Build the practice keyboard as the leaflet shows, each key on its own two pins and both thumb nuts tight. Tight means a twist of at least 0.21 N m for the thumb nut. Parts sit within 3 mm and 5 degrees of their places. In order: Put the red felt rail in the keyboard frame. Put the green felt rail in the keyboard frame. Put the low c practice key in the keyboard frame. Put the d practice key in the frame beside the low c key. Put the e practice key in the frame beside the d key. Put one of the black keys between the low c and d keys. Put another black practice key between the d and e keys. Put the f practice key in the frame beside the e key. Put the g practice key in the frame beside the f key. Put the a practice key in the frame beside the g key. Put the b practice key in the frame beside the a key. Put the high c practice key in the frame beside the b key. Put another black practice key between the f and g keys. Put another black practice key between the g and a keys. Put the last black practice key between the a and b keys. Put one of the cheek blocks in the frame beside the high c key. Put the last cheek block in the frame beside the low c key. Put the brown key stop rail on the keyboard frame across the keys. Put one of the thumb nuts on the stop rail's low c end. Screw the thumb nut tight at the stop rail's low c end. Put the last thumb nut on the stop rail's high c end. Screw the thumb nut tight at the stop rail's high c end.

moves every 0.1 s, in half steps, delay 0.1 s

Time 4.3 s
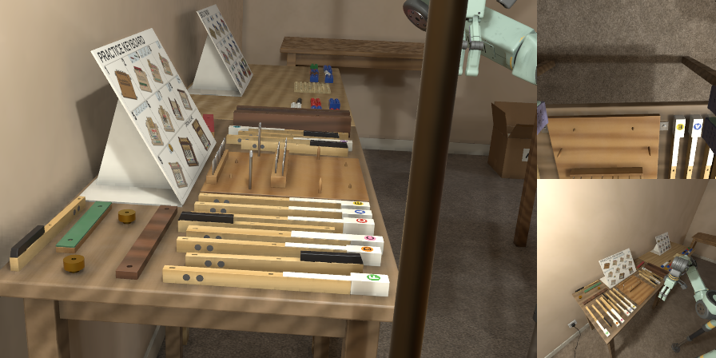C518 R585537540500600500492500400120e590513622

hold
B504501500
B514504500
B528508500
B542511501
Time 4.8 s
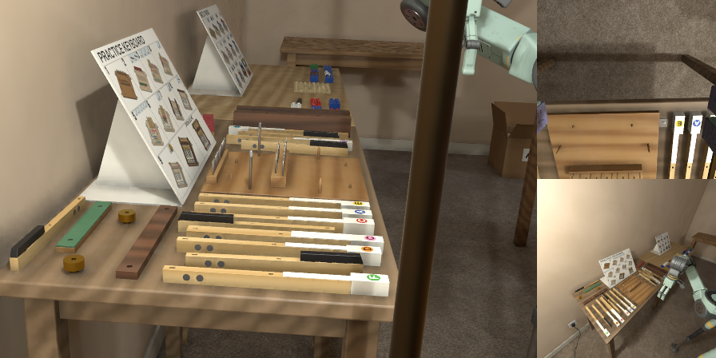C518 R582537539499600500492500400120e588513622

B552514501
B558515501
B559516501
B555515501
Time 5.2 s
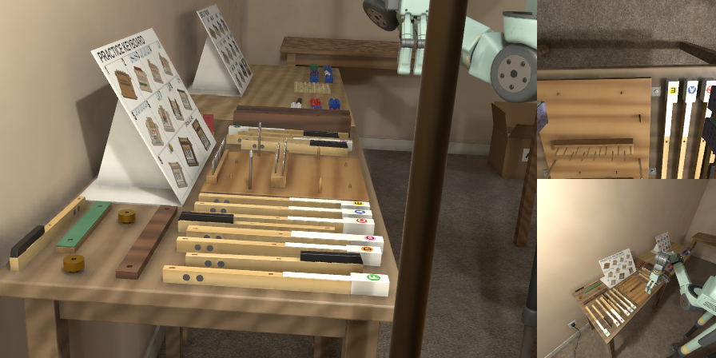C518 R555537534500600500492500400120e560513616

B549513500
B540511500
B527507500
B512503500
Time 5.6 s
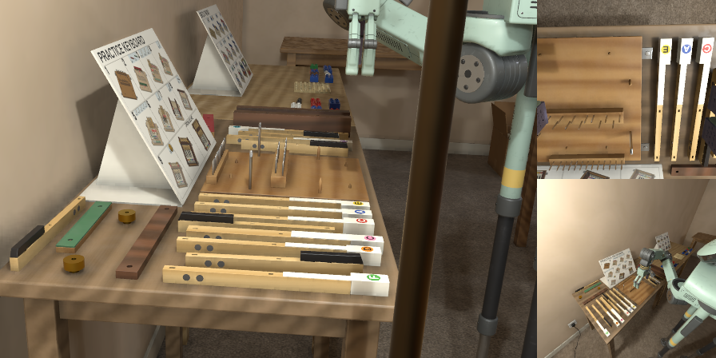C518 R537537530500600500492500400120e542513613

hold
hold
hold
hold
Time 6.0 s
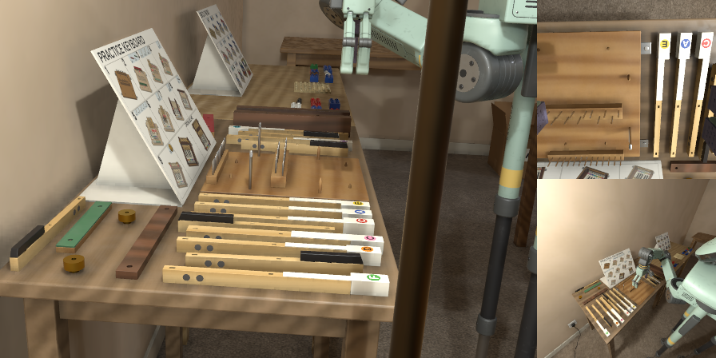C518 R537537531500600500492500400120e542513613

hold
hold
R498500502500502500460e510494505
R495500508500502500460e521486512
R486500523500506500460e538482525
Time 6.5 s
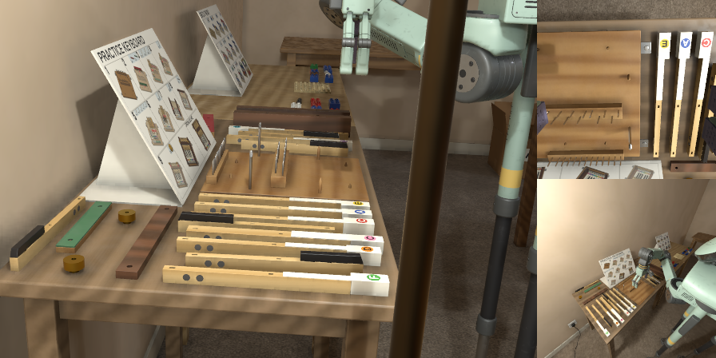C518 R537537531500600500491500400118e544512614

R477500540500512500460e556480534
R466502558500520500460e577478542
R457502569500524500460e587476540
R454498575500524500460e588472535
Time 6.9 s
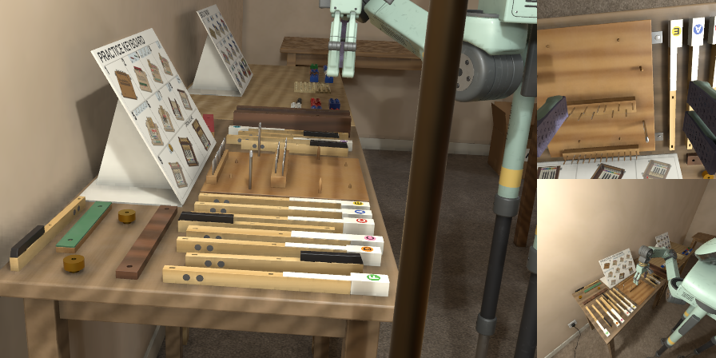C518 R531538540500600500481500402086e558507622

R454496577500524502460e580476526
R456496579500526502466e559492520
R456498577500526500500e537508517
R452500579502526500500e527512514
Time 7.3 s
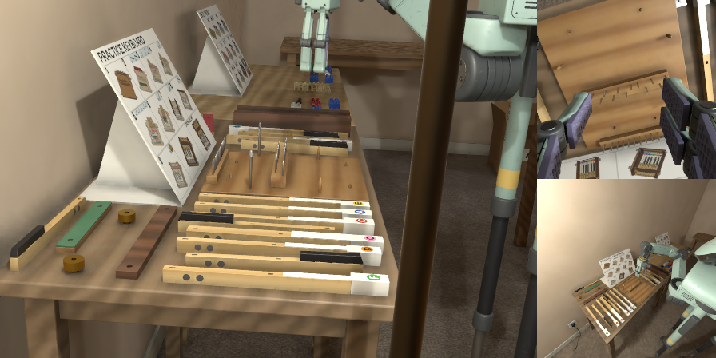C518 R521537557500600499463499407050e571505627

R456500577502524502500e521510512
R456500577502526502500e532490506
R457500573502526500500e534472499
R455498573502526500500e520480495
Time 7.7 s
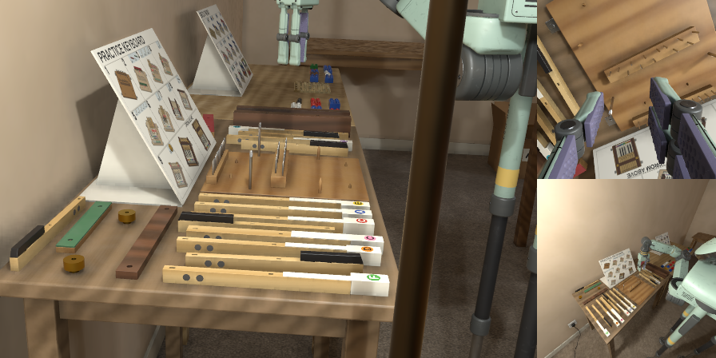C518 R511537573500600500446500416039e577504628

R454498575502524502500e508494499
R452500577500526502500
R450498575500526502500
R450498579502526500500
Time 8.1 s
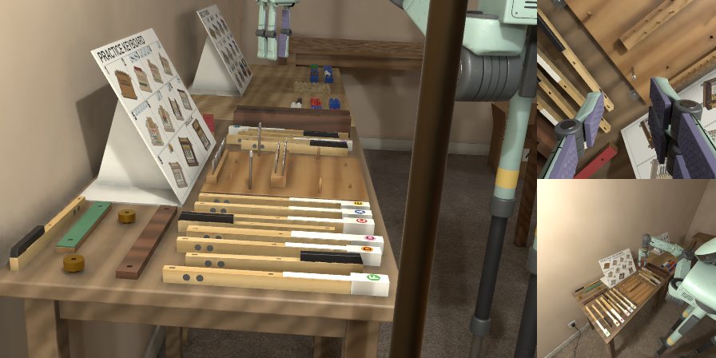C518 R501537589500600499431499428039e578504628

R452498581502524500500
R452500577502524502500
R450504577502526502500
R450514575502526500500
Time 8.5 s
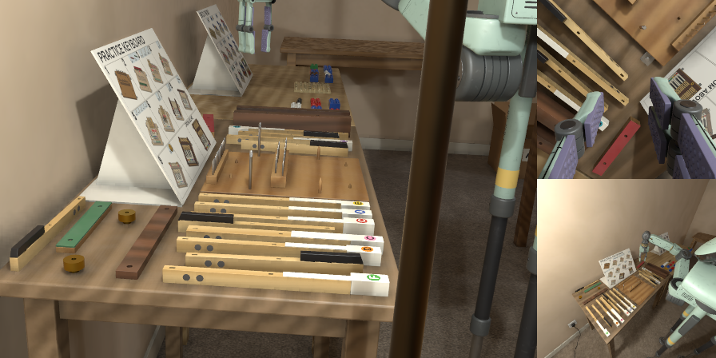C518 R491537607500600499419500442039e573504627

R450524575502524500500
R448542574502526502500
R451558573502526502500
R453572573502526502500
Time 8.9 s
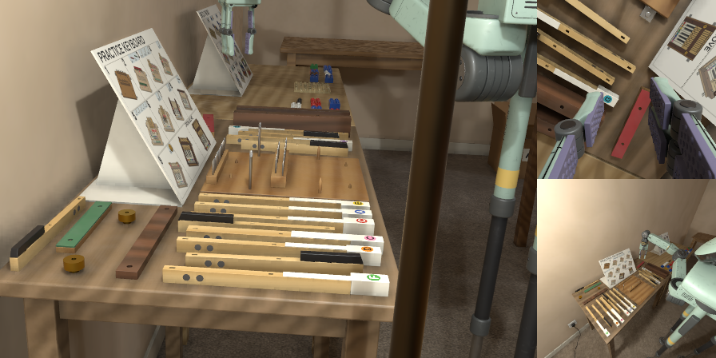C518 R481543623500600499409500458039e566509626

R453578573502524502500
R457578573502524502500
R459578569502522502500
R462576559502518500500
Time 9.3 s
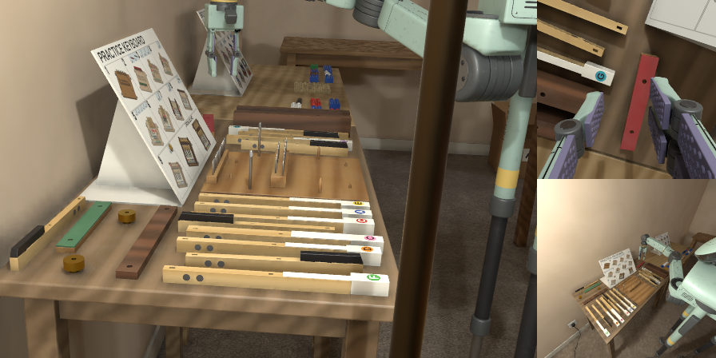C518 R473557637500600500404500473039e560515626

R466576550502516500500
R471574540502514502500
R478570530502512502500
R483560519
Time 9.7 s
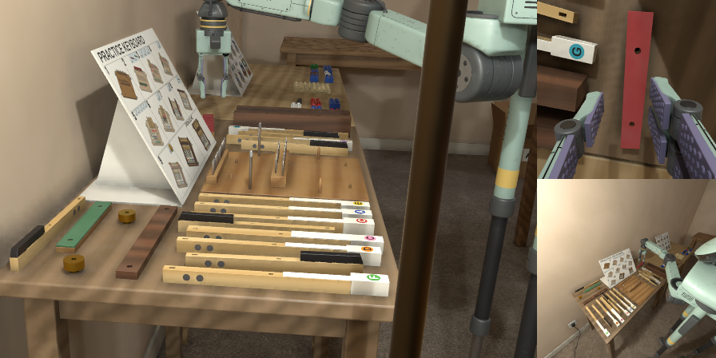C518 R466573649501600500401501486039e551523623

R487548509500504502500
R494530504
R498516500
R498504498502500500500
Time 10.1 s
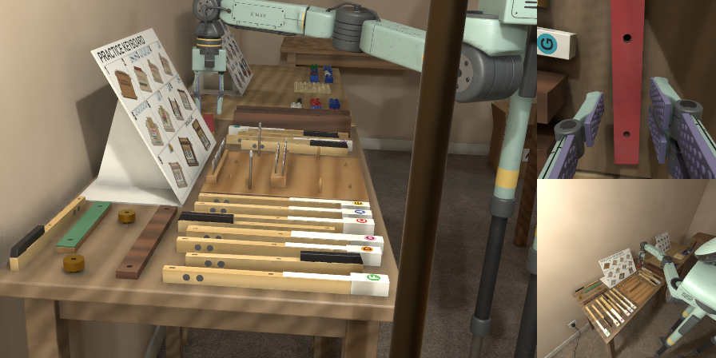C518 R463583652500600500401500490039e549529622

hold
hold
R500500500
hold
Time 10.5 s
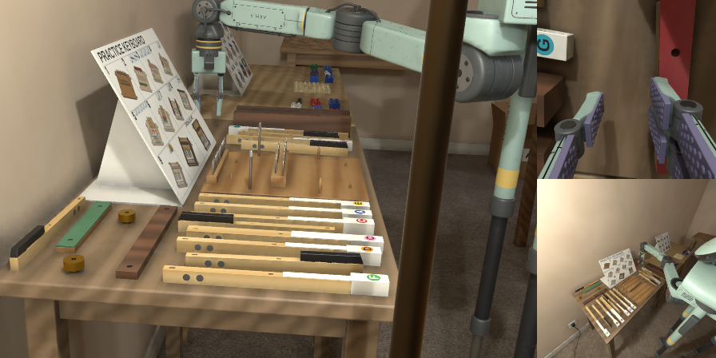C518 R463584651500600500401500490039e549529622

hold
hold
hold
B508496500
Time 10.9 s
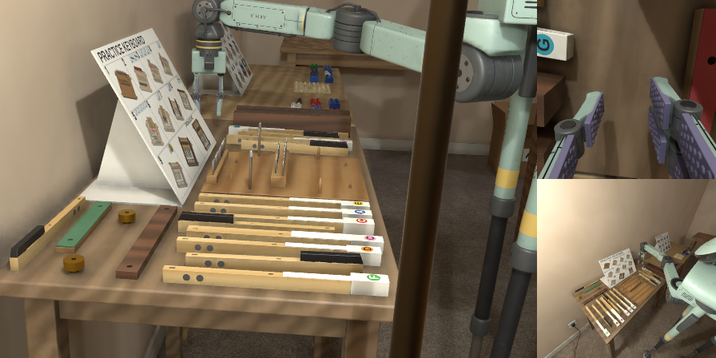C518 R463584651500600500401500490039e549529622

B522491500
B534487500
B537486499
B527489499
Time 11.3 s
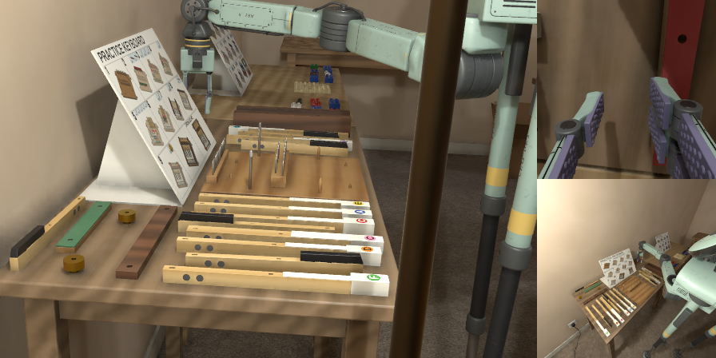C518 R452584657500600500401500490039e537529628

B512495500
hold
hold
hold
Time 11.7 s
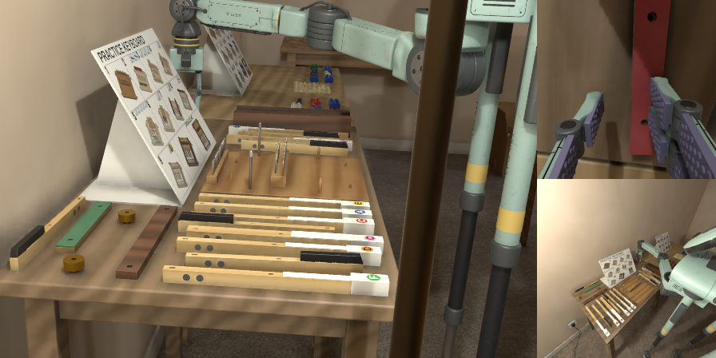C518 R449583659500600500401500490039e534529629

hold
hold
hold
R495498492
R487498485
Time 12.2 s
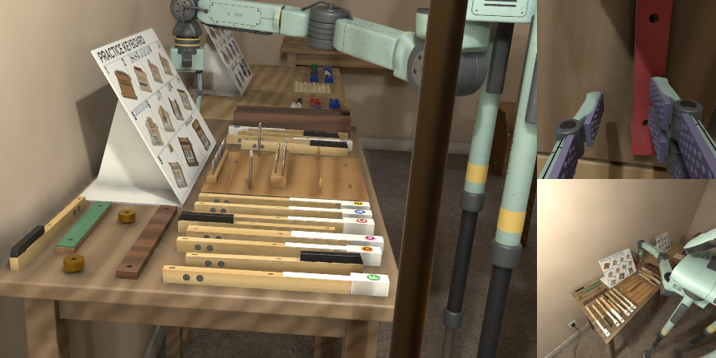C518 R449584659500600500401500490039e534529629

R482498479500502500500
R480500476
R485500481
R493500491
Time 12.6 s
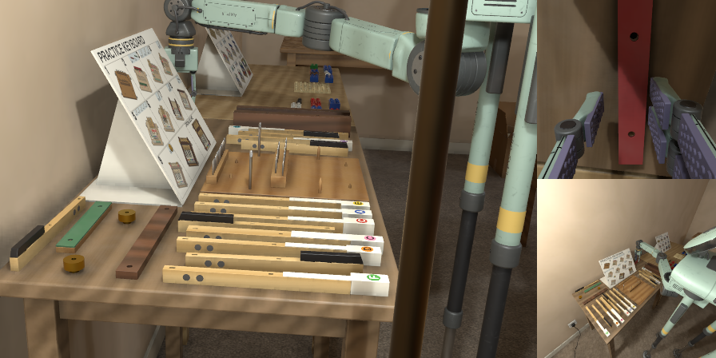C518 R445583654500600500400500491039e531529627

hold
R498500498
hold
hold
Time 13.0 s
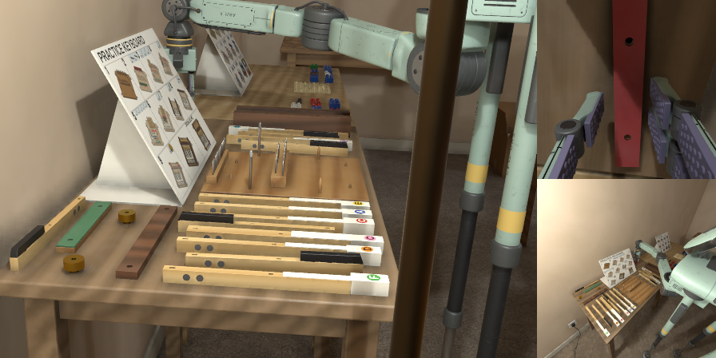C518 R445583653500600500400500491039e531529627

R500502502
R498506504498502500500
R498514504
R498520502
R500524502
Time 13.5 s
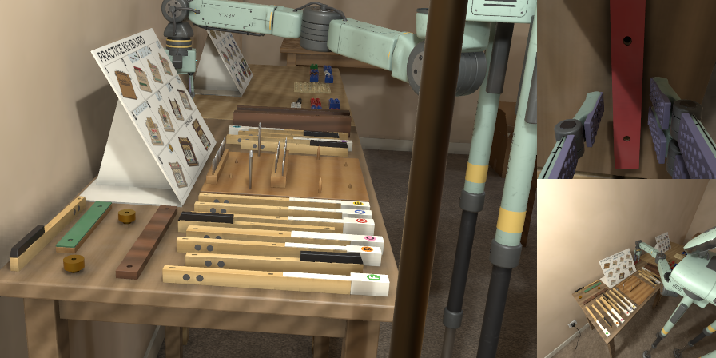C518 R444585654500600499400500492039e530530626

R500522502
R500516502
R500510502
R500504500
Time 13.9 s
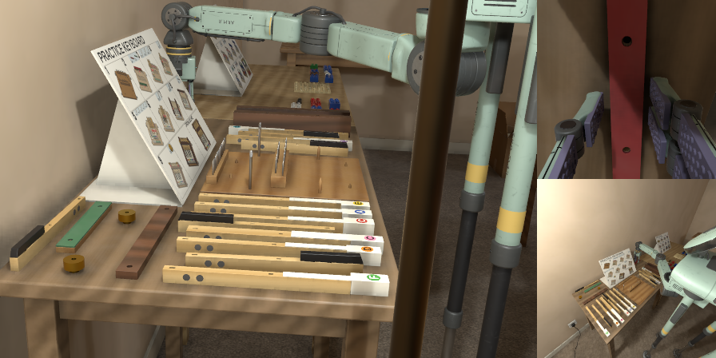C518 R444589654500600499400500492039e530532627

hold
hold
hold
R500500500500500500481
hold
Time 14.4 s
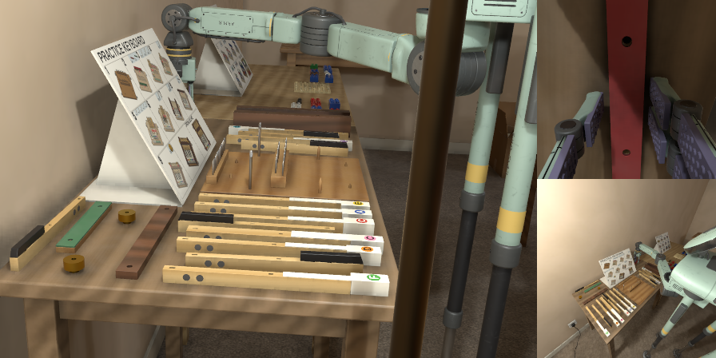C518 R444590654500600500400500492039e530532627

hold
hold
hold
hold
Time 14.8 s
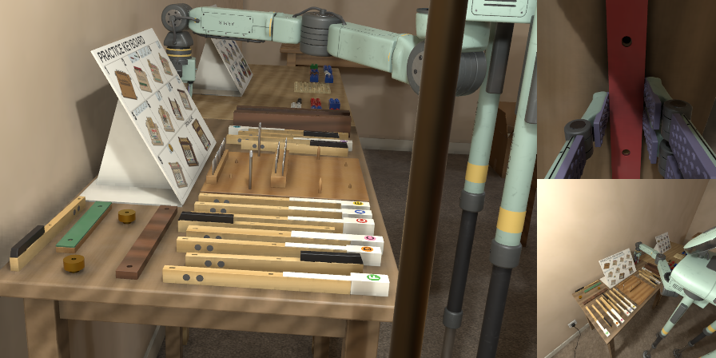C518 R444590654500600500400500492028e530532627

hold
hold
R500494500
R502486500
R514468497
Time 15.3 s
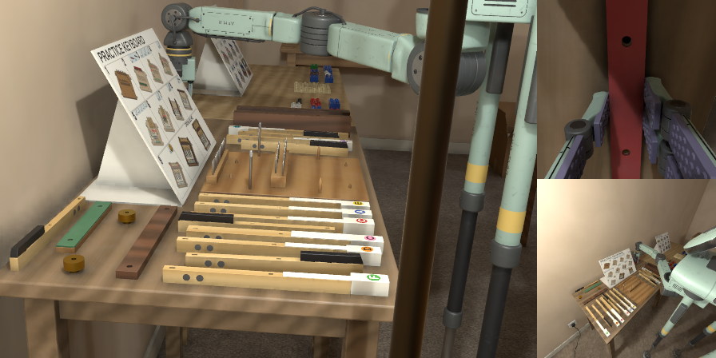C518 R444589654500600500400500492028e530532627

R529450492
R551432488500502500500
R569426483500504500500
R584438474
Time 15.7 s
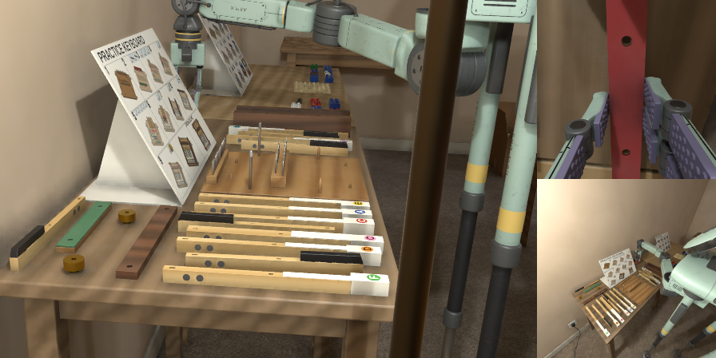C518 R452578652500600501400500493028e538526631

R589454462498502500500
R584474450498504500500
R575488439
R568496427496504498500
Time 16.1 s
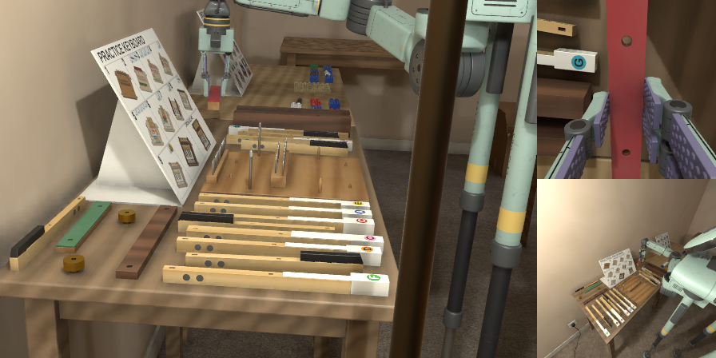C518 R470569644498600501400498495028e558520639

R560498416496504500500
R551498411
R543500407498502500500
R531500404498504498500
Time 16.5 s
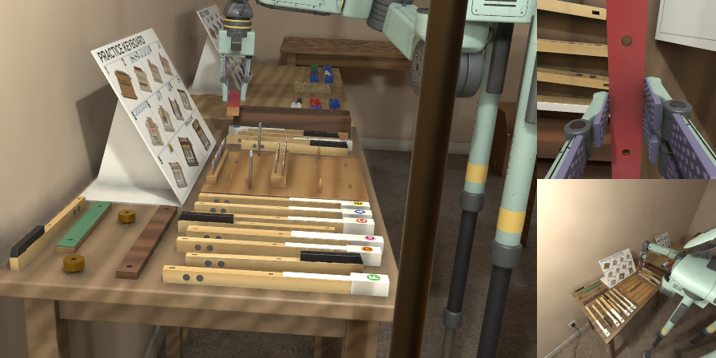C518 R482569626498600501400498497028e571518642

R521500401498504498500
R516504397498504500500
R509506398
R505502398498502502500
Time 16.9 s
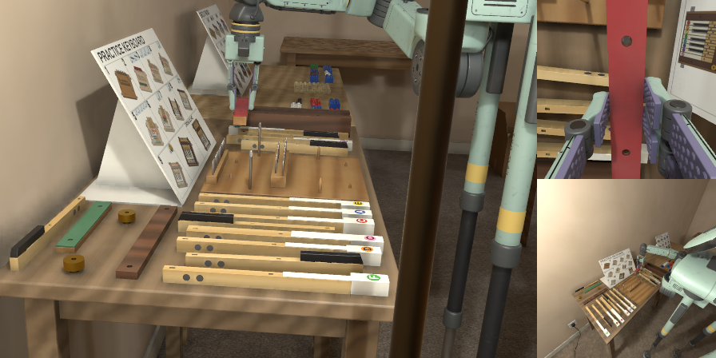C518 R487570603498600501400498500028e570515641

R503498402498504500500
R503496404498504500500
R499496402
R497496406498502502500
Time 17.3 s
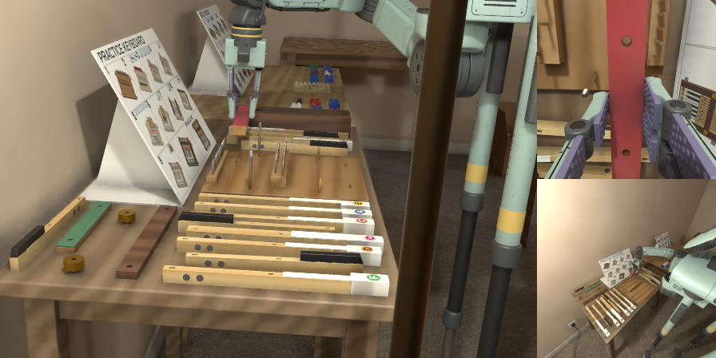C518 R488569584497600500400497502028e563513639

R496498413500504502500
R493498427
R492500439
R493508455498502500500
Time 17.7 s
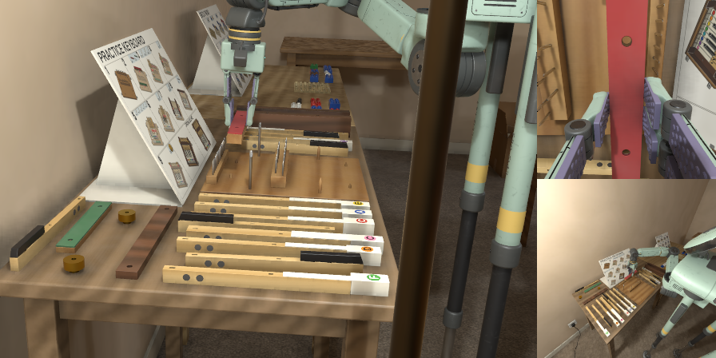C518 R487569567496600501400496504028e552509633

R497520466
R499534480
R499544490
R498536496
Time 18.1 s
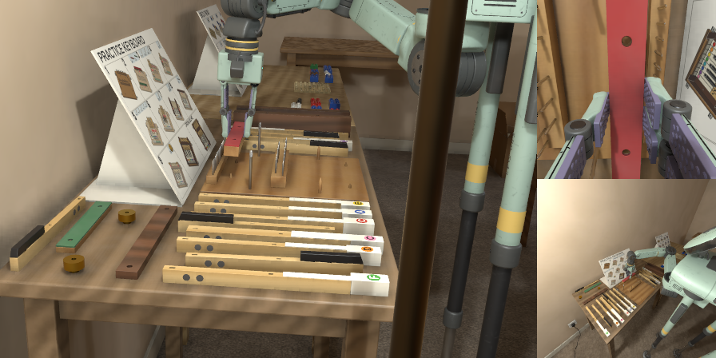C518 R486575561497600500400497505028e545510631

R498520498
hold
hold
hold
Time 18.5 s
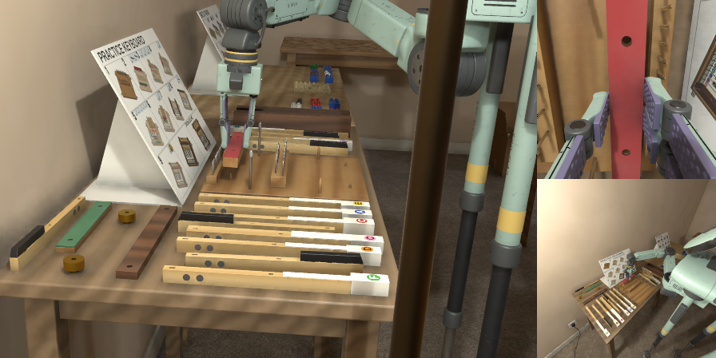C518 R486578560496600500400496505028e544512631

R500502498
R496504496
R496506496
R498508498
R500512500
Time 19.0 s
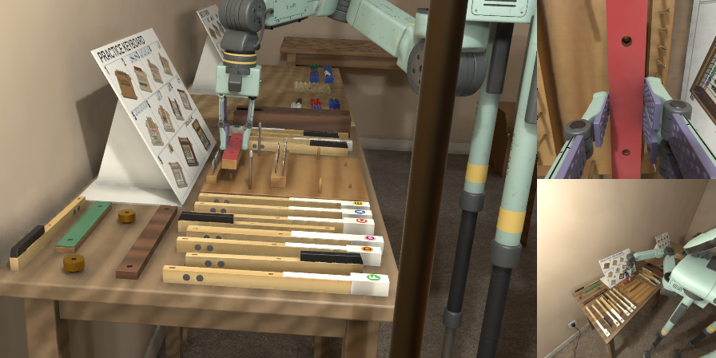C518 R485579560497600500400497505028e543512631

R500512500
R500512498
R500510498
R500510500
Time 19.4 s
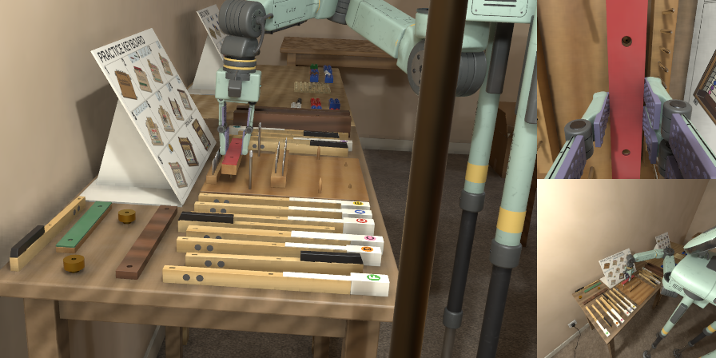C518 R485582559497600500400497505028e543513631

R500510500
R500510500
R500510502
R500508502
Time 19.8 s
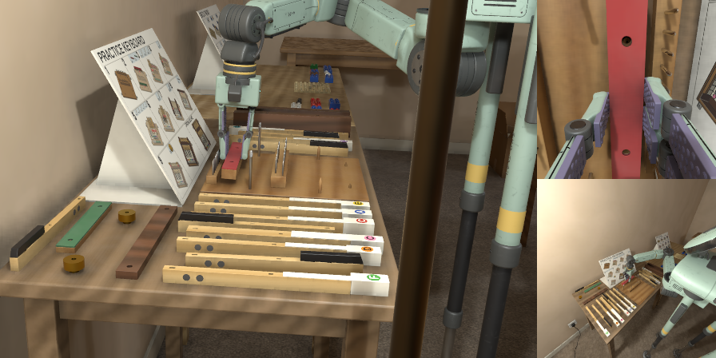C518 R485584559496600500400496505028e542514631

R500508500
R498508500
R498508500
R500508500
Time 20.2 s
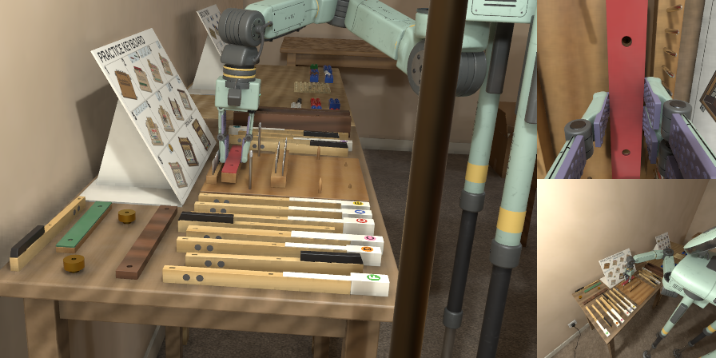C518 R485586560497600500400497505028e542515631

R500508498
hold
hold
R500500500
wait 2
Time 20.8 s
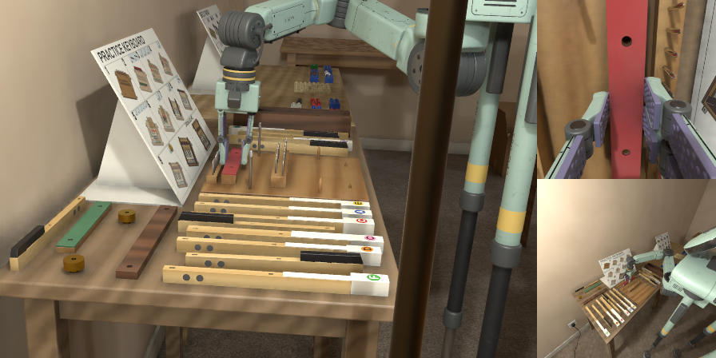C518 R485587560497600500400497505028e542515631

hold
R500500500500500500514
R500502498500500500503
R502502498
hold
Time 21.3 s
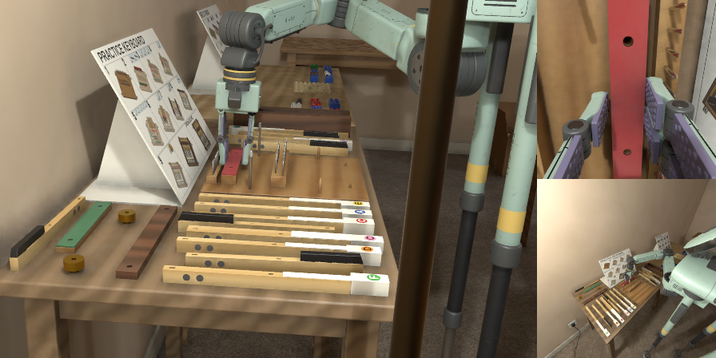C518 R486587560496600500400496505031e542515631

hold
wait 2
R498492502
R498478502
R500456502
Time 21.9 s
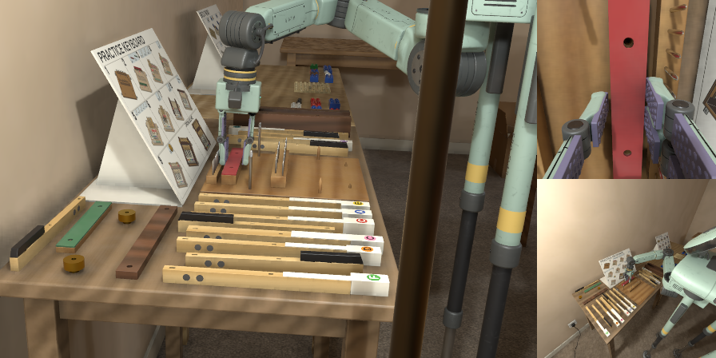C518 R486586560497600500400497505031e542515631

R502440500
R498432498
R496432496
R496448498
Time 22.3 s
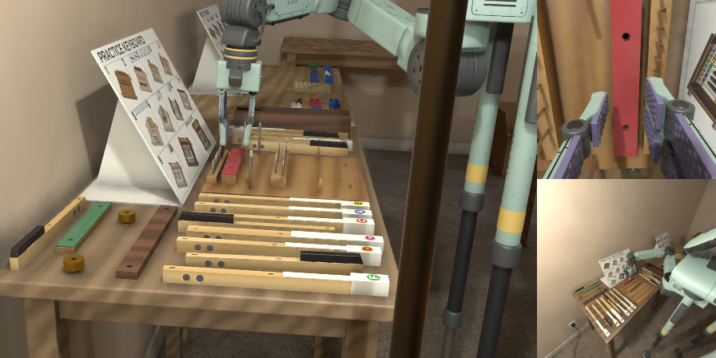C518 R485573560496600500400496505031e544508630

R498472500
R500488500
hold
hold
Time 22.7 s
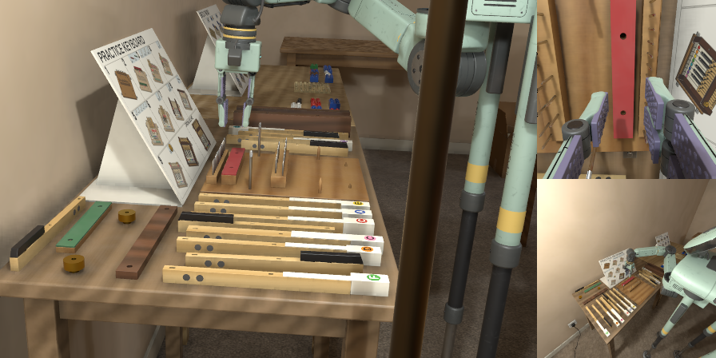C518 R485567560496600500400496505031e545507629

hold
B500501500
B498506500
B496512500
B494519500
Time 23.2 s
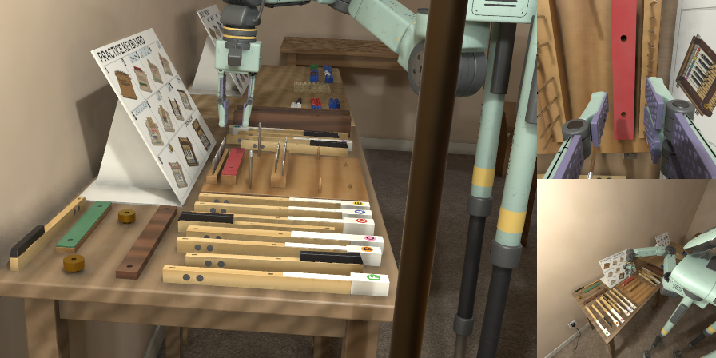C518 R486567557497600500400497505031e545507627

B492525500
B490531500
B489534501
B488538501
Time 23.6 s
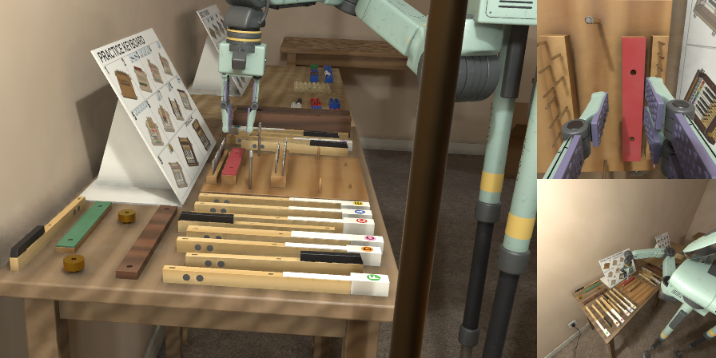C518 R488567547497600500400497505031e547507618

B487540500
B486541500
B486541500
B487541501
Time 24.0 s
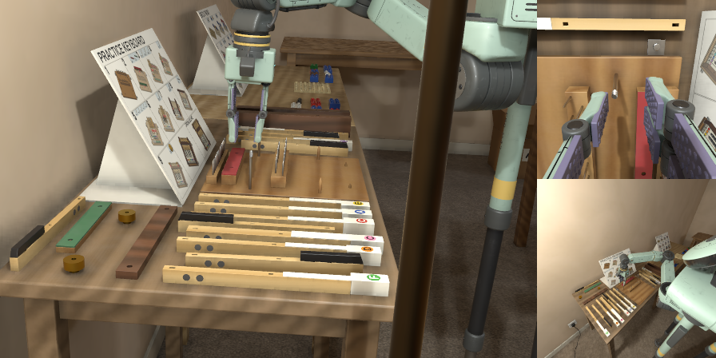C518 R493567527496600500400496505031e552507596

B488540501
B489537500
B489533500
B491528500
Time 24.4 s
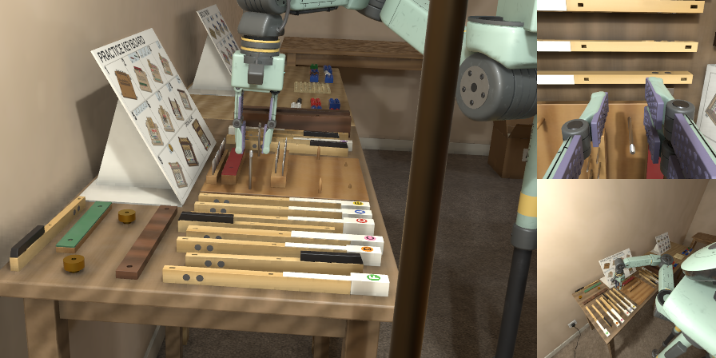C518 R496567512496600500400496505031e555507584

B493523500
B495516500
B496510500
hold
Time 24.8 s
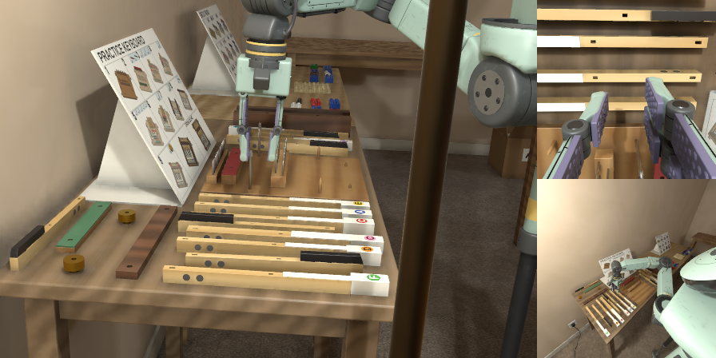C518 R498567503496600500400496505031e557507573

hold
hold
hold
hold
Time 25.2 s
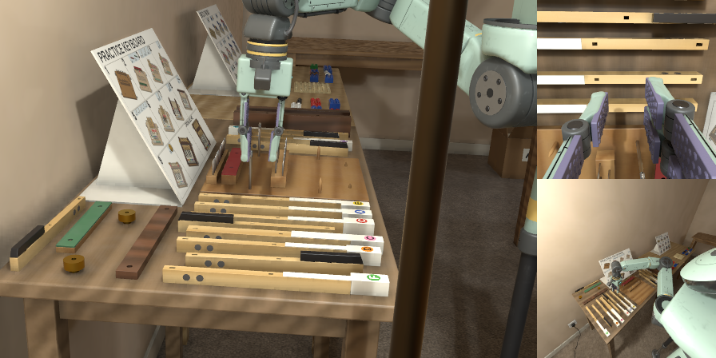C518 R498567503496600500400497505031e558507572

R494500500500500500506
R484502497
R465502489
R443502484
R421498478500500498500
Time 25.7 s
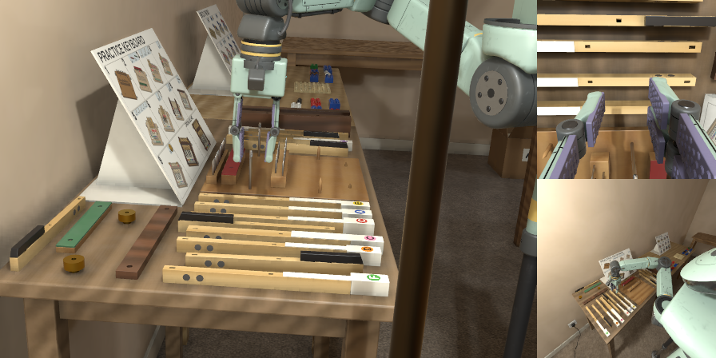C518 R493567501497600500400497505037e552507569

R406498475
R400500475
R399502477500500500500
R393502476
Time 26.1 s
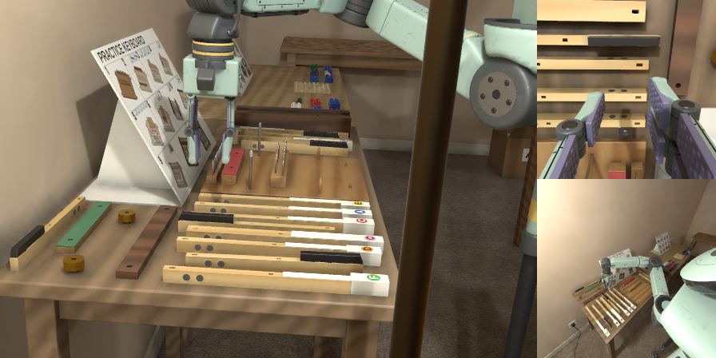C518 R474567496499600500400499505037e537509558

R392500474
R396500472500500500500
R400504473
R410516475
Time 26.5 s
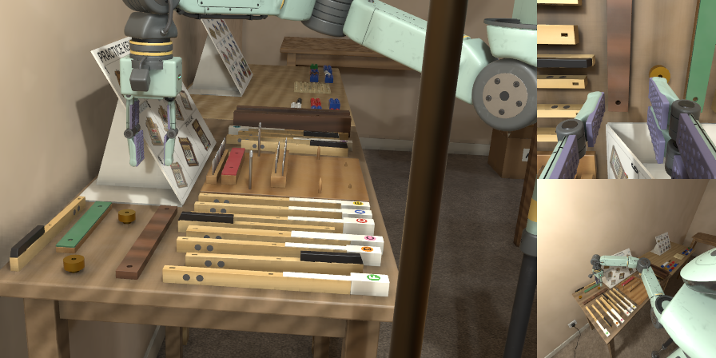C518 R454567491500600500400500505037e526512545

R419530480
R435546483500502502500
R447558486
R461564491
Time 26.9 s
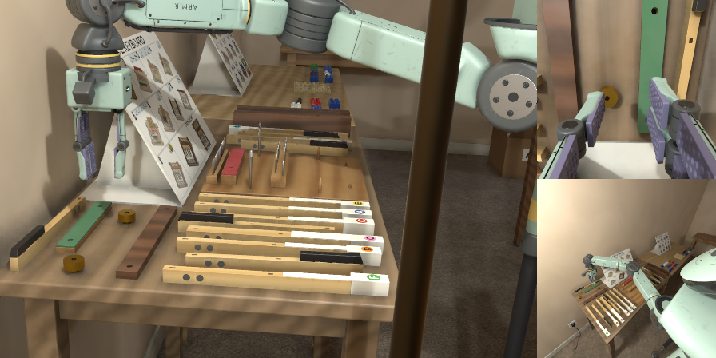C518 R436575486501600499400501506037e514521527

R474560494
R488538499
R494520500
R496506500
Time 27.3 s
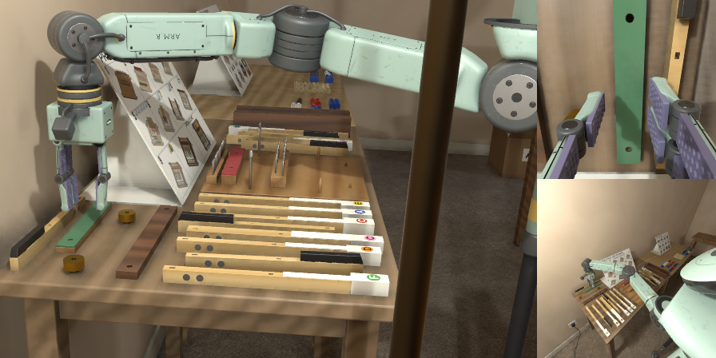C518 R431585485501600500400501506037e513525524

hold
hold
hold
R502502502
R502506504
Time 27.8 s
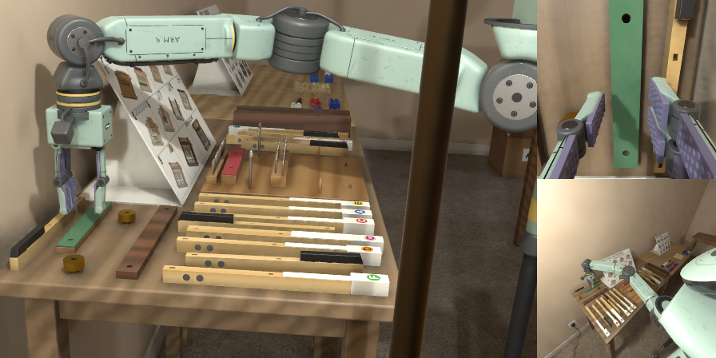C518 R431586485500600500400500506037e512526524

R502516506
R502524504
R502528504
R500526502
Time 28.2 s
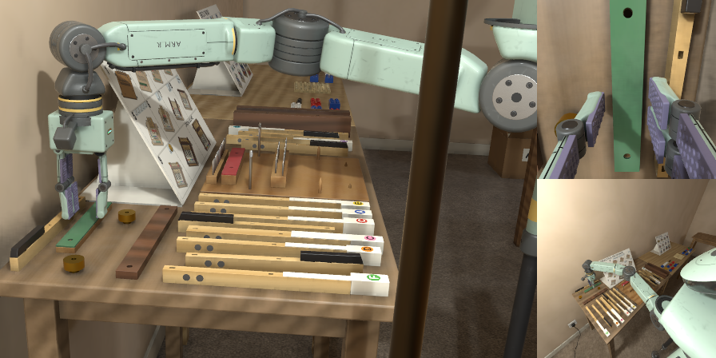C518 R431589486500600500400500506037e513528526

R500520502
R502512500
hold
R500500500
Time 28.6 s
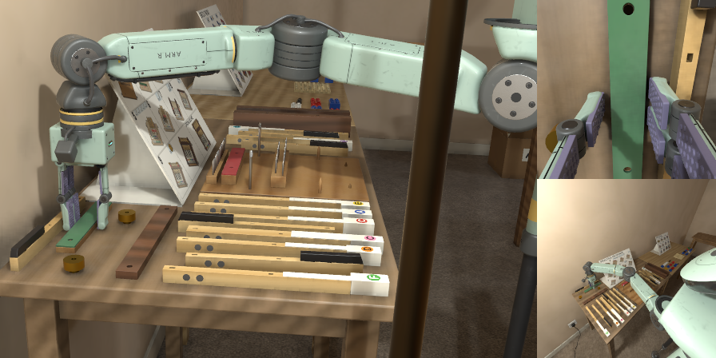C518 R431593486500600500400500506037e513529526

hold
hold
R498500500500500500483
R496500500
hold
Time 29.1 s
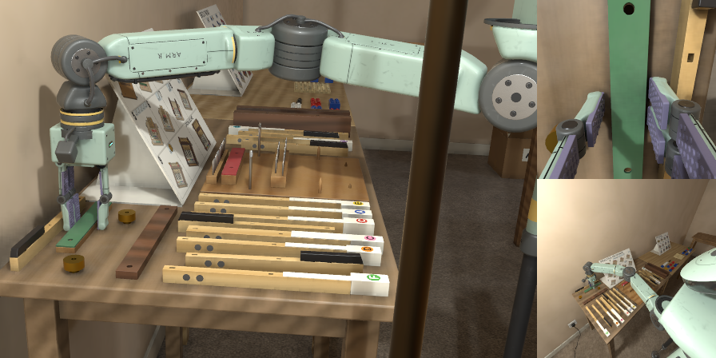C518 R431593486500600500400500506034e512529525

hold
hold
hold
hold
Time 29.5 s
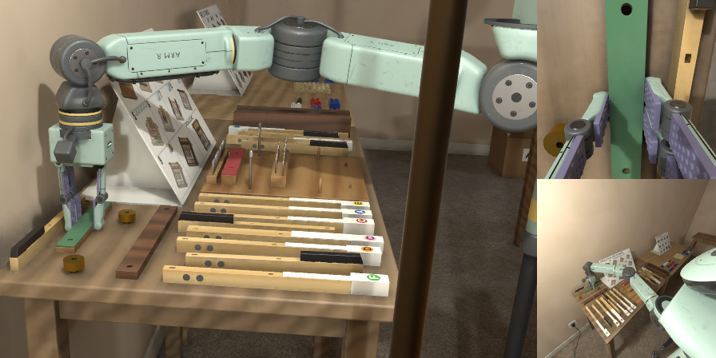C518 R431593486500600500400500506028e512529525

R500494500500500500490
R500486502
R502462500
R506438498
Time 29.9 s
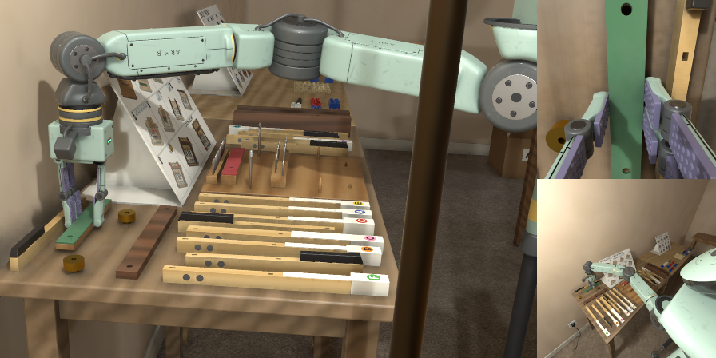C518 R431591486500600500400500506027e512529525

R528420496
R552418496
R576430500
R592448505
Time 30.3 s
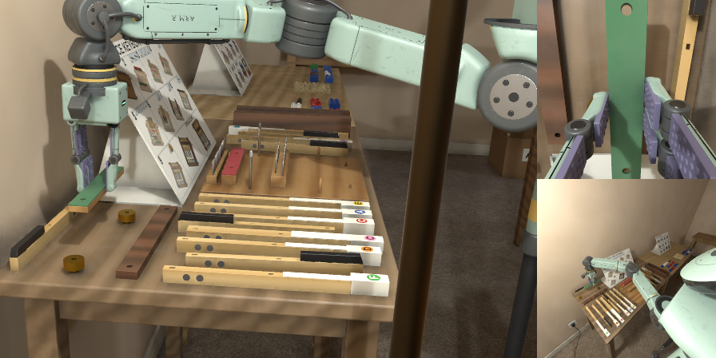C518 R441573485499600500400499506027e518518534

R601466511
R601480517
R602492530500500496500
R603498542
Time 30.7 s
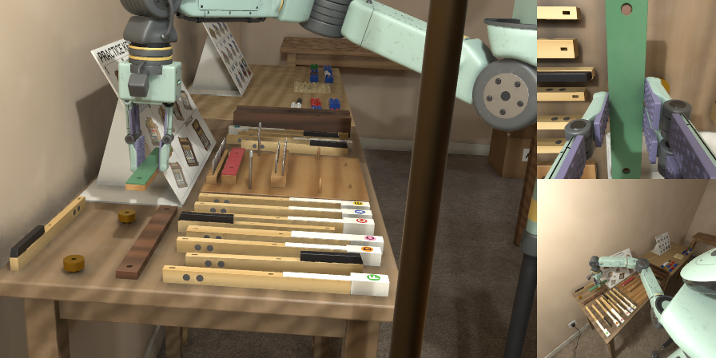C518 R462568490499600500400499506027e530511550

R603500548
R599502547
R595502551
R588502559
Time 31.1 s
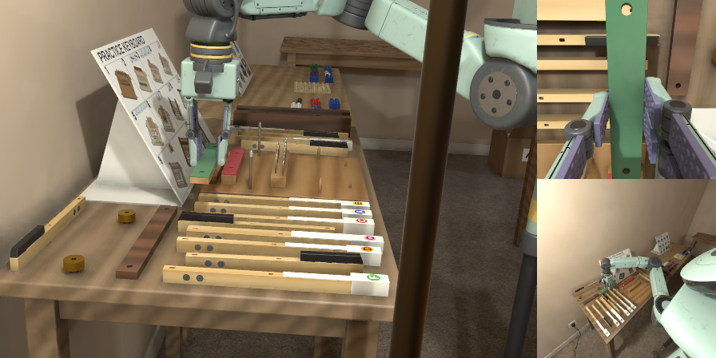C518 R481568499499600500400499506027e542509562

R588500565
R589496567
R586494564
R582496564
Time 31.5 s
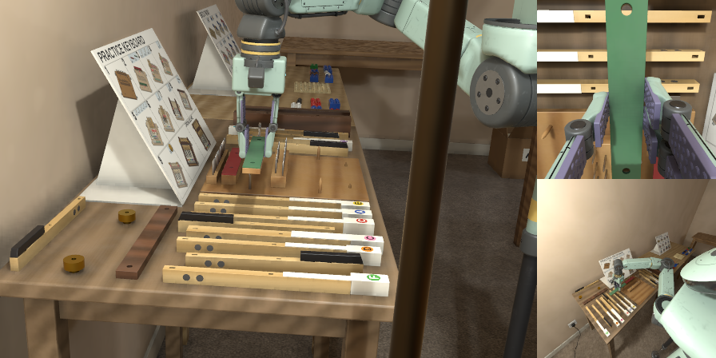C518 R499568512499600500400499506027e561509575

R581500568
R583502572
R579502576
R576502580
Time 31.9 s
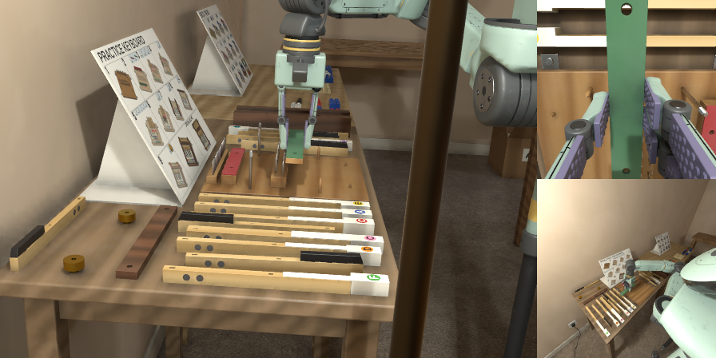C518 R516568527499600500400499506027e584511583

R575502578
R573502574
R565510569
R557522564
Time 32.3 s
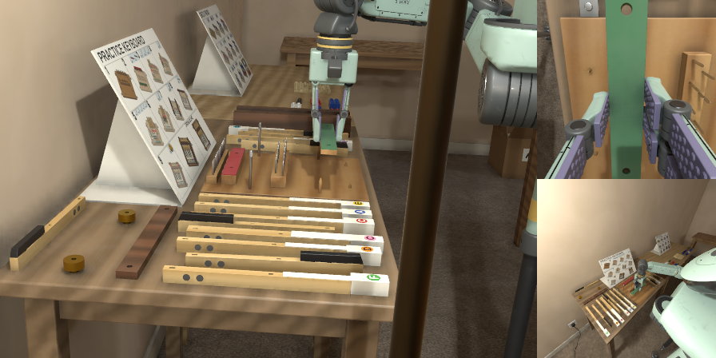C518 R531568543499600500400499506027e608517585

R546544558e573536489
R535562547e559538490
R525570536
R518562525
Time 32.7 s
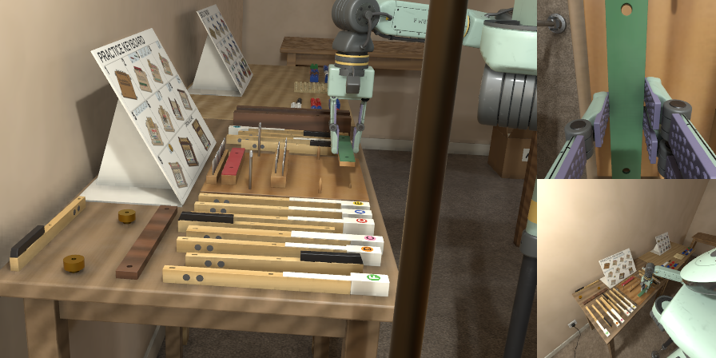C518 R541580555500600500400500506027e626528583

R511544515
R506522506
hold
R500502500
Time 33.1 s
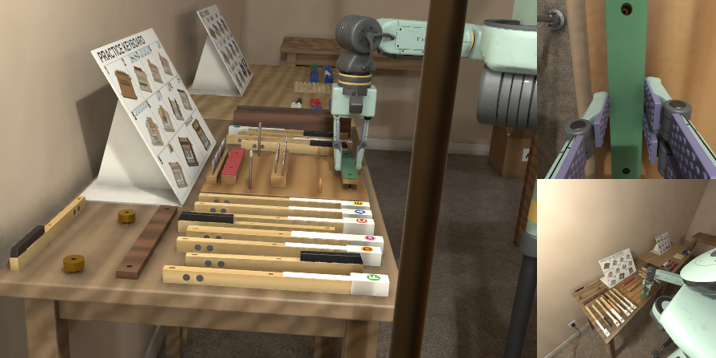C518 R542586557500600500400500506027e629531583

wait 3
R502502500
R504504500
R502506500
R500506500
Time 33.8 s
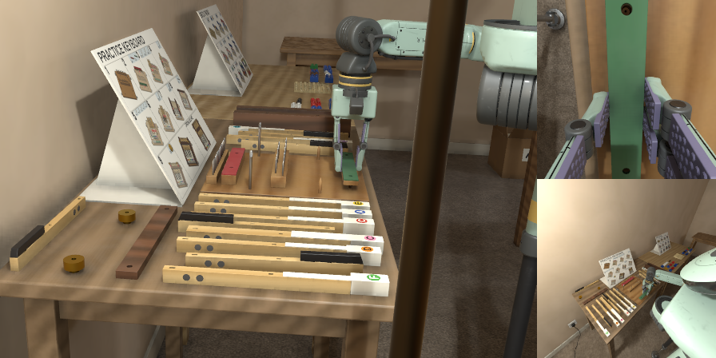C518 R543587557500600500400500506027e629531583

R500508500
R500508500
R500508500
R500508500
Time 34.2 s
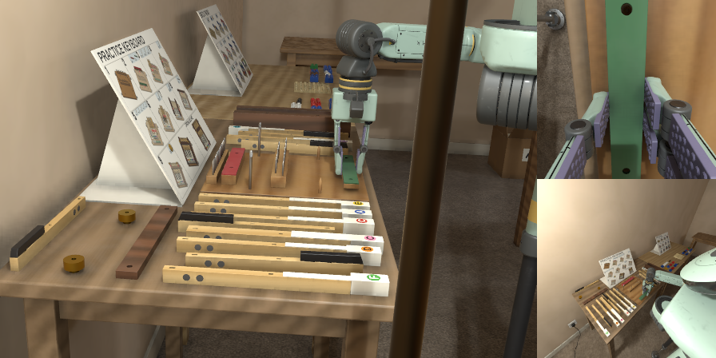C518 R543589557500600500400500506027e629532583

R500506500
R502504500
hold
hold
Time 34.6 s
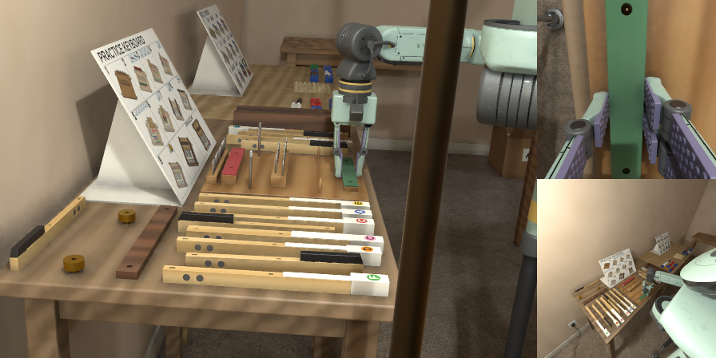C518 R543590557500600500400500506027e629533583

hold
R500502500500500500514
R500502500500500500506
hold
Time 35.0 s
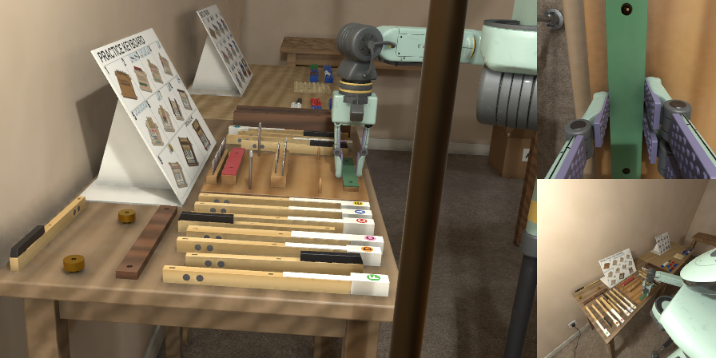C518 R543590557500600500400500506029e630533582

hold
hold
hold
R500492500
R500482500
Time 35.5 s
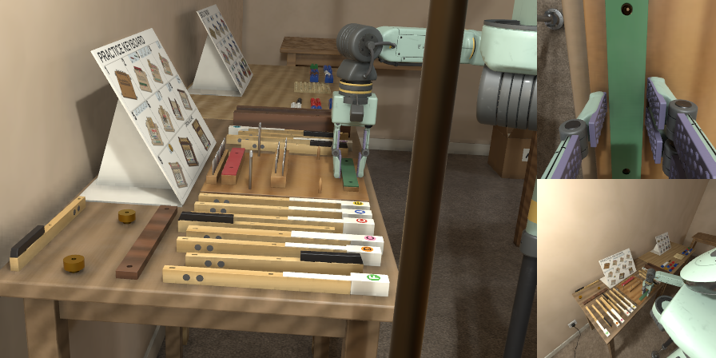C518 R543590557500600500400500506034e630533582

R496462496500502500500
R489444487500508500500
R472440468500520500500
R457448451500534500500
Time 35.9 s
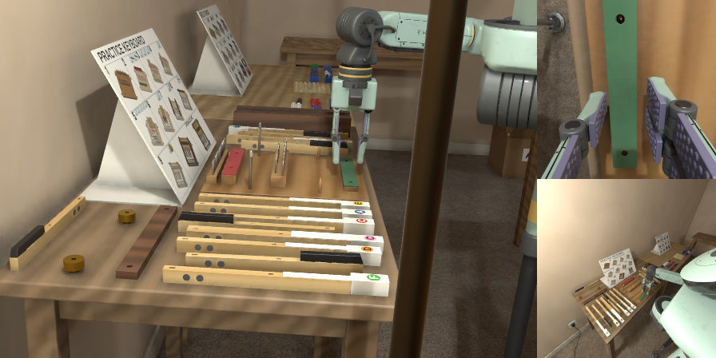C518 R541581555500600500401500510034e628529583

R441466435500546500500
R431484427498554500500
R425496422498558500500
R425502424500558500500
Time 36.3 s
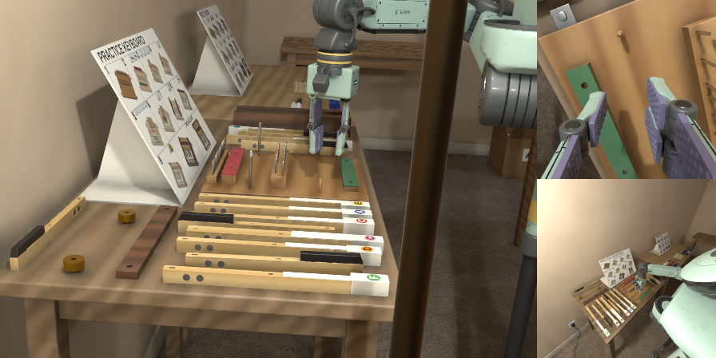C518 R527575539500600500412500548034e604515585

R423502422500556500500
R424500416500558502500e381466479
R424498416500558502500e381496481
R424500420498558502500e384502473
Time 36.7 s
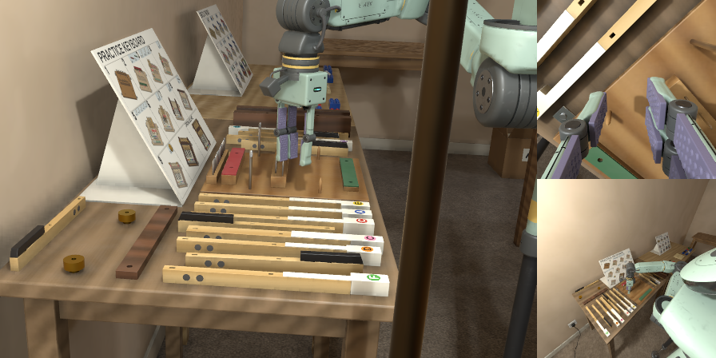C518 R513575524501600501436500577034e585509582

R425504422498556502500e392496464
R427502422500556502500e394510462
R433498425500554502500e403514459
R441498433500548502500
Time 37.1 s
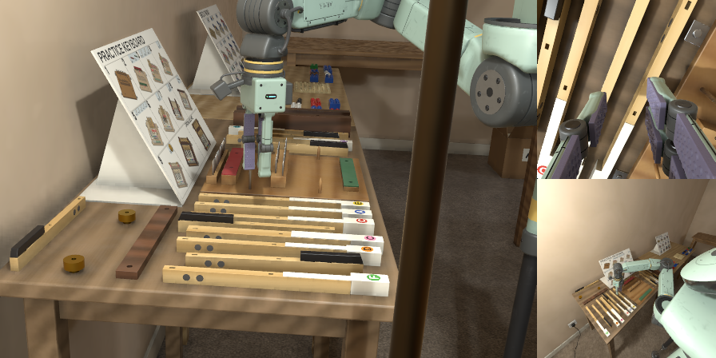C518 R497575507501600500471500596034e560510575

R448504444500540502500
R457516457500532502500
R466532469500524502500
R477542480500516502500
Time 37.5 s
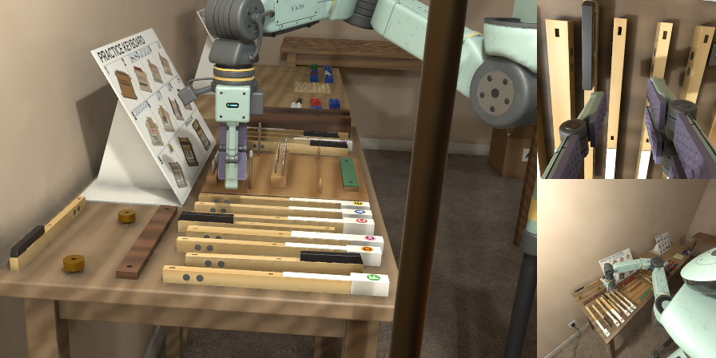C518 R486578495500600500501500600034e544510564

R487538491
R494524498498504500500
R498510500
hold
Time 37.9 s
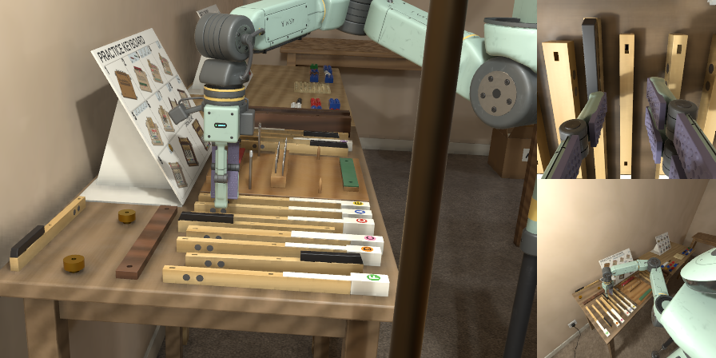C518 R484584494501600500505500600034e541512563

R500500500
hold
R500500500500500502487
R500502502
R498504502
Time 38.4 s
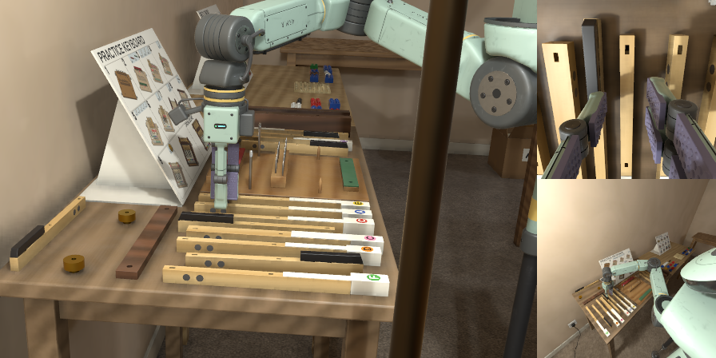C518 R484584494500600500505500600034e541512563

R498510502
R496514502
R498518502
R498518500
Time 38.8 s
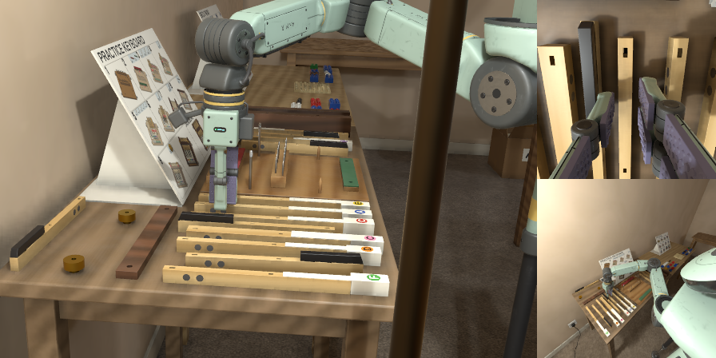C518 R484586494500600500505500600021e541513564

R498518500
R498516502
R498512502
hold
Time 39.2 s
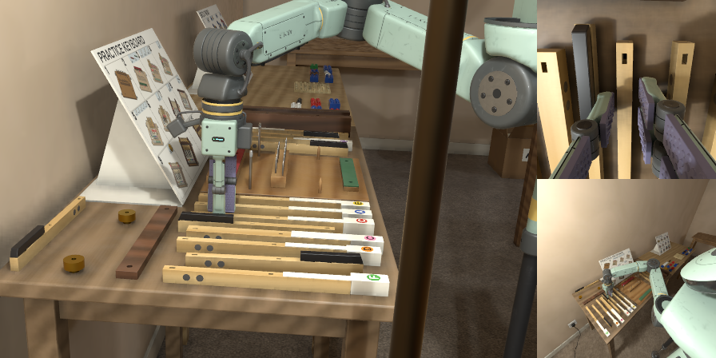C518 R483589494500600500505500600021e540515564

hold
hold
R502502500500500500487
hold
hold
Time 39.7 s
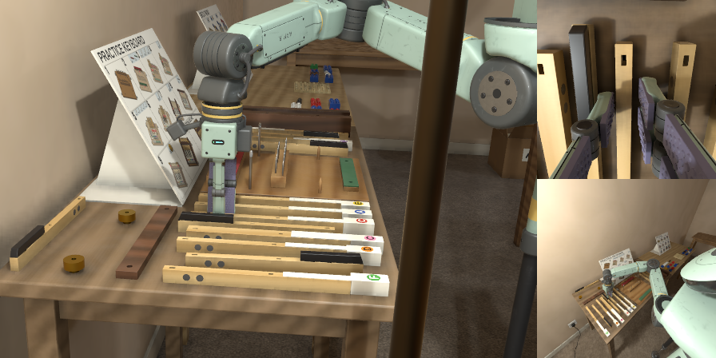C518 R483590494500600500505500600016e540515564

hold
hold
hold
hold
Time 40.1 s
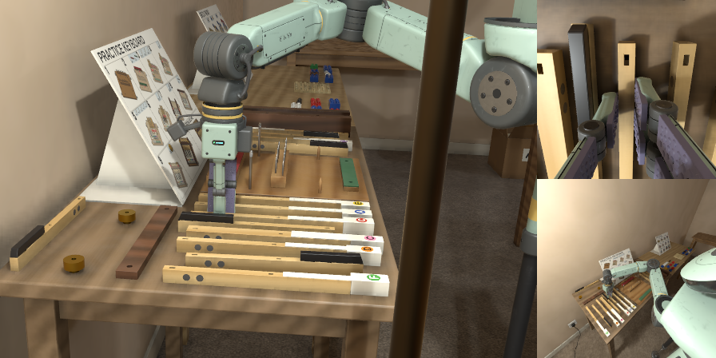C518 R483590494500600500505500600013e540515564

R500494500
R500486500
R502464502
R506442506
R510424523500500498500
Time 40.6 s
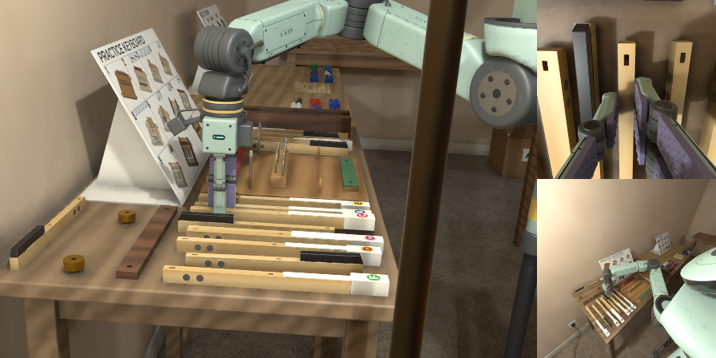C518 R483585495499600499505501600013e542512564

R517416541e537486521
R523428564e547510538
R528446582500500496500e559508542
R523468596e563504541
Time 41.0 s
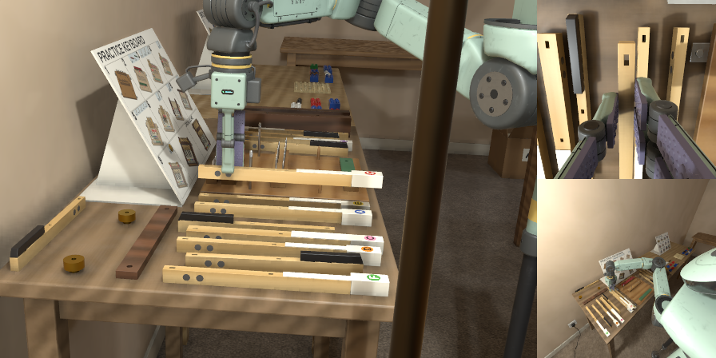C518 R487571503500600499505501600013e549510569

R514484603
R505494599
R500498588502500496500
R490498576
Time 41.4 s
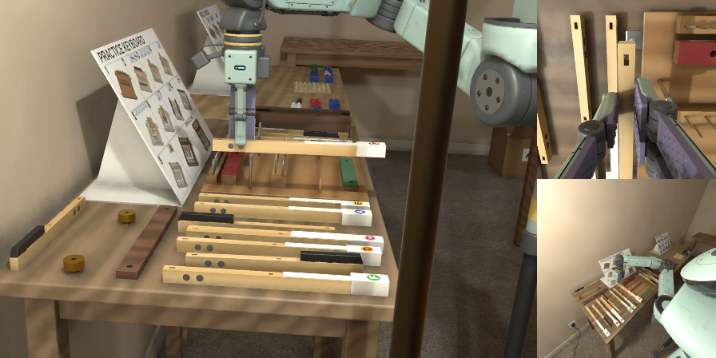C518 R490566525501600499505501600013e564512577

R485500561
R483506541
R486514525500500500500e500498498
R489528513e498500498
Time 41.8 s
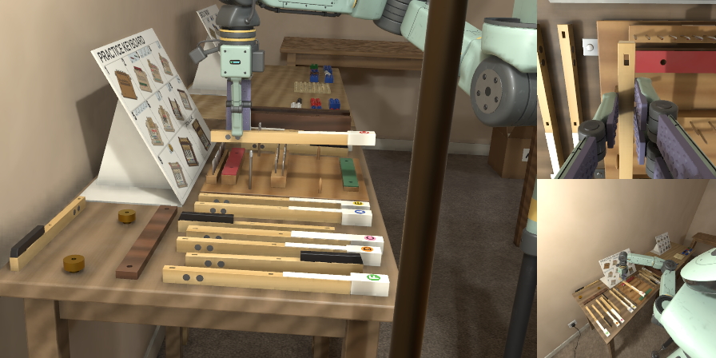C518 R487566537503600500505500600013e565513578

R493536508
R498532502
R500520500
R500508500
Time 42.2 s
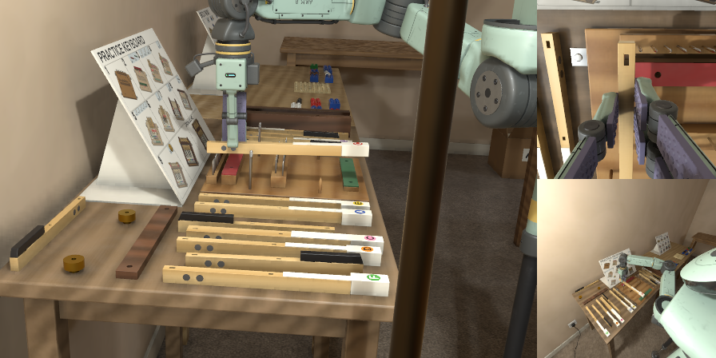C518 R486573538503600500505500600013e565515579

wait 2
R500500500
R500502500
R500506500
R500508500
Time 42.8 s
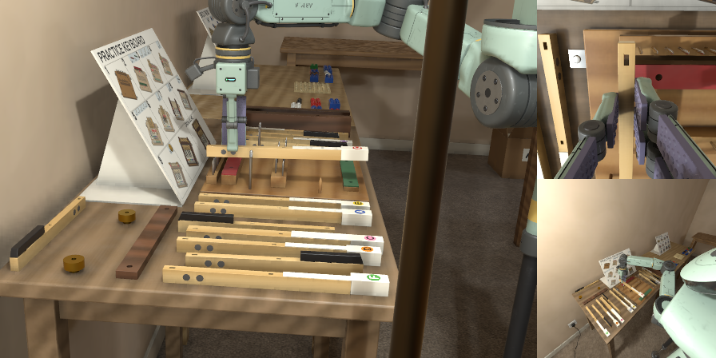C518 R486574538502600500505500600013e565515579

R502508500
R502508498
R500508498
R500510498
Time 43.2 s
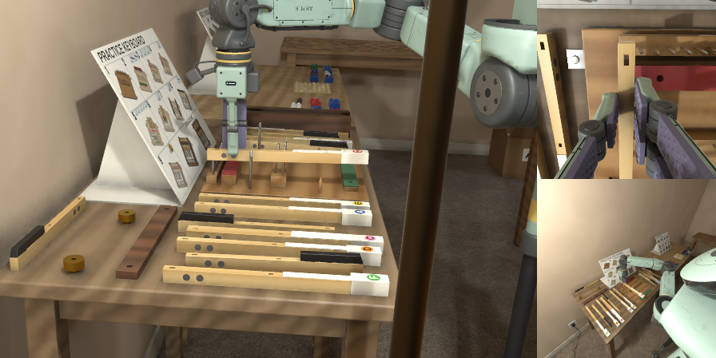C518 R486576538502600500505500600013e565516579

R500512500
R500512502
R500512500
R500512500
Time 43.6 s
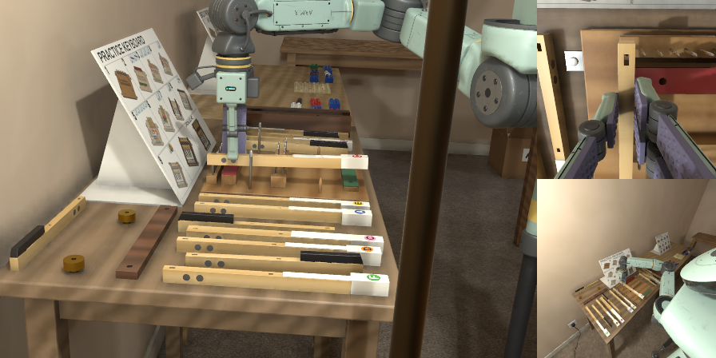C518 R486578538502600500505500600013e565517579

R502510500
R502508500
R500508500500500502500
R500510500
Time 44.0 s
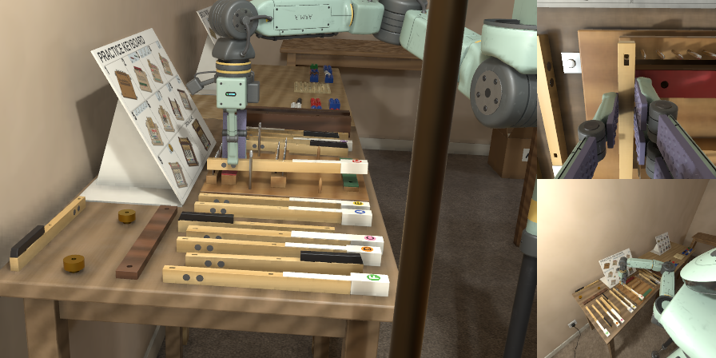C518 R486581538502600500505500600013e565518580

R502508502500500502500
R502506502500500502500
R500504500
R500504500
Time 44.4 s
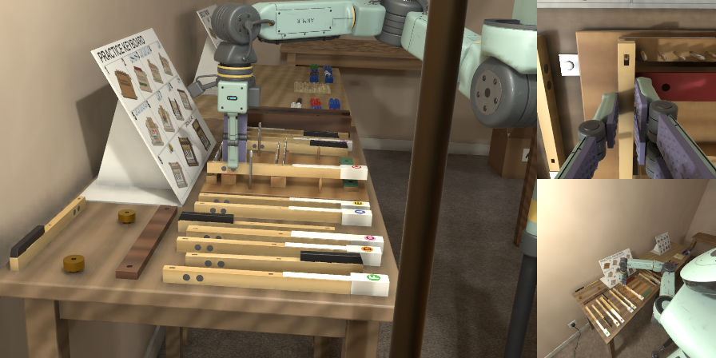C518 R486582538500600500505500600013e566519580

hold
hold
R500500500
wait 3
R500500500500500500515
R500500500500500500505
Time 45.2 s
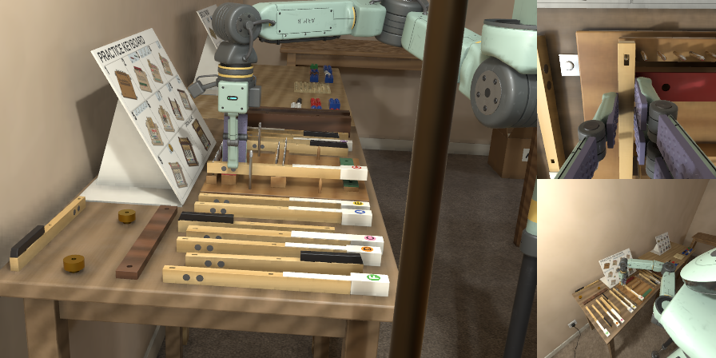C518 R486582538500600500505500600013e566519580

hold
hold
hold
hold
R500494500500500500505
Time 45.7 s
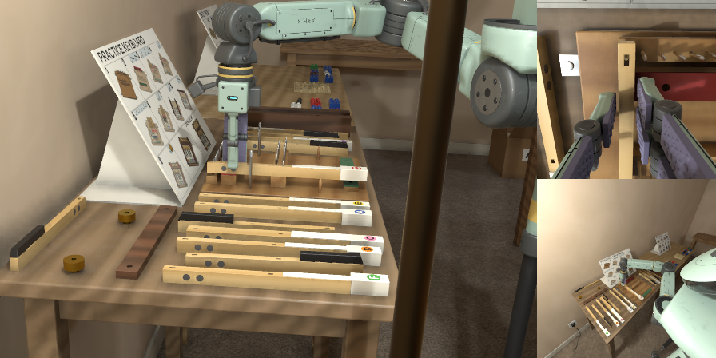C518 R486582538500600500505500600018e566519580

R500488500
R500480498
R499476490
R497482466
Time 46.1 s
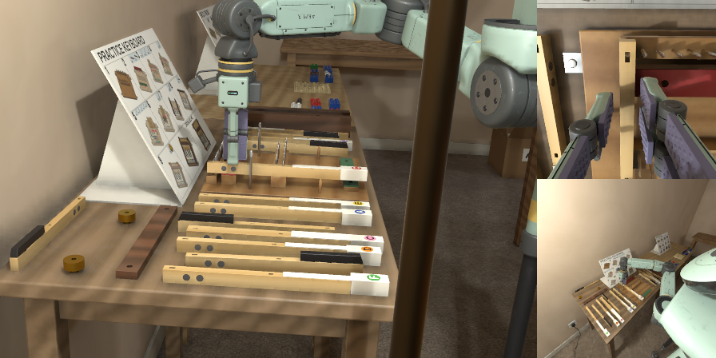C518 R486578537500600500505500600023e566517580

R494492441
R494498419
R493498407
R495500399
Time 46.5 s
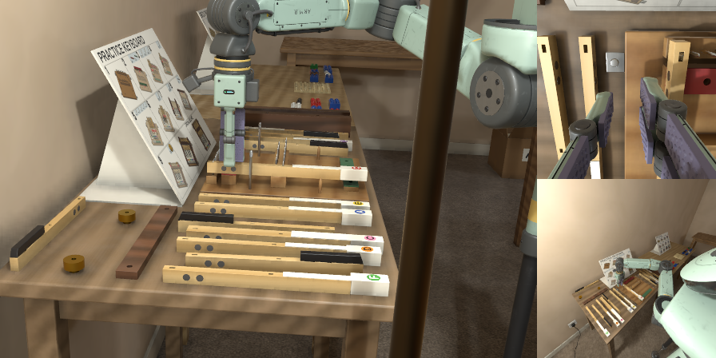C518 R485577524500600500505500600023e560515577

R498504396
R498506392
R496506389
R494502393
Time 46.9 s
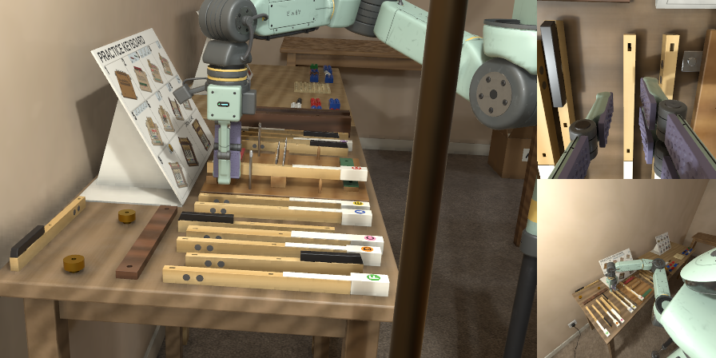C518 R484578498500600500505500600023e544513566

R493498401
R493498407
R492500415
R493502429
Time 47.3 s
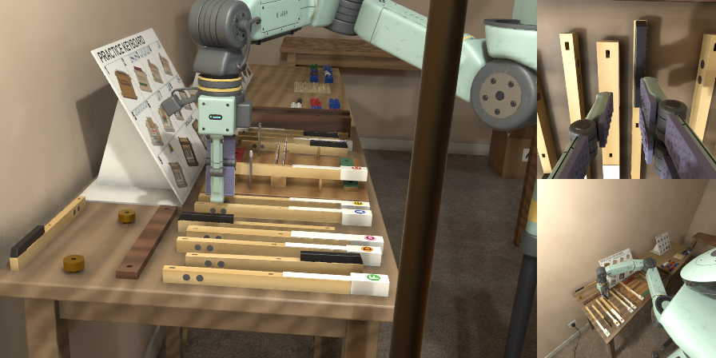C518 R483578480500600500505500600023e535512557

R494504443e467508461
R495518458
R496532474
R499532488
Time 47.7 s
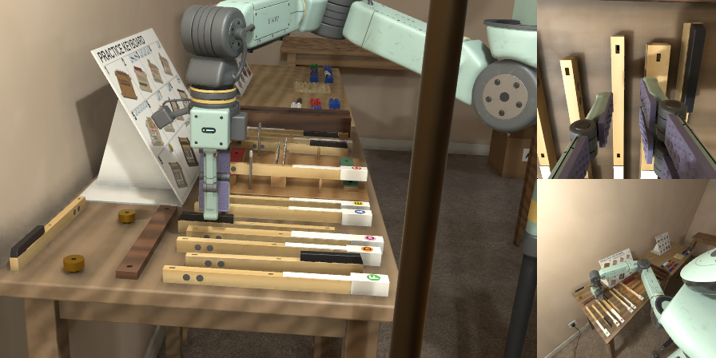C518 R482582469500600500506500600023e527514547

R500520496
R500508500
hold
hold
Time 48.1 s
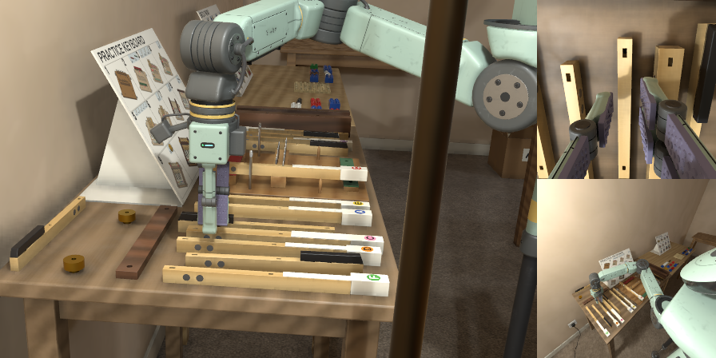C518 R482584468500600500505500600023e526515547

R500504498
R500508498
R500514498
R500518498
R500520498
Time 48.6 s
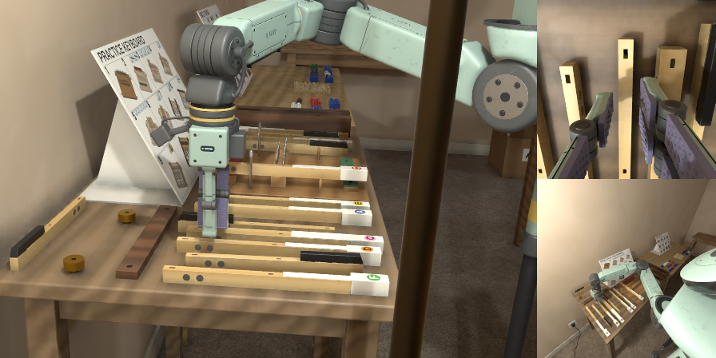C518 R482586468500600500505500600023e526516547

R500520498
R500516498
R502512500
hold
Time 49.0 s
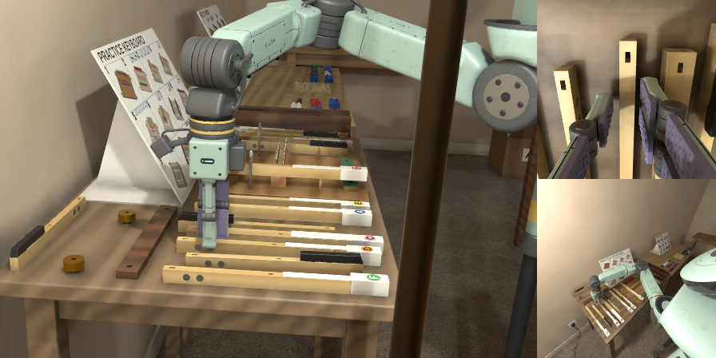C518 R482590468500600500505500600023e525518547

hold
hold
R500500498500500500485
hold
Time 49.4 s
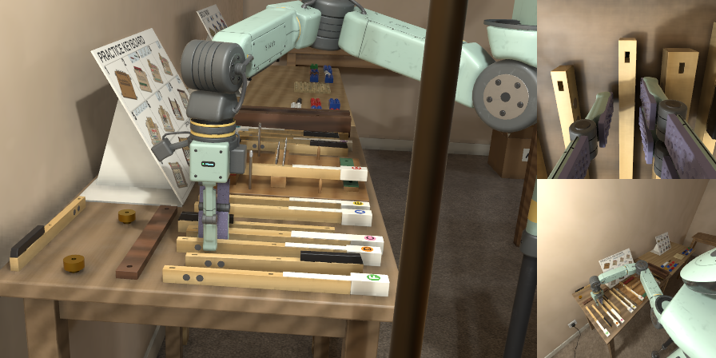C518 R482591468500600500505500600021e525518547

R500500500
hold
hold
hold
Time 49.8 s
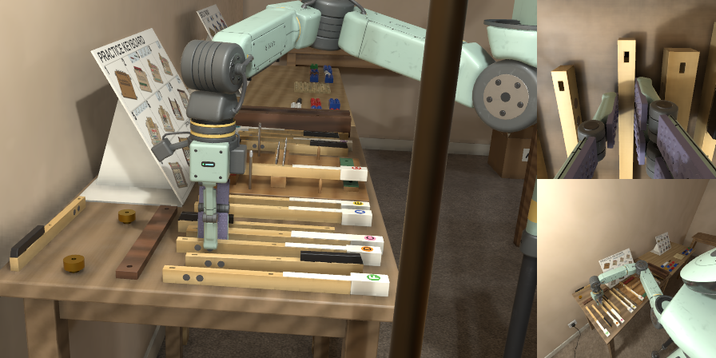C518 R482591468500600500505500600013e525518547

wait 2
R498494500
R498484500
R500462500
R500442504
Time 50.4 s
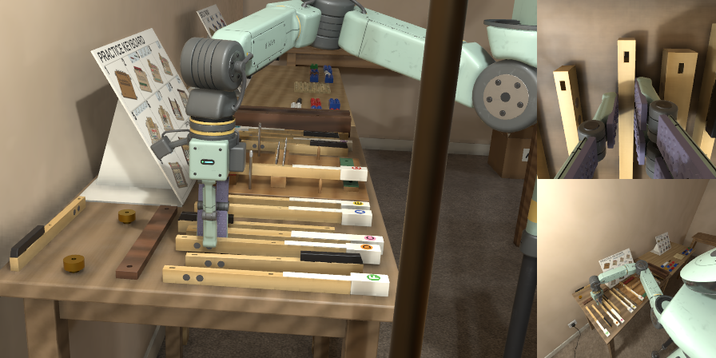C518 R482588467500600500505500600013e525516547

R500426522
R501420546
R504426577
R509444595
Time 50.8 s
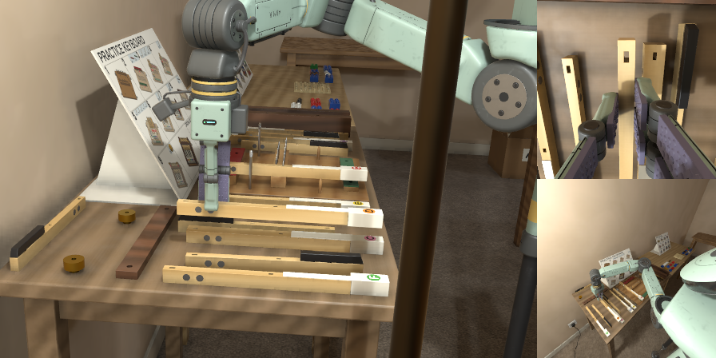C518 R482572474500600499505501600013e533509553

R507468601
R504486603502500496500
R503496602
R502498604e553516548
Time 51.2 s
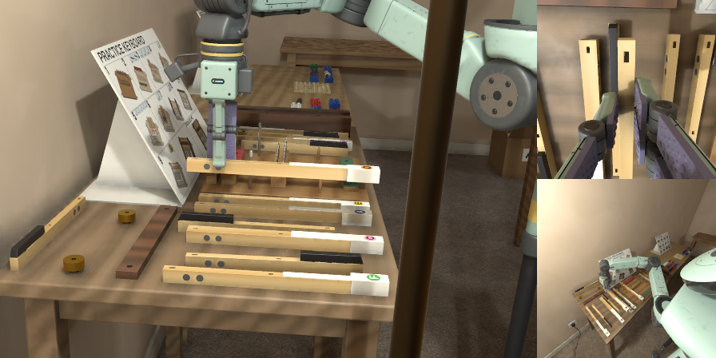C518 R483566493500600500505500600013e542508562

R506502603500500498500
R510506605
R511502601
R509498599
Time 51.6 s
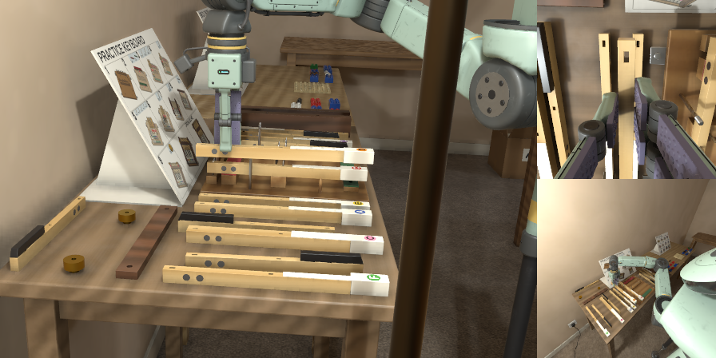C518 R485567518502600500505500600013e557512574

R507494595
R506496585500500498500
R503502568
R502510552502500498500
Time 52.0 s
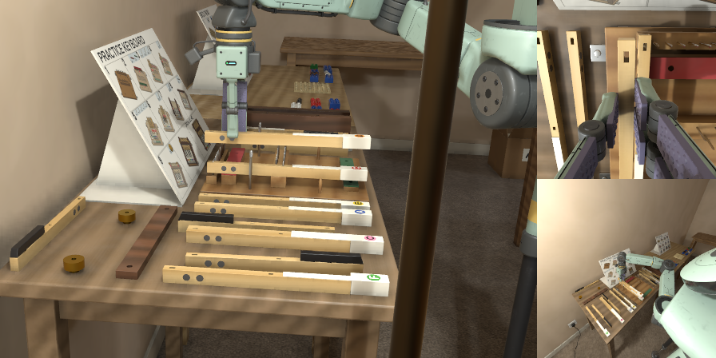C518 R486566535502600499505501600013e564513578

R501524536
R502536524
R503534514
R502522506
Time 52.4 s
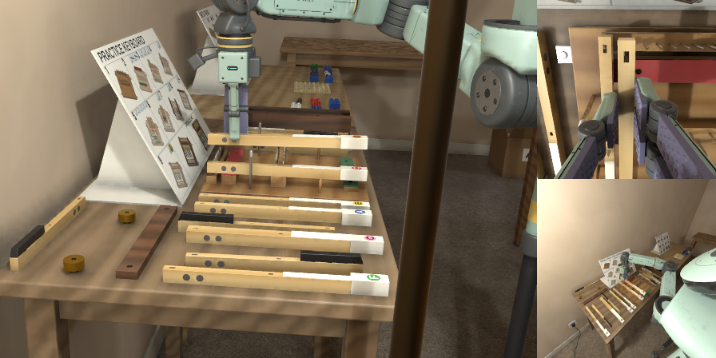C518 R486572545503600500505500600013e568517580

R502510504
hold
R500500500
hold
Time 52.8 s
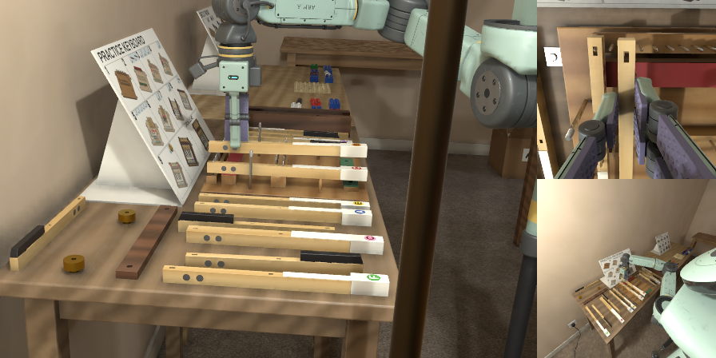C518 R487574545503600500505500600013e568517580

hold
R502502500
R502504498
R500508498
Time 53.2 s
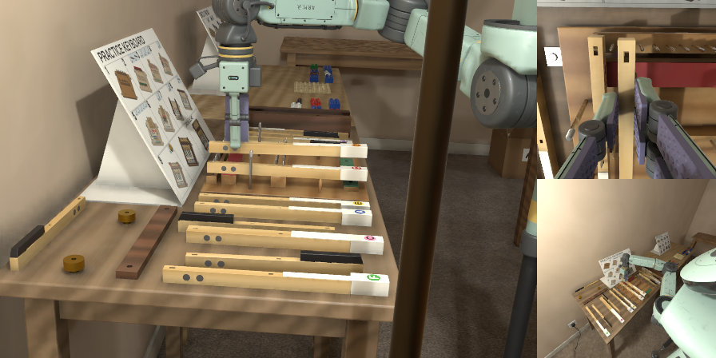C518 R487574545503600500505500600013e568518580

R500510498
R500510498
R502508498
R502508500
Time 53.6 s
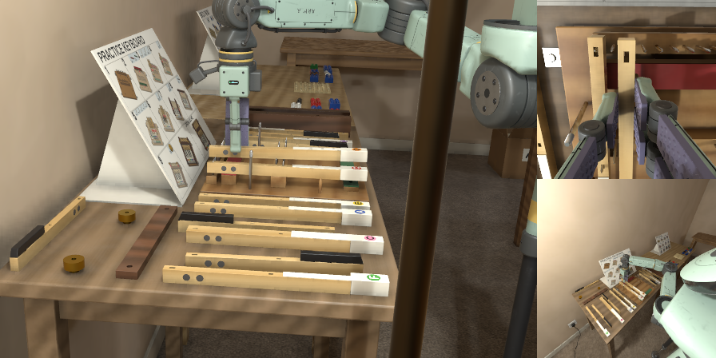C518 R487576545503600500505499600013e568518581

R502512500
R502514500
R502514500
R502510500
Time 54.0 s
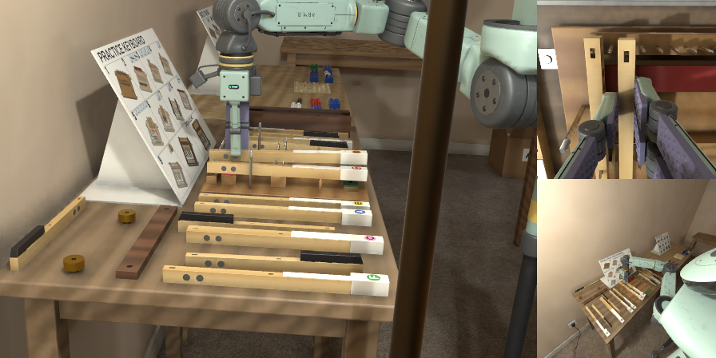C518 R487578545502600500505499600013e568519581

R500510500
R500512500500500500500
R502512500500500502500
R502508500
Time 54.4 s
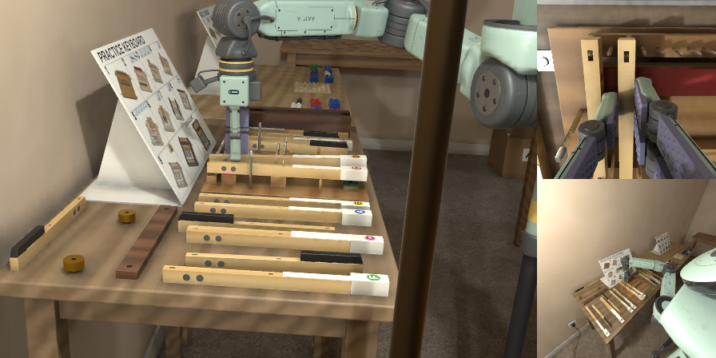C518 R487581545502600500505500600013e568520581

R502508500500500502500
hold
R502504498
R502502498500500500500
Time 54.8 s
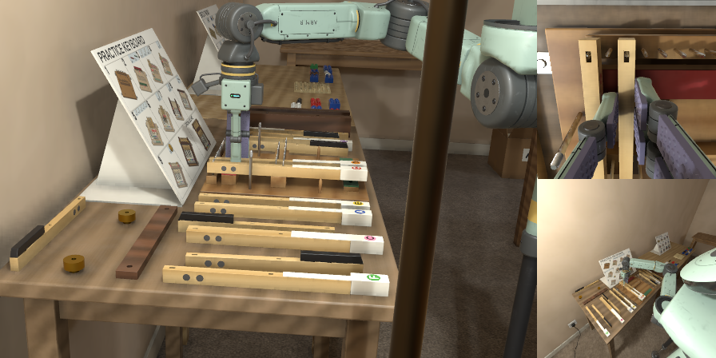C518 R487582545500600500505500600013e569521582

hold
hold
R500500500
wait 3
R500500500500500500515
R500500500500500500503
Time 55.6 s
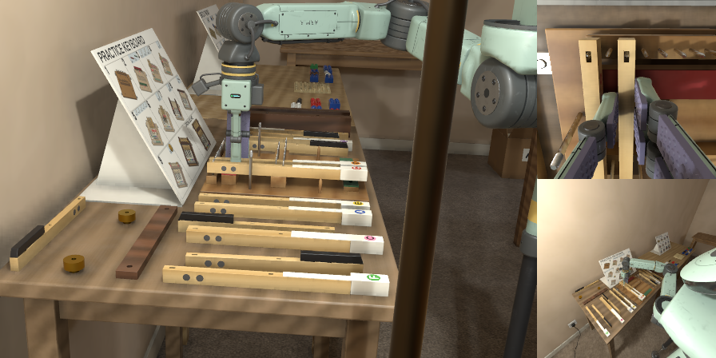C518 R487582545500600500505500600013e570521582

hold
hold
hold
hold
R500494498
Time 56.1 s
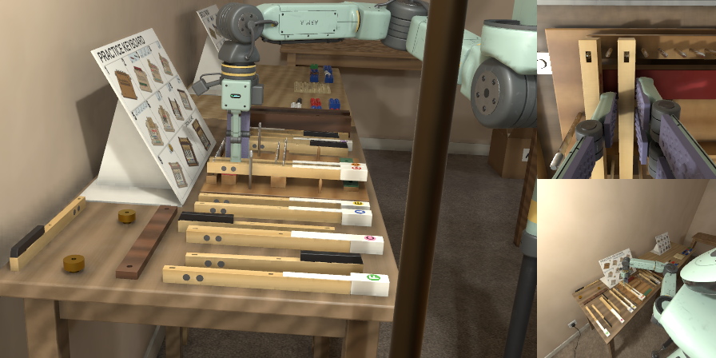C518 R487582545500600500505500600016e569521582

R500484498
R498464496
R497450492
R496450476
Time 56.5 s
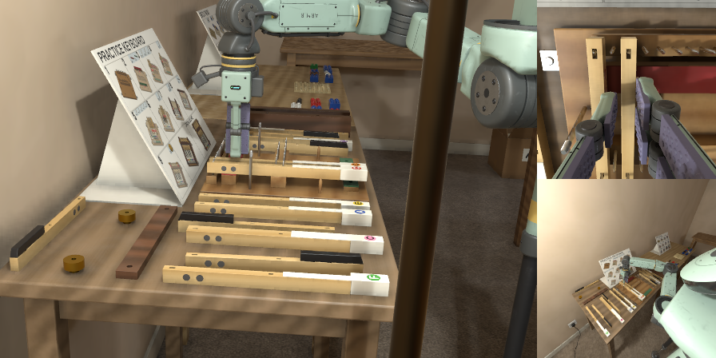C518 R487577544500600500505500600016e569519581

R495458460
R496474440
R495492427
R496506421
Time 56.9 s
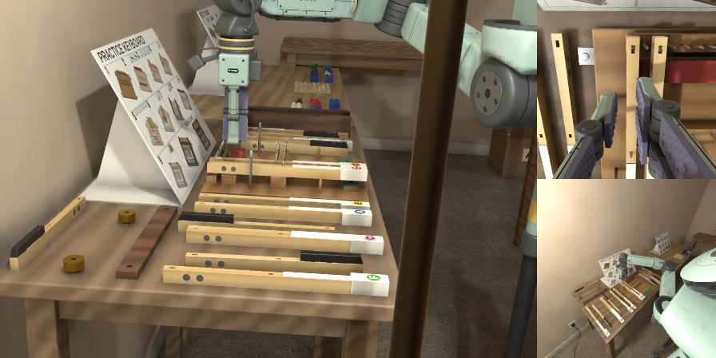C518 R486569534500600500505500600016e566514579

R498514424
R499528438
R496544450
R494554468
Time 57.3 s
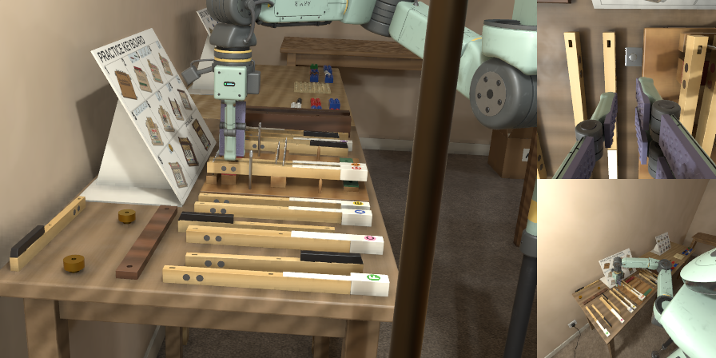C518 R485575519500600501505499600016e556514574

R498558478
R499542490
R500524496
R500508502
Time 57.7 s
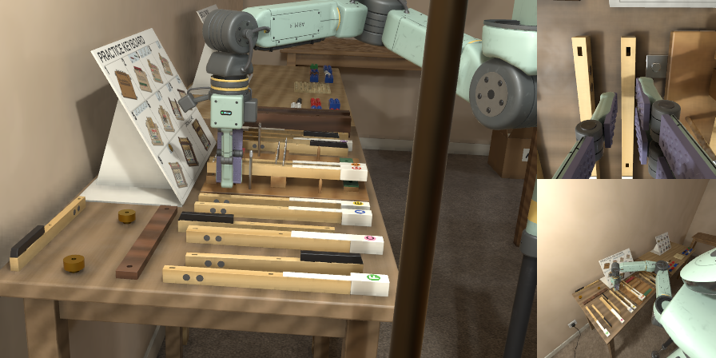C518 R485584516500600500505500600016e554518574

hold
hold
hold
R500504500500500500507
R500510498
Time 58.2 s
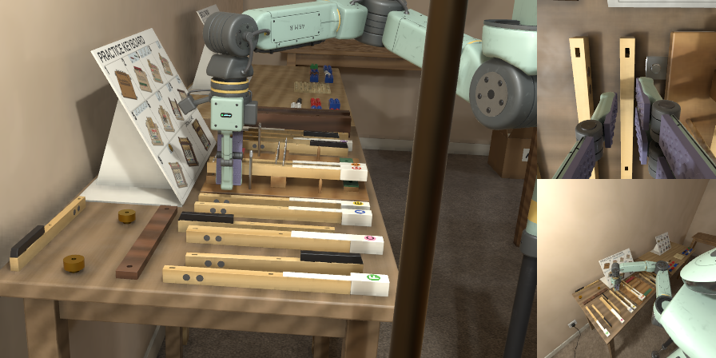C518 R485585516500600500505500600016e554519574

R500518500
R498524502
R498522502
R500516500
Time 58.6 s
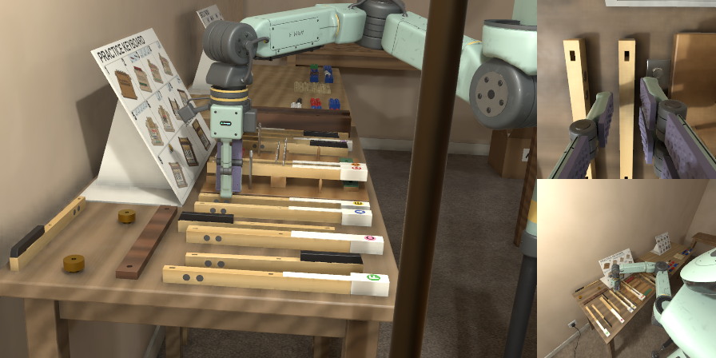C518 R485589516500600500505500600023e553520574

R500506500
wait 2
R500500500
R500500500500500500485
R500502500
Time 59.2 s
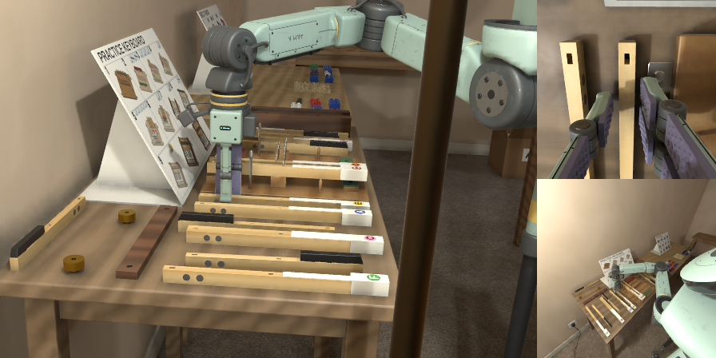C518 R485590516500600500505500600023e553521574

R500504498
hold
hold
R500502500
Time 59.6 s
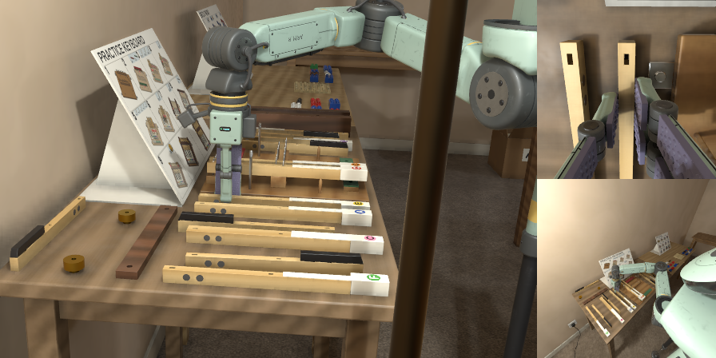C518 R485590516500600500505500600013e553521574

hold
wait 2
R500494498
R502482498
R502454500
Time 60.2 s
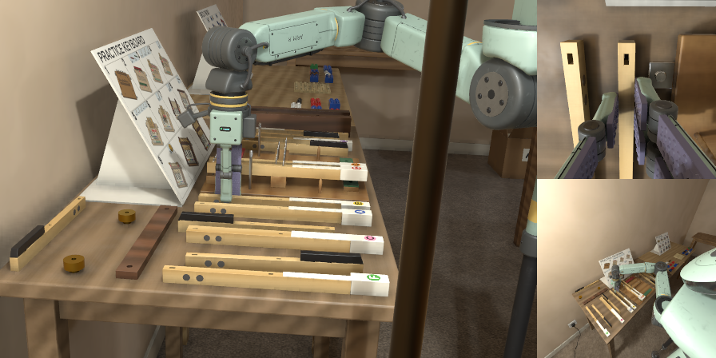C518 R485590516500600500505500600013e553521574

R502430504
R501414518
R503414538
R505432567498500498500e537484513
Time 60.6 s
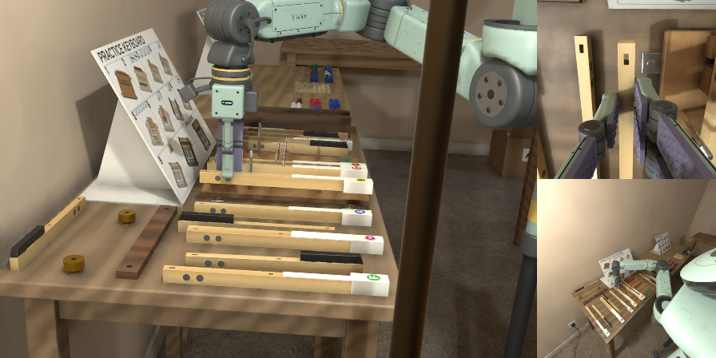C518 R485577517500600500505500600013e555515574

R506456587e541498519
R505478595500500496500e541504519
R503492592
R504504585
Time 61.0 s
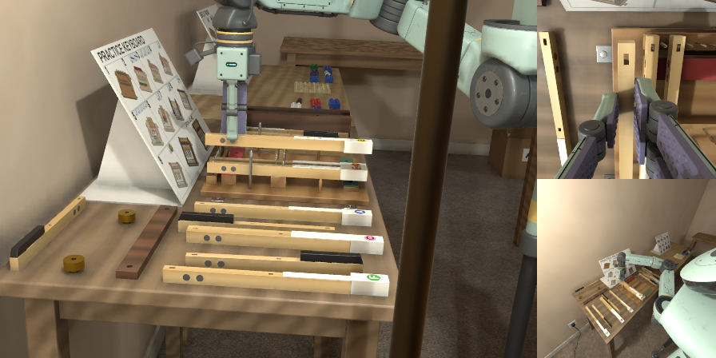C518 R486566536501600499505501600013e566513578

R505508573500500498500
R504522552
R503536536
R503536520
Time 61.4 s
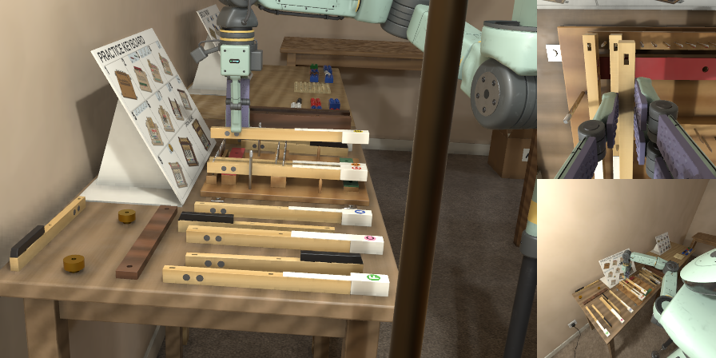C518 R487569550502600499505501600013e570517581

R501524508
R500510502
hold
R500500500
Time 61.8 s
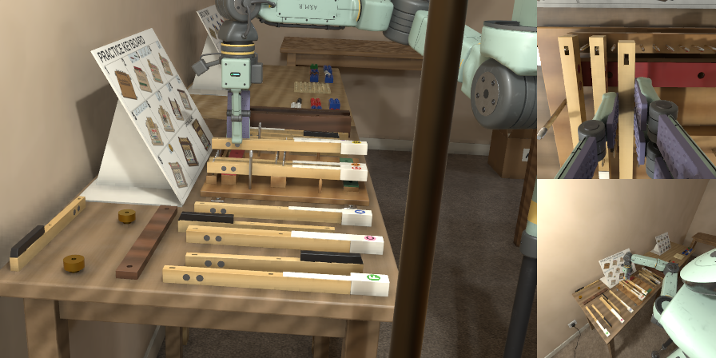C518 R487574552502600500505500600013e571518582

R500500500500500498500
hold
hold
R498502502
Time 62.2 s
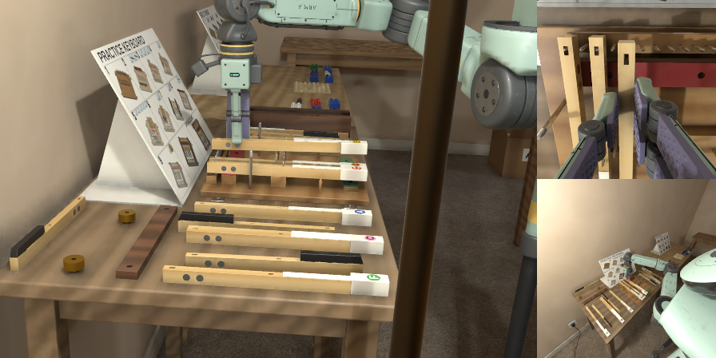C518 R487574552503600500505500600013e570518581

R498506502
R498508502
R498508500
R498508500
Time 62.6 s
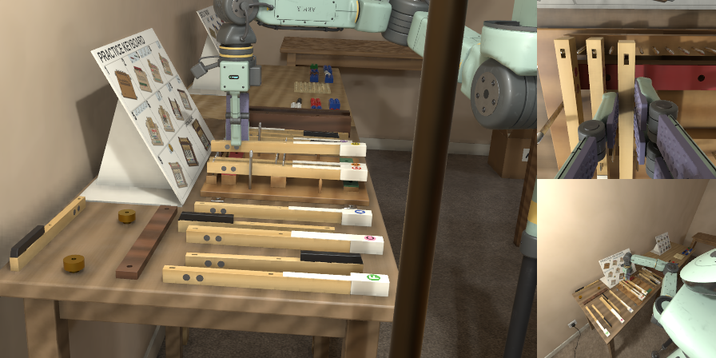C518 R486575552503600500505500600013e570519581

R500508500
R500510500
R500510500
R500512500
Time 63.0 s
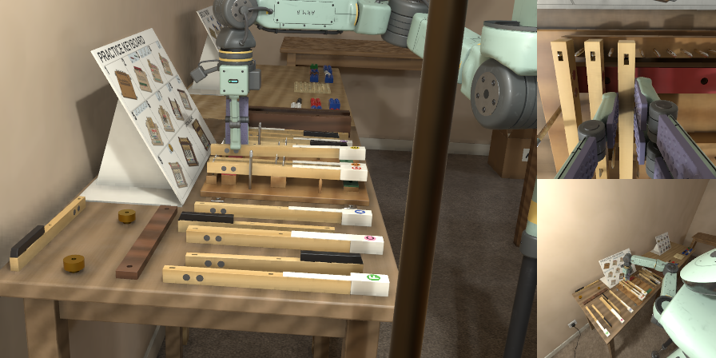C518 R486577552503600500505500600013e570520582

R500512500
R500510500
R502508500500500502500
R502508500
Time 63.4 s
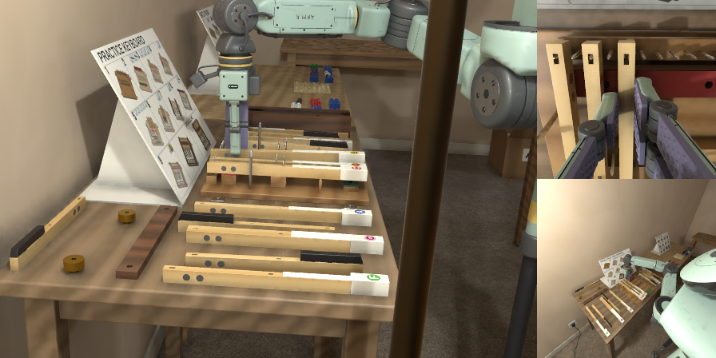C518 R486580552502600500505500600013e570521582

R502510500500500502500
R500510500
R500508500500500502500
hold
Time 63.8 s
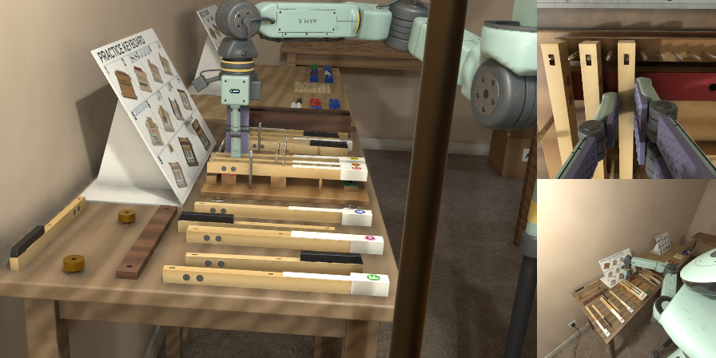C518 R487582552501600500505500600013e571522582

hold
R500502498
hold
R500502500500500500500
hold
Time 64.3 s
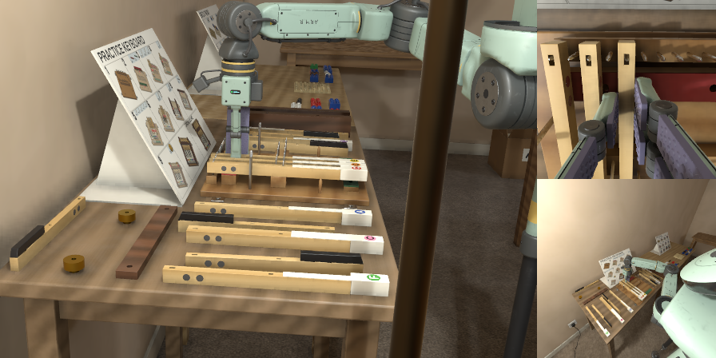C518 R487582552500600500505500600013e572522583

R500502500500500500514
R500502500500500500503
hold
hold
hold
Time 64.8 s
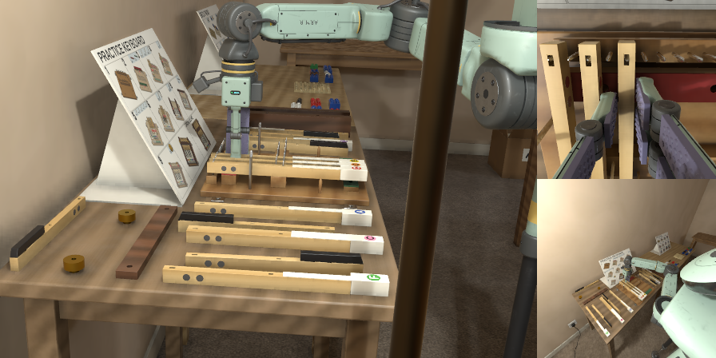C518 R487582552500600500505500600016e572522583

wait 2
R500490500
R500478500
R500458498500496500500
R501446492500490500500
R500446478500472500500
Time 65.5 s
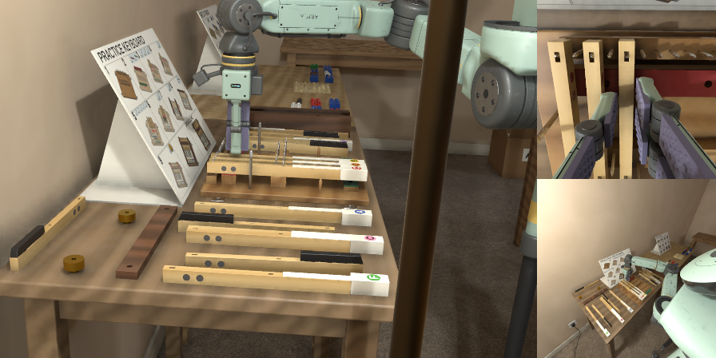C518 R487576552500600500503500600016e572518582

R499462464500456500500
R497478454500440500500
R498494450500432500500
R498500444500426500500
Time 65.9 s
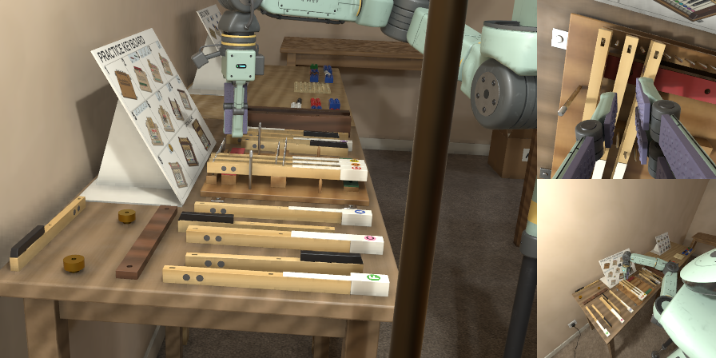C518 R487569545500600500475500597016e569517581

R498502444500424500500
R496502444500424500500
R496502446500426500500
R498502448500426500500
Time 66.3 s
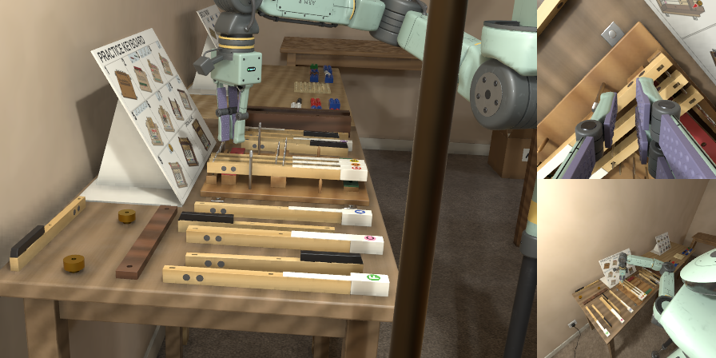C518 R486569532500600500423500564016e562520578

R498502448500424500500
R498502446500426500500
R498500446500428500500
R498498448500426500500
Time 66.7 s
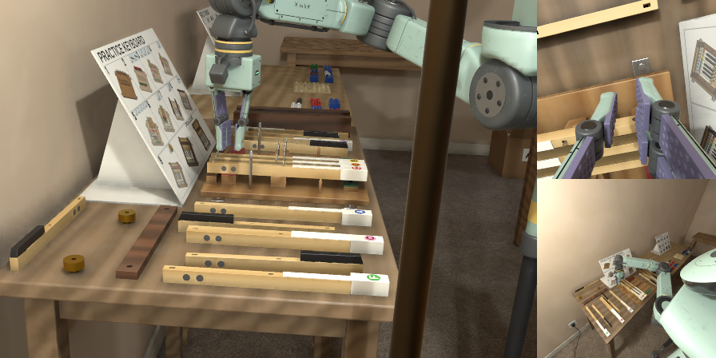C518 R486569521500600501401500515016e555522575

R498498450500426498500
R498500450500426498500e471486480
R498500448498426500500e475482480
R500500446498426500500
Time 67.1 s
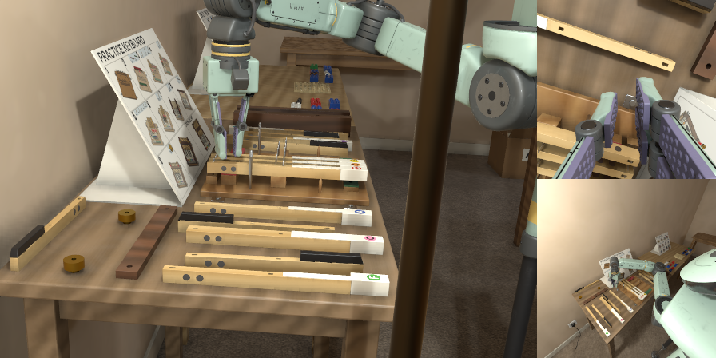C518 R485569510500600501408501461016e549521571

R502500444500426500500
R500502446500426500500
R500502446500428500500
R500500452500432500500
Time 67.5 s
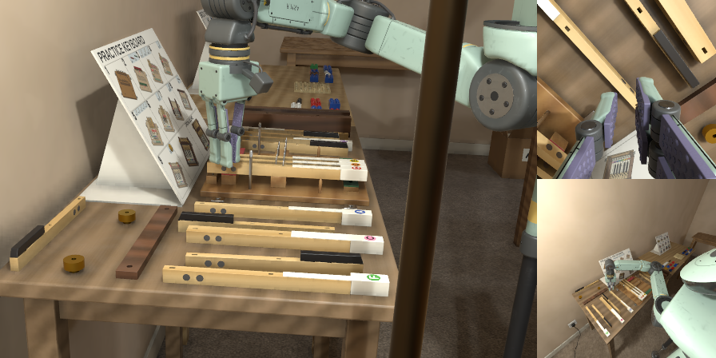C518 R485569500500600500437500423016e543522567

R499502458500438500500
R497514464498448500500
R496530470498458500500
R498546478500470500500
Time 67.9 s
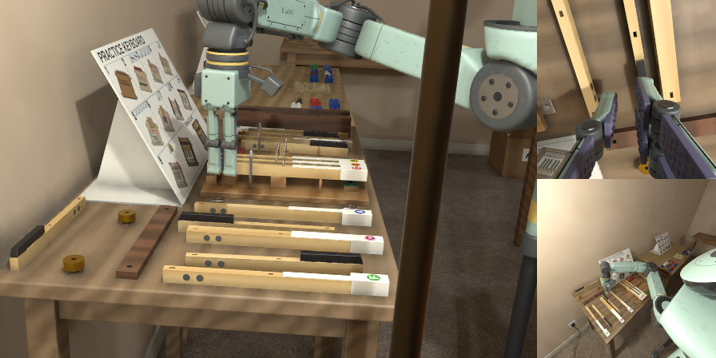C518 R485570490500600500477500403016e537525563

R501554484500480500500
R501542490500490500500
R500524494
R500508498
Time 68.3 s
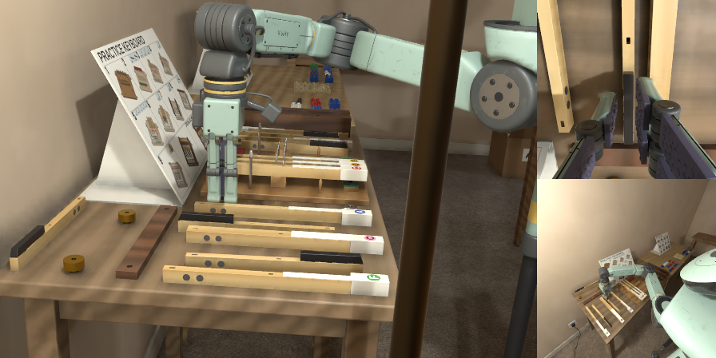C518 R485581486500600500494500400016e534530561

R500502500
hold
hold
R500504500500498500505
R502508502
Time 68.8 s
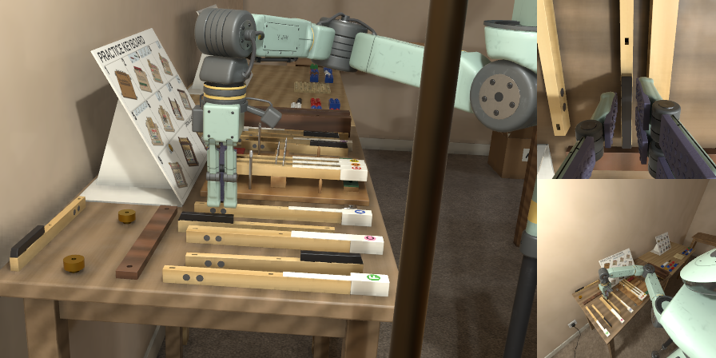C518 R485581486500600500494500400016e534531561

R502514500
R500520500
R500522500
R500522500
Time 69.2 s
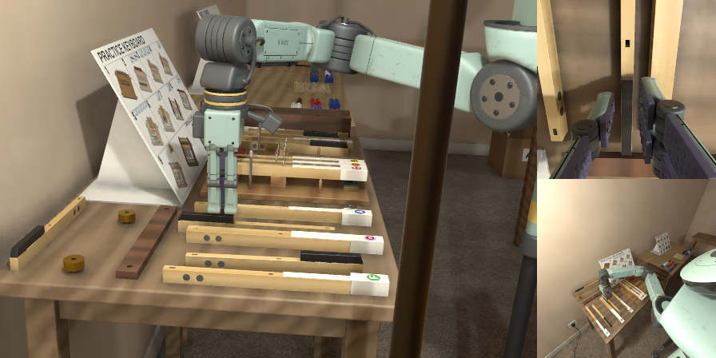C518 R485585486500600500495500400021e534533561

R500516500
R500510500
hold
hold
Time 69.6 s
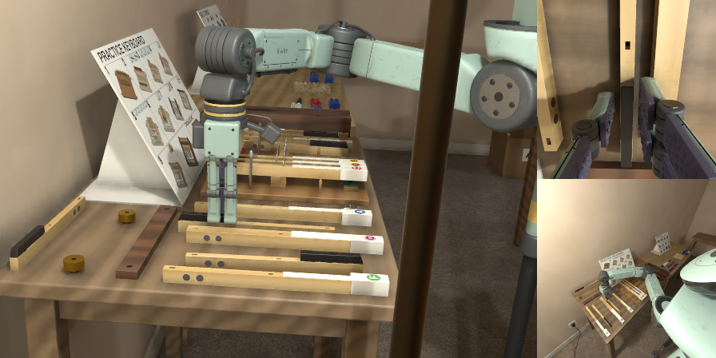C518 R485588486500600500495500400021e534534562

hold
R498500500500500500479
R498502500
hold
hold
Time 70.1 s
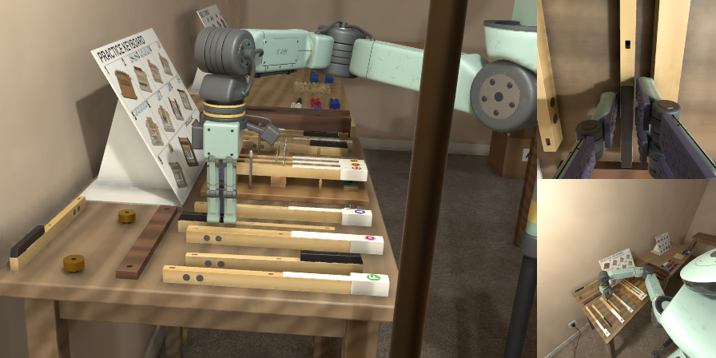C518 R485588486500600500495500400011e534534561

hold
hold
hold
R502492500
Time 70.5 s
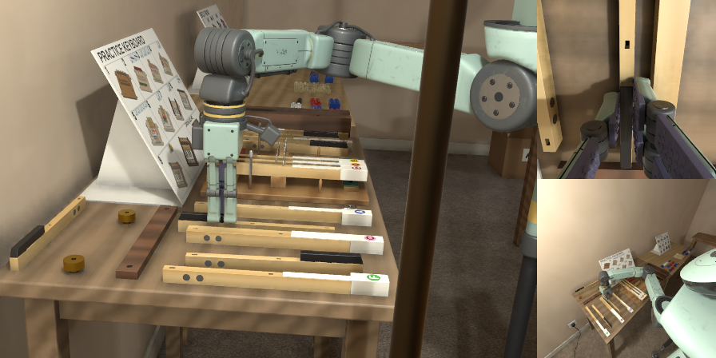C518 R485588486500600500495500400010e534534561

R502482500500502500500
R506458506500508500500
R509436515500518500500
R516420525500536500500
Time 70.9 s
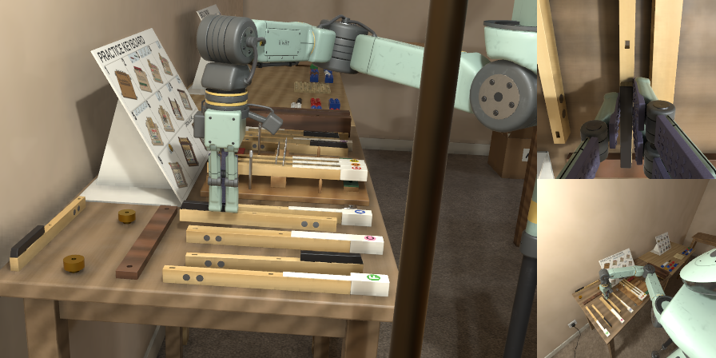C518 R486580488500600500488500401010e535529562

R522414532500554500500
R523426538500566498500e547426521
R523448538498568498500e551426520
R523470540498572498500
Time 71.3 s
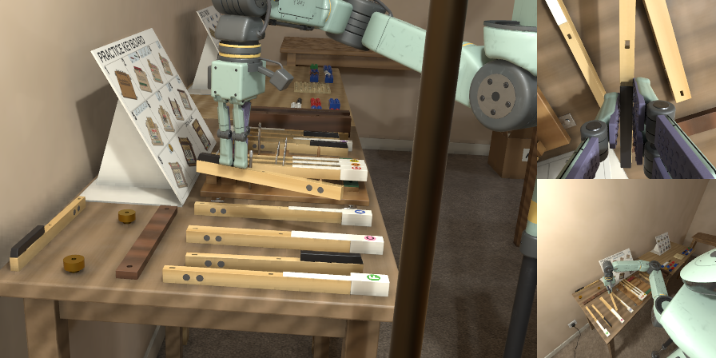C518 R490566494500600500452500412010e541520566

R525488540500572498500
R527500540500572498500
R529502540500572500500e546500527
R527504542500574500500
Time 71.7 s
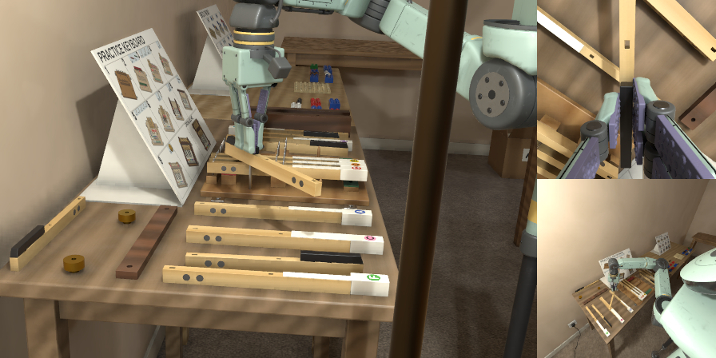C518 R496563504500600500411500454010e555512572

R525504542498574498500
R523500542498570498500
R525500544500570500500
R525500544500572500500
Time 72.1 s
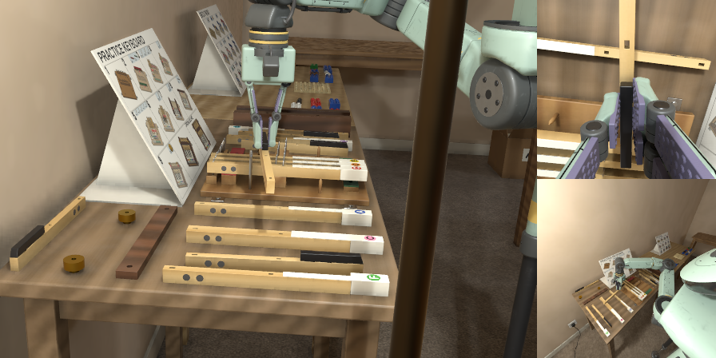C518 R502564513500600499400500506010e566509577

R525500544500572498500
R527500544500572498500e555492514
R529500544500574500500e559496516
R531500544500574500500e555510518
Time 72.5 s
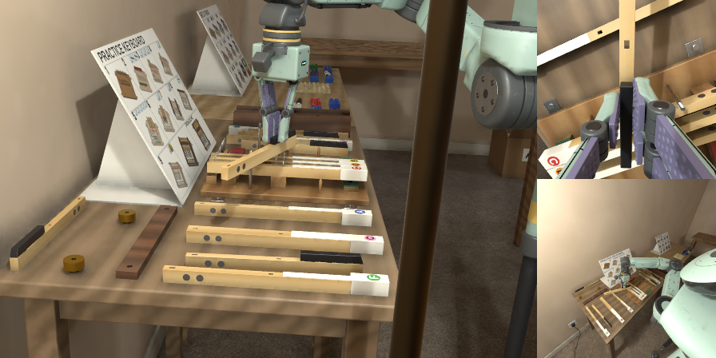C518 R506564521500600499414500551010e574507579

R527498544500570500500e547518517
R525500542500570500500e549506512
R525500542500570500500
R525498538500568500500
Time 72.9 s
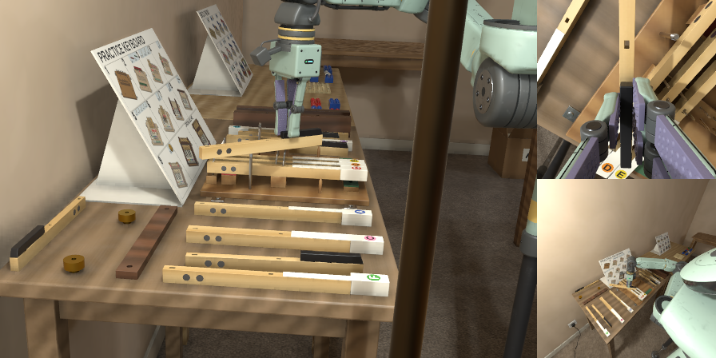C518 R512564530499600499451500587010e586509582

R521498536500562500500e540514507
R518502529500552500500e529524510
R514508525500540500500e526512506
R511522517500528500500
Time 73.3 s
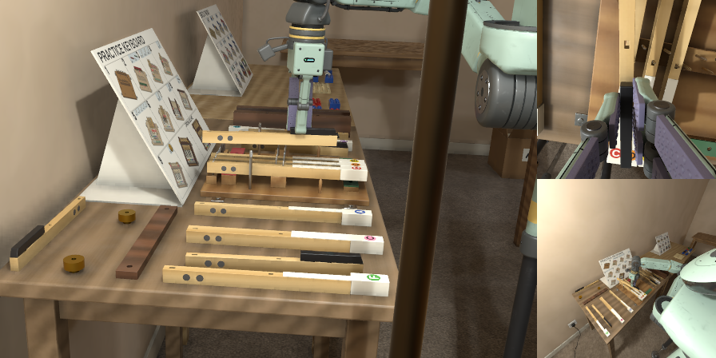C518 R516564537498600500492500600010e595510583

R507536511500520500500
R502534506500512500500
R500522502
R500510500
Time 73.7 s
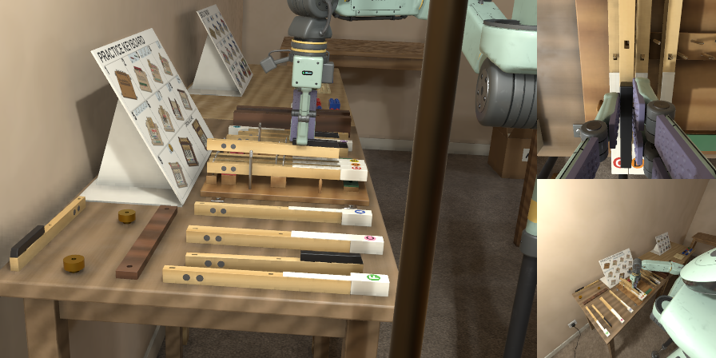C518 R518571539498600500505500600010e597511584

hold
hold
R502500500
R502502502
R502504502
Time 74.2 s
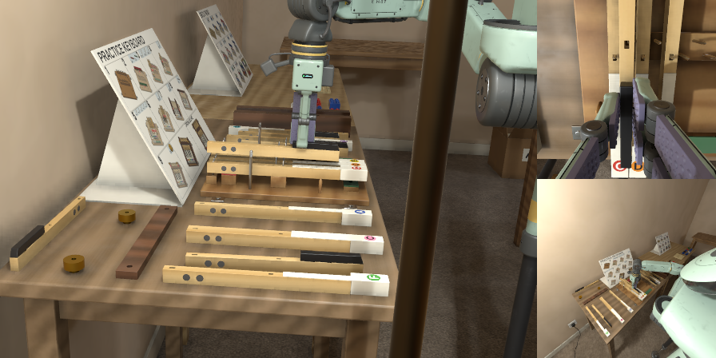C518 R518571539498600500505500600010e598511584

R502506502502502502500
R502506502
R502506502500500500500
R500506500
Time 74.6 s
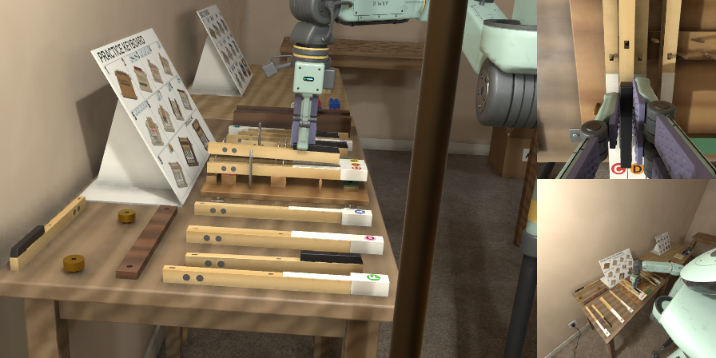C518 R518572540497600501506500600010e598512584

R500508500
R500510500
R500512500
R500512500
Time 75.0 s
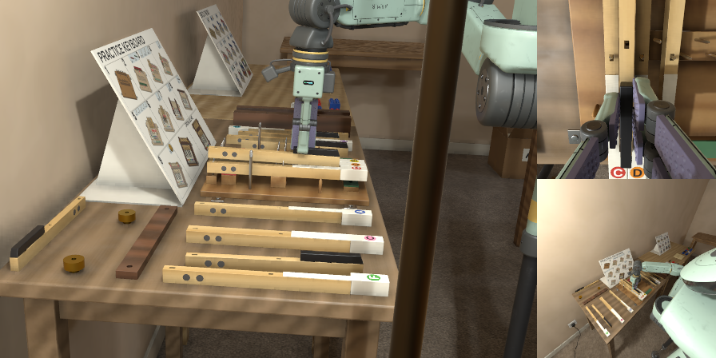C518 R518575540498600500505500600010e598513585

R500512500
R500512500
R498512500500500498500
R498510500
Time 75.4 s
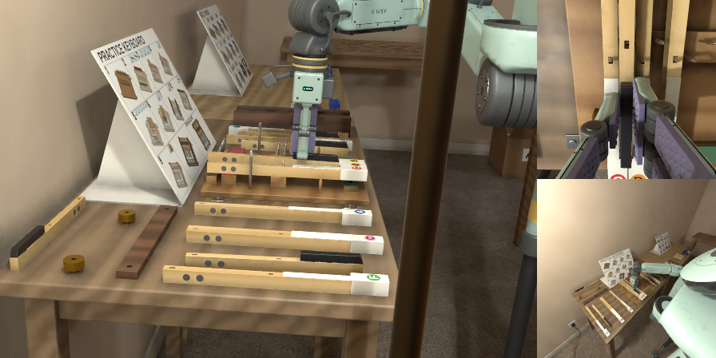C518 R518577540498600500505500600010e598514585

R500508500500500498500
R502508500
R500506500
R500504502
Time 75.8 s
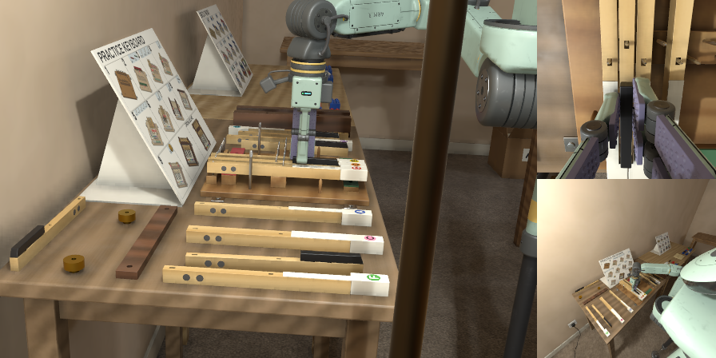C518 R518579540499600500505500600010e597515585

hold
hold
R500500500500500498514
R500500500500500498505
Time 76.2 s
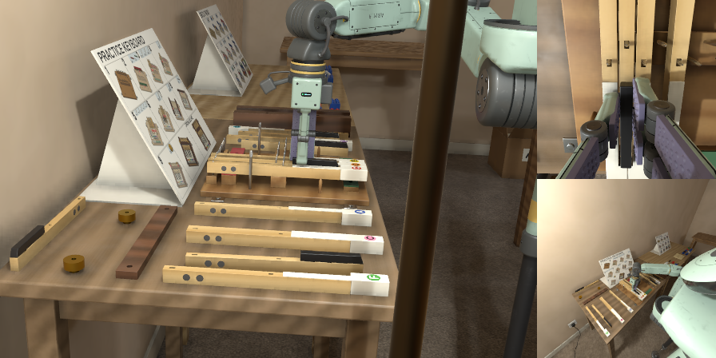C518 R518579540499600500505500600010e597515585

hold
hold
hold
hold
R500492500
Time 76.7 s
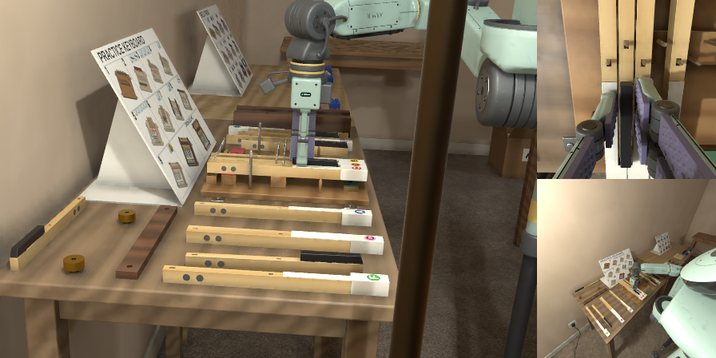C518 R518579540500600500505500600015e596515585

R498484500
R498478494
R497478484
R499486460
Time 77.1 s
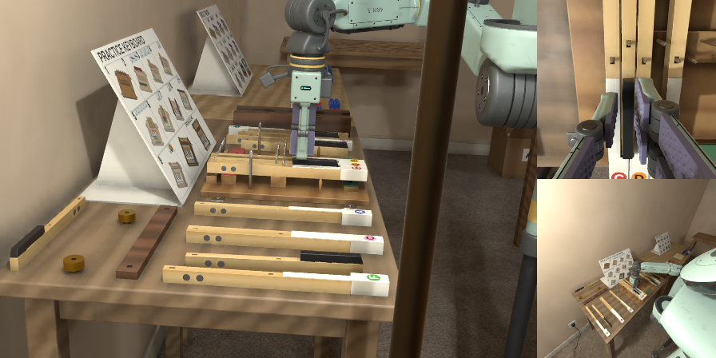C518 R518575538500600500505500600015e596512584

R499496434
R499500410
R499498398e427484485
R502500392500498500500e411510487
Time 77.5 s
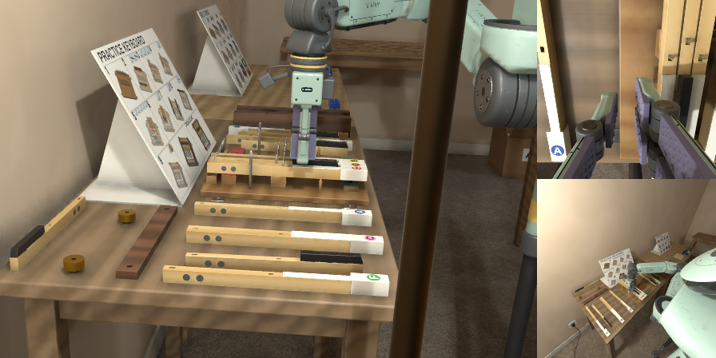C518 R518575524500600500505500600015e588509583

R504500392e405512483
R502500390e404494469
R500498390e403484457
R498498392e395510454
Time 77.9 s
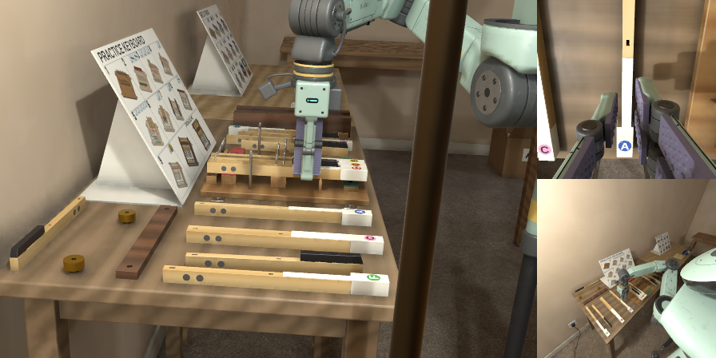C518 R518574500500600501504499600015e568509578

R498498392498498500500e394512446
R502502394e403496435
R504502396e407504431
R503500404e413520431
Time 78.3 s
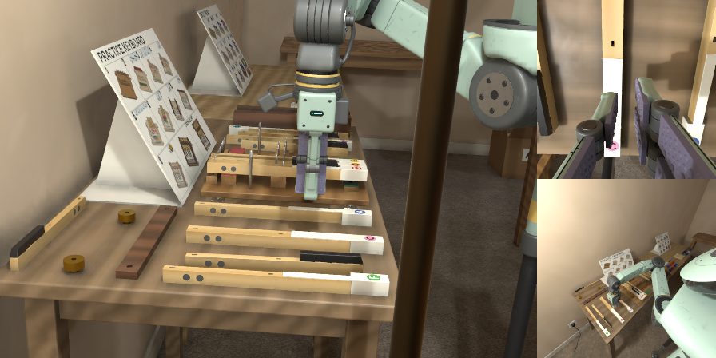C518 R519574477500600501503499600015e546508565

R501500410e425514428
R499502426
R500506440498498500500
R501518458
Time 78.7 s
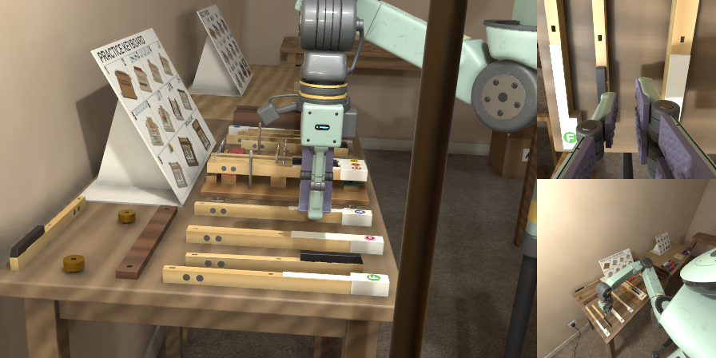C518 R519575458500600501503499600015e528510547

R500530474
R499530486
R498520494
R500510500
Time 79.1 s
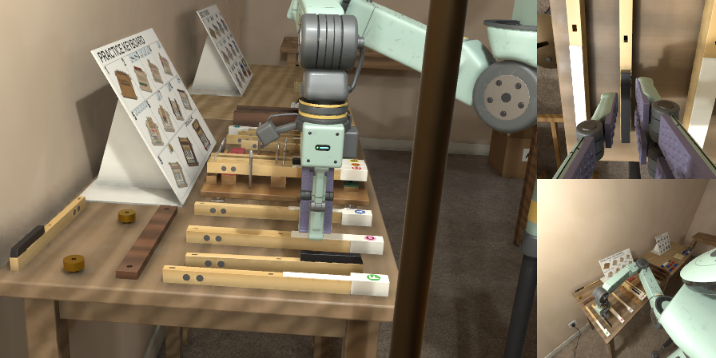C518 R519580454501600500502500600015e525512544

hold
hold
hold
R498504500500500500505
R498508500
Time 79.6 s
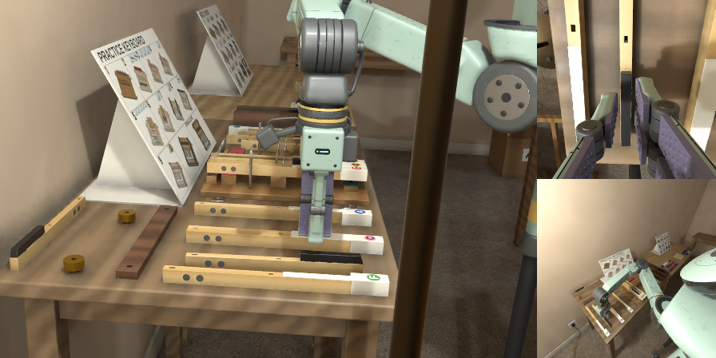C518 R519581454500600500502500600015e525512544

R498516500
R498522502
R498526502
R500526500
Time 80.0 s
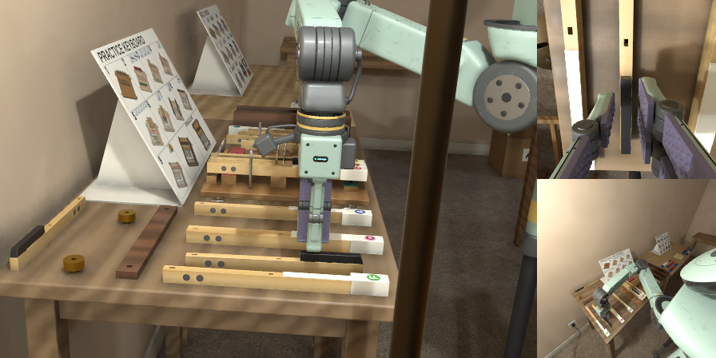C518 R518585454501600500503500600020e525514544

R500520500
R500510498
hold
hold
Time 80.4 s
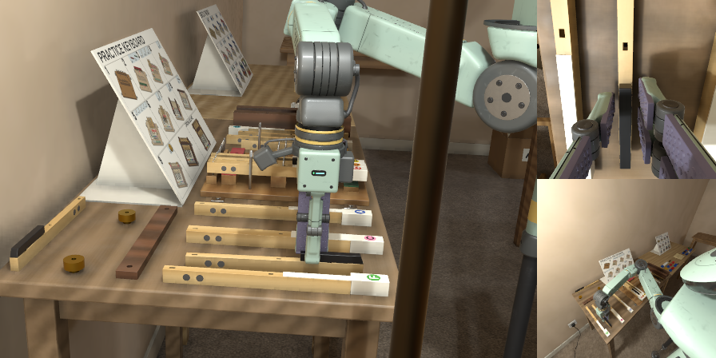C518 R518588454501600500502500600020e524515544

hold
R500500500500500500480
hold
hold
hold
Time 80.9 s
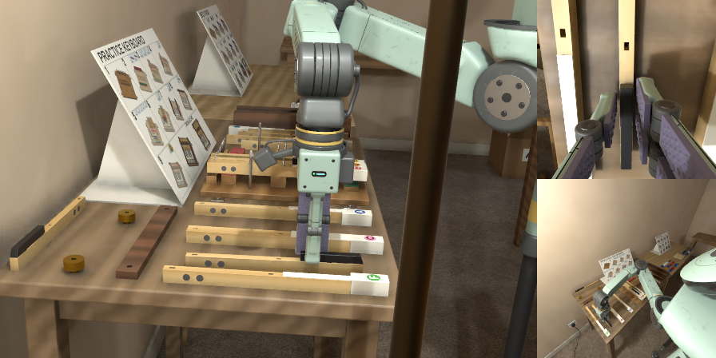C518 R518588454500600500502500600011e524515544

hold
hold
hold
hold
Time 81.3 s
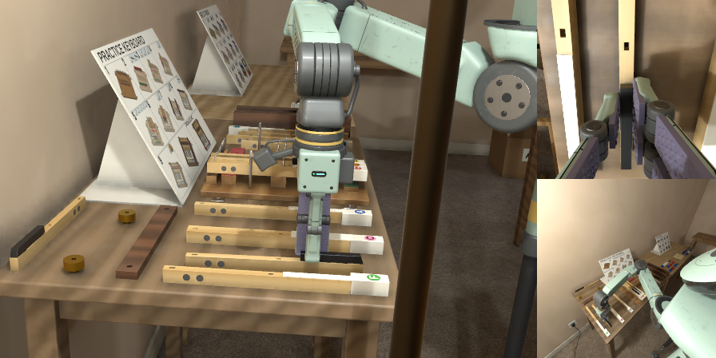C518 R518588454500600500503500600010e524515544

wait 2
R500494502
R500486504
R497470508
R497452516
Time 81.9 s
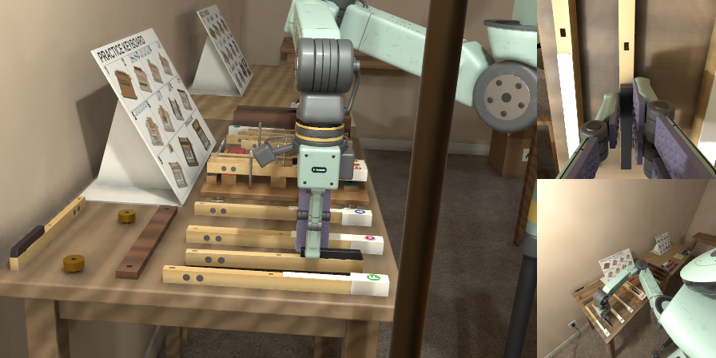C518 R518585455500600500503500600010e525514545

R501434538
R505426563
R504430581502500500500e565488569
R501438592e573498574
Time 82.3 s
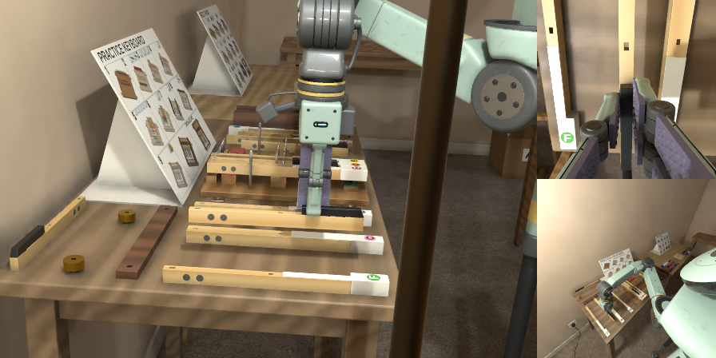C518 R519572464500600499502501600010e532509552

R499456596502502500500e575508574
R499476594
R501490594
R501496594
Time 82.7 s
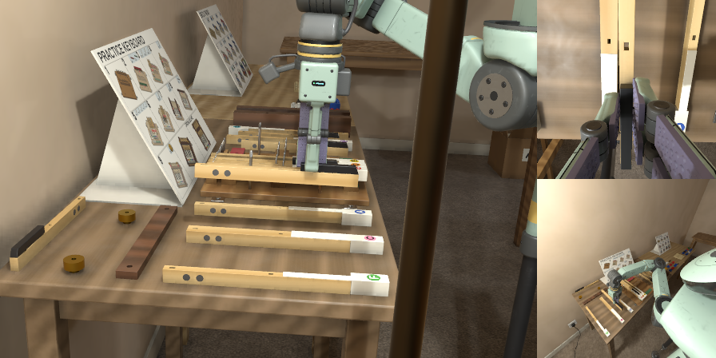C518 R518564487499600500503500600010e552512571

R503496594
R505498595500502502500
R503500592
R501500594e588498529
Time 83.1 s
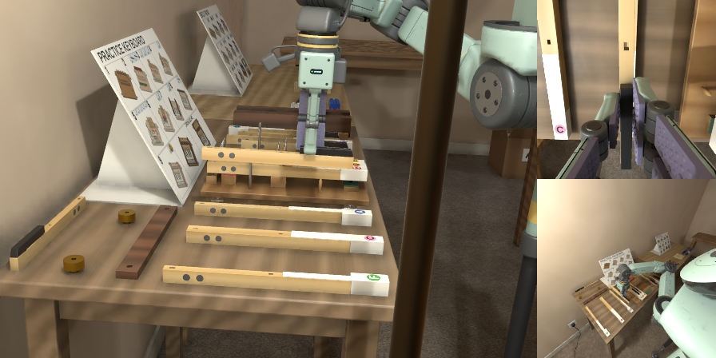C518 R519563507498600499504501600010e569519581

R499502596e589492523
R501502594
R501500594502502500500e573512513
R499498590e572488505
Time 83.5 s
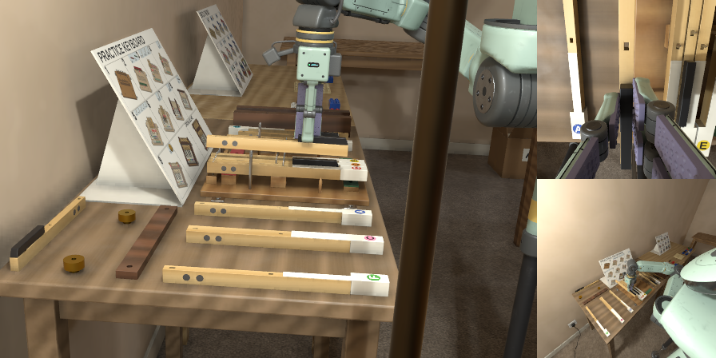C518 R519564525499600499504501600010e583519585

R500496580e560486502
R499498570502500502500e546500503
R498506556
R499514544
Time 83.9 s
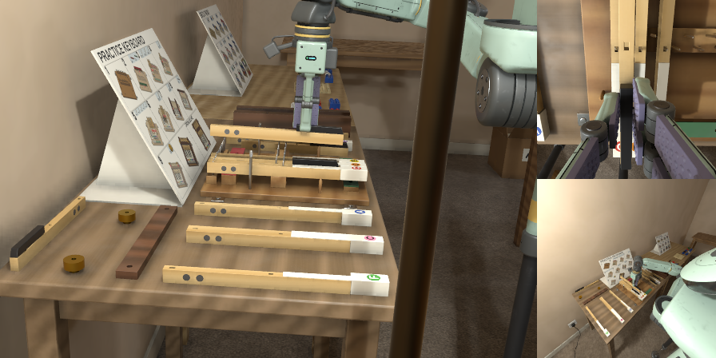C518 R519564542498600500505500600010e597519586

R500528530
R499536520
R497530512
R498516504
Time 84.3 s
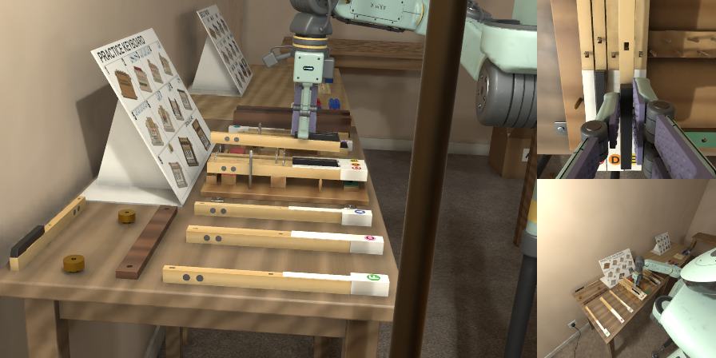C518 R518570547498600500505500600010e599522587

R500506500
R500502500
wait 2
R500500498
R498504496500502500500
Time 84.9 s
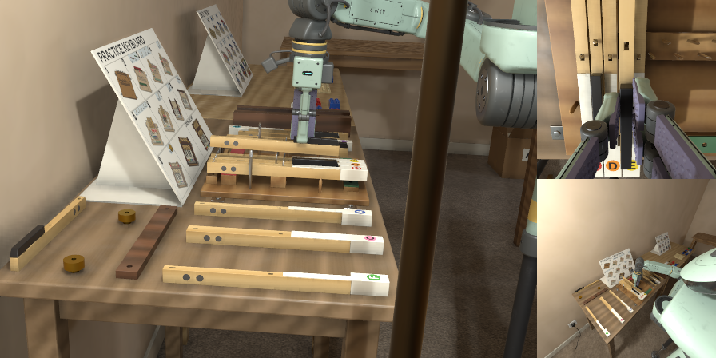C518 R518571547498600500505500600010e599523587

R498506496
R498508500
R500508500
R502510500
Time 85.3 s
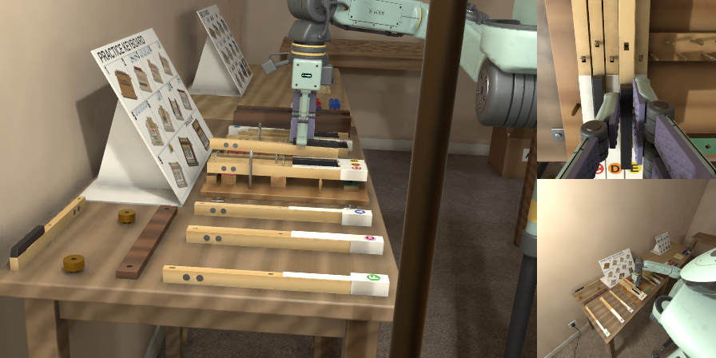C518 R518572547498600500506500600010e599524587

R502508500
R500508500
R498508498
R500508498
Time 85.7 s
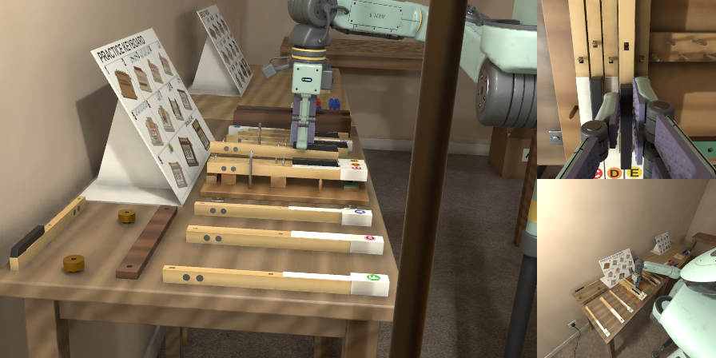C518 R518574547498600500506500600010e599525587

R502508500
R502510500
R500510500
R500510500
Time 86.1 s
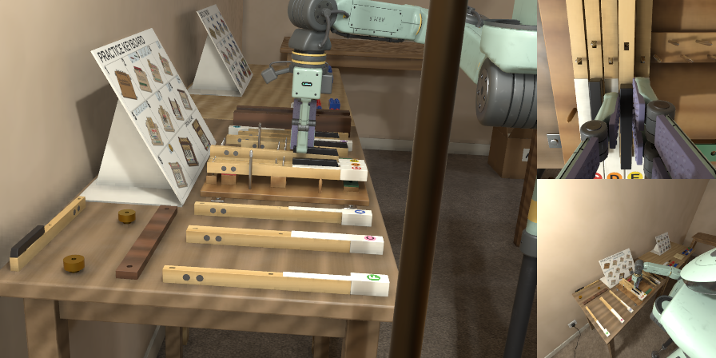C518 R518576547498600500506500600010e599526587

R500512502500500498500
R500512502
R498510502500500498500
R496508500
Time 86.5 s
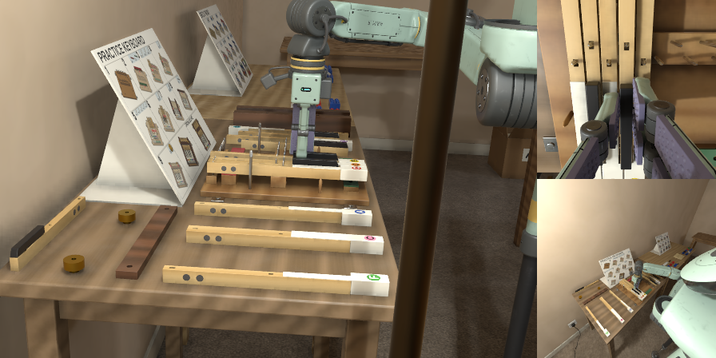C518 R518579547499600500505500600010e599527588

R498506500
hold
hold
hold
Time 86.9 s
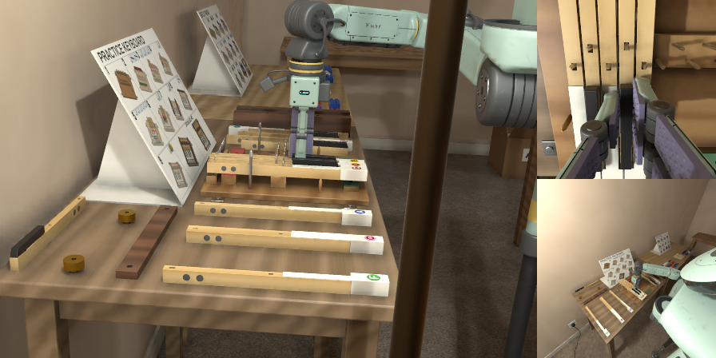C518 R518580547499600500506500600010e598527588

R500502500500500498515
R500502500500500498505
hold
R500500500
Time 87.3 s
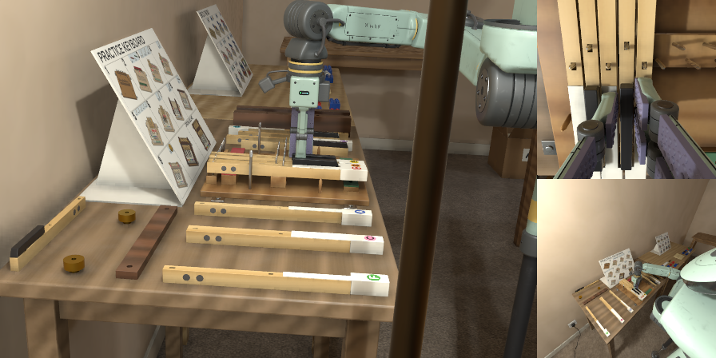C518 R518580547500600500506500600015e598527588

hold
hold
hold
R502492500
R502482500
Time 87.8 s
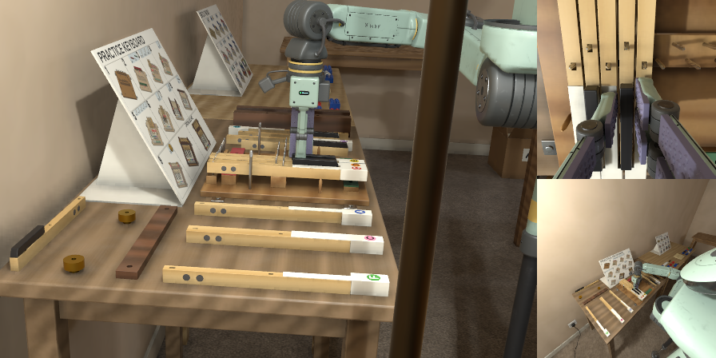C518 R518580547500600500506500600015e598527588

R498476496
R493476485
R485484463
R474494438
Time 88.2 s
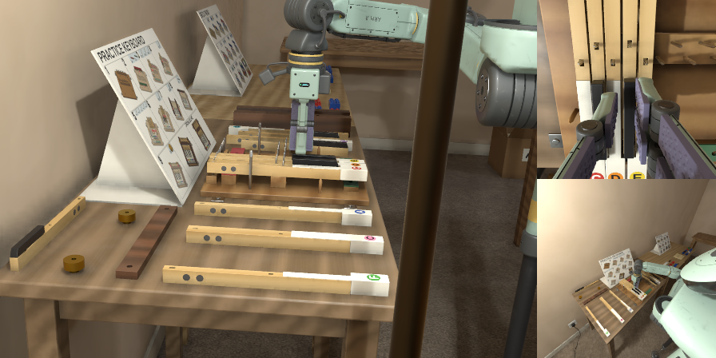C518 R517575546500600500506500600015e597524587

R468502415
R463504401
R462502395
R461500399
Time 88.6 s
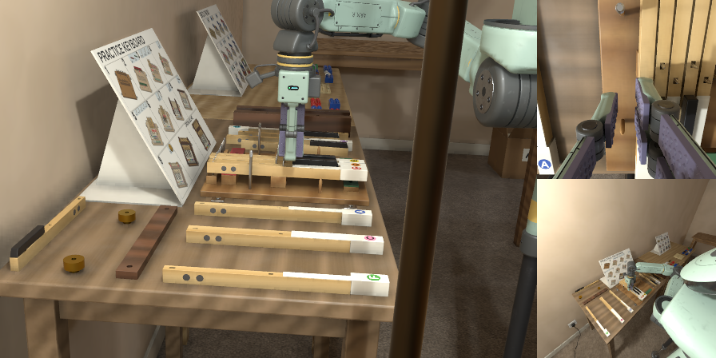C518 R511575529501600501505499600015e581521585

R461500399498500502500e404492465
R461500397e403494459
R465496399
R467492401
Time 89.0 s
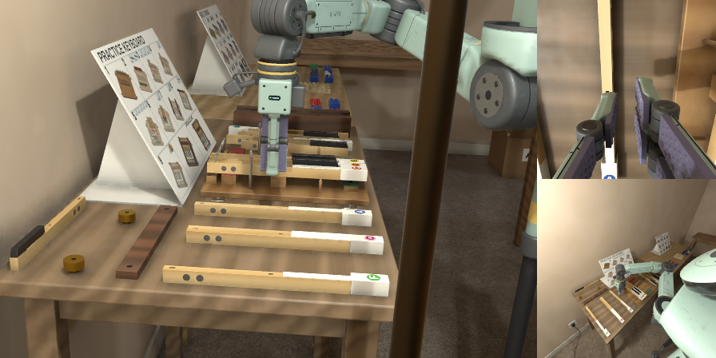C518 R502575504500600501506499600015e555517574

R465496397
R462500395
R462502393
R463500397
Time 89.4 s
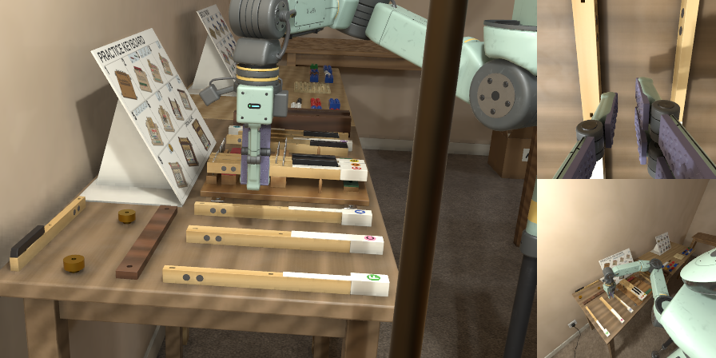C518 R495575482501600501506499600015e536514559

R465500399
R465502403
R464504411e447508424
R466504417e453512426
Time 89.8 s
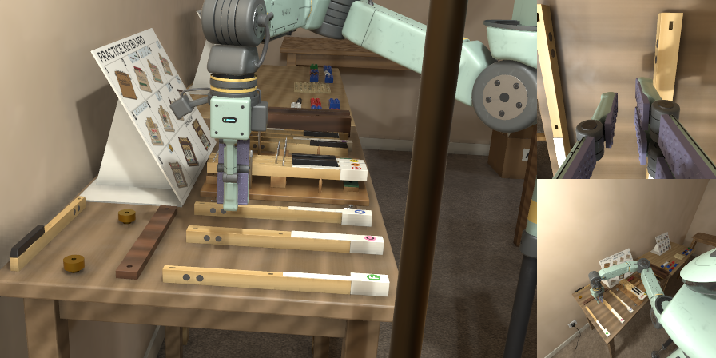C518 R487575461501600501506499600015e523513541

R473508430
R480514442
R485530461
R488544473
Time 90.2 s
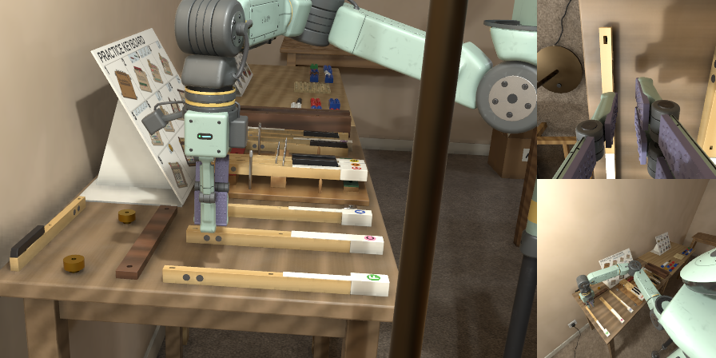C518 R483576448500600501506499600015e517515531

R491538485
R496522494
R498508498
hold
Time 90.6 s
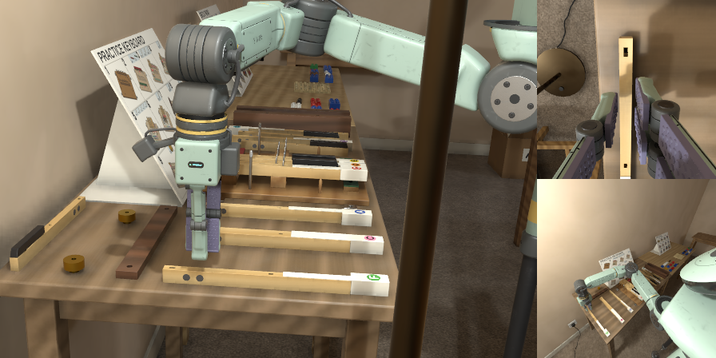C518 R481584444500600500505500600015e515519527

hold
hold
R500502502500500500507
R500506502
R500514502
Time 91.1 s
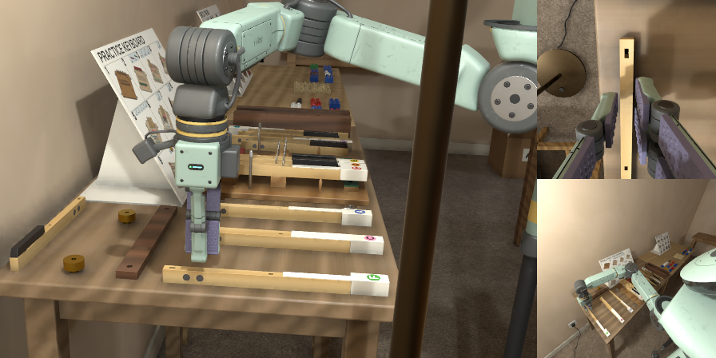C518 R481584444500600500505500600016e515519527

R502518500
R500522500
R500522498
R500516498
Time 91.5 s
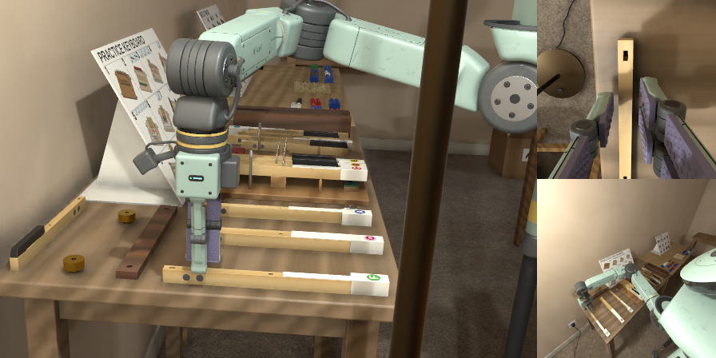C518 R481588444500600500505500600022e515521527

R500510500
hold
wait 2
R500500500500500500485
hold
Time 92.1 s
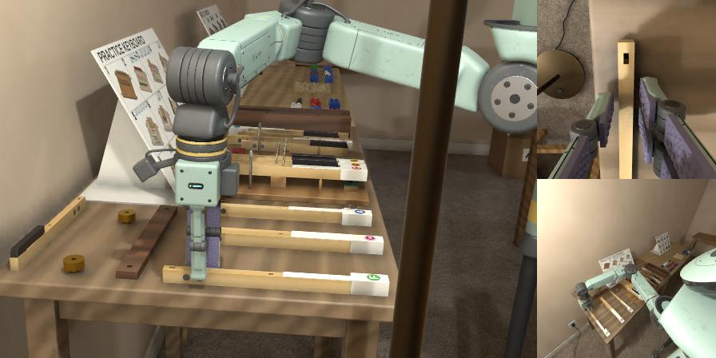C518 R481590444500600500505500600022e514522527

hold
hold
hold
hold
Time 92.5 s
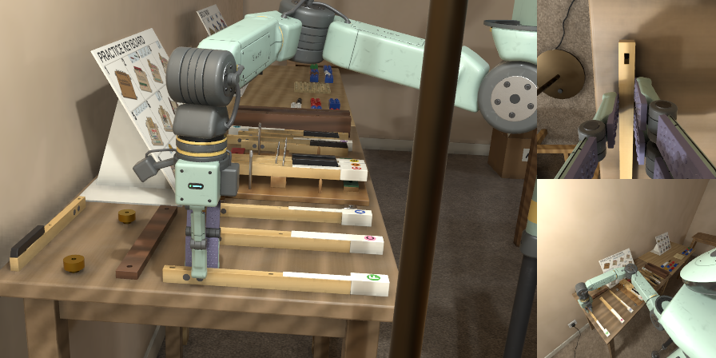C518 R481590444500600500505500600012e514522527

hold
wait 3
R500496500
R500488502
R502468506
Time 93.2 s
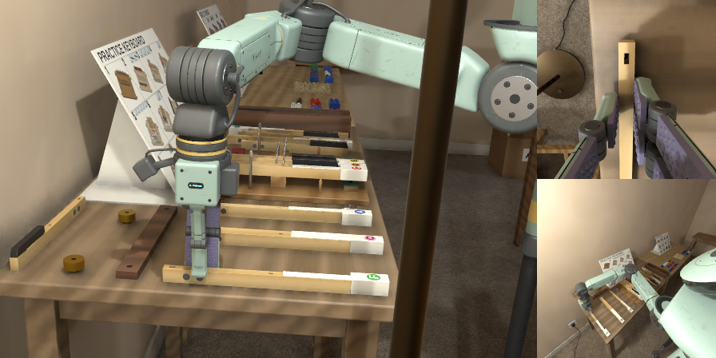C518 R481589444500600500505500600012e515521528

R503448514
R501432536
R502426558
R503428574500500498500
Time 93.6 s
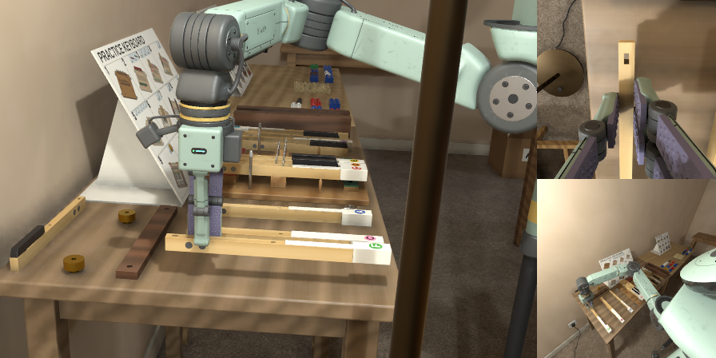C518 R481576451499600500506500600012e519515534

R504434585
R505454593
R505476599500500498500
R505490597
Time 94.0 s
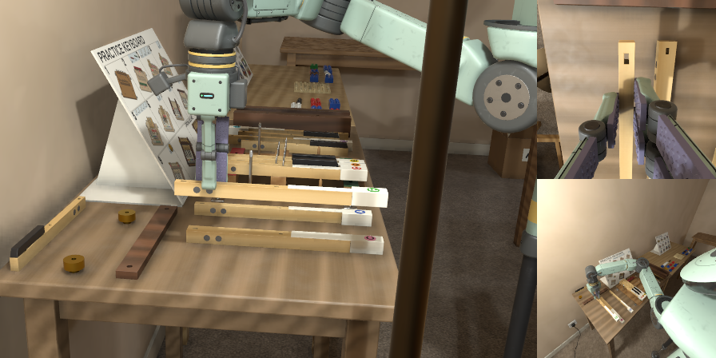C518 R482566471500600500505500600012e529510548

R507496591e544512559
R509498591
R509500591500500498500
R507500595
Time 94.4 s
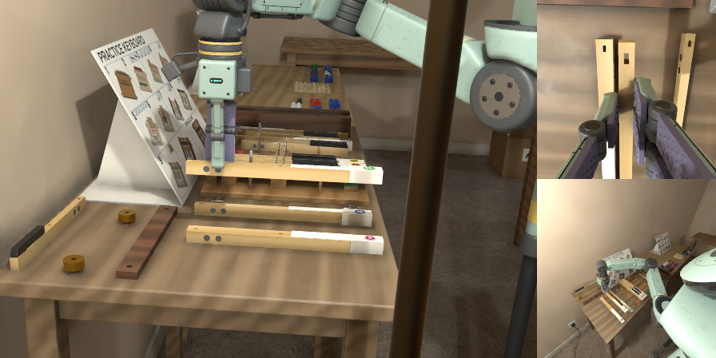C518 R483565488500600499505501600012e536512558

R505500601
R507498601
R507498597502500498500
R507498595
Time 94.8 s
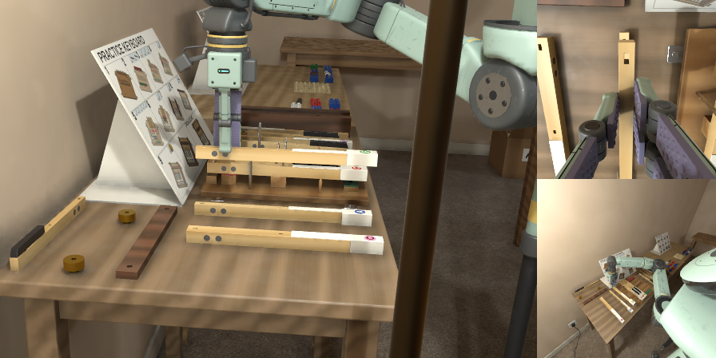C518 R485565509501600499505501600012e549514569

R505498595
R503498594500502498500
R503500592
R503502590500500498500
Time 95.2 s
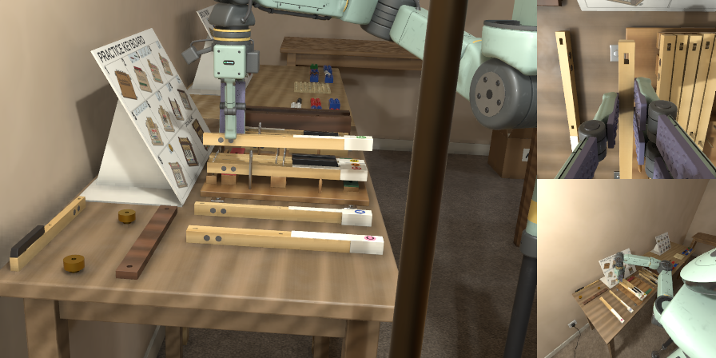C518 R485565529502600500506500600012e559516576

R504502585
R504500577
R507498567
R506504555
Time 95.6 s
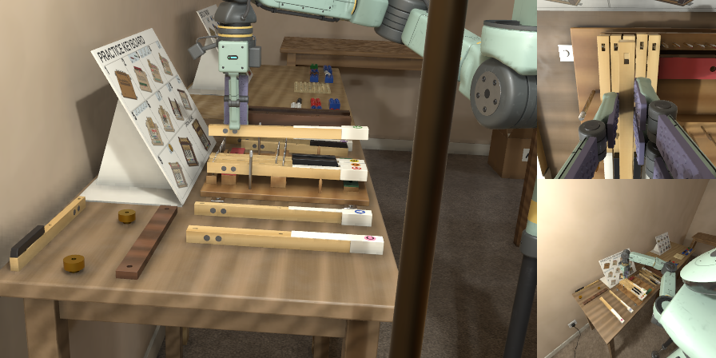C518 R486565546502600499505501600012e567518580

R503514542
R502530528e507522509
R503538518
R501532510
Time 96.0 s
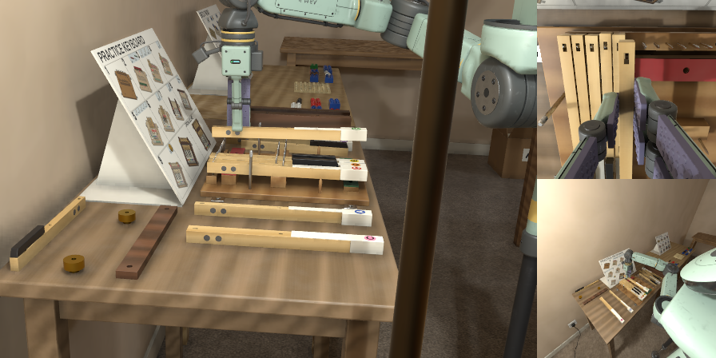C518 R487569555503600499505500600012e570520582

R502518504
R500508502
hold
hold
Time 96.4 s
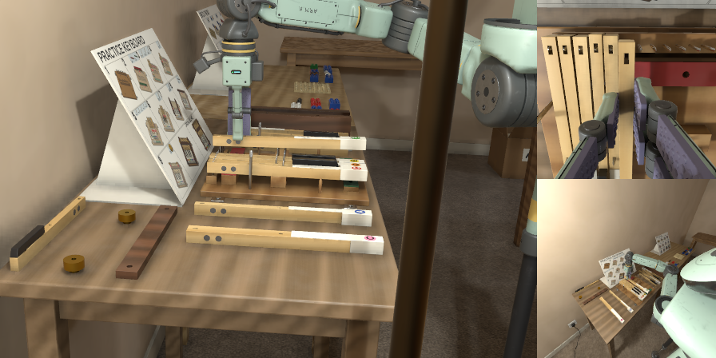C518 R487573556502600500505500600012e571523583

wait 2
R498502498
R498506498500500498500
R500510500
R500510500
R500508500
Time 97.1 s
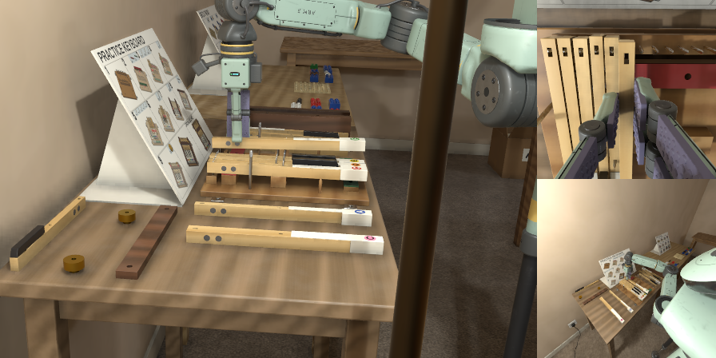C518 R487575556503600500505500600012e571524583

R500508500
R502510500
R502510500
R500510500
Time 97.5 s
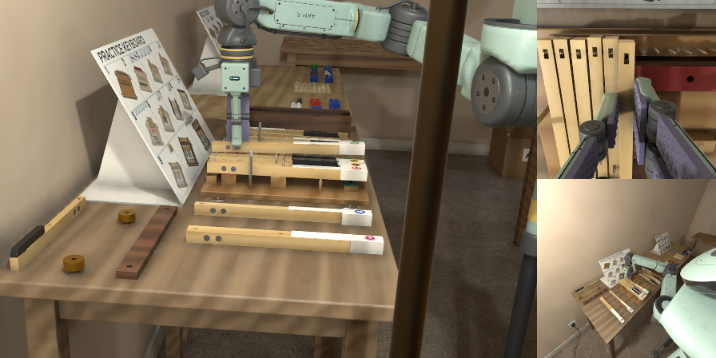C518 R487576556503600500505500600012e571525583

R500510500
R500510500
R500508500500500502500
R500508500500500506500
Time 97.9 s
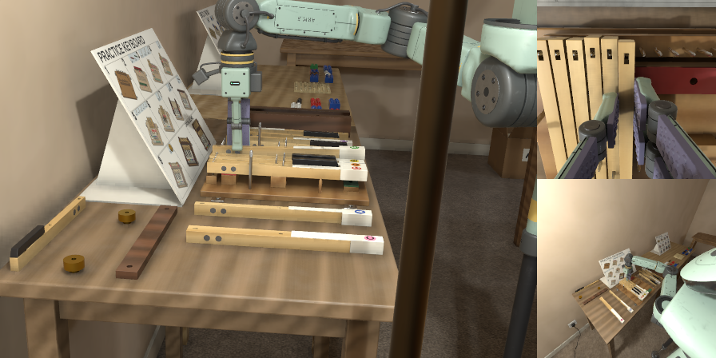C518 R487579556503600500505500600012e571526583

R502506498499500508500
R502504498502500506500
R500502498500500506500
R500502500500500506500
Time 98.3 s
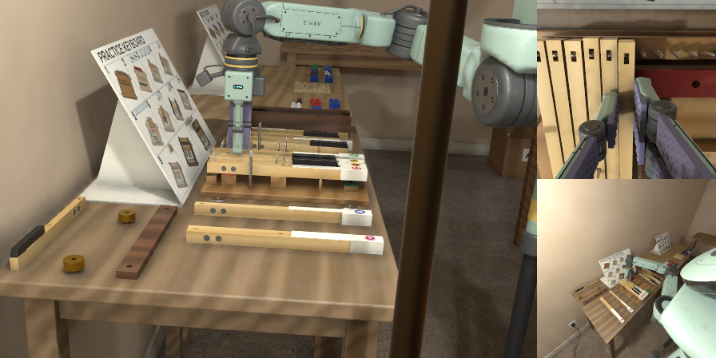C518 R487580556498600501505500600012e574527584

R502502500
hold
R502502498500500500500
hold
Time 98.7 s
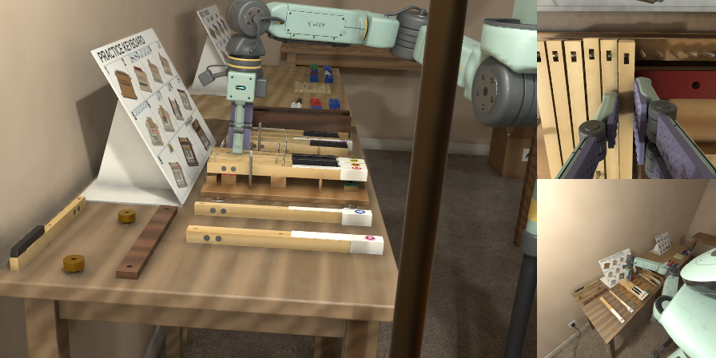C518 R487580556495600500505500600012e575527585

hold
R500500500
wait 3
R500500500500500500514
R500500500500500500505
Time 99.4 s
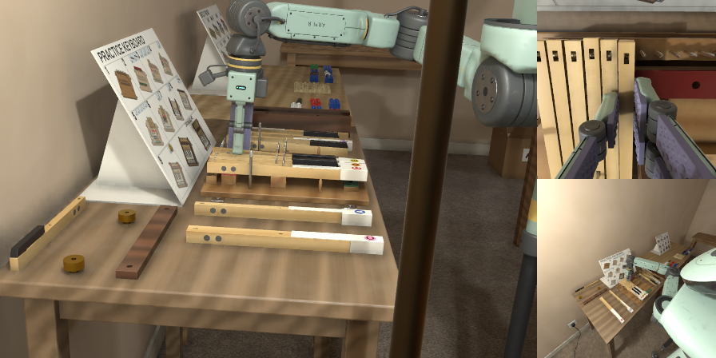C518 R487580556495600500505500600012e575527585

hold
hold
hold
hold
R500492498500500500505
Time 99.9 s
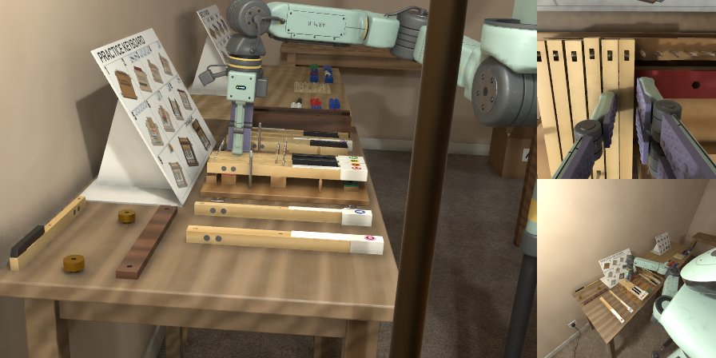C518 R487580555495600500505500600017e575527585

R502484498500502500500
R512476507500512500500
R525472520500526500500
R536480535500542500500
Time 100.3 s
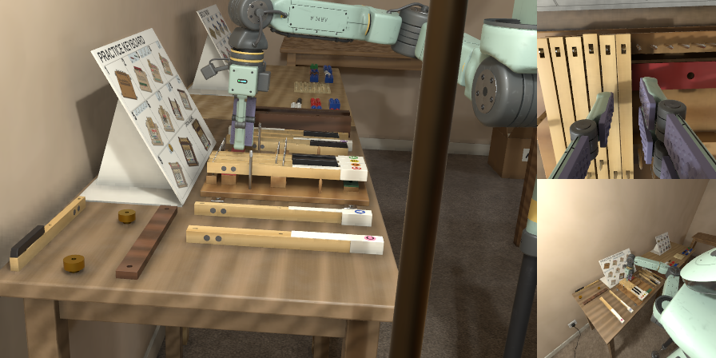C518 R489577556495600500511500599022e576526585

R545492545500558498500
R552502554498568498500
R554504560498570498500
R551502564500572498500
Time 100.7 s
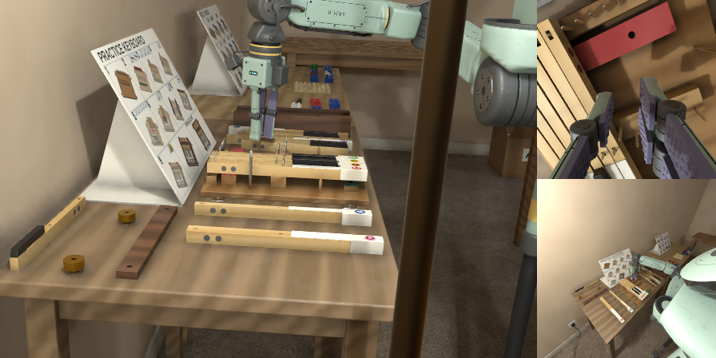C518 R499575566496600502552500585022e587523586

R545498565500572498500
R543498565500572500500
R542500561500570500500
R541502563498572498500e538498499
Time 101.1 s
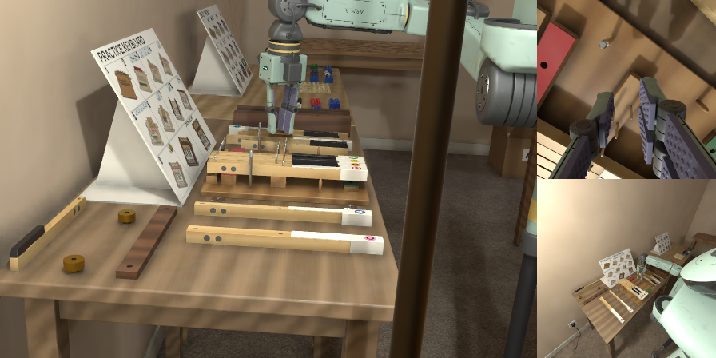C518 R509575582498600503591500542022e601520586

R541500567498574498500e536500499
R541498567500572500500
R541498565500572500500
R539498565500570500500
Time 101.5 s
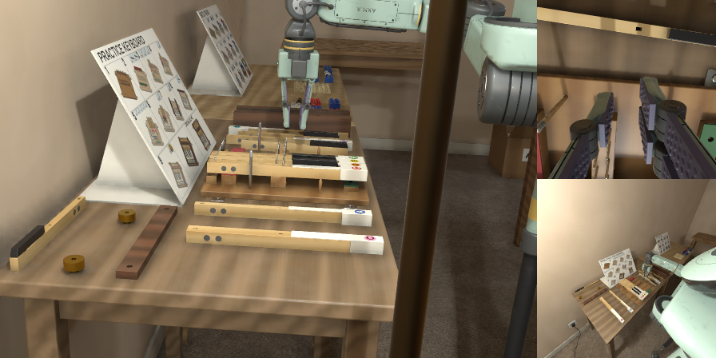C518 R518575596500600502599500488022e608520586

R535500565500570500500
R535500567500570500500
R535500569500572500500
R537500571500572500500
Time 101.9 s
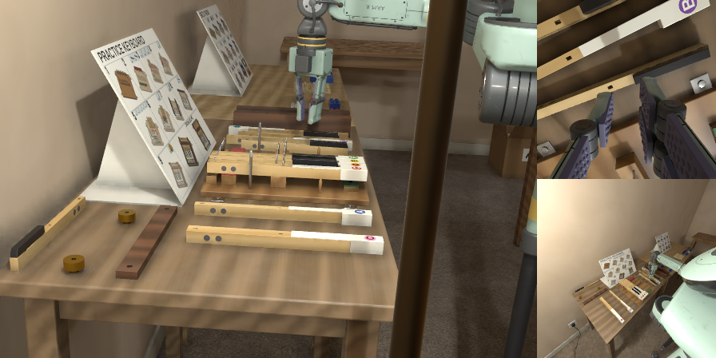C518 R525575609501600501584500446022e612518585

R537500571500570500500
R535498569500570500500
R533498567500570502500
R530498562500564502500
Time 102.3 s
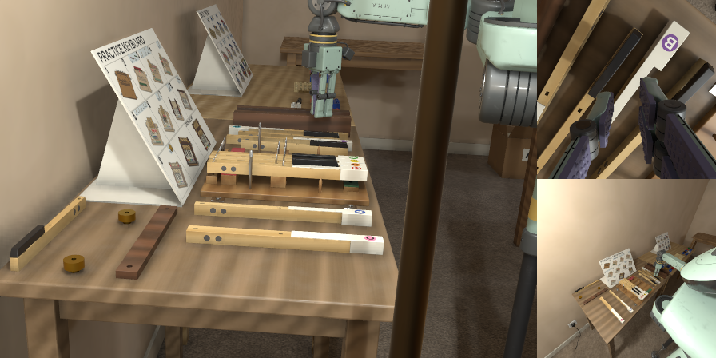C518 R533574625500600500540500408022e614517585

R528500558502558500500
R524502550502550500500
R519502538502538500500
R514510527500528500500
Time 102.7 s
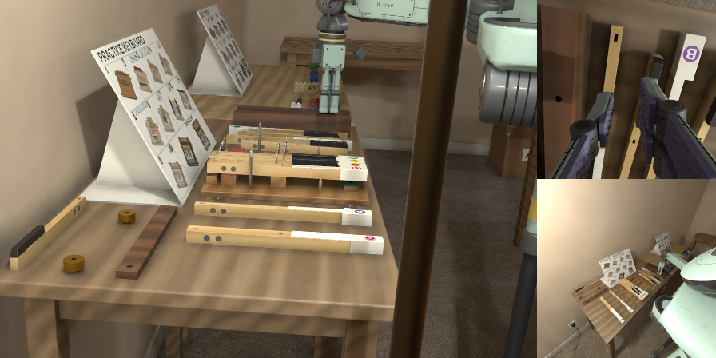C518 R538575636500600500503500400022e613517585

R509518519500518500500
R503522510500510500500
R502518506
R500512502502502500500
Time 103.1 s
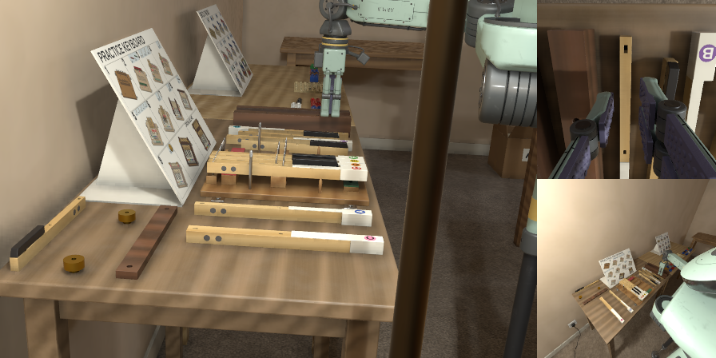C518 R540578639500600500494500400022e612519585

hold
hold
hold
R500502500
R500506500
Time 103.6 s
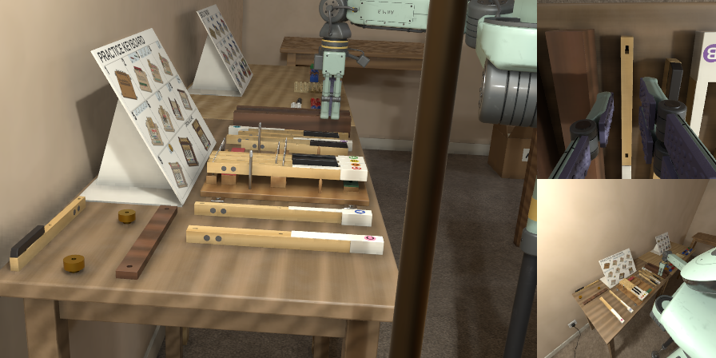C518 R540579639500600500493500400022e613519585

R500516500
R500526502
R500532500
R498534498e502524504
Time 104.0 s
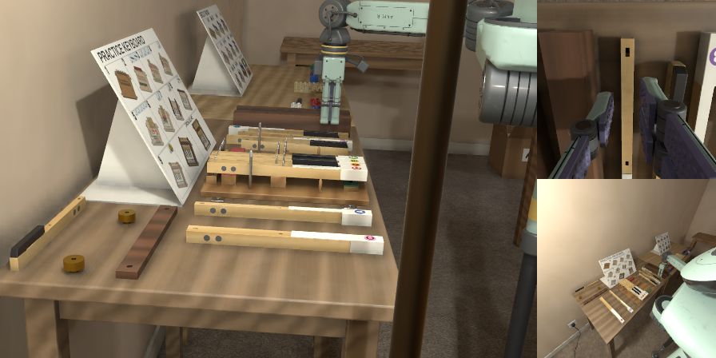C518 R540583639500600500493500400022e613521585

R500532498
R500530500
R500518500
R498510500
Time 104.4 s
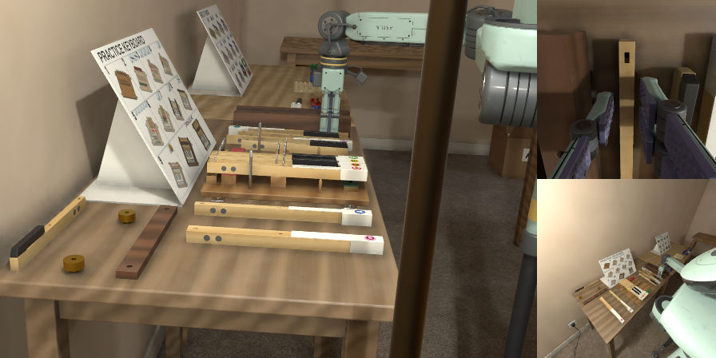C518 R540590639500600500493500400022e613526586

hold
R500502500
hold
hold
R500500500500500500485
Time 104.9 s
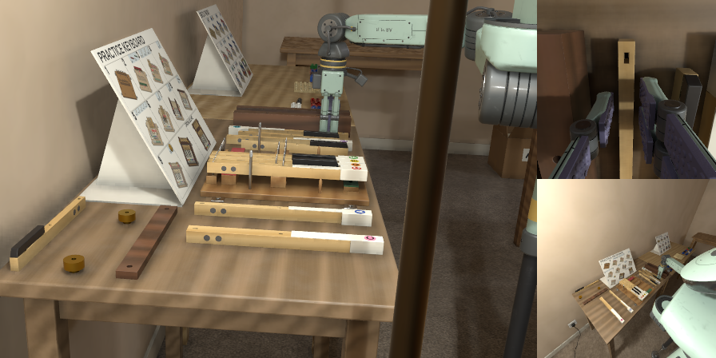C518 R539591639500600500493500400022e613526586

hold
hold
hold
hold
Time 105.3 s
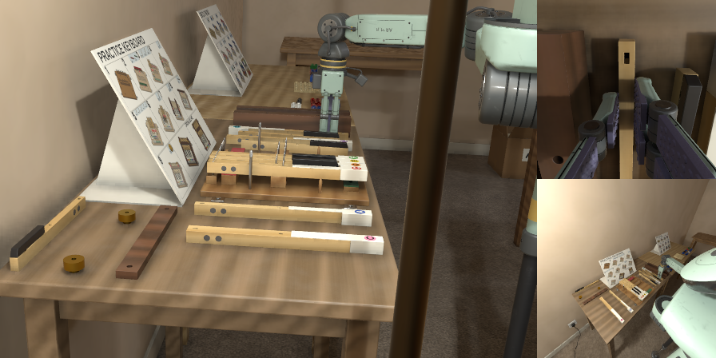C518 R539591639500600500493500400012e613526586

hold
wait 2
R500492500
R498480500
R496456496500496500500
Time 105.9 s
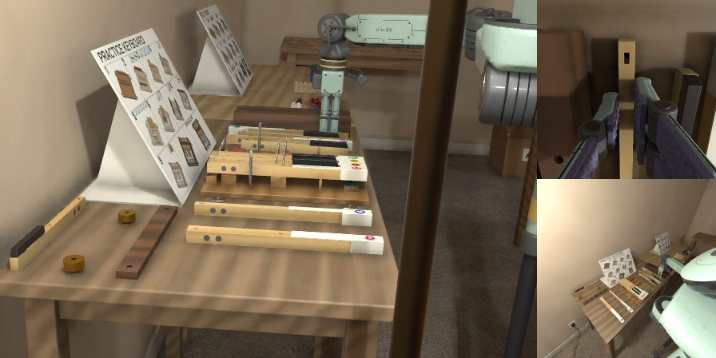C518 R539590639500600500493500400012e613525586

R495432488500492500500
R491416479500480500500
R486414473500468500500
R478432466498458500500
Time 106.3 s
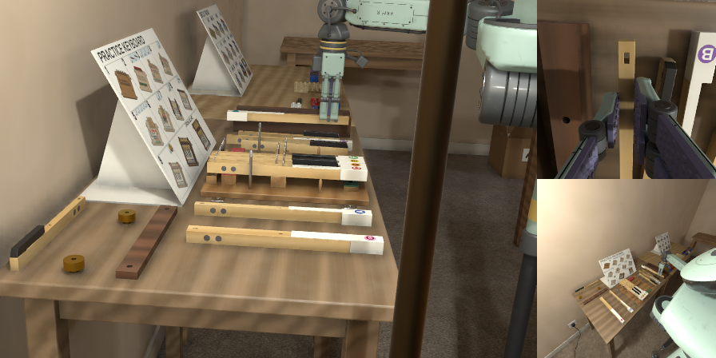C518 R538575636500600501504501400012e613517584

R471448462498450500500
R469474458498450500500
R469488458500450502500
R471496458500450502500
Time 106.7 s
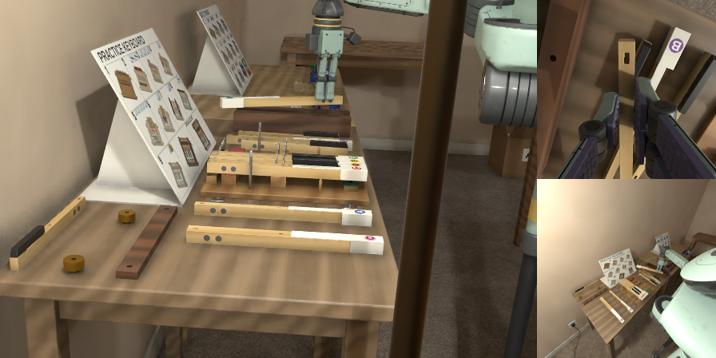C518 R532566627500600500539500408012e611514584

R469496458500448502500
R469498456498448500500
R469498456498448500500
R469498458498448500500
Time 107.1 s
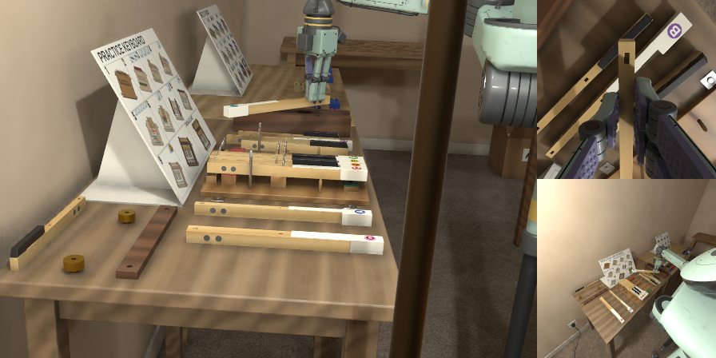C518 R526565618500600499571500429012e609514584

R469498460500450502500
R469500458500450502500
R469500456498450500500
R469500456498448500500
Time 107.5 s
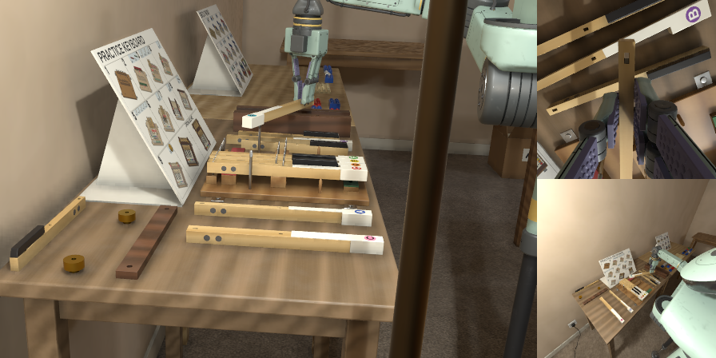C518 R519565609499600499592500461012e605515585

R471500458498450500500e480512505
R471500458498450502500e478514504
R471502458500448500500e478510504
R471500458500448500500
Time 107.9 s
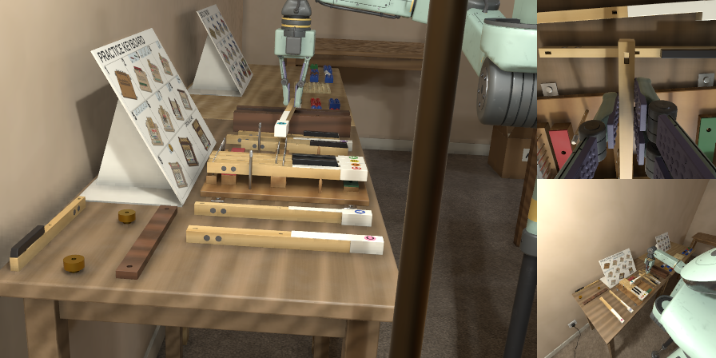C518 R513565600500600498600500497012e601517586

R471498458498450500500
R471500458498450500500
R471502458498450500500
R471502456500450500500
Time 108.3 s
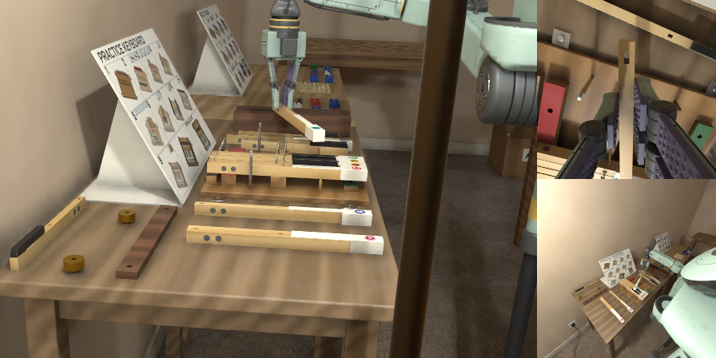C518 R508565592501600498595500530012e596518586

R471500456500448500500
R469500456500448500500
R471500458498450500500
R469502456498450500500
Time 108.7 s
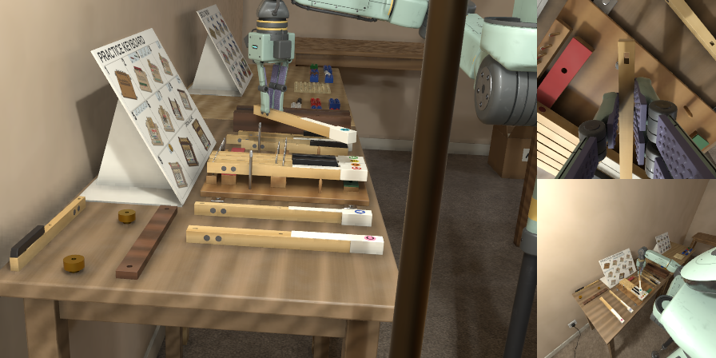C518 R501565581502600499574500568012e588519586

R467502455498450500500
R467500455500448500500
R471498460500450500500e471480490
R475498462500452500500e473478488
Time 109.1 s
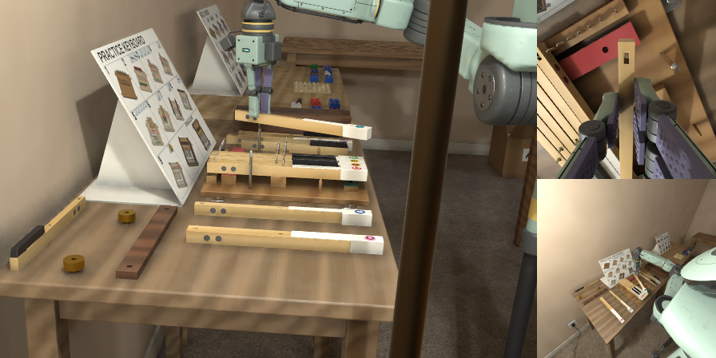C518 R494565572502600499543500590012e580518584

R476498466500458500500e473492492
R478504470498464500500e474504494
R482508475498470500500
R489526481500480500500
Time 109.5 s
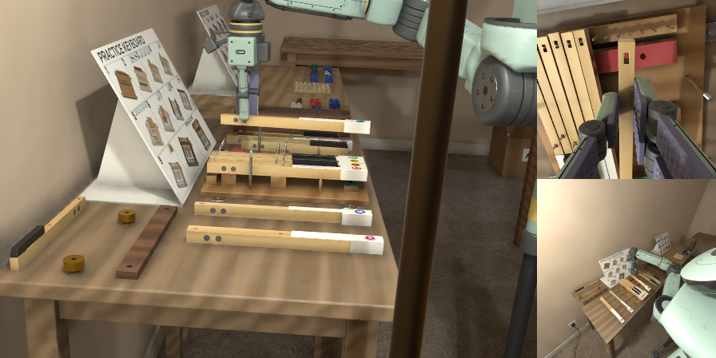C518 R489566565503600499515500599012e575518583

R493538487500486500500
R496536494500492500500
R498522498
R500510498
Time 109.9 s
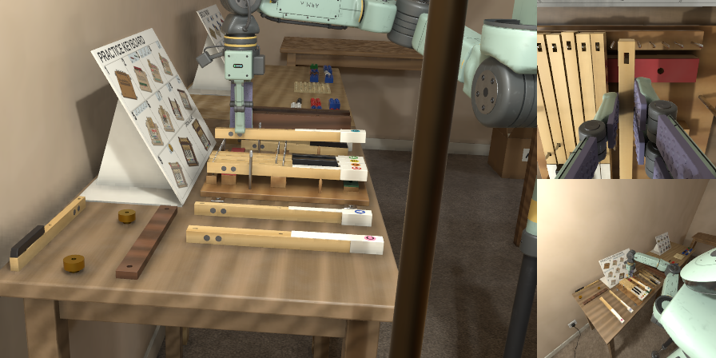C518 R488573562503600500505500600012e574521583

hold
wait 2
R500500500
R498504500
R498506500
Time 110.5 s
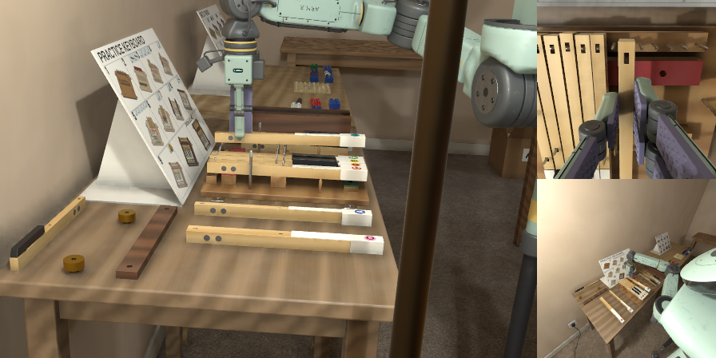C518 R488574562503600500506500600012e574521583

R498508500
R498508500
R498508500
R500508502
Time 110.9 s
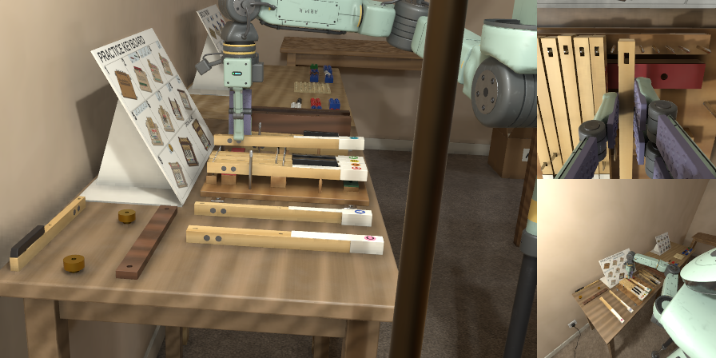C518 R487575562503600500506500600012e573522583

R500510502
R500510500
R500510500
R500510500
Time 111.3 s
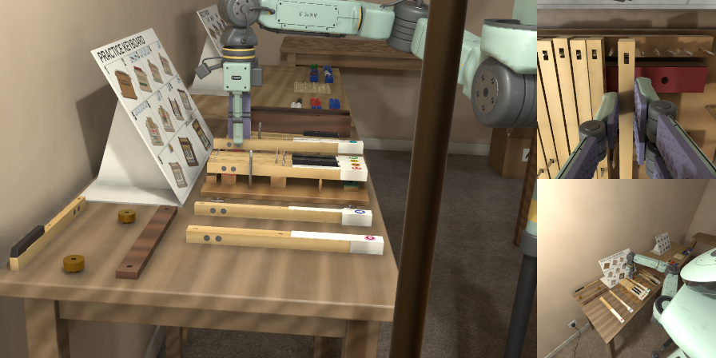C518 R487577562503600500506500600012e573523583

R500512500
R500510500
R502510500
R502508500500500502500
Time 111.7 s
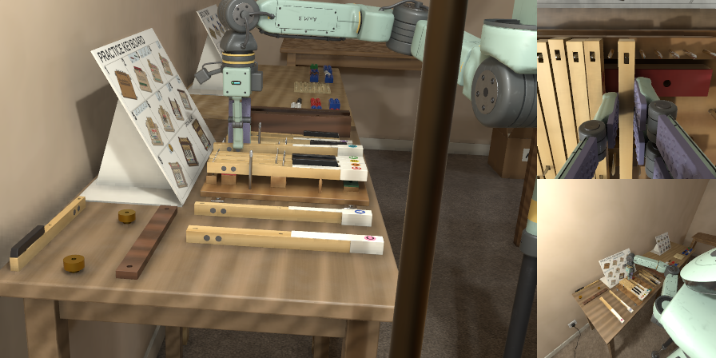C518 R487580562503600500505500600012e573524584

R502508500500500504500
R502506500
R500506498
hold
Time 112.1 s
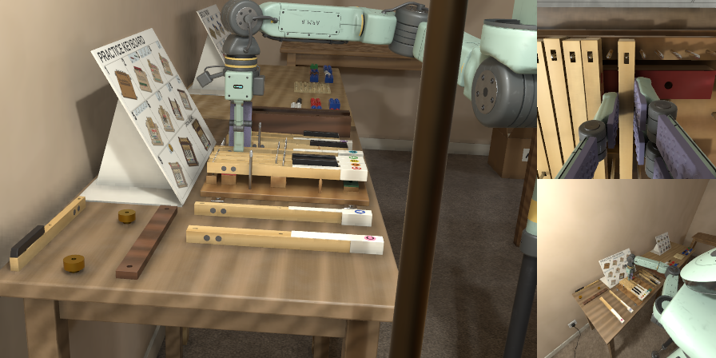C518 R488581562501600500506500600012e575525584

R498502500
R500502500500500502500
hold
hold
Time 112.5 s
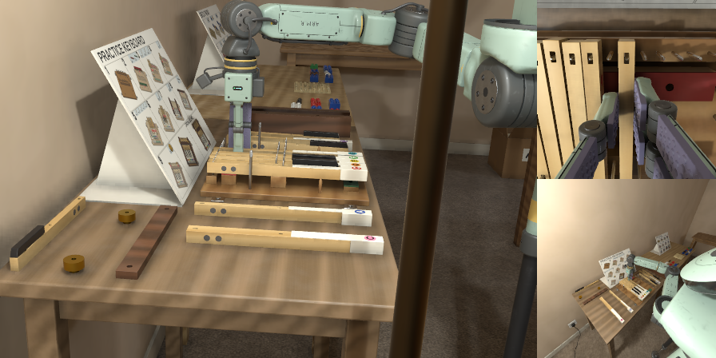C518 R487582562500600500505500600012e575526584

hold
R500500500500500500514
R500500500500500500503
hold
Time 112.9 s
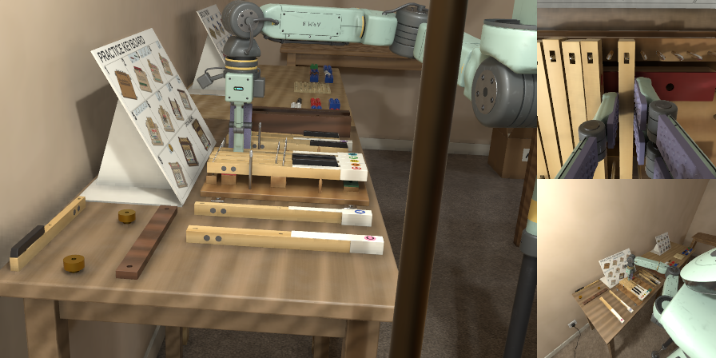C518 R487582562500600500505500600014e575526584

hold
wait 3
R498492500
R498480496
R499460486
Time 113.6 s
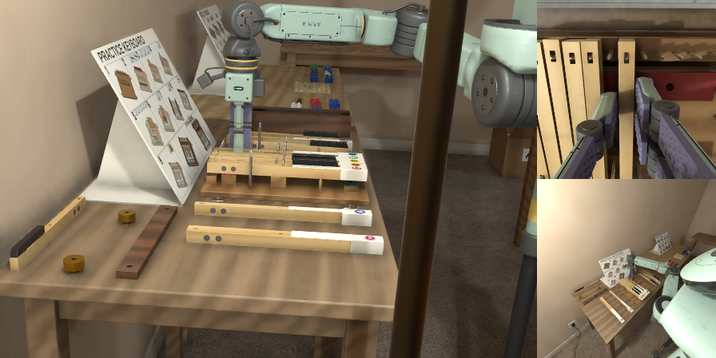C518 R487582562500600500505500600015e575525584

R498444470
R494446441
R492462415
R491482399
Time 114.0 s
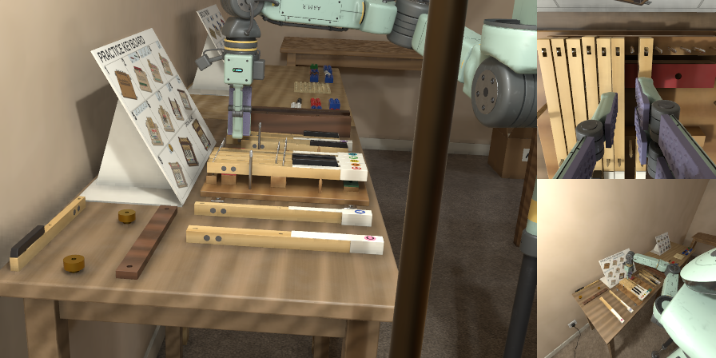C518 R487571555500600500505500600015e573520583

R490494389
R492502389
R494506389e446498476
R496504395
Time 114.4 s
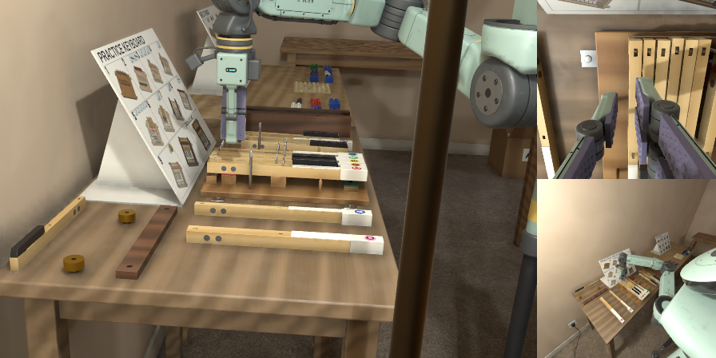C518 R485569533500600500505500600015e563516578

R497506406
R498524420
R497544432
R497556454
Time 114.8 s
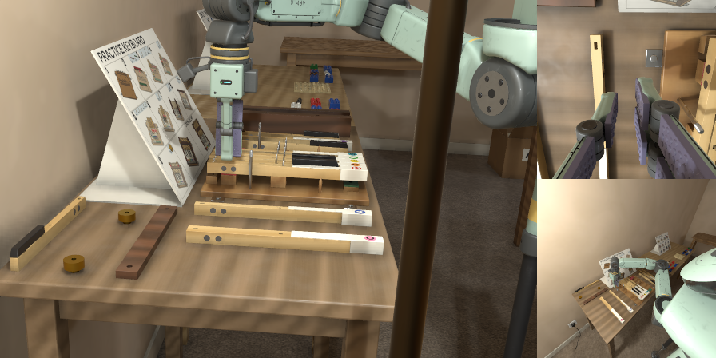C518 R485572512500600501505499600015e552516572

R498558470
R499542486
R498526494
hold
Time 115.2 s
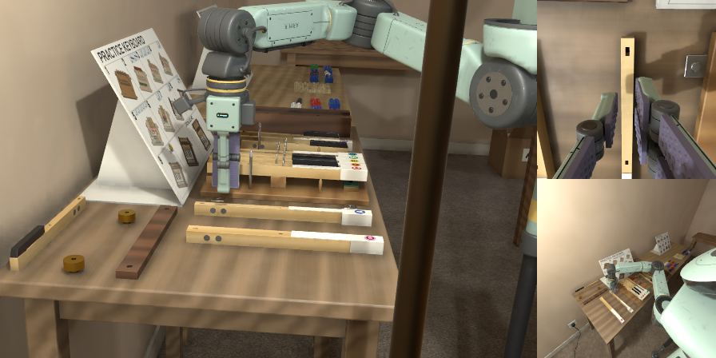C518 R484583505500600500506500600015e547521570

R500502500
hold
hold
R500502502500500500507
R500506504
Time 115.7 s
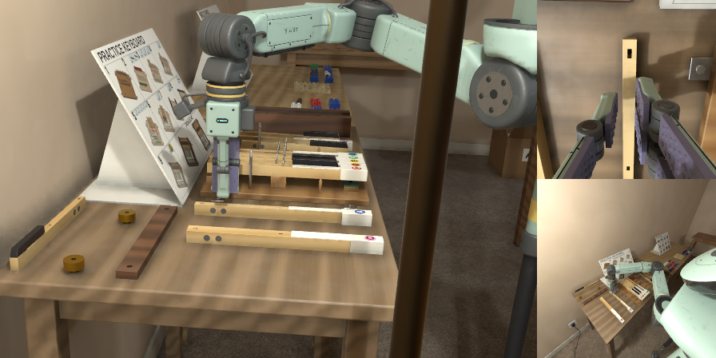C518 R484584505500600500505500600015e547521570

R500514504
R500520504
R500524502
R500522502
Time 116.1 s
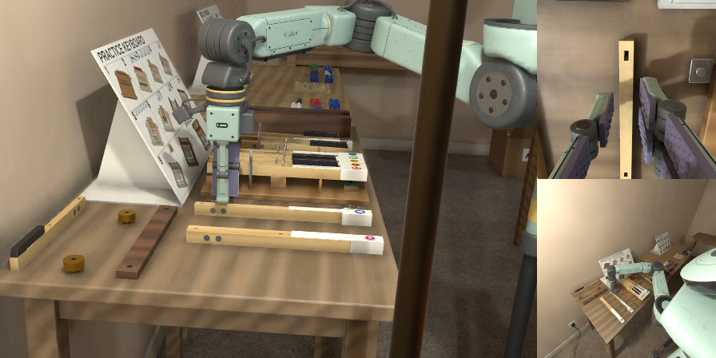C518 R484587505500600500505500600022e547522570

R500516502
R500510502
R500504502
hold
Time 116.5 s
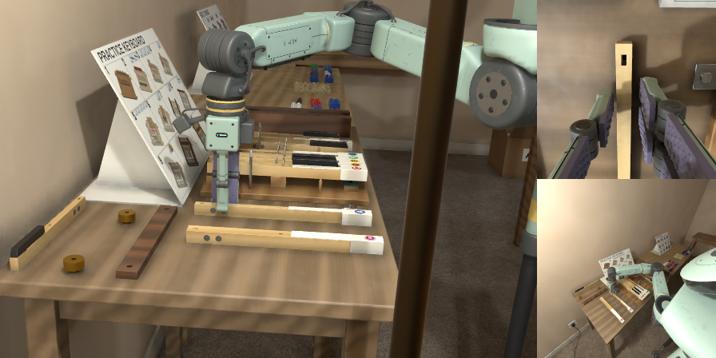C518 R484590506500600500505500600022e547524571

hold
hold
R500498496500500500485
R500498494
hold
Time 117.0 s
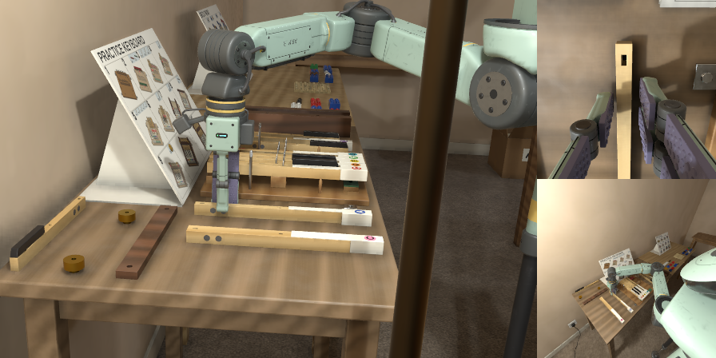C518 R484590506500600500505500600020e547524571

hold
hold
hold
hold
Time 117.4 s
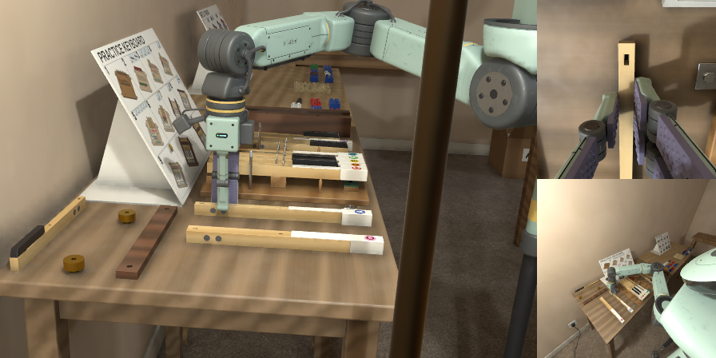C518 R484590505500600500505500600012e546524571

R500496498
R500488500
R504470506
R507450517
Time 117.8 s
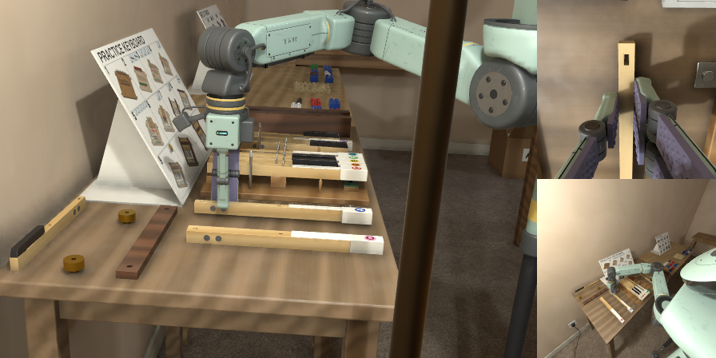C518 R484587506500600500505500600012e547522571

R511432535
R516424555500500498500
R520426578e558478526
R524438588e562486529
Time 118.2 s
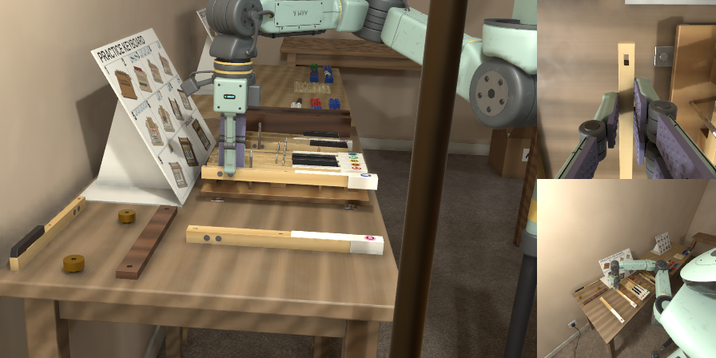C518 R487574514500600500505500600012e553517573

R521458596500500496500
R515476599
R507490599
R503496598
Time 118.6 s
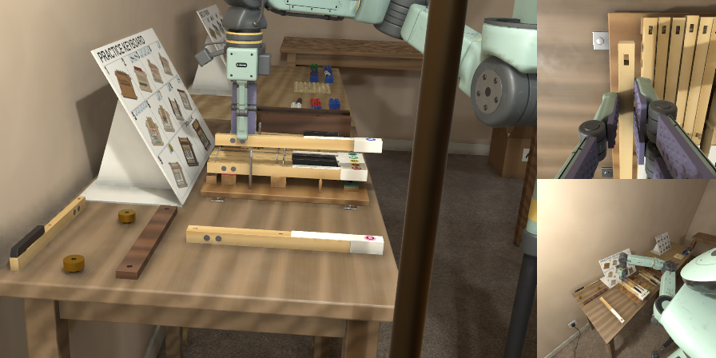C518 R490566535501600500505500600012e566515579

R499498592500500498500
R495498590
R494498584
R495500574
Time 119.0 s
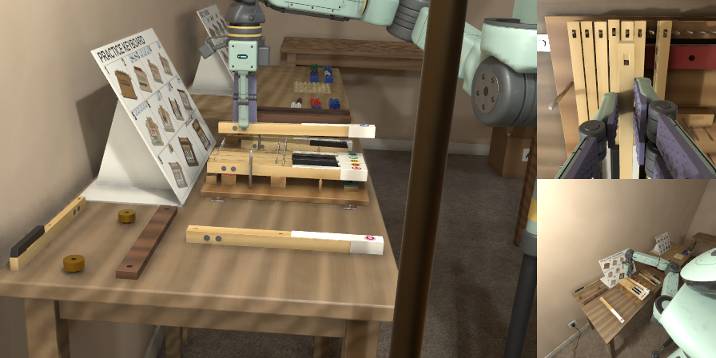C518 R490566554502600499505501600012e573517582

R491508564
R491518547
R492530533502500498500
R495536520
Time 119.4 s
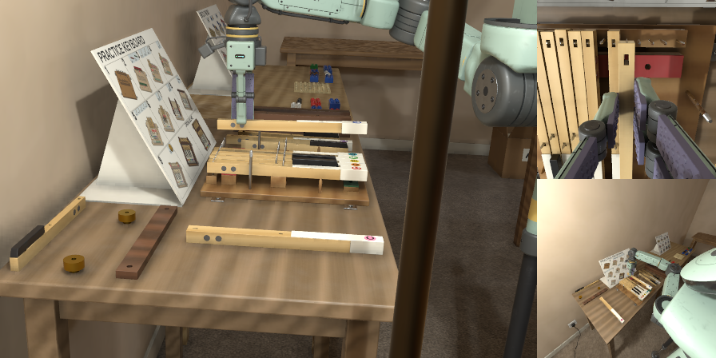C518 R488569567503600499505500600012e575520583

R495530510
R498518504
R500508502
hold
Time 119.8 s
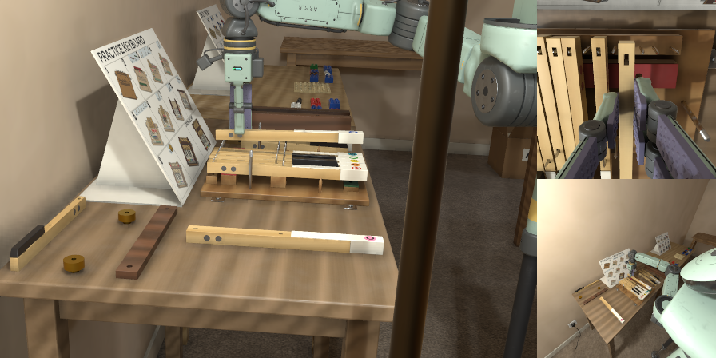C518 R487574569503600500505500600012e574522584

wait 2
R500500500
R500504500
R500506500
R500508500
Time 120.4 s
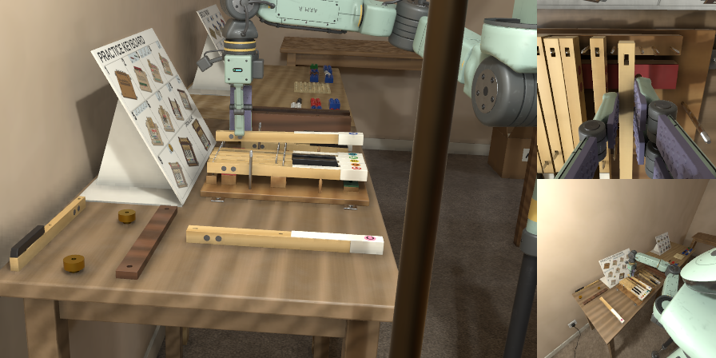C518 R487574569503600500505500600012e574522584

R498508500
R498508500
R500508500
R500510500
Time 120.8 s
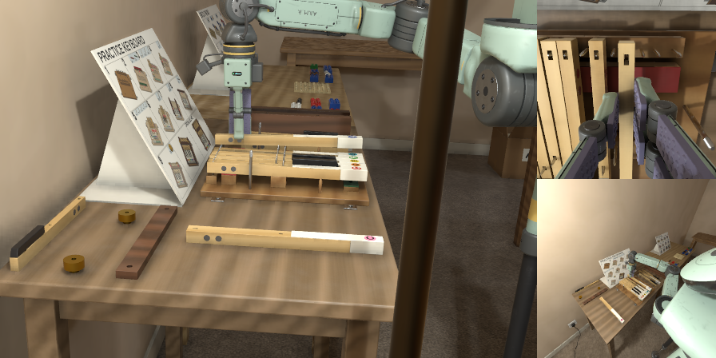C518 R487576569503600500505500600012e574523584

R500512500
R500512500
R502512500
R502510500
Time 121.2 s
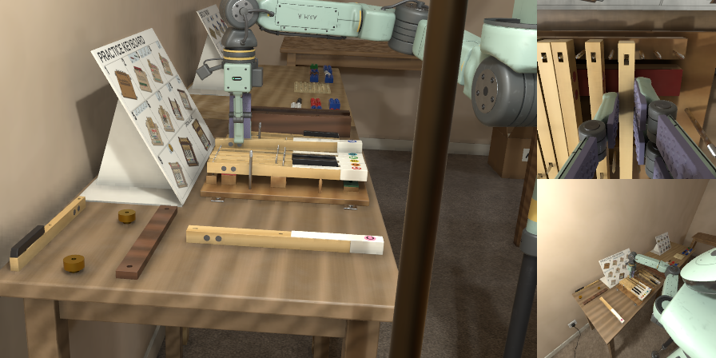C518 R487579569503600500505500600012e574524584

R500508500498500502500
R500508500
R500508500500500502500
R500506500502500502500
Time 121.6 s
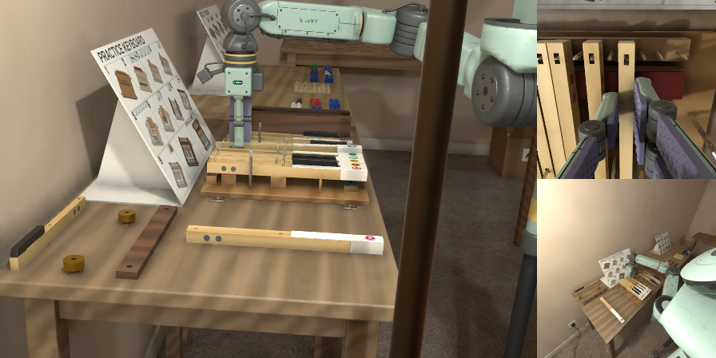C518 R487581569502600499505500600012e575525584

R500504500500500502500
R502504500
hold
hold
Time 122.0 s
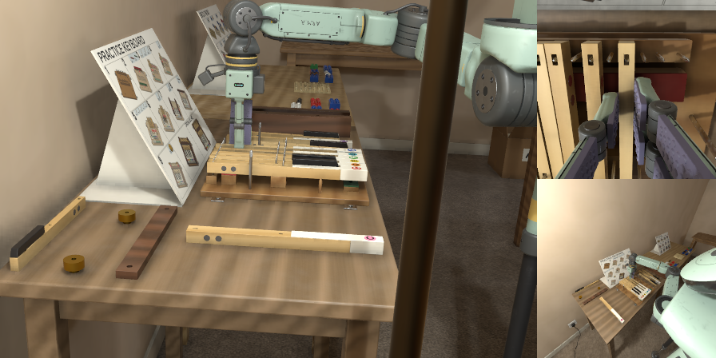C518 R487582569500600500505500600012e576526585

hold
R500500500500500500514
R500500500500500500503
hold
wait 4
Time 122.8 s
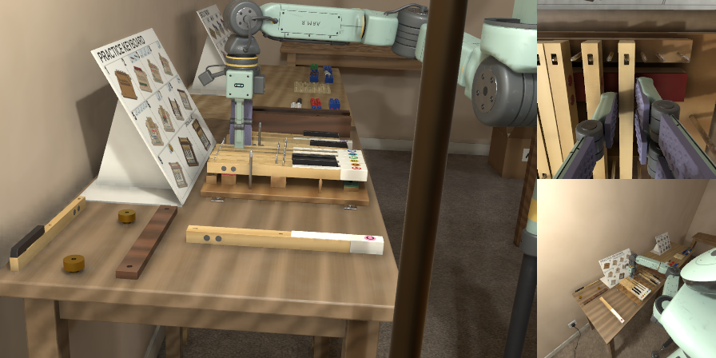C518 R487582569500600500505500600015e576526585

R500494500
R500482502
R503462508
R509448521
R517448547
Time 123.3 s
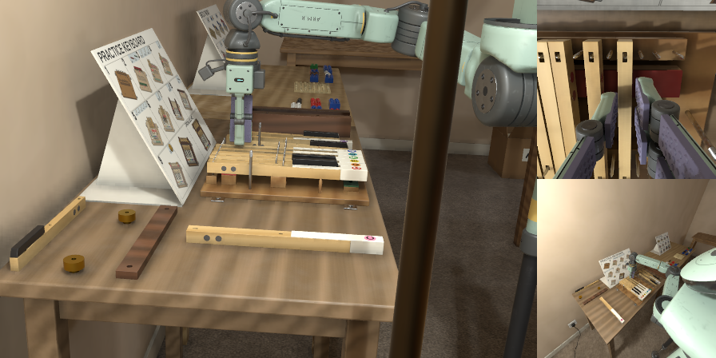C518 R488578570501600500505500600015e576524584

R521462574
R521478596
R518494604
R508502607
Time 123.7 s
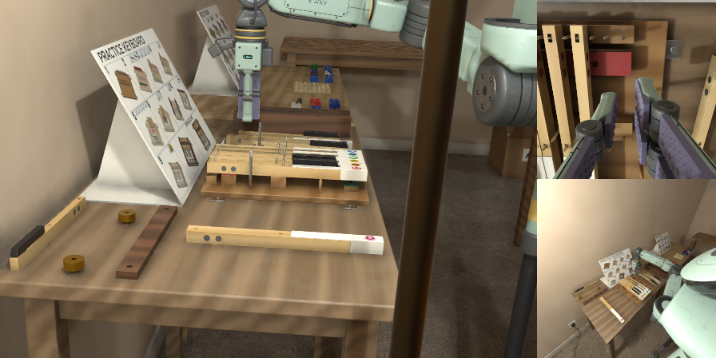C518 R491569584500600499505501600015e581521585

R500504606502500500500
R493504596
R490506587
R487524571
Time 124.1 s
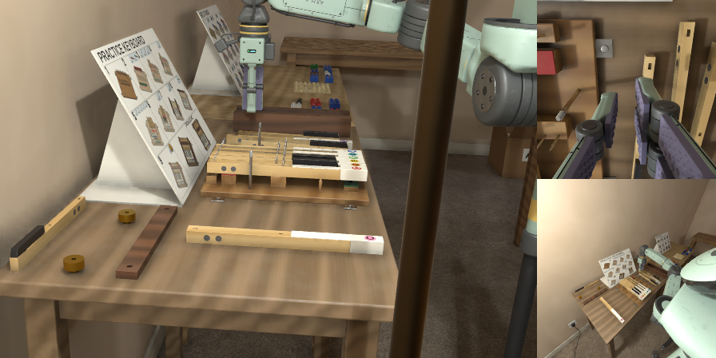C518 R492570608501600499505501600015e576522584

R488544559
R489558543
R492560527
R495544514
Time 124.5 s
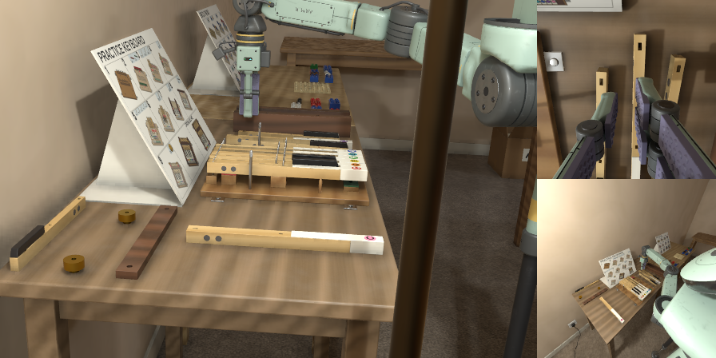C518 R490579620501600499505501600015e571528584

R498526506
R498510502
hold
hold
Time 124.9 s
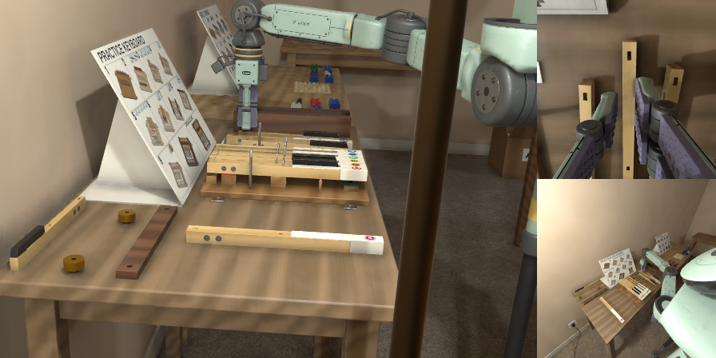C518 R489584621500600500505500600015e571529584

hold
R502502502500500502507
R504506504
R504514504
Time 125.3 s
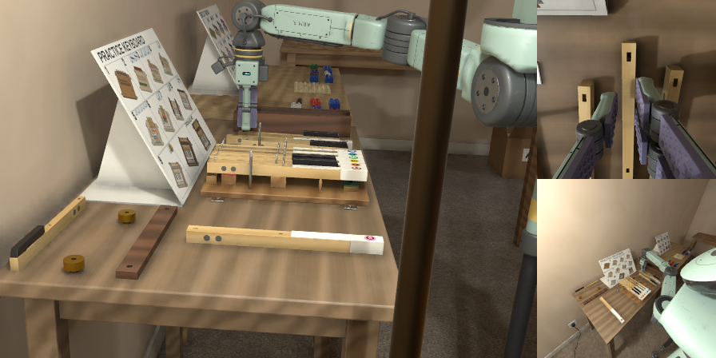C518 R489585621500600500505500600020e572530584

R504520502
R502524502
R502524500
R500516500
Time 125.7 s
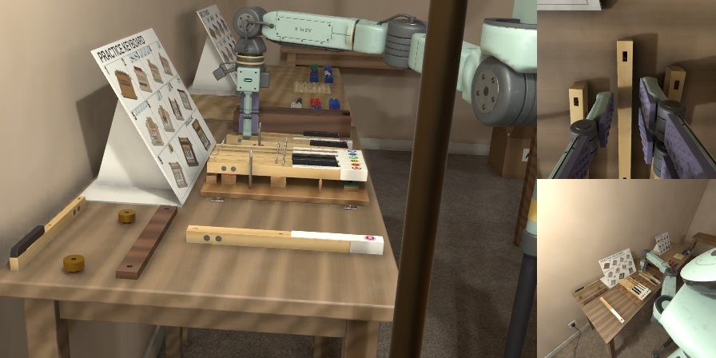C518 R490589622500600500505500600022e572531584

R500508500
R500504500
hold
hold
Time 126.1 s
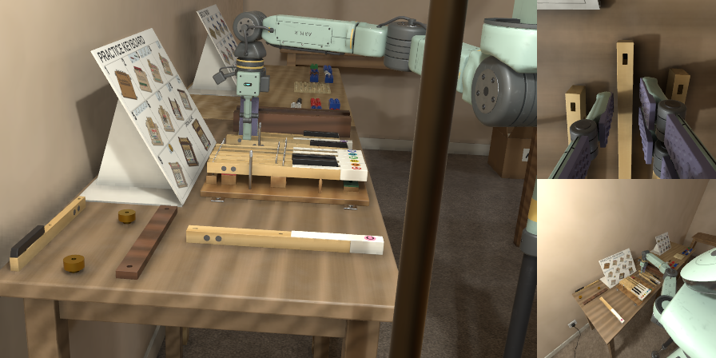C518 R490591622500600500505500600022e572533584

hold
R500500500500500500485
R500500498
hold
hold
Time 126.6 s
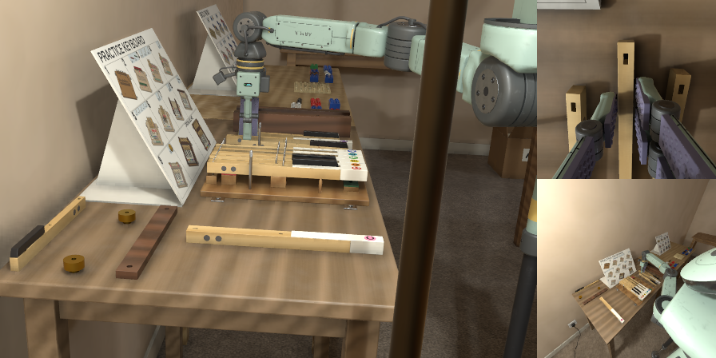C518 R490591622500600500505500600012e572533584

R500500500
hold
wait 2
R500496500
R502490498
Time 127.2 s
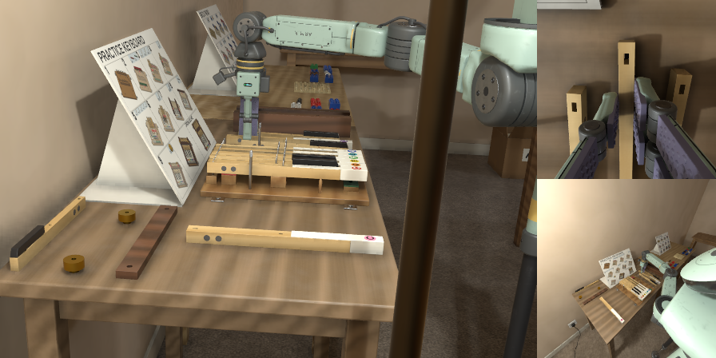C518 R490591622500600500505500600012e572533584

R502472494
R503456490
R500438474500500498500e504476498
R497430454
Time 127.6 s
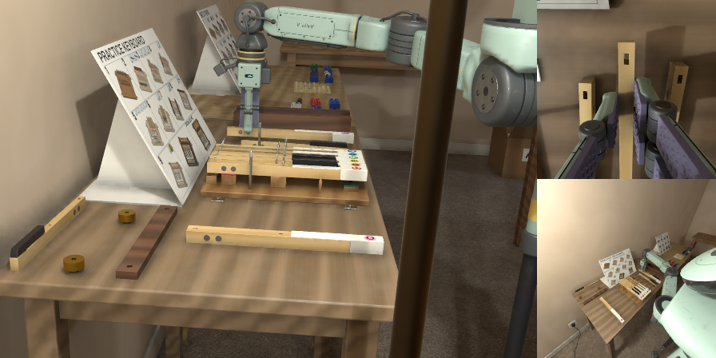C518 R490584620499600500505500600012e573530585

R493424429
R492430415
R493444409498498496500
R496464413
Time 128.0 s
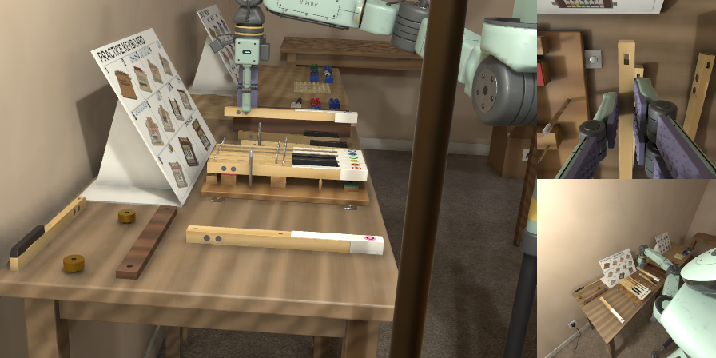C518 R489568602501600501505499600012e576521584

R494482417
R496496423
R495504429498500498500
R497506438
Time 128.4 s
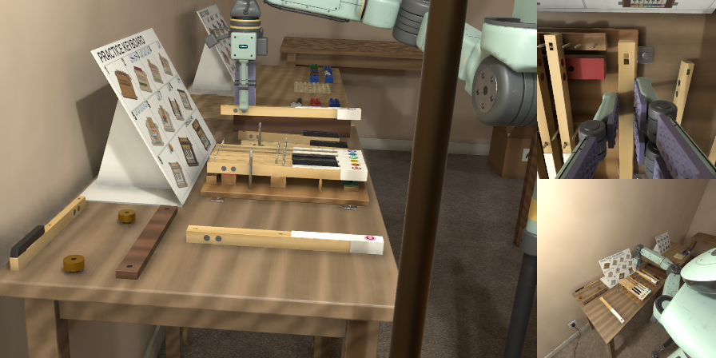C518 R488566586502600501505499600012e576520584

R498512450
R499518460
R500530472
R499536482
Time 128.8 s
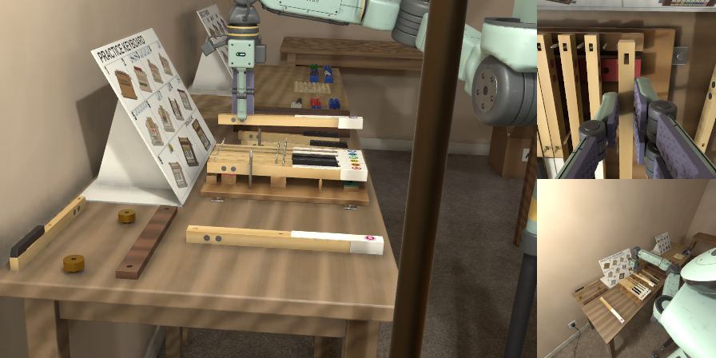C518 R488570577502600500505500600012e576521584

R501530492
R500518496
R500506500
R500502500500500498500
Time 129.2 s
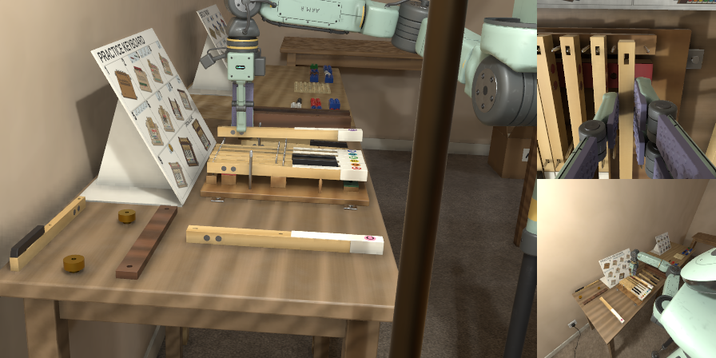C518 R488574576502600500505500600012e576523584

hold
hold
hold
R500502502
R500504502500502500500
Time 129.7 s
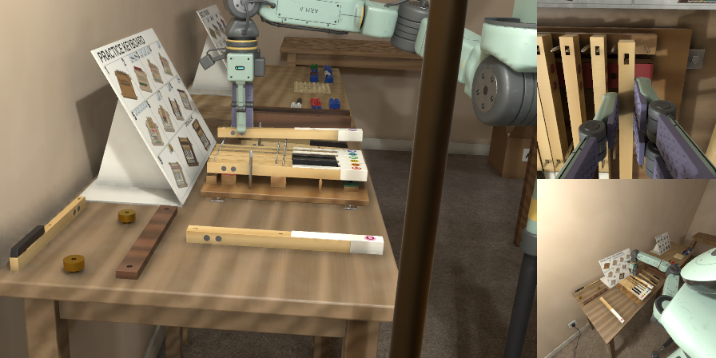C518 R488574576503600500505500600012e576523584

R500506502
R502506502
R502508502
R502510500
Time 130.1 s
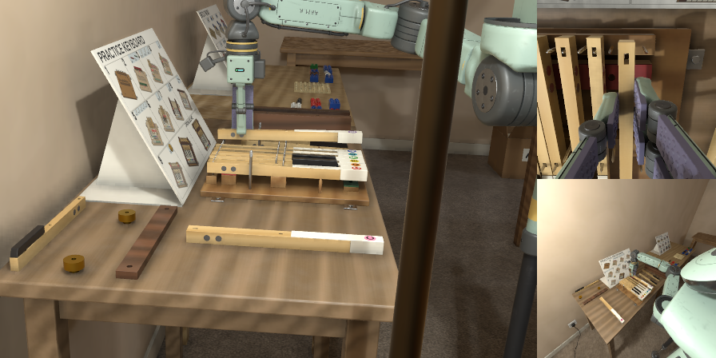C518 R488576576503600500505500600012e576523584

R500510500
R500512500
R500512500
R500512500
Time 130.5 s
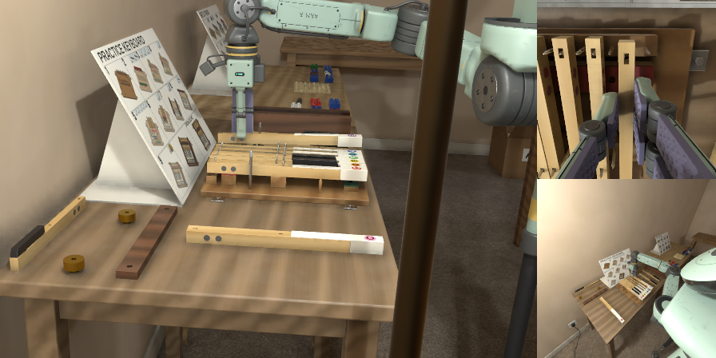C518 R488578576503600500505500600012e576525585

R500510502
R500510502500500502500
R500508500
R500508500502500502500
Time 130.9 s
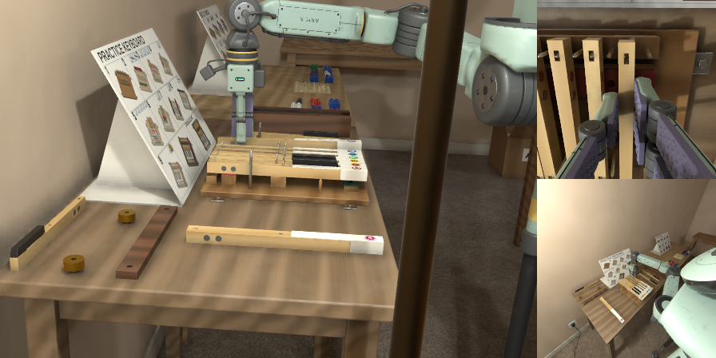C518 R488580576502600499505501600012e576526585

R500508500502500502500
R500508500
hold
R500502500500500500500
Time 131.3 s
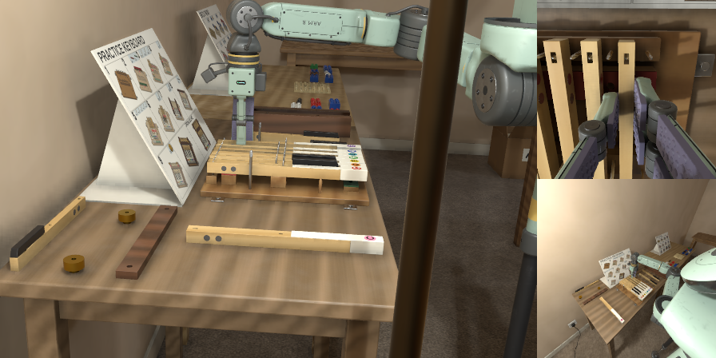C518 R488582576500600500505500600012e577527585

hold
hold
R500500500500500500514
R500500500500500500503
hold
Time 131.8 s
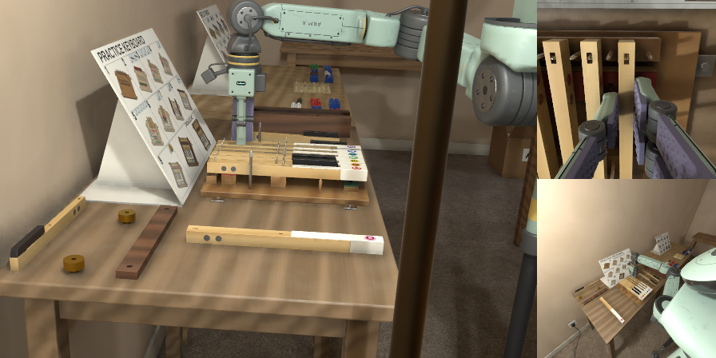C518 R488582576500600500505500600013e578527585

hold
R500500500
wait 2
R500494500
R500482500
R501462492
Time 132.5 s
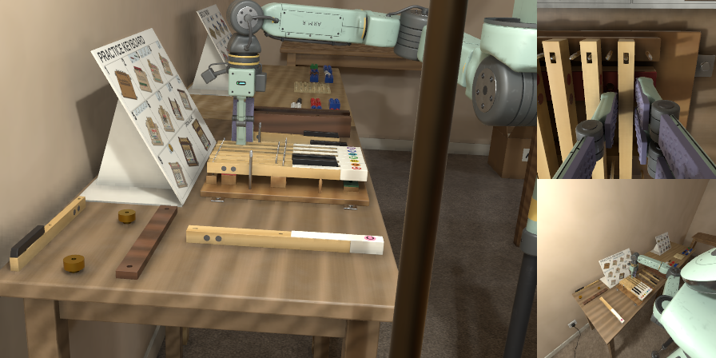C518 R488581576500600500505500600015e578527585

R502446478
R500448450
R496458423
R493476403
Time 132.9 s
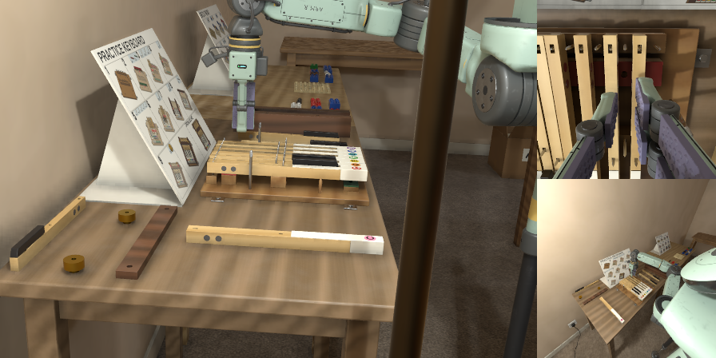C518 R488572571500600500505500600015e577522584

R494490395
R494500387
R496504389
R496504395e457500483
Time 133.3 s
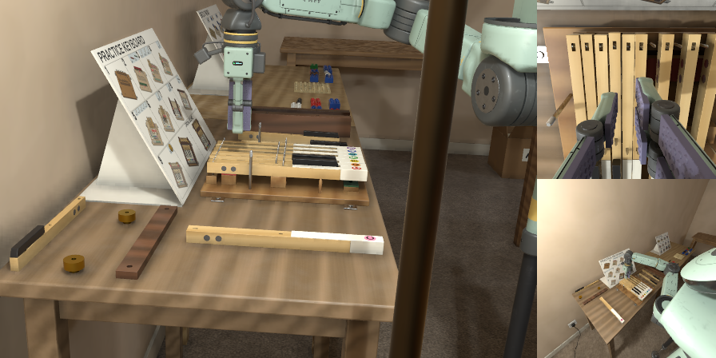C518 R487569546500600500505500600015e568517581

R496502397
R498502396
R500502392
R502504392
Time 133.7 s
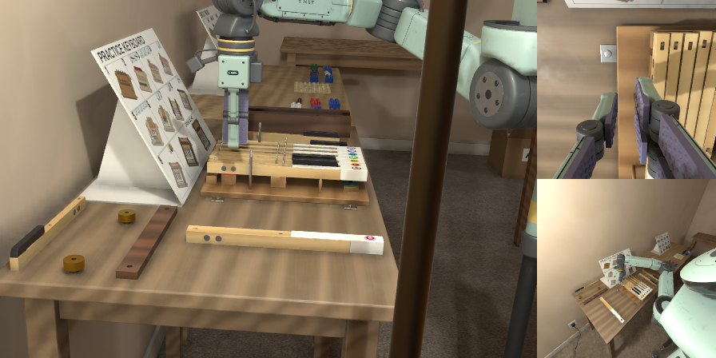C518 R487569523500600500505499600015e557516575

R500502396
R497498398
R495498399
R493502403
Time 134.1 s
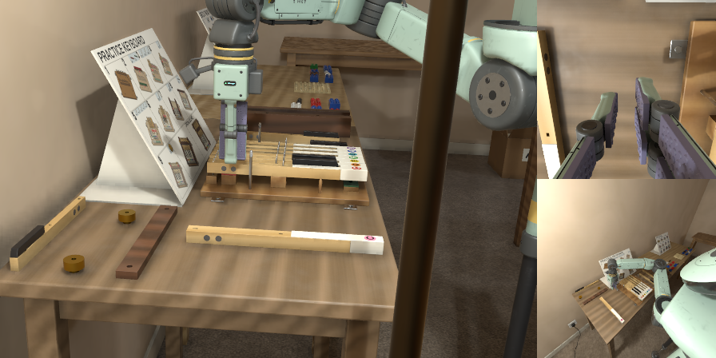C518 R487570503500600500505500600015e548514569

R490510411
R491526427e451512462
R494544443
R495556462
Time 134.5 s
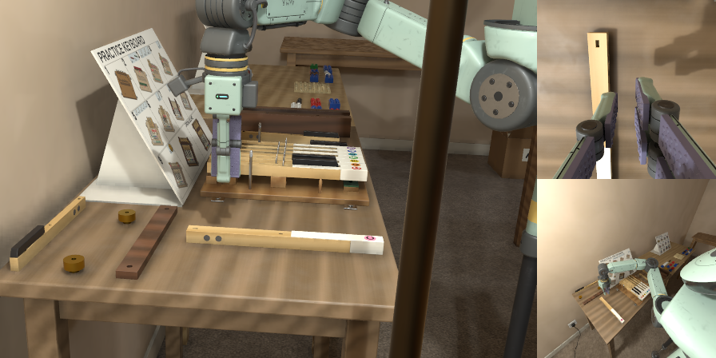C518 R485573483501600500505500600015e534514557

R494558473
R495540486
R498520494
R500506498
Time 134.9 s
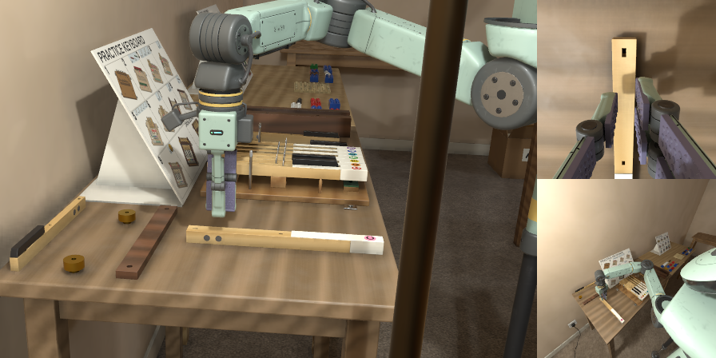C518 R484583478501600500505500600015e531518555

hold
hold
R500502498500502500518
R502504498
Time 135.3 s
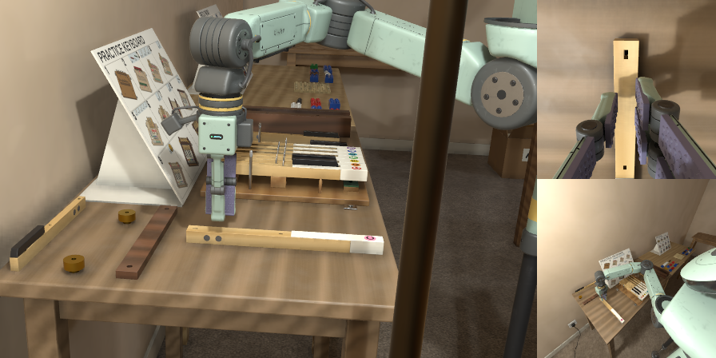C518 R484584478500600500506500600016e531518555

R502508496500500500500
R502512496
R502518498
R502520500
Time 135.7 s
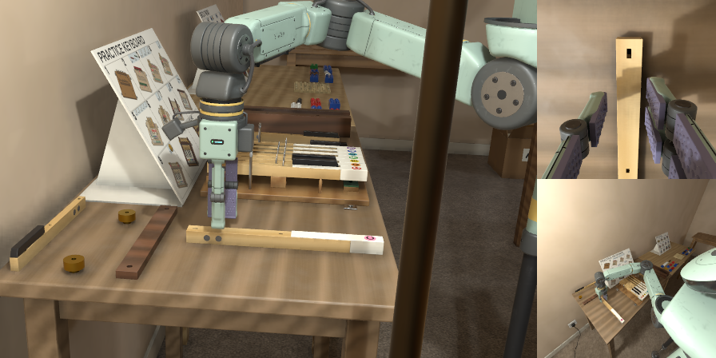C518 R485586477500600500506500600033e531519555

R500518500
R500514500
R500510500
R500506500
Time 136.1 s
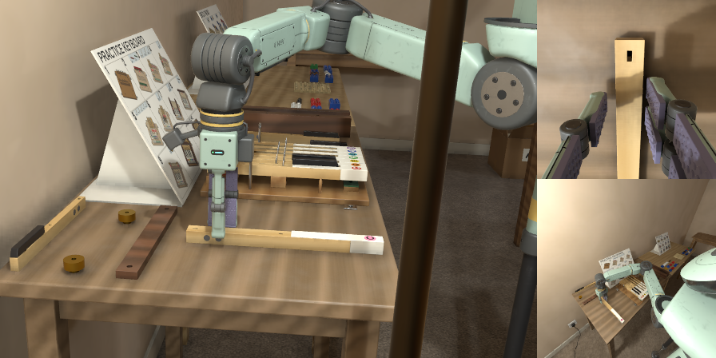C518 R485590477500600500506500600033e530521555

hold
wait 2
R500500502500500500481
R500500504
hold
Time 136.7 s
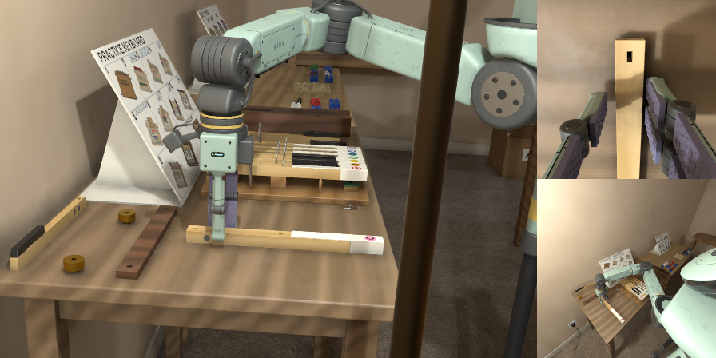C518 R485590477500600500506500600032e530521555

hold
hold
hold
hold
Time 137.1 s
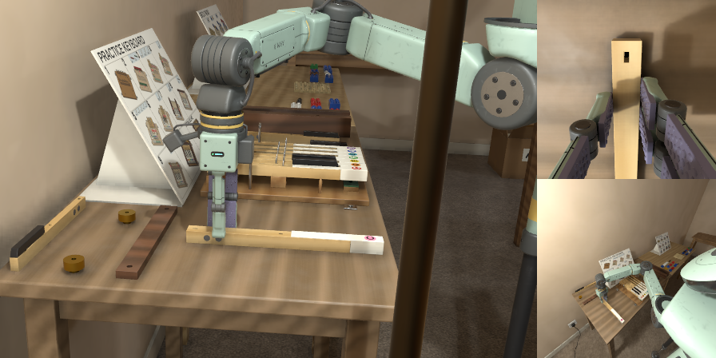C518 R485590478500600500506500600022e530521555

R500496500
R500488502
R500468506
R501448514
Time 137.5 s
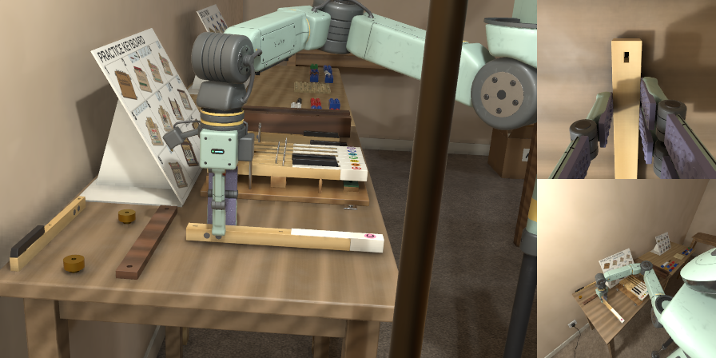C518 R485587478500600500506500600022e531520556

R501430534
R502422556
R504428577
R507438591
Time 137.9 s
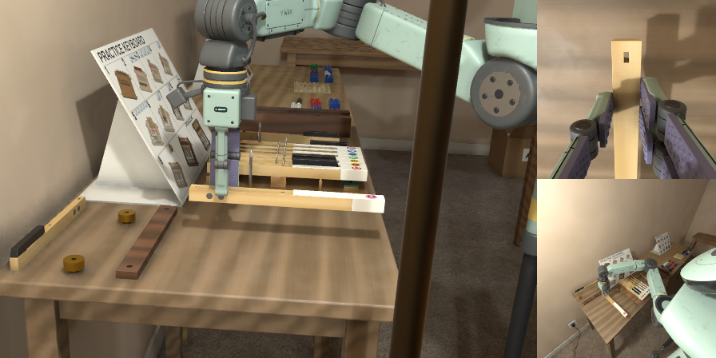C518 R485573487500600500506500600022e536514559

R505460597500500498500e557498544
R501478600e553508542
R505494601e553512540
R509498601502500498500
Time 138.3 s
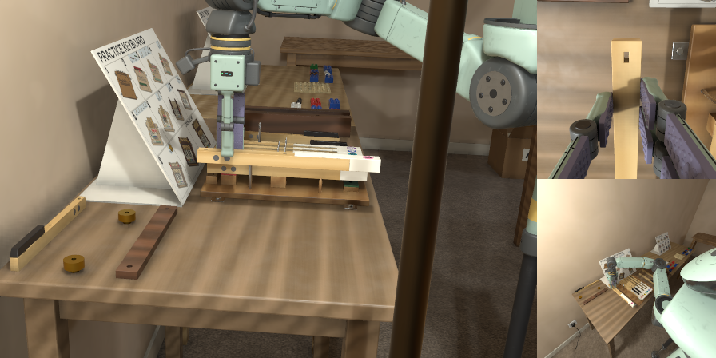C518 R486566510500600499506501600022e552513572

R507500599
R501500596500500498500
R501500598
R503500598
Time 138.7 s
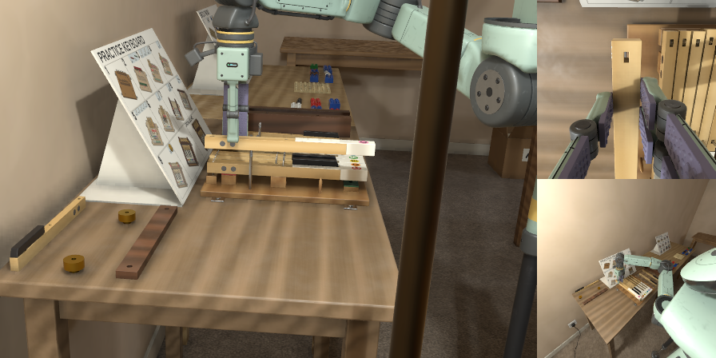C518 R487566531501600499506501600022e563516578

R505500597
R507498597502500498500
R507498597
R505498597
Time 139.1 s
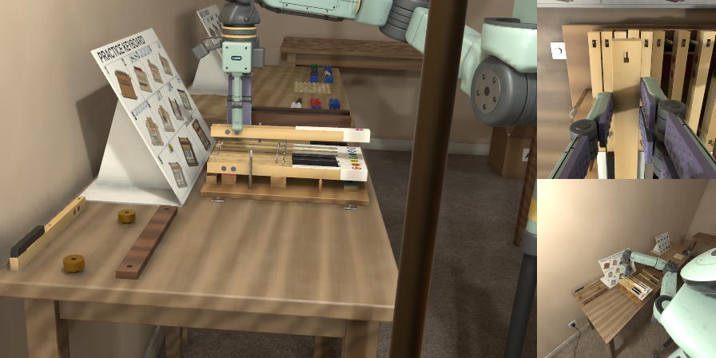C518 R488566550502600500505500600022e569517581

R503500592
R502502584500500498500
R503502574
R503502562
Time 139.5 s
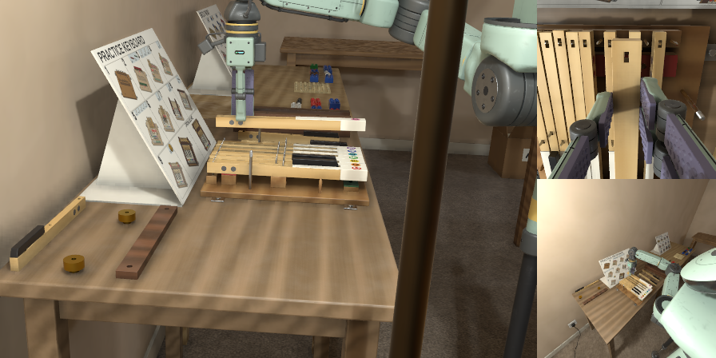C518 R488566571503600499505501600022e575519583

R502506548
R501514538
R500528524
R501536514
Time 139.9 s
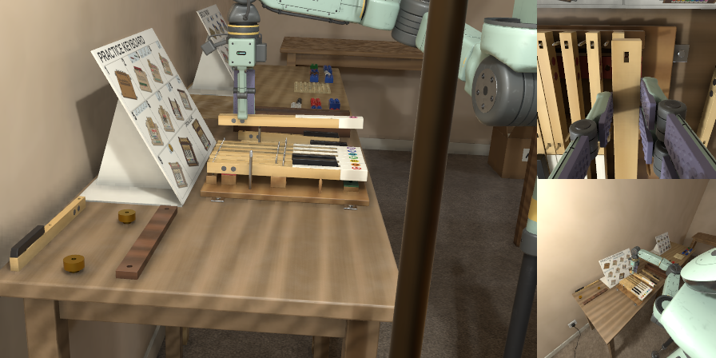C518 R488569579503600500505500600022e576521584

R502528506
R500516502
R498506500
hold
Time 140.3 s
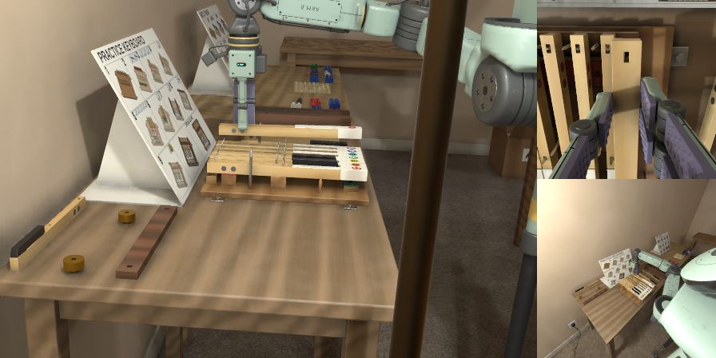C518 R488574580503600500505500600022e577523584

R500500500
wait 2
R500502500
R500504502
R500506502
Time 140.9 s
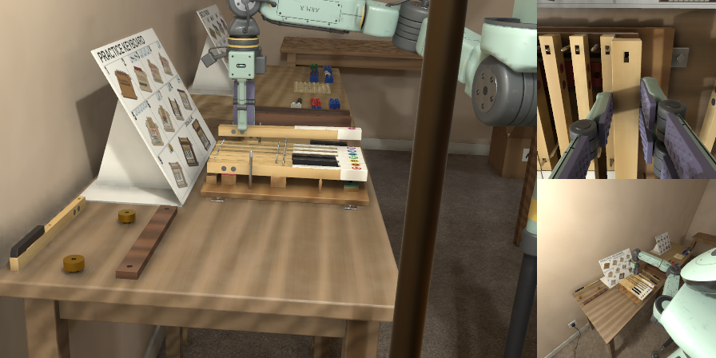C518 R488574580503600500505500600022e576523584

R500508502
R500508500
R500508500
R502510498
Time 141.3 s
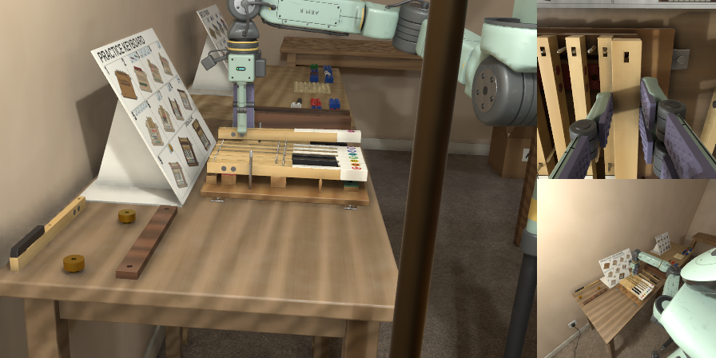C518 R488576580503600500505500600022e577524585

R502510500
R500510500
R500510502
R500510500500500502500
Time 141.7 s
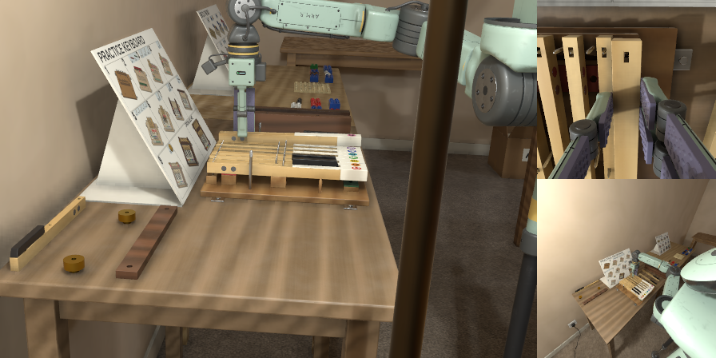C518 R488578580503600500505500600022e577525585

R502506500500500504500
R502504498502500506500
R502504498501500508500e518514505
R502504500
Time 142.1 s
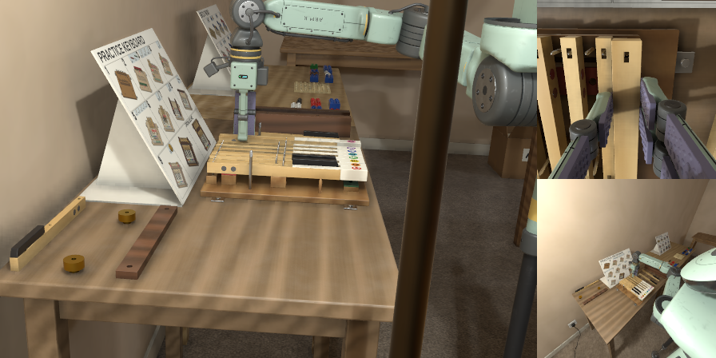C518 R489579580498600501505500600022e580527586

R502504500500500504500
hold
R502500500500500502500
hold
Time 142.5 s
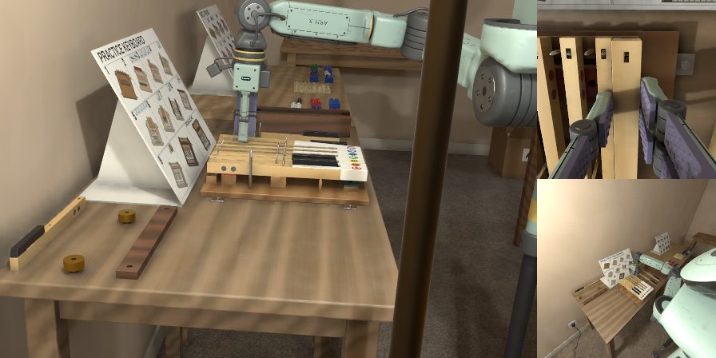C518 R489580580496600500505500600022e581528586

hold
R500500500500500500514
R500500500500500500505
hold
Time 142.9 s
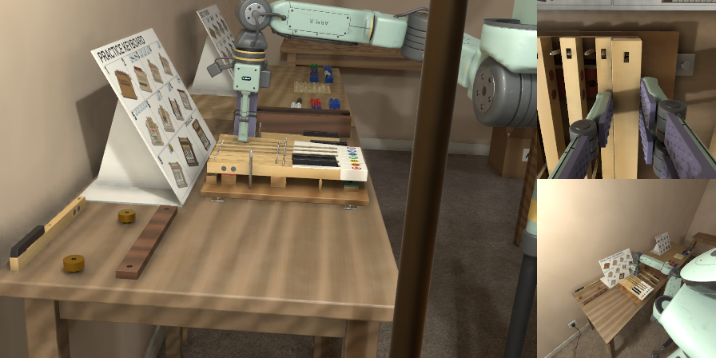C518 R489580580495600500505500600024e582528586

hold
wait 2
R500492500
R500482500
R500462498
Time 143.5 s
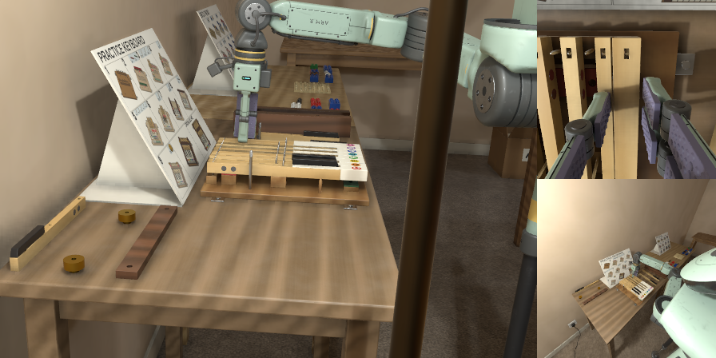C518 R489579580495600500505500600027e582527586

R500450498
R504454502
R510466507
R529484518
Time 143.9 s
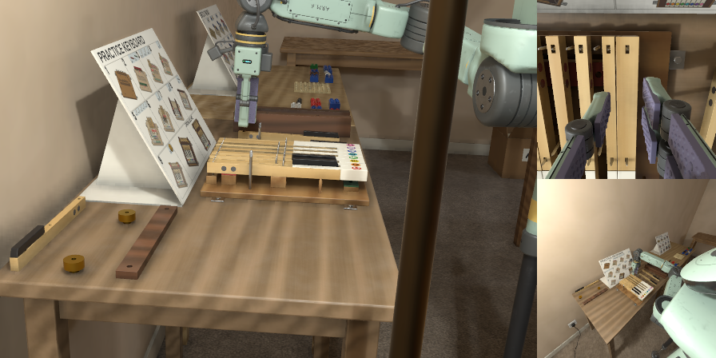C518 R489570580495600500505500600027e581523585

R550498532500502498500
R569502543500504498500
R581502550498504496500
R588500555498504496500
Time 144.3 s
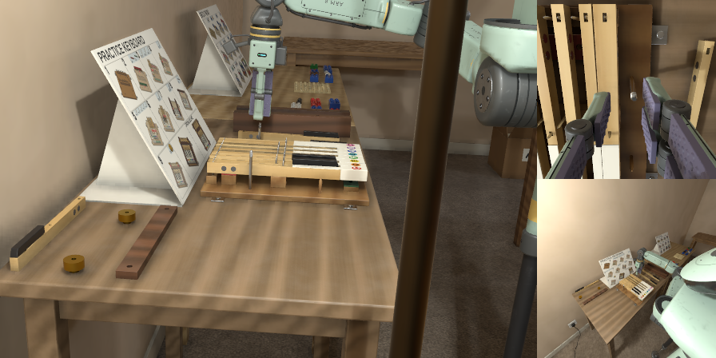C518 R501569588496600501507500600027e595523587

R588500553
R587500550500504496500
R573502543
R559516538500502496500
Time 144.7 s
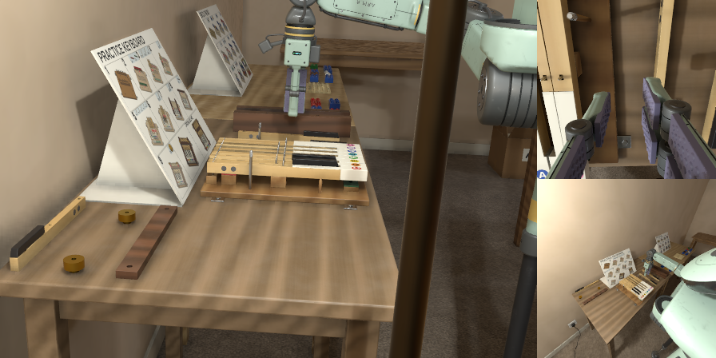C518 R519569599498600500510500600027e610523586

R548532534
R536546525500502498500
R525552516
R516540507
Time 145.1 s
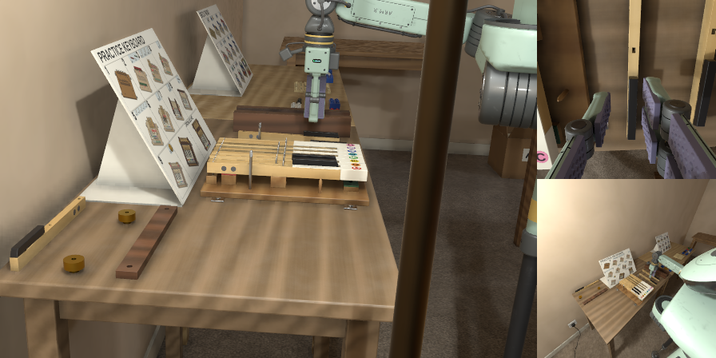C518 R528575605500600500511500599027e616526586

R506522502
R502508500
hold
hold
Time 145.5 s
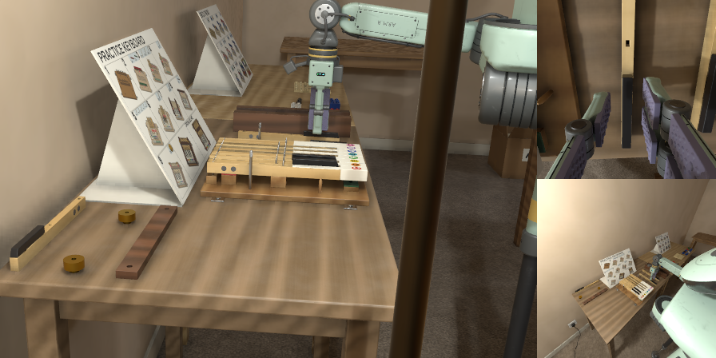C518 R530581606500600500511500599027e618529586

hold
R500504500500500500493
R502508502
R502518500
R502524500500502500500
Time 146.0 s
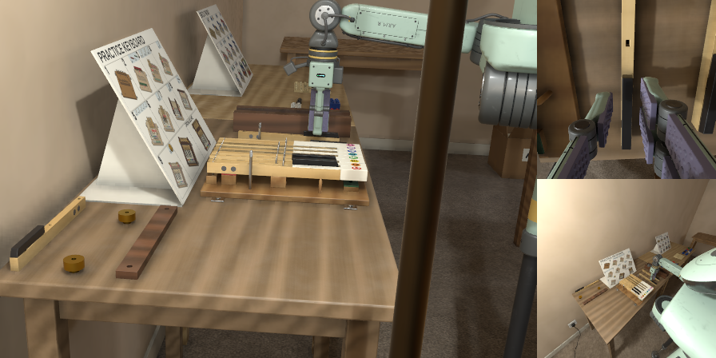C518 R530582606500600500511500599020e618530586

R502526498
R504524498
R502518500
R500510500
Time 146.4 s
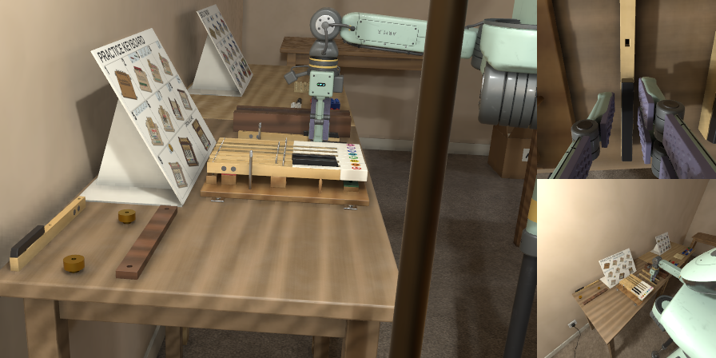C518 R531587606500600500512500599020e619532586

R500504500
R500502500
hold
hold
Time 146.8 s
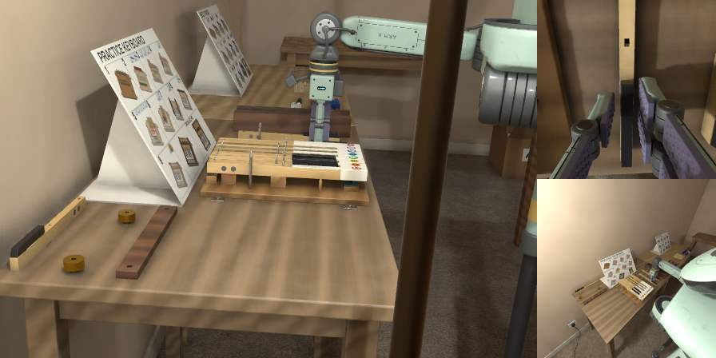C518 R531588606500600500512500599020e619533586

R500500500500500500480
hold
hold
hold
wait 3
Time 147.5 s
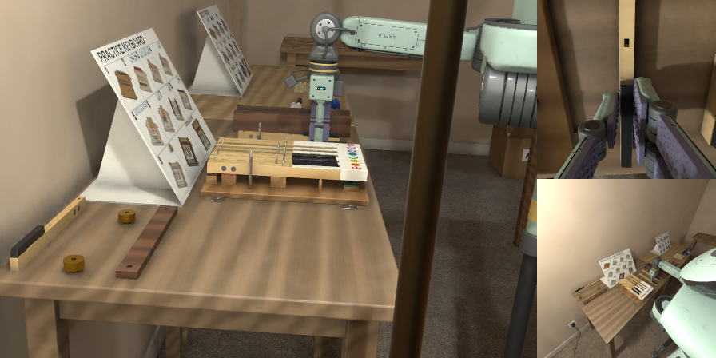C518 R531588606500600500512500599010e619533586

hold
hold
hold
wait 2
R500496498
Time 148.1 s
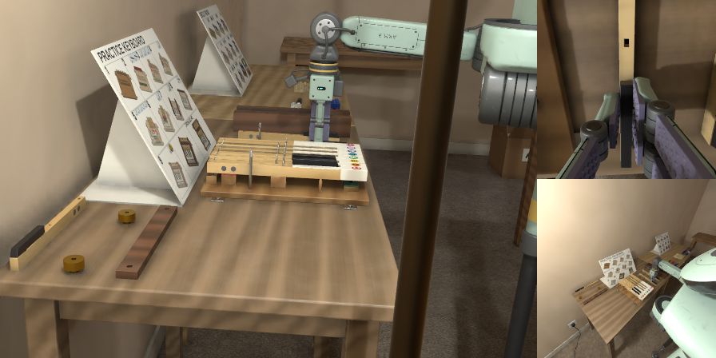C518 R531588606500600500512500599010e619533586

R500488498
R500468498
R500448494
R495430480e496472498
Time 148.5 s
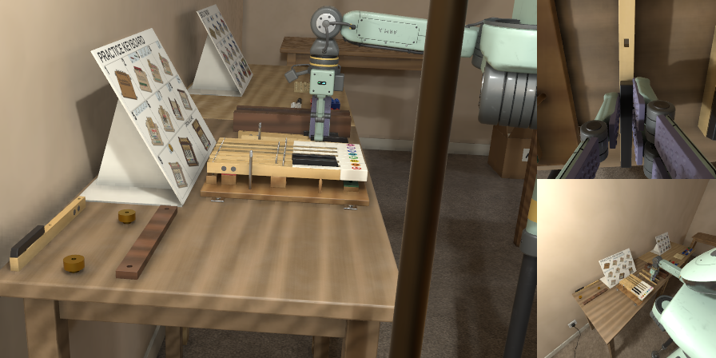C518 R531584605500600500512500599010e619531586

R491420461498498500500
R489426437498496500500
R486436419500496500500e497434488
R481458408e493438489
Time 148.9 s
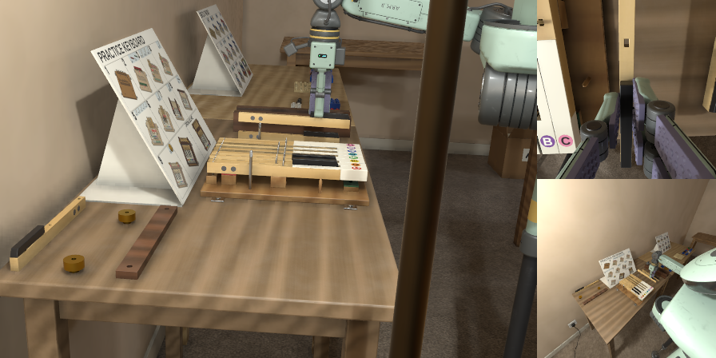C518 R529566593499600501510499600010e618520584

R475478406498498502500e484462495
R471494406498496502500
R473500410498496502500
R476500418498496502500
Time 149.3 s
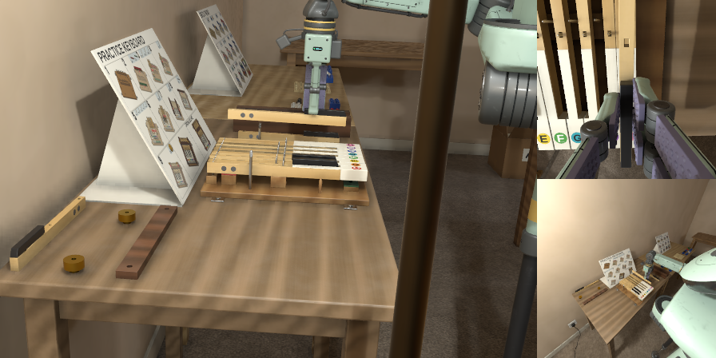C518 R524564576499600501508499600010e615515584

R481502426
R484508441500498502500
R487514455500498502500
R490524469
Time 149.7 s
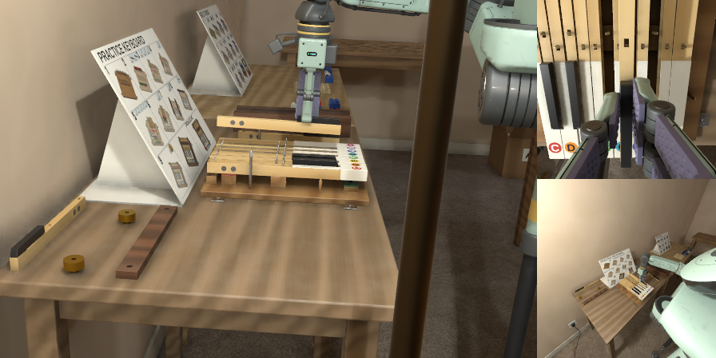C518 R520565561498600501506499600010e609513584

R493534481498498500500
R497530490
R498520494
hold
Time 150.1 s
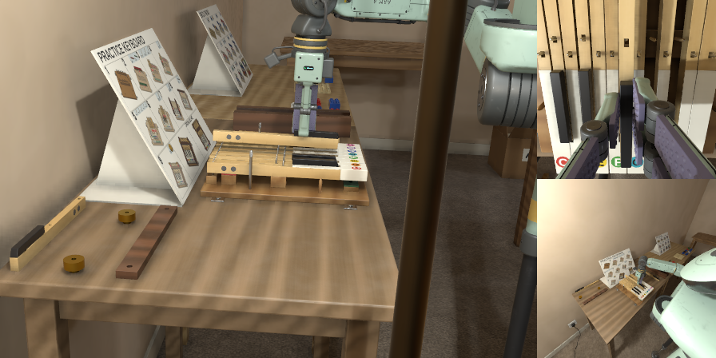C518 R519571557498600500505500600010e606515585

hold
hold
R500502502
R500504502
R502506500
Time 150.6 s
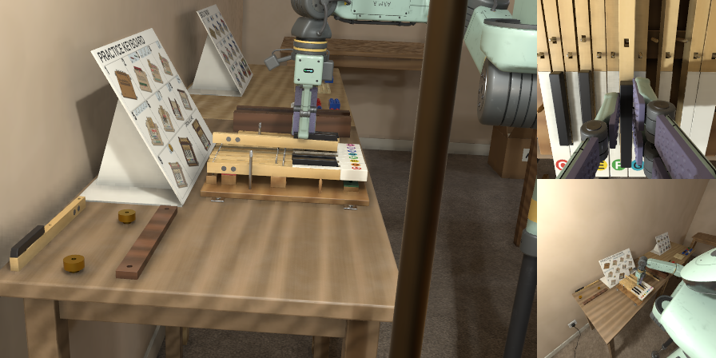C518 R519572557498600500505500600010e606515585

R502508500
R502508500
R500508500
R500508500
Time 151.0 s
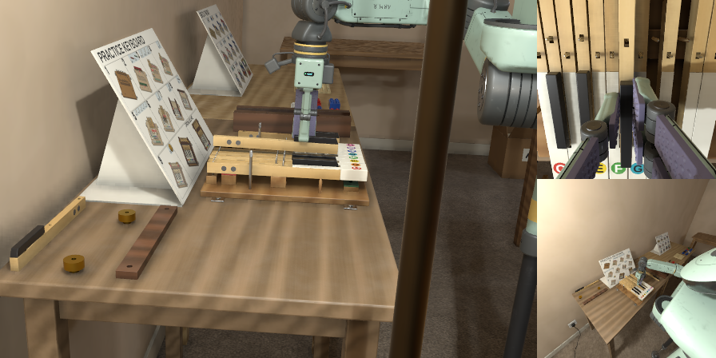C518 R519573557498600500505500600010e607516585

R500510500
R500510500
R500512500
R498512500
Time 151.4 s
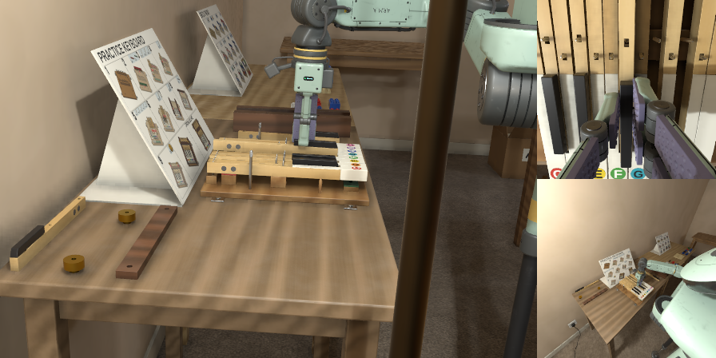C518 R519576557498600500505500600010e607517585

R500512500
R500510500
R500510500500500498500
R498508500
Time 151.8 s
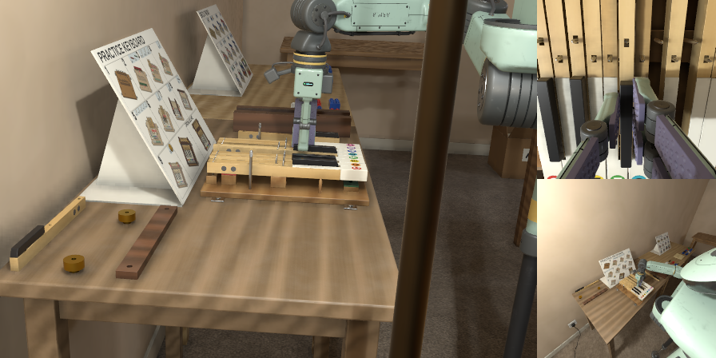C518 R519578557498600500505500600010e606518586

R498508502
R500506502
R500504500
R500502500500500498500
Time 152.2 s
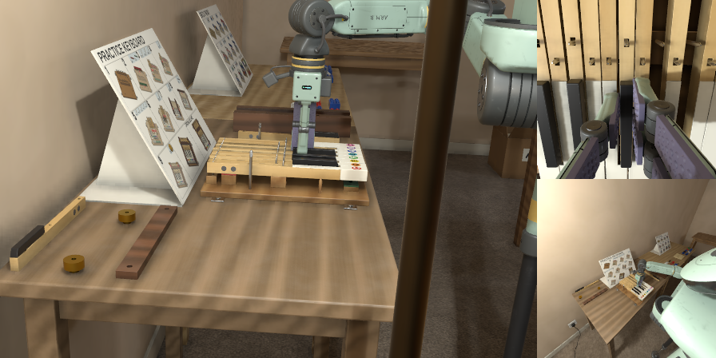C518 R519579557499600500505500600010e606519586

hold
hold
R500502500500500500514
R500502500500500500505
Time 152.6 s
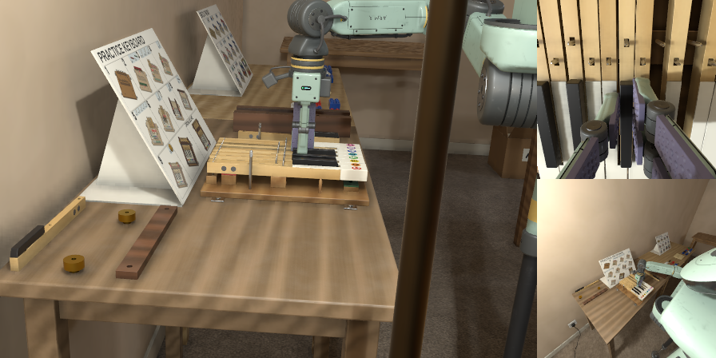C518 R519580557500600500505500600010e605519586

hold
hold
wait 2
R500494500
R500486500
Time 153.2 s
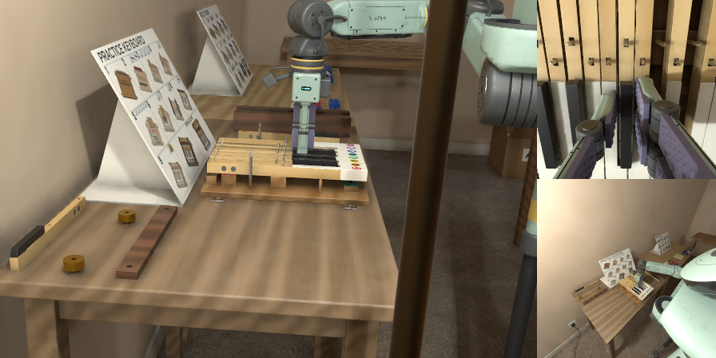C518 R519580557500600500505500600015e605519586

R500476500
R500472498
R500476500
R500484502
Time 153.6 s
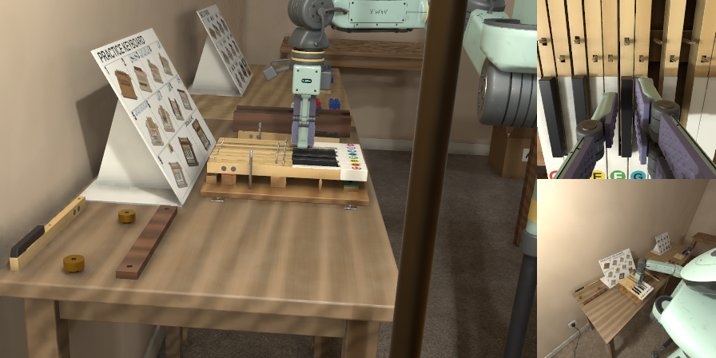C518 R519575557500600500505500600015e605516585

R500490502
hold
hold
hold
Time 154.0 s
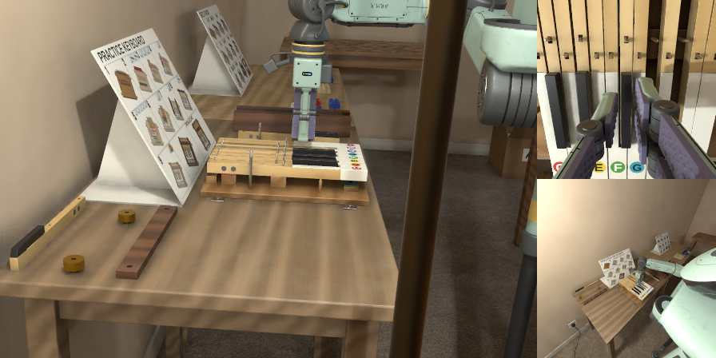C518 R519573557500600500505500600015e605515585

B504499500
B516495500
R498502500 B530490500
B539486501
B537487501
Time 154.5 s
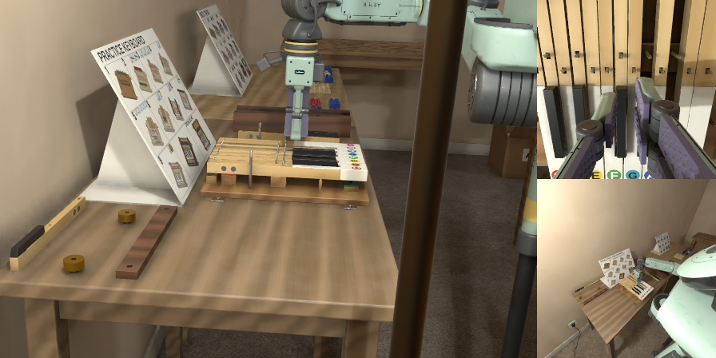C518 R511573561500600500505500600015e595516589

B527491500
hold
hold
hold
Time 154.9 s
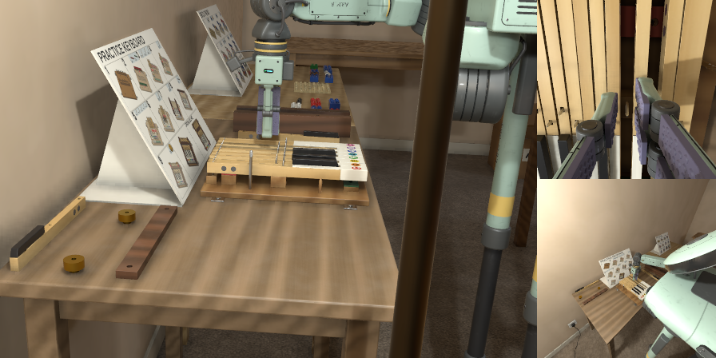C518 R501574565500600500505500600015e588516592

hold
hold
hold
R500492494500502500505
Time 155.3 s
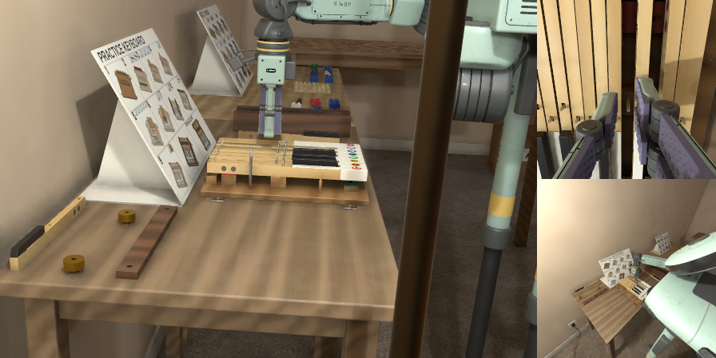C518 R502573564500600500505500600015e589515592

R497482484500506500500
R491470459500514500500
R481466434500522500500
R468478417500530500500
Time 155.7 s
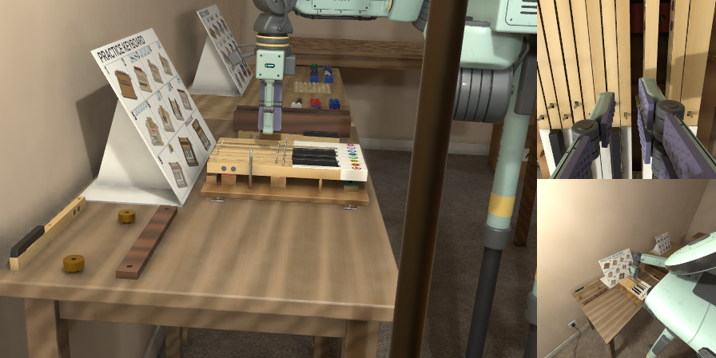C518 R502570560500600500510500599020e587513591

R457492409498536500500e418484492
R451500406498538500500e406504495
R445502404498540500500e401502487
R441500407498538502500e393508482
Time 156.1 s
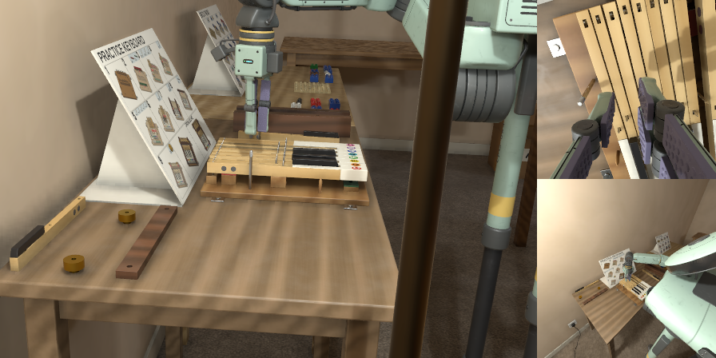C518 R493567541500600499534501594020e570508589

R434498409498538502500e394506474
R430498413498538502500e397490460
R430500417500538502500e401500455
R428496418500538502500e401512453
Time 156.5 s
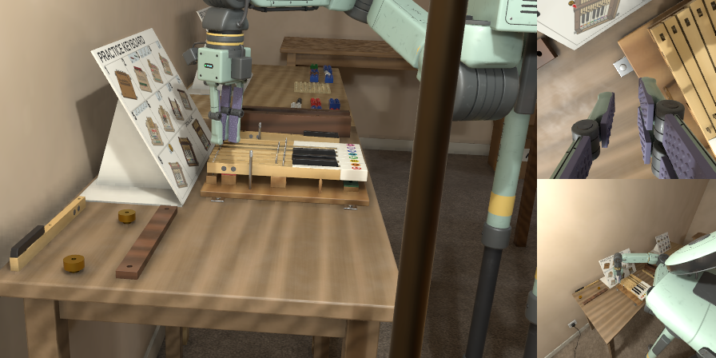C518 R478567520499600499562501579020e542508580

R426498418498538502500e406508445
R426500420498540502500e414494438
R425502422500540502500
R425500424500538502500
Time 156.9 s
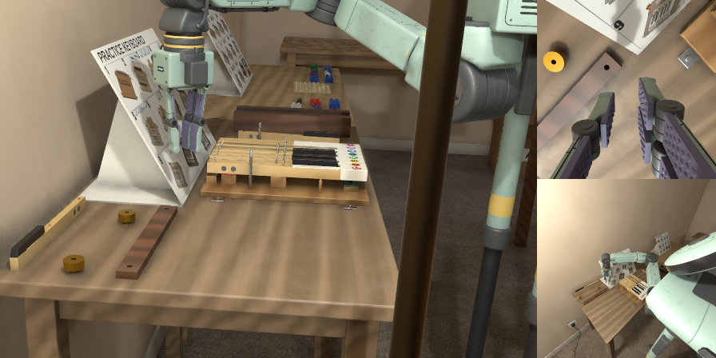C518 R463566502499600499581502558020e523508567

R425500426500538504500
R419500428500538504500
R413500427500538504500
R413498429500538502500
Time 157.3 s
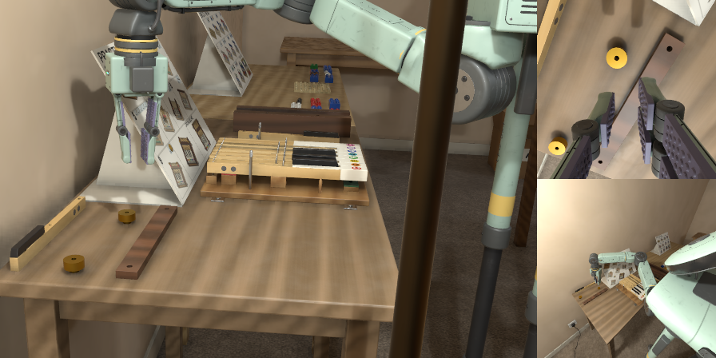C518 R446566486498600499594502533020e509507549

R415496432498538502500
R420498438500534504500
R428506447500532504500
R439526455500526504500
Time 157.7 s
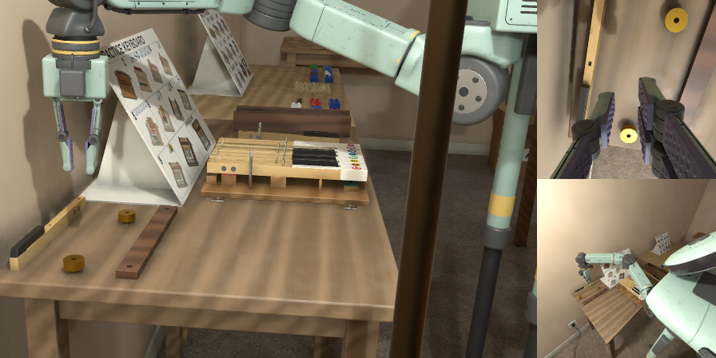C518 R431566474498600500599502510020e501509533

R450546466500520504500
R464560475500516504500
R475560484500510502500
R486544495500506502500
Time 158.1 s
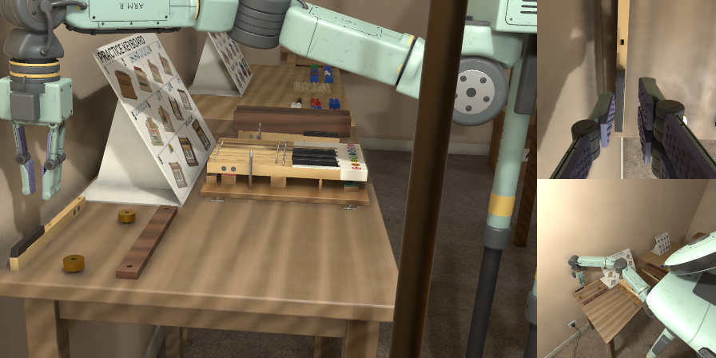C518 R420576464497600500600503493020e494518518

R494522498
R498510500
hold
hold
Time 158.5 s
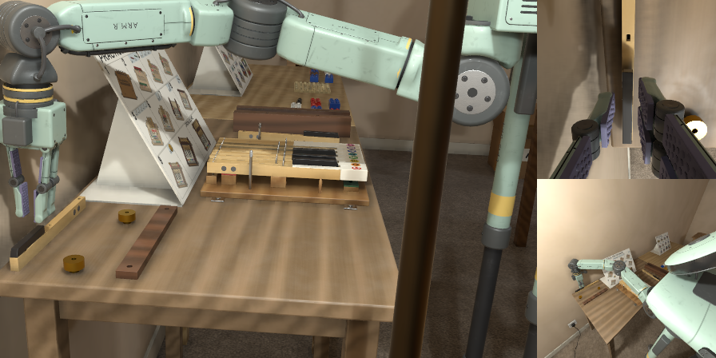C518 R419580464496600500600504491020e494519517

hold
R502504502
R502508504
R504516506
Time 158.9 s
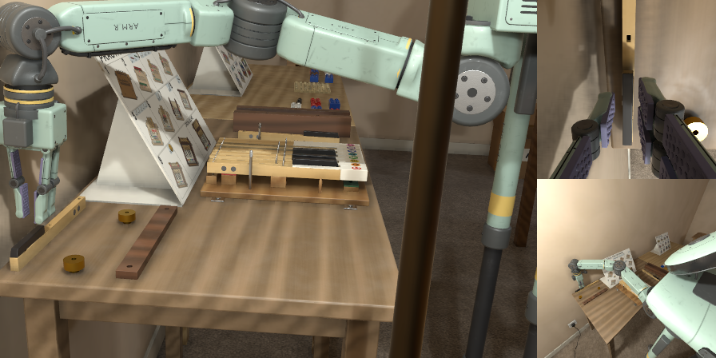C518 R419581464496600500600504491020e494519518

R504524504
R502528502
R500526502
R502520502
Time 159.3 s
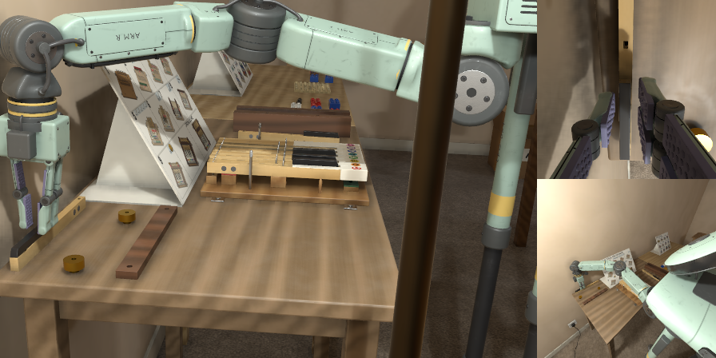C518 R419586465496600500600504491020e494521519

R502510500
hold
hold
R500500500
hold
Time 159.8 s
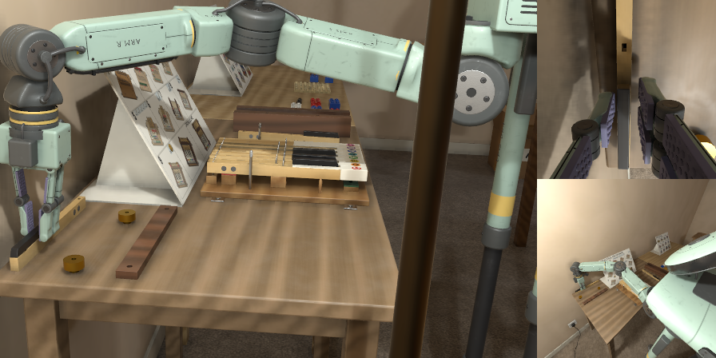C518 R419588465496600500600504491020e494522520

R500500500500500500480
R496500500
R494500500
hold
hold
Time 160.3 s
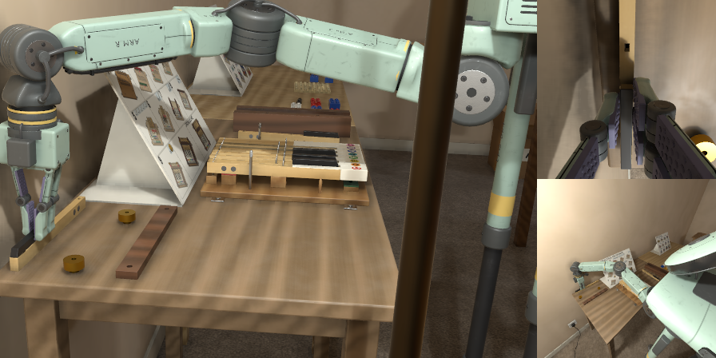C518 R419588465496600500600504491010e494522519

hold
R498496500
R498490500
R504474498500498500500
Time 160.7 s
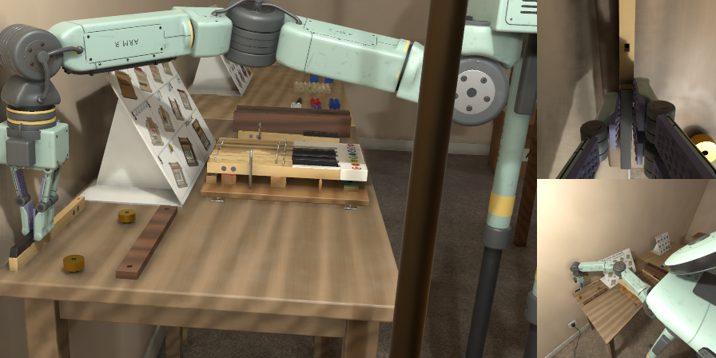C518 R419588465496600500600504491010e494522519

R512458497500496500500
R528442496502492500500
R545432491502488500500
R565428489500482498500
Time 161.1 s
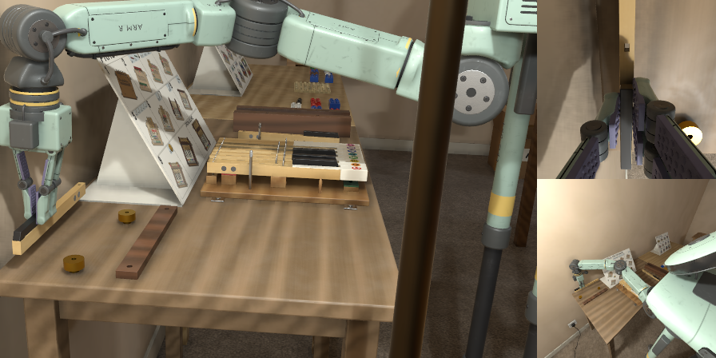C518 R421580464496600500600504494010e495518521

R579430490500478498500
R587428496500474498500
R590426503500474496500e528472550
R588438506500474496500e522494550
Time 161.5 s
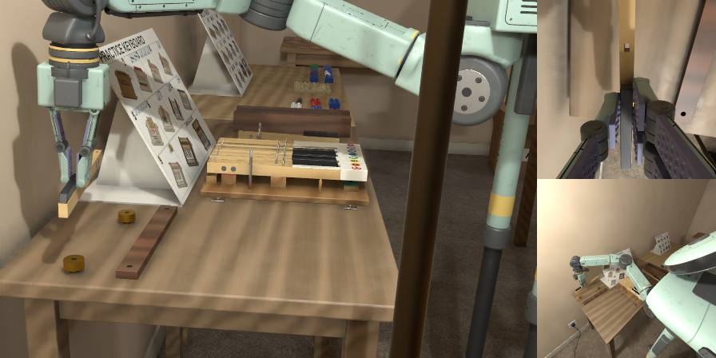C518 R437564463495600500599505510010e501506530

R590452509500472498500e524492550
R587472518502474498500e528486552
R588484529502474496500
R583496538500474496500
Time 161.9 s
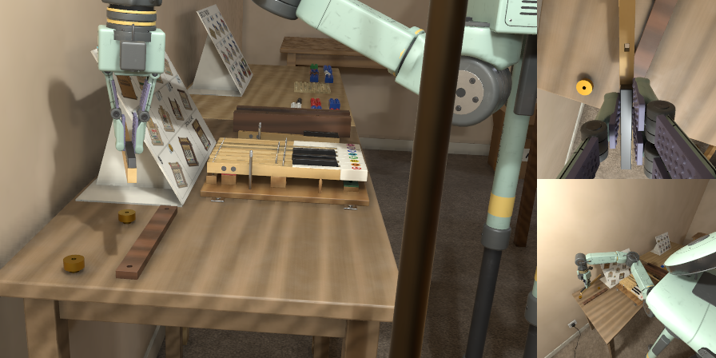C518 R458553466495600500595505531010e508503545

R579500546500474498500
R576500552500474498500
R570496553500474498500
R566498559502474496500
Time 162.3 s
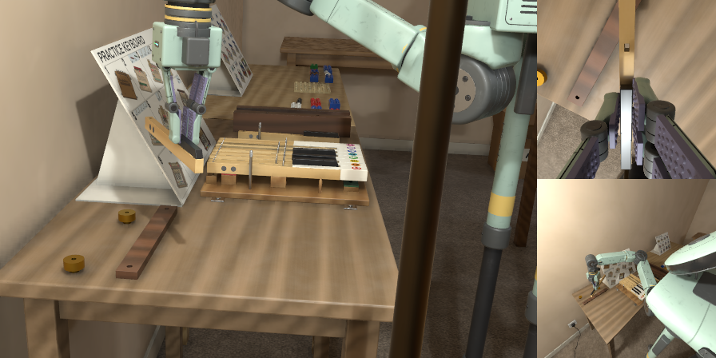C518 R473553474495600499588505546010e515503555

R564498563502474496500e550522562
R561498567500474498500e554528562
R559498571500474498500e562522563
R555498572500474498500e572512559
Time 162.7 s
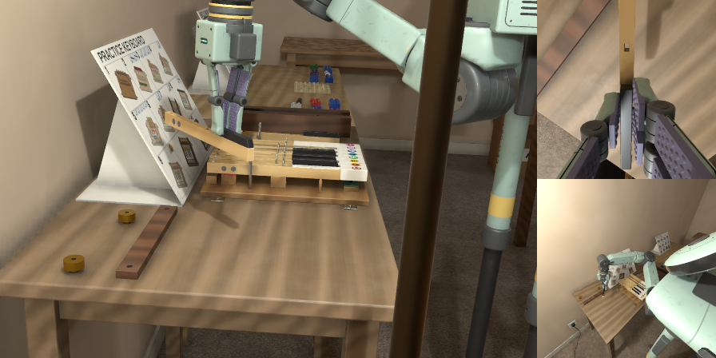C518 R488552489496600499576504564010e530508573

R549498574502474498500
R544498577502474498500
R542498583500474498500e581530550
R542500585500474498500e597512545
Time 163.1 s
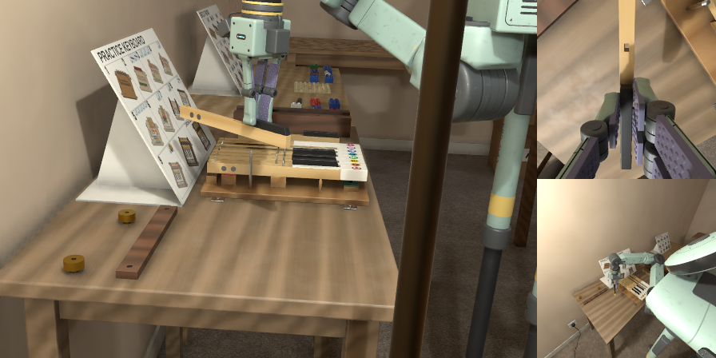C518 R498552506497600499563503578010e547513584

R538500583502474500500e606498536
R536500585502474500500e610490526
R532500583500474498500e599502519
R530502580502474498500e595502513
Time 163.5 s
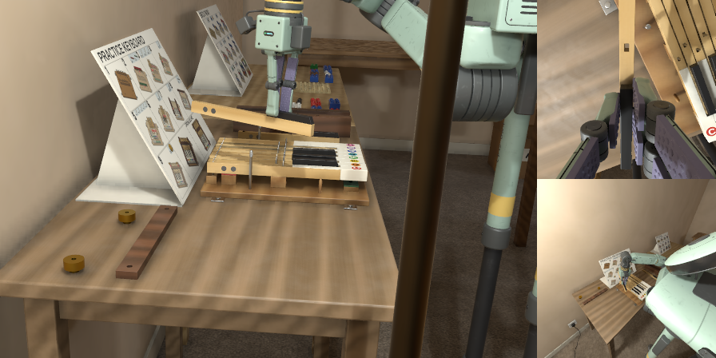C518 R506552524497600498547503588010e569513591

R530504582502474500500e600496505
R530500582502474500500e596498501
R528498584502474500500e587502496
R526504582502476500500e579504494
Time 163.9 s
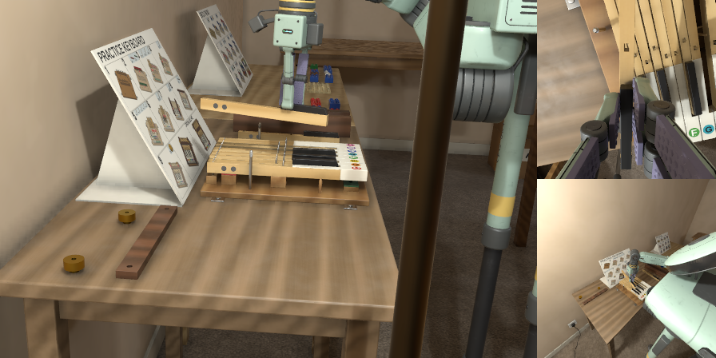C518 R512552539497600498531503595010e584513592

R522510578502478500500e571498489
R519526570502480500500e561500490
R516540559500482500500e546520495
R514554549500486500500
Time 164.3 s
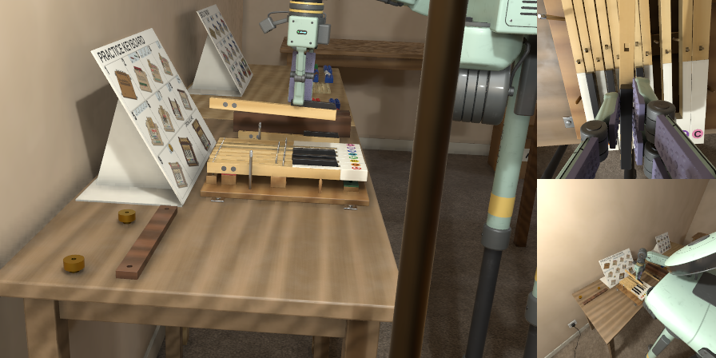C518 R516555555498600498515502599010e599514590

R511560537502490500500
R508554525502492500500
R505546514
R502528506
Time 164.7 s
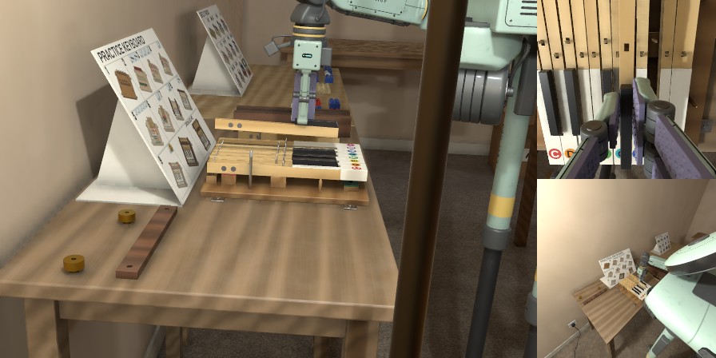C518 R519568564498600498506502600010e606523591

R500514502502498500500
hold
hold
hold
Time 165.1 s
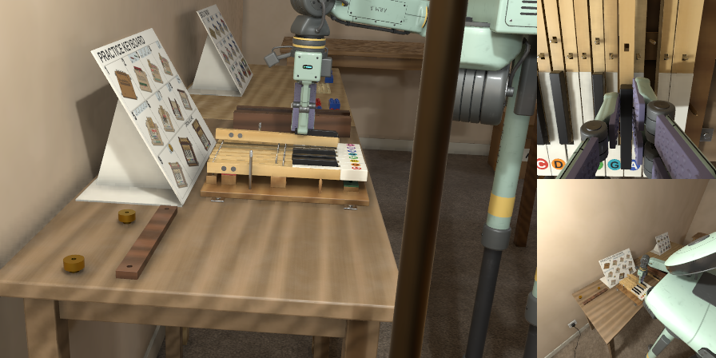C518 R519571565498600499505502600010e606524591

hold
R498500498
R498502498
R498506496502500502500
R498506496
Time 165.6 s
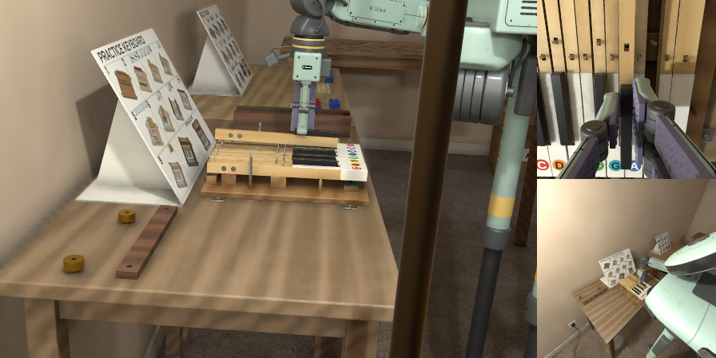C518 R519571564498600499505501600010e605524591

R498506498
R500508500
R500508500
R500508500
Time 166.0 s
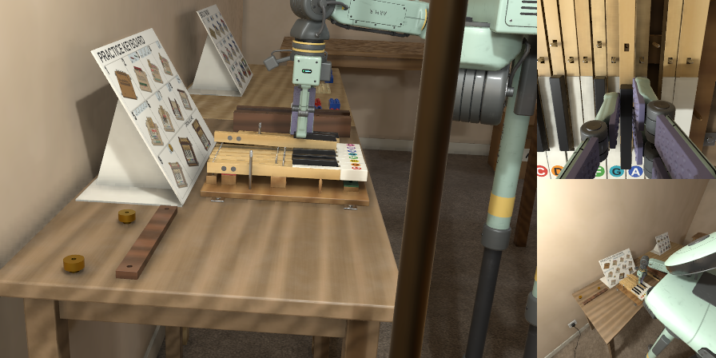C518 R519573564497600499505501600010e606525591

R498510500
R498512498
R498512498
R498512498500500500500
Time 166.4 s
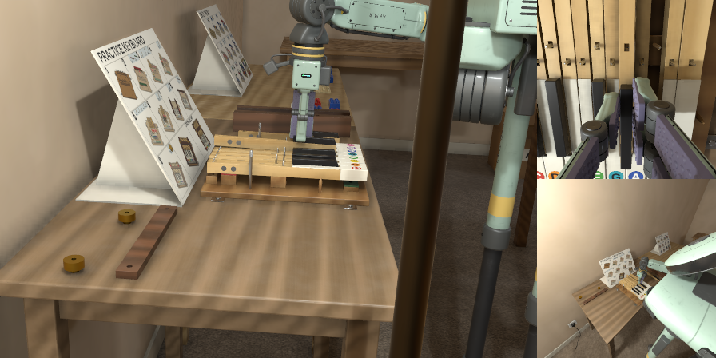C518 R518575564498600500505500600010e605526591

R500512496
R500512496498500498500
R500512496
R498510496
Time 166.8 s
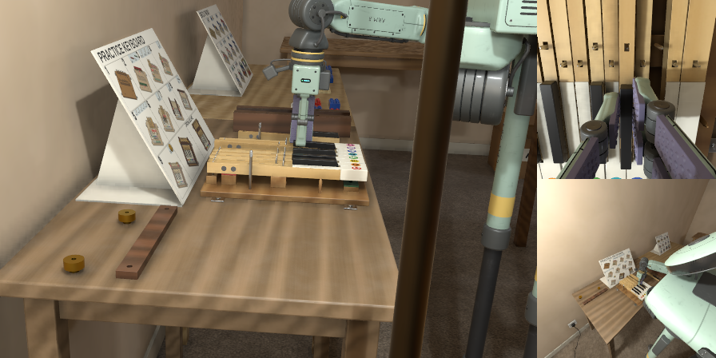C518 R519577564498600500506500600010e605526591

R498510498498498498500
R500498498500500500500
R500494498500500500500
hold
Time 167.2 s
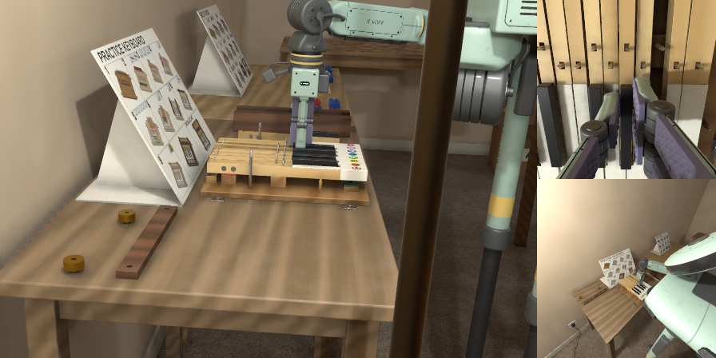C518 R519578564499600500506500600010e605527591

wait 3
R500500496498500500500
R498502496
R498504496498498498500
hold
R498504496
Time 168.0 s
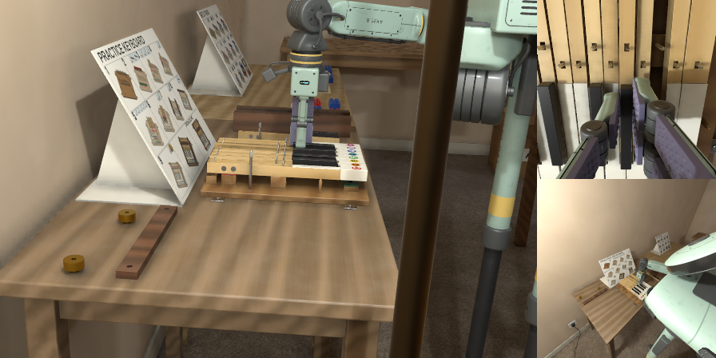C518 R518578564500600500505500600010e604526592

hold
hold
R500500500500500500500
hold
hold
hold
R500500500
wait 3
R500500500500500500514
R500500500500500500505
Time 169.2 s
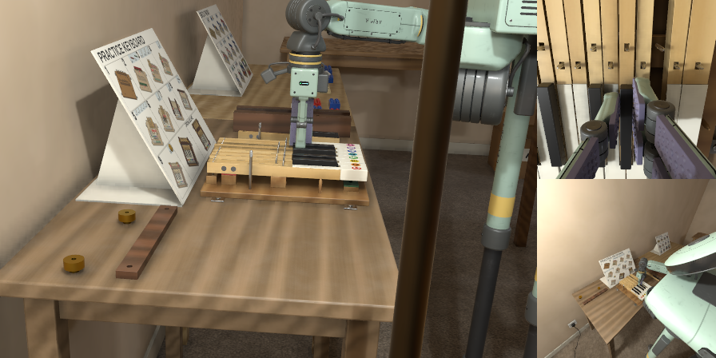C518 R518579564500600500505500600010e604526592

hold
hold
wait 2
R500492498
R498482498498500500500
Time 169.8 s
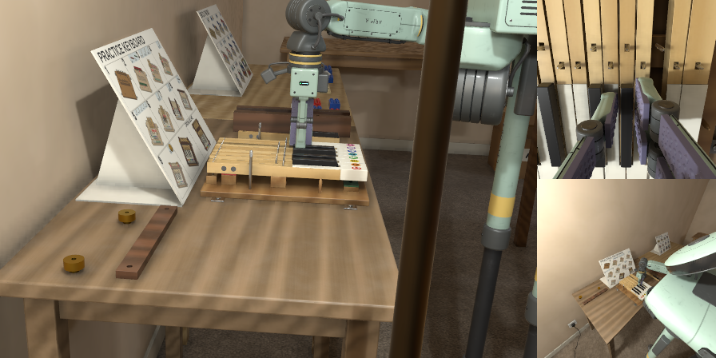C518 R518578564500600500505500600015e604526592

R500480504
R503482516
R505490544
R507496571500502500500
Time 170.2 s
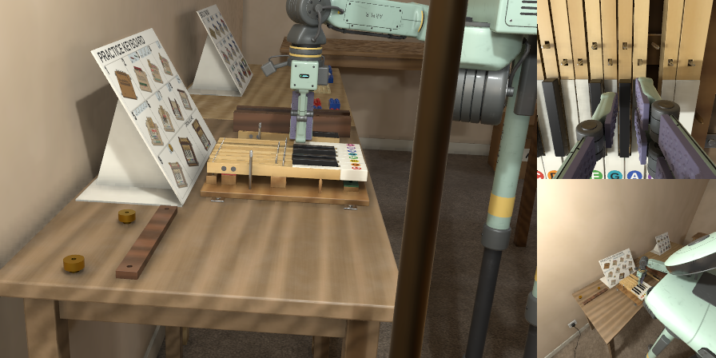C518 R519574566500600499505501600015e606525591

R513500591
R518500606502504500500
R518498608
R516498609502502500500
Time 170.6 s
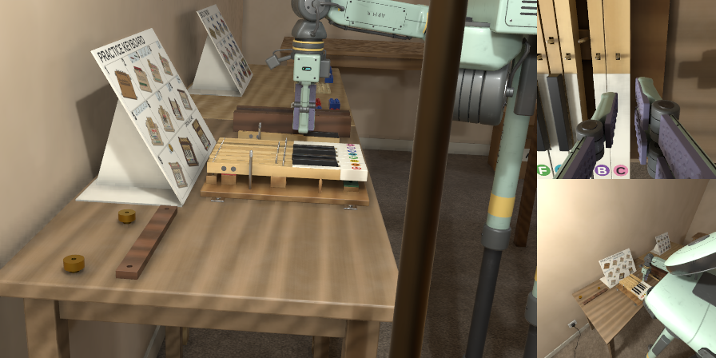C518 R521574586500600499508501600015e611527590

R512498611500502500500
R510498611502504500500
R510500603
R513502591502502500500
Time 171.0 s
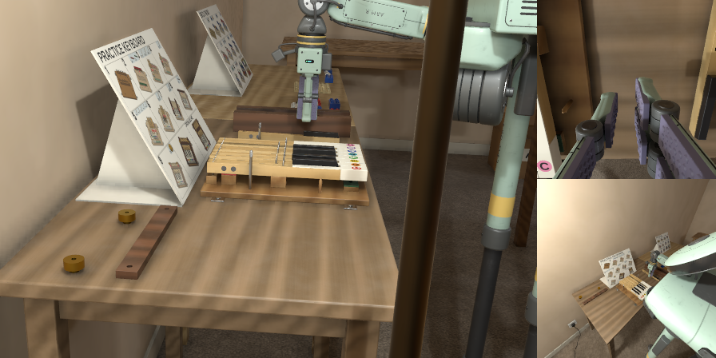C518 R524574610500600499510501600015e610528590

R512502579502502500500
R507506565
R505522544
R504534526
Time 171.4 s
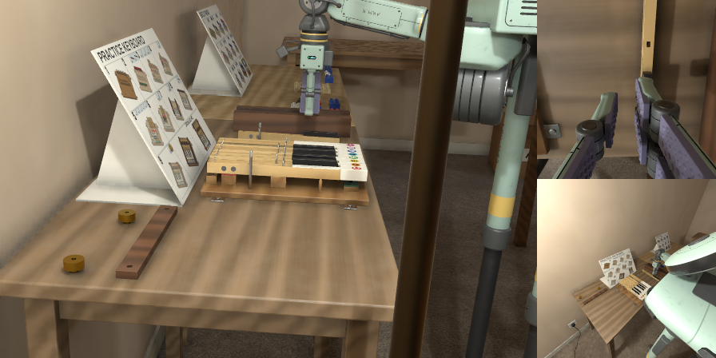C518 R526574624500600499511501599015e608528591

R503532514
R504522506502502500500
hold
hold
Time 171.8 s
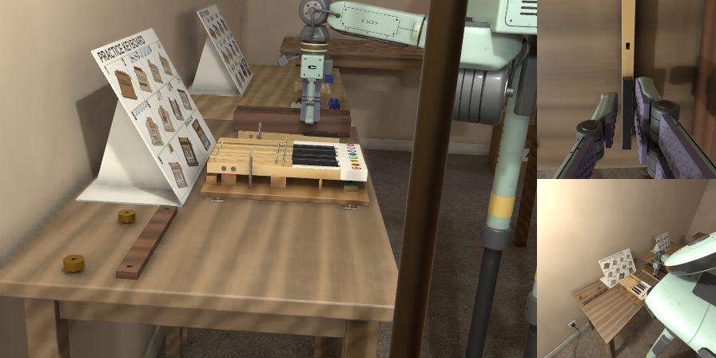C518 R527581628500600499511501599015e608531591

hold
R502504500500498500505
R504508500
R504516500
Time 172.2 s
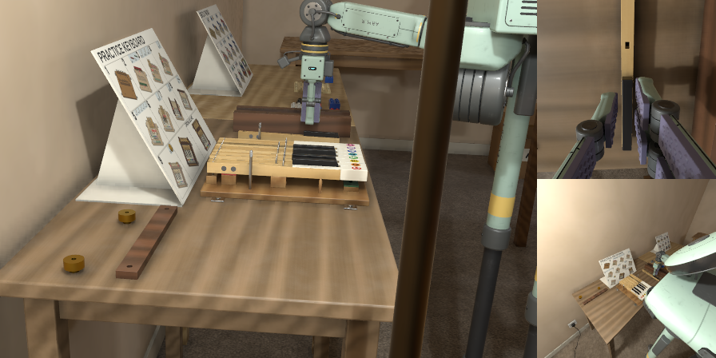C518 R527581628500600500511500599017e609532591

R502522500
R502524498
R502522498
R502516498
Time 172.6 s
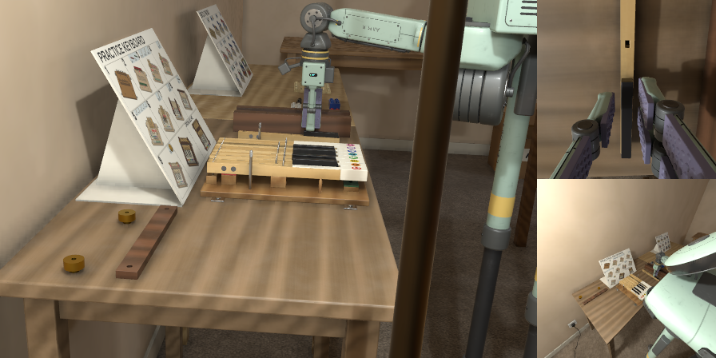C518 R528585628500600500511500599020e610533591

R500510500
R500504500
hold
hold
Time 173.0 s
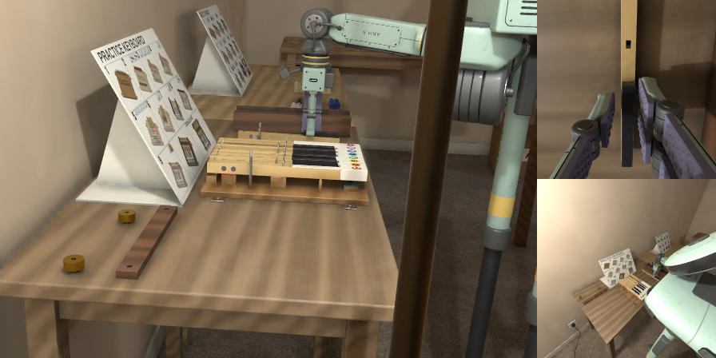C518 R528588628500600500511500599020e610535591

R500502500500500500480
hold
R500502500
hold
hold
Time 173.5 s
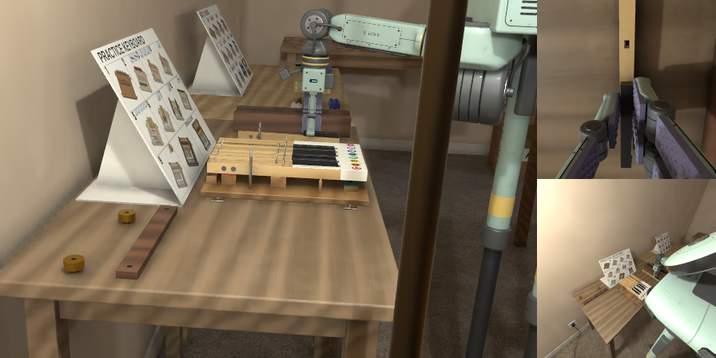C518 R528588628500600500511500599011e610535591

hold
hold
R500496500
R500490500
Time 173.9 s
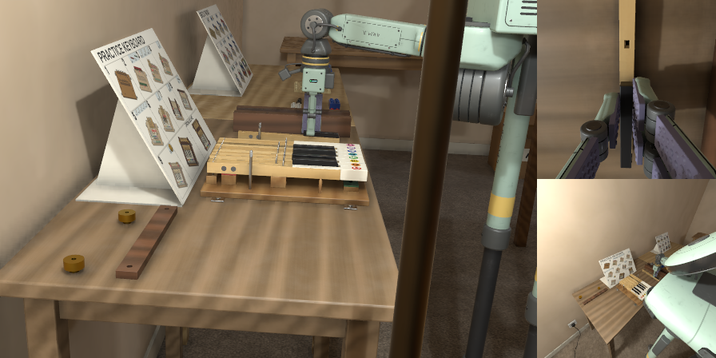C518 R528588628500600500511500599010e610535591

R500472496
R501456488
R496438470e504476496
R492426451e504466494
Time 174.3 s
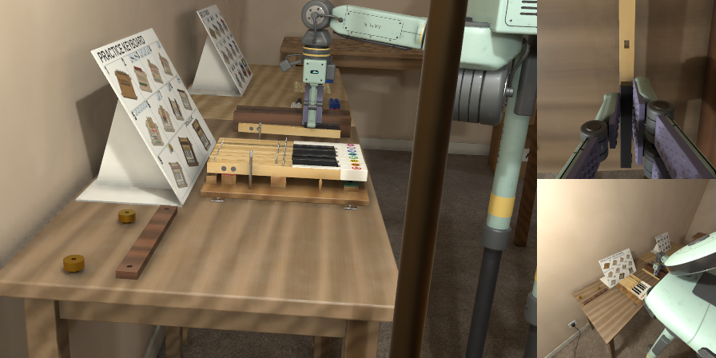C518 R528579625499600500511500599010e611531590

R491426429500498500500e511438487
R492434413e515434483
R491452409498498502500e513456487
R487468409498496502500
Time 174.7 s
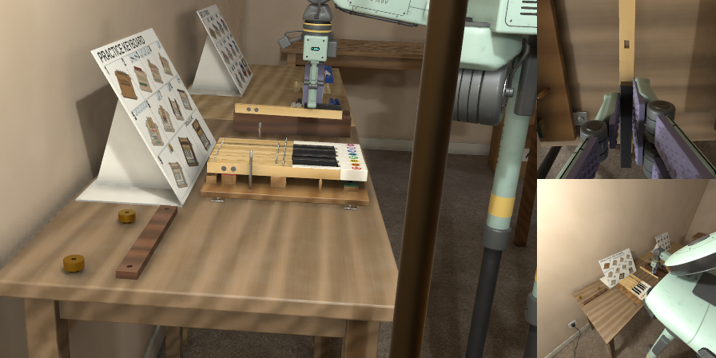C518 R526565608499600501509499600010e613519587

R486486411
R485494411498498502500
R484500415498498502500
R484500423
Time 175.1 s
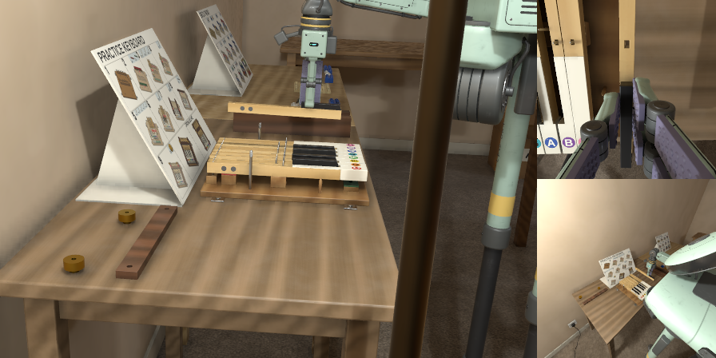C518 R523563591498600501508499600010e614517587

R487500427498498500500
R489502435
R492508447498498502500
R493514457500498502500
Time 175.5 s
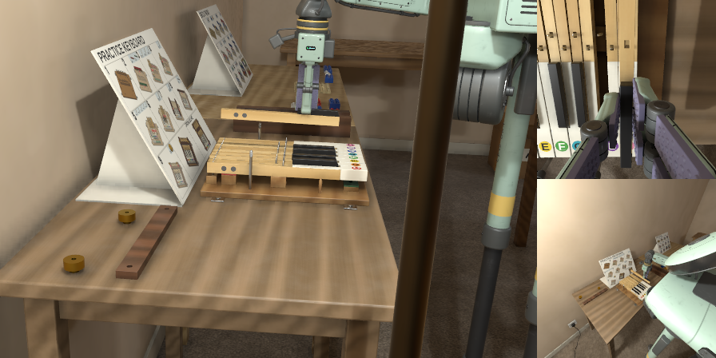C518 R521564577498600500506500600010e611515587

R496526470
R497534480
R499528488
R498518494
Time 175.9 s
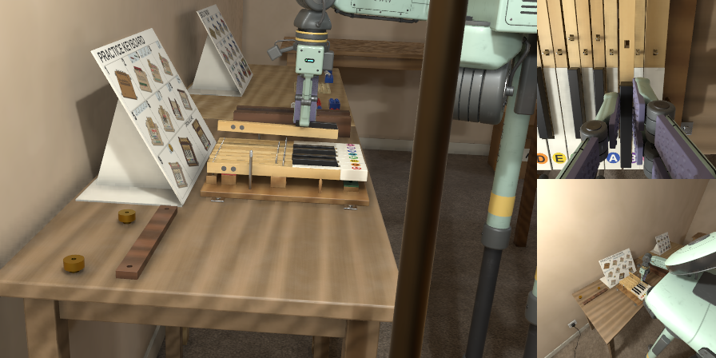C518 R520570571498600500506500600010e610516588

hold
hold
hold
R500502500
R500504502
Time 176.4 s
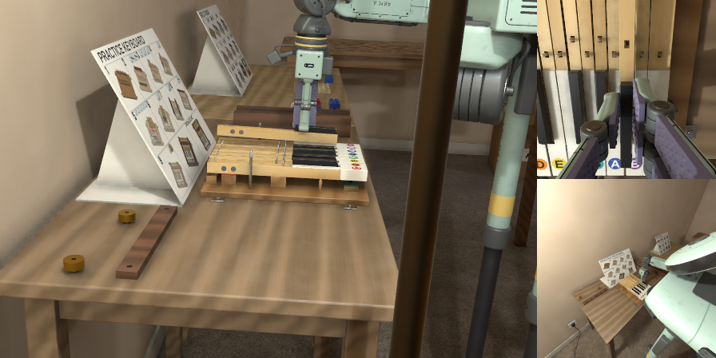C518 R520571570498600500506500600010e610517588

R498506502
R500506502
R500508502
R500508502
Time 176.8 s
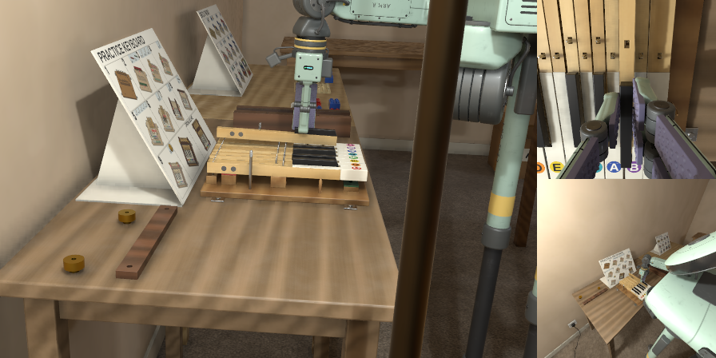C518 R520573571498600500506500600010e610518588

R500508500
R500510500
R498512500
R498512500
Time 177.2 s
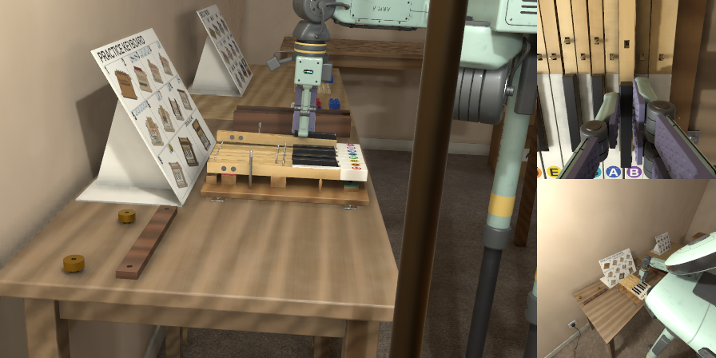C518 R520574571498600500505500600010e610519588

R500512500
R500510500
R500510502
R500510502500500498500
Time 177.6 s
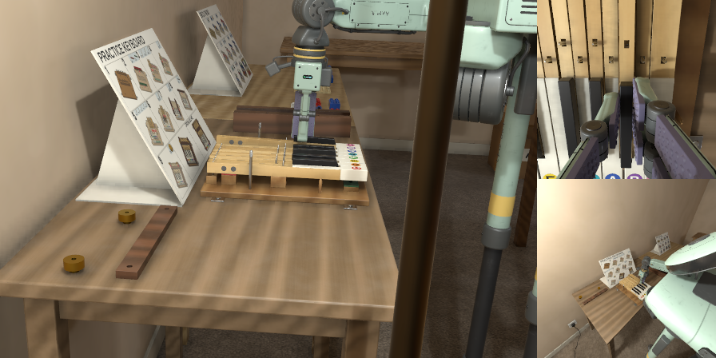C518 R520577571498600500505500600010e610520589

R500510502
R500508502500500498500
R500508502500500498500
R498506502
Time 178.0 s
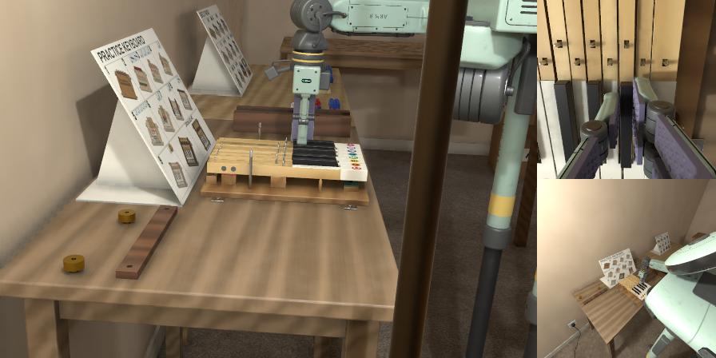C518 R519579571499600500505500600010e609521589

hold
hold
hold
R500500500500500500515
R500500500500500500505
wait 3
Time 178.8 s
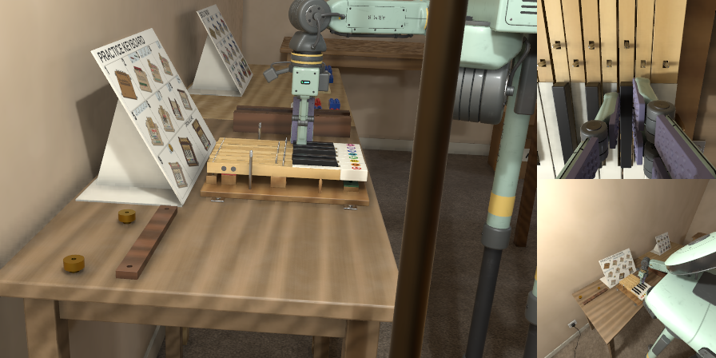C518 R519579571499600499505501600010e608521589

hold
hold
hold
hold
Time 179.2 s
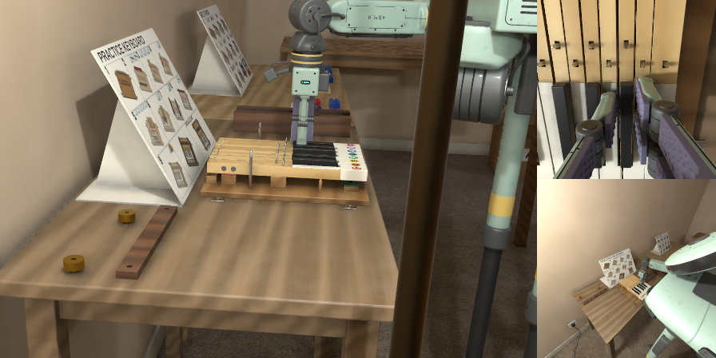C518 R519579571499600500505500600015e608521589

hold
R500494500
R500486502
R500478506
R499478512
R498488534
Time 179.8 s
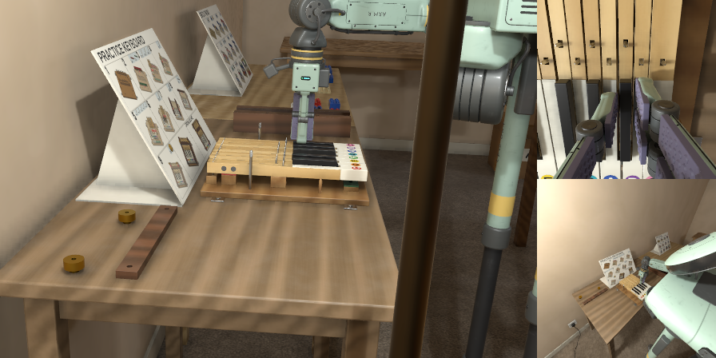C518 R519576572499600500505500600015e608519589

R494498558
R492498584
R489496597
R486496603
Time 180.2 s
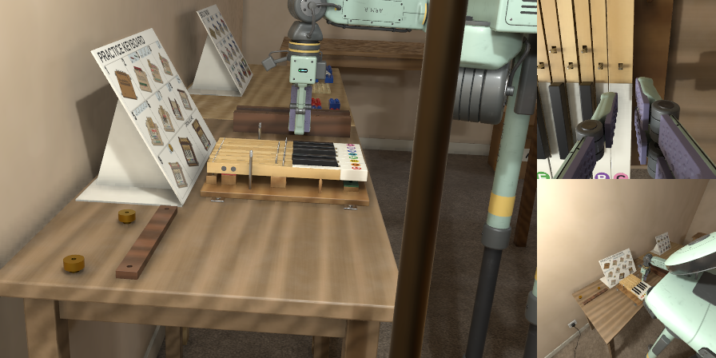C518 R518575583500600499505501600015e608520589

R485498601
R486498603
R486500603
R484502607
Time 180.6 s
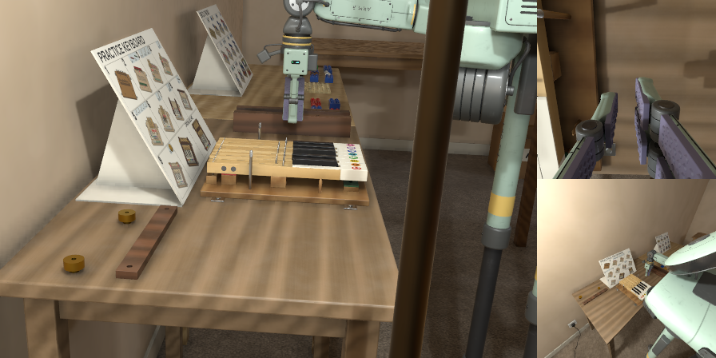C518 R515574605500600499505501600015e604521591

R484504607
R486502607
R489500601
R489500595
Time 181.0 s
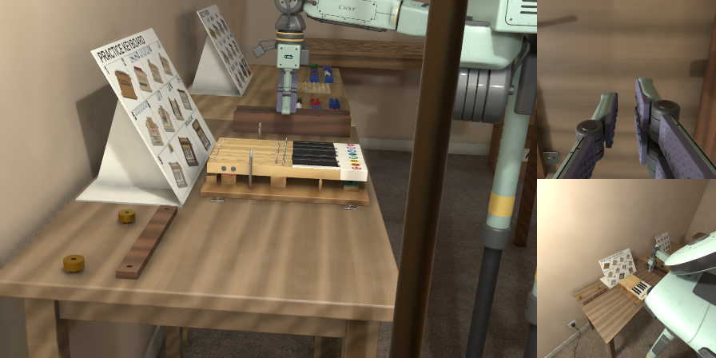C518 R512575630500600498505502600015e592523593

R490500587504500500500
R489498573
R488498555
R491498539
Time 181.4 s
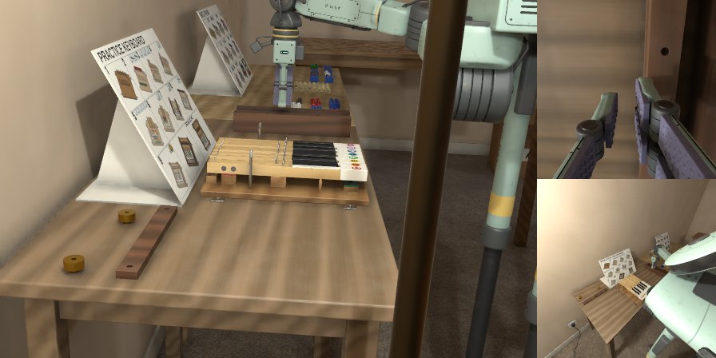C518 R510574645500600499505501600015e583524594

R494502526
R497506514
R497510508
hold
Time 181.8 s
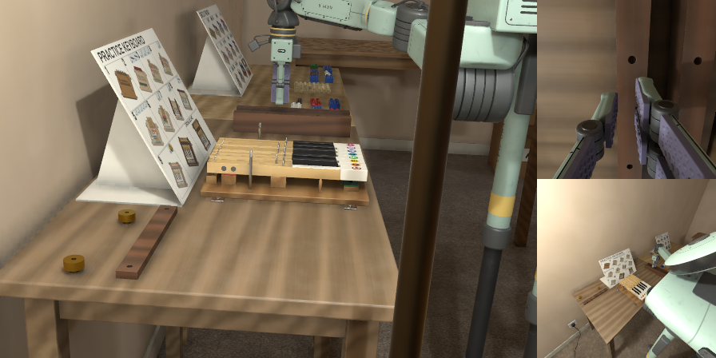C518 R509575652500600500505500600015e577525594

hold
R500500500
hold
R500502500500500500525
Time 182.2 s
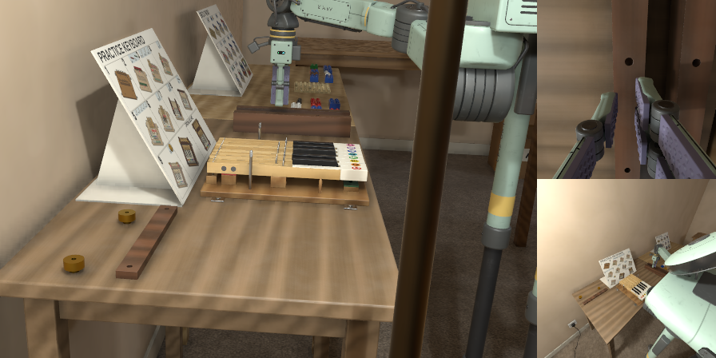C518 R508576652500600500505500600015e577525594

R500502500
R502506502
R502512502
R504518502
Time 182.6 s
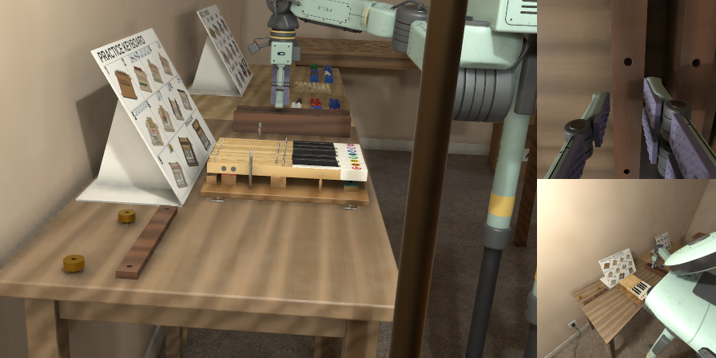C518 R509577652500600500505500600033e577525594

R502520502
R502520502
R500520500
R500518500
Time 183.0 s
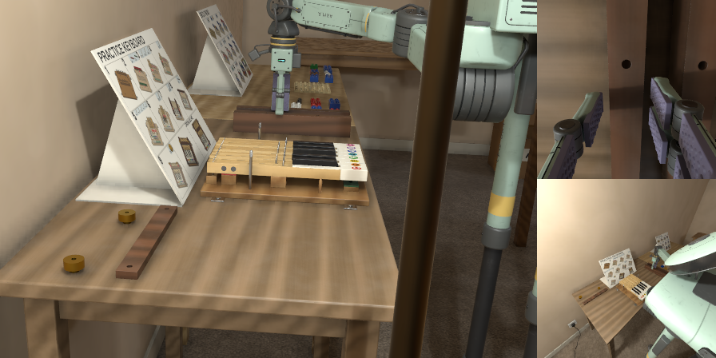C518 R509581653500600500505500600040e578527595

R500512502
R500506502
hold
hold
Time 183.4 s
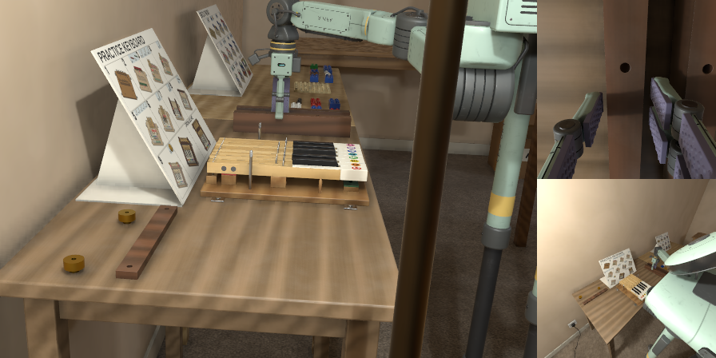C518 R509583653500600500505500600040e578528595

R500500500
hold
R500500500500500500482
R500498498
R500494498
hold
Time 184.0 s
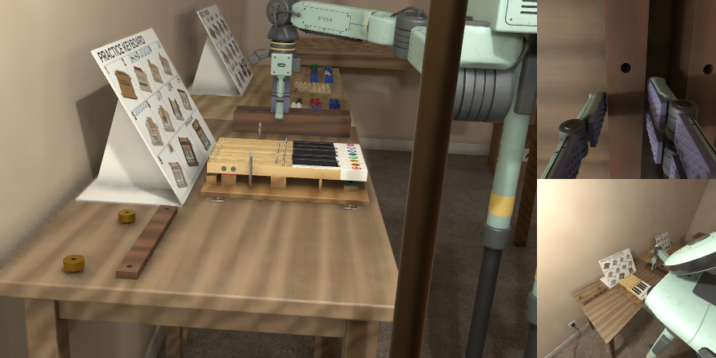C518 R509583653500600500505500600030e578528595

hold
hold
hold
R500498498500500500490
hold
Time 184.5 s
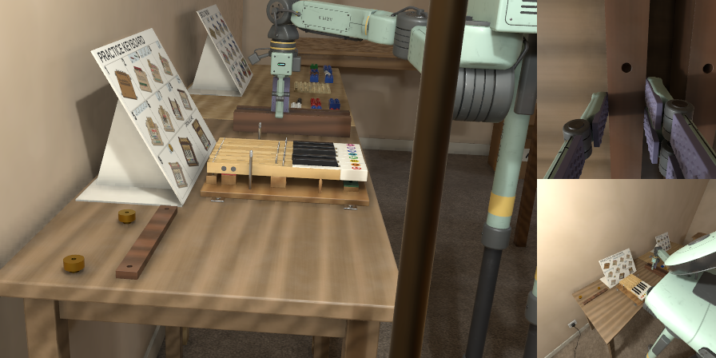C518 R509583653500600500505500600029e578528595

hold
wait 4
R500496500
hold
hold
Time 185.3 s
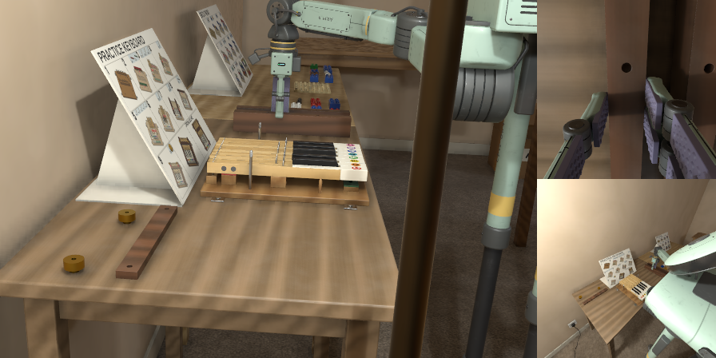C518 R509582652499600500505500600029e579528595

hold
R500496500
R500488500
R501472492
R499454482
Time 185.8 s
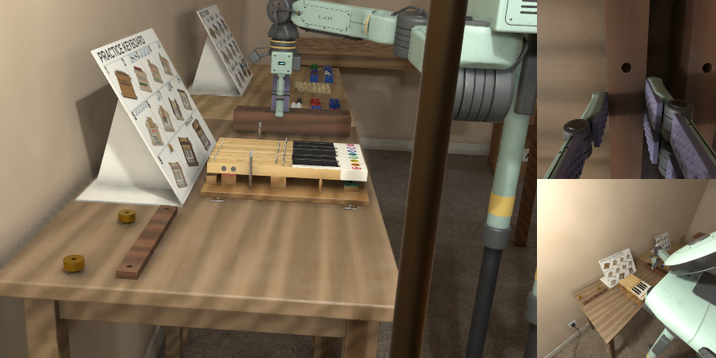C518 R509582652499600500505500600029e578528595

R499436462
R498426444
R496424423
R494430411
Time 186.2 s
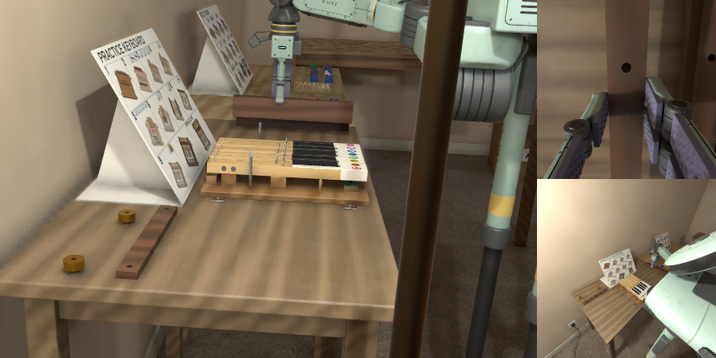C518 R509568643499600501505499600029e585519593

R493446409
R493462407e525484492
R493482409
R491492407
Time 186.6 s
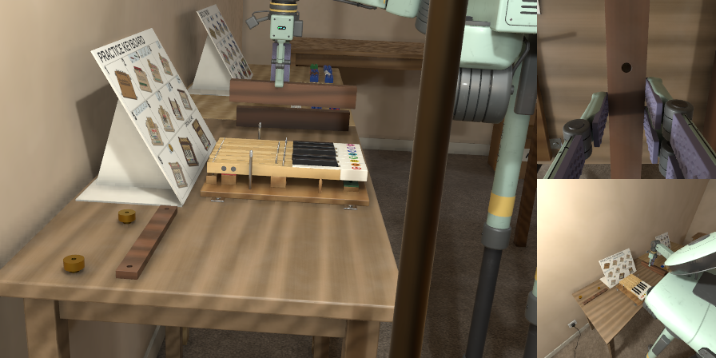C518 R507558624499600501505499600029e591515591

R490494413
R492496415
R496498419
R498500420
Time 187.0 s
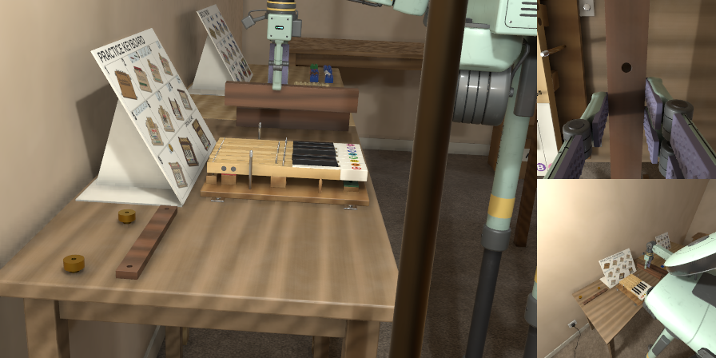C518 R506557608499600501505499600029e593513591

R499500430
R496498440
R495498456
R495498464
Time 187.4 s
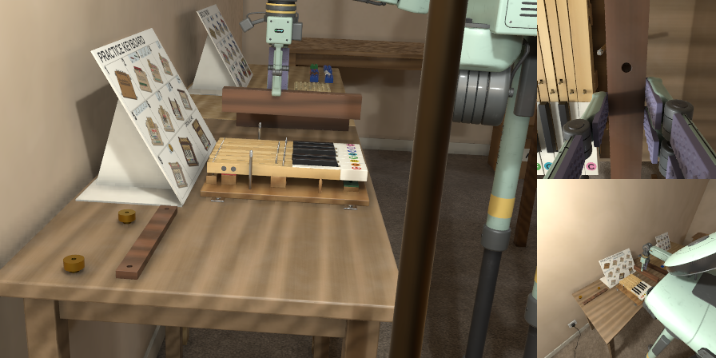C518 R505557591499600500505500600029e595511590

R496500474
R497504484
R501508492
R500510496
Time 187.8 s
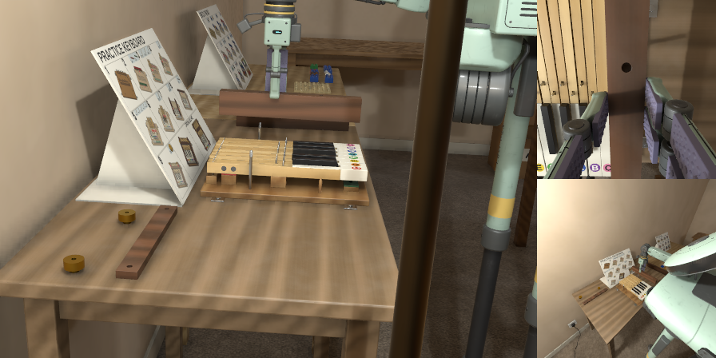C518 R505558587499600500505500600029e594511590

R500506498
R500502500500500498500
hold
hold
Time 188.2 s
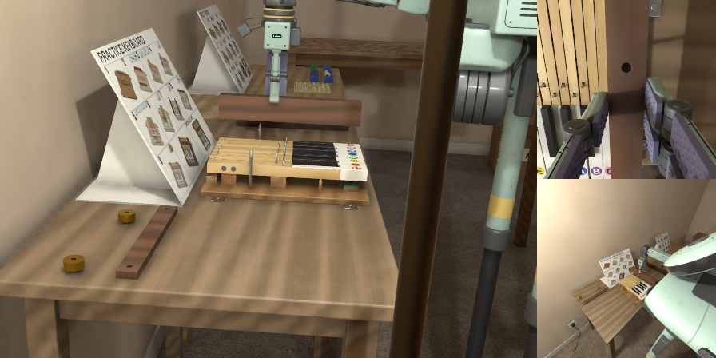C518 R505559586500600500505500600029e594512590

hold
R502500500
R504502500
R504506500
R502506500
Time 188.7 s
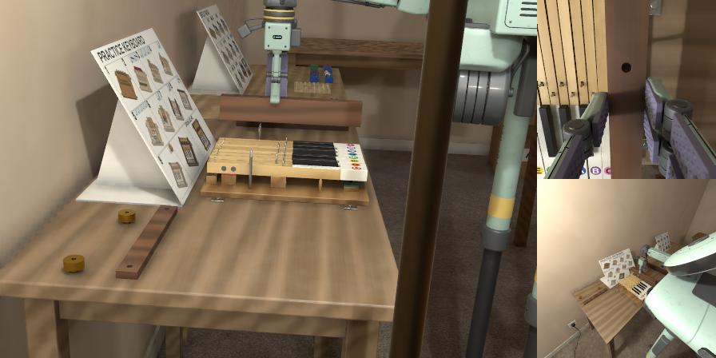C518 R505560586500600500505500600029e594512590

R500506500
R498506500
R500508500
R500508500
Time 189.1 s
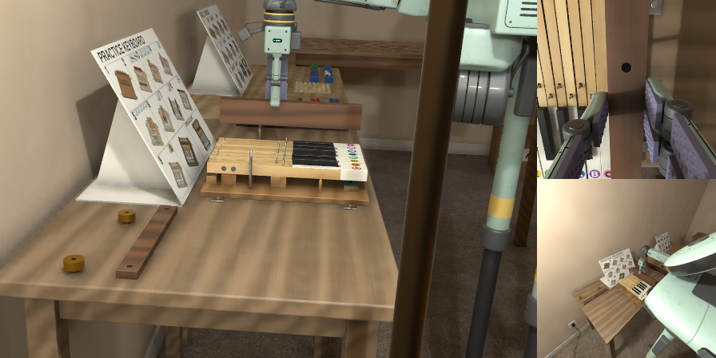C518 R505562586500600500505500600029e595513590

R502508500
R500508500
R500510500
R500510500
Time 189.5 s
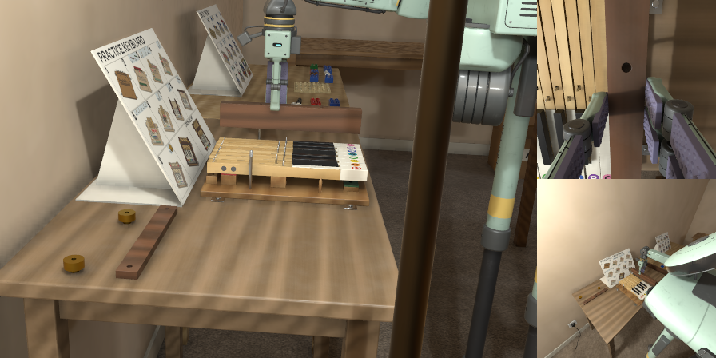C518 R505564586500600500505500600029e595514590

R500510500
R500508500
R500508498
R500508498
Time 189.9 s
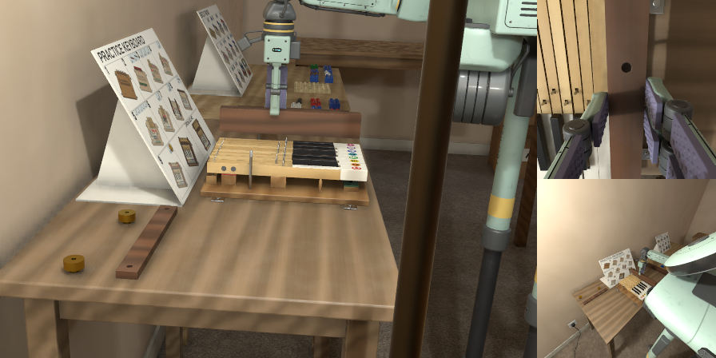C518 R505566586500600500505500600029e595515591

R500510500
R500512500
R502512500
R502510500
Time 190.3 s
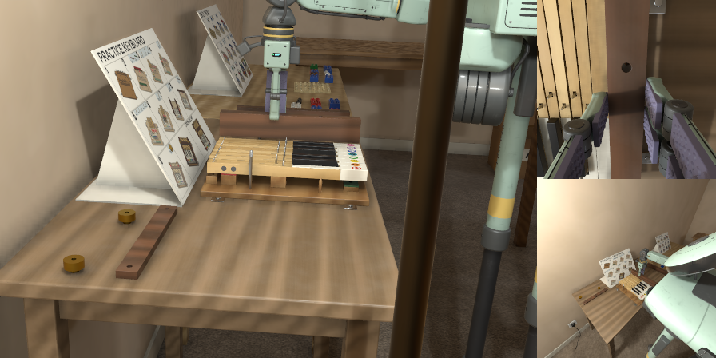C518 R505569586500600500505500600029e595516591

R500508500
R500510500
R500510500
R500508500
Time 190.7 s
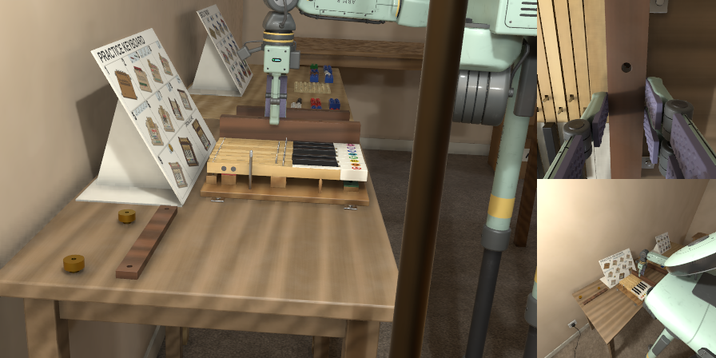C518 R505571586500600500505500600029e595517591

R500508500
R500510500
R500510500
R500510500
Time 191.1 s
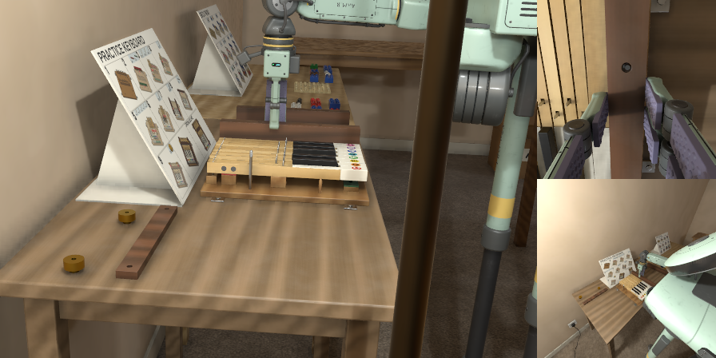C518 R505574586500600500505500600029e595518592

R500510500
R500508498
R500508498
R500508498
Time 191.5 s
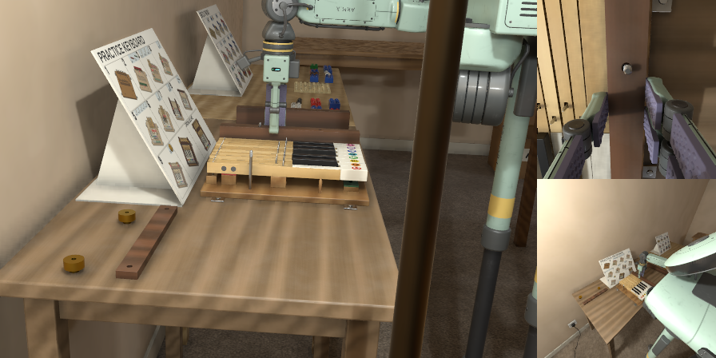C518 R505576586500600500505500600029e595519592

R500510498
R500510500
R500510500
R500506500
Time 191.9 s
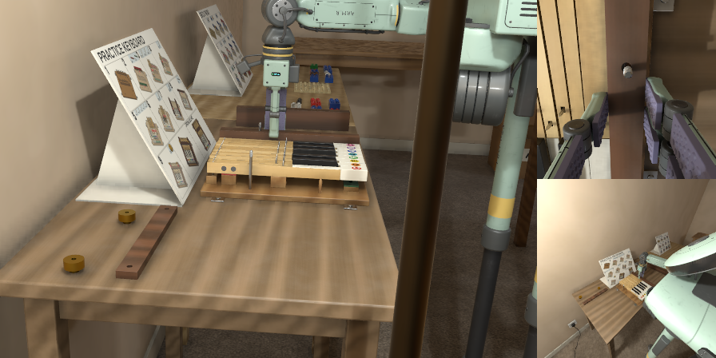C518 R505579586500600500505500600029e595520592

R500504500
R500502500
hold
hold
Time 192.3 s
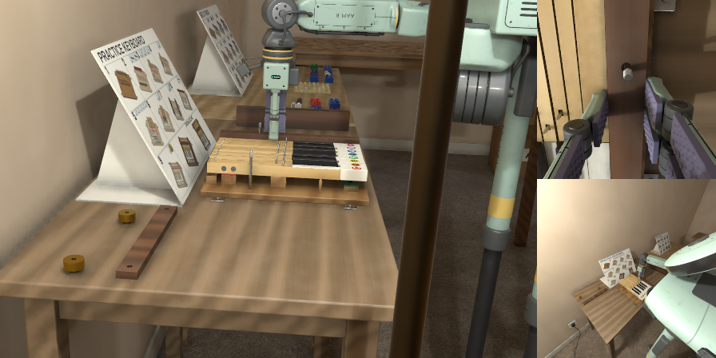C518 R505580586500600500505500600029e595521592

R500500500500500500514
R500500500500500500506
hold
hold
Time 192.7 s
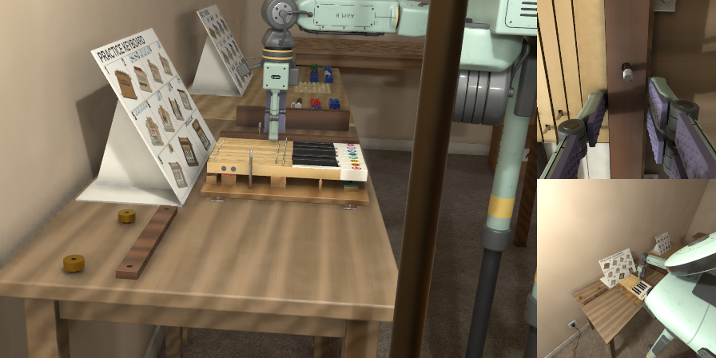C518 R505580586500600500505500600036e595521592

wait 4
R500502500
hold
hold
hold
R500492500500500500505
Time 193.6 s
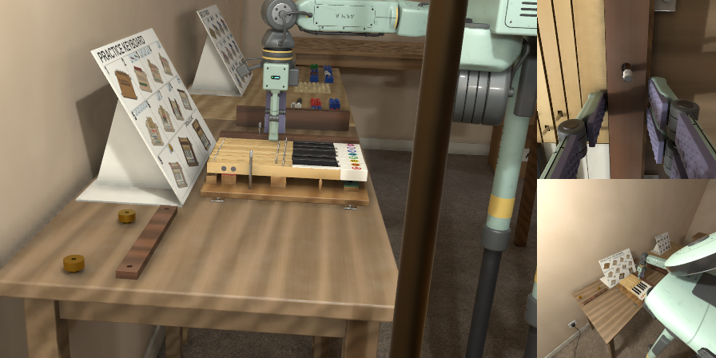C518 R505580586500600500505500600036e595521592

R500480500
R500462500
R500450502
R502456504500504500500
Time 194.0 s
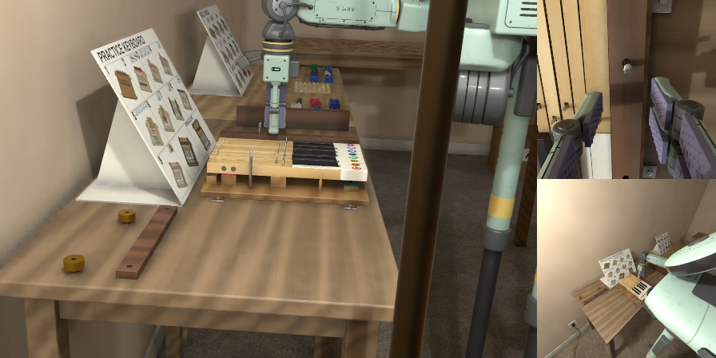C518 R505574586500600500505500600041e595519592

R501472510500510500500
R506486525500526500500
R513496541500544500500
R518500555500560500500
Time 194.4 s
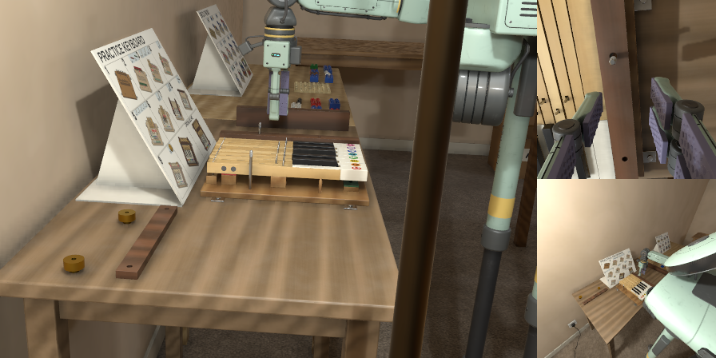C518 R506569590500600500519500598041e596515591

R517500563500568500500
R519500568500574500500
R519500566500572500500
R521500568500574500500
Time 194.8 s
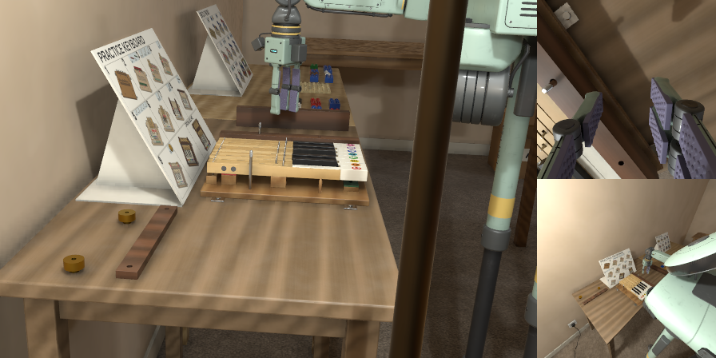C518 R510569605500600499569500572041e599513589

R519500566502574500500
R519502568502574500500
R517500567502574500500
R515500569500574500500
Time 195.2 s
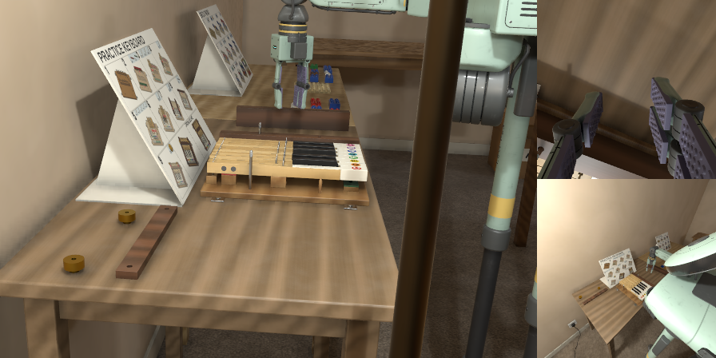C518 R514569618500600500595500533041e600511589

R515498569500574500500
R515498567502572500500e488502505
R517500565502574498500
R517502565502574498500
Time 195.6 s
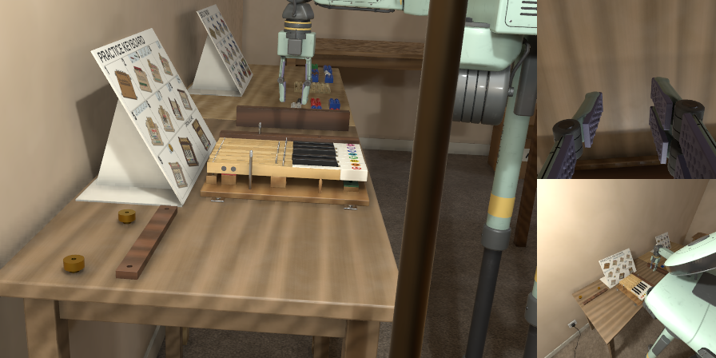C518 R517569634500600500596500471041e596511590

R517502565502572500500
R517500565502572500500
R519500568502574500500
R517502565502572500500
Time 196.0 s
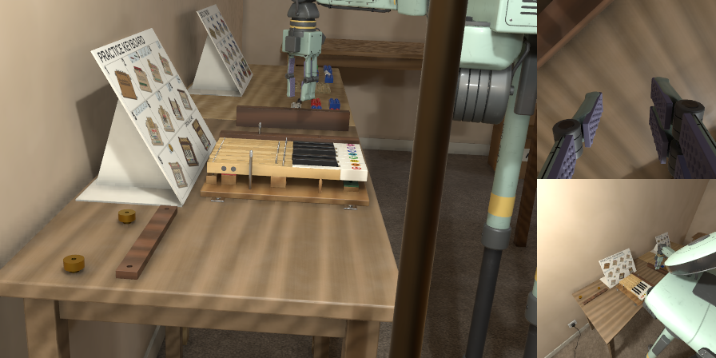C518 R521569646500600500572500431041e592511590

R517502563500572500500
R516502557500566500500
R514504553502560500500
R511504545502550500500
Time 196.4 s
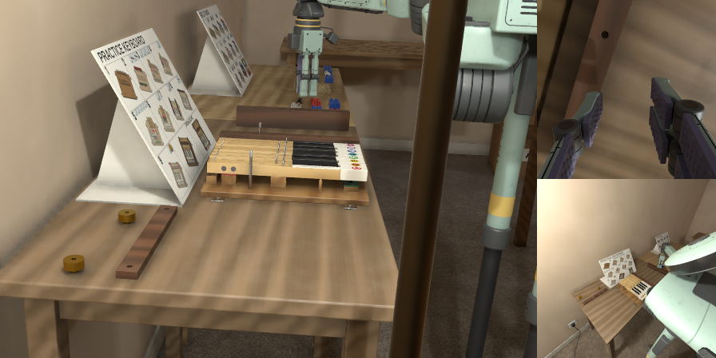C518 R525569661500600499524499403041e583514592

R509506537502542500500
R506520525502530498500
R503534514502520498500
R501532510500510500500
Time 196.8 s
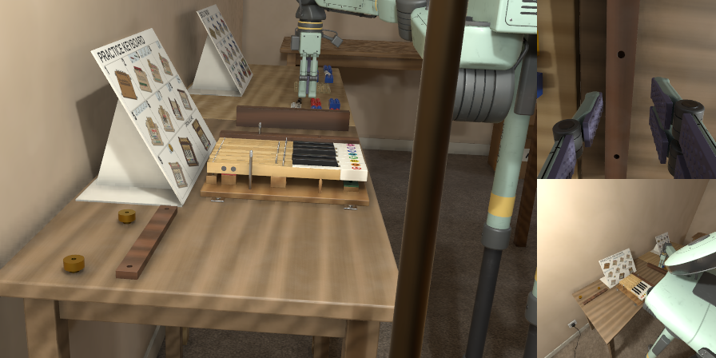C518 R526572666500600500501500400041e578516592

R502520506500504500500
hold
R500504500
hold
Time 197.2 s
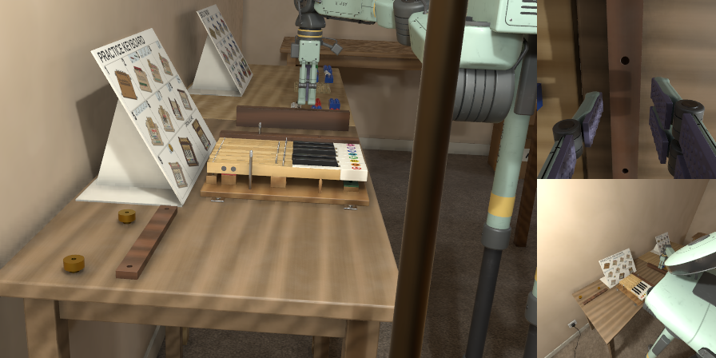C518 R526576668500600500498500400041e577519593

hold
R500502500
R500506500
R500514502
R500520502
R500524502
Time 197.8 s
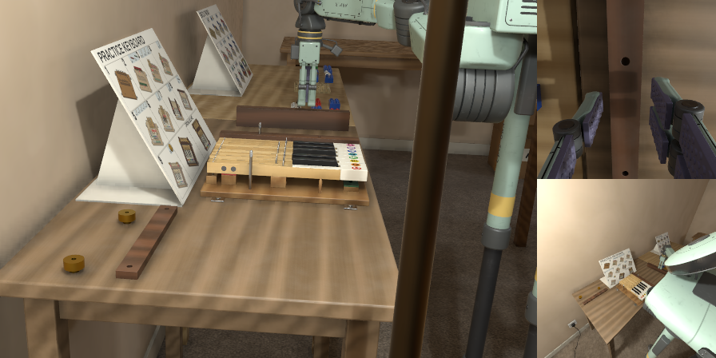C518 R526578668500600500498500400041e577520593

R502522500
R502516500
R502510500
hold
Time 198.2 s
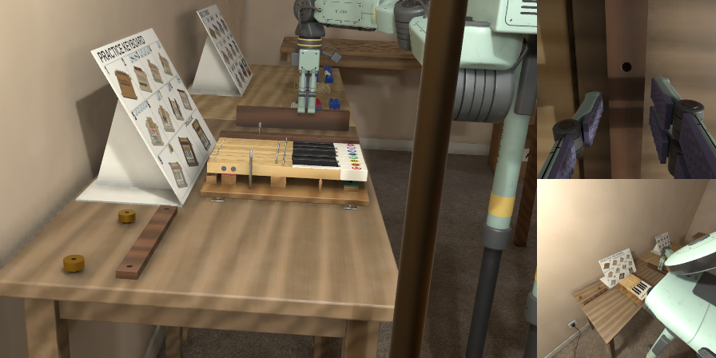C518 R527582668500600500498500400041e578522594

hold
hold
R500500500500500500481
R500502500
hold
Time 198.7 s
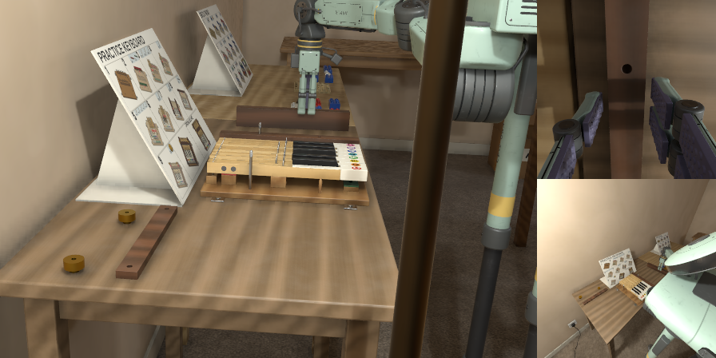C518 R527583668500600500498500400040e578522594

R500502500
hold
hold
hold
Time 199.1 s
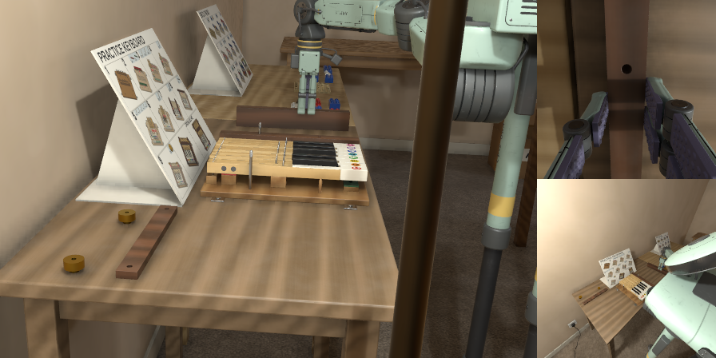C518 R527583668500600500498500400030e578522594

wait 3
R500494500
R500486498500498500500
R497464490500492500500
R494444475500482502500
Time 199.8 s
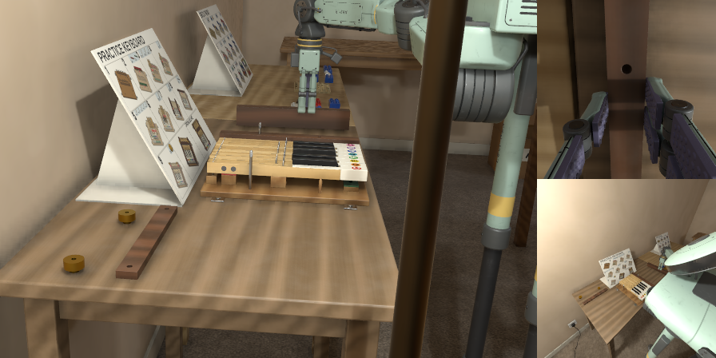C518 R526580667501600500500500400029e579520593

R490424451500468502500
R485418431500454502500
R484422417500444500500
R485436411498440500500
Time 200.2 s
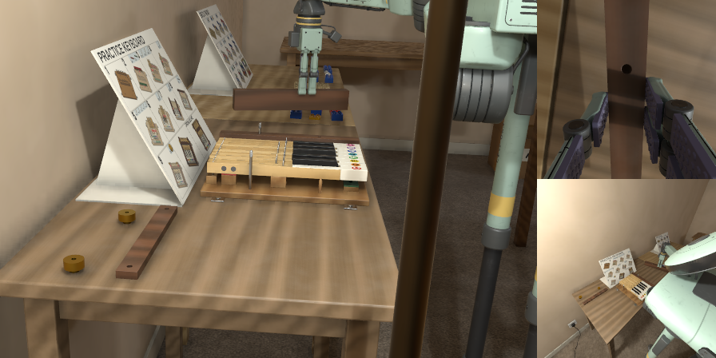C518 R524564654500600501531501405029e588509590

R481456404498438500500
R481476404498438500500e545502493
R481490402498438502500e542516499
R481498402496438502500e534512497
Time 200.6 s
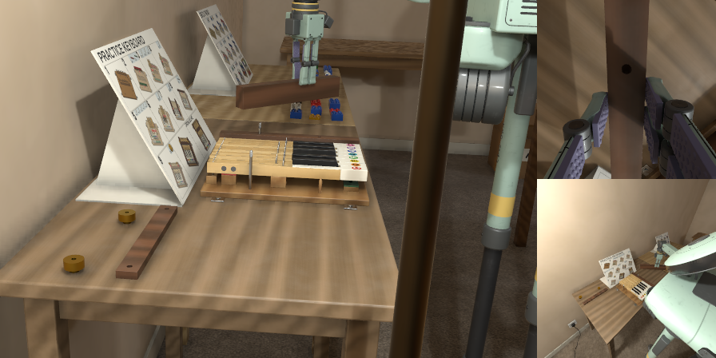C518 R521558636500600501566501425029e596505588

R481498402498438500500
R481496400498438500500
R483498403498438500500
R485500405496438500500
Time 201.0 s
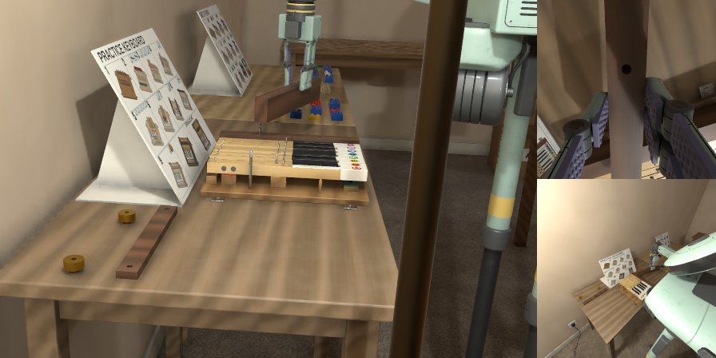C518 R517558615500600501592500462029e602506586

R481498404496438502500
R479494402498438502500
R479496402498438500500
R479500402498438500500
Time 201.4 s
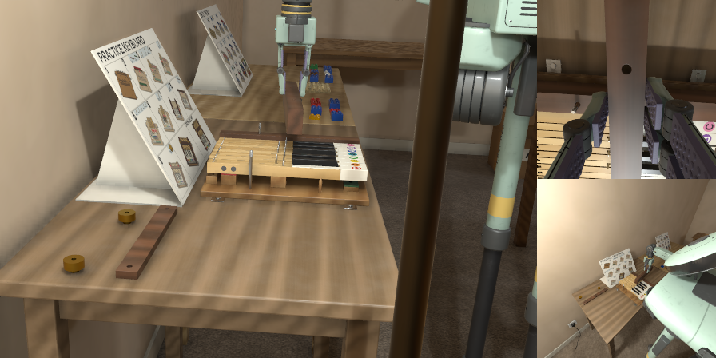C518 R514558595500600501600500507029e604506586

R479502404498438500500
R481502402498436500500
R481500406498438500500
R479500404498438500500e457516515
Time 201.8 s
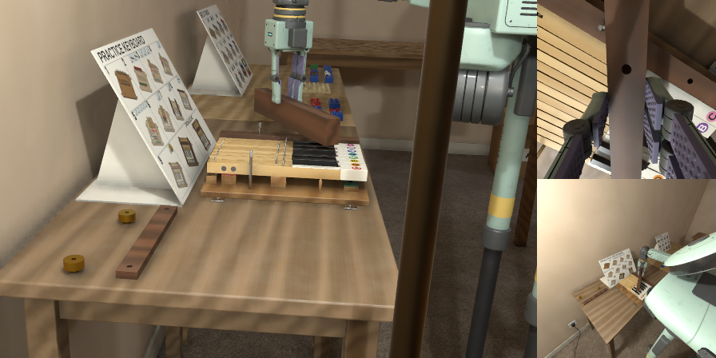C518 R509558572500600501583500556029e597508588

R479500404498440500500
R479500406498440500500
R483500410498442500500
R484498415498442498500
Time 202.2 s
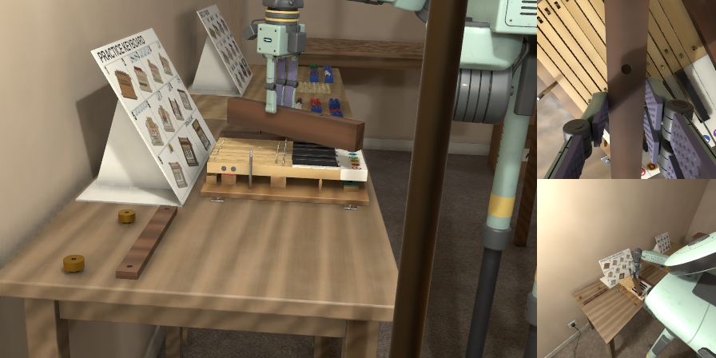C518 R505558551499600501550500587029e586510590

R487498425498448498500
R487496431498454500500
R490496443498462500500
R493496455498470500500
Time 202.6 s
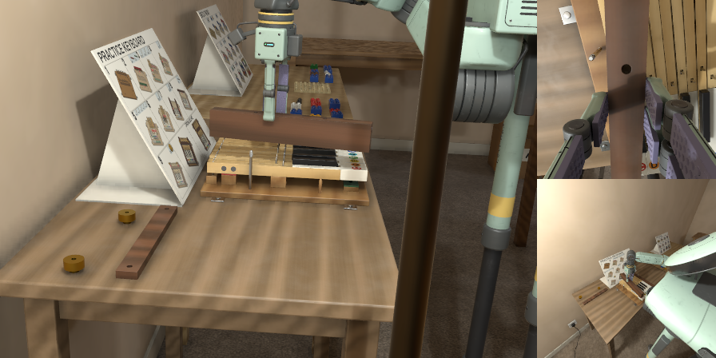C518 R503558538500600500520500598029e577510591

R494498469500478500500
R495500480500486500500
R499506488
R501510492498498500500
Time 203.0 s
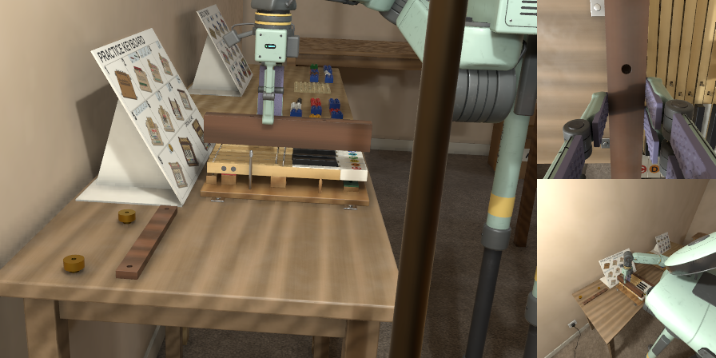C518 R502559532500600500506500600029e570511590

hold
R500502500
R500500500500500498500
R500498500
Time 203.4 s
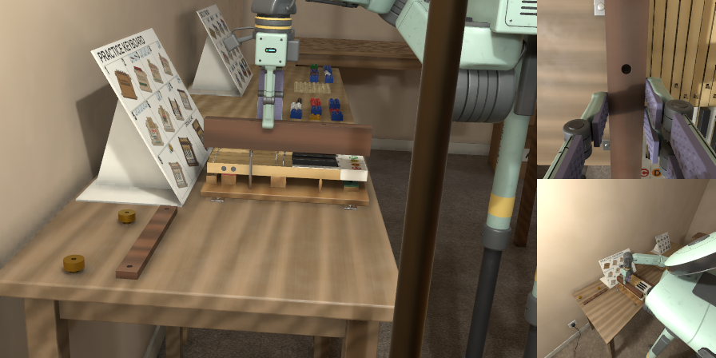C518 R502560531500600499506501600029e570511590

hold
R500500500
R500504500
R502506500
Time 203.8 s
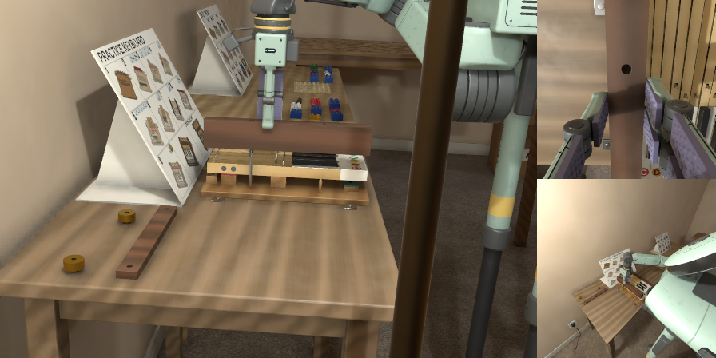C518 R502560531500600500506500600029e569511590

R502506500
R500508502
R500508500
R502508500
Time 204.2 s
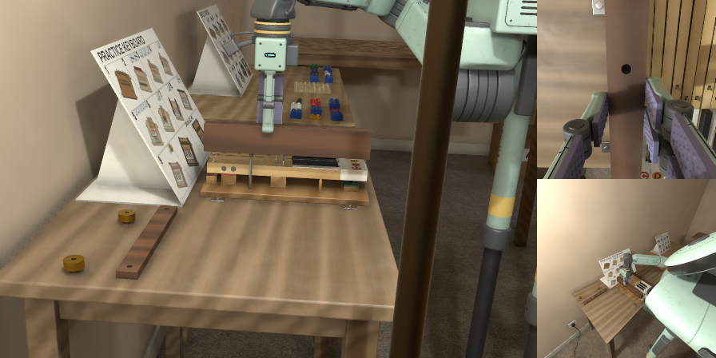C518 R502562532500600499506501600029e570512591

R502508500
R500510500
R500510500
R500510500
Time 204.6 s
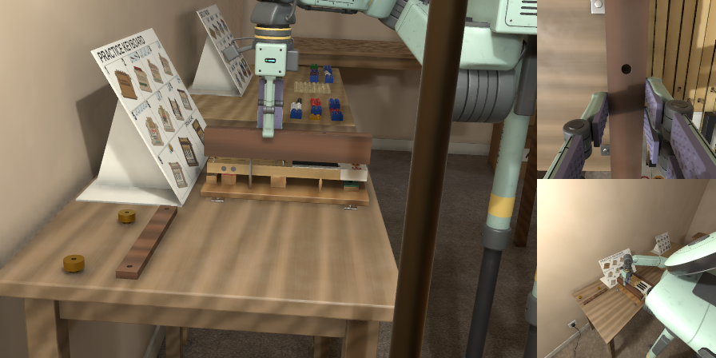C518 R502564531500600500506500600029e570513591

R500508500
R500510500
R500510500
R500510500
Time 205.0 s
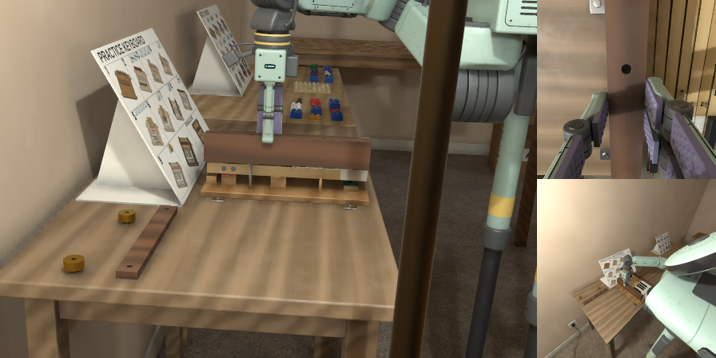C518 R502567531500600500506500600029e570514591

R500508500
R500510500
R500510500
R500510498
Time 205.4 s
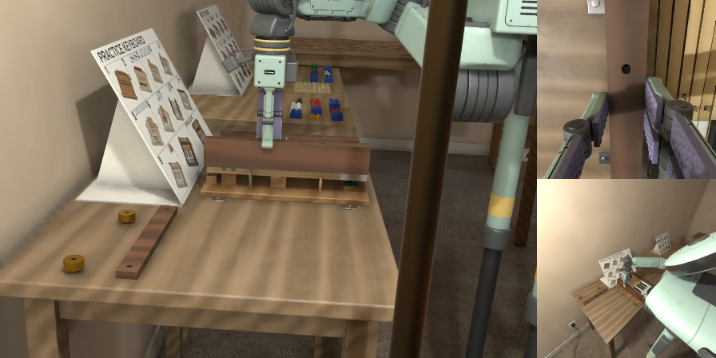C518 R502570532500600500506500600029e569515591

R502510498
R502510500
R500508500
R500508500
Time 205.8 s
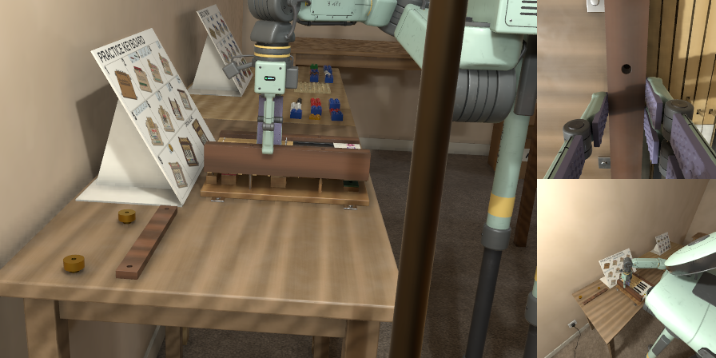C518 R502572531500600499506500600029e569516592

R500508500
R500510500
R500510500
R502510500
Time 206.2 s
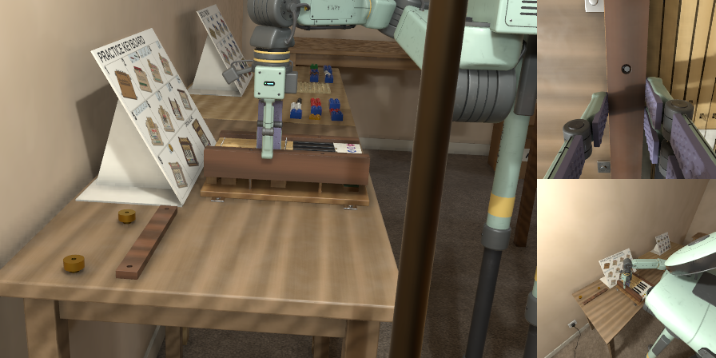C518 R502574531500600500506500600029e569517592

R502510500
R500510500
R500510500
R500510500
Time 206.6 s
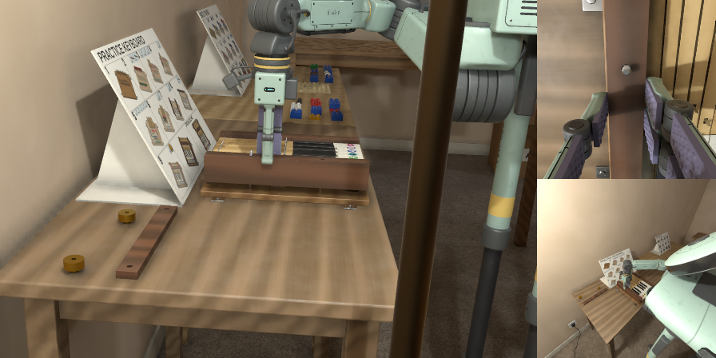C518 R502577531500600499506501600029e569519592

R500510502
R500510500
R502508498
R500506498
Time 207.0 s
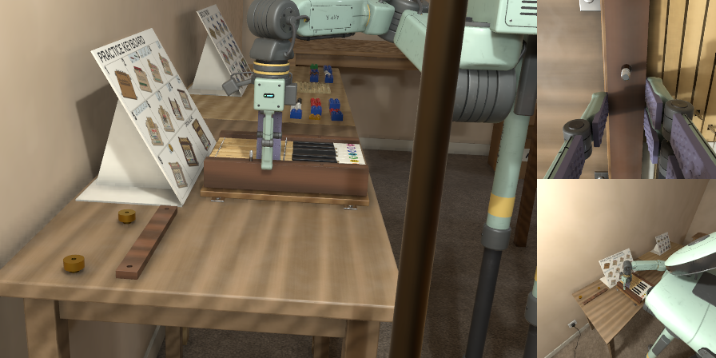C518 R502579531500600499506501600029e569519592

R500504500
R498504500
hold
hold
R500498500
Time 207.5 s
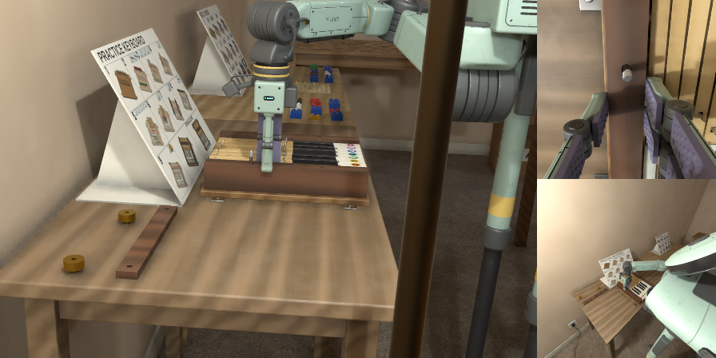C518 R502580531500600500505500600029e569520592

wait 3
R500500500500500500515
R500500500500500500506
hold
hold
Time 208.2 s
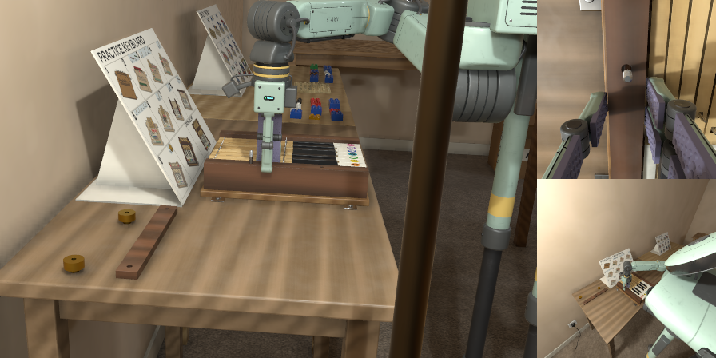C518 R502580531500600500505500600036e569520592

hold
hold
R500494502500500500505
R500484502
R500464502
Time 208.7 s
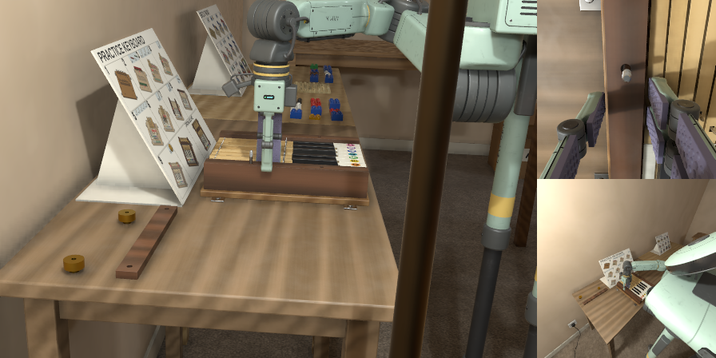C518 R502579532500600500505500600038e569520592

R498452500
R496456496500496500500
R493466489500492500500
R480482472502478500500
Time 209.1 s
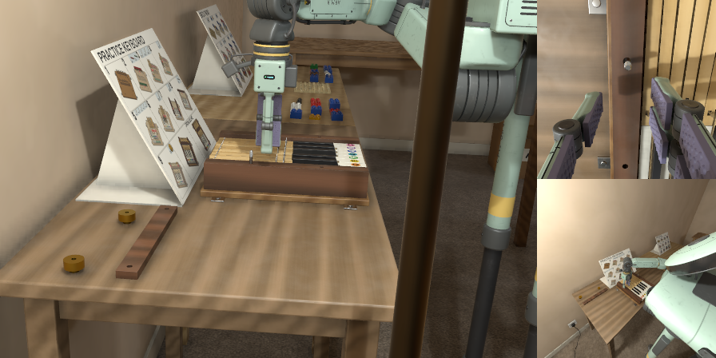C518 R501570531500600500504500600041e569516591

R463494453500464500500
R449500436500450500500
R439502423500438500500
R436502417500432500500
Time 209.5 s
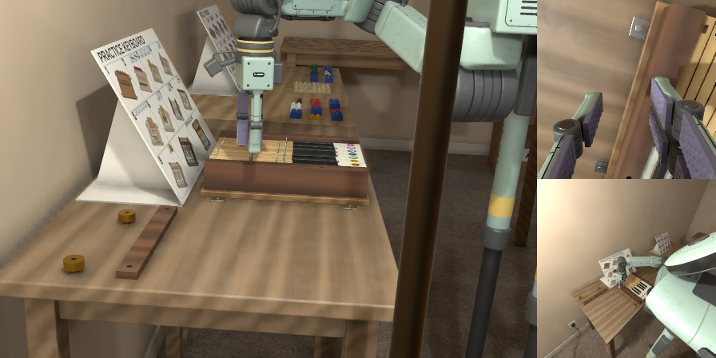C518 R493569520500600500474500597041e556515588

R436504419500434500500
R436504417500434500500
R432502413500434502500
R434500415498434502500
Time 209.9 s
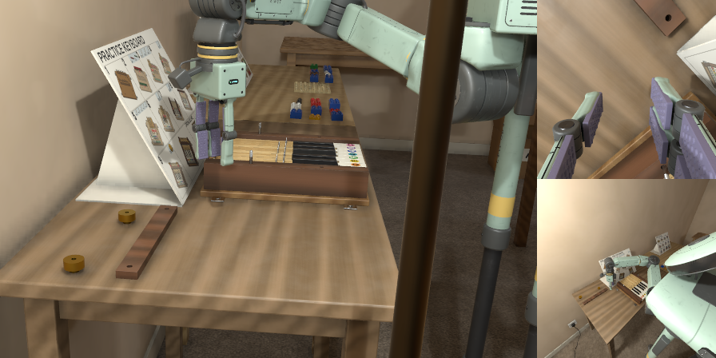C518 R479569502501600501431500572041e532516578

R434498421498434502500
R437502425500438502500
R445512432500446502500
R456534443500454502500
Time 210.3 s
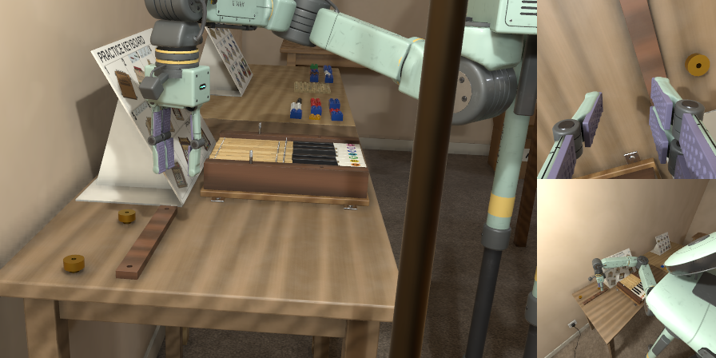C518 R465570483501600501404501529041e512520559

R467554457500464502500
R474564468498474502500
R484560479498484502500
R491544489500492502500
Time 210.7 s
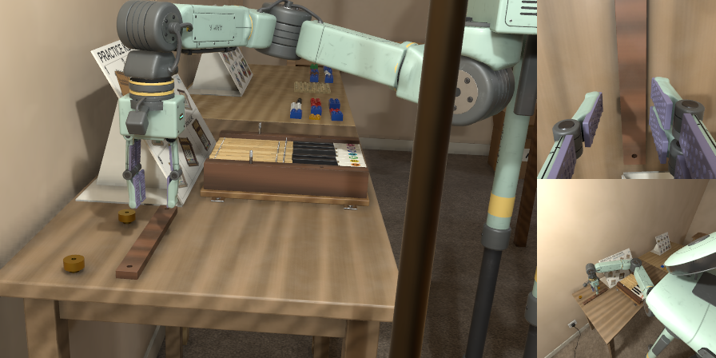C518 R459582476501600500400501509041e506526553

R494522498500496502500
R498508500
R500504500
hold
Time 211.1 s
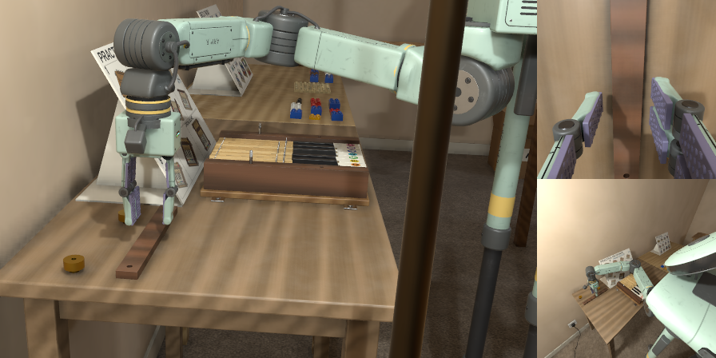C518 R458585475500600500400500507041e505528552

hold
R500504500
R498508500
R498516498
R498524498
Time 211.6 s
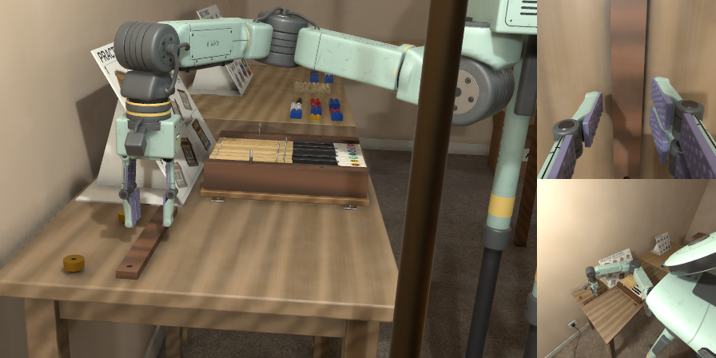C518 R458587475500600500400500507041e505529552

R498528500
R498528502
R500520502
R500510500
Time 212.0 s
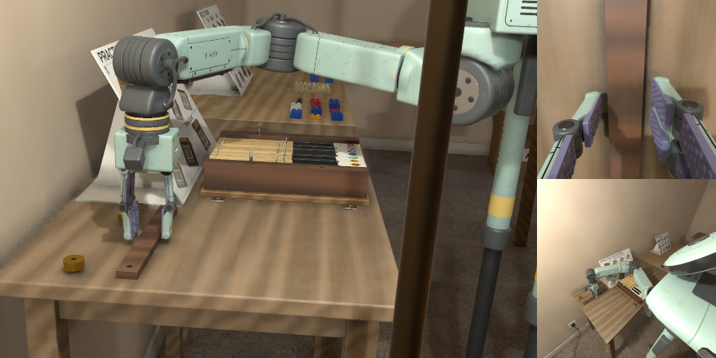C518 R458592475500600500400500507041e505531552

R500502500
hold
R500500500
hold
R500500500500500500481
R500498500
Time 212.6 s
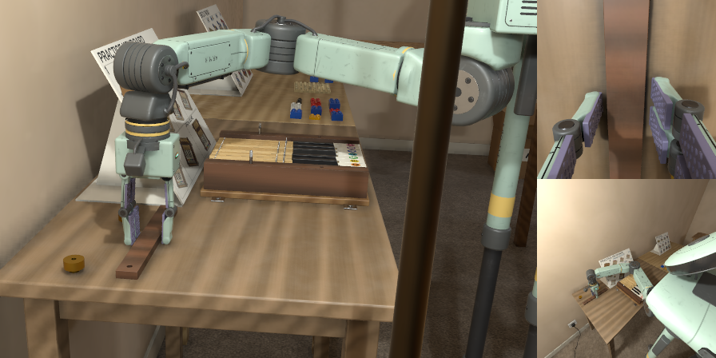C518 R458593475500600500400500507041e505532553

R500496500
Re500504500
hold
hold
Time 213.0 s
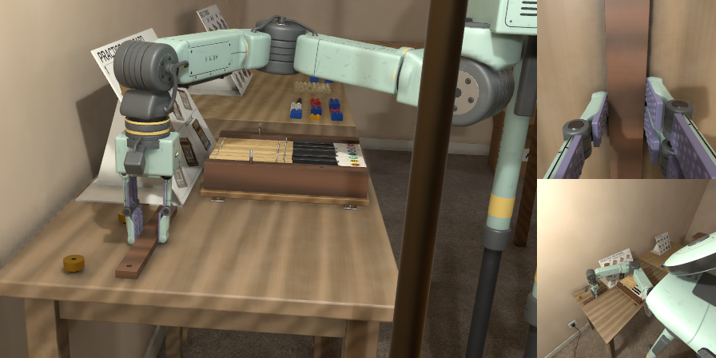C518 R458593475500600500400500507030e505532553

hold
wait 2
R500494500
R500486500
R502468502
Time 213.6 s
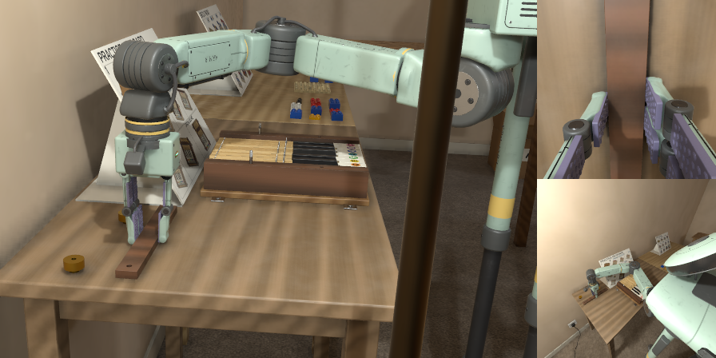C518 R458592475500600500400500507029e505532553

R506450504
R519432517
R534422535
R542424551
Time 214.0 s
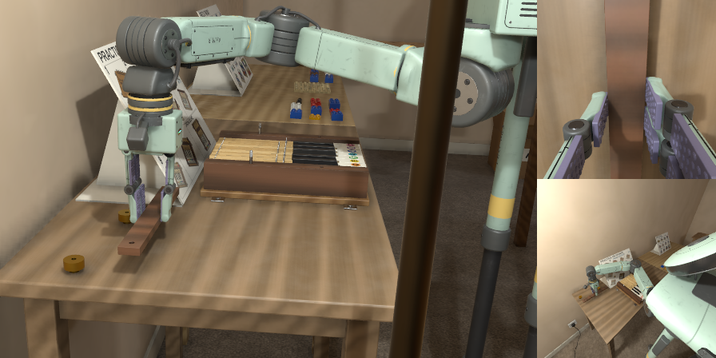C518 R460582477499600500400499507029e507527554

R547434566
R550454580
R552474590e569502571
R547490596
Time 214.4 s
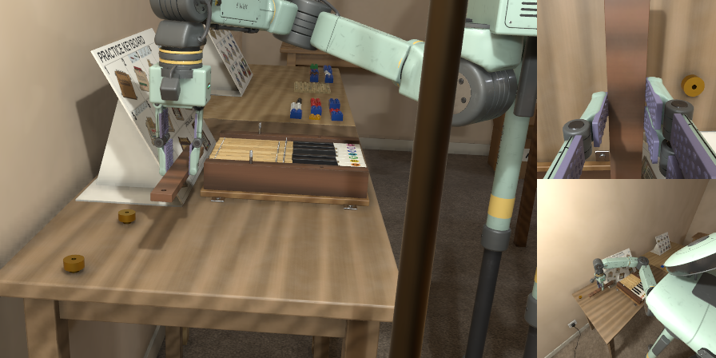C518 R471568493499600500400499507029e522521570

R539500593e578494560
R539502593500498498500e588478555
R537498591e587486548
R537500591
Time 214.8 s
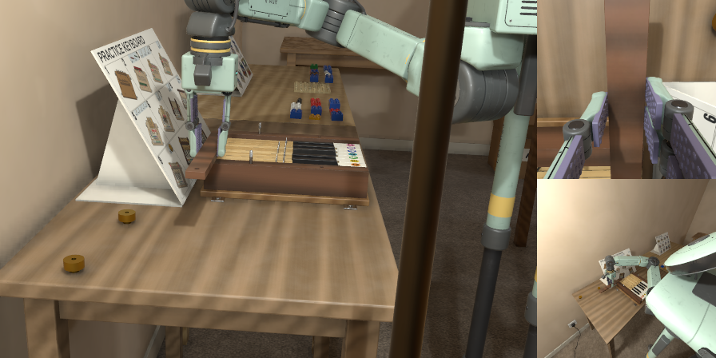C518 R479567513499600500400499506029e539519583

R535504591
R534504589
R532502587502500498500e580494524
R532500585e583478518
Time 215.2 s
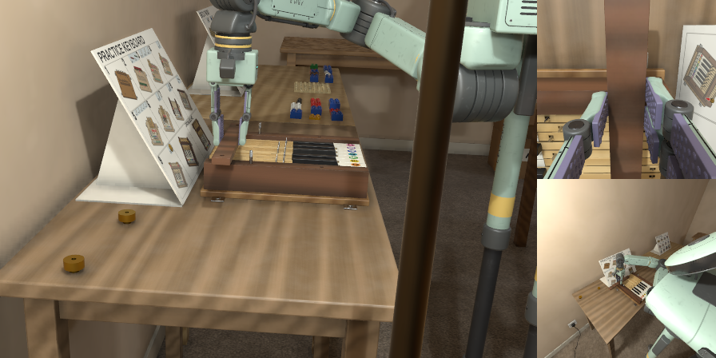C518 R486568530499600499400499506029e553522589

R530498582e577486514
R525498576500498500500
R521502572
R516500557
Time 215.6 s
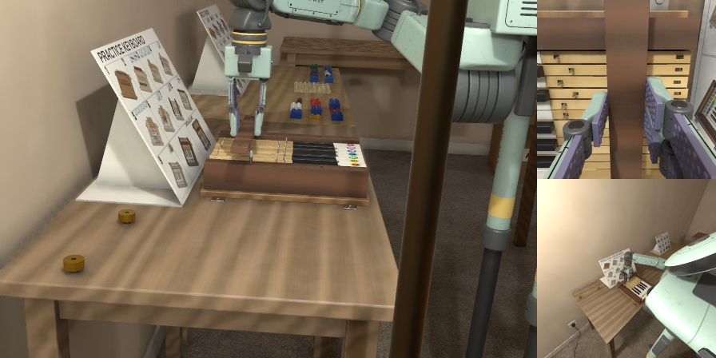C518 R492568547500600500400500506029e569520593

R513500545
R508500531
R507502521
R505506512
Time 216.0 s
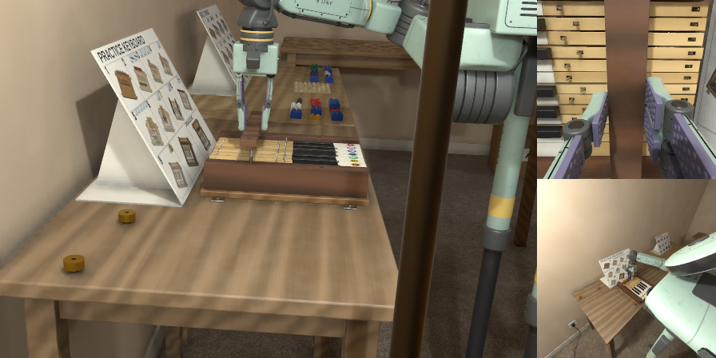C518 R495568558500600500400500505029e577523594

R504510506
R500508500
hold
hold
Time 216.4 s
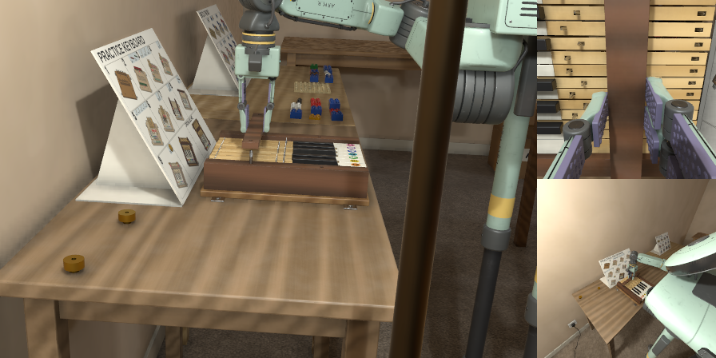C518 R495569559500600500400500505029e577523594

R500500500
hold
R502502500
R504506500
R504506500
R502506500
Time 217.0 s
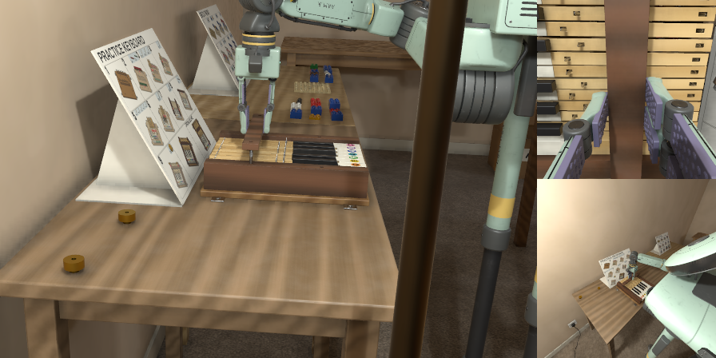C518 R496570559500600500400500505029e578524594

R500508500
R500508500
R500508500
R500508500
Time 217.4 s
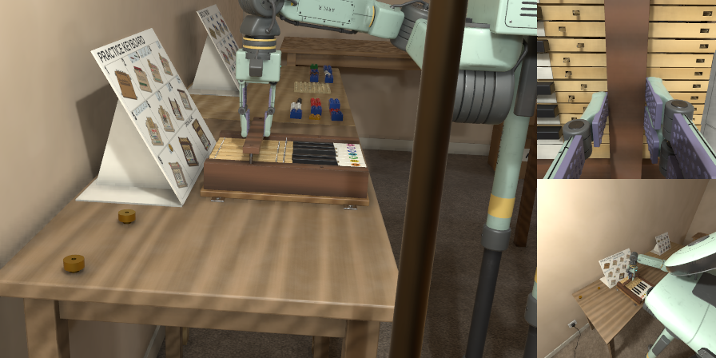C518 R496572559500600500400500505029e578525594

R500510500
R502512500
R502512500
R500510500
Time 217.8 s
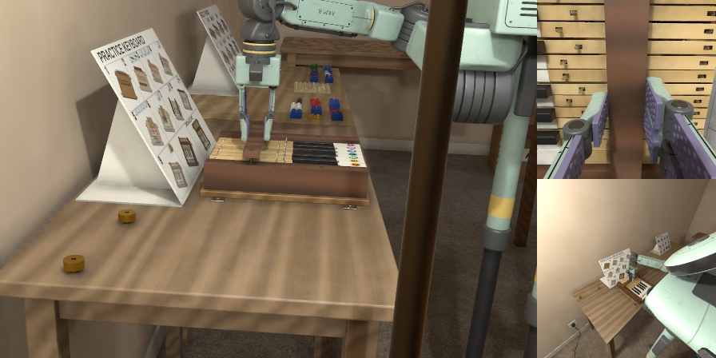C518 R496574559500600500400500505029e578526594

R500510500
R500512500
R500510500
R500506500
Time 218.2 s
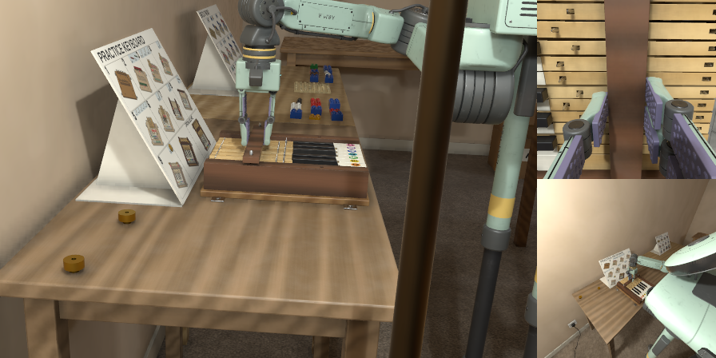C518 R496576559500600500400500505029e578527594

hold
hold
hold
R500502500500500500515
R500502500500500500506
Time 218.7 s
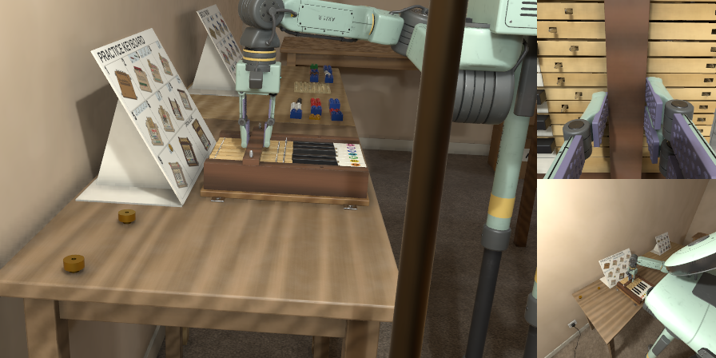C518 R496577559500600500400500505029e578527595

hold
hold
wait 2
R500492500
R500480498
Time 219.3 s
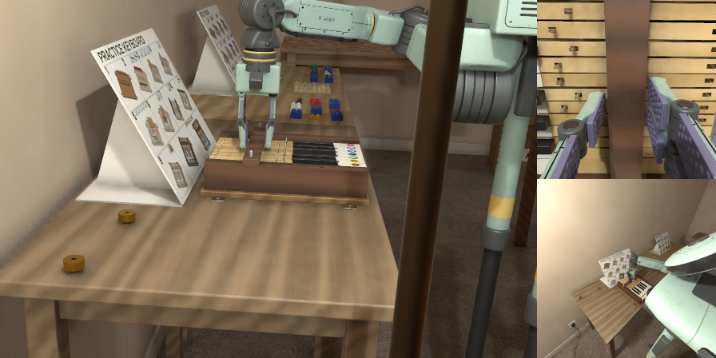C518 R496577559500600500400500505036e578527595

R495466490500498500500
R488460475500494500500
R473468452500486500500
R461482429500480500500
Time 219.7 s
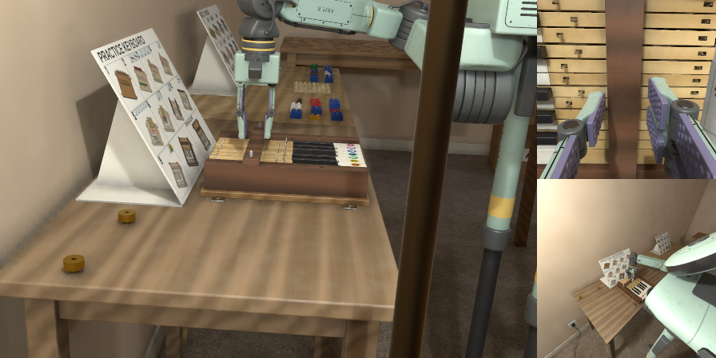C518 R494570555499600500400499502036e573523593

R452494414500476500500
R448500410500474500500
R447502408500474500500
R445502408500474500500
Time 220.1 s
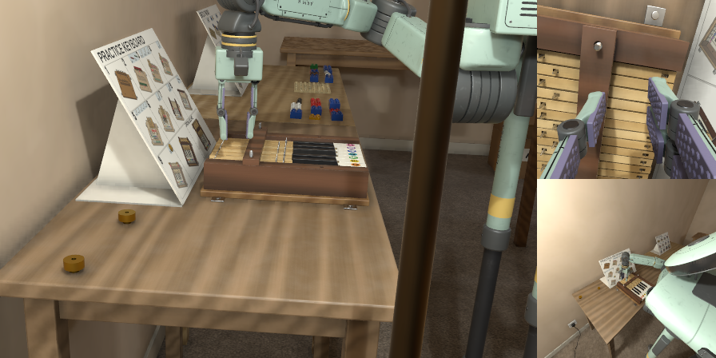C518 R484569537500600500401500484036e554520589

R445500406500474500500
R447498406500474500500
R447498404500472502500
R445500404498472502500
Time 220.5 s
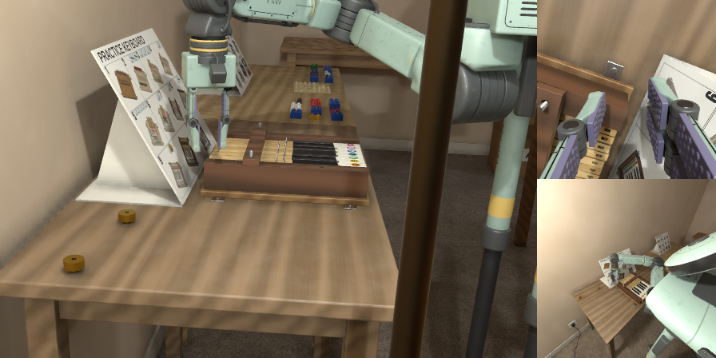C518 R473569517501600501406501465036e533519578

R445500404498474502500
R441500397500474502500
R443500396500474502500
R449500398500474502500
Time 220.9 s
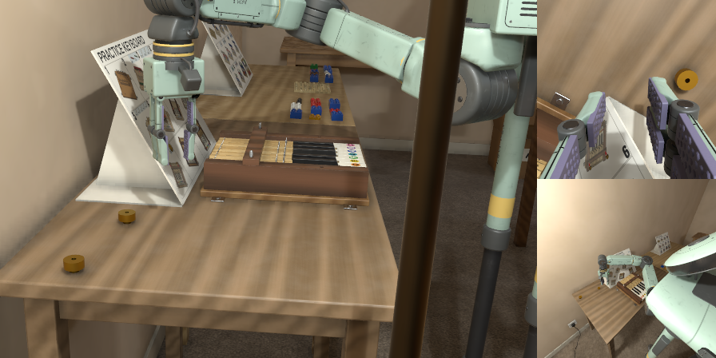C518 R461569496500600501415501448036e515518563

R449500400498474502500
R451500406498474502500
R451498406500474502500
R453500404500474502500
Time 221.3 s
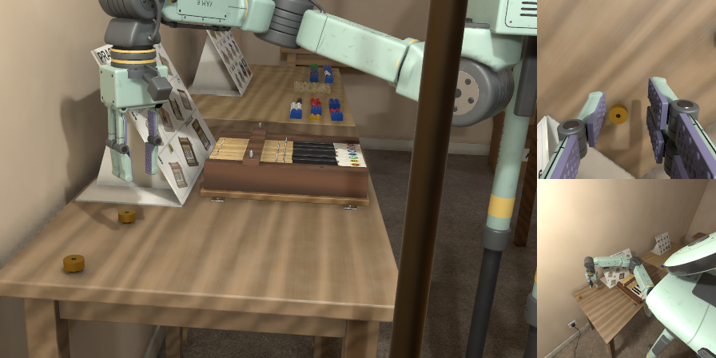C518 R452569477500600500425500434036e505519549

R456504411500476502500
R461512425500478502500
R466530437500482502500
R472550450498486502500
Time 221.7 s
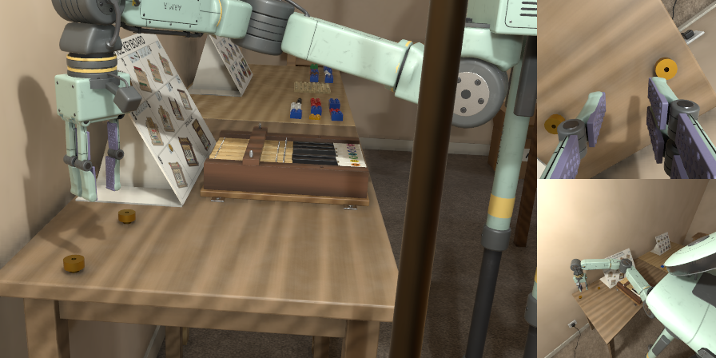C518 R442570456500600501439501420036e495521526

R476560466498490502500
R482560479500492502500
R489544487
R494524494
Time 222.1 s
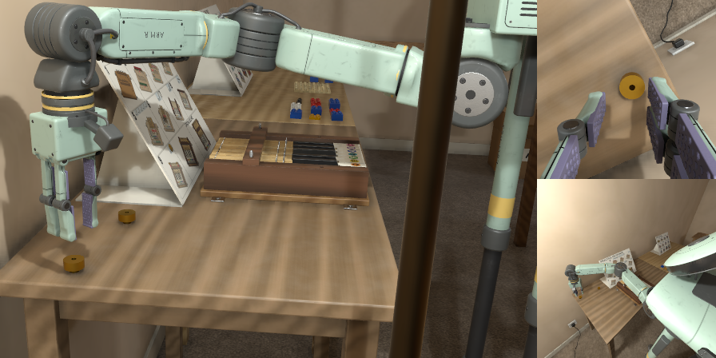C518 R437582449500600501445500416036e493527520

R498508498
hold
hold
hold
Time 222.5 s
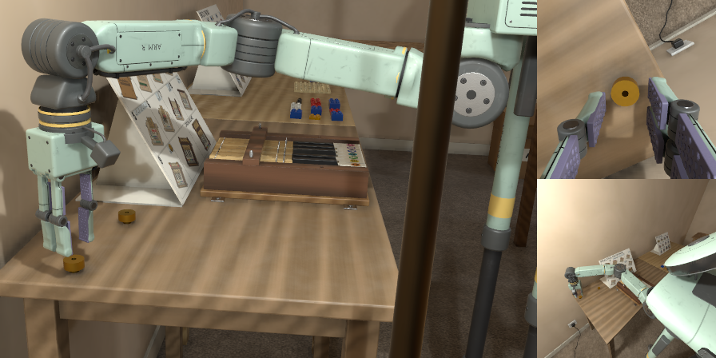C518 R437584449500600500445500416036e493528519

R500504502
R500508502
R500518502
R500528502
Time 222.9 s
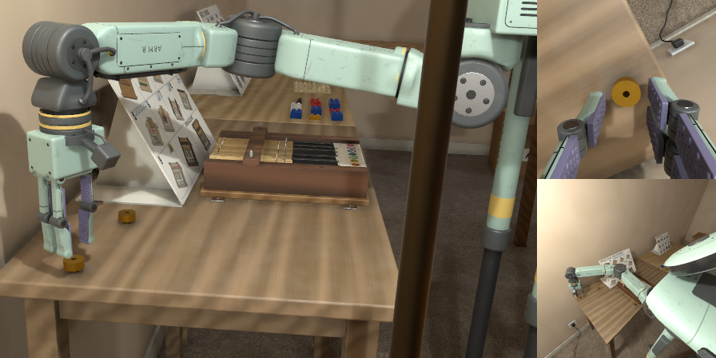C518 R437586449499600500445500416036e493529520

R500532502
R500530500
R498520500
R498512500
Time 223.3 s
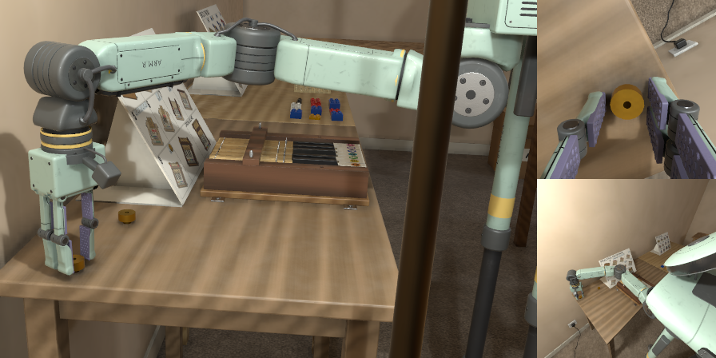C518 R437592449499600500445500416036e493532520

R500506500
hold
R500500500
hold
R500500500500500500484
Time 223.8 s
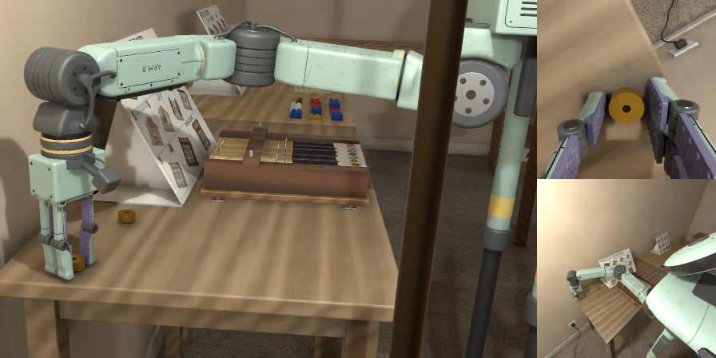C518 R437593449499600500445500416036e493532520

hold
hold
R500498500
hold
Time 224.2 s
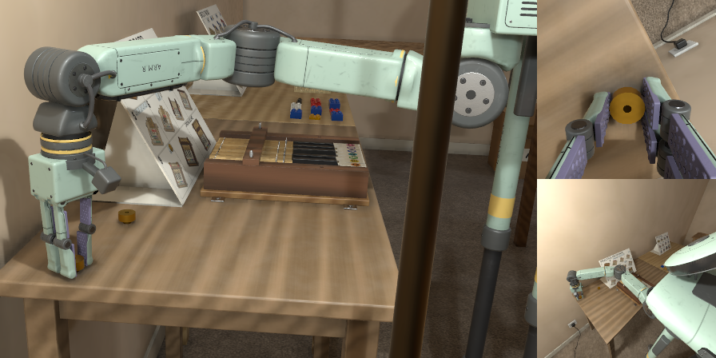C518 R437593449499600500445500416026e493532520

hold
R500500500500500500490
hold
R500496500
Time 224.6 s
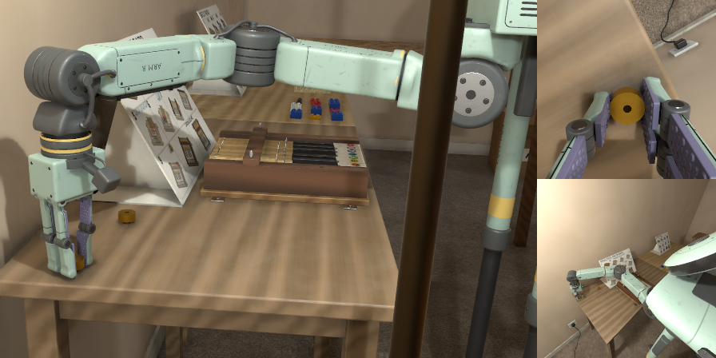C518 R437593449499600500445500416026e493532520

R502488500
R508470507500498500500
R515454519500494500500
R527436536500490498500
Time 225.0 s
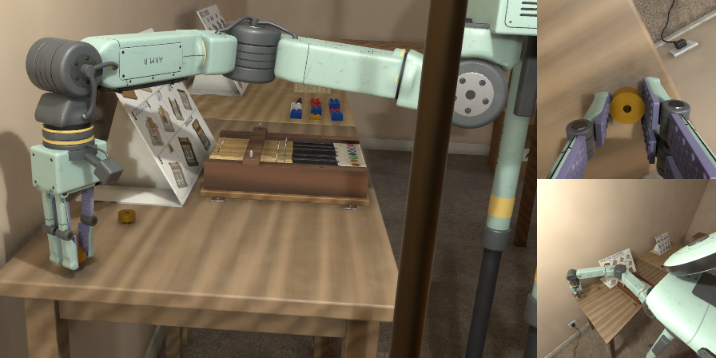C518 R438587451499600500447500415026e493529523

R538428553500488498500
R547428566500486498500
R551436576500482498500
R553452576500482498500
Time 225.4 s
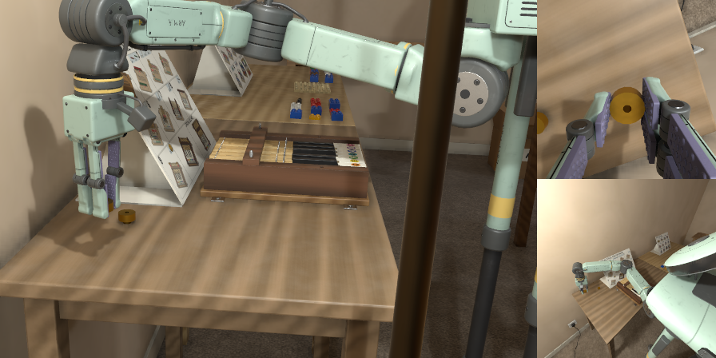C518 R447572464499600500456499410026e499521538

R557468576500482498500
R557486576500482498500
R555498574500482498500
R554504578500480498500
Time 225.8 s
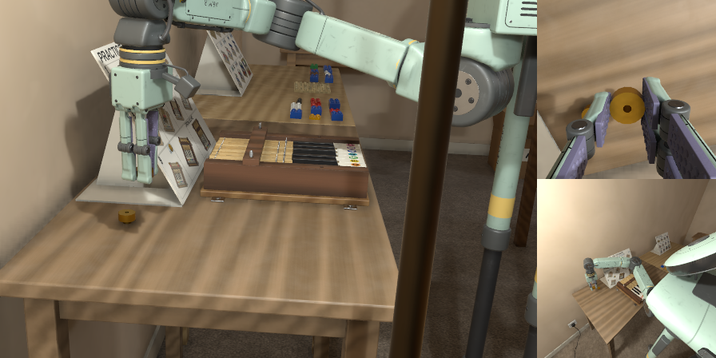C518 R459568480499600500468499405026e509520555

R554502578500480498500
R554502580500482498500
R550500578502482498500
R550498578502482498500e568498561
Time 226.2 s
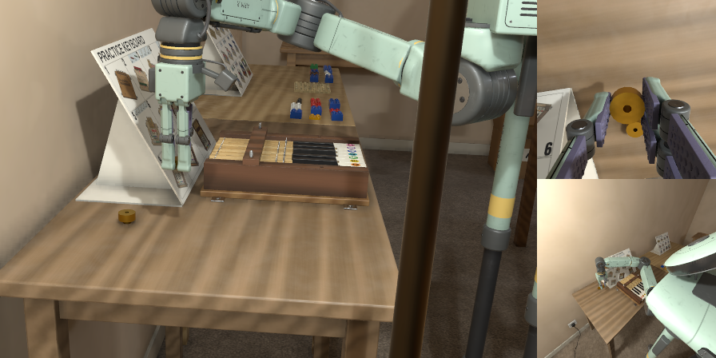C518 R469569495499600499480499402026e518522567

R549498574500482498500e574484556
R551498576500482498500e578490554
R549498576500482498500e577506550
R549496574500482498500
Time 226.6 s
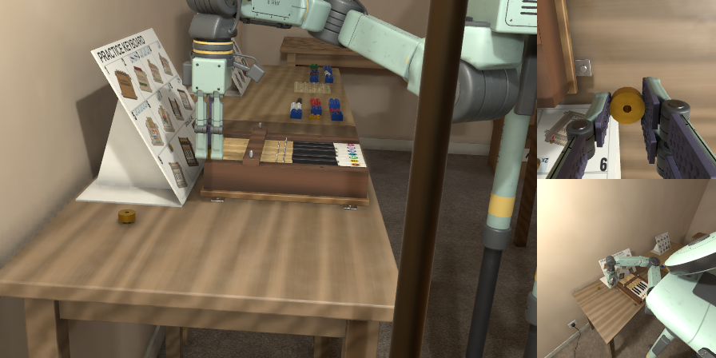C518 R479568511499600500494500400026e533520579

R545496569500484498500e578494536
R540498561500486500500e576478526
R534500553502488500500e565486521
R531500544502490498500
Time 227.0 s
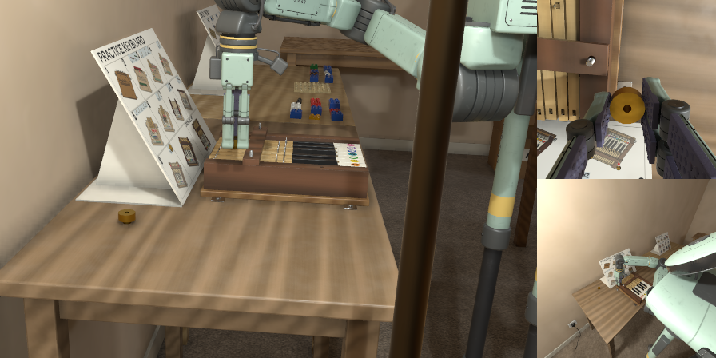C518 R489568526499600500506500400026e553520589

R523498536500492498500
R516502523500494500500
R513506515500496500500
R507510509
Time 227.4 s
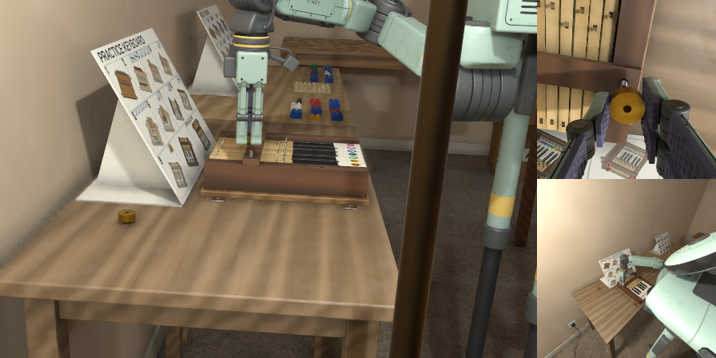C518 R493568531500600500511500401026e559521591

R504512504
R500508502
hold
R500500500
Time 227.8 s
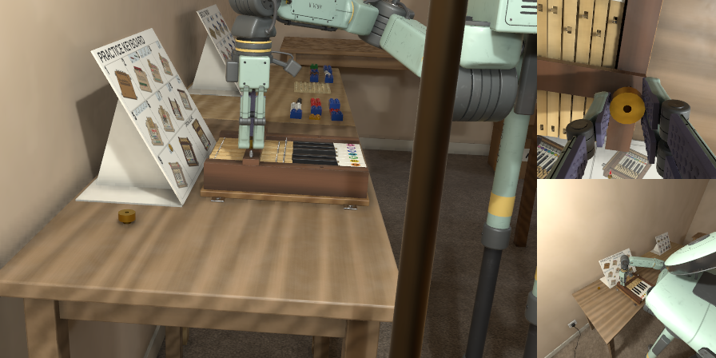C518 R494570532500600500511500401026e561523591

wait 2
R502502498
R504504496
R502506496
R500508498
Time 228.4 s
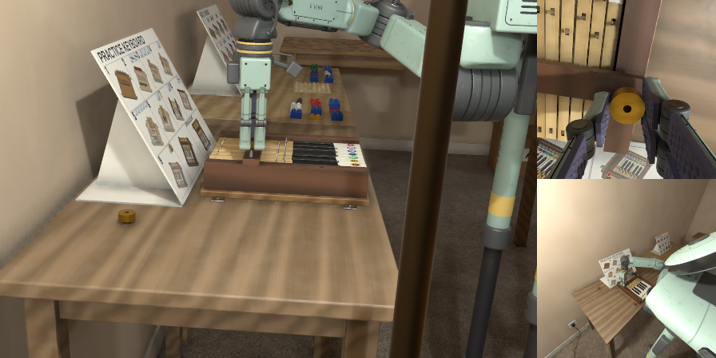C518 R494571532500600500511500401026e561523592

R500508498
R502506498
R502508498
R502508498
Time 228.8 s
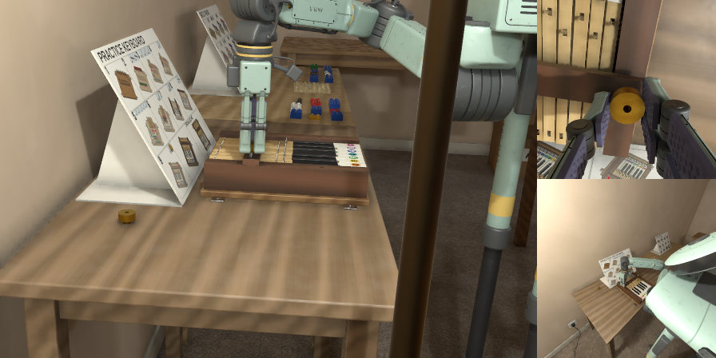C518 R494572532500600500511500401026e561524592

hold
R502502496
hold
hold
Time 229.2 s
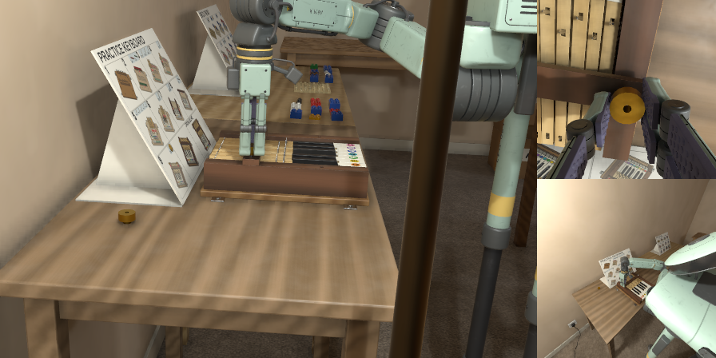C518 R494573532500600500511500401026e561524592

R500502498500506500500
R500500498500516500500
R500500498498536500500
R500500498498558500500
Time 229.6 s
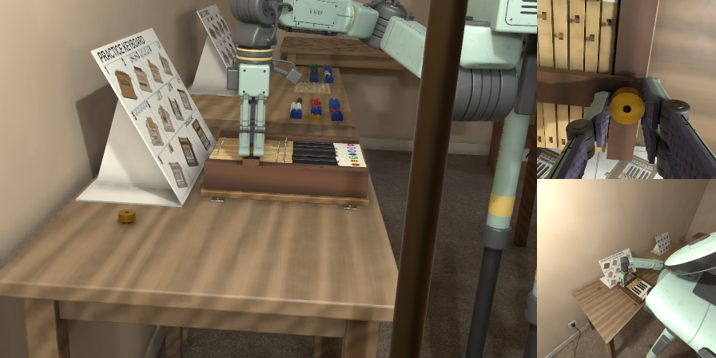C518 R494573532500600500502500400026e561524592

R500500498500582500500
R500500498500598500500
R502500498498606500500e513458491
R502500498498606500500
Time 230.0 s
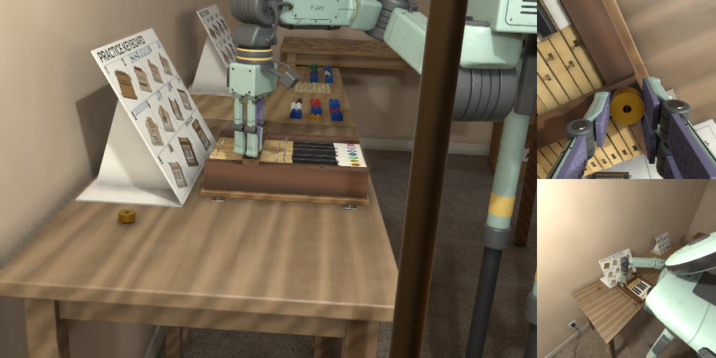C518 R494573532500600500437500422026e563516591

R502500498500610500500
R502500498500608500500
R500500498500608500500e502490496
R500500498500606500500e500498498
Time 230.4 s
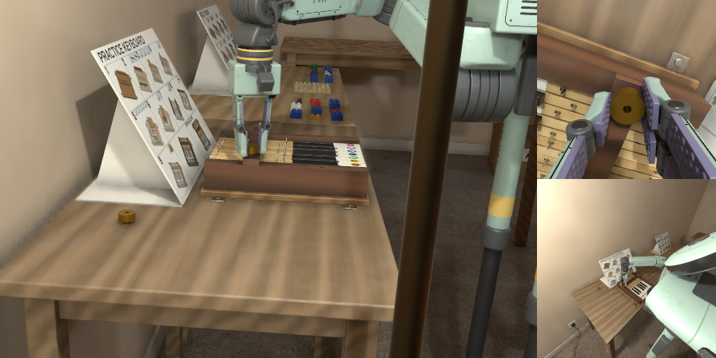C518 R494573532500600500402500481026e565510589

R500500500498606500500e500504502
R500500500498606500500e500500502
R500498500500608500500e500494498
R500498500500606500500e500502500
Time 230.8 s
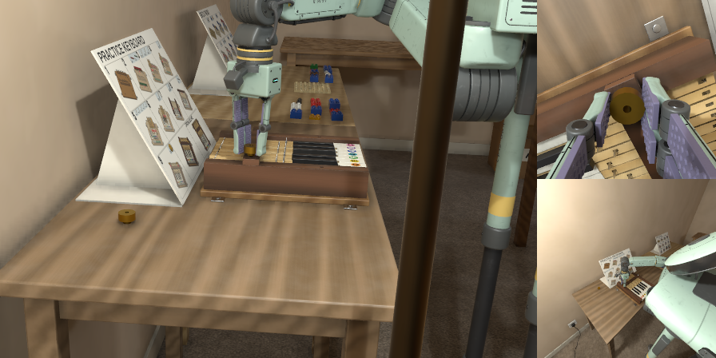C518 R494573532500600500423500564026e565509589

R500498500500604500500e500496498
R500498500500608500500e498504502
R500498500500606500500e500498500
R500498500500606500500e500502500
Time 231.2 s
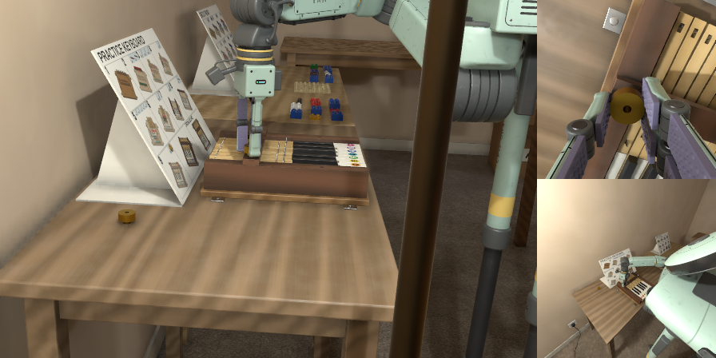C518 R494573532500600500479500598026e565510589

R500500502500606500500e502502500
R502500502500606500500e502496498
R502500502500606500500e500502502
R500500502500604500500e502494498
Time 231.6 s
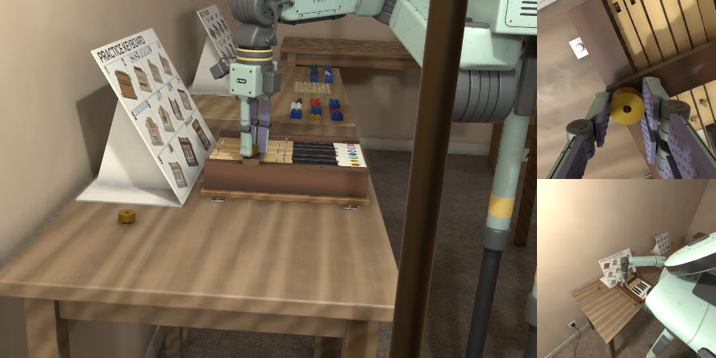C518 R494573532500600500554500584026e565509589

R500500500500606500500e500506502
R502500500500606500500e502502500
R502500500500608500500e500502502
R502500500500606500500e500502502
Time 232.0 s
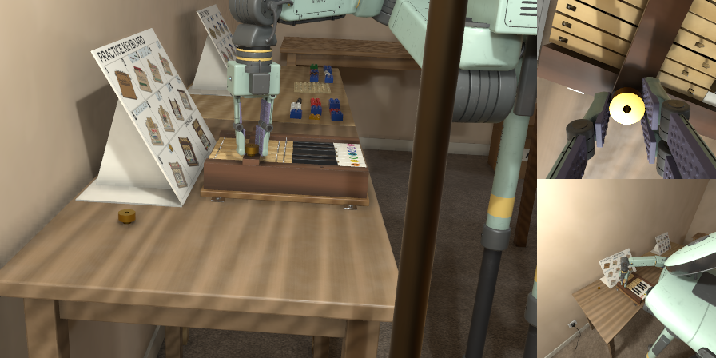C518 R494573532500600500598500522026e564510589

R502500502500590500500e504492498
R502500502500570500500e507480492
R502500500500542500500
hold
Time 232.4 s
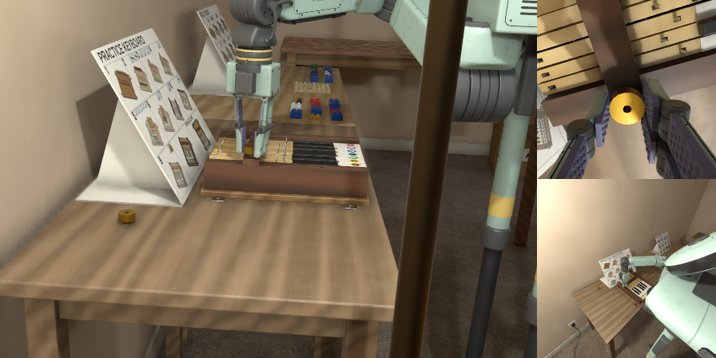C518 R494573532500600500593500463026e565508588

hold
hold
R502500500500494500515
R500500500500482500509
R500500500500458500500
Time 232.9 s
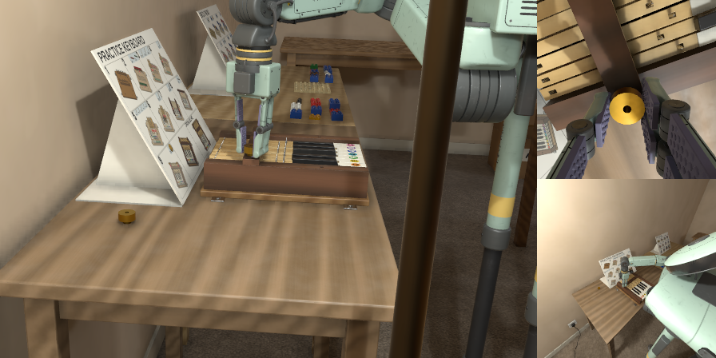C518 R494573532500600500592500461026e565507588

R500500500500436500500
R500500500500414500500
R500500500500396500500e489542511
R500498500500390500500e489546511
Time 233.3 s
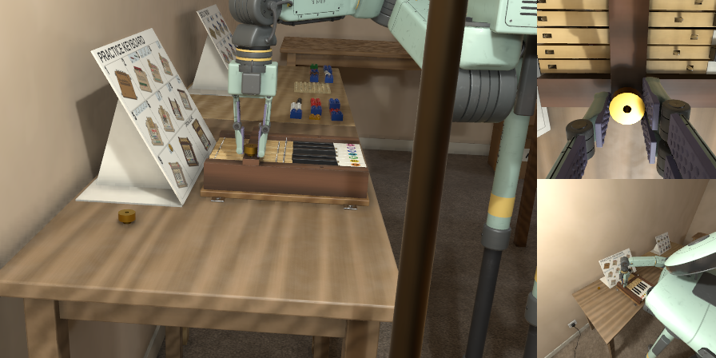C518 R494573532500600500600500504028e564512589

R500500500500386500500
R500502500500388500500
R500502500500386500500
R500502500500388500500
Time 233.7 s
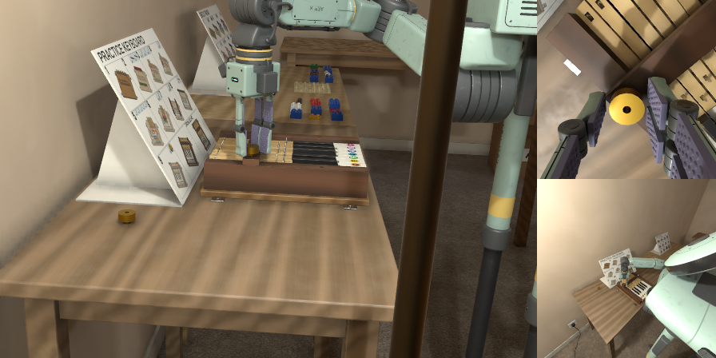C518 R494573532500600500565500576035e562521591

R502500500500386500500
R500500500500388500500e500500500
R500500500500388500500e500498500
R500500500500388500500e498506500
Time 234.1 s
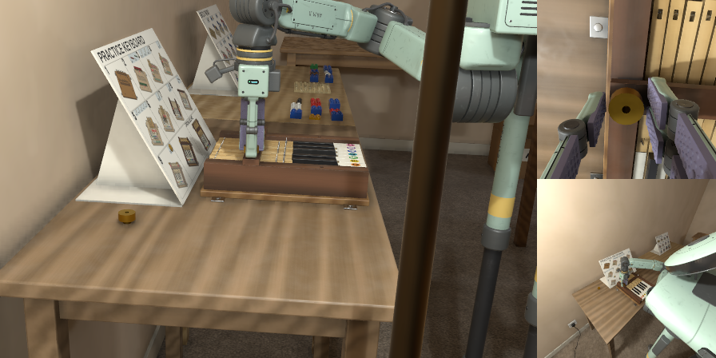C518 R494573532500600500488500599035e561525592

R500500498500388500500e502496500
R500500500500388500500
R500498500500390500500e498508502
R498500500500388500500e500494500
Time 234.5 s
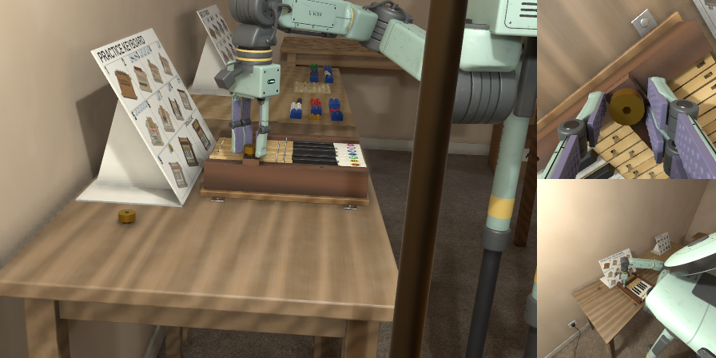C518 R494573532500600500414500551035e560527592

R500500500500386500500e500498500
R500500500500386500500e504496502
R500500500500388500500e504494500
R500500502500388500500e498506500
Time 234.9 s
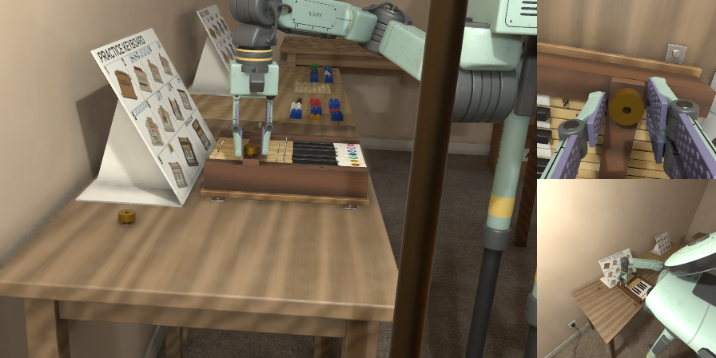C518 R494573532500600500402500480035e560526592

R500500500500388500500e500504500
R500500500500388500500e502494500
R500500500500388500500e498506502
R500500500500388500500e502494500
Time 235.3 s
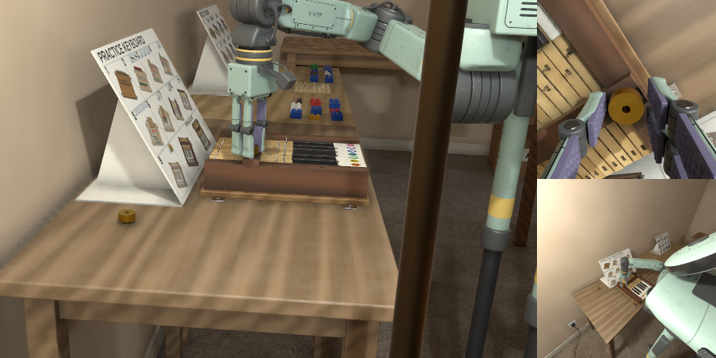C518 R494573532500600500449500414035e561525592

R500500500500388500500e502494500
R500500500500404500500e498508500
R500500500500424500500
R500502500500456500500
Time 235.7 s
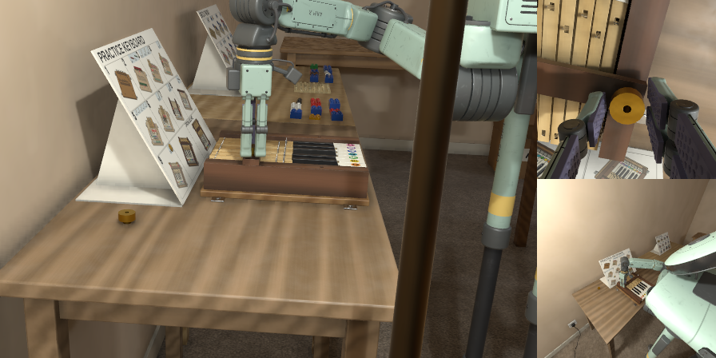C518 R494573532500600500524500403035e560526592

R500500500500484500500
hold
hold
R500500500500508500482
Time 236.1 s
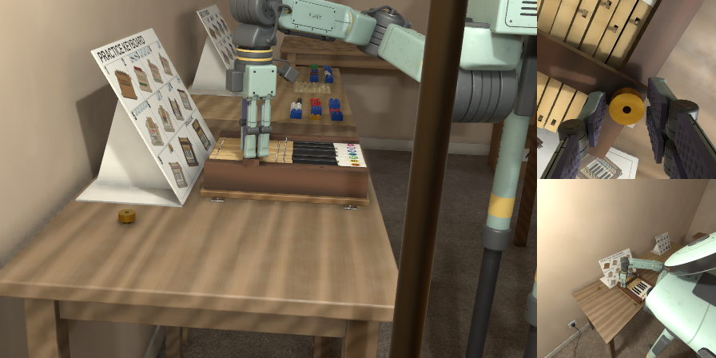C518 R494573532500600500543500410035e560528592

R500500500500518500500
R500498500500540500500
R500498500500564500500
R500498500500588500500
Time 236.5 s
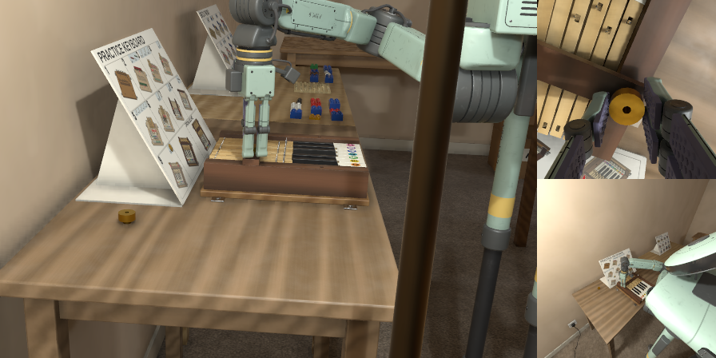C518 R494573532500600500523500403027e561526592

R500498500500602500500
R500498500500610500500
R500498500500614500500
R500498500500614500500
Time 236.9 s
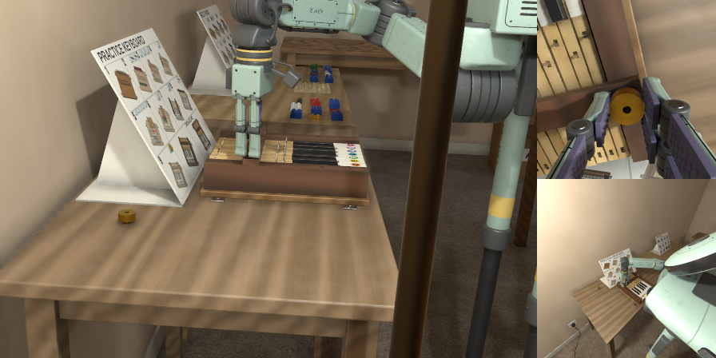C518 R494573532500600500450500413026e563519591

R500498500500614500500e511452489
R500498502500612500500
R498500502500614500500e507462490
R498500502500614500500e500490498
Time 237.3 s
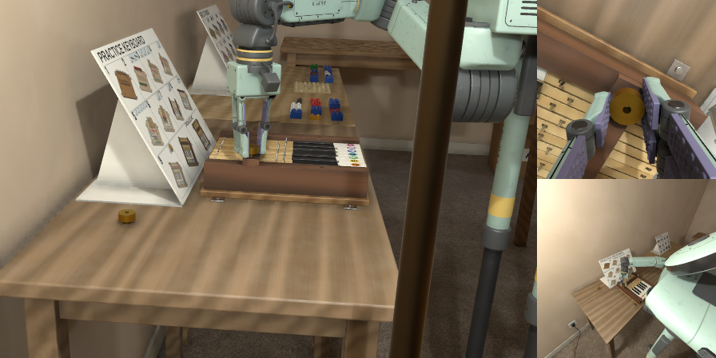C518 R494574532500600500402500479026e565510589

R498500502500612500500e500492496
R498500502500612500500e498504500
R498500502500612500500e500500500
R498500502500612500500e496510502
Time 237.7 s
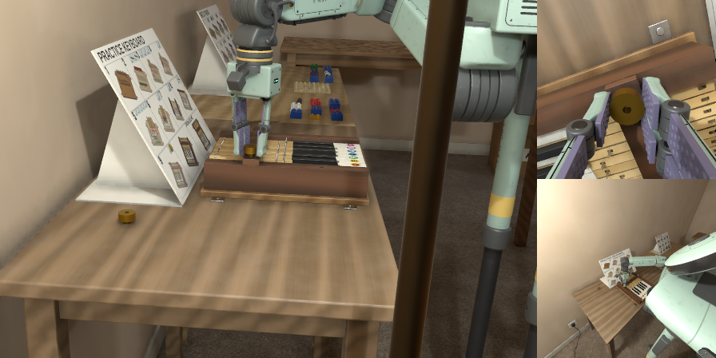C518 R494574532500600500418500557026e565509589

R498500502500614500500e498500500
R498500502500614500500e498502500
R498500502500612500500e498500500
R498500502500614500500e500496498
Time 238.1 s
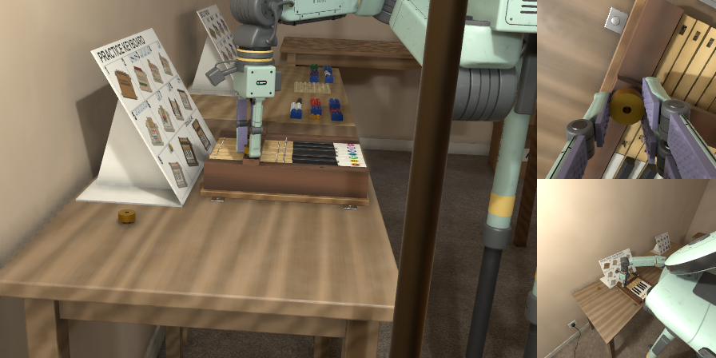C518 R494574532500600500487500599026e565510589

R500500502500610500500e500502500
R500500502500614500500e500504500
R500500502500612500500e500510502
R500500502500612500500e502496498
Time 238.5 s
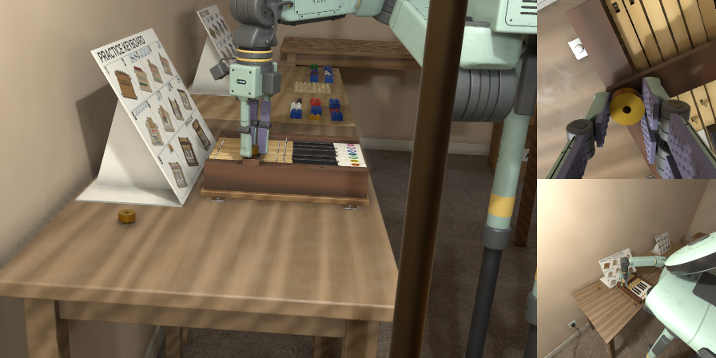C518 R494574532500600500564500577026e565510589

R500500502500614500500e500504502
R500500502500612500500e500498500
R500502502500610500500e504480494
R500500502500596500500e507474490
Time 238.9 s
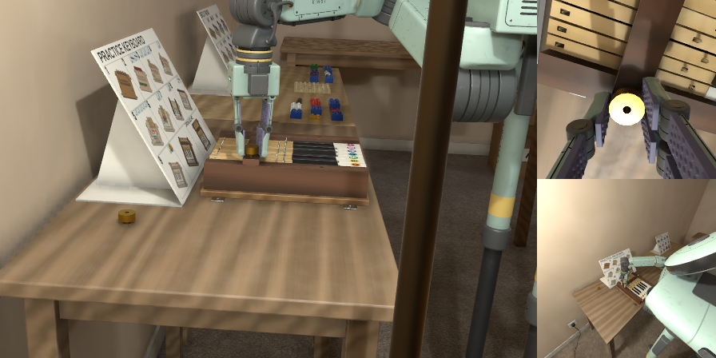C518 R494574532500600500600500505026e565508588

R500500502500576500500e500502500
R500500502500546500500e498516506
R500500502500516500500e498510504
Re500504500
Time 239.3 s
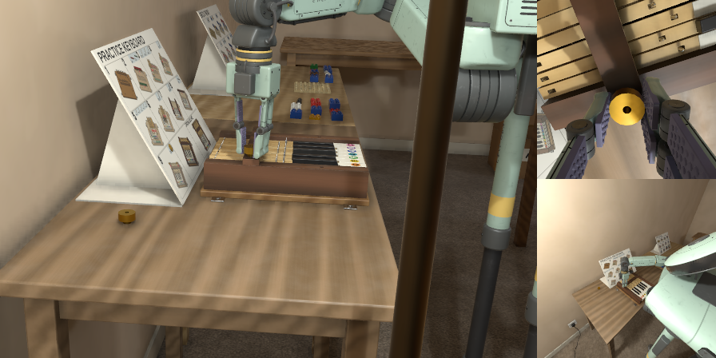C518 R494574532500600500591500460026e565508588

hold
R500500502500498500514
R500500502500492500509
R500500500500482500500
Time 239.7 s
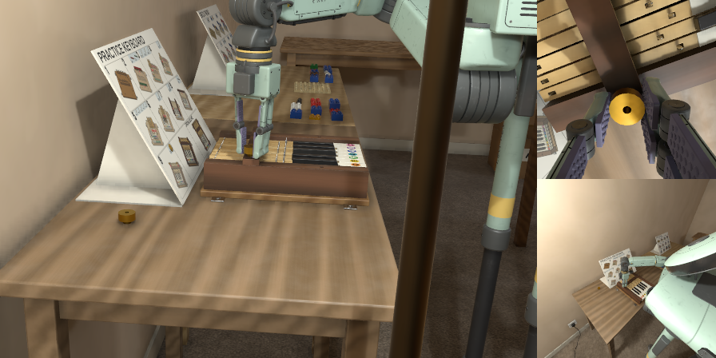C518 R494574532500600500591500460027e565509588

R500500498500460500500
R500500498500438500500
R500500500500414500500
R500500500500396500500
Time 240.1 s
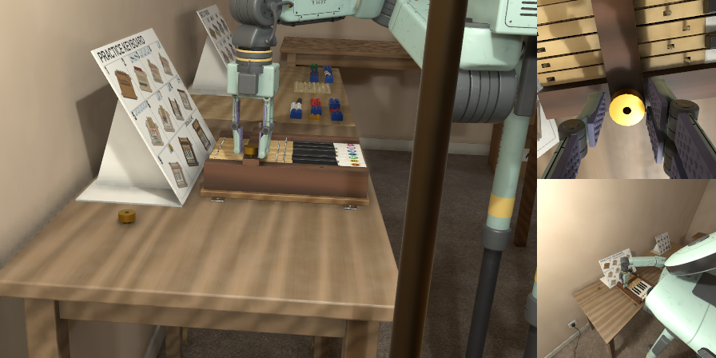C518 R494574532500600500599500486035e564512589

R500500500500390500500e487542509
R500500500502388500500e487544509
R500502498500388500500
R500502498500386500500
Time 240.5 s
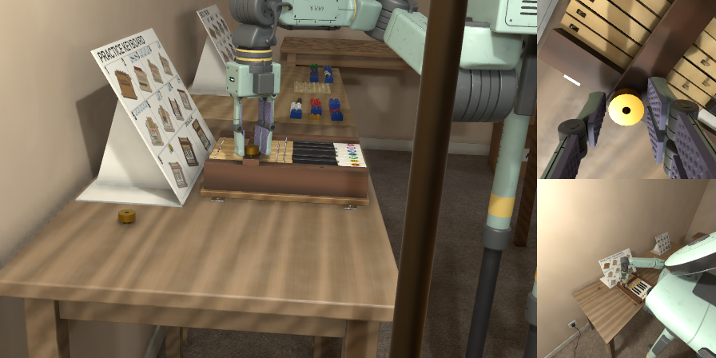C518 R494574532500600500573500569035e561522592

R500500500500388500500
R500500500500386500500e496510502
R500500500500388500500e500496500
R500500500500388500500
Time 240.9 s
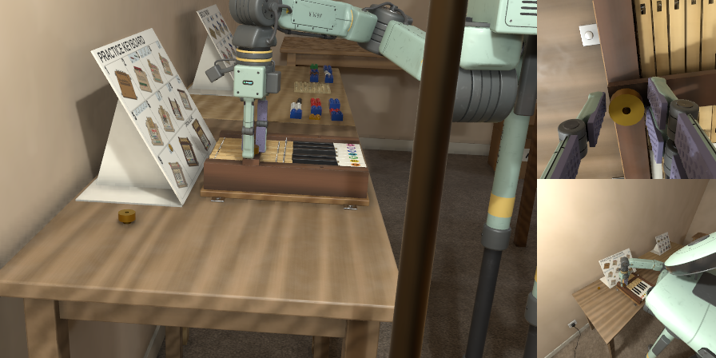C518 R494574532500600500498500600035e561525592

R500502500500390500500e500504500
R500500500500390500500e502492498
R502498500500390500500e500506500
R500500500500386500500e500502500
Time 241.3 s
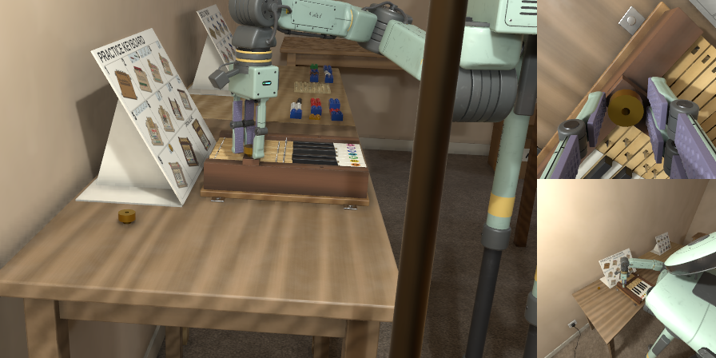C518 R494574532500600500433500575035e561525592

R500502500500388500500e502494500
R500500500500386500500e498506502
R500498500500386500500e498502500
R500500500500386500500e502494500
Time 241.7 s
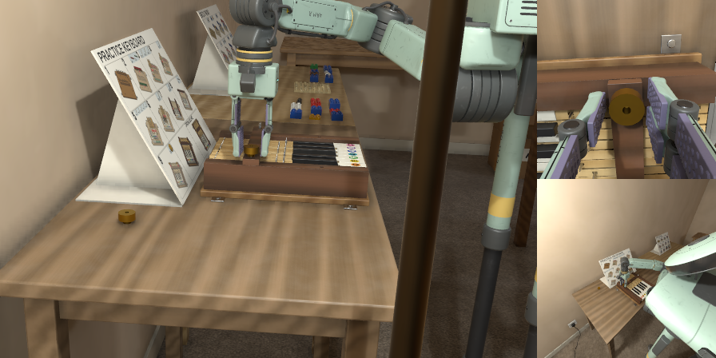C518 R494574532500600500400500501035e560526592

R500500500500388500500e500504500
R500500500500388500500e504492500
R500500500500388500500e502494500
R500498500500386500500e496510502
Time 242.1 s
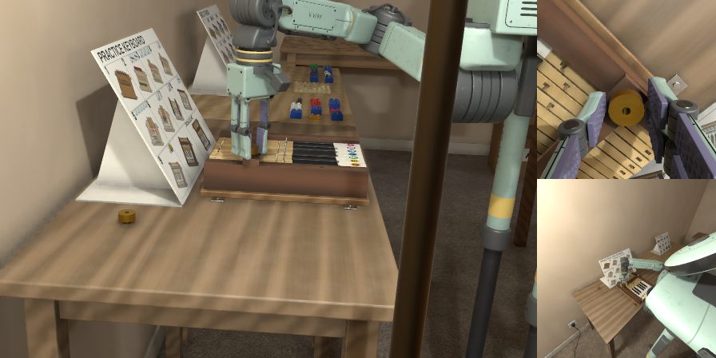C518 R494574532500600500440500420035e561525592

R500500498500388500500e498500500
R498500500500392500500e500492498
R500498500500404500500
R500500500500424500500
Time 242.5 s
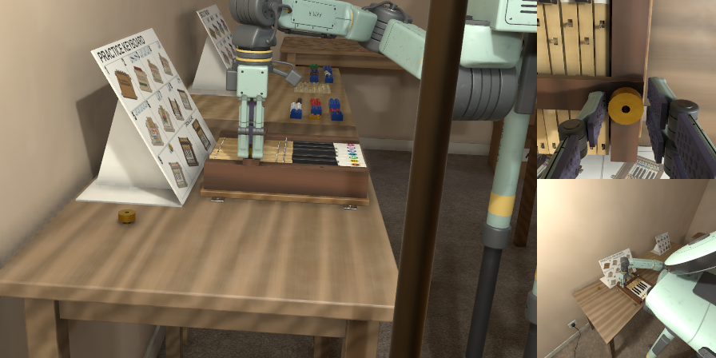C518 R494574532500600500508500400035e560526592

R500500500500456500500
hold
R500500500500498500500
hold
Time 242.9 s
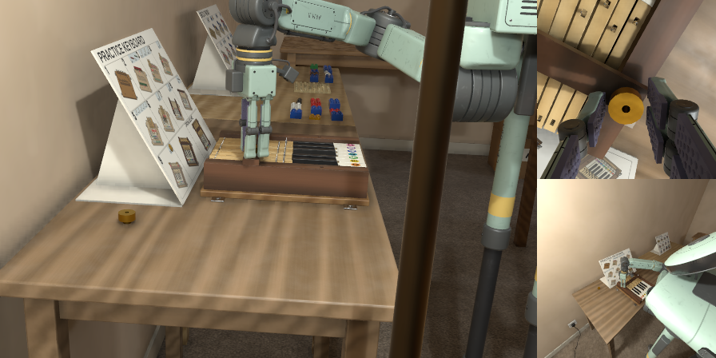C518 R494573532500600500543500410035e560528592

hold
R500500500500508500482
R500500500500518500500
R500500500500540500500
R500500500500562500500
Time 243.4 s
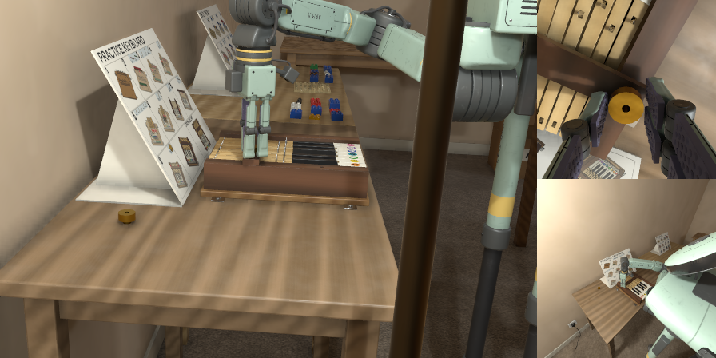C518 R494574532500600500538500407029e560528592

R502500500500586500500
R502500500500602500500
R502500500500612500500
R500502498500612500500
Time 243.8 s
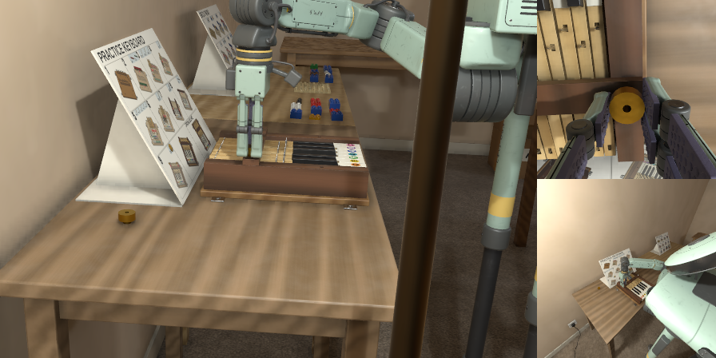C518 R494574532500600500479500402026e561523592

R500502498500614500500e511454491
R500502500500614500500
R500502500500614500500
R498502500500614500500
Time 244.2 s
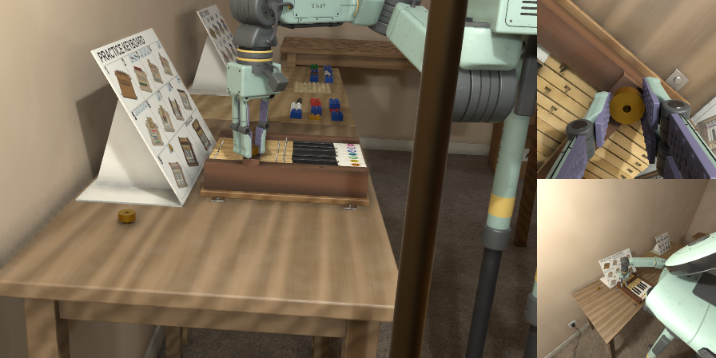C518 R494574532500600500414500448026e564514590

R498502498500614500500e498488496
R498502498500614500500e498494498
R498502498500612500500e498500500
R498502498498614500500e498500500
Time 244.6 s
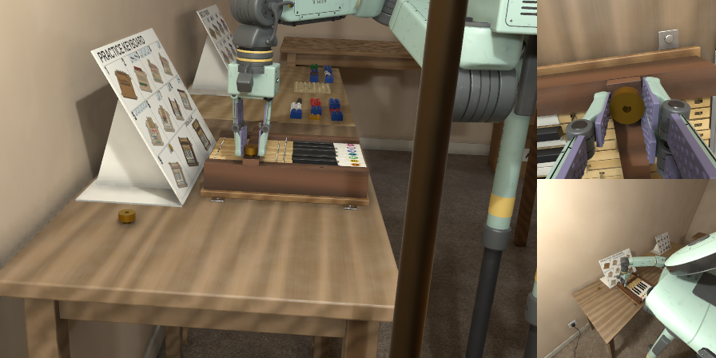C518 R494574532500600500408500538026e565509589

R496502500498614500500e498510504
R496502500500614500500e498506502
R496502500500614500500e500498498
R496502500500614502500e498504502
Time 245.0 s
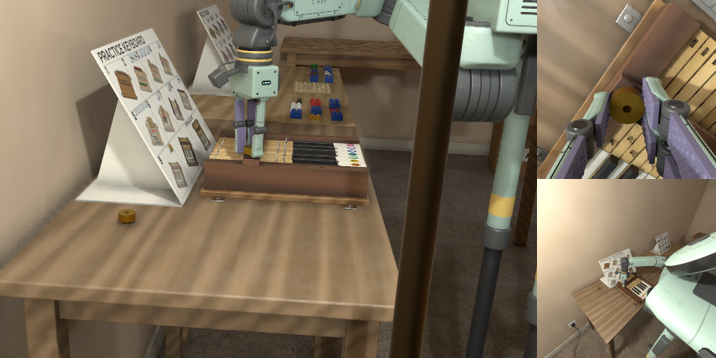C518 R494574532501600500466500594026e564509589

R496502500500614502500e500494500
R496500500500612502500e498504500
R496502500500614500500e500500498
R498502500500612500500e498512502
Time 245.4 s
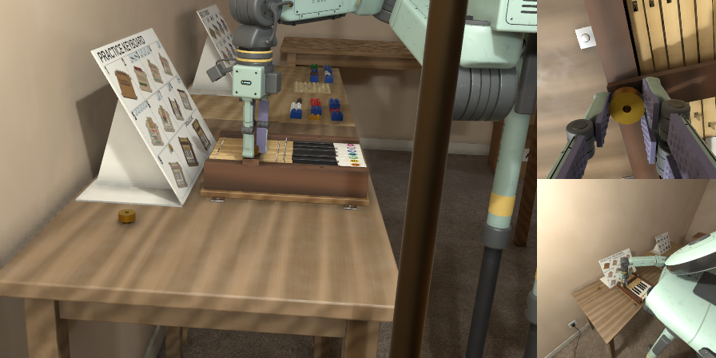C518 R494574532500600500538500593026e564509589

R498502500500612502500e500502502
R498502500500612500500e500502502
R500502500500614500500e500500500
R500500500500610500500e504488496
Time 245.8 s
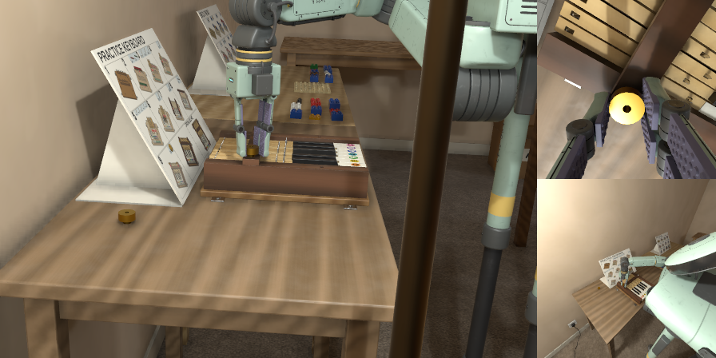C518 R494574532500600500594500535026e564509589

R500500500500596500500e505472490
R500500500500576500500e505472488
R500500500500544500500
hold
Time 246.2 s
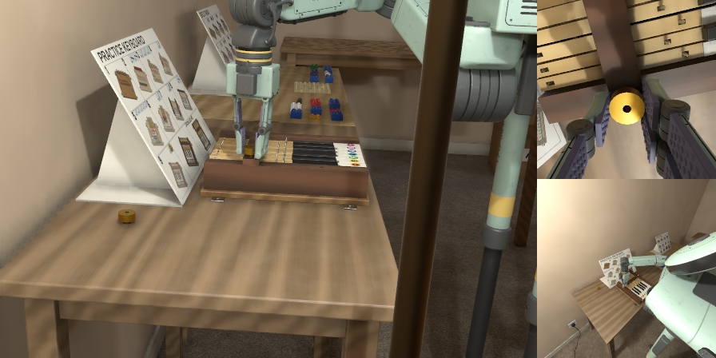C518 R494574532500600500594500467026e565505587

hold
hold
R500500500502494500514
R500500500502484500509
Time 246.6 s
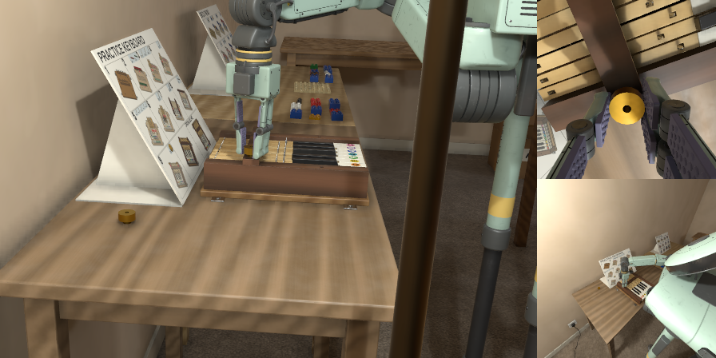C518 R494574532500600500592500460026e565505587

R500500500500460500500
R500500500500436500500
R500500500500412500500
R500500500500396500500
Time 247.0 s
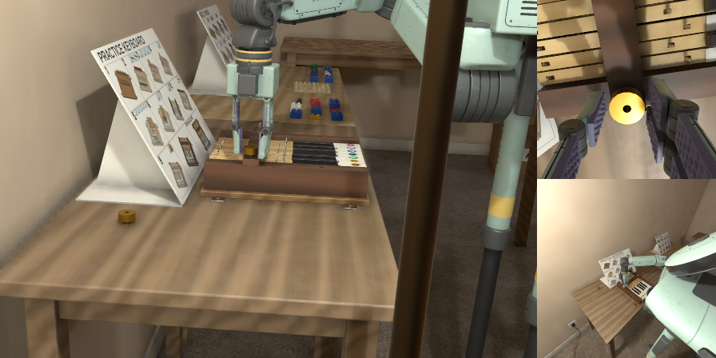C518 R494574532500600500600500494035e564509588

R500500502500388500500e489548513
R500502500500390500500e489548511
R498502500500388500500
R498500500500390500500
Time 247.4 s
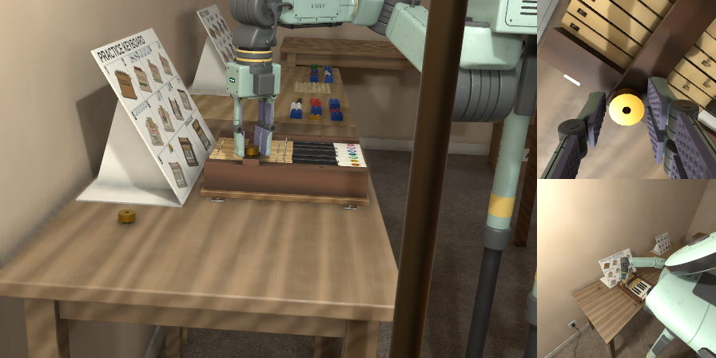C518 R494574532500600500573500568035e562519591

R498500500500386500500
R500500500500386500500
R500500498500386500500
R500500500500386500500e494514502
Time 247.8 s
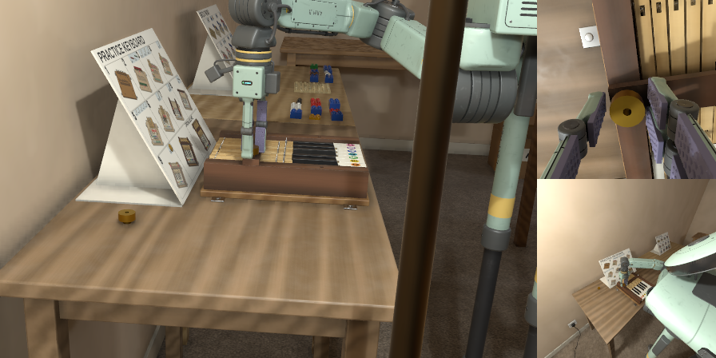C518 R494574532500600500499500600035e560526592

R500500500500388500500e500498500
R502500500500390500500
R502502500500390500500e500502500
R500500500500390500500e502492500
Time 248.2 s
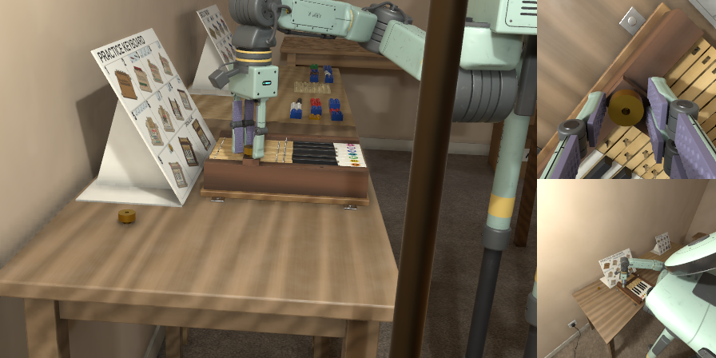C518 R494574532500600500433500574035e560527592

R500500500500386500500e498504500
R500500500500388500500e500502500
R500500502500386500500e504494500
R502500502500390500500e500506502
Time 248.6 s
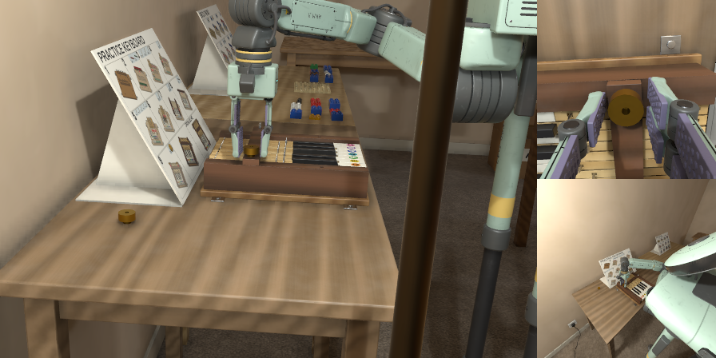C518 R494574532500600500400500501035e560527592

R502500500500388500500e500502500
R498502498500388500500e502492500
R500500500500388500500e498504500
R502500500500388500500e502494500
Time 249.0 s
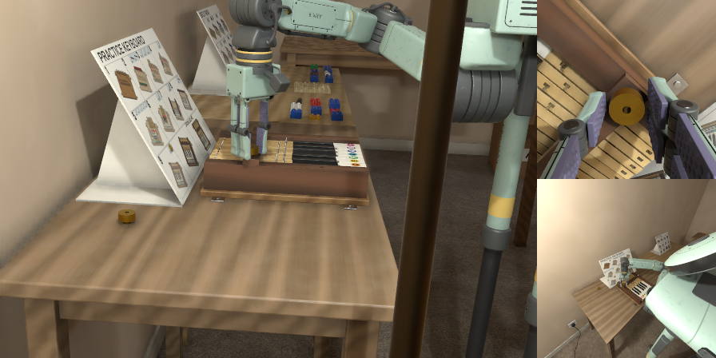C518 R494574532500600500439500421035e560527592

R500502500500388500500e502494500
R500500498500392500500
R500500498500404500500
R498500500500424500500
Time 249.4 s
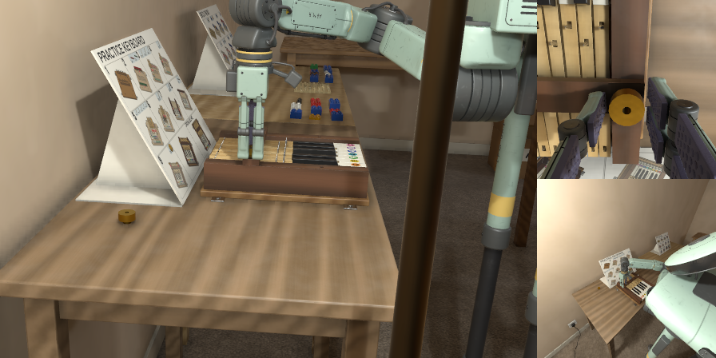C518 R494574532500600500506500400035e560527592

R500500500500456500500
R500500500500486500500
hold
hold
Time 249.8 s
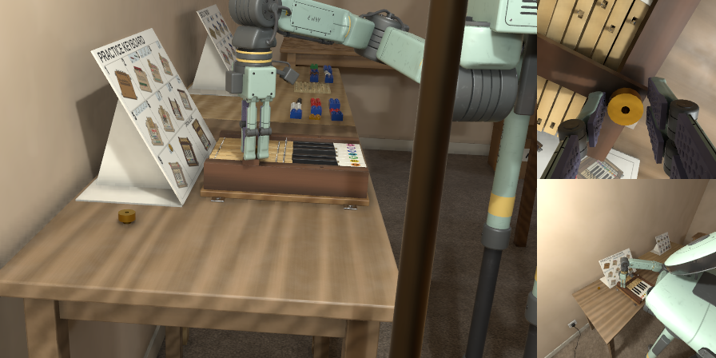C518 R494574532500600500541500409035e559530592

R500500500500506500482
R500500500500518500500
R500500500500540500500
R498500500500562500500
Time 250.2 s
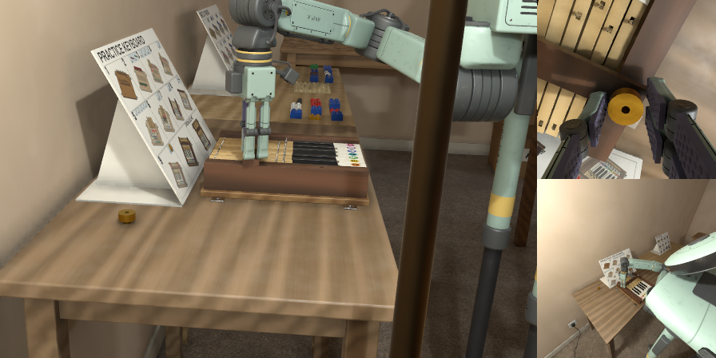C518 R494574532500600500536500407031e559530592

R500500500500586500500
R500500500500602500500
R500500500500612500500
R502500500500614500500
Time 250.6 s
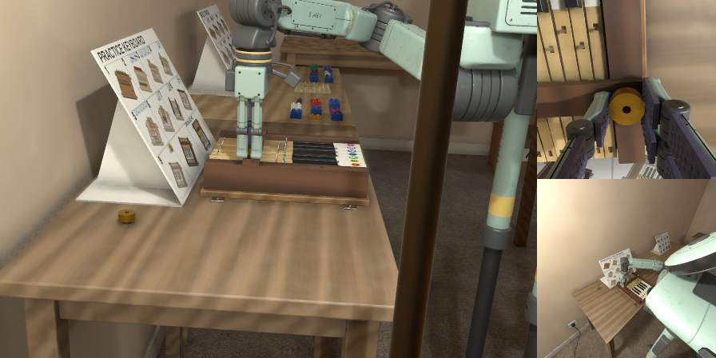C518 R494574532500600500468500405026e561523592

R500500498500612500500
R500502498500612500500e511456491
R500500498500614500500
R500500498500612500500
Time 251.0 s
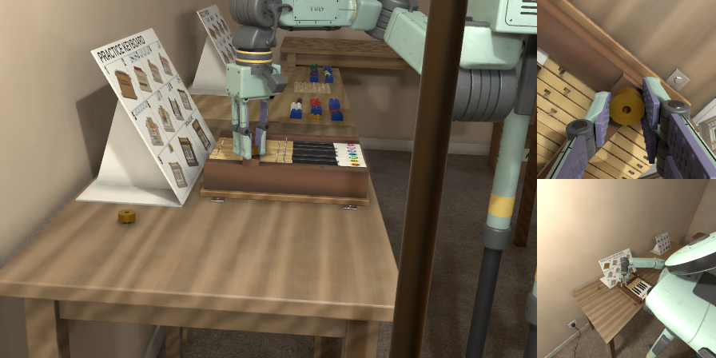C518 R494574532500600500409500459026e564514590

R500500498500612500500
R500500498500612500500e502488498
R500500498500612500500e500496500
R500500500500614500500e498502500
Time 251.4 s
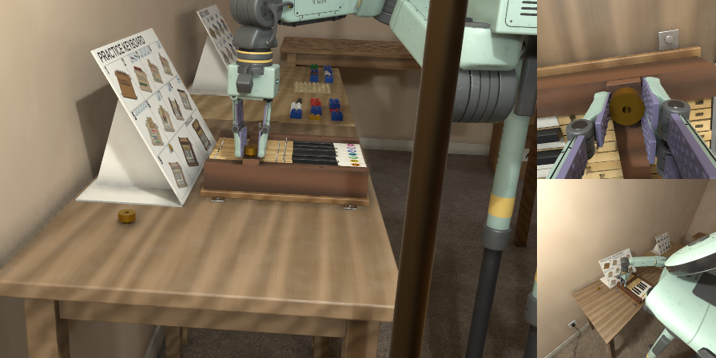C518 R494574532500600500404500529026e565510589

R498500500500612500500e500500500
R498500500500612500500e500494498
R498500500500610500500e498502500
R498500500500612500500e500494498
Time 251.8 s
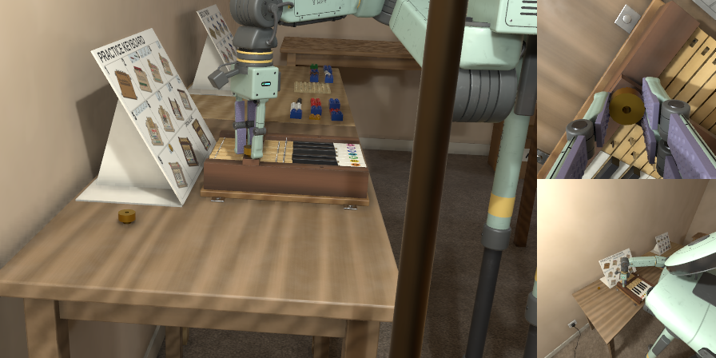C518 R494574532500600500467500594026e565510589

R498500500500612500500e498504502
R498500500500610500500e500500500
R498500500500610500500e498510502
R498500502500612500500e500500500
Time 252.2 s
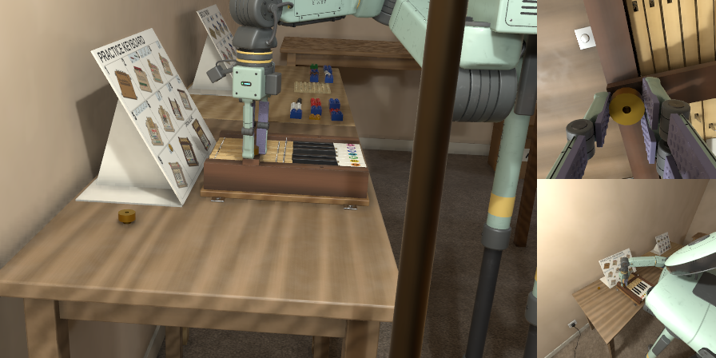C518 R494574532500600500546500589026e564510589

R498500502500612500500e500500502
R498500502500614500500e500498500
R498500502502612500500e502494498
R500500502502610500500e500502500
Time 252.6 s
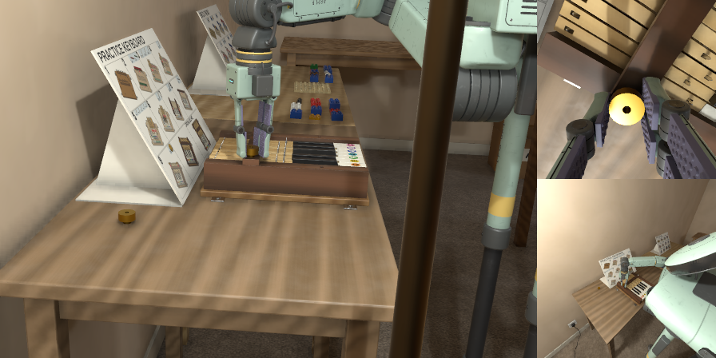C518 R494574532500600500597500526026e564509589

R500500502500596500500e500498500
R500498502500578500500e502484496
R500498502500546500500
hold
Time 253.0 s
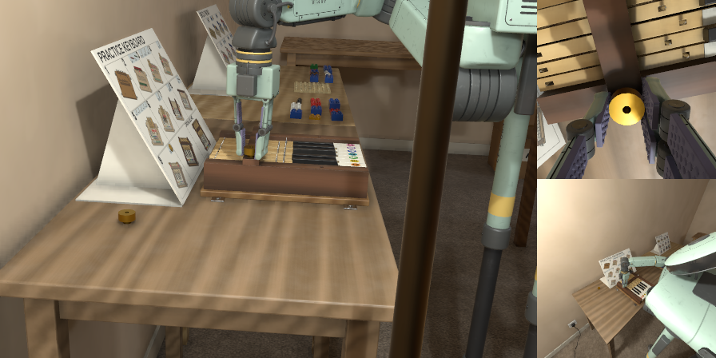C518 R494574532500600500594500467026e565509589

hold
R500498502502500500500
hold
hold
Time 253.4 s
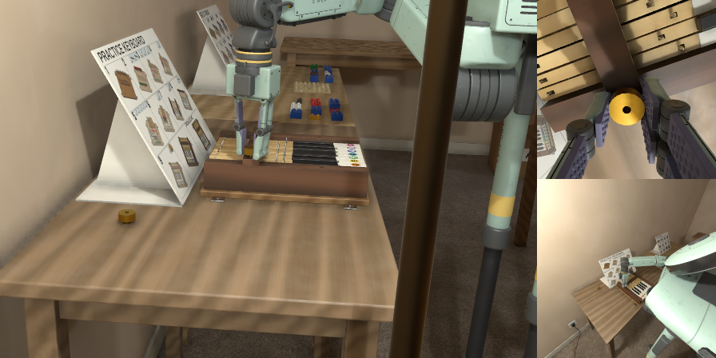C518 R494574532500600500592500460026e565508588

R500498502500492500515
R500500500500482500509
R500500500500460500500
R500502500502436500500
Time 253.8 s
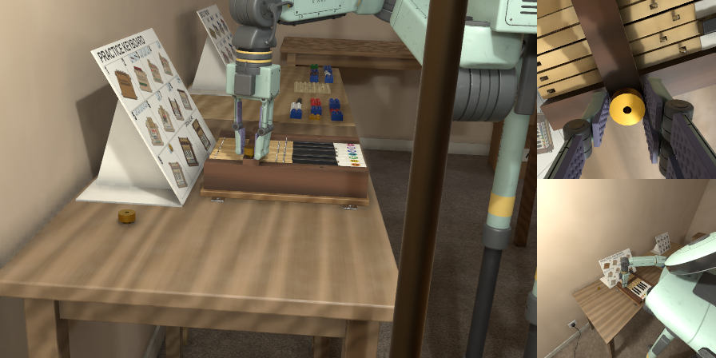C518 R494574532500600500594500466033e565508588

R500500500502414500500
R502500500500398500500
R500500500500390500500e491546511
R500500500500388500500e489546509
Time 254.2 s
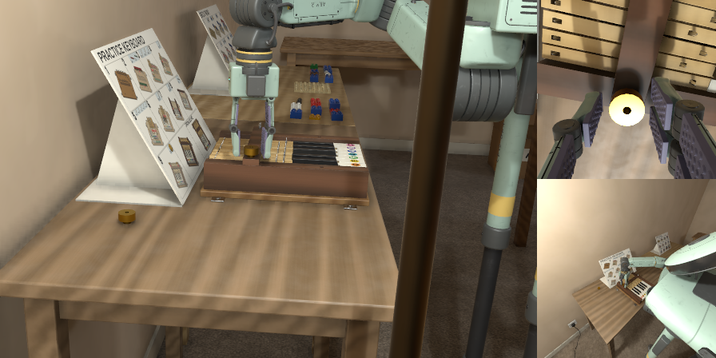C518 R494574532500600500597500525039e564514590

R498500500500386500500e488540505
R498500500500388500500e490536505
R500500500500388500500e488536503
R500500500500388500500
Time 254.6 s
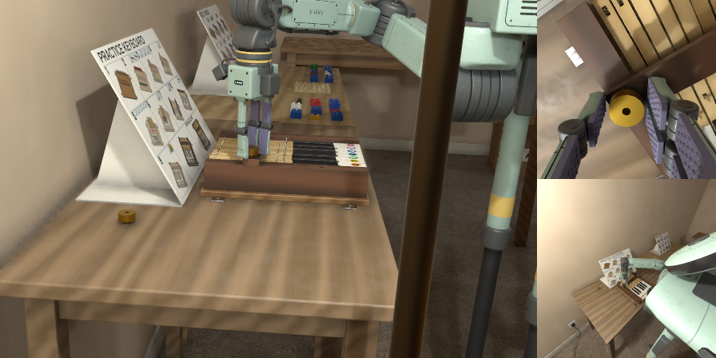C518 R494574532500600500548500588035e561523592

R500502498500388500500e496508500
R500500498500386500500e500494498
R500500500502390500500e496506500
R500502500500390500500e500502500
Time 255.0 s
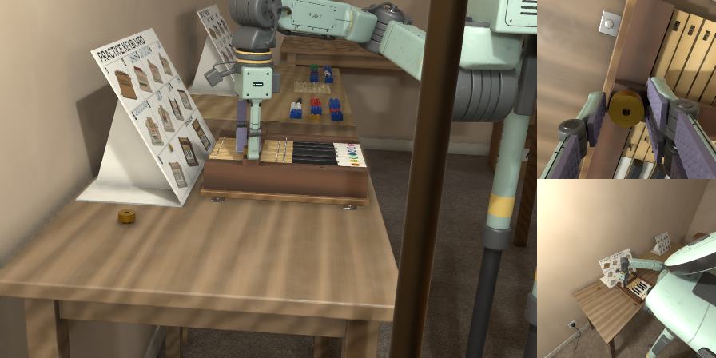C518 R494574532500600500459500591035e560527592

R500502500500386500500e502494500
R502500500500390500500e500506502
R500500500500386500500e500500500
R500502500500386500500e500494498
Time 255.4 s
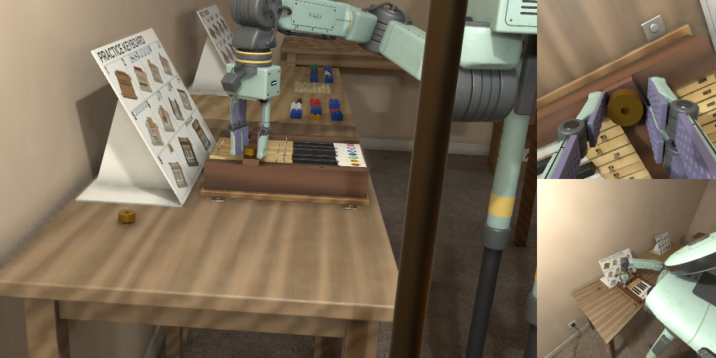C518 R494574532500600500405500532035e560527592

R500500500500386500500e498504500
R500498500500388500500e498500500
R500500500500388500500e500492498
R500500500500388500500e498504500
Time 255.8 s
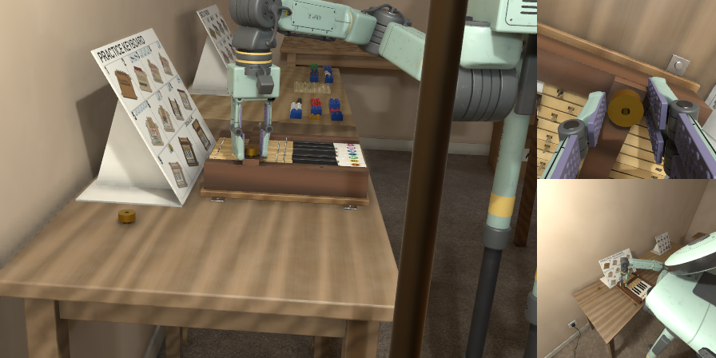C518 R494574532500600500413500451035e560526592

R500500500500388500500e500502500
R500498500500388500500e502492500
R500498500500388500500e498504500
R500500500500390500500
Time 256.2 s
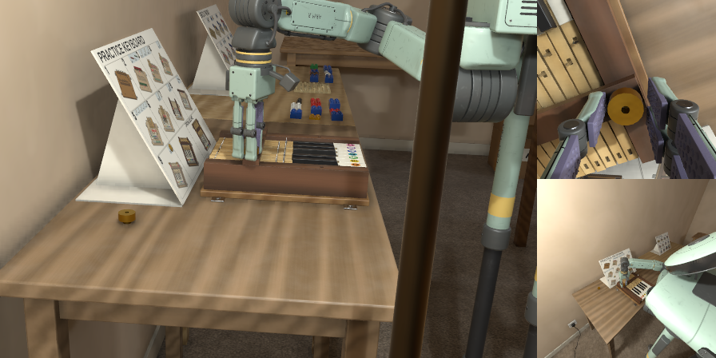C518 R494574532500600500467500406035e560526592

R500502500500404500500
R500500500500424500500
R500502500500456500500
R500502502500484500500
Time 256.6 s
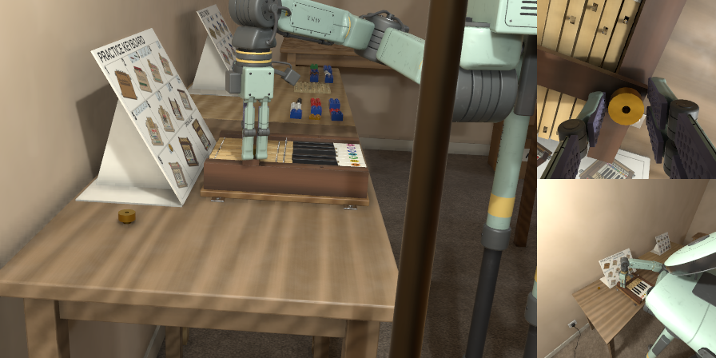C518 R494574532500600500540500408035e559531592

hold
hold
R500500498502508500482
R500500498502518500500
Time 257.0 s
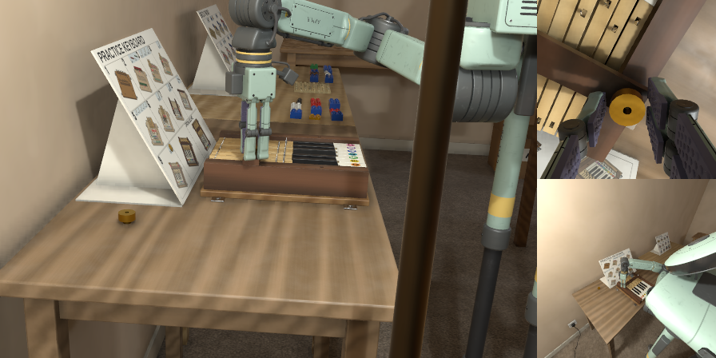C518 R494574532500600500542500409035e559531592

R500500500500538500500
R500498500498560500500
R502498500500580500500
R502498498500594500500
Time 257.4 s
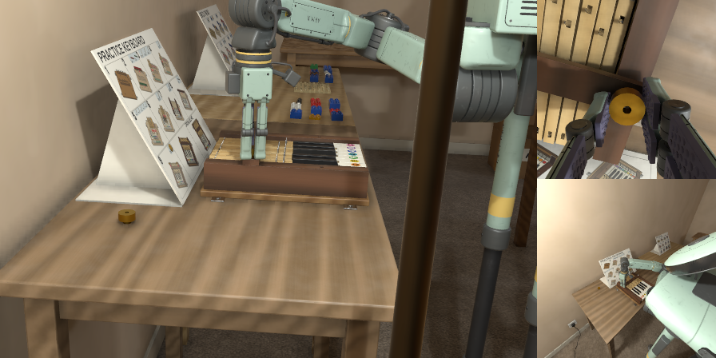C518 R494575532500600500509500400026e560528592

R500498498500602500500
R500498498500606500500
R498498498500604500500
R498496498500602500500
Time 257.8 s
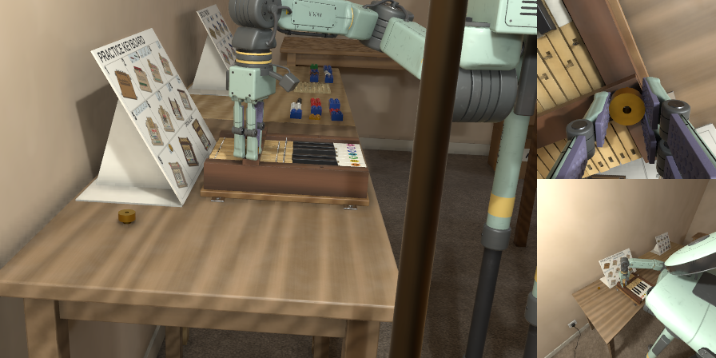C518 R494575532500600500439500421026e562522591

R498498498500602500500
R498498498500606500500
R498498498500606500500
R496498496500604500500
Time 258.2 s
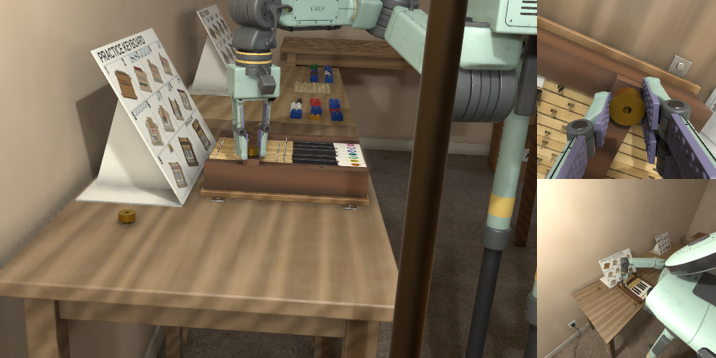C518 R494575532500600500401500485026e563515590

R496498498500604500500
R496498498500604502500e502484494
R496498498500606502500e502492498
R496498500500604502500e500500500
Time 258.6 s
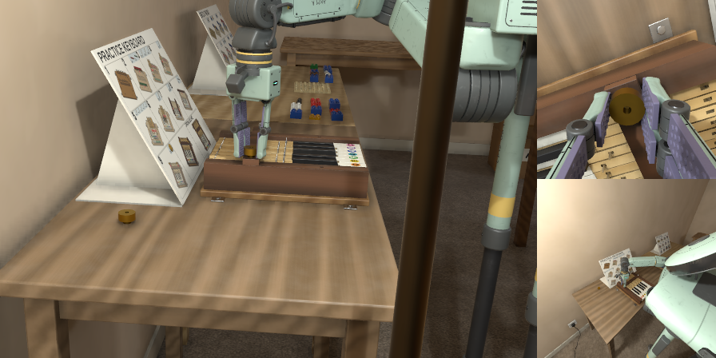C518 R495575532501600500418500558026e564510589

R496498500500604502500e500502502
R498498500500604502500e502496498
R498498500500594502500e500506502
R498498500500580500500e498506502
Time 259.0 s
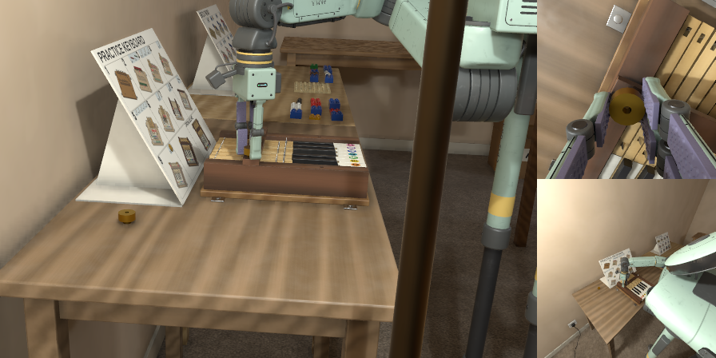C518 R495575532500600500472500596026e565510589

R496498500500572500500e500490496
R498498502502568500500e500498498
R498498502502566502500e498512504
R498498502502566502500e500500502
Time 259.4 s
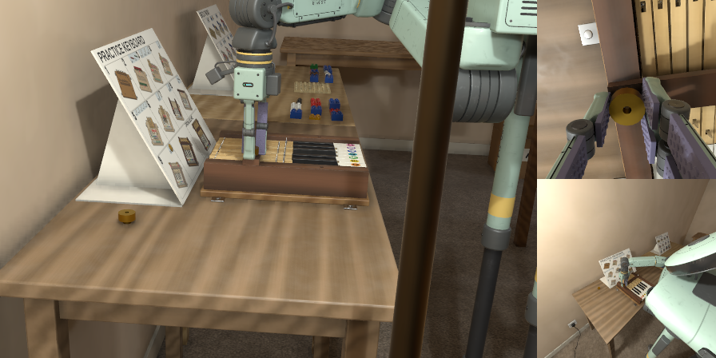C518 R494575532500600500526500597026e564510589

R498498502500566500500
R498498502500566500500e500496498
R498498502500564500500e498510502
R500496500500560500500e500502500
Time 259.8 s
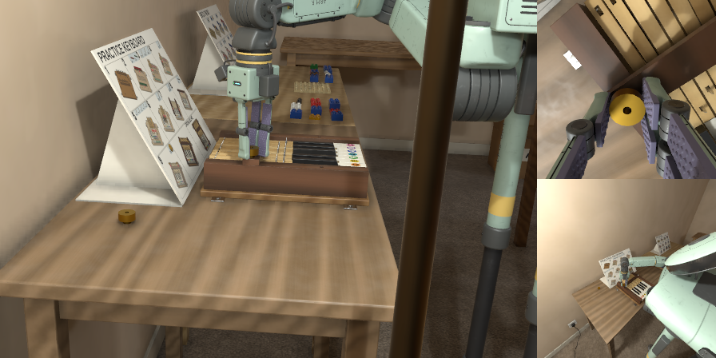C518 R494575532500600500568500573026e564510589

R500496500500540500500
hold
R500496500500504500500
hold
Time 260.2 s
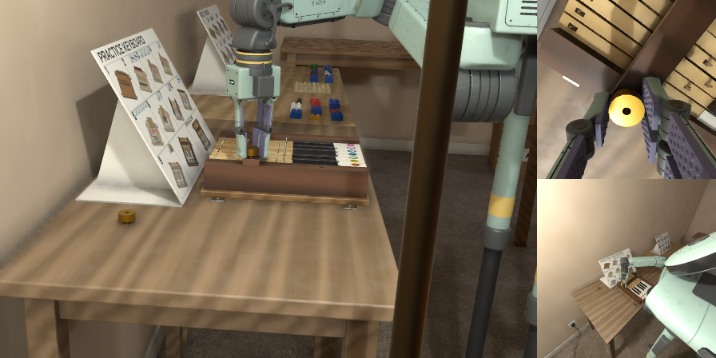C518 R494575532500600500586500552026e564510589

R500496498500500500514
R500496498500494500509
R500498498500484500500
R500502500500466500500
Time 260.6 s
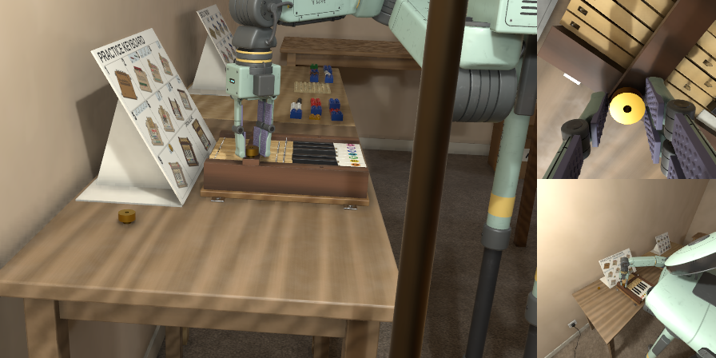C518 R494574532500600500584500554035e564510589

R500502500500444500500
R500500500500422500500
R498500500500406500500
R498500500500400500500
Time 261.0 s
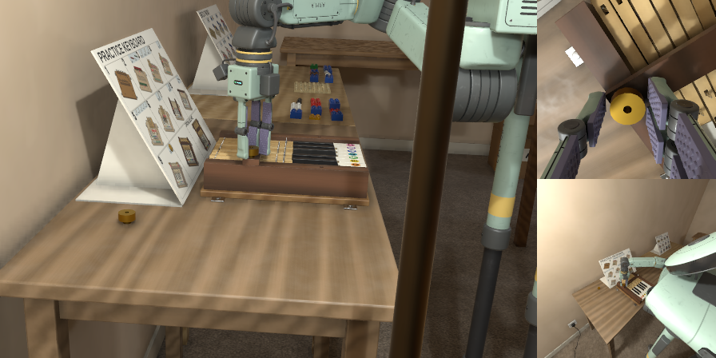C518 R494574532500600500543500590035e563516590

R500500500500400500500
R500500500500398500500
R500500500500398500500e491540507
R500500502500402500500
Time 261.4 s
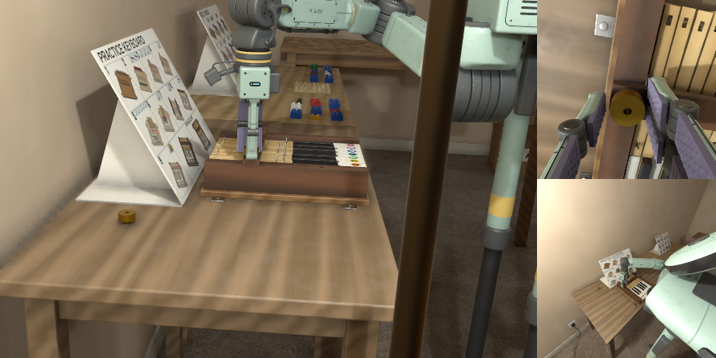C518 R494574532500600500471500596035e561523592

R500500500500398500500
R500500500500398500500e498506500
R500500498500402500500e502490498
R500500500500412500500e500498500
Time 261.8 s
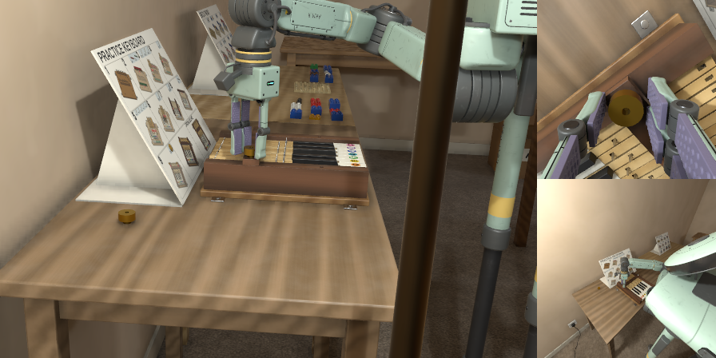C518 R494574532500600500414500552035e560526592

R500500500500430500500
R500502500500460500500
hold
R500500500500498500500
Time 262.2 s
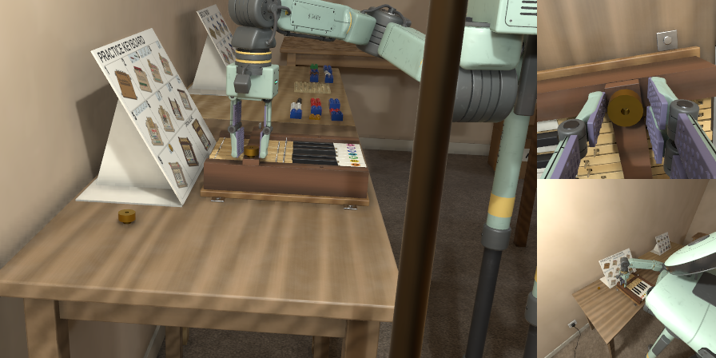C518 R494574532500600500402500521035e560527592

hold
hold
R500500500500508500482
R500500500500518500500
R500498500500540500500
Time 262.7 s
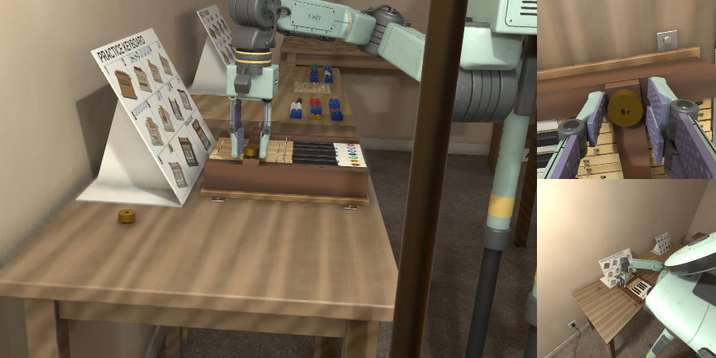C518 R494574532500600500403500523035e560527592

R500498500500562500500
R498498500500570502500
R498498500500568500500
R500498502500568500500
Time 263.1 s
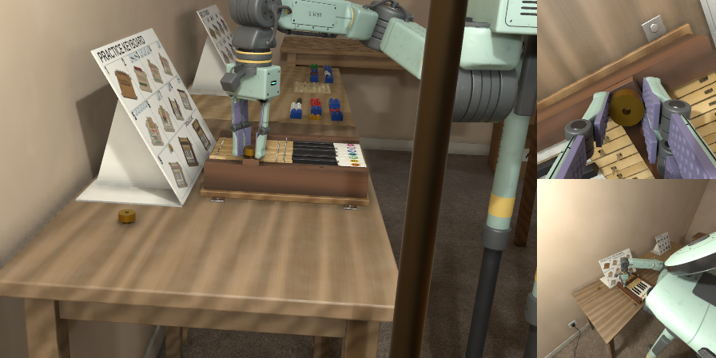C518 R494574532500600500422500562027e561523592

R500500500500486502500
R498500498
hold
hold
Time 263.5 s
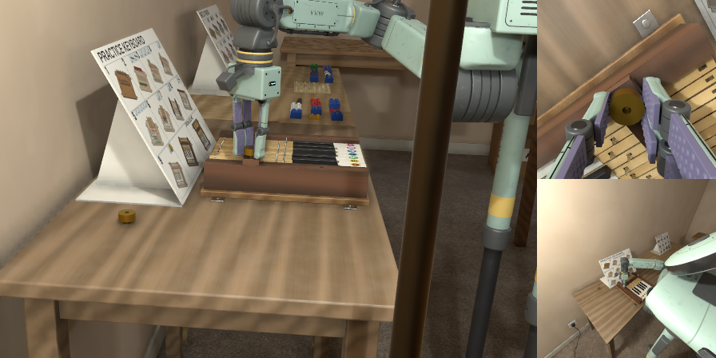C518 R494574532500600500422500563026e561523592

hold
R498500500498536500500
R498500500498576500500
R498500500500600500500
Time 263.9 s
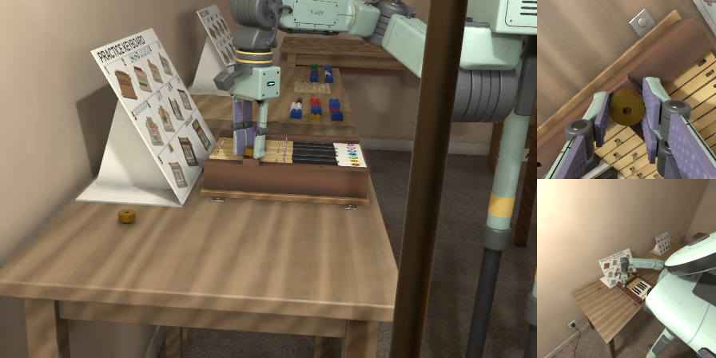C518 R494574532500600500441500581027e562521591

R498500500500600500500
R502498500500566500500
hold
hold
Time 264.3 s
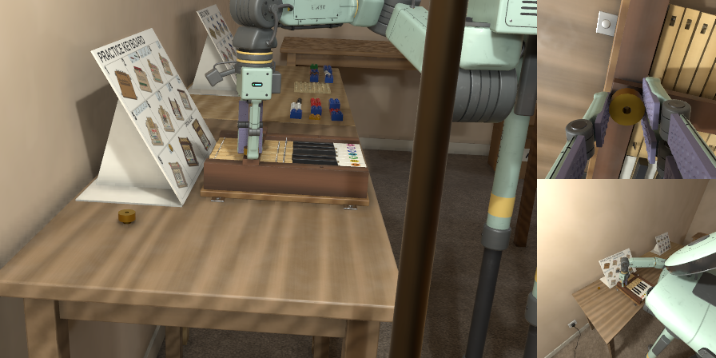C518 R494574532500600500485500599026e563516590

hold
R498498500498500500515
R498498500498500500512
R500500500500500500500
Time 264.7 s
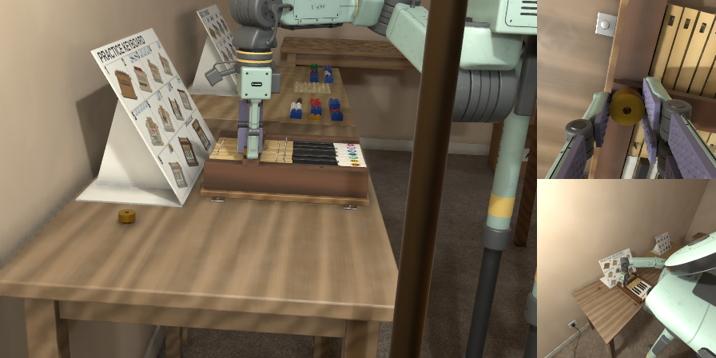C518 R494574532500600499485501599033e563516590

hold
hold
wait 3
R500492500
R500482500
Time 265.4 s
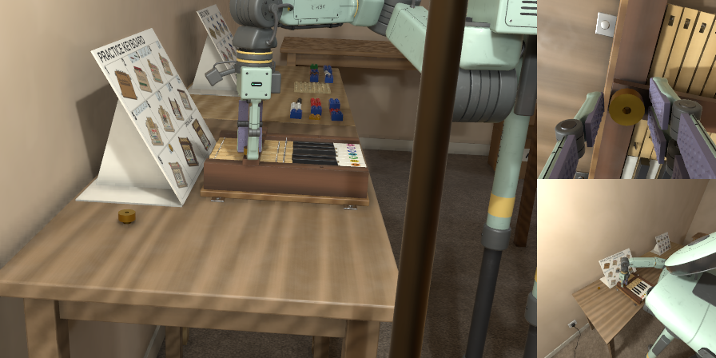C518 R494574532500600500485500599038e563516590

R496462498500498500500
R491448491500492500500
R475448480500476500500
R460462467500460500500
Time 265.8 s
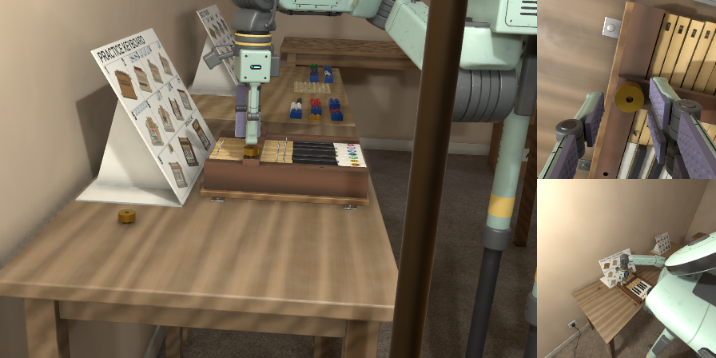C518 R493565530500600500480500598038e563512589

R441482454500446500500
R428496443500436500500
R422502440500430500500
R424502442500428500500
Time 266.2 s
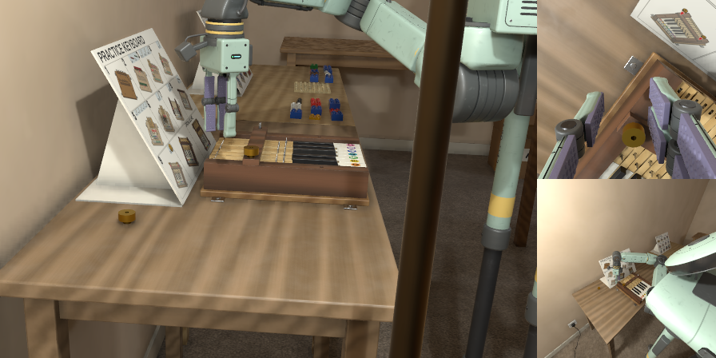C518 R478562519501600499437501578038e541513582

R426502442500428502500
R432504445500432502500
R430500443500430502500
R430502443500432502500
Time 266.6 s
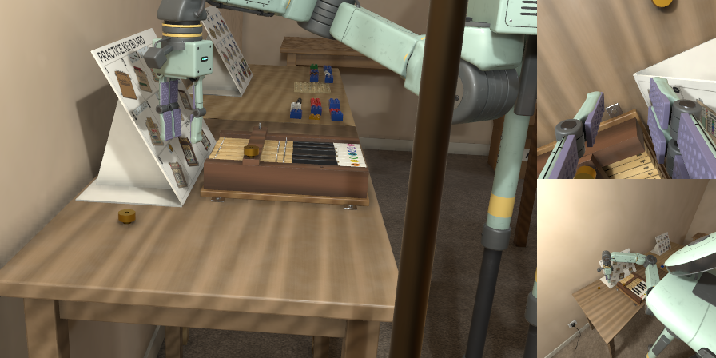C518 R465562508501600499409501541038e528516574

R434522449500436502500
R441546458500444502500
R452568466500454502500
R462580473500462502500
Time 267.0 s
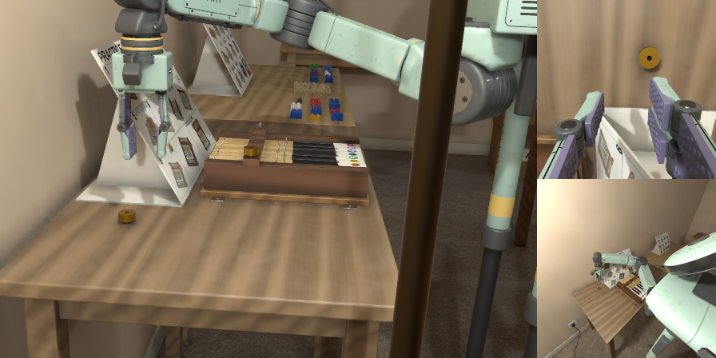C518 R450571497501600500400501494038e512523560

R473574482500474502500
R483562489500482502500
R492538495500490502500
R496520500
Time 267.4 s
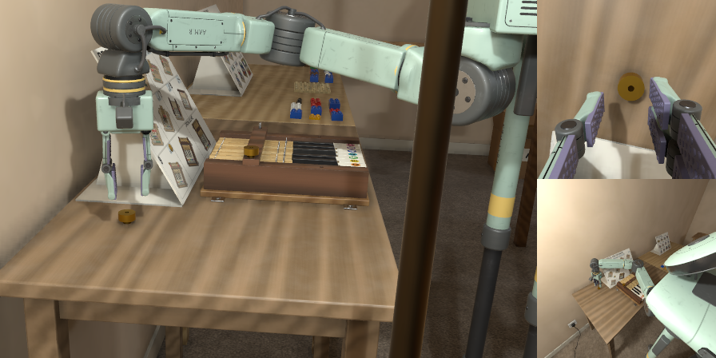C518 R446583494501600500402501480038e509528558

R498506500
hold
hold
hold
R498504500
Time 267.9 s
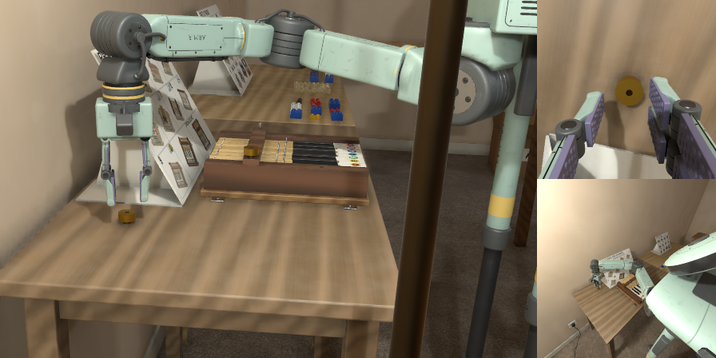C518 R446584494501600500402501479038e509530558

R496508500
R496518498
R498526498
R500532498
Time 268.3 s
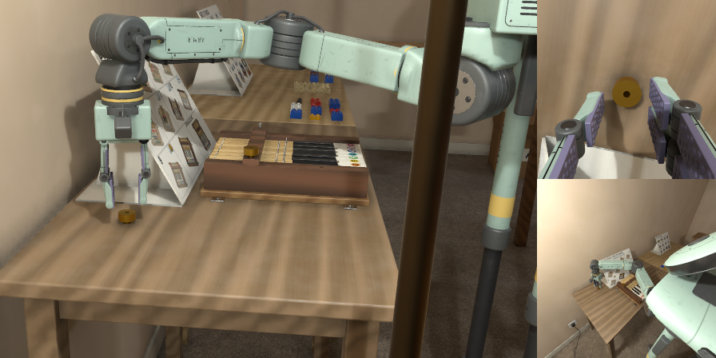C518 R445586493500600500402500479038e508530558

R500530498
R498520498
R498512500
R500506500
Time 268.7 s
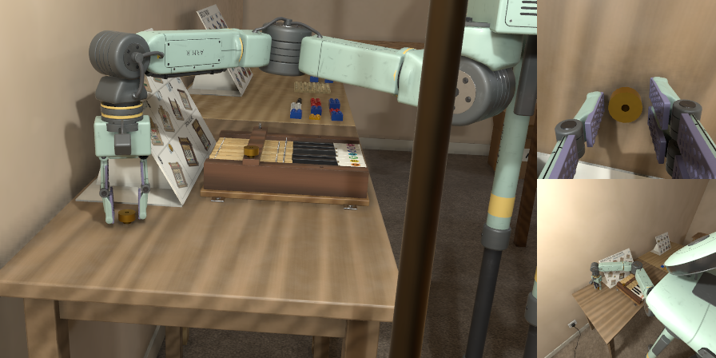C518 R445592493501600500402501479038e508534557

hold
hold
hold
R502500500500498500482
hold
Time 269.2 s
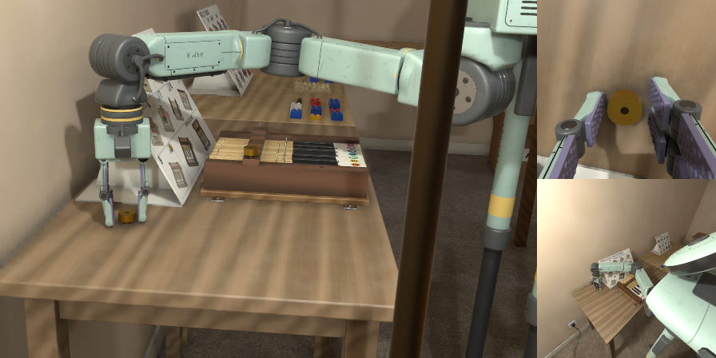C518 R445592493501600500402501479038e508534558

hold
hold
hold
hold
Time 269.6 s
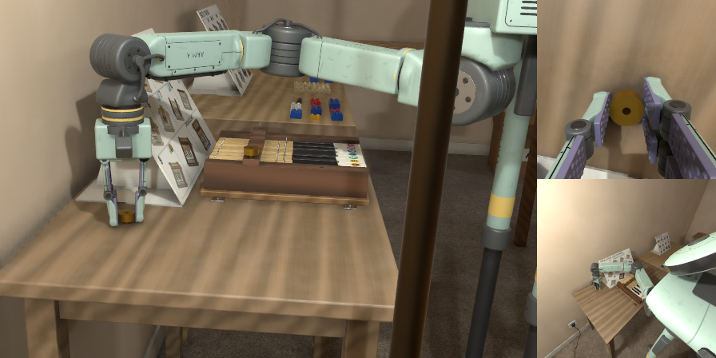C518 R445592493501600500402501478027e508534558

hold
R500494500500500500490
R500488500
R506472502
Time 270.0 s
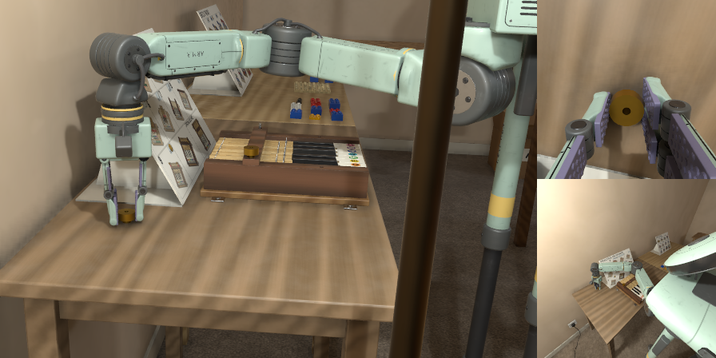C518 R445591493501600500402501478027e508533558

R514456507500498500500
R527436516500494500500e520476522
R544426527500488500500
R561424543500484500500
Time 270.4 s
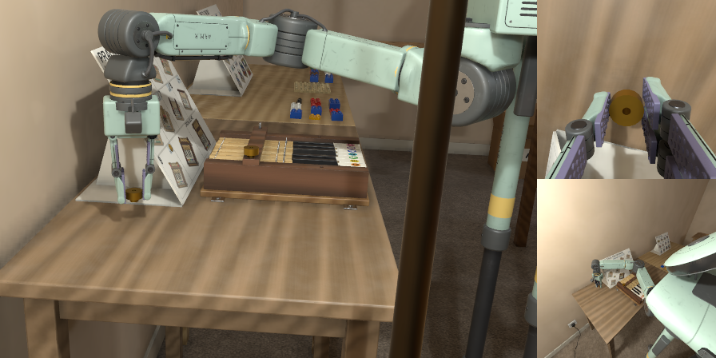C518 R451579496500600500403500474027e512528562

R568430553500482498500
R568450563500480498500
R565470569500478498500e574466558
R559488574500480498500e578472554
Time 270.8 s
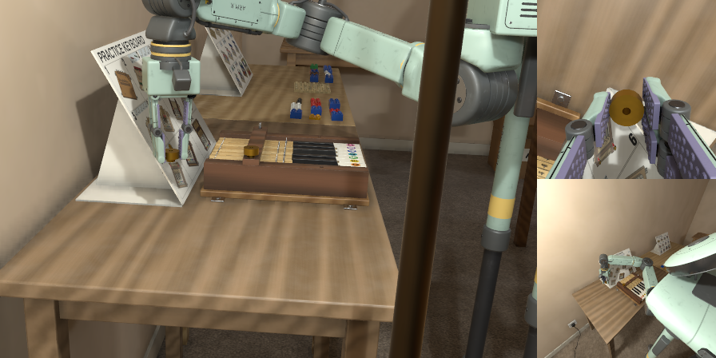C518 R463569507499600500407499462027e522524571

R554496578500480498500
R550500584500480498500
R544498585500480498500
R542500585500478498500e582484534
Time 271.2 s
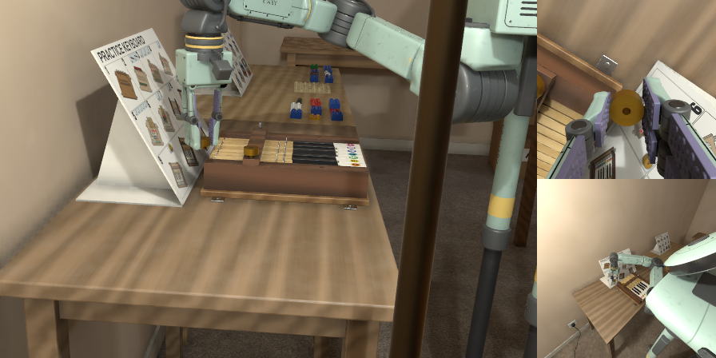C518 R474568524500600500414500449027e539522583

R540502583500478498500e582480528
R538500587502480500500e578496526
R536496589500480500500
R532496589500480498500e571494515
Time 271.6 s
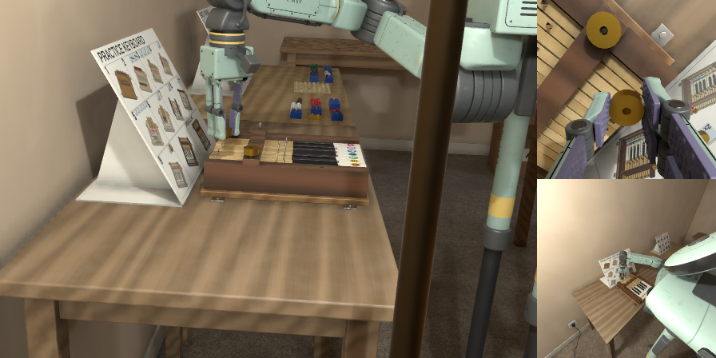C518 R483568543500600500423500436027e556521590

R532498587502480498500e572480509
R530498586502480500500e566490507
R528500582500480500500e556508508
R528500582500482500500
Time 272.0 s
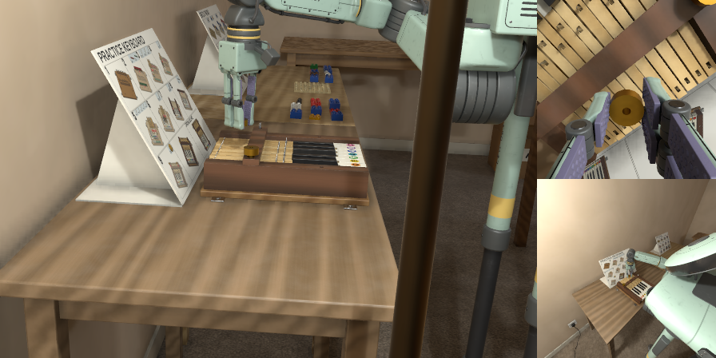C518 R489567561500600500434500425027e571520593

R528500578502482500500
R527500572502484500500e546486497
R524500562500486498500e538474495
R518500553500488500500e528486496
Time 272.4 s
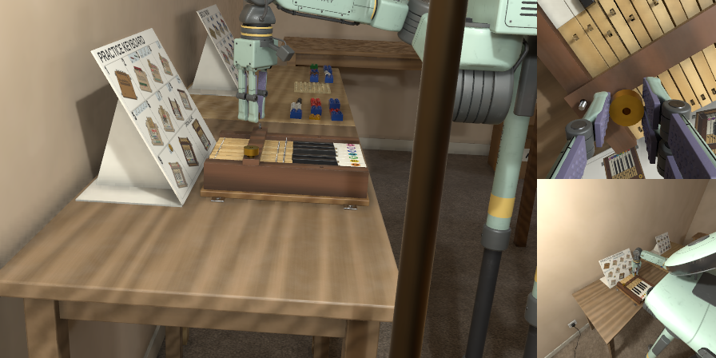C518 R495567579500600500444500417027e583519593

R513502543502490500500e518502499
R508504531502494500500
R505506520
R501510512500498500500
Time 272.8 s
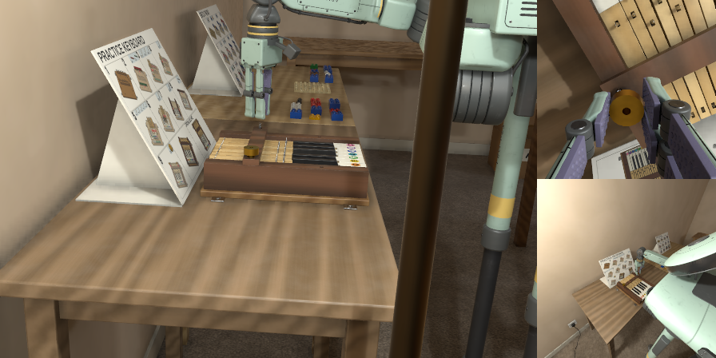C518 R497568586500600500449500414027e586520593

R500512506
hold
hold
hold
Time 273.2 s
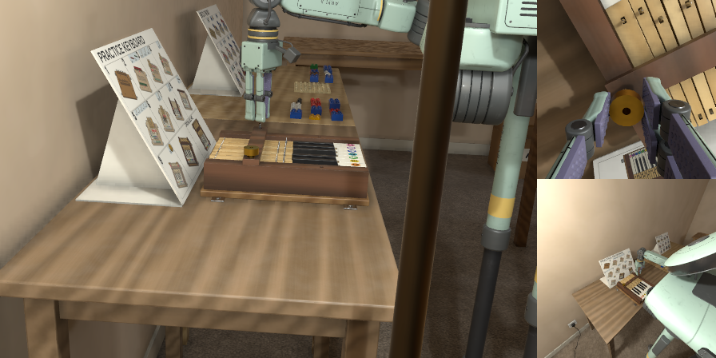C518 R497570587500600500449500414027e586521593

R500500500
R502504500
R504506500
R502508498
R500508498
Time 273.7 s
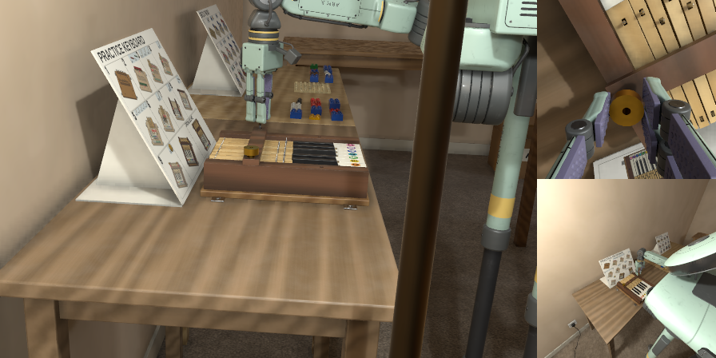C518 R498571587500600500449500414027e587522593

R498508500
R498506500
R498506500
R498506500
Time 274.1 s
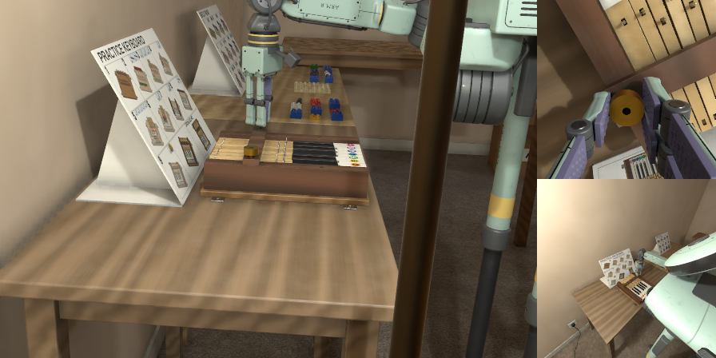C518 R498572587501600500449500414027e587522594

R500504500
R500504500
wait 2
R498504500500508500500
R498502500500518500500
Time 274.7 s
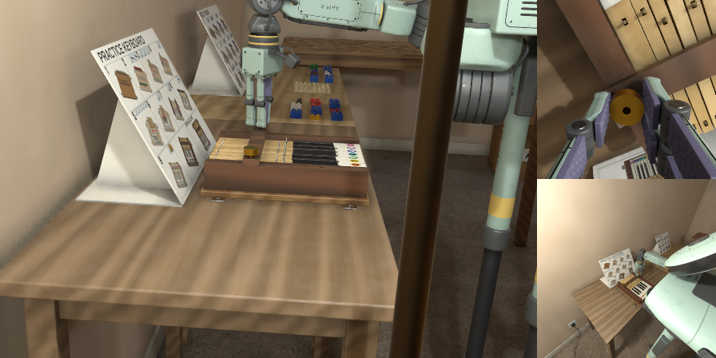C518 R498573587500600500449501414027e587523594

R500502500500538500500
R500502498500560502500
R500502498500582502500
R500502500498596500500
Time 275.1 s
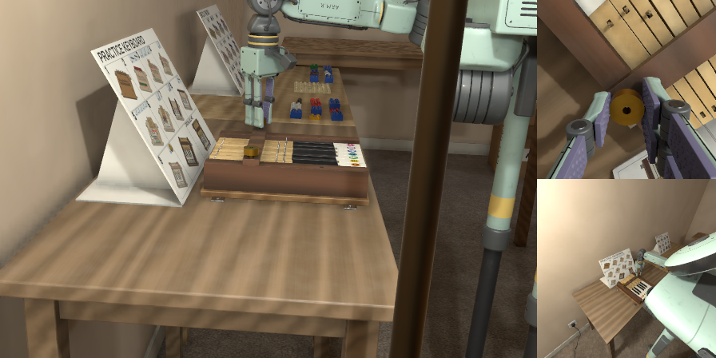C518 R498573587500600501428501431026e587521593

R500502500498606500500
R500500500500608500500
R502500500500608500500
R502500500500604500500
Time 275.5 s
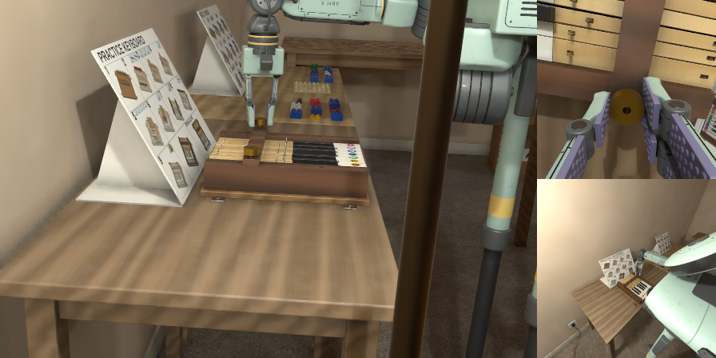C518 R497573587500600500400500507026e588515592

R502500500500608500500
R502500500500606500500
R502502500500606498500e502484496
R504502500500606498500e500498500
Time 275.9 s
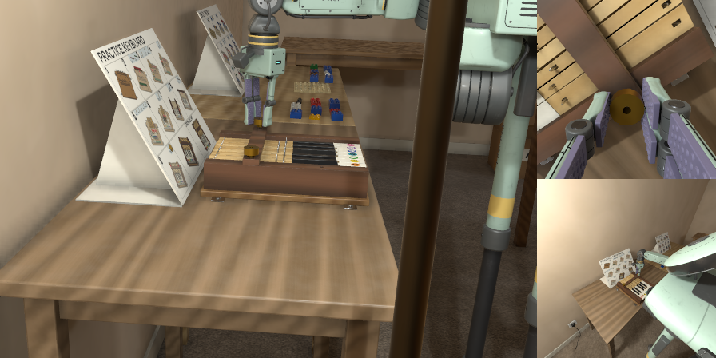C518 R497573587499600499434500575026e588511590

R504502498500606498500e500490496
R504502498500604498500e500498498
R504502498500606498500e500504502
R504502496498608498500e500496500
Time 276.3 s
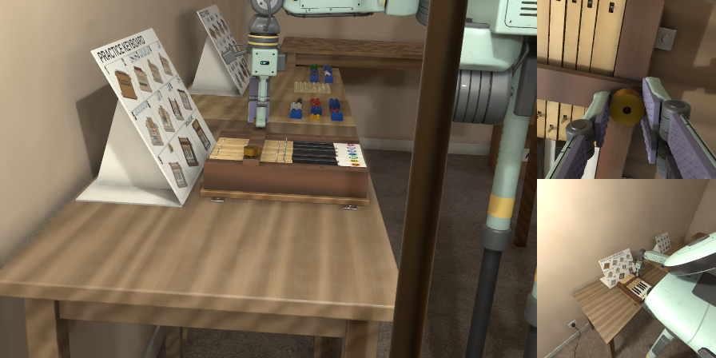C518 R497573587499600500506500600026e588510590

R504500496498606498500e500504502
R504500496498606498500e500504502
R504500496498606498500e500492496
R504500496498606498500e502502500
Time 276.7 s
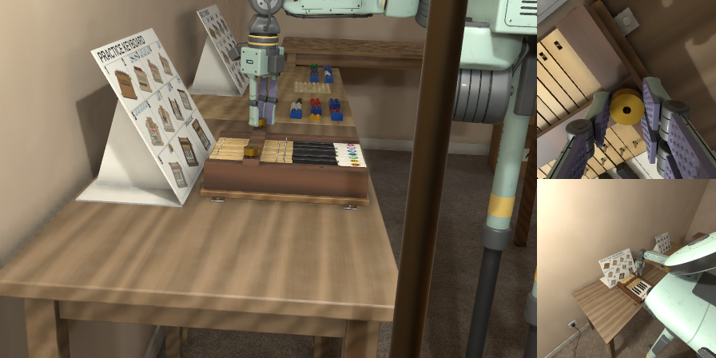C518 R497573587499600500568500574026e588510591

R504500496498608498500e502504500
R504500494498608500500e502496500
R504500494500608500500e502506502
R504500494498604498500e500502500
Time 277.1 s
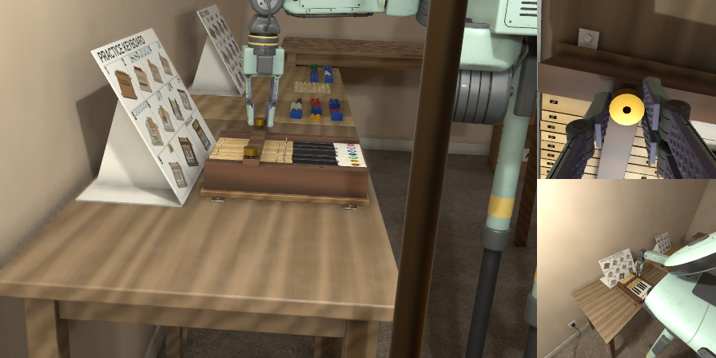C518 R497573587499600500600501504026e588510590

R504500494498604500500e500494498
R504500494498604500500e500504502
R504500494498590498500e498504502
R502500496498572500500e500494498
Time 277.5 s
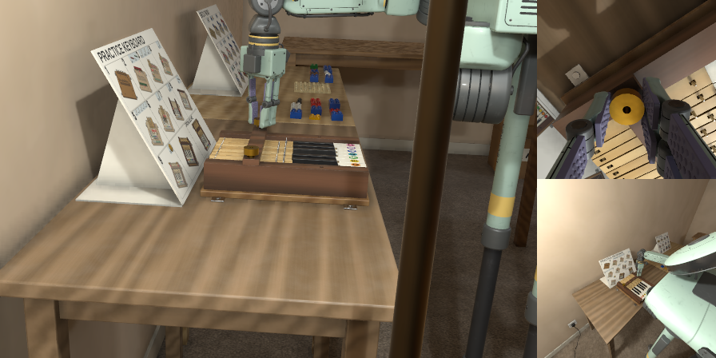C518 R497573587499600501568501427026e588510590

R502500496498542500500
hold
hold
hold
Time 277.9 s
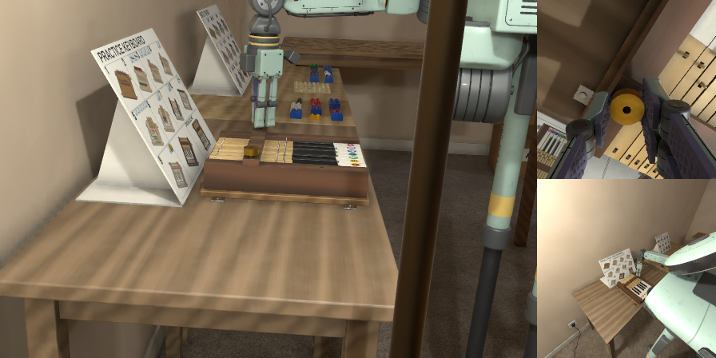C518 R497573587499600501547501412026e588509590

R502500498498492498514
R500500500498482498509
R500500500498458500500
R498500500500436500500
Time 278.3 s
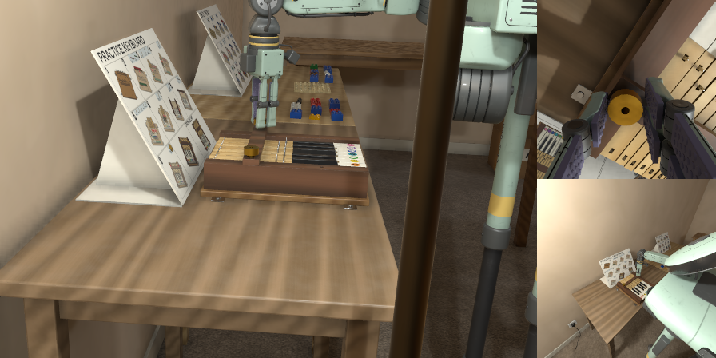C518 R498573587500600500555500417036e588510590

R498500500500412500500
R498500500500394500500
R500500502500388500500
R500502500500388500500e497534508
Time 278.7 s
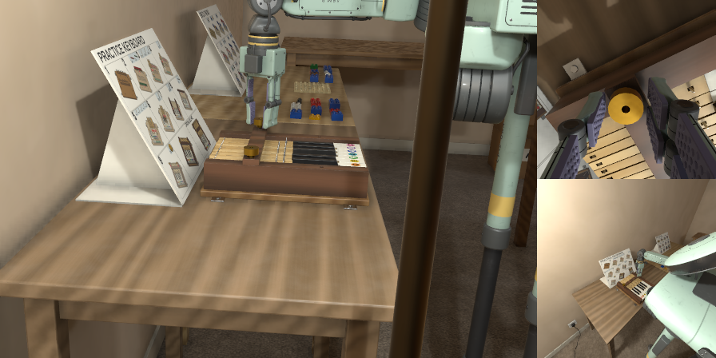C518 R497573587500600500595500469035e588515592

R498502498500388500500e495534508
R498500500500386500500
R500498500500386500500
R502500500500386500500
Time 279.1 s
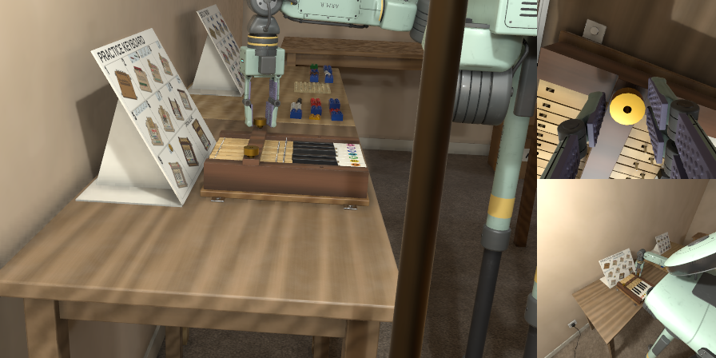C518 R497573587500600500587500549036e587521593

R500502500500386500500
R500502500500386500500
R500500500500386500500
R500502498500386500500
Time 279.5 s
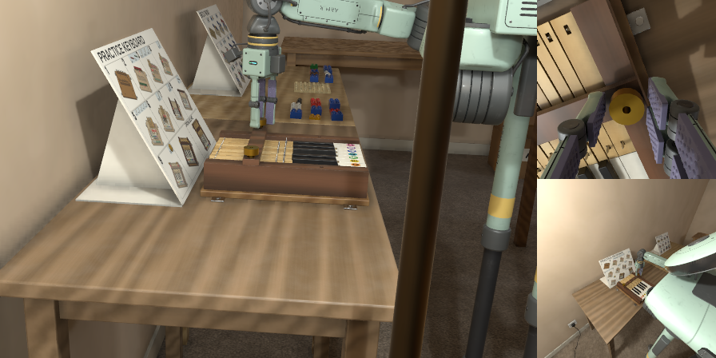C518 R497573587500600500532500595035e586525594

R500502498500386500500e500502500
R500500500500386500500e504488498
R502498500500384500500
R502500500500386500500
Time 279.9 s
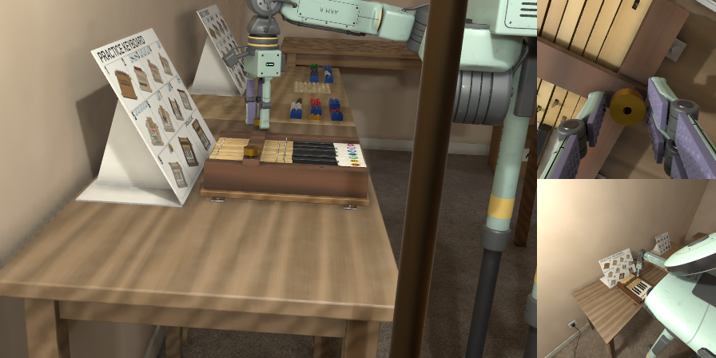C518 R497573587500600500451500587035e586526594

R500502500500386500500
R500500500500388500500e502490498
R500498500500386500500e502482498
R500498502500388500500
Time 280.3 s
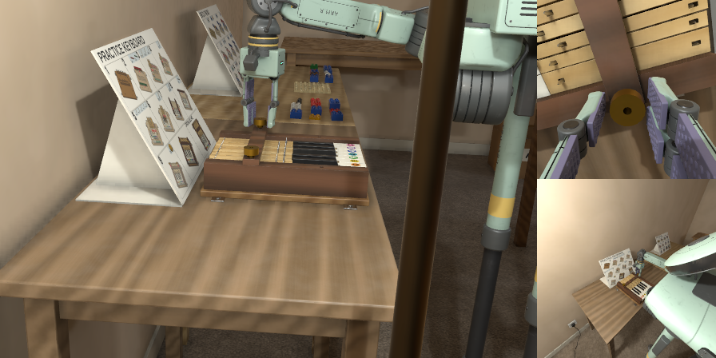C518 R498573587500600500401500512035e587526594

R500500500500386500500
R500502500500386500500e500500500
R500498500500386500500e502484496
R500498500500390500500e500494498
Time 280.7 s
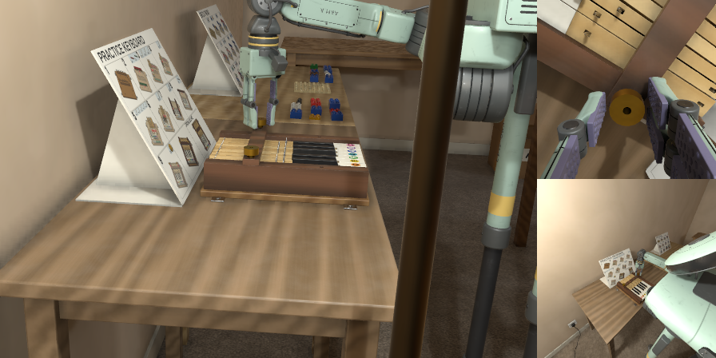C518 R497573587500600500418500443036e586527594

R500500500500404500500
R500500500500422500500
R500500500500456500500
hold
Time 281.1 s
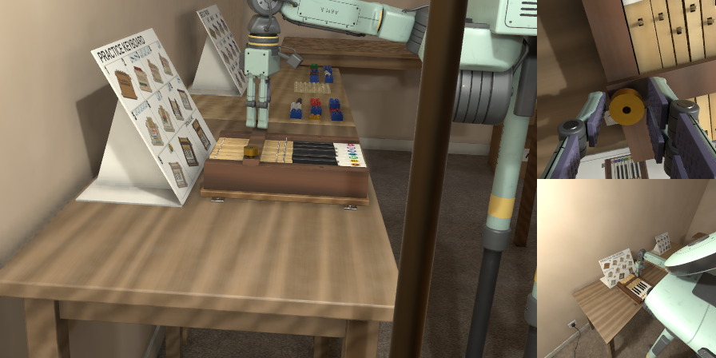C518 R498573587500600500479500402035e586527594

hold
hold
R500500500500508500482
R500500500500518500500
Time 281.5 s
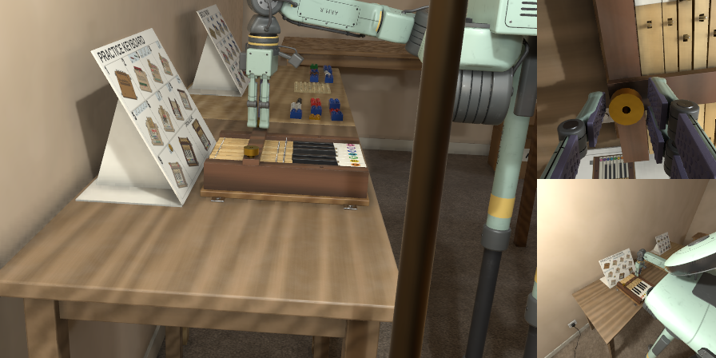C518 R497573587500600500482500402035e586527594

R500500502500540500500
R500500502500562500500
R500500500500586500500
R500502500500606500500
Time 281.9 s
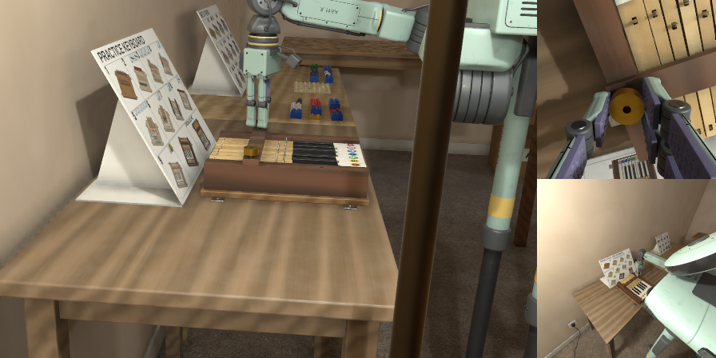C518 R497573587500600500448500414027e586525594

R500502500500612500500
R500500500500614500500
R500500500500614500500
R500500500500616500500
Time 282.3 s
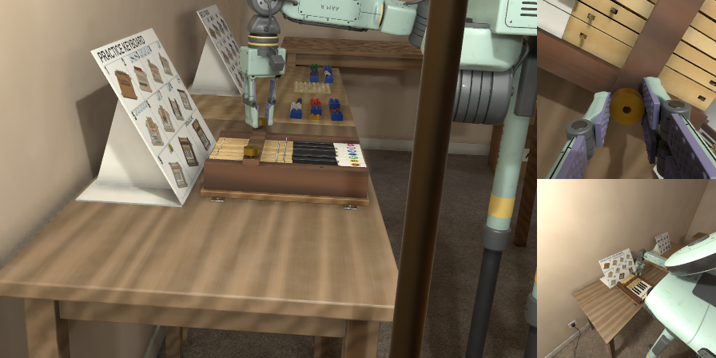C518 R497573587500600500402500479026e587521593

R500502500500614500500
R500502500500610500500
R500502500500612500500
R500502500500616500500
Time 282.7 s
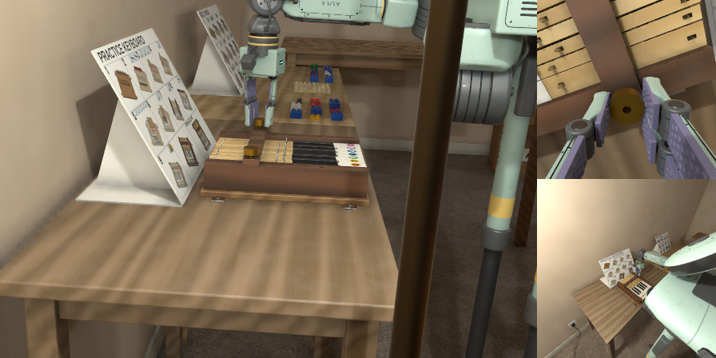C518 R497573587500600500419500558026e588515592

R500502500500612500500
R500502502500614500500
R502502502500612500500e500494498
R502502502500614500500
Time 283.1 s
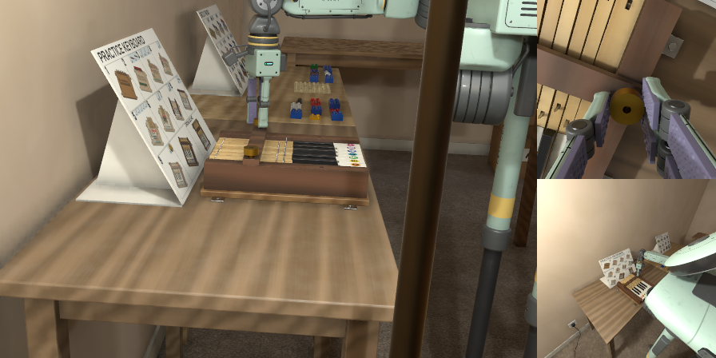C518 R497573587500600500488500599026e588510590

R502502500500614500500e500488496
R502502500500614500500e500504502
R502502500500612500500e500506502
R502502500500614500500e500496500
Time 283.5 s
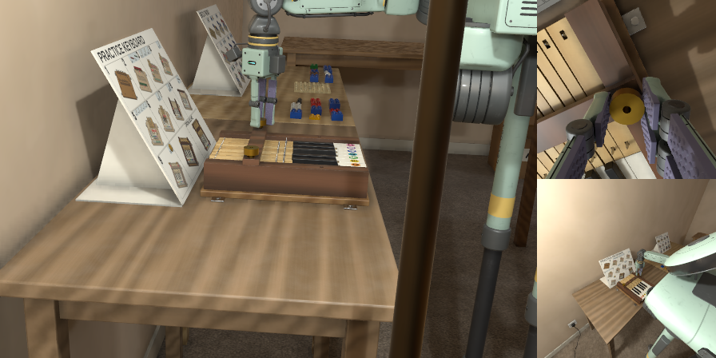C518 R497573587499600500557500582026e588510590

R502502500498612500500e500506502
R502502498498612500500
R502502498500612500500e500504500
R502502500500614500500e500508504
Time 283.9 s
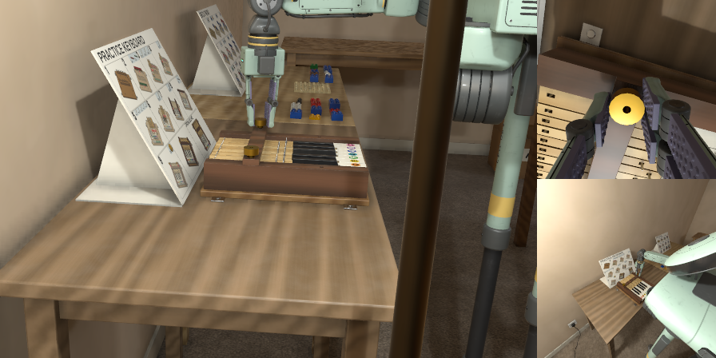C518 R497573587500600500600500502026e588509590

R500502500500614500500e498496500
R500502500500610500500
R500502500500596500500
R500504498500576500500
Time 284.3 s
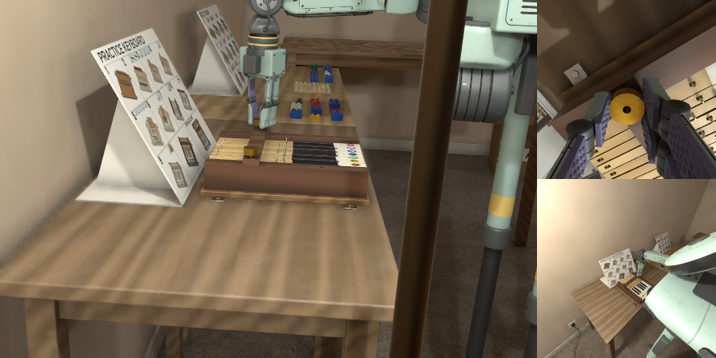C518 R497573587500600500576500435026e587508590

R500504498500544500500
hold
hold
hold
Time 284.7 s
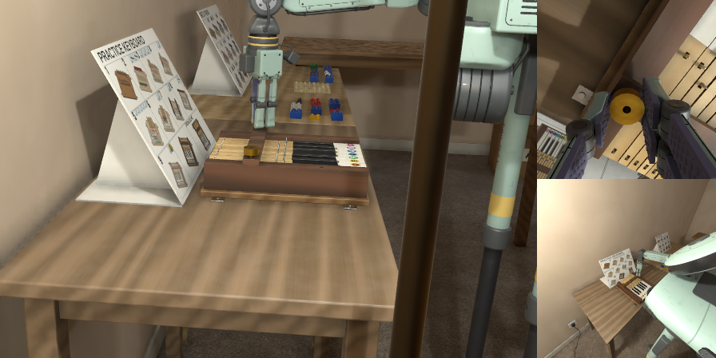C518 R497573587500600500548500412026e587504588

R500500500500500500500
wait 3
R500500500500492500515
R500500502500482500509
R500500502500460500500
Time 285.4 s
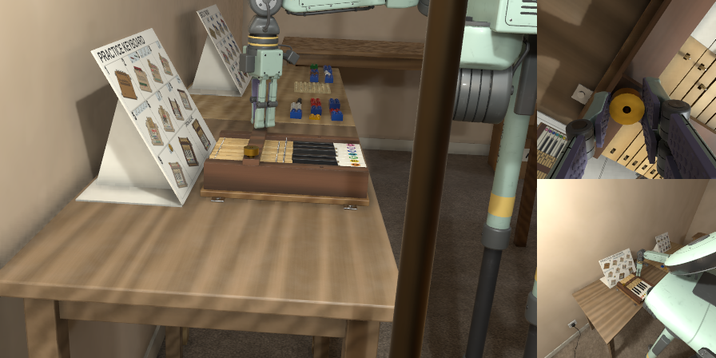C518 R497573587500600500551500414027e587504588

R500500500500436500500
R500500500500412500500
R500500500500396500500
R500500500500390500500
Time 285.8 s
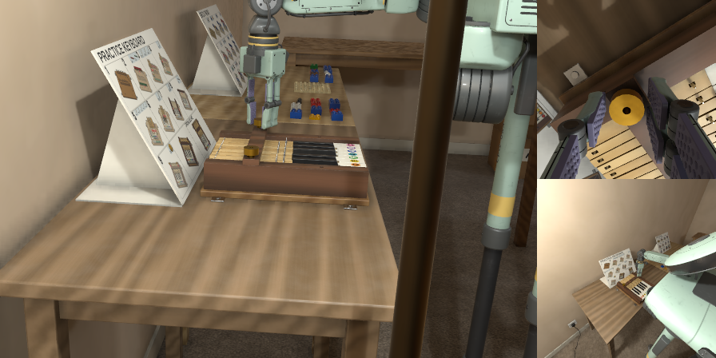C518 R497573587500600500587500451035e588508590

R500500500500390500500
R500502498500388500500
R500500500500388500500e497534510
R500500498500386500500
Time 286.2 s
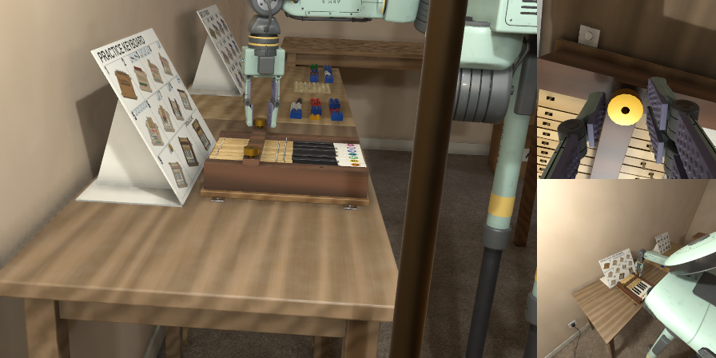C518 R497573587500600500591500541035e588516592

R500500500500388500500
R500500500500386500500
R500500500500388500500
R500500500502386500500
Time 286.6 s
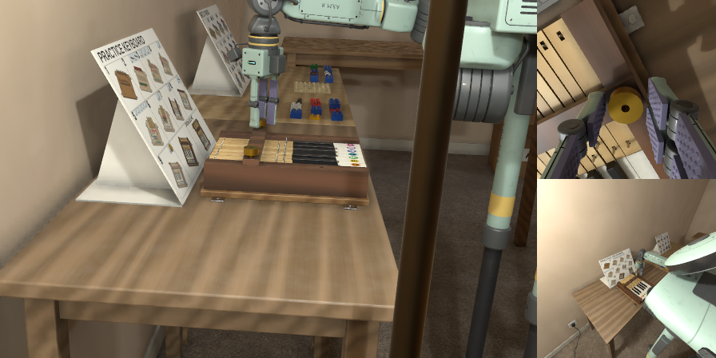C518 R497573587500600500533500595035e587521593

R500500500500386500500
R500500500500386500500
R500500500500388500500
R502502500500388500500
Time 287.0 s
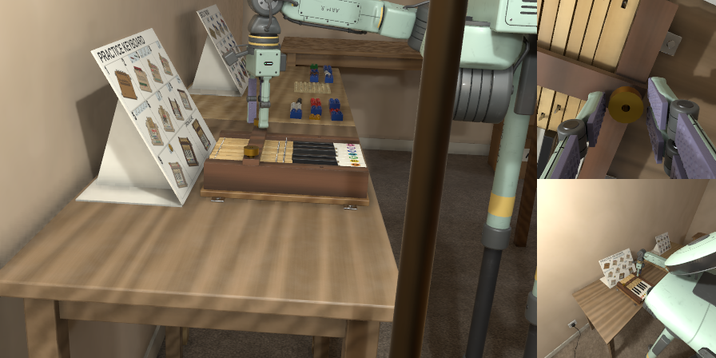C518 R497573587500600500461500592035e587525594

R500502500500388500500e498502500
R500502500500386500500e500490498
R500500500500388500500e498496500
R500500500500388500500
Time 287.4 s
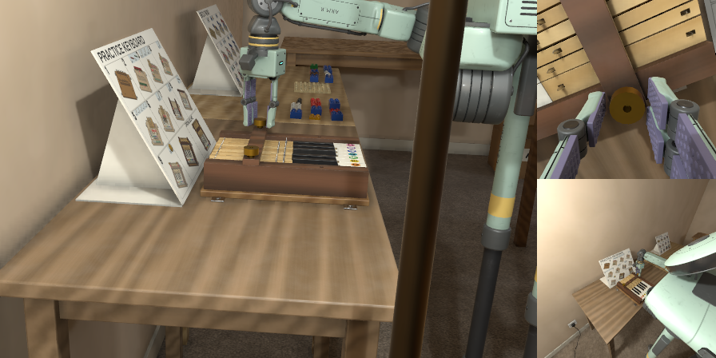C518 R498574587500600500406500534035e587526594

R500500500500388500500
R500500500500386500500e500492498
R500498500500388500500e502484498
R500498502502386500500e500498500
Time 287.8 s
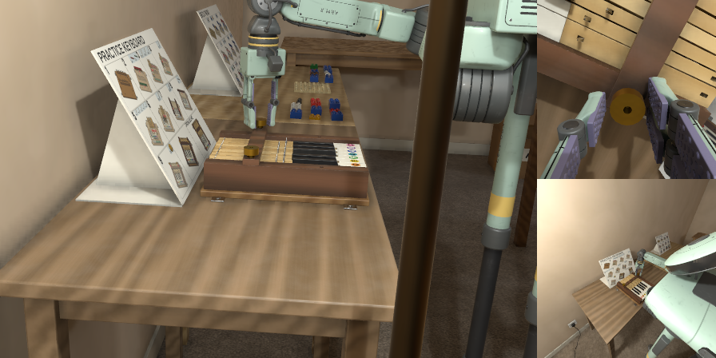C518 R498573587500600500411500454035e586527594

R498500500500388500500
R500502500500404500500
R500500500500424500500
R500500500500456500500
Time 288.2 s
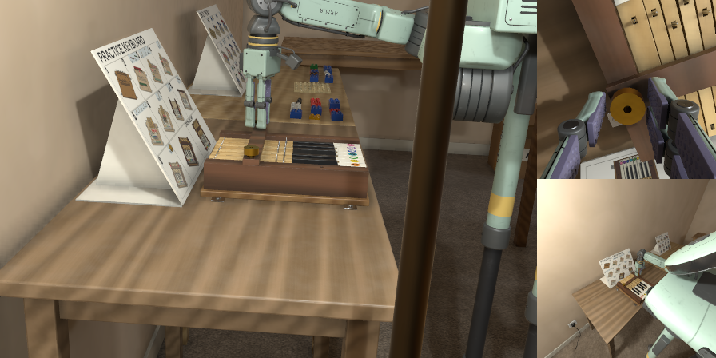C518 R497573587500600500467500406035e586528595

hold
R500502500500498500500
hold
R500500500500502500482
R500500500500506500500
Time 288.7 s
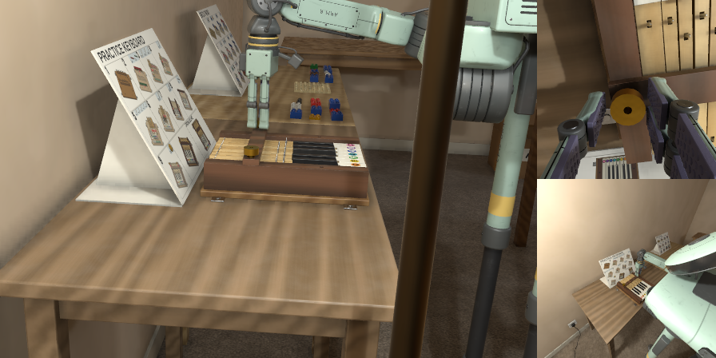C518 R497574587500600500479500402035e586529595

R500500500500516500500
R500500500500540500500
R500500500500564500500
R500500500500586500500
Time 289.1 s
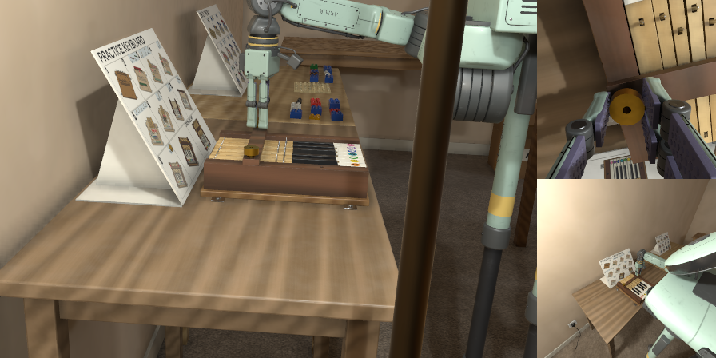C518 R497574587500600500459500409027e586528595

R500500500500602500500
R500500502500612500500
R500500502500614500500
R500500502500612500500
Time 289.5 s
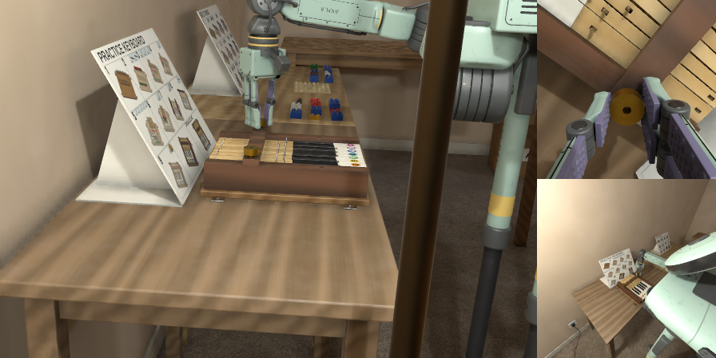C518 R497574587500600499408500461026e587524594

R500500502502614500500
R500500502500614498500
R500500502500612500500
R500498502500610500500
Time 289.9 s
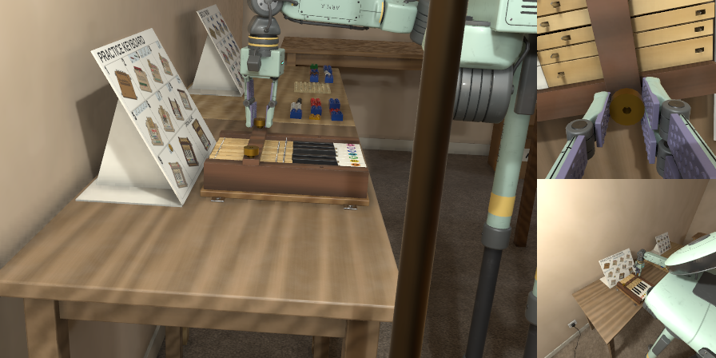C518 R497574587500600499409500542026e588519593

R500498502500612498500
R500498502500614498500
R500500502500612498500
R500498502500612500500
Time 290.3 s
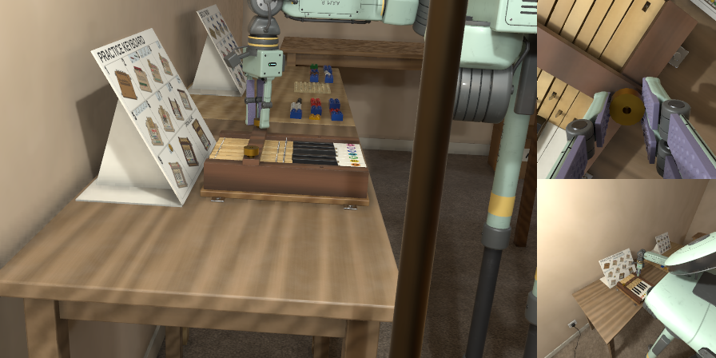C518 R497574587500600500470500595026e588513591

R500498500500612500500
R500498500500614498500e498490496
R500498500500612498500e498498500
R500498500500612500500e500494498
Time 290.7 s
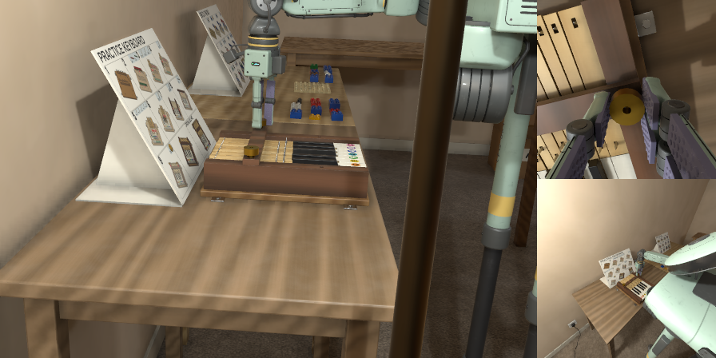C518 R497574587500600500540500592026e588510590

R502498502500614500500e500502502
R502498502500612500500
R502498502500610500500e500500500
R502498502500612500500e500506502
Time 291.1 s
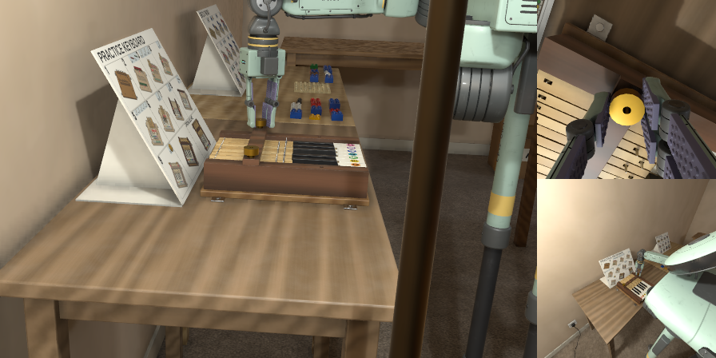C518 R497574587500600500597500523026e588510590

R502498502500614500500e498496498
R500498500500612500500e498504500
R500498500500612500500e498504500
R500498502500596500500e498490496
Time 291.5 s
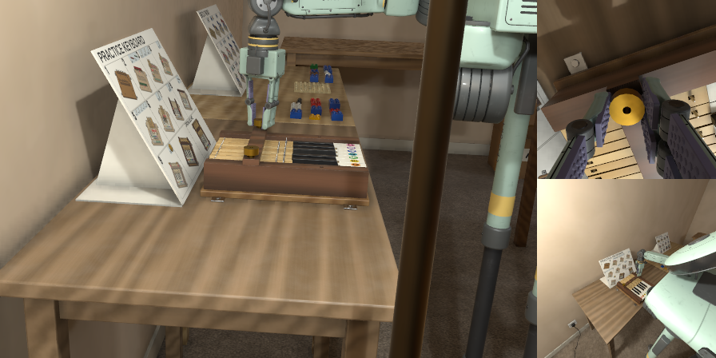C518 R497574587500600500588500452026e588510590

R502498502500580500500e498480494
R500498502500544500500
R500498502500516500500
hold
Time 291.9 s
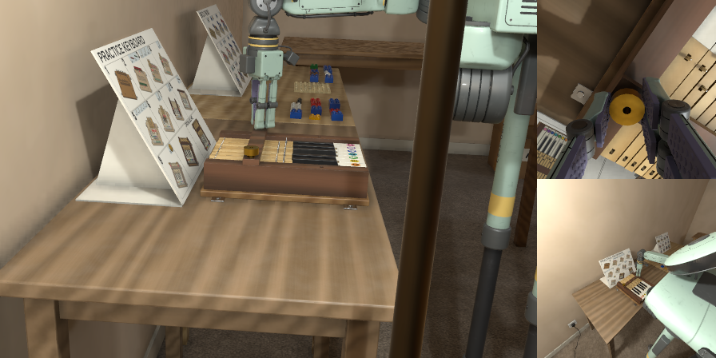C518 R497574587500600500549500413026e588508590

hold
R500498500500492500515
R500498500500482500509
R500498500500460500500
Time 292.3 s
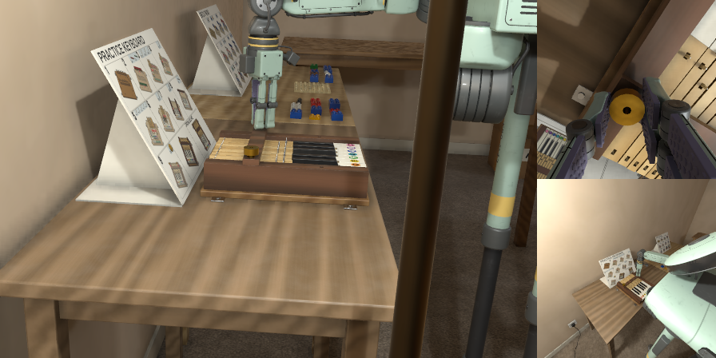C518 R497574587500600500551500414031e588508590

R500500500500436500500
R500502500500410500500
R500502498500396500500
R500502498500390500500
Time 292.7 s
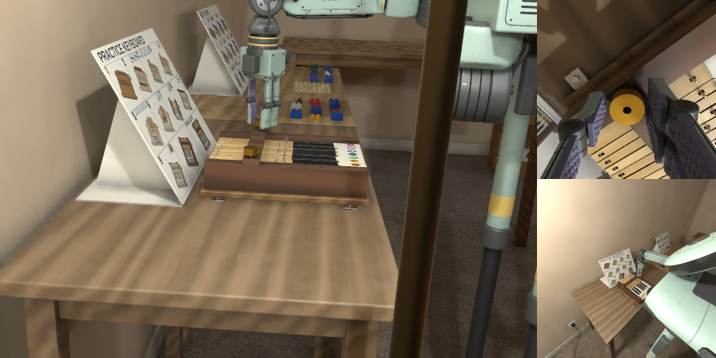C518 R497573587500600500582500443035e588511591

R500500500500386500500
R500500500500386500500
R500500500502386500500e495532508
R500500500502388500500
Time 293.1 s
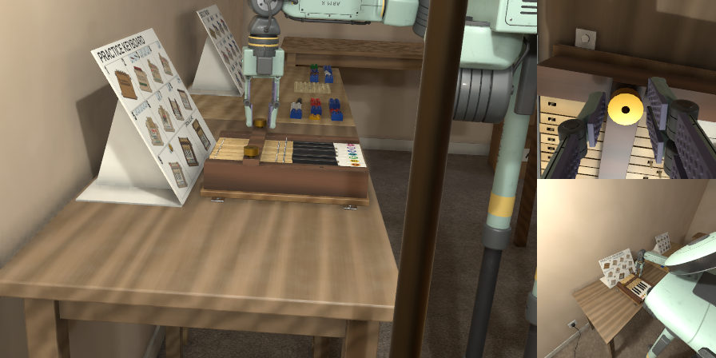C518 R497574587500600500598500522035e588517592

R500502500500388500500
R500500500500390500500
R500500500500386500500
R500500500500386500500
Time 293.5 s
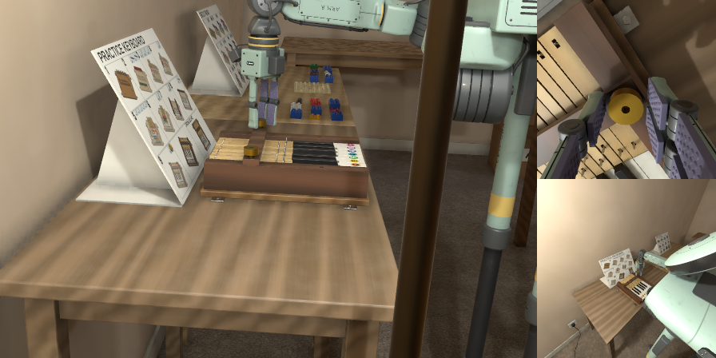C518 R497574587500600500551500586035e587523594

R500500500500386500500
R502500500500388500500
R502500498500386500500
R500500500500386500500e500488498
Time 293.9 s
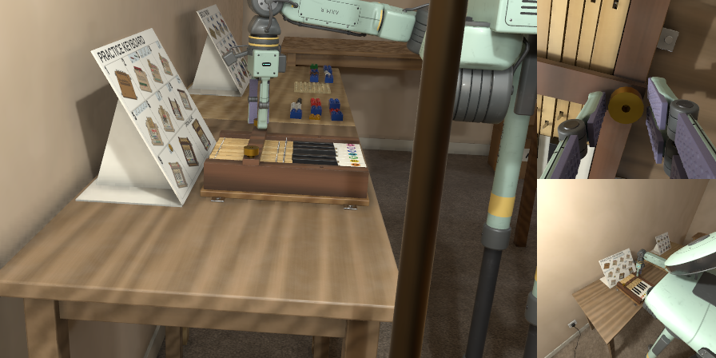C518 R498574587500600499461500592035e587528595

R500500500502386500500e500486498
R502498502502386500500
R502500500500386500500
R500500500500388500500e498498500
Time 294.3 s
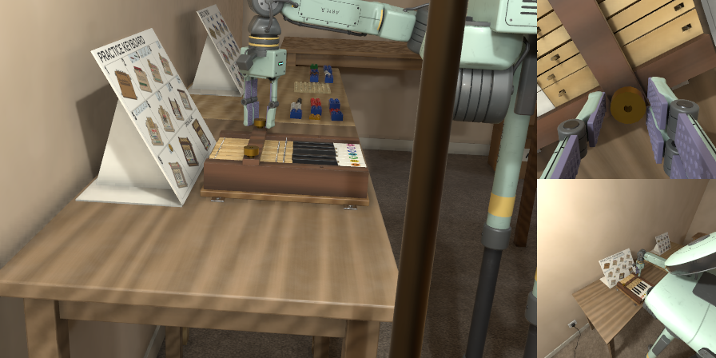C518 R498574587500600500405500532035e587528595

R498500500500388500500e500482498
R498500500500388500500
R500502500500388500500
R500502500500388500500
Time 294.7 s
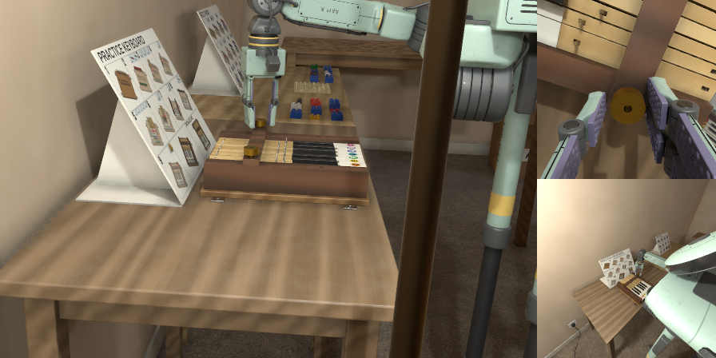C518 R498574587500600500408500461035e587526594

R500500500500388500500
R500500500500404500500
R500502500500422500500
R500500502502456500500
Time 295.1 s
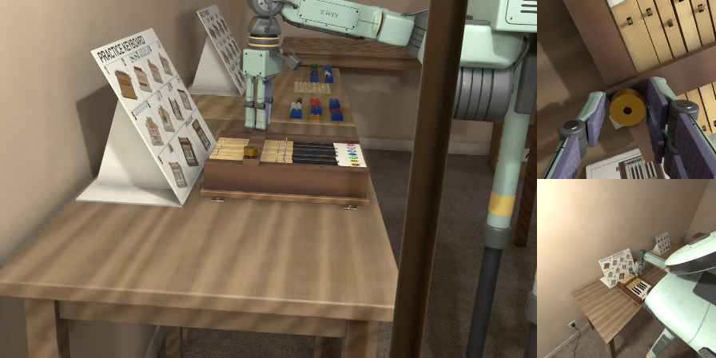C518 R498574587500600499468499405035e586530595

R500500500502484500500
hold
hold
R500500500500508500482
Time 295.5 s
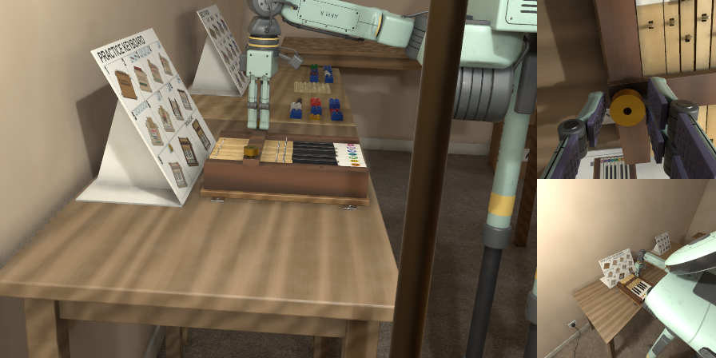C518 R498574587500600500481500402035e586530595

R500500500500518500500
R500500500500540500500
R500500500500564500500
R500500500500588500500
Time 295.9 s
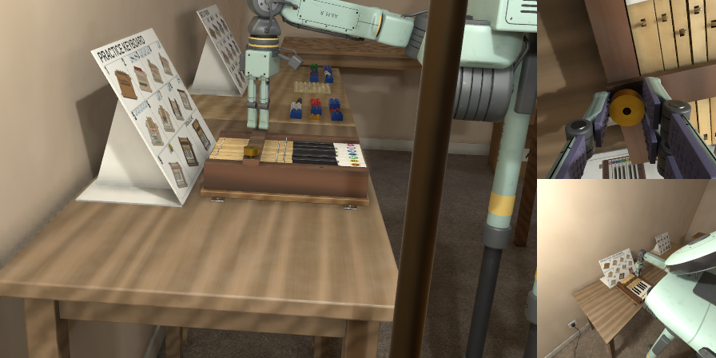C518 R498574587500600500467500406027e586530595

R500500500500604500500
R500500502500608500500
R500500502500614500500
R500500504500614500500
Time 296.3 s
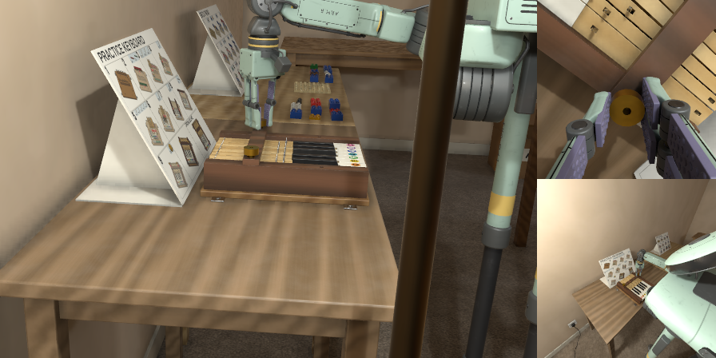C518 R498574587500600500413500450026e586526594

R500502504500614500500
R500502504500612500500
R502502504500614500500
R502500504500614500500
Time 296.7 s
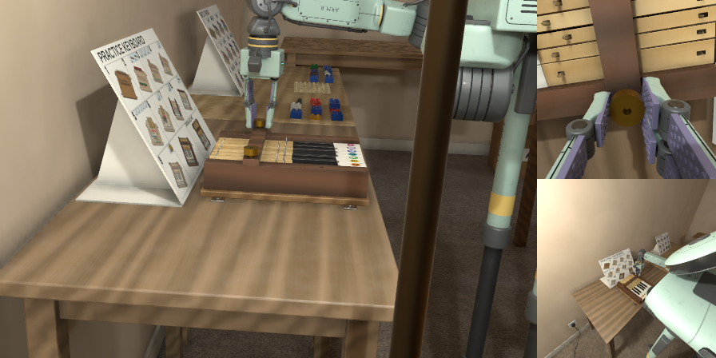C518 R497574587500600500408500540026e587521594

R502500504500614500500
R502500502502614498500
R504500502500614498500
R504500502500612498500
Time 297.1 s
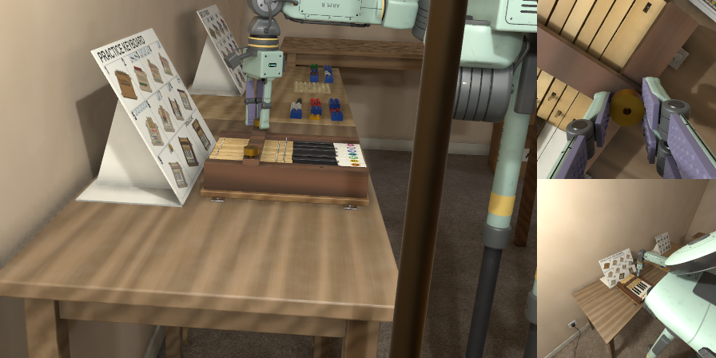C518 R497574587500600500468500595026e588516592

R504500502500612498500
R504500500500612498500
R504500500500612498500
R504500500500614498500e500494496
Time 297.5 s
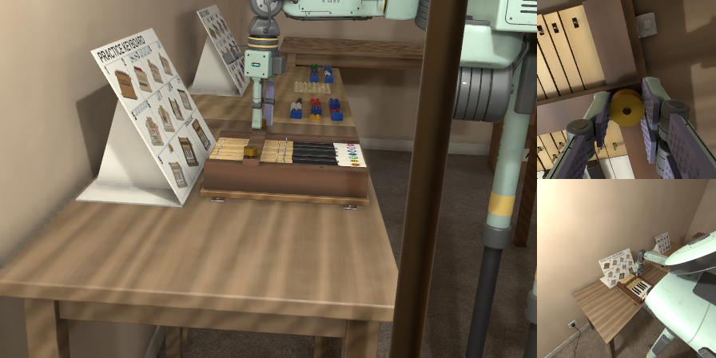C518 R497574587499600500539500592026e588511591

R504500500500614498500e500502500
R504500500498614498500e500496498
R504500498498614500500e500504502
R504500498500612500500
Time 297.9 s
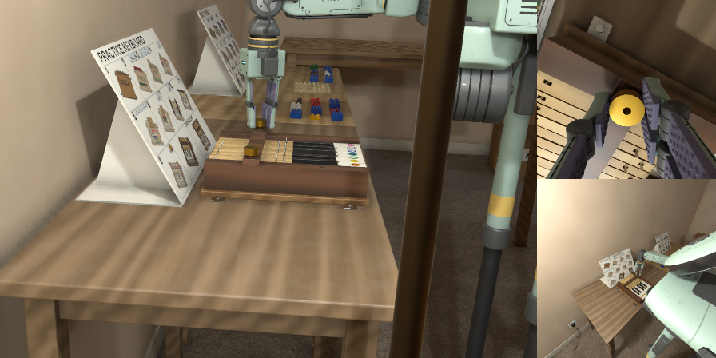C518 R497574587500600500597500522026e588510590

R504500498500610500500e500502500
R504500498500614500500e500508502
R504500498498610500500e500496498
R502498498498596500500e500480494
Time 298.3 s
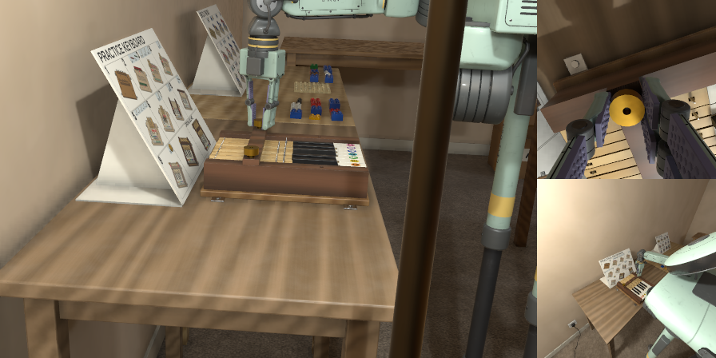C518 R497574587500600501588500452026e588510590

R502498498500576500500e499480492
R502498498500546498500
hold
R502498498500502500500
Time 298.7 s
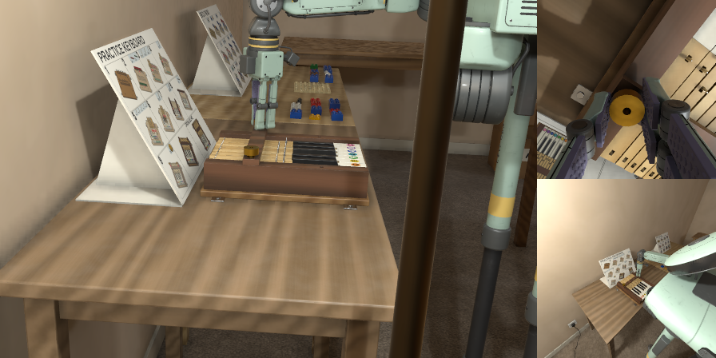C518 R497574587500600500549500413026e588507589

hold
hold
R500500500500500500500
hold
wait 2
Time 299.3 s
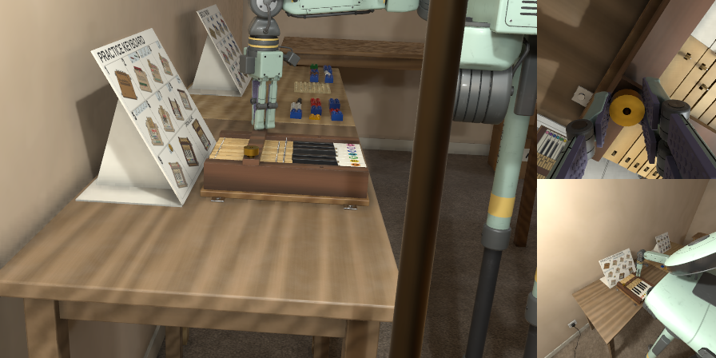C518 R497574587500600500548500412026e588507589

R500500500500492500514
R500498500500482500509
R498498500500460500500
R498500500500436500500
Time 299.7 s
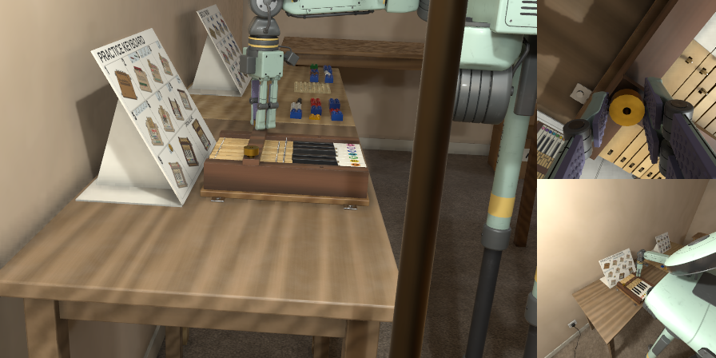C518 R497574587500600500556500417033e588507589

R500502500500412500500
R500502500500398500500
R500500500500392500500
R500500500500392498500
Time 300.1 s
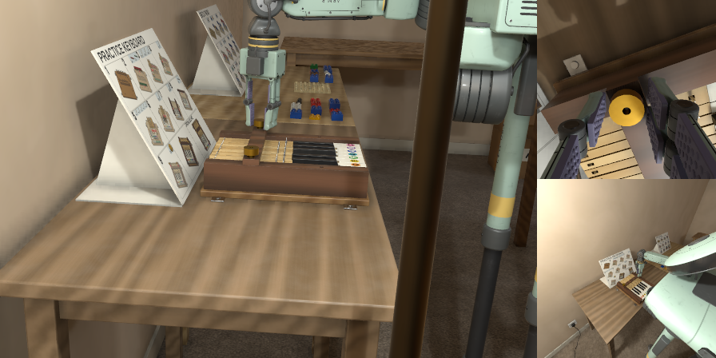C518 R497574587500600500595500469035e588512591

R500500500500388500500
R500500500500390500500e499532508
R500500500500390500500e497532508
R500500500500390500500
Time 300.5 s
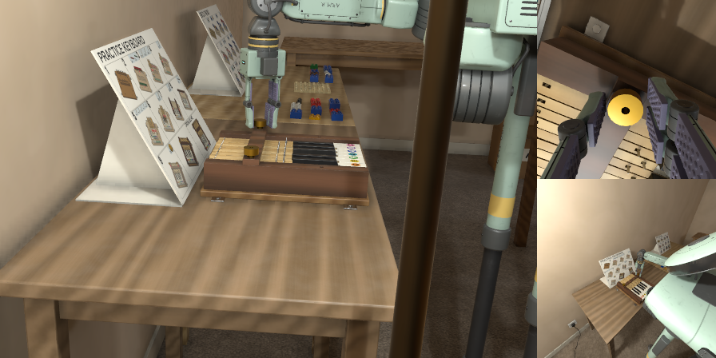C518 R497574587500600500588500547035e588518593

R500500500500388500500
R500500500500390500500
R500500498500390500500
R500500500500388500500
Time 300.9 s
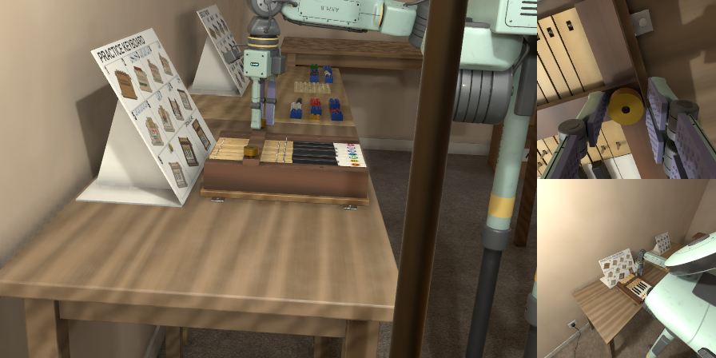C518 R497574587500600500516500599035e587524594

R500500500500388500500
R500500500500392500500
R500500500500390500500
R500502500500388500500e502496500
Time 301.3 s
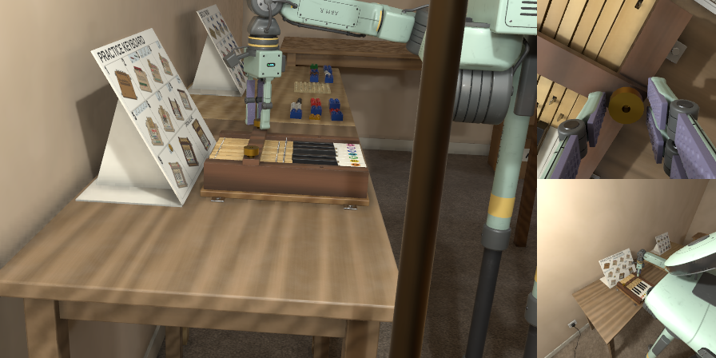C518 R497574587500600500439500579035e586528595

R500500500500390500500e502486498
R500500500500388500500
R500502500500390500500
R498500500500390500500e498508502
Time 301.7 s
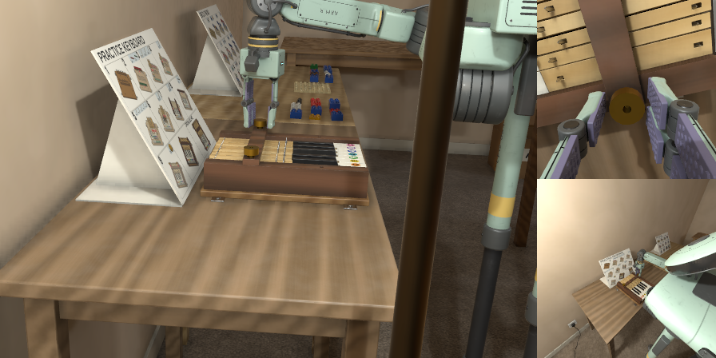C518 R497574587500600500401500511035e586528595

R500498500500388500500e502484498
R500498500500392500500e502486498
R500500500500390500500
R498500500500392500500
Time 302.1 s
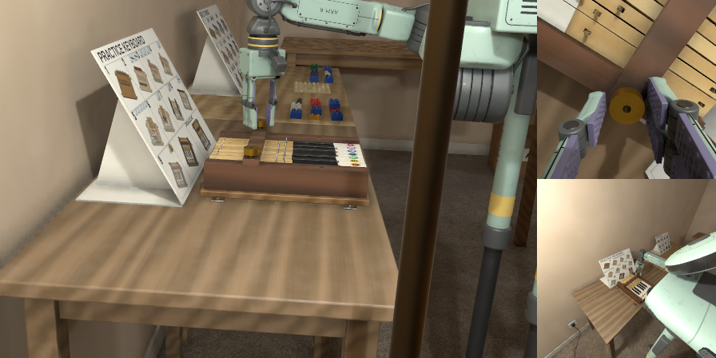C518 R497574587500600500425500434035e586527594

R500502502500406500500
R500500502500424500500
R500500500500456500500
hold
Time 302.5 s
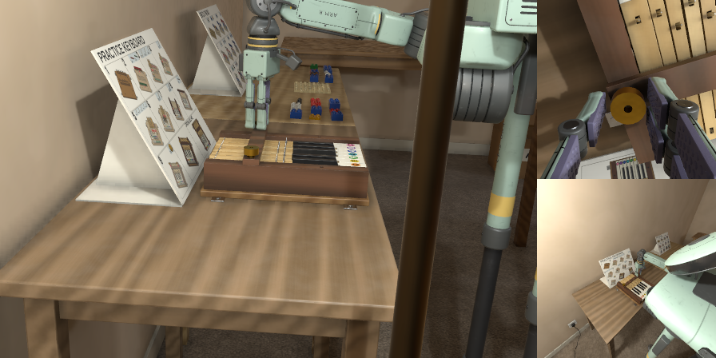C518 R497574587500600500470500405035e586529595

hold
hold
R500500500500506500482
R500500500500516500500
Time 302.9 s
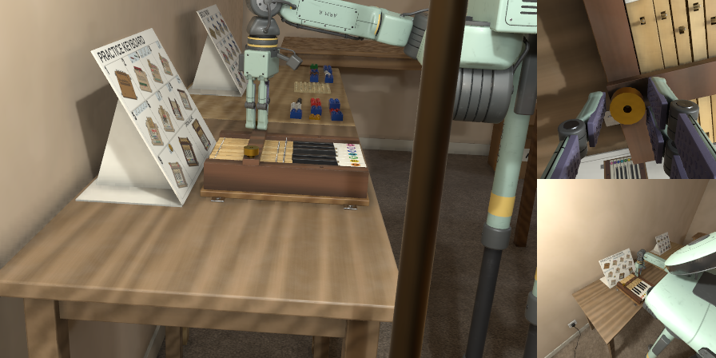C518 R497574587500600500469500405034e586529595

R500500500500536500500
R500500500500558500500
R500500500500580500500
R500500500500592500500
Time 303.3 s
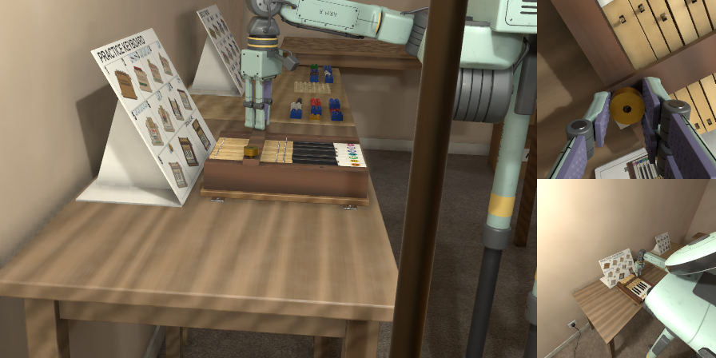C518 R497574587500600500441500419026e586528595

R500500500500600500500
R500498502500602500500
R498498500500602500500
R498498500502602500500
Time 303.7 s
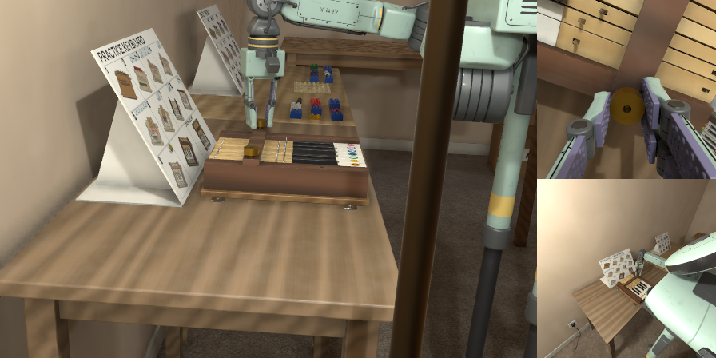C518 R497574587500600499402500479026e587525594

R498498500502604500500
R498498500500602500500
R498498500500602500500
R498498500500600500500
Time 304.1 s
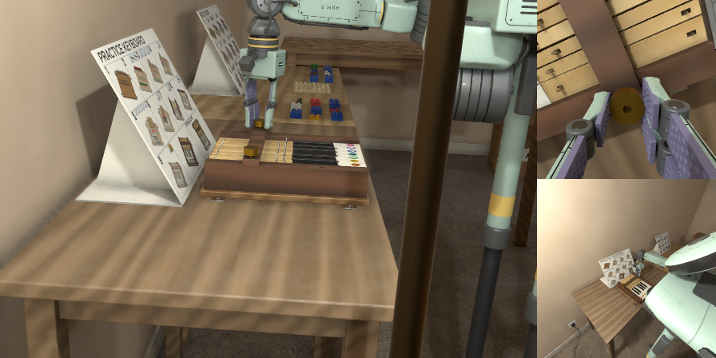C518 R497574587500600500414500552026e587520593

R498498500500600500500
R498498500500600500500
R498498500500602500500
R498500500500602500500
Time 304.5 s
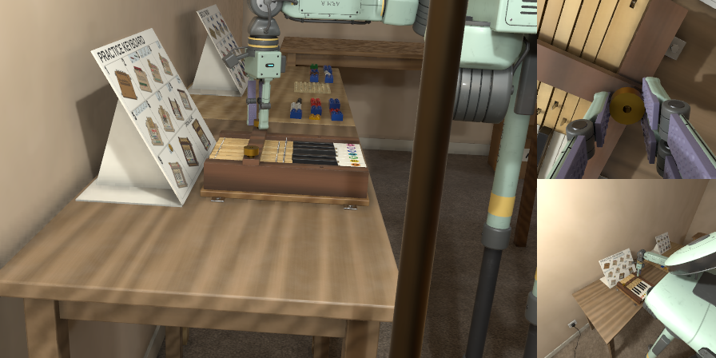C518 R497574587500600500481500598026e588514592

R498500502500602500500
R498500502500600500500
R498500502500592500500e500492496
R498500502500582500500e500510502
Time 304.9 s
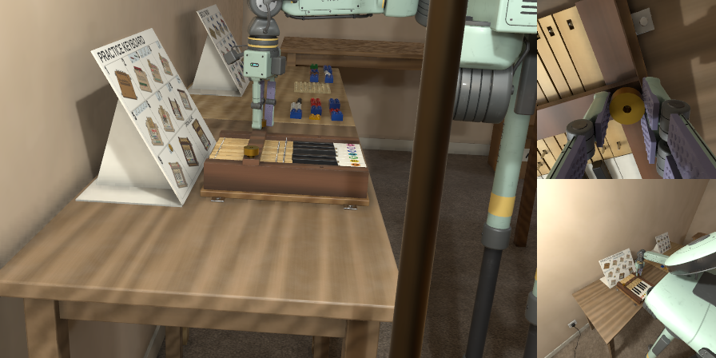C518 R497574587500600500550500587026e587510590

R498500502500574500500e500504502
R498500502502568500500e500490498
R500500502502566500500e500488496
R500500502500562500500e502512502
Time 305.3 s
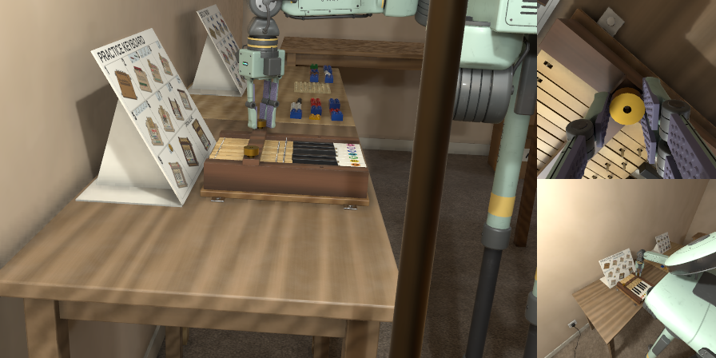C518 R497574587500600500586500551026e587509590

R500498500500548500500e502518506
R500500500500492500500e500494498
Re500486496
hold
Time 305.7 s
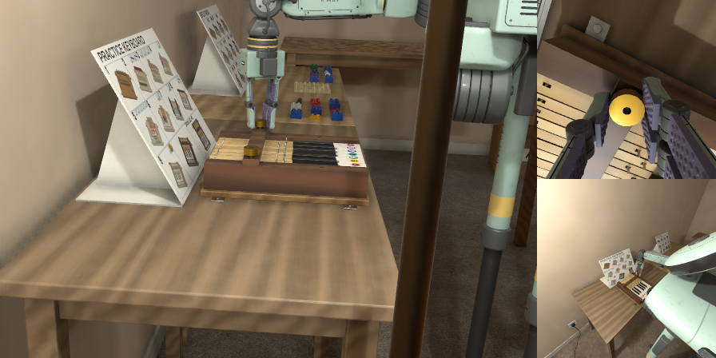C518 R497574587500600500590500544026e587510590

hold
hold
R500500500500538500500e500502500
R500500502500578500500e500510504
R500500500500602500500
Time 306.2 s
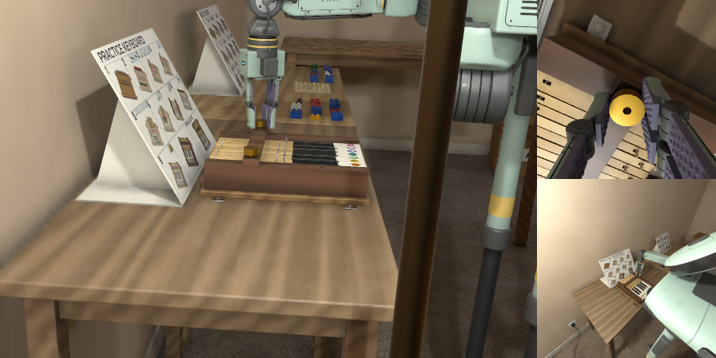C518 R497574587500600500593500536026e587510590

R500500500500598500500
R500500500502566500500
R500500502500526500500
R498500500500506500500
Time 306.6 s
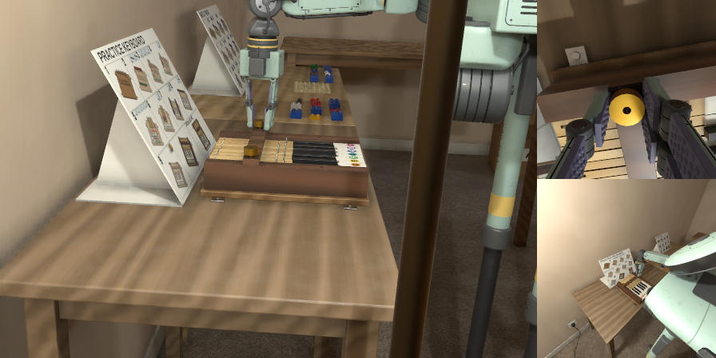C518 R497574587500600500597500474026e587508590

hold
hold
R498500500500500500514
R498500500500500500512
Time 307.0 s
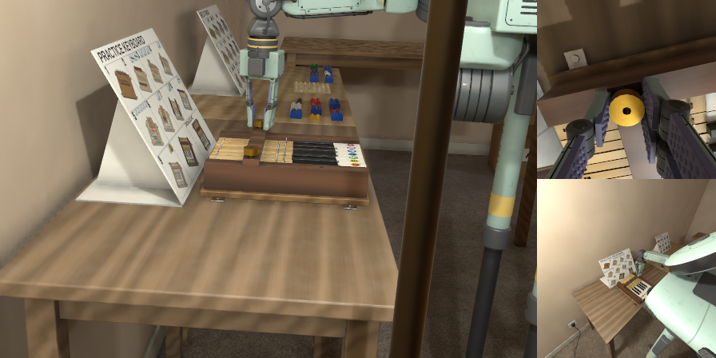C518 R497574587500600500596500472026e587507590

R500500500
hold
hold
hold
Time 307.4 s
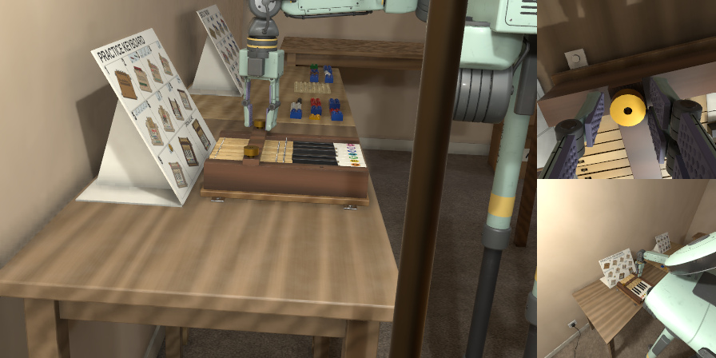C518 R497574587500600500596500472038e587507590

R500494500e502514504
R500484500e502520506
R500462502e502514504
R499440508e498494498
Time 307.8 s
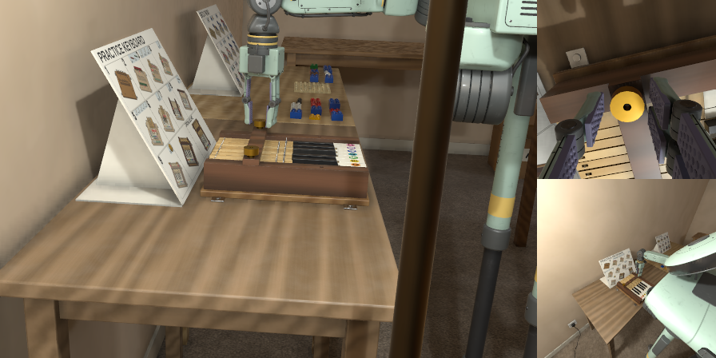C518 R497572587500600500596500472038e587510590

R498424524500496500500
R495420544500490500500
R495434568500486500500
R496450588500484500500
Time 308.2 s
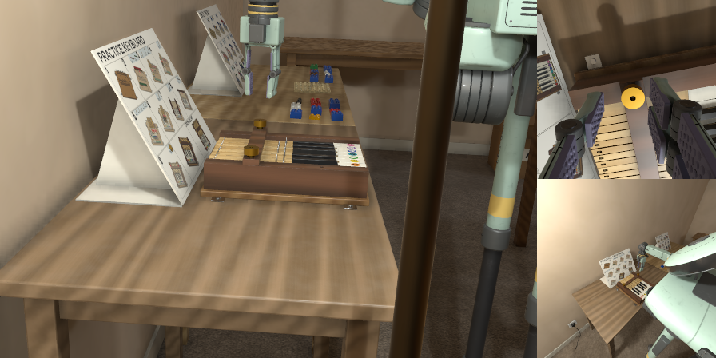C518 R496555596500600500597500478038e586506589

R495474594500484500500
R493488592500484500500
R496498580502488500500
R501500564502490500500
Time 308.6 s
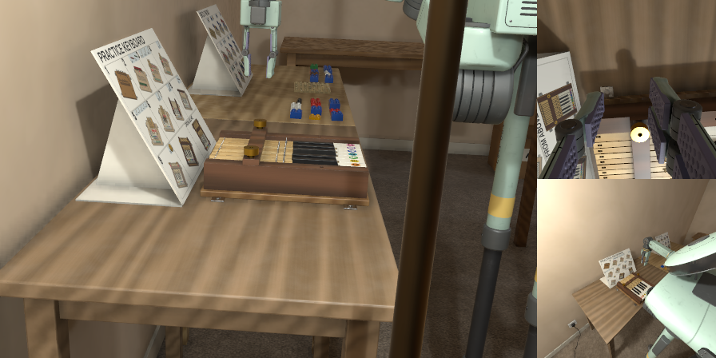C518 R495551613500600499599500487038e581507589

R503502544502492500500
R500502528502494500500
R499502516
R499500508
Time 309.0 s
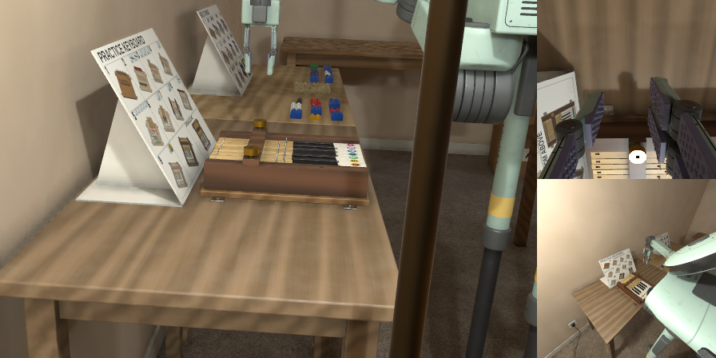C518 R495551621500600500600500493038e578508590

hold
hold
hold
hold
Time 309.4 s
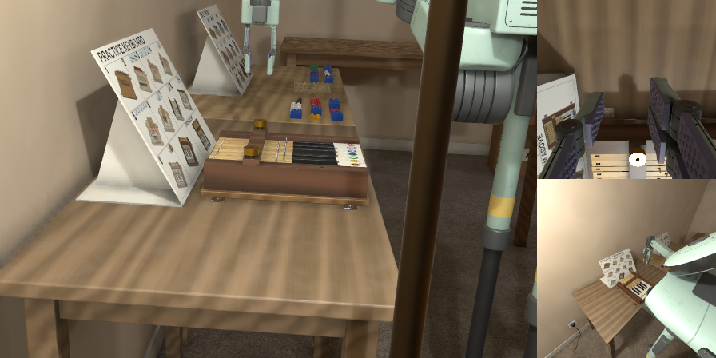C518 R495551622500600500600500493038e578508590

hold
hold
hold
hold
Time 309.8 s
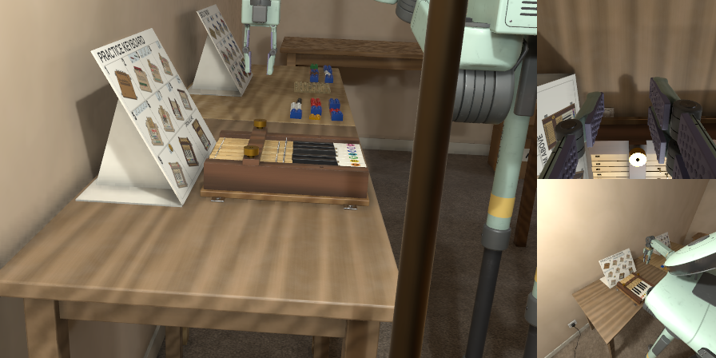C518 R495551622500600500600500493038e578508590

hold
hold
hold
hold
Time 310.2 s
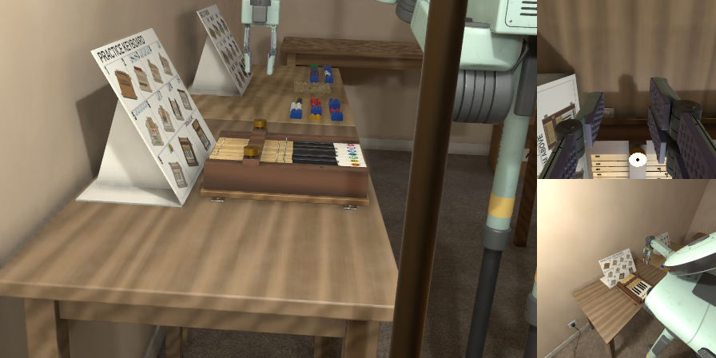C518 R495551622500600500600500493038e578508590

done
